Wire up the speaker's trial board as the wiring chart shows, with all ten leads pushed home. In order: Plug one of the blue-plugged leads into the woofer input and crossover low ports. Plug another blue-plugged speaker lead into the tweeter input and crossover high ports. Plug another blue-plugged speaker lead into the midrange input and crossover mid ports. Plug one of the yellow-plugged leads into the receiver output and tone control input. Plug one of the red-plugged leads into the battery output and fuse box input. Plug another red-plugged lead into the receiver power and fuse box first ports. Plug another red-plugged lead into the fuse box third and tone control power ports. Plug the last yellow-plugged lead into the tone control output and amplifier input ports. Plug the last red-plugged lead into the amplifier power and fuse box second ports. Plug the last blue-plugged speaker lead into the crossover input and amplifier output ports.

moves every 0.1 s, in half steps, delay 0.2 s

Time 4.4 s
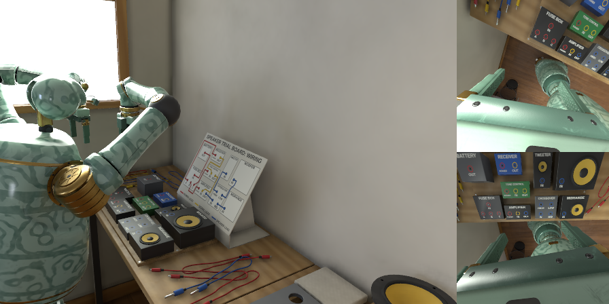C517 R416592558500600501571500430110e457545499 L355597593502600501572500430110e287533570

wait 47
R500494498 L500494498e501488492
R498480498e493478493 L498480498e506466481
R498464496e487460490 L498464496e505446477
R498452496502500498500e484450488 L498454496e507438477
R498448496e482450488 L498450498e506442481
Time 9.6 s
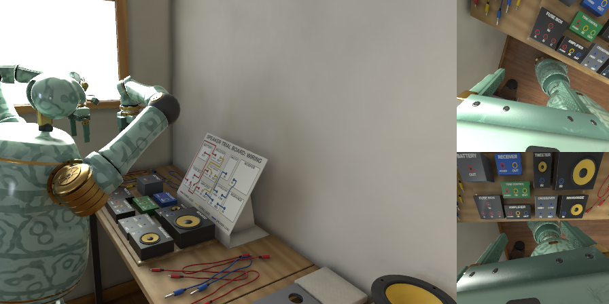C517 R416591558500600501571500430110e456542498 L355595593502600501572500430110e287530568

R500452500e485452490 L500450500502500500500e502448488
R500458500e487456492 L500456500e501452490
R500460500e489460493 L500460498e501454494
R500458500e489458493 L500458498e502456498
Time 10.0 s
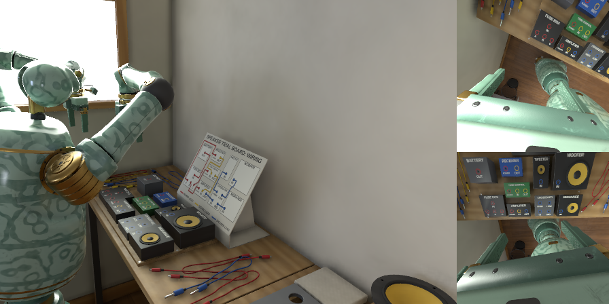C517 R416580558501600501571500430110e452532496 L354584593502600502572500430110e289517564

R500460500e489458493 L500460500e503452494
R500462500e489460495 L500462500e505452493
R500462500e491460495 L500460500e503454496
R500462500e491460495 L500460500e505452495
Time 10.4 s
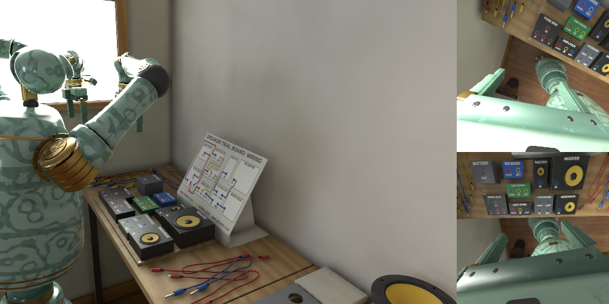C517 R416570558501600501571500430110e449520494 L354574593502600502572500430110e290504562

R500466500500500502500e494462497 L502468500498500500500e506454499
R502480500e498474498 L502480502e505466505
hold
hold
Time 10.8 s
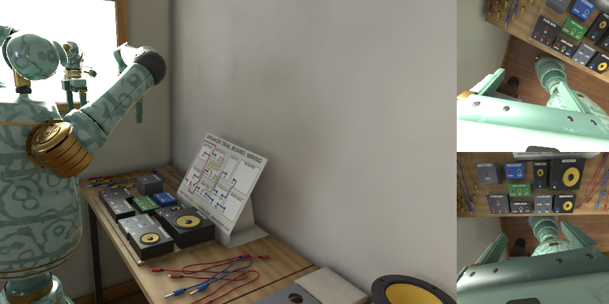C517 R416562558500600501571501430110e448513493 L355567593502600501572500430110e291495563

hold
R500496498500500500500
hold
hold
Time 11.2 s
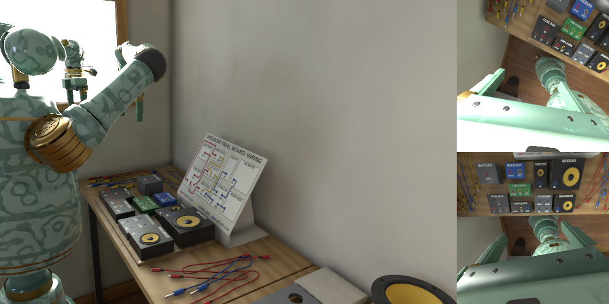C517 R416563558500600501571501430110e448513493 L355567593502600501572499430110e291495563

R498498500
R494500501500502504500
R488500501503504508500e504500498
R484500504503504512500e505498493
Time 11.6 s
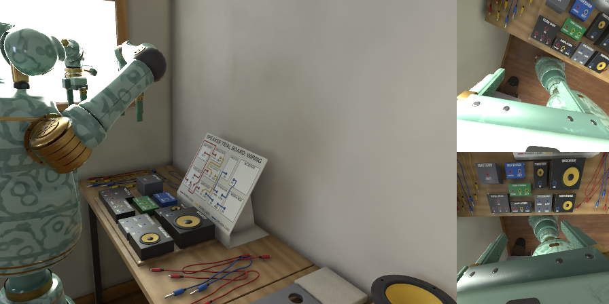C517 R416562558500600501571501430110e448513493 L355567593502600501572500430110e291495563

R480500504506506517500e507498493
R477500507507508521500e511500491
R471496508507512525500e513500490
R467492508508516529500e517500490
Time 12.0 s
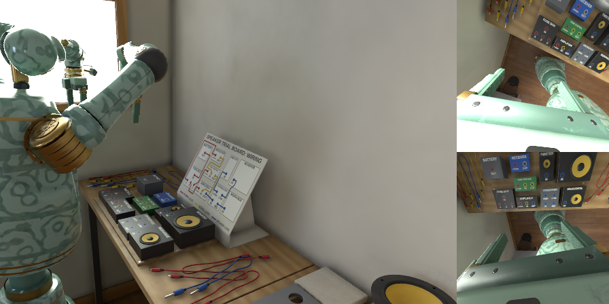C517 R412563560487599505567512427110e449513492 L355567593502600501572499430110e291495563

R461490511506518535500e519502488
R458484515507522539500e518504486 L500500498
R458476517507528543500e520504483
R458466521506532550500e524504481
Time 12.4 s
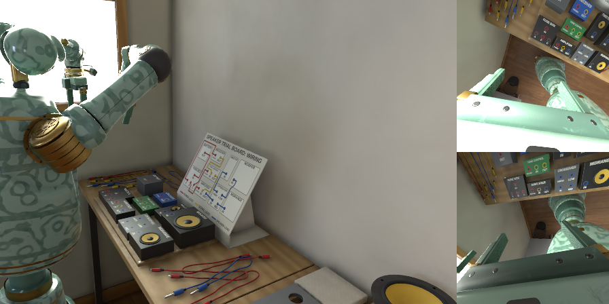C517 R405561562468594512553529420110e452513490 L355567593502600501572500430110e291495563

R461456525505538556500e526504481
R466448530501544558500e526504479
R476440537498548563500e526506479
R493432543494554567500e527508476
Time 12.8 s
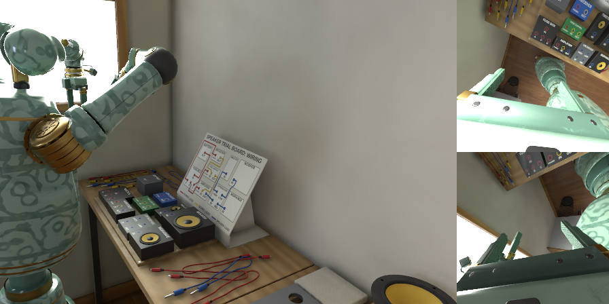C517 R396553567438573530511546412110e457513485 L355567593502600501572500430110e291495563

R512430549491560572500e529508472
R533430552487564574500e529508472
R557434555483568577500
R583446554480572579500e528512468
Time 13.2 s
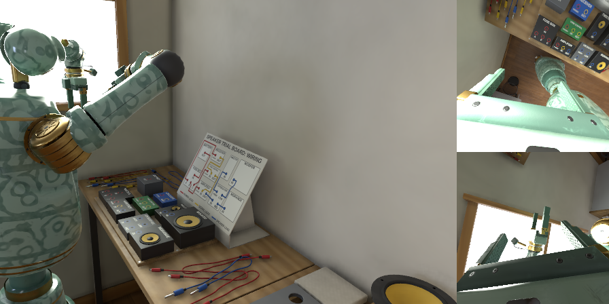C517 R398539577428540557452529418110e463514480 L355567593502600501572500430110e291495563

R607462549476576580500
R628484540472580580500
R642508527470582580500
R652538507465582579500e526512467
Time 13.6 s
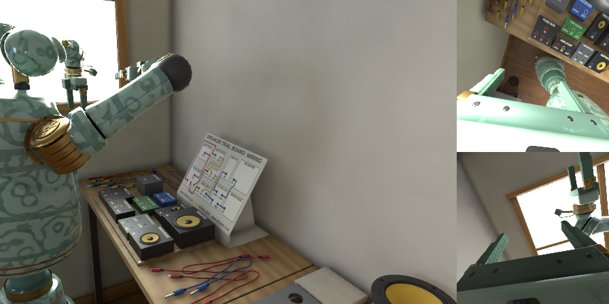C517 R415531587448518584415482451110e467516475 L355567593502600501572499430110e291495563

R656564487461584577500
R655590463459586576500e524514465
R649608435457588574500e526520463
R637622406455588574500
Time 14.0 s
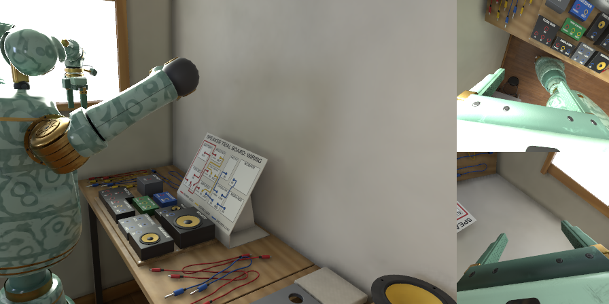C517 R451543585500529596438425523110e473519466 L355567593502600501572499430110e291495563

R624632380455594578500e525518457
R609636355458600580500e528526452
R589636340461604577500e526530448
R566624337465604573500e522532447
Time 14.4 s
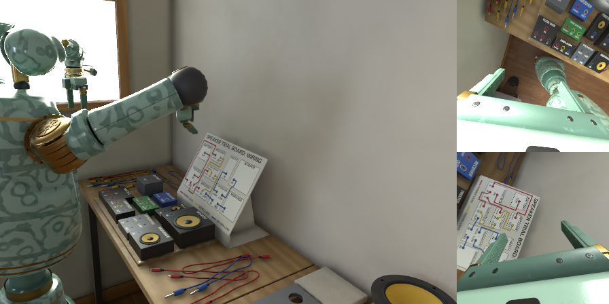C517 R478570562530566569518425564110e479524456 L355567593502600501572499430110e291495563

R545608341468600566500e518532447
R526590350473598560500e516530448
R511578360474594552500e512530450
R500566369473588546500e508528453
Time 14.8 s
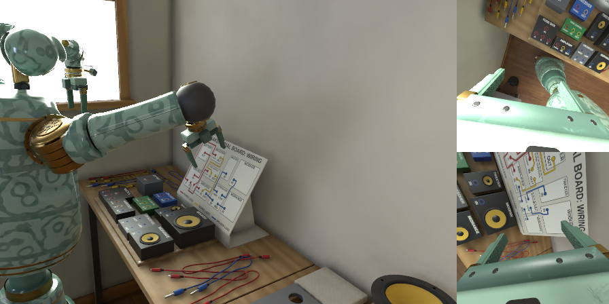C517 R489593529525593528588466534110e484531443 L355567593502600501572499430110e291495563

R491558378473582540500e506530455
R482546389472576536500e505526457
R477538398472570532500e503528459
R475530410473564526500
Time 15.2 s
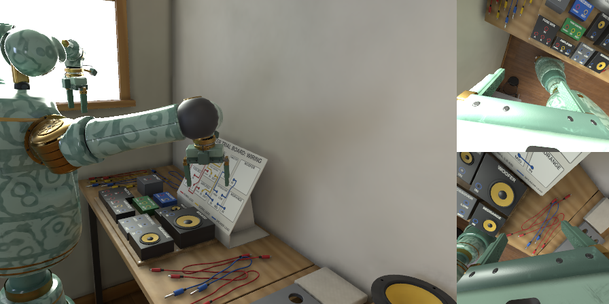C517 R488606503503600500597497478110e485538433 L355567593502600501572500430110e291495563

R474526421475556523500e498520466
R475518431476550521500e498522468 Le500500498
R476512438476542517500
R477508448480536515500e497512478
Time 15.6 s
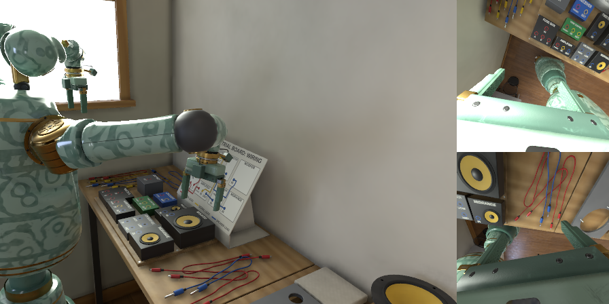C517 R484611487485598486581505442110e485541426 L355567593502600501572499430110e291496563

R479508458483530512500
R484504468485524510500
R487502475489516507500e499510490
R490502483493510505500
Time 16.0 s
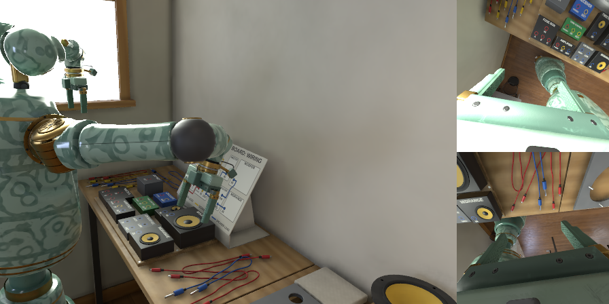C517 R480613477470593479564503423110e484544420 L355567593502600501572500430110e291495563

R495500491496506502500
hold
hold
R500504500
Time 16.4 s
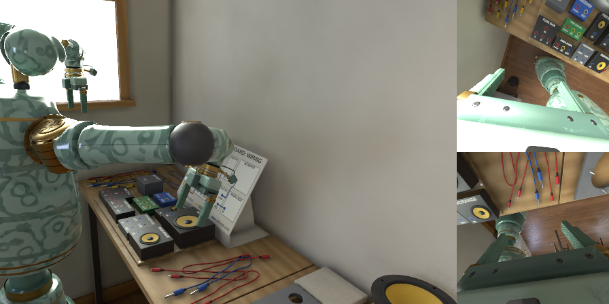C517 R478614474466591477558501418110e484545418 L355567593502600501572500430110e291495563

R500510496498500502485
R495524493495500507500
R492540487493500511479
R492554483492500513500
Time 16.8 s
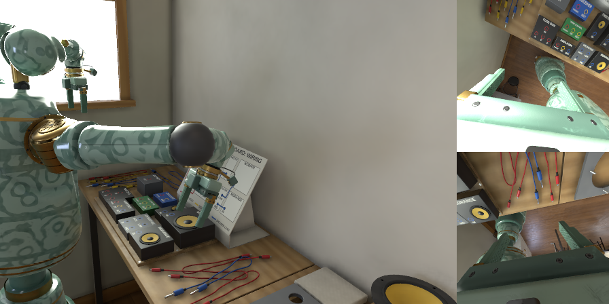C517 R478615473465590476558501418095e484546419 L355567593502600501572500430110e291495563

R491562479490500515485
R489568477488500516500
R489570477488502516486e507544525
R491568477488502516500e502554520
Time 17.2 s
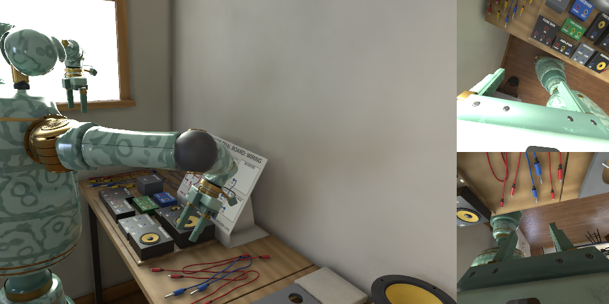C517 R476630469454583468558501418066e486553424 L355567593502600501572500430110e291495563

R491566477490500517485
R489568477490500517500
R489568477490502515491
R494558481489502511500
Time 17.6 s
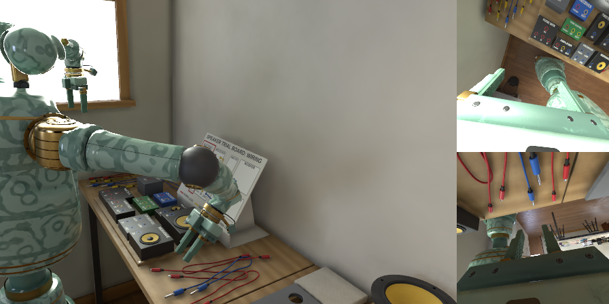C517 R474645464443572461557501418037e486564430 L355567593502600501572500430110e291495563

R494544485493500509500e496542519
R495528491497498506500
R497514494498500502500e496520499
hold
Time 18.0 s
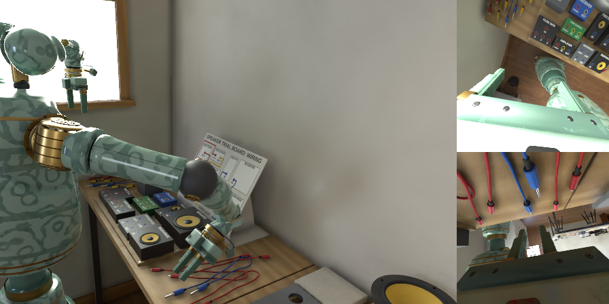C517 R473656461437565457557501418028e486573435 L355567593502600501572500430110e291495563

hold
R500500500500500500500
hold
hold
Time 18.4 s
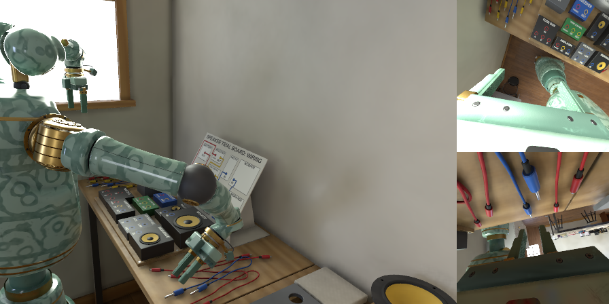C517 R473656461437565458556501417028e485574434 L355567593502600501572500430110e291495563

hold
R500504500
R500514500
R500522500
R500530502500498500500
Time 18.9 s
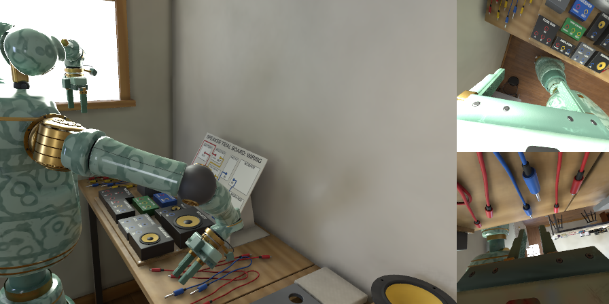C517 R473657461437565458556501417028e485574434 L355567593502600501572500430110e291495563

R502534502
R500532502
R500526502
R500516502
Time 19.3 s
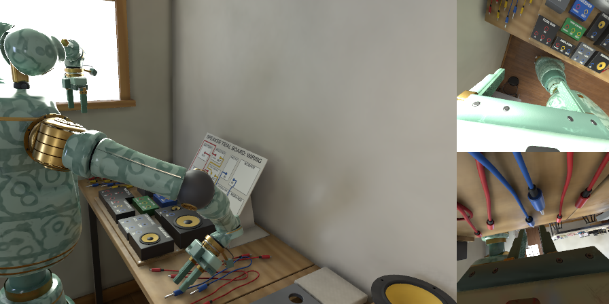C517 R473664461437564457557501418028e484578438 L355567593502600501572500430110e291495563

R500508500
hold
hold
hold
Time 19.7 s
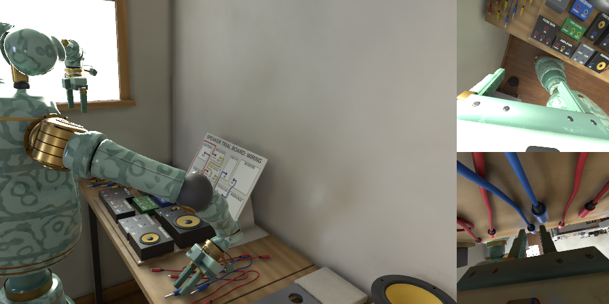C517 R473667462437564457557501418028e483581440 L355567593502600501572500430110e291495563

hold
R500500500500500498472
hold
hold
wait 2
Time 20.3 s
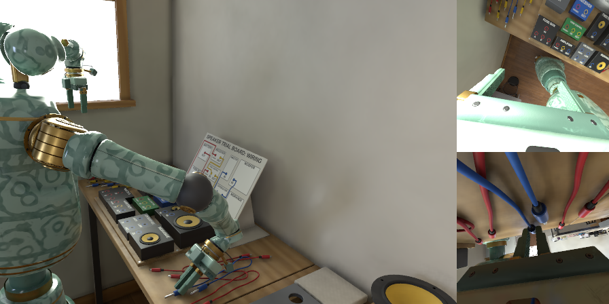C517 R473667462438565457557500418014e483581440 L355567593502600501572500430110e291495563

hold
R500496500502500500500
R500490500
R500474502503500496500
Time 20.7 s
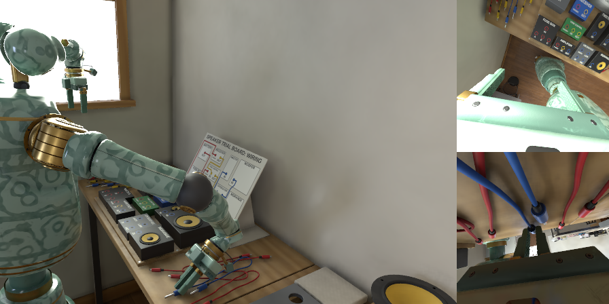C517 R473667462437565457557500418014e483581439 L355567593502600501572500430110e291495563

R502458504507498491500
R503444510510498487500
R504438516514498484500
R501446526516498482500
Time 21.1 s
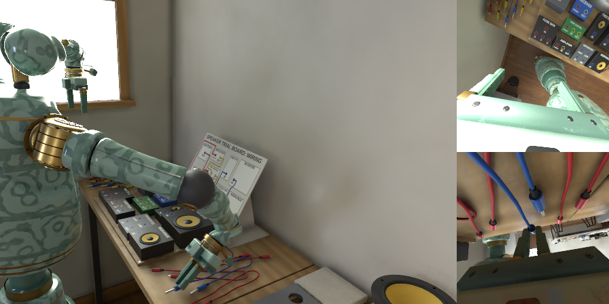C517 R474660462441570459558501418014e485574433 L355567593502600501572500430110e291495563

R498458534516498482500
R497468541518498482500
R495474543518498480500
R495476543518498480500
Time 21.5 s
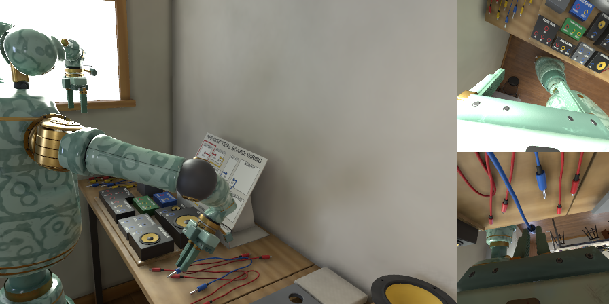C517 R474649469453582468559502420014e486566426 L355567593502600501572500430110e291495563

R495476543518498480500
R495474543520498479500
R497474543519498477500
R495474543517498478500
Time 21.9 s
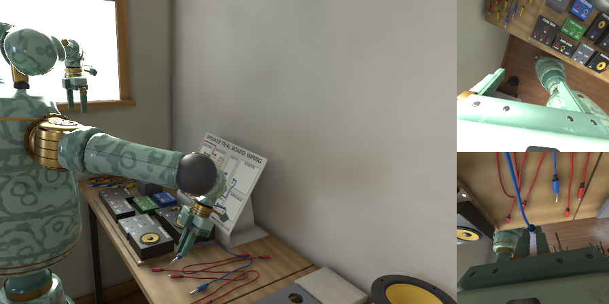C517 R472644478467592479561503421014e486563424 L355567593502600501572500430110e291495563

R495474543518498480500
R496474545520498479500
R496476545518498480500
R494478547518498480500
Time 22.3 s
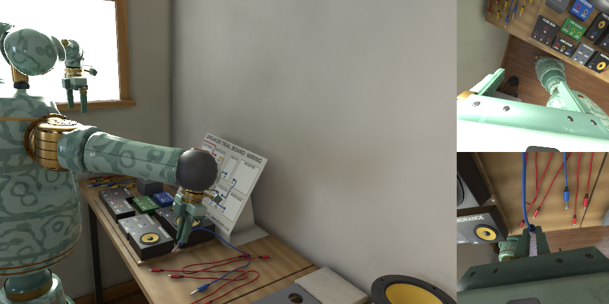C517 R471638487483598491563504422014e486561425 L355567593502600501572500430110e291495563

R492478549518496480500
R490480552519496477500
R488482552519498477500
R487484554518498480500e505494538
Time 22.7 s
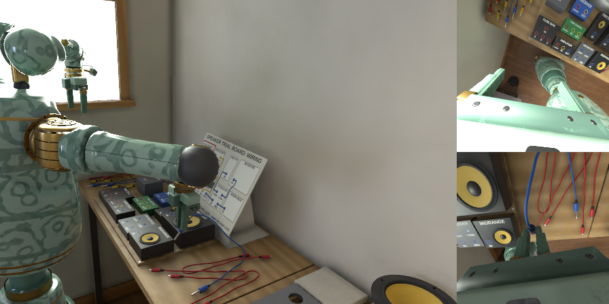C517 R470634496497600503565504424014e487560428 L355567593502600501572500430110e291495563

R487486556518498480500
R485488558519498477500
R484488563519498477500
R482490563518498480500
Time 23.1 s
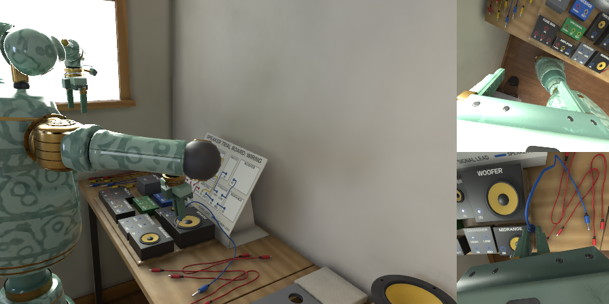C517 R467631508513598516567503426014e487559436 L355567593502600501572500430110e291495563

R480492565518496480500
R480492567519496477500
R478494565519498477500
R478494565519498477500
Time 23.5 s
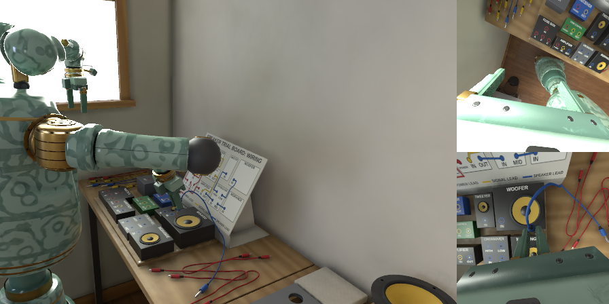C517 R462628523529590531569502428014e486562452 L355567593502600501572500430110e291495563

R478496565518498480500
R477510561514498482500e476520565
R478526553512498484500
R481538539
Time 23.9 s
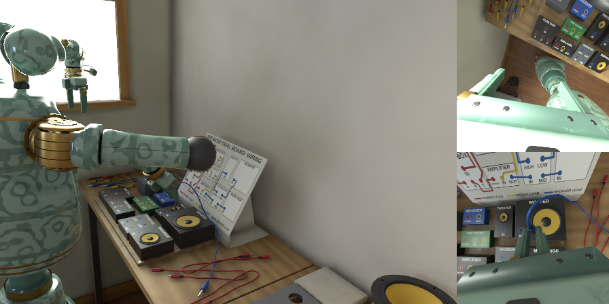C517 R457628537542580543570501429014e482566467 L355567593502600501572500430110e291495563

R487540524
R493528511
R497514504
R498506500
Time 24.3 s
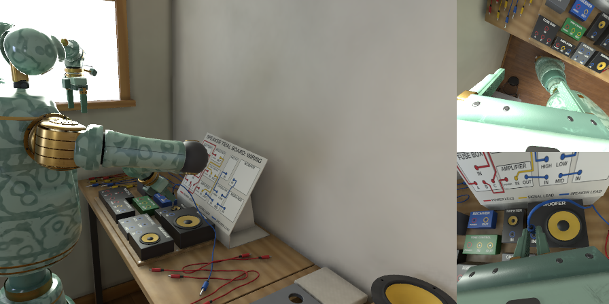C517 R454636545546576546570500429014e478573474 L355567593502600501572500430110e291495563

hold
hold
hold
hold
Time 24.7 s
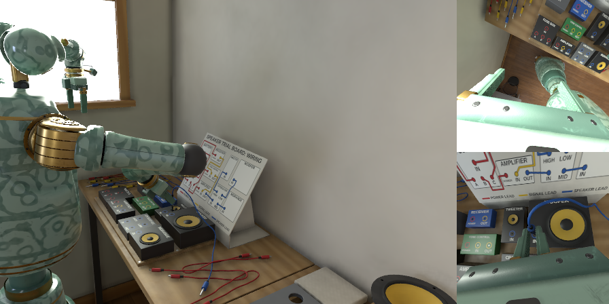C517 R453637545546576546571500429014e478573474 L355567593502600501572500430110e291495563

R500498500
hold
hold
hold
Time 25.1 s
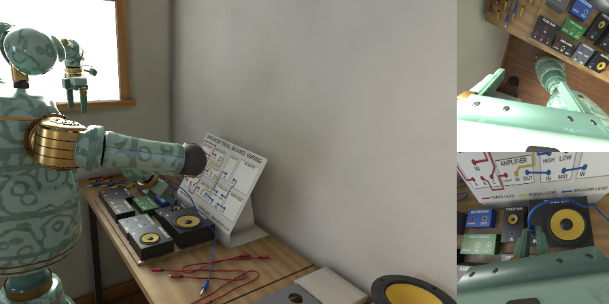C517 R453637545546576546571500429014e478573474 L355567593502600501572500430110e291495563

hold
hold
hold
R500502500
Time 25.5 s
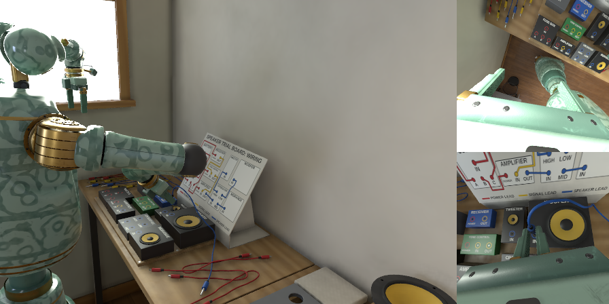C517 R453637545546576546571500429014e478573474 L355567593502600501572500430110e291495563

R498504500
R496508499500500498500
R496512499
R498510498
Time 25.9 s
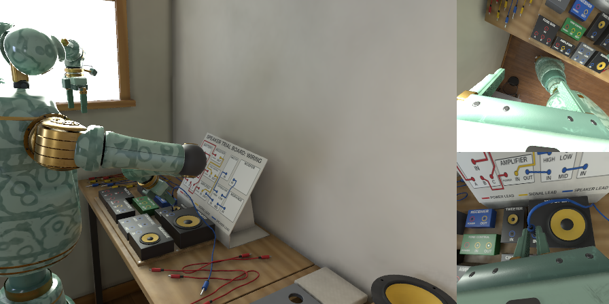C517 R453638546546576546570500429014e477574474 L355567593502600501572500430110e291495563

R498506498
hold
hold
hold
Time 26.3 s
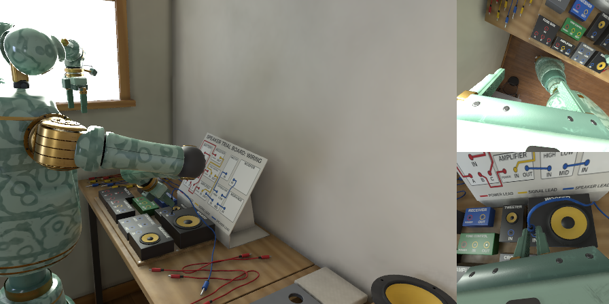C517 R453640545547576546570500429014e477575474 L355567593502600501572500430110e291495563

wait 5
R500500500
hold
R500504500
R500506500
R500508498
R500510498
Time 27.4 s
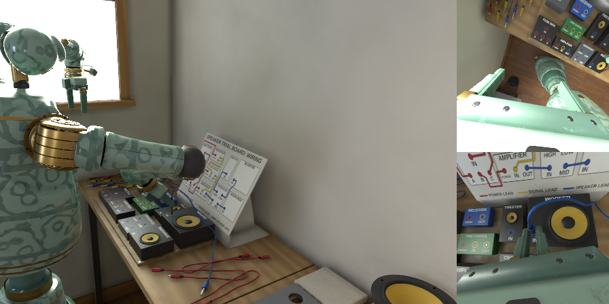C517 R453640545547576546570500429014e477575474 L355567593502600501572500430110e291495563

R500512500e499502504
R500512500500500498500
R500512500
R500514500
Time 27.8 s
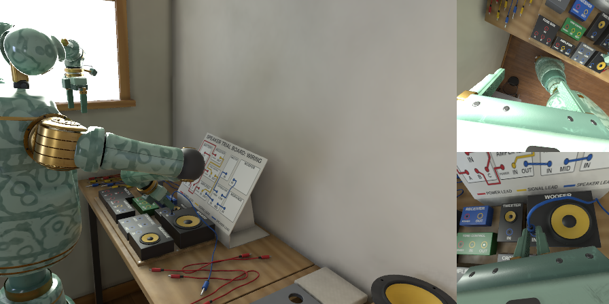C517 R453643545547576546570500429014e476576475 L355567593502600501572500430110e291495563

R502516500
R502516500
R500516500
R500518498
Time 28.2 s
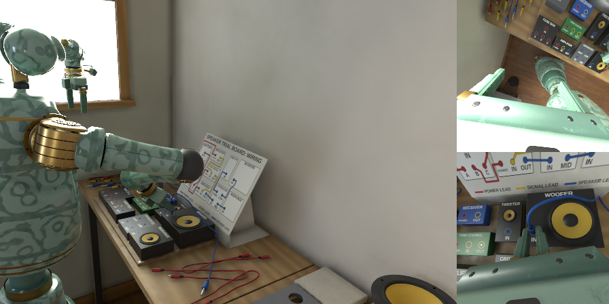C517 R453645545547575546570499429014e476578475 L355567593502600501572500430110e291495563

R500518500
R500516500
hold
hold
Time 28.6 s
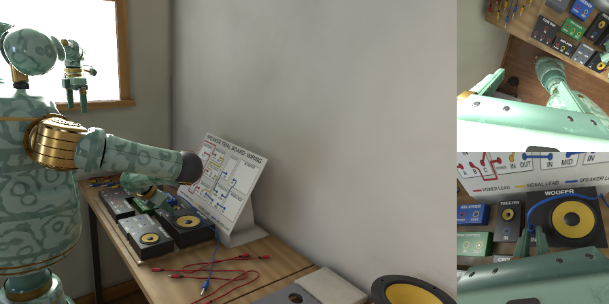C517 R453647545548575546570499429014e475580475 L355567593502600501572500430110e291495563

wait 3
R500504500
R500502500
R500498500
hold
R500496498
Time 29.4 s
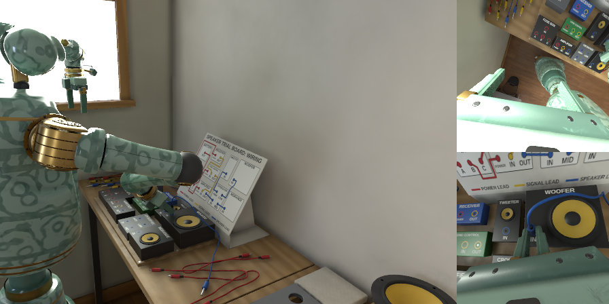C517 R453648545548575546570499429014e475580475 L355567593502600501572500430110e291495563

hold
hold
hold
hold
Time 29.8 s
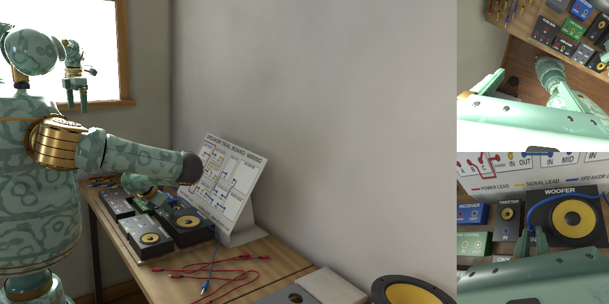C517 R453648545547575546571499429014e475580475 L355567593502600501572500430110e291495563

R500496498500500500514
R500496498500500500511
hold
hold
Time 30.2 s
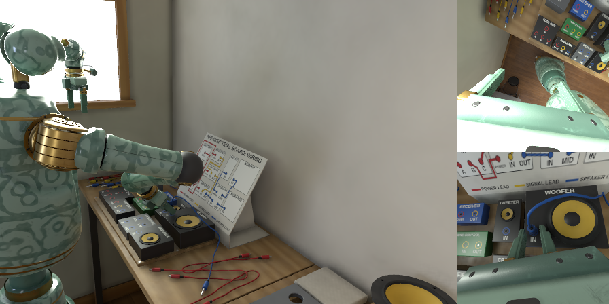C517 R453647545547575546571499429028e475579475 L355567593502600501572500430110e291495563

hold
R500500500
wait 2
R498496498
R493490493
R484476484
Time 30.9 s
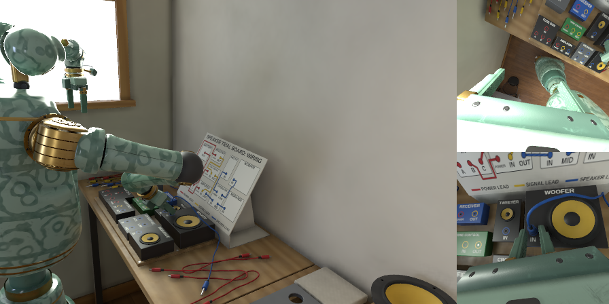C517 R453647545547575546571499429025e475579475 L355567593502600501572500430110e291495563

R475462475e508482499
R479454458494498503500
R489452445487496506500
R507464441479494511500
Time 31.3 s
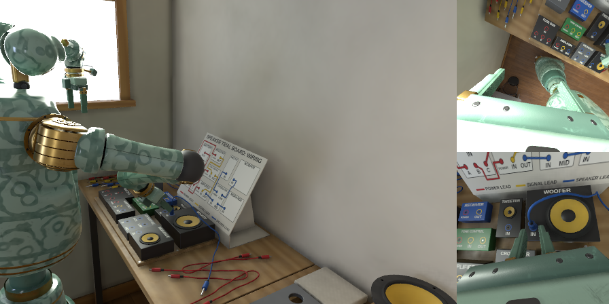C517 R449641541546576546571499430025e478576473 L355567593502600501572499430110e291495563

R523478443475494513500
R529484444474492515500
R531486444472492516500
R531486442472492516500
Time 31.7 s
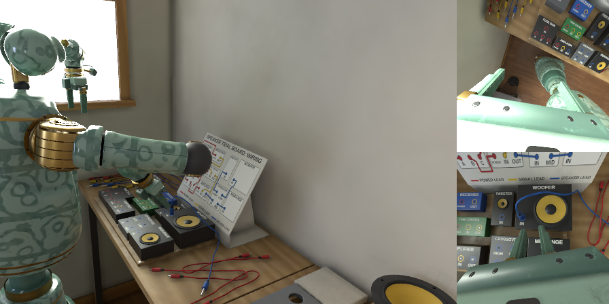C517 R451634529538585536574495433025e484567463 L355567593502600501572499430110e291495563

R531486440472492516500
R531488442472492516500
R531492444472492516505
R531496444472492516500
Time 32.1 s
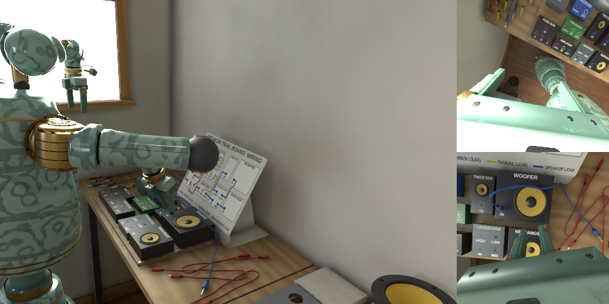C517 R457631518527594522579491439025e486562453 L355567593502600501572499430110e291495563

R532498446472492516500
R532502448472494516500
R532502448474494515500
R530506450474492515500
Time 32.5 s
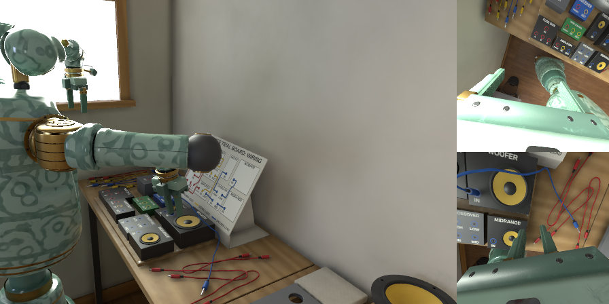C517 R464630507515599503584489447030e488558444 L355567593502600501572499430110e291495563

R528508452473492513500
R529512454471492514500
R529514454472492516500
R529518456474492515500
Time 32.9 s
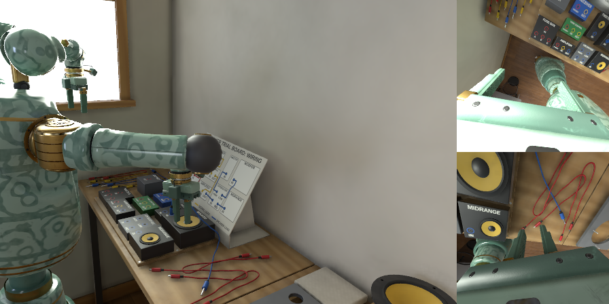C517 R472631495503598482588489455030e488557439 L355567593502600501572500430110e291495563

R529518458473492513500
R529518458473490513500
R529518458473490513500
R529520456473492513500
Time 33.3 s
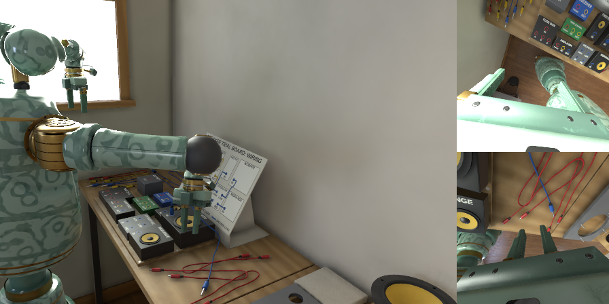C517 R478635487495593465592490462030e488558440 L355567593502600501572500430110e291495563

R529520458473492513500
R529520458473492513500
R529522460473492513500
R526540463473492513500
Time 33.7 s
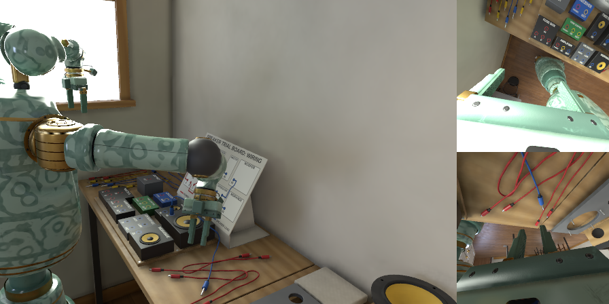C517 R485640478487582444595495470030e487562445 L355567593502600501572500430110e291495563

R523558471477492513500
R516562480483494508500
R508556487489494505500
R503536494492496503500
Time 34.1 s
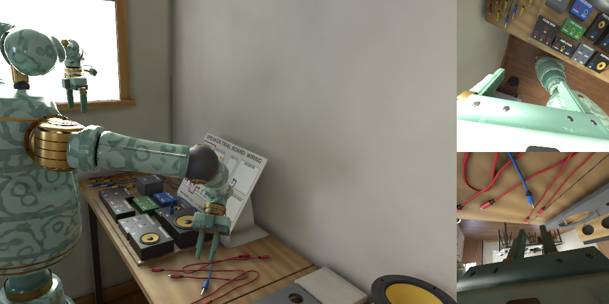C517 R491651471483569430597500476030e485572453 L355567593502600501572500430110e291495563

R502518498
hold
hold
hold
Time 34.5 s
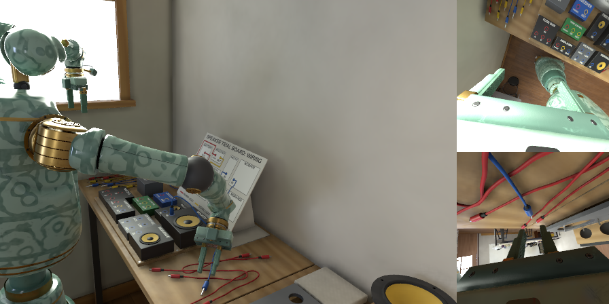C517 R492657469483565426598501478030e483577456 L355567593502600501572500430110e291495563

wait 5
R498502498
R498506500
R498514500
R498522500
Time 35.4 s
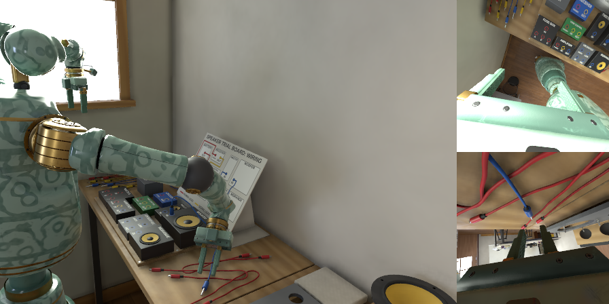C517 R492658469483565426598501478030e483577456 L355567593502600501572500430110e291495563

R498528502
R498528502
R498528500
R500524500
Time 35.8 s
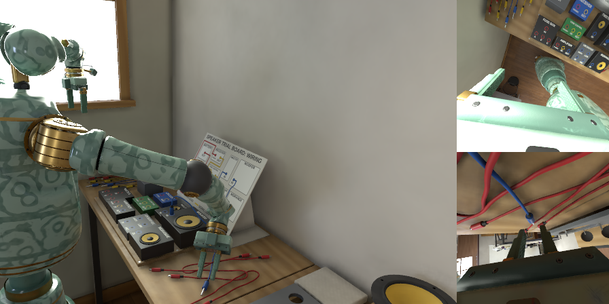C517 R491662470483565426598501478030e482580458 L355567593502600501572500430110e291495563

R500516500
R500508500
hold
R500500500500500500500
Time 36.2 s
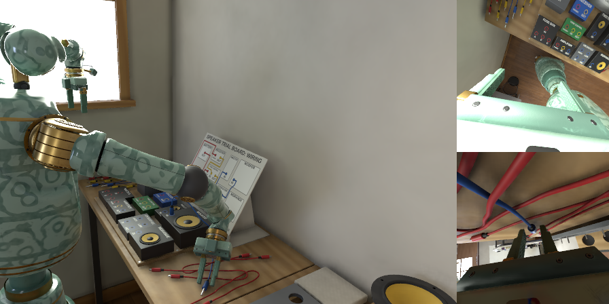C517 R491667470483565426598501478030e479585460 L355567593502600501572500430110e291495563

hold
hold
R498500500500500500471
hold
hold
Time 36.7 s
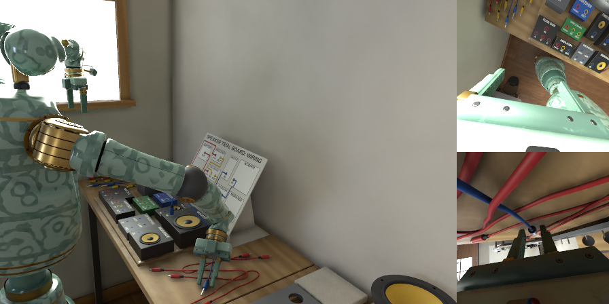C517 R491668470483565426598501478029e479585460 L355567593502600501572500430110e291495563

hold
hold
hold
R500494500
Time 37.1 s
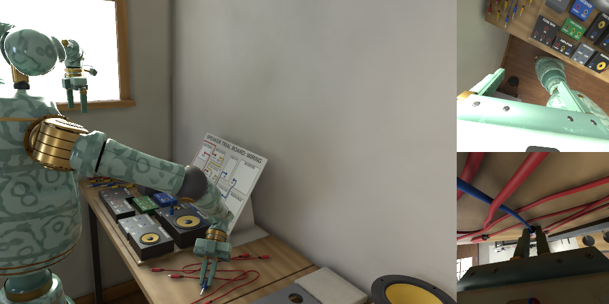C517 R491668470483565426598501478014e479585460 L355567593502600501572500430110e291495563

R500488500502500500500
R502474500506502497500
R500458500509502495500
R495442505515504492500
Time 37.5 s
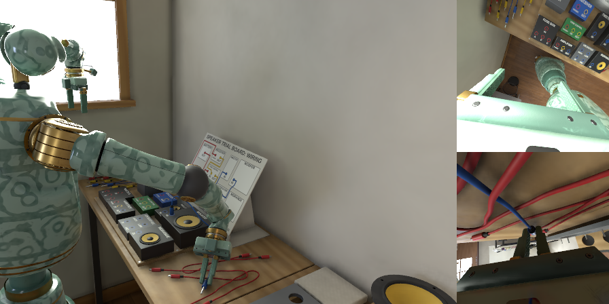C517 R491665470483567427598500478014e481582458 L355567593502600501572500430110e291495563

R489436511521506491500
R480446521523508489500
R471462528523508489500
R466472532523506489500
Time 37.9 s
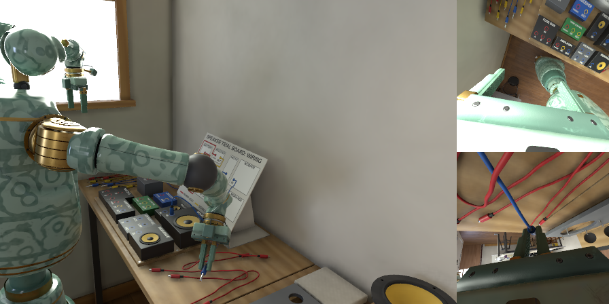C517 R489653473486578439596496474014e486570447 L355567593502600501572500430110e291495563

R464478537525506489500
R464480535527508489500
R466478534527508489500
R466478534525508489500
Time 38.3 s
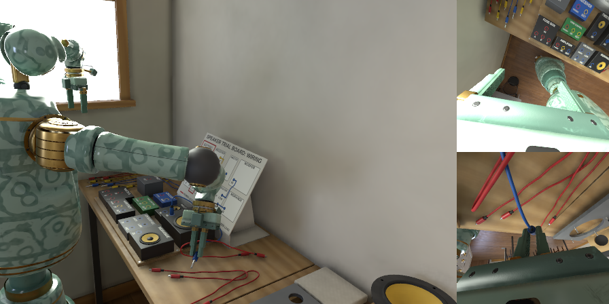C517 R481647480492589455595493468014e487565441 L355567593502600501572499430110e291495563

R466480534525506489500
R464480537525506489500
R464478535525506489500
R464478535527506489500
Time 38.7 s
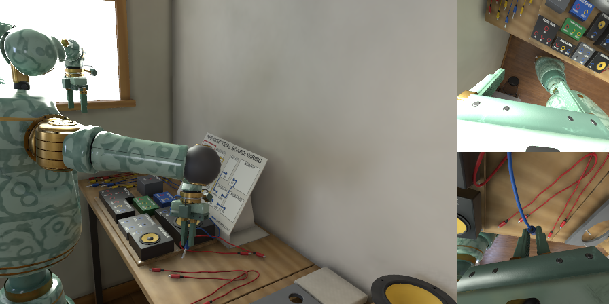C517 R474642487498596472592491462014e487563437 L355567593502600501572500430110e291495563

R464480537527508489500
R463482539525508489500
R463484543525506489500e500494516
R463488545525506487500
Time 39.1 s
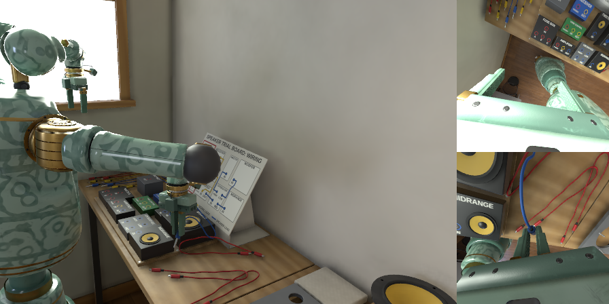C517 R466638495506599491589491455014e487562436 L355567593502600501572500430110e291495563

R463490543525506487500
R461490543527506489500
R462490547527506489500
R460494549527506487500
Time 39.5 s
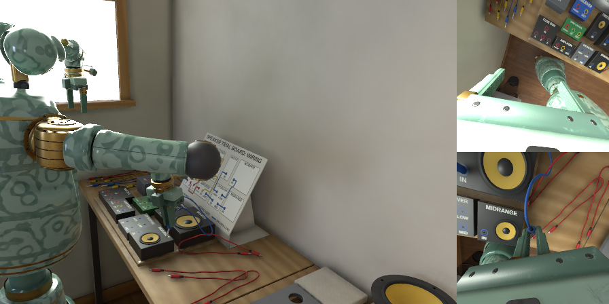C517 R458636504516598509586491449014e487562442 L355567593502600501572500430110e291495563

R458496552527506487500
R458498552525506489500
R458498552525506489500
R458498552527506487500
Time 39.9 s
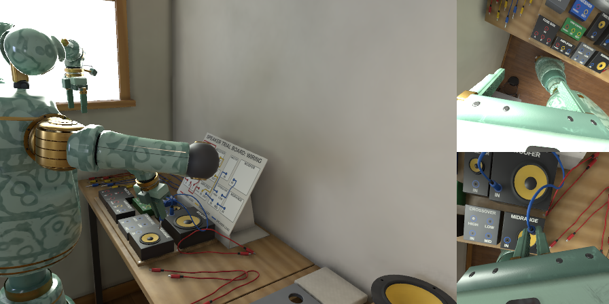C517 R450635514524594525583493444014e486565450 L355567593502600501572500430110e291495563

R456500550527506487500
R456502552527506487500
R456506552525506489500e464534569
R458522550519504492500
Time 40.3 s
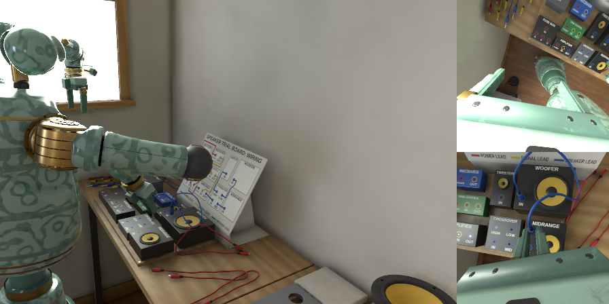C517 R439635526536583542579497439014e480574468 L355567593502600501572500430110e291495563

R463538545513502492500
R472544536
R479540525502500500500
R488526514
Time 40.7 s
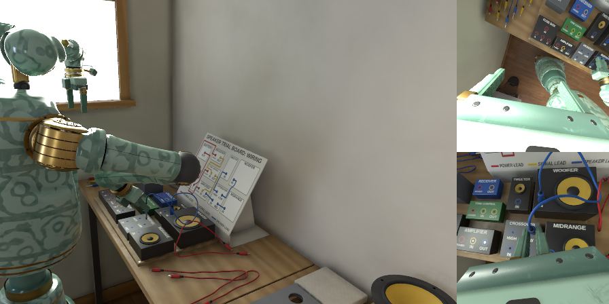C517 R432641535541577549577499437014e473581478 L355567593502600501572500430110e291495563

R495514505
hold
hold
hold
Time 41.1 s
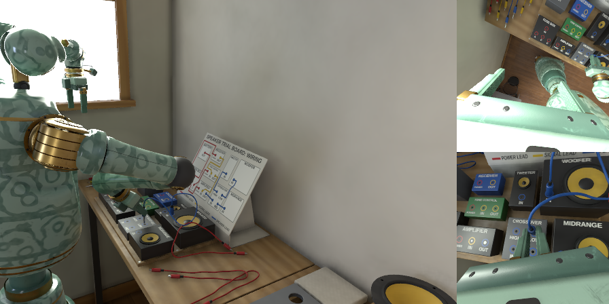C517 R429646538541577550577500437014e469585481 L355567593502600501572500430110e291495563

R500500500
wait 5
R500500500
R500502502502500498500
R500504502
R500502502
R500502502
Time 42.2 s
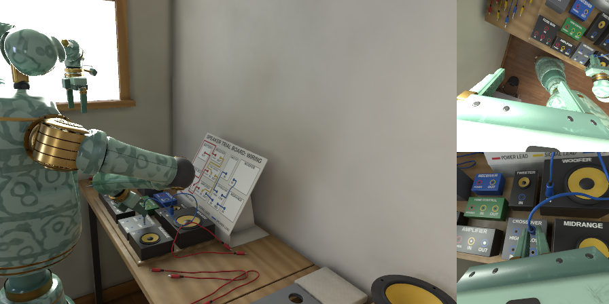C517 R429647538541576550577500437014e469586481 L355567593502600501572500430110e291495563

R498504500
R498506498
R498508500e497498504
R500510500
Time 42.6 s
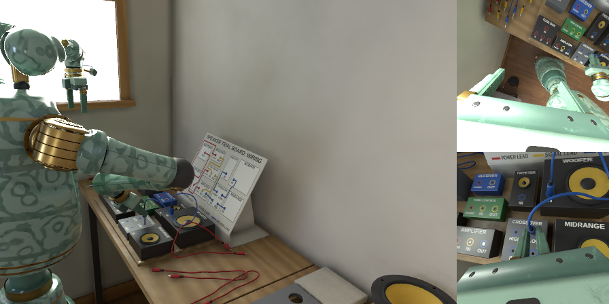C517 R429648538542576550577499437014e469587481 L355567593502600501572500430110e291495563

R500510500
R500512500
R500512500
R500514500
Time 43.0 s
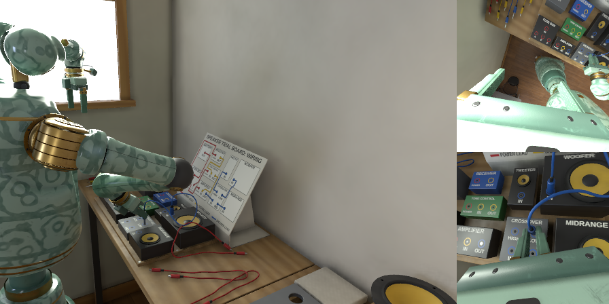C517 R429650539542576550577499437014e468587481 L355567593502600501572500430110e291495563

R500516500
R500516500
R500516500
R500518500
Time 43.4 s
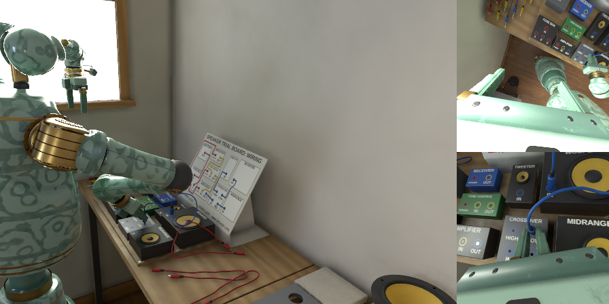C517 R429653539542576550577499437014e467588481 L355567593502600501572500430110e291495563

R500516500
R500512500
hold
R500506500
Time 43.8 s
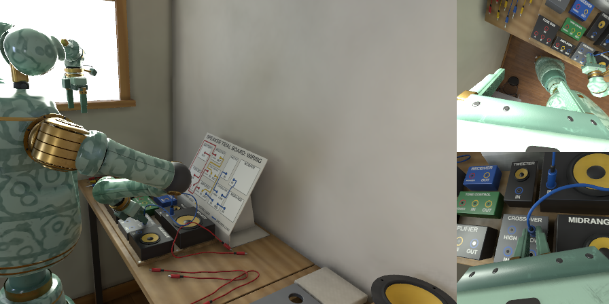C517 R429655539542576550577499437014e467590481 L355567593502600501572500430110e291495563

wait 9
R500502500
R500500500
R500498500
hold
hold
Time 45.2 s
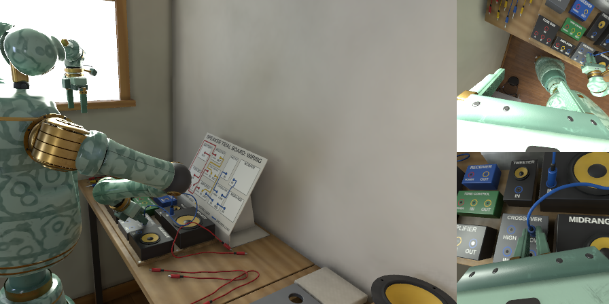C517 R429655539542576550577499437014e467590481 L355567593502600501572500430110e291495563

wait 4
R498498500500500500515
R498498500500500500511
R500498498
hold
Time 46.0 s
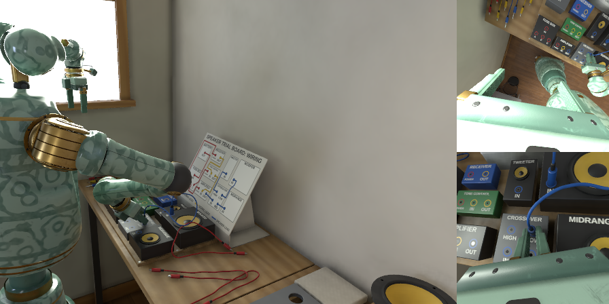C517 R429655539541576550577499437029e467590481 L355567593502600501572500430110e291495563

hold
hold
R498496498
R495490495e500496504
R488476483
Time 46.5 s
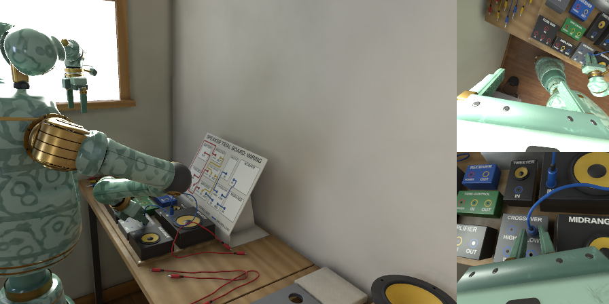C517 R429655538541576550577499437025e467590481 L355567593502600501572500430110e291495563

R481462474500498500500
R487452475500488500500e517476494
R494446483498478500500
R501446490496472500500
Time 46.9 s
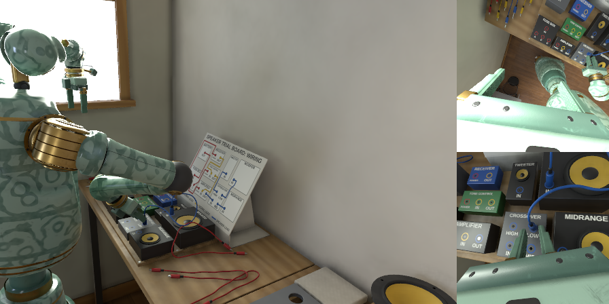C517 R426649535540576551579500438025e469587480 L355567593502600501572499430110e291495563

R503448496496470500500
R508450499496468500500e533436476
R510450499496468500506
R512448502498470500500
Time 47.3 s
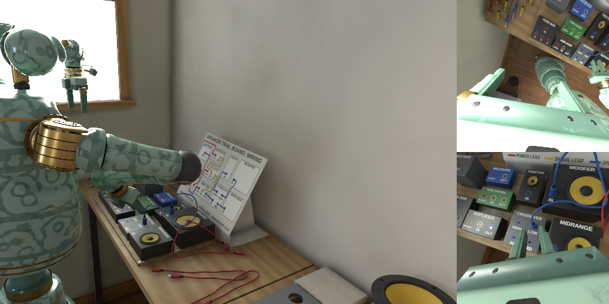C517 R427637533529577556590499456025e477575475 L355567593502600501572499430110e291495563

R517446508496470502507
R524444515496470502500e525426457
R529442521496470500505
R531440524496470500500
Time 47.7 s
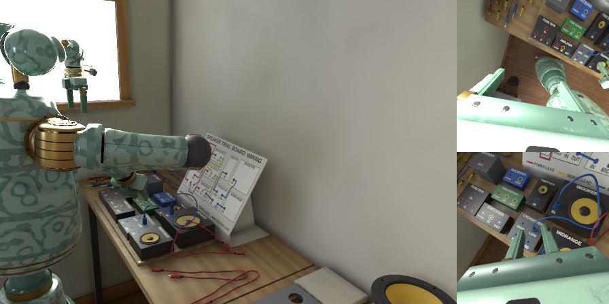C517 R430627533516579559597498475033e482564469 L355567593502600501572499430110e291495563

R531440526496470502506
R529448525498474502500
R523458519498478500506
R514474512498486500500
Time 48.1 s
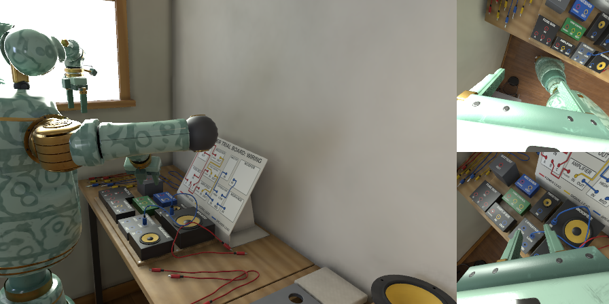C517 R437614539502581559600499498044e485549460 L355567593502600501572499430110e291495563

R507486507500494500500
hold
hold
hold
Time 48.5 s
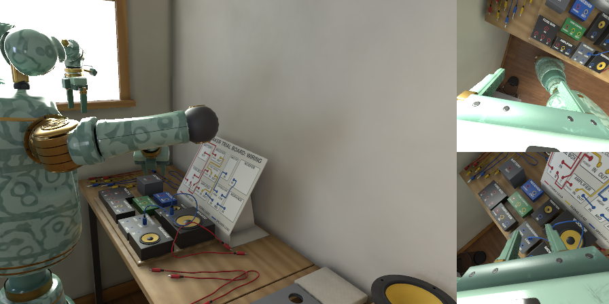C517 R440608542495581558600500509050e485544457 L355567593502600501572500430110e291495563

B501501496
B503503484
B506507468
R502500500 B509510454
B512513442
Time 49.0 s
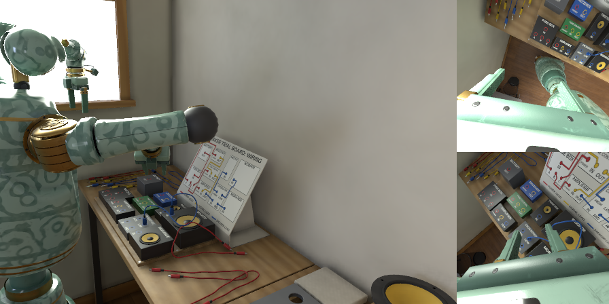C517 R443608540497581559600499505050e484544452 L358567594502600501569500428110e295495568

B513514435
B513514433
B513514436
B512513443
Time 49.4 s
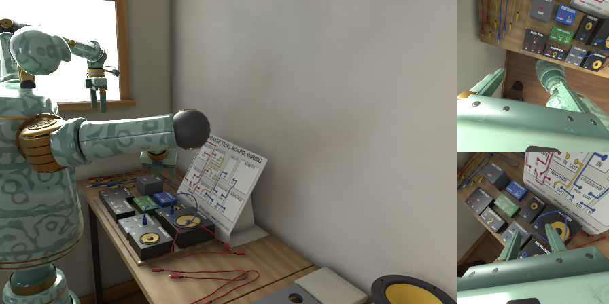C517 R452608533506581558600499490050e480544441 L377567600502600501558499418110e309495581

B509510454
B506506469
B503503485
hold
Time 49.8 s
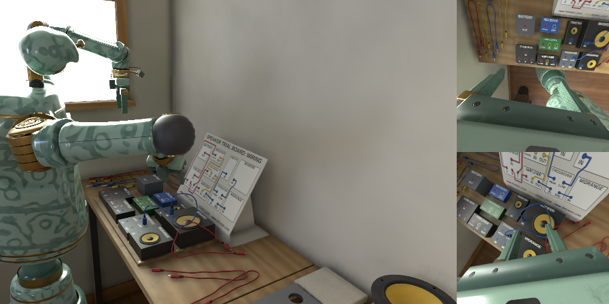C517 R461608523517581556596500472050e471544426 L400567602502600500542499409110e330495596

hold
hold
hold
hold
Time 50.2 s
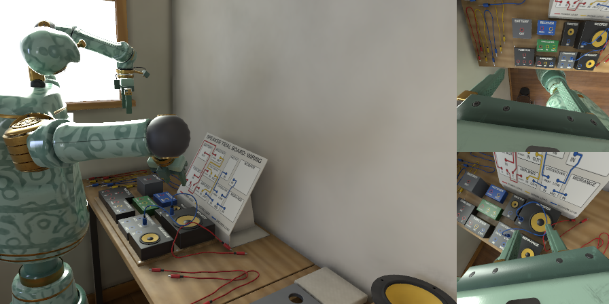C517 R462608522518581556596499471050e471544426 L401567601502600500540500409110e331495597

hold
hold
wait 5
L496502502
L493508505498500502492e496514517
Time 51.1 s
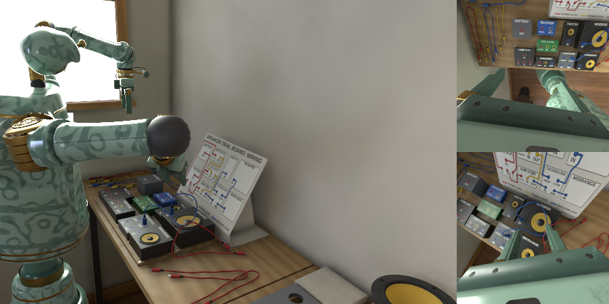C517 R462608522517581556596500471050e471544426 L401567601502600500541500409110e331495597

L484520514497498506500e493534537
L471534528495498509485e488550550
L461548539494498513500
L455556546494498515491
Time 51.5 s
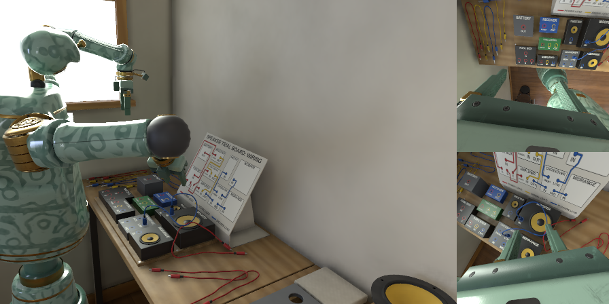C517 R462608522517581556596500471050e471544426 L399570604499600499541499409093e330499601

L453558546492496515500e490540532
L451558544492496517492
L449560547492496517500
L449558547492498517491
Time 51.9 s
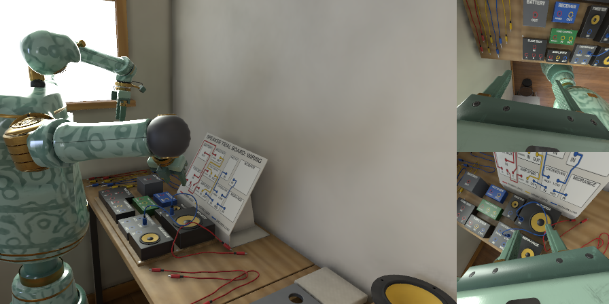C517 R462608522517581556596500471050e471544426 L388584614487599491544498410076e327510611

L451558546492498517500
L452558548494496517492
L452560548494496517500
L452560548494498517491e505544524
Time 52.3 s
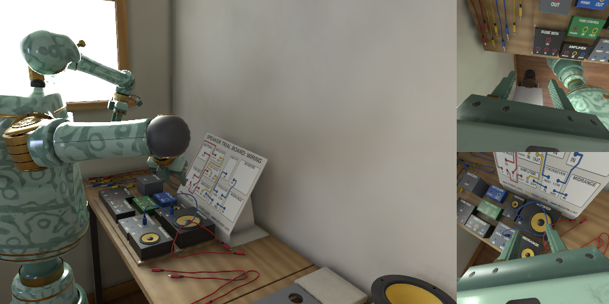C517 R462608522517581556596500471050e471544426 L377597625475596484546498411059e327518616

L451560546492498515500
L451560544492496515492
L453562542492496517500
L455564540494498517491
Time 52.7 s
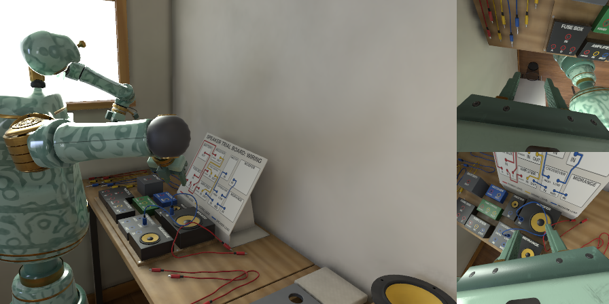C517 R462608522517581556596500471050e471544426 L368609634466591478548497413042e327525619

L458568535494498517500
L461570529492496517494
L465572525492496517500
L468570522494498515500
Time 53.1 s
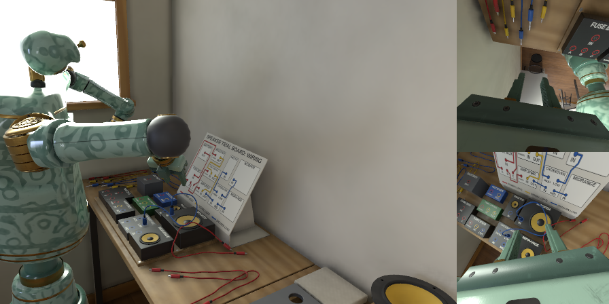C517 R462608522517581556596499471050e471544426 L358623642455585471551498414027e330537624

L470574518494498515500
L471578514494498515500
L477574509494498513500e605526503
L489544507e592506497
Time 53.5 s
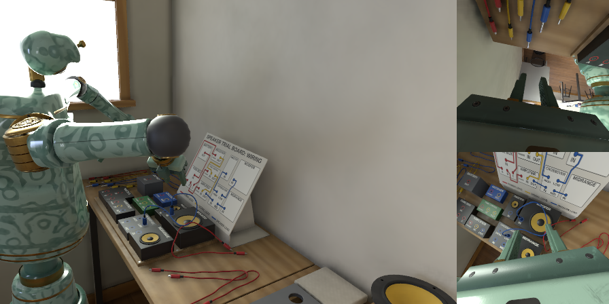C517 R462608522518581556596499471050e471544426 L350639646446576465554499416027e340548628

hold
hold
hold
hold
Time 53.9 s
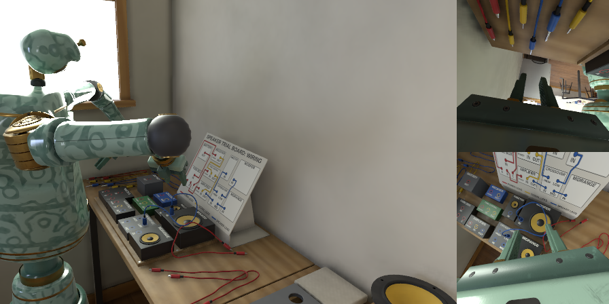C517 R462608522517581556596499471050e471544426 L348647647443573463554499416027e356551628

hold
hold
hold
hold
hold
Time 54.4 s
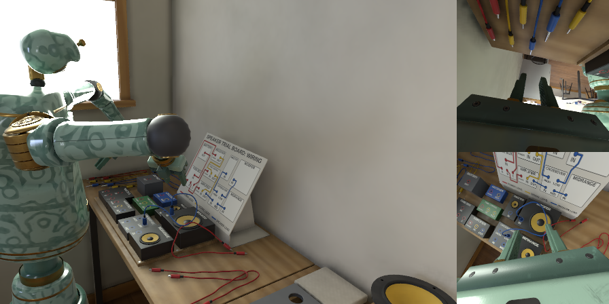C517 R462608522517581556596499471050e471544426 L348647647443573463554500416027e356551628

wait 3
L496496499500498502500
L490490497500496504500
L481482494500492504500
L474474489501488506500e464486502
L466468482499484508500
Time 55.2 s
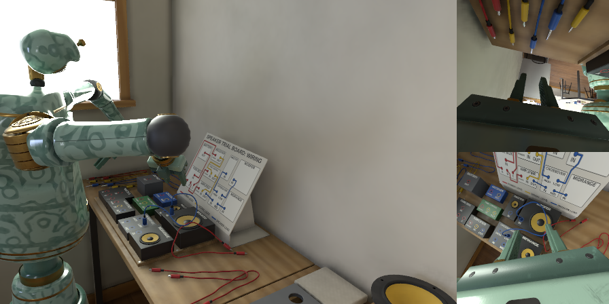C517 R462608522517581556596500471050e471544426 L347646647442572462556501417027e354549628

L461468475497482508500e443490499
L460472467495482511500e433498496
Re500500502 L461478459493484511500e431506495
L468486450493486509500e430516491
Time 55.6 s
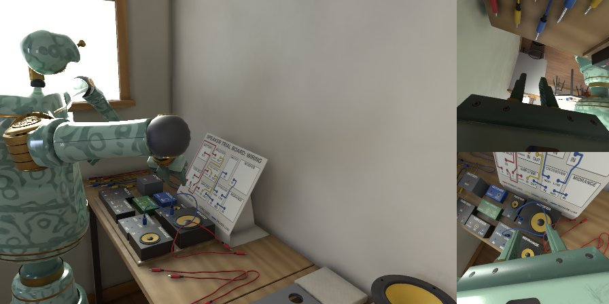C517 R462608522517581556596500471050e471544426 L340640643444570456564503423027e345547628

L477494444491490509500e434526490
Re502498500 L489502443491494507500e442540489
L501508445491500505500e450548488
L515516446492506503500
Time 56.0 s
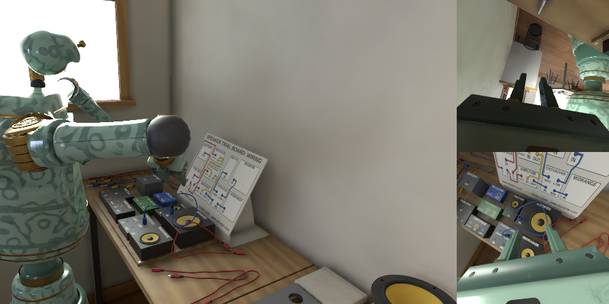C517 R462608522517581556596500471050e471544426 L333637631444563446572504430027e327552626

L526518452496512500500e474562489
L533520460498514498500
L544518466499514494500e499556492
L547516474503516492500
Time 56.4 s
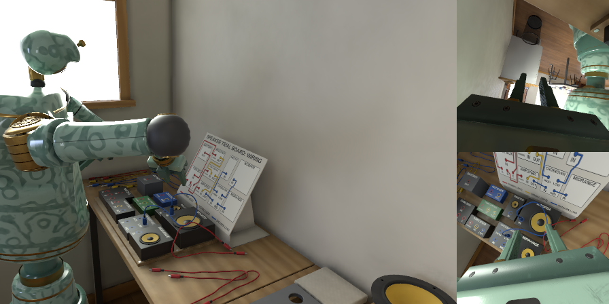C517 R462608522517581556596500471050e471544426 L337641621440560447567502426027e320567623

L544512480505516493500
L538510483503512494500
L529504490503508494500
L518502496503504496500
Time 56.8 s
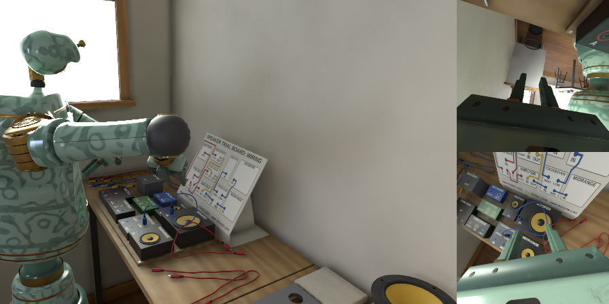C517 R462608522517581556596500471050e471544426 L346644616437563454559501419027e322573622

L506502499502502498500
L502500498
hold
hold
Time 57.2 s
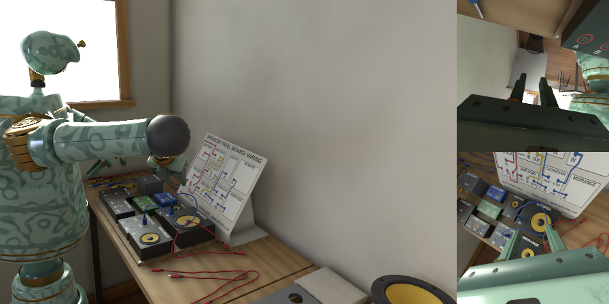C517 R462608522517581556596499471050e471544426 L351645615437566459556501417027e324576622

L499500504
L497502510
L495506527e508496503
L491508543
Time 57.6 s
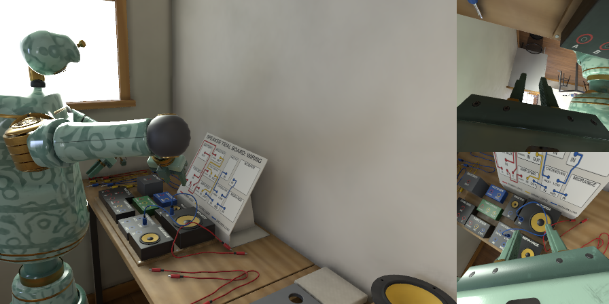C517 R462608522517581556596500471050e471544426 L351645615438566458556501417027e324576622

L490512562e515502504
L489516570
L487516576e527514505
L486518578
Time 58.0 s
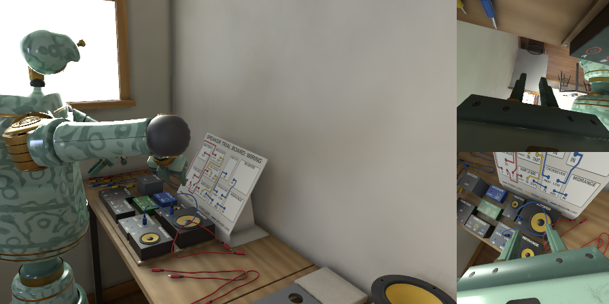C517 R462608522517581556596500471050e471544426 L349647626438566458556500417027e327577623

L487526574e538526499
L488534564
L490540548e540536495
L489544528
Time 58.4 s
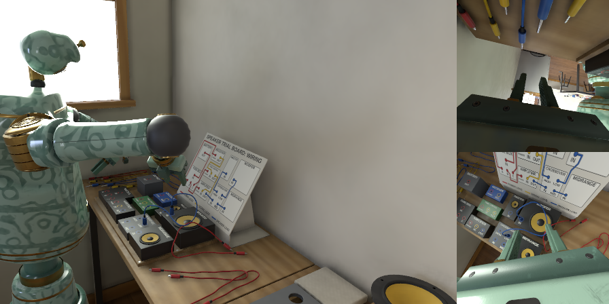C517 R462608522518581556596499471050e471544426 L346652642438566457556500417027e335583622

L494530515
L497514506502502500500
L498506502
L498502500
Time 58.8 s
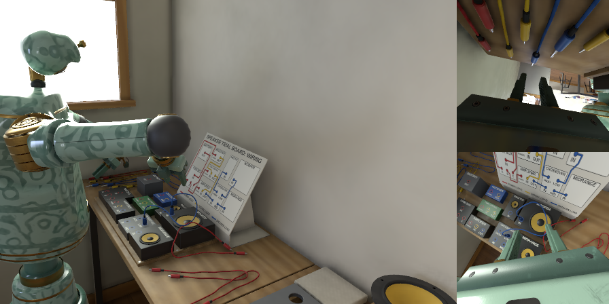C517 R462608522517581556596500471050e471544426 L344659648438566457556500417027e340588621

hold
hold
hold
hold
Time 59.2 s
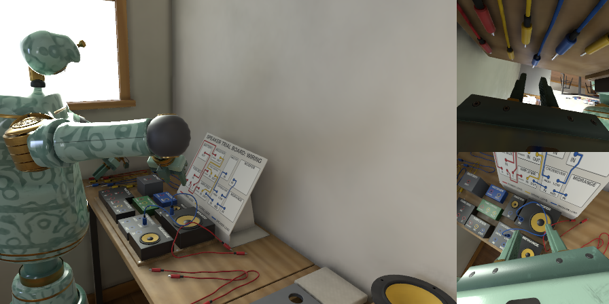C517 R462608522517581556596500471050e471544426 L344660648437566458556501417027e340589621

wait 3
L500502498
L500508500
L500520500
L500530500
L500536500
L498534500
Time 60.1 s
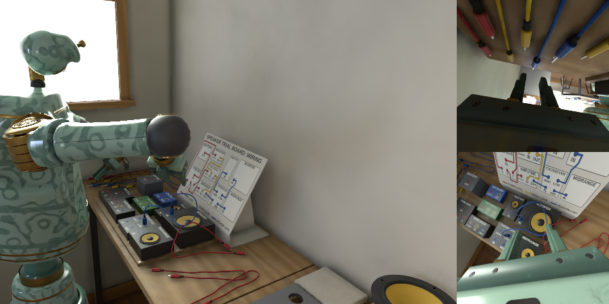C517 R462608522517581556596499471050e471544426 L344663648437566458556500417027e343592620

L498524500
L500512500
L500504500
hold
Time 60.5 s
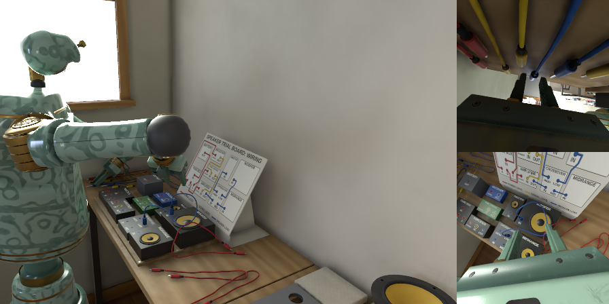C517 R462608522517581556596500471050e471544426 L344669648437566458556500417027e347596618

hold
hold
L500500500500500502473
hold
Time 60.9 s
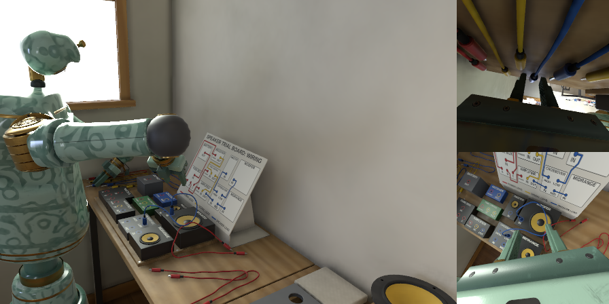C517 R462608522517581556596500471050e471544426 L344670648437566458556501417027e347596618

hold
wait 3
L500496500500500498500
L500488500502500498500
L500474500503500496500
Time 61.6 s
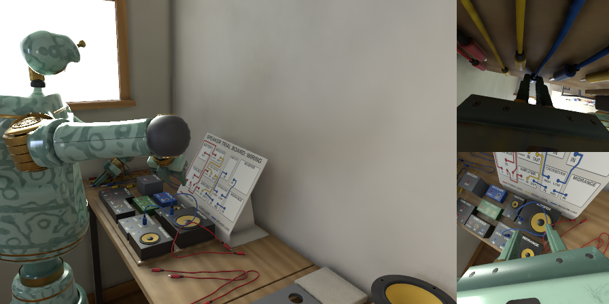C517 R462608522517581556596500471050e471544426 L344670648437565458556501417013e348596617

L498458500503500494500
L500444500505500491500
L502434498507498489500
L502430498506498487500
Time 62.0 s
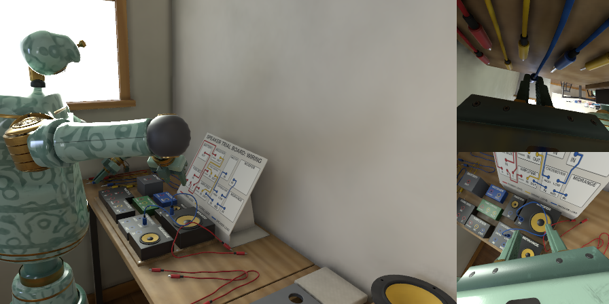C517 R462608522517581556596500471050e471544426 L344665649439568460555501417013e340591620

L506428499506500485500
L510428501506500485500
L514430498508500483500
L520430498507502479500
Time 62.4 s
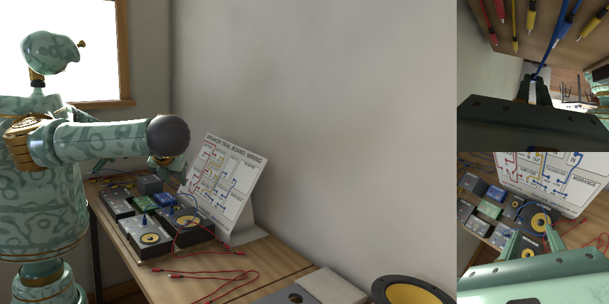C517 R462608522517581556596500471050e471544426 L345648649446577466555501416013e327571624

L524432497509504477500
L526434497509504475500
L528434497511504474500
L530434498511504474500
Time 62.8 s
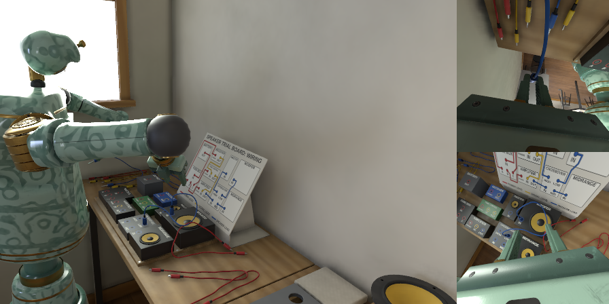C517 R462608522517581556596500471050e471544426 L350634648458587473553499415013e321552624

L530432498511504474500
L530432496509504473500
L532434494509506473500
L532434494509508475500
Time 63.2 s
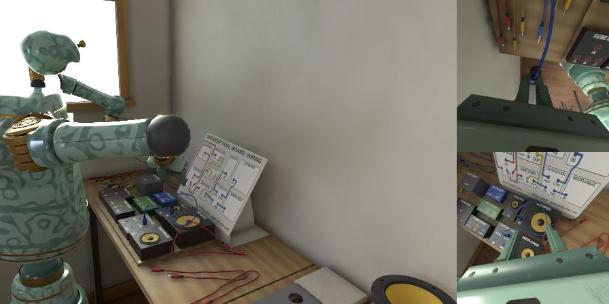C517 R462608522517581556596500471050e471544426 L357619648474595482549497413013e316536619

L533434494509508475500
L535436492509508475500
L535438492507510475500
L537438489507512475500
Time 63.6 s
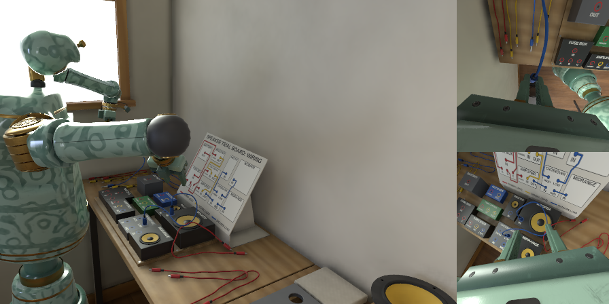C517 R462608522517581556596500471050e471544426 L363607647490599489544494410013e312529615

L539438489507512475500e476498483
L537440487507512475500
L536442485505512475500
L538444483505514477500
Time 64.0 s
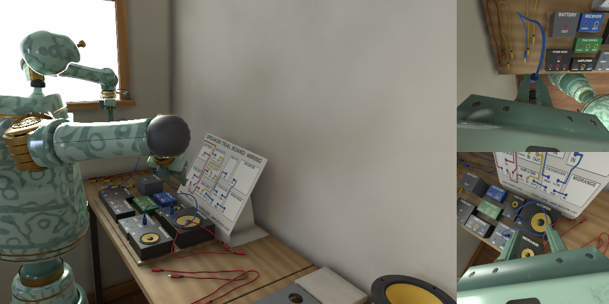C517 R462608522517581556596500471050e471544426 L372593645508600495535492407013e307526610

L538444481505516477500
L540444481503516477500
L539446477503516477500
L539448473503518479500
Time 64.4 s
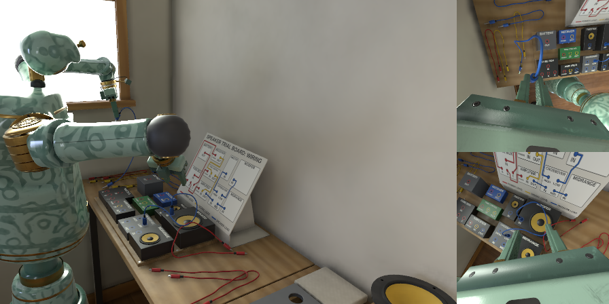C517 R462608522517581556596500471050e471544426 L380581641525597497523491403013e303526608

L540450469503520479500
L540452467501520480500
L540454465501520480500
L539456461502522482500
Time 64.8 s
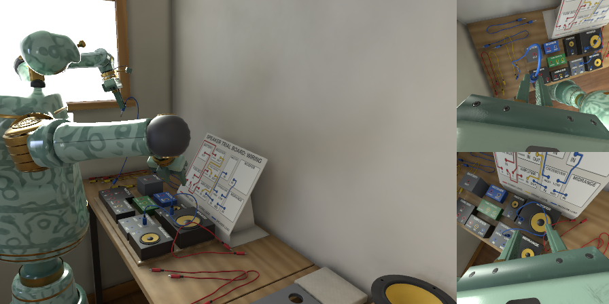C517 R462608522517581556596499471050e471544426 L391568635541591495507492401013e302529608

L539460457502522484500
L539462455500524486500e521522524
L539464455500524486500
L537468455501524488500
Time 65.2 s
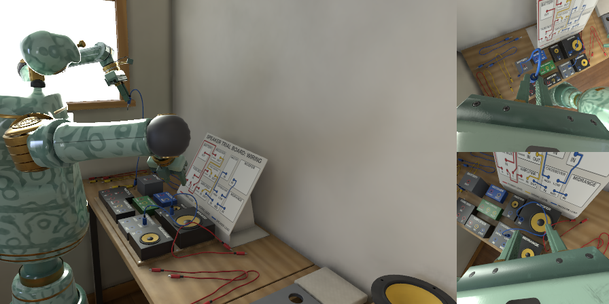C517 R462608522517581556596499471050e471544426 L399559626551585489489493401013e305532612

L535472453499524488500
L535474453499524490500
L533476456499522490500
L527480460499520490500
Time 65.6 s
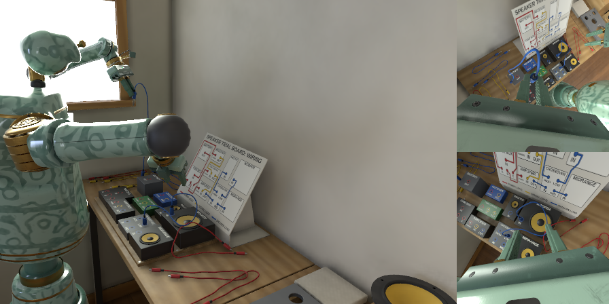C517 R462608522518581556596499471050e471544426 L408552616555581479471495404013e312536617

L524480463499518492500
L522480467499516492500
L519482471499514494500
L515486478499510494500
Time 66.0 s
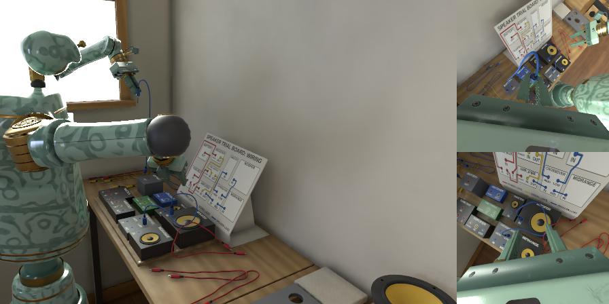C517 R462608522518581556596499471050e471544426 L414548607555578471457497410013e317533619

L512490482499508494500
L508492485500506496500
L505492489500506498500
L503494494
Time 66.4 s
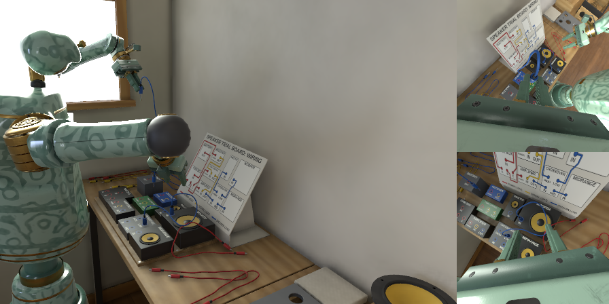C517 R462608522517581556596499471050e471544426 L417545603556576467451498413013e318531618

L503496496500502498500
hold
hold
hold
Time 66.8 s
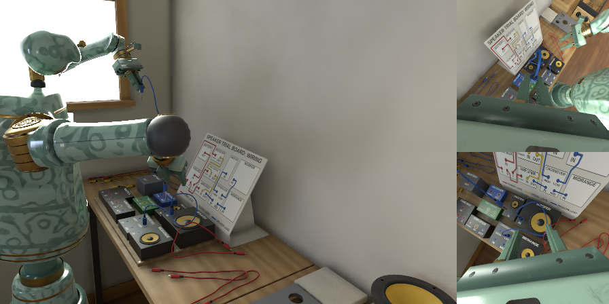C517 R462608522517581556596500471050e471544426 L418544601556575465448499415013e319529618

hold
hold
hold
hold
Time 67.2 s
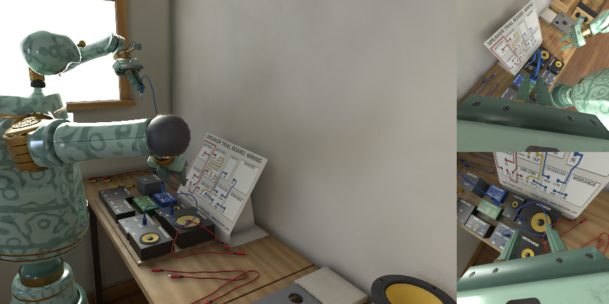C517 R462608522517581556596500471050e471544426 L418544601556575465448499415013e319529618

hold
hold
hold
hold
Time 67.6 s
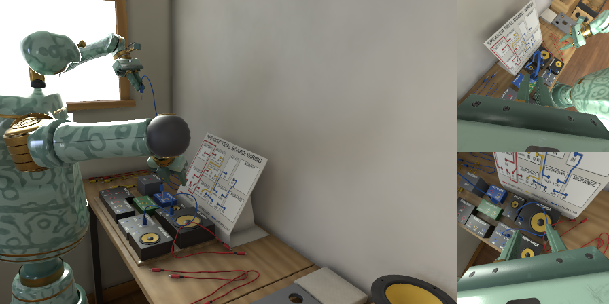C517 R462608522517581556596500471050e471544426 L418544601556575465448499415013e319529618

hold
hold
hold
hold
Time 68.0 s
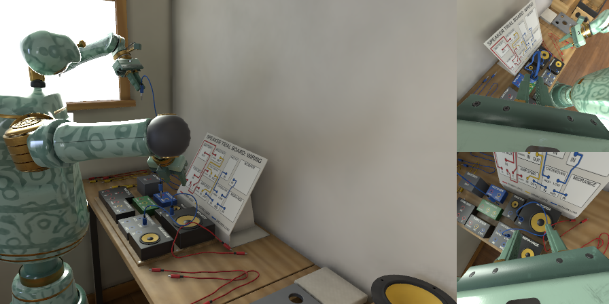C517 R462608522517581556596500471050e471544426 L418544601556575465448499415013e319529618

hold
hold
hold
hold
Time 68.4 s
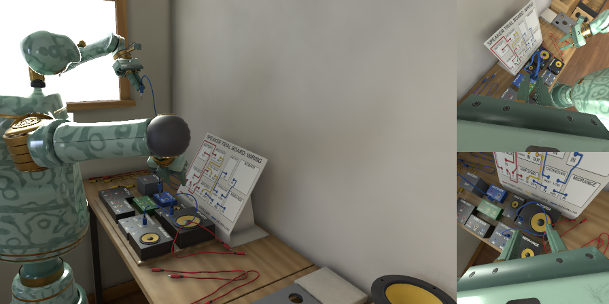C517 R462608522517581556596500471050e471544426 L418544601556575465448499415013e319529618

hold
hold
hold
hold
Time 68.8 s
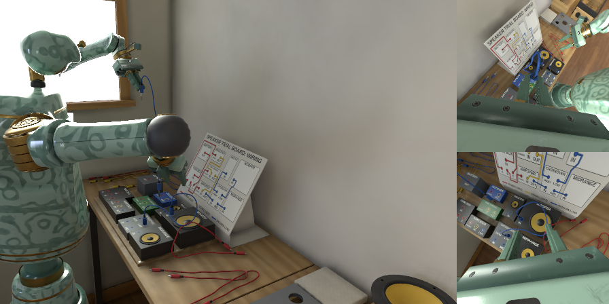C517 R462608522517581556596500471050e471544426 L418544601556575465448499415013e319529618

hold
hold
hold
hold
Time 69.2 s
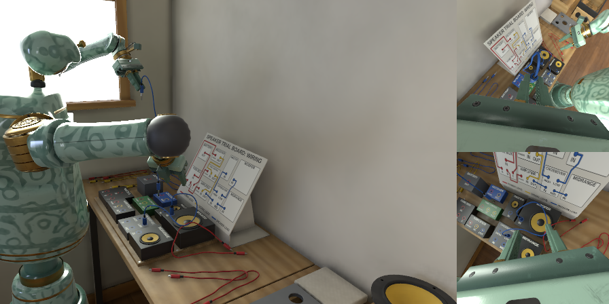C517 R462608522517581556596500471050e471544426 L418544601556575465448499415013e319529618

hold
hold
hold
hold
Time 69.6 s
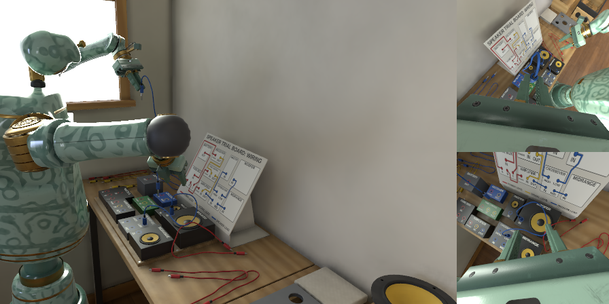C517 R462608522517581556596500471050e471544426 L418544601556575465448499415013e319529618

hold
hold
hold
hold
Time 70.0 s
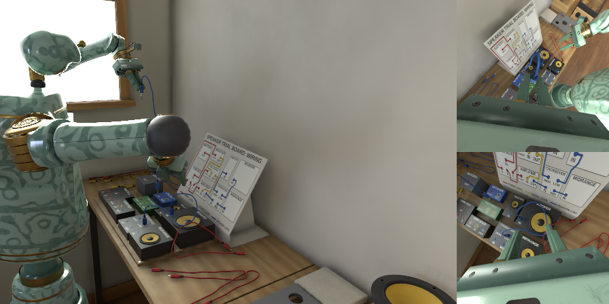C517 R462608522517581556596500471050e471544426 L418544601556575465448499415013e319529618

hold
hold
hold
hold
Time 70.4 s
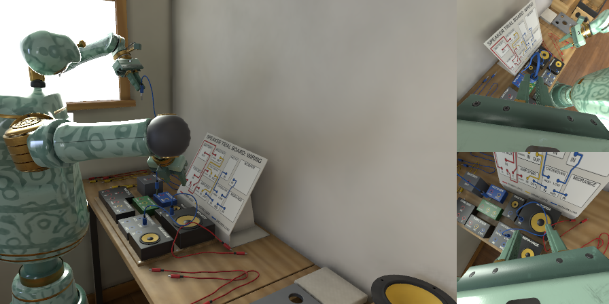C517 R462608522517581556596500471050e471544426 L418544601556575465448499415013e319529618

hold
hold
hold
hold
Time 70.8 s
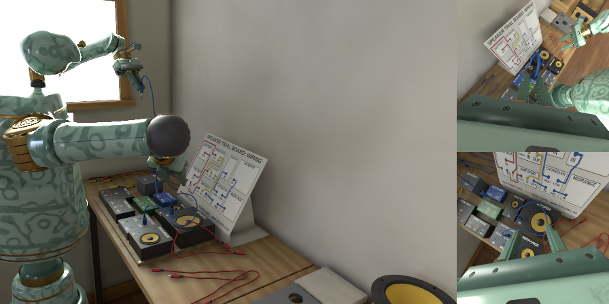C517 R462608522517581556596500471050e471544426 L418544601556575465448499415013e319529618

hold
hold
hold
hold
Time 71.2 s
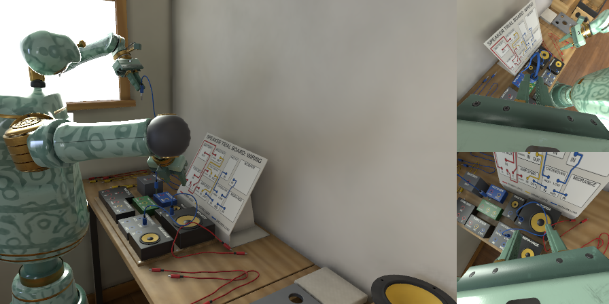C517 R462608522517581556596500471050e471544426 L418544601556575465448499415013e319529618

hold
hold
hold
hold
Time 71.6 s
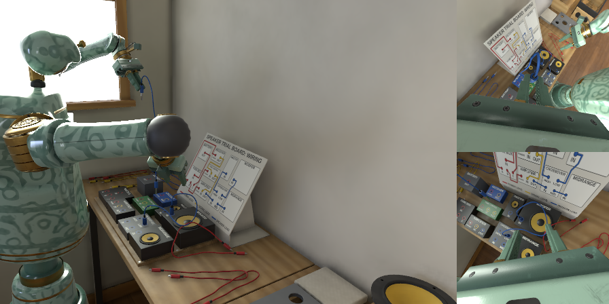C517 R462608522517581556596500471050e471544426 L418544601556575465448499415013e319529618

hold
hold
hold
hold
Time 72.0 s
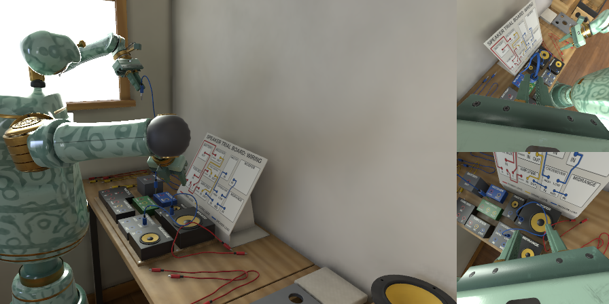C517 R462608522517581556596500471050e471544426 L418544601556575465448499415013e319529618

hold
hold
hold
hold
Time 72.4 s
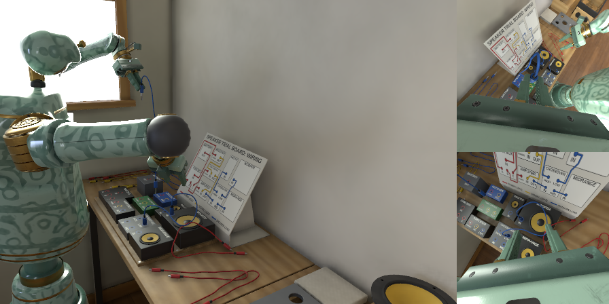C517 R462608522517581556596500471050e471544426 L418544601556575465448499415013e319529618

hold
hold
hold
hold
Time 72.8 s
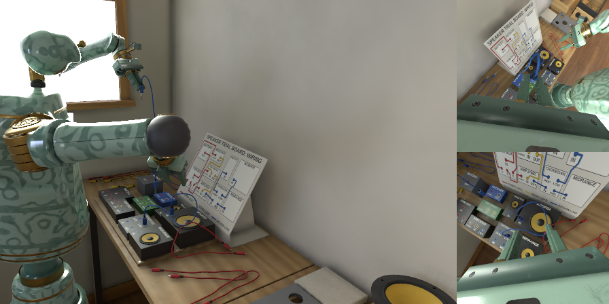C517 R462608522517581556596500471050e471544426 L418544601556575465448499415013e319529618

hold
hold
hold
hold
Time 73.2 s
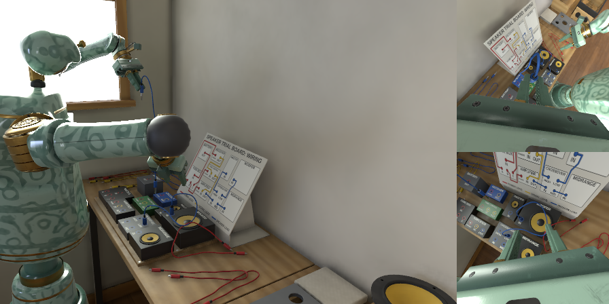C517 R462608522517581556596500471050e471544426 L418544601556575465448499415013e319529618

hold
hold
hold
hold
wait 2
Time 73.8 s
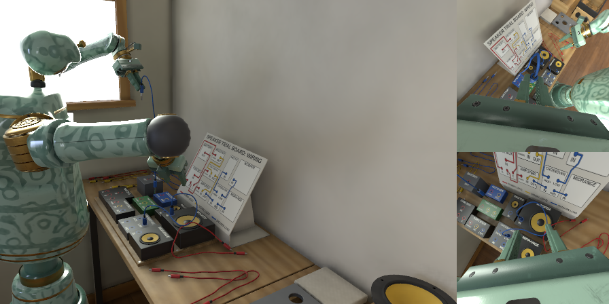C517 R462608522517581556596500471050e471544426 L418544601556575465448499415013e319529618

hold
hold
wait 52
L502498498
L503498496 B500500502
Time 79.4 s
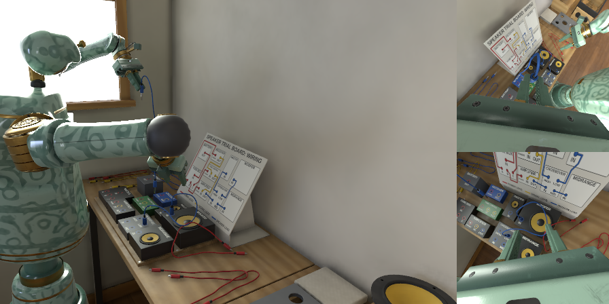C517 R462608522517581556596500471050e471544426 L418544601556575465448499415013e319529618

L507498495500502500500 B500500505
L509500495502504500500 B500500507
L513500492500504500500 B499501508
L517498490500504498500 B499501510
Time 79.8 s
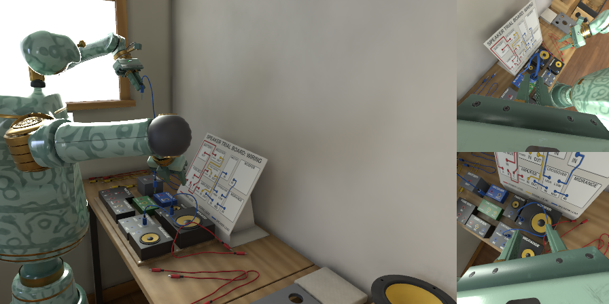C517 R461608523517581556596499472050e472544427 L419544601556575465448499415013e319527617

L519498490500504498500 B499500512
L523498487500506500500 B499500514
L526498485500506500500e527486503 B499501516
L528500484500506498500e529494508 B499501517
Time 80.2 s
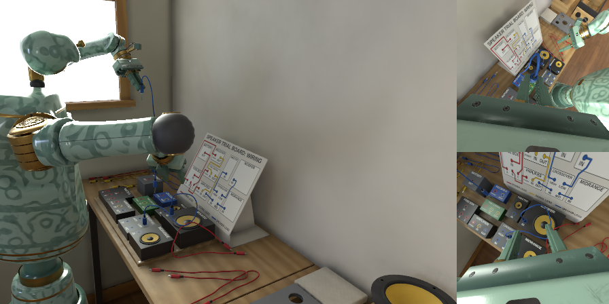C517 R460608526515581557597499475050e473544430 L419544601556575465448499415013e318524616

L529500486500508498500e531494508 B499501518
L530498484500508500500e535492508 B499501520
L534498480500508500500e537494507 B499501521
L536498479500508498500e537494509 B499501521
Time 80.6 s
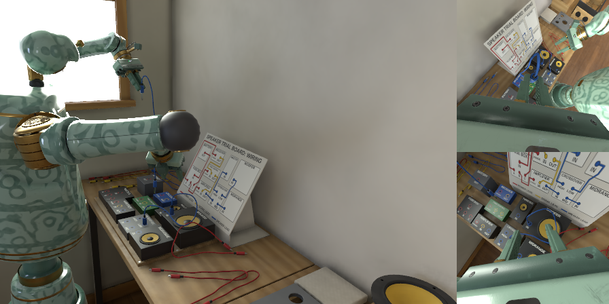C517 R457608532512581557598499480050e475544436 L419544601556575465447499415013e317521615

L536498481500508498500e539494509 B499501522
L536500479500508498500e541494509 B498501523
L537500477500510500500e543498509 B498501524
L539498477500510500500 B499501524
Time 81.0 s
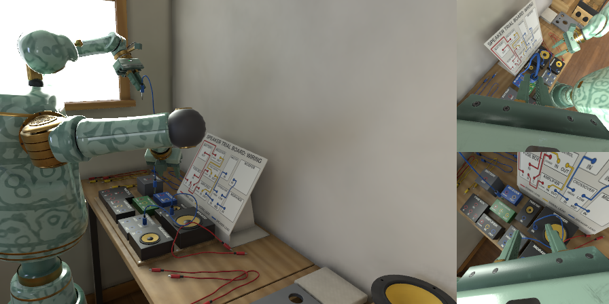C517 R453608539508581558599500488050e478544446 L419544601556575465448499415013e316519614

L540500479500510498500e543498507 B499501524
L540498479500508498500e541502509 B498501524
L538498479500508498500 B498501524
L535498477500510498500e543498507 B499501524
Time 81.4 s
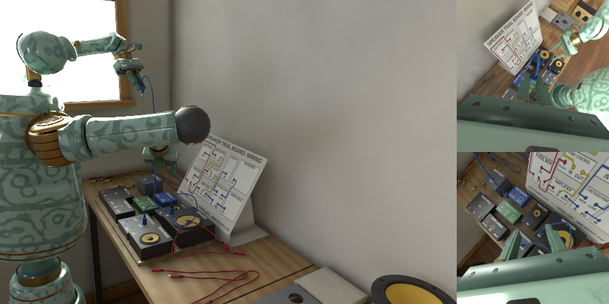C517 R449608545504581558600500494050e480544453 L419544601556575465447499415013e317518613

L538500479500510500500 B499501523
L538500481498508500500e541502507 B498501522
L534498482500508498500 B498501522
L530498480500508498500e537504507 B499501521
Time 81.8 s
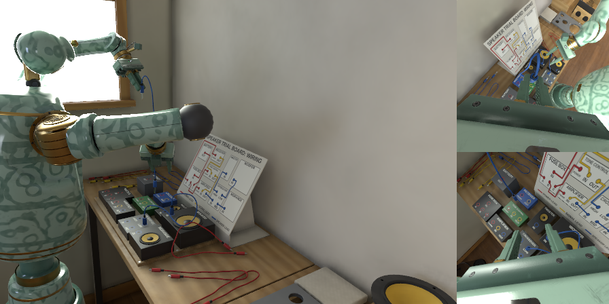C517 R444608552499581559600500502050e482544464 L419544601556575465448499415013e317517611

L530498482500508500500 B499501519
L530500484500506500500e535502504 B499501518
L528500484500506500500 B499501517
L525498487500506498500 B499500516
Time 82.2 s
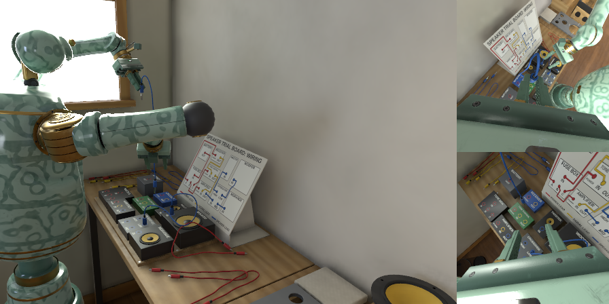C517 R439608557496581558600500508050e483544472 L419544601556575465448499415013e316517610

L521498487500506498500e525504503 B499500514
L519500488500504500500 B499501512
L517500492500504500500 B499501510
L513498492 B500500508
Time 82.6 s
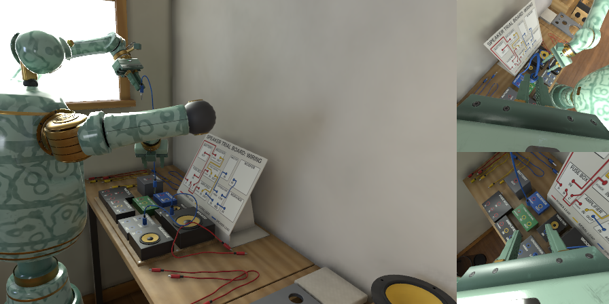C517 R435608561493581558599499512050e483544477 L418544601556575465448499415013e316518609

L509498493 B500500506
L507498495500502500500 B500500504
B500500503
hold
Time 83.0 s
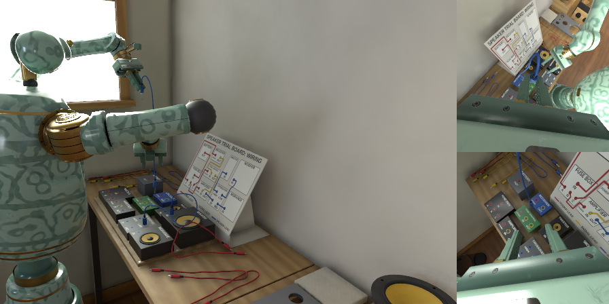C517 R434608562492581558599500514050e483544479 L419544601556575465448499414013e316517608

hold
L500500498
hold
hold
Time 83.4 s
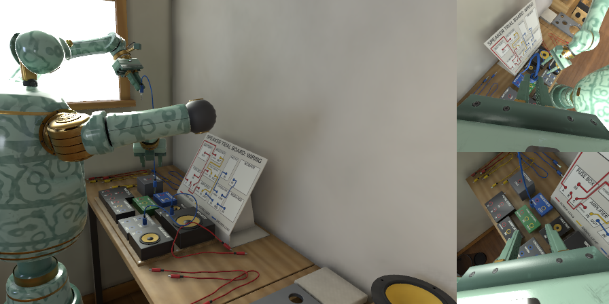C517 R434608563492581558599500514050e483544480 L418544601556575465448499415013e316518608

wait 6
R498500500500502500500
R496504502500504500503
R493510509500510500500
R492516515500516500495
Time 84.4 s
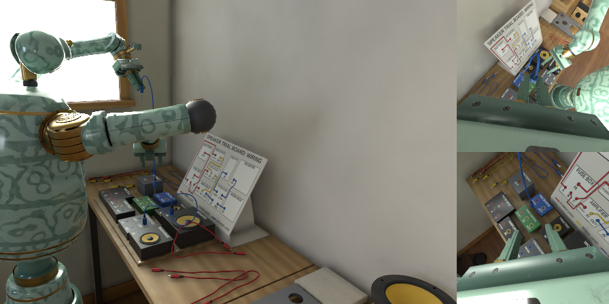C517 R434608563492581558599500514050e483544480 L418544601556575465448499415013e316518608

R486522520500522500500
R483526522500526502500
R483526524500528502500
R483528524500528502496
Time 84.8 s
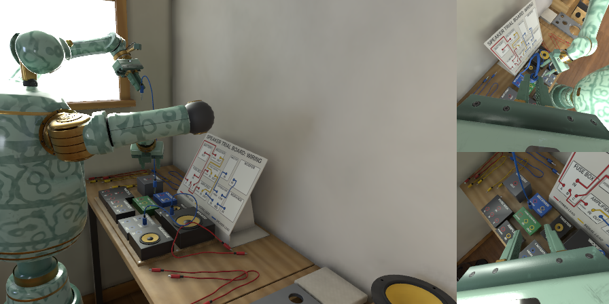C517 R432612566499581558600500503047e481547487 L418544601556575465448499415013e316518608

R483528524500528500500
R483528524500528500500
R481528523500528500500
R481528523500528502497
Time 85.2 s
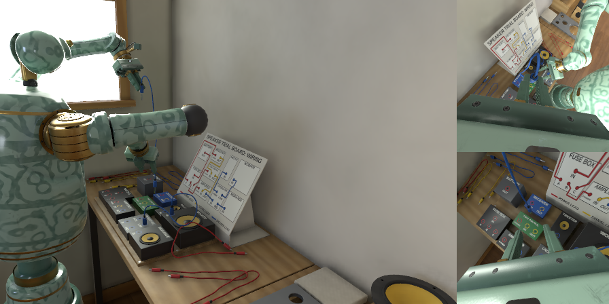C517 R428618571510581557598501481043e476551499 L418544601556575465448499415013e316518608

R483530522500528502500
R485528524500528500500
R483528524500528500500
R483530524500528502496
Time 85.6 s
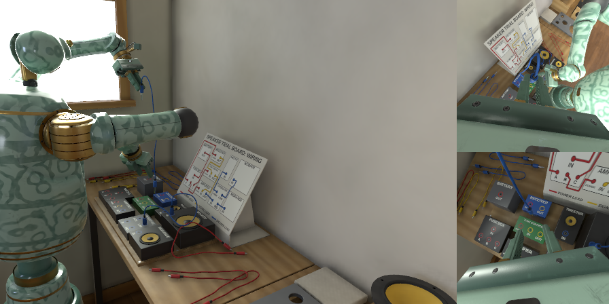C517 R424625576521582554592502461040e468556510 L418544601556575465448499415013e316518608

R493536523500528502500e460522535
R505542524500528500500
R513542523500524500500
R516538518500518502497
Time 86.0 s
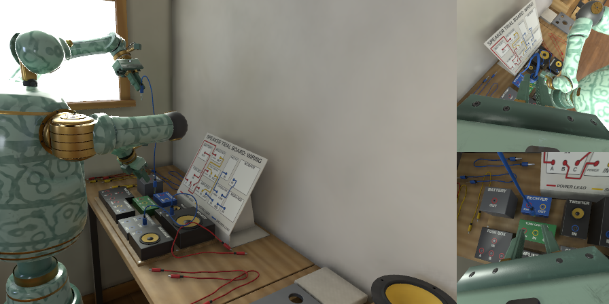C517 R421633583533582547580503440036e457563520 L418544601556575465448499415013e316518608

R513526510500510502500
R507512505500504500500
R502502502500502500500
hold
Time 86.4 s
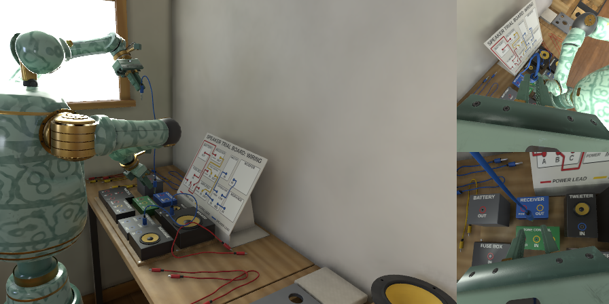C517 R424640586537583542572503431033e454567522 L419544601556575465448499415013e316518608

hold
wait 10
R502498500
R502498504
R507498509
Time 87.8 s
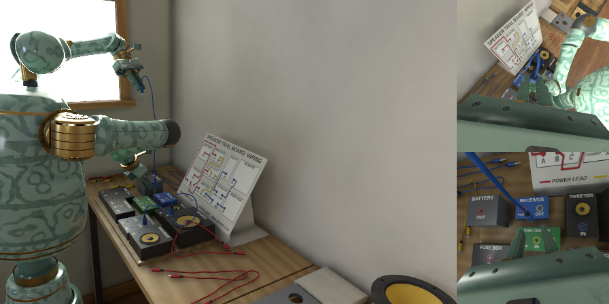C517 R424640587537583542572503430033e454567522 L418544601556575465448499415013e316518608

R510500513
R514500514500500498500
R514498514
R514498514498500500500
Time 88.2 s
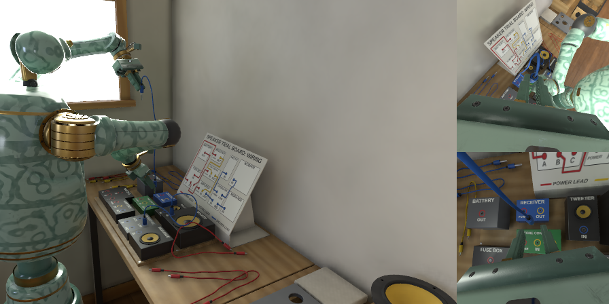C517 R426640588538583542572503430033e454567522 L418544601556575465448499415013e316518608

R512498513
R509498509
hold
R502500502
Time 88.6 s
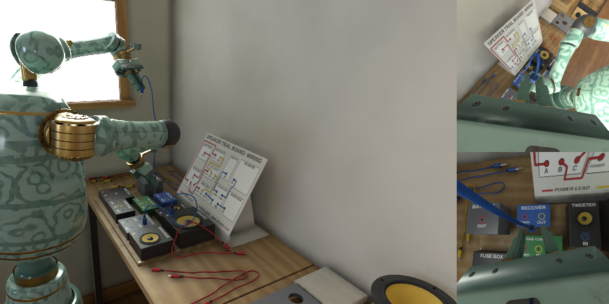C517 R429640592538583541572502430033e454568522 L418544601556575465448499415013e316518608

hold
hold
R498498498
hold
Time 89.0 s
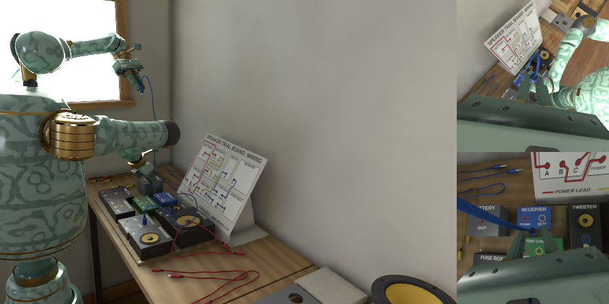C517 R429640593538583541572502430033e454568522 L418544601556575465448499415013e316518608

hold
R500498500500500500468
hold
hold
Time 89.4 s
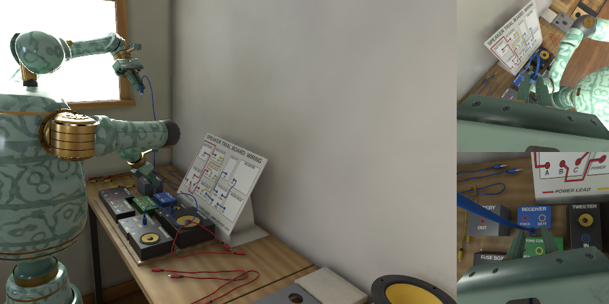C517 R429640592538583541572502430033e454568522 L418544601556575465448499415013e316518608

R500500498
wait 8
B499497500
B497488500
B494477500
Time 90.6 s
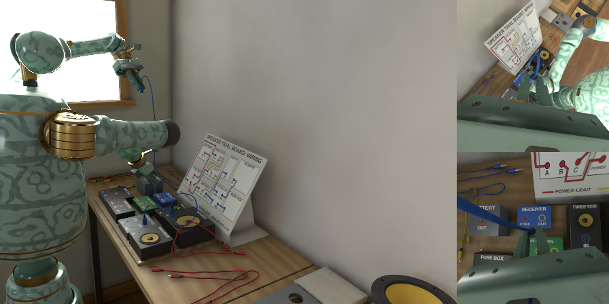C517 R429640592538583541572502430014e454568522 L418544601556575465448499415013e316518608

B491467500
B489461500
B489461500
B491467500
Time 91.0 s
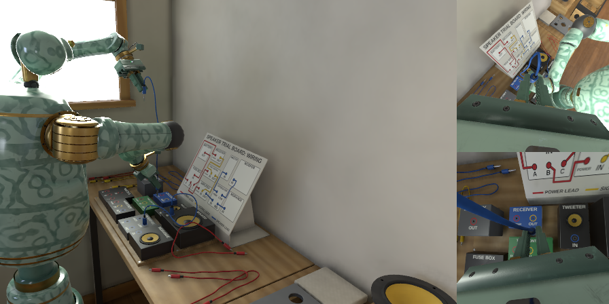C517 R434640585538583541572502430014e459568514 L423544593556575465448499415013e322518600

B494477500
B497489500
hold
hold
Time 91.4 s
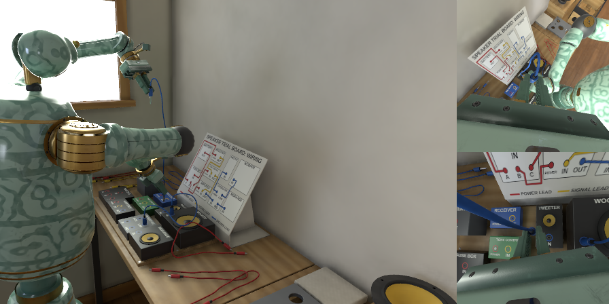C517 R443640571538583541572502430014e467568501 L432544580556575465448499415013e330518587

hold
hold
hold
hold
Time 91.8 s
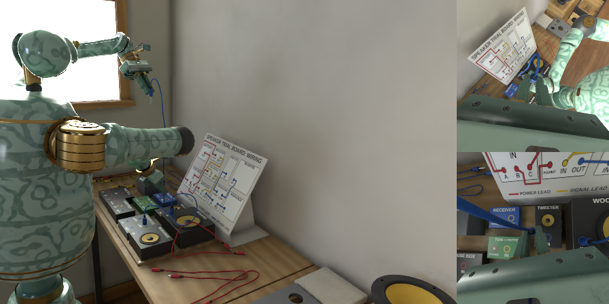C517 R443640572538583541572502430014e467568501 L432544580556575465448499415013e330518587

hold
hold
hold
hold
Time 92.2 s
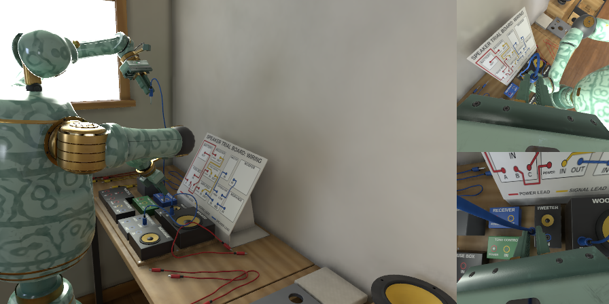C517 R443640572538583541572502430014e467568501 L432544580556575465448499415013e330518587

hold
L498502500
R500498498500502500500 L494508503
R500498496500504500500 L487522506500498500500
R499500494500506500500 L479536509500496500500
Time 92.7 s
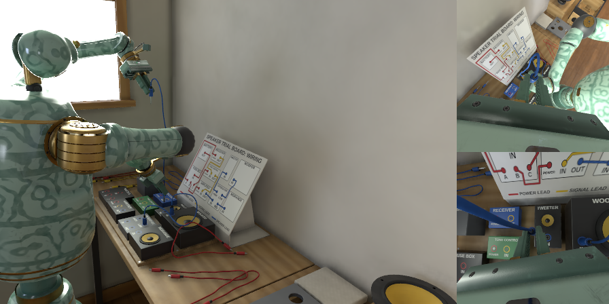C517 R443640572538583541572502430014e467568501 L432545580556575465448499415013e330518587

R501500492500508498500 L471552514500494500500
R501498490500510498500 L468562516500494500500e462538515
R501498492500510498500 L466568516500494500500
R501500492500510498500 L464568517500494502500
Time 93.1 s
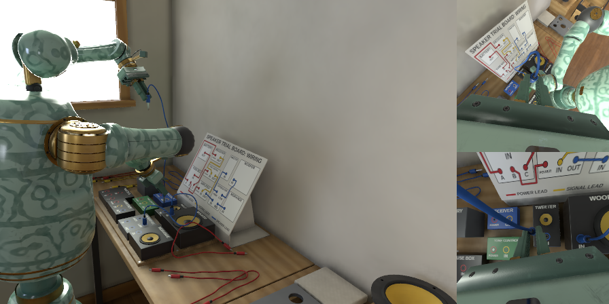C517 R443640570540583539568501427014e466568502 L427554583557575467451499413013e322524590

R501500490500512498500 L464566517500494502500
R501498490500512500500 L464566517500494500500
R501500490500510500500 L464568517500494500500
R501502490500510498500 L466566516500494500500
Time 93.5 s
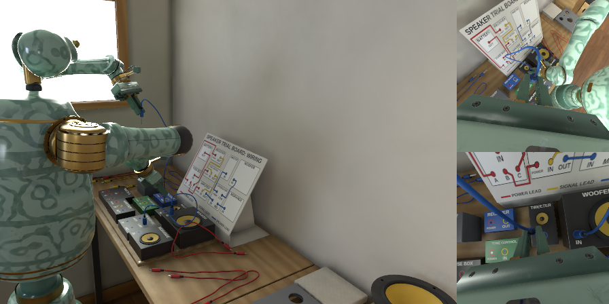C517 R443640569544582536562501422014e465568502 L420567587558575469454499411013e316530591

R503504490500512498500 L466564514500496502500
R503504490500512498500 L464566515500496502500e465522494
R501506490500510498500 L461566513500494500500e469514492
R501508490500510500500 L459564511500494500500
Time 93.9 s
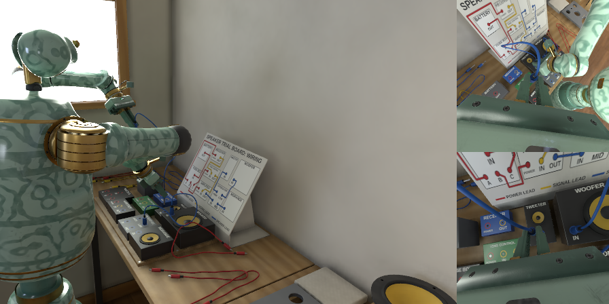C517 R443641567548582531555500416014e464568503 L412584591559575472458499409013e306538591

R501510490500510500500 L459564509500494500500
R501512490500510498500 L461564507e473518491
R501510492500510498500 L467556506500496500500
R501506494500508500500 L472544505
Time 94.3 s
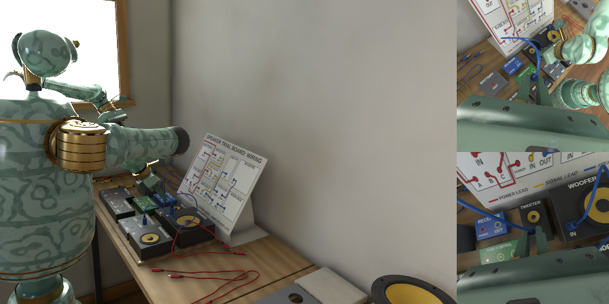C517 R443643565551582528548500412014e463569504 L403599593561575474462499407013e299543589

R500502496500504500500 L482526502500498502500e489502495
R500502498500502500500 L490512501
hold
hold
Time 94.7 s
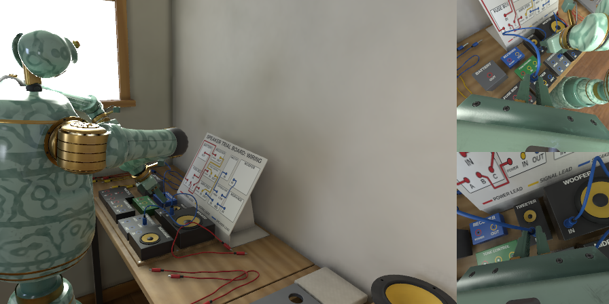C517 R443645564552581525544500410014e462570504 L398607594561575475464499407013e296544588

L500500498
hold
hold
hold
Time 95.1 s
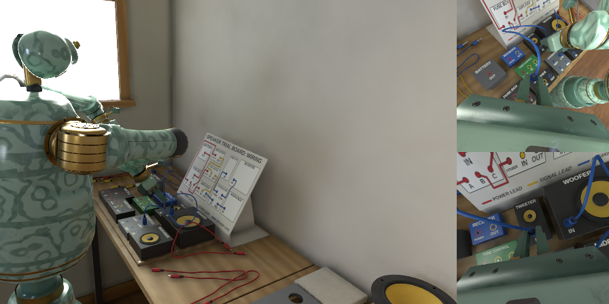C517 R444645564552582525544500410014e462570504 L397607594561575475464498407013e296544588

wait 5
R500502498
R500504498
R502504498
R502504498
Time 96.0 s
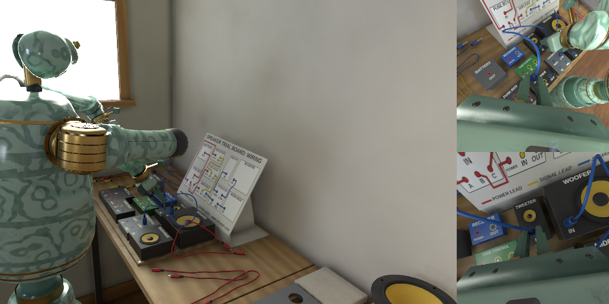C517 R444645564552581525544500410014e462571504 L398607594561575475464498407013e296544588

R500504498
R500504500
R500506500
R500508500
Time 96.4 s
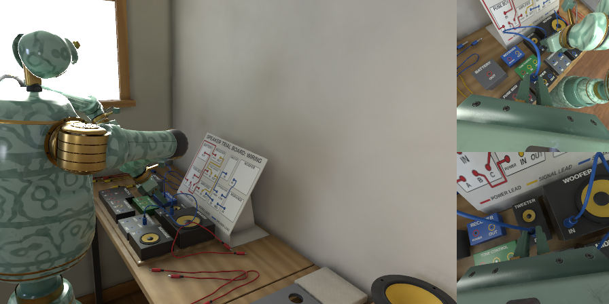C517 R444646563552582525544500410014e462571504 L398607594561575475464498407013e296544588

R500510498
R500512498
R500512500
R500512500
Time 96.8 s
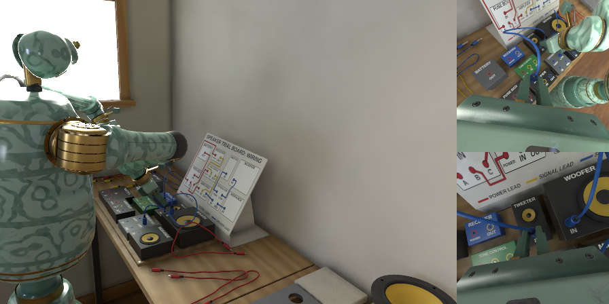C517 R444648564552581525544500410014e461572504 L398607594561575475464498407013e296544588

R500514498
R500516498
R500516498500500500500
R500516498
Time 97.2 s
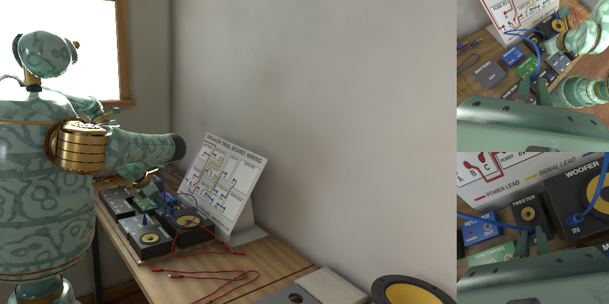C517 R444651564553581525544500410014e460575504 L398607594561575475464498407013e296544588

R502518498
R502518498
R502514498
hold
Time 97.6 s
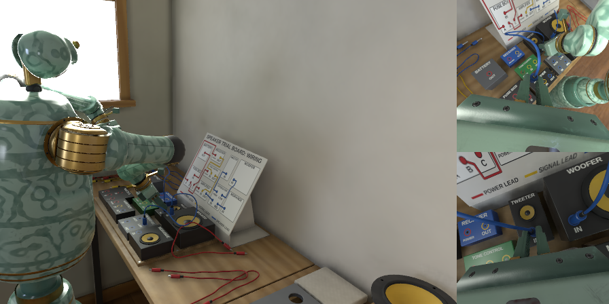C517 R444653564553581526544500410014e460577504 L397607594561575475464498407013e296544588

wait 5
R500508498
R500510498
R500510498
hold
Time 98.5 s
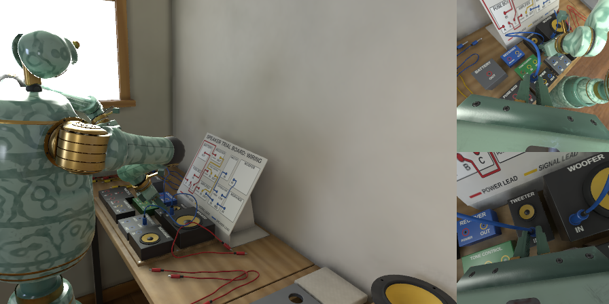C517 R444654564553581526544500410014e459577504 L397607594561575475464499407013e296544588

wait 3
R500506498
R500502498
R500500498
R500496498
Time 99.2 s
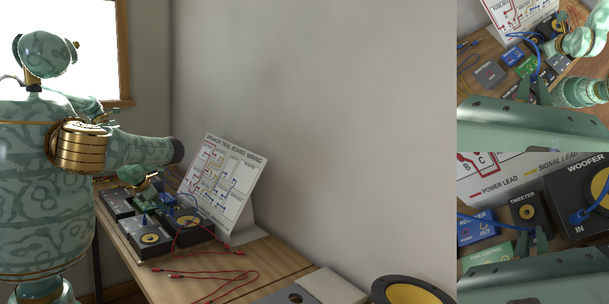C517 R444654564553581525544500410014e459577504 L398607594561575475464498407013e296544588

hold
hold
L500498498
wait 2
R500496498500500500514
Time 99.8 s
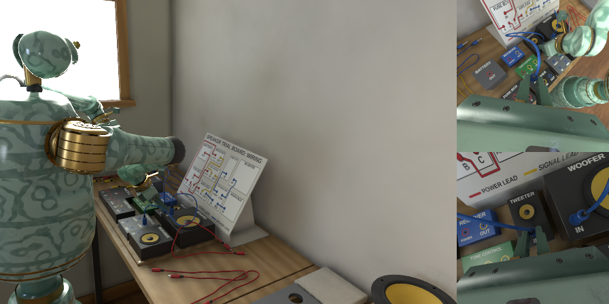C517 R444654564552581525544500410014e460577504 L398607594561575475464498407013e296544588

R500496498500500500510
hold
hold
hold
hold
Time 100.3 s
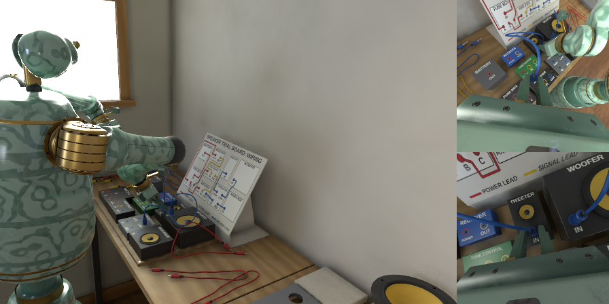C517 R444654563552581525544500410024e460577504 L398607594561575475464498407013e296544588

R498496498
R496490497
R487480494e497482504
R478470489
R465466480500498500500
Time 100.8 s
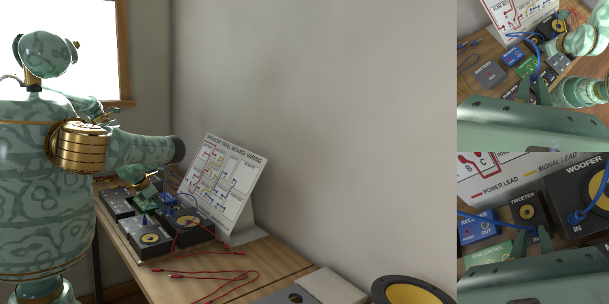C517 R443651563552581525544500410024e460575504 L398607594561575475464498407013e296544588

R456468473500496500500
R450474468500494498500
R445482465500492498505
R443488461500490500500
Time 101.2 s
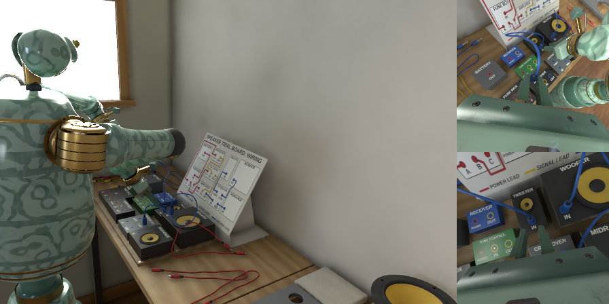C517 R434645558552581527547500411024e459570506 L398607594561575475464498407013e297543588

R443490461498490500500e487504508
R451494464498492500500e505590473
R466498470500492500500e509674430
R482500470500494500500e491678414
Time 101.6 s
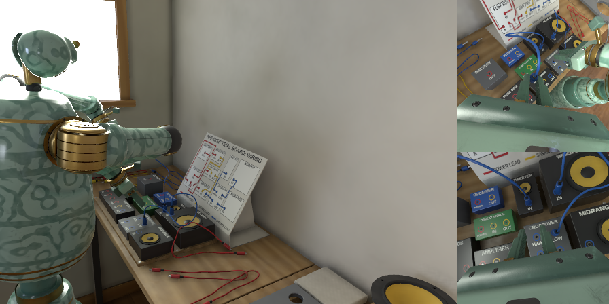C517 R423643550550581530553500415029e457569507 L398607594561575475464498407013e297544588

R493504463502494498500e485626425
R504512451502492498500
R516522448502490498500e528532450
R531530454500490498500
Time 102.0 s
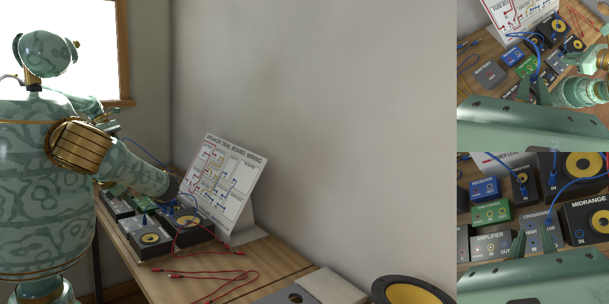C517 R419643541547582534558500418029e458603490 L397607594561575475464498407013e296544588

R535534473500492498500
R532532500
R524522513
R513512510
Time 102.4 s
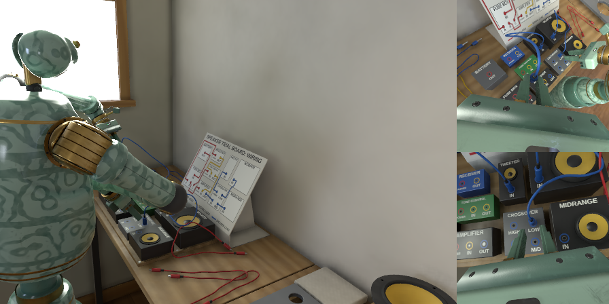C517 R425649535546581536562500422029e464606483 L398607594561575475464498407013e296544588

R506504503
hold
hold
R500500500
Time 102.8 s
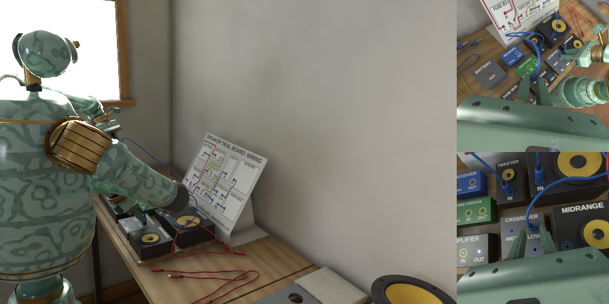C517 R428652537546581536562500422029e466605482 L398607594561575475464498407013e296544588

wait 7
R500502500
R502506502
R505510505
R505514507498498502500
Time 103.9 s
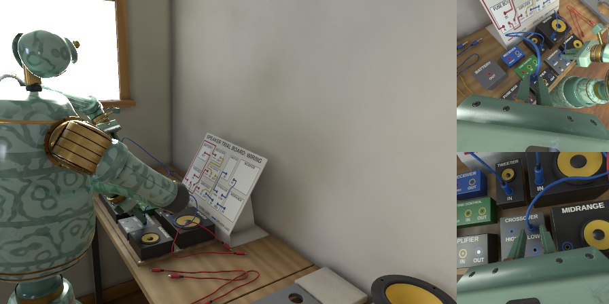C517 R428653537546581536562500422029e466605482 L398607594561575475464498407013e296544588

R505512505
R504506503
hold
hold
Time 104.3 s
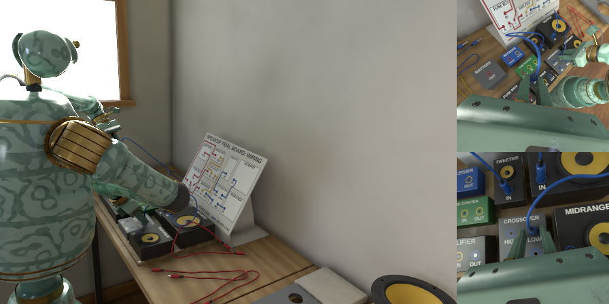C517 R429655539545582536563499422029e466604482 L398607594561575475464498407013e296544588

hold
R500500500500500500471
hold
hold
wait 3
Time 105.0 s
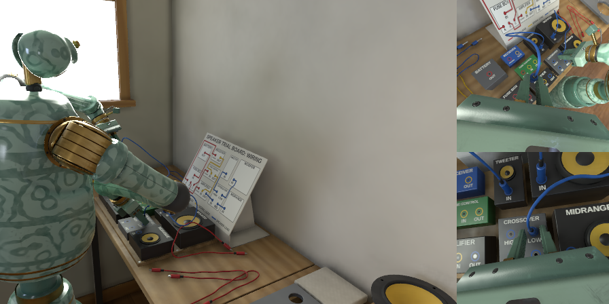C517 R429655539545582536563499422015e466604482 L398607594561575475464498407013e296544588

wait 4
R500502498
R500504498
R500508498
R500510498
R500510498
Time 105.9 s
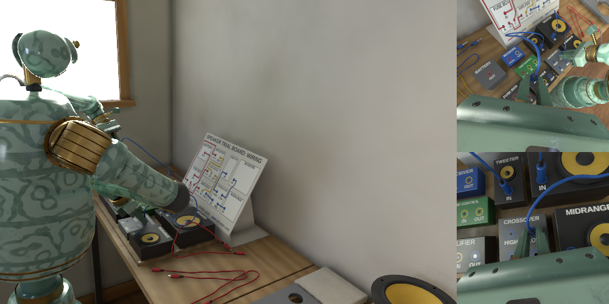C517 R429655539545581536563500422014e466605481 L398607594561575475464498407013e297544588

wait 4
R500504498
R500500498
hold
R500498498
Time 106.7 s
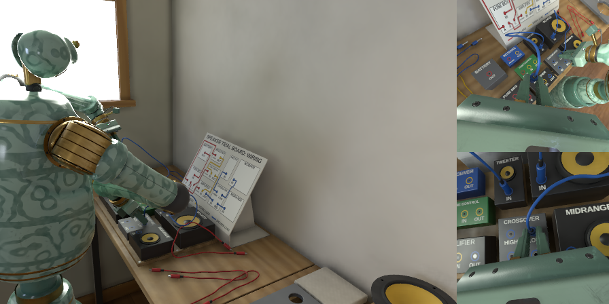C517 R429655539546581537563500422014e466605481 L398607594561575475464498407013e297544588

hold
hold
R500498498500500500514
R500498498500500500510
hold
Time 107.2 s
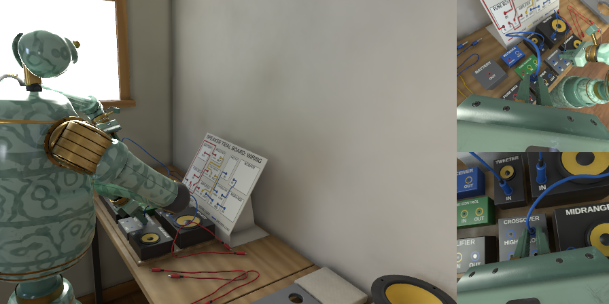C517 R429655539545582536563500422025e466605481 L398607594561575475464498407013e296544588

hold
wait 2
R496496499
R493490495
R487474490e499496506
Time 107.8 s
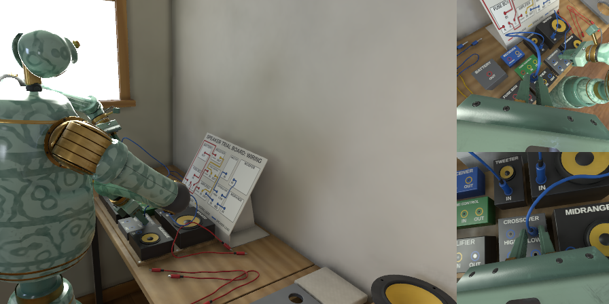C517 R429655539545582536563500422024e466605481 L398607594561575475464498407013e296544588

R480458484498500502500
R482446486491494509500
R489444491484488516500
R496446497482484518500
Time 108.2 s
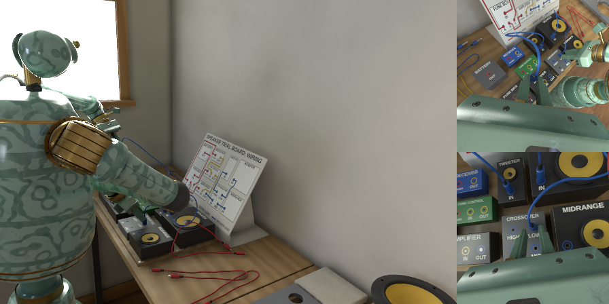C517 R426648536543583536564500423024e466603482 L398607594561575475464498407013e296544588

R500448498482482518500
R508446497484480516500
R513444494485476512500
R521444491489472507500
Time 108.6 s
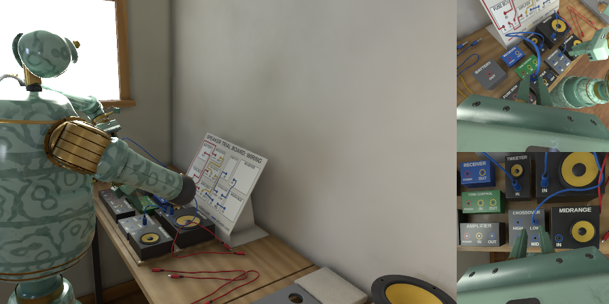C517 R425638536529591530572500430024e471598483 L398607594561575475464498407013e296544588

R525446489495470505500
R531450486498470502500
R532454484500470500505e530488464
R532462480502470500500
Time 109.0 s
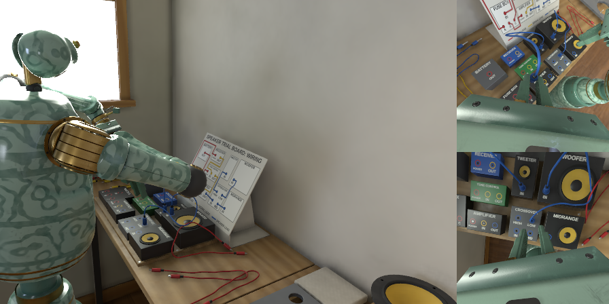C517 R430626534517595527584500447024e479590480 L398607594561575475464498407013e296544588

R531472474504470500505
R533480470506470499500
R532486466506470499504
R532490464508470499500e513524426
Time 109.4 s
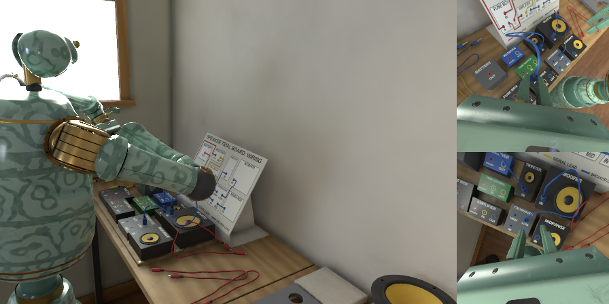C517 R438617529509594533595501470030e486590467 L398607594561575475464498407013e296544588

R532494464508470499504
R532496462508470499500
R532496462508470499504
R529496460508470499500
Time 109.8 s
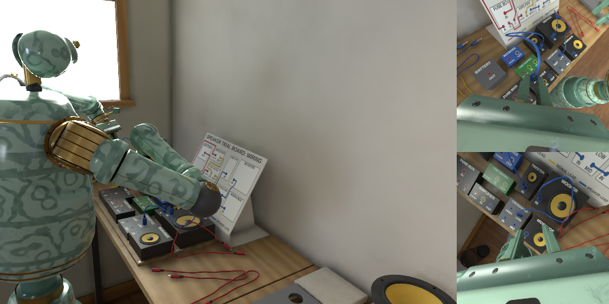C517 R445615521501592540600502493038e489594449 L398607594561575475464498407013e296544588

R528494462508472499504
R524494469508476497500e495500426
R519496475508480497504
R512498484504486500500
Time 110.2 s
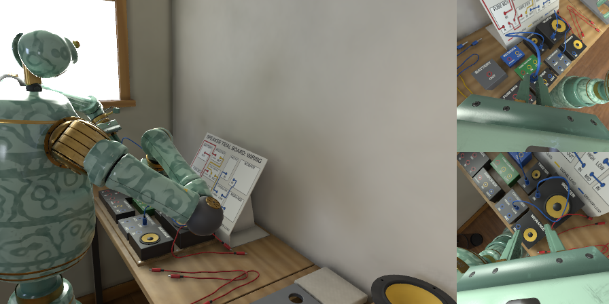C517 R452614513493589545599501515046e489595431 L398607594561575475464498407013e296544588

R507500491
R504500498500498500500
hold
hold
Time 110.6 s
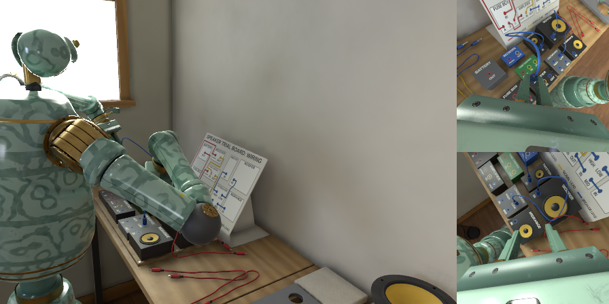C517 R454613510489588546597500523050e489594426 L398607594561575475464498407013e297543588

hold
L496500502
L487502508500496500500
L474506515500492500500
L459508523500488500500
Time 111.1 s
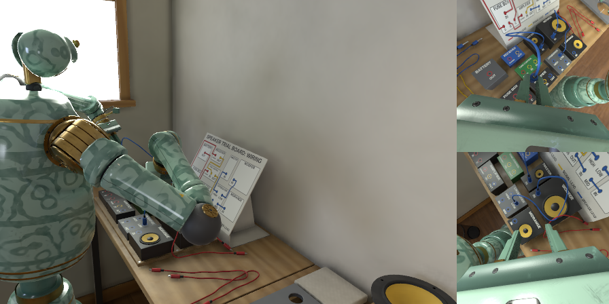C517 R454613510489588546597500523050e489594426 L397607595561575476465498406013e295544587

L449514527500486500500e452522474
L441520528500482500500
L438526524500480500500
L440532518502482500500
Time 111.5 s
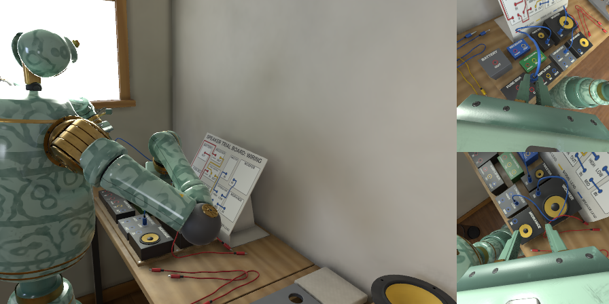C517 R454613510489588546597500523050e489594426 L386611601564575483475498403013e285550582

Re502500500 L449536510500484500500e454568457
L460536503500484500500
L473542495500486500500e474610453
L486558482500486502500e485594458
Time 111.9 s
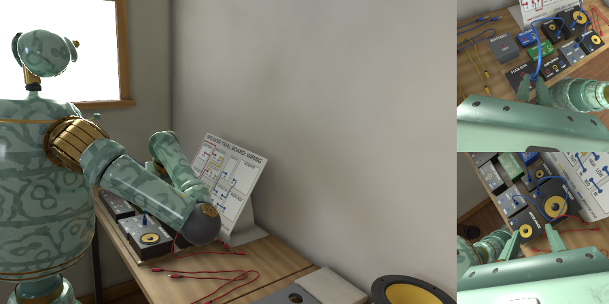C517 R454613510489588546597500523050e489594426 L375617604566575490486499401013e277559575

L508568467500486502500
L531562458e511548489
L549544456e526566495
L561532454500502500500e538574501
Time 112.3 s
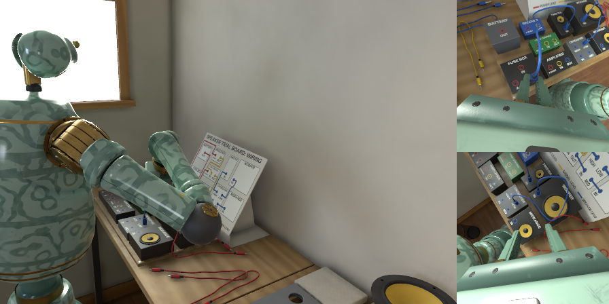C517 R454613510489588546597500523050e489594426 L375631598566575497496499400013e274580567

L570524451500504500500
L578512450500506500500
L580502450500508498500
L580496450500510498500
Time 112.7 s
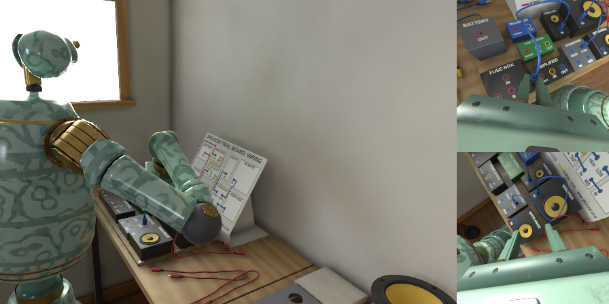C517 R454613510489588546597500523050e489594426 L388637589565576495494499400013e281593567

L576492450500512500500e571538517
L569486453500510500500
L559484458500508500500e561518519
L550484464500508500500
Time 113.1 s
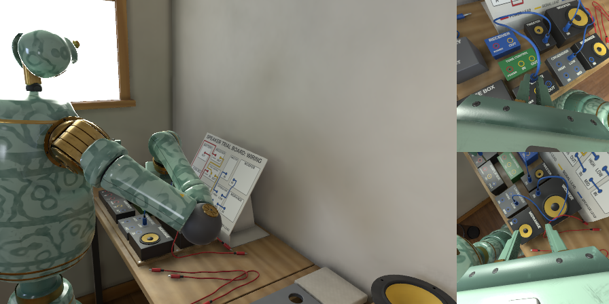C517 R454613510489588546597500523050e489594426 L408635577565575490486499401013e301605571

L541484473500508500500
L528488480e532502510
L514492486500502498500
L505496493500502498500
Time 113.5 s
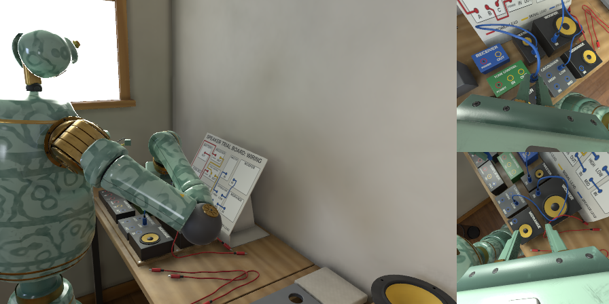C517 R454613510489588546597500523050e489594426 L417633571564576487481499402013e311607574

L502498498
hold
hold
hold
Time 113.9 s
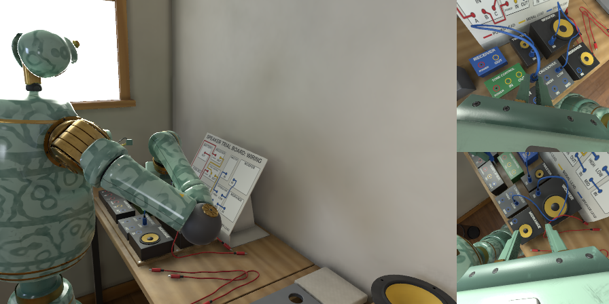C517 R454613510489588546597500523050e489594426 L418632570565575486481499402013e312607575

hold
L500502496
L501504492500498500500
L507508479500494500500
L512514466500490500500
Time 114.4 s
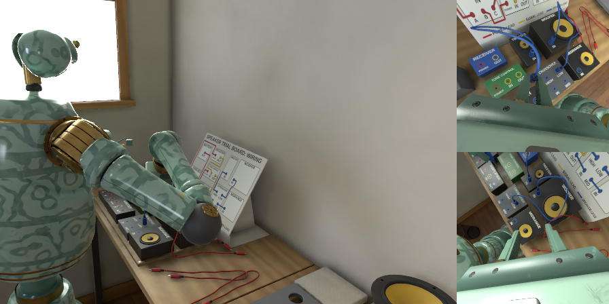C517 R454613510489588546597500523050e489594426 L418633569565575487481499402013e311608574

L516520454500486502500
L519526445500484502500
L519532445500484500500
L516536450500486500500
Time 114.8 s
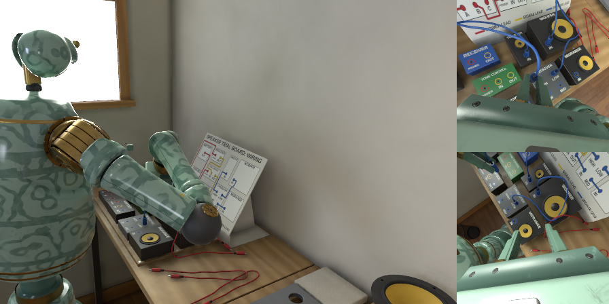C517 R454613510489588546597500523050e489594426 L421637560565576493491499400013e316614569

L508540469500492500500
L501542488500496500500
L498530498
L498516500
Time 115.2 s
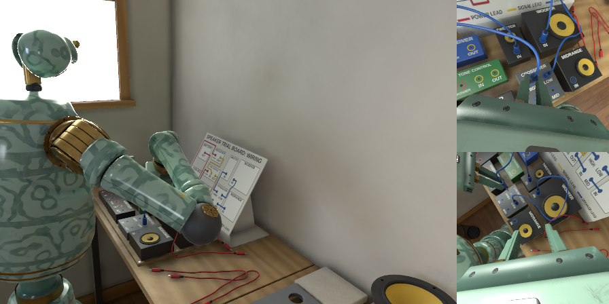C517 R454613510489588546597500523050e489594426 L423645553565576497497499400013e318620562

hold
hold
hold
hold
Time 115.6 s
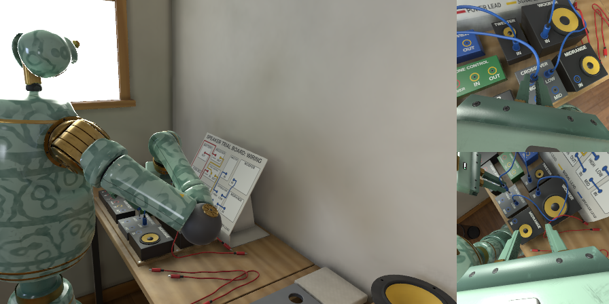C517 R454613510489588546597500523050e489594426 L423648553565576498498499400013e317621560

hold
hold
hold
hold
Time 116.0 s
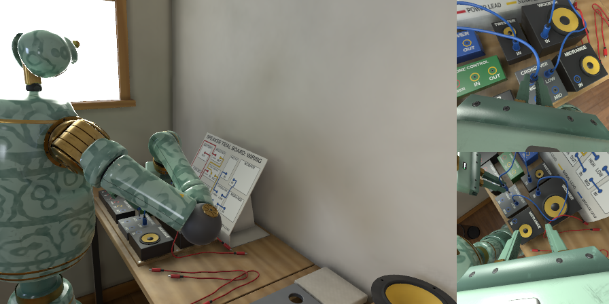C517 R454613510489588546597500523050e489594426 L423648553565576498498499400013e317621560

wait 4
L500500498
L502502498
L502506498502500498500
L502506500
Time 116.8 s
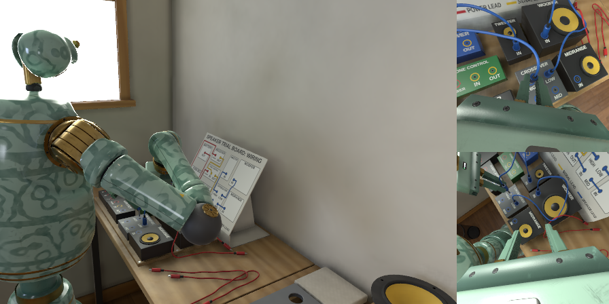C517 R454613510489588546597500523050e489594426 L423648553565576498498499400013e317621560

L500504498
L500504498
L500506498
L500506500
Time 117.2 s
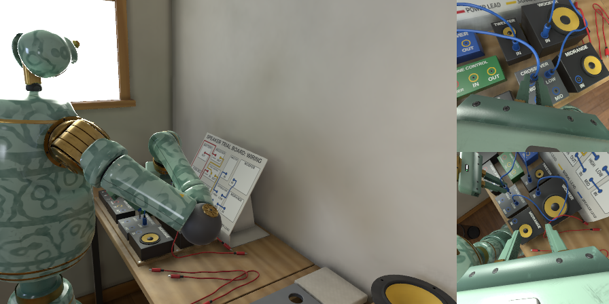C517 R454613510489588546597500523050e489594426 L424649553566575498498499400013e317622559

L500508500
L500510500
L500512498
L500514498
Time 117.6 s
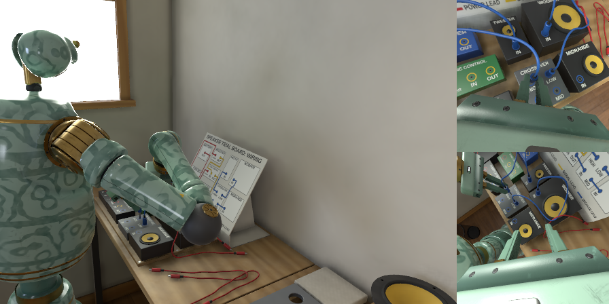C517 R454613510489588546597500523050e489594426 L424651553566575498498499400013e316622559

L500516498
L500516498
L500516498
L500518498
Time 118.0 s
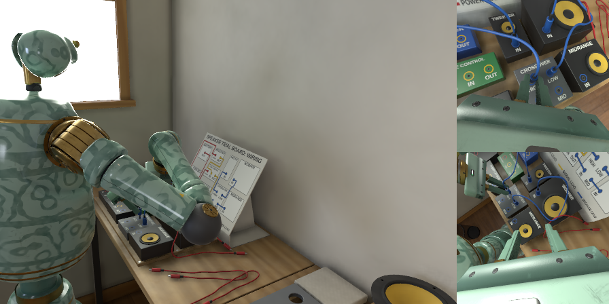C517 R454613510489588546597500523050e489594426 L424654553566575498498500400013e316622558

L500520500
L500522500
L500518500
L500516500
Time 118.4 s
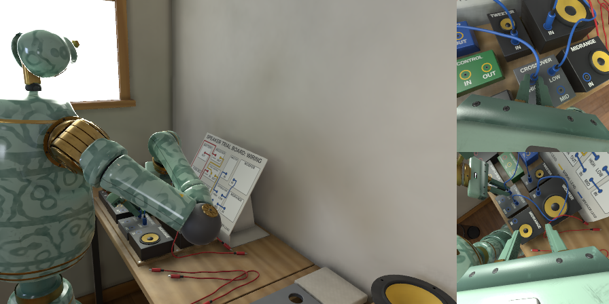C517 R454613510489588546597500523050e489594426 L424656553567575498498500400013e315622557

hold
hold
hold
hold
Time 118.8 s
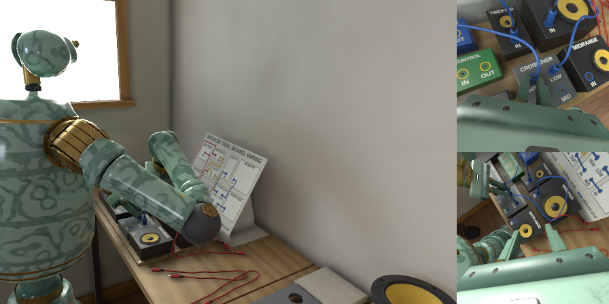C517 R454613510489588546597500523050e489594426 L424657553567574498498500400013e315622557

hold
L500508500
L500504500
L500500500
L500498500
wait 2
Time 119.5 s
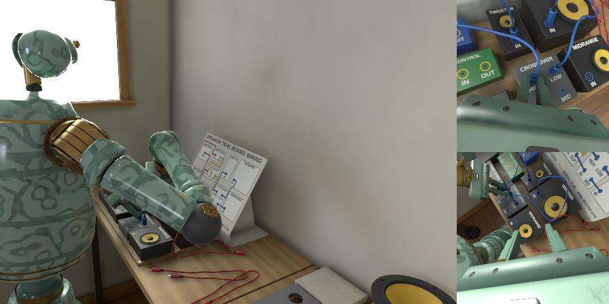C517 R454613510489588546597500523050e489594426 L424657553566575498498499400013e315623557

hold
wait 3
L500498500500500500514
L500498500500500500511
hold
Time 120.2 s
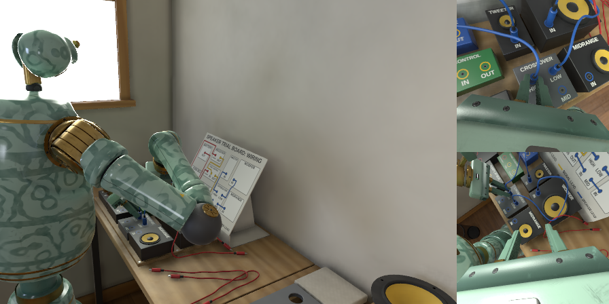C517 R454613510489588546597500523050e489594426 L424657553566575498498499400013e315623557

hold
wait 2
L496496499
L492490499
L482476500
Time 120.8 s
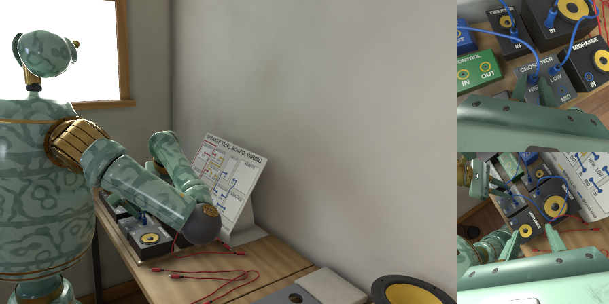C517 R454613510489588546597500523050e489594426 L424657553566575498498499400024e315622557

L468462504
L458452515500502502500
L453446530501502506500
L451444540499504510500
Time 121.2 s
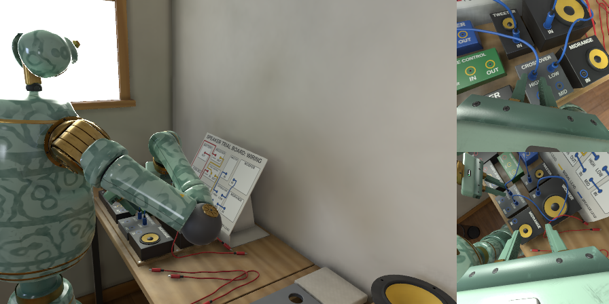C517 R454613510489588546597500523050e489594426 L418651553566575498498499400024e310619561

L451444546499504510500
L452444548501504510500
L452442548501504512500e471438544
L452444548499504512500
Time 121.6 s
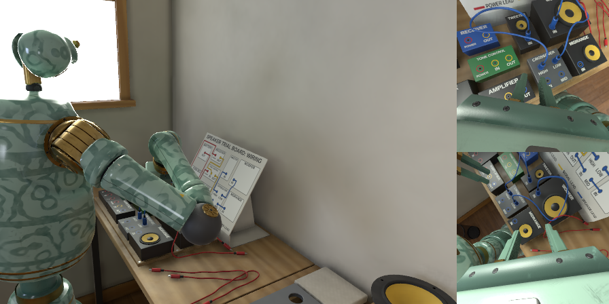C517 R454613510489588546597500523050e489594426 L408639562561579497495500400024e303606572

L452446550499504512505
L452444552499504512500
L452444550499504510500
L450444549501504510500
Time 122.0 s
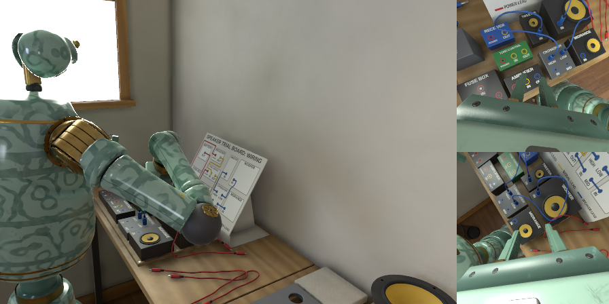C517 R454613510489588546597500523050e489594426 L397627573554584496493500400029e296591579

L452446548501502512500
L459452541499502510500
L468462534499502508500
L481476523500502504500
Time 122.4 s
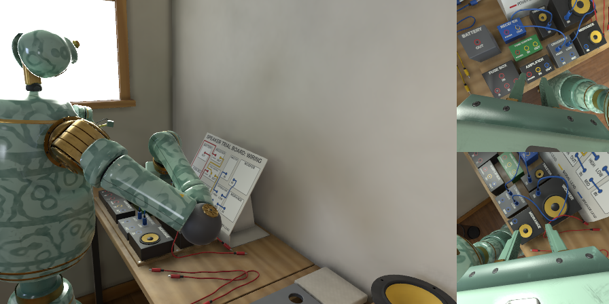C517 R454613510489588546597500523050e489594426 L388616582548588495491500400029e290580581

L489488511
L497496504500500502500
hold
hold
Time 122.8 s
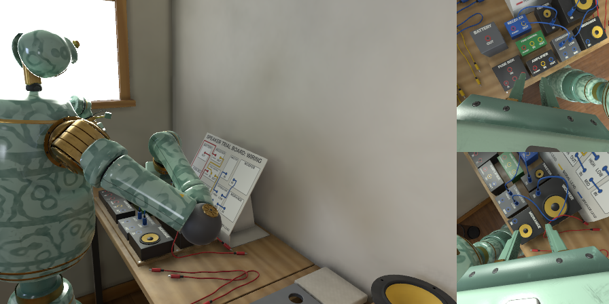C517 R454613510489588546597500523050e489594426 L383611587545589494489499401029e288573581

hold
hold
B501503492
B504509479
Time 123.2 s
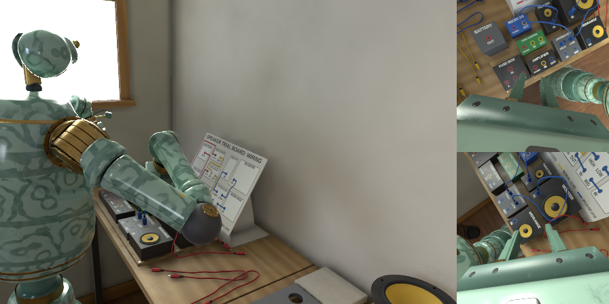C517 R454613510489588546597500523050e489594426 L383611587544590494490499401029e288574582

B508516465
B510521453
B512525442
B515529434
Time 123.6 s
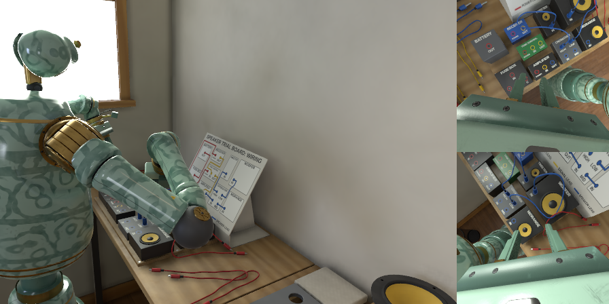C517 R455613508493588547599500516050e485594422 L390611591543590491482499402029e293574590

B516531429
L500500502 B516532427
B516531429
B515529434
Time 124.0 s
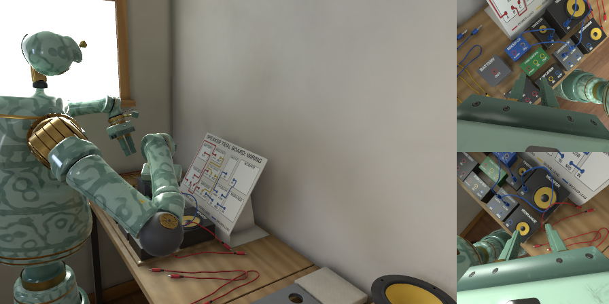C517 R456613503502588547600500496050e469594414 L410611597541590482462499407029e313574615

B513525441
B510521452
B507516465
B504509480
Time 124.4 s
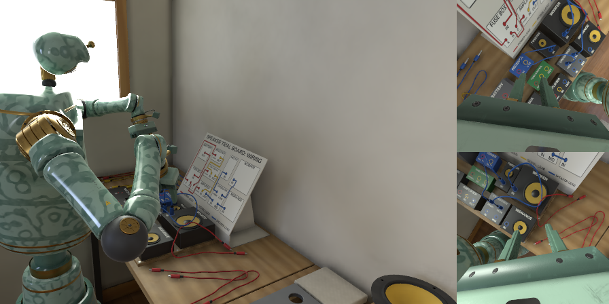C517 R457613498512588546597500475050e448594407 L431611600536590474444499417029e344574639

hold
hold
hold
hold
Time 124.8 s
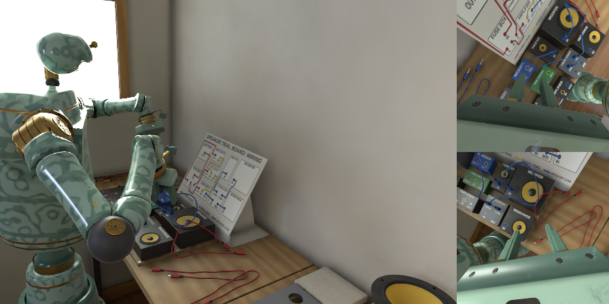C517 R457613497514588546596500472050e445594407 L434611599535590473441499419029e349574642

hold
hold
hold
hold
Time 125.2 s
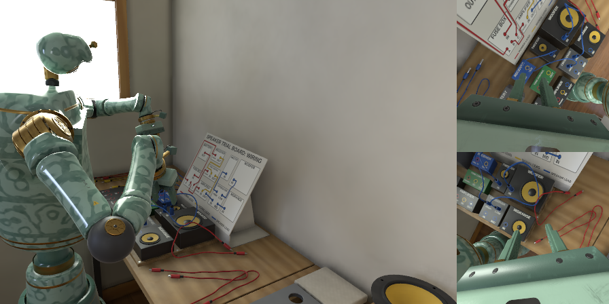C517 R457613497514588545596500472050e445594407 L434611600535590473441499419029e349574642

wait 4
L499500504500500502503
L495502511502500504500
L489508528507502507500
L483512544512504513496
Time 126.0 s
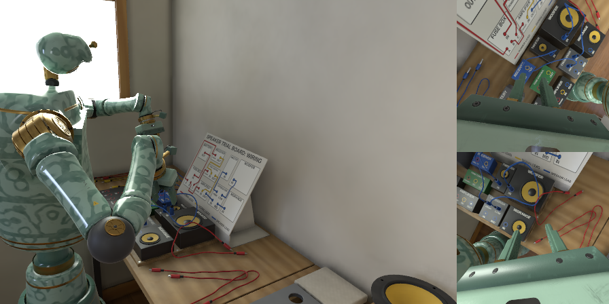C517 R457613497514588546596500472050e445594407 L434611600534590474441499419032e349573642

L477516561516506516500
L475520574521506520500
L473522578523506523500
L474522580523506523500
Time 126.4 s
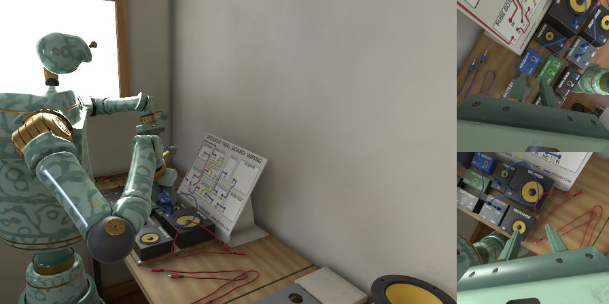C517 R457613497514588546596500472050e445594407 L431614609527594480439500421028e348571642

L474522580521506524500
L472522580523506523500
L472520580523508521500
L472518580523508521500
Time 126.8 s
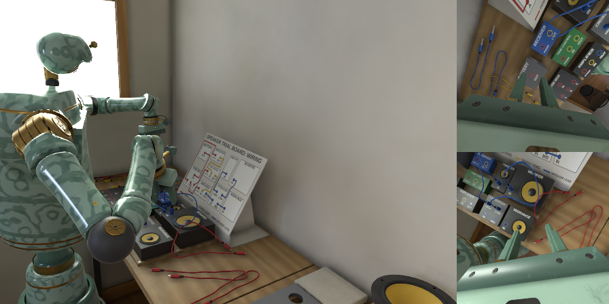C517 R457613497514588546596500472050e445594407 L425619626509599494435502424028e348570643

L474518580523506523500
L474518580523506523500
L474520580523506523500
L476522580523506523500
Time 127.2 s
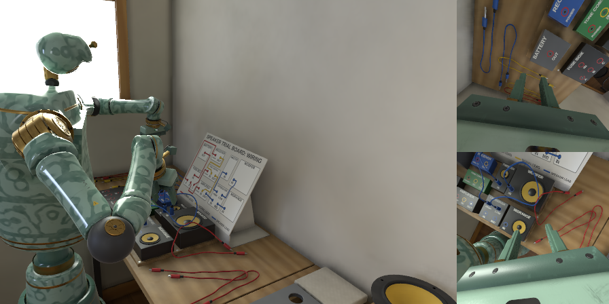C517 R457613497514588546596500472050e445594407 L418624646491599512430502428028e350572643

L479528577523506521500
L483536575523506521500
L487546570525504523500
L492556565525504521500
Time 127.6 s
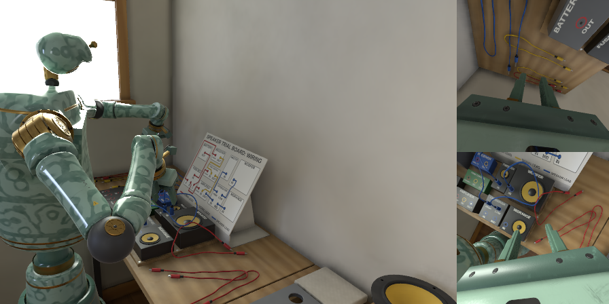C517 R457613497514588546596500472050e445594407 L414628661477594526427501431028e353574642

L496564561525504519500
L499570555525502519500
L502572550523502519500
L506570546522504517500
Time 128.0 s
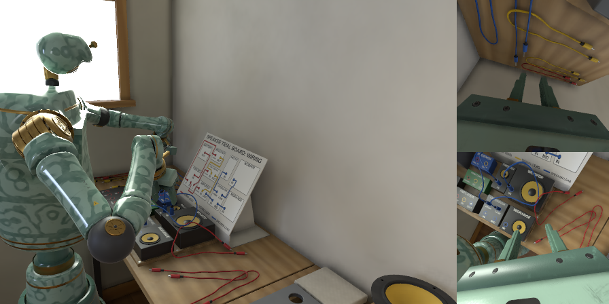C517 R457613497514588545596500472050e445594407 L411642677462582543426500433028e362586638

L505562538520504514500
L504550530515502510500
L504530520511502507500
L505516509506502503500
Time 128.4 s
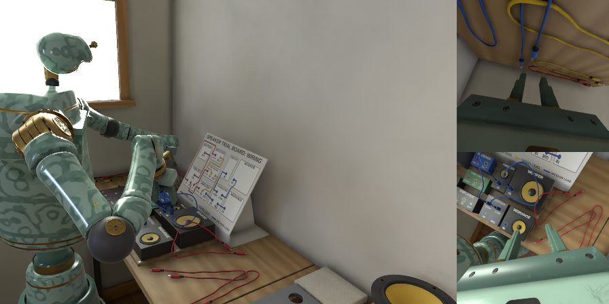C517 R457613497514588545596500472050e445594407 L411655686453570553425500434028e371593633

hold
hold
hold
hold
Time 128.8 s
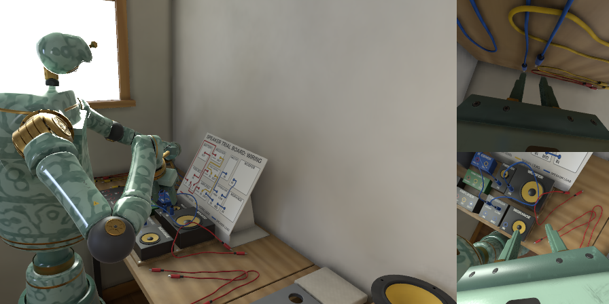C517 R457613497514588545596500472050e445594407 L412660689451566557425500434028e376596630

L500500500
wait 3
L500502498500500500495
L498506498
L498512496
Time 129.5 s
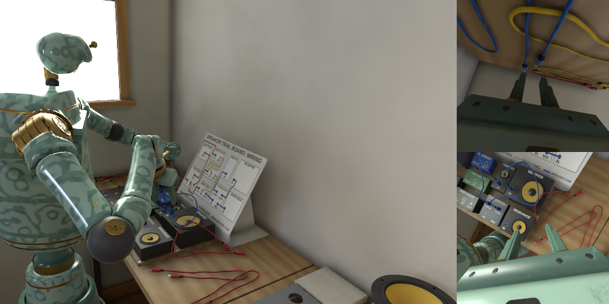C517 R457613497513588546596500472050e445594407 L412660689451566557424501434026e376596630

L497518494502498500500
L497524492
L497528492
L497528494
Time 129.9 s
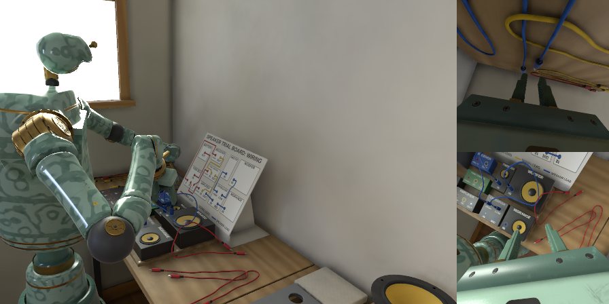C517 R457613497514588545596500472050e445594407 L412663688450566557425501434023e377598628

L500524496
L500516498
L500508500
hold
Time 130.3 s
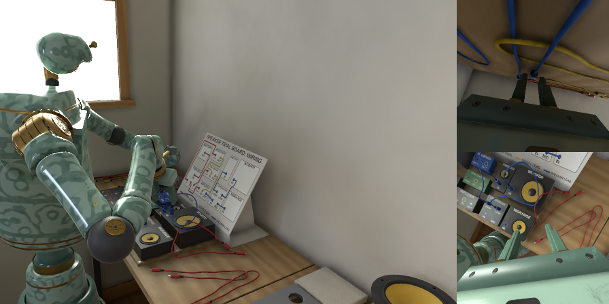C517 R457613497514588545596500472050e445594407 L412669687450565557425501434023e380600626

hold
hold
hold
hold
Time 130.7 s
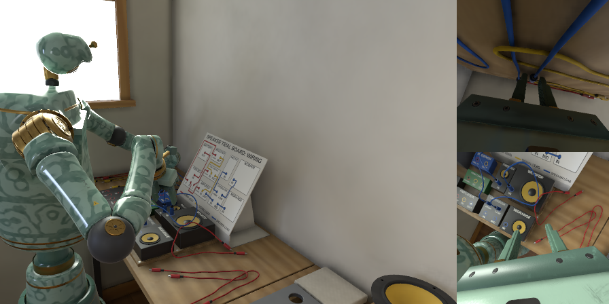C517 R457613497514588546596500472050e445594407 L412670687450565557425501434023e380600626

hold
hold
hold
hold
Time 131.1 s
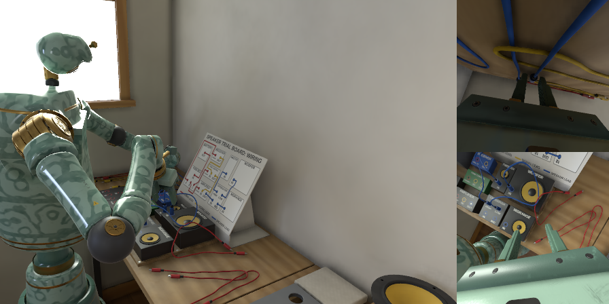C517 R457613497514588546596500472050e445594407 L412670687451566557425501434023e380600626

L500498500500498500477
hold
hold
hold
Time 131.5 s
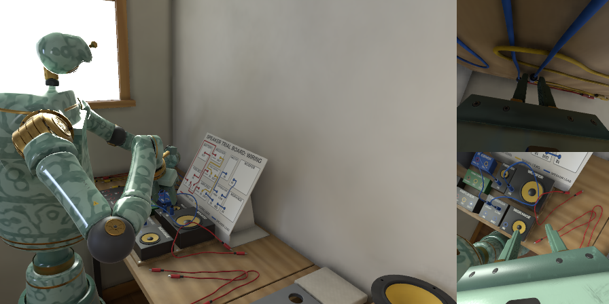C517 R457613497514588546596500472050e445594407 L412670687450565557425501433014e380600626

hold
hold
hold
hold
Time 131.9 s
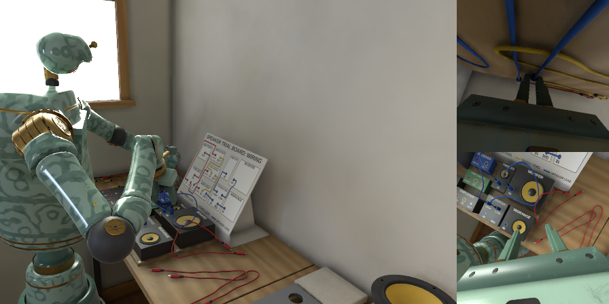C517 R457613497514588546596500472050e445594407 L412669687450566557426501433013e380600626

L498496498498500498500
R498498502 L498492498
R497498506 L500478500496500497500
R495498511 L500462500493500493500
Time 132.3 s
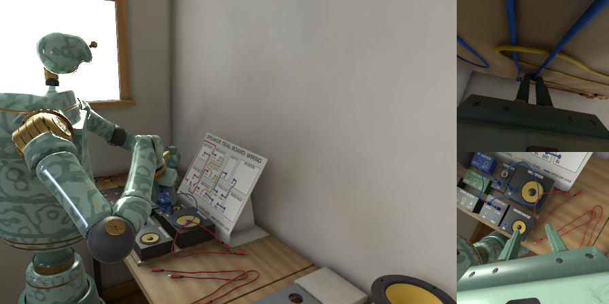C517 R457613497513588546596500472050e445594407 L412669687451566556426501433013e379599627

R496498513502498500500 L501450496489500491500
R494496515 L503444492487500490500
R494496517 L508440483486500488500
R494496519 L513444474484500486500
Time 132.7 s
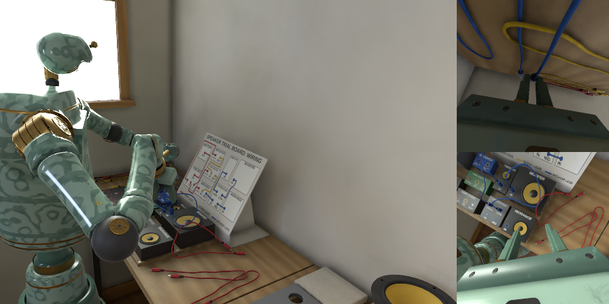C517 R456613499513588546596500472050e446595409 L412662686454571553425501434013e374596631

R494496519502498500500 L520452463482498486500
R492496517 L527458456482498486500
R494496517 L530462450482498486500
R494496517 L530464446482498486500
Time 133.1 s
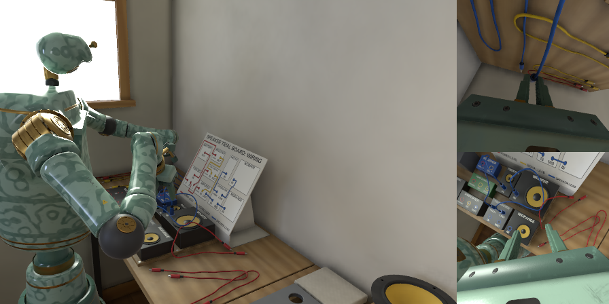C517 R455612504513587547596500474050e449596414 L416649679463582543425501433013e366590636

R494496517500498498500 L530466446484500486500
R494496519502498498500 L528468446484500486500
R494496519 L528466446482498486500
R494498519502498500500 L530464446482498486500
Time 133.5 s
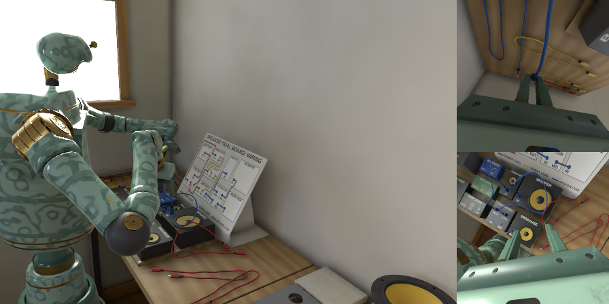C517 R454612508513587547597500474050e452597418 L422642668472590533426502433013e365587637

R494496517 L530462448482498486500
R494496517 L528460448482500484500
R492496517 L526458448482500484500
R492496517502498500500e503510522 L524458449482498484500
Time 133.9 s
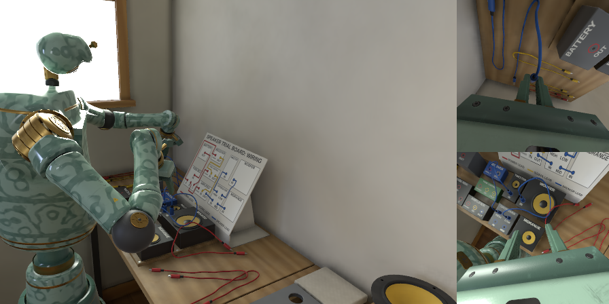C517 R453611511513587548597500475050e453597422 L428635658481595523426501432013e365584638

R494496517 L524456449482498484500
R496496517 L520452449480498484500
R494496517 L518448451480498484500
R492498517502498500500 L516448454482498482500
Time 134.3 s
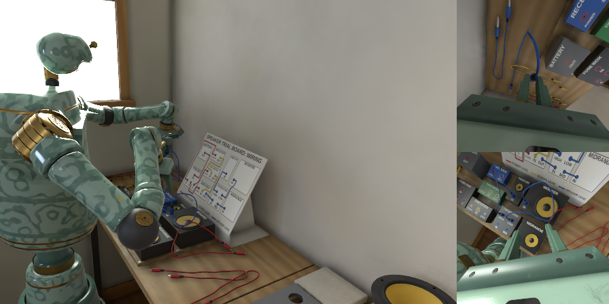C517 R452611515512586549597500476050e454599426 L433626647492599511427502432013e365581640

R494496517 L515446456482498482500
R494496517 L511446456482498484500
R494496517 L509444459482498484500
R494498519502498500500 L507442461482496482500
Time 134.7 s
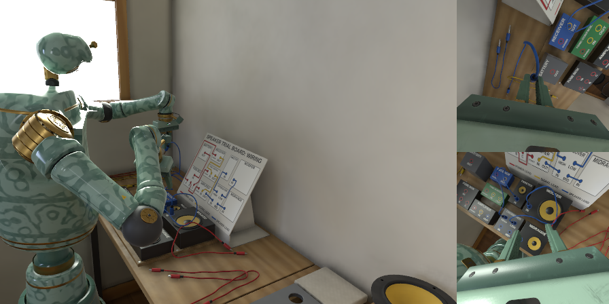C517 R450610519512586550597500477050e456599431 L437613636506600496428502431013e362575642

R494496519 L505438463482496482500
R492496517 L502438464482498484500
R494496517500498500500 L500438466482498484500
R494498517502498500500 L500438466482498484500e486490502
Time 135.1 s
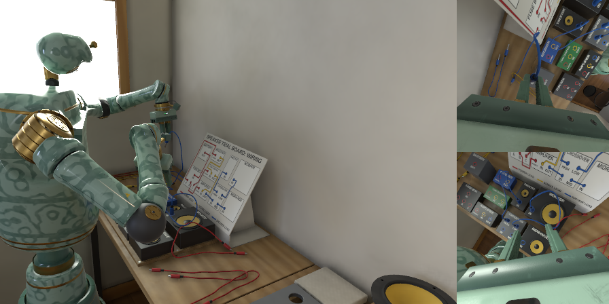C517 R449609524511585551598500478050e457599436 L439600627519597483430502429013e359571643

R492496517 L502438468482498482500
R492496517 L502438466482498482500
R494496517500498500500 L502436468482498484500
R496496517e501508522 L502436468482498484500
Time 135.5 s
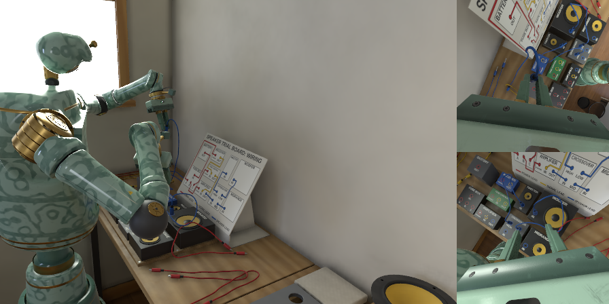C517 R448609527511585551598500479050e457599439 L439588621530592473431501428013e357569643

R496496517502498500500 L500438468482496484500
R494496517 L500438470484496484500
R494496515 L499444472486498486500
R496498513 L499456476488500487500
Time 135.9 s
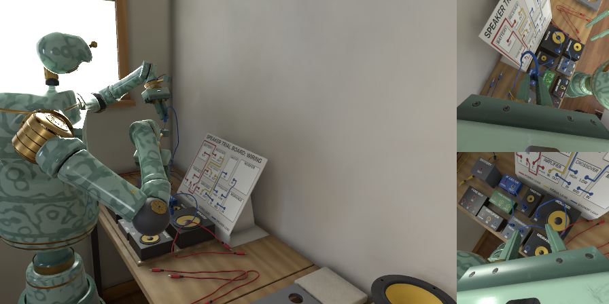C517 R447608531510585552598500480050e457600443 L439574614541583462433499426013e355566644

R497500508 L500472484491500491500
R497498504502498498500 L501486492
R498498500
R500500498500500500500 L500498498
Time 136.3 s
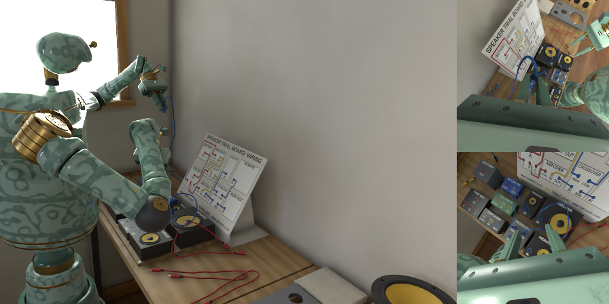C517 R446608534511585552598500480050e458600447 L439565609549575456434499425013e354565644

hold
hold
R498498500
hold
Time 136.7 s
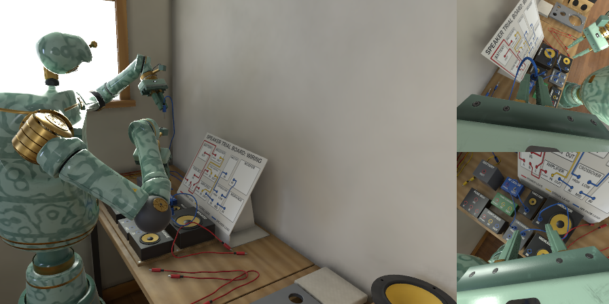C517 R446608534511584553598500481050e458600446 L439564609549575455434499425013e354565644

hold
hold
hold
hold
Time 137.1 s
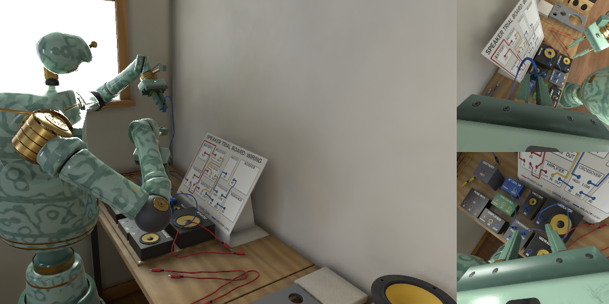C517 R446608534511584552598500481050e458600447 L439564609549575456434499425013e354565644

hold
R500494500e511476491 L500492500e496492500
R500480500e520444483 L498478500e492474499
R500466498e520422479 L498464498e490458499
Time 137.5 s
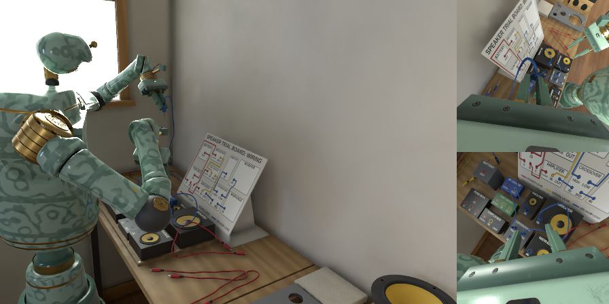C517 R446608534511584553598500481050e459598446 L439564609549575455434499425013e354564644

R498454496e516412482 L498454498500500498500e492450499
R498446498e514408486 L498446498e498450498
R500448500e509418489 L498448500e500452498
R500456500e503432490 L500456500e498454498
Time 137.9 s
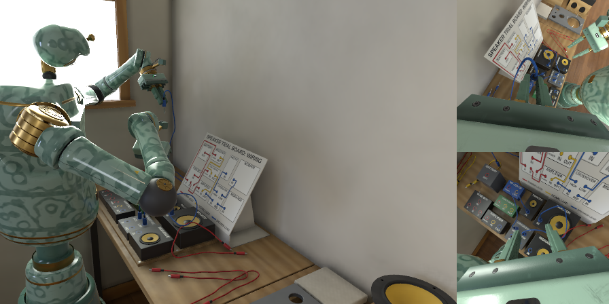C517 R446600534511584553598499481050e463579443 L439556609549575455433499425013e353554643

R500460498e499440490 L500460500e498456498
R500456498e501436492 L500456498e500456498
R498460500e499442492 L500460498e498456498
R500456500e499438494 L500456500e498454498
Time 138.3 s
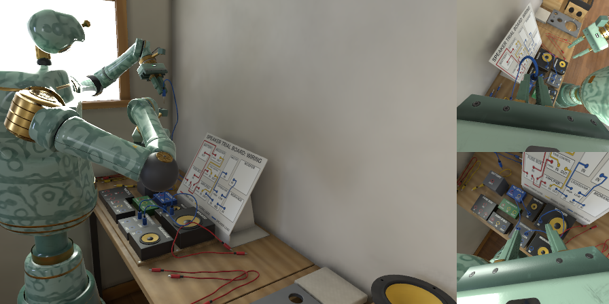C517 R446590534511584552598499481050e463565441 L439546609549575455433499425013e353544643

R500456500e499436492 L500454500e498454498
R500456498e499438492 L500456500e498454498
R500456498e499438494 L500458500e498454498
R500460500e499440494 L500460500e496454499
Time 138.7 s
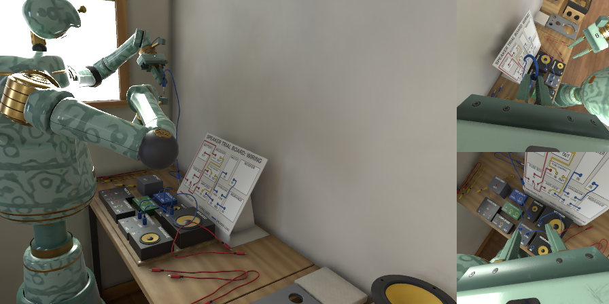C517 R446582534511584553598500481050e463554440 L439537609549575455433499425013e352537643

R500472500e497448494 L500472500e492458499
R500484500e499464494 L500486500
hold
hold
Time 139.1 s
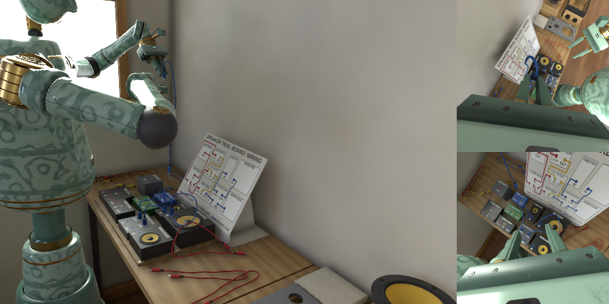C517 R446573534511584552598499481050e463540439 L439529609549575455433499425013e351526642

hold
hold
hold
hold
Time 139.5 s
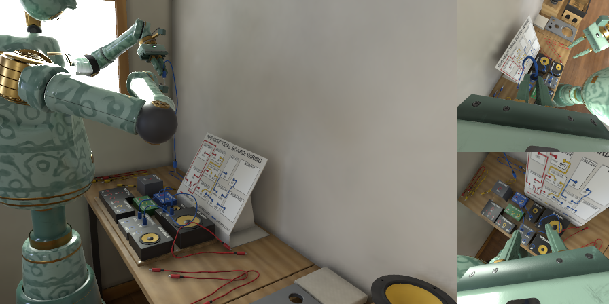C517 R446573534511584553598500481050e463540439 L440529609549575455434499425013e351526642

R498500500
hold
hold
hold
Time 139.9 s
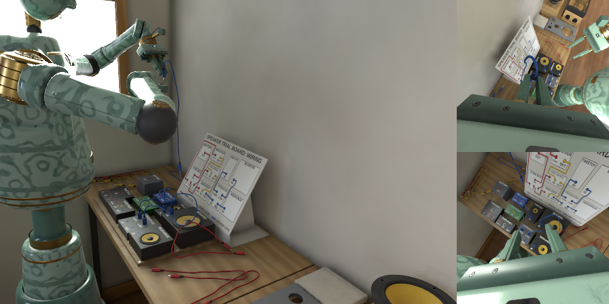C517 R446573534511584553598500481050e463540439 L439529609549575455434499425013e351526642

hold
hold
hold
hold
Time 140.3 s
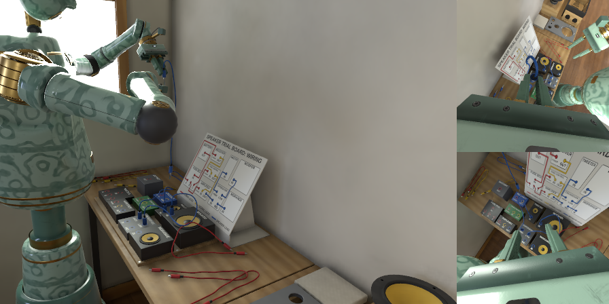C517 R446573534511584553598500481050e463540439 L439529609549575455434499425013e351526642

hold
hold
hold
hold
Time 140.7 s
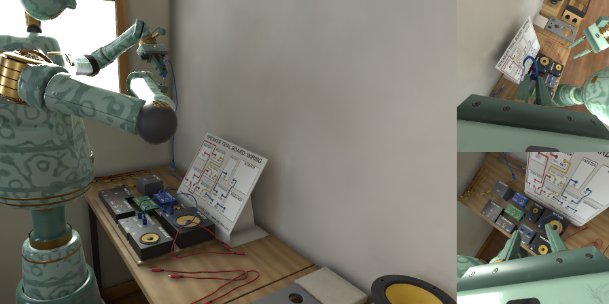C517 R446573534511584553598500481050e463540439 L439529609549575455434499425013e351526642

hold
hold
hold
hold
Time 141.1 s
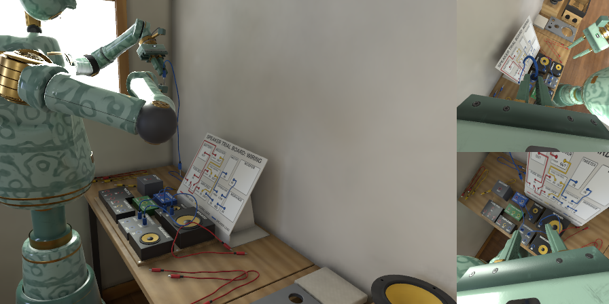C517 R446573534511584553598500481050e463540439 L439529609549575455434499425013e351526642

hold
hold
hold
hold
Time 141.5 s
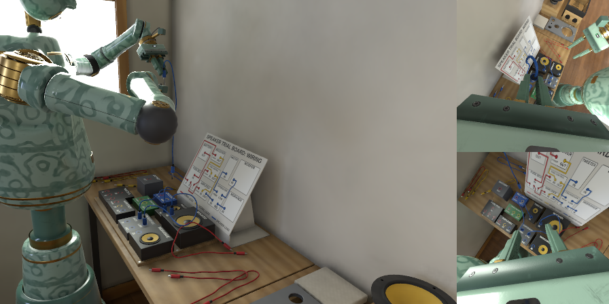C517 R446573534511584553598500481050e463540439 L439529609549575455434499425013e351526642

hold
hold
hold
hold
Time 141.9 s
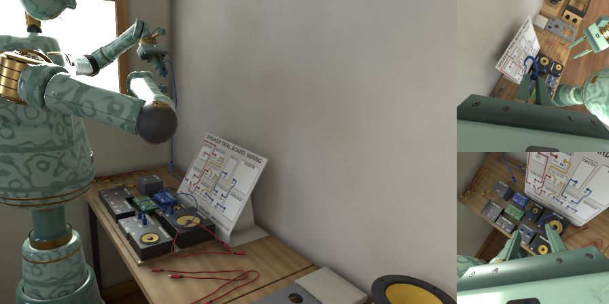C517 R446573534511584553598500481050e463540439 L439529609549575455434499425013e351526642

hold
hold
hold
hold
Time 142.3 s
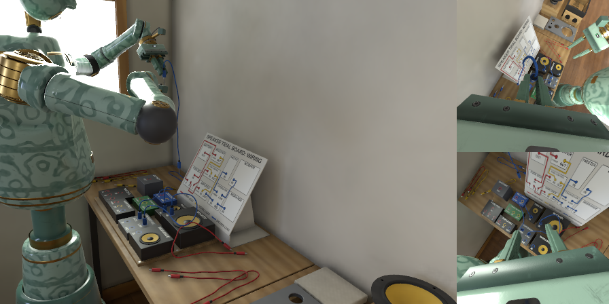C517 R446573534511584553598500481050e463540439 L439529609549575455434499425013e351526642

hold
hold
hold
hold
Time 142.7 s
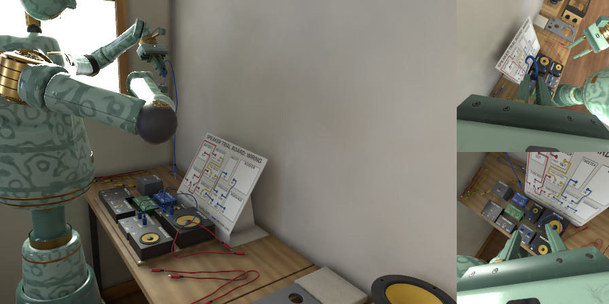C517 R446573534511584553598500481050e463540439 L439529609549575455434499425013e351526642

hold
hold
hold
hold
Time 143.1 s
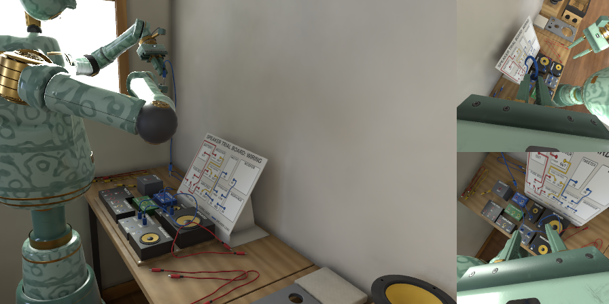C517 R446573534511584553598500481050e463540439 L439529609549575455434499425013e351526642

hold
hold
hold
hold
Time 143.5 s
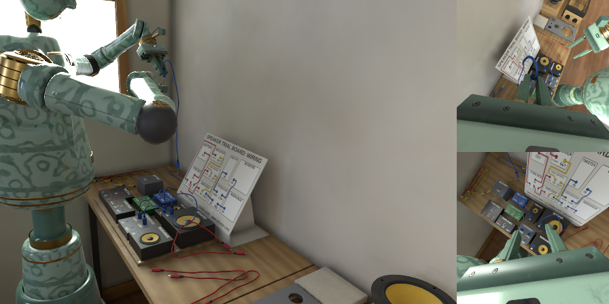C517 R446573534511584553598500481050e463540439 L439529609549575455434499425013e351526642

hold
hold
hold
hold
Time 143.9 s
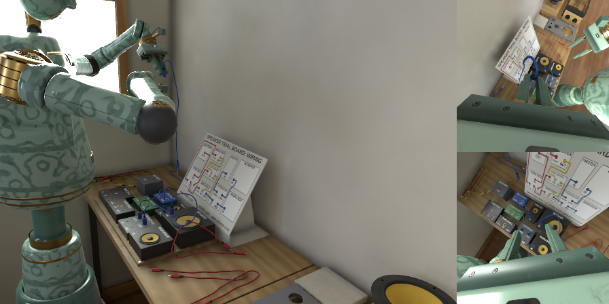C517 R446573534511584553598500481050e463540439 L439529609549575455434499425013e351526642

hold
hold
hold
B499499502
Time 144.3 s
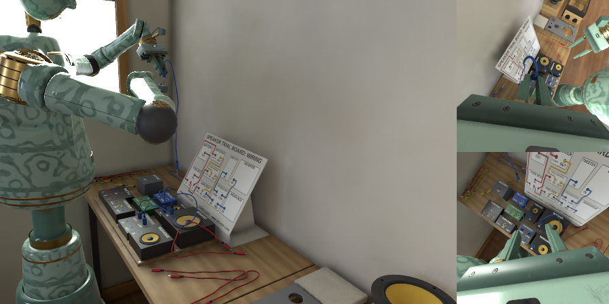C517 R446573534511584553598500481050e463540439 L439529609549575455434499425013e351526642

B496494512
B492486527
R497498494 B488478542
B484471554
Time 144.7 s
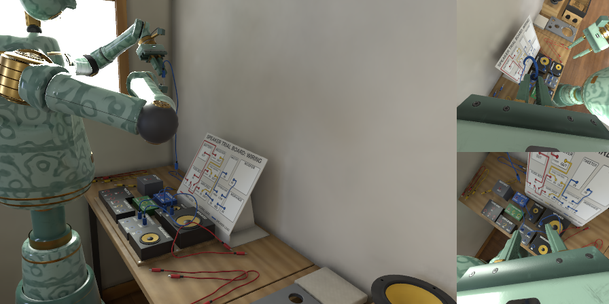C517 R445573534510585552598500482050e463540439 L438530609550575456435499424013e348526641

B481466564
B480463569
B480463569
B481464566
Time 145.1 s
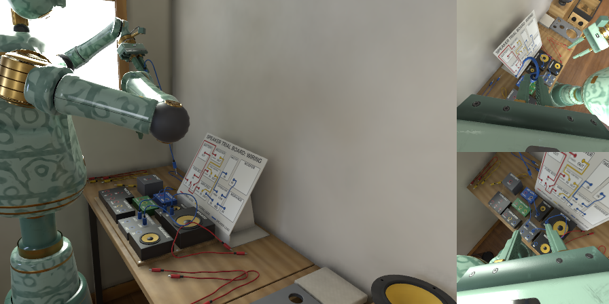C517 R436573533500584554600500500050e472540443 L415529605557575466450499414013e318526617

L500500500500500502500 B483468559
B486475548
B490482534
B494490518
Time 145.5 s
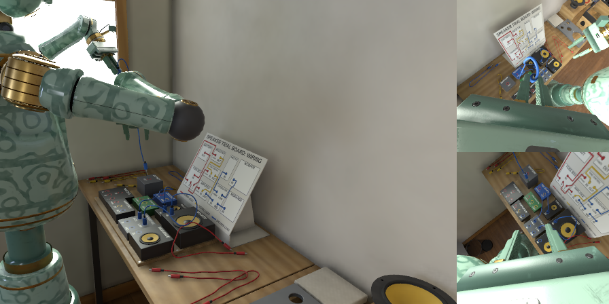C517 R428573530491584553598499517050e478540447 L395529597562575476465499406013e300526597

hold
hold
hold
L500498498
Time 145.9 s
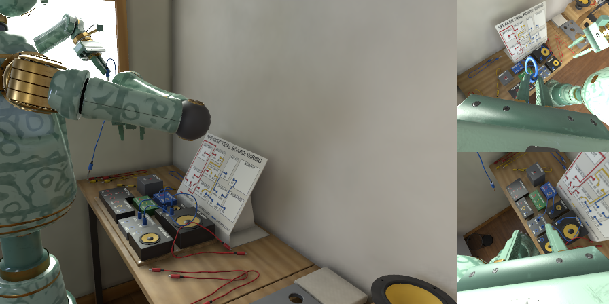C517 R425573529488584552597499524050e480540449 L388529594563575480471499404013e294526587

hold
hold
hold
hold
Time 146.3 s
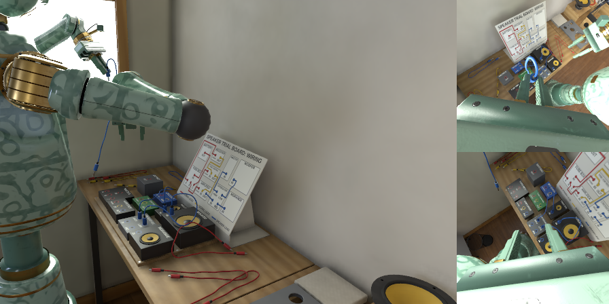C517 R425573529488584552597500524050e480540449 L388529594563575480471499404013e294526587

hold
hold
hold
hold
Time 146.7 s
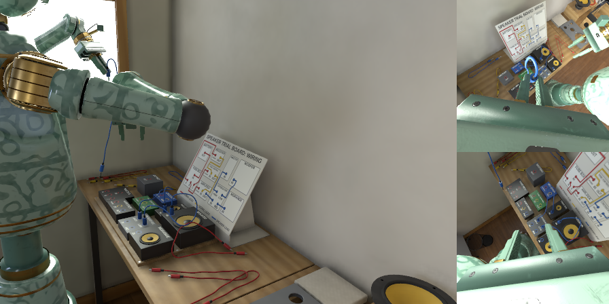C517 R425573529488584552597500524050e480540449 L388529594563575480471499404013e294526588

hold
hold
hold
hold
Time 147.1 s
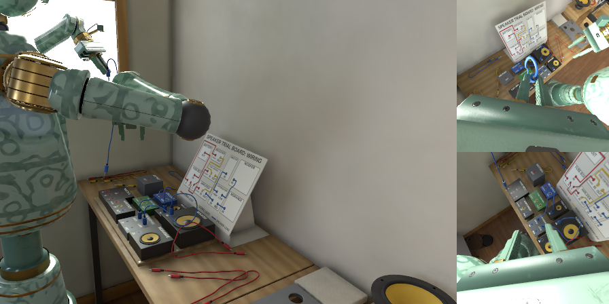C517 R425573529488584552597500524050e480540449 L388529594563575480471499404013e294526588

hold
hold
hold
hold
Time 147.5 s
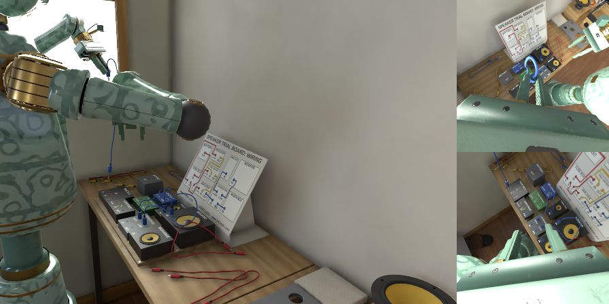C517 R425573529488584552597500524050e480540449 L388529594563575480471499404013e294526588

hold
hold
hold
hold
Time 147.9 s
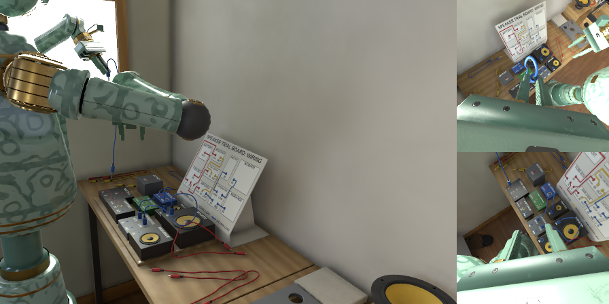C517 R425573529488584552597500524050e480540449 L388529594563575480471499404013e294526588

hold
hold
L500498498
R498502500500502500500 L501498496
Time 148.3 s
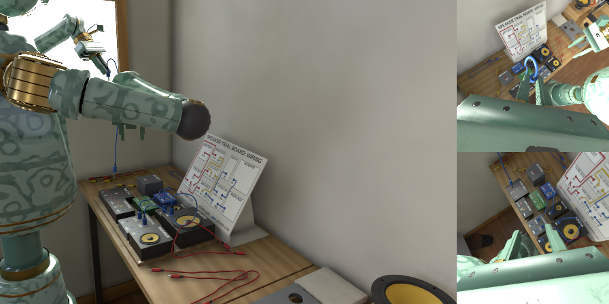C517 R425573529488584552597500524050e480540449 L388529594563575480471499404013e294526588

R495506505500506500500 L505496493
R491510509500508500500 L509494491
R488516514502514500500 L514492484500502500500
R484522518502520500500 L519490477
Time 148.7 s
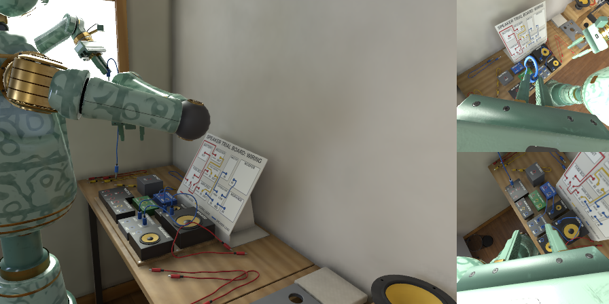C517 R425574529489584552598500522050e480540450 L389529594563575480471499404013e294526588

R479528523502524500500 L527486470500504500500
R477532525502526500500 L530484466
R475536527502528500500 L532484466500504500500
R475536527504530500500 L532484466
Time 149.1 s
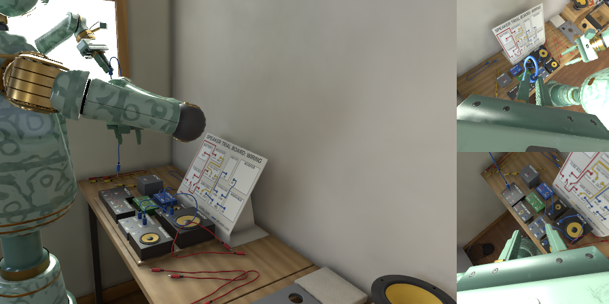C517 R421580534498584554600499506050e475545460 L394526588562575479469499405013e301526590

R475534527504530500500 L532482464500502498500
R475534525502528500500 L530484464500504498500
R475534525502528498500 L530484466
R477532525502528500500 L530484466500504500500
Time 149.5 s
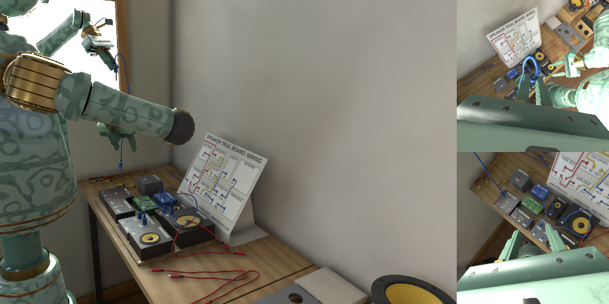C517 R415588540510583555599500483050e467551470 L401523581562575478467499406013e310525593

R479530523502524500500 L528484468
R480528521502522500500 L527486472500502500500
R482524516502520500500 L523488475
R484520514502518500500 L520488479500502498500
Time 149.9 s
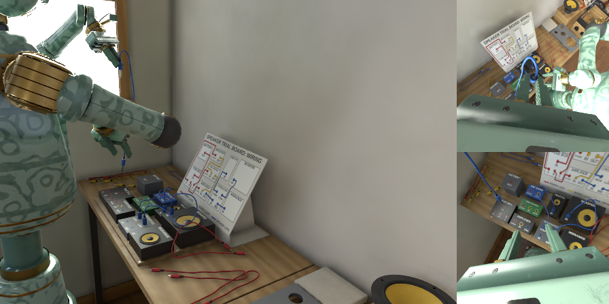C517 R410595546521582553593499464050e457556478 L407520574561576476465499406013e318523594

R486516514502516500500 L516490482
R487514510502512500500 L512492484500502500500
R491512507500508500500 L510494487500502500500
R495508505500506500500 L509496489
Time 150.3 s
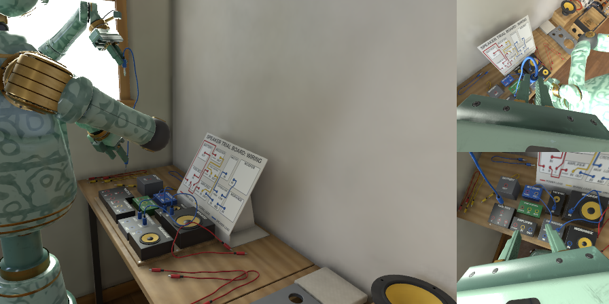C517 R407599549528582550588500452050e450559481 L411518570561575475464499407013e323521594

R496506502500506500500 L505498493
R496504502 L501498496
L502498498
hold
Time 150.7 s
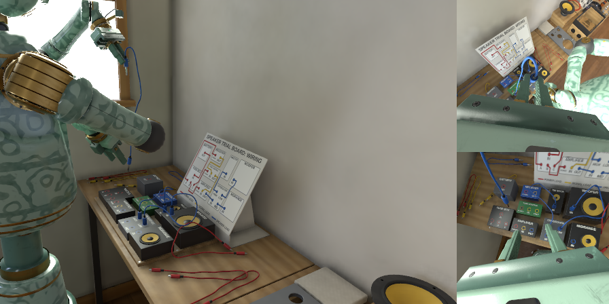C517 R406601550530582549585500448050e448560482 L413517568561575475463499407013e325521594

hold
L500498498
hold
hold
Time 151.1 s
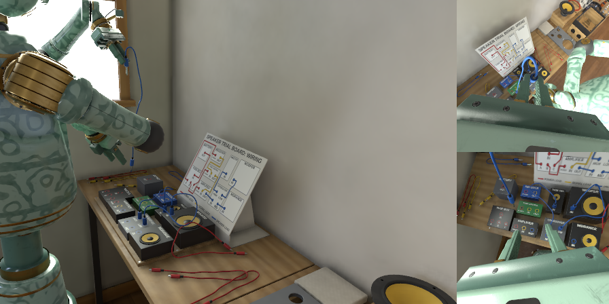C517 R405601550530582549585500448050e448560483 L413517568561575475463499407013e325521594

hold
hold
hold
hold
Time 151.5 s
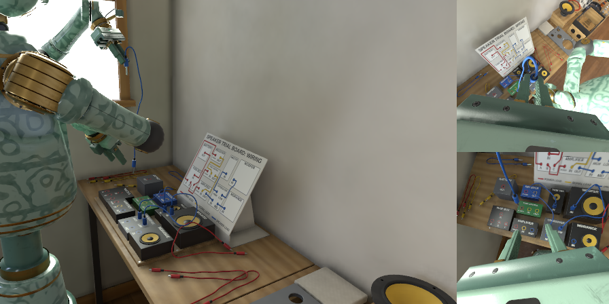C517 R405601550530582549585500448050e448560483 L413517568561575475463499407013e325521594

hold
L500498498
hold
hold
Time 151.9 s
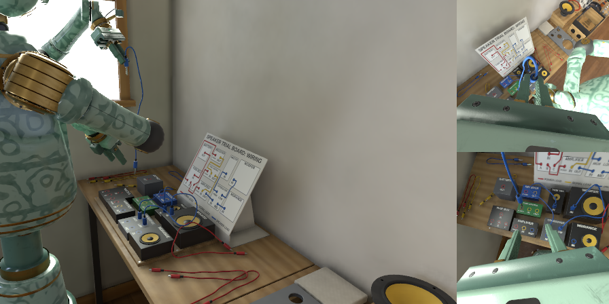C517 R405601550530582549585500448050e448560483 L413517568561575475463499407013e325521594

hold
hold
hold
hold
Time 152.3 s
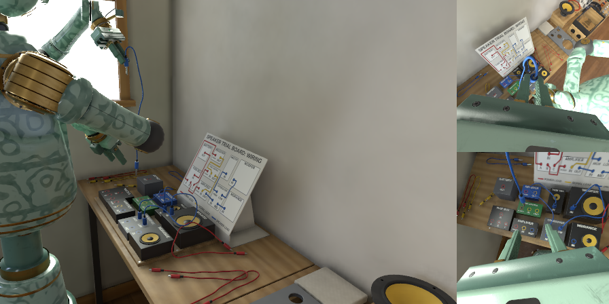C517 R405601550530582549585500448050e448560483 L413517568561575475463499407013e325521594

hold
hold
hold
hold
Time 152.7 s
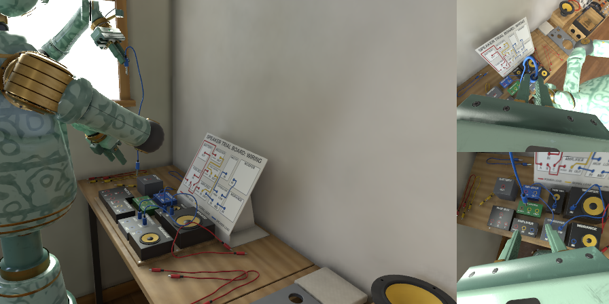C517 R405601550530582549585500448050e448560483 L413517568561575475463499407013e325521594

hold
hold
hold
hold
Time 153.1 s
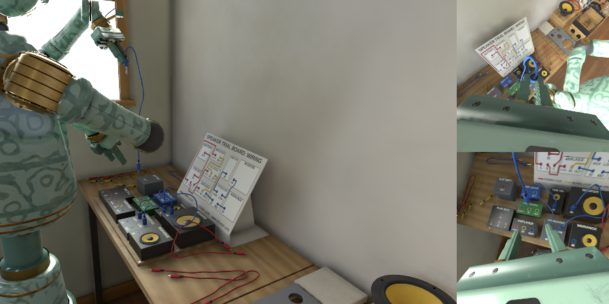C517 R405601550530582549585500448050e448560483 L413517568561575475463499407013e325521594

hold
hold
hold
hold
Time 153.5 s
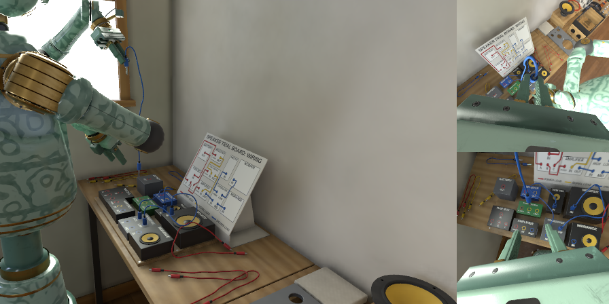C517 R405601550530582549585500448050e448560483 L413517568561575475463499407013e325521594

hold
hold
hold
hold
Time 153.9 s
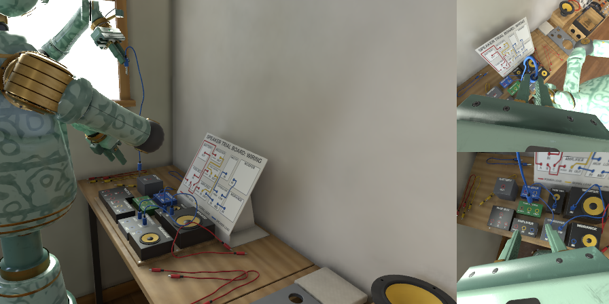C517 R405601550530582549585500448050e448560483 L413517568561575475463499407013e325521594

hold
hold
hold
hold
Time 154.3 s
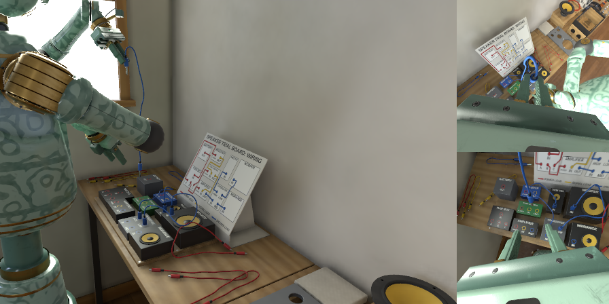C517 R405601550530582549585500448050e448560483 L413517568561575475463499407013e325521594

hold
hold
hold
hold
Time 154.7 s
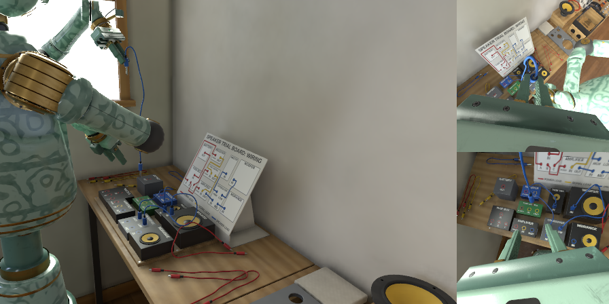C517 R405601550530582549585500448050e448560483 L413517568561575475463499407013e325521594

hold
hold
hold
hold
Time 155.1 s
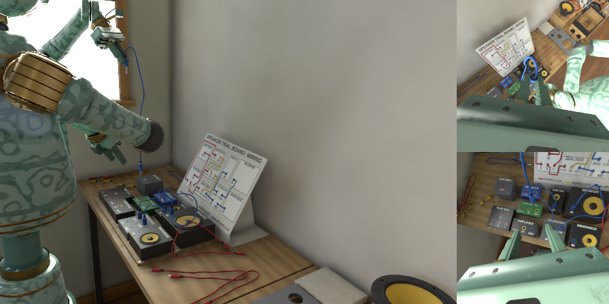C517 R405601550530582549585500448050e448560483 L413517568561575475463499407013e325521594

hold
hold
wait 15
R502502502502502500480
R504506503
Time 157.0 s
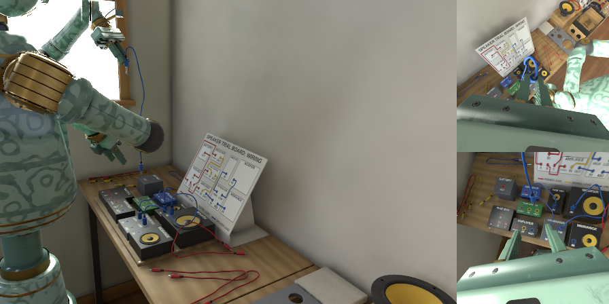C517 R405601550530582549585500448050e448560483 L413517568561575475463499407013e325521594

R511514511500500502500
R518522518498498502500
R523526521
R525528523498500502500
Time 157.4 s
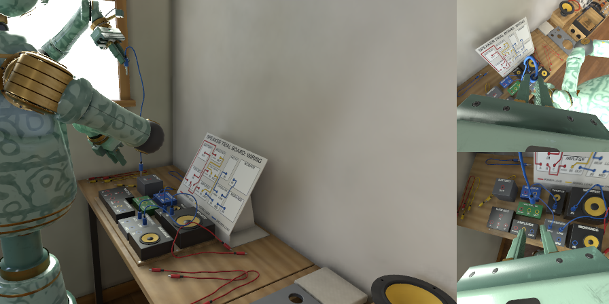C517 R408605553530582549585500448030e448560482 L413517567561575475463499407013e325521594

R525528525499500504500
R525526525
R526524527500500502500
R526520531500500502500
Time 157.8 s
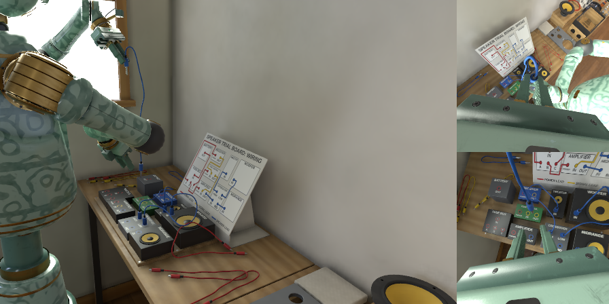C517 R413611558528583548585501448030e448561482 L413517568561575475463499407013e325521594

R525510535e497488510
R523502535
R518500530
R511498521
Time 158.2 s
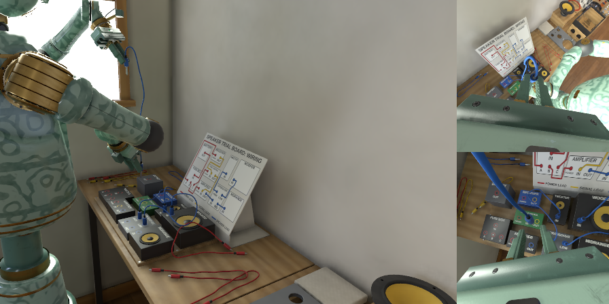C517 R419614566528583548585502447030e447559484 L413517568561575475463499407013e325521594

R506498513
hold
R502498502
hold
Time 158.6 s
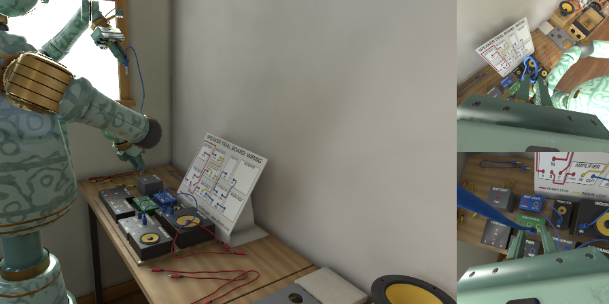C517 R421614569528583548585502448030e446558485 L413517568561575475463499407013e325521594

hold
R500500498
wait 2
R500500500500500500470
hold
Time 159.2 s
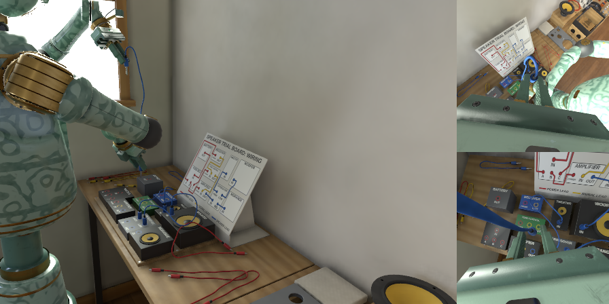C517 R421614569528583548585502448030e446558485 L413517568561575475463499407013e325521594

hold
hold
R500498498
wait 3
R500500496 L498504500
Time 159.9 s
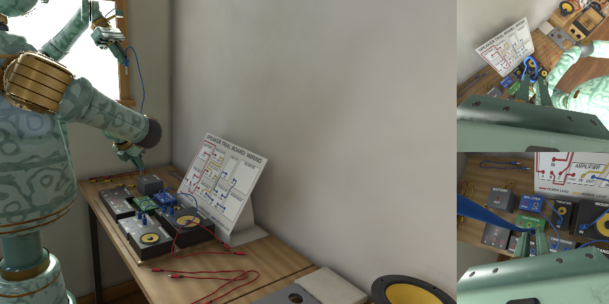C517 R421614569528583548585502448014e446558485 L413517568561575475463499407013e325521594

R497500490 L496510500
R495502478500502500500 L492524503
R494502467500504498500 L489542507500498500500
R492506455500506498500 L485558510
R489508445502508498500e515514476 L483568512500498500500e463548493
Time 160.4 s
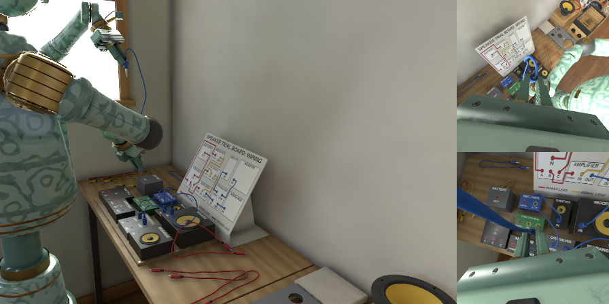C517 R420614566528583548585502447014e447560483 L412521568561575475463499407013e322524594

R489508441502508498500 L484574514500496500500
R493508440500508498500 L484576514500496502500
R495510440500508498500 L483576512500496502500
R497510442500508498500 L483576510
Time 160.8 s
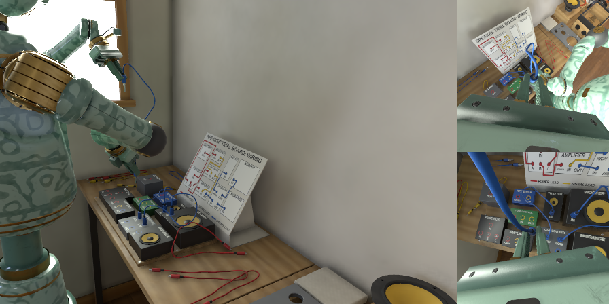C517 R418616556532582548582501443014e450562479 L409534571562575476465499406013e315532593

R501514441500508498500 L485576510500498500500
R507516441500508498500e514518468 L485576508500496500500
R511518442500508498500 L487578506
R513520444500508498500 L487578506500498500500
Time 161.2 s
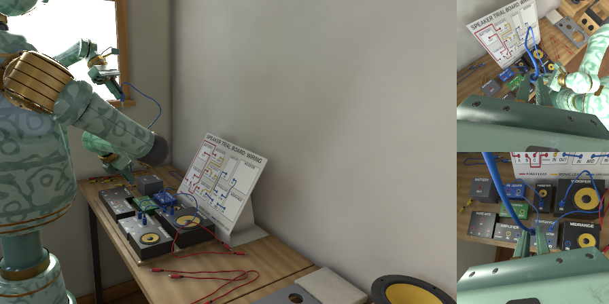C517 R418618542535582546578501438014e454568470 L406553574562575478467498405013e304541588

R515520444500508500500 L489580505500498500500
R520520447500508500500e517510462 L490578503
R522524451500508500500 L492578499500498500500
R525530455500506498500 L492578497
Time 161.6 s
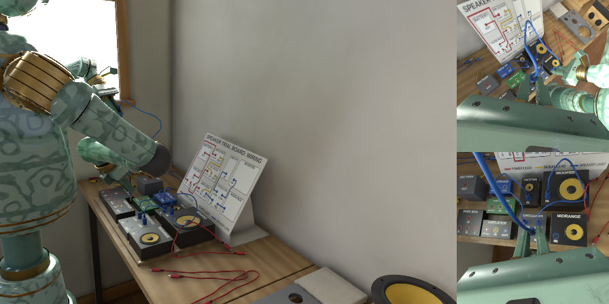C517 R421622531538581544575500434014e456571463 L403569575562575478469498405013e298545585

R526538463500504498500 L490578497500498500500e483532480
R525544473e511500478 L490578497
R520550485 L490576499502498500500
R517552492 L490574501502496500500
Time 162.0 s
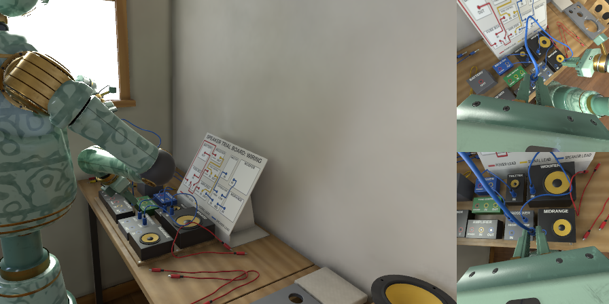C517 R426630521541581542572500431014e460573454 L401588575563575479470498405013e294553580

R509546495 L492566499
R504536498e494506503 L494552499
R500524500 L496534499
R500512500 L498516498
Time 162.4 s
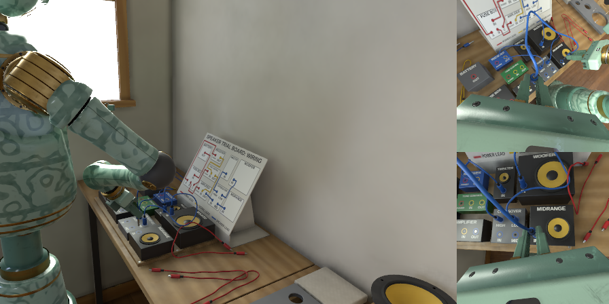C517 R429640519541581542572499430014e459574453 L400602575563575480472499404013e292557577

R498504498 L500504500
L500500500
hold
hold
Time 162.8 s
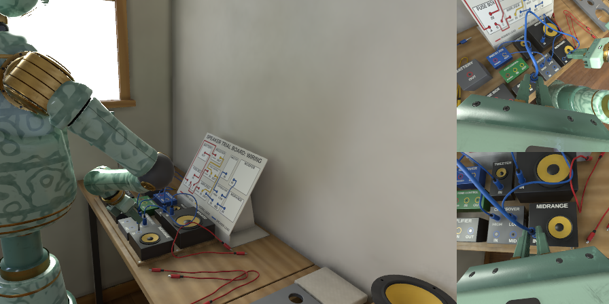C517 R429643519541581542572500431014e459574453 L399607575563575480472499404013e292559576

hold
hold
hold
hold
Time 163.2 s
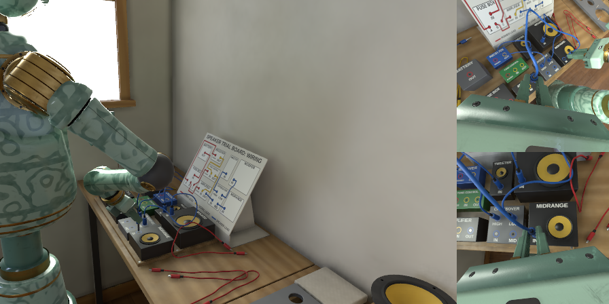C517 R429643519541581542572500431014e459574453 L399607575563575480472499404013e292559576

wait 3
R500500500
R500502500
R500504500
R500502498502500500500
R500502498
R500504498
R500506500
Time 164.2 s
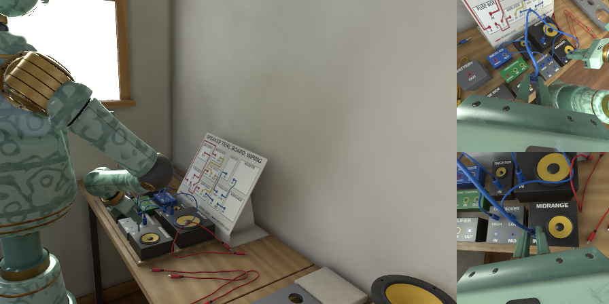C517 R429644519541581543572500431014e458575453 L399607575563575480472499404013e292559576

R500508500
R500510500
R500514500
R502514500
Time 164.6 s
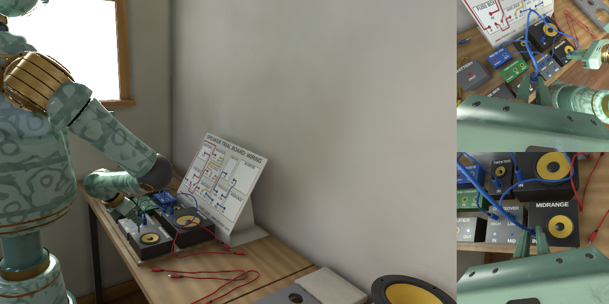C517 R429646519541581543572500431014e458575453 L399607575563575481472499404013e292559576

R502514500
R502516500e495500507
R500518500
R500516500
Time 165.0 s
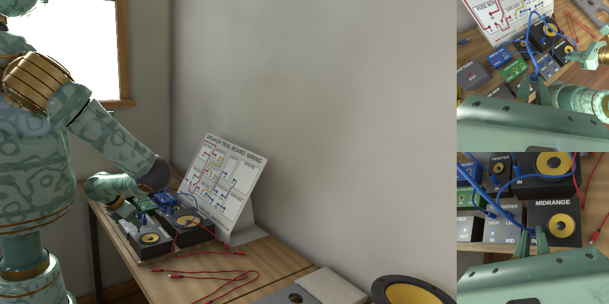C517 R429649519541581543572500431014e457576454 L399607575563575481472499404013e292558576

R502518500
R502520500
R502518500
R502514500
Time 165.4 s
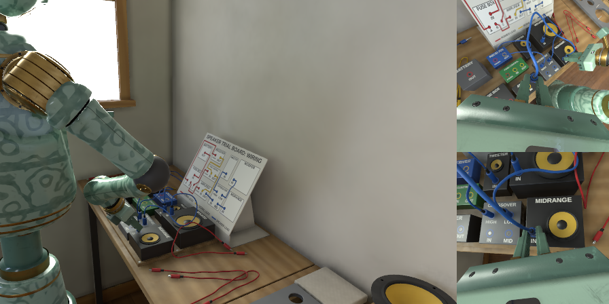C517 R429651519541580543572500431014e456576454 L399607575563575481472499404013e292558576

hold
hold
hold
hold
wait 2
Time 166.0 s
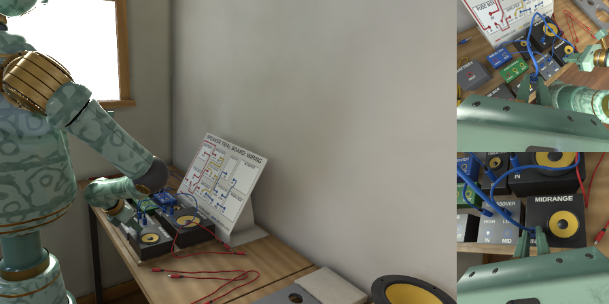C517 R429652519541580543572500431014e455577454 L399607575563575481472499404013e292558576

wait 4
R502508500
R502504500
R502500500
R502496500
hold
hold
hold
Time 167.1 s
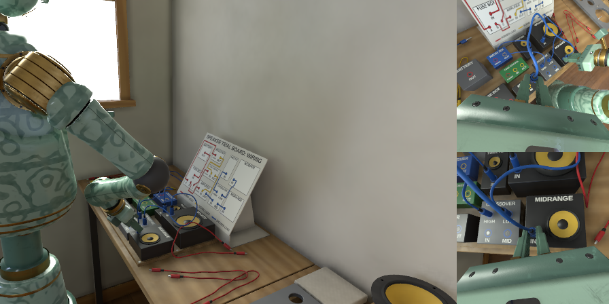C517 R429652519540581542572500431014e456577454 L399607575563575480472499404013e292558576

hold
hold
R502496500500500498515
R502496500500500498511
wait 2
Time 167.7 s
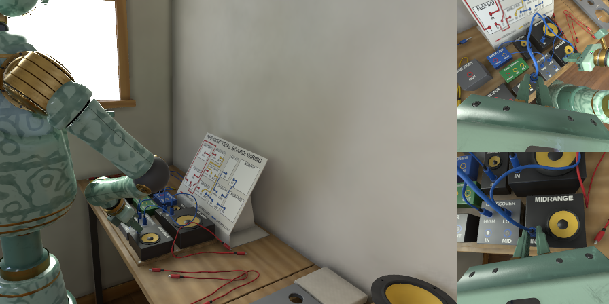C517 R430652519541581542572500431027e456576454 L399607575563575481472499404013e292558576

hold
hold
R498498498
R495492495
R491480489
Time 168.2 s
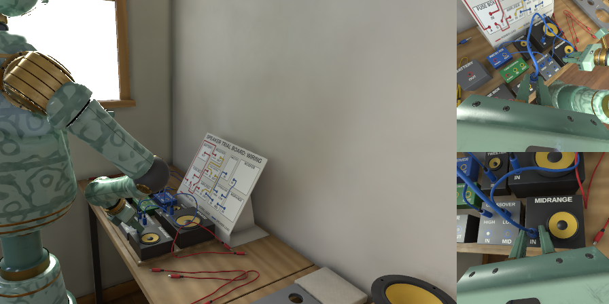C517 R430651519541581542572500431025e456577454 L399607575563575480472499404013e292558576

R486468484e509496491
R489458473
R498452464500498500500
R511456456500496500500e534482464
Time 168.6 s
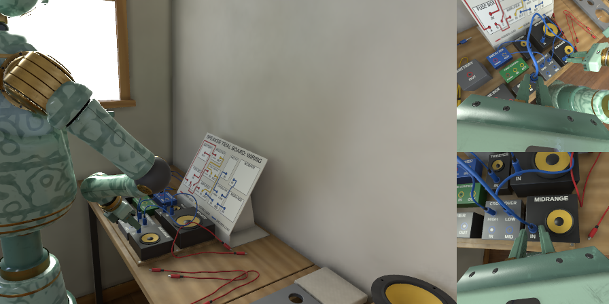C517 R427646516541581542572500431025e457576452 L399607575563575480472499404013e292558576

R522460453500494500500
R526462450500494500500
R528460452500494500500
R528460452498494500500e539462455
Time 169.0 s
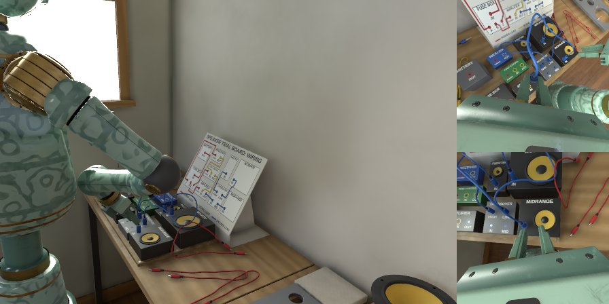C517 R431636505539581544575500434025e466571441 L399607575563575480472499404013e292558576

R528460452498494500500
R528462452500492500500
R529462454500494500500
R523466461500494500500e523460457
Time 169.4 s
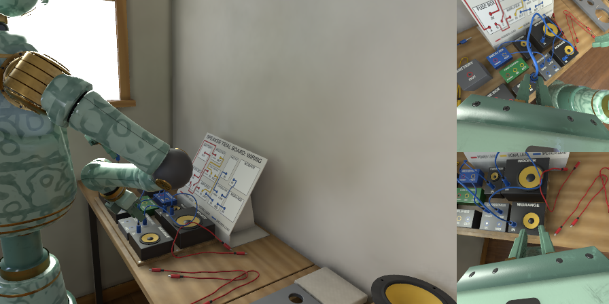C517 R437627495536581546578501438025e474563430 L399607575563575480472499404013e292558576

R516474468
R512484480498498500500
R507492489
hold
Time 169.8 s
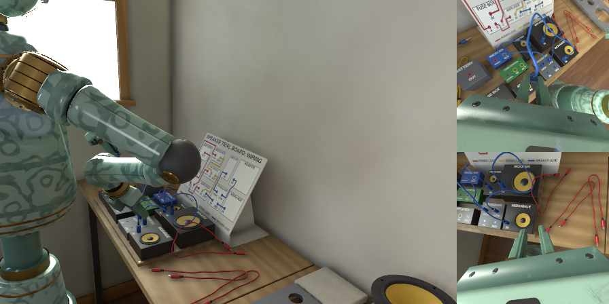C517 R441621488534581547580501440025e477557423 L399607575563575480472499404013e292559576

hold
hold
L501500496
L503504492500498500500
L511514478500494500500
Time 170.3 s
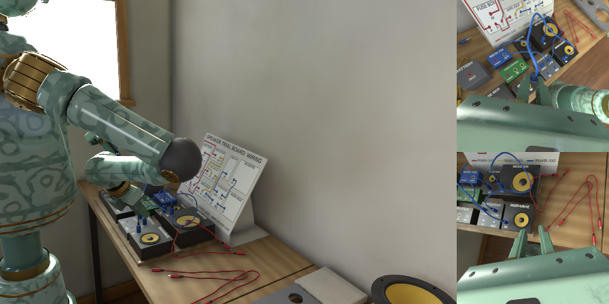C517 R441621488534582546580500440025e478555421 L399607575563575480472499404013e292559576

R500498500 L518522466500492500500
L525532455500490500500
L530538448500488500500
L534540445500488500500
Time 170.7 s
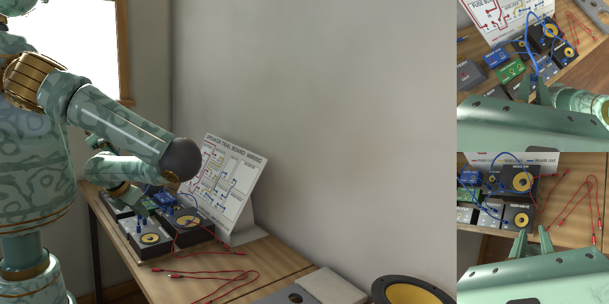C517 R441621488534582546580500440025e478555421 L402611569564575483476499403013e294562574

L533540443500488500500
L531540442500486500500
L531540442500486500500e531562440
L531540444502488500500
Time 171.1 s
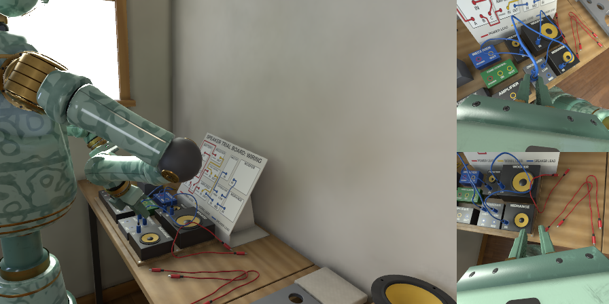C517 R441621488534582546580500440025e478555421 L409620558565575489485498401013e300574567

L531542444502488502500
L529544442500488500500
L528548446500490500500
L520556451
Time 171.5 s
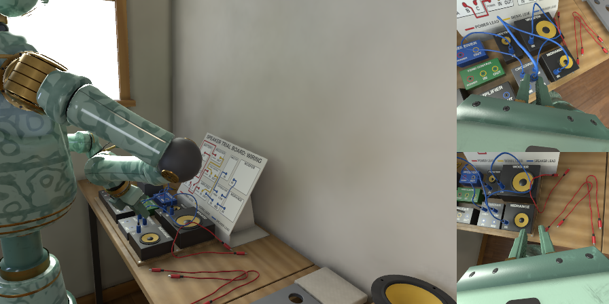C517 R441621488534582546580500440025e478555421 L416629545565576495494499400013e307587554

L513560460
L507558477
L503550492
L498532498
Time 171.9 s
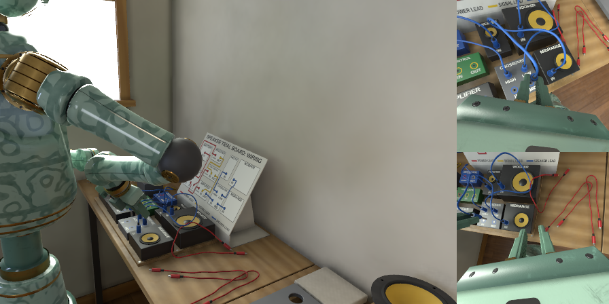C517 R441621488534582546580500440025e478555421 L421643535566575498498499400013e313594541

L498516500
hold
hold
hold
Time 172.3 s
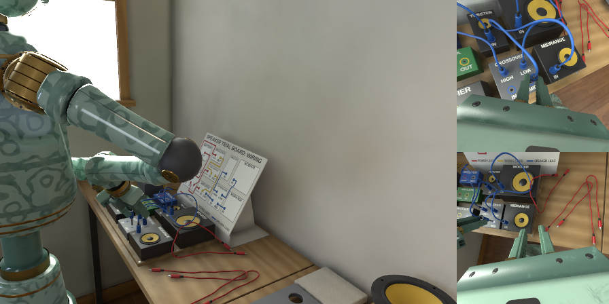C517 R441621488534582546580500440025e478555421 L420648535566575497498499400013e313594541

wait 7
L500502498
L500504498500500502500
L500504498499500504500
L500506500499500504500
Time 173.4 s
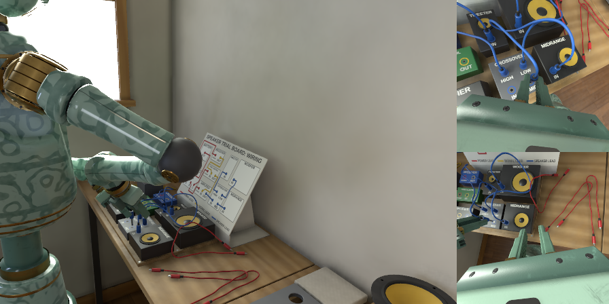C517 R441621488534582546580500440025e478555421 L420648535565576497498499400013e313594540

L500506500500500504500
L500504500500500504500
L500504500
L500506500
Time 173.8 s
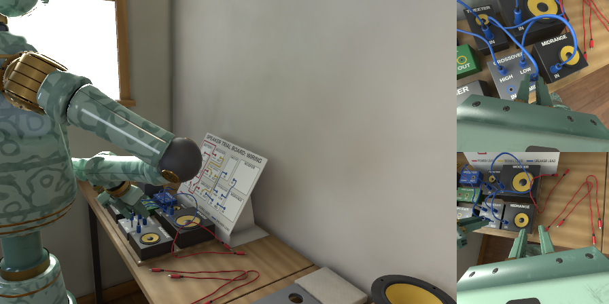C517 R441621488534582546580500440025e478555421 L421649535563578497498498400013e315594540

L500508500
L500510500
L500512500
L500514500
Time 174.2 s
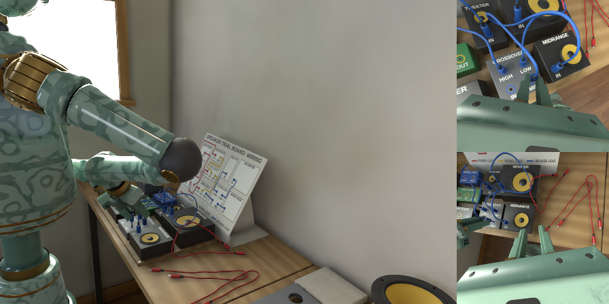C517 R441621488534582546580500440025e478555421 L421651535562578497498498400013e315594540

L500514500
L500516500
L500518500
L500518500
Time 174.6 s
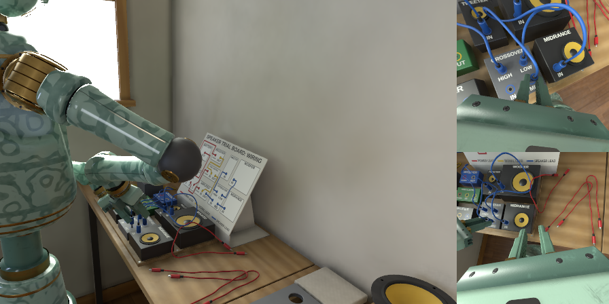C517 R441621488534582546580500440025e478555421 L420654535563578497498498400013e315595540

L500520500
L500520500
L500516500
L500514500
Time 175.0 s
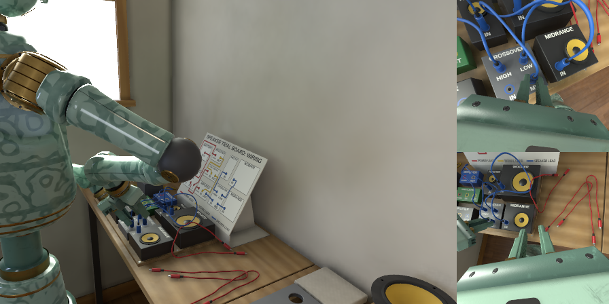C517 R441621487534582546580500440025e478555421 L420656535563578497498498400013e316595540

hold
hold
hold
hold
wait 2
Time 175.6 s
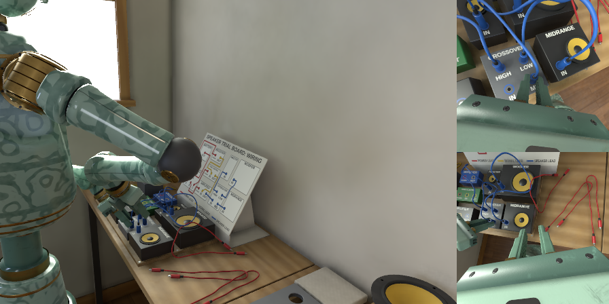C517 R441621487534582546580500440025e478555421 L420657535563577497498498400013e316595539

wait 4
L500508500
L500504500
L500500500
L500496500
hold
hold
hold
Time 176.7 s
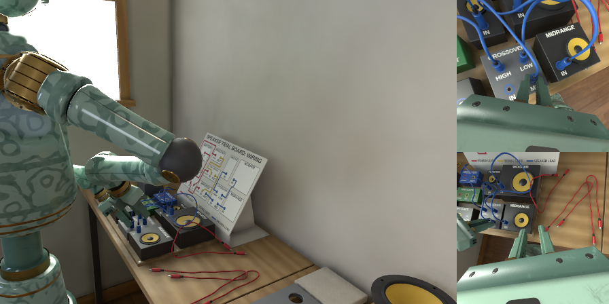C517 R442621488534582546580500440025e478555421 L421657535562578497498498400013e316595539

hold
hold
L500496500500500498515
L500496500500500498511
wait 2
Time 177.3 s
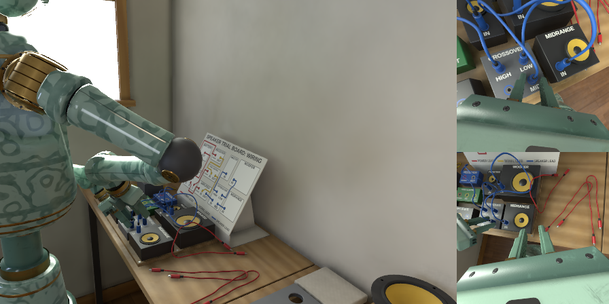C517 R441621488534582546580500440025e478555421 L421657535563578497498498400025e316595540

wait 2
R500500502 L496496499
R500498504500498500500 L492490499
R499496512 L482476500
R500496520500496498500 L470460506500498500500
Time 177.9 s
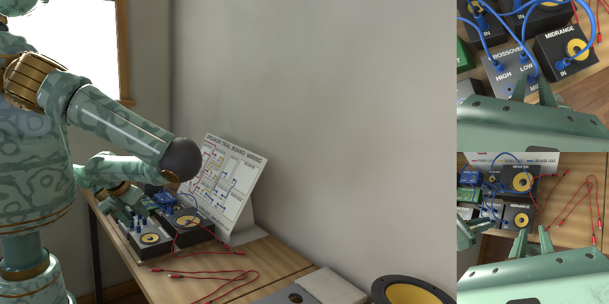C517 R442621488534582546580500441025e478555422 L420656535563578497498498400024e315595540

R501496528500494498500 L460450521500496500500
R500494534500494500500 L456446536500492500500
R500492536502494500500e504490532 L458446548500490500500
R500494536500494500500 L461446557500488500500
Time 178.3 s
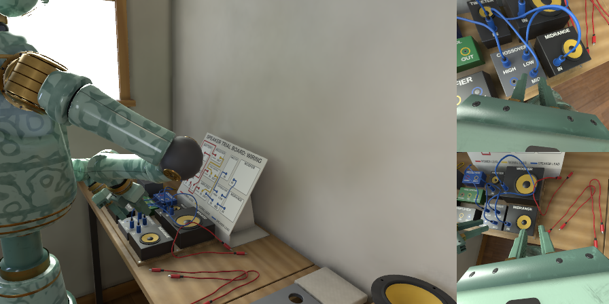C517 R442620493533582547582500443025e478555426 L413647538563578498500498400024e306592543

R500494536500494500500 L463450561500486500500
R500494536500494500500 L464452565502486500500
R502492536500494500500 L466458571502488500500
R502494534500494500500 L469466576500486500500
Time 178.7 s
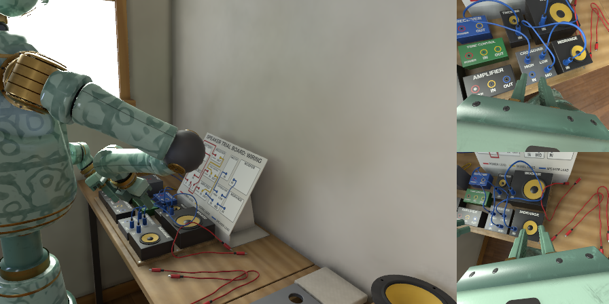C517 R442619501531581549585500447025e479553433 L404636551563578505509498400024e297585549

R502494536500494500500 L474476580500486500500
R500494536500494500500 L478484583500486502500
R500492536500494500500 L485494587500486502500
R500494536500494500500e501486528 L487500588500486500500
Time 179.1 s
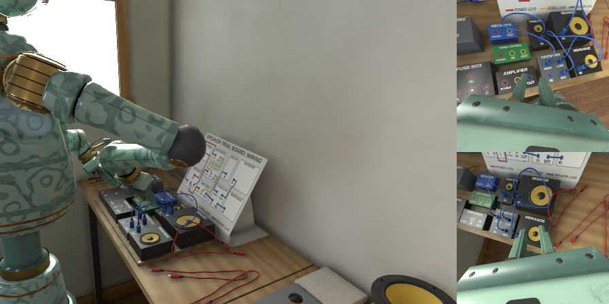C517 R443617509529582550587499451025e479552438 L398629567562578511519499402024e292578557

R500494536502494500500 L489504588500486500500
R500494536500494500500 L489508588500486500500
R502492536500494500500 L489508586502488500500
R502492534500494500500 L489508588502488500500
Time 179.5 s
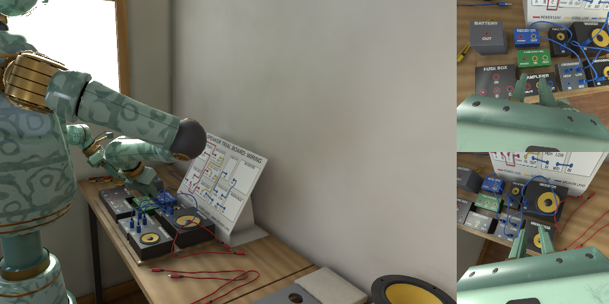C517 R443616517527581552589500455025e478549444 L395630587560578517530498404024e292574563

R502492534500494500500 L489506588500486502500
R502492534500494500500 L489504586500486502500
R502492534502494500500 L489504586500486500500
R502494534500494500500 L488506584500488500500
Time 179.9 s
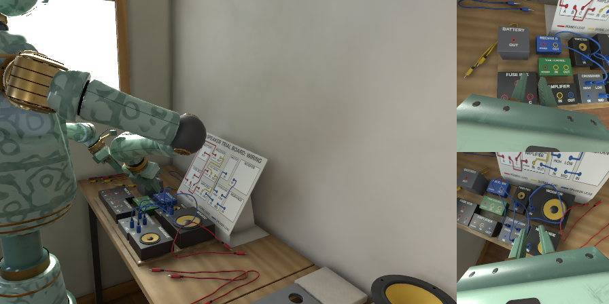C517 R443615525524581553591499459025e478548449 L392631606557579523539499408024e296572567

R500494530500494500500e499486522 L489506572500490500500
R501494524 L491504558500490500500
R499496512500498500500 L495502537
R499498506 L498500516
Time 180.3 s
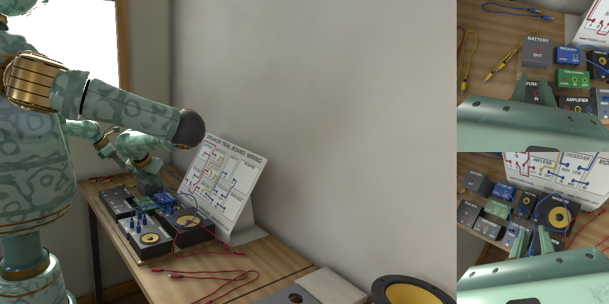C517 R444614532522581554593499463025e477546454 L390633623555579527546498411024e300571571

L499500504502498502500
hold
hold
hold
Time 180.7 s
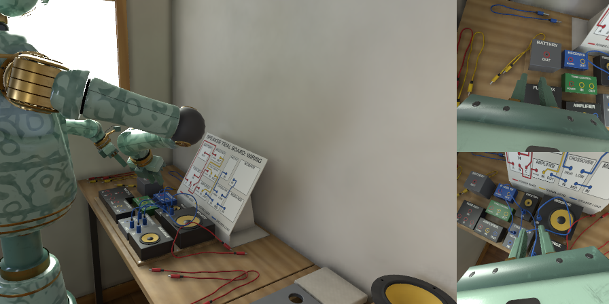C517 R444613533522581554593499463025e477545454 L389633627554579529548499412024e301571571

hold
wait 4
B502501499
B507503497
B513505494
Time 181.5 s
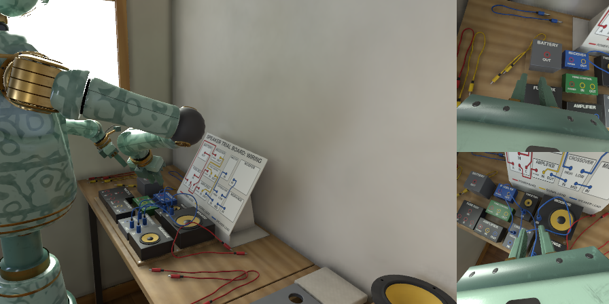C517 R444613533522581554593499463025e477545454 L390633627554579529548499412024e302571572

B517507492
B521508491
B525510489
B527511488
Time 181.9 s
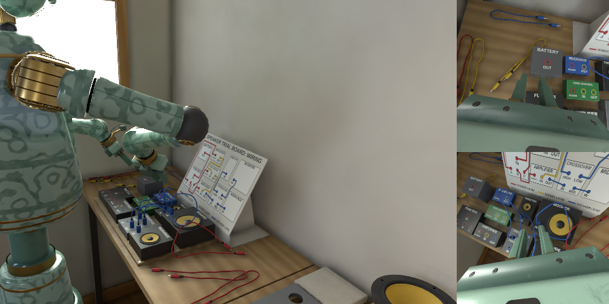C517 R449614538523581553592499461025e480545459 L396633633555579528546499411024e307571580

B527511487
B527511488
B525510489
B523509489
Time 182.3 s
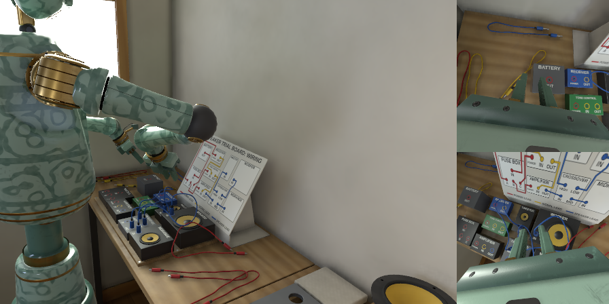C517 R456614546525581553591499458025e484545464 L407633642556579526543499410024e314571590

B519508491
B515506493
B509504496
hold
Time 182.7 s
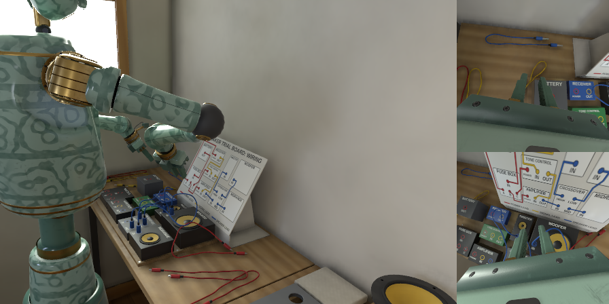C517 R462614552526581552590499456025e488545470 L416633650556579525541499409024e323571601

hold
hold
hold
hold
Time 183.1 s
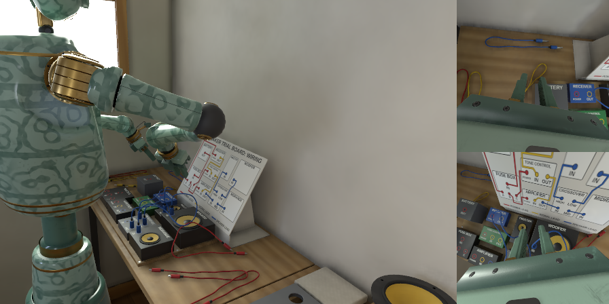C517 R463613553527581552589499455025e489545471 L417633651557579524540499409024e325571604

hold
hold
hold
L500498500
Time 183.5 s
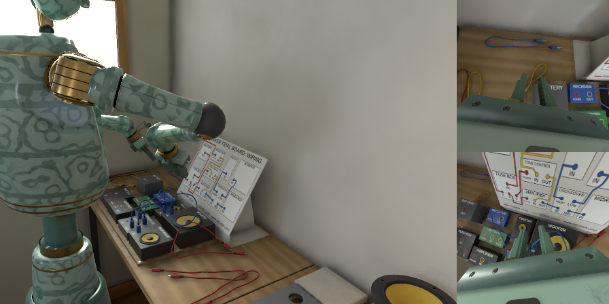C517 R463613553527581552589499455025e489545471 L417633651557579524540499409024e325571603

R500498500e502502500 Le498504502
Re504506500 Le495508505
Re506508499 Le493510505
Re506508501 Le493512507
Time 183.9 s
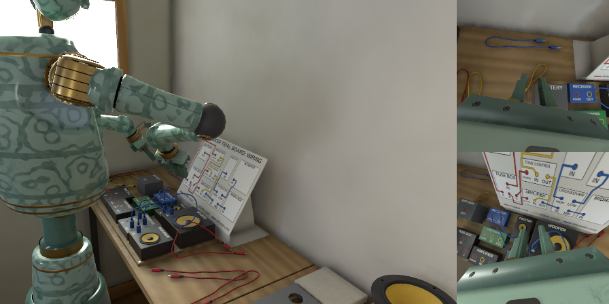C517 R463613553527581552589499455025e490546471 L417633651557579524540499409024e324572604

R500498500e506510501 L500496500e493514507
Re508512501 Le491516509
Re508514501 Le491518511
Re510516503 Le491520511
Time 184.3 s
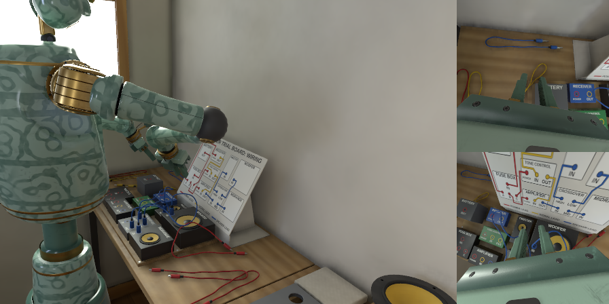C517 R463613553527581552589499455025e491548471 L417633651557579525541499409024e323575605

Re510516503 Le492520513
Re510516503 Le492520513
R500498500e510516503 Le492520513
Re511516505 Le492520513
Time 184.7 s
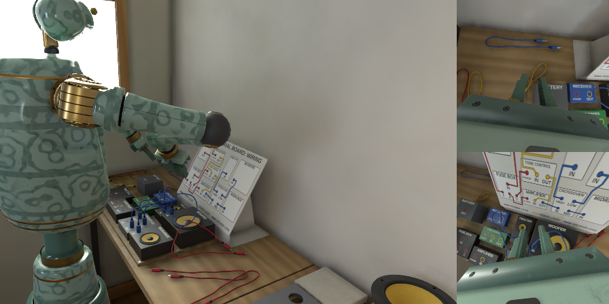C517 R463613553527581552589499455025e493552472 L417633651557579525540499409024e321579608

Re511516505 Le492520513
Re511516505 Le494518513
Re509514505 Le494518513
Re509514507 Le496518513
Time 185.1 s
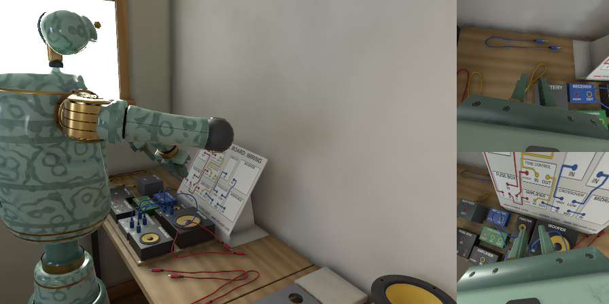C517 R463613553527581552589499455025e496556472 L417633651557579525541499409024e319583611

Re509514507 Le496518513
Re509514507 Le496518513
R500500500e509512507 Le496516513
Re509512507 L500500498e496516513
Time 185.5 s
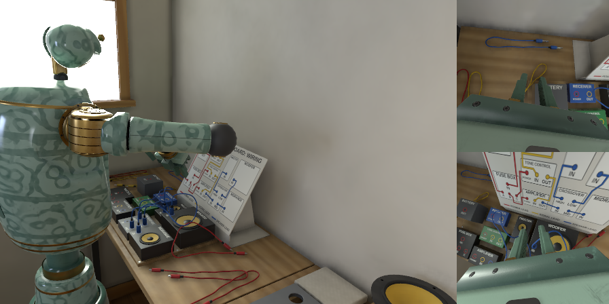C517 R463613553527581552589499455025e497558473 L417633651557579525541500409024e318586613

Re509512507 Le498516512
Re507510505 L500500500e497512510
Re504506503 Le499508508
Re502504504 Le499506504
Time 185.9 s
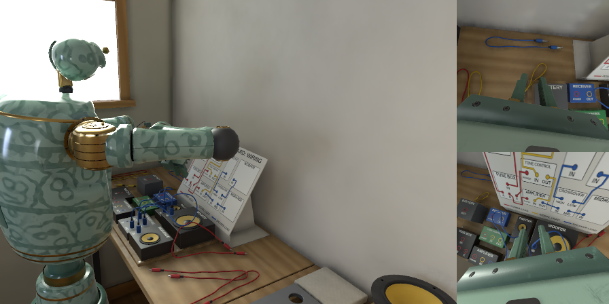C517 R463613553527581552589499455025e499561475 L417633651557579525540499409024e317590616

R498502498 L500502498
Re502504502 Le500504502
hold
hold
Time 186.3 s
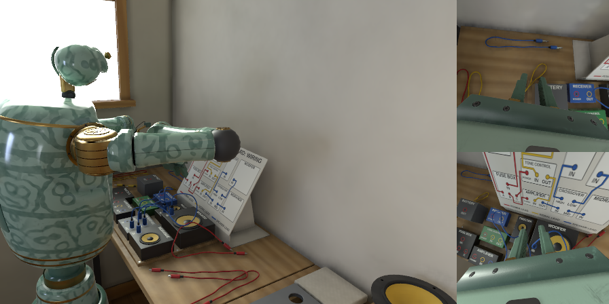C517 R463613553527581552589499455025e500562475 L417633651557579525540499409024e317591617

hold
hold
hold
hold
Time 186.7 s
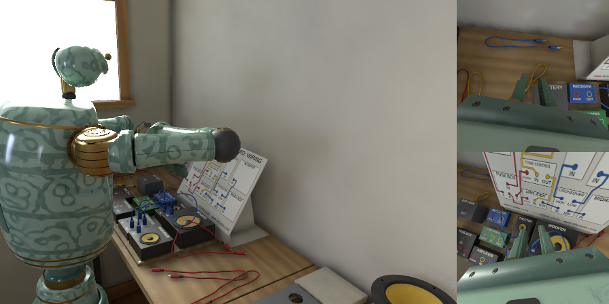C517 R463613553527581552589499455025e500562475 L417633651557579524540499409024e317591617

R500500500
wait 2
L498500500500500502506
L494502501499500504500
L486506502495500511500
L476512503492500517500
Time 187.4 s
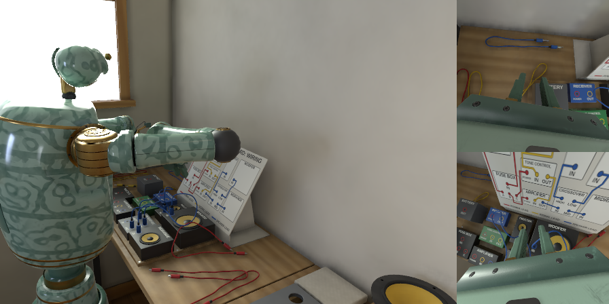C517 R463613553527581552589499455025e500562475 L417633651555580524540500409030e317591617

L468516504491502523500
L462520505489502528500
L458520505490500530500
L458518505488500530500
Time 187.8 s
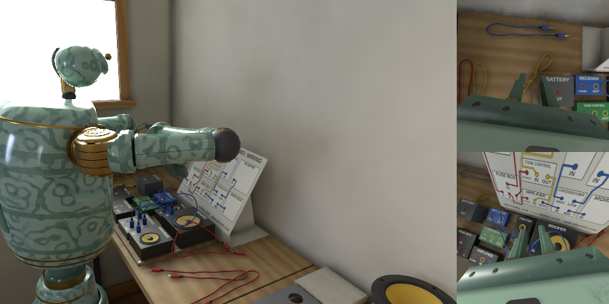C517 R463613553527581552589499455025e500562475 L410637652542589518540500408030e319590619

L459518507488502530500
L459518507488502530500
L458518505488502530500
L458518505488500530500
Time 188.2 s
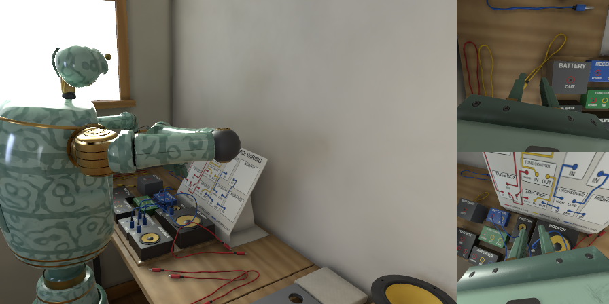C517 R463613553527581552589499455025e500562475 L402641653524596510539500408030e322590620

L458518505490500532500
L458516505490502532500
L458516505488502530500
L458516505488500530500
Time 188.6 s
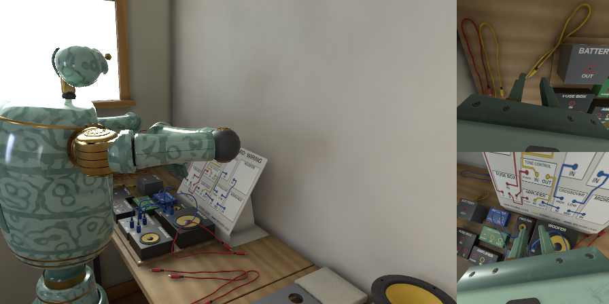C517 R463613553527581552589499455025e500562475 L393645654502600502538501408030e327590622

L458514505488500532500
L458514505490502532500
L460514505490502530500
L460512505490500530500
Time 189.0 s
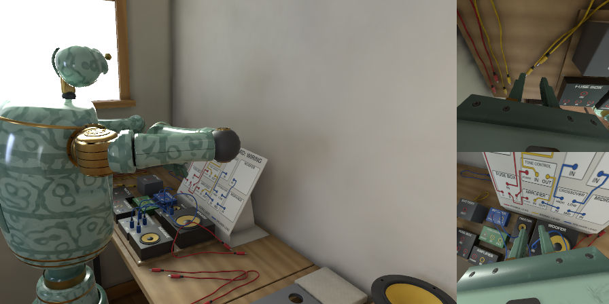C517 R463613553527581552589499455025e500562475 L383649656476597491537501407030e334591623

L464514502488500530500
L468516500488502530500
L477520495490502530500
L485522492490500532500
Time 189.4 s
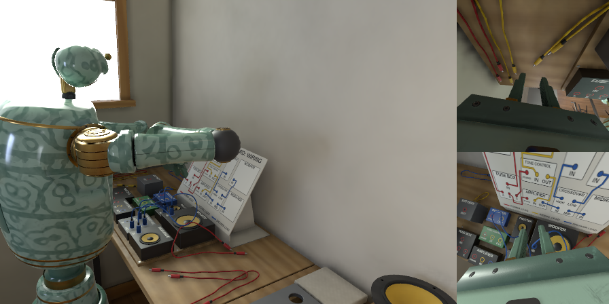C517 R463613553527581552589499455025e500562475 L375653656456588483536500407030e341592624

L492524487490500532500e564504500
L500524486490502530500
L502522486491502525500e564506494
L502518488494500519500
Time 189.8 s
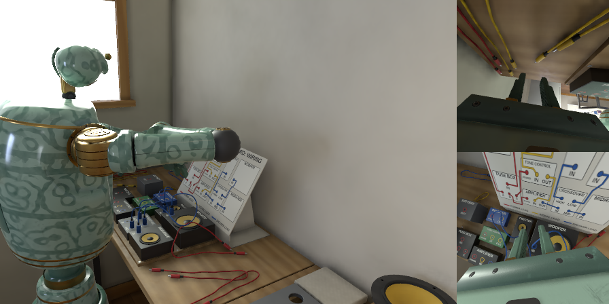C517 R463613553527581552589499455025e500562475 L373658654437574476536500407030e355593624

L503510494497500510500
L501506496497500506500e522498497
hold
hold
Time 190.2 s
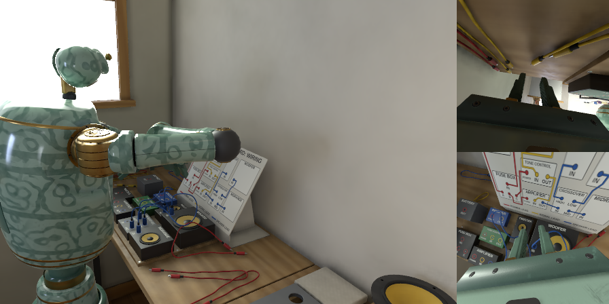C517 R463613553527581552589499455025e500562476 L373661652430566474536501407030e363594623

hold
hold
hold
hold
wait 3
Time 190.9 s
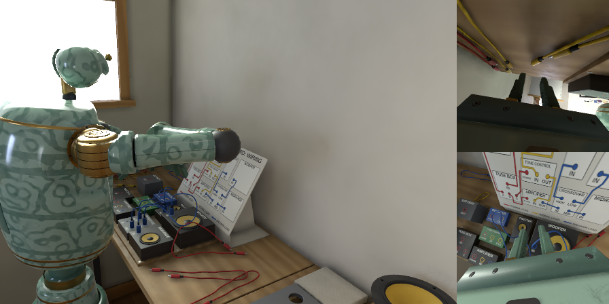C517 R463613553527581552589499455025e500562476 L373661652429566474535501407030e363594623

L500502500
L500506500
L500518500502502500500e511504495
L500528500
L500530500
L500530498500502498500
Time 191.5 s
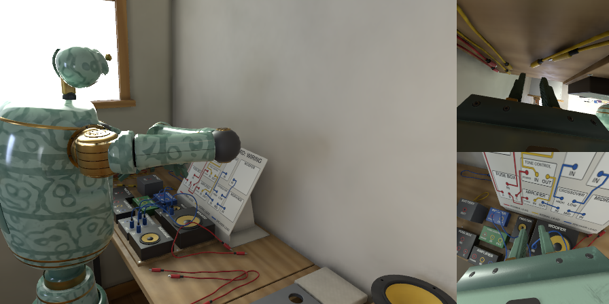C517 R463613553527581552589499455025e500562475 L373664652429566474535501406030e366595621

L500522500
L500512500
hold
hold
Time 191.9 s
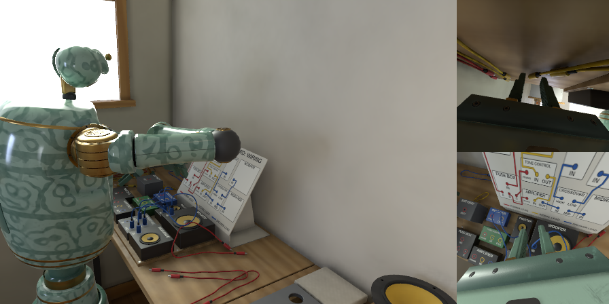C517 R463614553527581552589499455025e500562476 L373669652429566475534501406030e368598620

hold
L500500500500500500470
hold
hold
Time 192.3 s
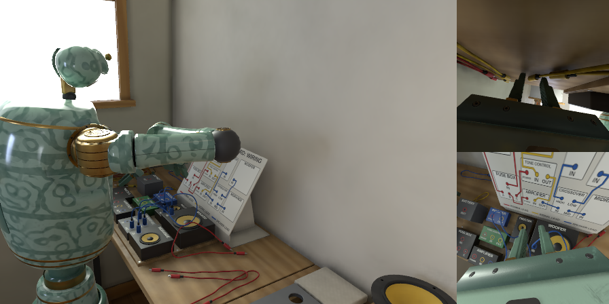C517 R463613553527581552589499455025e500562475 L373670652429566475534501406019e369599619

hold
hold
hold
L500496498
L500488500502500498500
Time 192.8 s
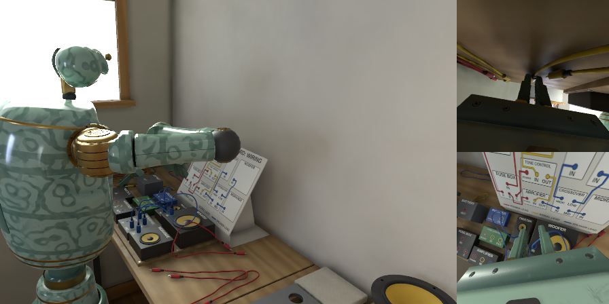C517 R463614553527581552589499455025e500562475 L373670652429566475534501406011e369599619

L500472502505500491500
L502458500506498485500
L504446500507498479500
L508440499507498475500
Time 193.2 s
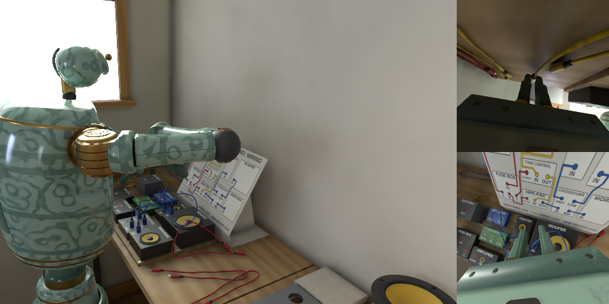C517 R463614553527581552589499455025e500562475 L374665653434571477534502406011e360594623

L514450500508498471500
L521466503508500471500
L525476507508500471500
L527482507508500471500
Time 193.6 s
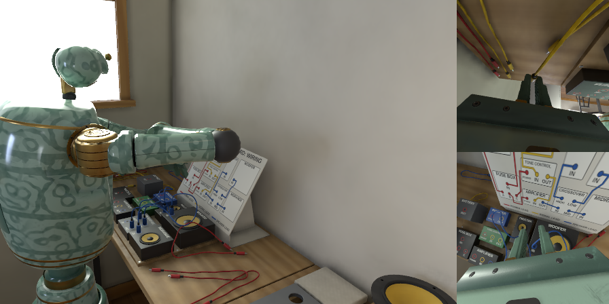C517 R463613553527581552589499455025e500562475 L377655653450585483534501406011e346586627

L527484505510500470500
L527482505510500470500
L527482507510500470500
L527482507510500470500
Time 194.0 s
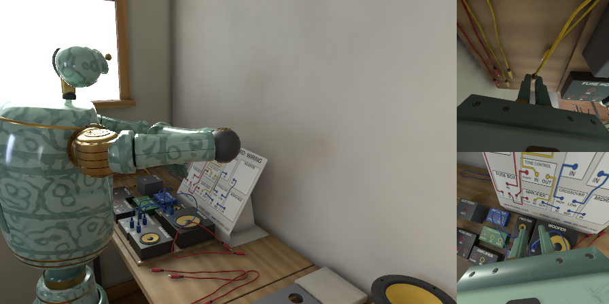C517 R463614553527581552589499455025e500562475 L383651654469595489535501406011e338583627

L527482507508502471500
L527482507508502469500
L527482505510500468500
L527480507510500470500
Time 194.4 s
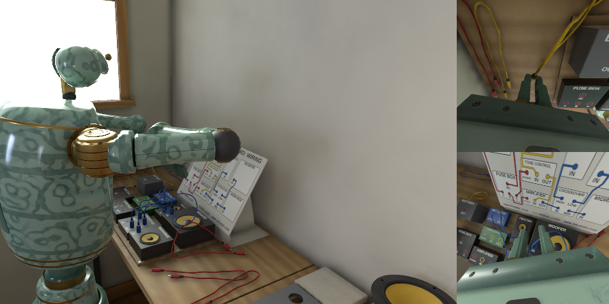C517 R463614553527581552589499455025e500562475 L389647656488599496534500406011e333582626

L527480507510500470500
L527480507510500470500
L527478505510500470500
L527478505510502470500
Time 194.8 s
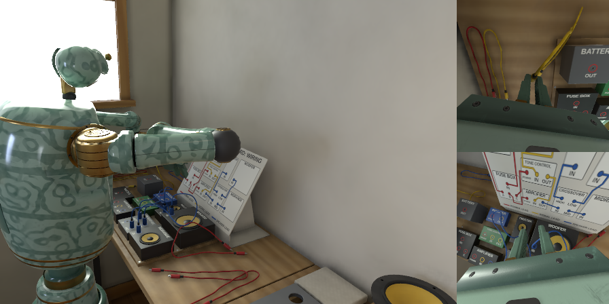C517 R463614553527581552589499455025e500562475 L395643658510599504534500406011e326579624

L527478505510502470500
L527476505508500469500
L527478505508500469500
L527478507510500470500
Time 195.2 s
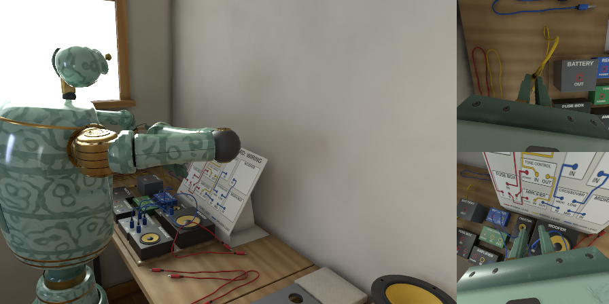C517 R463614553527581552589499455025e500562475 L402638659534593512533499406011e318576622

L527476507510502470500
L523478505510502470500
L521480503509500475500
L517484504505500479500
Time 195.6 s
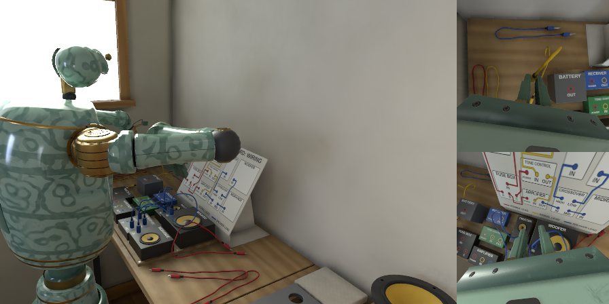C517 R463614553527581552589499455025e500562475 L408633660554582518532500405011e314573620

L512490501504500487500
L504494500503500494500
L500496500
hold
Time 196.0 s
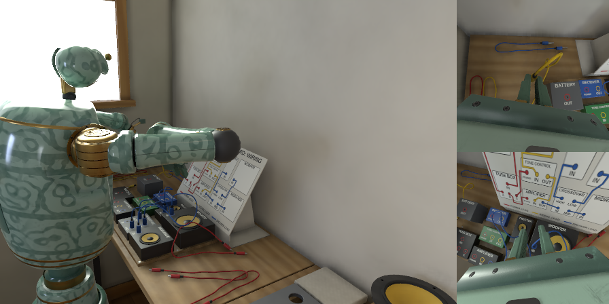C517 R463614553527581552589499455025e500562475 L411631661562576521532500405011e312573620

hold
hold
L500496498
R500500498e498498498 L500492498e500496500
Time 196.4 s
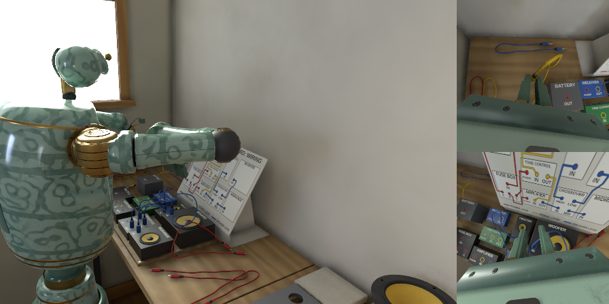C517 R463614553527581552589499455025e500562475 L410631661562575521532500405011e312572620

L500488498
R500500500e498498496 L500484498e500488498
R500502500e496496497 L500480500e500486498
Re496492497 L500474500e500482498
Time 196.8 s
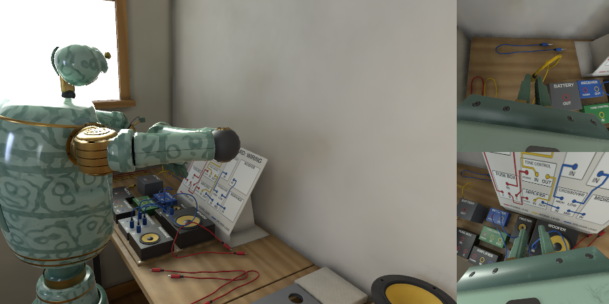C517 R463614553527581552589499455025e500562475 L410629661562576521532500405011e312571619

Re496494497 L498476498e500480498
Re493492495 L500468500e500476496
Re493492493 L500466498e500474496
Re491490493 L498464498e500472496
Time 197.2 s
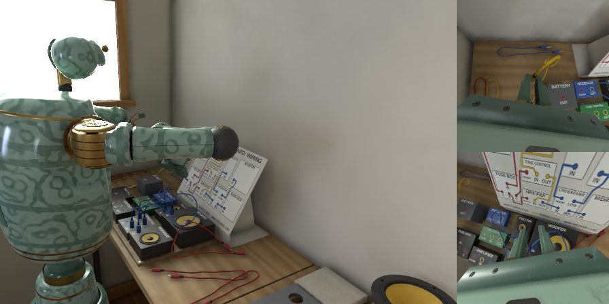C517 R463614553527581552589499455025e498560474 L411622661562575521532500405011e312566619

Re491488495 L500462500e500470496
Re491486495 L500460500e500468498
Re491488495 L500458500e500468496
Re491486493 L500456498e498466496
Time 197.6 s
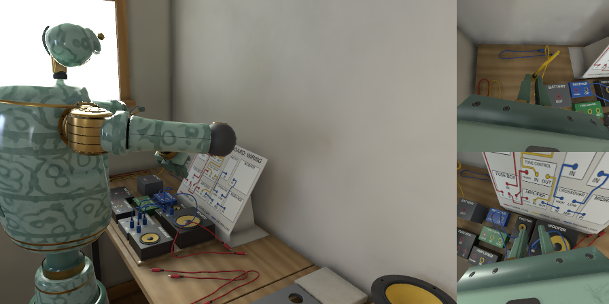C517 R463614553527581552589499455025e497558473 L411615661562575521532500405011e312561618

Re489486493 L500454498e500464496
Re489484495 L500454500e500464496
Re489482495 L500454500e500464496
Re489484495 L500456500e500462496
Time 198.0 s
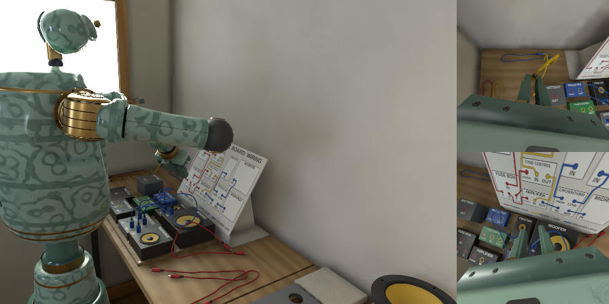C517 R463614553527581552589499455025e494554472 L411604661562575521532500405011e312552617

Re489484495 L498456500e500462498
Re490482497 L500456498e500464498
Re490482497 L500458498e500466498
Re490482497 L500460500e500466498
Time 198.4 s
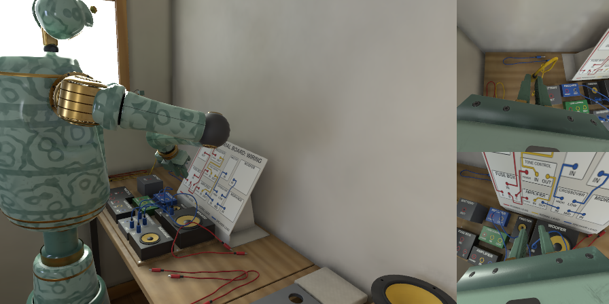C517 R463614553527581552589499455025e492551472 L410596661562575521532500405011e312546617

Re490482497 L500462500e500466498
R500498498e490482497 L500464498e500466498
Re490482499 L500468498e500468498
Re490482499 L500472500e502472498
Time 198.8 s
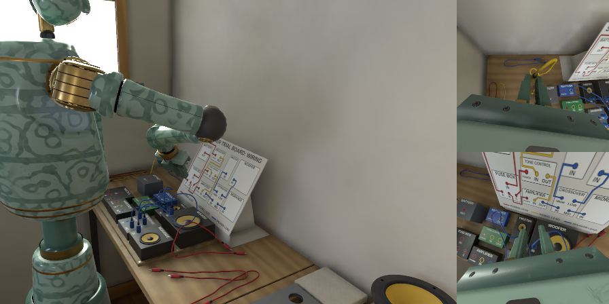C517 R463614553527581552589499455025e490547471 L411588661562575521532500405011e312539617

Re492486499 L500474500e500476498
Re494490499 L500478500e500482498
Re496492500 L500482498e500488498
R498496500 L500486498
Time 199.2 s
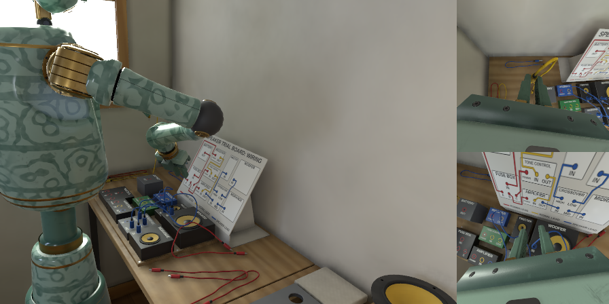C517 R463614553527581552589499455025e488544471 L411582661562575521532500405011e312532616

Re498494500 L500490500e500492498
hold
hold
hold
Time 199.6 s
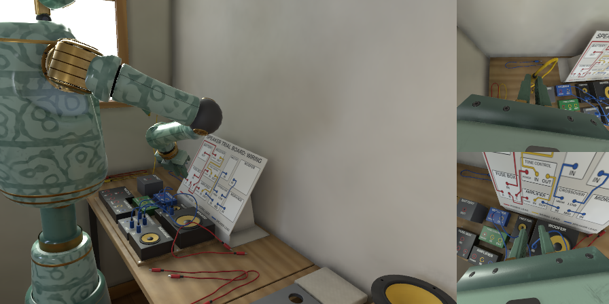C517 R463614553527581552589499455025e487542471 L411579661562575521532500405011e312530616

hold
hold
L498494498
L496488499500502500500
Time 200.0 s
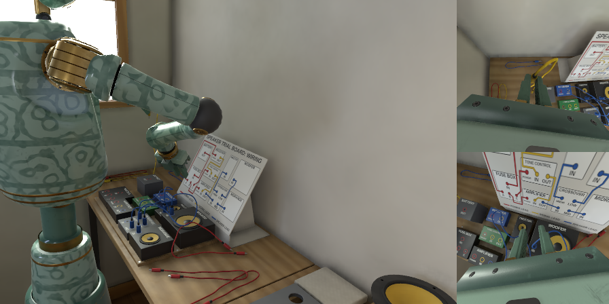C517 R463614553527581552589499455025e487542471 L411580661562575521532500405011e312530616

L494474497500506500500
L491460495500510500500
L489448495498514500500
L487438496498518498500
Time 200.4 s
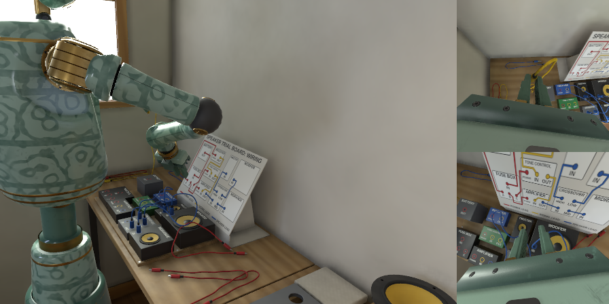C517 R463614553527581552589499455025e487542471 L410575660563575518528500404011e311527616

L487432494500518498500
L487432494500518500500
L487432494500518500500
L485434494500518500500
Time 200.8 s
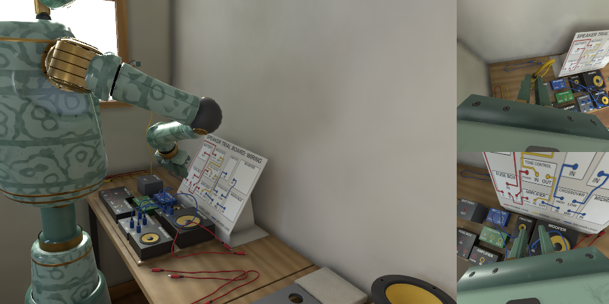C517 R463614553527581552589499455025e487542471 L407561659565575510515499401011e309523616

L485434494498518500500
L489432491498518500500
L492432487500520500500
L496434480500520500500
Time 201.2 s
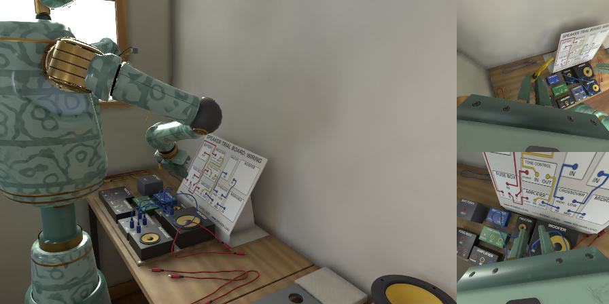C517 R463614553527581552589499455025e487542471 L404548658566575501504499400011e309520616

L501436474500518500500
L506440469500516500500
L513446462498516500500
L519452455498516500500
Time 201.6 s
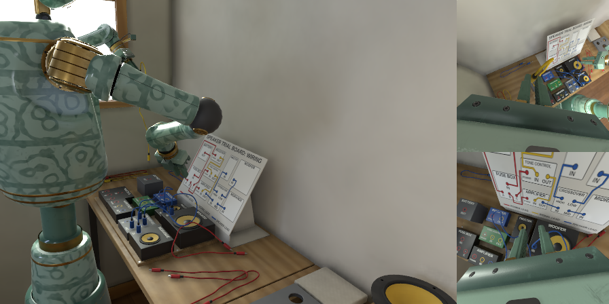C517 R463614553527581552589499455025e487542471 L404532653565575492488499401011e313519618

L524460451500514500500
L530466446500512498500
L533474443500510498500
L535480445500508500500
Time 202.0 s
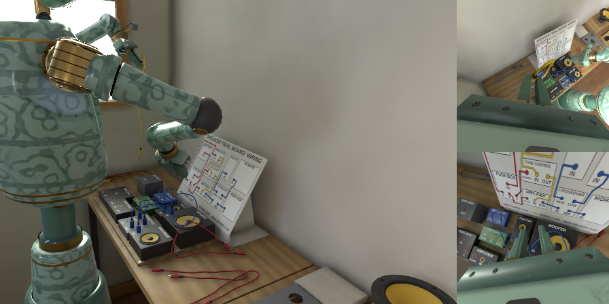C517 R463614553527581552589499455025e487542471 L409524644564575485479499402011e317519620

L537486445498506500500
L537490443498506500500
L537492443
L537490443500504498500
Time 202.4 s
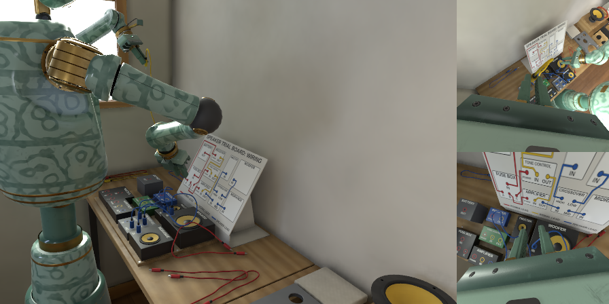C517 R463614553527581552589499455025e487542471 L418521630563575481473498404011e325519622

L537490443500506498500
L539492443500506500500
L539492445500506500500
L537492445
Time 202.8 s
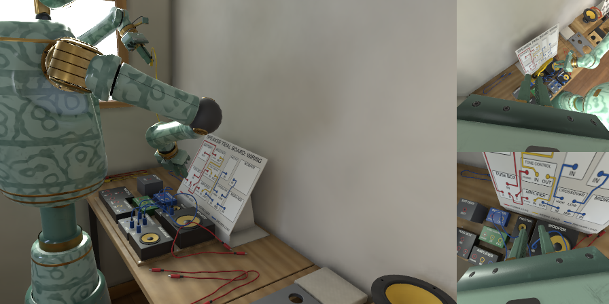C517 R463613553527581552589499455025e487542471 L425519619563575479470499405011e330519623

L534492447500504498500
L530494452500504500500
L529492458500504500500
L526494463500504498500
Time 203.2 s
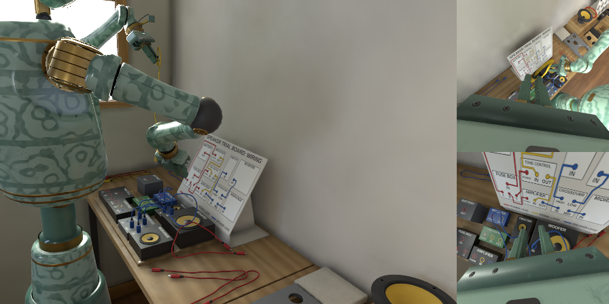C517 R463614553527581552589499455025e487542471 L433518608562575477467499406011e340519624

L520494469
L515496476500502500500
L510496485
L507498489
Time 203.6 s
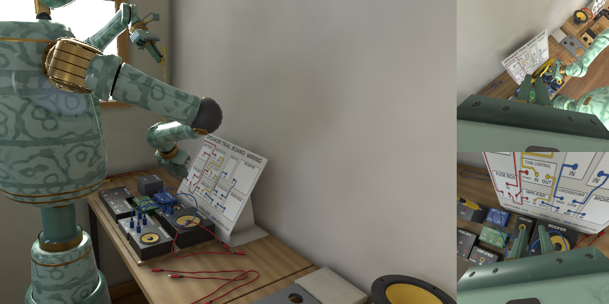C517 R463614553527581552589499455025e487542471 L439517600562575476465499406011e347518624

hold
L500498496
hold
hold
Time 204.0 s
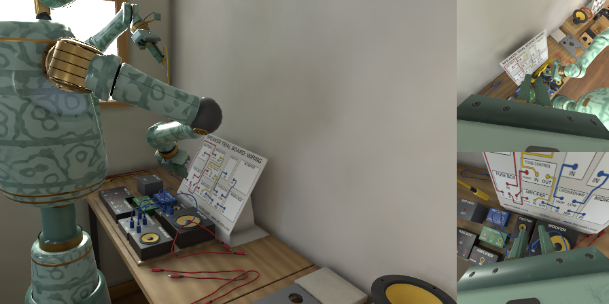C517 R463614553527581552589499455025e487542471 L440516598561575476464499407011e349517624

hold
hold
hold
hold
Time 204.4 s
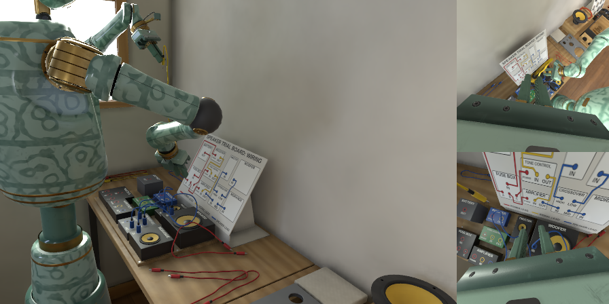C517 R463614553527581552589499455025e487542471 L440516598561575476464499407011e349517624

hold
hold
hold
hold
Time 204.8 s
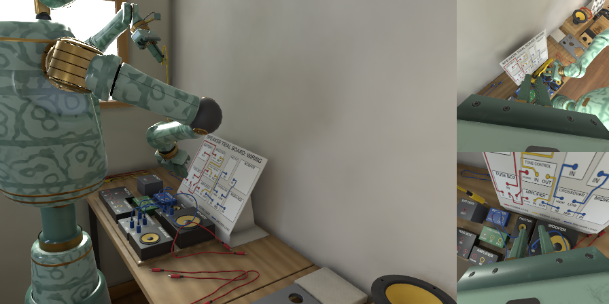C517 R463613553527581552589499455025e487542471 L440516598561575476464499407011e349517624

hold
hold
hold
hold
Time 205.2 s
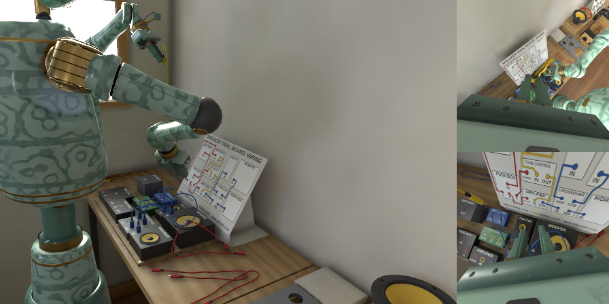C517 R463613553527581552589499455025e487542471 L440516598561575476464499407011e349517624

hold
hold
hold
hold
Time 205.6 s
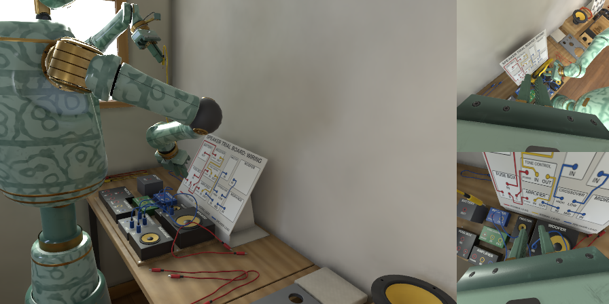C517 R463613553527581552589499455025e487542471 L440516598561575476464499407011e349517624

hold
hold
hold
hold
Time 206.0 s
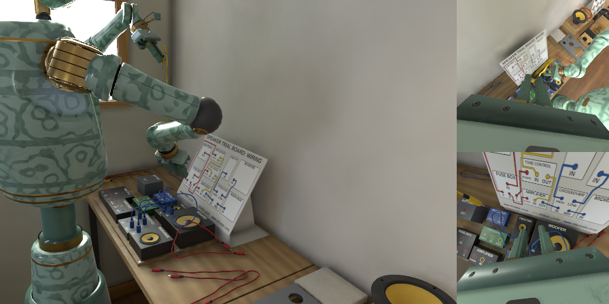C517 R463613553527581552589499455025e487542471 L440516598561575476464499407011e349517624

hold
hold
hold
hold
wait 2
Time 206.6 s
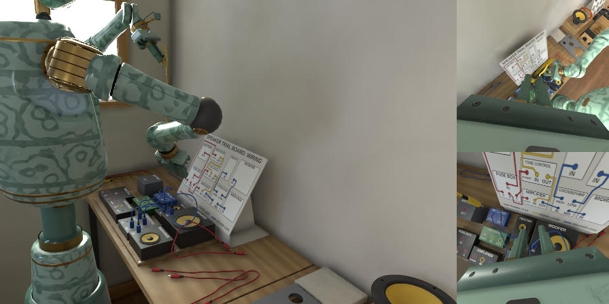C517 R463613553527581552589499455025e487542471 L440516598561575476464499407011e349517624

hold
hold
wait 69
R498498502500500500506
R493498507500498500500
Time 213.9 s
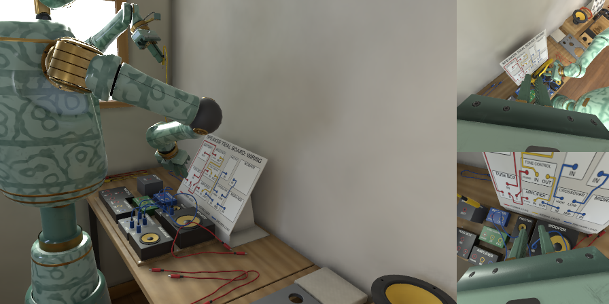C517 R463613553527581552589499455025e487542471 L440516598561575476464499407011e349517624

R482498518500496500500
R473496530498494500500
R468496538498492500500
R465494543498490498500
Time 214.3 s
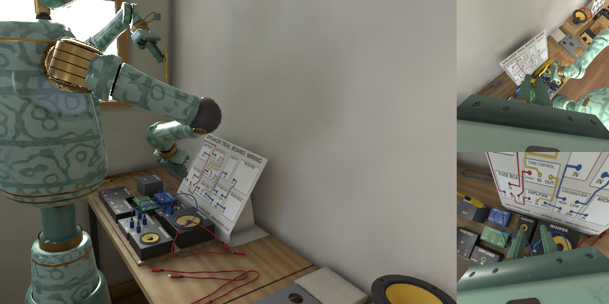C517 R460613556525581552590499457031e485543475 L440516598561575476464499407011e349517624

R465496543498490498500e482494547
R465494543498490500500
R463496543498490500500
R463496543498490500500
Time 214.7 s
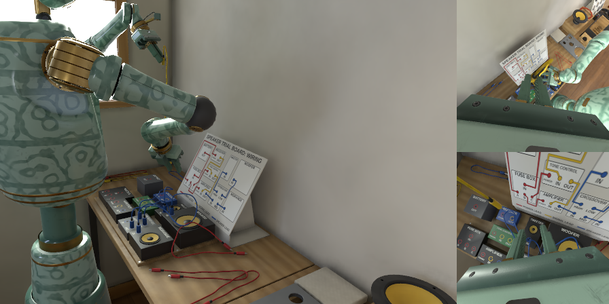C517 R453612565522582552593498464031e481542485 L440516598561575476464499407011e349517624

R467494544498490500500
R474494548500492500500
R488496550500496500500
R502498546500498500500e478490533
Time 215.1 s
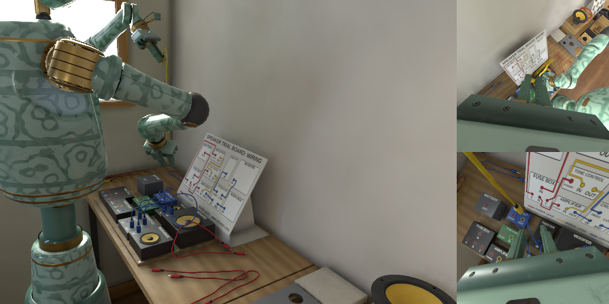C517 R447612574519583552595497470031e477542492 L440516598561575476464499407011e349517624

R507498537
R507498527
R506498515
R503498508
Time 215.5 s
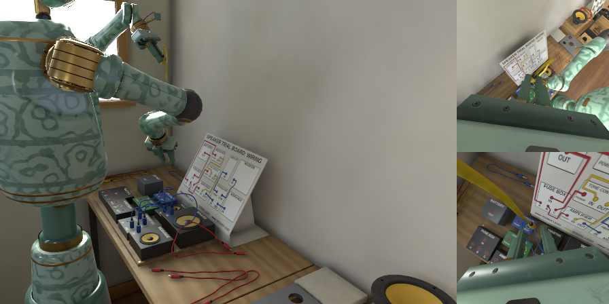C517 R446611584518583553596497472031e472541499 L440516598561575476464499407011e349517624

hold
hold
hold
R500498498500500500470
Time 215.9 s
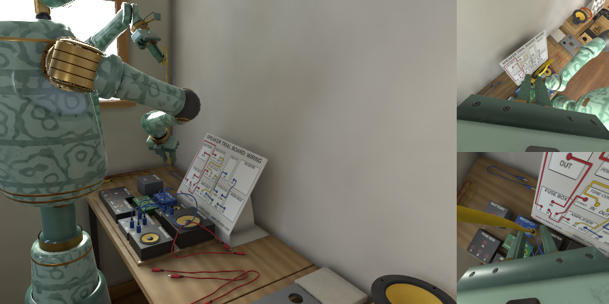C517 R447611586518583553596497472031e471541500 L440516598561575476464499407011e349517624

hold
hold
R500500500
hold
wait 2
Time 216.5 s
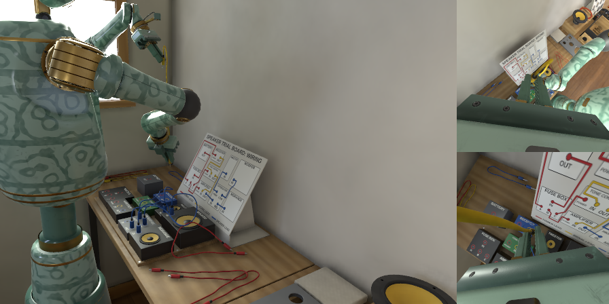C517 R447611586518583553596497472011e471541500 L440516598561575476464499407011e349517624

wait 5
R500498498 L500500500
Re504500501 L500506500e496502500
Re508504501 L500514500e492504503
R500498500e510510501 L500522500e490510503
Re510512501 L500528500e490518503
Re512514501 L500534498e492524503
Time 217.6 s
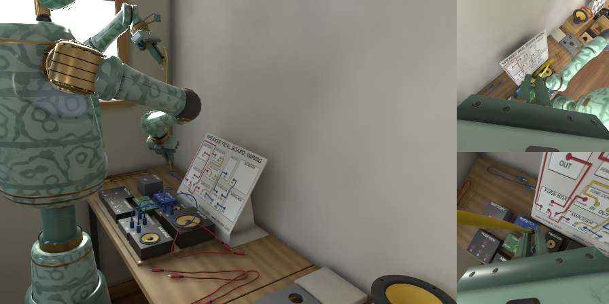C517 R447611586518583553596498472011e472541500 L440518598561575476464499407011e348518624

Re512516502 L498536498e494528503
Re512516502 L498536498e496530502
Re512516502 L500534500e496530502
R500500500e510514503 L500530500e498526502
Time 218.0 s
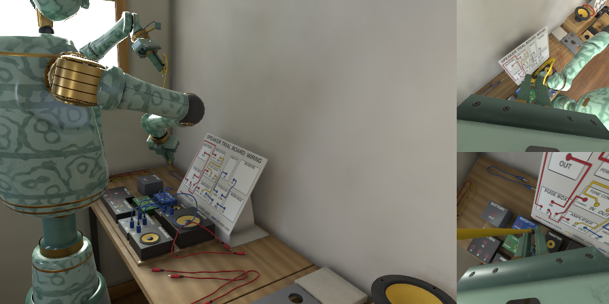C517 R447611586518583553596497472011e474544501 L440526598561575476464499407011e347522625

Re508512501 L500524498e496522502
L500518498
R500500498e502504502 L498510498e496506500
hold
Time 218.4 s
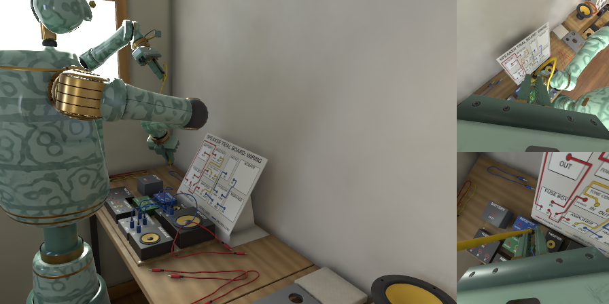C517 R447611586518583553596497472011e477548501 L440533598561575476464499407011e346529625

hold
hold
hold
hold
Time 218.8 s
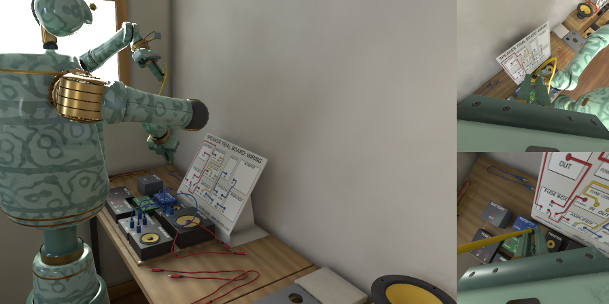C517 R447611586518583553596497472011e477548501 L440534598561575476464499407011e346529625

R498500498 L500504498
R500500496 L498510500
R501498490 L494526501
R500498486 L492542501
R500496480 L490558503
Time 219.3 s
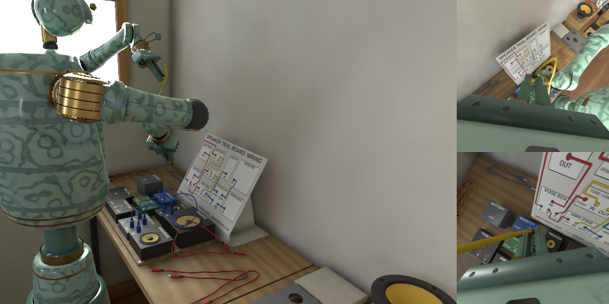C517 R447611586518583553596497472011e478548501 L440535599561575476464499407011e344530625

R501496478500502500500 L488570503
R501496476 L486574504
R499496476 L487574506500502500500
R501496476500502500500 L487576506
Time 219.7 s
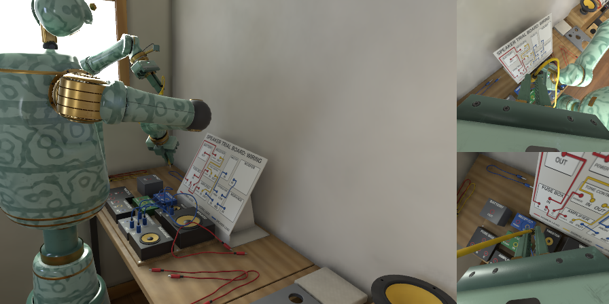C517 R447611581518583553596498471011e480547498 L438549599561575476464499407011e338538625

R501496476 L489576505
R501496476 L487576506
R501498476502502500500 L486576504
R501498478 L486576502
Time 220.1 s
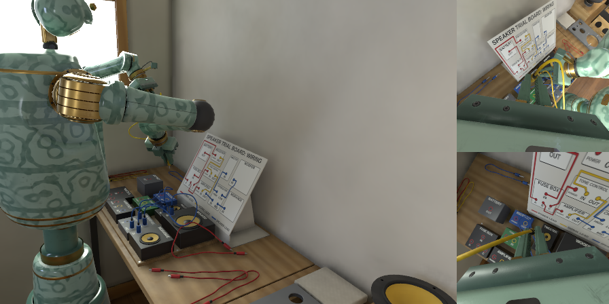C517 R447610577518583553595498470011e482547495 L436564601561575475463499407011e333543624

R501496478 L486576504
R501496476 L487576506
R501496476500502500500 L486576504
R501496476 L488576503500498500500
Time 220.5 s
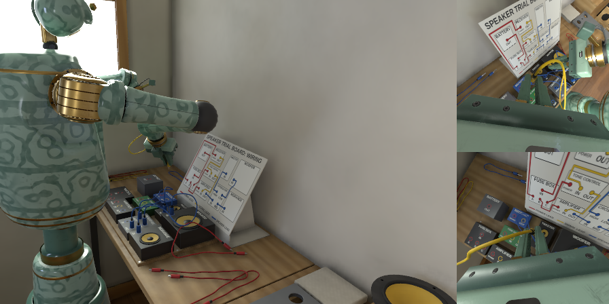C517 R448609572519582553595498470011e484547492 L433581601561575475463499407011e327548621

R501496476500502502500 L488574503
R501496478 L488574501500494500500
R501496478500502500500 L488576499500492500500
R501496476 L488576498500488500500
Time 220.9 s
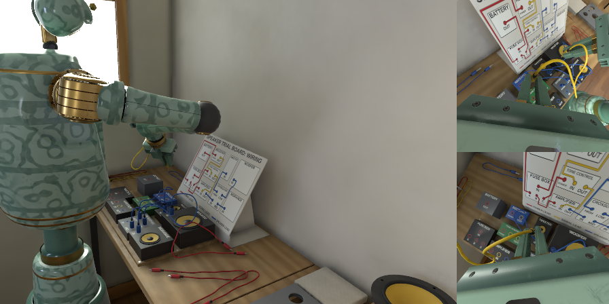C517 R448608566519582554595499468011e487547487 L430599603562575475464499407011e323554619

R499496474 L490576497500484500500
R501496476500502500500 L491574493500480500500
R501498476 L491574489500478500500
R499498476502502500500e506494487 L492570487500474500500
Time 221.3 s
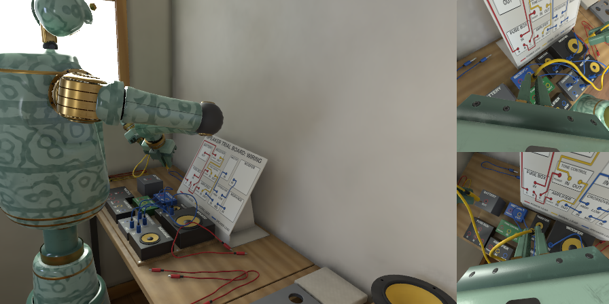C517 R448608561519582553595499468011e488547484 L428614602563575480472498404011e322558617

R501496476 L494566487502470500500
R501496476 L494560487502468500500
R501496476 L494556487500468500500
R501496476500502500500 L494556487500468502500
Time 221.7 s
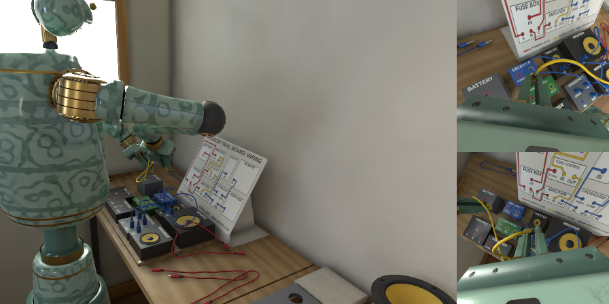C517 R448607556520582554594499466011e490546480 L426632600566575495494498400011e320571610

R501496476 L498556486500468502500
R501496476500502500500 L515554490502474500500
R501496476 L533548494502480500500
R501498478500502502500 L548536498
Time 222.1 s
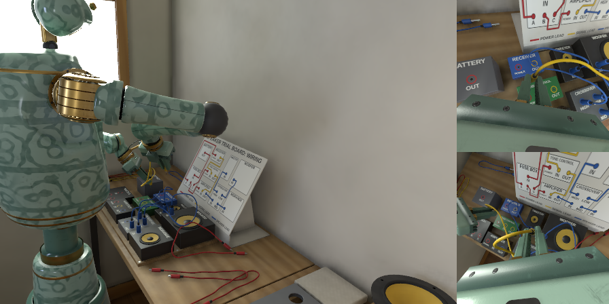C517 R449606550521582554594499465011e491546476 L425644597565575509517498401011e322583600

R502498482 L555522501500496500500
R500498486 L549512504
R501498488 L539506503
R499498490 L528502501
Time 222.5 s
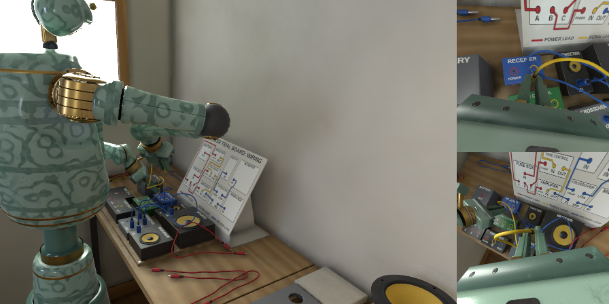C517 R449606546520582554594500465011e492546474 L434651597564575514523498403011e329590596

R499498494 L520500500
R500498496 L512500501
hold
hold
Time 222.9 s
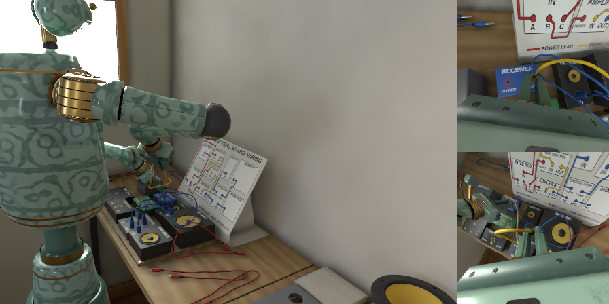C517 R449605544520582554594500465011e493546472 L441652597564575514523498403011e336592595

hold
hold
hold
L500500500
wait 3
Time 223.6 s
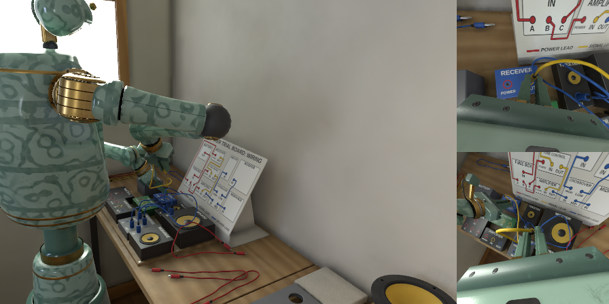C517 R449605544520582554593500465011e493546472 L441652597564575514523498403011e337592595

L500500500
L500502500502500498500
L498502502501500496500
L496504502501500496500
L498504502501500496500
L498502500
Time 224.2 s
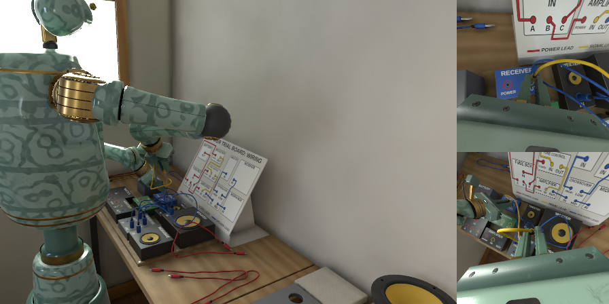C517 R449605544520582554594500465011e493546472 L441653598566574515523499403011e336592594

L500500500
hold
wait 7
L498502500500500498500
L498504500500500496500
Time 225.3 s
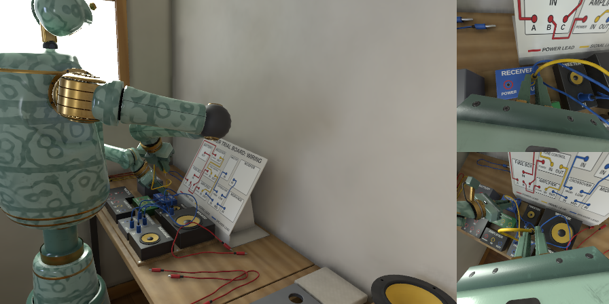C517 R449605544520582554593500465011e493546472 L441653598567573515523499403011e335593594

L498504500
L498506500
L500508500
L500510500
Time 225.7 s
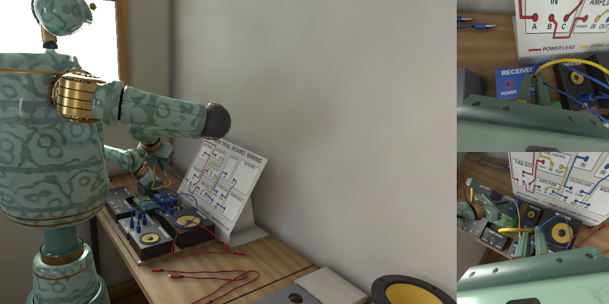C517 R449605544520582554593500465011e493546472 L441655598568572515523498403011e335593593

L498510500
L498512500
L500514500
L500514500
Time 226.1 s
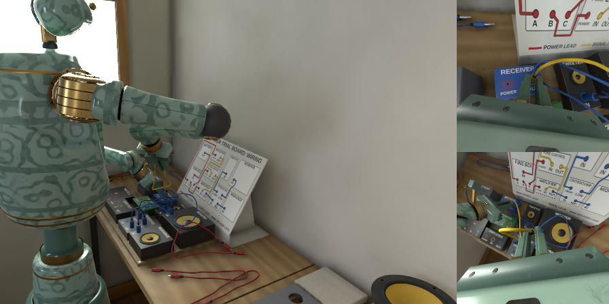C517 R449605544521582554593500465011e493546472 L441656598568571515523498403011e335593593

L500514500
L500516500
hold
hold
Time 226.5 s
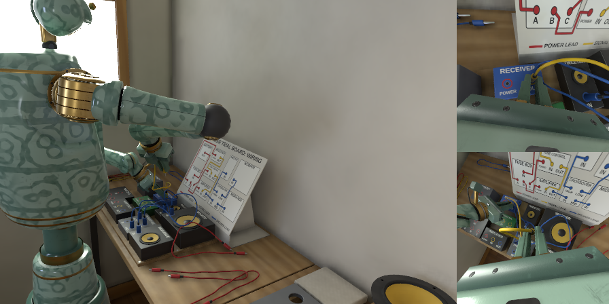C517 R449605544521582554593500465011e493546472 L441658598569571515523498403011e335594592

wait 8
L500506500
L498504500
L498500500
L500498500
hold
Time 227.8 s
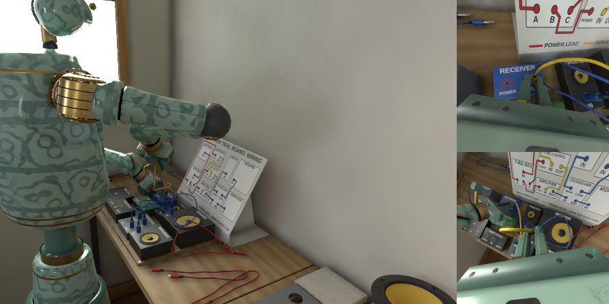C517 R449605544520582554593500464011e493546472 L441658598568571515523498403011e335594592

hold
hold
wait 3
L498498500500500500514
L498498500500500500511
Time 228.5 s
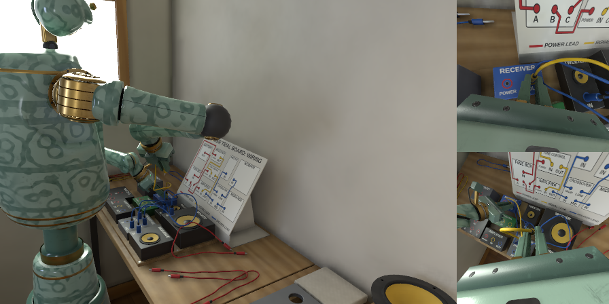C517 R449605544520582554593500465011e493546472 L441658598568572515523498403011e336594592

hold
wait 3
L498496498
L494492497
L481480496e479490511
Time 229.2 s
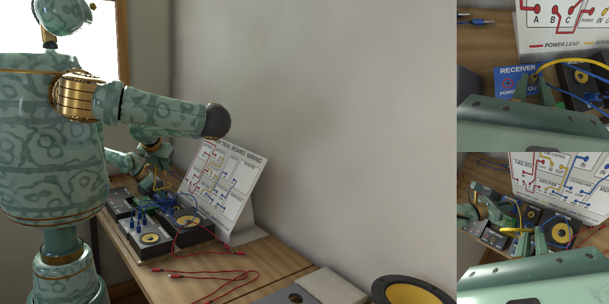C517 R449605544520582554593500465011e493546472 L441657598568572515523498403022e335594592

L467468496
L456456503500506502500
L451452514500514502500
L451452528500520502500
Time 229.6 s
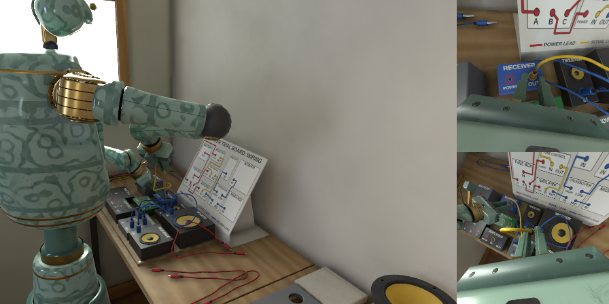C517 R449605544520582554594500465011e493546472 L437653598568572515523498403022e331592594

L450456536500524504500
L453458542500526504500
L455460546499528504500
L456462552499528504500
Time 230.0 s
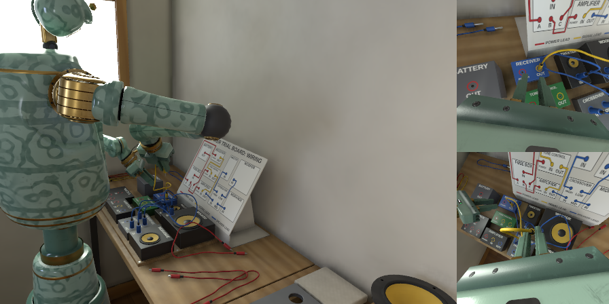C517 R449605544520582554593500465011e493546472 L427643602568573506510499401022e322578605

L457464558500526502500
L461470561500524500500
L465474563500524500500
L471476556500522500500
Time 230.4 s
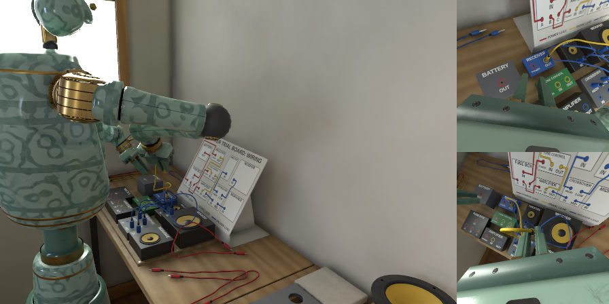C517 R449605544521582554593500465011e493546472 L416635615565575491488499401022e316556616

L477480543500518500500
L487488526500512500500
L494492513
L497496504
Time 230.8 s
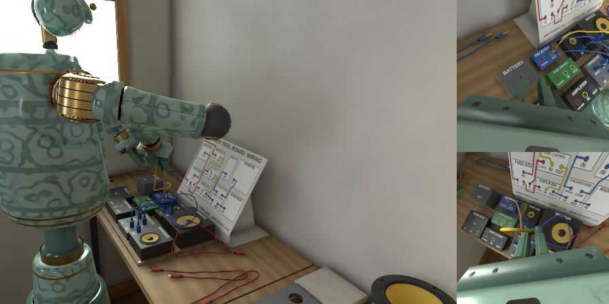C517 R449605544520582554594500465011e493546472 L411630625563575482474499404022e315552616

hold
hold
hold
hold
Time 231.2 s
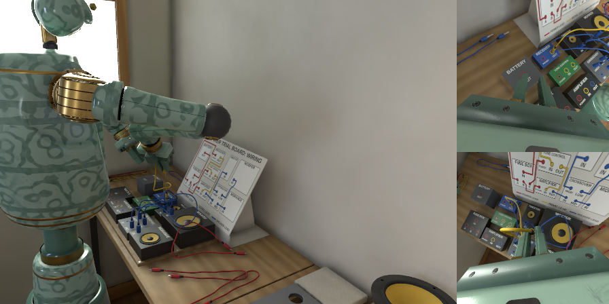C517 R449605544520582554593500465011e493546472 L410630626563575481473499404022e314552616

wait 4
R496500502
R493504505
R480510515
R467516524500502500500
R456524534
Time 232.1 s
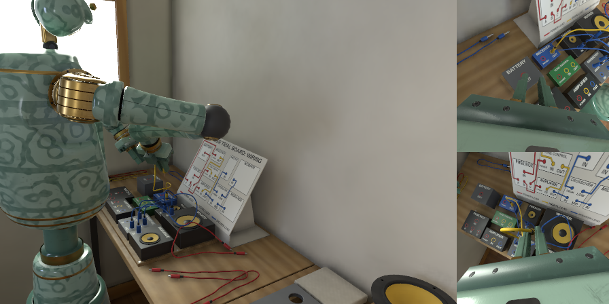C517 R447607546520582554593500464011e492547475 L410630626563575481473499404022e314552616

R446528539e464528565
R443530541
R445530541500500500500
R447532541500502500500
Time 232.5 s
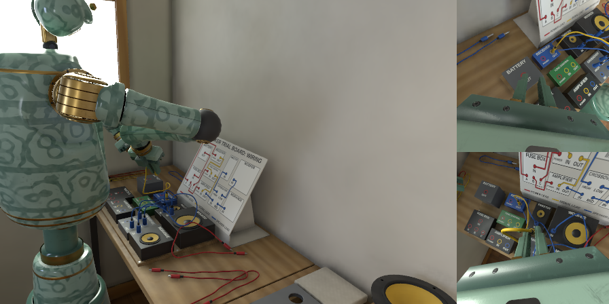C517 R438612553521582553593500463011e487552485 L410630626563575481473499404022e314552616

R451536542500504500500
R457540546500508500500e447530547
R464544549500510500500
R468546548500510500500
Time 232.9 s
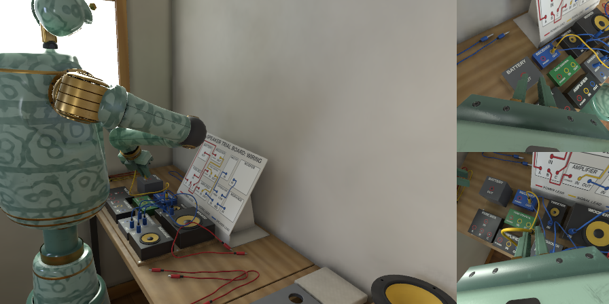C517 R426621564523582552592499460011e473561499 L410630626563575481473499404022e314552616

R474550548502512502500
R480552547502514502500
R484552546500512500500e443524527
R493554543500508500500
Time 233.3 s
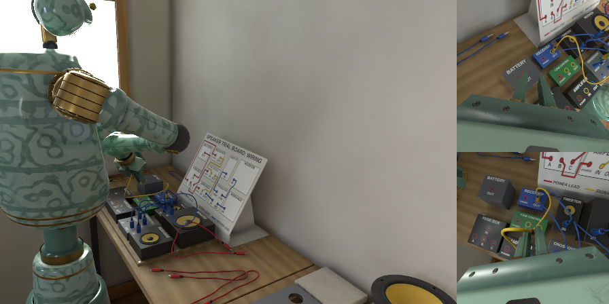C517 R420632575528582550587500451011e460569506 L410630626563575481473499404022e314552616

R505556540
R512552529
R510548517502500500500
R505538507
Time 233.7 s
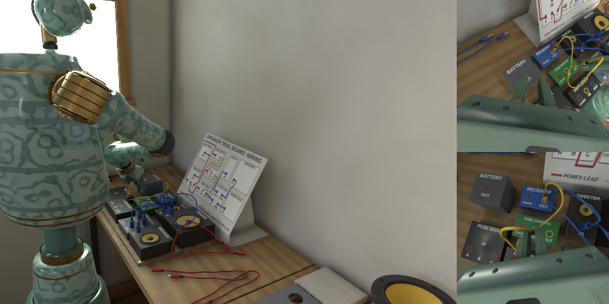C517 R419642583530582548585499448011e451572510 L410630626563575481473499404022e314552616

R504528501
R502516498e495514491
hold
R500502498
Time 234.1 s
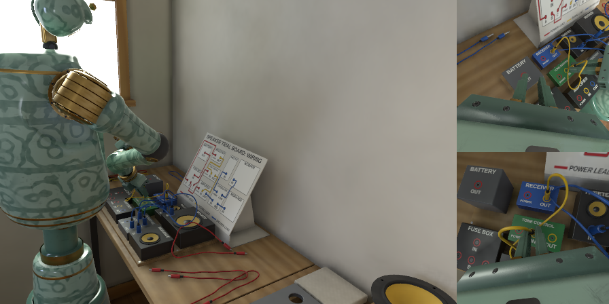C517 R420650584530582549585499448011e447575510 L410630626563575481473499404022e314552616

hold
R500500500
hold
hold
hold
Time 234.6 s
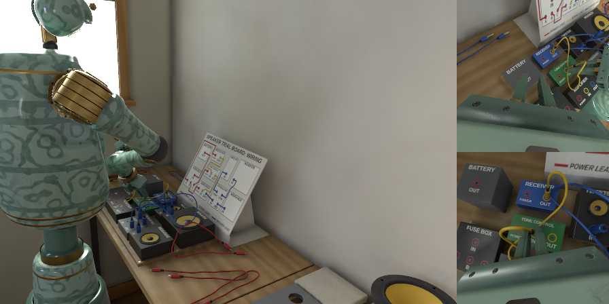C517 R420651584530582549585500448011e446577509 L410630626563575481473499404022e314552616

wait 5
R500500498
R500502498
R498504498
R498502498500500502500
hold
R500500500
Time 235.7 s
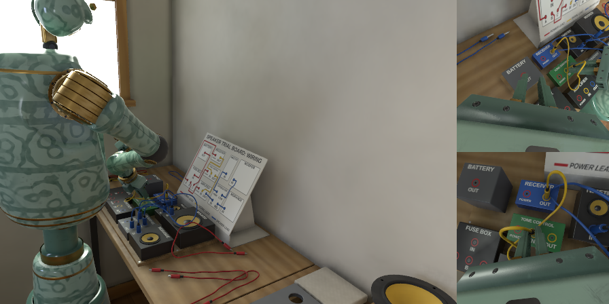C517 R420651584530582549585500448011e446577509 L410630626563575481473499404022e314552616

hold
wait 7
R500500496
R499500492
R498500486
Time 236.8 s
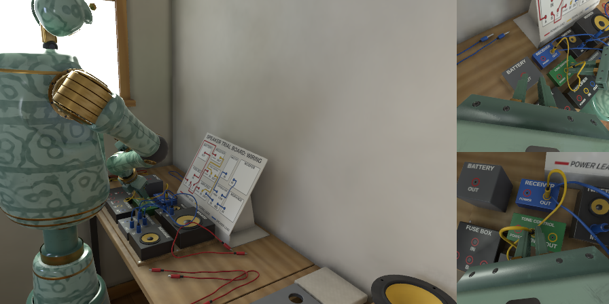C517 R420651584529582549585500448011e446577508 L410630626563575481473499404022e314552616

R498500484
R499500488
R497498492
hold
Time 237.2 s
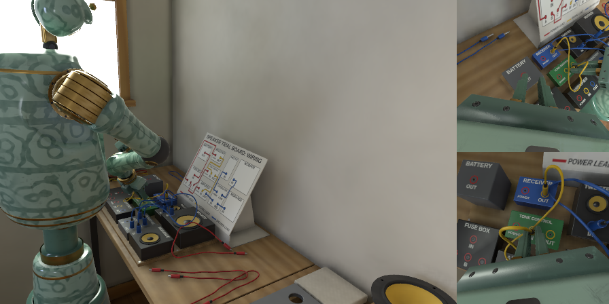C517 R420651582530582549585500448011e448578507 L410630626563575481473499404022e314552616

hold
R500500498
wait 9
R500498502
R501498506
R501498512
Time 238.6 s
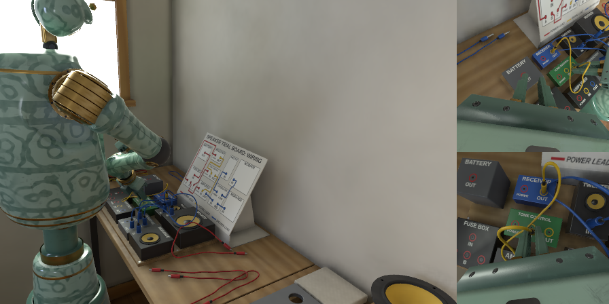C517 R419651581529582549585500448011e448578507 L410630626563575481473499404022e314552616

R504500514
R501500512
R501498508
R500498504
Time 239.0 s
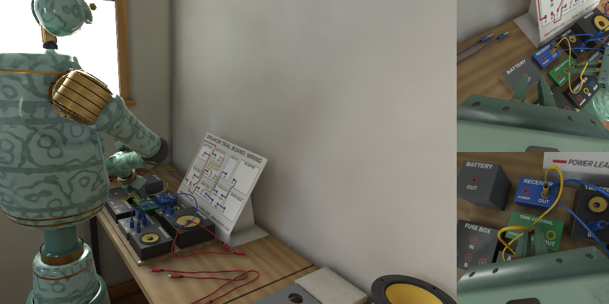C517 R420651583530582549585500448011e446577508 L410630626563575481473499404022e314552616

hold
hold
hold
hold
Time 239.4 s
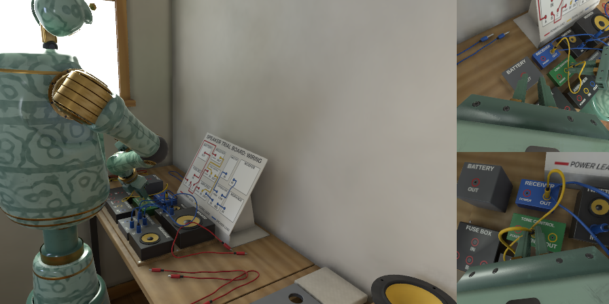C517 R420651584529582549585500448011e446577508 L410630626563575481473499404022e314552616

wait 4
R500500498502500498500
R500502498
R500504498502500498500
R500506500
R500508500
R500510498
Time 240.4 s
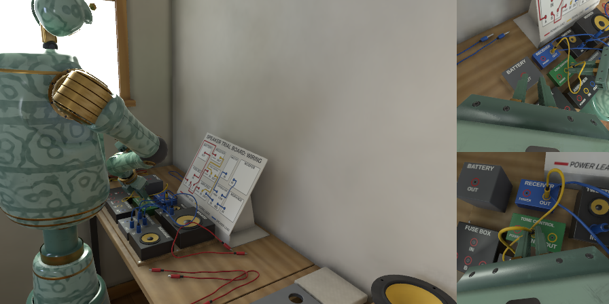C517 R420652584531581550585500448011e445578508 L410630626563575481473499404022e314552616

R500512498
R500512498
R500510498
R500514500e491512493
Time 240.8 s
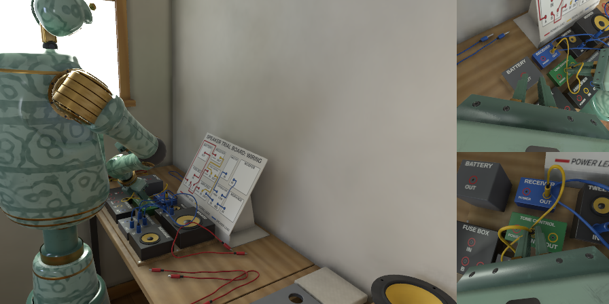C517 R420654584531581550585500448011e444579508 L410630626563575481473499404022e314552616

R500514500
R500514500e491516491
hold
hold
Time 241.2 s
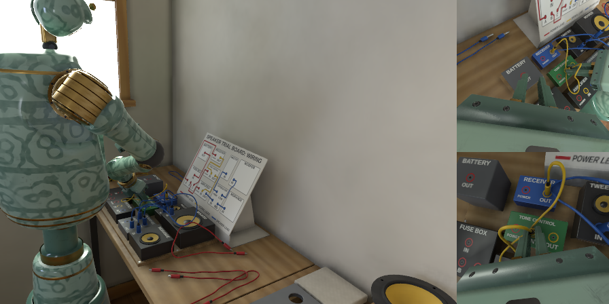C517 R420655584531581550585500448011e443580507 L410630626563575481473499404022e314552616

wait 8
R500506500
R502502500
R502500500
R502496500
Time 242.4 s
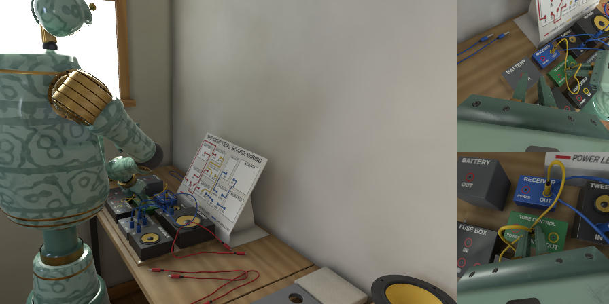C517 R420655584531581550585499448011e443582506 L410630626563575481473499404022e314552616

hold
hold
hold
hold
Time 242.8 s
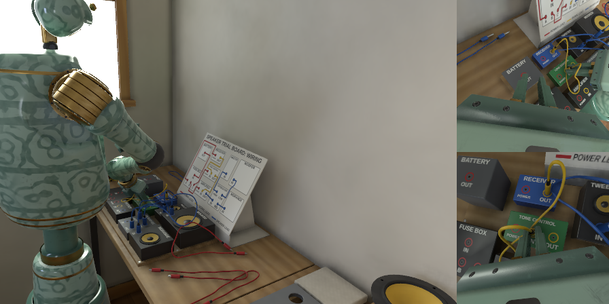C517 R420655584530582549585500448011e443582506 L410630626563575481473499404022e314552616

hold
R500496498500500498514
R500496498500500498511
R500498498
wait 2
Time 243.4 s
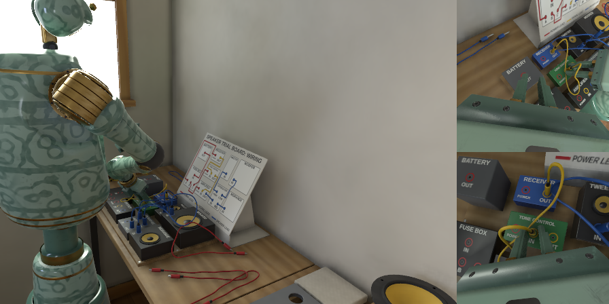C517 R420655584531581549585499448022e443581506 L410630626563575481473499404022e314552616

hold
R498496496
R495488493
R492472483
R491456473
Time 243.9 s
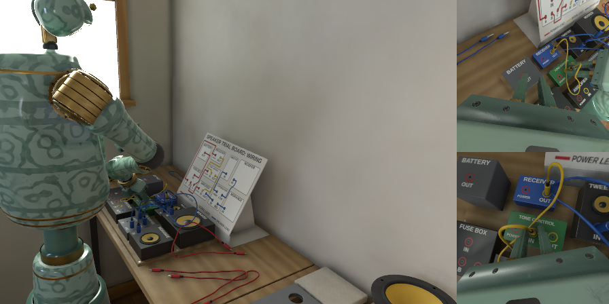C517 R420654583531581549585499448022e444581506 L410630626563575481473499404022e314552616

R502440466e546490482
R519428461
R535424459
R543428458500502502500e566478468
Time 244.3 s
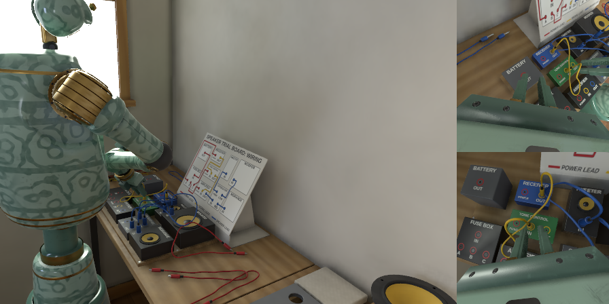C517 R420642576531581550586499448022e454580502 L410630626563575481473499404022e314552616

R549434456500504504500
R554440451499506504500
R559452442495510509500e562476448
R563466436494514515500
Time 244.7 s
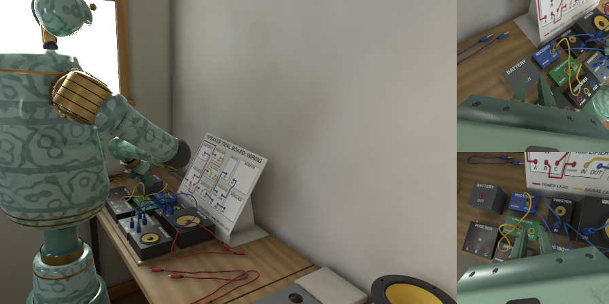C517 R430627566529582549584502446022e468575493 L410630626563575481473499404022e314552616

R564480432494518517500
R562494428492520519500e551480425
R562502428491522521500
R562504428491522523500
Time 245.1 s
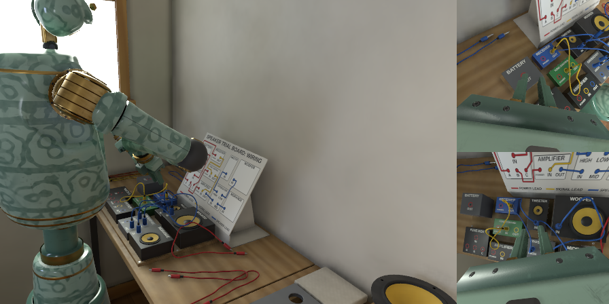C517 R444622552524587542577509437022e481571478 L410630626563575481473499404022e314552616

R561506426491522523500
R563506426491522523500
R562506428491522523500
R562504428491522523500
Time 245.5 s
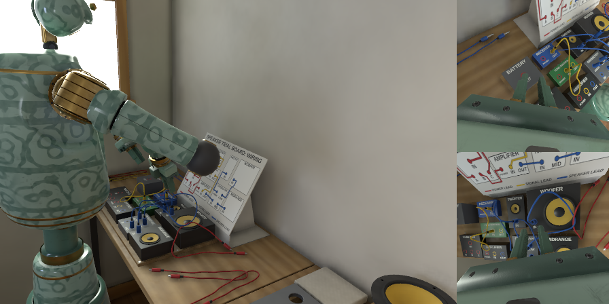C517 R458623536514593533563517424022e488566458 L410630626563575481473499404022e314552616

R562504428493522523500
R564504428493522523500
R562504428491522523500
R562502428491520523500
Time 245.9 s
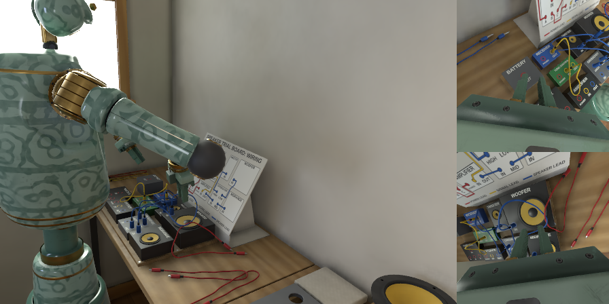C517 R469624523504596527548522415022e490562444 L410630626563575481473499404022e314552616

R562502430491520523500
R562502430491522523500
R562504430491522521500
R562504430493522521500
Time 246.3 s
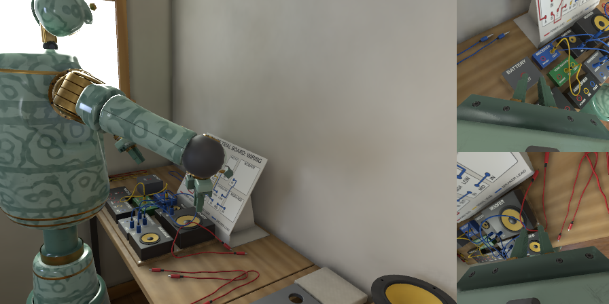C517 R485625505489597520527523407022e489554425 L410630626563575481473499404022e314552616

R562502430493522523500
R560502430491520523500
R560502430491520523500
R558502432493520521500
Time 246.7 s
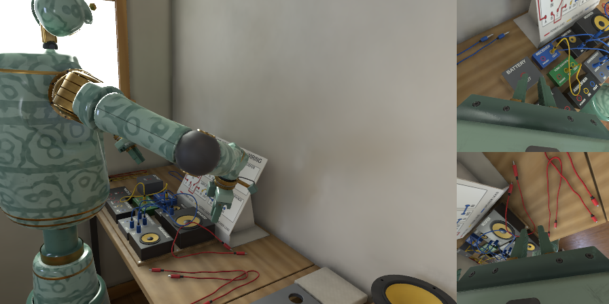C517 R499625490475595518508520402022e487550418 L410630626563575481473499404022e314552616

R551502441492518519500
R540500453494514515500
R525500471495510509500
R510500487497504504500
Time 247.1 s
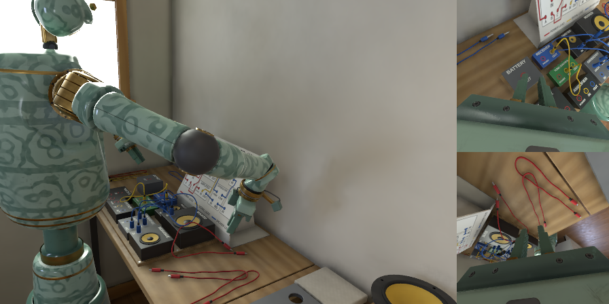C517 R510626477464592517492516402022e486549418 L410630626563575481473499404022e314552616

R503500496
R500498498500500500500
hold
R500500500
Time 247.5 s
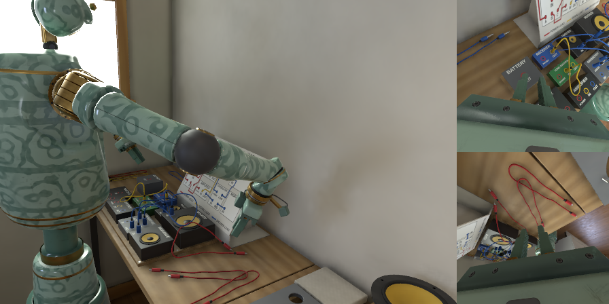C517 R512626475462591517490514402022e487549418 L410630626563575481473499404022e314552616

hold
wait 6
L504500500500502500500 B500501501
L512500497 B499501503
L518500498500502500500 B497502506
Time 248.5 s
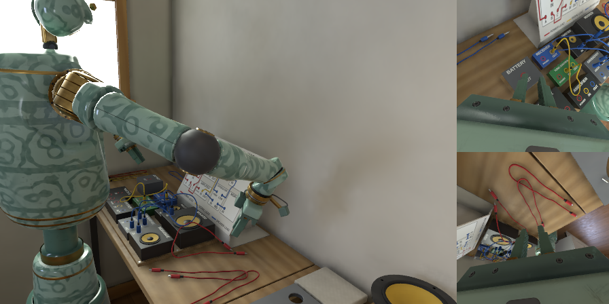C517 R512626476462591517490514402022e487549418 L410630626563575481472499404022e314552616

L524498495500504500500 B496503509
L531498492500504498500 B495504511
L539500491500504500500 B494505513
L545500490500506500500 B494506515
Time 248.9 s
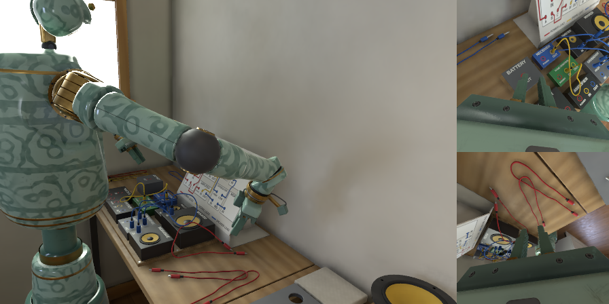C517 R510626478462591516492514401022e487549421 L410630626563575481472499404022e313555616

L549498490500508500500 B493507517
L555498491500508500500 B491507518
L559500487500508500500 B491508520
L563498484502508500500 B491508521
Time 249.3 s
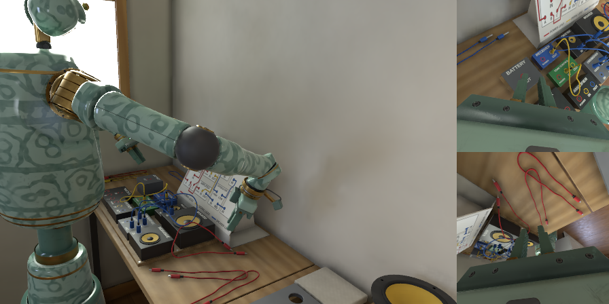C517 R507626485461591514497514401022e486549427 L411630626563575480472499404022e312559614

L565498488502508500500 B490509522
L567500488500508500500 B489509523
L567500486500508500500e563512506 B489509524
L568498483500508500500 B490509524
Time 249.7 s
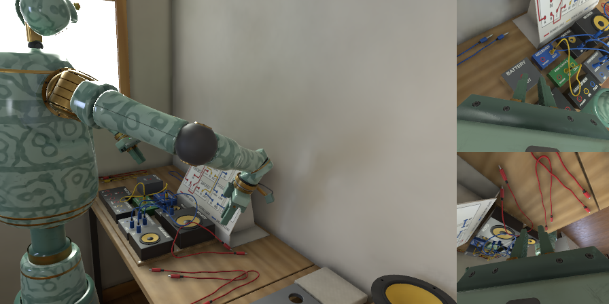C517 R502626494460591512503514401022e484549435 L411630626563575481472499404022e311564611

L569498485500510500500 B490509523
L567500486500510500500 B490509522
L565498486502508500500 B490508522
L559498487502506500500 B490508521
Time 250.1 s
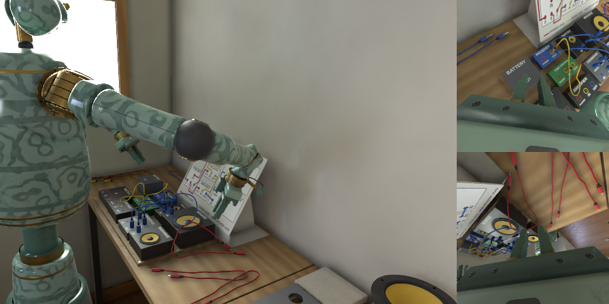C517 R495626503460591509510514402022e482550443 L411630626563575480471498404022e311567608

L557498487500506500500 B491508520
L553498489500506500500 B492507518
L547500492502506500500 B493506516
L541500493502506500500 B494505514
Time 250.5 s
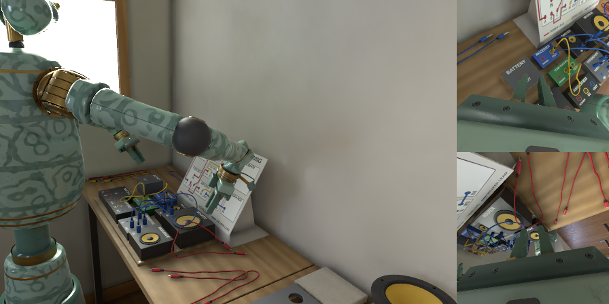C517 R489626511459591506516514402022e480550449 L410630626563575480472498404022e312568604

L535500492500504500500 B495505513
L527498493500504500500 B495504510
L520498496 B496503507
L514498496 B498502505
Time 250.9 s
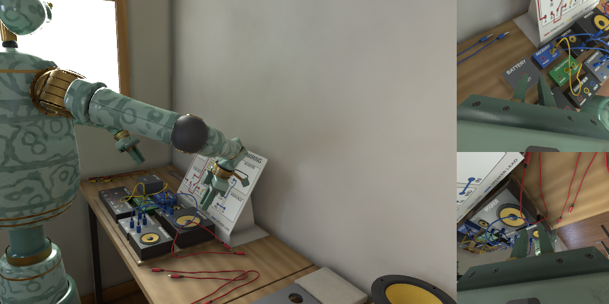C517 R486626515459591505520514403022e479550453 L410630626563575481472499404022e313569601

L508498499
hold
hold
hold
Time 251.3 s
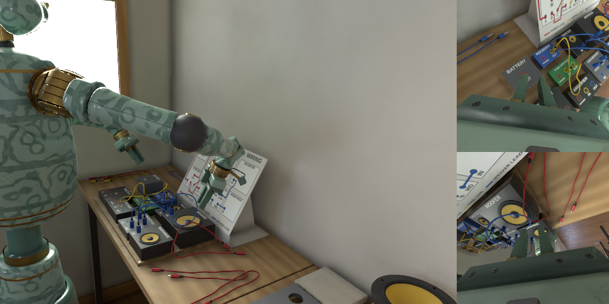C517 R484626517459591504521514403022e478550455 L410630626563575481473499404022e314569600

hold
hold
hold
hold
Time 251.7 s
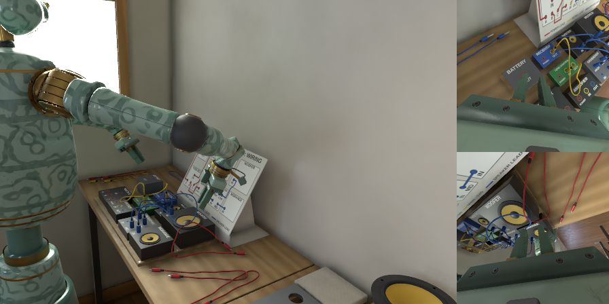C517 R484626517459591504521514403022e478550455 L410630626563575481473499404022e314569600

hold
R498500498500500500505
R498502496
R493504493498500502500
R482510482497502506500
R468520470495504511500
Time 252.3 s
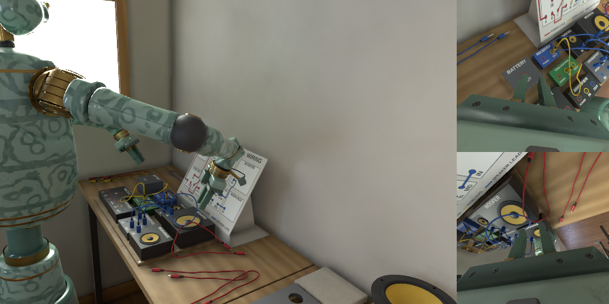C517 R483626516458591504521514403027e478550454 L410630626563575481473499404022e314569600

R458528457494506515500
R451532450494508517500
R447534446494508517500
R445536444492508517500
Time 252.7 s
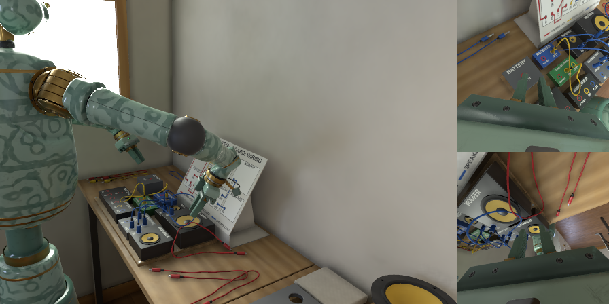C517 R475632508450586502516512402027e477551450 L410630626563575481473499404022e314569600

R445536444492508519500
R447536446492508519500
R447534446492508519500
R449536448492506519500
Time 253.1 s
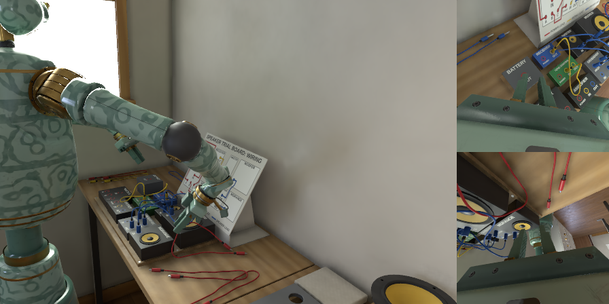C517 R463641496438579501509508401027e475553445 L410630626563575481473499404022e314569600

R454546453492506519500
R463554464494506517500
R477554481496506515500
R491548493495504511500
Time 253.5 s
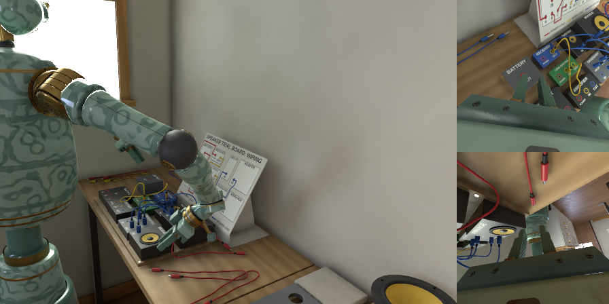C517 R454651486428569500503503400027e473559444 L410630626563575481473499404022e314569600

R498532498497502506500
R500518500
hold
hold
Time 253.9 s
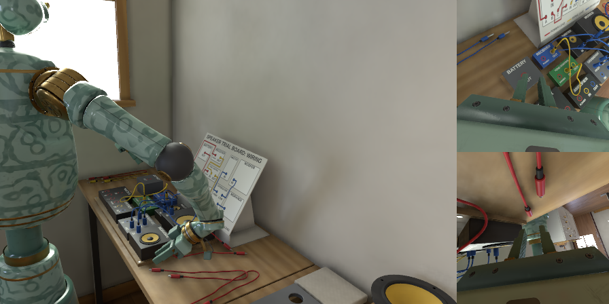C517 R453659485424565500501501400027e471566449 L410630626563575481473499404022e314569600

hold
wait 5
R498502500
R498508500
R498518500500502500500
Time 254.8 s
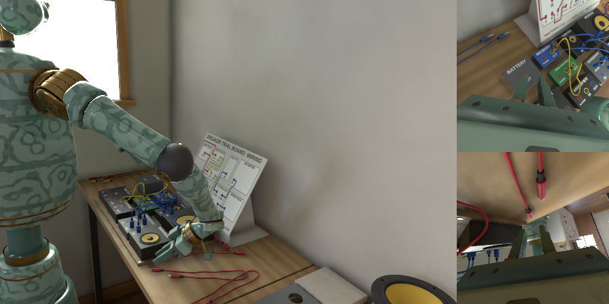C517 R453659486424565500501501400027e471566449 L410630626563575481473499404022e314569600

R498528500
R498532498
R500530498500500500500
R500522498
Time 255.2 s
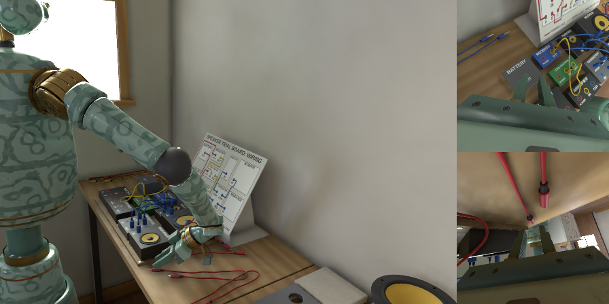C517 R452664486424565501500501400027e469571452 L410630626563575481473499404022e314569600

R498512498e490516501
hold
R500502500
hold
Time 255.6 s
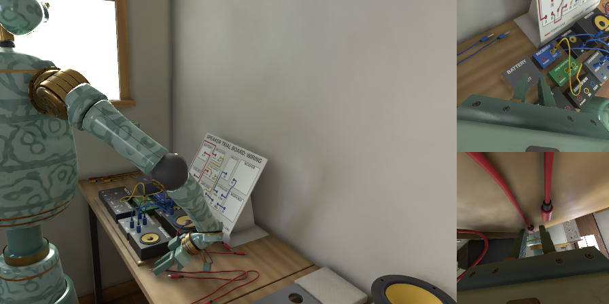C517 R452668485424565501500501400027e467574453 L410630626563575481473499404022e314568600

hold
hold
R500498500500502500474
hold
R500500498500500500500
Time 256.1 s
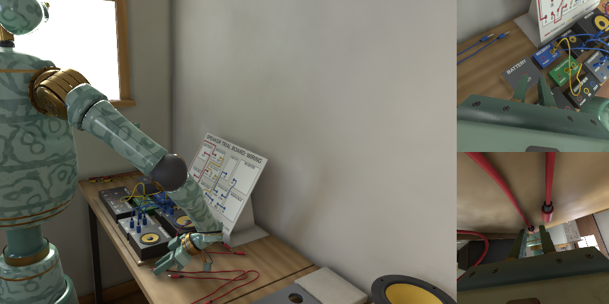C517 R452668485424565501500501400027e467574453 L410630626563575481473499404022e314569600

hold
hold
hold
R500496500
R500490500500498498500
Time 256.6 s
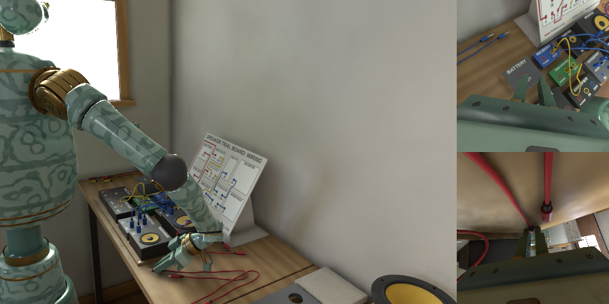C517 R452668485424565501499501400011e467574453 L410630626563575481473499404022e314569600

R500474500501498494500
R502458500505496489500
R506442499506496485500
R512432501506494485500
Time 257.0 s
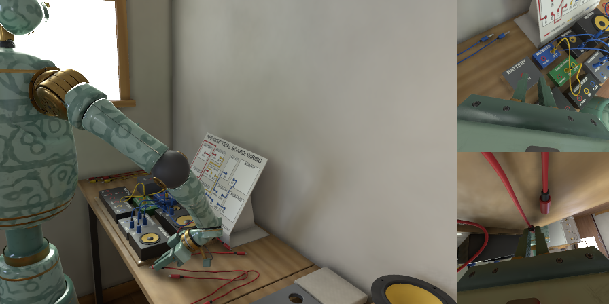C517 R453664485426567501500501400011e468571450 L410630626563575481473499404022e314569600

R522432501508492487500
R534438502509490489500
R549444502509490491500
R557448501509488493500
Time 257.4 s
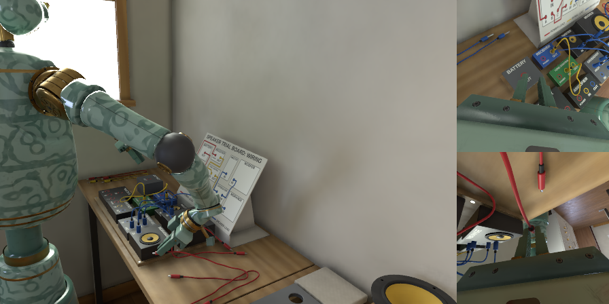C517 R457648486435576501507508401011e473555440 L410630626563575481473499404022e314569600

R559452503509488495500
R559452503511488495500
R559454503511488495500
R561452503509488495500
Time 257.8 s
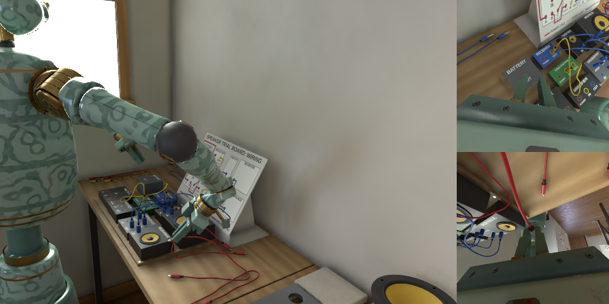C517 R468639486439579501515514402011e474550438 L410630626563575481473499404022e314569600

R559452503509488495500
R559452503511488495500
R559454503509488495500
R559454505509488495500
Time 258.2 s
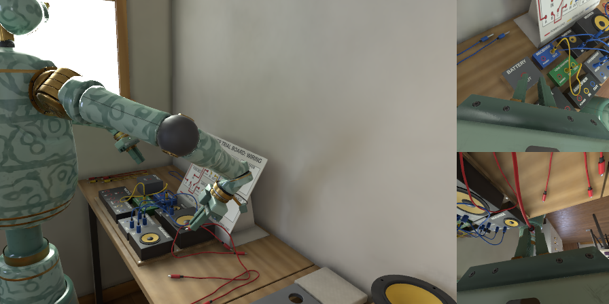C517 R482628487442581503525521405011e475547438 L410630626563575481473499404022e314569600

R559454503509488493500
R559452505511488493500
R559452505511488495500
R559454505509488495500
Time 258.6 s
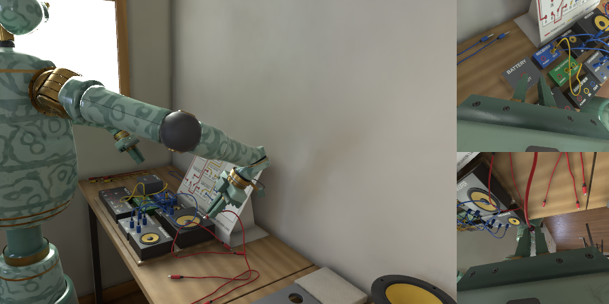C517 R496617488446584504536528411011e476545440 L410630626563575481473499404022e314569600

R559454503509488493500
R555454503509488493500
R547460502507490495500
R537470503505492495500
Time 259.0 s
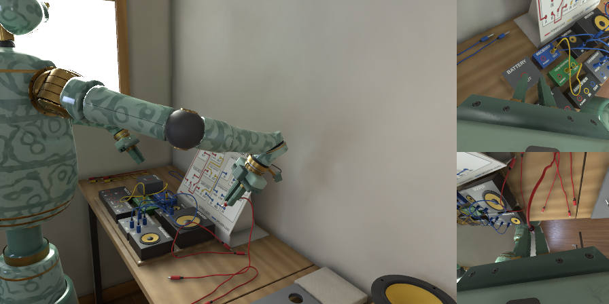C517 R509606488449586506545533417011e478544446 L410630626563575481473499404022e314569600

R525480503503494496500
R512488501
hold
R500498500502500500500
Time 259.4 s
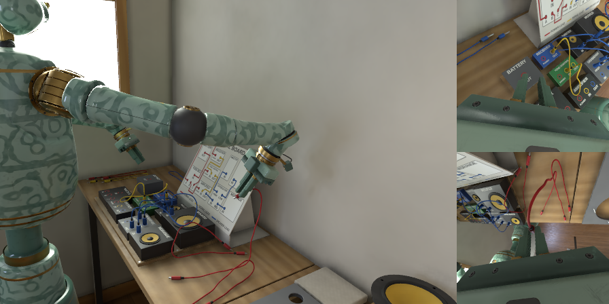C517 R515602489451587507549534420011e479544451 L410630626563575481473499404022e314569600

hold
hold
hold
R498500498
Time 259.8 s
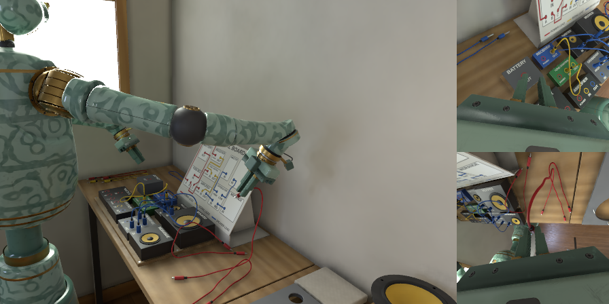C517 R515601489451587507549535420011e479544451 L410630626563575481473499404022e314569600

hold
hold
R500498500
hold
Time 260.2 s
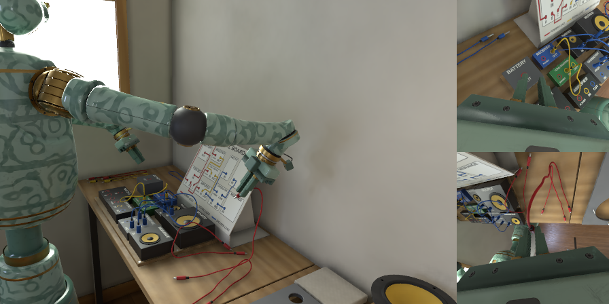C517 R515602489451587507549535420011e479544451 L410630626563575481473499404022e314569600

hold
hold
hold
hold
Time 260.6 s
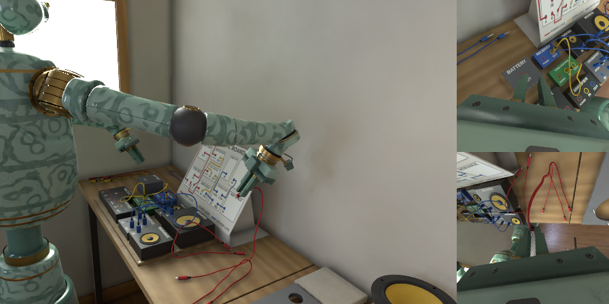C517 R515601489451587507549535420011e479544451 L410630626563575481473499404022e314569600

hold
hold
hold
R500496500500498498500
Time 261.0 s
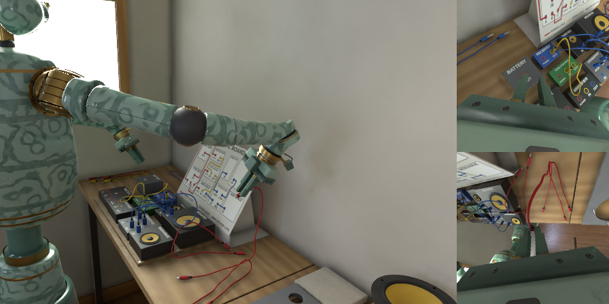C517 R515601489451587507549535420011e479544451 L410630626563575481473499404022e314569600

R500492500502498498500
R500480500507494495500
R500468500511490491500
R498458500514488486500
R498450502516486484500
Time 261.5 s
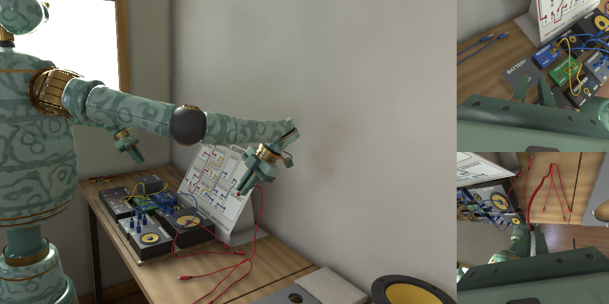C517 R515600489452587508552535422011e479543449 L410630626563575481473499404022e314569600

R500446502518484484500
R502446502518482484500
R500446502518482484500
R500446502518484484500
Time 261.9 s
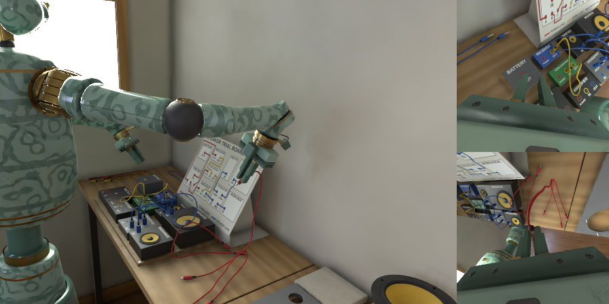C517 R515588490463592515565537434011e476536438 L410630626563575481473499404022e314569600

R500444504518484484500
R499444504520484483500
R499444504520484483500
R500444502518484484500
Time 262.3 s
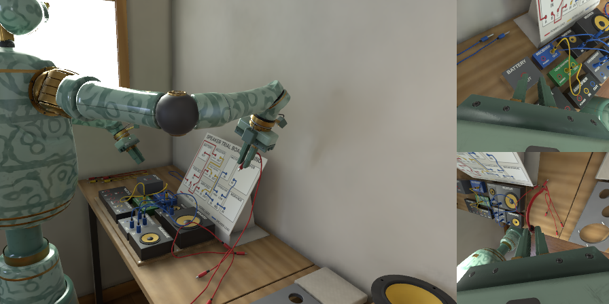C517 R515577490471593522576536446011e474533433 L410630626563575481473499404022e314569600

R500444504518482484500
R499444504518482484500
R499444504518484484500
R498444502518484484500
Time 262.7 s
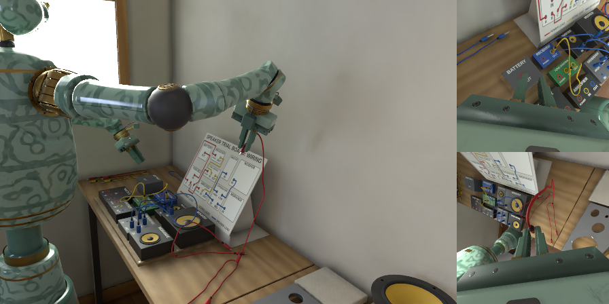C517 R515565491480593532587532462011e472529428 L410630626563575481473499404022e314569600

R498444502518484484500
R499444504518484484500
R499442506520482481500
R499442504520482481500
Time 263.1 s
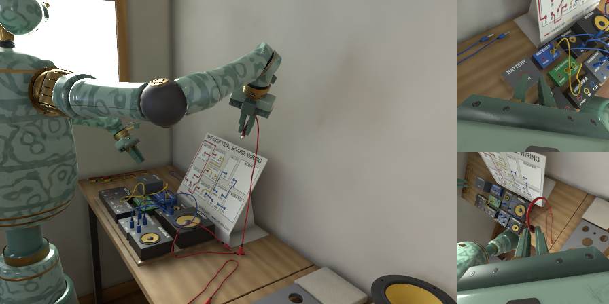C517 R515552492488589544595523479011e469526423 L410630626563575481473499404022e314569600

R498442502518484484500
R499444504518484484500
R499446504518484484500
R499450504516486484500e502506500
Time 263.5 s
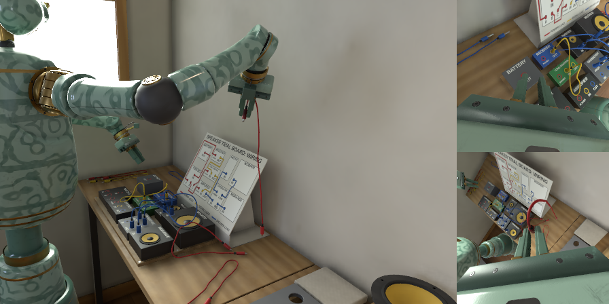C517 R514539492493584554599512494011e467525421 L410630626563575481473499404022e314569600

R498456502515488488500
R498468502511490491500
R498480502
R498490502502498498500
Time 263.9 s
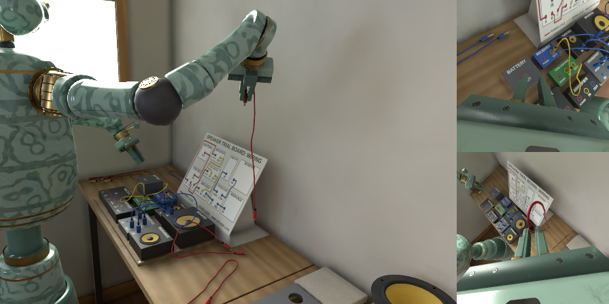C517 R514529493495577563600502505011e467526421 L410630626563575481473499404022e314569600

R500496500
hold
hold
hold
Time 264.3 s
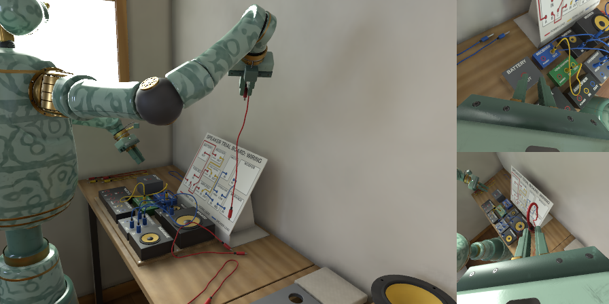C517 R514528493496576564600500507011e468526422 L410630626563575481473499404022e314569600

hold
hold
hold
hold
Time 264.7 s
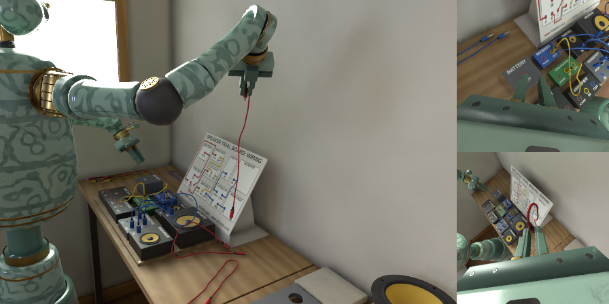C517 R514528493496577564600500507011e468526422 L410630626563575481473499404022e314569600

hold
hold
hold
hold
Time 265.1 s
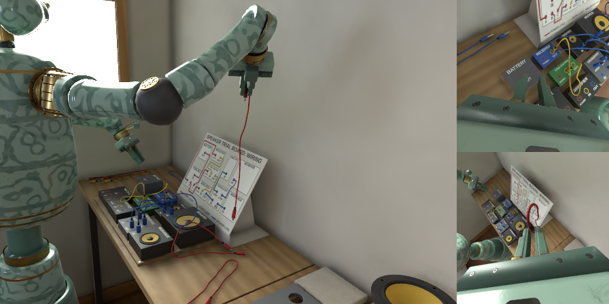C517 R514528493496577564600500507011e468526422 L410630626563575481473499404022e314569600

hold
hold
hold
hold
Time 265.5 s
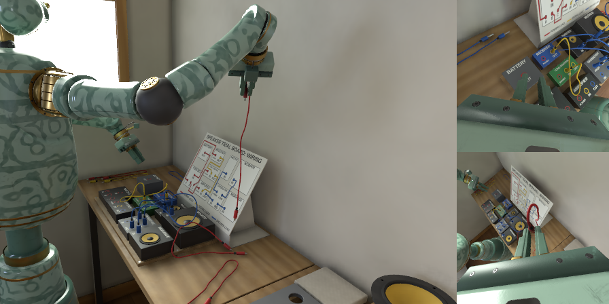C517 R514528493496577564600500507011e468526422 L410630626563575481473499404022e314569600

hold
hold
hold
hold
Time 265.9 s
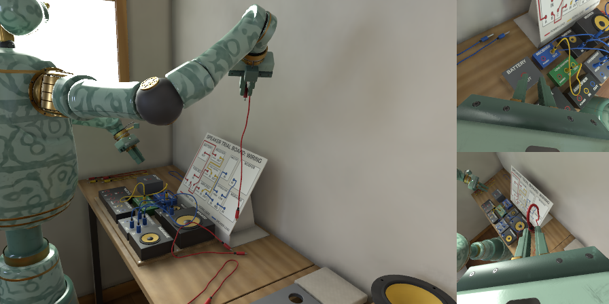C517 R514528493496577564600500507011e468526422 L410630626563575481473499404022e314569600

hold
hold
hold
hold
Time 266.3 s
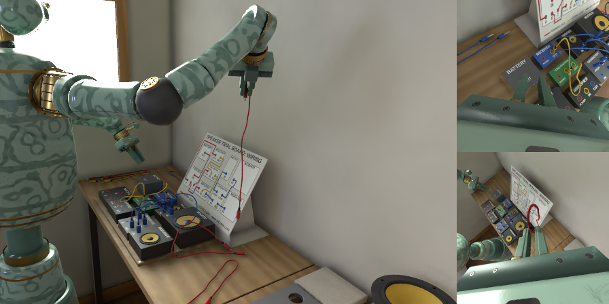C517 R514528493496577564600500507011e468526422 L410630626563575481473499404022e314569600

hold
hold
hold
hold
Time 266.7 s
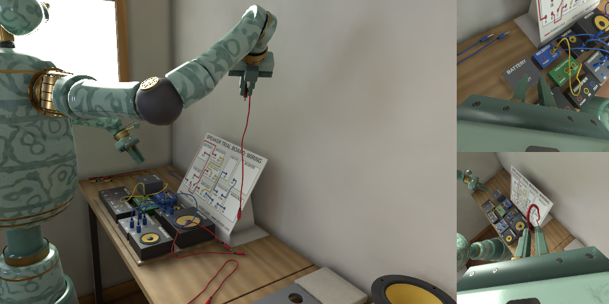C517 R514528493496577564600500507011e468526422 L410630626563575481473499404022e314569600

hold
hold
hold
hold
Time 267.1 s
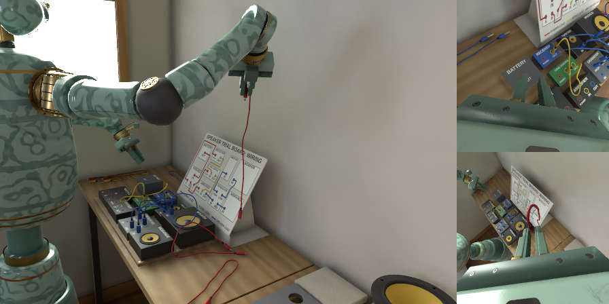C517 R514528493496577564600500507011e468526422 L410630626563575481473499404022e314569600

hold
hold
hold
hold
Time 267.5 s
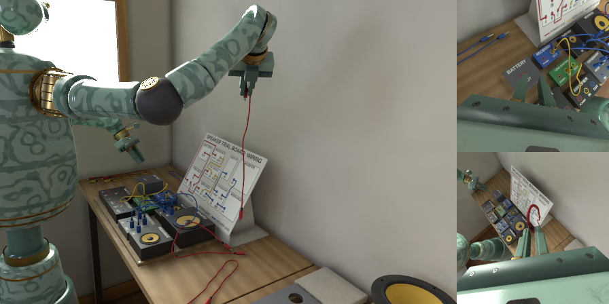C517 R514528493496577564600500507011e468526422 L410630626563575481473499404022e314569600

hold
hold
hold
hold
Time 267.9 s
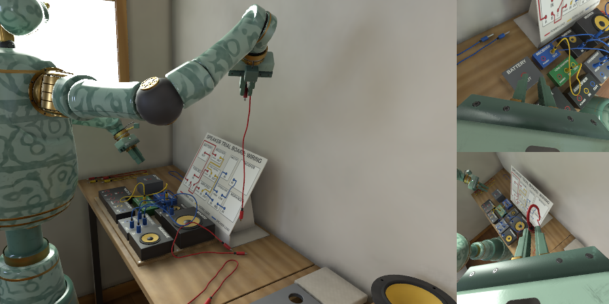C517 R514528493496577564600500507011e468526422 L410630626563575481473499404022e314569600

hold
R498498500 L500498500500500500509
R496496502 L500498498
R491494507502498500500
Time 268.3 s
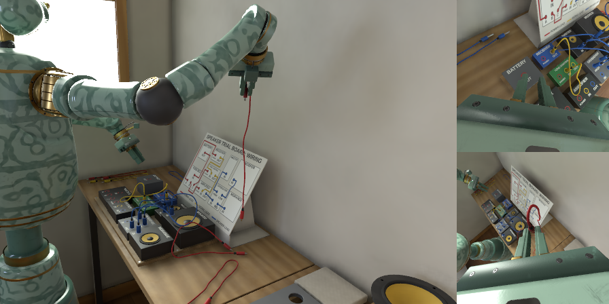C517 R514528493496577564600500507011e468526422 L410630626563575481473499404022e314569600

R486490514502496500500 L498496496
R478486521500494500500 L495494493
R471482530500492500500 L493494491
R465478539500490500500 L493494491500498502500
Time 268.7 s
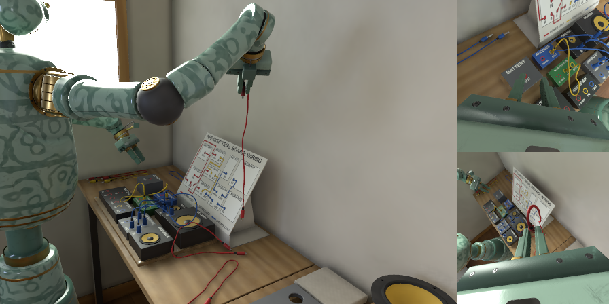C517 R511526496494576564600500509011e469526423 L410629625563575481473499404031e313568600

R459474543502490500500 L493490489
R457472544502490500500 L493488489
R455472546500488500500 L490490487
R454476548500486500500 L492490487500500502500
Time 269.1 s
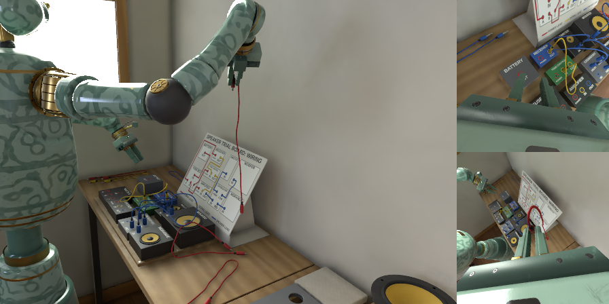C517 R503521505490576564599499516011e472527429 L408627623563576482474499403031e309568601

R454478548502486500500 L492492487500498502500
R454482548502488502500 L494490487500498502500
R452484548500488502500e513494539 L492488487
R452488548500486500500 L493488489
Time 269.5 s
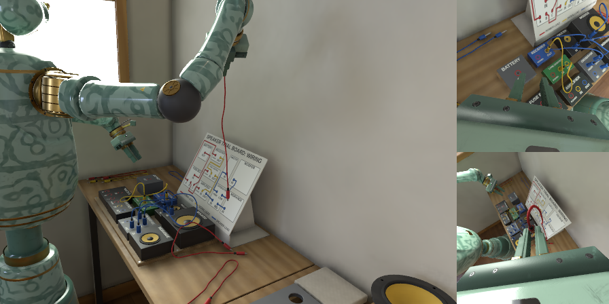C517 R494516516483576563597499526011e476527438 L407625620562577483475499403031e306566602

R452490548502486500500 L492490487500500502500
R452494550502486500500 L492492487500498502500
R452496550500484500500 L493490489
R450498549500484500500 L492490487
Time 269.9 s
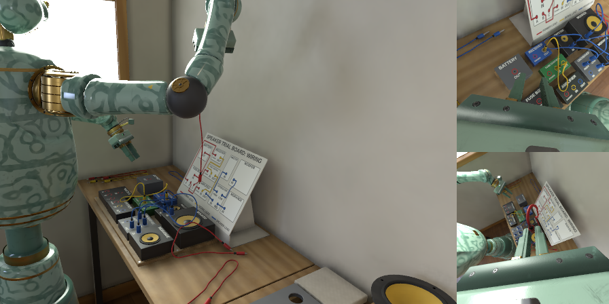C517 R485514525478576562594499534011e478526445 L405623618561577484475499403031e304565602

R450498549500486500500 L492488487500500502500
R452498548500486500500 L492488487500498502500
R454498550502484500500 L492488487
R454500550502486500500 L492490487
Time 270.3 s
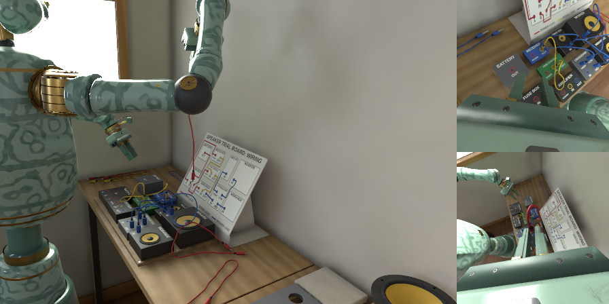C517 R473514538471576558589499546011e481526458 L404621615561578485477499403031e301563603

R452500550500486502500 L492490487500500502500
R452500548500486500500 L492490487500498502500
R452498548502486500500 L492490487500498502500
R452498548502484500500 L492490487
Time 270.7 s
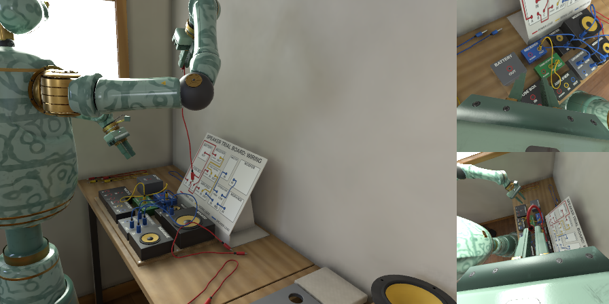C517 R463514549464576554583500556011e481526470 L402619613560579486478499402031e299562604

R452498550500484500500 L492490487
R452500550500486500500 L492490487500500502500
R452500550502486500500 L492490487500498502500
R454500548502486500500 L492488487
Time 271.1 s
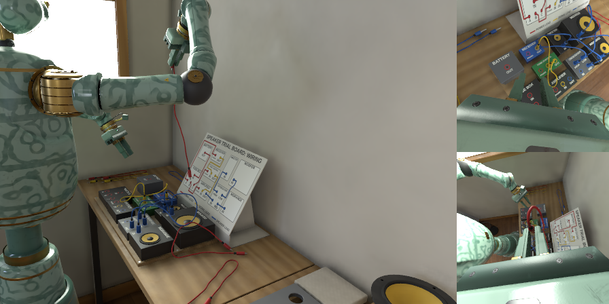C517 R452514560458576549576500565011e479525483 L400617610559579486478499402031e297561604

R455498546500486500500 L494488487
R455498544500486502500 L495490489500500502500
R457500542502488500500 L493492489
R461500539502490500500 L493492489500498502500
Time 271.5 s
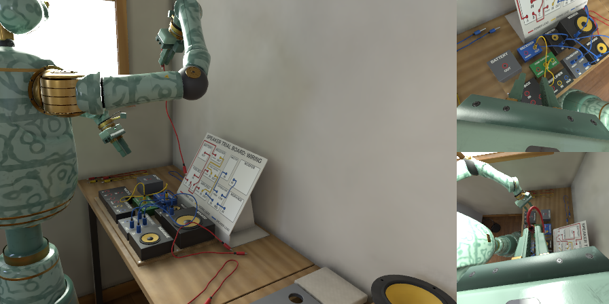C517 R443514571453576544568500573011e475523495 L399615607559580487479499402031e295560604

R464498535500490500500 L495492489
R469498530500490500500 L497492492
R475500525502492500500 L497494494
R482500518502494500500 L495496495
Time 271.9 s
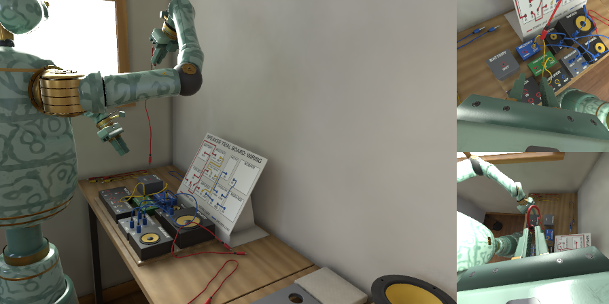C517 R435514579449576540562500578011e471522504 L398613605558580487480499402031e294559605

R485500512 L495496495
R489498507500498500500
R495498505
R496500502 L500498498
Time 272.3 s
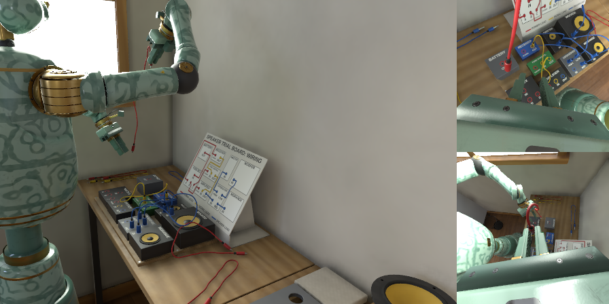C517 R432515582448576539560499580011e468522508 L397612605558580487480499402031e293558605

hold
hold
hold
hold
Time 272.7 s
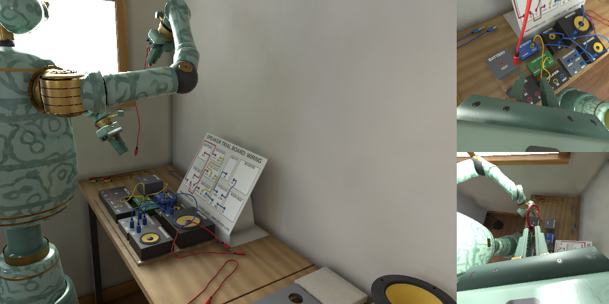C517 R431515583448576539559499580011e468522508 L397612604558580487480499402031e293558605

hold
hold
hold
hold
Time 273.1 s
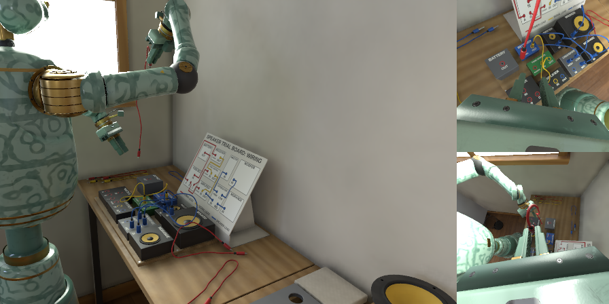C517 R431515583448576539559499580011e468522508 L397612604558580487480499402031e293558605

hold
hold
hold
hold
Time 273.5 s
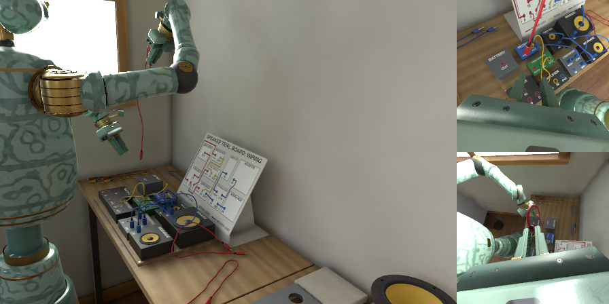C517 R431515583448576539559499580011e468522508 L397612604558580487480499402031e293558605

hold
hold
hold
hold
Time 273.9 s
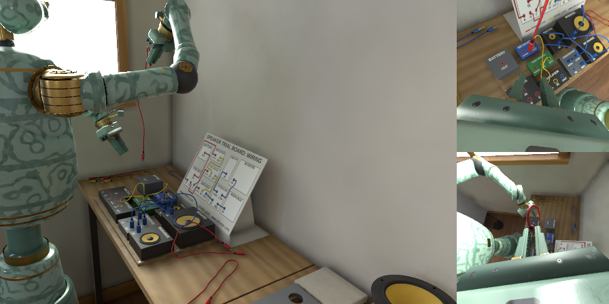C517 R431515583448576539559499580011e468522508 L397612604558580487480499402031e293558605

hold
hold
hold
hold
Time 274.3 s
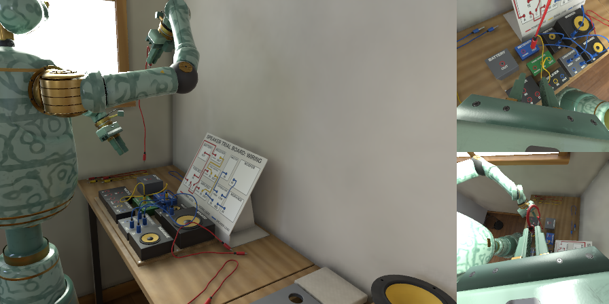C517 R431515583448576539559499580011e468522508 L397612604558580487480499402031e293558605

hold
hold
hold
hold
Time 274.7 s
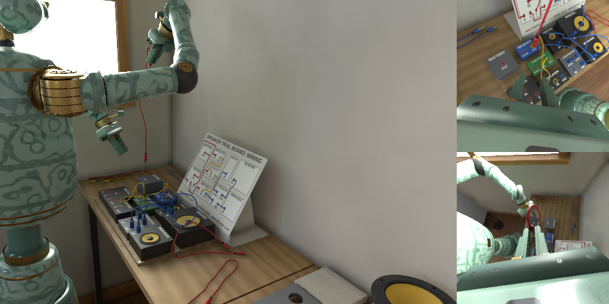C517 R431515583448576539559499580011e468522508 L397612604558580487480499402031e293558605

hold
hold
hold
hold
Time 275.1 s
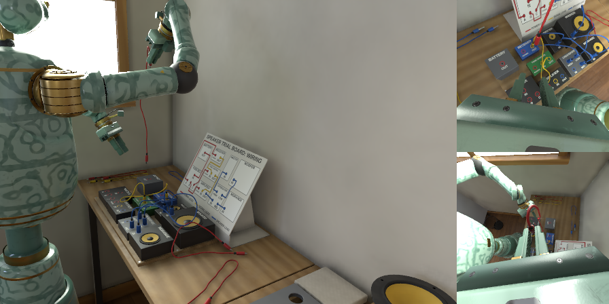C517 R431515583448576539559499580011e468522508 L397612604558580487480499402031e293558605

hold
hold
hold
hold
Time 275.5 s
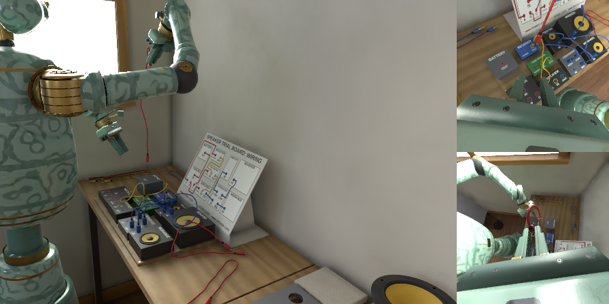C517 R431515583448576539559499580011e468522508 L397612604558580487480499402031e293558605

hold
hold
hold
hold
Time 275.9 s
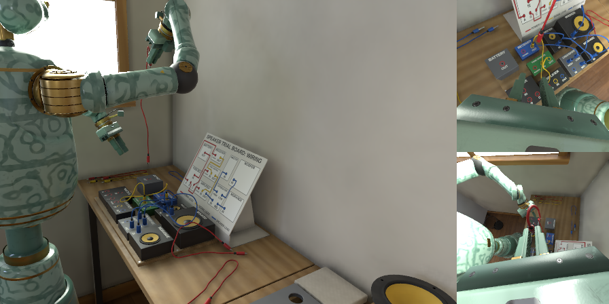C517 R431515583448576539559499580011e468522508 L397612604558580487480499402031e293558605

hold
hold
hold
hold
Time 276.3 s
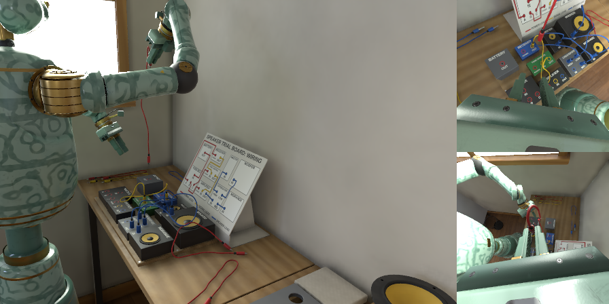C517 R431515583448576539559499580011e468522508 L397612604558580487480499402031e293558605

hold
hold
hold
hold
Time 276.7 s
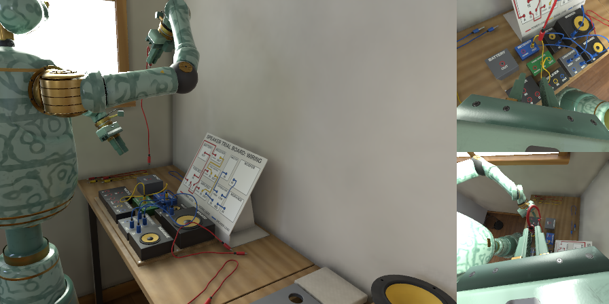C517 R431515583448576539559499580011e468522508 L397612604558580487480499402031e293558605

hold
hold
hold
hold
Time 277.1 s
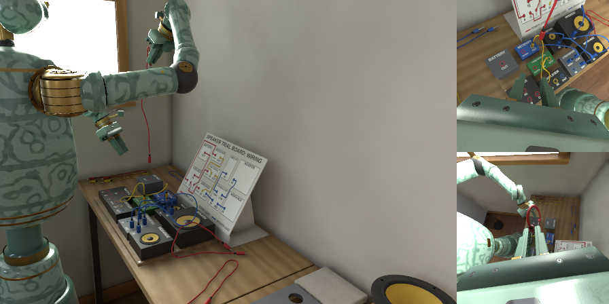C517 R431515583448576539559499580011e468522508 L397612604558580487480499402031e293558605

hold
hold
hold
hold
hold
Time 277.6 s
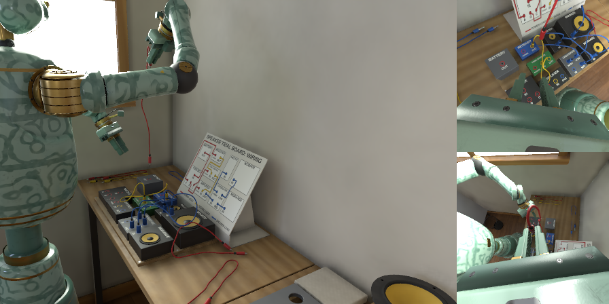C517 R431515583448576539559499580011e468522508 L397612604558580487480499402031e293558605

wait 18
L502500500
L506502499500504502500
L514502498500510502500
L524502499498516500500
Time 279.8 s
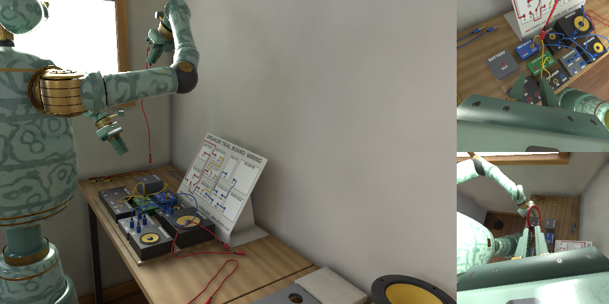C517 R431515583448576539559499580011e468522508 L398613604558581487479499402031e294558605

L530504498498520500500
L532506498500524500500
L532506498500524500500
L530506498500522500500
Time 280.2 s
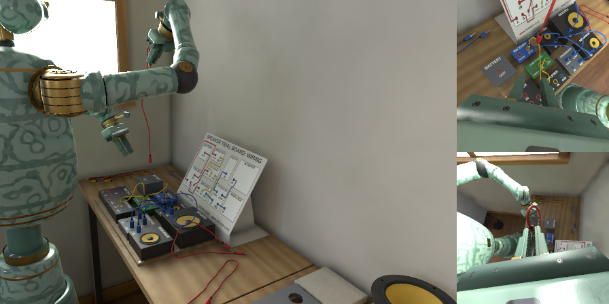C517 R431515583448576539559499580011e468522508 L403614604555581479467498406031e300559605

L530506500500522500500
L532506502498522500500
L532506500498522502500
L532506496500522502500
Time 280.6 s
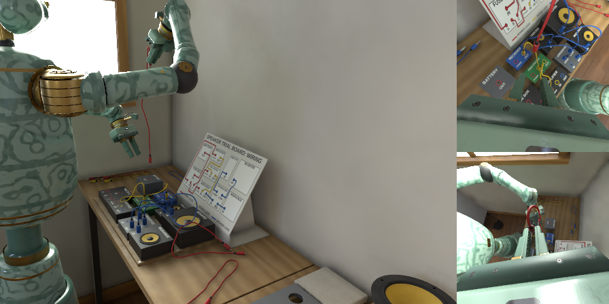C517 R431515583448576539559499580011e468522508 L411615604550580468449497414031e313561603

L535506494500522500500
L537504489500518500500
L538502479500512500500
L535500473
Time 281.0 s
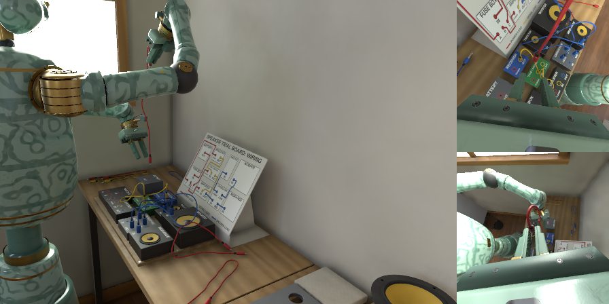C517 R431515583448576539559499580011e468522508 L419617602543580459436496423031e326561600

L527500474502500500500
L518500482
L511498489
L505498493
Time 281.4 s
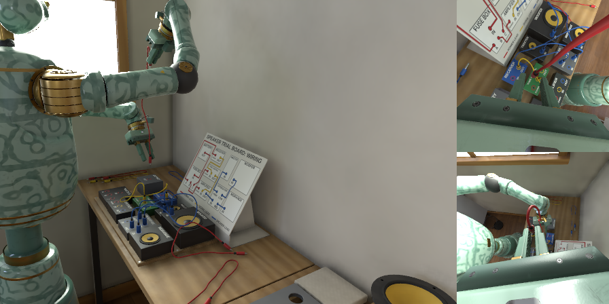C517 R431515583448576539559499580011e468522508 L425617597542581459434496425031e332561597

hold
hold
hold
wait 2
L498498500
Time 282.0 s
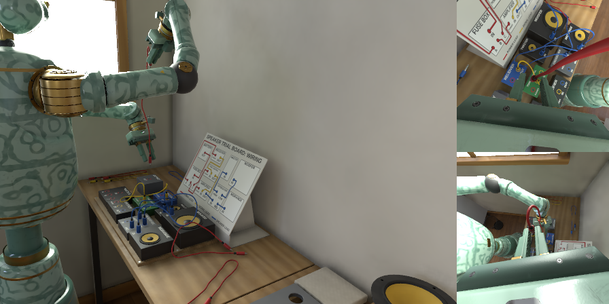C517 R431515583448576539559499580011e468522508 L426617597542581459434496425031e333561597

hold
hold
hold
L500500500500500500470
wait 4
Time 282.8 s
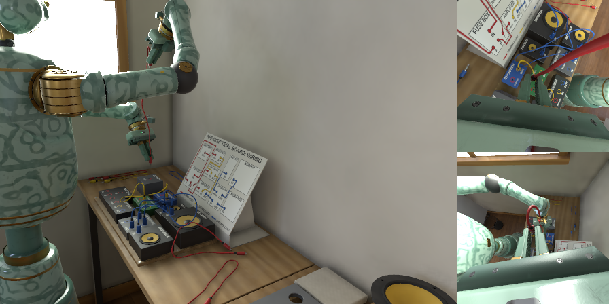C517 R431515583448576539559499580011e468522508 L426617597542581459434496425011e333561597

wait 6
R498504500 L498500500
R497510504500502500500 L495500505500498500500
R495528511500508500500 L489500511500492500500
R492548517500514500500e502544504 L484500520500488500500e476496515
R491566521500518500500 L479500529500484500500
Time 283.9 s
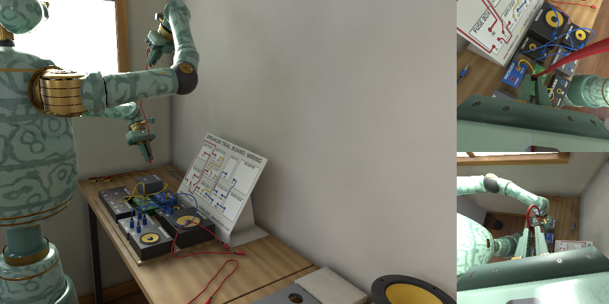C517 R431516584449576540561499580011e468523508 L425617598543581460435496424011e332561597

R489578526500520500500 L476500535500482500500
R489582528500522500500 L474500537500482500500
R487584528502524502500 L474502535500480500500
R487584526502524500500 L474500537502480500500
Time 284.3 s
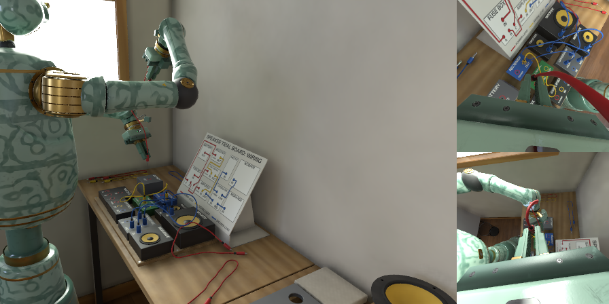C517 R429532589455576546571500570011e468533508 L421617605547581465445496416011e326561601

R489584526500524500500 L472502538502480500500
R489582528500524500500e484558502 L472502538500480500500
R489582528500524500500 L474502537500480500500
R489584526500524500500 L474500537500480500500
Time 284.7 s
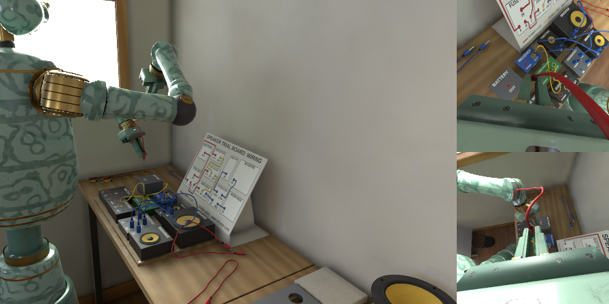C517 R426551595464576554583500556011e467546508 L415618613552581474459497409011e319561603

R489584526500522500500 L472500538500480500500
R489584528500522500500 L472500536502480498500
R489584528500524500500 L472500538502480500500
R490584530502524500500 L472502538500480500500
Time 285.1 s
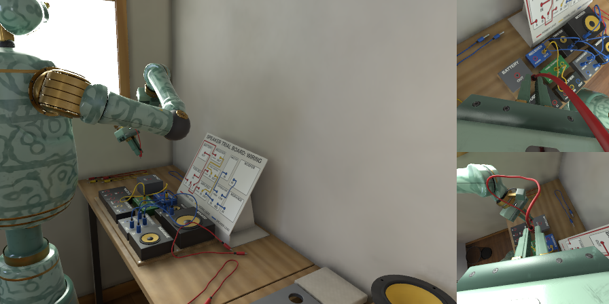C517 R424569601473576559591500541011e463557508 L409618622556581482473497404011e312560604

R492584529502524500500 L474502537500480500500
R492584529500524500500 L474502537502480500500
R490584530500522498500 L472502538502480500500
R490582532500522498500 L472502538500480500500e478490505
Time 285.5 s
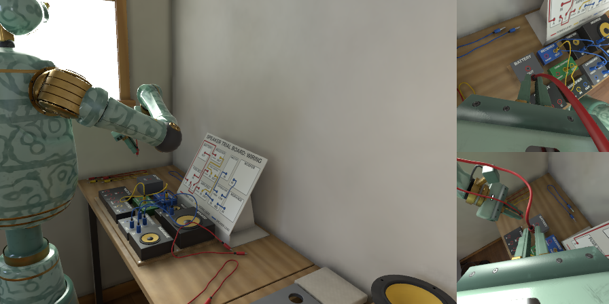C517 R422588607484576563597500525011e456567509 L403619630558581491488497401011e306560605

R488582532500524500500 L472502538500480500500
R490584532500524500500 L473500540500480500500
R492584531502522500500 L470500538500480500500
R492582531502522500500 L470502538502480500500
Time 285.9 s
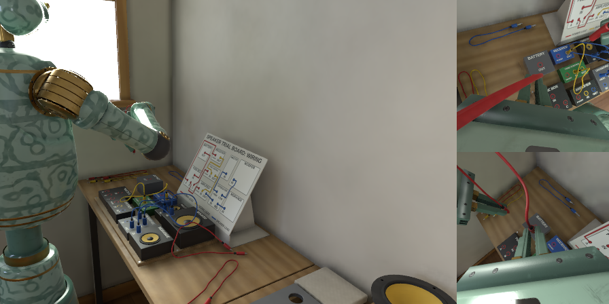C517 R419606614495576565600501508011e447575512 L397619639559581500503498400011e302559605

R490580530500522498500 L472502536502480500500
R490578530500522498500 L472500538502480500500
R492576529500522500500 L474500537500482500500
R493570523500516500500 L478500531500484500500
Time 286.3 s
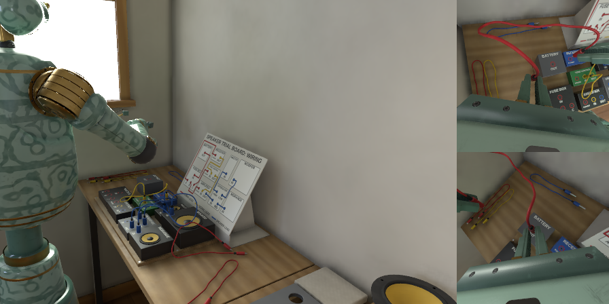C517 R416626622507576565599500490011e432581519 L390620648558581511520499402011e297558606

R496560515500510498500 L481500527502486500500
R501544506500506500500 L484500520502490500500
R502530502 L490500513500492500500
R502516500 L495498507
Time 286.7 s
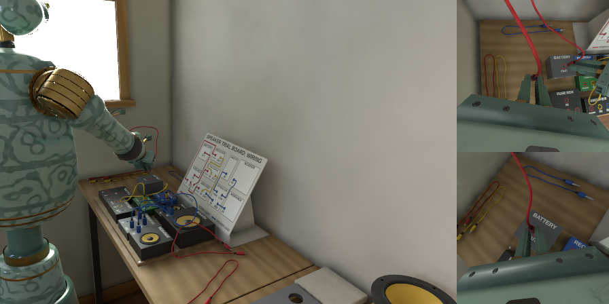C517 R415639626512576564598500481011e421580524 L385620655557581517530499405011e295558606

R502506500 L498498502
hold
hold
hold
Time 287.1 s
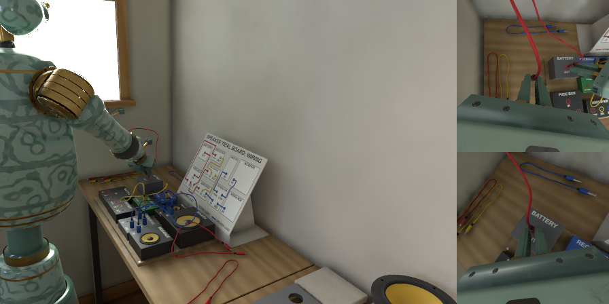C517 R415642626512576564598500481011e420580524 L384620656556581518532499405011e295557606

hold
R500500498
L502498498
hold
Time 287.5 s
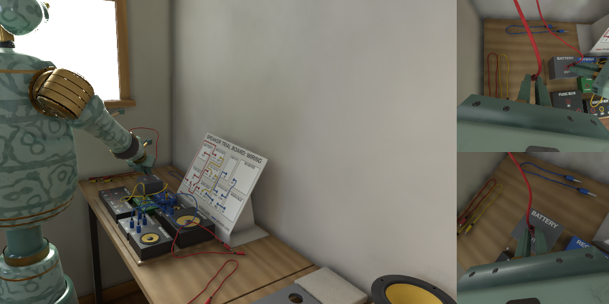C517 R415642626512576564598500481011e419580524 L384620656556581518532499405011e295557606

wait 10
R500500500
R502504500502500498500
R502504498
R502504498
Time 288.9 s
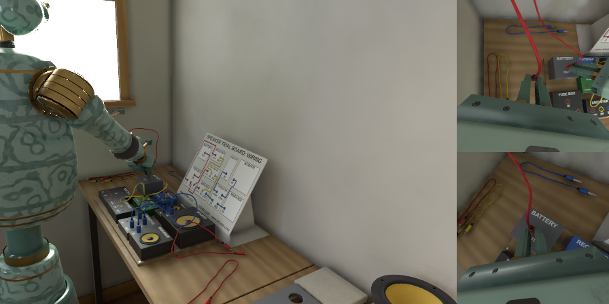C517 R415642626512576564598500481011e419580524 L385620656556581518532499405011e295557606

R502502498
R500502500
R500504498
R500506500
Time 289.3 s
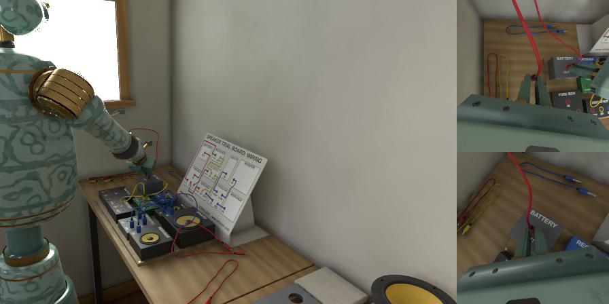C517 R415643626513576564598500481011e419580524 L385620656556581518532499405011e295557606

R500508500
R500508500
R500510500
R500512500
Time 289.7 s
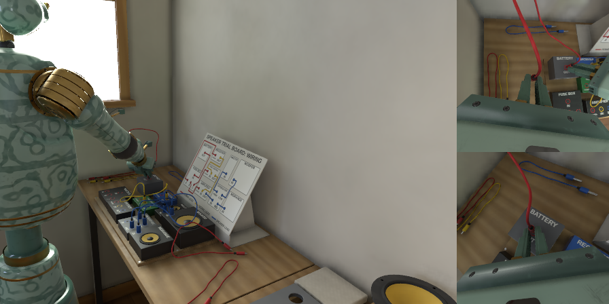C517 R415644626513576564598499481011e418580525 L385620655556581518532499405011e295557606

R500514500 L500500500
R500516500
R500514500
hold
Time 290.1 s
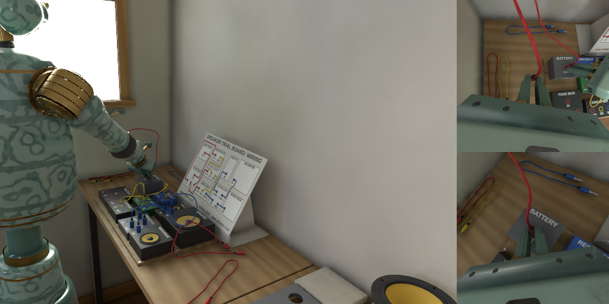C517 R415646626513575565598499481011e417579525 L385620655556581518532499405011e295557606

hold
hold
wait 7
R500506498
R500504498
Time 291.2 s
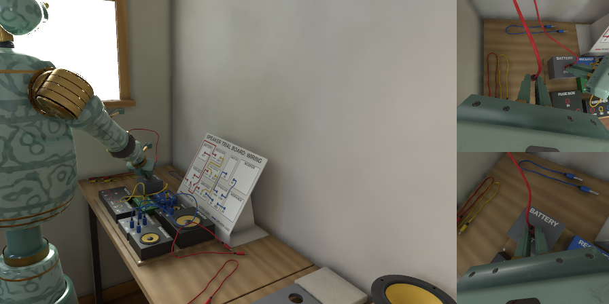C517 R415646626513575565598499481011e416579526 L385620655556581518532499405011e295557606

R500500500
R500498500
hold
hold
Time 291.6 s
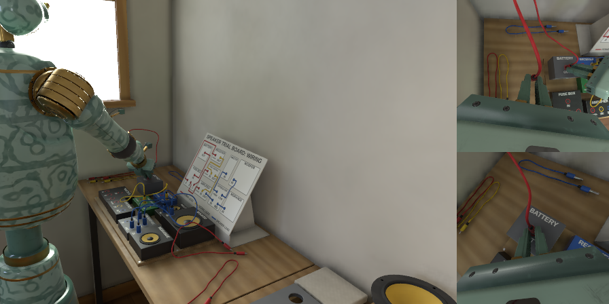C517 R415646626513575564598499481011e417580525 L385620655556581518532499405011e295557606

hold
hold
hold
R500498500502500500514
R500498500502500500511
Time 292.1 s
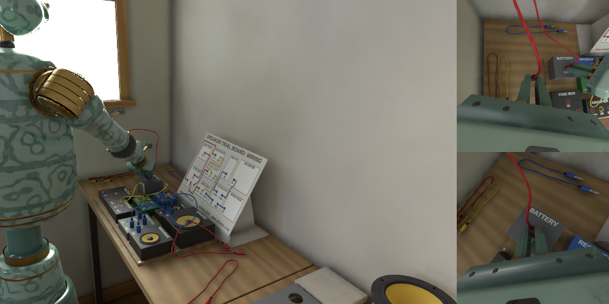C517 R415646626513576564598500481011e417579525 L385620656556581518532499405011e295557606

hold
hold
R500498498
hold
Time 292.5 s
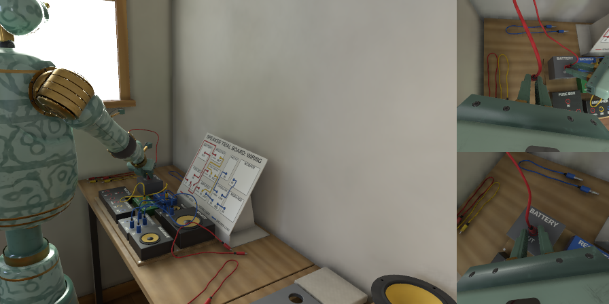C517 R416646626513575565598500481022e417580525 L385620656556581518532499405011e295557606

hold
hold
R500496496500500500505 L500500498500498500500
R499490490 L498500496
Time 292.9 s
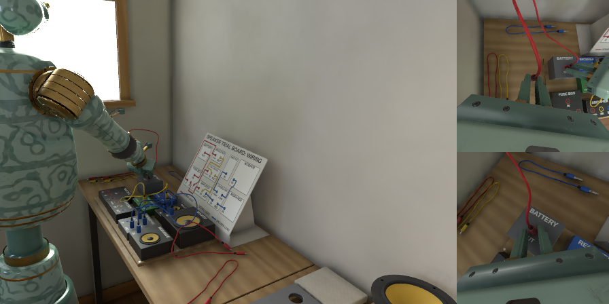C517 R416646626513575565598500481022e417580525 L385620656556581518532499405011e295557606

R497474476 L495500493500496500500
R495458460498500500500e551526455 L495502491500492500500
R505448443496500500500 L492504487500490500500
R515444430494500503500 L490506485500488500500
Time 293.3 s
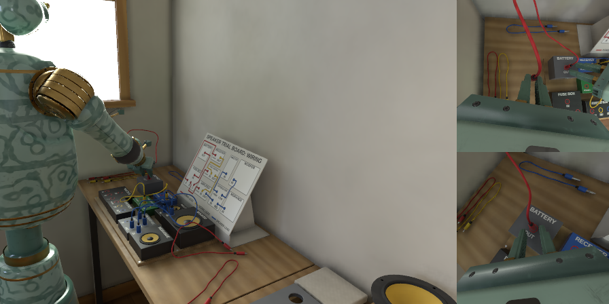C517 R415640621513576564598500481027e424584519 L384621654556581520535499406011e294557605

R523444423494500503500 L490506483500486500500
R525444422492500501500 L492506481500486500500
R531448422490502501500 L490506481500488500500
R536454419490504503500e550500447 L490506483500488500500
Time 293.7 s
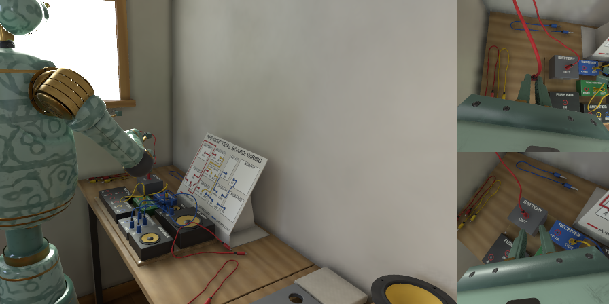C517 R418629607512578562598500481027e434588508 L382622652554581524543499410011e291557605

R542460418490504503500 L490506483500486500500
R550464417488504503500 L492504483500486500500e490498499
R559470420486506504500 L490506483500488500500
R563478426487508506500 L490506483500488500500
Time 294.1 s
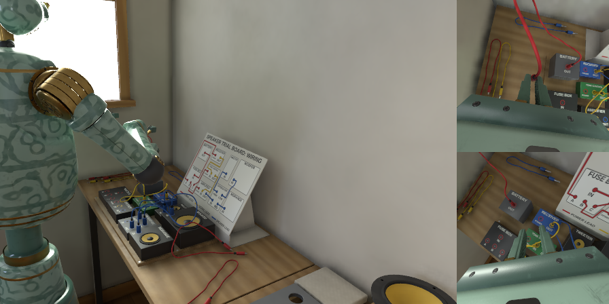C517 R428618588512583555598501478027e448589493 L379623647551581530553498415011e288558604

R568482427487510506500 L490506481500486500500
R569482427487510506500 L492504481500486500500
R571484427487510506500 L490504483502488500500
R569486425487510506500 L490506483502488502500
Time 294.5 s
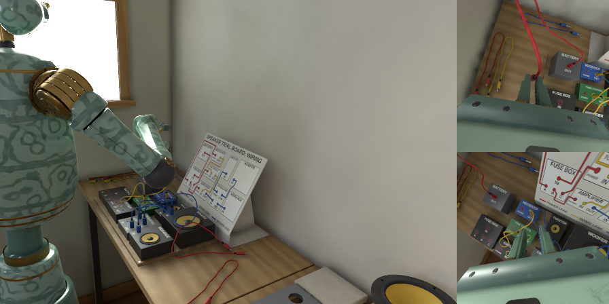C517 R442614572512588547596502472027e457585481 L377625644547581535561498421011e286559603

R569486425487510506500 L492506483500486500500
R569486423487510506500 L494506481500486500500
R567490421485510506500 L493510479500488500500
R564494417483508506500 L495510478500488500500
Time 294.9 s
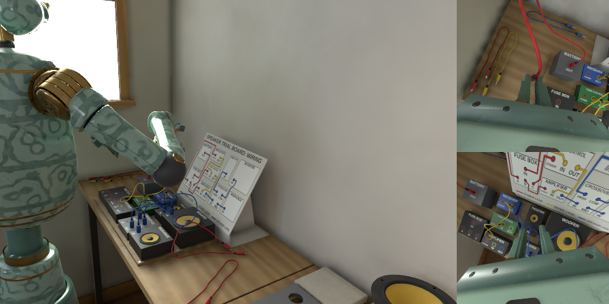C517 R455611558511591539594503465027e464580470 L375626640544581540568499427011e285561602

R560498414481508508500 L497512478500486500500
R553502411481510510500 L499510476500486500500
R547508407479510511500 L501512474500486500500
R542514404477508511500 L501512472500488500500
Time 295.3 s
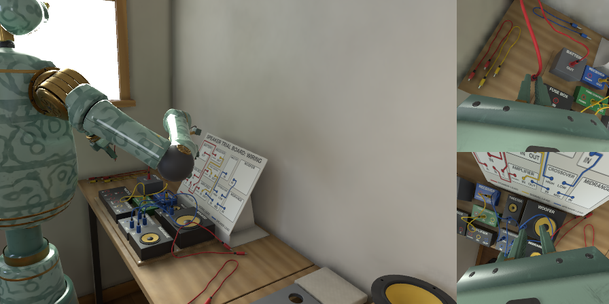C517 R469610540508596527591503459027e470570457 L374628636540581544575499434011e284564601

R536518403475506511500 L502514471500488500500
R530524402475506513500 L504516471500486500500
R522528401473506513500 L506518469500486500500
R518532399473506513500 L508518467500488500500
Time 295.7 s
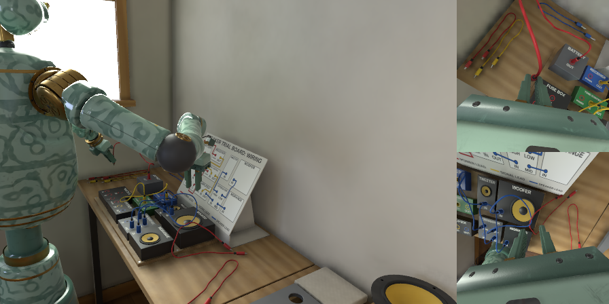C517 R478614517500600508588504453027e473557441 L375632629535581548582499443011e287569599

R510536400474504515500 L508518467500488500500e521518491
R502538401472504516500 L508518467500486500500
R496540404472504516500 L508518469500486500500
R492544406472502516500 L510520468500488502500
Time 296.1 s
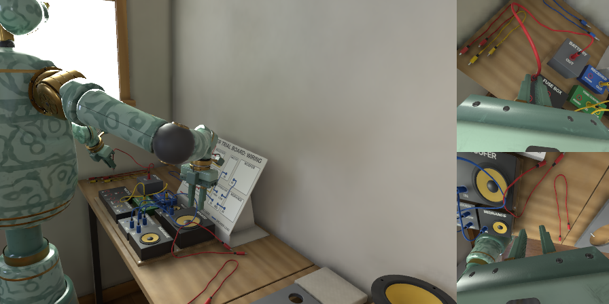C517 R481622496489599488586504449027e472550434 L376636622530581551587498451011e291573597

R488546407472502516500 L512520470500490502500
R488544405472502516500 L516520470500490500500
R490544406472502516500 L519520473500492500500
R491544408472502516500 L521520477500494500500
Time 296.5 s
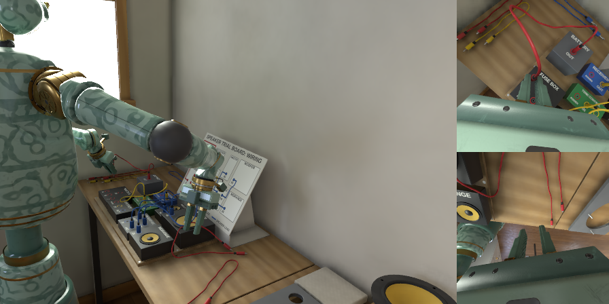C517 R479632476477592469585503447027e471549432 L379641615525581553591499459011e297579593

R491542408472502516500 L525520477500494500500
R491542408472502516500 L526520479500494500500
R489546413474502515500 L522524481e529512490
R490548421475502513500 L516526486500498500500
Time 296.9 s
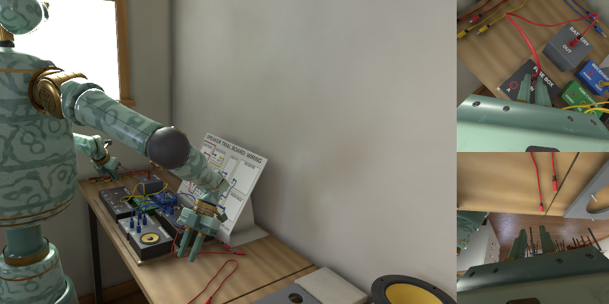C517 R477641458467582453584502445027e470552432 L384645611523581554593499463011e302583591

R493552446477500511500 L509528493
R495554472483500510500 L504526498
R495548491489500507500 L500520500
R498534498494498503500 L498514500
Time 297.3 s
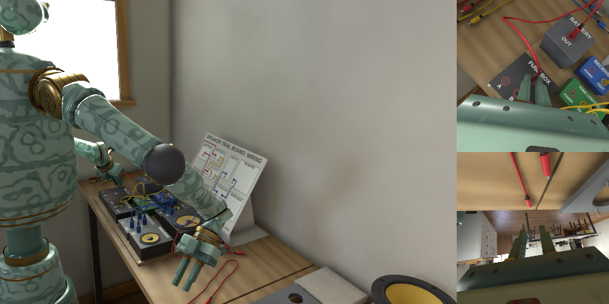C517 R476654444457567440582502443027e467566436 L387651608522581555593499464011e308586588

R500520502498498500500 L498508500
R500508502 L500502498
hold
hold
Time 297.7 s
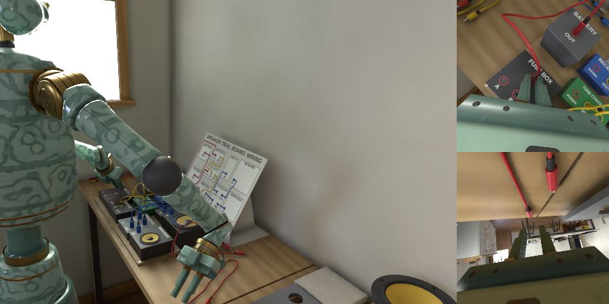C517 R475659443456565437583501444027e465572440 L387653608522581555593499464011e308586587

R500500500
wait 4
R500500502 L498500502
hold
hold
hold
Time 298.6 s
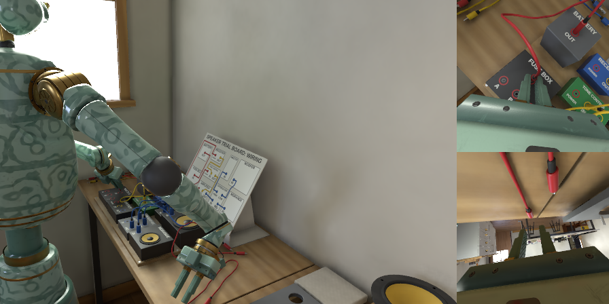C517 R476659444457565437583501444027e465572441 L387653608522581554593499464011e308586587

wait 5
L500500498
L500500498498500500500
L500502498
L500502498
L500504496
hold
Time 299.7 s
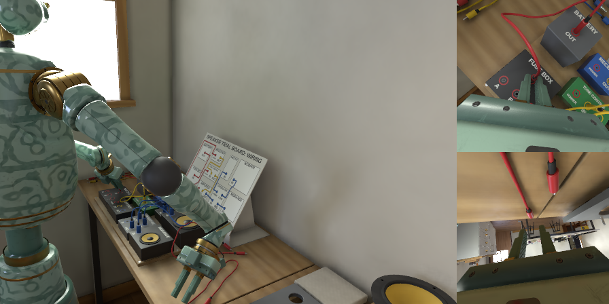C517 R476659444457565437583501444027e465572441 L387654608522582554593499464011e308586587

L498502500
L498504500
L500506500
L500508500
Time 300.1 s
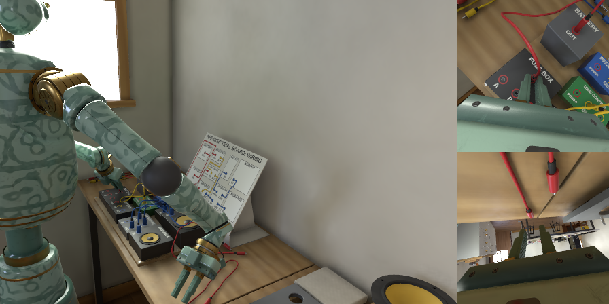C517 R476659444457565437583501444027e465572441 L386655608522581554593499464011e308587587

L500508500
L500510500
L500512498
L500514498
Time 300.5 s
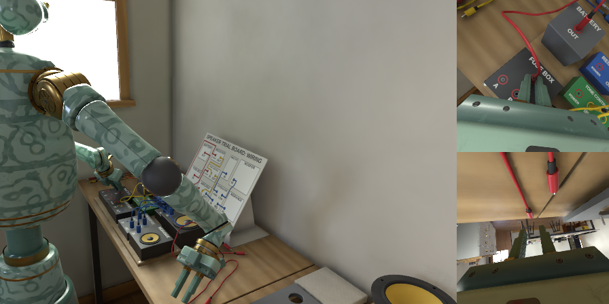C517 R476659444457565437583501444027e465572441 L386656608522581554593499464011e309587586

L500516500
L500514500
hold
hold
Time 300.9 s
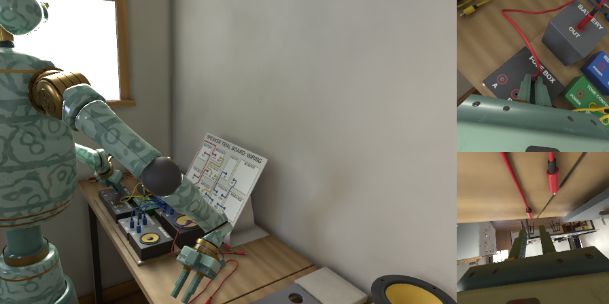C517 R475659444457565437583501444027e465572441 L386657608522581554593499464011e309588586

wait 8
L500506500
L500502500
L500500500
L500496500
hold
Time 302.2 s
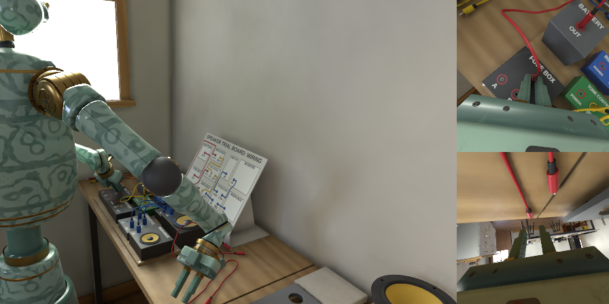C517 R476659444457565437583501444027e465572440 L386657608522581554593499464011e309588586

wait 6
L500494500
hold
hold
L500494498502500498514
L500494498502500498511
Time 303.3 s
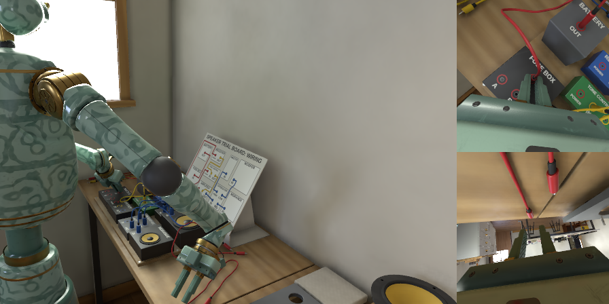C517 R476659444457565437583501444027e465572440 L386657608521582553593499464011e309587586

L498498498500500500500
hold
hold
hold
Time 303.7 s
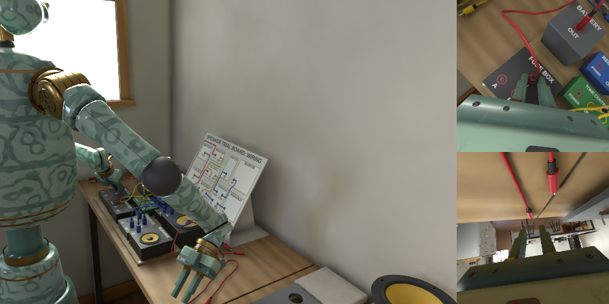C517 R476659444457565437583501444027e465572441 L387656608522582554593498464022e308587586

hold
hold
L498504498
hold
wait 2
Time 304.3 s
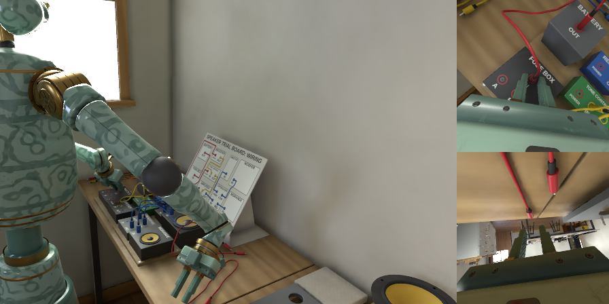C517 R476659444457565437583501444027e465572441 L386657608522582554593499464022e308587586

L500496496
L497490492e499494504
L492474485
L491454479500502500500
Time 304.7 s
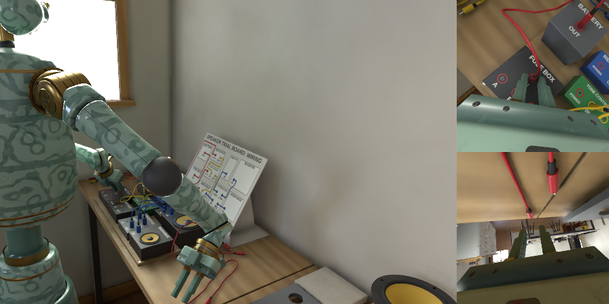C517 R476659444457565437583501444027e465572441 L386656607522582553593498464022e308588586

L492438481500512500500
L495428491502522500500
L496424502502530500500e468460538
L499428510502534500500
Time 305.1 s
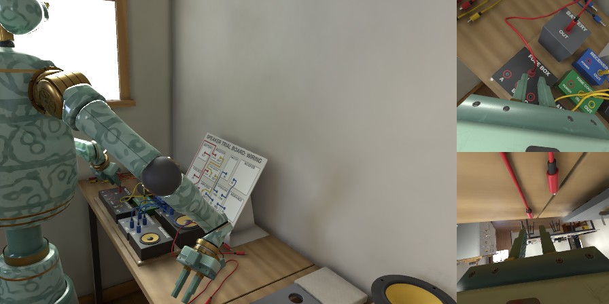C517 R476659444457565437583501444027e465572441 L385646603525581552591498458022e304586588

L501438510500536500500
L503446508500536500500
L505456507500536500500
L507468507500536500500
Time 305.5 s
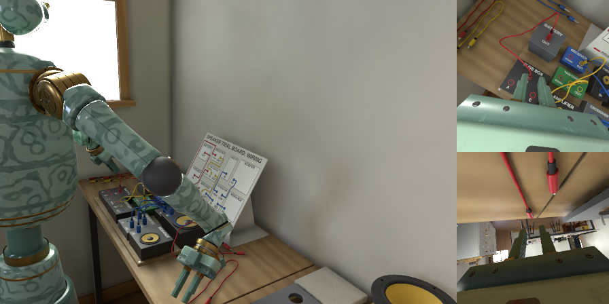C517 R476659444457565437583501444027e465572441 L385630605540581544575499434022e295574597

L509478505500536500500
L508484501500536498500e482466516
L506486501500536498500
L504488501500536500504
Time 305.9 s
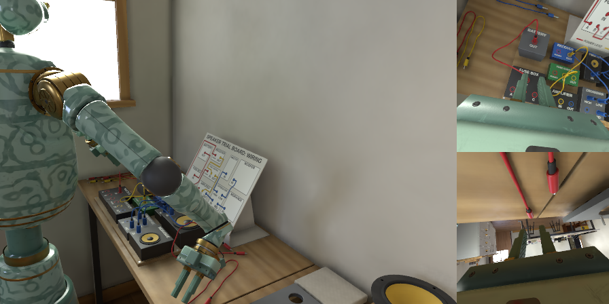C517 R476659444457565437583501444027e465572441 L388625607550581532555499416022e291567601

L506488503500536500500
L506488503500536500500
L504486501500536500500
L504484501500536500500
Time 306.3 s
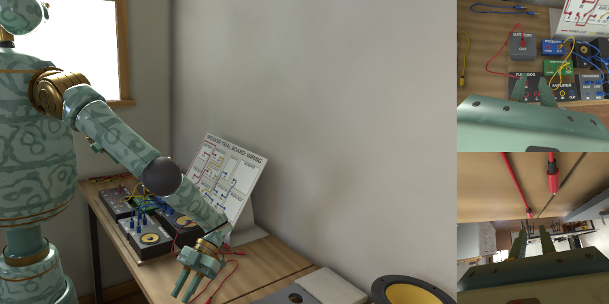C517 R476659444457565437583501444027e465572440 L389622607557581517530499405026e289561603

L504486501500536500500
L504488501500536500500
L504488500500536500500
L504488500500536500500
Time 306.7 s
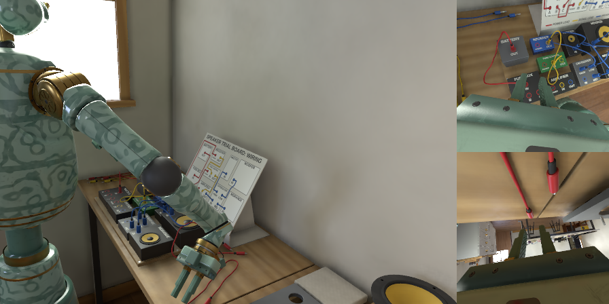C517 R476659444457565437583501444027e465572440 L391619607559581501504499400026e288556605

L504486501500536500500
L502486502500536500505
L502486502500536500500
L502486502500536500500
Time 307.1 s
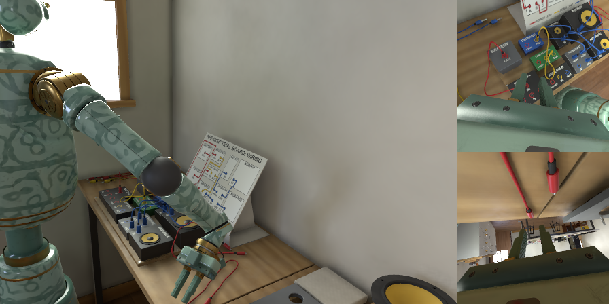C517 R476659444457565437583501444027e465572440 L392616607558581486477499403027e291553607

L502486502500536500500
L502488502500534500500
L502490500500530500500
L502490500500524500500
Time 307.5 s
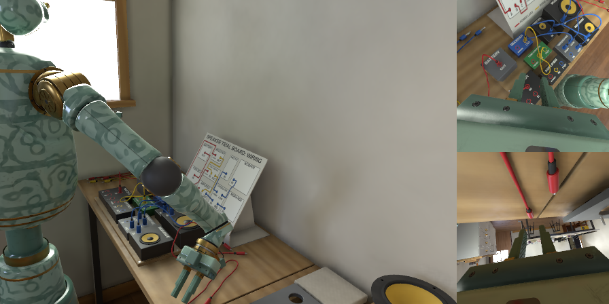C517 R476659444457565437583501444027e465572440 L393614607552580471452499412031e295553607

L500494500500516500500
L498498500
hold
L498498500500500500500
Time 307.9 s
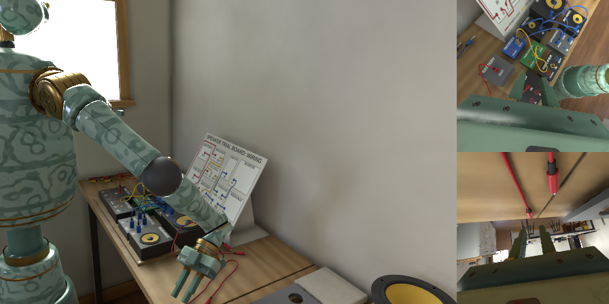C517 R476659444457565437583501444027e465572440 L394613607548580464441499419031e297553607

hold
hold
L500500500
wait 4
R500502498
R500508498
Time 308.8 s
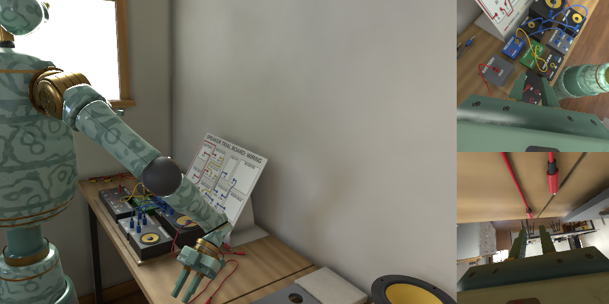C517 R476659444457565437583501444027e465572440 L394613607548580464441499419031e297553607

R500518498
R500528498
R498532498500500498500
R500530498
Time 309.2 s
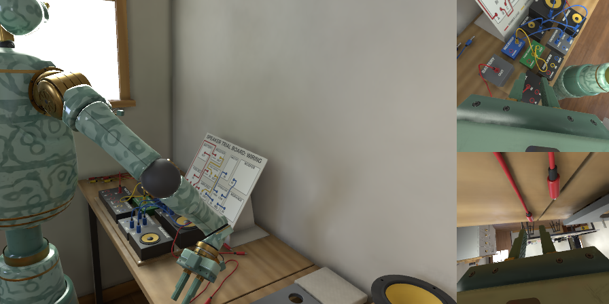C517 R476662443456565437583501444027e464574442 L394613607548580464441499419031e297553607

R500522500
R500512502500500500500
R500504500
hold
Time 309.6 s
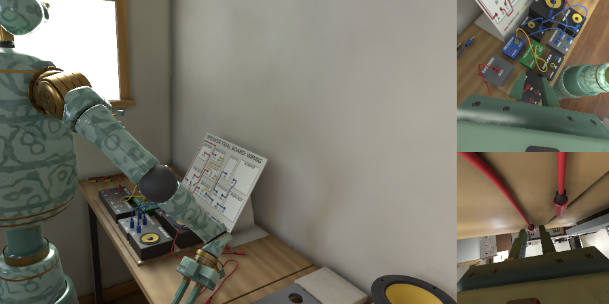C517 R476668443457565437583501444027e461579446 L394613607548580464441499419031e297553607

hold
hold
hold
R500500500500500500474
hold
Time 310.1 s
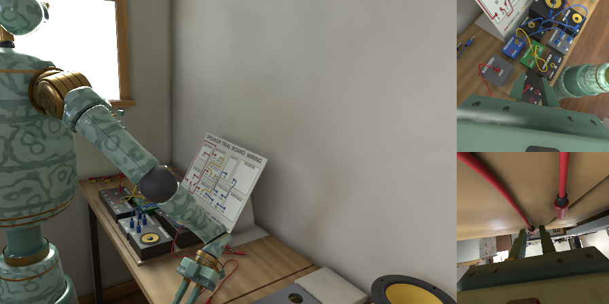C517 R475668443457565437583501444027e461580446 L394613607548580464441499419031e297553607

hold
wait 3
R500496500
R500490500502500498500
R502476500505500495500
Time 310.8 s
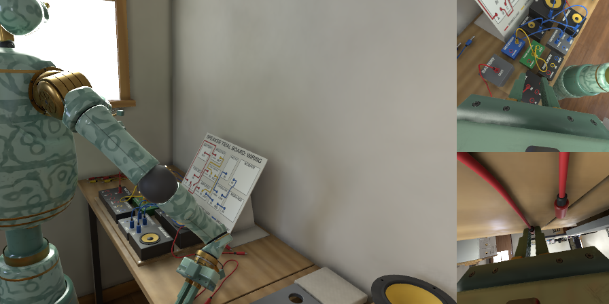C517 R475668443457564437583501444011e461580446 L394613607548580464441499419031e297553607

R502460500509500493500
R502446502513502492500
R505434505515502492500
R510430513513500494500
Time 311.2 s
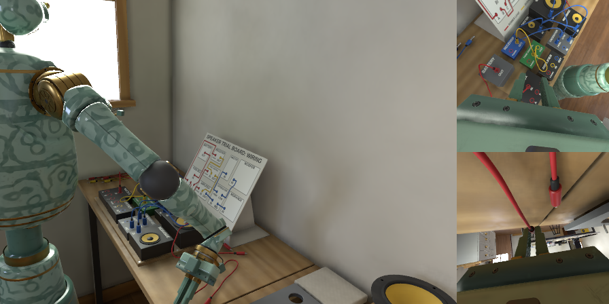C517 R476661444460570440583500444011e465569437 L394613607548580464441499419031e297553607

R515432520511500495500
R522436528512498497500
R526438531510496499500
R527440535510498499500
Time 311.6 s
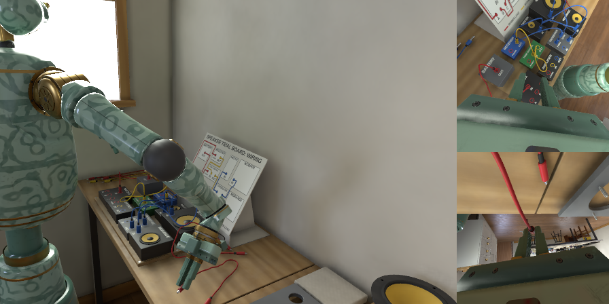C517 R478649446464577447583500444011e468558431 L394613607548580464441499419031e297553607

R527442535510498497500
R529442535510496497500
R529442535508496499500
R526442533508496499500
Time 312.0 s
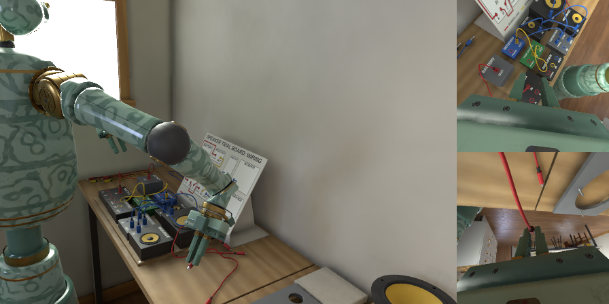C517 R484635453467581452585503447011e471548430 L394613607548580464441499419031e297553607

R528442533510496499500
R529442535510496499500
R529442535508496497500
R529442535510496497500
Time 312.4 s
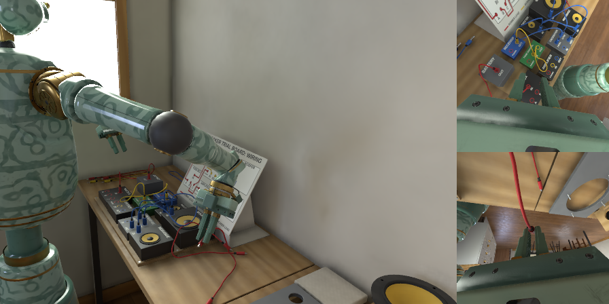C517 R491621462470586458586506450011e472542430 L394613607548580464441499419031e297553607

R529440535510496497500
R527440535510496497500
R525440535512498497500
R524440533514496496500
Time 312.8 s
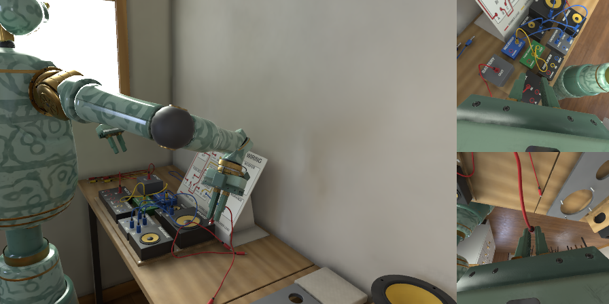C517 R496610469473589462588507453011e473540431 L394613607548580464441499419031e297553607

R522438533514496496500
R520438534513496494500
R520438534515496494500
R518438534517496494500
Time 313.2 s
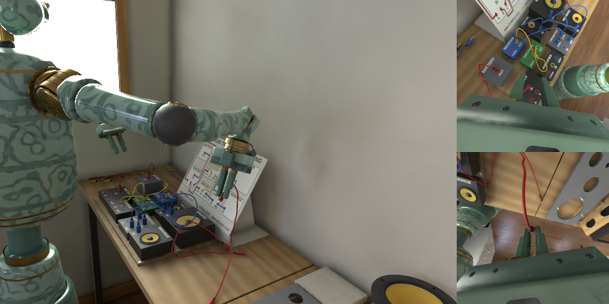C517 R501596476476593470589509456011e474539432 L394613607548580464441499419031e297553607

R516436534519496494500
R514436533519496492500
R512436531521496491500
R510434533523496491500
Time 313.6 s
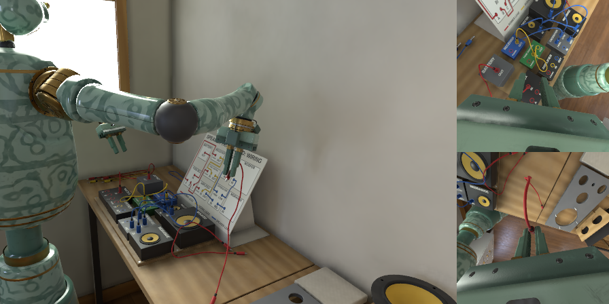C517 R506581484483597484591510461011e474537434 L394613607548580464441499419031e297553607

R510432533525496489500
R506430532527496489500
R501430528527496489500
R499432526527496489500
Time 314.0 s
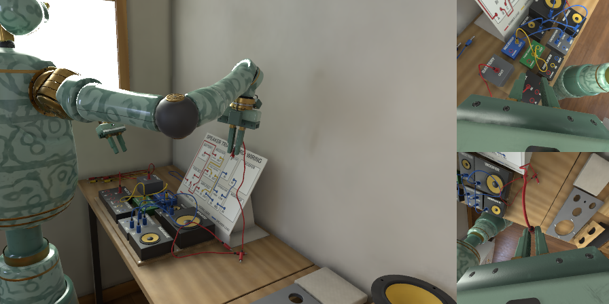C517 R508568490490599498593509465011e474535433 L394613607548580464441499419031e297553607

R499434526529496488500
R499434526529496488500
R497436525529496486500
R495436523529496486500
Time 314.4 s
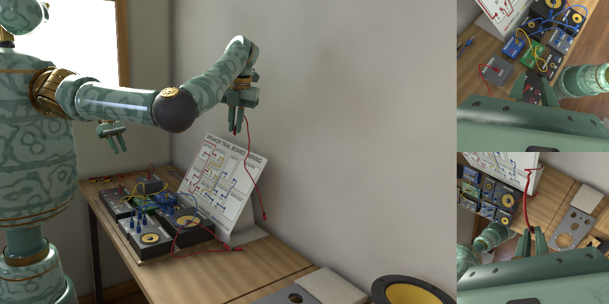C517 R508552497499598521595507470011e473530430 L394613607548580464441499419031e297553607

R493434523529496488500
R495432525529496488500e485474480
R495434525529496488500
R495438523529498488500
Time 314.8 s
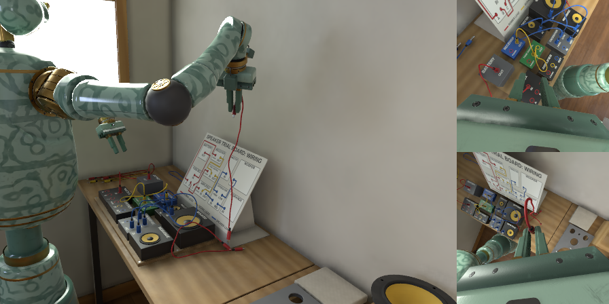C517 R507538501507591541596504474011e470525426 L393613607548580464441499419031e298553607

R497440521527498489500
R496448517521498491500
R498462512517498494500
R499478508511498495500
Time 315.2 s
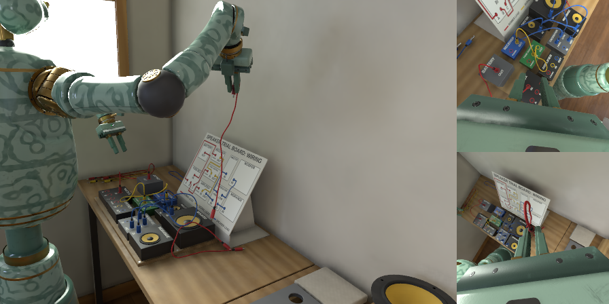C517 R506526505513582556597501476011e468522423 L393613607548580464441499419031e298552607

R498488502
hold
hold
hold
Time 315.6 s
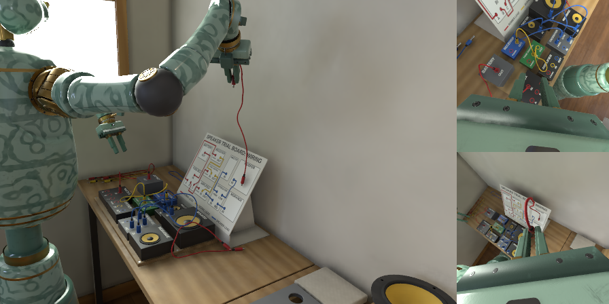C517 R506521507515576563597499477011e468521422 L394613607548580464441499419031e298552607

hold
hold
hold
hold
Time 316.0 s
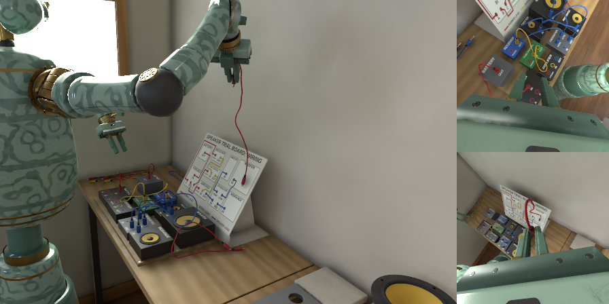C517 R506521507515576563597499477011e468521422 L394613607548580464441499419031e298552607

hold
hold
hold
hold
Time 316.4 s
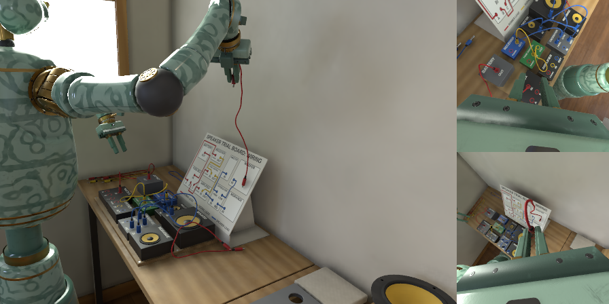C517 R506521507515576563597499477011e468521422 L394613607548580464441499419031e298552607

hold
hold
hold
hold
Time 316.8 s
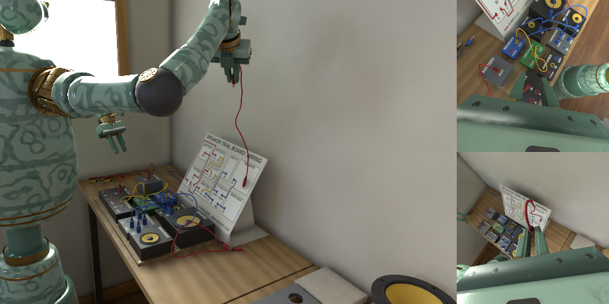C517 R506521507515576563597499477011e468521422 L394613607548580464441499419031e298552607

hold
hold
hold
hold
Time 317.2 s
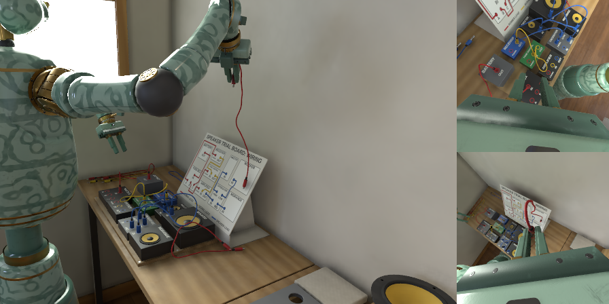C517 R506521507515576563597499477011e468521422 L394613607548580464441499419031e298552607

hold
hold
R496498502
R493498505502498500500
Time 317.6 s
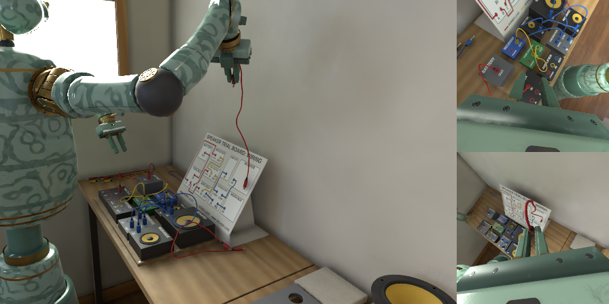C517 R506521507515576563597499477011e468521422 L394613607548580464441499419031e298552607

R485496512500496500500e510514513
R476494517500492500500
R465492529500488500500e530544549
R458488537500486500500
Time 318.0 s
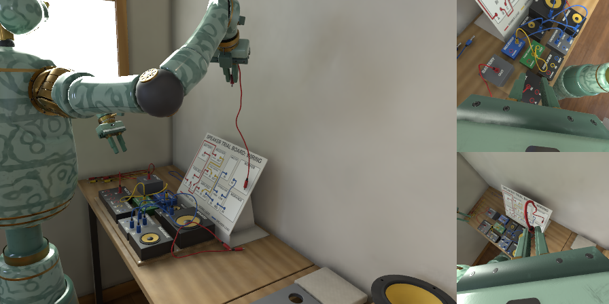C517 R503520509514576564598499479011e469524424 L393613607548580464441499419031e298553607

R453488542500484500500
R449486543500482500500
R447486541500482500500
R447488543500482500500
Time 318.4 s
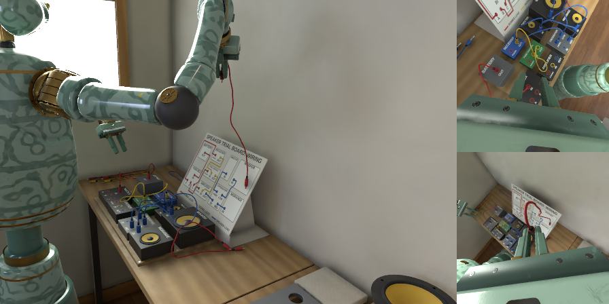C517 R494518517507576565600499490011e476532438 L394613607548580464441499419031e297553607

R447490543500482502500
R447490545502482502500
R447492543502482500500
R445494541500480500500e509504553
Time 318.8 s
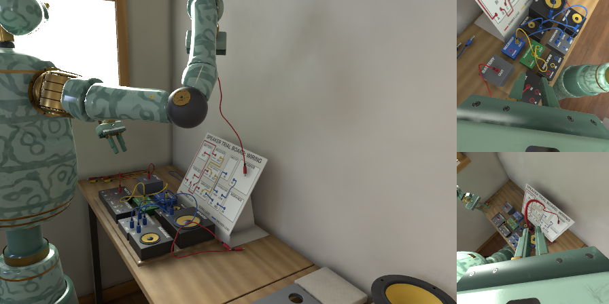C517 R483516526498576565600500504011e480532449 L394613607548580464441499419031e297553607

R445494541500478500500
R447496541500478500500
R447498541502478500500
R445498541502478502500
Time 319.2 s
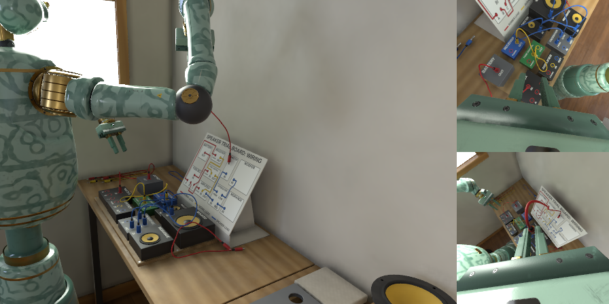C517 R472515536488576564598499519011e481532460 L394613607548580464441499419031e298553607

R444498539500478502500
R444500539500478500500e497504557
R446500539502478500500
R446500539500478500500
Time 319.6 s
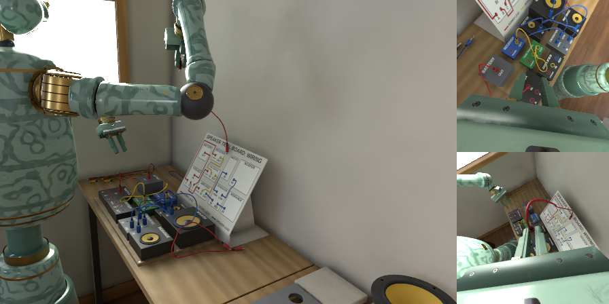C517 R460514545478576561594500535011e481532472 L394613607548580464441499419031e298553607

R446498539500476500500
R446500539502476500500e487504560
R444500539502478500500
R444500537500478502500
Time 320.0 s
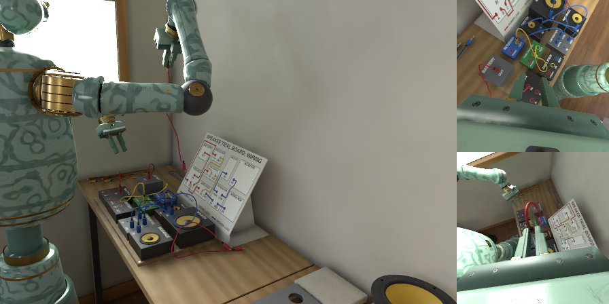C517 R448515554467576556586499551011e479532485 L394613607548580464441499419031e298553607

R444498537500478500500
R446498537502478500500e475502562
R448498535502478500500
R452500532500480500500
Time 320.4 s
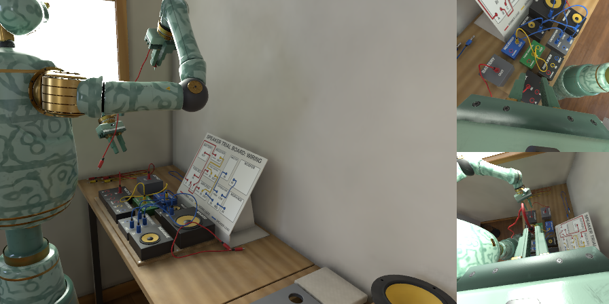C517 R438515561459576550578500563011e476532494 L394613607548580464441499419031e298553607

R455500530500482500500
R459500527500484502500
R467500522502486502500
R472500518502488500500e480504531
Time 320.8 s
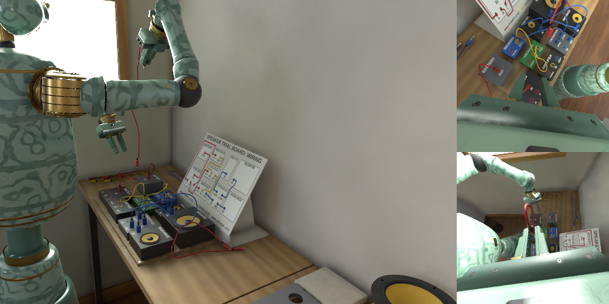C517 R427515570451576543566500575011e469531507 L394613607548580464441499419031e297553607

R478500515500492500500
R483500512500494500500
R489498507
R492498503502498500500
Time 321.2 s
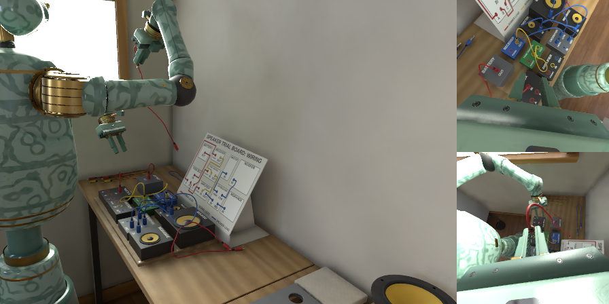C517 R421515574448576539560500580011e466532512 L394613607548580464441499419031e297553607

R496500500500498500500
hold
hold
R498498498
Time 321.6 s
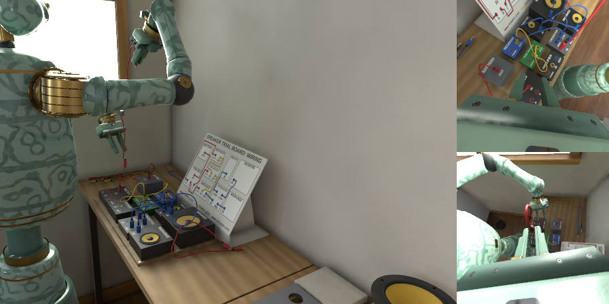C517 R420515575447576538558499581011e465531513 L394613607548580464441499419031e297553607

hold
hold
hold
hold
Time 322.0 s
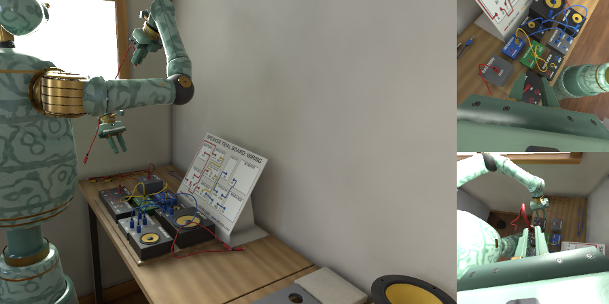C517 R419515575447576538558499581011e465531513 L394613607548580464441499419031e297553607

hold
hold
hold
hold
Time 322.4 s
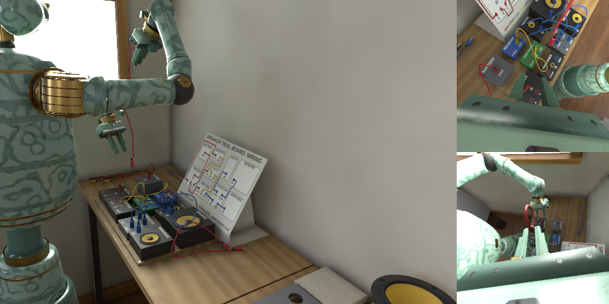C517 R419515575447576538558499581011e465531513 L394613607548580464441499419031e297553607

hold
hold
hold
hold
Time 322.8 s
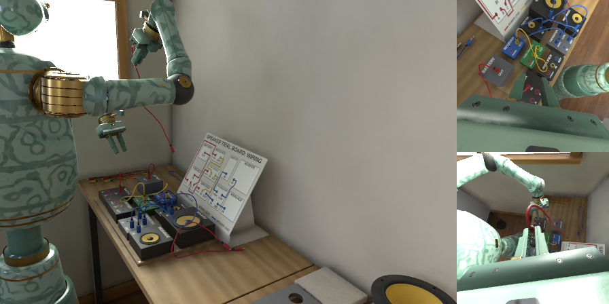C517 R419515575447576538558499581011e465531513 L394613607548580464441499419031e297553607

hold
hold
hold
hold
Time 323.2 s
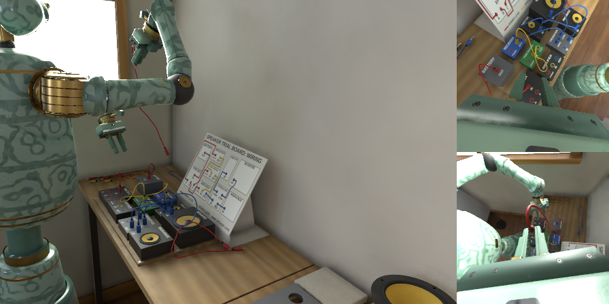C517 R419515575447576538558499581011e465531513 L394613607548580464441499419031e297553607

hold
hold
hold
hold
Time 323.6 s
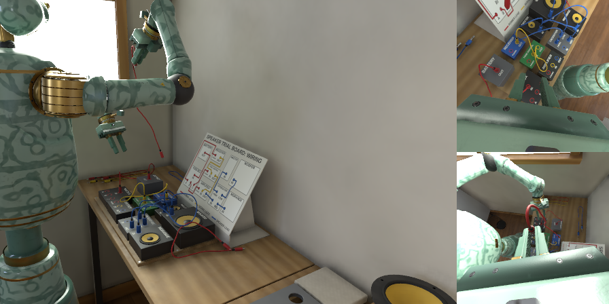C517 R419515575447576538558499581011e465531513 L394613607548580464441499419031e297553607

hold
hold
hold
hold
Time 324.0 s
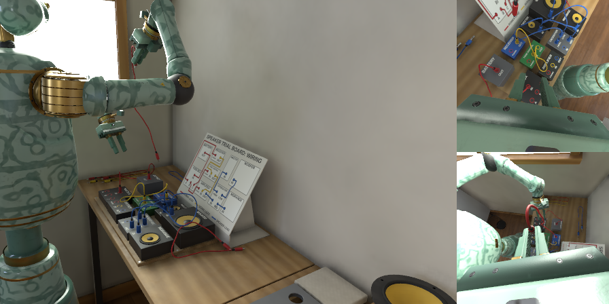C517 R419515575447576538558499581011e465531513 L394613607548580464441499419031e297553607

hold
hold
hold
hold
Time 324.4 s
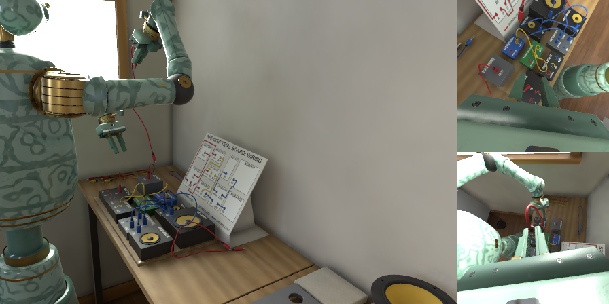C517 R419515575447576538558499581011e465531513 L394613607548580464441499419031e297553607

hold
hold
hold
hold
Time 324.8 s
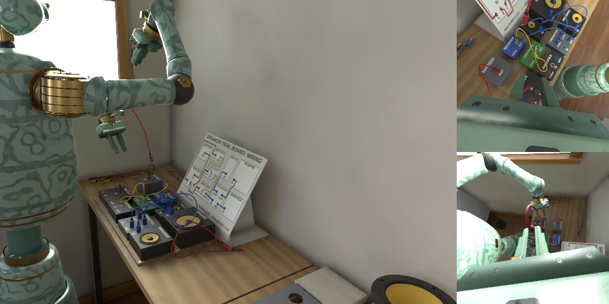C517 R419515575447576538558499581011e465531513 L394613607548580464441499419031e297553607

hold
hold
hold
hold
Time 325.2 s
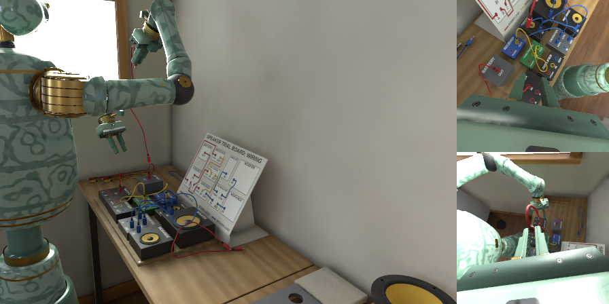C517 R419515575447576538558499581011e465531513 L394613607548580464441499419031e297553607

hold
hold
hold
hold
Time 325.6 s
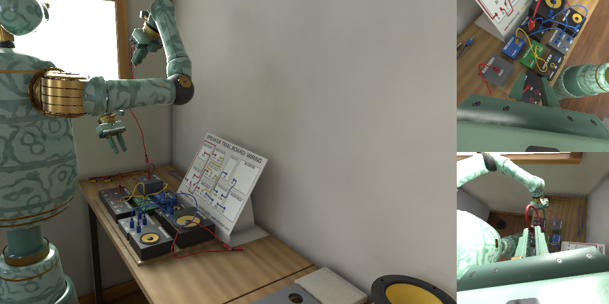C517 R419515575447576538558499581011e465531513 L394613607548580464441499419031e297553607

hold
hold
hold
hold
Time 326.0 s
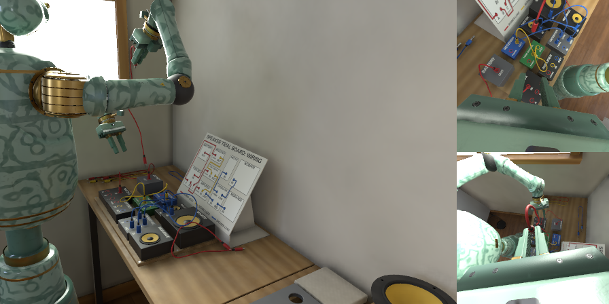C517 R419515575447576538558499581011e465531513 L394613607548580464441499419031e297553607

hold
hold
hold
hold
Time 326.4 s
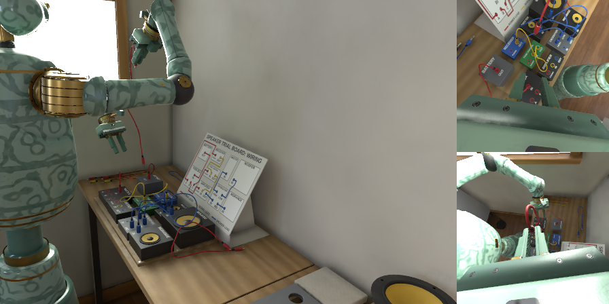C517 R419515575447576538558499581011e465531513 L394613607548580464441499419031e297553607

hold
hold
hold
hold
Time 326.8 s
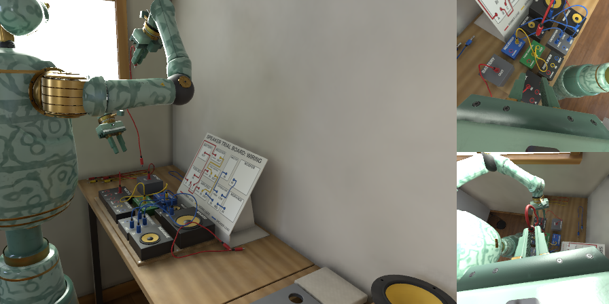C517 R419515575447576538558499581011e465531513 L394613607548580464441499419031e297553607

hold
hold
hold
hold
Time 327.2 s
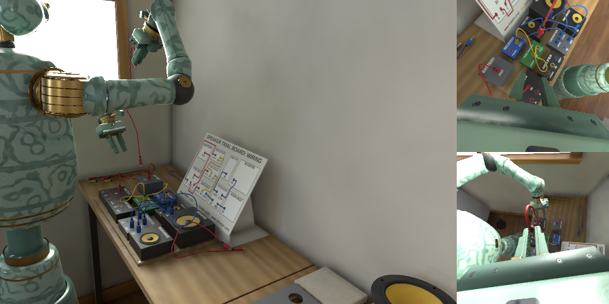C517 R419515575447576538558499581011e465531513 L394613607548580464441499419031e297553607

hold
hold
hold
hold
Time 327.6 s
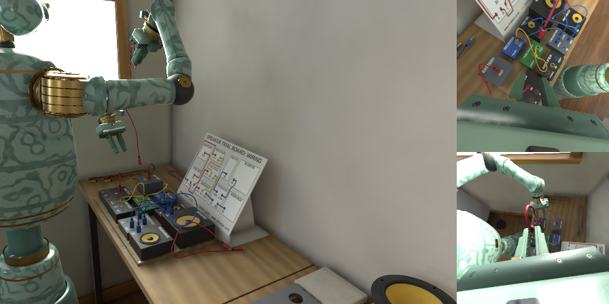C517 R419515575447576538558499581011e465531513 L394613607548580464441499419031e297553607

hold
hold
hold
hold
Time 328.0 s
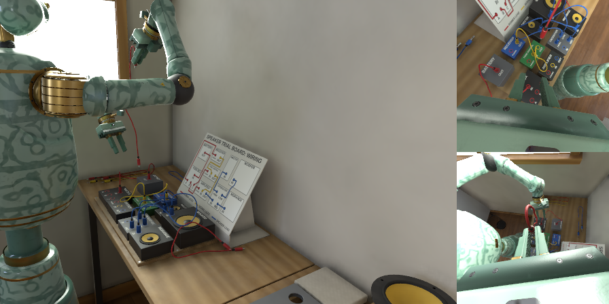C517 R419515575447576538558499581011e465531513 L394613607548580464441499419031e297553607

hold
hold
hold
hold
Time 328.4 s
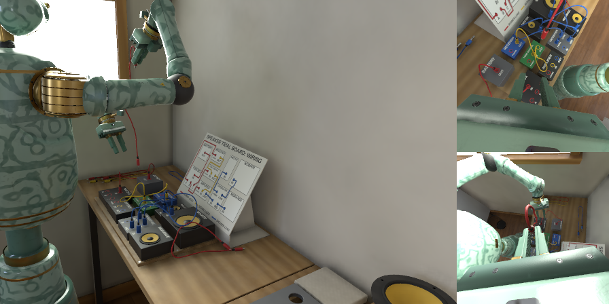C517 R419515575447576538558499581011e465531513 L394613607548580464441499419031e297553607

hold
hold
hold
hold
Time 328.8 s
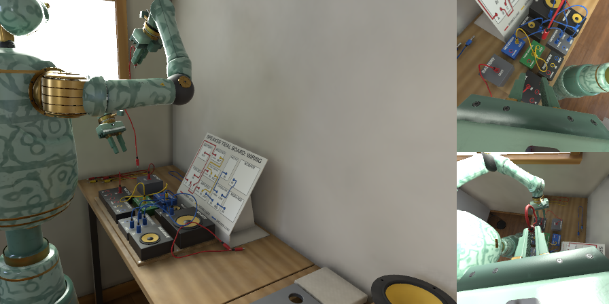C517 R419515575447576538558499581011e465531513 L394613607548580464441499419031e297553607

hold
hold
hold
hold
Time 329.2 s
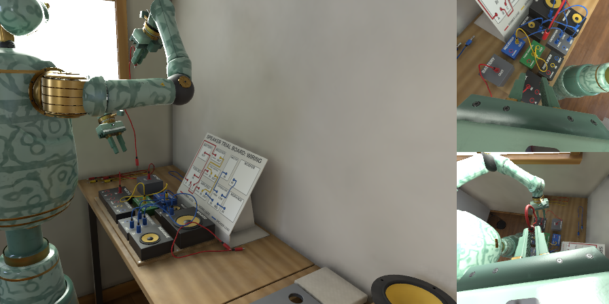C517 R419515575447576538558499581011e465531513 L394613607548580464441499419031e297553607

hold
hold
hold
hold
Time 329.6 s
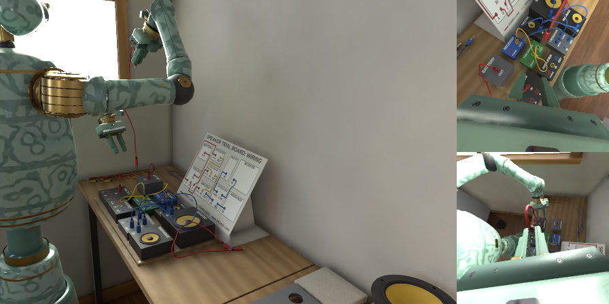C517 R419515575447576538558499581011e465531513 L394613607548580464441499419031e297553607

hold
hold
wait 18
L501500496
L507500493500502500500
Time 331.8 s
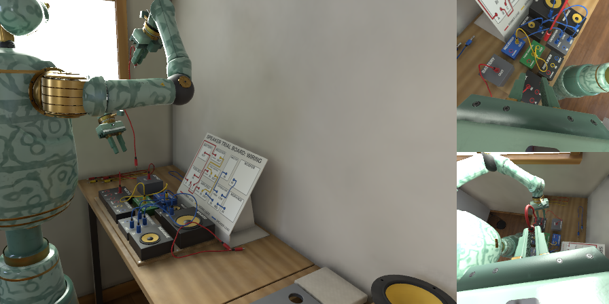C517 R419515575447576538558499581011e465531513 L394613607548580464441499419031e297553607

L516504484500506498500e516498500
L523506475500508498500
L528508468500510498500
L532510466498510496500
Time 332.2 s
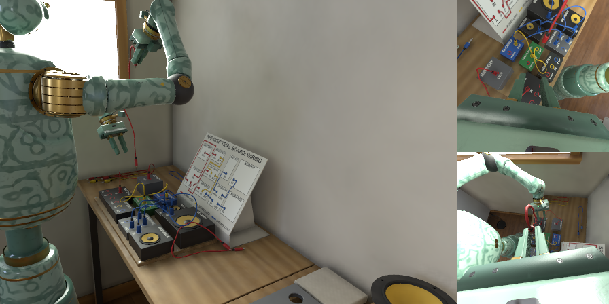C517 R419515575447576538558499581011e465531513 L397613604547580462438499421031e301553607

L534510466498510496500
L532510464500510496500
L532508464500508496500
L532504466500506498500
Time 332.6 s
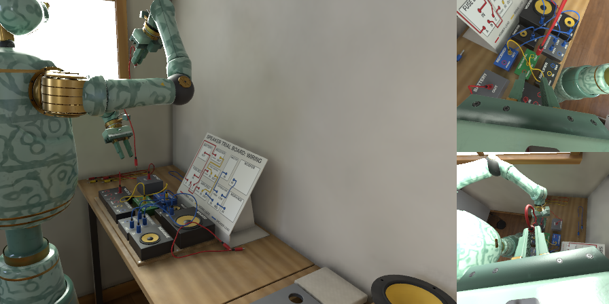C517 R419515575447576538558499581011e465531513 L403615597546578458433499426031e306555606

L534502468
L533502470
L525500475500500498500
L518498482
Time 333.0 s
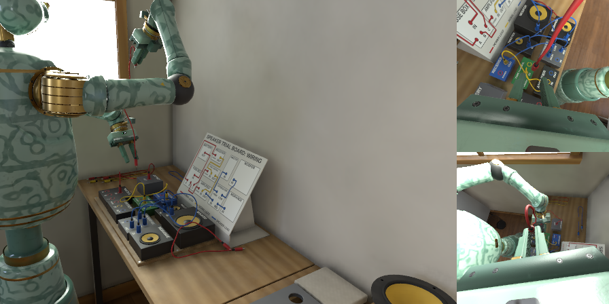C517 R419515575447576538558499581011e465531513 L410617590545578456430500428031e313558605

L511498489
hold
L502500498
hold
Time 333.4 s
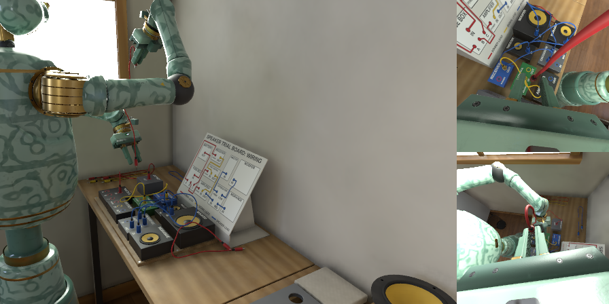C517 R419515575447576538558499581011e465531513 L414617587546577456430500428031e317559604

hold
L498498500
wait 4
L500500500500500500470
hold
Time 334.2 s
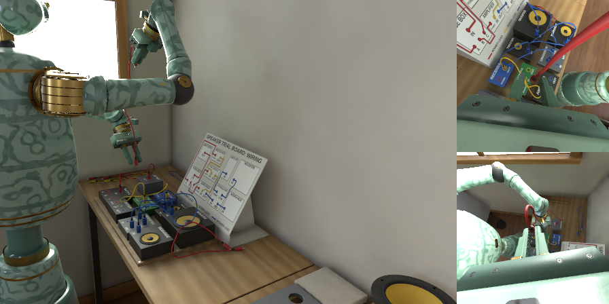C517 R419515575447576538558499581011e465531513 L414617587546577456430501428031e317559604

L500498498
hold
hold
hold
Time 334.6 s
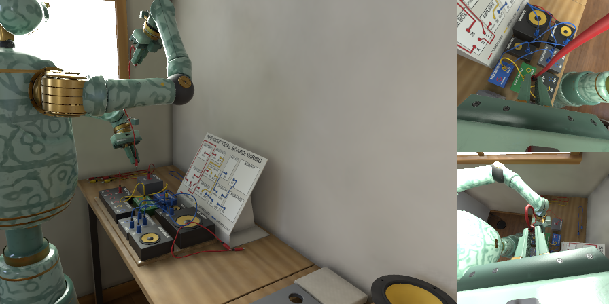C517 R419515575447576538558499581011e465531513 L414617587546577456430500428011e317559604

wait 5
R500502500 L498500500
R500508502500504500500 L499500504500498500500
R501524508500510500500 L496498513500494502500
R504540514500518500500 L494498519500492502500
R506554517500524500500e498554496 L493498527500490500500
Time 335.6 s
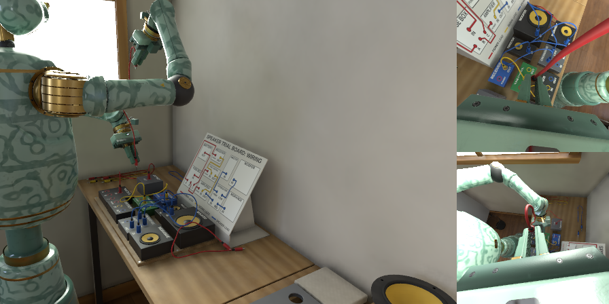C517 R420517576448576539560499580011e465532513 L414617587546577456431500428011e317559604

R509564521500528500500 L492498533500486500500
R509570523500530500500 L492498533500486500500
R507572523500530500500 L490498533500486500500
R507572523502530500500e487562492 L490498533500486502500e487488506
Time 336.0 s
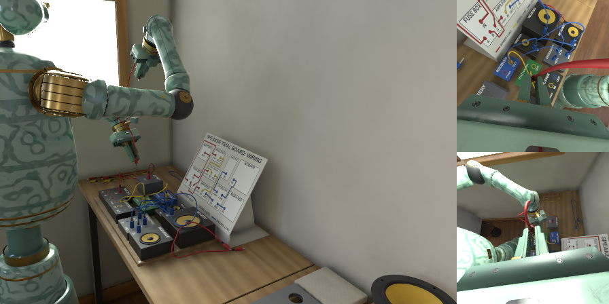C517 R421531580458576549576500565011e464546512 L412616595550578461439500421011e313558605

R509572525500530500500 L490498535500486502500
R509570525500530500500e481558492 L490498535500486502500
R509570523500530500500 L490498535500484500500
R509572521500530500500 L490498535500484500500
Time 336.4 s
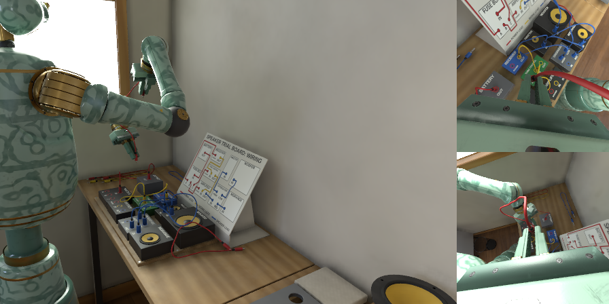C517 R423547586469576557588500547011e461559510 L410616603552578467447499415011e311556606

R509572521500532498500e473556491 L490498533500486500500
R509572521500532498500 L490498533502486502500
R509572521500530500500 L490498535502486502500
R511572521502530500500 L492498535500486500500
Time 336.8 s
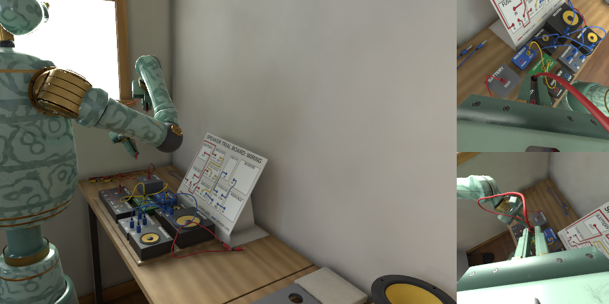C517 R425561590482576562596500528011e457567508 L408616610555578472456499410011e309555606

R511572521502530500500 L492498535500484500500
R508572519500530500500 L490498535500484502500
R506572515500530500500e465540492 L488496536500486502500
R508572515500532500500 L490498535500486500500
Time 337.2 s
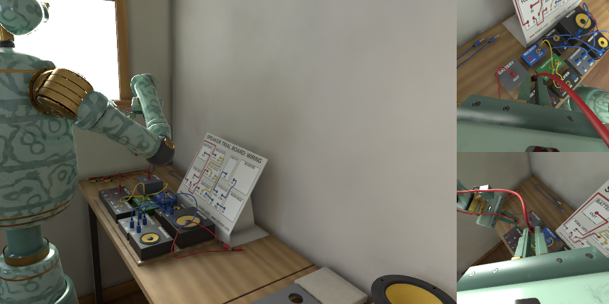C517 R427579595498576565600500503011e450579505 L406616619558579480468499405011e306554607

R508572515500532498500 L490498535500486500500
R508572515500530498500 L490498533500486502500
R508572513500530500500 L490498535502484502500
R507572511502530500500 L490498535502484500500
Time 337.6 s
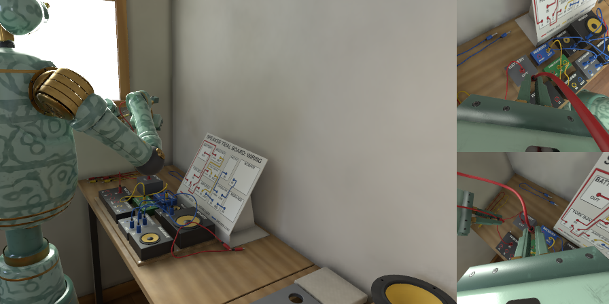C517 R428595599514576563598500480011e442587504 L404616627559580485478498402011e305554607

R507574511502530500500 L490498533500486500500
R507574511500530500500 L490498533500486502500
R507572511500530500500 L490498535500486502500
R507572509500532500500 L490498535500486500500
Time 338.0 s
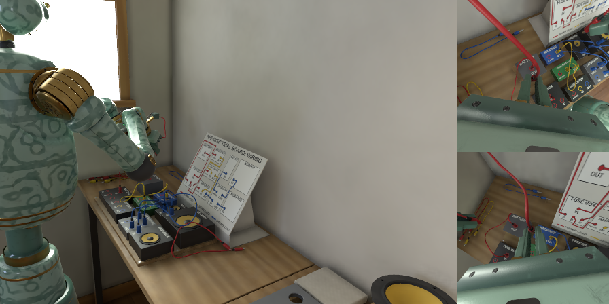C517 R430611601527576559591500458011e435591504 L401615635559580493489499401011e305553607

R505574507500532500500e468504516 L490498535500484500500e500490502
R505574507500530500500 L488498536500484502500
R507574509500528500500 L490496535500486502500
R505576507500526500500 L490498532500486500500
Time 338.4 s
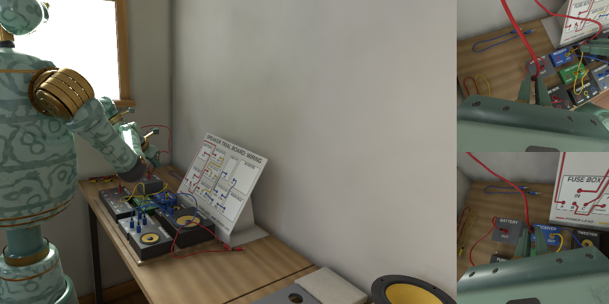C517 R431628604540576551578500438011e427592507 L399615643559580499501498400011e305551608

R503576506500522500500 L490498532502486500500
R500570504500514500500 L490500530502488502500
R502560502500506500500 L493498525500490502500
R502546500 L494498517500492500500
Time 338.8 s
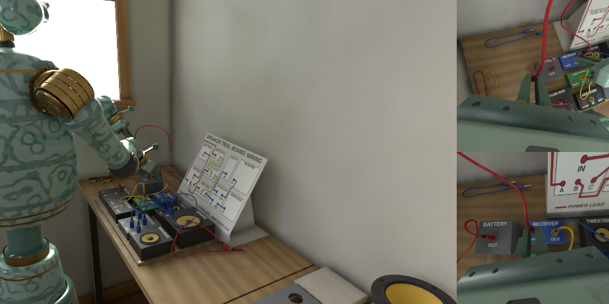C517 R432644605548576544568500426011e419591513 L397615650559581505510499401011e305551608

R500532498 L495498511500494500500
R500516498 L497498506
R500506500
hold
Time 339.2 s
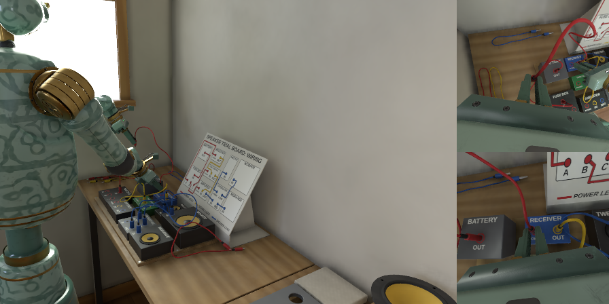C517 R432652605548576543567500426011e417590515 L396615653558581508515499401011e306551608

hold
hold
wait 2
L500500500
R500500498
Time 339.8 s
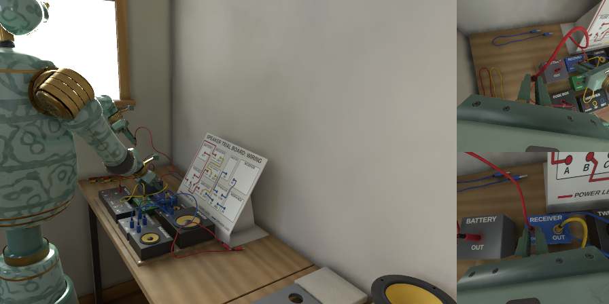C517 R432652605548576543567500426011e417590515 L396615653558581508515499401011e306551608

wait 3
R502500500
R502502500
R504502500
R504504500500502502500
R506504499
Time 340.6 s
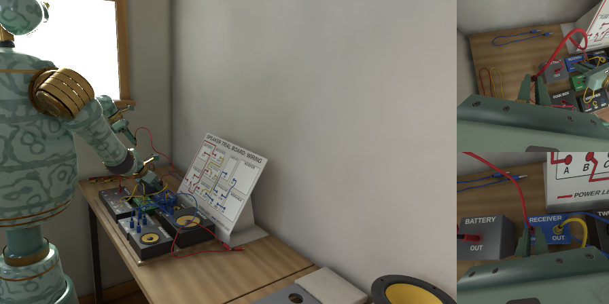C517 R432653605548576543567500426011e417590515 L396615653558581508515499401011e306551608

hold
hold
hold
hold
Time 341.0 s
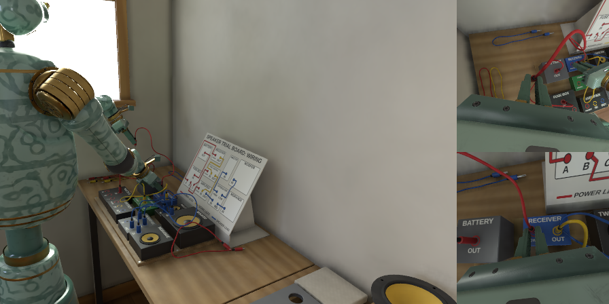C517 R433653605548576543566500425011e417589515 L396615653558581508515499401011e306551608

R500500500
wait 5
R500500498498500500500
R498502498
R498504498
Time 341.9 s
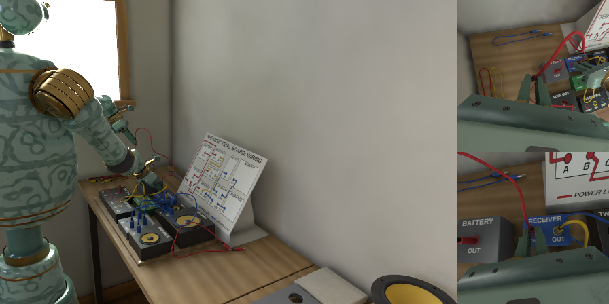C517 R433654606548577543567500425011e417589516 L396615653558581508515499401011e306551608

R500506498
R500510498
R500510498
R500512498
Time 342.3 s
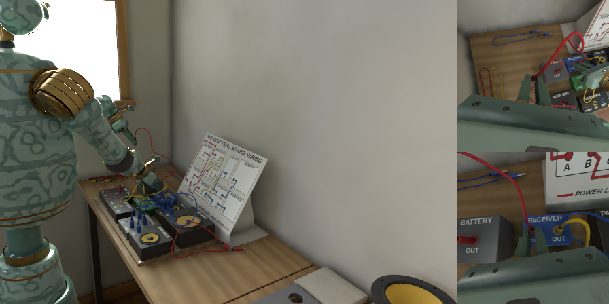C517 R433654606548577543567500425011e417589516 L396615653558581508515499401011e306551608

R500516498
R500516498
R500514498
hold
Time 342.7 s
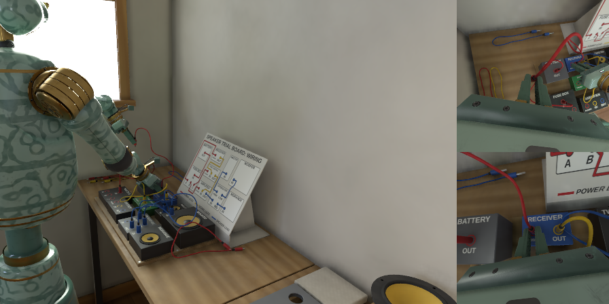C517 R433656606549576543567500425011e416588517 L396615653558581508515499401011e306551608

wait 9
R500508498
R500504498
R500502498
R500498498
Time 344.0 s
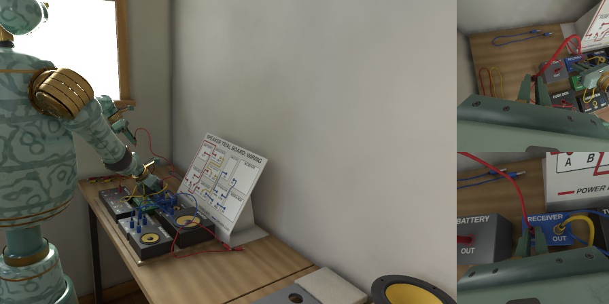C517 R433656606549576543566500425011e415588517 L396615653558581508515499401011e306551608

hold
hold
hold
hold
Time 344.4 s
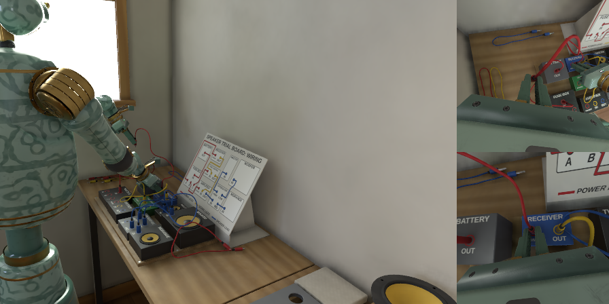C517 R433656606548577543567500425011e416588517 L396615653558581508515499401011e306551608

hold
R500498498500500500514
R500498498500500500511
hold
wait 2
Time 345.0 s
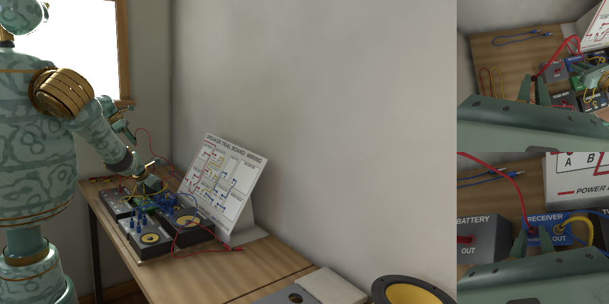C517 R433656605548577543567500425025e416588517 L396615653558581508515499401011e306551608

hold
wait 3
R498494498 L498498498500498500500
R496488497500500500503
R491470491e518510482 L494500497500494500500
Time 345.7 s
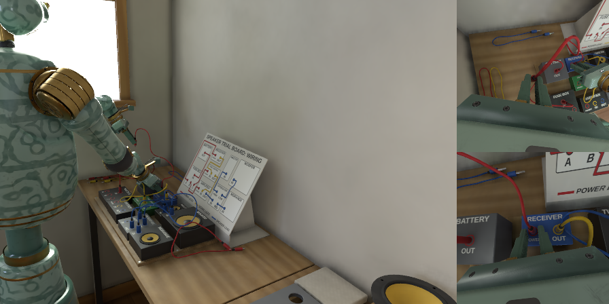C517 R433656605548577542567500425022e416588517 L396615653558581508515499401011e306551608

R488450487500498500497 L489502495500488500500
R488432485498494500500 L485502492500484498500
R490420483498492500500 L483502490500482498500
R494412481498488500500 L481502490500480500500
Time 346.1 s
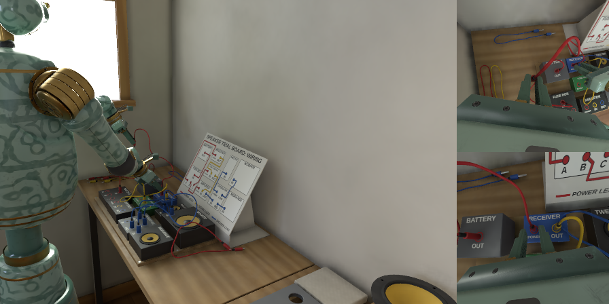C517 R431648604547577543568500426020e420592511 L394615653557581512521499402011e302550608

R499414478496484502500e529510472 L483504490500480500500
R511424472494476503500 L485504490500480500500
R520438465494470501500 L483504492500480500500
R527456458492466501500 L483502490500480500500e486488502
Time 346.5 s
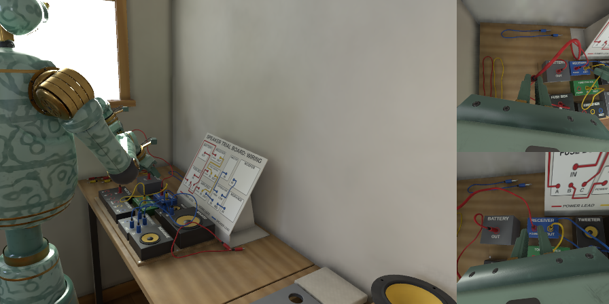C517 R430632600542578546574500432020e424594506 L390616651556581519534498406011e298548608

R531472454490464503500 L481504490500480500500
R533482454490464503500 L481504492500480500500
R533484454492464501500 L483504492500482500500
R533482454492464501500 L483504492500480500500
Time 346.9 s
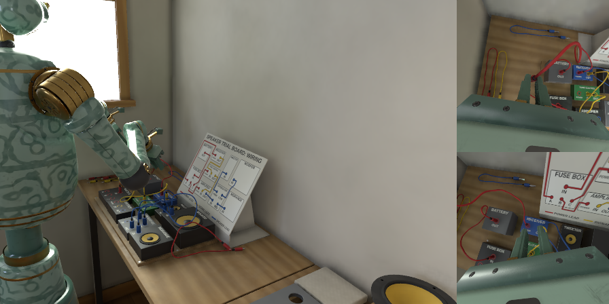C517 R435621591529581550588498453020e435595496 L386617649552581527548499412011e295546609

R531482454490464503500 L481504490500480500500
R531484454490464503500 L481502490500480500500
R532486452488464501500 L481504490500480500500
R532488452488466499500 L482506488500480500500
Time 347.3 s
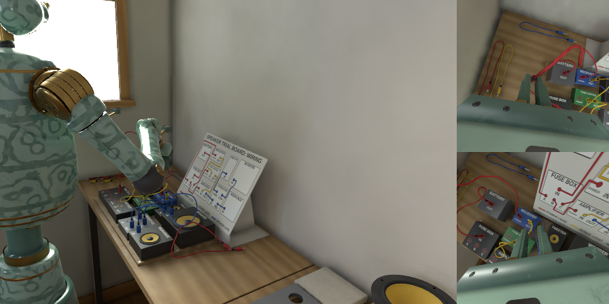C517 R443617580513585551598497481020e450590484 L381618647547581536562498421011e291547608

R532490452488466499500 L482506486500480500500
R533492454488466498500 L482506484500480500500
R533496454485464496500 L484508482500480500500
R533500454485466496500 L485512478500480500500
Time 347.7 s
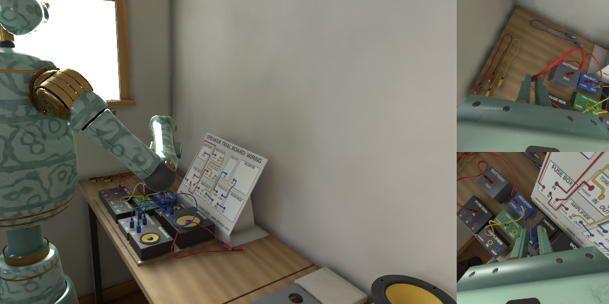C517 R450615570501589545600496507020e459584476 L377620645541581542573498432011e289549607

R533502454485468494500 L485514476500480502500
R531506454483468492500 L487516473500480502500
R529510454483468492500 L486518469500480500500
R529512456483470490500 L488518465500480500500
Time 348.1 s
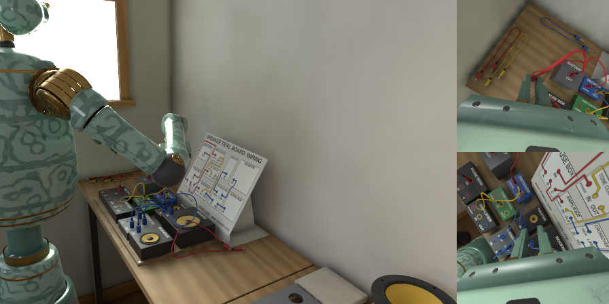C517 R457615560495594534594493533020e465578471 L373622640534581548583499444011e289552606

R531514456482470488500 L487520463500480500500e510516497
R531516458484470486500 L489520461500480500500
R529518460484472486500 L489522459500480500500
R529520458482472484500 L491524457500480500500
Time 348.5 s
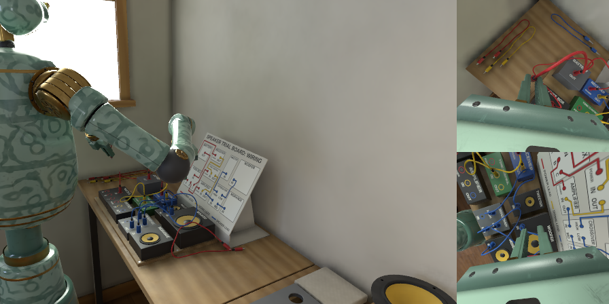C517 R463618552495597522585492552020e467576469 L371626633527581552589499455011e290555606

R529520458482472484500 L491524457500480500500
R529520460482472484500 L491524459500480500500
R529520460482472484500 L495526458500482500500
R527520460484472484500 L499532462500486502500
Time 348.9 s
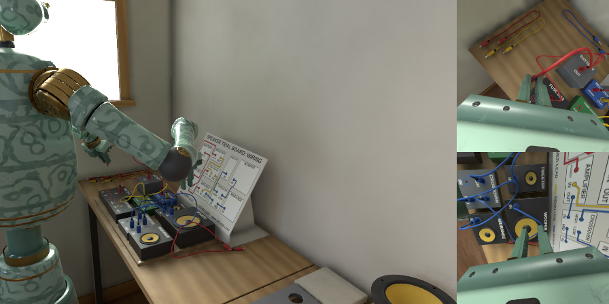C517 R470623543504600508569491572020e469573466 L368632623518581556596498471011e293563603

R527520460484472484500 L504536465500488502500e529526488
R529520460482472484500 L508538471500490500500
R532522462482472484500 L511540476500492500500
R534530466484474486500 L514540480
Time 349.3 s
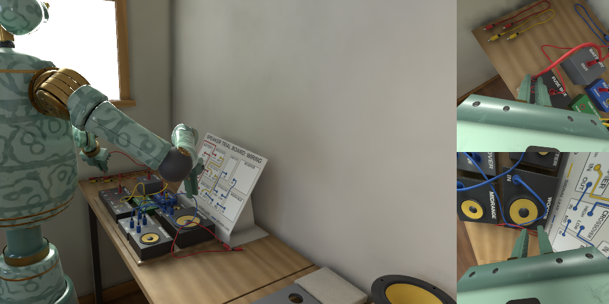C517 R475627536514599499553494585020e469573463 L368638616512581558598499481011e298567601

R534536470486478488500 L512538482498498500500
R534546480491486491500 L509538489498498500500
R527552491498494496500 L503534494
R520542500 L500526498
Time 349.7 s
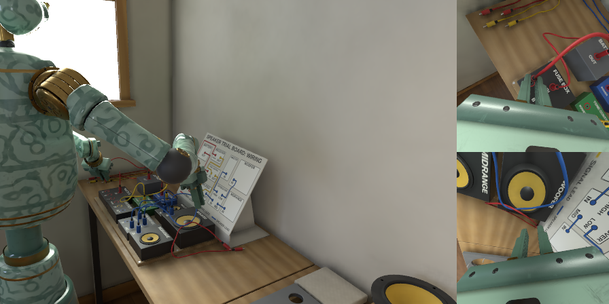C517 R482633528525596491535500594020e469573461 L370647611509581558599499485011e303573598

R512528502 L500516500500500498500e506502499
R506516501 L500508500
R502506500 L500502500
hold
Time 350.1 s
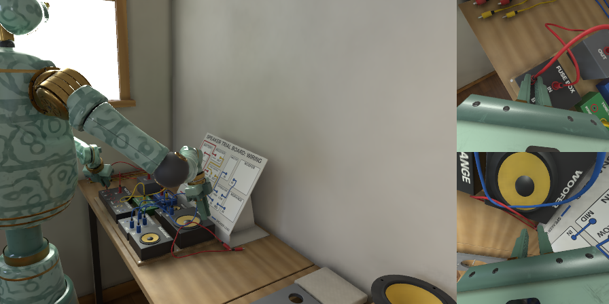C517 R487643527527596490532501595020e467576462 L371653611509581558599499486011e305576596

hold
hold
hold
hold
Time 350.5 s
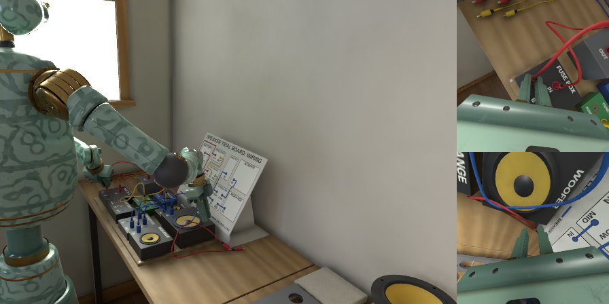C517 R487643527527596490532501595020e467576462 L371653611510581558599499486011e305576596

hold
hold
hold
hold
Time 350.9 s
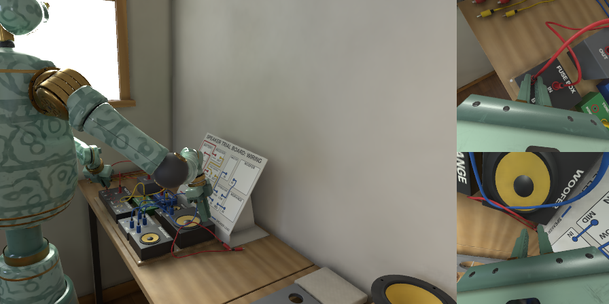C517 R487643527527596490532500595020e467576462 L371653611510581558599499486011e305576596

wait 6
L500502498
hold
L498502498502500500500
L498504498
hold
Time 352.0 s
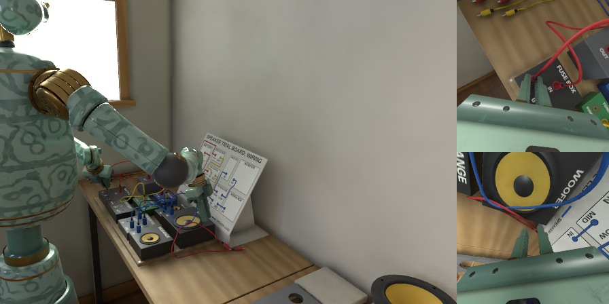C517 R487643527527596490532500595020e467576462 L371654610509581558599499486011e305576596

L500502500
L500504500
L500506498
L500506498
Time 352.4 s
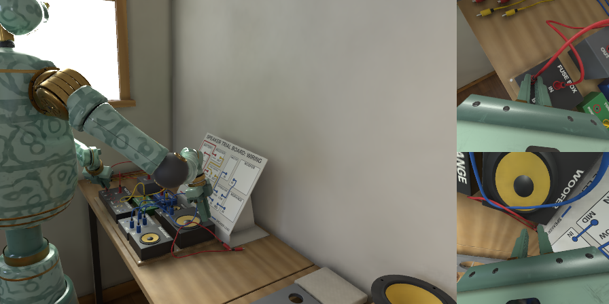C517 R487643527527596490532500595020e467576462 L371654610510581558599499486011e305576596

L500508498
L500510498
L500512500
R500500500 L500512500
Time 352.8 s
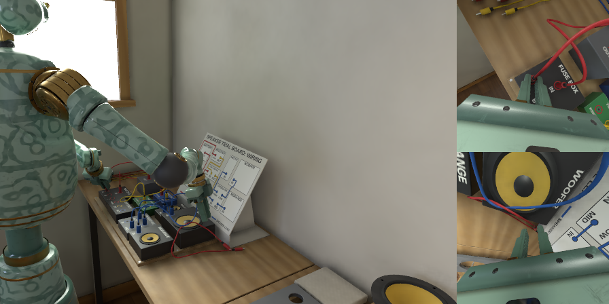C517 R487643527527596490532500595020e467576462 L371656610509580559599499486011e306577595

L500514498
L500516498
hold
L500510500
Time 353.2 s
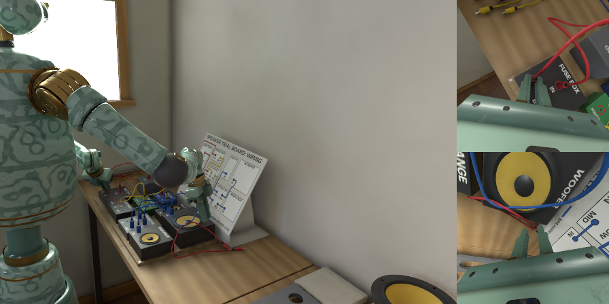C517 R487643527527596490532500595020e467576462 L371657610509580559599499486011e306578594

hold
hold
hold
hold
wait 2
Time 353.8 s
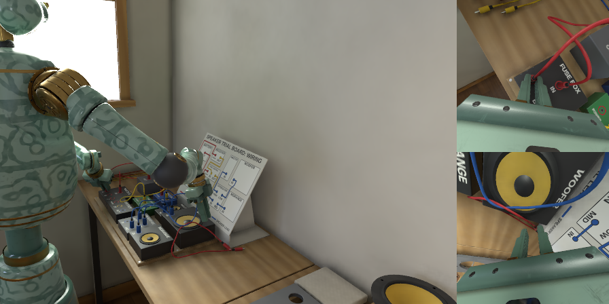C517 R487643527527596490532500595020e467576462 L371657610509580559599499486011e306578594

hold
hold
hold
L500508500
L500504500
L500502500
L500498500
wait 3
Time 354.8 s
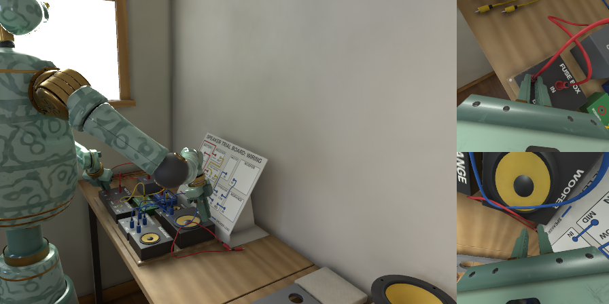C517 R487643527527596490532500595020e467576462 L371657610510581558599499486011e306578595

hold
hold
L500498500502500500515
L500498500502500500511
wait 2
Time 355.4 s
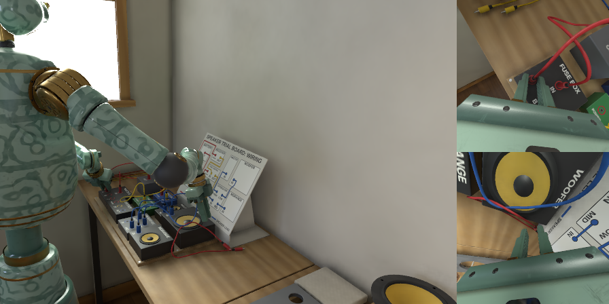C517 R487643527527596490532500595020e467576462 L371657611510580559599499486021e306578595

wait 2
L498496496
L497490492
L496474482
L495456474500502500500e489486509
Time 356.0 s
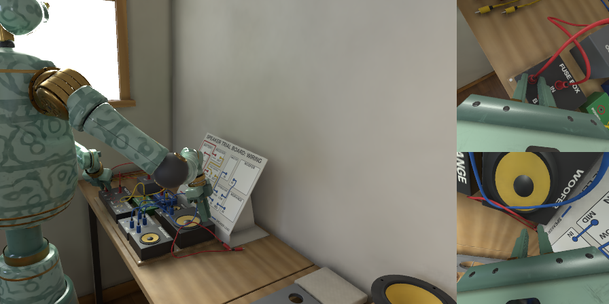C517 R487643527527596490532500595020e467576462 L371656610510580559599499486022e305578595

L499438474500512500500
L501426480500522500500
L505420489500530500500
L507422495500534500500e473448530
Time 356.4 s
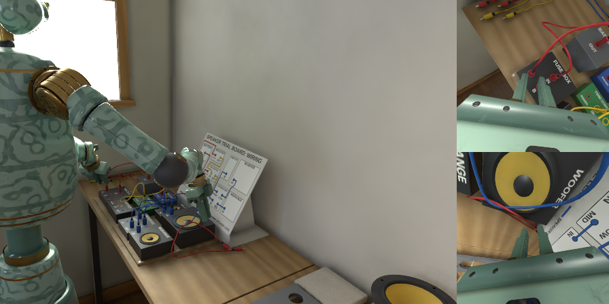C517 R487643527527596490532500595020e466576462 L371644605515580558597498477022e301573598

L510428497500536500500
L511434495498536502500
L513442494500536502500
L515452494500536500500
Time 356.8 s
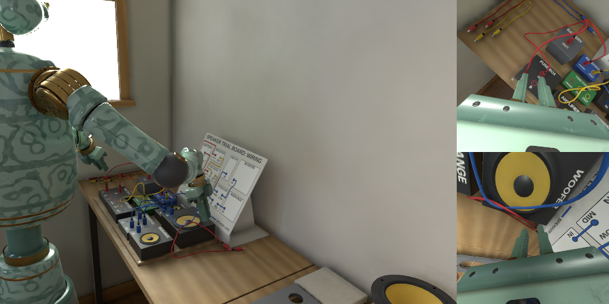C517 R487643527527596490532500595020e466576462 L373628604529581551588499452022e295563603

L516464496500536498500
L516472496500536500500
L516478496500536500500
L517480494500536500505e487468508
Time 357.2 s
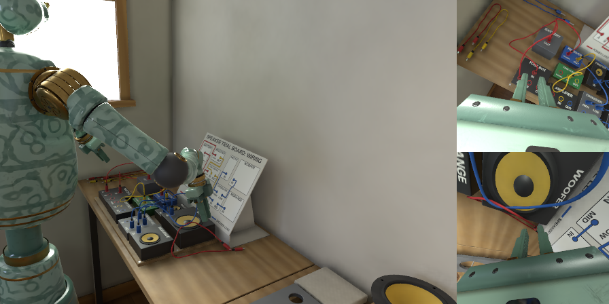C517 R487643527527596490532500595020e466576462 L377619603542581542572499430022e291556605

L517480494500536500500
L515480494500536500500
L515480494500536498500
L513482494498536500500
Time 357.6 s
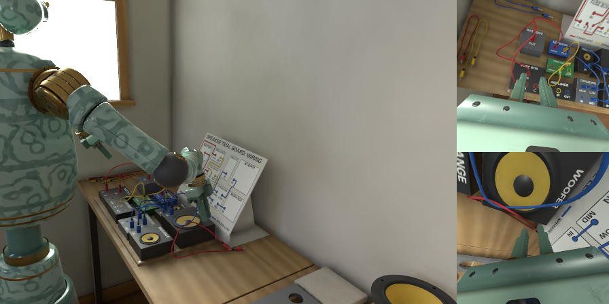C517 R487643527527596490532500595020e466576462 L381616602551581531553499415027e289551607

L513482494500536500500
L515480494500536500500
L513480494500536500500
L513480494500536500500
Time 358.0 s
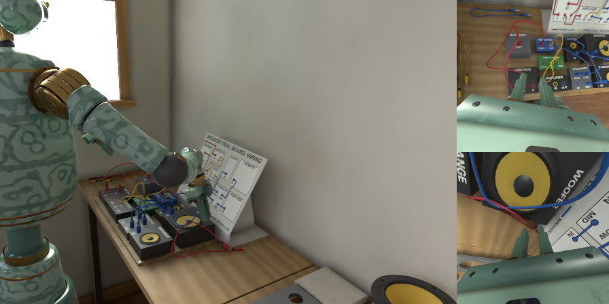C517 R487643527527596490532500595020e466576462 L384612601557581516528499404027e287545607

L513480492500536500500
L513480492500536500505
L513478492500536500500
L513478492500534500500e517470506
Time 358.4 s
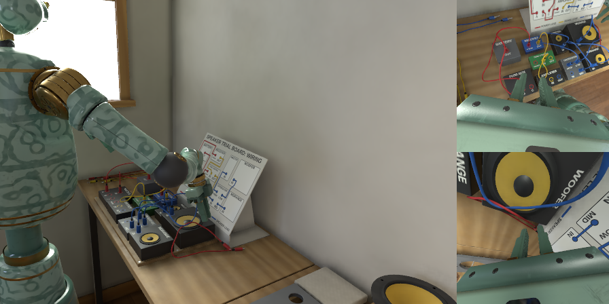C517 R487643527527596490532500595020e466576462 L388607599559581498498499400030e288538609

L511482495500530500500
L509486495500526500500
L505490495500518498500
L500496498500508500500
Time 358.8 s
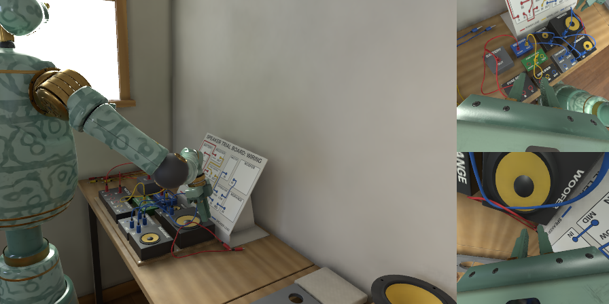C517 R487643527527596490532500595020e467577462 L392603598557580484476499403032e291534610

L498500500500502500503
hold
L500500500500500500495
hold
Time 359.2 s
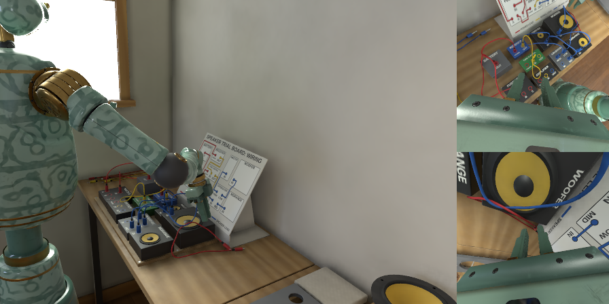C517 R487643527527596490532500595020e467577462 L392603597557580482472498404035e292534610

hold
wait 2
R500502498500498500500
R502506498500496502500
R507512495500494504500
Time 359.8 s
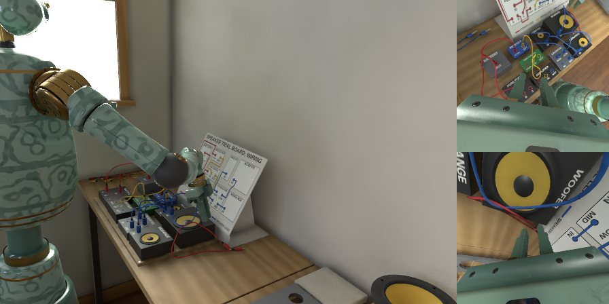C517 R487644527527596490532500595020e467577462 L392603598557580482472498404030e292534610

R511520493501490506500
R515526490503488508500
R515528488503488510500
R515530490503490508500
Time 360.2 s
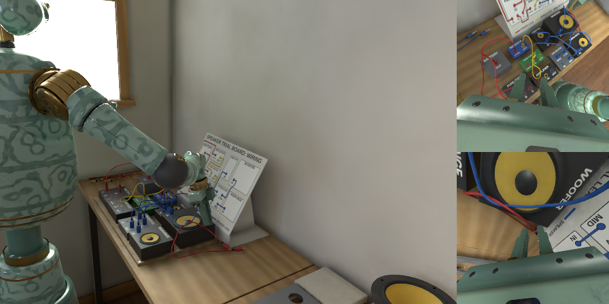C517 R489647526524597492526501596020e467577461 L392603598557580482472498404030e292534610

R511532493503492506500
R511540493
R513550492496498500500
R513554492
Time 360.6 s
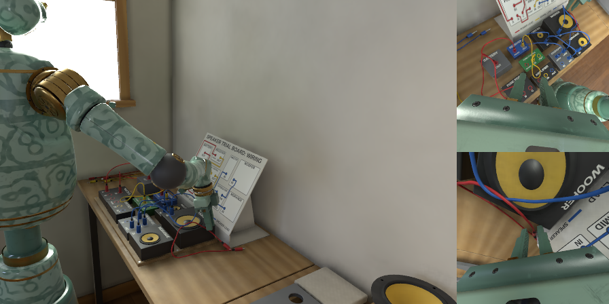C517 R491650525519598498520498598019e466576459 L390602597557580482472499404030e292534610

R508508503500500502503
hold
hold
hold
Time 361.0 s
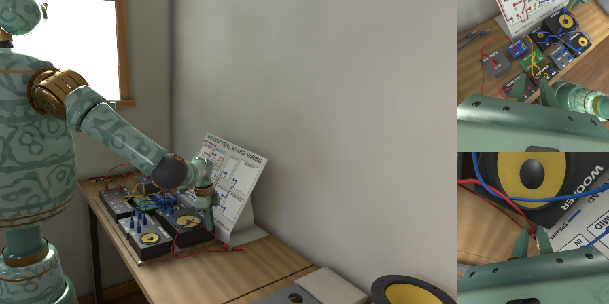C517 R492650525518598499519497598022e467576458 L392603597557580482472498404030e292534610

R504508501498502498497
R504506501
R502504498
R502502498
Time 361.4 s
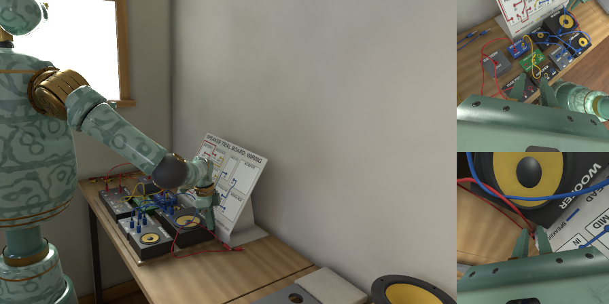C517 R492650526518598499519498598019e467576459 L392603598557580482472499404030e292534610

R502500498
R500500498500500498496
hold
R500498498
R502498498502504500500
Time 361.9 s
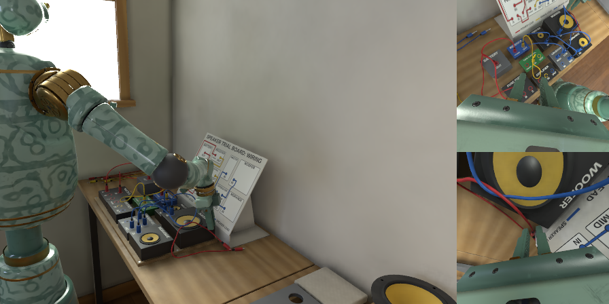C517 R492650525519598499519498598015e467576458 L392603598557580482472498404030e292534610

R503496496506508499500
R503496496508508497500
R501498496508508497500
R501502496508510499500
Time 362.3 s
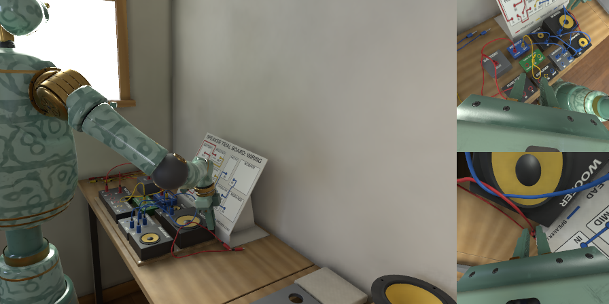C517 R493650525519598501523495597015e467575456 L392603598557580482472498404030e292534610

R501502494510510499500
R501504494510508499500
R503504494508508499500
R503504496508510499500
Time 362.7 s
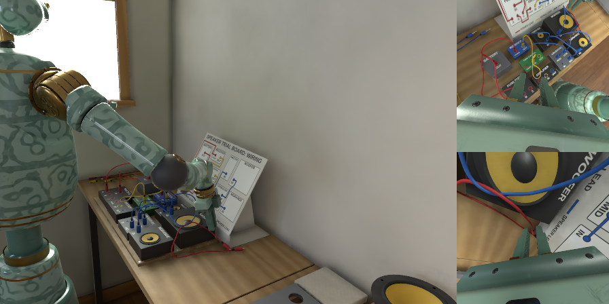C517 R493650524521598505529489595015e467575454 L392603598557580482472498404030e292534610

R501506496510510497500
R501506496510508497500
R501504494508508499500
R501506496506508499500
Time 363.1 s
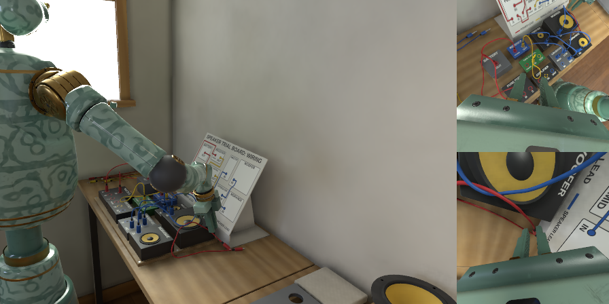C517 R494652523523597511536482592015e466575450 L392603598557580482472498404030e292534610

R502510502506506499500
R502514504504504500500
R502516504
R502516504
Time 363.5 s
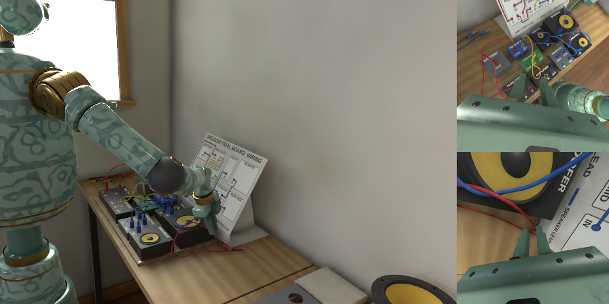C517 R494653522524596514540478589015e466575449 L392603597557580482472498404030e292534610

R502516504
R502516502
R502514502
R502508502
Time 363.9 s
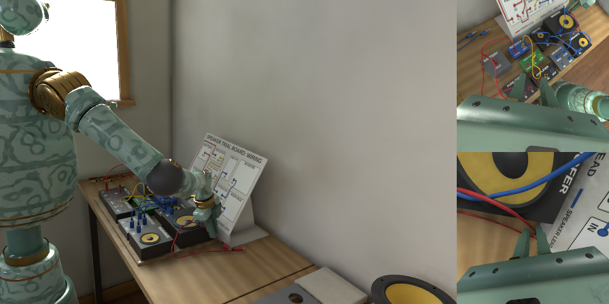C517 R495657523524596514540477589015e464578451 L392603597557580482472498404030e292534610

R500504500
hold
R500500500
hold
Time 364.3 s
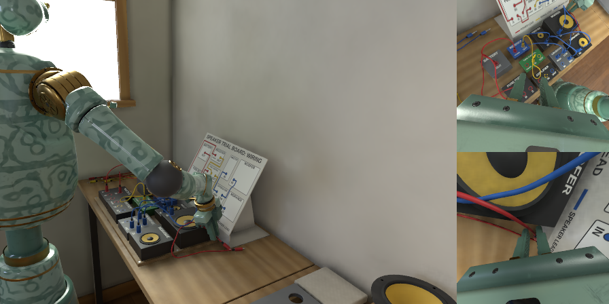C517 R495659523524596514540477589015e464578452 L392603597557580482472498404030e292534610

hold
R500500500500500500485
hold
hold
R500498498
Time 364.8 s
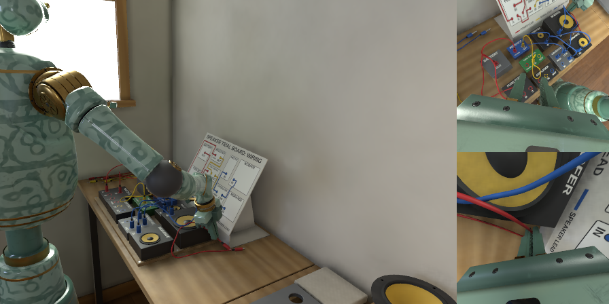C517 R495659523524596514540477589003e464579452 L392603597557580482472498404030e292534610

hold
hold
hold
hold
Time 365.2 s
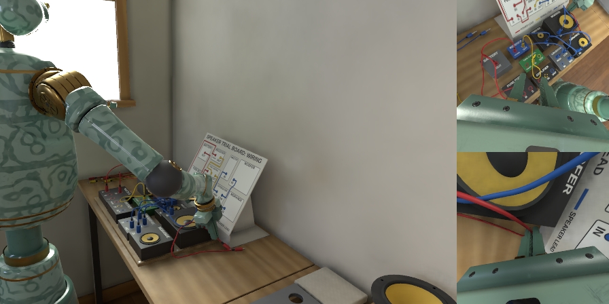C517 R495659523524596514540477589003e464578452 L392603597557580482472498404030e292534610

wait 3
R498496498
R496492499
R496482499502500504500
R492470497503500508500
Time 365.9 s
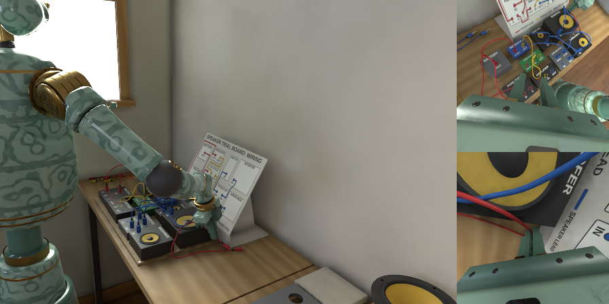C517 R495658523524596514540477589003e464578452 L392603598557580482472498404030e292534610

R489460495503500512500
R485452496504500516500
R484450498504500520500
R480450502505500522500
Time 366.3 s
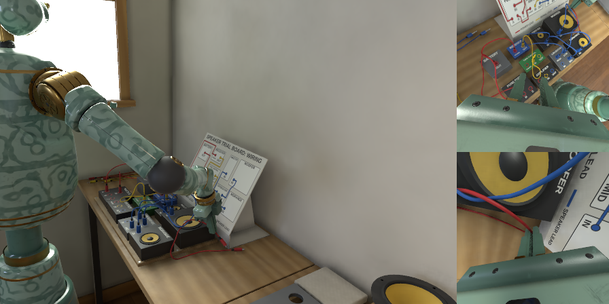C517 R493650522516597517542478588003e467573448 L392603597557580482472498404030e292534610

R478452505505500524500
R478456505505500526500
R480456504507500525500
R480454504507500523500
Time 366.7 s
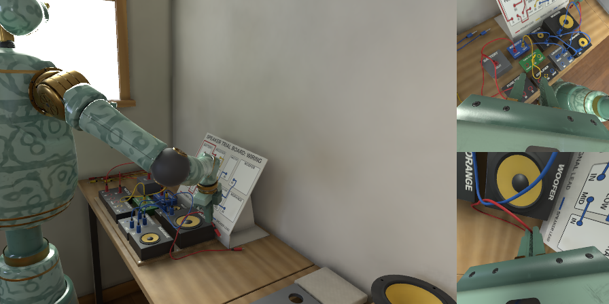C517 R489640523500598520546482587003e470567445 L392603597557580482472498404030e292534610

R479452507507502523500
R479450507505502524500
R479448507505502524500
R481446506505504522500
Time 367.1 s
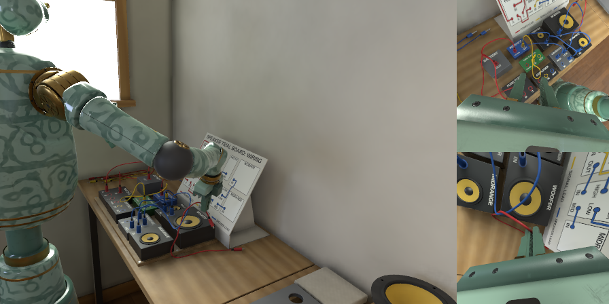C517 R485630524483595525550486586003e471562444 L392603597557580482472498404030e292534610

R483446508506504519500
R483446508506504519500
R483446508506504517500
R485448510504506518500
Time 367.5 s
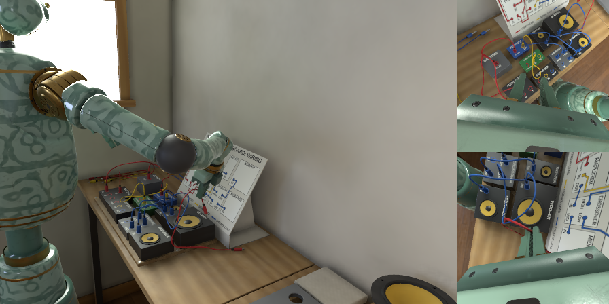C517 R481618526470591530554490584003e473558442 L392603597557580482472498404030e292534610

R487448510504506516500
R487446510506506515500
R487446510506506515500
R487446510504506516500
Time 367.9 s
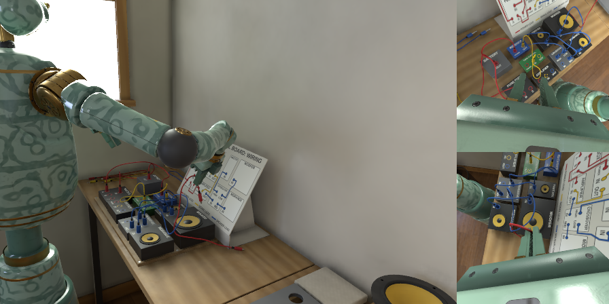C517 R479607528461585535559493581003e474554441 L392603598557580482472498404030e292534610

R487448510504506516500
R487450510506506513500
R487456508505504511500
R491464507503504510500
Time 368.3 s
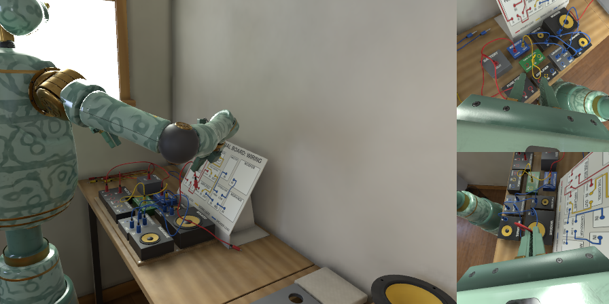C517 R476596530454579540563497578003e475551441 L392603598557580482472498404030e292534610

R495476505501502506500
R496488502500500504500
R498496500
hold
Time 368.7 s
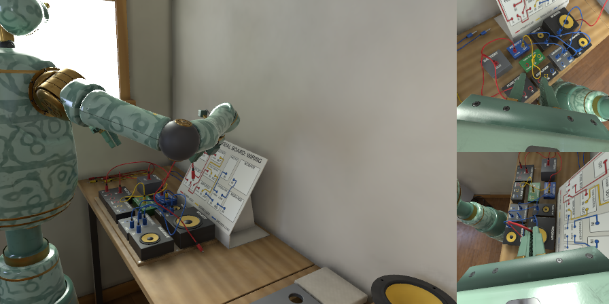C517 R475591531451577542564499576003e475550441 L392603597557580482472498404030e292534610

hold
hold
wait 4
R498496500
R498494500500502500500
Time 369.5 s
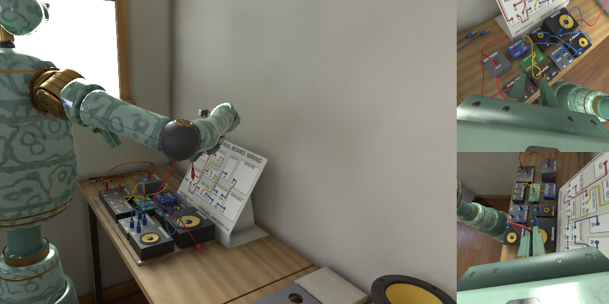C517 R475591531451576542564499577003e475550441 L392603597557580482472498404030e292534610

R496486502500504500500
R495480505500504500500
R493472507500504500500
R491468507500506500500
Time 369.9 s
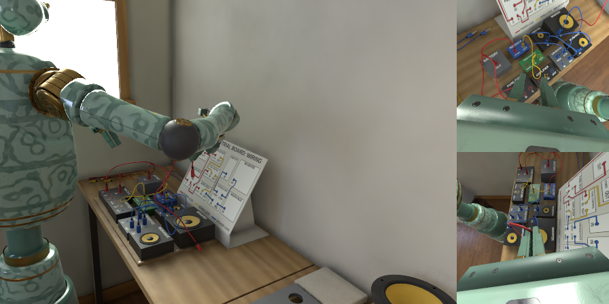C517 R475589531451576543565499576003e475550441 L392603597557580482472498404030e292534610

R491466507502506500500
R493464507502506502500
R493464507500508502500
R491466507500508500500
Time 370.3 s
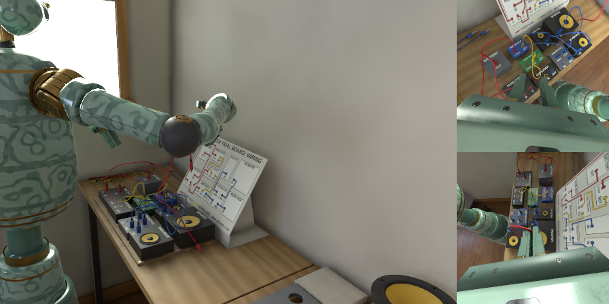C517 R473582533454576545569499573003e475547440 L392603597557580482472498404030e292534610

R491464509500506500500
R491464509500506500500
R489466509500506500500
R491466507500506502500
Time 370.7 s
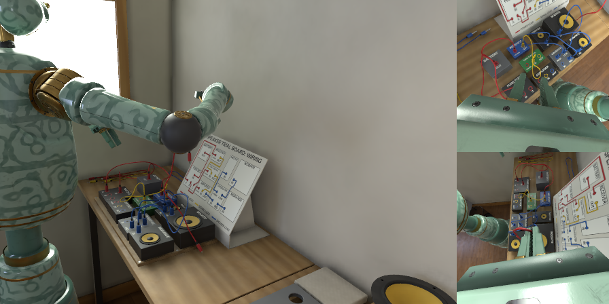C517 R471574535456576547573499569003e476545441 L392603597557580482472498404030e292534610

R491466507500506502500
R491466507500508500500
R491466507500508500500
R491464509502506500500
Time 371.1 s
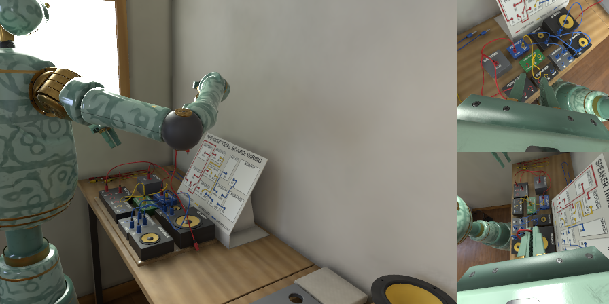C517 R469567537458576549576500565003e477544442 L392603597557580482472498404030e292534610

R491464509502506500500
R491468507500506500500
R493472507500506500500
R493476507
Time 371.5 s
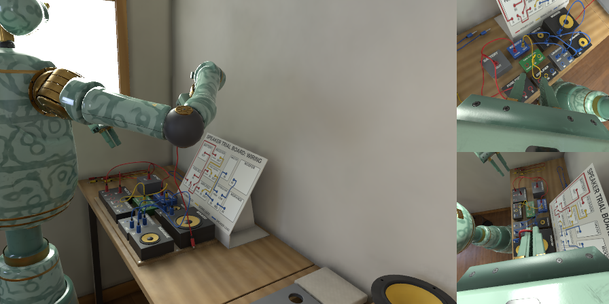C517 R467560539461576552579499561003e477542443 L392603597557580482472498404030e292534610

R494484503500502502500
R498490500500502502500
hold
hold
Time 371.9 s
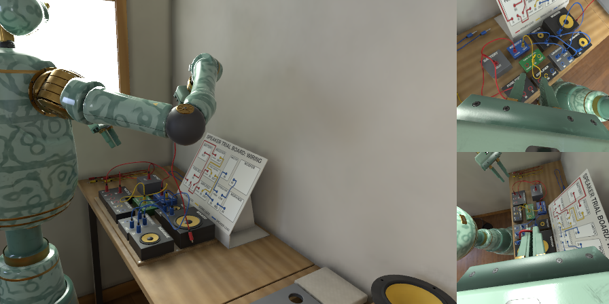C517 R466556540462576553581499559003e478542445 L392603598557580482472498404030e292534610

R498500500
hold
hold
hold
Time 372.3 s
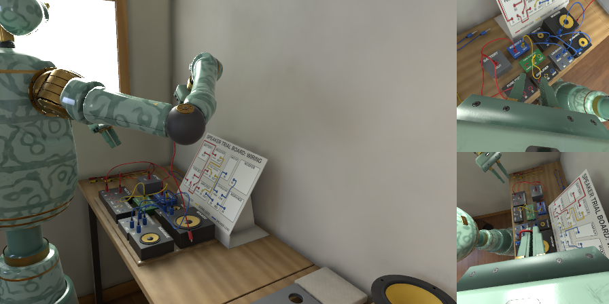C517 R466555540462576553581500558003e478542445 L392603597557580482472498404030e292534610

hold
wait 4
R500498498
R500494498
R498488500
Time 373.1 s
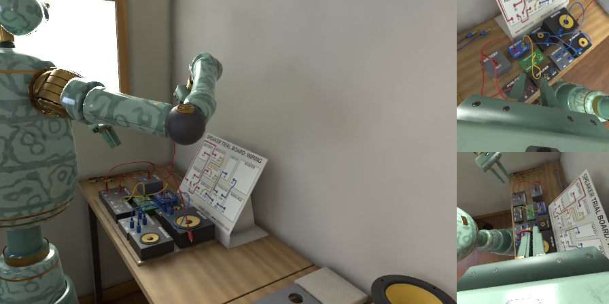C517 R466555540462576553581500558003e478542445 L392603597557580482472498404030e292534610

R496482500500502498500
R496476500
R496472500500502500500
R496468502
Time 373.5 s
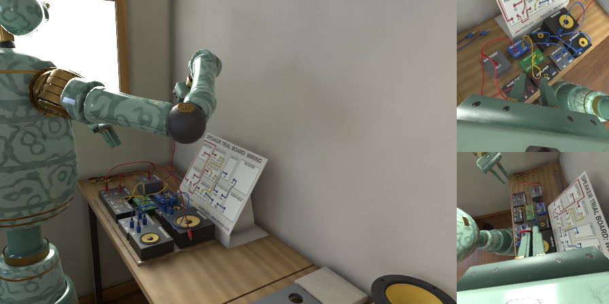C517 R466552540463576553582499558003e478541445 L392603598557580482472498404030e292534610

R494468503
R494470503500502500500
R494470501
R494470501
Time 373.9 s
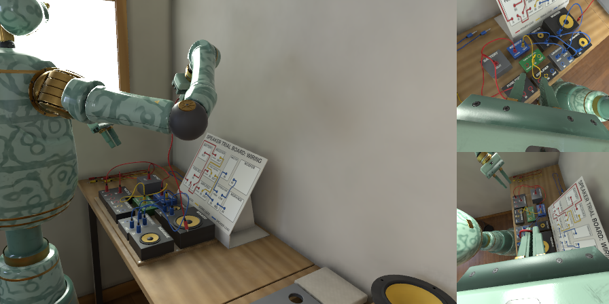C517 R465545540464576554582499557003e479540448 L392603598557580482472498404030e292534610

R496470502500502500500
R496470502
R494468501
R494468501500502500500
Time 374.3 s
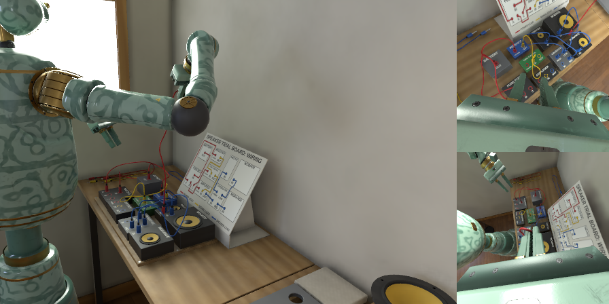C517 R464540541464576554583499556003e480538451 L392603597557580482472498404030e292534610

R494470501
R494470503
R494468503500502500500
R496468502
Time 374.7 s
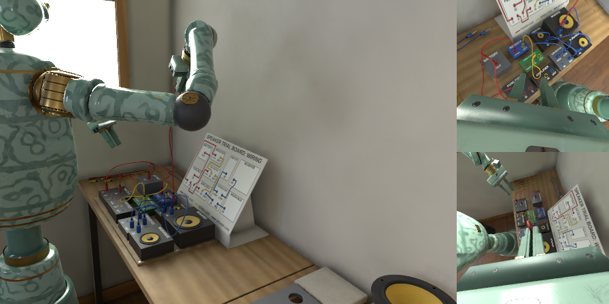C517 R463533541465576554584499555003e480536454 L392603597557580482472498404030e292534610

R496470502
R494470501500502500500
R494468501
R496470502
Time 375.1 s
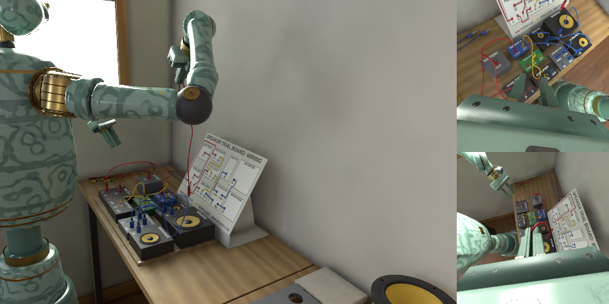C517 R462526542465576554584500554003e481533457 L392603597557580482472498404030e292534610

R494472503500502500500
R494474501
R496478500
R498486500
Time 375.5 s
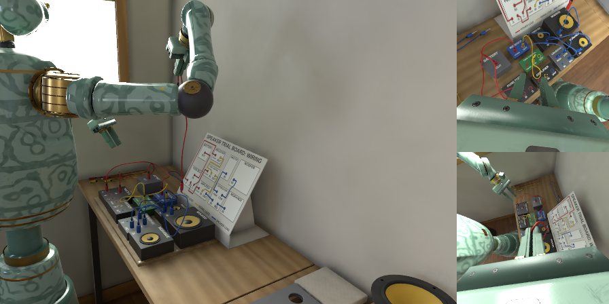C517 R461519542467577555585500552003e481529461 L392603598557580482472498404030e292534610

R498492500
hold
hold
hold
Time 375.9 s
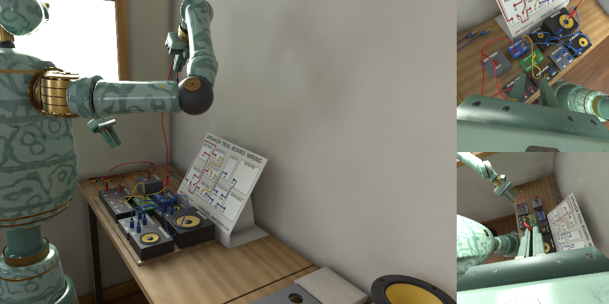C517 R461518542466576555585500552003e481528462 L392603598557580482472498404030e292534610

hold
hold
hold
hold
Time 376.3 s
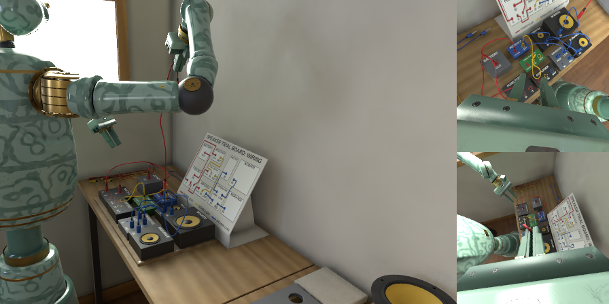C517 R461518542466576555585500552003e481528462 L392603597557580482472498404030e292534610

hold
hold
hold
hold
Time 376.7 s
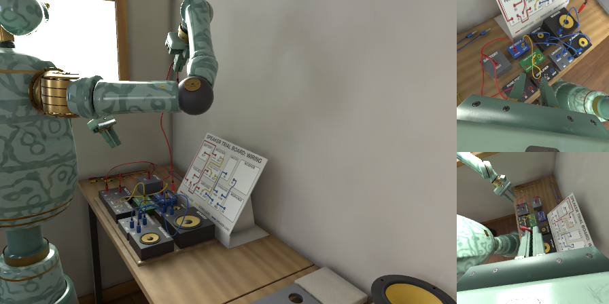C517 R461518542466576555585500552003e481528462 L392603597557580482472498404030e292534610

hold
hold
hold
hold
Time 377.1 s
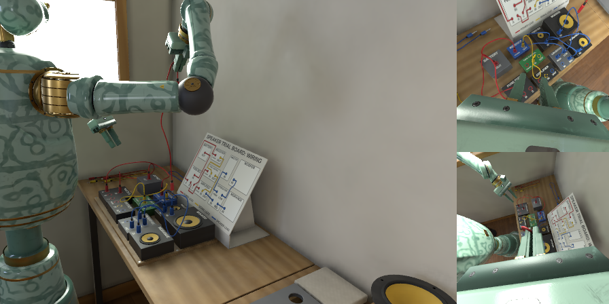C517 R461518542466576555585500552003e481528462 L392603597557580482472498404030e292534610

hold
hold
hold
hold
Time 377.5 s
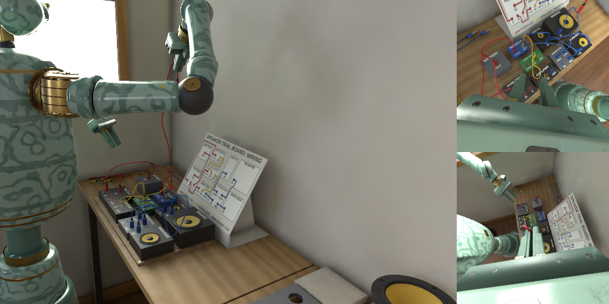C517 R461518542466576555585500552003e481528462 L392603597557580482472498404030e292534610

hold
hold
hold
hold
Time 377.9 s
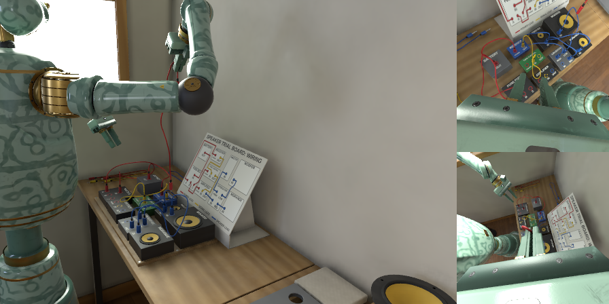C517 R461518542466576555585500552003e481528462 L392603597557580482472498404030e292534610

hold
hold
hold
hold
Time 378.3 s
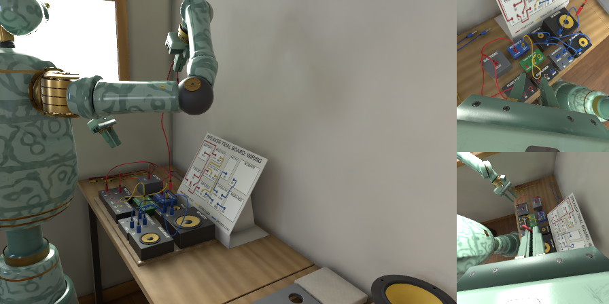C517 R461518542466576555585500552003e481528462 L392603597557580482472498404030e292534610

hold
hold
hold
hold
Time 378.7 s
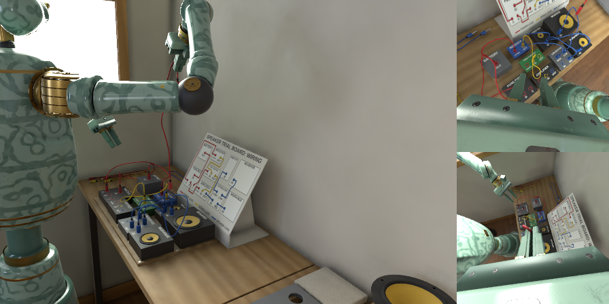C517 R461518542466576555585500552003e481528462 L392603597557580482472498404030e292534610

hold
hold
hold
hold
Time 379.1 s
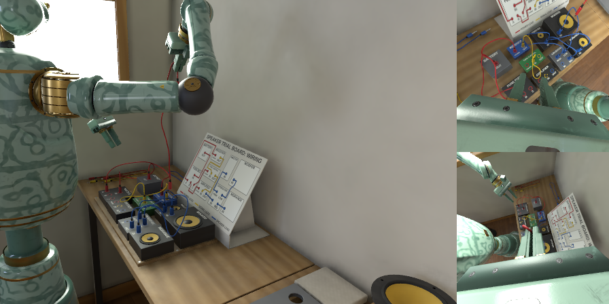C517 R461518542466576555585500552003e481528462 L392603597557580482472498404030e292534610

R498498500
R495494505
R489490507
R481486512
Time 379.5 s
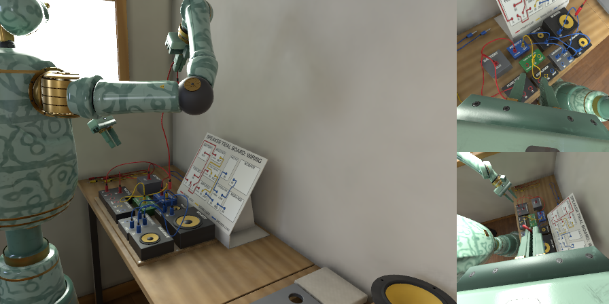C517 R460517543466576555585500553003e481528463 L392603597557580482472498404030e292534610

R474482519
R469480524502498500500
R467478528
R466480530500498502500
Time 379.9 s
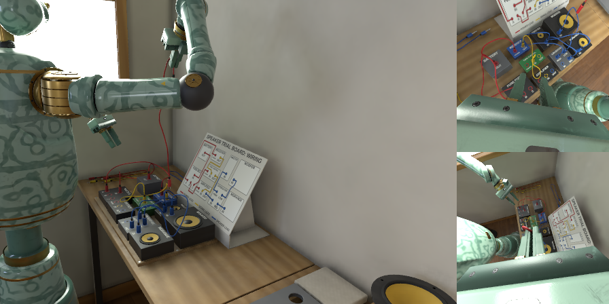C517 R455514547466576555585499553003e481525468 L392603597557580482472498404030e292534610

R462484535
R462490537
R463494539
R465496539502498500500
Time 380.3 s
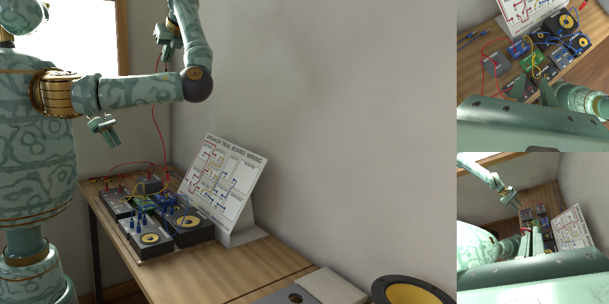C517 R448511555465576554584500554003e480522477 L392603597557580482472498404030e292534610

R466500538
R465500539
R465498539
R465498539e486502546
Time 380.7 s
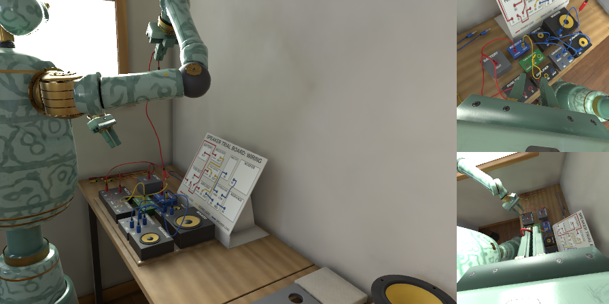C517 R440510563465576554584500555003e478521487 L392603597557580482472498404030e292534610

R466500536
R468500534
R470498532
R473498530
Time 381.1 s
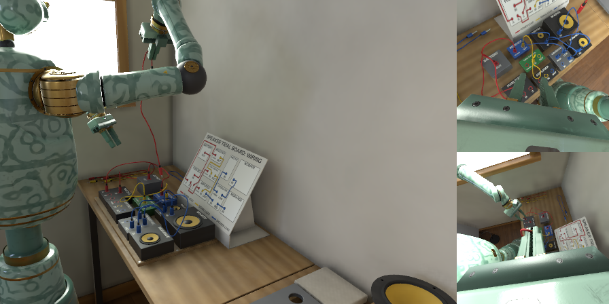C517 R434511571465576554584500555003e475520494 L392603598557580482472498404030e292534610

R477498525
R480498521
R486500514500498500500
R489500509
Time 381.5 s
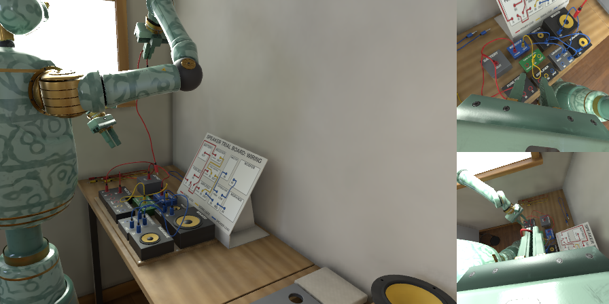C517 R428510578465576554584500555003e471519502 L392603598557580482472498404030e292534610

R493498507
hold
R498498500
hold
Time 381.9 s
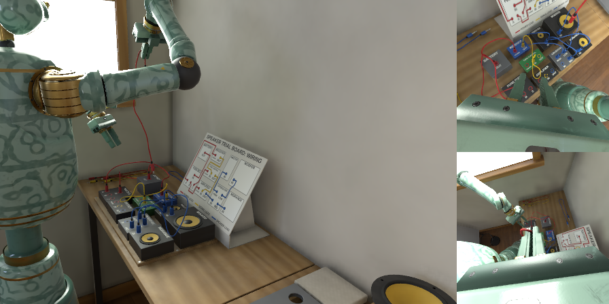C517 R426510579464576554583500555003e470518504 L392603598557580482472498404030e292534610

hold
hold
hold
hold
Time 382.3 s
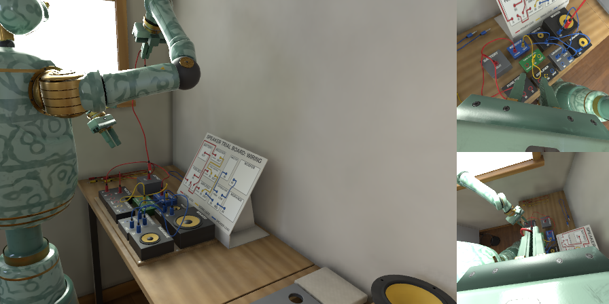C517 R426510579464576554583500555003e470518504 L392603598557580482472498404030e292534610

hold
hold
hold
hold
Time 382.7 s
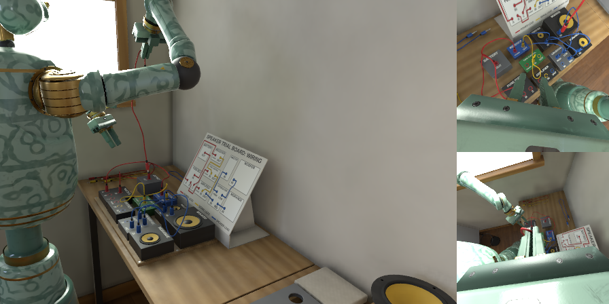C517 R426510579464576554583500555003e470518504 L392603598557580482472498404030e292534610

hold
hold
hold
hold
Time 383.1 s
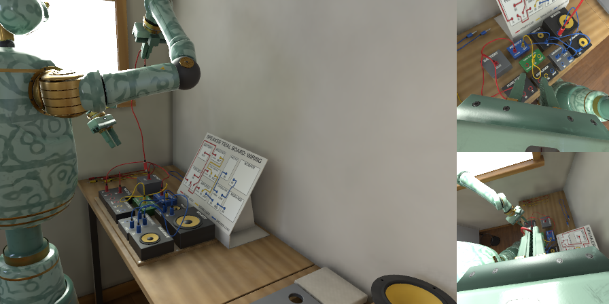C517 R426510579464576554583500555003e470518504 L392603598557580482472498404030e292534610

hold
hold
hold
hold
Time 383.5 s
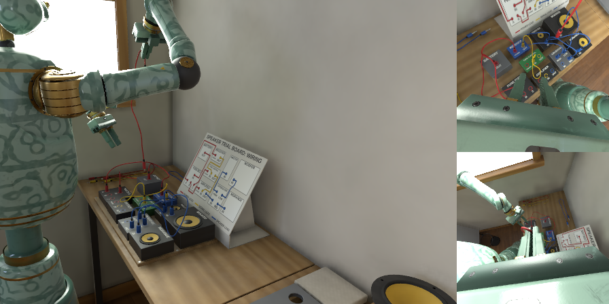C517 R426510579464576554583500555003e470518504 L392603598557580482472498404030e292534610

hold
hold
hold
hold
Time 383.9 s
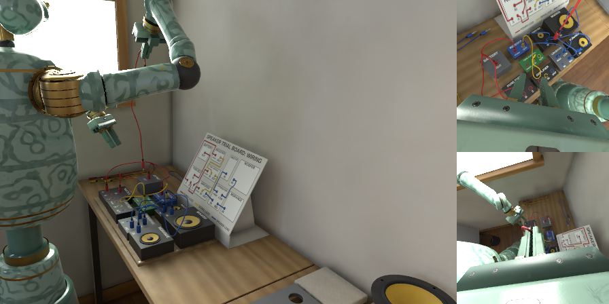C517 R426510579464576554583500555003e470518504 L392603598557580482472498404030e292534610

hold
hold
hold
hold
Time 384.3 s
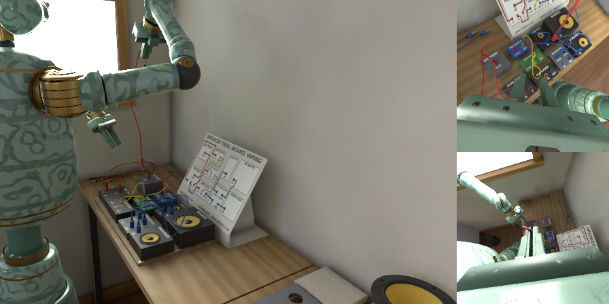C517 R426510579464576554583500555003e470518504 L392603598557580482472498404030e292534610

hold
hold
hold
hold
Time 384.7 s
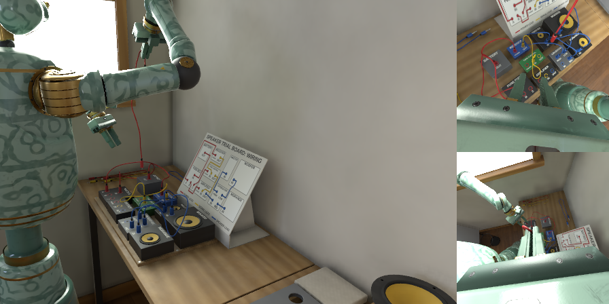C517 R426510579464576554583500555003e470518504 L392603598557580482472498404030e292534610

hold
hold
hold
hold
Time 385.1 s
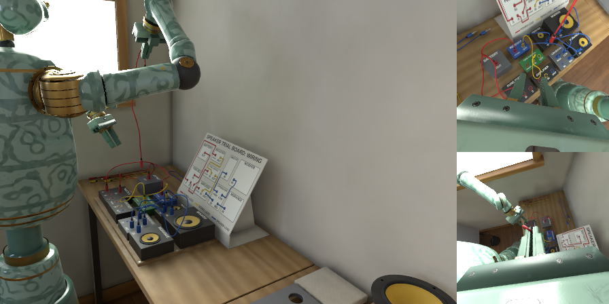C517 R426510579464576554583500555003e470518504 L392603598557580482472498404030e292534610

hold
hold
hold
hold
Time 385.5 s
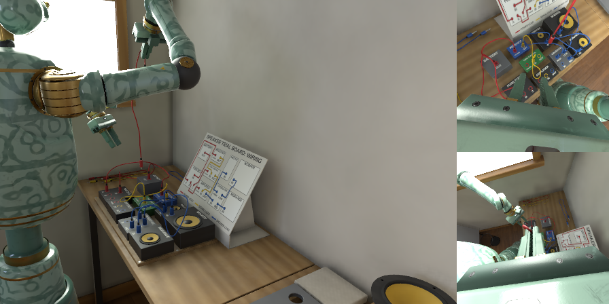C517 R426510579464576554583500555003e470518504 L392603598557580482472498404030e292534610

hold
hold
hold
hold
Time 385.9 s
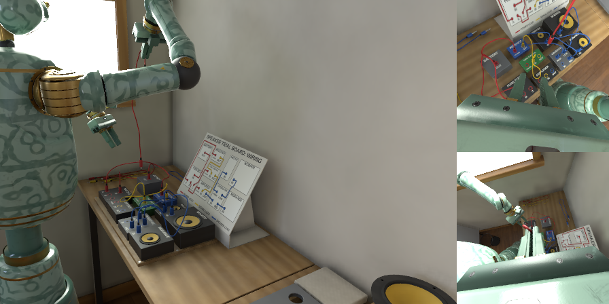C517 R426510579464576554583500555003e470518504 L392603598557580482472498404030e292534610

hold
hold
hold
hold
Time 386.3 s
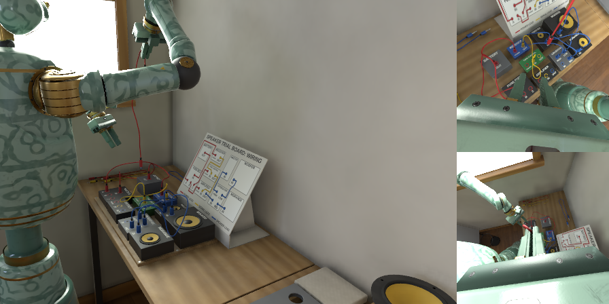C517 R426510579464576554583500555003e470518504 L392603598557580482472498404030e292534610

hold
hold
hold
hold
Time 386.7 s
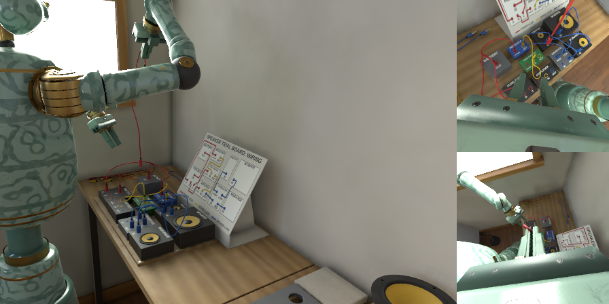C517 R426510579464576554583500555003e470518504 L392603598557580482472498404030e292534610

hold
hold
hold
hold
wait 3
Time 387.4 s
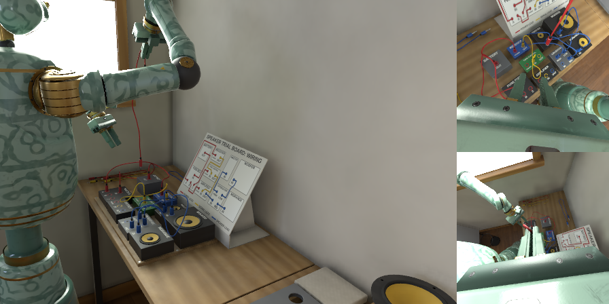C517 R426510579464576554583500555003e470518504 L392603598557580482472498404030e292534610

hold
hold
hold
hold
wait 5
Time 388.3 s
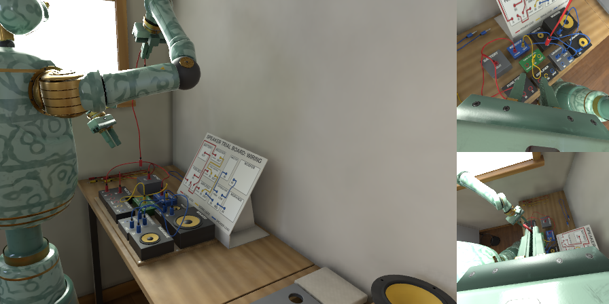C517 R426510579464576554583500555003e470518504 L392603598557580482472498404030e292534610

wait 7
L502502498500500500506
L505504495
L513510488
L522518483
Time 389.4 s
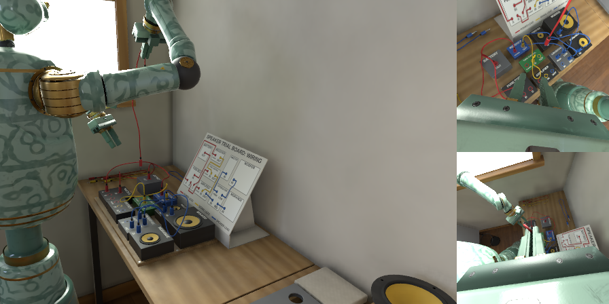C517 R426510579464576554583500555003e470518504 L392603597557580482472498404036e292534610

L531526476
L537530473
L539530471
L537530471
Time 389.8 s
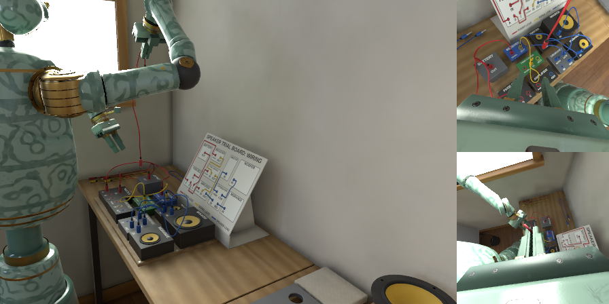C517 R426510579464576554583500555003e470518504 L399609593557580482472498404036e300537610

L531526476502500500500
L526520481
L517512488
L507504493
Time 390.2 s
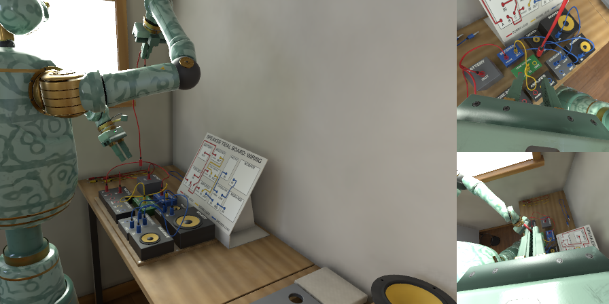C517 R426510579464576554583500555003e470518504 L406614587557581482472499404036e309542609

L502500498
hold
hold
hold
hold
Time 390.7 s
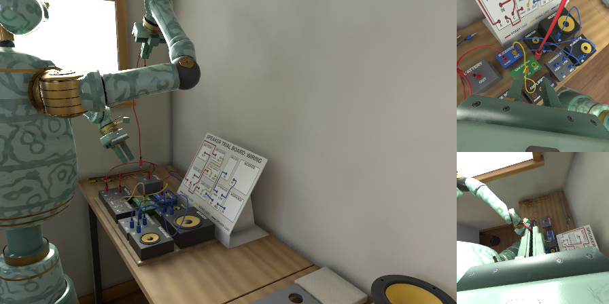C517 R426510579464576554583500555003e470518504 L407615587557581483472499404036e310542609

hold
hold
hold
hold
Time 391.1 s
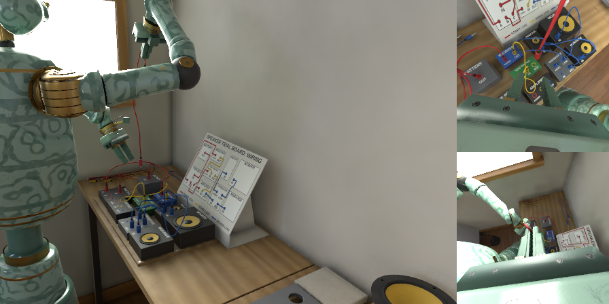C517 R426510579464576554583500555003e470518504 L407615587557581483472499404036e310542609

L504500498500500500494
L507500495
L519500492498500502500
L531498490496500502500
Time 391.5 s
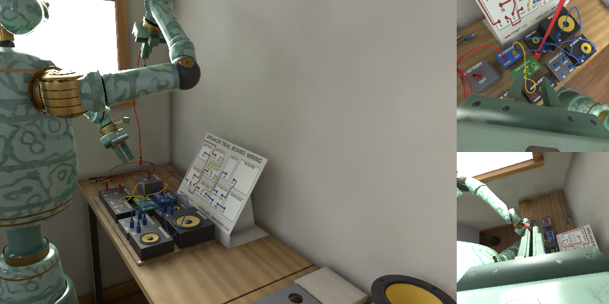C517 R426510579464576554583500555003e470518504 L408615586557581482472499404030e311542609

L537498487496500500500
L537498487496500500500
L531498490
L523498493498500500500
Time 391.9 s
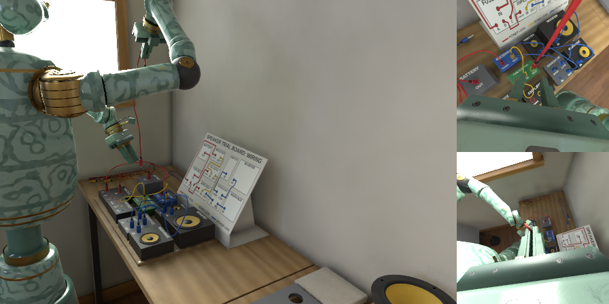C517 R426510579464576554583500555003e470518504 L414615584556581480472496404030e319543608

L513498494
L506500497
hold
hold
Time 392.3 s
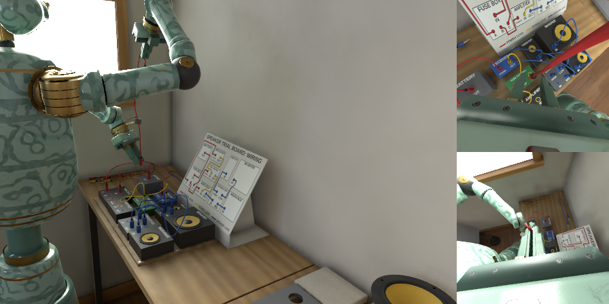C517 R426510579464576554583500555003e470518504 L419615583555581479472495404030e322544607

L500498500
hold
hold
hold
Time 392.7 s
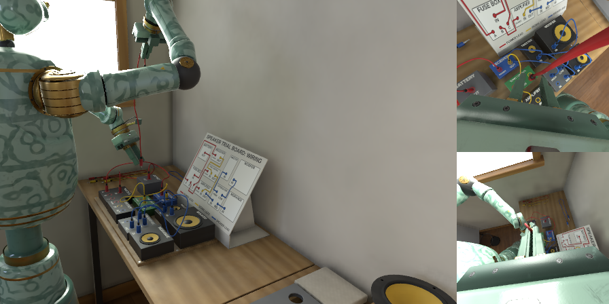C517 R426510579464576554583500555003e470518504 L419615583555581479472495404030e322544607

hold
hold
hold
L500500498500500502470
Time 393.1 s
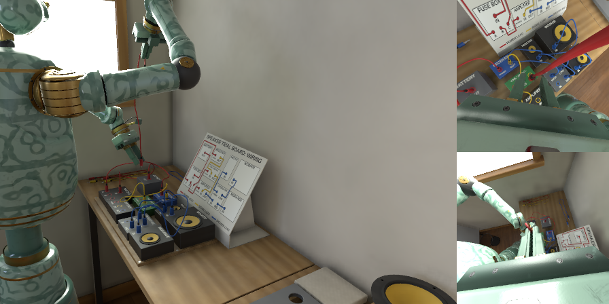C517 R426510579464576554583500555003e470518504 L419615583555581479472495404030e322544607

hold
L498500500500500500500
hold
hold
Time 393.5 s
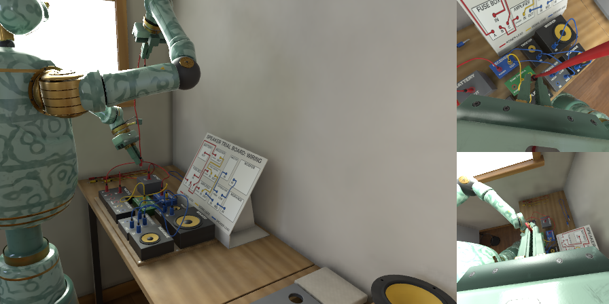C517 R426510579464576554583500555003e470518504 L419615583555581479472494404011e322544607

L500498498
hold
hold
hold
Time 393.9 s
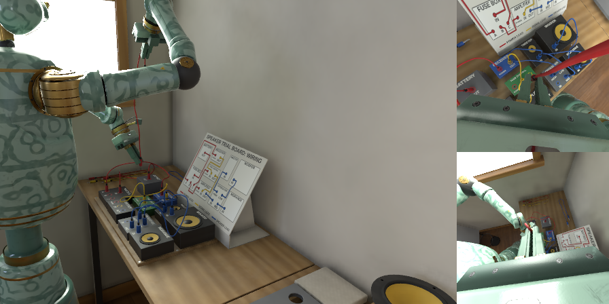C517 R426510579464576554583500555003e470518504 L419615583555581479472494404010e322544607

hold
hold
hold
hold
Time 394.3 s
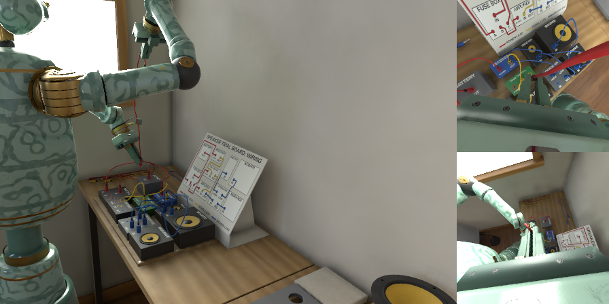C517 R426510579464576554583500555003e470518504 L419615583555581479472494404010e322544607

hold
R498502500 L498500500500498500500
R498508502 L496500502500496500500
R499520506500502500500 L490502503500490500500
R499532512 L485504506502484500500
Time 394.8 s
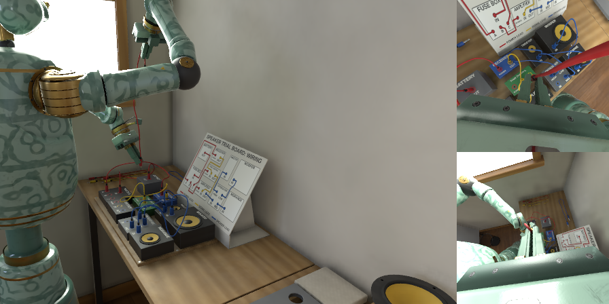C517 R426510580464576554583500555003e470519504 L419615583555581480472494404010e322544607

R498544518500502500500 L477506509502476500500
R497552521 L473508511502472500500
R497556521502502500500 L471508512502472500500e476508505
R499556520502504500500 L471508512502472500500
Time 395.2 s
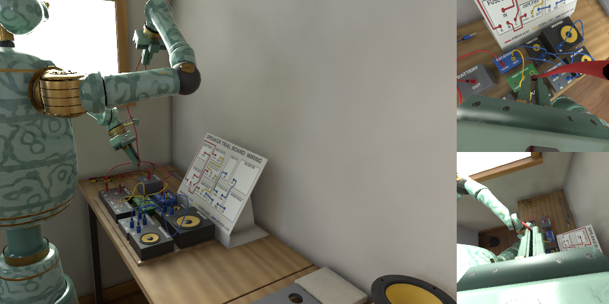C517 R426517582465576554584500554003e470523505 L416616585557581487484495401010e319544608

R499556520500504500500 L471506510500470500500
R499558520 L471506512500470500500
R497558521500502500500 L471508512502470500500
R497558521500504500500e491546507 L471508512502470500500
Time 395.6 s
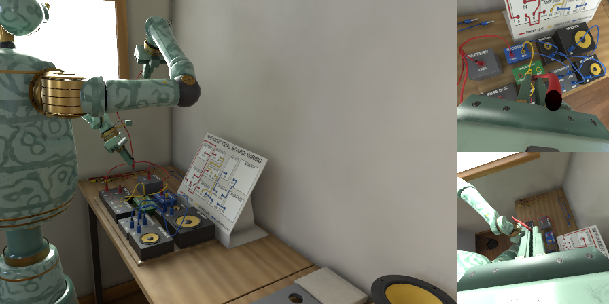C517 R425531588466576555585500553003e470534506 L408618588559581502509496400010e312548608

R497558523 L469508512502470500500
R499556522502504500500 L469508512502470500500
R499556522 L471510512502470500500
R499558522500502500500 L471512510502470502500
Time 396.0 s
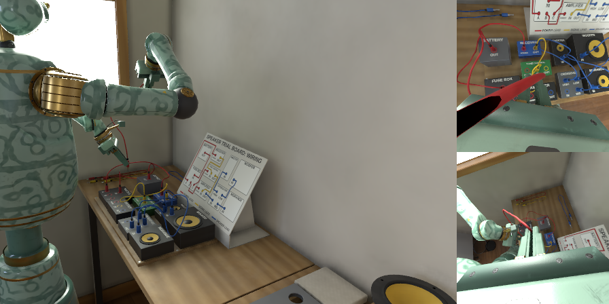C517 R425544593467576556586500551003e468544508 L401620591557581516531497405010e307553607

R499558522500504500500 L471518508502470502500
R499558522 L473522507502470500500
R497558521500504500500 L474528505500470500500
R498558518500504500500 L476532501500472500500e503526490
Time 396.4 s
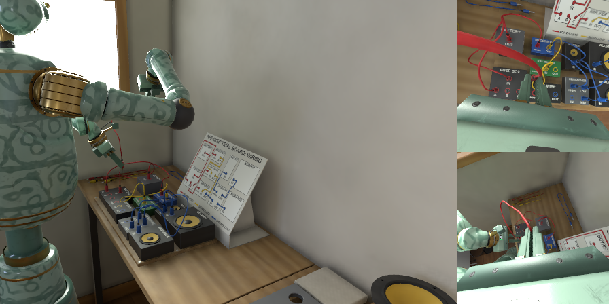C517 R425557598468576557587500549003e465552509 L394623593551581529552499414010e305558606

R500556516502506500500 L476538499500472502500
R500558516 L478542501500470502500
R498558516500504500500 L480544499500470500500
R500558518500506500500 L479546497500470500500
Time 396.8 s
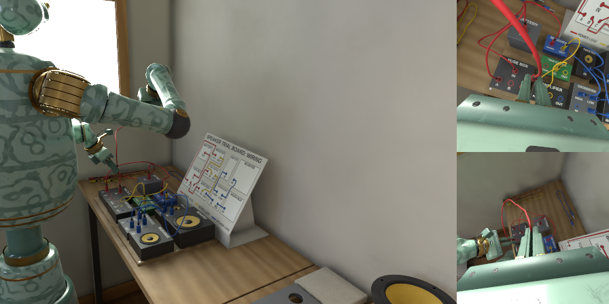C517 R425570602470576558589500546003e462559509 L389631594543581540569499428010e306565602

R500556518500506500500 L479550497500472500500
R502554516500506500500e478534501 L482554498500476500500e509534477
R502550514 L490554497500486500500
R501542510500504500500 L496550497500494500500
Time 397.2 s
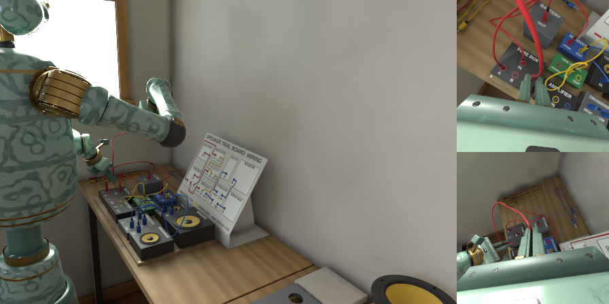C517 R425581606472576559590500543003e459564509 L385640593535581547582498443010e307572599

R499530508 L498538498
R501520506 L498526500
R500512502502502498500 L500512500
L500506498
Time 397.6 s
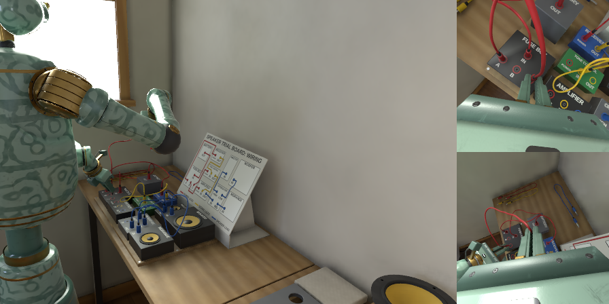C517 R425591609473576559591500541003e455570509 L383652593531581550586499449010e308578594

R500500500500500500500
R500500500
hold
hold
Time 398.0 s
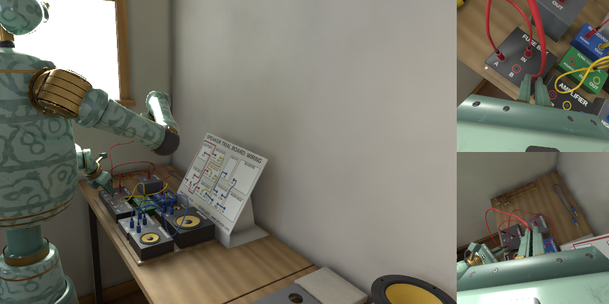C517 R425592609474576560592500540003e455570509 L383653593531581549586499448010e308578594

hold
hold
hold
hold
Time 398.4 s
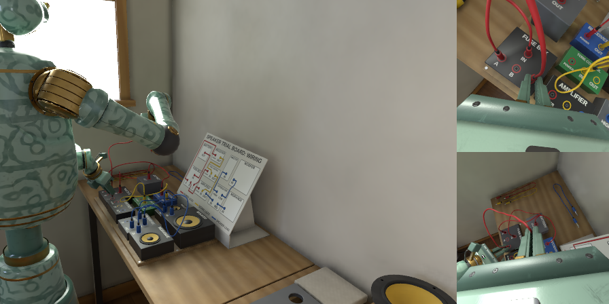C517 R425592609474576560592500540003e455570509 L383653593531581549586499448010e308578594

hold
hold
hold
L500500500
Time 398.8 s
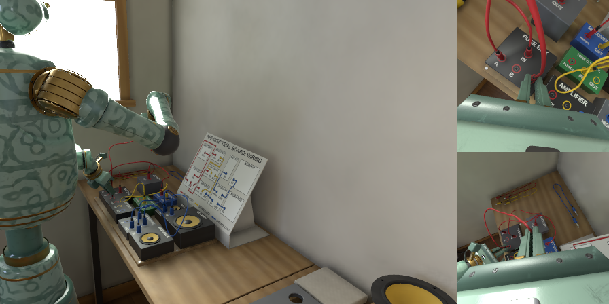C517 R425592609474576560592500540003e455570509 L383653593531581549586499448010e308578594

L498502500
L498504500
L498504500502500500500
L500504498
hold
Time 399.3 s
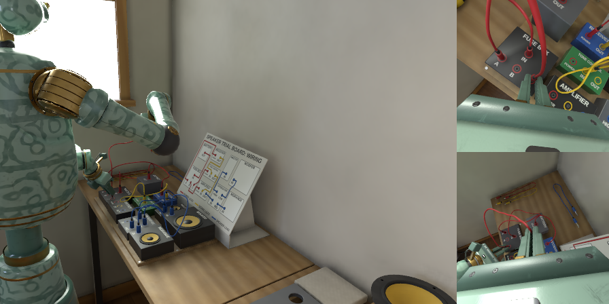C517 R425592609474576560592500540003e455570509 L383654593531581550586499448010e308579594

L500502500500500498500
L500504500
L498506500e504498501
L500508500
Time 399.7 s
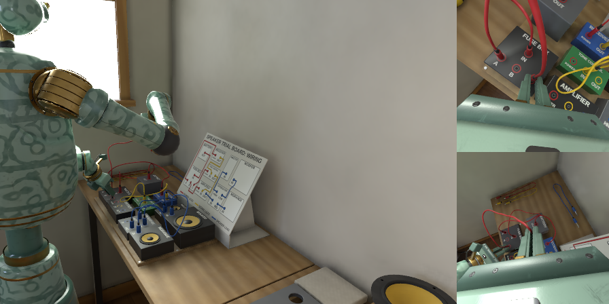C517 R425592609474576560592500540003e455570509 L383655593532581550586498448010e308579594

L500510500
L500510500
L500512500
L500514500
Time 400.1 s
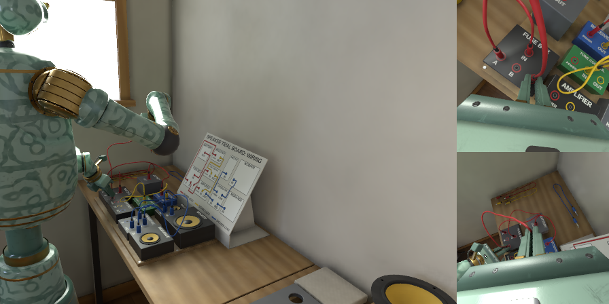C517 R425592609474576560592500540003e455570509 L383656593532580550586498448010e309579594

L500514500
L500512500
hold
hold
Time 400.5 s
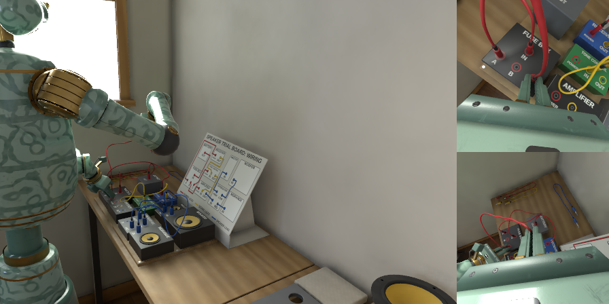C517 R425592609474576560592500540003e455570509 L383657593532580551586498448010e309580593

hold
hold
hold
hold
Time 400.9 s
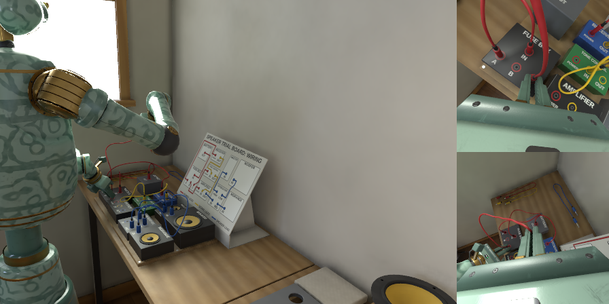C517 R425592609474576560592500540003e455570509 L383657593532580551586498448010e309580593

hold
hold
hold
hold
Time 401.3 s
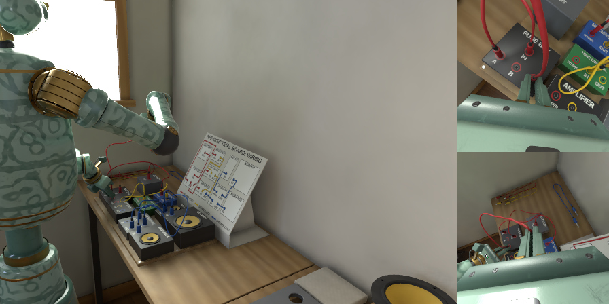C517 R425592609474576560592500540003e455570509 L383657593532580551586498448010e309580593

L500506500
L500504500
L500500500
L500498500
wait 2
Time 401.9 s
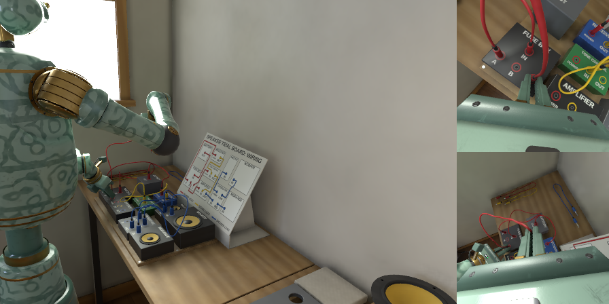C517 R425592609474576560592500540003e455570509 L383657593532581550586498448010e309580593

hold
hold
hold
hold
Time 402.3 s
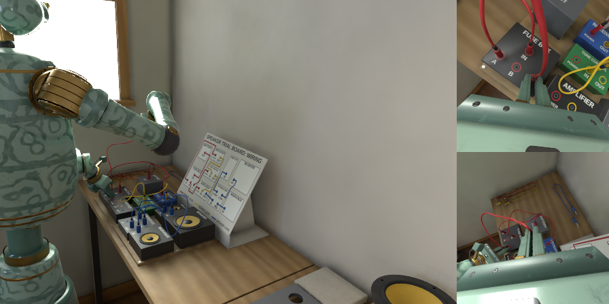C517 R425592609474576560592500540003e455570509 L383657593532581550586498448010e309580593

L500496500
hold
hold
L500494500502500500515
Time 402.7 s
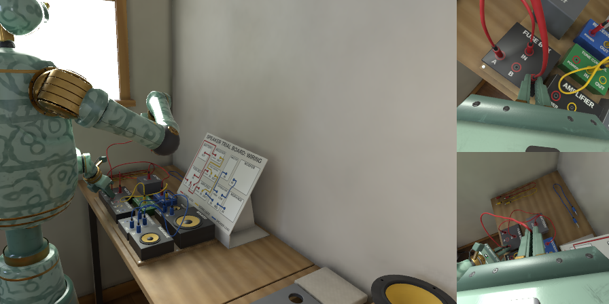C517 R425592609474576560592500540003e455570509 L383657593532581550586498448010e309580593

L500494500502500500511
hold
hold
L500502498
hold
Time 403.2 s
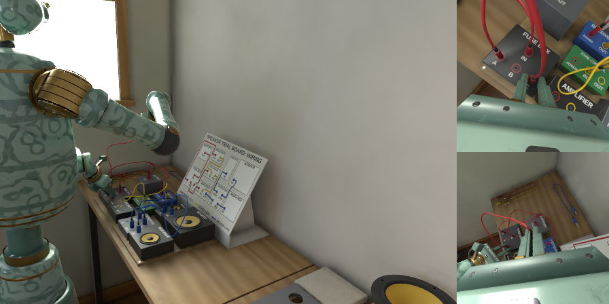C517 R425592609474576560592500540003e455570509 L383656593532580550586498448021e309579593

hold
hold
L498496498
L497492494
L493480489
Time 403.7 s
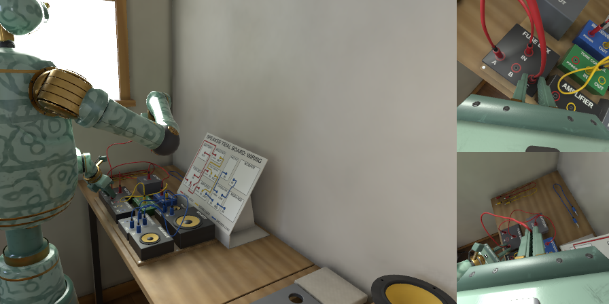C517 R425592609474576560592500540003e455570509 L383657593532580550586498448021e309580593

L488466481e489490509
L487452479500504500500
L490444481500510500500
L496436486502518498500
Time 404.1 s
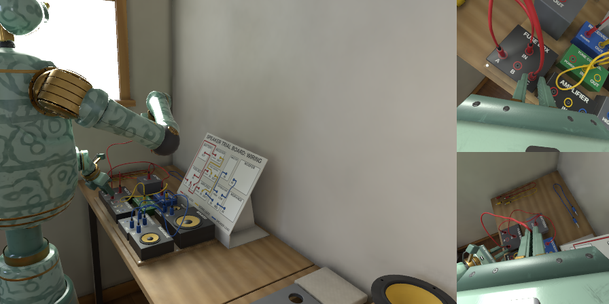C517 R425592609474576560592500540003e455570509 L381651590532580550585498448021e306578595

L505432493504526498500e483462526
L510432499506528497500
L514432500506528497500
L519434504504530498500e491446527
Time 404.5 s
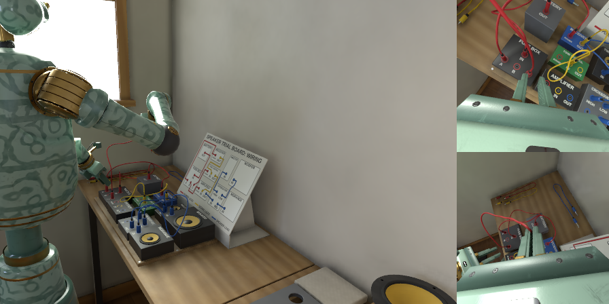C517 R425592609474576560592500540003e455570509 L381639588539579546578498438021e303573599

L525434507502532498504
L530438510502530498500
L532442514502530498500
L534448516502532498500
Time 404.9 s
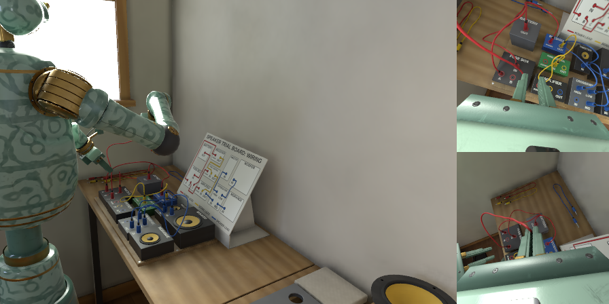C517 R425592609474576560592500540003e455570509 L385624589551577539562499422026e301562604

L534456516502532498500
L532466516500530498500
L532474516500532498505e503454510
L532482518500532498500
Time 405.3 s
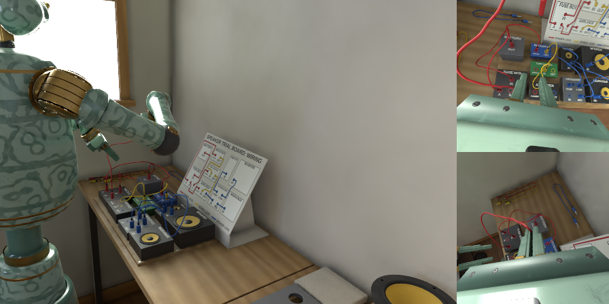C517 R425592609474576560592500540003e455570509 L393613592559576527542499409025e300551608

L534488516500532500500
L534492516500532500500
L532496516500532500500
L530496516500532500500
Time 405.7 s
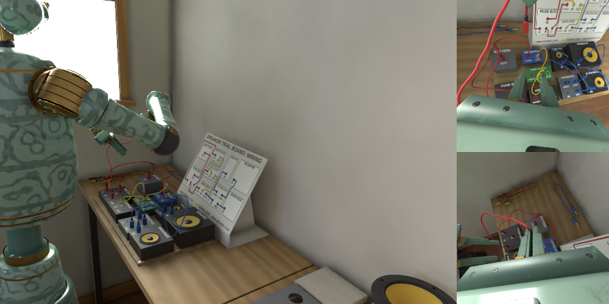C517 R425592609474576560592500540003e455570509 L401609596564576512519499402030e302542610

L530496516500532500503
L530498516500532500500
L529496521500530500496
L528494533498528500500
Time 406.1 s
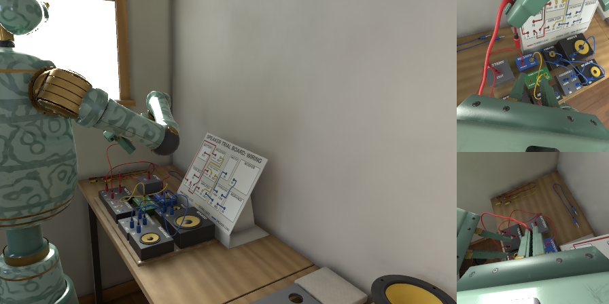C517 R425592609474576560592500540003e455570509 L409609599565576496496498400032e308534610

L523494541496528500500
L515496542494524501500
L513496539494518501500
L510496529494512503500
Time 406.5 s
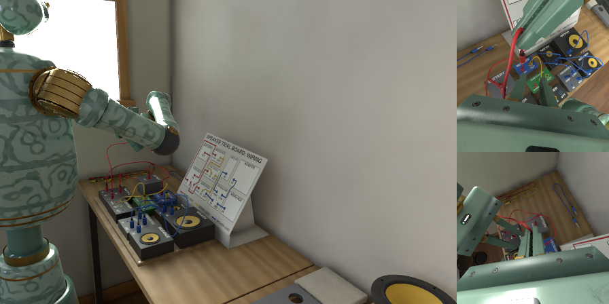C517 R425592609474576560592500540003e455570509 L416608608562576479472496404028e314539609

L506496519496508502500
L503498512
hold
L498500500500500500500
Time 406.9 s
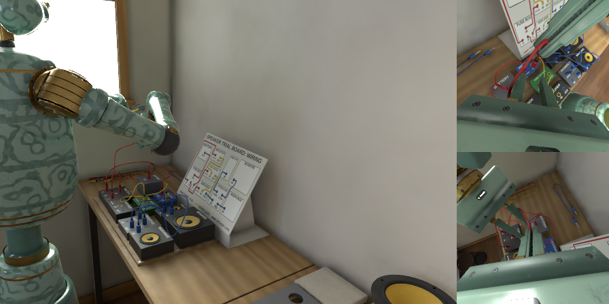C517 R425592609474576560592500540003e455570509 L418607613559576471464492407028e318543608

hold
hold
hold
hold
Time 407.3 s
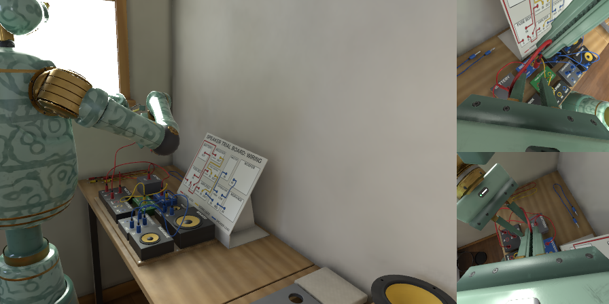C517 R425592609474576560592500540003e455570509 L418607614559576471464492407028e318543608

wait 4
L507500495
L517500490
L528500484500500502500
L534500482502502504500
L529500486502502504500
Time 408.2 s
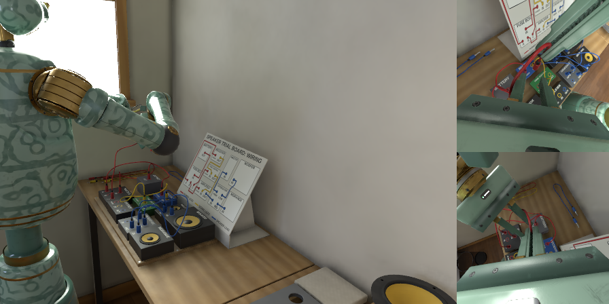C517 R425592609474576560592500540003e455570509 L419607613559576471464492407028e320544607

L515500492
L506500497e510492499
hold
hold
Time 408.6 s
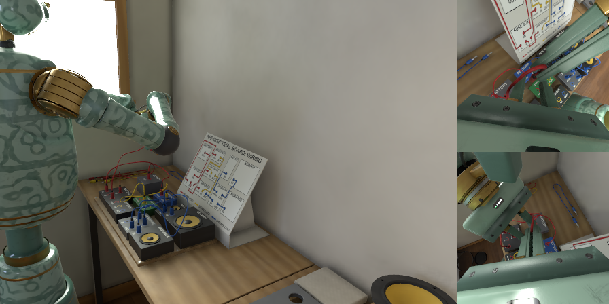C517 R425592609474576560592500540003e455570509 L425608610557577471463492407028e326543606

hold
hold
L498498498500500500472
hold
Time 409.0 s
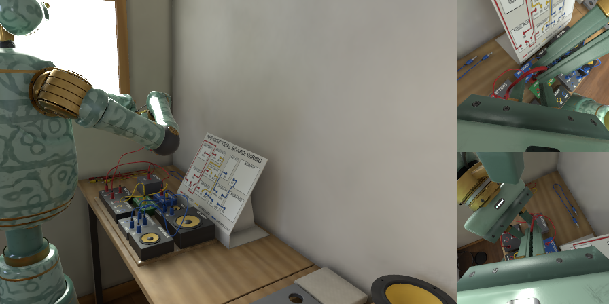C517 R425592609474576560592500540003e455570509 L425608610557577471463492407028e327542606

hold
hold
hold
hold
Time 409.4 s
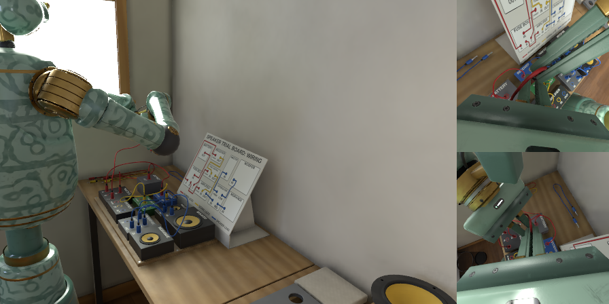C517 R425592609474576560592500540003e455570509 L425608610557577471463492407010e327542606

hold
hold
hold
hold
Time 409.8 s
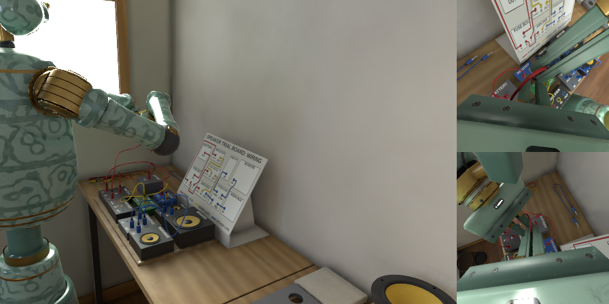C517 R425592609474576560592500540003e455570509 L425608610557577471463492407010e327542606

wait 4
R500498500500500500514 L500500500
R500498500500500500510
hold
R498500498
L500498498
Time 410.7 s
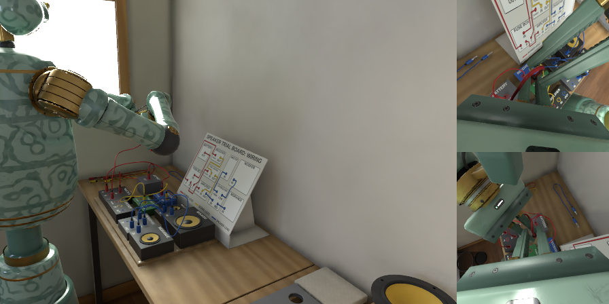C517 R425592609474576560592500540013e455570509 L425608610557577471463492407010e327543606

hold
hold
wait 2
R500496498 L498500500500498500500
R501494496 L498500500500496500500
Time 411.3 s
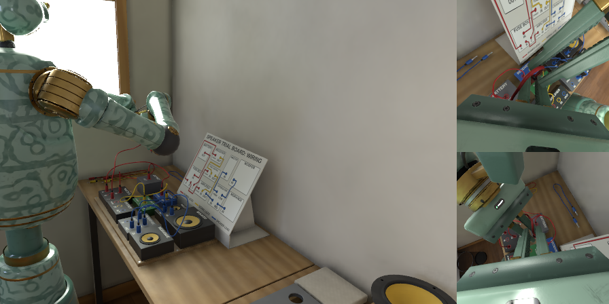C517 R425592609474576560592500540013e455570509 L425608610557577471463492407010e327542606

R505488489 L498500498502492500500
R508480483 L496502499502488500500
R511470474 L492504499502482498500
R512464468500502500500 L492504499504476498500
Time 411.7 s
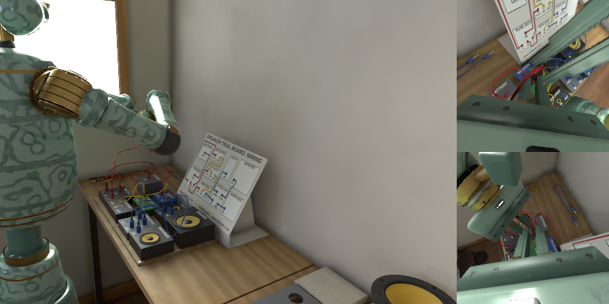C517 R426591607474576560592500540013e456570508 L425608610558577474468493406010e326542606

R515468460500504500500 L492504497504472498500
R518474453500506500500 L490506497504472498500
R520486449500510500500 L490506497504472498500e508448499
R519494445500512500504 L490508497504472500500e517448494
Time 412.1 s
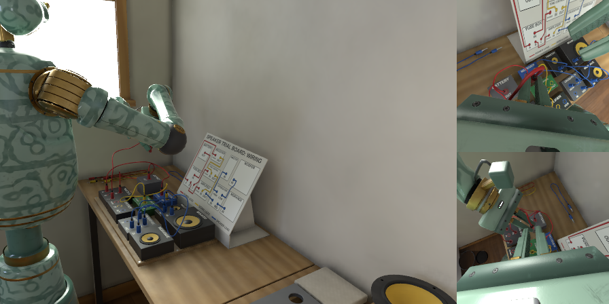C517 R429584599476576561593499538013e462567501 L423610610563577489488496401010e323534608

R517498445498514500500 L487512494502472500500e514470496
R518500447498514500505 L487516490502472500500
R518502449498514500500 L489522489502472500500
R518498449500514500504 L491520491502470498500
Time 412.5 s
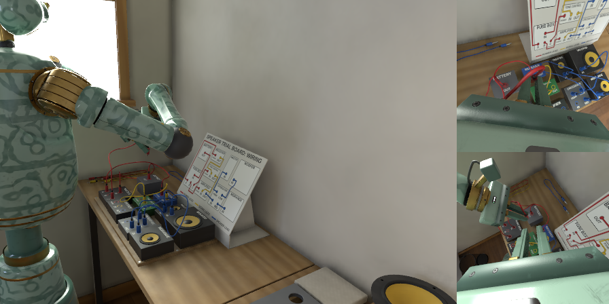C517 R433583587482576563596500528020e468568491 L419613609564576504509498400010e325529607

R519504445500514500500 L491526489502470498500
R519506445500514500503 L490528487502470498500
R522512447500516500500 L490534485502470500500
R520518447498516500503 L490538483500470500500
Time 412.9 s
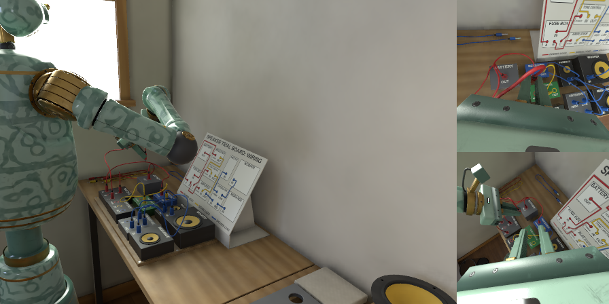C517 R437583575489576565599499517027e471567479 L417618607563576519530499405010e321541608

R520520449498516500500 L490544483500476498500
R520522449500518500500 L490550481502484498500
R518526451500518500500 L490552481502492498500
R519526455500516500500 L490550483500496500500
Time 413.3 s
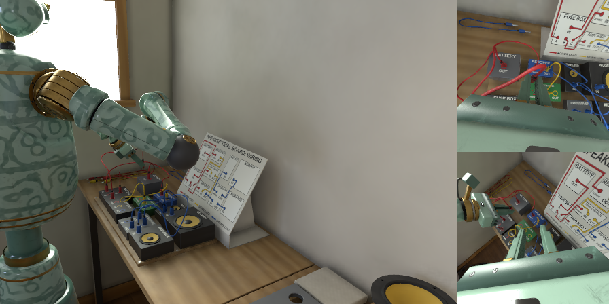C517 R442588564498576565600500504030e473567467 L415628603559575530546499411010e322553605

R515524462500514500500 L490546485500498500500
R514522466500514500500 L492540487e500526486
R509516473500510500500 L493530491
R506512481498506500500 L495522493
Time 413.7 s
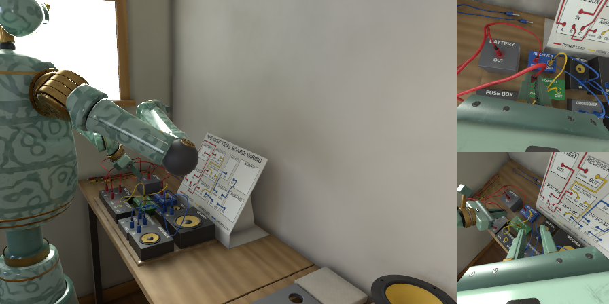C517 R445593556504576565600500494030e473566459 L413637600558575531548499412010e322560603

R505508489498504498500 L498514496
R503502496 L500504498
hold
L498500498
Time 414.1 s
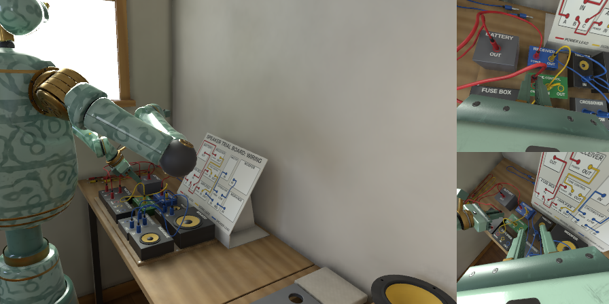C517 R446595553508576564599499489030e472565454 L412641599558575531548499412010e322563601

hold
hold
hold
hold
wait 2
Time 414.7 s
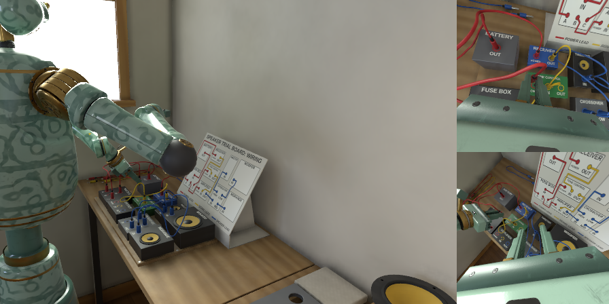C517 R446595553508576564599499489030e472565454 L412641599558575531548499412010e322563601

hold
L500500500
L500502500
L500510498500500498500
L498516498
L498522500
L498526500502500500500
L500526498
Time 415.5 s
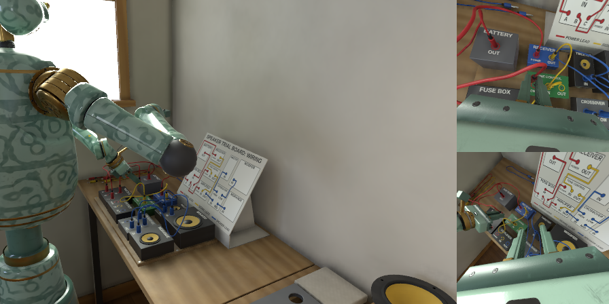C517 R446595553508576564599499489030e472565454 L412644599559574531548498412010e321565600

L500526496e507512491
L501526496
L503524494
L505518489
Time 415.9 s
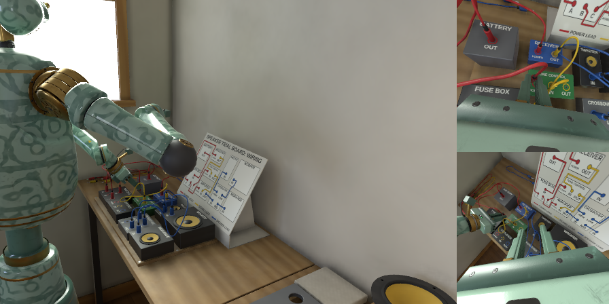C517 R446595553508576564599499489030e472565454 L412650599559574532548499412010e323569597

L508510487
L507502489
L503500492
L501500494
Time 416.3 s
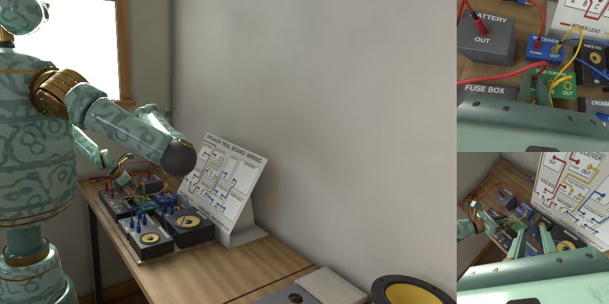C517 R446595553508576564599499489030e472565454 L414654597559574532548499412010e325572595

L501500496
hold
hold
hold
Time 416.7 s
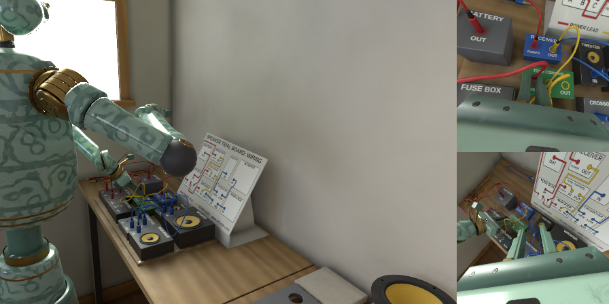C517 R446595553508576564599499489030e472565454 L414654596559574532548499412010e325572595

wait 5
L500500500500500498500
hold
L498502498500500498500
L498502498
L500502500500500498500
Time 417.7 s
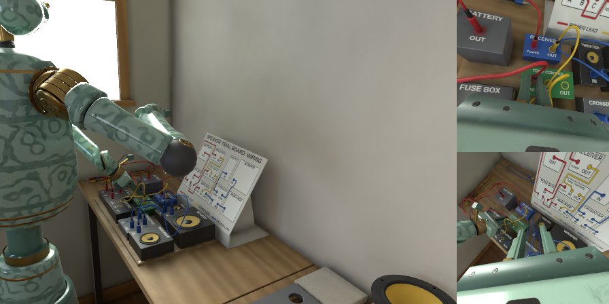C517 R446595553508576564599499489030e472565454 L414654596560574532548499412010e325573595

L500502500
L500502500
L500504500
L500506498
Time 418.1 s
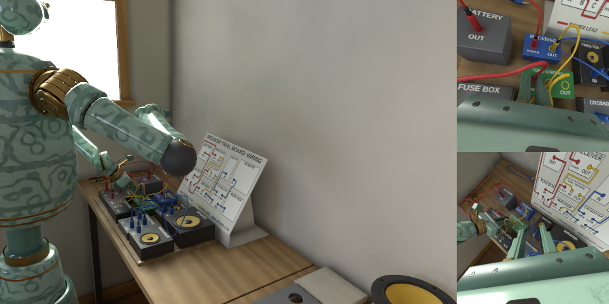C517 R446595553508576564599499489030e472565454 L414655595561573531548498412010e324573594

L500506498
L500510500
L500512500
L500512500
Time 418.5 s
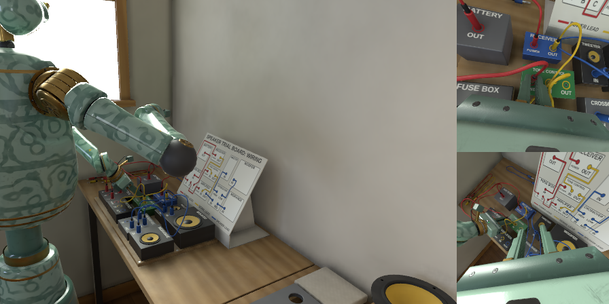C517 R446595552508576564599499489030e472565454 L414656595561573532548498412010e324574594

L500514500
L500514500
L500512500
hold
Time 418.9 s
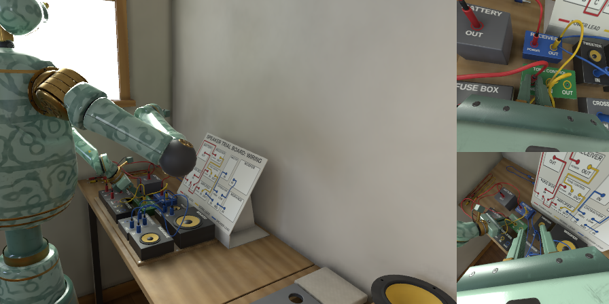C517 R446595552508576564599499489030e472565454 L414657595561573532548498412010e324575593

hold
hold
hold
hold
hold
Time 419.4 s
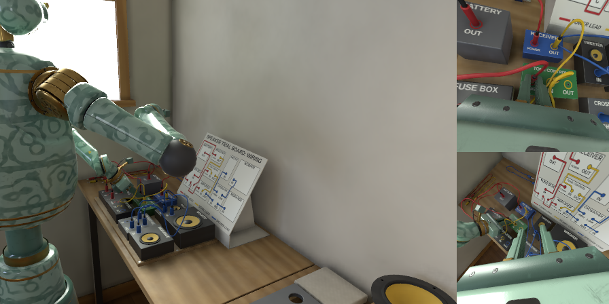C517 R446595552508576564599499489030e472565454 L414658595561573532548498412010e324575593

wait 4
L500506500
L500504500
L500500500
L500498500
L500496500
hold
hold
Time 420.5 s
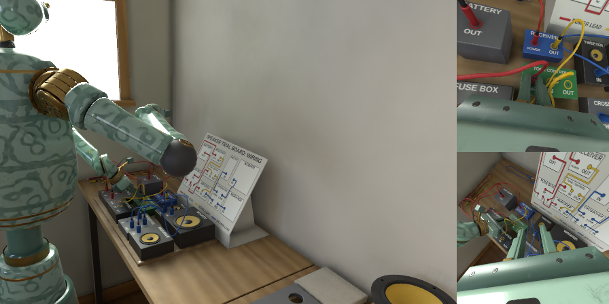C517 R446595553508576564599499489030e472565454 L414658595561573531548498412010e324575593

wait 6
L500494500502500498515
L500494500502500498511
L498500498500500500500
hold
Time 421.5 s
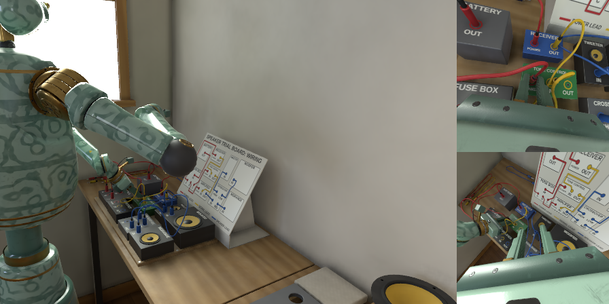C517 R446595553508576564599499489030e472565454 L414657596561573532548498412026e324575593

hold
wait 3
L498502498
hold
hold
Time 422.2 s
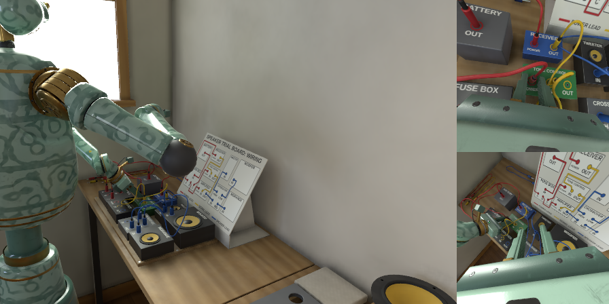C517 R446595553508576564599499489030e472565454 L414657595561573531548498412021e324575593

L500500500
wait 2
L498496498
L493490495e499490506
L483478492
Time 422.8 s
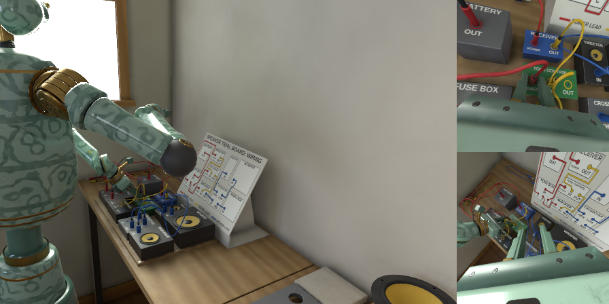C517 R446595553508576564599499489030e472565454 L414657595561573531548498412021e324575593

L476466489
L474450487498500502500
L481436490
L489428493e485460526
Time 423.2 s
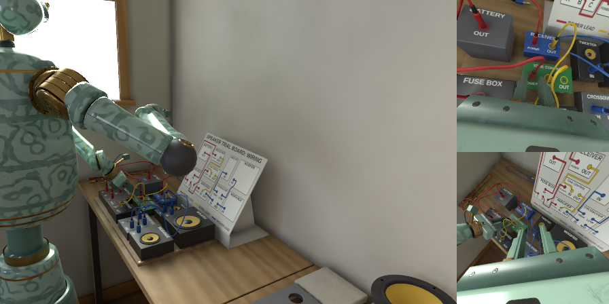C517 R446595553508576564599499489030e472565454 L409650593560573531548498412021e320571597

L498424496
L500422500
L500420502500498500504e497454523
L497422504500496502500
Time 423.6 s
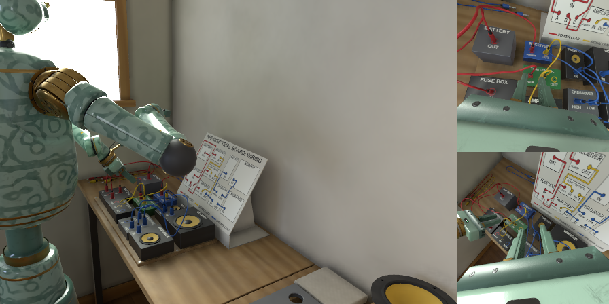C517 R446595553508576564599499489030e472565454 L408634592560574531548498412021e316563602

L493424509499494504500
L490426515497490506500
L485430522495488509500e498444516
L478438533495484509500
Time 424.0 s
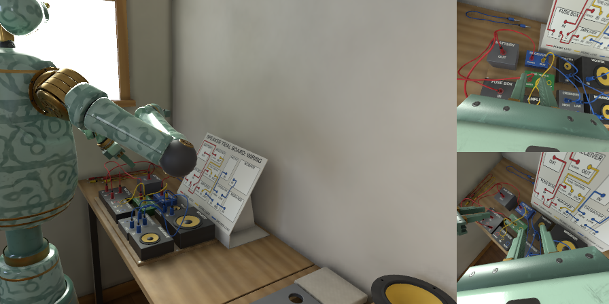C517 R446595553508576564599499489030e472565454 L406617594557575533552498415025e315553606

L473444544495482509500
L466454553495480509500
L461466559495478509500
L462476563495478507500
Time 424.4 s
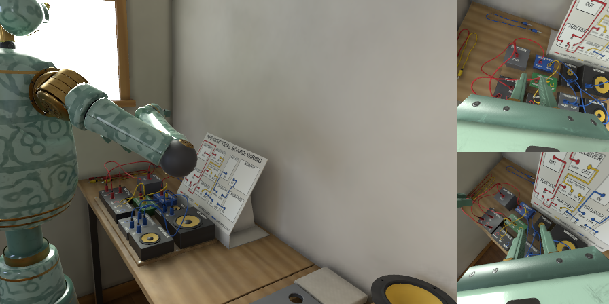C517 R446595553508576564599499489030e473566454 L401606601549579536561498421025e313544609

L465482561495482505500e470474504
L470488550497486504500
L476490537499488504500
L487494522
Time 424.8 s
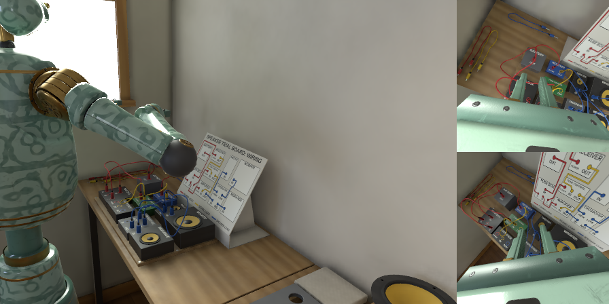C517 R446595553508576564599499489030e473565454 L393602614540583539572498430025e306538610

L495496509500496500500
L498498502500498500500
hold
hold
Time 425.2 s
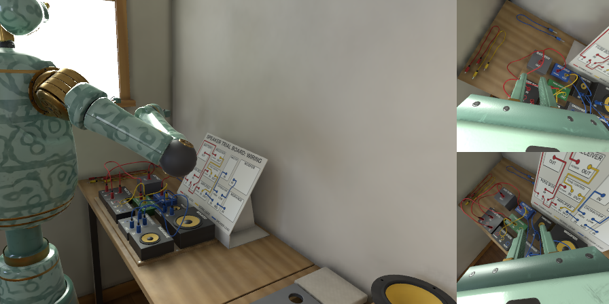C517 R446595553508576564599499489030e472565454 L391601618537584540575499434025e303536610

hold
B501500496
B505500486
B511500473
B517500459
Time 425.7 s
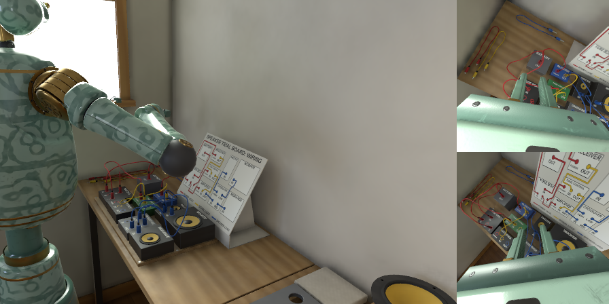C517 R447595552508576564599499488030e472565454 L392600618537584540575499433025e304536611

B521499448
B524498440
B525498436
B525499436
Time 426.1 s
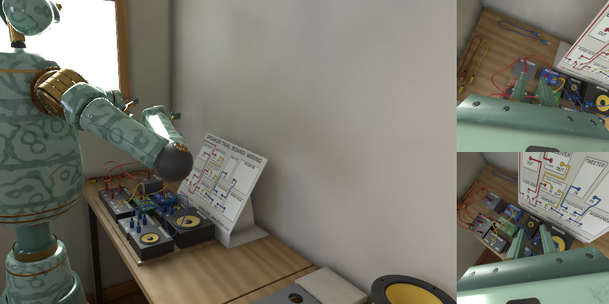C517 R461595543518576562596499473030e470565441 L417601617543584534563499422025e330536624

B524499439
B521499446
B517499457
B512500470
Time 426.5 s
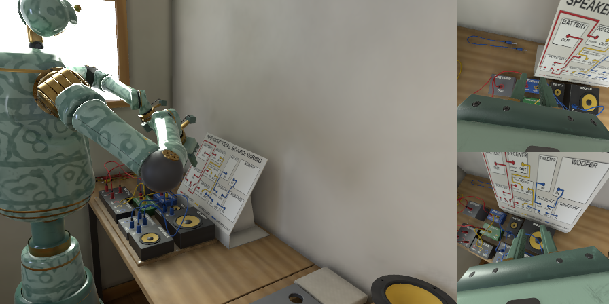C517 R475595530529576558590499456030e466565428 L445601611548584525548499412025e360536633

L496498499 B506500485
hold
hold
hold
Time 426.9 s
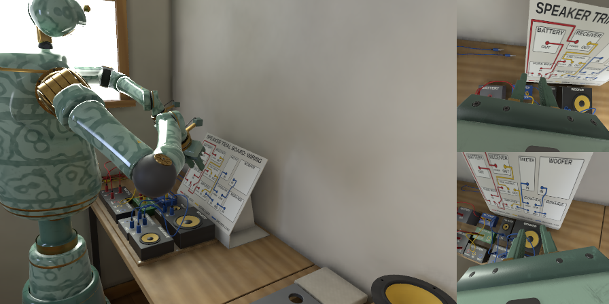C517 R479595525532576556587499451030e464565424 L453601607550584523543499410025e370536634

hold
hold
R498506500e500508500 L500506500e496526500
R498522500e502522500 L498522500e490564501
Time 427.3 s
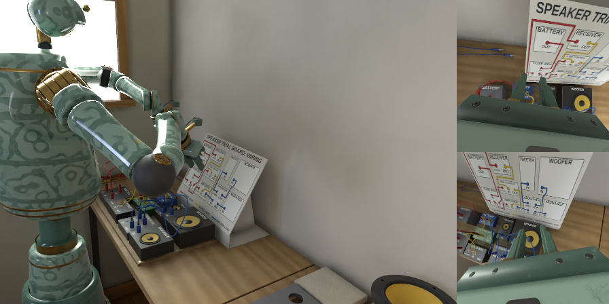C517 R479595525532576556587499451030e464565424 L453601607550584523543499410025e370536635

R500538500e502536500 L498538500e490590501
R502542500e504542500 L500544500e490596499
R500536500e504540501 L500538500e492590499
R498520498e504526501 L500522500e494572497
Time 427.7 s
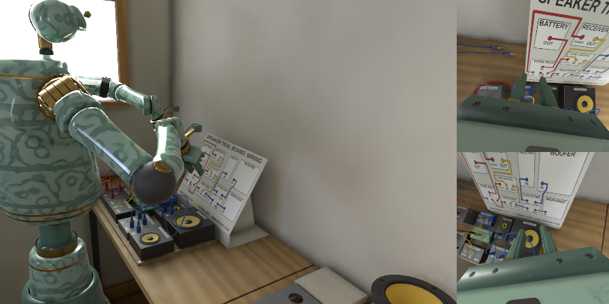C517 R478601525532576556587499451030e464570424 L453607607550584523543499410025e368548635

Le495542495
hold
R500500500 L498498500
hold
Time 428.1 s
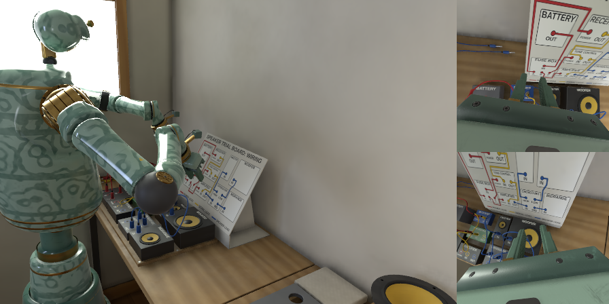C517 R478605525533576556587499451030e465575424 L453610607550584523543499410025e367563634

hold
hold
hold
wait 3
L498500500500500502503
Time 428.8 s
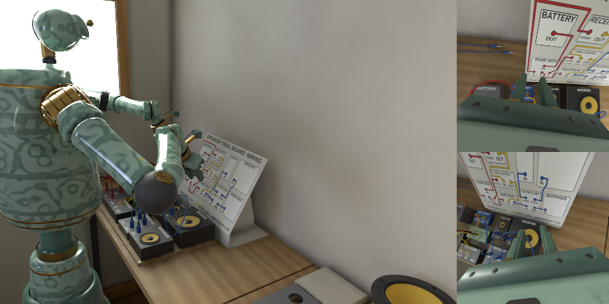C517 R479605525532576556587499451030e464575424 L453611608550584523543499410025e367563634

L492502503499502504500
L481504512497504508500
L470504522496504515500
L459506529493506523500
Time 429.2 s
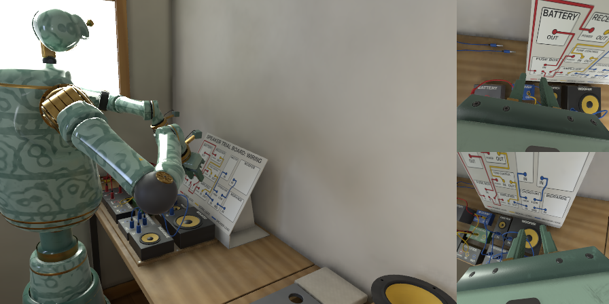C517 R479605525532576556587499451030e464575424 L451611609547586521542500409028e365562635

L454508536493506527500
L452508536491508527500
L450508536492508529500
L450508536492508529500
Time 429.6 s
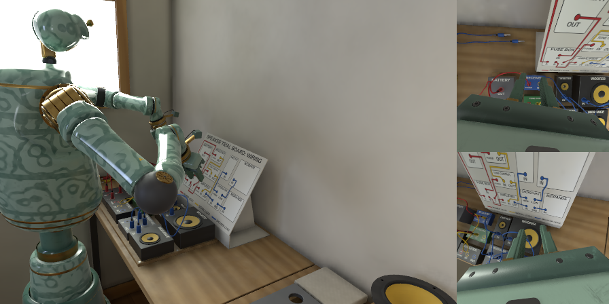C517 R479605525532576556587499451030e464575424 L443613615534593516538502407028e361559637

L448508537492508529500
L448508537494508529500
L448506537494508529500
L450506536492508529500
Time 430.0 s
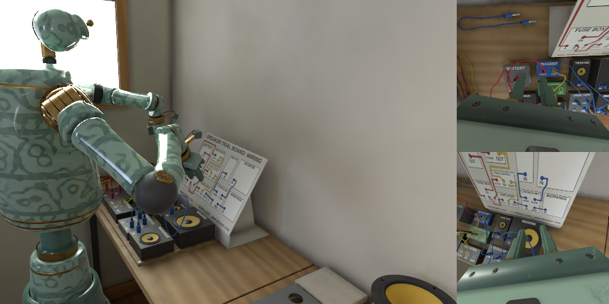C517 R479605525532576556587499451030e464575424 L431615624512599507530503405028e356555639

L450508536492508529500
L448508539494508529500
L446506539494506529500
L444506537492506529500
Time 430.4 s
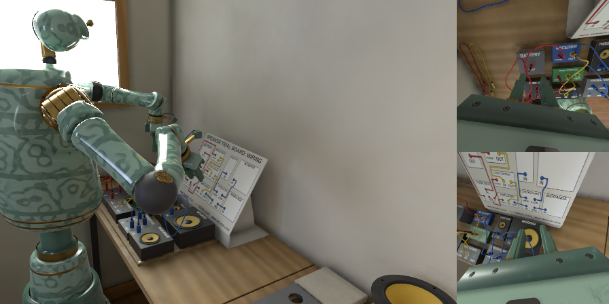C517 R479605525533576556587499451030e464575424 L421617631493600502524503403028e355554640

L442506535492506529500
L438510536494504529500
L434516536494502529500
L432520533492500529500
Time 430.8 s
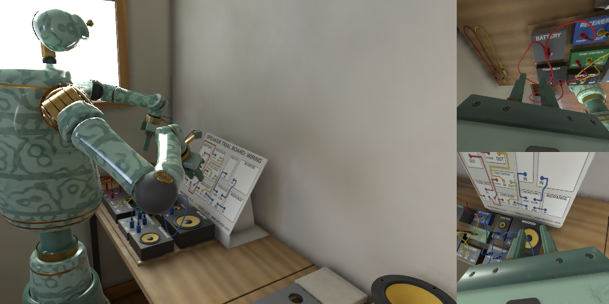C517 R479605525533576556587499451030e464575424 L409618639472596496519502402028e354552640

L429522527491498527500
L428526523493496525500
L428528519495494523500
L430528517497492521500
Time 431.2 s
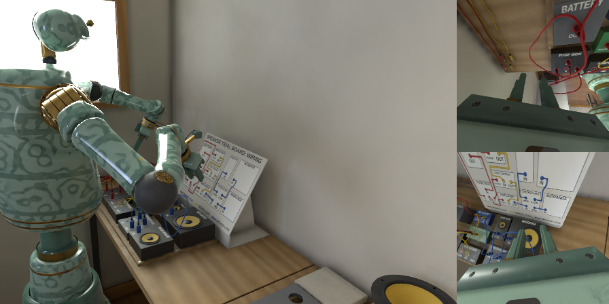C517 R479605525532576556587499451030e464575424 L391624646451586489520499402028e351553640

L429530515496492519500
L429532513496490519500
L431532511496490519500
L431534511496490517500
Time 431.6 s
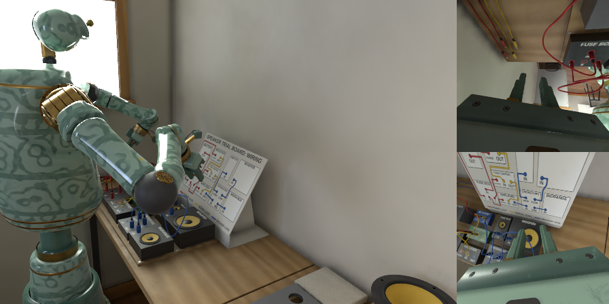C517 R478605525532576556587499451030e464575424 L376631650440578483527500404028e347556640

L431536511496490515500
L435538512498492512500
L437540514497494510500
L437542516499496508500
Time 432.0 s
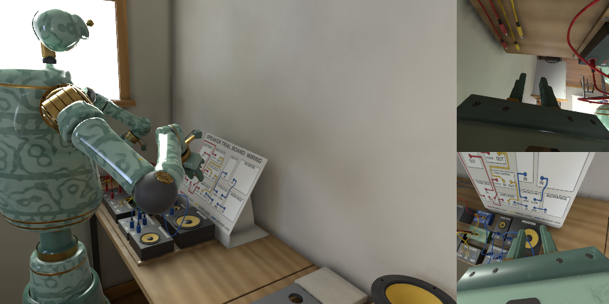C517 R478605525532576556587499451030e464575424 L361639652432570476534500406028e344561640

L439544516499498506500
L443546515
L447548515
L451544512502500500500
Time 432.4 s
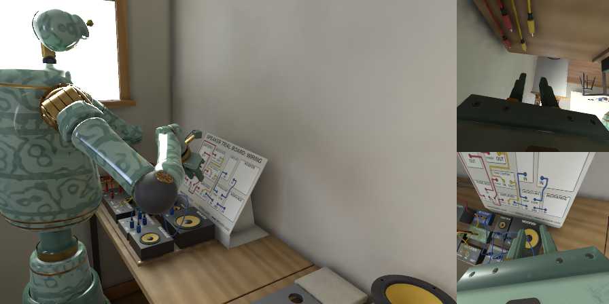C517 R478605525532576556587499451030e464575424 L348649655430566473536500407028e341567638

L457540511
L463534509
L471528508
L478520505
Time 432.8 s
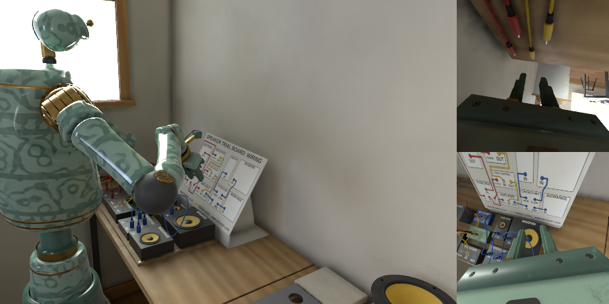C517 R478605525532576556587499451030e464575424 L338658658430566473536501407028e339572636

L486512504
L492506501
L496502500500500500500
hold
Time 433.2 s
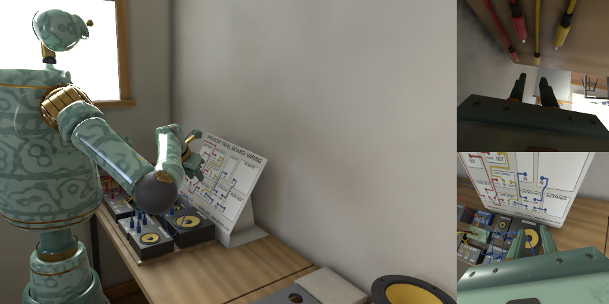C517 R478605525533576556587499451030e464575424 L334661659430566474536501407028e338573635

L500500500
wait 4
L502498500
hold
hold
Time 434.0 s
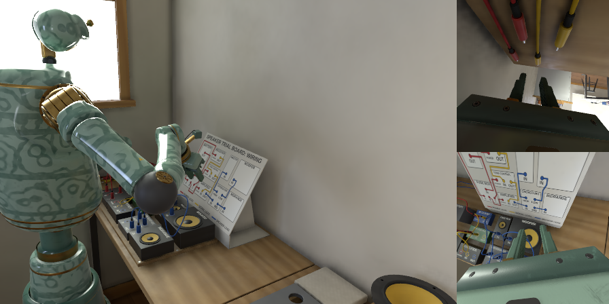C517 R478605525532576556587499451030e464575424 L334661659430566473536501407028e338574635

L500500500
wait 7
L500502500500500500503
L502506502
L508518503500500500494
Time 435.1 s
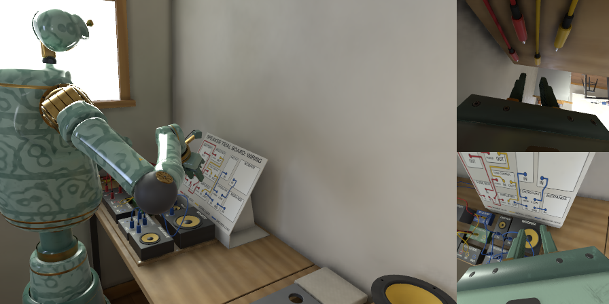C517 R478605525533576556587499451030e464575424 L335661659430566473536501407028e339574635

L512528502
L508532501
L504530501
L502522500
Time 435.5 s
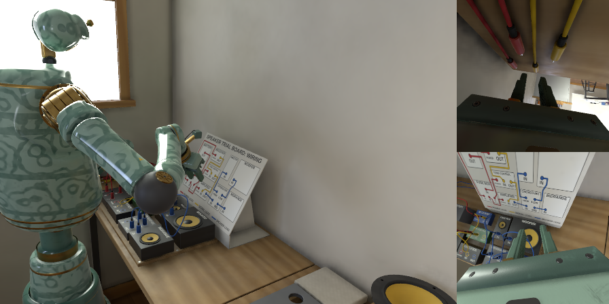C517 R479605525533576556587499451030e464575424 L336666660430566473536501407026e343578633

L502512500
hold
hold
L498500500
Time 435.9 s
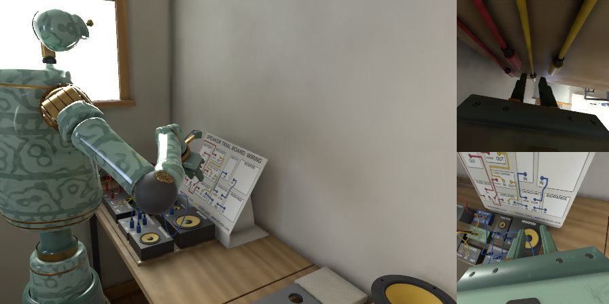C517 R478605525533576556587499451030e464575424 L337670660430566473536501407026e349583629

hold
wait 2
L500498500500500500474
hold
hold
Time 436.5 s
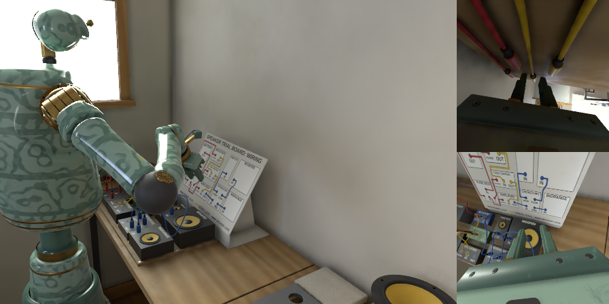C517 R478605525532576556587499451030e464575424 L337670660430566473536501407026e348583629

hold
hold
hold
L500498500
L502492500
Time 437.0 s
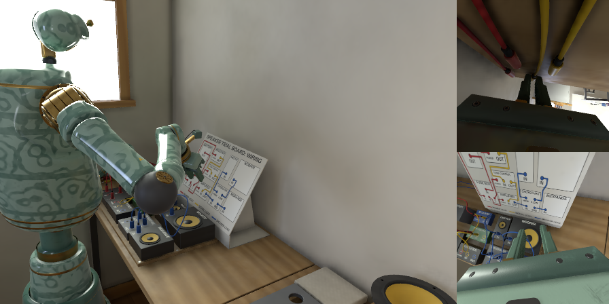C517 R478605525532576556587499451030e464575424 L337670660430566473536501407011e348583629

L506480501
L510466503
L515450506
L521438507
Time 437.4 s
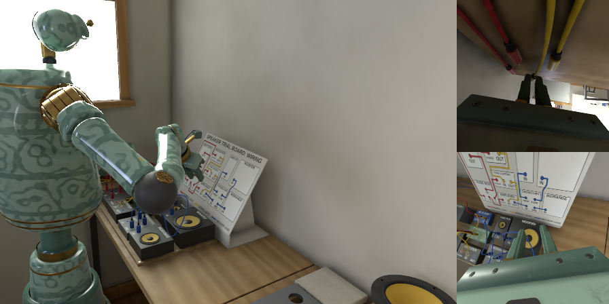C517 R478605525532576556587499451030e464575424 L338667660430566474536501407011e347581631

L528432513
L534432516
L540436515500502498500
L546440512501504494500
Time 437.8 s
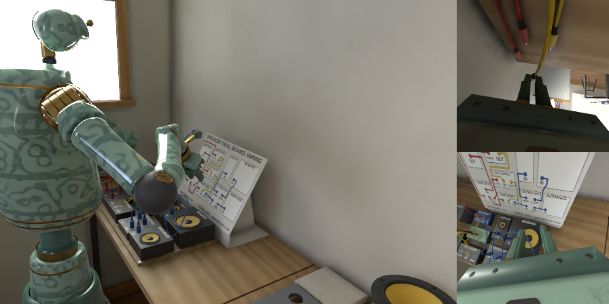C517 R478605525533576556587499451030e464575424 L344652663430566474536501407011e343571636

L553444507501508490500
L559448505502510486500
L563452502504512483500
L563454502504512481500
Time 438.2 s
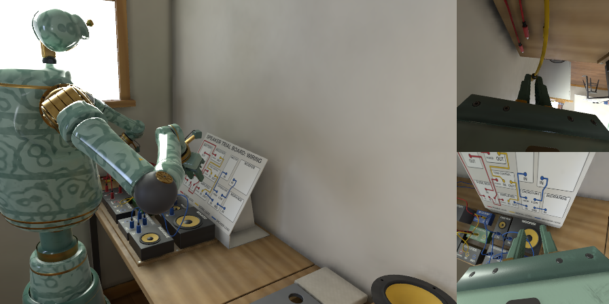C517 R478605525533576556587499451030e464575424 L354641665433571478531500405011e343565638

L561452503504512481500
L561450503504512481500
L559448505504510481500
L556444509504508481500
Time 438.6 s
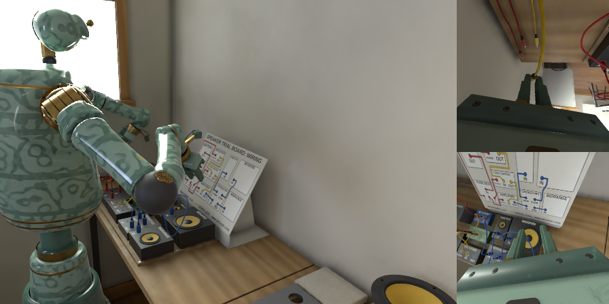C517 R478605525533576556587499451030e464575424 L370629666443581487521500402011e343557641

L552440512504506481500
L546436514504502481500
L540434517504500483500
L535434520504498483500
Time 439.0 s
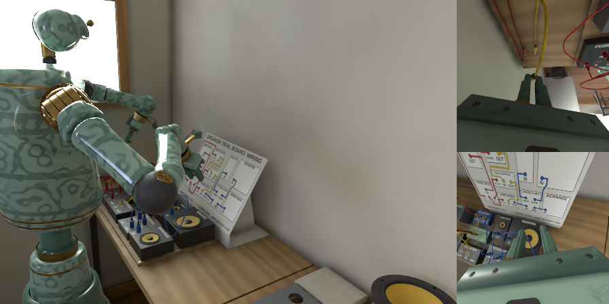C517 R479605525533576556587499451030e464575424 L382616668455589492517500401011e343551641

L529432521504496483500
L525430523504494485500
L521430524504494485500
L521430526502494486500
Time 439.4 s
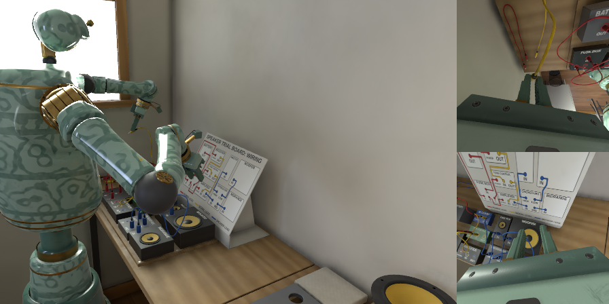C517 R479605525532576556587499451030e464575424 L388603672465593494519501402011e343546642

L521428524502494486500
L523428521504492483500
L525428519506492481500
L524426515505494479500
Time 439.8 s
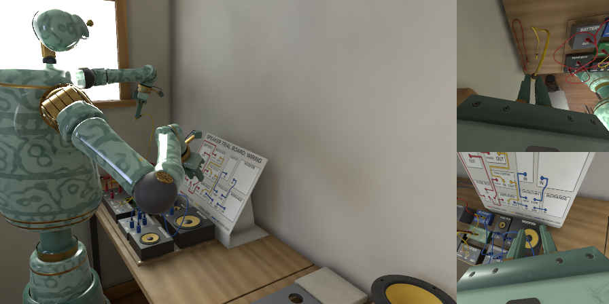C517 R479605525533576556587499451030e464575424 L393586678477597495525500403011e345538642

L526426511507494479500
L525426509507494477500
L527424503507494475500
L526430499507494475500
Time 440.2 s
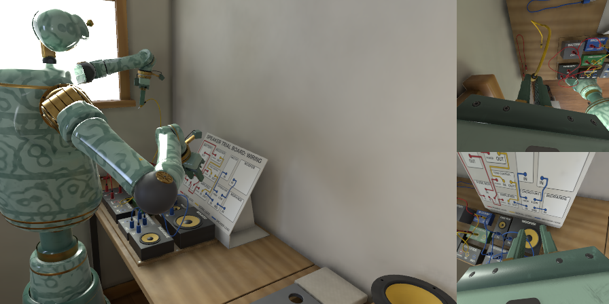C517 R478605525533576556587499451030e464575424 L398572681491600498529500404011e345534642

L516456496506498483500
hold
L500498500500500498500
hold
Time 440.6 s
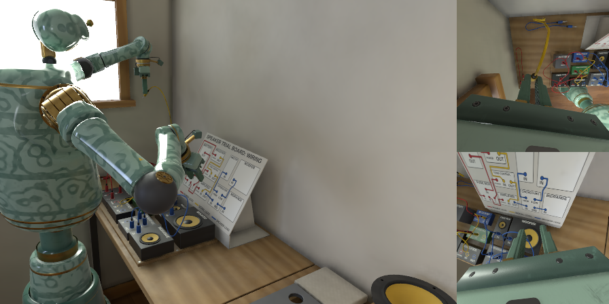C517 R478605525533576556587499451030e464575424 L403560681506600503531501405011e343529641

hold
hold
hold
L511472493504498487500
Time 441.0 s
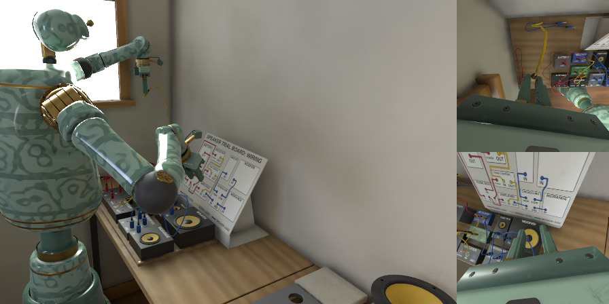C517 R478605525532576556587499451030e464575424 L403560681506600502531500405011e343529641

L523442487509496475500
L522432483510496470500
L522434479508496471500
L526436479508496471500
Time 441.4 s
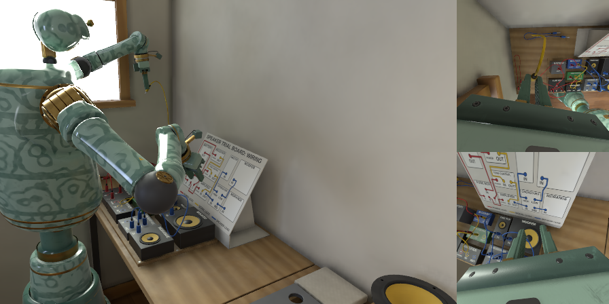C517 R479605525532576556587499451030e464575424 L406552679518598507533500406011e341528641

L529436474510498470500
L530436468510500470500
L531438460508502471500
L534442451507504475500
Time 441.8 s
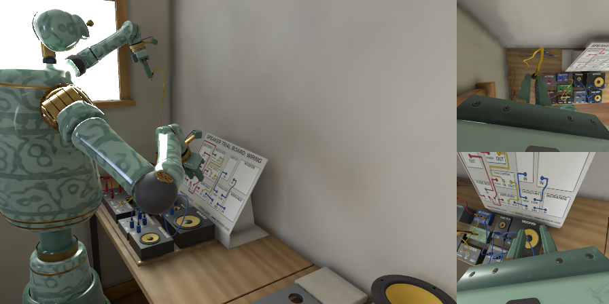C517 R479605525532576556587499451030e464575424 L412536673541590515535500406011e335527641

L536450447505506477500
L537456443506510481500
L539464439504510483500
L538470433502512488500
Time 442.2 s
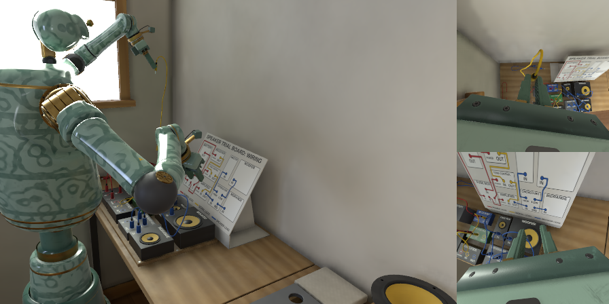C517 R479605525532576556587499451030e464575424 L419526664555582518532499405011e334526641

L538476431503514490500
L538482431501514492500
L538486431500514496500
L537488429500516498500
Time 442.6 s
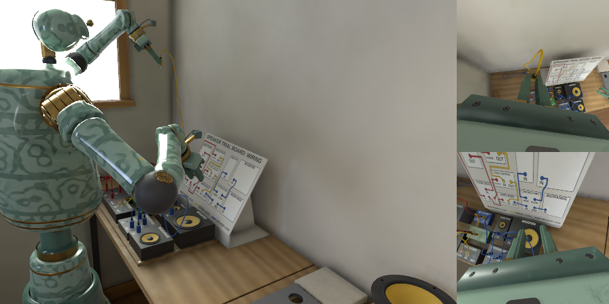C517 R478605525533576556587499451030e464575424 L429520647564576514522499402011e339524640

L537492427500516498500
L535492427500516498500
L533492427500516498500
L533492427500518500500
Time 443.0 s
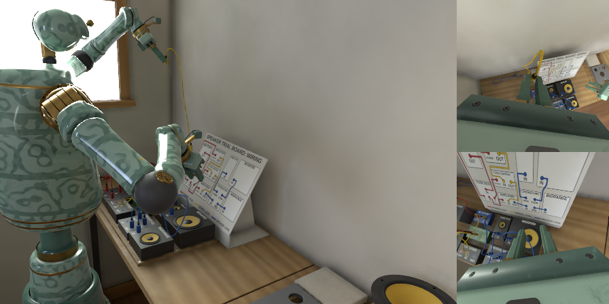C517 R479605525533576556587499451030e464575424 L438518632566575506511499401011e346521639

L536492429500516500500
L534494431500516500500
L530496436500516500500
L527496442500514498500
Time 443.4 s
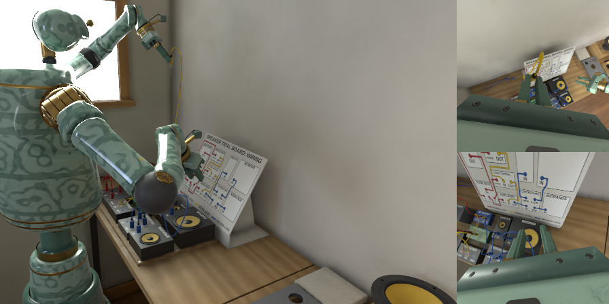C517 R479605525533576556587499451030e464575424 L445517616566575498498499400011e355518637

L524494447500512498500
L520494453500510500500
L517496462500508500500
L512498470500506500500
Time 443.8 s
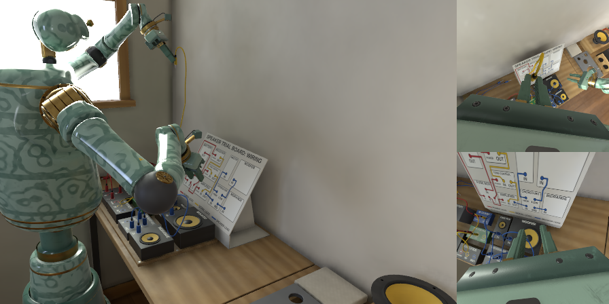C517 R478605525533576556587499451030e464575424 L451516605566575492489499401011e363516634

L509498477500506500500
L506498485
L505498489498502498500
hold
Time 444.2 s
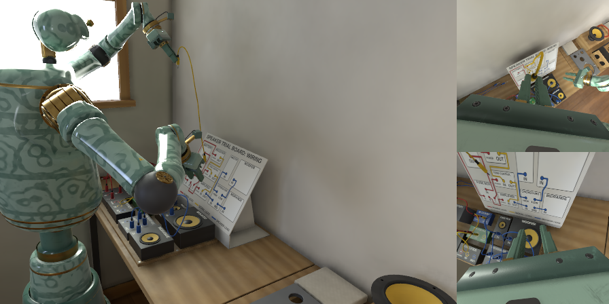C517 R479605525533576556587499451030e464575424 L454516599565575490485499401011e366515633

hold
hold
hold
L500498498
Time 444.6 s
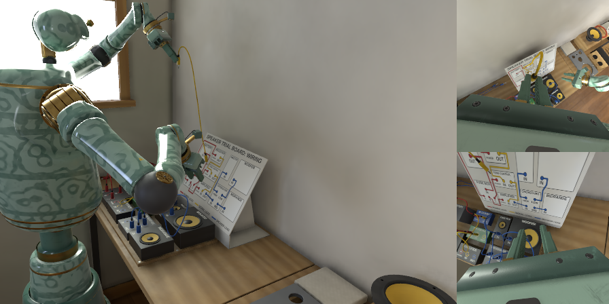C517 R479605525532576556587499451030e464575424 L454515599565575489485498401011e367515633

hold
hold
hold
hold
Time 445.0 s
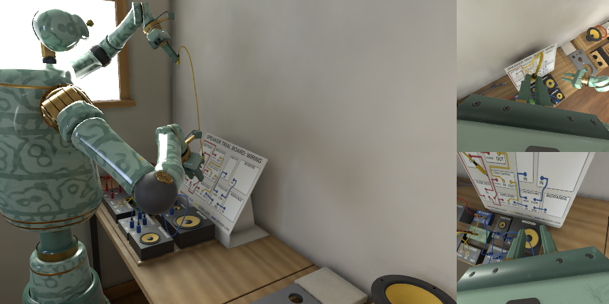C517 R479605525532576556587499451030e464575424 L454515598565575489485498401011e367515633

hold
hold
hold
hold
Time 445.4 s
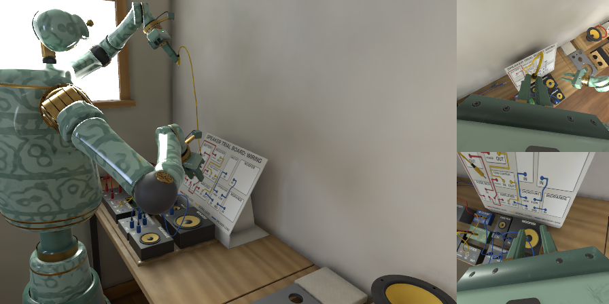C517 R479605525532576556587499451030e464575424 L454515598565575489485498401011e367515633

hold
hold
hold
hold
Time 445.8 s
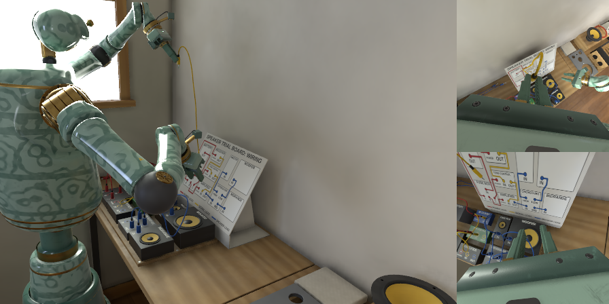C517 R479605525532576556587499451030e464575424 L454515598565575489485498401011e367515633

hold
hold
hold
hold
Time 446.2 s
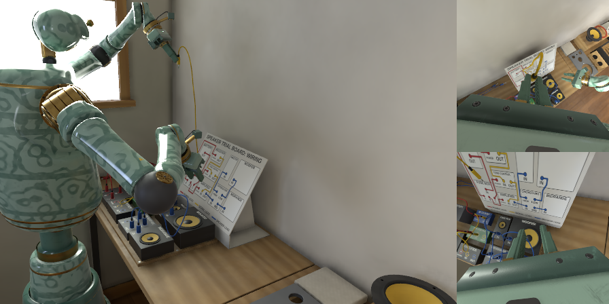C517 R479605525532576556587499451030e464575424 L454515598565575489485498401011e367515633

hold
hold
hold
hold
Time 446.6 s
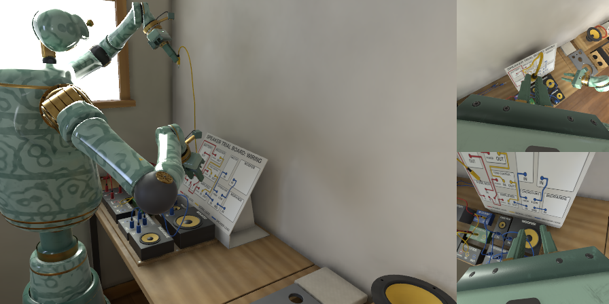C517 R479605525532576556587499451030e464575424 L454515598565575489485498401011e367515633

hold
hold
hold
hold
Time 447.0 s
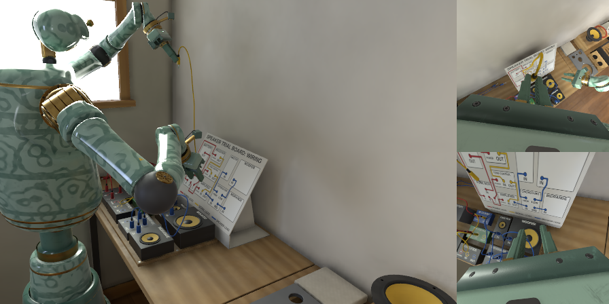C517 R479605525532576556587499451030e464575424 L454515598565575489485498401011e367515633

hold
hold
hold
hold
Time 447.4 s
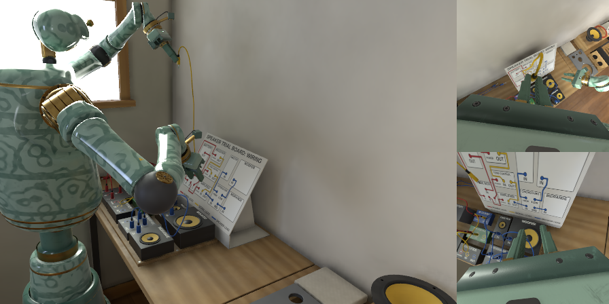C517 R479605525532576556587499451030e464575424 L454515598565575489485498401011e367515633

hold
hold
hold
hold
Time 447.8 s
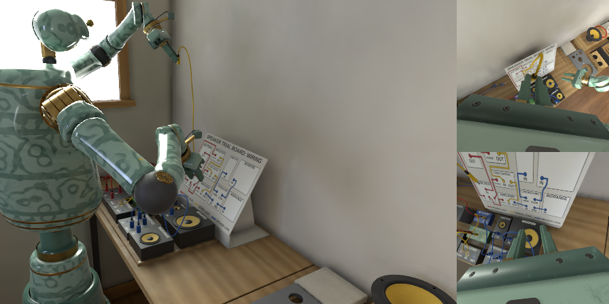C517 R479605525532576556587499451030e464575424 L454515598565575489485498401011e367515633

hold
hold
hold
hold
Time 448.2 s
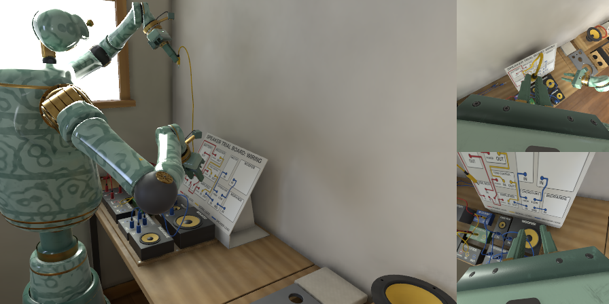C517 R479605525532576556587499451030e464575424 L454515598565575489485498401011e367515633

hold
hold
hold
hold
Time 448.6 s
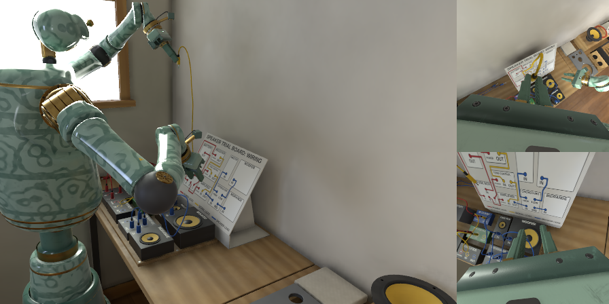C517 R479605525532576556587499451030e464575424 L454515598565575489485498401011e367515633

hold
hold
hold
hold
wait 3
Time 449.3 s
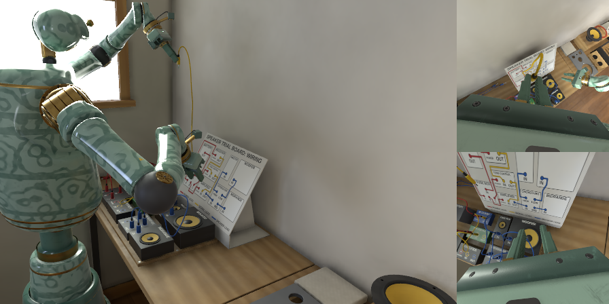C517 R479605525532576556587499451030e464575424 L454515598565575489485498401011e367515633

hold
B494496508
B485489522
B478482535
L493494489502500500500 B472478543
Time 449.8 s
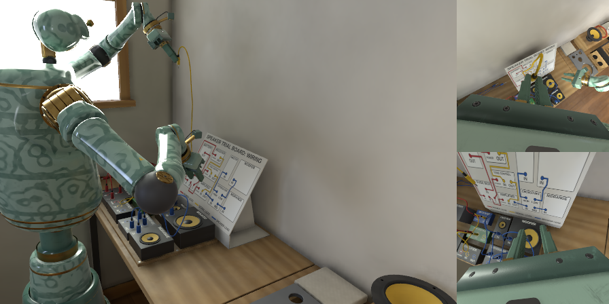C517 R478605525532576556588499452030e465575424 L453516599565575489486498401011e365515631

B468475548
B468475549
B472478544
L500500502 B477483535
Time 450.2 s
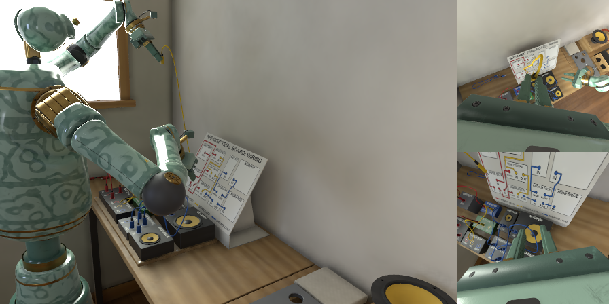C517 R469605525524576560593499465030e471575423 L434515593566575499500499400011e340515612

B485489522
hold
hold
hold
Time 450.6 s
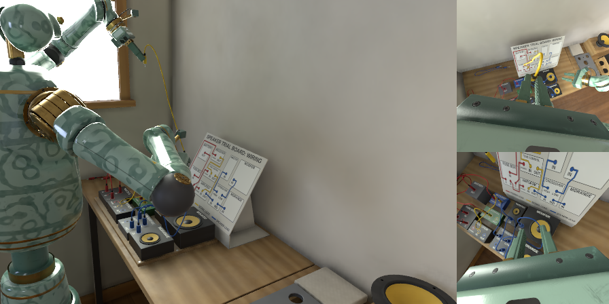C517 R464605523518576562596499473030e474575423 L423515589566575505509499400011e330515602

hold
hold
hold
hold
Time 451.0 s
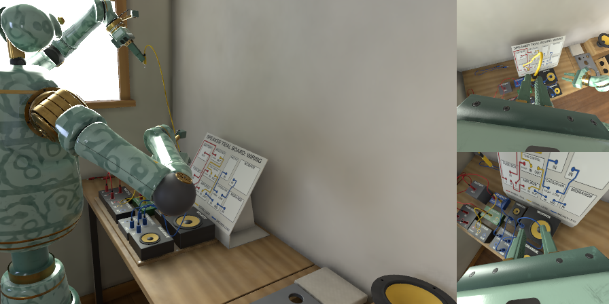C517 R464605524518576562596499473030e474575423 L423516590566575505509499400011e330515602

hold
hold
hold
hold
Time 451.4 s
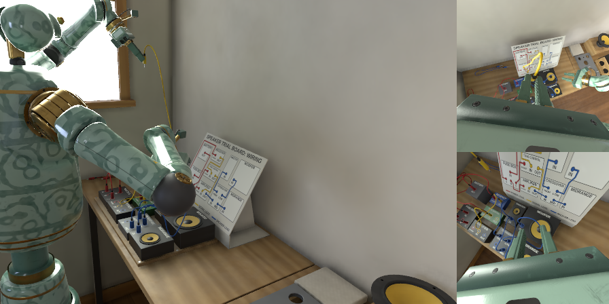C517 R464605524518576562596499473030e474575423 L423516590566575505508499400011e330515602

hold
hold
hold
hold
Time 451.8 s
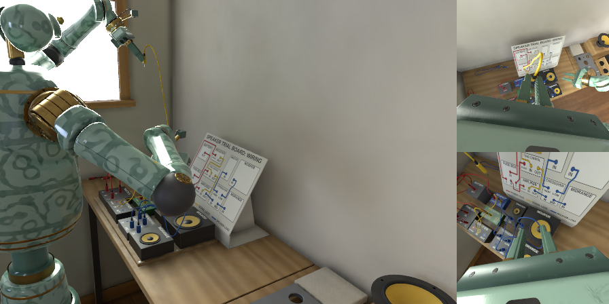C517 R464605524518576562596499473030e474575423 L423515590566575505508499400011e330515602

hold
hold
hold
hold
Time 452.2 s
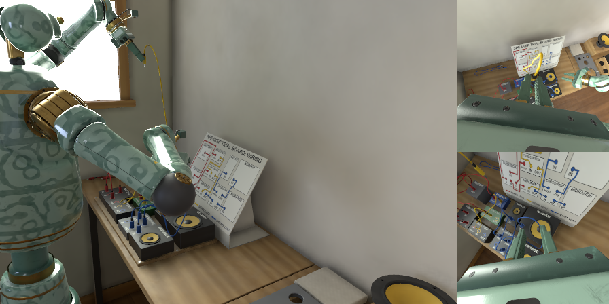C517 R464605524518576562596499473030e474575423 L423515590566575505508499400011e330515602

hold
hold
hold
hold
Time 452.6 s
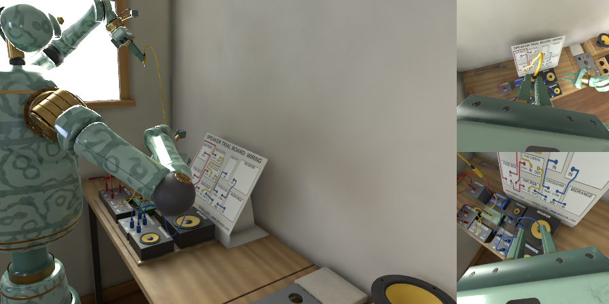C517 R464605524518576562596499473030e474575423 L423515590566575505508499400011e330515602

hold
hold
hold
hold
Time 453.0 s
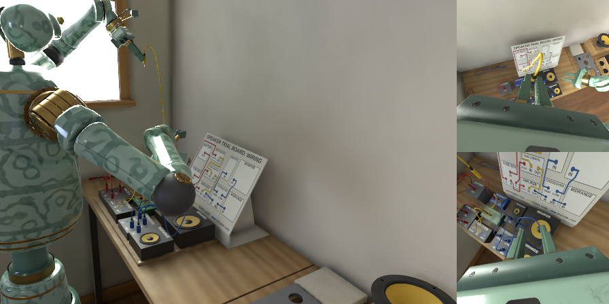C517 R464605524518576562596499473030e474575423 L423515590566575505508499400011e330515602

hold
hold
hold
hold
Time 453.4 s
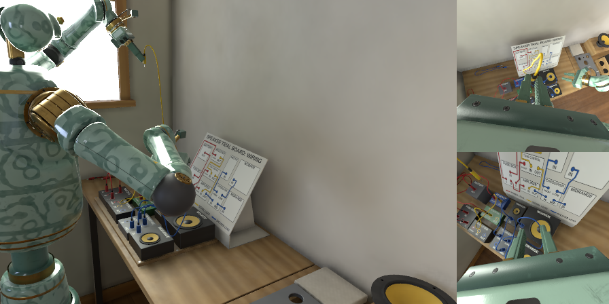C517 R464605524518576562596499473030e474575423 L423515590566575505508499400011e330515602

hold
hold
hold
hold
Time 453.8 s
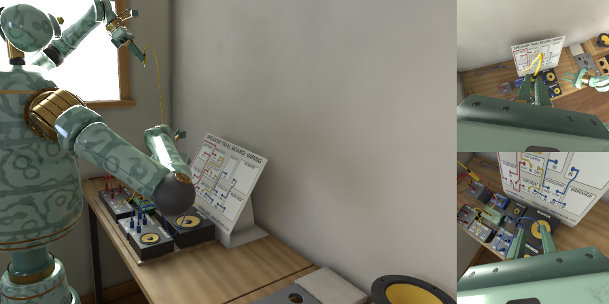C517 R464605524518576562596499473030e474575423 L423515590566575505508499400011e330515602

hold
hold
hold
hold
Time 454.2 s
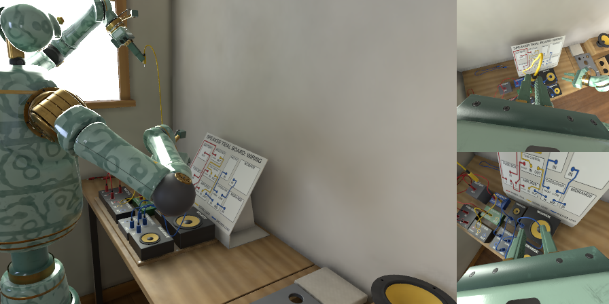C517 R464605524518576562596499473030e474575423 L423515590566575505508499400011e330515602

hold
hold
hold
hold
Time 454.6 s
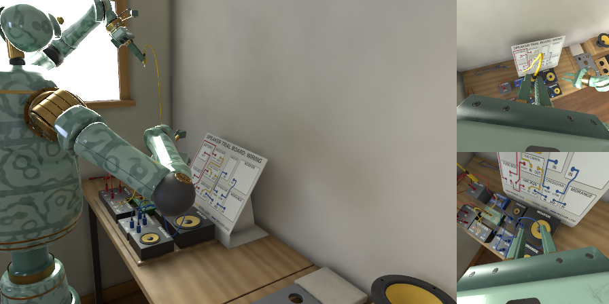C517 R464605524518576562596499473030e474575423 L423515590566575505508499400011e330515602

hold
hold
hold
hold
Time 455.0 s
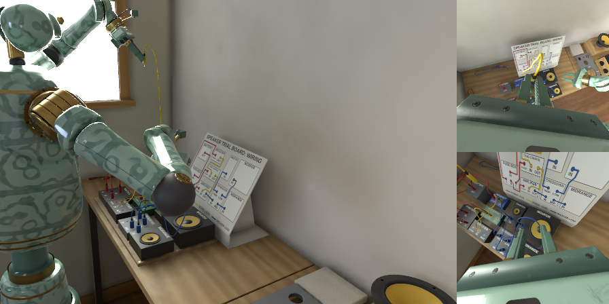C517 R464605524518576562596499473030e474575423 L423515590566575505508499400011e330515602

hold
hold
hold
hold
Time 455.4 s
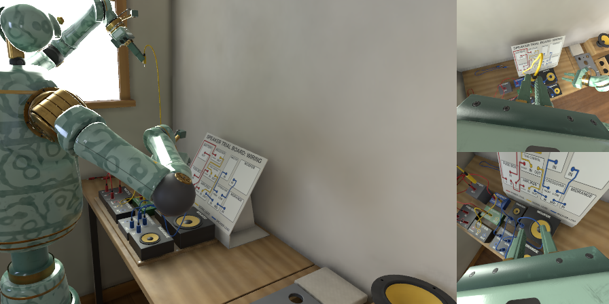C517 R464605524518576562596499473030e474575423 L423515590566575505508499400011e330515602

hold
hold
hold
hold
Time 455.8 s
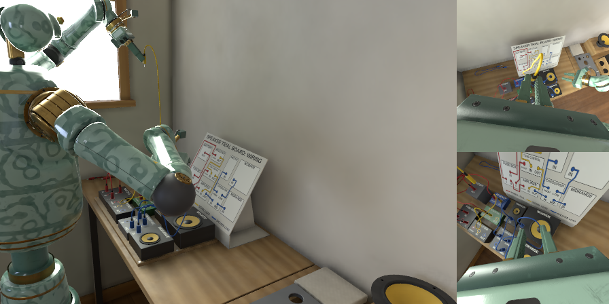C517 R464605524518576562596499473030e474575423 L423515590566575505508499400011e330515602

hold
hold
hold
hold
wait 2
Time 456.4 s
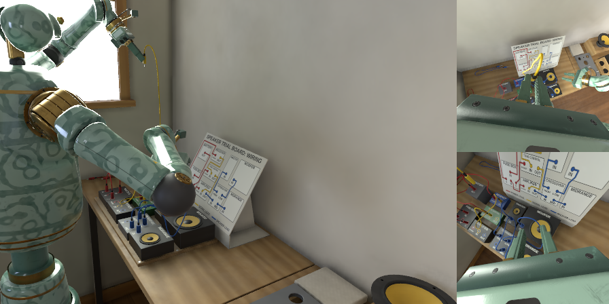C517 R464605524518576562596499473030e474575423 L423515590566575505508499400011e330515602

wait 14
R496500502
R493500509500498500500
R485502522498496500500
R476504537498494500500
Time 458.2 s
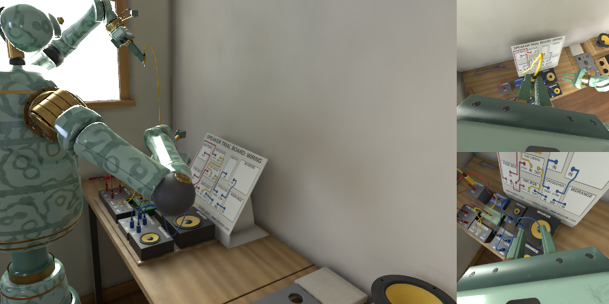C517 R464605524518576562596499473030e474576423 L423515590566575505508499400011e330515602

R468504550498492500500
R461506559496488500500
R458506564496488502500
R458506564496488502500
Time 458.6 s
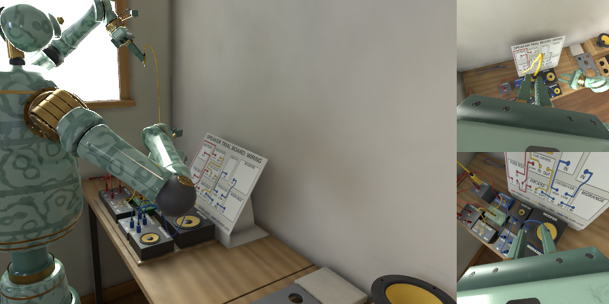C517 R459606532515577562597499477030e474581433 L423515590566575505509499400011e330515602

R458506564496488500500
R458506564496488500500
R460506565498490500500
R464506567498490500500
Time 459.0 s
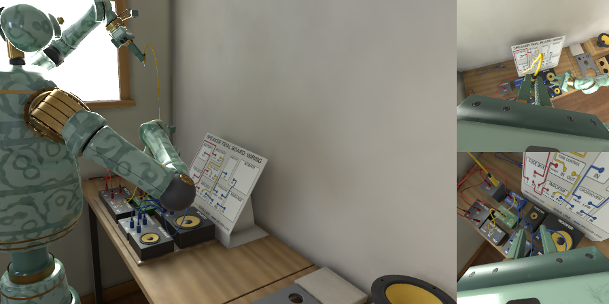C517 R449608548508580560599499488030e471587455 L423515590566575505509499400011e330515602

R468508566498490500500
R470510564498492500500
R475510560500494500500
R482508551500494500500
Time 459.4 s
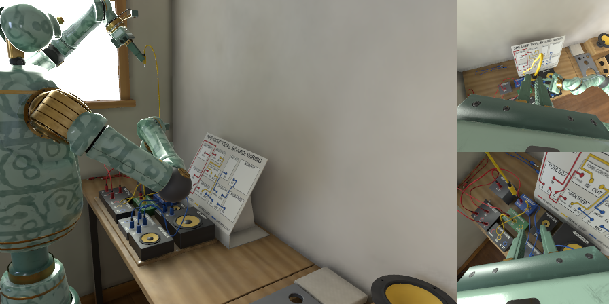C517 R442610563503581559600500495030e466588470 L423515590566575505509499400011e330515602

R488504536
R491502523500496500500
R494502513
hold
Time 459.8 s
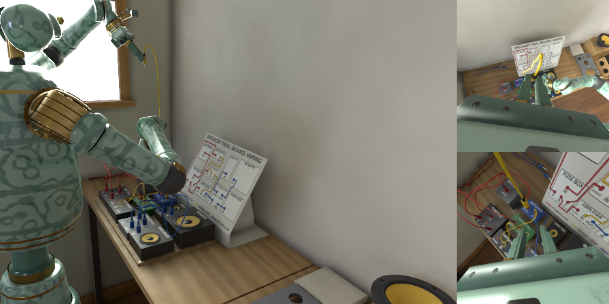C517 R438612573501581558600500499030e463587478 L423515590566575505509499400011e330515602

hold
R500498500
R500498500
hold
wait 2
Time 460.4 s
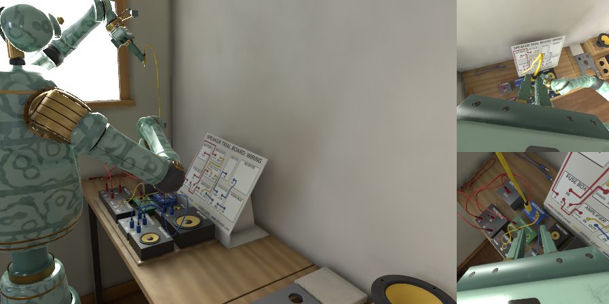C517 R438612574501581558600500500030e462587478 L423515590566575505508499400011e330515602

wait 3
R499500506
R500500514
R499498528500500502500
R501498542
R499500544502500500500
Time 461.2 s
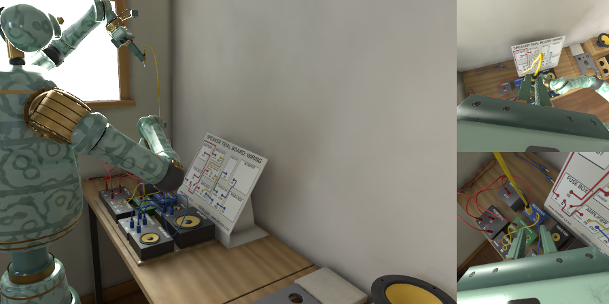C517 R438612577500581558600500500030e461587481 L423515590566575505509499400011e330515602

R499500538
R499498524
R499498510
R500500502
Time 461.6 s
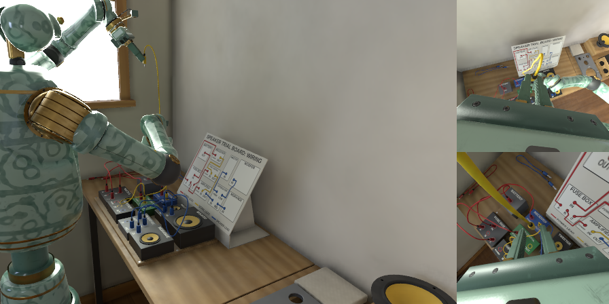C517 R438612586500581559600500500030e458585487 L423515590566575505509499400011e330515602

hold
hold
R498500500500500500470
hold
hold
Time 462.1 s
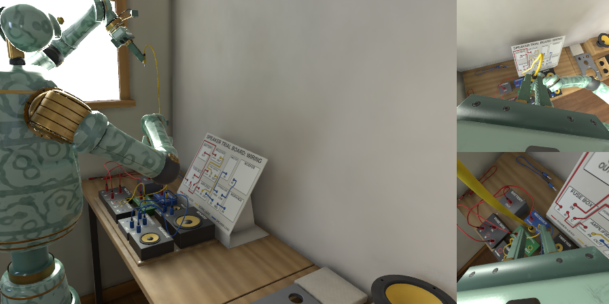C517 R438612586500581559600500500030e458585488 L423515590566575505508499400011e330515602

R500498498
hold
hold
hold
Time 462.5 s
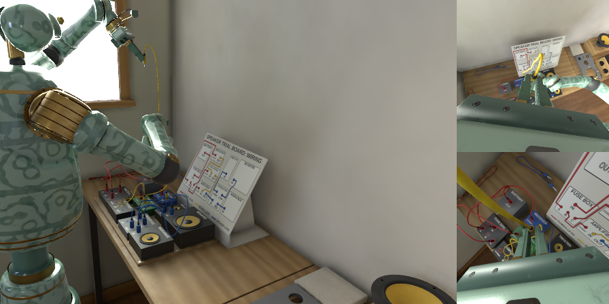C517 R438612586500581559600500500011e458585488 L423515590566575505508499400011e330515602

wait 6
R498500498500502500500 L498502502
R498500498500504500500 L497508504
R496504497500508500500 L494522513
R493506495500514500500 L491536523
R491508493500520500500 L486548532
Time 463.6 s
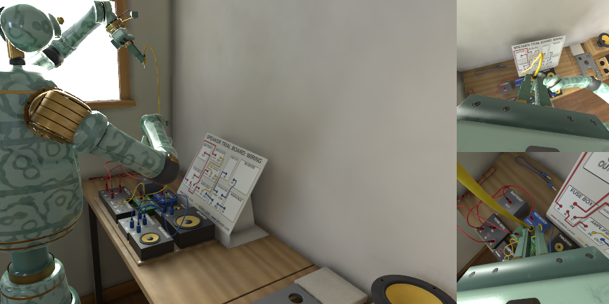C517 R437612586502581559600500496011e457586488 L423518591566575505509499400011e329517603

R489510491500524500500 L482558536500502500500
R487510490500526500500 L481564541
R487512490500526500500 L481564543
R489512489500526500500 L481564539
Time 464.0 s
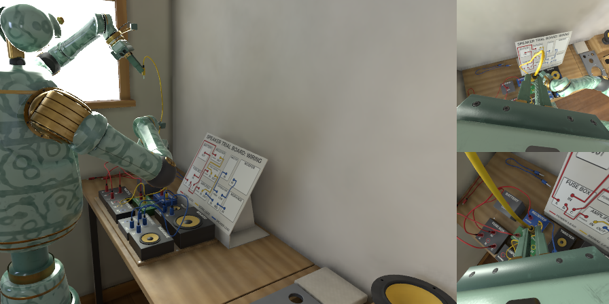C517 R435615584511581557598501480011e454589488 L419530599566575504508499400011e323526606

R489512489498526500500 L480566537
R487510490498526500500 L482566534
R489512489500526498500 L482566532
R489514489500526498500 L482568531
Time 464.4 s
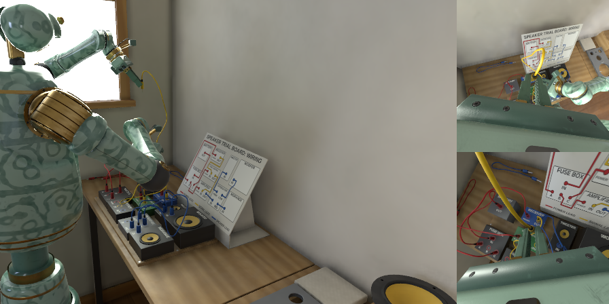C517 R433617582521581554593501463011e450591489 L416543607566575504508499400011e317534607

R489516489500526500500 L479570529
R489518489500526500500 L479572525500498502500
R486520488500526500500 L481572523
R488526485500524500500 L480574521500496500500
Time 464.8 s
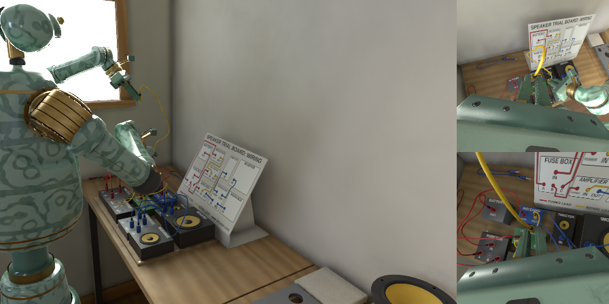C517 R430620580531581549584500445011e443595491 L412558614566575504508499400011e310543607

R488530485500524500500 L480574519
R490532485500526500500 L480574515500496500500
R490536485498526500500e470510504 L480574515
R488546485498522500500 L480574517500496500500
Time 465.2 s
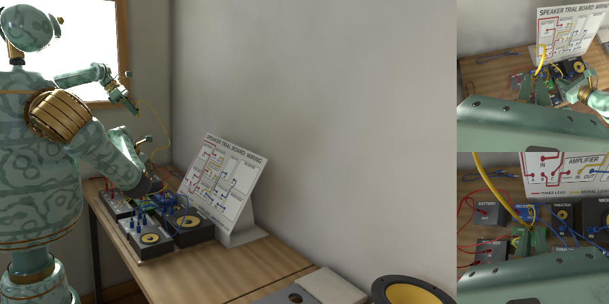C517 R427627577541581541570501429011e434600491 L407577618566575506510499401011e302551604

R488554487500518500500 L480574517
R491558491500512502500 L480572517500496500500
R493558495498506502500 L482568516
R496554497498502502500 L486562514502496500500
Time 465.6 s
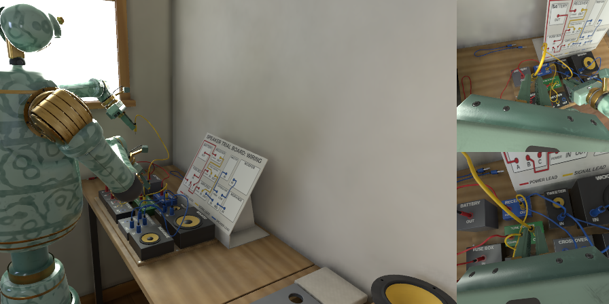C517 R425639575546582534559500420011e429602491 L403593622565575507513498401011e296557602

R498546498e504498501 L485552512
R500534500 L489538507500498500500
R502522500 L493526505
R500510500 L496516502
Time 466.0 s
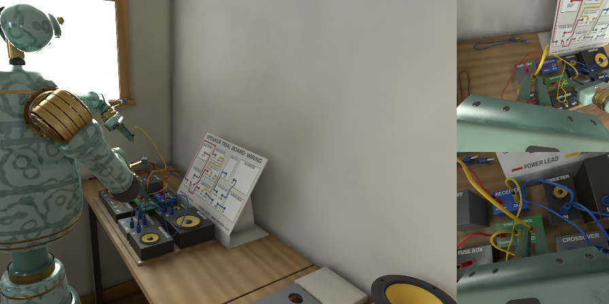C517 R424649574546583533558500419011e429602491 L400605625565575509515499401011e294560600

R500504498 L498506500
hold
hold
hold
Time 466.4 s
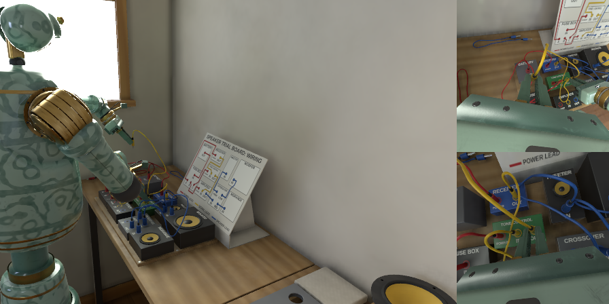C517 R424651574545583533559500419011e429602491 L399607626565575509515499401011e294561600

L500500500
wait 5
R500500500
R500500500502500498500
R500502500504500498500
R500502500504500498500
R500500500504500498500
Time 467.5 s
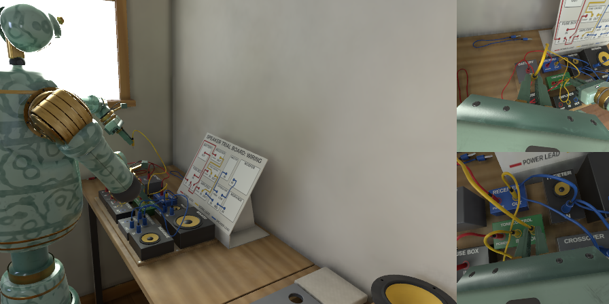C517 R424651574546582534559500419011e429602491 L400607626565575509515499401011e294561600

R500500500
R500504498
R500504498
R500506500
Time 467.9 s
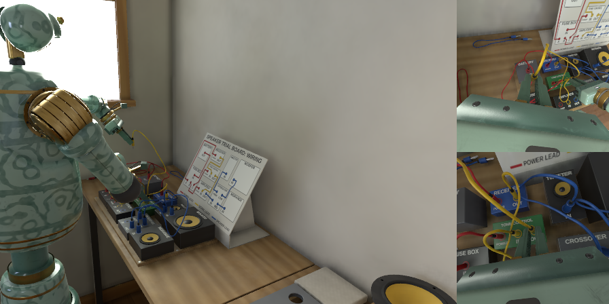C517 R424652575547581535559501419011e429602491 L400607626565575509515499401011e294561600

R500506500
R500508500
R500510500
R500512500
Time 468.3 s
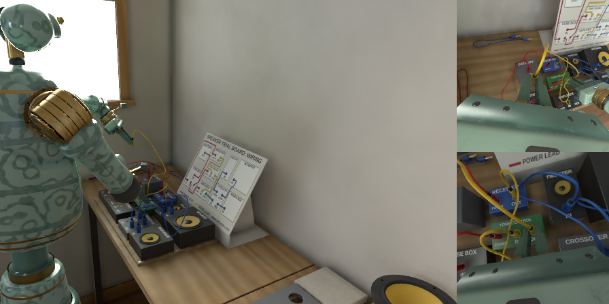C517 R424653574547581535558501419011e428602491 L400607625565575509515499401011e294561600

R500512500
R500512500
R500514500
R500514500
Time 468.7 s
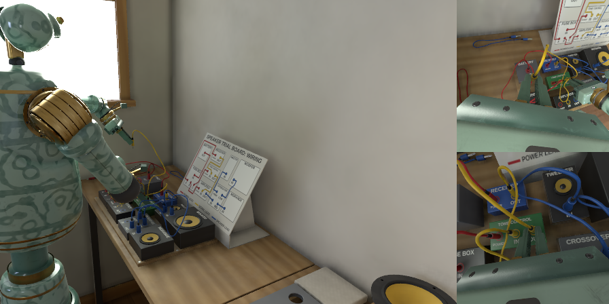C517 R424654574548580535559501419011e428602491 L399607625565575509515499401011e294561600

R500512500
R500510500
hold
hold
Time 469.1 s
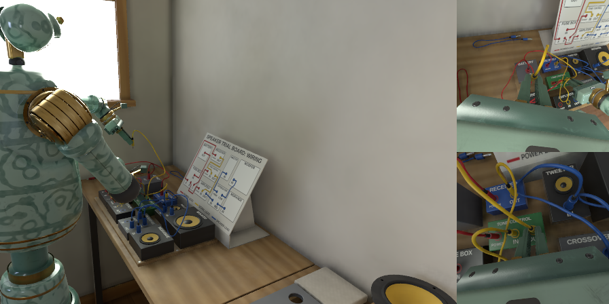C517 R424655574548580536558501419011e428602491 L399607625565575509515499401011e294561600

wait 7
R500506500
R500504500
R500500500
R500498500
R500496500
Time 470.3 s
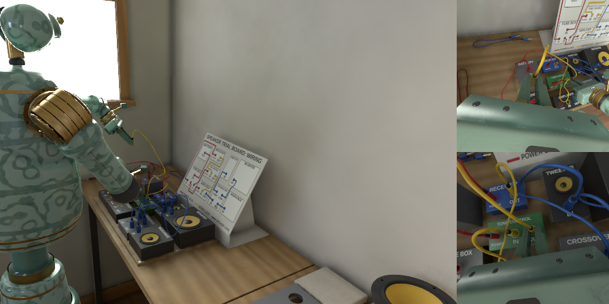C517 R424655574548581535559501419011e428603491 L400607625565575509515499401011e294561600

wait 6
R500494500
hold
hold
R500494500502500498515
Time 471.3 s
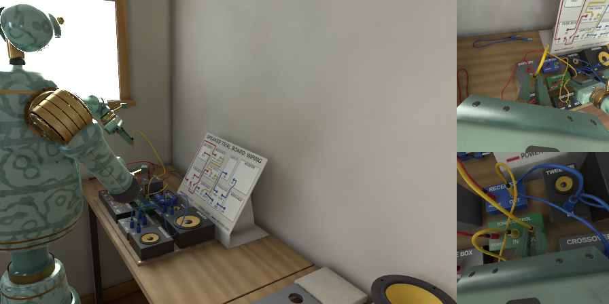C517 R424655574547581535559501419011e428602491 L400607626565575509515499401011e294561600

R500494500502500498511
hold
hold
hold
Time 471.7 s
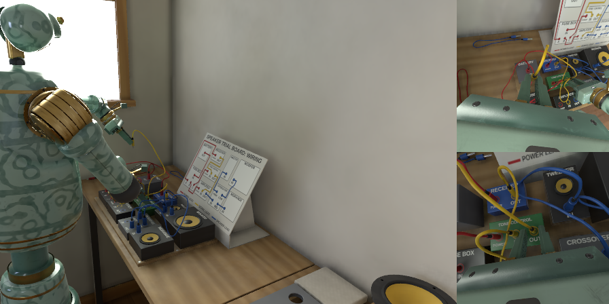C517 R424654575547581535559501419022e428602491 L399607625565575509515499401011e294561600

hold
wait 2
R500502498
hold
hold
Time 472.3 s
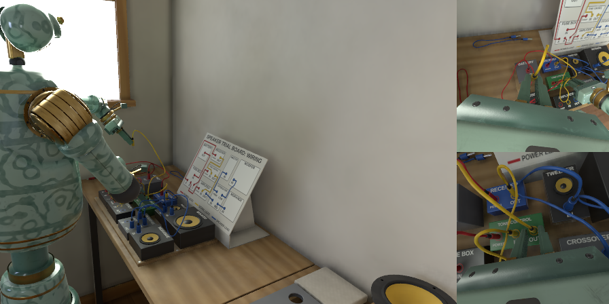C517 R424655575547581535559501419022e428603491 L400607626565575509515499401011e294561600

hold
R498496498 L498500498
R495492495 L497500494500498500500
R486478488 L495500489
R482462482e501508488 L494500481500496500500
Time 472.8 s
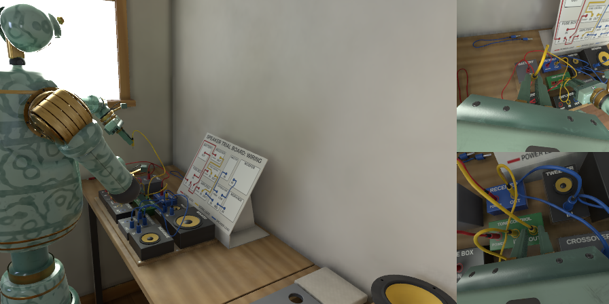C517 R424654574547581535559501419022e428603490 L399607625565575509516499401011e294561600

R483444480498498500500 L491500475500496500500
R490432481498496500500 L488502471500494500500
R498426482498494500500e506506487 L488506469500494500500
R508424483498492500500 L492508467500494500500
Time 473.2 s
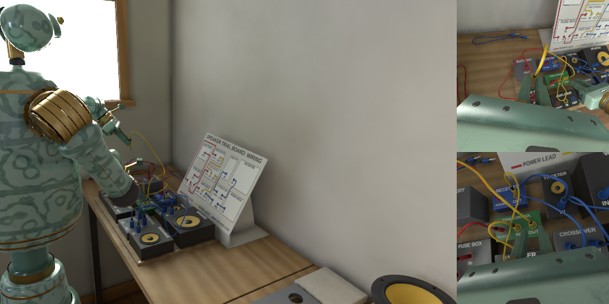C517 R421643570546581536560501420022e428605487 L397608620565575512519499402011e291560599

R520426479500486498500 L494508468500494500500
R527430474500482498505 L496510468500494500500
R532438466500478498500e540502469 L498512468500496500500
R537444461502476498500 L500512470500494500500
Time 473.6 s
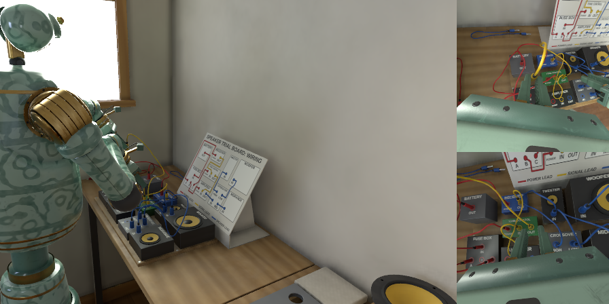C517 R424627565542581540568501427023e432606483 L396610614564575515523499403011e289561598

R541450459502474498500 L500512470500494500500
R543452456502472498500e565488454 L500512468500494500500
R545454454502472498500 L500512468500494500500
R547460454502474498503 L498514468500494500500
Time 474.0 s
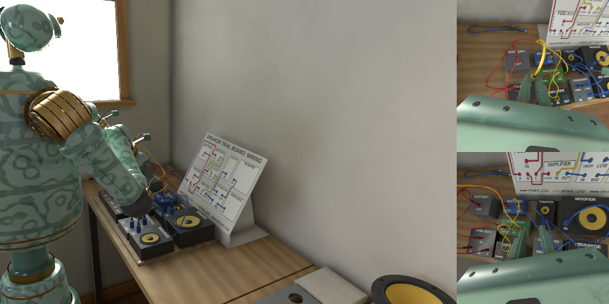C517 R432616556535580549581501442027e444605473 L395612607564575517528499404011e289563597

R550466451502476498500 L500512468500494500500
R552472451502476498500 L500512468500496500500
R554478449502478498500 L500512470500494500500
R554484447504482498500 L498512468500494500500
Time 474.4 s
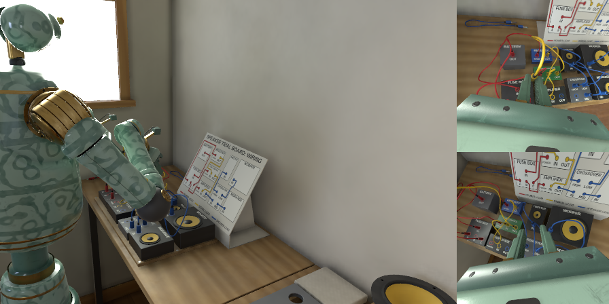C517 R442609547527579555590500456030e455602463 L395615601563575520531499405011e290566597

R554490447504484498500 L498512470500494500500
R550492451504484500500 L499512472500496500500
R541494461504486500500 L499510476500496500500
R531494470502490500500 L500506482
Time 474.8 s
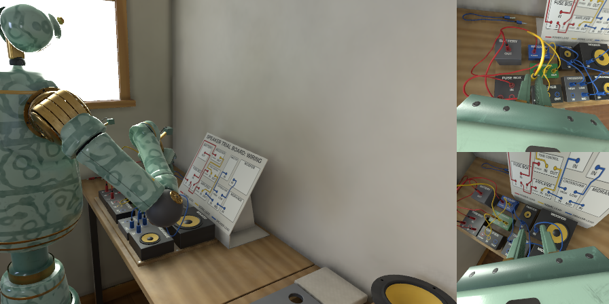C517 R453606536520577561595500469030e465595444 L395618595562575522535499407011e291569596

R518496482 L499504490500498500500
R507498493500498500500 L500502496
hold
hold
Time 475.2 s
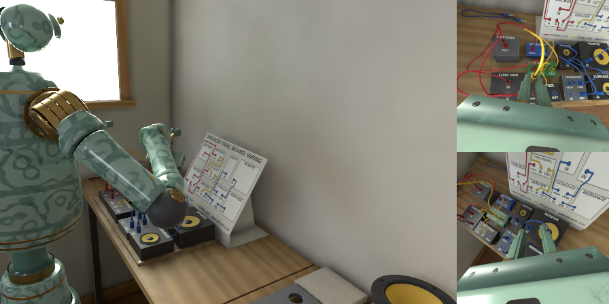C517 R459605530516576563597500475030e469588431 L395619591562575524537499407011e292572595

hold
hold
hold
L498498498
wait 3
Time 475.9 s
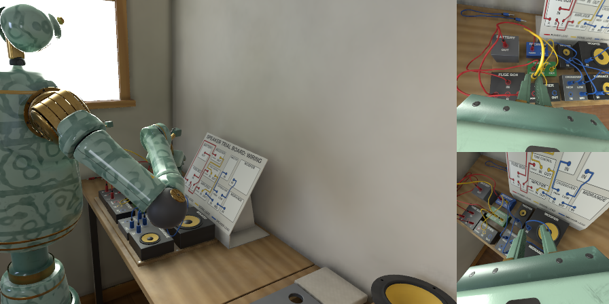C517 R459605530516576563597500475030e469588431 L395619591562575524537499407011e292572595

L500502496
L501506492500498500500
L501516480500496500500
L500526468500496500500
L501536458502494500500
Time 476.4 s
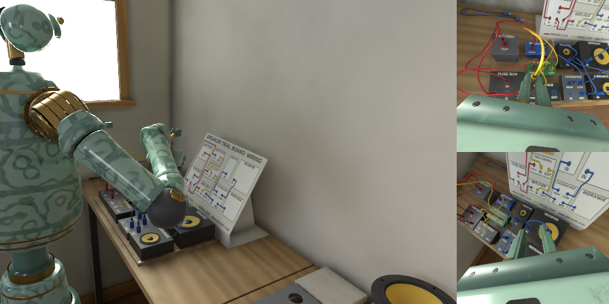C517 R459605530516576563597500475030e469588431 L395620590561575524538499408011e292573595

L502544449500494502500
L504550449500494502500
L504556455500494500500e519544475
L508558465
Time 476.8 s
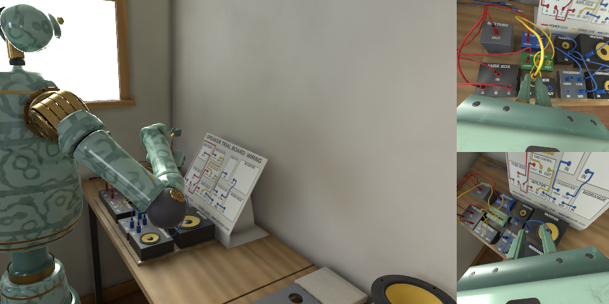C517 R459605530516576563597500475030e469588431 L395631579559576527542499409011e297584590

L510558470
L507556479
L502550488
L500538496
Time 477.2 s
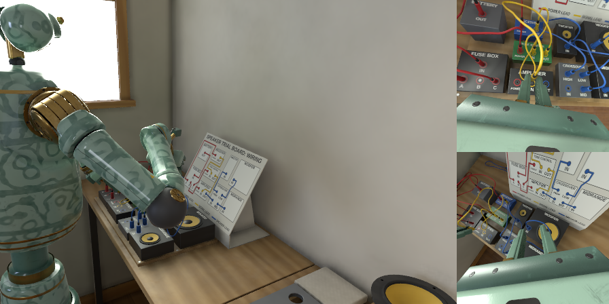C517 R459605530516576563597500475030e469588431 L397642573559575528544499410011e300591586

L498526500
L498514500
L500506500
hold
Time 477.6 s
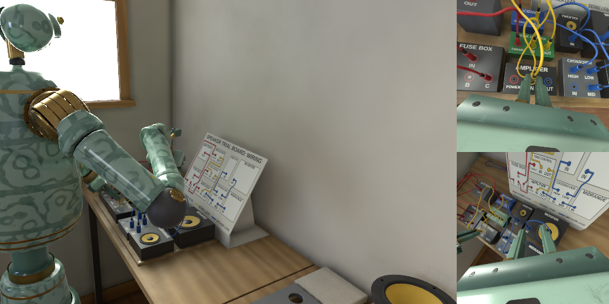C517 R459605530516576563597500475030e469588431 L397650572559575528544499410011e300594583

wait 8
L500500498
L500502498
L500504498
hold
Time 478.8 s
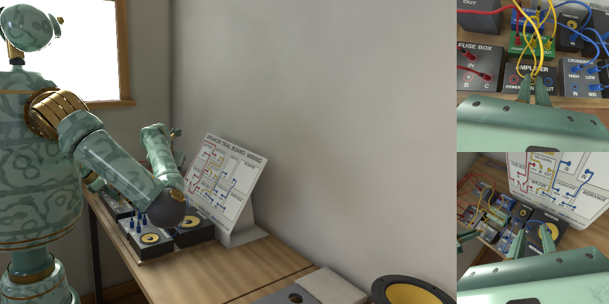C517 R459605530516576563597500475030e469588431 L397650572559575528544499410011e300594583

L500502498
L500502498
L500504498
L500506500
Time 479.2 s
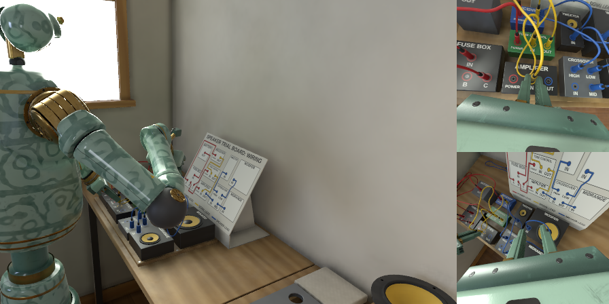C517 R459605530516576563597500475030e469588431 L397651572559575528544499410011e300595583

L498508500
L498508500
L498510500500500502500
L498512500
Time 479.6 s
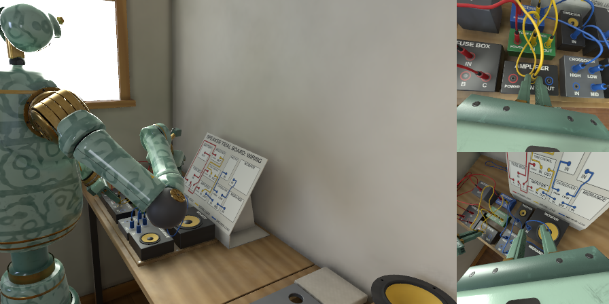C517 R459605530516576563597500475030e469588431 L397652572560575528544499410011e300595582

L498512500
L498512500
R500500500 L498514500
L498516500
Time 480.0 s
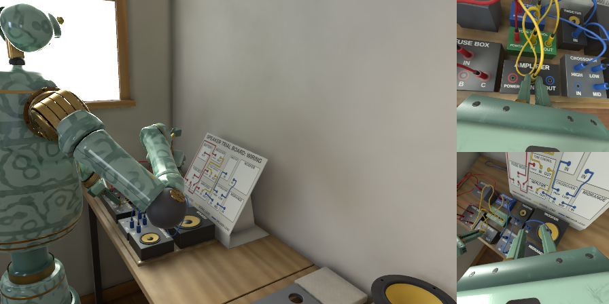C517 R459605530516576563597500475030e469588431 L397653572560575529544499410011e300595582

L498514500
L498510500
hold
hold
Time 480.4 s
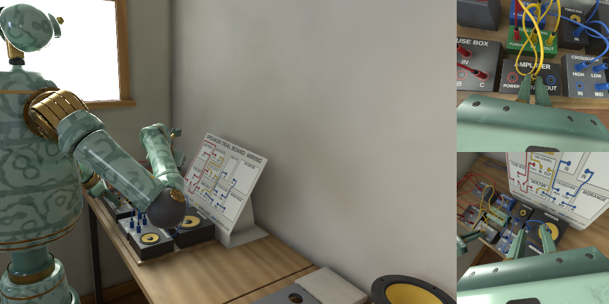C517 R459605530516576563597500475030e469588431 L397655572560575529544499410011e300596581

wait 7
L498508500
L498504500
L498502500
L498498500
Le505494507
hold
hold
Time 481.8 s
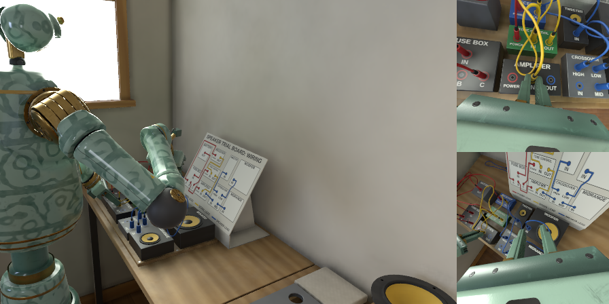C517 R459606530516576563597500475030e469588431 L397655572559575528544499410011e300596582

hold
hold
L498498500500500500514
L498498500500500500511
hold
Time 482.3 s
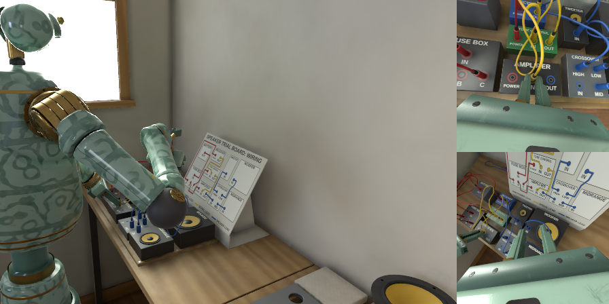C517 R459605530516576563597500475030e469588431 L397655572559576528544499410011e301595582

hold
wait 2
L498496498
L494490497
L487478492
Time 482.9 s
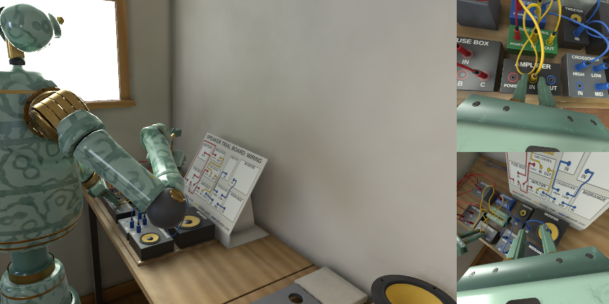C517 R459605530516576563597500475030e469588431 L397654572559576528544499410022e301595582

L480462488
L481446490
L483434494
L492426501
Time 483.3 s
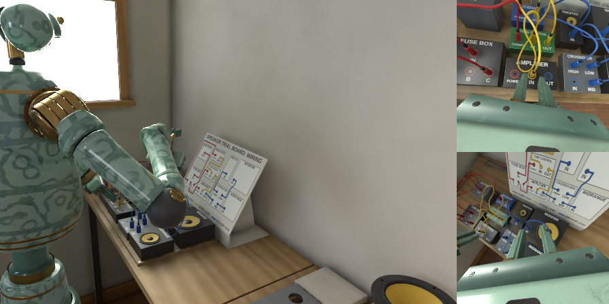C517 R459605530516576563597500475030e469588431 L394648570559576528544499410022e298594583

L501426508500500500504
L510430519498500502500e516476528
L518436530499498504500
L529448541497498506500
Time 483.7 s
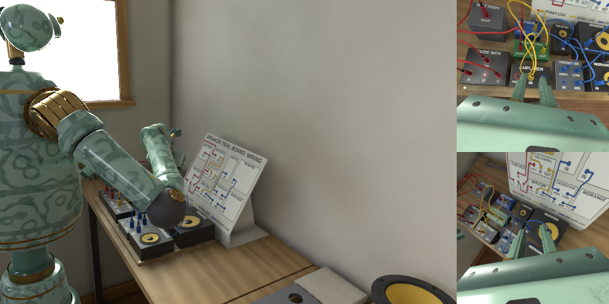C517 R459605530516576563597500475030e469588431 L393631572559576528544499410026e297588588

L536460548495498509500
L539466552495498511500
L537468556495496511503
L539468558495496509500
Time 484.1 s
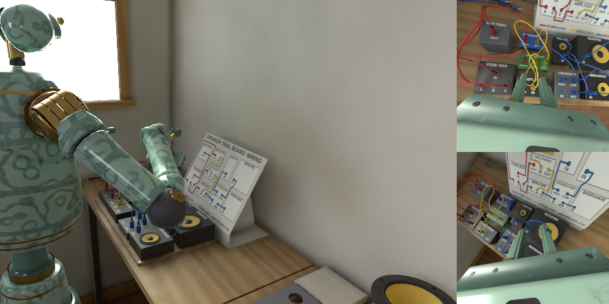C517 R459605530516576563597500475030e469588431 L400621582553580526545499411026e305583593

L539468556495498509500
L539470554495498509500
L536472550495498509500
L527476541497498506500
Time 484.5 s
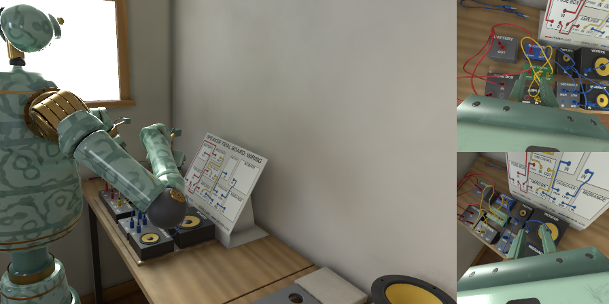C517 R459605530516576563597500475030e469588431 L408616592548584524547499412029e312580597

L520482532499498504500
L510490519
L505494509500500502500
hold
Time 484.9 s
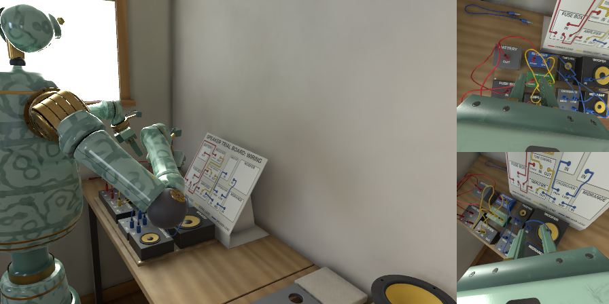C517 R459605530516576563597500475030e469588431 L414611601544587523548499412029e321575599

hold
hold
Le497482508
Le496456519
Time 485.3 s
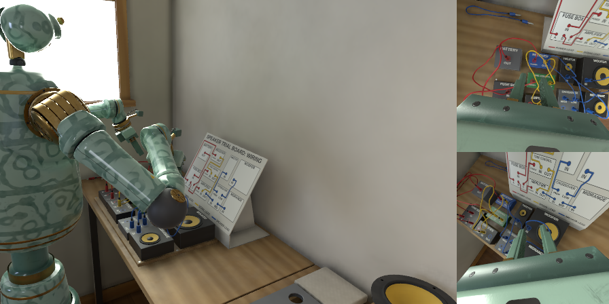C517 R459605530516576563597500475030e469588431 L414611602543587523548499412029e321575600

Le497444523
Le499442520
Le500440518
Le504440516
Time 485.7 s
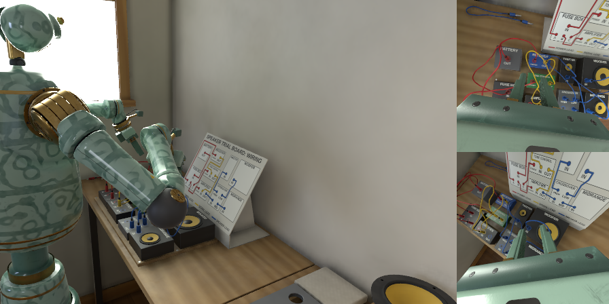C517 R459606530516576563597500475030e469588431 L414611601543587523548499412029e321568603

Le505442511
Le507442509
Le509442507
hold
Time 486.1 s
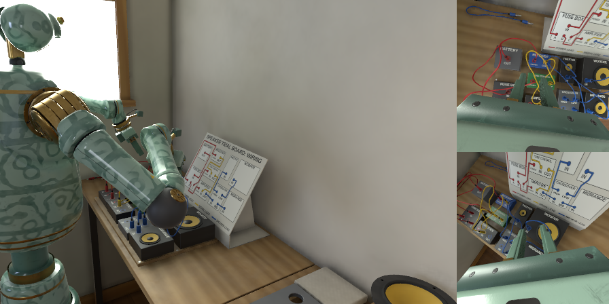C517 R459605530516576563597500475030e469588431 L414611602543587523548499412029e322555606

Le502484502
hold
hold
hold
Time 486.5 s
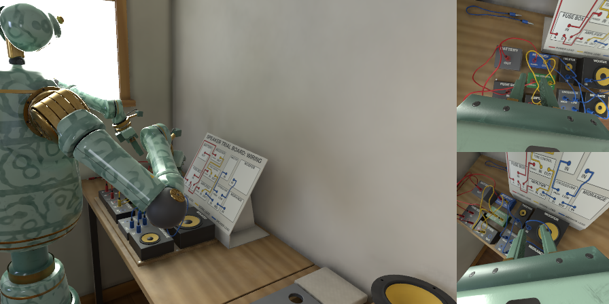C517 R459606530516576563597500475030e469588431 L414611602543587523548499412029e323547607

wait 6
B502502494
B505507481
B509513467
B514518454
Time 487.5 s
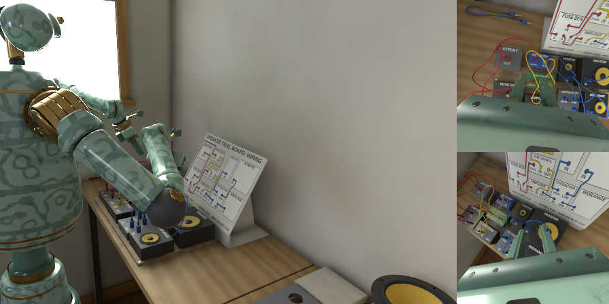C517 R460605530517576563597500474030e467588430 L415611601543587522547499412029e326547609

B517522443
B520524435
B522526429
B522527427
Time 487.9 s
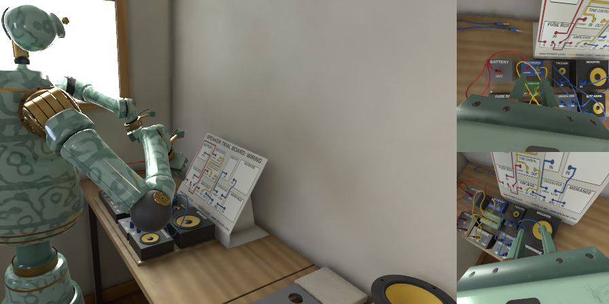C517 R464605525525576560593500462030e460588426 L429611602546587517535499406029e340547620

B521527429
B520525433
B518522441
B515519451
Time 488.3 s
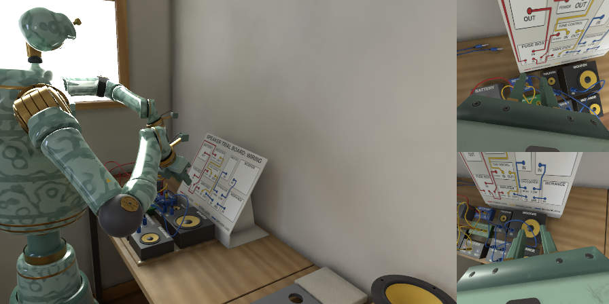C517 R470605516537576553582500443030e444588420 L452611599548587506515499401029e369547635

B511514464
B506508478
hold
hold
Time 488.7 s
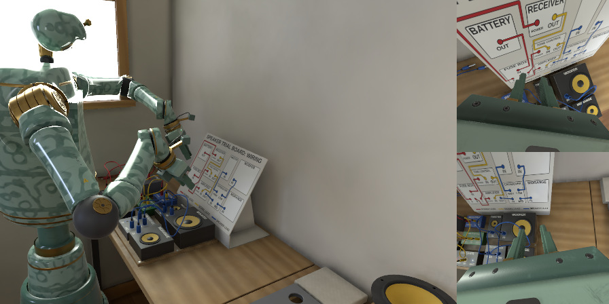C517 R473606509545576547572500431030e432588418 L468611593549587499499499400029e392547642

hold
hold
hold
hold
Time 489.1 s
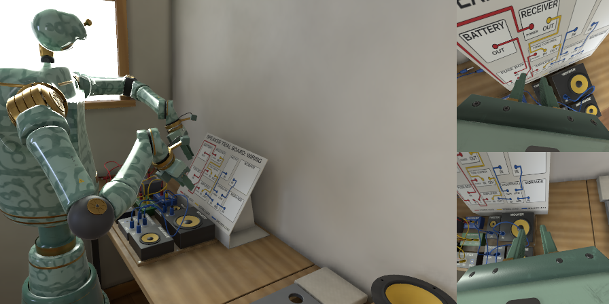C517 R473605508545576547572500430030e432588417 L469611592549587498498499400029e393547642

hold
hold
hold
hold
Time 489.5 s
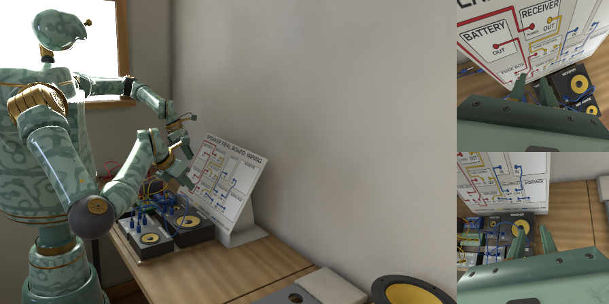C517 R473605508545576547572500431030e432588418 L469611593549587498498499400029e393547642

L496500502
L493500507500500502500
L480502521501500506500
L470504536501500510500
L460506547499500512500
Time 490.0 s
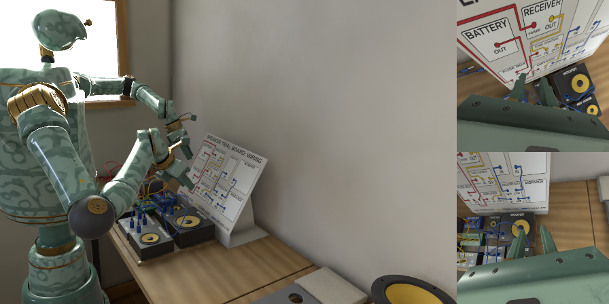C517 R473605508545576547572500431030e432588418 L467611595547588499498499400029e391546644

L453506556500500514500
L451506559500500516500
L451506559500500518500
L449506561500500518500
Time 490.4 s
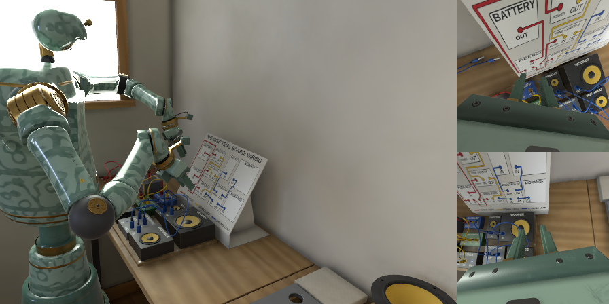C517 R473605508545576547572500431030e432588417 L458613605539592499498499400029e383545647

L447506563502500516500
L447506563502500516500
L449506561500500518500
L451506561500500518500
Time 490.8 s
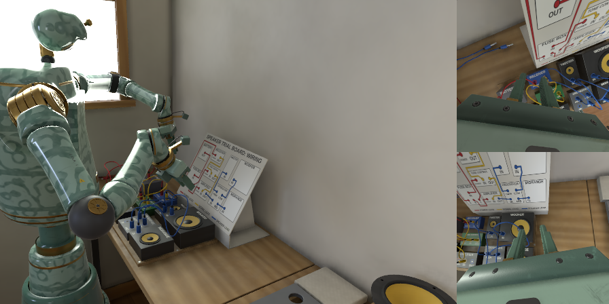C517 R473605508545576547572500431030e432588417 L447614618528596499498499400029e373544652

L451506561500498516500
L449506561502498516500
L447506561502500518500
L447506561500500518500
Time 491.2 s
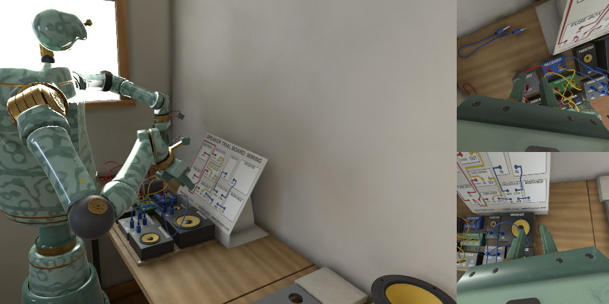C517 R473605508545576547572500431030e432588417 L435616633514599499499499400029e361543654

L449506561500500516500
L449506561502500518500
L449506559502500520500
L447508557500498520500
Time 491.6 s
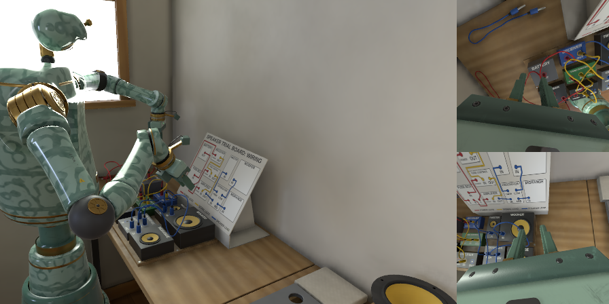C517 R473605508545576547572500431030e432588417 L425617645503600499499499400029e355543655

L445512557499496522500
L442516556499496524500
L444518551499494526500e504498500
L447520547499492528500
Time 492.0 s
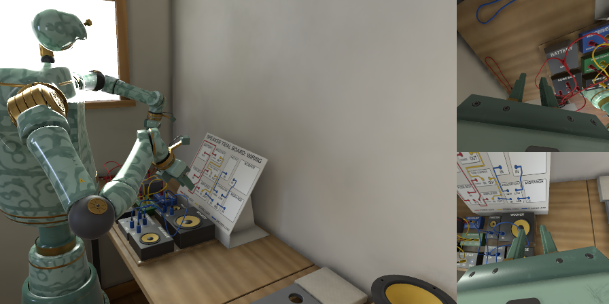C517 R473605508545576547572500431030e432588418 L411620659485599498501498400029e351544655

L451522540499492528500
L452526532498490529500
L457526526498490529500
L462526519498490529500
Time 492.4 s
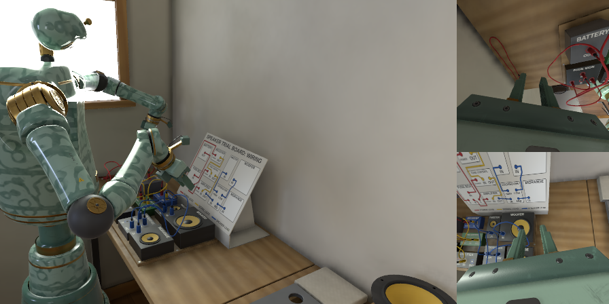C517 R473606508545576547572500431030e431587417 L401624667467594496507498400029e354544655

L465528510498488529500
L467528506497488527500
L467530506497488527500
L462534505498488529500
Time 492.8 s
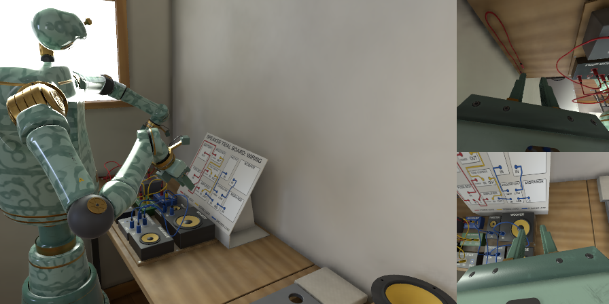C517 R473605508545576547572500430030e431587417 L392631671447584488517497402029e363549653

L456536503497488527500
L448540502499490522500
L442542503498492518500e513530492
L438542502499494512500
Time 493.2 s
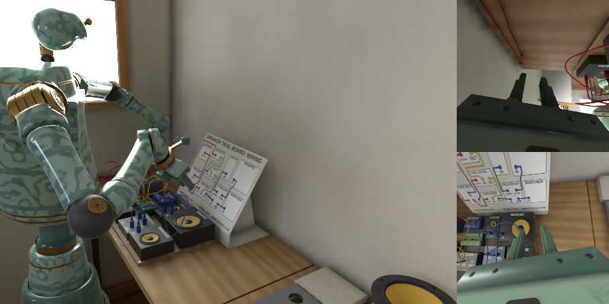C517 R473605508545576547572500430030e431587417 L383638672434573482526499403029e370554651

L436540502499496508500
L434540502
L434540502500500502500
L439538499
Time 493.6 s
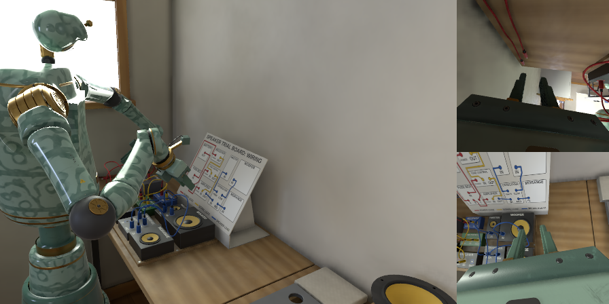C517 R473605508545576547572500431030e432588418 L368649672428566478529500404029e368562650

L445534499
L452530500
L458524499
L466520500
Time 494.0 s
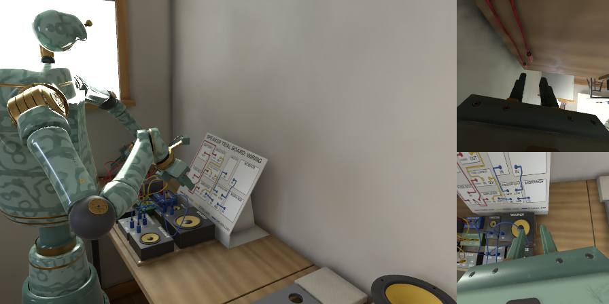C517 R473605508545576547572500431030e432588418 L357656672428566478529501404029e364564650

L474516499
L482510500
L488506499
hold
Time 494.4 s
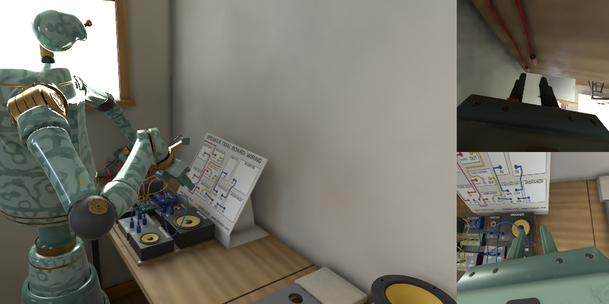C517 R473605508545576547572500431030e432588418 L350660672428566478529501404029e361567650

L498500500
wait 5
L502500500
hold
hold
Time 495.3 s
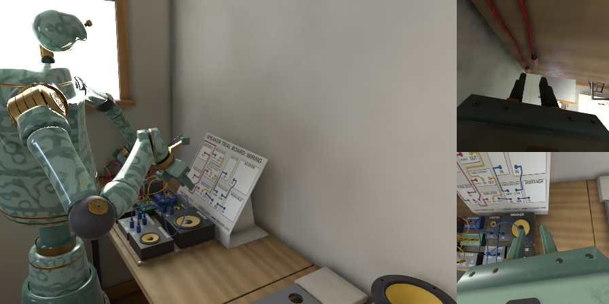C517 R473605508545576547572500431030e432588418 L349661672428566478529501404029e361567650

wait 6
L500502500500500500496
L498508500500498500500
L498518502
L500526504500498500500
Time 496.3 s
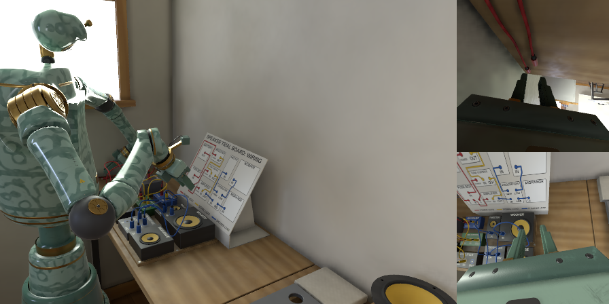C517 R473605508545576547572500430030e432588418 L349662672428566478530501405025e361568649

L500530504
L498530502
L498522500
L500510500
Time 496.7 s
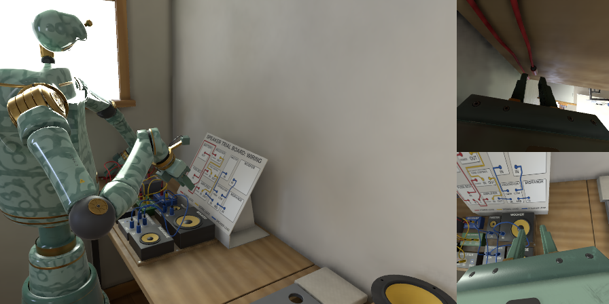C517 R473605508545576547572500430030e432588418 L349667673428566477531501405025e364574646

L500504500
hold
hold
hold
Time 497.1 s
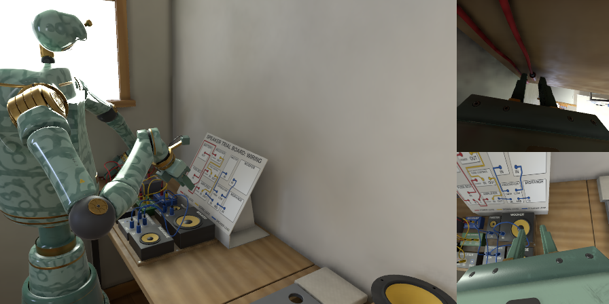C517 R473605508545576547572500430030e432588418 L349670673428566477531501405025e366578644

L500498500500500500476
hold
hold
hold
hold
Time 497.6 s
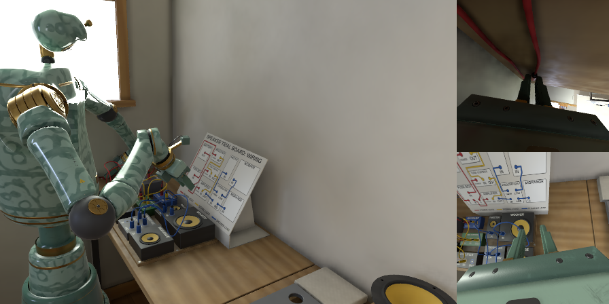C517 R473605508545576547572500431030e432588418 L349669673428566477531501405011e366577644

hold
L500498500
L502492502
L506480501
L510466503
L521452505e498458516
L533444506
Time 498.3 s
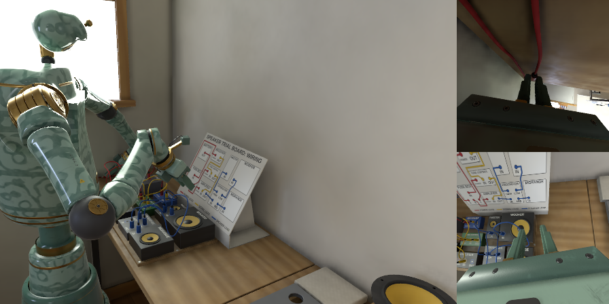C517 R473605508545576547572500430030e432588418 L350665674428566478531501405011e364573647

L549448508
L558454513
L564458514500498500500
L564460512
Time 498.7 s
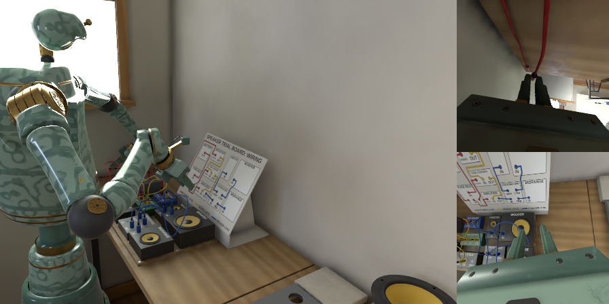C517 R473606508545576547572500430030e432588418 L360654676429566477531501405011e367566649

L566460510503496496500
L565460506505494491500
L563464500508488485500
L556466497512486480500
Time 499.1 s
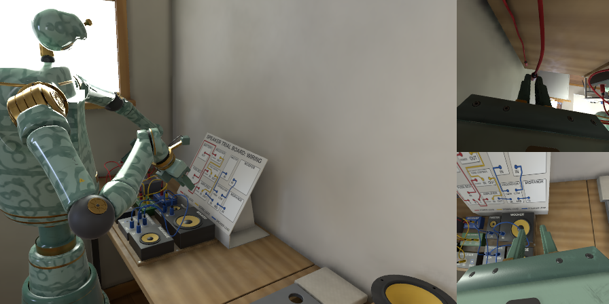C517 R473605508545576547572500430030e432588418 L373647678431569477533502406011e372565648

L547470492511484478500
L541476489511482476500
L537478489511482476500
L537476491513484476500
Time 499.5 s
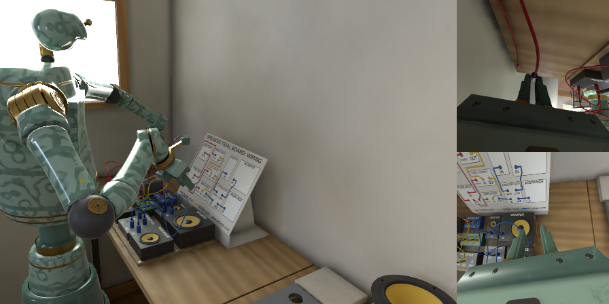C517 R473605508545576547572500431030e432588418 L386639677446581476545504411011e368555651

L537472493513484478500
L539466493511482478500
L540458495511482476500
L540448497513484476500
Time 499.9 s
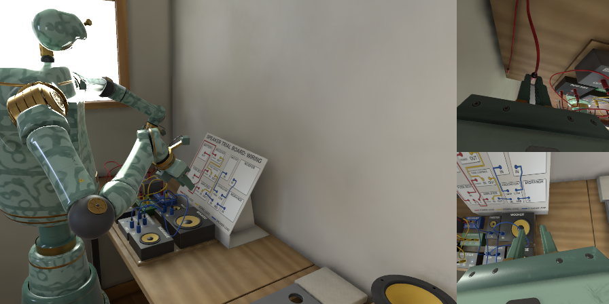C517 R473605508545576547572500431030e432588418 L394633675464591479557504418011e360549654

L536438500512486480500
L534430500510486483500
L531428502508488487500
L525426505507492489500
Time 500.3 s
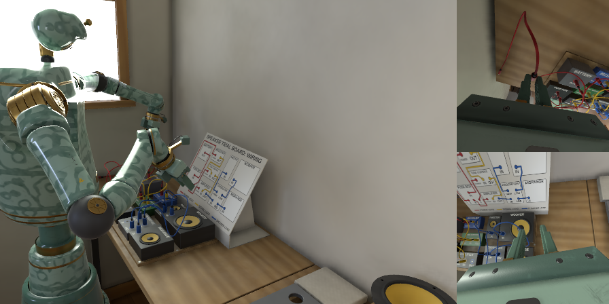C517 R473605508545576547572500431030e432588418 L401622675479596484565502424011e353545655

L521426505507494491500
L517424506505494493500
L515422506503494496500
L515422506503496496500
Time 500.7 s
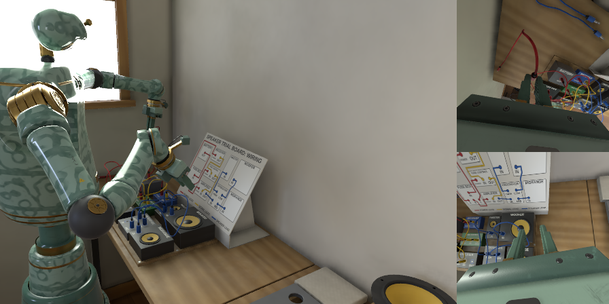C517 R473605508545576547572500430030e432588418 L407604676489599489570500429011e348540655

L513424506506498497500
L513424504506498497500
L514424502505496495500
L514422500505496493500
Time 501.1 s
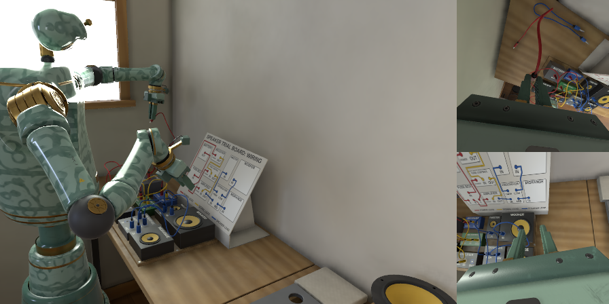C517 R473605508545576547572500430030e432588418 L410589677492599492572500431011e348538655

L516424498507498493500
L516424496511498491500e504474498
L517424494513498488500
L519424490513498488500
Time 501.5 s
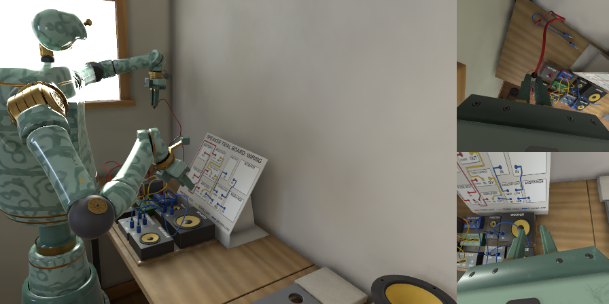C517 R473605508545576547572500430030e432587418 L414570677499600498574500433011e350533654

L520426485513498488500
L522430483515500488500
L513458488509500491500
L503486496
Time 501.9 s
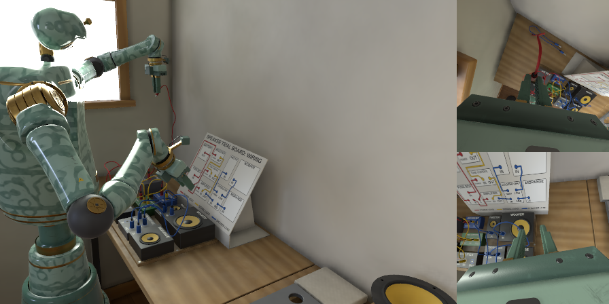C517 R473606508545576547572500431030e431587418 L418554675508599509574500433011e351528654

hold
hold
hold
L500498498
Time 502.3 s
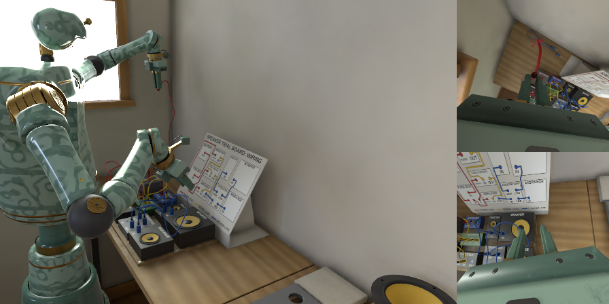C517 R473605509545576547572500431030e431587417 L419552674510599509575499433011e351527654

L500498498
L500498498
hold
hold
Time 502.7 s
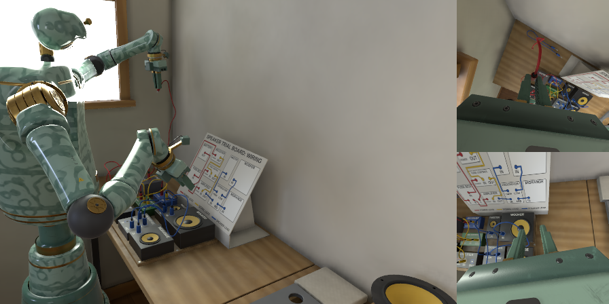C517 R473605508545576547572500431030e431587417 L419552674510599509575499433011e351527654

hold
hold
hold
hold
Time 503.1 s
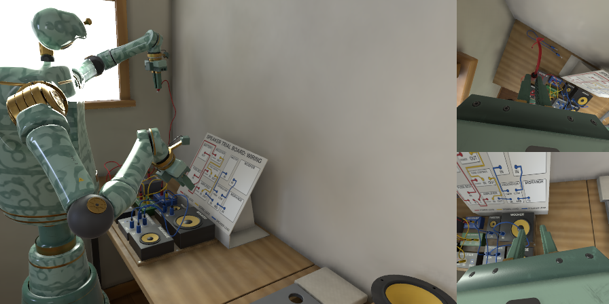C517 R473605508545576547572500430030e431587417 L419552674509599509574499433011e351527654

L511470489509500493500
L521440477516500486500
L525428471520500481500
L524428469520500481500
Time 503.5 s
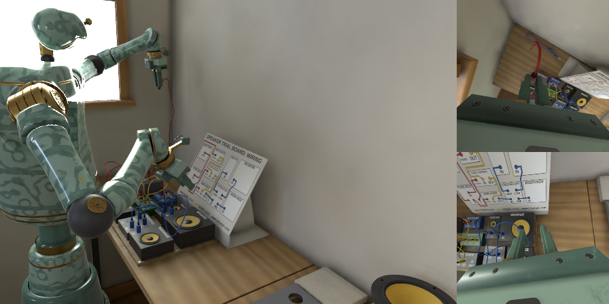C517 R473605509545576547572500431030e431587417 L420548673513598514574499433011e351527654

L526432465520502479500
L528436462522504479500
L529438458520506481500
L530440452518510482500
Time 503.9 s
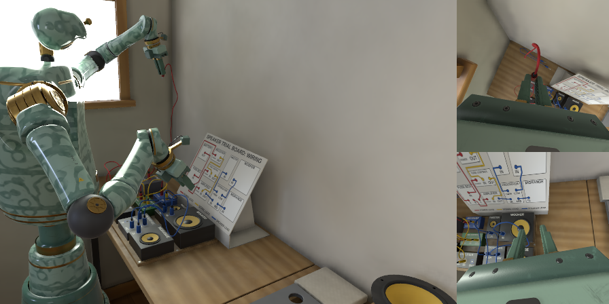C517 R473605508545576547572500430030e431587417 L427531665529591530574499432011e353521652

L532446450516512482500
L534452445514516484500
L535460441512520486500e517478490
L536466437510522487500
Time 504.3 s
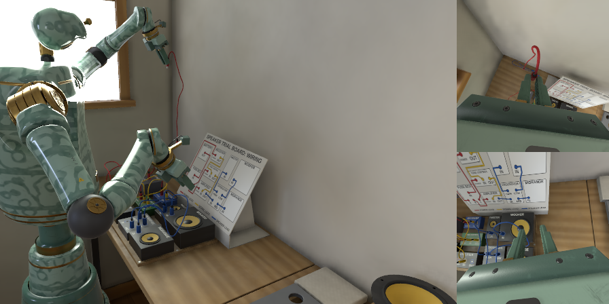C517 R473605508545576547572500430030e431587417 L434519654543582538567499426011e357516651

L538472433507526489500
L536480431505530493500
L534488431503530496500
L532494432501530496500
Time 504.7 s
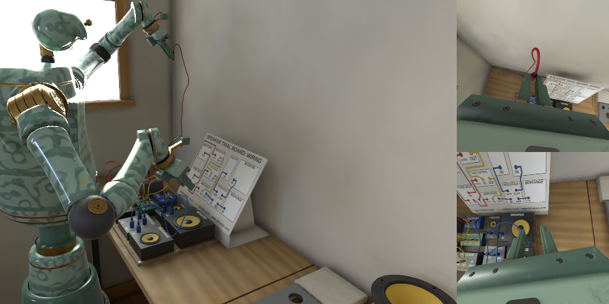C517 R473605508545576547572500430030e432588418 L442513641555576534554499416011e361513649

L532498432500532498500
L530500434498532500500
L530500434498532500500
L528500432500532500500
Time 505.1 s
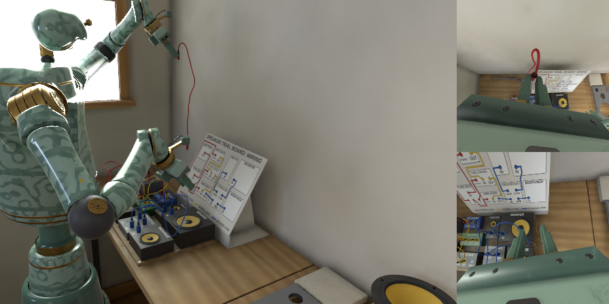C517 R473605508545576547572500430030e432588418 L450512626562575521533499406011e367512647

L528500432500530498500
L526500432500530498500
L526500434500532500500
L526500434500532500500
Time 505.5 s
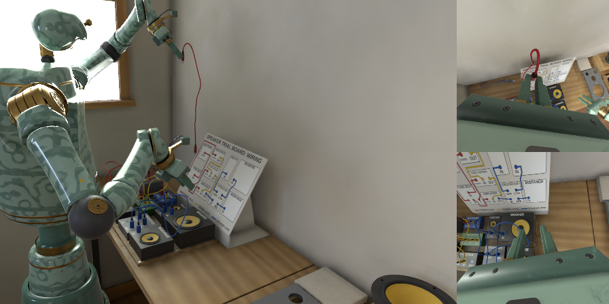C517 R473605508545576547572500430030e432588418 L456513612566575506511499401011e374511645

L528500434500530500500
L526500434500530498500
L526500434498532498500
L524500435498532500500
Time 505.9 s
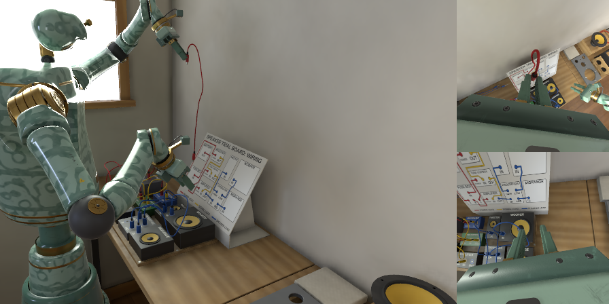C517 R473605508545576547572500430030e432588418 L464513595565575489484500401011e385511641

L524500435500530500500
L524500437500528498500
L523498443500526498500
L520500449500524500500
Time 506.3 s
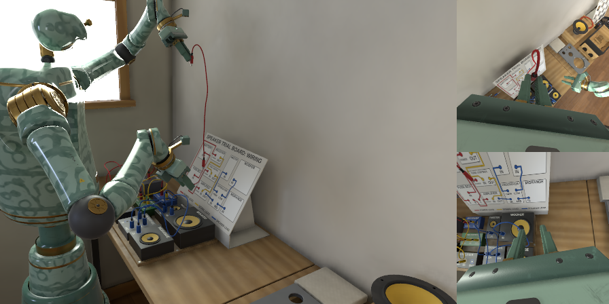C517 R473605508545576547572500430030e432588418 L469513582561576476465499407011e392512637

L517500456500522500500
L515500460500518500500
L512500466498516498500
L510498470498514498500
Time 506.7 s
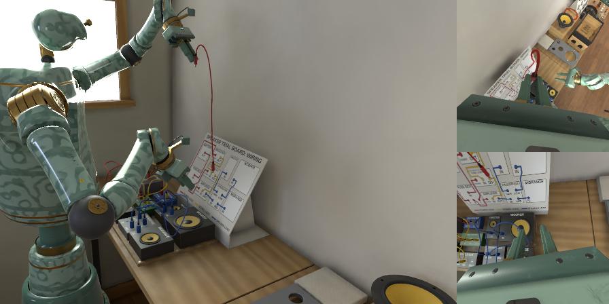C517 R473605508545576547572500430030e432588418 L474513571556576466449499414011e399512631

L507498479500510500500
L506498483500506500500
L503500490500504498500
L501500494500504498500
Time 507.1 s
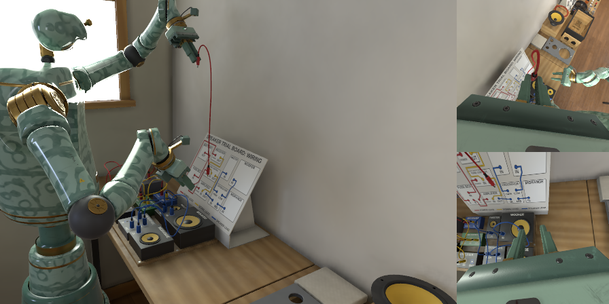C517 R473605508545576547572500430030e432588418 L476513565552575460441499419011e404513627

L500498498500502500500
hold
hold
hold
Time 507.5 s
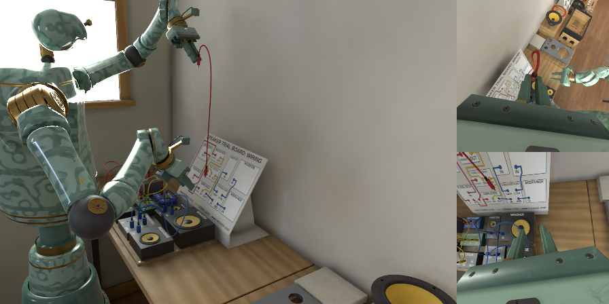C517 R473605508545576547572500430030e432588418 L477513564552575459439499420011e405513626

hold
L498500500
hold
L498500500
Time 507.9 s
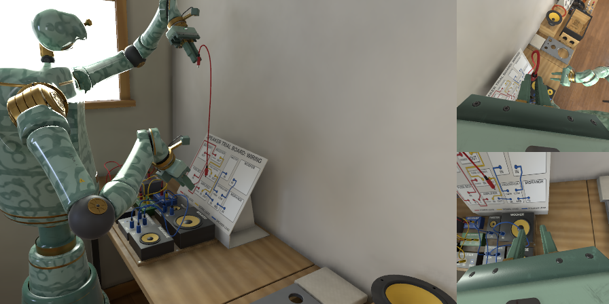C517 R473605508545576547572500430030e432588418 L476513564552575460439499420011e405513626

hold
hold
hold
hold
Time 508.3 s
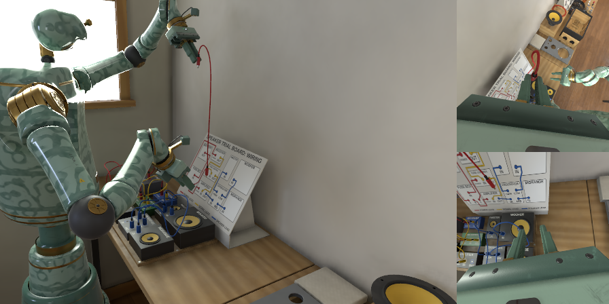C517 R473605508545576547572500430030e432588418 L476513564552575460440499420011e405513626

hold
hold
B498499506
B494497518
B489494531
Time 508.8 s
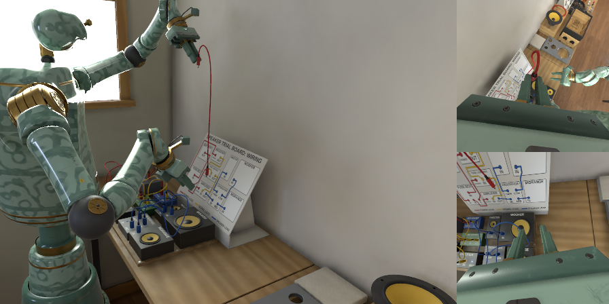C517 R473605509545576547572500431030e432588418 L476513565552575460440499420011e404513626

B485491543
B481489554
B478488563
B477486570
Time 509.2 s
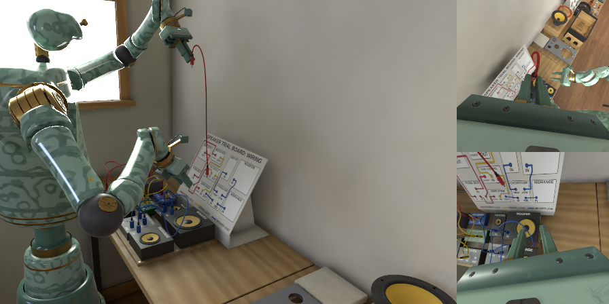C517 R470606515541576550578500437030e437588421 L468513571555575464447499415011e392513626

L496498500 B475485574
B474485575
B474485575
B476485572
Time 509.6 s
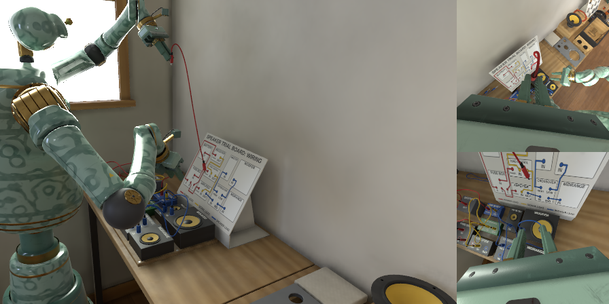C517 R460606529530576558589500454030e447588430 L447513583562575476465499406011e361513622

B478486567
B480488559
B483491549
L500500500 B487493537
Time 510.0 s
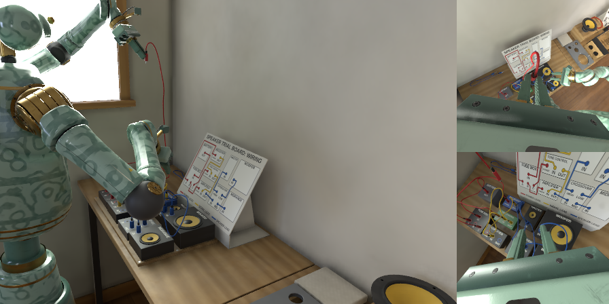C517 R446605541515576563597500477030e457588443 L420513591565575492488499401011e324513607

B491495525
B496498512
hold
hold
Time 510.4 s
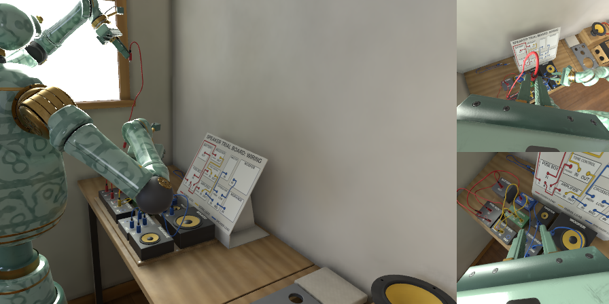C517 R439605545509576564599500486030e459588448 L408513593566575498498499400011e314514601

hold
hold
hold
hold
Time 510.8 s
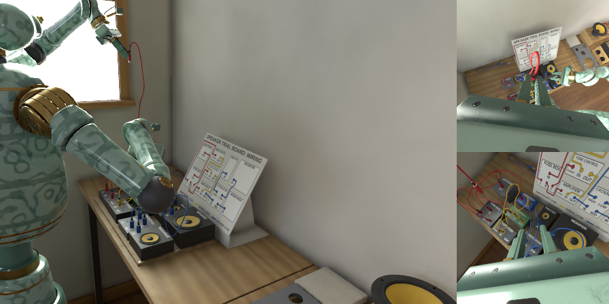C517 R439606546509576564599500487030e460588448 L408514593566575498499499400011e314514600

hold
hold
hold
hold
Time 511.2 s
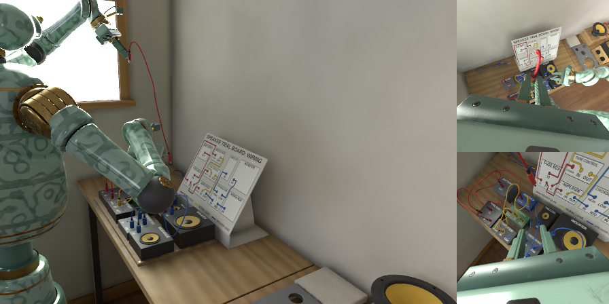C517 R439605546509576564599500487030e459588448 L408513593566575498498499400011e314513601

hold
hold
hold
hold
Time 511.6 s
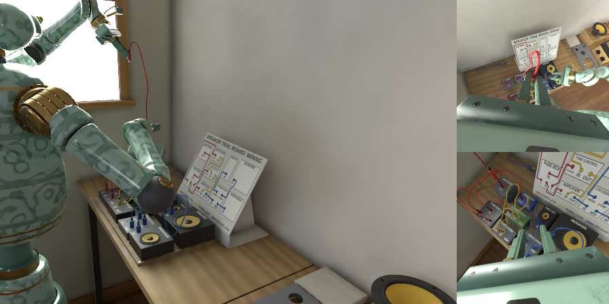C517 R439605546509576564599500487030e459588448 L408513593566575498498499400011e314513601

hold
hold
hold
hold
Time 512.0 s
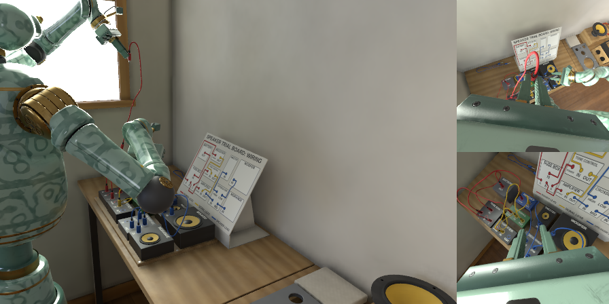C517 R439605546509576564599500487030e459588448 L408513593566575498498499400011e314513601

hold
hold
hold
hold
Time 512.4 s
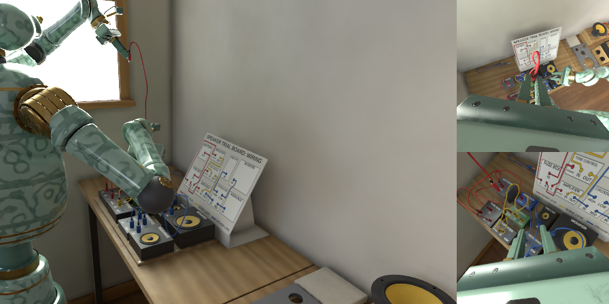C517 R439605546509576564599500487030e459588448 L408513593566575498498499400011e314513601

hold
hold
hold
hold
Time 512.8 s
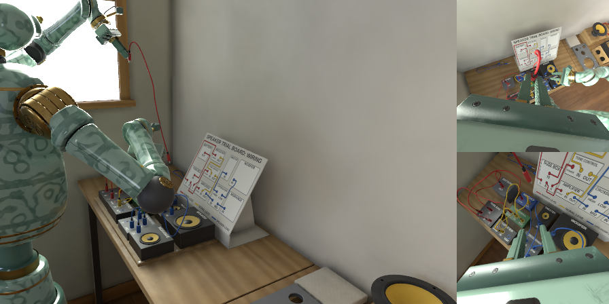C517 R439605546509576564599500487030e459588448 L408513593566575498498499400011e314513601

hold
hold
hold
hold
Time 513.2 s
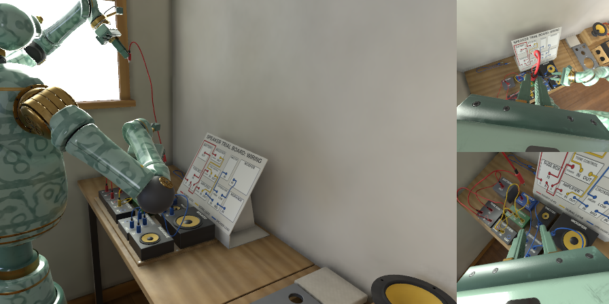C517 R439605546509576564599500487030e459588448 L408513593566575498498499400011e314513601

hold
hold
hold
hold
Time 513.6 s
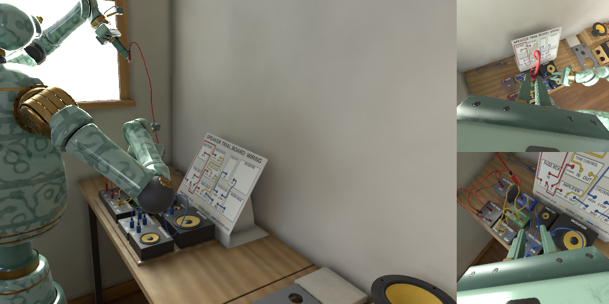C517 R439605546509576564599500487030e459588448 L408513593566575498498499400011e314513601

hold
hold
hold
hold
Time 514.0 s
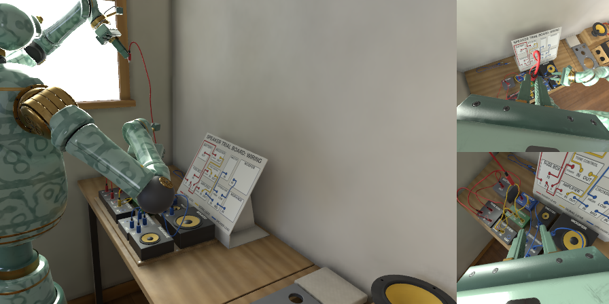C517 R439605546509576564599500487030e459588448 L408513593566575498498499400011e314513601

hold
hold
hold
hold
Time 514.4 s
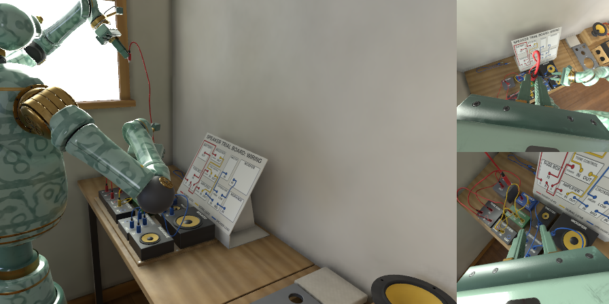C517 R439605546509576564599500487030e459588448 L408513593566575498498499400011e314513601

hold
hold
hold
hold
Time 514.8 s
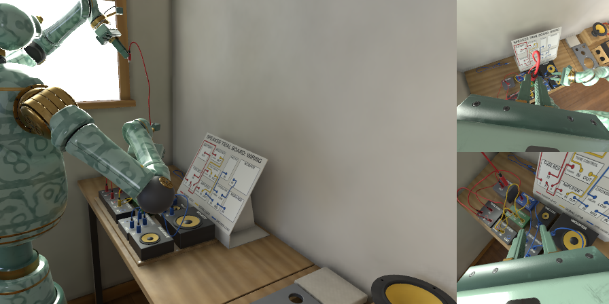C517 R439605546509576564599500487030e459588448 L408513593566575498498499400011e314513601

hold
hold
hold
hold
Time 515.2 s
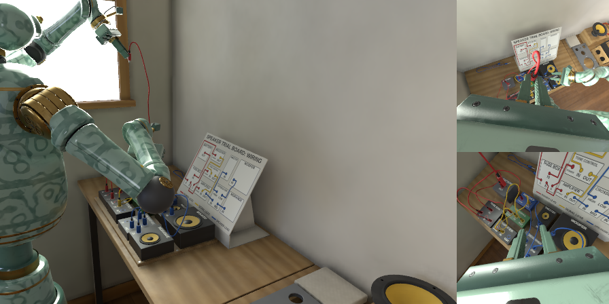C517 R439605546509576564599500487030e459588448 L408513593566575498498499400011e314513601

hold
hold
hold
hold
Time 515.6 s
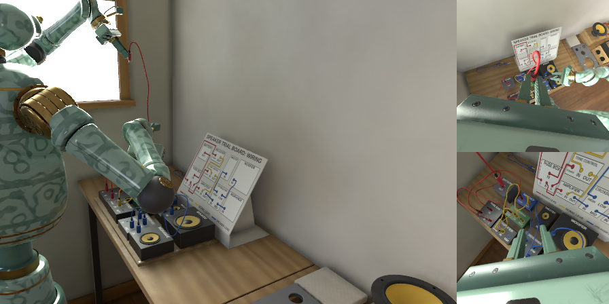C517 R439605546509576564599500487030e459588448 L408513593566575498498499400011e314513601

hold
hold
hold
hold
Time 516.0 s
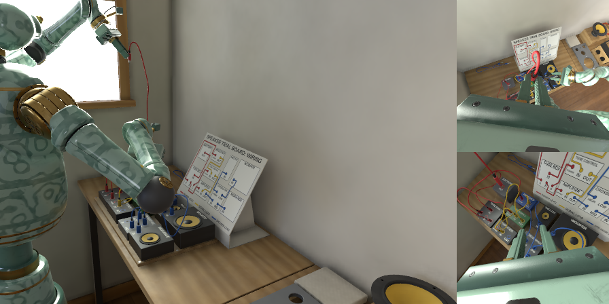C517 R439605546509576564599500487030e459588448 L408513593566575498498499400011e314513601

hold
hold
hold
hold
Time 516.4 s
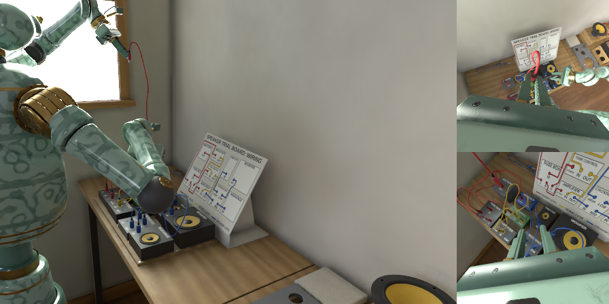C517 R439605546509576564599500487030e459588448 L408513593566575498498499400011e314513601

hold
hold
hold
hold
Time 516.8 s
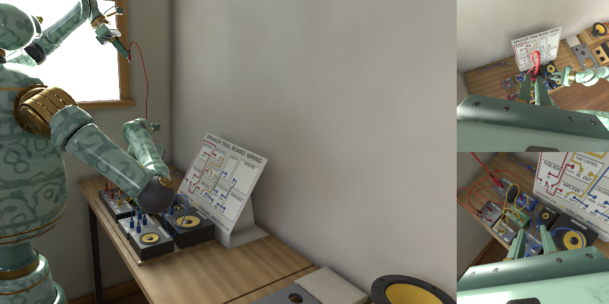C517 R439605546509576564599500487030e459588448 L408513593566575498498499400011e314513601

hold
hold
hold
hold
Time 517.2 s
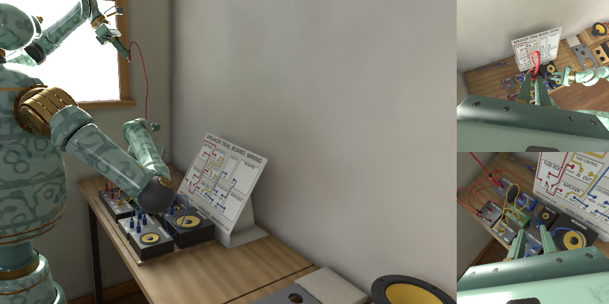C517 R439605546509576564599500487030e459588448 L408513593566575498498499400011e314513601

hold
hold
hold
hold
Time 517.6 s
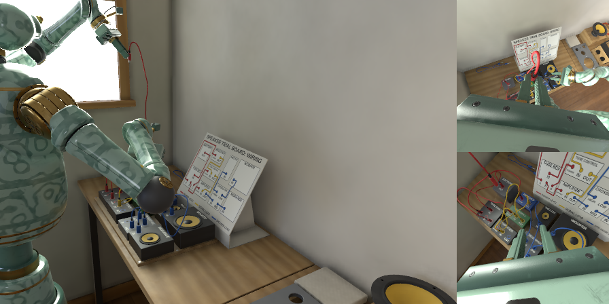C517 R439605546509576564599500487030e459588448 L408513593566575498498499400011e314513601

hold
hold
hold
hold
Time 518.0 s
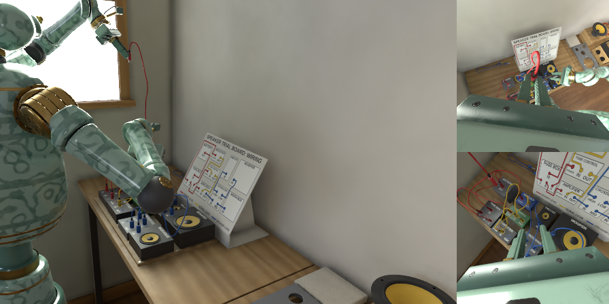C517 R439605546509576564599500487030e459588448 L408513593566575498498499400011e314513601

hold
hold
hold
hold
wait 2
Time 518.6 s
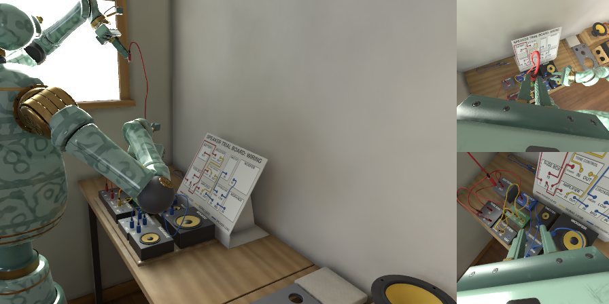C517 R439605546509576564599500487030e459588448 L408513593566575498498499400011e314513601

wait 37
R498500502
R495500509500498500500
R489502524498496500500
R480506537494494501500
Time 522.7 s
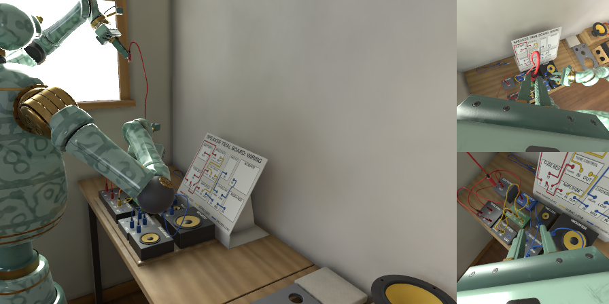C517 R438606546509576564599500487030e459588449 L408513593566575498498499400011e314513601

R472510552494492501500
R469510562494490501500
R468510566492488501500
R468510566492488501500
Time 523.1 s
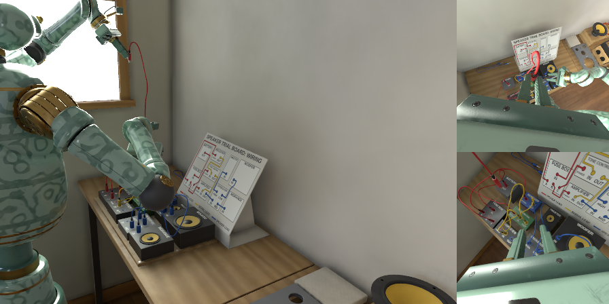C517 R434607556505578562600500492030e457591463 L408513593566575498498499400011e314513601

R470508564494490503500
R469508562494490503500
R473508556496490500500
R475506545496492500500
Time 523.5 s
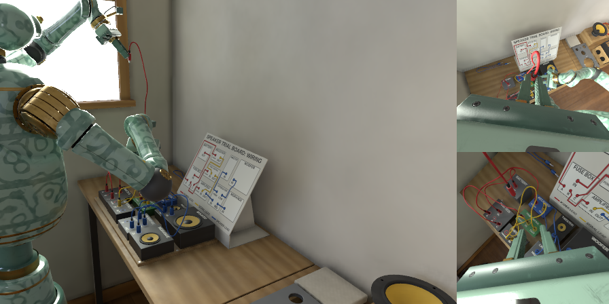C517 R428610570499582557600501500030e452592479 L408513593566575498498499400011e314513601

R482504534496494500500
R489504524498496500500
R494502513
hold
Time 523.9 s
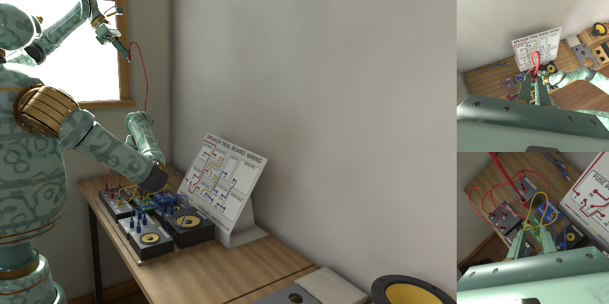C517 R423611580495584554600502506030e449591488 L408513593566575498498499400011e314513601

R500498500
hold
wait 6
R499500506
R498498514
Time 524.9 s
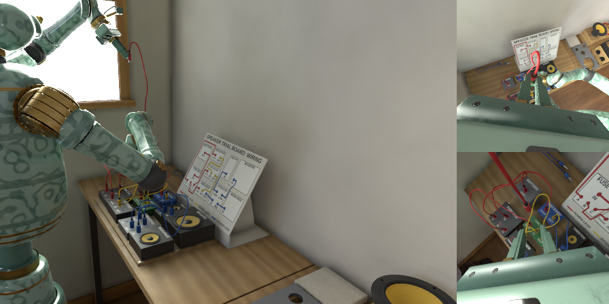C517 R422611581495584554600502506030e448591488 L408513593566575498498499400011e314513601

R496498529502498500500
R495498541504498501500
R497498543
R497498537504500500500
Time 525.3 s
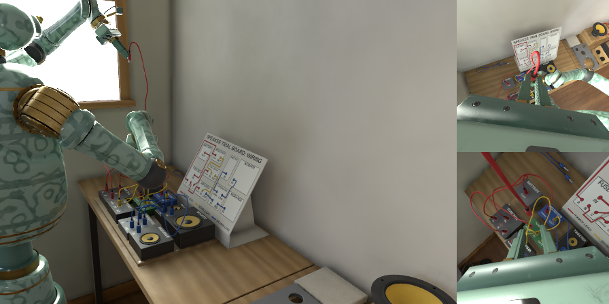C517 R422612586494583555600502507030e446590493 L408513593566575498498499400011e314513601

R497498525
R499498512
hold
hold
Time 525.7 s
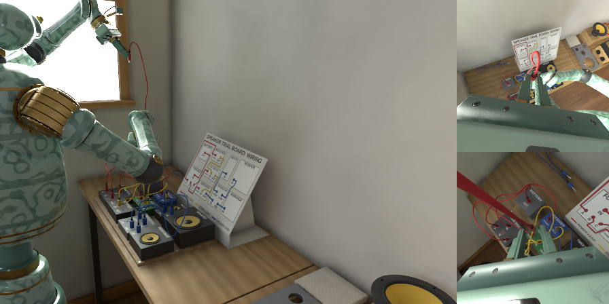C517 R422611592494582556600502507030e444589497 L408513593566575498498499400011e314513601

hold
R498500498500500500471
hold
hold
R500498500
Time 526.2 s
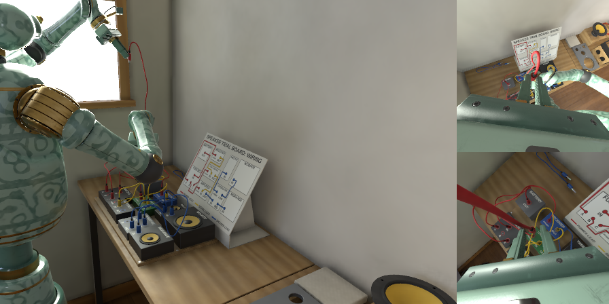C517 R422611593494582557600502507021e444589497 L408513593566575498498499400011e314513601

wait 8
R498500498500502500500 L498502500
R496500497500504500500 L499508504
R491502495500510500500 L498520514500498500500
R487504494500516500500 L495534523500496500500
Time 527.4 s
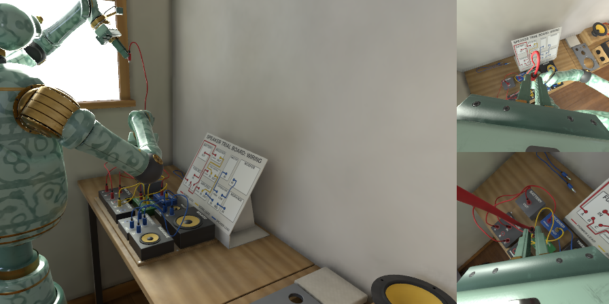C517 R421611593495582557600502506011e444589497 L408514593566575498498499400011e314514601

R481504490502522500500 L492548531500496500500
R476504489502526498500 L491556537500496500500
R476506489500528498500 L491560539500494500500
R476508487500528498500 L491562541500494500500
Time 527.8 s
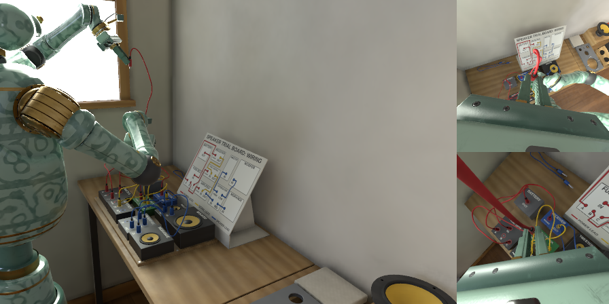C517 R418612591503582557600502493011e440592497 L407522599566575500501499400011e310521604

R476508487500528498500 L491564541500494500500
R476506487500528500500 L491562537500494500500
R474506487500528500500 L490564535500494500500
R476508487500528498500 L490566533500494500500
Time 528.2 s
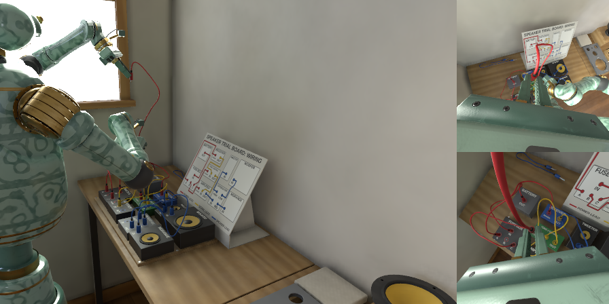C517 R413614589515582555596501472010e433596499 L405536608566575503505499400011e306531606

R476510487500528498500 L492568531500494500500
R474512485500528498500 L492568531500494500500
R470516484500528498500 L493568527500494500500
R470522484500528498500 L491568525500494500500
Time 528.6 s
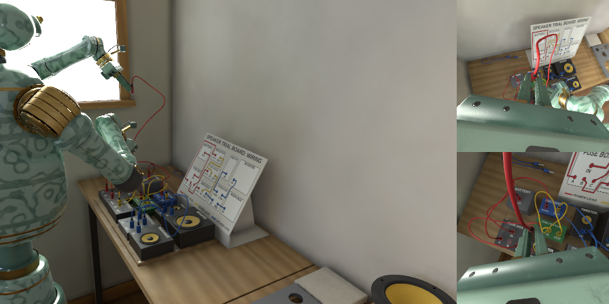C517 R407616586527582551588501453010e424600500 L403551616566575505510498400011e301540607

R468526482500528500500 L490568519502494500500
R465530480500528500500 L492570515502494500500
R461532481500528500500 L492572513500494500500
R461538481500528500500 L492572513500494500500
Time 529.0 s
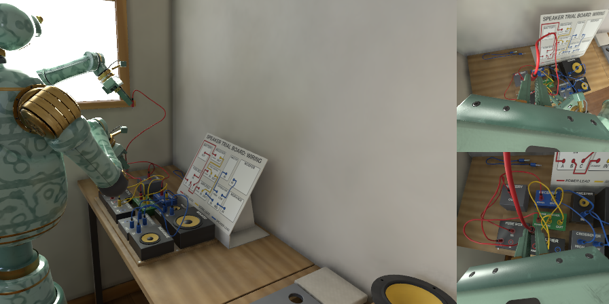C517 R400621582537582544576500435011e411604500 L402566621565575508514499401011e297548606

R468548482500524500500e467508496 L490572513500494500500
R474558485500518500500e496500500 L490572513500494500500
R487564492 L494570513500494500500
R496566497500502500500 L494566513500494500500
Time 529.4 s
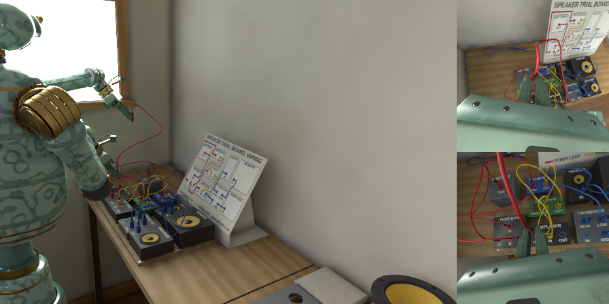C517 R393629579545582536563500422011e404606500 L400580624565575511518499402011e295554605

R498560498e514498498 L493560511500494500500
R498548498 L493550509502496500500
R498536498 L495538505502496500500
R500524498500500502500 L496526502
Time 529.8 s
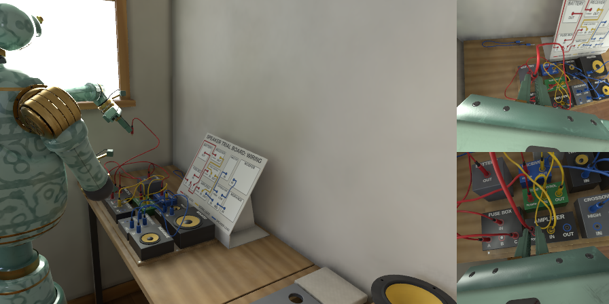C517 R391644578547581535560499420011e406605500 L398597627564575514522498403011e292562603

R500512500 L498514500
R500506500 L498506500
hold
L500500500
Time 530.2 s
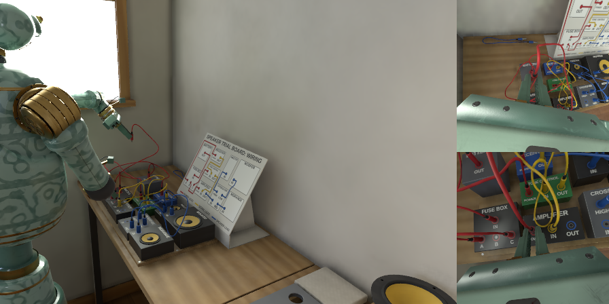C517 R391649578546582534560500420011e406605500 L398601628564575515524499403011e292564603

hold
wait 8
R500500498498500502500
R500502498
hold
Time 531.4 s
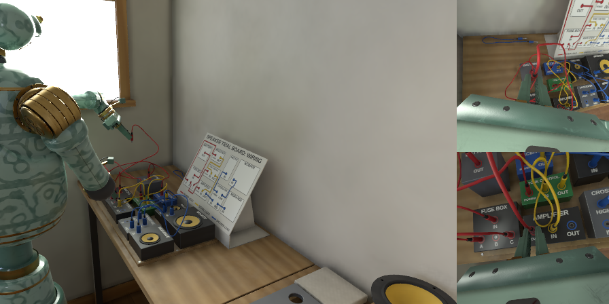C517 R391650578546582534560500420011e406605500 L398602628564575515524499403011e292564603

R500502500498500500500
R500502500
R500504500
R500506500
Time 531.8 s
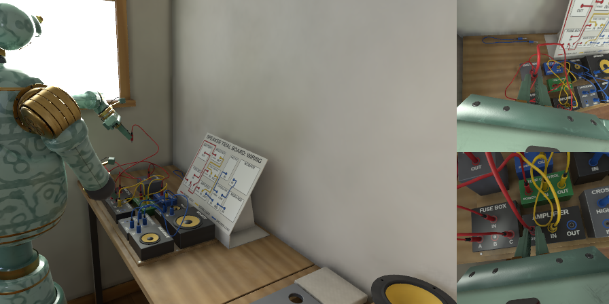C517 R391650578545583533560499420011e406605500 L398602628564575515524499403011e292564603

R500506498
R500508498
R500512498
R500512498
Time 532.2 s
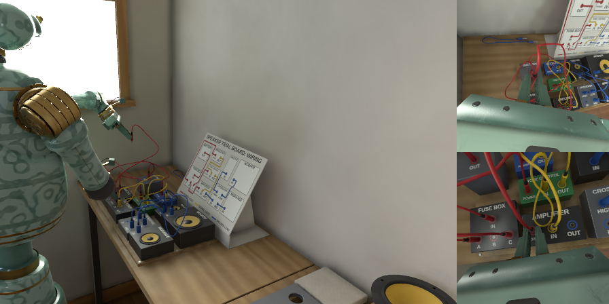C517 R391651578546583533560499420011e406605500 L398602628564575515524499403011e292564603

R500514500
R500514500
R500512498
R500510498
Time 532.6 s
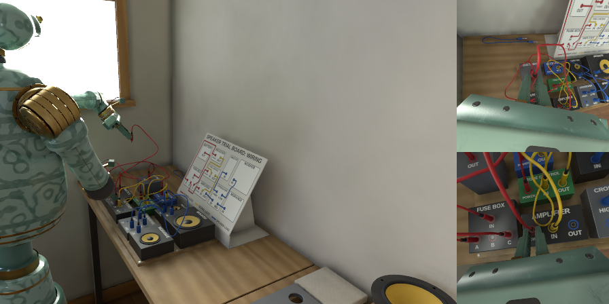C517 R391653578546582533560499420011e406605500 L397602628564575515524499403011e292564603

hold
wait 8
R500506500
R500502500
R500498500
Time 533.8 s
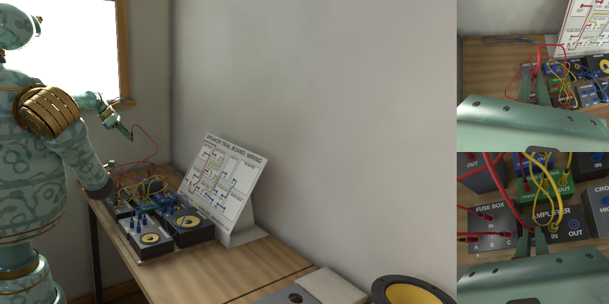C517 R391653578546582533560499420011e406605500 L398602628564575515524499403010e292564603

R500496498
hold
hold
hold
hold
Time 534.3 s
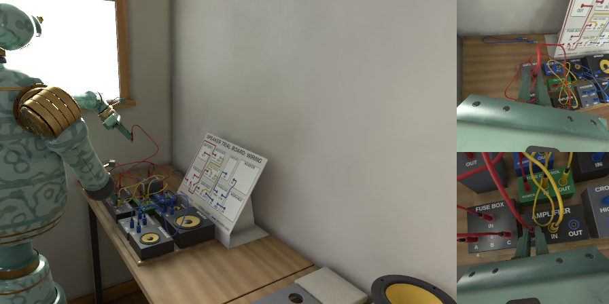C517 R391653578545583533560499420011e406605500 L398602628564575515524499403010e292564603

hold
hold
R500494498
R500492498e506498503
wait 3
R500496498
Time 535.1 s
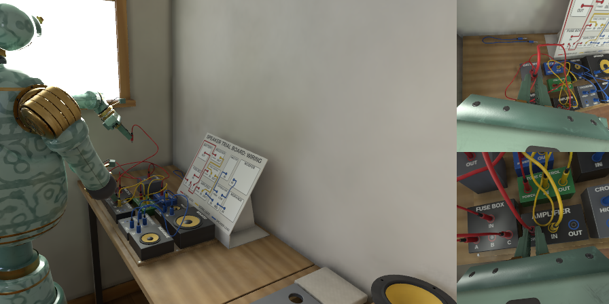C517 R391653578545583533560500420011e407605500 L398602628564575515524499403010e292565603

R500500498
R500502498
R500504498
R500506498
R500508498
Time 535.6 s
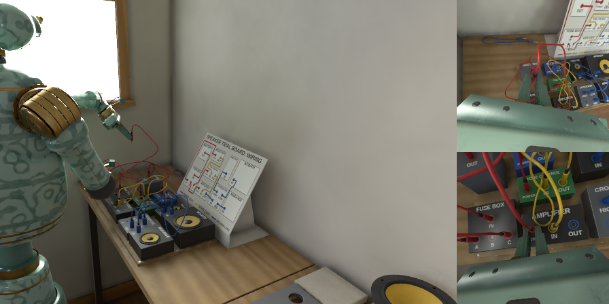C517 R391653578545583533560500420011e407605500 L397602628564575515524499403010e292564603

R500510498
hold
hold
hold
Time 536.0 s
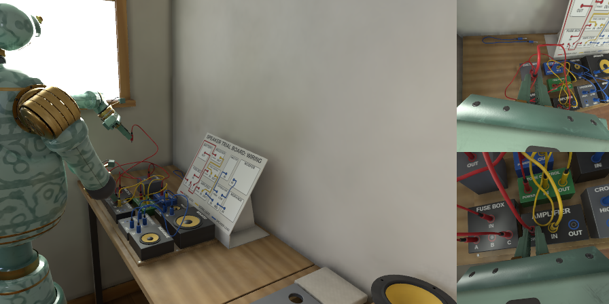C517 R391653578546582534560499420011e407605500 L397602628564575515524499403010e292564603

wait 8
R500504498
R500500498
R500498498
R500496498
R500494498
hold
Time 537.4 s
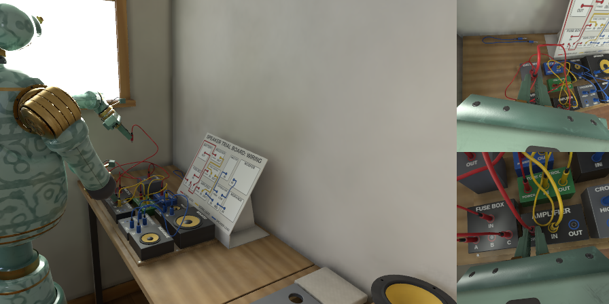C517 R391653578545583533560499420011e407605500 L398602628564575515524499403010e292565603

hold
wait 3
R500492498
hold
hold
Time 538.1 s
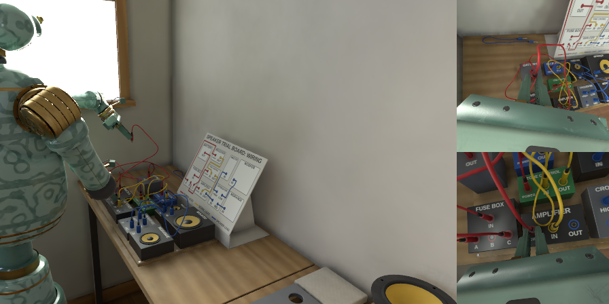C517 R391653578545583533560500420011e407605500 L398602628564575515524499403010e292564603

hold
hold
hold
R500496498
hold
R500498498
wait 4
L500498498
R500500498
hold
hold
hold
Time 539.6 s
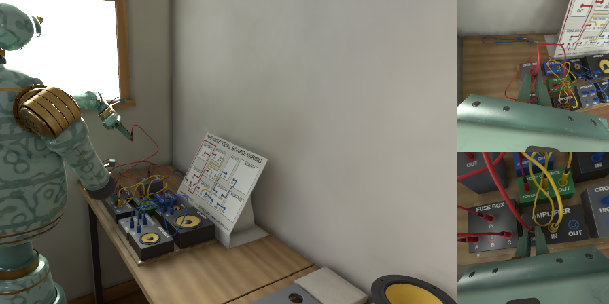C517 R391653578545583533560500420011e407605500 L398602628564575515524499403010e292564603

R500502498
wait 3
R500504498
R500508498
R500510498
R500512498
hold
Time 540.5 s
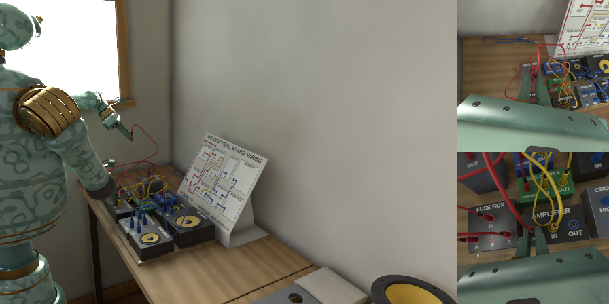C517 R391653578546582534560500420011e406605500 L397602628564575515524499403010e292564603

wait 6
R502508498
R502506498
R502504498
R500502498
hold
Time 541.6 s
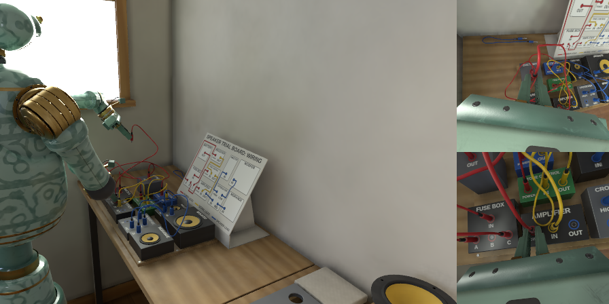C517 R391653578546582534560500420011e406605500 L397602628564575515524499403010e292564603

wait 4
R500502498500500500515
R500502498500500500511
hold
hold
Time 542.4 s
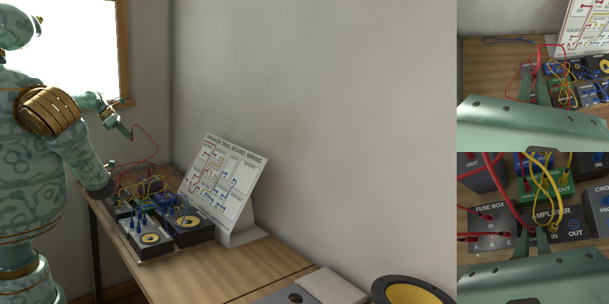C517 R391653578546582534560500420022e406605500 L398602628564575515524499403010e292564603

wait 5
R500500500
hold
hold
R498496498
R496490497 L498500496500498500500
R489478493 L493502495500496500500
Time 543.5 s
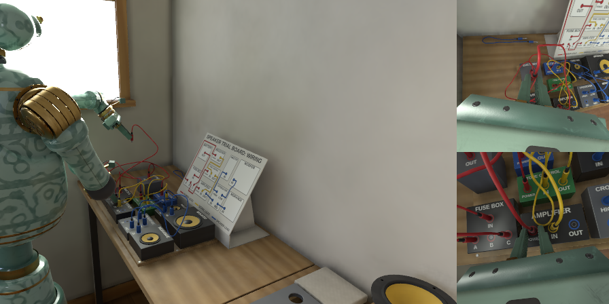C517 R391653578546582533560499420022e406605500 L398602628564575515524499403010e292564603

R482464488 L489504491500496500500
R480448484500498500500e491506489 L486506488500494500500
R486436482502496500500 L484506486500492500500
R494432483502492498500 L484506486500492500500
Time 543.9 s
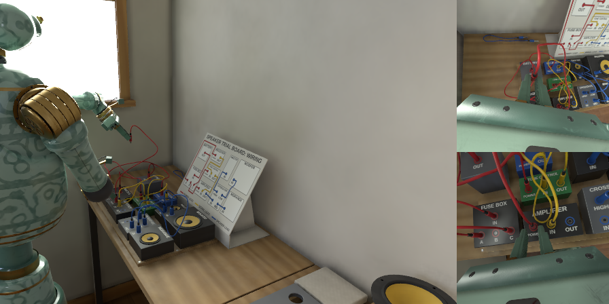C517 R388646576545583534560500420022e405607498 L395603626564575517527499404010e290565602

R504430485500490498500 L484508484500494500500
R516432486500486498500e513506488 L484510486500494500500
R528438482502484498504 L486510486500494500500
R542446481501482496500 L486510486500494500500
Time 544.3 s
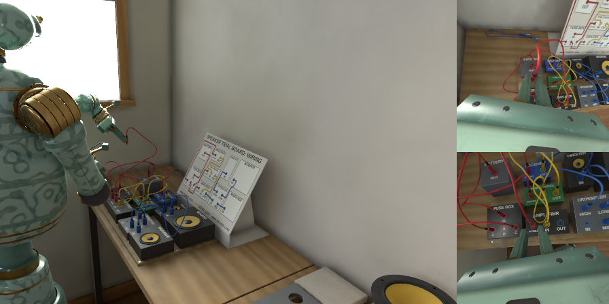C517 R388631572542582538567500426022e405609495 L392605623563575520532499405010e286566601

R550452478501480496500 L488508483500494500500
R553456475502478498500e559500474 L488508483500494500500
R553458475502478498500 L488510483500494500500
R556460477502478498500 L488510483500494500500
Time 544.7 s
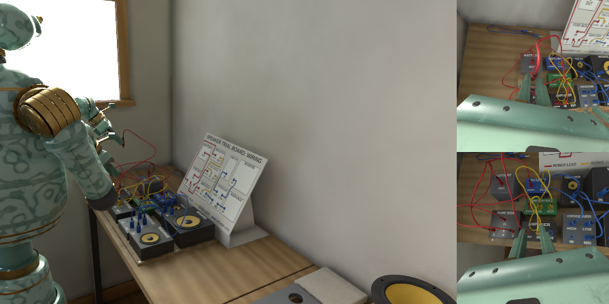C517 R398620567537581546577501437026e414610490 L389607620562575523537499407010e283567600

R558462479502478498503 L486510484500494500500
R560464478502478498500e575480471 L486510484500494500500
R560468478502476498500 L488510483500494500500
R560474476502476500500 L488510485500494502500
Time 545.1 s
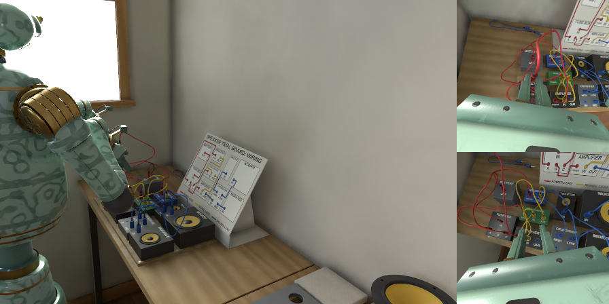C517 R411611562530579553587500451029e429607483 L386609616561575526541499409010e281568599

R560476476502476500500 L488512483500494502500
R561480474502476500500 L486512484500494500500
R563482474504476500504 L486510484500494500500
R562484476504476498500 L486510486500494500500
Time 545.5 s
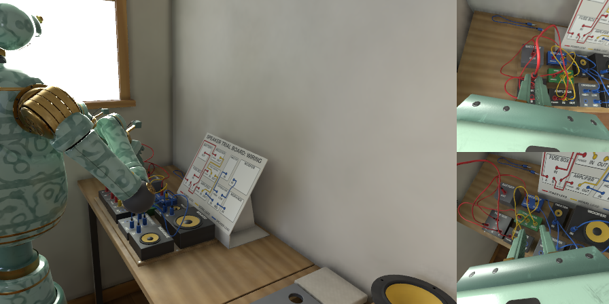C517 R423607558521578558594500466029e442602476 L384611613559575529545499411010e280569598

R558486479504478498497 L488510485500494500500
R548488482504482500500 L490508487500496500500
R537490487502486500500 L493506489500496500500
R521494493 L495504495
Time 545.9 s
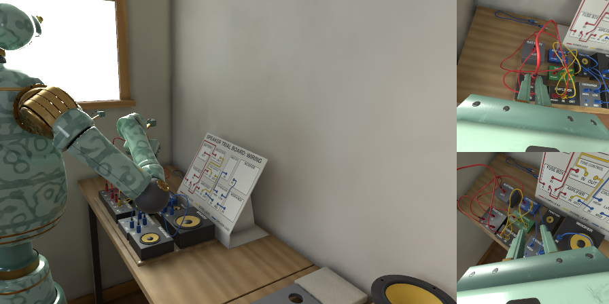C517 R436604553512577563598500482030e454594461 L381614610558575531549499413010e278570597

R510498497500496500500
hold
hold
hold
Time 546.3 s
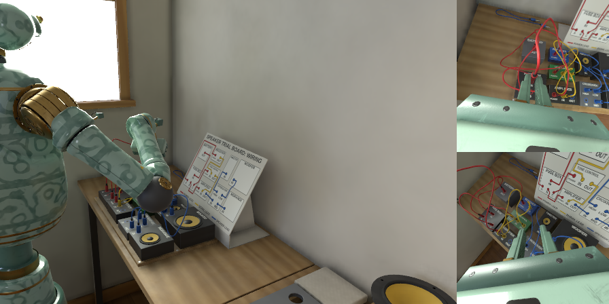C517 R440603552508576564599500488030e458590455 L380615610557575532550499413010e277571597

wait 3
R500498498
hold
hold
L498500496500498500500
L495504493
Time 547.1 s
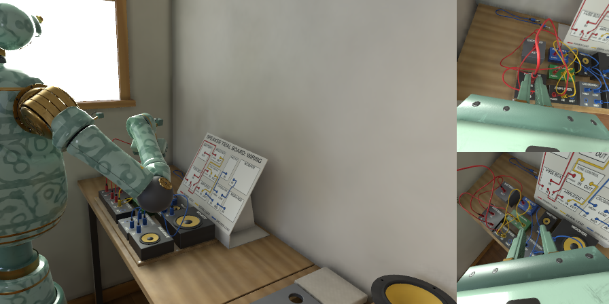C517 R440603551508576564599500488030e458590455 L380614609557575532550499413010e277571597

L488508481500494500500
L480514472500488500500
L475524465500486500500
L475534463500486500500
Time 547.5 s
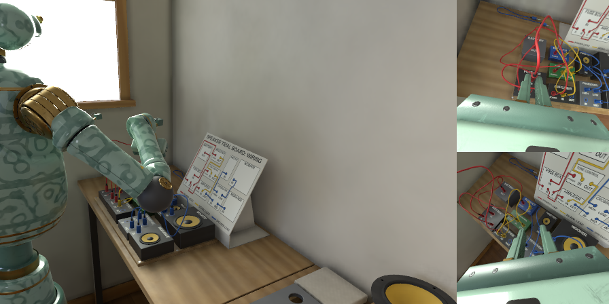C517 R440603551508576564599500488030e458590455 L377616606556575535554499416010e276573596

L480544472500488500500
L488554481500492500500
L493562489e501522488
L497562492
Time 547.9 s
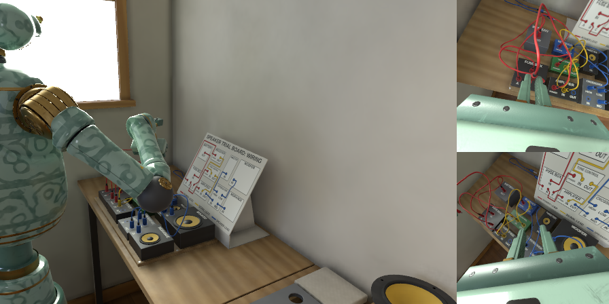C517 R440602551508576564599500488030e458590455 L373624600553575539561499421010e275577593

L500562496
L502562498
L504560501
L506556503
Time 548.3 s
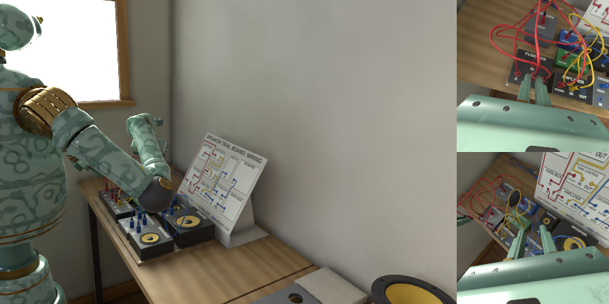C517 R440602551508576564599500488030e458591455 L373640599553575540561499421010e276584589

L509548507
L513540508
L513528508
L511518507
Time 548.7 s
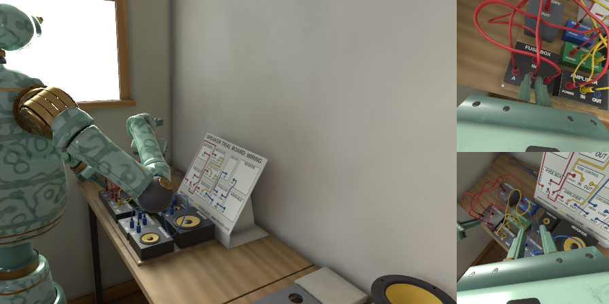C517 R440603551508576564599500488030e458591455 L375650600553575540561499421010e278588587

L507508505
L502502502
L500500500
hold
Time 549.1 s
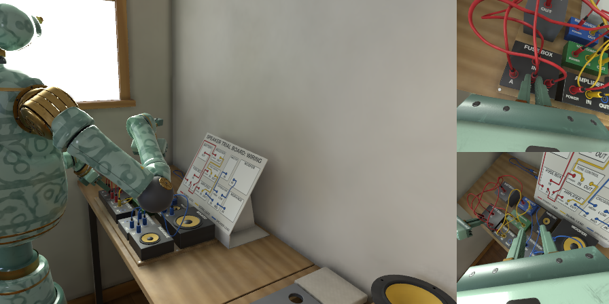C517 R440603551508576564599500488030e458591455 L377653602553575540561499421010e281590586

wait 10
L500502500
L500502500502500498500
L500502500504500498500
L500502500
L500502500502500500500
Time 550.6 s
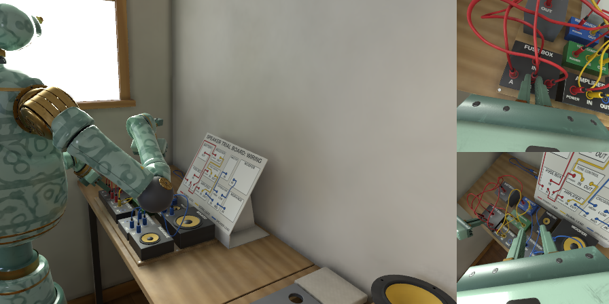C517 R440603551508576564599500488030e458591455 L377654602553575540561499421010e280590586

L500502500
L500504500
L500506500
L500508498
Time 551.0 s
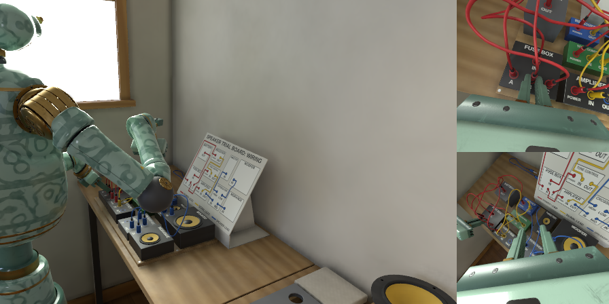C517 R440603551508576564599500488030e458591455 L377654602553574541561500421010e280591585

L500510498
L500512498500500500500
L500512498
L500514498e504498501
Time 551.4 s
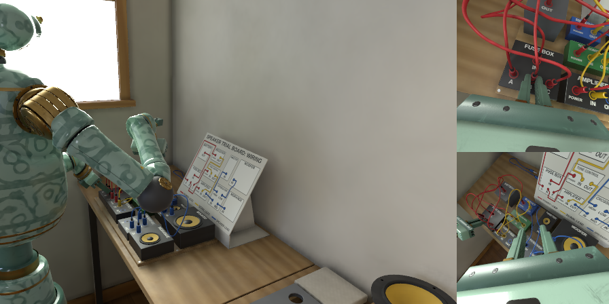C517 R440602551508576564599500488030e458591455 L377656602554573542561500421010e281592585

L500516500
L500516500
hold
hold
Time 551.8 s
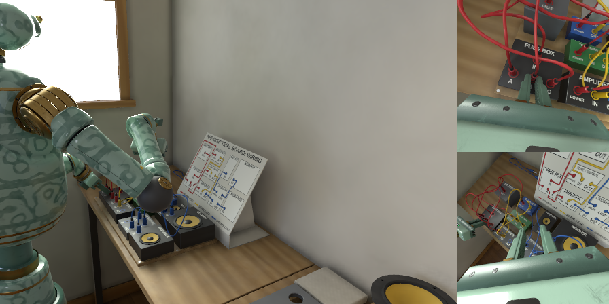C517 R440602551508576564599500488030e458590455 L377657602554573542561500421010e281591585

R500500502
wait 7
L500508500
L500504500
L500502500
L500500500
hold
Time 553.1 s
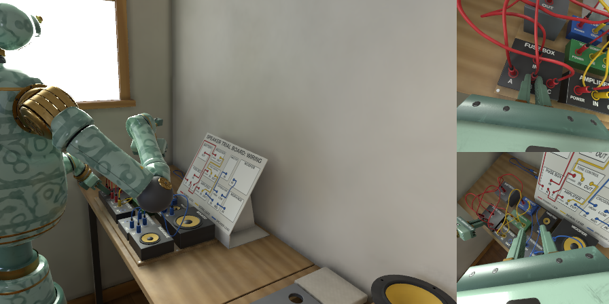C517 R440603551508576564599500488030e458591455 L377657602554573542561500421010e281591585

hold
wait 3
L500498500500500500514
L500498500500500500511
hold
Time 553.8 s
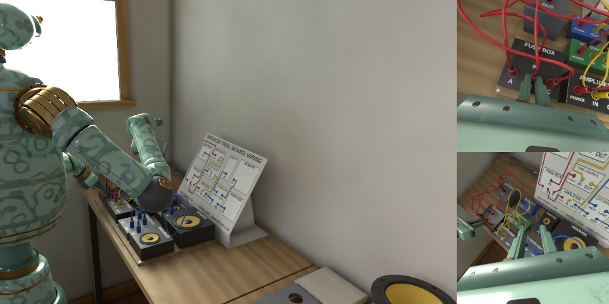C517 R440602552508576564599500488030e458590455 L377657602554573541561500421013e281591585

hold
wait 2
L498498496
L493492495
L482478488
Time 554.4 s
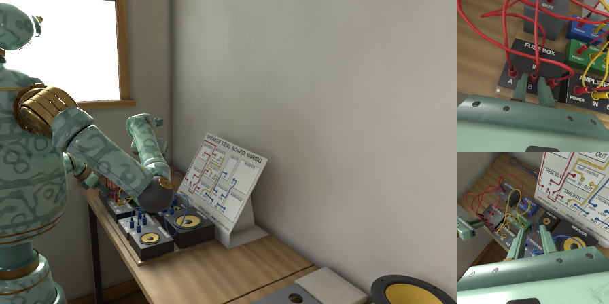C517 R440603552508576564599500488030e458590455 L377657602554573541561500421021e281591585

L476464483
L475448481
L480434484
L489426491e484470518
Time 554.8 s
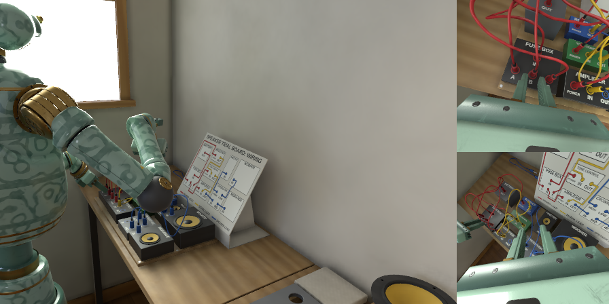C517 R440603552508576564599500488030e458591455 L373651599554573541561500421021e275588585

L500422500
L512422502496498502500
L524426501493496507505
L538434501489494511500
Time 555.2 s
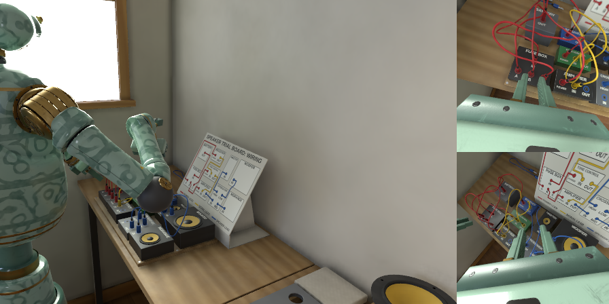C517 R440603552508576564599500488030e458591455 L371637598554573541561500421021e273584588

L551442502488494514504
L559450501484492516500
L561454503482490518500e602478528
L563456500482492518500
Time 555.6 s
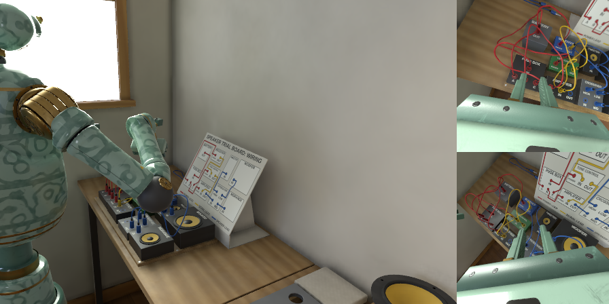C517 R440603552508576564599500488030e458591455 L379623598547580538564498424026e284581594

L562458498482492518503
L560458499482490518500
L559456501482490518500
L559456501482492518500
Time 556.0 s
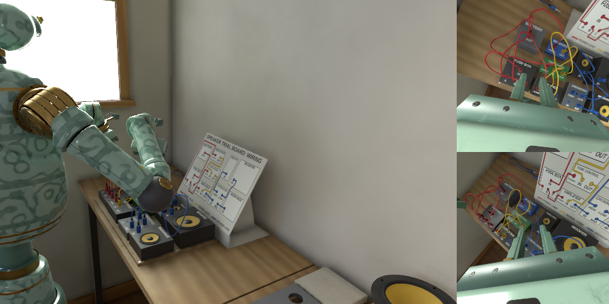C517 R440603552508576564599500488030e458591455 L392613598533590529570498428029e306576598

L561456501482492518500
L558456499482492516500
L554458499484492516500
L544466499487494512500
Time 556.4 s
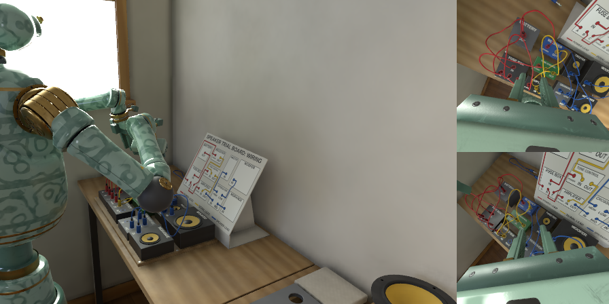C517 R440603552508576564599500488030e458591455 L406603598516597516575499434029e331562597

L532474498491494509500
L518484500495496505500
L508492501
L500498502500500500500
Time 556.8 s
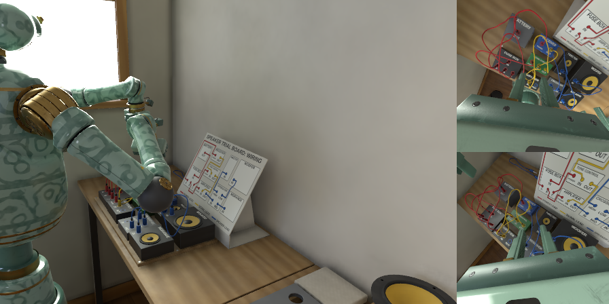C517 R440603552508576564599500488030e458591455 L415597598506600508578500438029e343554593

hold
hold
hold
B501500497
B503502489
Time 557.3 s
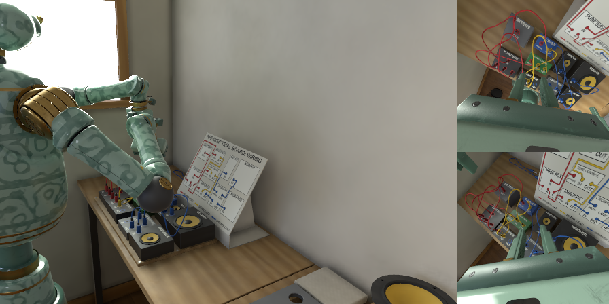C517 R440603552508576564599500488030e458591455 L416596598506600507578500438029e343554593

B507504477
B511505465
B515507454
L502500500 B518508443
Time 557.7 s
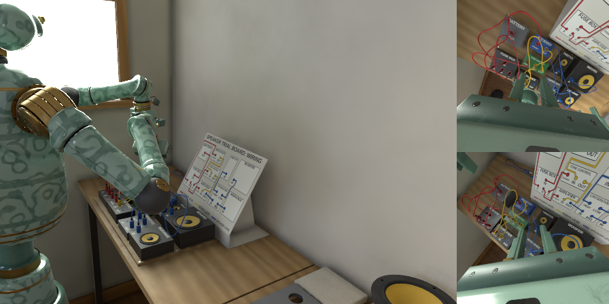C517 R444602548512576564598500482030e456591451 L423596596507600507574500433029e351554596

B520509435
B522510430
B523510426
B524510424
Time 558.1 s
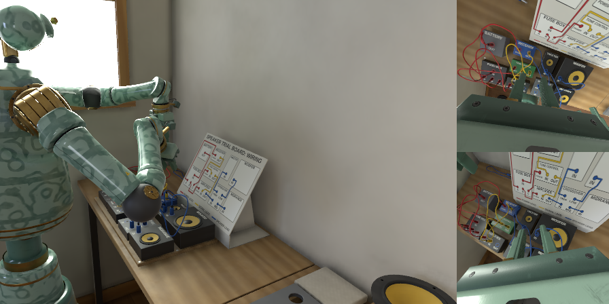C517 R457603537524576560593500463030e450591439 L445596588508600505560500420029e374554601

B524510424
B524510426
B522510431
B519509437
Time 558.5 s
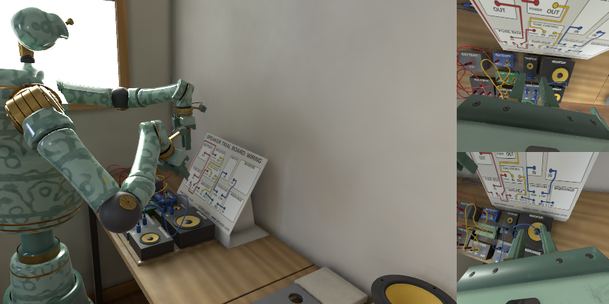C517 R468603523535576554584500445030e443591430 L467596575509600504543500410029e396554602

B517508446
B514507456
B510505467
B507503479
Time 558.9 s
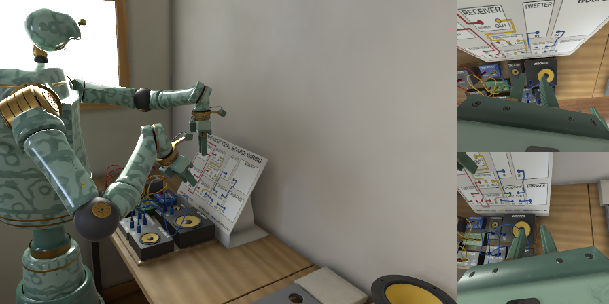C517 R475603507545576546572500430030e431591420 L485596559509600502525500403029e423554598

B503501491
hold
hold
hold
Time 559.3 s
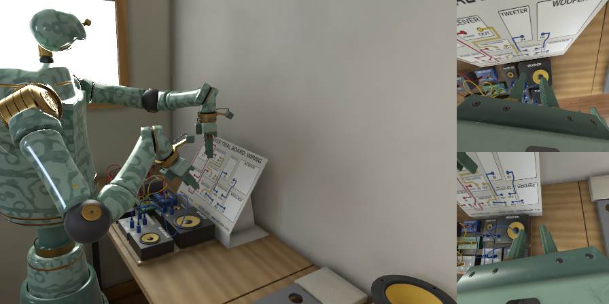C517 R477603504547576545569500428030e429591418 L488596555509600502521500402029e428554597

hold
hold
hold
R498500500 L498500500
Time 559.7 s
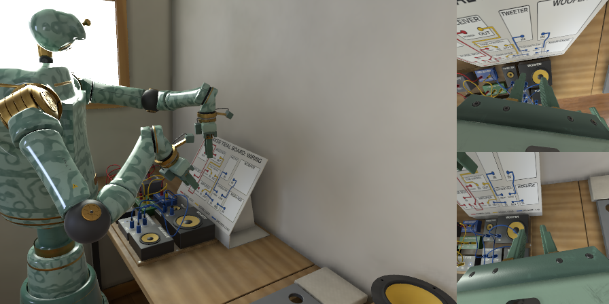C517 R477603504547576545569500428030e429591418 L488596555509600502521500402029e428554597

R500510500e507498493 L500510500e503496506
R500528500e516504486 L500528500e506498513
R500542500e518516484 L500542500e508510515
R500550500e514524486 L500550500e508520513
R500550500e511526489 L500550500e507520511
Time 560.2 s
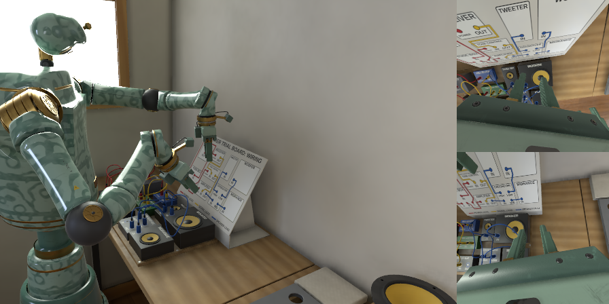C517 R476607504547576544569500428030e431591417 L487601555509600502521500402029e428554598

R498544500e511526491 L498544500e507518511
R498530500e515524492 L498528500e507512511
Re517512494 L498512500e505502509
hold
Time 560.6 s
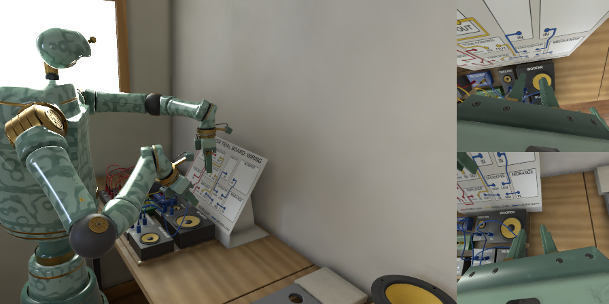C517 R477618504547576545569500428030e434598414 L488612555509600502521500402029e430559602

hold
R498500498 L498498500
hold
hold
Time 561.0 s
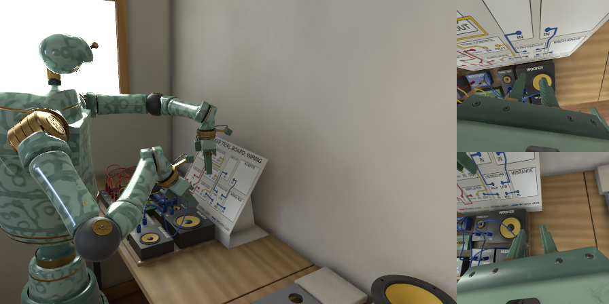C517 R476618504547576545569500428030e435598413 L487612555509600502521500402029e431559602

hold
hold
hold
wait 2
Le500512498
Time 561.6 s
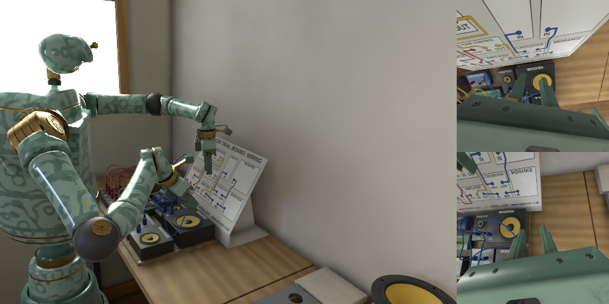C517 R477618504547576545569500428030e435598413 L487612555509600502521500402029e431559602

Le500532496
Le499546492
Le499550490
Le498548486
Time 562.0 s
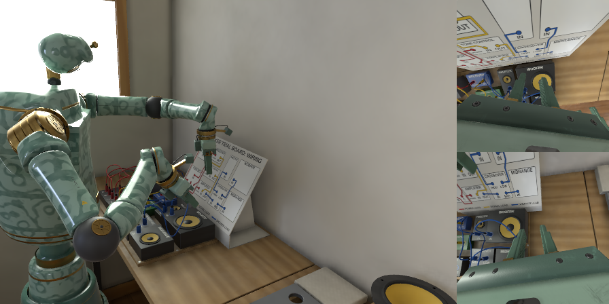C517 R476618504547576545569500428030e435598413 L487612555509600502521500402029e431562602

Le498538486
hold
hold
L498500500500500500503
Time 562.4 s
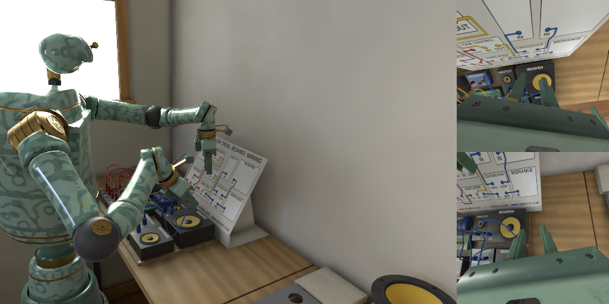C517 R477618504547576545569500428030e435598413 L488612555509600502521500402029e430572599

L496498502
L493496505498498498500
L482490516494494497500
L470486532492492497500
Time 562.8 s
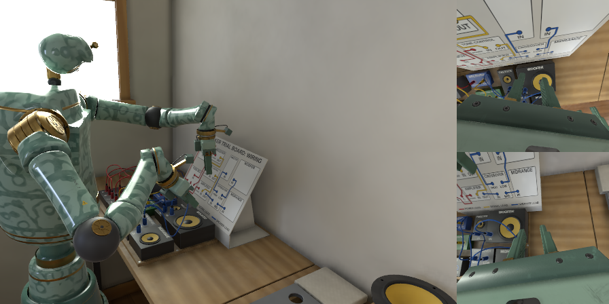C517 R477618504547576545569500428030e435598413 L487612556510600501522499402032e430572600

L459480543487488496500
L454476548485486494500
L450474551483486494500e451508579
L448472553483486496500
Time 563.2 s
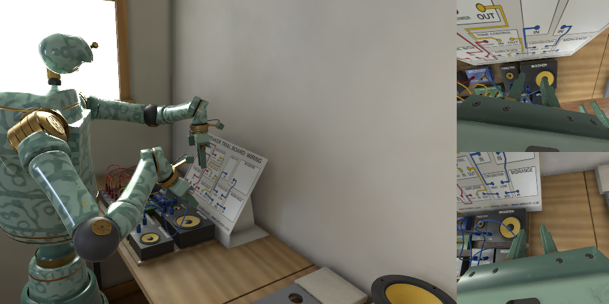C517 R477618504547576545569500428030e435598413 L479608564514599493530489405032e423572615

L450472553483484496500
L450472555483484494500
L451476557485484496500
L453478558485484496500e428504555
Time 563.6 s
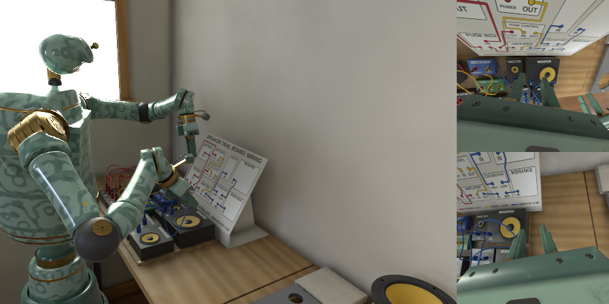C517 R477618504547576545569500428030e435598413 L468602575521596483539476411032e410573631

L455480560486484498500
L456484564488482498500
L458490568490480499500
L462496569492480501500
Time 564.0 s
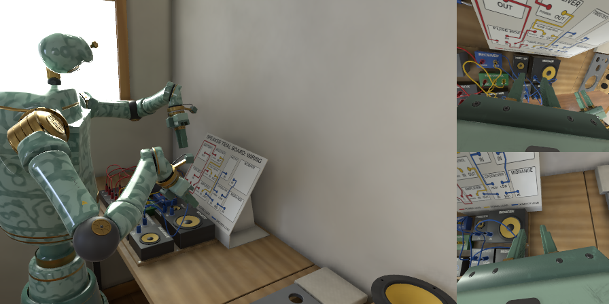C517 R477618504547576545569500428030e435598413 L458598588526594476549466420032e394573643

L467502573494480503500
L471510574497478504500
L475514576497476506500e442494517
L479518575499478508500
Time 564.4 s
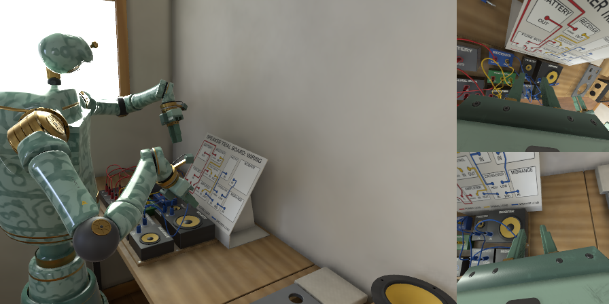C517 R476618504547576545569500428030e435598413 L451598602529593476560463429032e381571649

L485524574501478510500
L489528574503476512500
L491532574505478511500
L493534573506478513500
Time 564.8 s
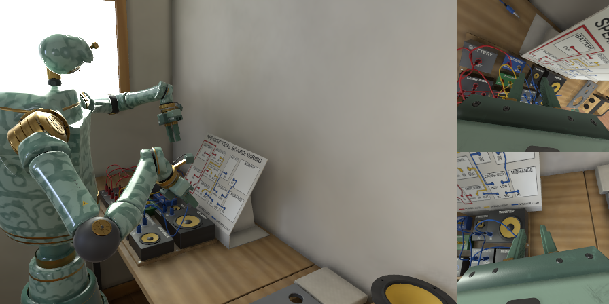C517 R476618504547576545569500428030e435598413 L447604620526595481575468442032e368569652

L495536573506476513500
L497538573504474514500
L496538569501474512500
L498538565499472510500
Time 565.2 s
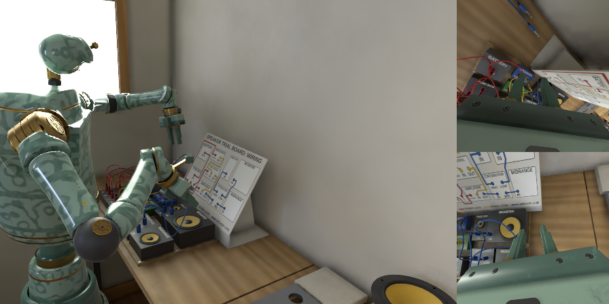C517 R477618504547576545569500428030e435598413 L445612636519597488587477456032e366569652

L501536558497470510500
L504534548493472509500
L507530537491472505500
L508526529490474503500
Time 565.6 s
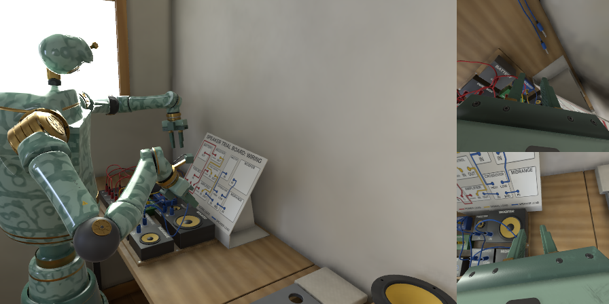C517 R476618504547576545569500428030e435598413 L445619647514598489595483474032e367571652

L504516518494484503500
L501504506498494500500
hold
L500498498
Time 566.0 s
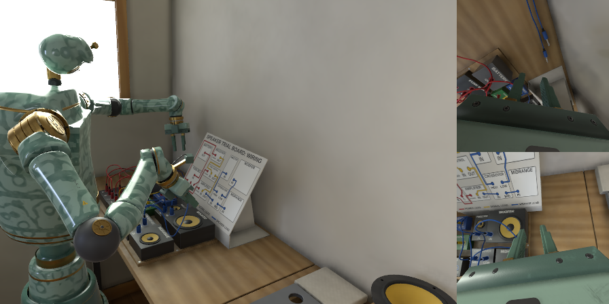C517 R477618504547576545569500428030e435598413 L446624652513598485598485490032e369573651

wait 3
L500500498
hold
hold
L500498500
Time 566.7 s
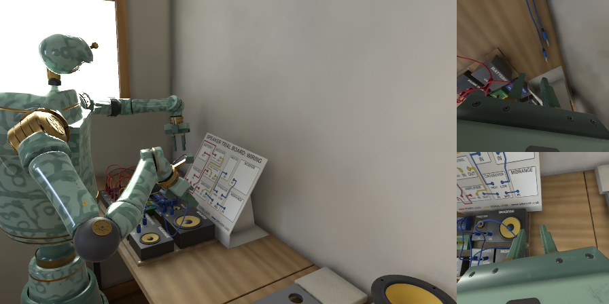C517 R476618504547576545569500428030e435598413 L446624652514598485598485490032e369573651

hold
L502504502496494500500
L507512505490484499500
L511518507484476498500
L514516502481474496500
L514514498481476496500
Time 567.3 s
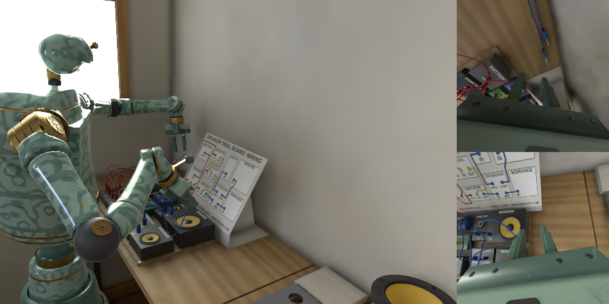C517 R476618504547576545569500428030e435598413 L447625652515597482599484495032e370573651

L514514496481476496500
L514514496481476494500
L514514496481476494500
L514514498481476494500
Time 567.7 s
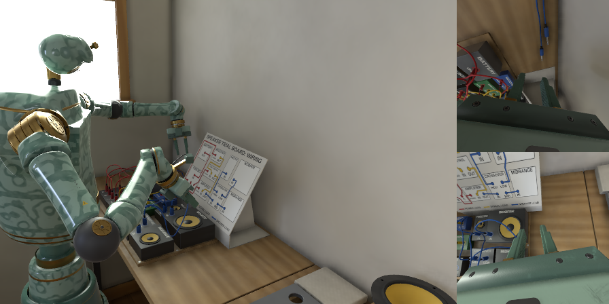C517 R476618504547576545569500428030e435598413 L450629652521594472597483516032e370575650

L514512498479476495500
L514514498479476497500
L516514498481476496500
L516512496481476494500
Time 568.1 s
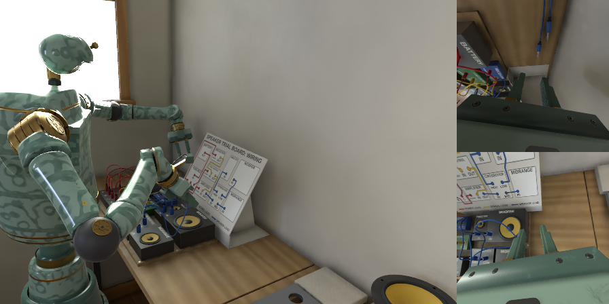C517 R476618504547576545569500428030e435598413 L454632651532587462591484539032e370578650

L514512496481476494500
L514512498481474494500
L516512500481474496500
L516512500481476496500
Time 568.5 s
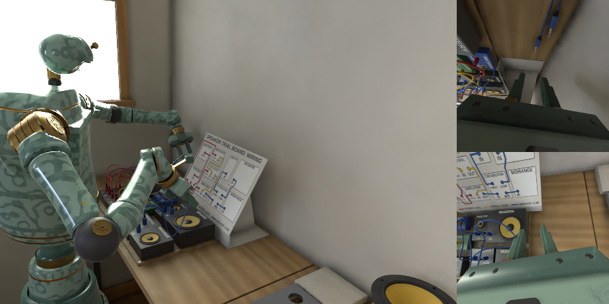C517 R477618504547576545569500428030e435598413 L457635650541581457583487554032e369580649

L516514498481476494500
L514522498481476494500
L514534498481478496500
L511550495485484496500
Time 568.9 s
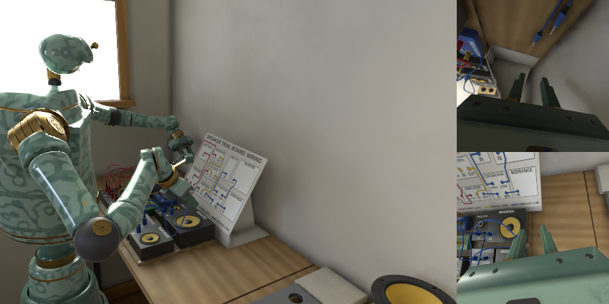C517 R477618504547576545569500428030e435598413 L461638649551573454571494570032e368584648

L507560491492490497500
L505560491
L503554492500498500500
L501546494
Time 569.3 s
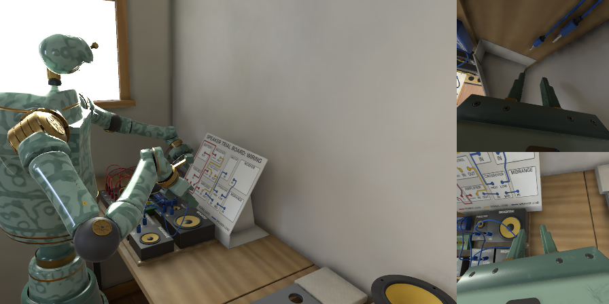C517 R477618504547576545569500428030e435598413 L464648648559566454561501579032e370590645

L500536496
L500526496
L501516496
L500510498
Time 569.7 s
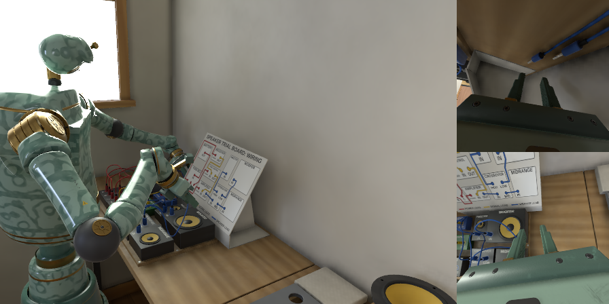C517 R477618504547576545569500428030e435598413 L464659647559566454561501579032e374596641

L500504500
hold
hold
hold
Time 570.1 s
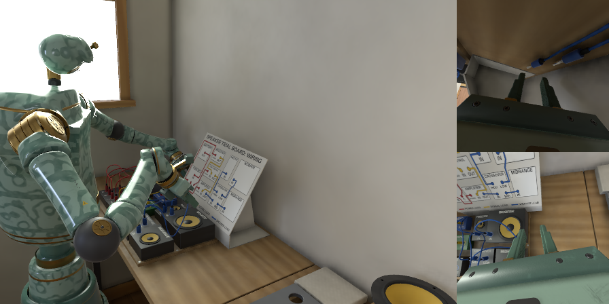C517 R477618504547576545569500428030e435598413 L464661646559566454561501579032e374597641

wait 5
L500502500500502500503
L500506500
L504516500500506500496
L506526499500512500500
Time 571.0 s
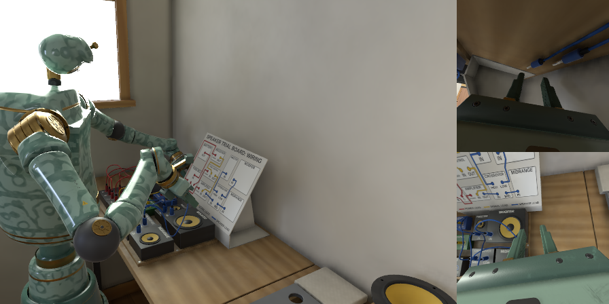C517 R476618504547576545569500428030e435598413 L465661647559566454561501579035e375597640

L508530499500510500500
R500500500 L504530498500506500500
L500522498
L500512500
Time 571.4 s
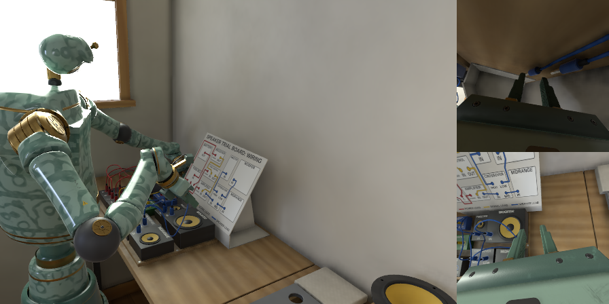C517 R477618504547576545569500428030e435598413 L466668646556566449567501574031e386600634

hold
hold
hold
L498500500500500500469
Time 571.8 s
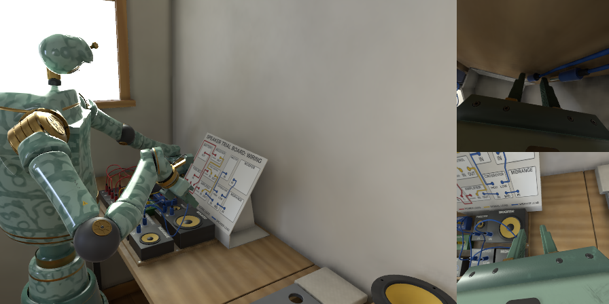C517 R477618504547576545569500428030e435598413 L466669646556566449567501574031e388600633

hold
hold
hold
L500498498
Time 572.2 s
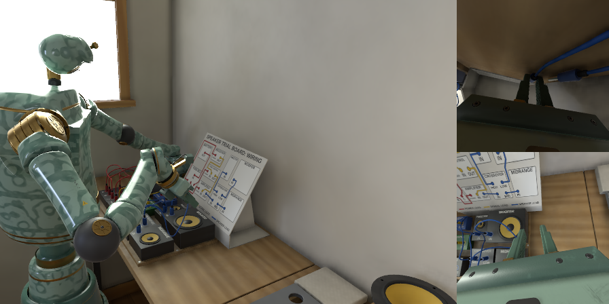C517 R476618504547576545569500428030e435598413 L466670646556566449567501574014e388600633

hold
hold
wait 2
L498496500
L498492500
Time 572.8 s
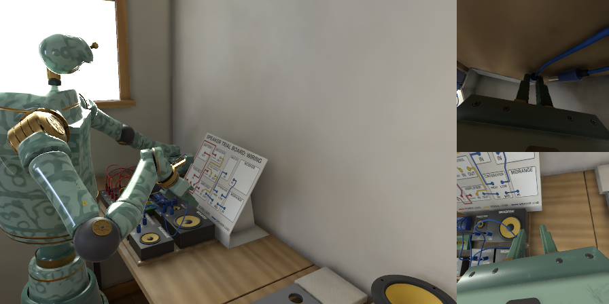C517 R477618504547576545569500428030e435598413 L466669646556566449567501574014e388600633

L496480502
L492464503
L488448503
L483436506
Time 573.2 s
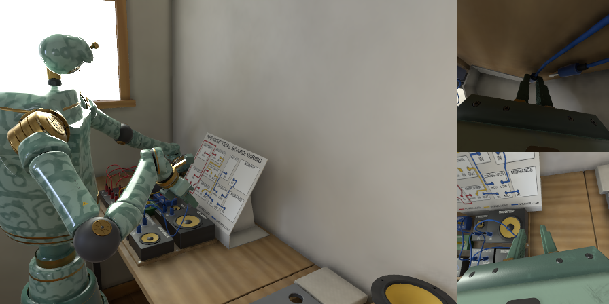C517 R477618504547576545569500428030e435598413 L465665647555566450567501574014e383599636

L476432517
L471434528
L470438534500502500500
L470440532504506501500
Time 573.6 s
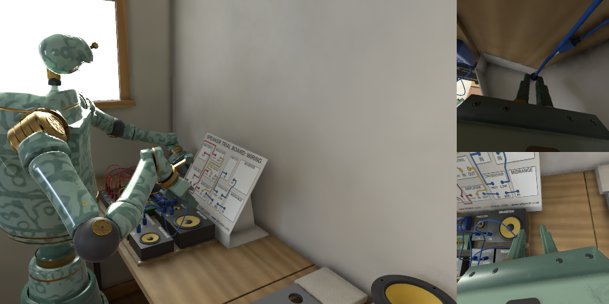C517 R477618504547576545569500428030e435598413 L460652650556566450567501575014e372593644

L472438520510510503500
L478438505515516506500
L483444492519520508500
L488452483521522507500
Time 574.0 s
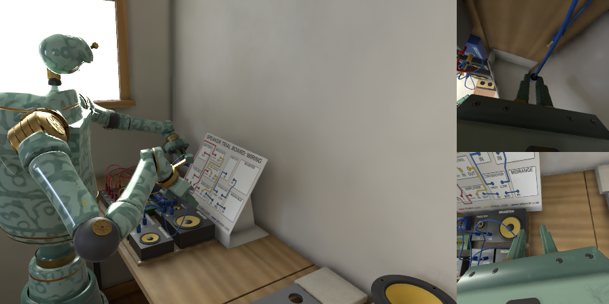C517 R476618504547576545569500428030e435598413 L454638655550571451572497570014e366584648

L490456481521522507500
L490456481519520508500
L490456481519520510500
L490456483521522509500
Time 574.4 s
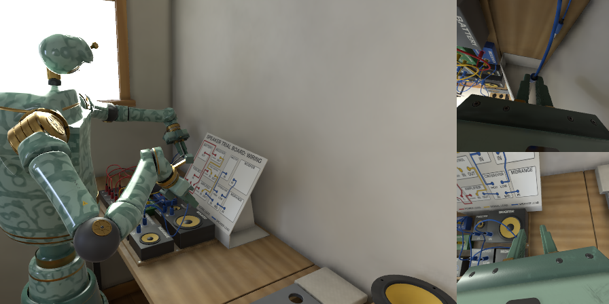C517 R477618504547576545569500428030e435598413 L452630652540580455581492558014e365579650

L490456483521522507500
L490456481521520507500
L492456481521520507500
L492456483521522509500
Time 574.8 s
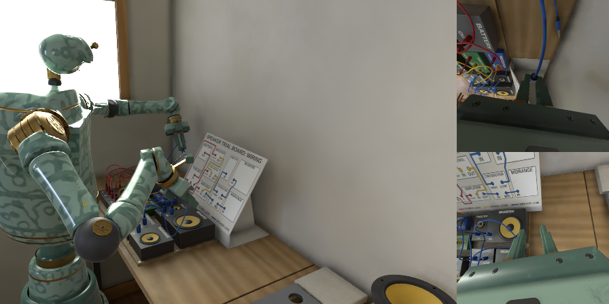C517 R477618504547576545569500428030e435598413 L450620649529589463590489543014e365574651

L492456481521522509500
L492454481521522507500
L492454483521520507500
L490454485519520510500
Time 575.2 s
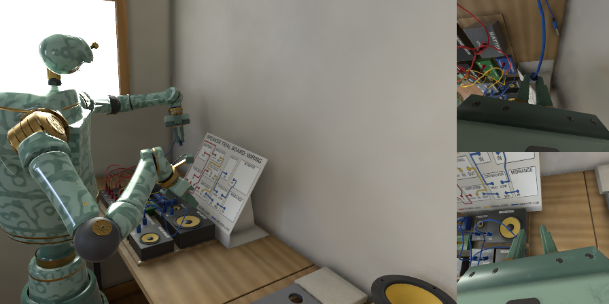C517 R477618504547576545569500428030e435598413 L448611645518595475596489527014e368570652

L490456485519520510500
L492458485519520508500
L494466487517516506500
L495474493511510505500
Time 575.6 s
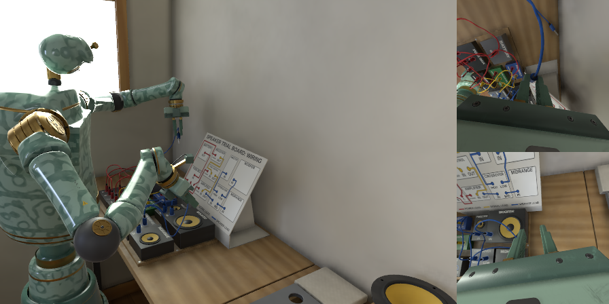C517 R477618504547576545569500428030e435598413 L446600642509599490599492508014e374566652

L495484495506506503500
L498492498
hold
L498498498500502500500
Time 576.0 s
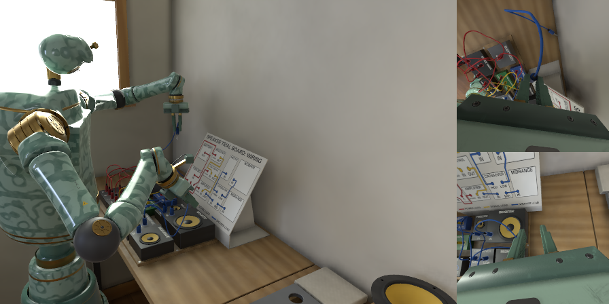C517 R477618504547576545569500428030e435598413 L445596641506600495600494502014e376564651

hold
L500500500500500500500
L500500500
hold
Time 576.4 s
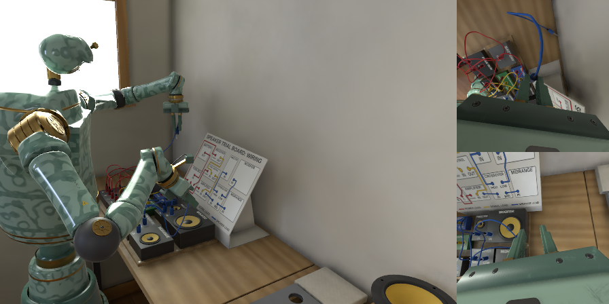C517 R476618504547576545569500428030e435598413 L445596641506600495600494502014e376563651

hold
hold
hold
hold
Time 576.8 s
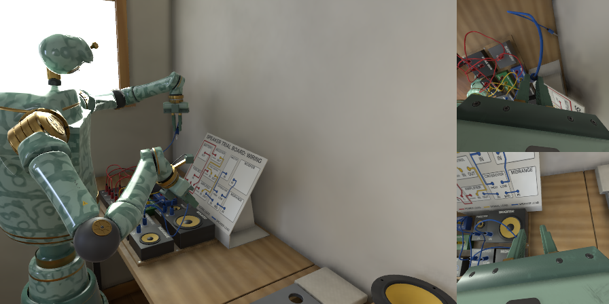C517 R477618504547576545569500428030e435598413 L445596641506600495600494502014e376563651

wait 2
R498492500e500490498 L500492500e498486500
R498480500e500476498 L500480500e496468500
R498468498e498462498 L498466498e494452499
R498456498e498452498 L498456498e494444499
R500446500e500446500 L498446500e496440497
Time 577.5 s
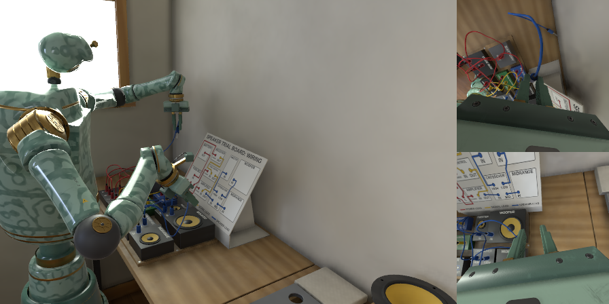C517 R476616504547576545569500428030e435596413 L445594641505600495600495502014e375560651

R500446500e500446500 L500446500e498442496
R500450500e498450498 L500450500e498446496
R500456498e496454499 L500456498e496450497
R498458500e496454499 L500458498e496452499
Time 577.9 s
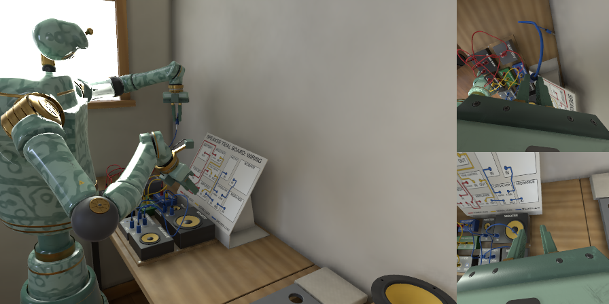C517 R476605504547576545569500428030e435585413 L445583641506600495600494502014e374548651

R498460500e496454499 L500456500e496454499
R500456500e496454499 L498456500e498452498
R500454500e498454498 L498454500e498450498
R500458500e498456498 L500458500e498454498
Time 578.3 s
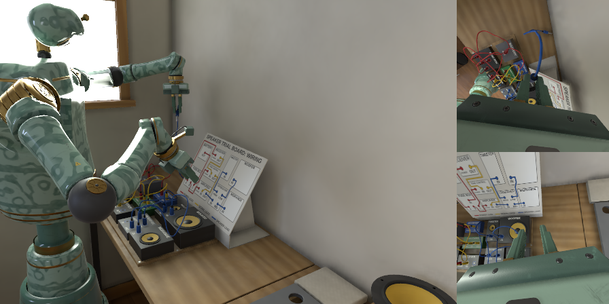C517 R476596504547576545569500428030e435574413 L445574641506600495600494502014e374537650

R500462498e496458499 L500462500e498456498
R500462498e496458499 L500462500e498456498
R498462500e498458500 L500460500e498456498
R498466500e496460500 L500466500e498458498
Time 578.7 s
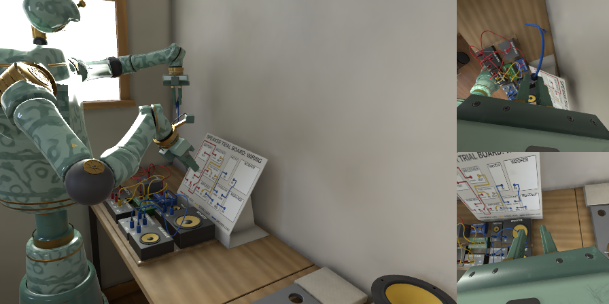C517 R476587504547576545569500428030e434565413 L445565641506600495600495502014e374526649

R500476500e494468499 L500478500e498466498
hold
hold
hold
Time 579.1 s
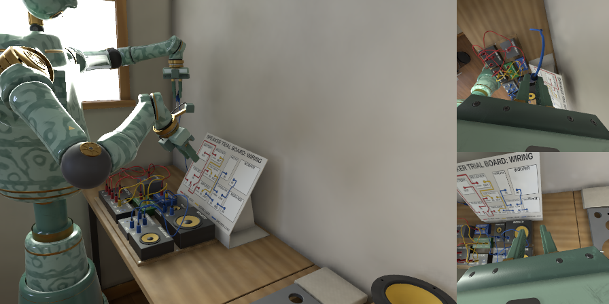C517 R477580504547576545569500428030e433556413 L445558641506600495600495502014e373517649

hold
hold
hold
hold
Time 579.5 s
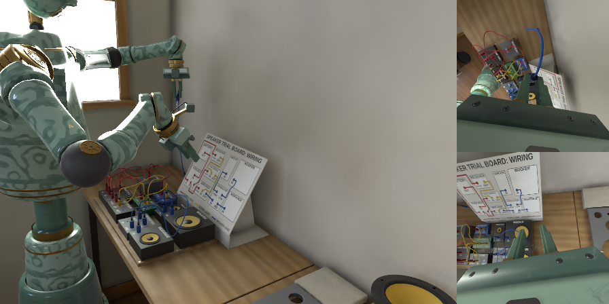C517 R477580504547576545569500428030e433556413 L445558641506600495600494502014e373517649

hold
hold
hold
hold
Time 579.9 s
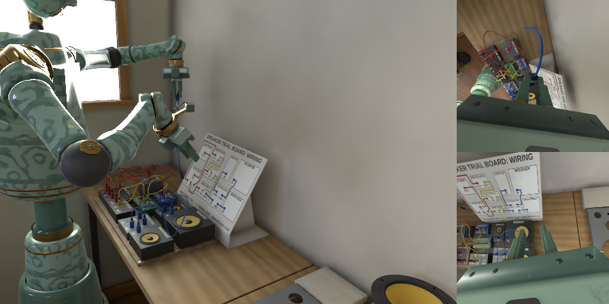C517 R477580504547576545569500428030e433556413 L445558641506600495600494502014e373517649

hold
hold
hold
hold
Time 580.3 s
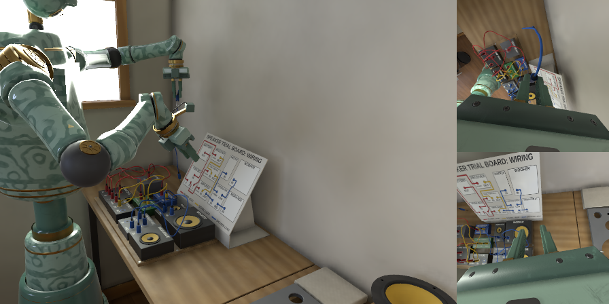C517 R477580504547576545569500428030e433556413 L445558641506600495600494502014e373517649

hold
hold
hold
hold
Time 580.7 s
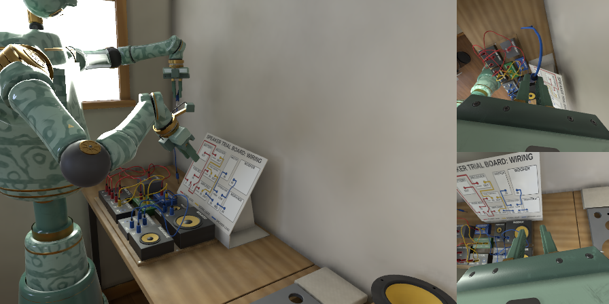C517 R477580504547576545569500428030e433556413 L445558641506600495600494502014e373517649

hold
hold
hold
hold
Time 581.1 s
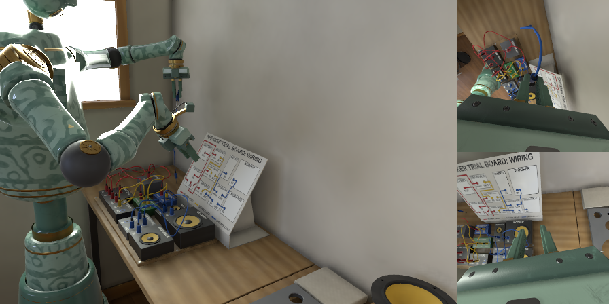C517 R477580504547576545569500428030e433556413 L445558641506600495600494502014e373517649

hold
hold
hold
hold
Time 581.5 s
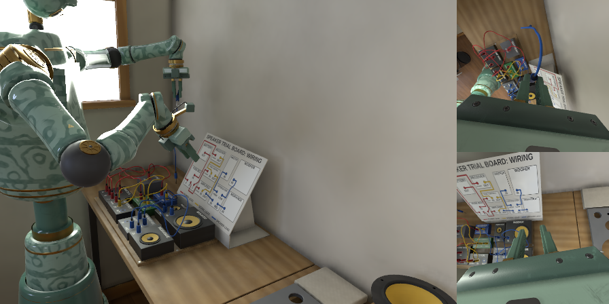C517 R477580504547576545569500428030e433556413 L445558641506600495600494502014e373517649

hold
hold
hold
L500498498502502500500
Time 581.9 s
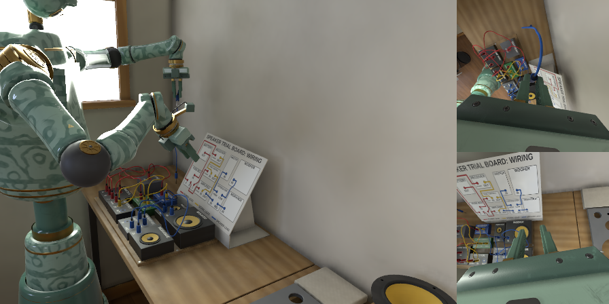C517 R477580504547576545569500428030e433556413 L445558641506600495600494502014e373517649

L500496498504508498500
L498494500505514495500
L498492500507518495500
L498490500507524495500
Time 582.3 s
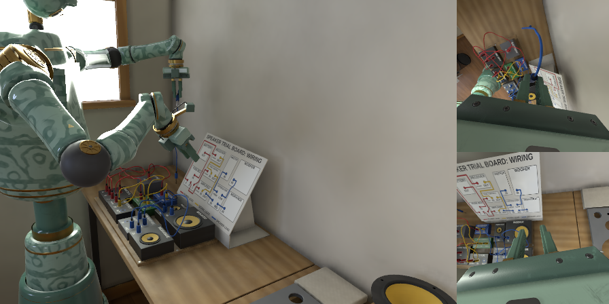C517 R477580504547576545569500428030e433556413 L445558641507600497600493498014e373517649

L498488500509526493500
L496488500511526493500
L496488500511528493500
L498490500509528493500
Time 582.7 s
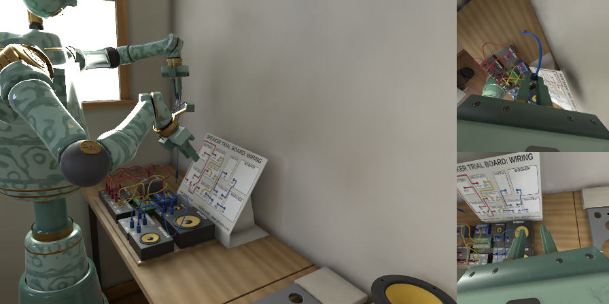C517 R477580504547576545569500428030e433556413 L445556642511599502597489479013e371518650

L500488498509528493500
L500488498511528493500
L500488498511528491500
L498488498509528491500
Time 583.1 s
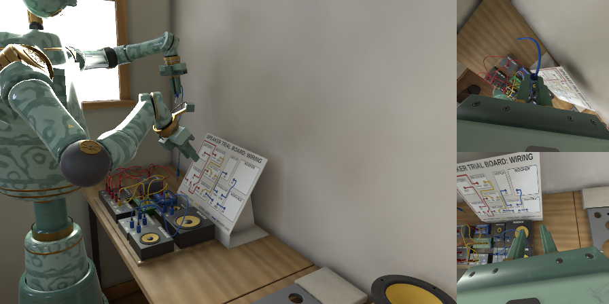C517 R477580504547576545569500428030e433556413 L445553642518598506590486458013e369518650

L498488498509528493500
L498488498511528493500
L500488500511528493500
L500488498511528493500
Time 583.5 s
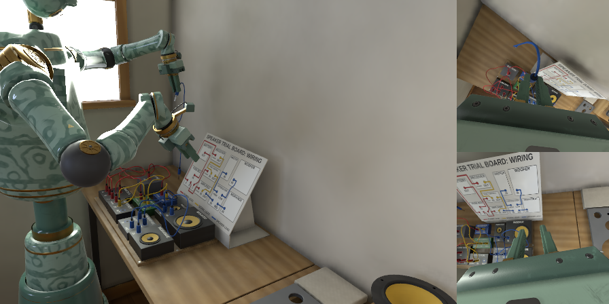C517 R476580504547576545569500428030e433556413 L445551642525596509578485439013e365518651

L498486498511528493500
L498482498511528491500
L496470497513526490500
L496454497515522488500
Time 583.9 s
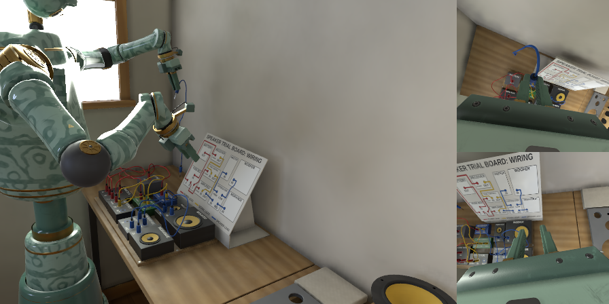C517 R477580504547576545569500428030e433556413 L446548642532594511564487425013e363519651

L493442495517514488500
L491436495515508488500
L489432495515502488500
L489432495513498488500
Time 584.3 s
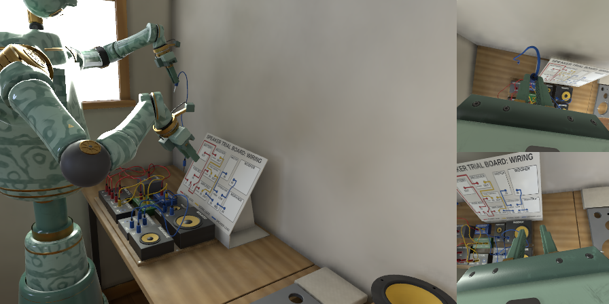C517 R477580504547576545569500428030e433556413 L445539641542590515550491414013e360517652

L491430495513496488500
L493432491511498489500
L496434482511500489500
L499438474511504491500
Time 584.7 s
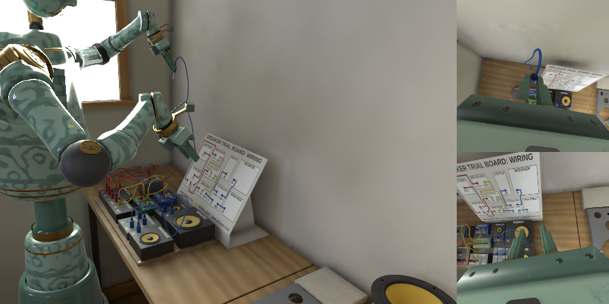C517 R477580504547576545569500428030e433556413 L443522640551583525550496413013e360513652

L505446461509510491500
L512456450507516493500
L517470441503520496500
L522484435501526496500
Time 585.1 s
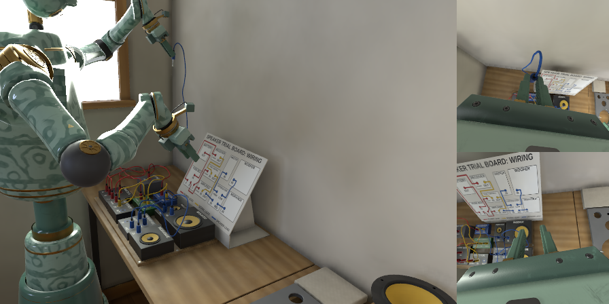C517 R477580504547576545569500428030e433556413 L444510634558577528545498411013e366508650

L524494433502528498500
L524498433500530500500
L526498432500530500500
L526498432500530498500
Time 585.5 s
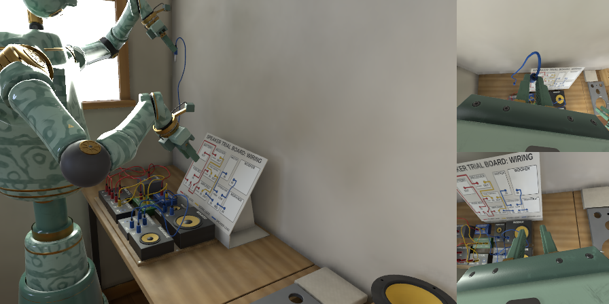C517 R477580504547576545569500428030e433556413 L449507619563575518527500404013e373507648

L524498431498530498500
L524500431498530500500
L524500433500530500500
L522500433500528500500
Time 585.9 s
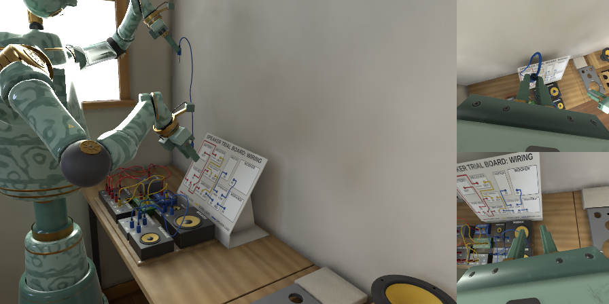C517 R477580504547576545569500428030e433556413 L455506604566575502505499400013e382507645

L522500433500528498500
L522500433500530498500
L520500435500528500500e549514472
L520498437500526500500
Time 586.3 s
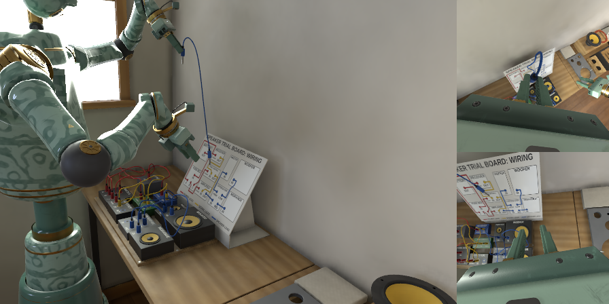C517 R477580504547576545569500428030e433556413 L460507590565575488483499401013e392508640

L519500441500526500500
L518500447498524498500
L514500454498520498500
L513500458500518500500
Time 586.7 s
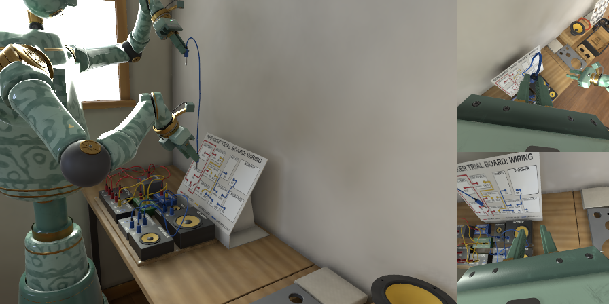C517 R477580504547576545569500428030e433556413 L465507577561576477466499406013e399509635

L512498464500516500500
L508498471500512498500
L505498477500508498500
L504498483500506500500
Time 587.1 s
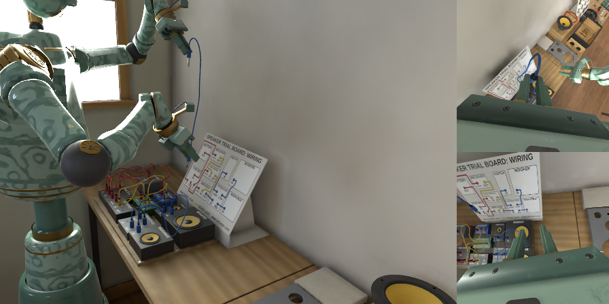C517 R477580504547576545569500428030e433556413 L469507567557575468452499412013e406511629

L503498490500506500500
L501500494
hold
hold
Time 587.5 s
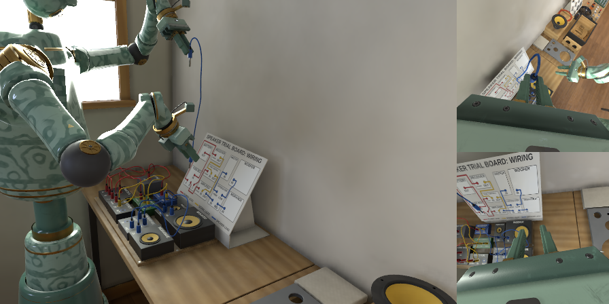C517 R477580504547576545569500428030e433556413 L470507564556575465448499415013e408511628

hold
hold
hold
hold
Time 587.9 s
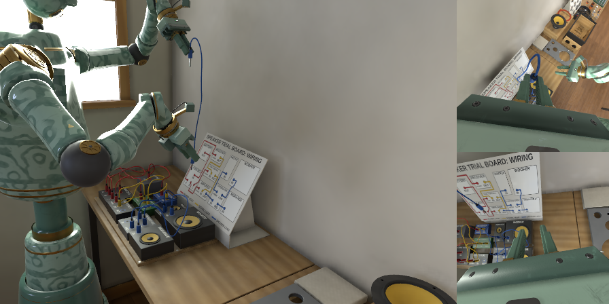C517 R477580504547576545569500428030e433556413 L470507564556575465448499415013e408511628

L498498500500502500500
hold
hold
hold
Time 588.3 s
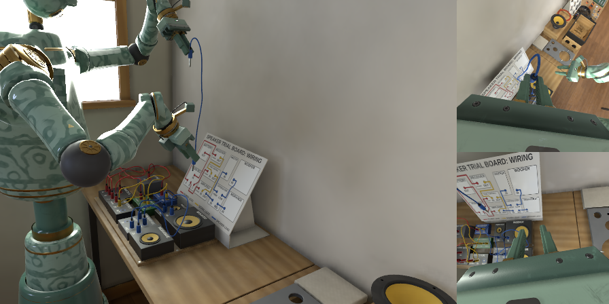C517 R477580504547576545569500428030e433556413 L470507564555575465447499415013e408511628

hold
hold
hold
hold
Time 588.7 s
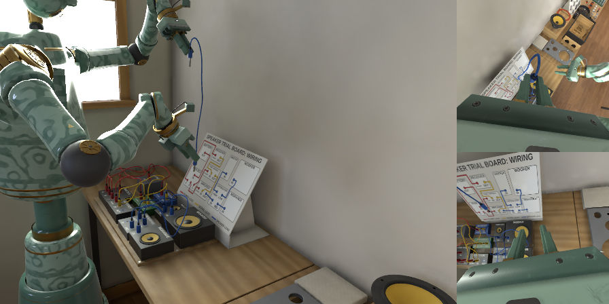C517 R477580504547576545569500428030e433556413 L470507564555575465447499415013e408511628

hold
hold
hold
hold
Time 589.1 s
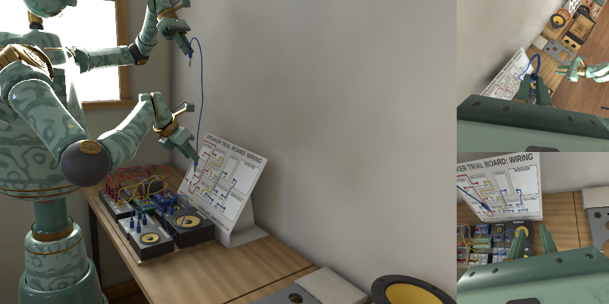C517 R477580504547576545569500428030e433556413 L470507564555575465447499415013e408511628

hold
hold
hold
hold
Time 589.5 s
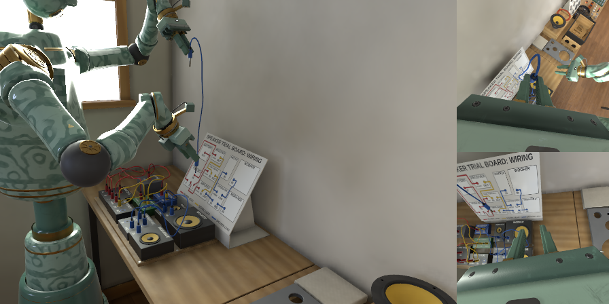C517 R477580504547576545569500428030e433556413 L470507564555575465447499415013e408511628

hold
hold
hold
hold
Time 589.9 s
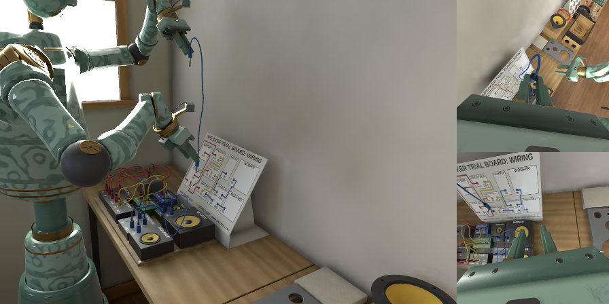C517 R477580504547576545569500428030e433556413 L470507564555575465447499415013e408511628

hold
hold
hold
hold
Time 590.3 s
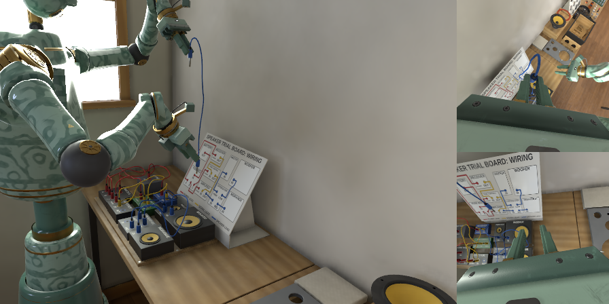C517 R477580504547576545569500428030e433556413 L470507564555575465447499415013e408511628

hold
hold
hold
hold
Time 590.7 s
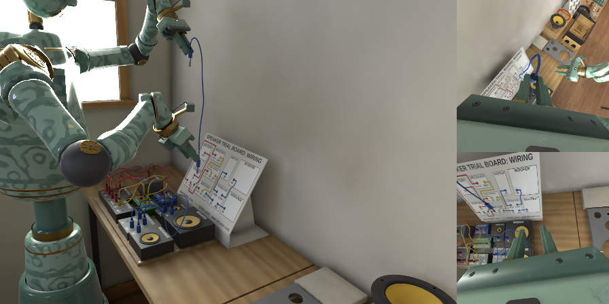C517 R477580504547576545569500428030e433556413 L470507564555575465447499415013e408511628

hold
hold
hold
hold
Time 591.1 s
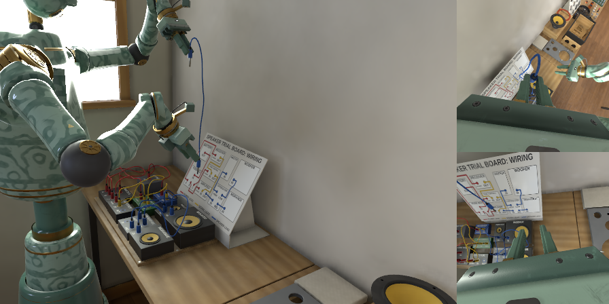C517 R477580504547576545569500428030e433556413 L470507564555575465447499415013e408511628

hold
hold
hold
hold
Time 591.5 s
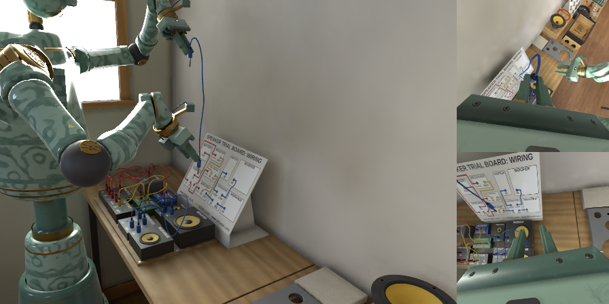C517 R477580504547576545569500428030e433556413 L470507564555575465447499415013e408511628

hold
hold
hold
hold
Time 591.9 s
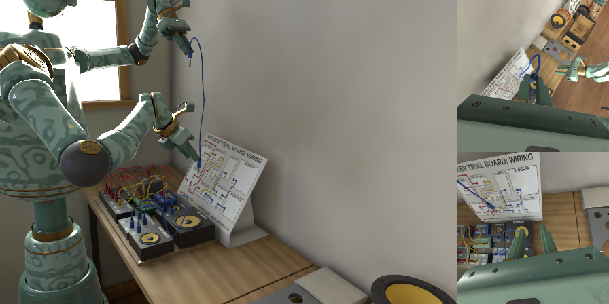C517 R477580504547576545569500428030e433556413 L470507564555575465447499415013e408511628

hold
hold
B498497507
B494490520
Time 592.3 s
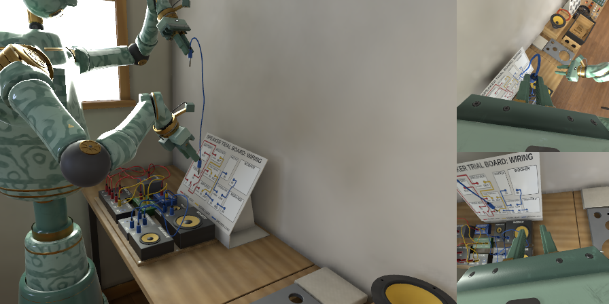C517 R477580504547576545569500428030e433556413 L470507564555575465447499415013e408511628

B490482535
B486476548
B483470559
B481466566
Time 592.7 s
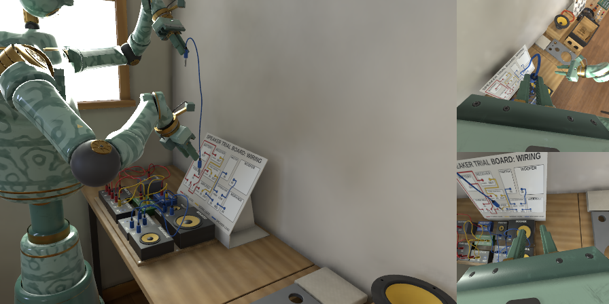C517 R475580508542576549576500435030e440556413 L462507567559575470456499410013e394511624

B480465570
B480464570
B481466566
B483470559
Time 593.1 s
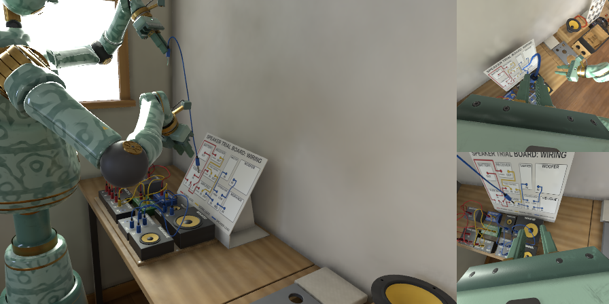C517 R470580514531576557587500452030e455556414 L445507570564575483475499403013e367511612

B486475549
L500502504 B489482536
B494490520
hold
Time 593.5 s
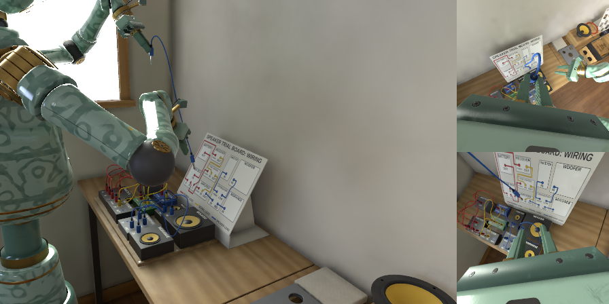C517 R466580518523576560593500464030e464556417 L434507569565575492489499401013e352511602

hold
hold
hold
hold
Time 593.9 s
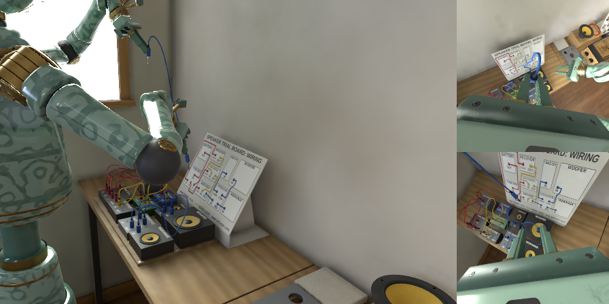C517 R465580519522576561594500466030e467556418 L432507570565575493491499400013e348511599

hold
hold
hold
hold
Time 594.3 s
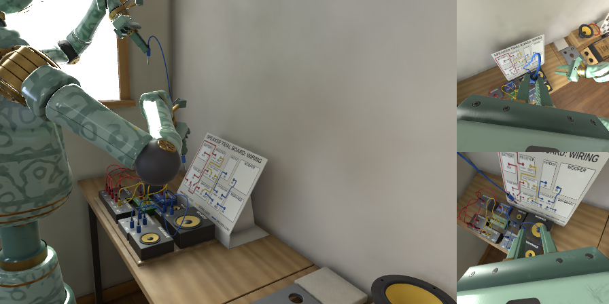C517 R465580519522576561594500466030e467556418 L432507569565575493491499400013e348511599

hold
hold
hold
hold
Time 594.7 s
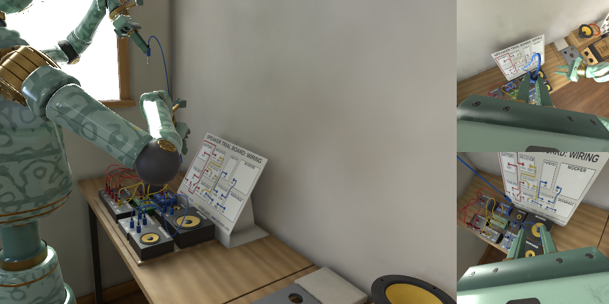C517 R465580519522576561594500466030e467556418 L432507570565575493491499400013e348511599

hold
hold
hold
hold
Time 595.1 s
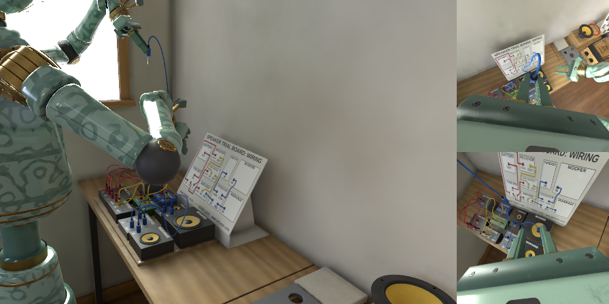C517 R465580519522576561594500466030e467556418 L432507570565575493491499400013e348511599

hold
hold
hold
hold
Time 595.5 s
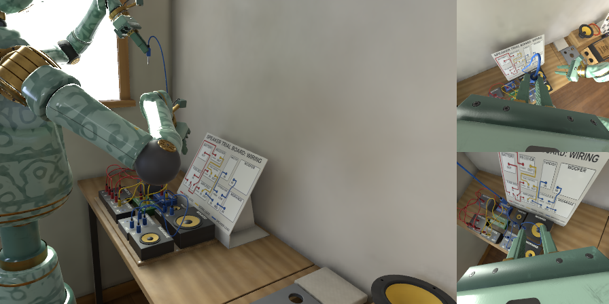C517 R465580519522576561594500466030e467556418 L432507570565575493491499400013e348511599

hold
hold
hold
hold
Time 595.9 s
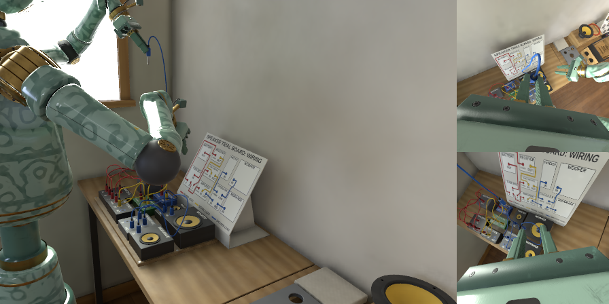C517 R465580519522576561594500466030e467556418 L432507570565575493491499400013e348511599

hold
hold
hold
hold
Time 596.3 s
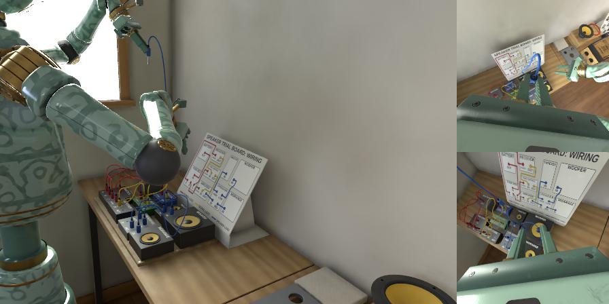C517 R465580519522576561594500466030e467556418 L432507570565575493491499400013e348511599

hold
hold
hold
hold
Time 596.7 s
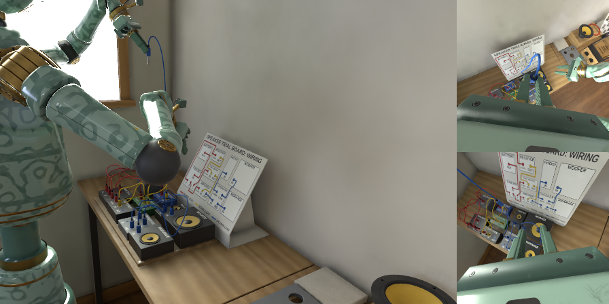C517 R465580519522576561594500466030e467556418 L432507570565575493491499400013e348511599

hold
hold
hold
hold
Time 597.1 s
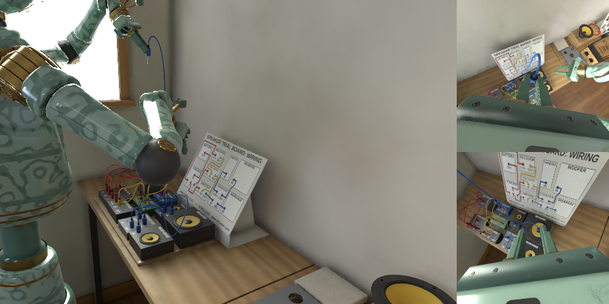C517 R465580519522576561594500466030e467556418 L432507570565575493491499400013e348511599

hold
hold
hold
hold
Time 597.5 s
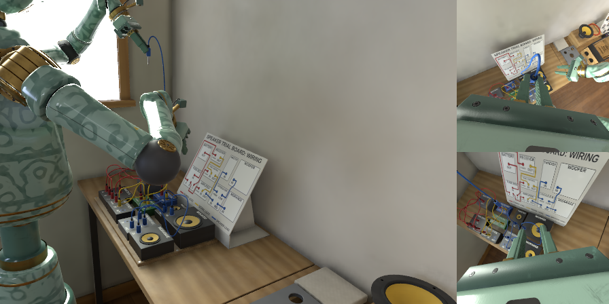C517 R465580519522576561594500466030e467556418 L432507570565575493491499400013e348511599

hold
hold
hold
hold
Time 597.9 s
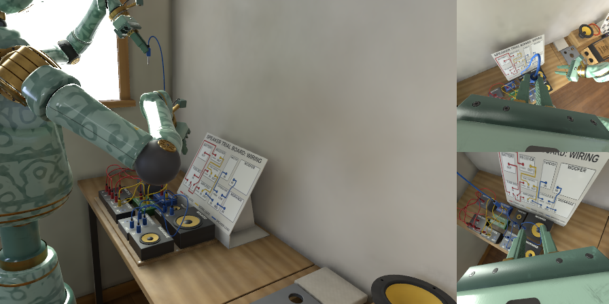C517 R465580519522576561594500466030e467556418 L432507570565575493491499400013e348511599

hold
hold
hold
hold
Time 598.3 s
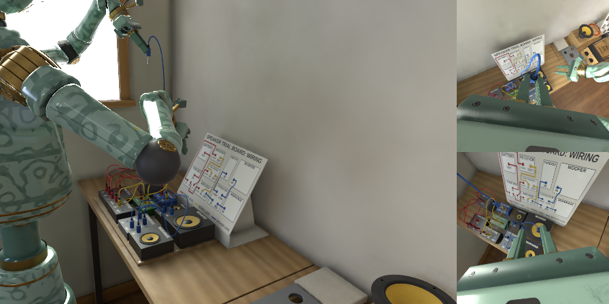C517 R465580519522576561594500466030e467556418 L432507570565575493491499400013e348511599

hold
hold
hold
hold
hold
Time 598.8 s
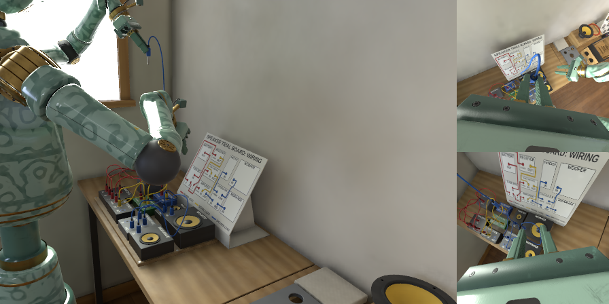C517 R465580519522576561594500466030e467556418 L432507570565575493491499400013e348511599

hold
hold
hold
hold
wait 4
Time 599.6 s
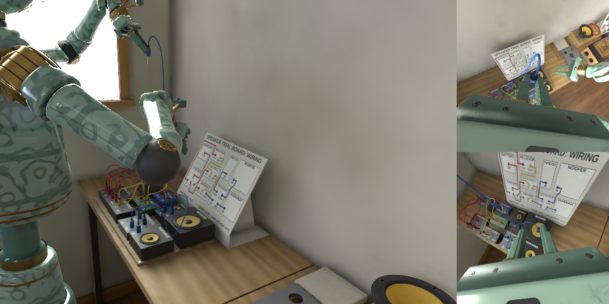C517 R465580519522576561594500466030e467556418 L432507570565575493491499400013e348511599

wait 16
R496502502500498500504
R493506507
R486514516498494500500
R477524525496488502500
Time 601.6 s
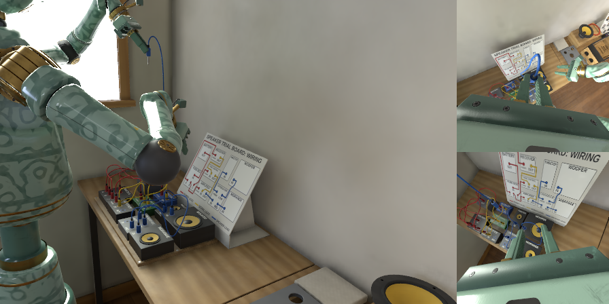C517 R465581520521576561594500467034e467556419 L432507570565575493491499400013e348511599

R466532536496484502500
R461540543496482502500
R459542545494480503500
R459542545494478503500
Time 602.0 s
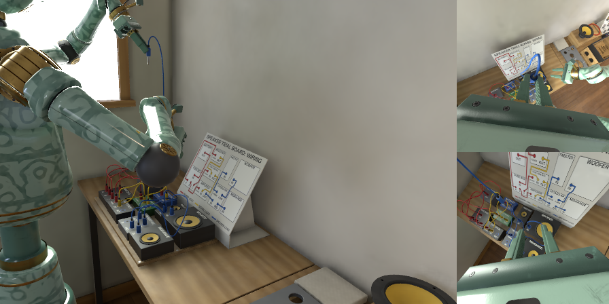C517 R458588527513578561597501477034e465561426 L432507570565575493491499400013e348511599

R462542547496480502500
R464540549496482500500
R466536553496484500500
R473530556498488502500
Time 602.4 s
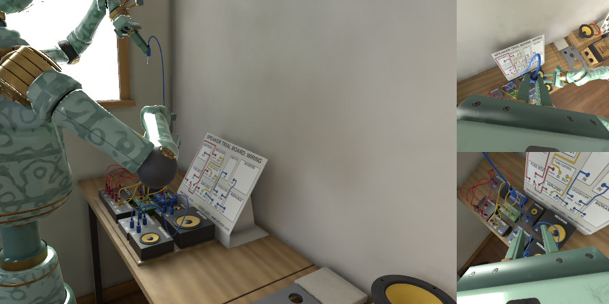C517 R451596537504581559600502491034e463565434 L432507570565575493491499400013e348511599

R482524553
R492516545500498500500
R496510535
R497506525
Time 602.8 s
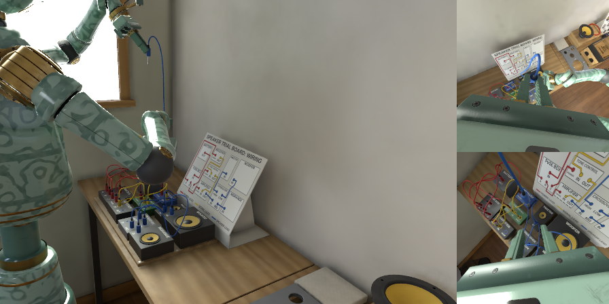C517 R446603548499582558600503498034e459568446 L432507570565575493491499400013e348511599

R498502512
R499500506
hold
hold
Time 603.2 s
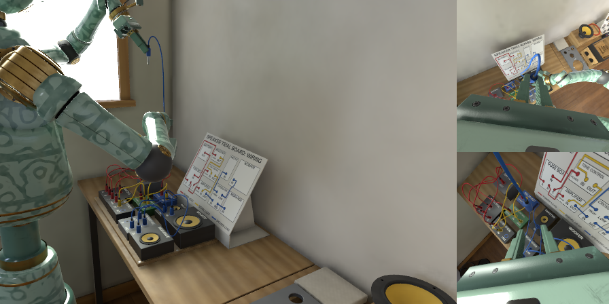C517 R446604553499582558600503498034e458568452 L432507570565575493491499400013e348511599

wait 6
R500498502
R501498508
R500500520498500500500
R500500532
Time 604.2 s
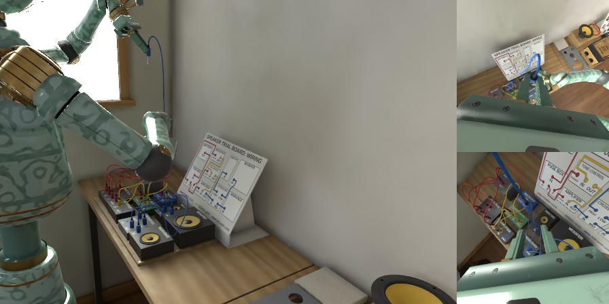C517 R446604554499582558600502498034e457568453 L432507570565575493491499400013e348511599

R499500542498502498500
R501498544498502498500
R500498534498500500500
R499498524498500500500
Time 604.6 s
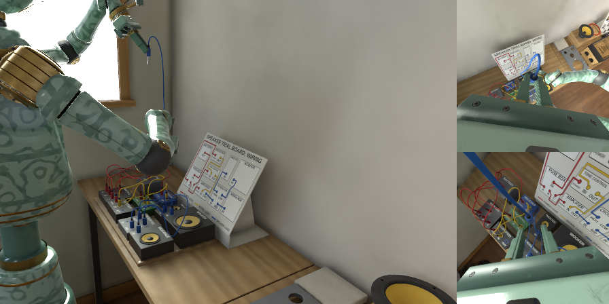C517 R446604563500583556600502497034e455567462 L432507570565575493491499400013e348511599

R500498514
R501498506
hold
hold
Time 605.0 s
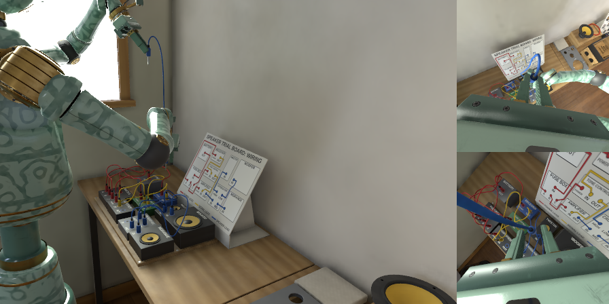C517 R446604566500583555600502497034e454565466 L432507570565575493491499400013e348511599

hold
R498500500500500500467
hold
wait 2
R500498498
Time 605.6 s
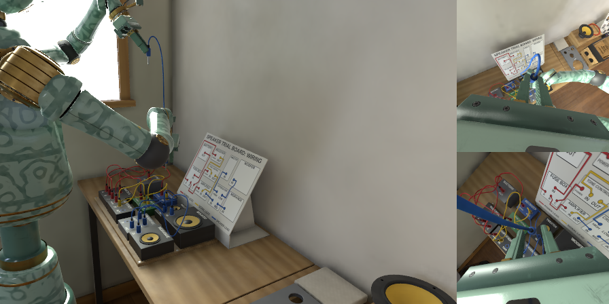C517 R446604567500583555600502497034e454566466 L432507570565575493491499400013e348511599

hold
hold
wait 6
R498500498500502500500 L498502500
R496500497500504500500 L497508504
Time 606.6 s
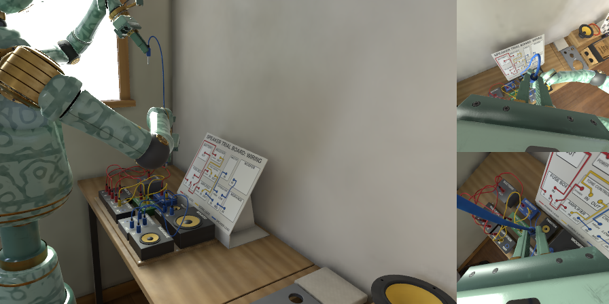C517 R446604566500583555600502497014e454565466 L432507570565575493491499400013e348511599

R489504493500508500500 L493522511500498500500
R480508488500516500500 L492538515500496500500
R474508483502522498500 L489552522500494500500
R471508481502524498500 L485562528500494500500
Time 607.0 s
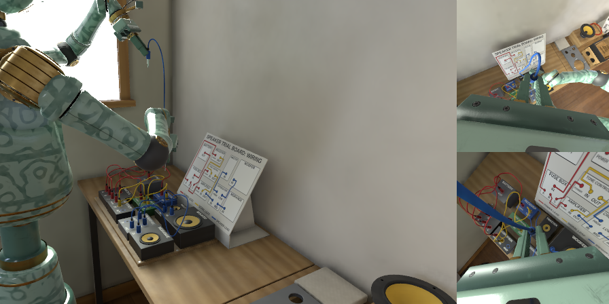C517 R445605565502583555600502492014e453566465 L431511571566575494492499400013e346513600

R469510480502526498500 L486566530500494500500
R467510478500528498500 L486568530500494500500e468556504
R467510478500528498500 L485568528500494500500
R469510478502528498500 L487568528500494500500
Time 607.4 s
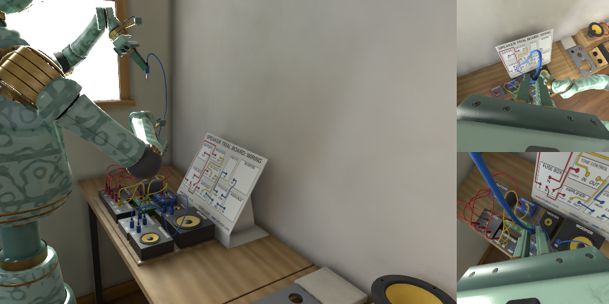C517 R438607561514583555597501474014e449571463 L428524578566575497496499400013e340523602

R467510478502528498500 L487570526500494502500
R467512478500528498500 L487570524500494500500
R467516478500528498500 L487570522500494500500
R467520478500528498500 L486570520500492500500
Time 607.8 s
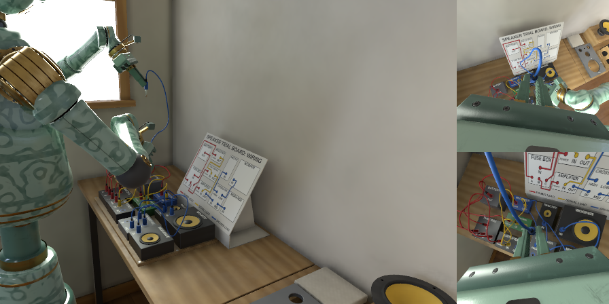C517 R430609556527582550588500452014e440580463 L425542584566575500501499400013e330537601

R467524476502528500500 L488570520500492500500e468546486
R467530474502526500500 L488572516500494500500
R467534474500526498500 L488572514500492500500
R465538474500528498500 L488574514502492500500
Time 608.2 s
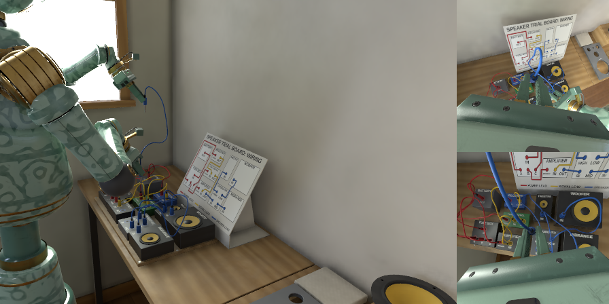C517 R424614551536582545577501436014e432584462 L423555588566575503506498400013e325544600

R462540472500528500500e449520496 L488574514502494500500
R465544474500526500500 L489572511500494500500
R473552479500520500500 L489572509500492500500
R480562486498512500500 L489572509500492500500
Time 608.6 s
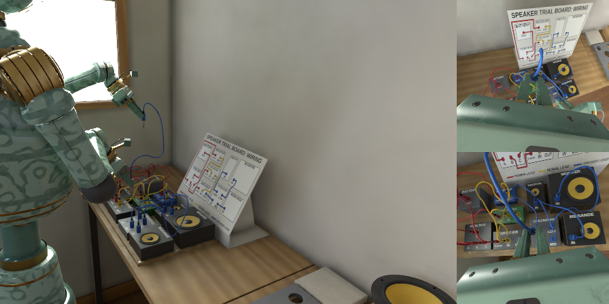C517 R416622546545581536563500422014e420589461 L420572591566575506511499401013e318552596

R489564493498506502500 L489572509500492500500
R496564497500502502500e506498503 L489570509500492500500
R500556498 L491560507500494500500
R500548498 L493550505500496500500
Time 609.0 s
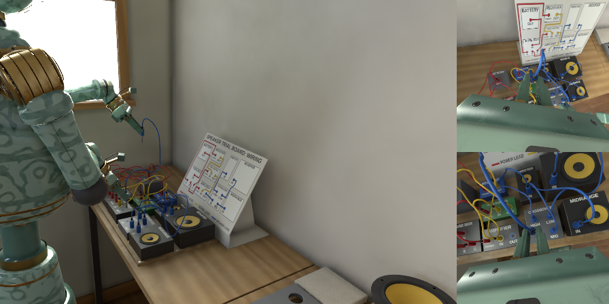C517 R412638544548582532555500417014e415590461 L418589594565575510517499402013e311560591

R500536498 L495538505500496500500
R500524498 L495528505
R498512498 L496514502
R498504500 L498506500
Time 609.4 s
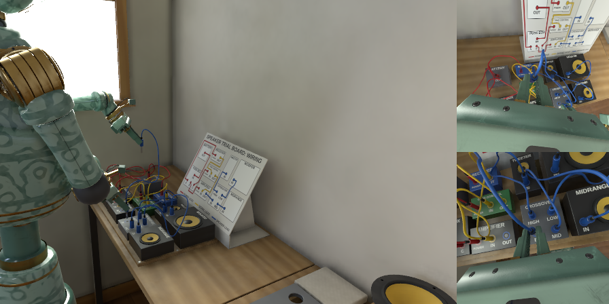C517 R412646543548582532555500417014e415590462 L417598595565575512520499402013e310563589

hold
L500500500
hold
hold
hold
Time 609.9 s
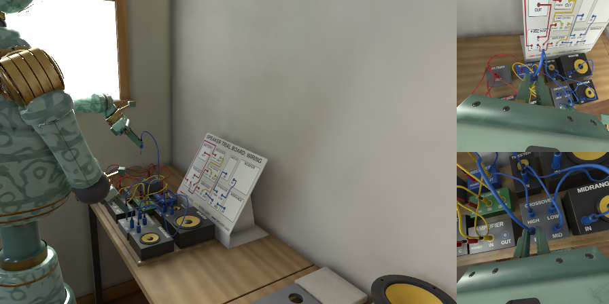C517 R412647543548582532556500417014e415590462 L416599596565575512520499402013e309563589

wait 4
R500500498
R502502498
R502502498500500498500
R502502498
R500502500
R500502500
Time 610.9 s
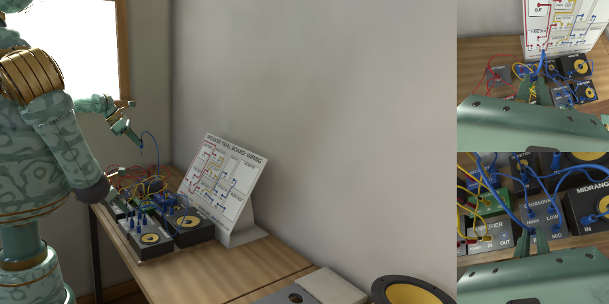C517 R412647543548582532556499417014e415590462 L416599596565575512520499402013e309563589

R500504500
R500508498
R500510498
R500510498
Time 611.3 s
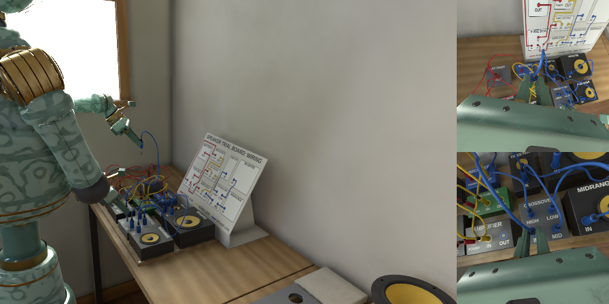C517 R412648543548581532556499417014e415590462 L416599596565575512520499402013e309563589

R500512498498500500500
R500514498e503496508
R500516498
R500516498
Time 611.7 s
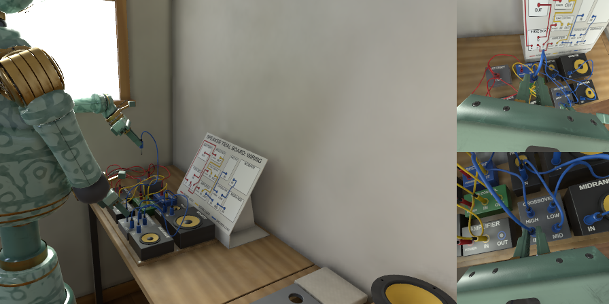C517 R412651543549581532556499417014e415590462 L416599596565575512520499402013e309563589

R500516498
R500516498
R500520498
R500520498
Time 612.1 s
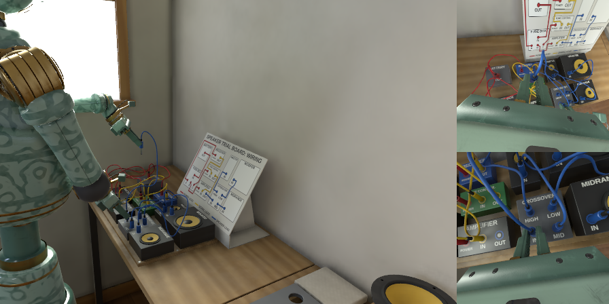C517 R412653543549581532556499417014e414589464 L416599595565575512520499402013e309563589

R500516498
R502514498
hold
hold
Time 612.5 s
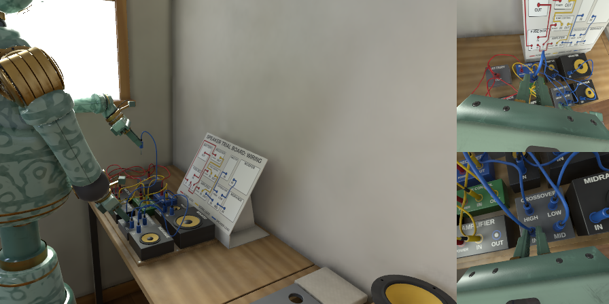C517 R412655543549581532556499417014e414589465 L416599595565575512520499402013e309563589

hold
R500512498
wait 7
R500508498
R500506498
R500502498
R500500498
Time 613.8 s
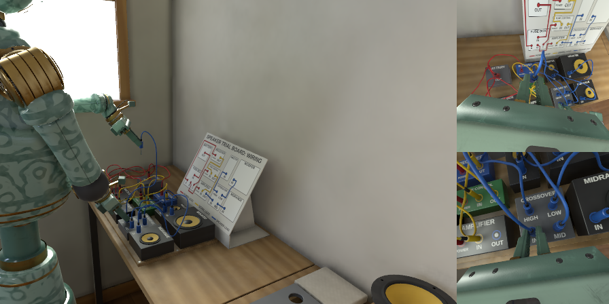C517 R412655543549581532556499417014e414589465 L416599595565575512520499402013e309563589

hold
R500498498
hold
hold
hold
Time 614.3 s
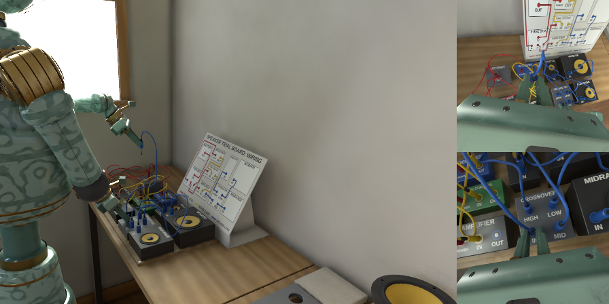C517 R412655543548582532556499417014e414589464 L416599596565575512520499402013e309563589

R500498498500500500514
R500498498500500500511
hold
hold
hold
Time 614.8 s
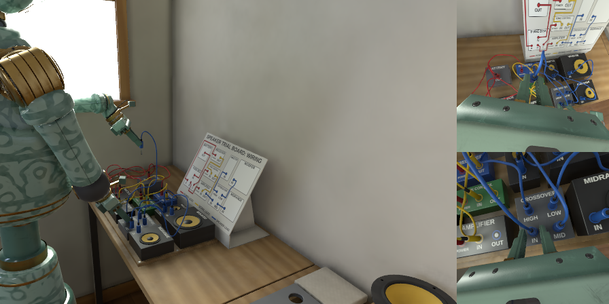C517 R412655543548582532556499417026e414589464 L416599596565575512520499402013e309563589

R500500500
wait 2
R498496498 L500500498
R496490497 L498500496500498500500
R487478492 L495502493
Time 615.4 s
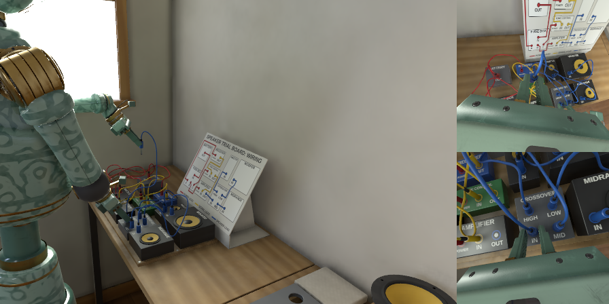C517 R412655543548582532556499417025e414589464 L416599595565575512520499402013e309563589

R480464486 L495502489502496500500
R480448482500498498500e501508478 L492504485500494500500
R484436482500496498500 L490506481500494500500
R494428481502494500500 L490506481500496500500
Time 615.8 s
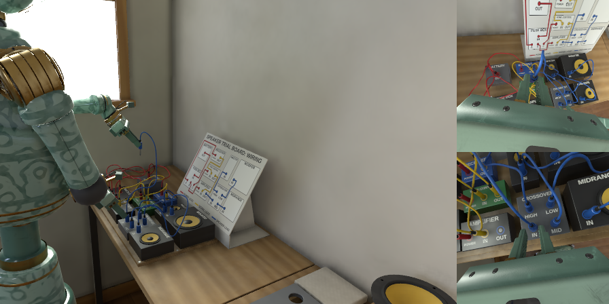C517 R409649541548582532556499417025e414590461 L415600594564575514522499403013e308564588

R503426479502492500500 L490506481500496500500
R517430476500488498500e524504467 L491508479500494500500
R527436470498484498500 L493510479500494500500
R536446463498482500500 L494512481500494500500
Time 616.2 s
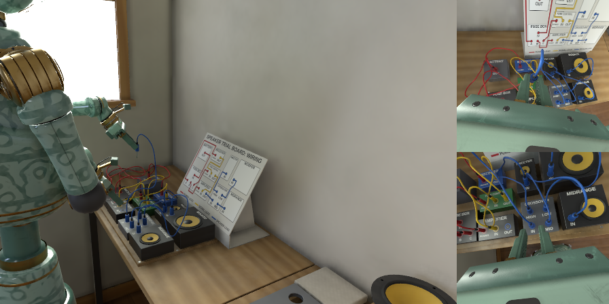C517 R409632536546581536562500421025e417592452 L413602589564575517527499404013e307566586

R543456460498480500504e561490452 L494510481500494500500
R547460458498478500500 L494510481500494500500
R549462458498478500504 L494512481500494500500
R551466457498476500500 L494512481500494500500
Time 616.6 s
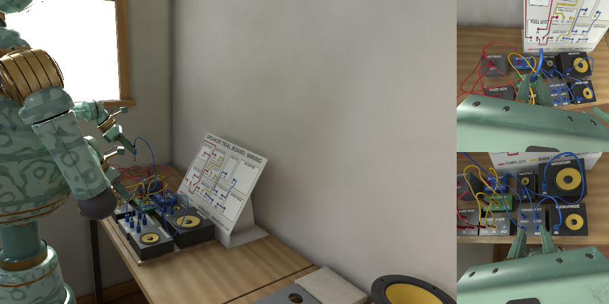C517 R418622527539582541573499432029e429591442 L411604585563575520531499405013e306569583

R551468457498476502504e576462446 L494512481500494500500
R553468457498478502500 L494512481502494500500
R555470457496478500505 L494512481500494500500
R555474457496476500500 L492512481500494500500
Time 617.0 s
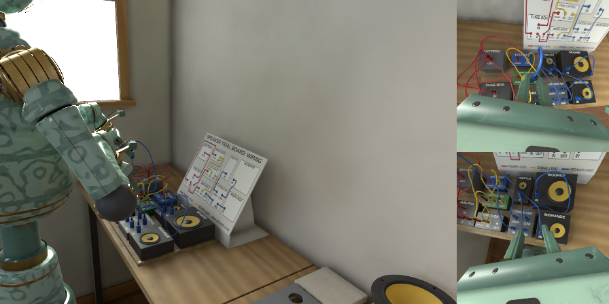C517 R427615519532583546583500444037e440586433 L410607582562575522535499406013e306571581

R555480457498476500504 L492514481500494500500
R559484456498476502500 L494514481500494500500
R561486456496476502504 L494512481
R561488456496476500500 L494512481500496500500
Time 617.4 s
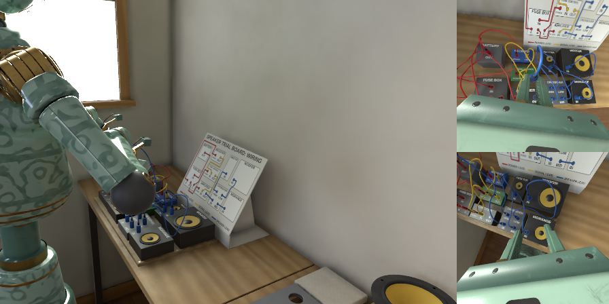C517 R440610510523584549592499460046e454574419 L408610578561575525539499408013e305575578

R561488458498478500500 L494512483500494500500
R560488460498478502500 L492512483500494500500
R556488463496478500500 L494510483500494500500
R547490470498482500500 L496508484
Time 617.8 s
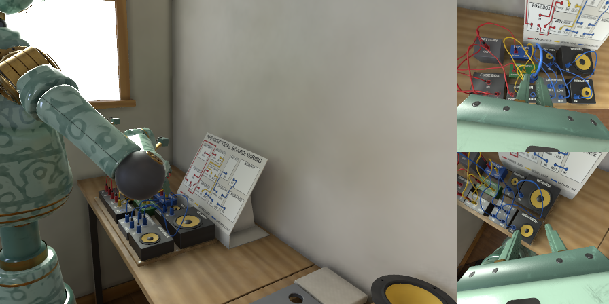C517 R455607499512585551598499478050e462554402 L407613573560575527543499410013e304578573

R533494478498488500500 L497508490500496500500
R520496485498494500500 L497504494
R509498493500496500500 L498502498
hold
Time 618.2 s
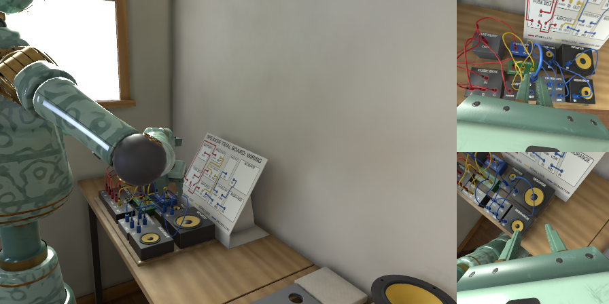C517 R463606494507586550599499488050e463547397 L406614571559575529545499411013e305580571

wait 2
L500502498
L499506494
L497518488500498500500
L494532485500496500500
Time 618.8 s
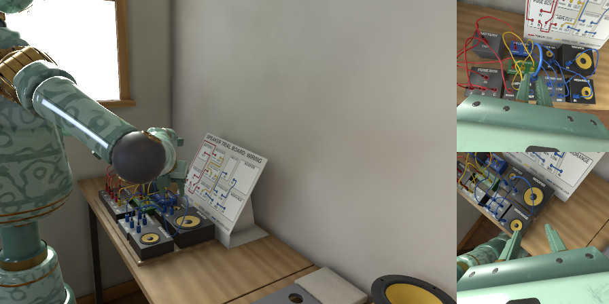C517 R463606494506586551599499489050e463546397 L406615570559575529545499411013e304580570

L493542479500496500500
L493550475500496500500
L493556479500496500500
L494560485500496500500
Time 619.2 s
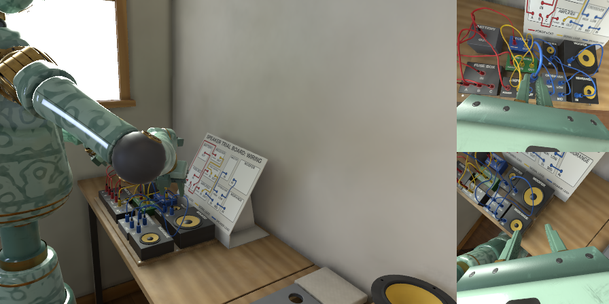C517 R463606494506586551599499489050e463546397 L405623567558575530548499412013e303584565

L497560490
L499556494
L500550496
L498544498
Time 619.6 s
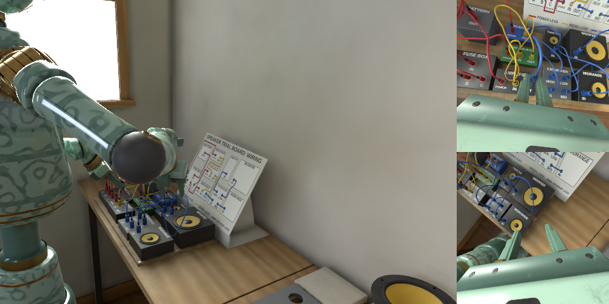C517 R463606494506586551599499489050e463546397 L404634564557575532550499413013e303586561

L498534500
L500522500e506500501
L500512500
L500506500
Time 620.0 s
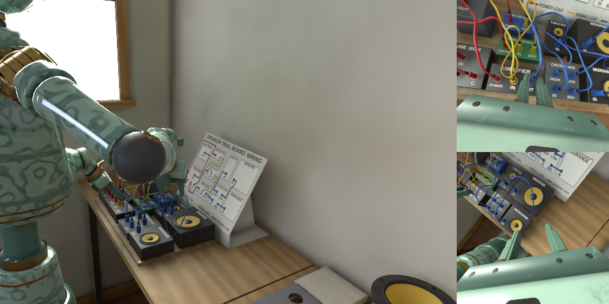C517 R463606494506586551599499489050e463546397 L404645563557575532550499413013e304587559

hold
hold
hold
hold
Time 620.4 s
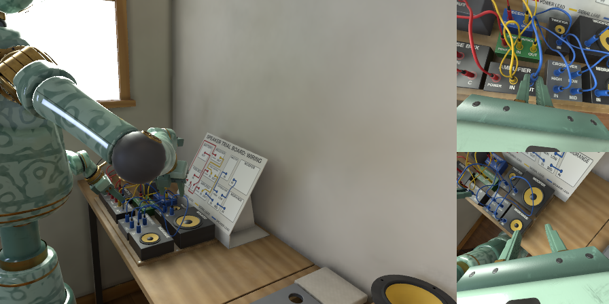C517 R463606494506586551599499489050e463546397 L404646563558575532550499413013e304587559

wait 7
L498500500500500498500
L496502500
L496502500500500496500
L498502498498500496500
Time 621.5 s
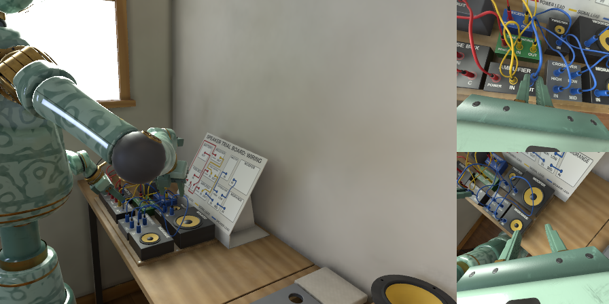C517 R463606494506586551599499489050e463546397 L404646563558575532550499413013e304587560

L498502498
L498504500
L498506500
L500508500
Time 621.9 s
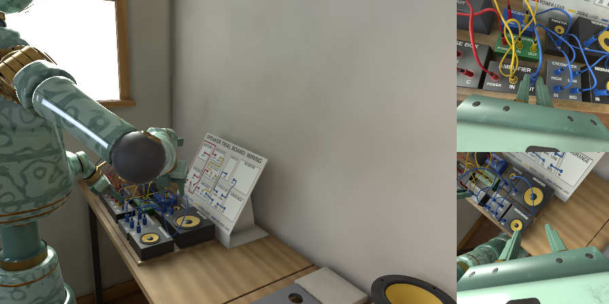C517 R463606494506586551599499489050e463546397 L403646563559574531550497413013e303586560

L500512500
L500514500
L500514498
L500514498
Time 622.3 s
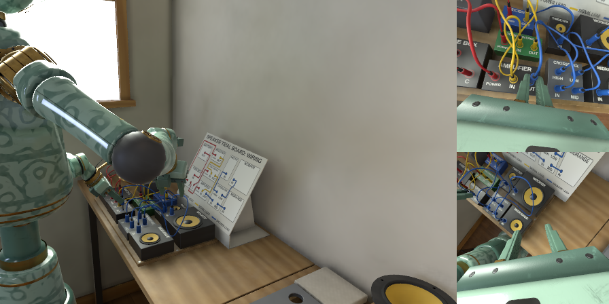C517 R463606494506586551599499489050e463546397 L403648564559574531550497413013e303587559

L500516500
L500516500
L500516498
L498520500
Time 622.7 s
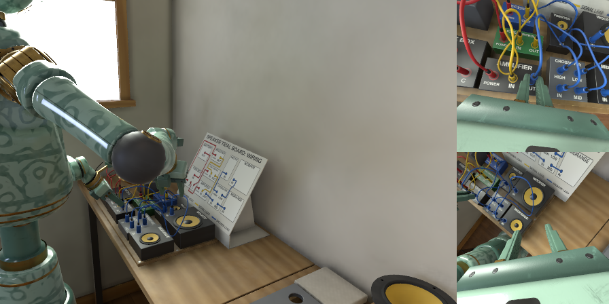C517 R463606494506586551599499489050e463546397 L403651563559574531550497413013e304587558

L500520500
R500500500 L500518500
L500514500
hold
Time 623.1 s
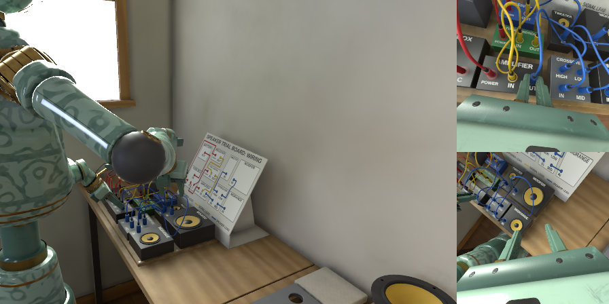C517 R463606494506586551599499489050e463546397 L403654563560574531550497413013e304588557

hold
hold
hold
hold
L500510500
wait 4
L500508500
L500504500
L500502500
L500500500
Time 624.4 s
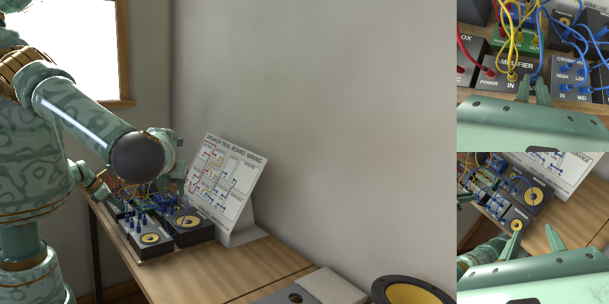C517 R463606494506586551599499489050e463546397 L403654563560574532550497413013e305588557

L500498500
hold
hold
hold
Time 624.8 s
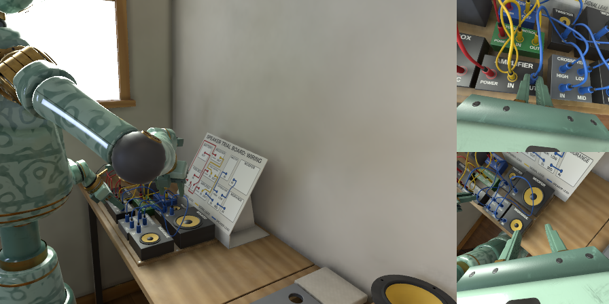C517 R463606494506586551599499489050e463546397 L403654563559574531550497413013e305588557

hold
L500498500500500498514
L500498500500500498511
L498500500500500500500
hold
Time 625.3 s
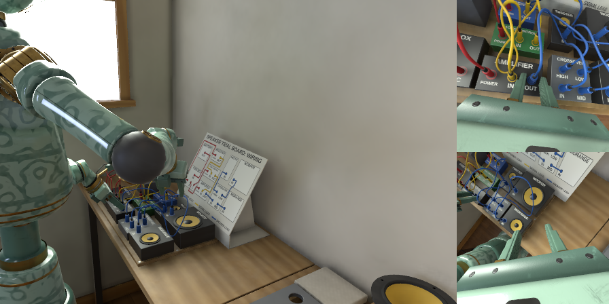C517 R463606494506586551599499489050e463546397 L403654564560574531549496413027e305588557

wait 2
L498496498
L493492495
L485480492e485492506
L478464489
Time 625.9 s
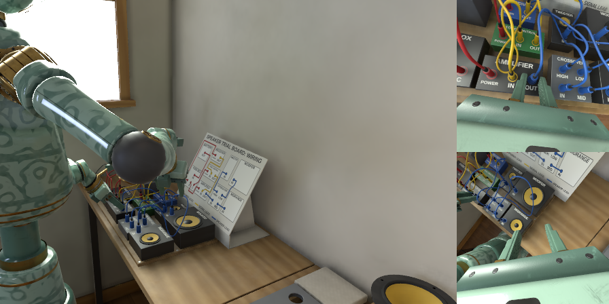C517 R463606494506586551599499489050e463546397 L403654563560574531549496413024e304588557

L476448487
L476436489
L485428496500500502500
L495426507e491484523
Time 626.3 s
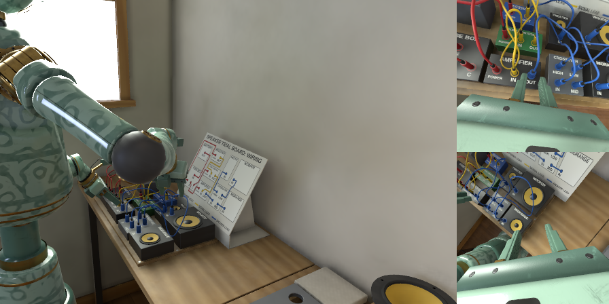C517 R463606494506586551599499489050e463546397 L398645561560574531549496413024e297585559

L497428521500502502500
L492434533499502504506
L487440544499502506500
L484446550499504506508
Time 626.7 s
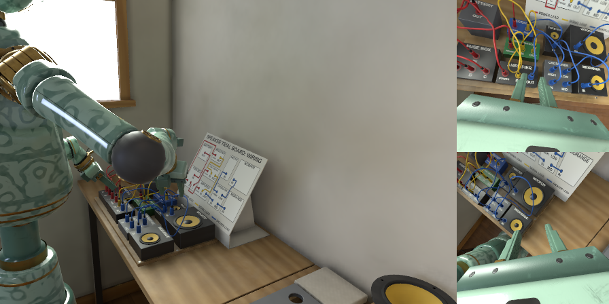C517 R463606494506586551599499489050e463546397 L397631562559575530549497413024e296582563

L483450555499506506500
L483450555497504508506
L484450552497504508500
L486452550499504506507
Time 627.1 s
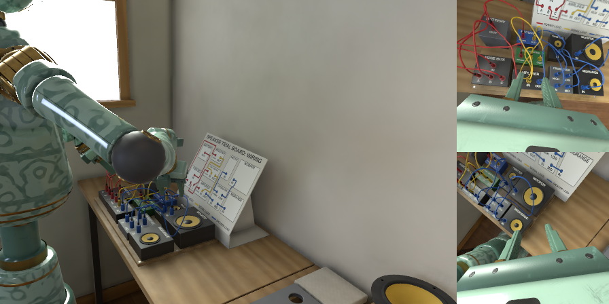C517 R463606494506586551599499489050e463546397 L393619573556578528546498411037e293574573

L487462540499504504500
L490472530499502504500
L494482519
L497492508
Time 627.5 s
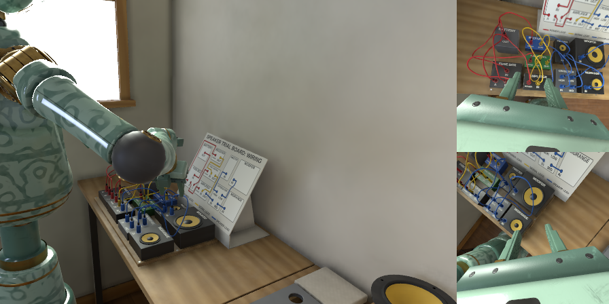C517 R463606494506586551599499489050e463546397 L390609583553581525544499410050e291563582

hold
L500498500
hold
hold
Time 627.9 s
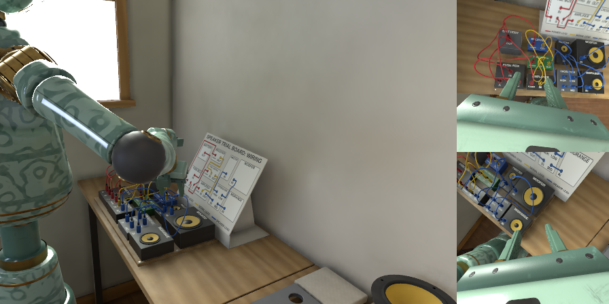C517 R463606494506586551599499489050e463546397 L389607586552582524544499410050e290561584

hold
hold
hold
hold
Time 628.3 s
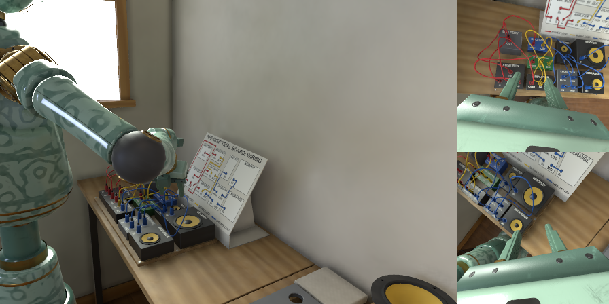C517 R463606494506586551599499489050e463546397 L390606586552581525544499410050e290561584

hold
hold
hold
hold
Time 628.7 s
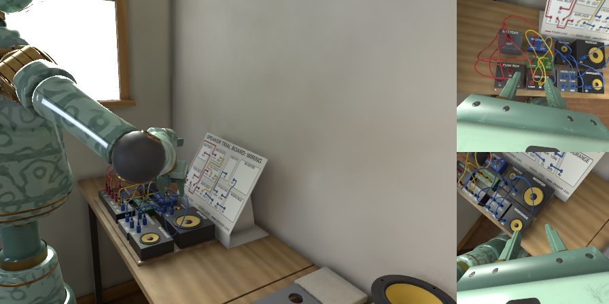C517 R463606494506586551599499489050e463546397 L389606586552581525544499410050e290561584

done
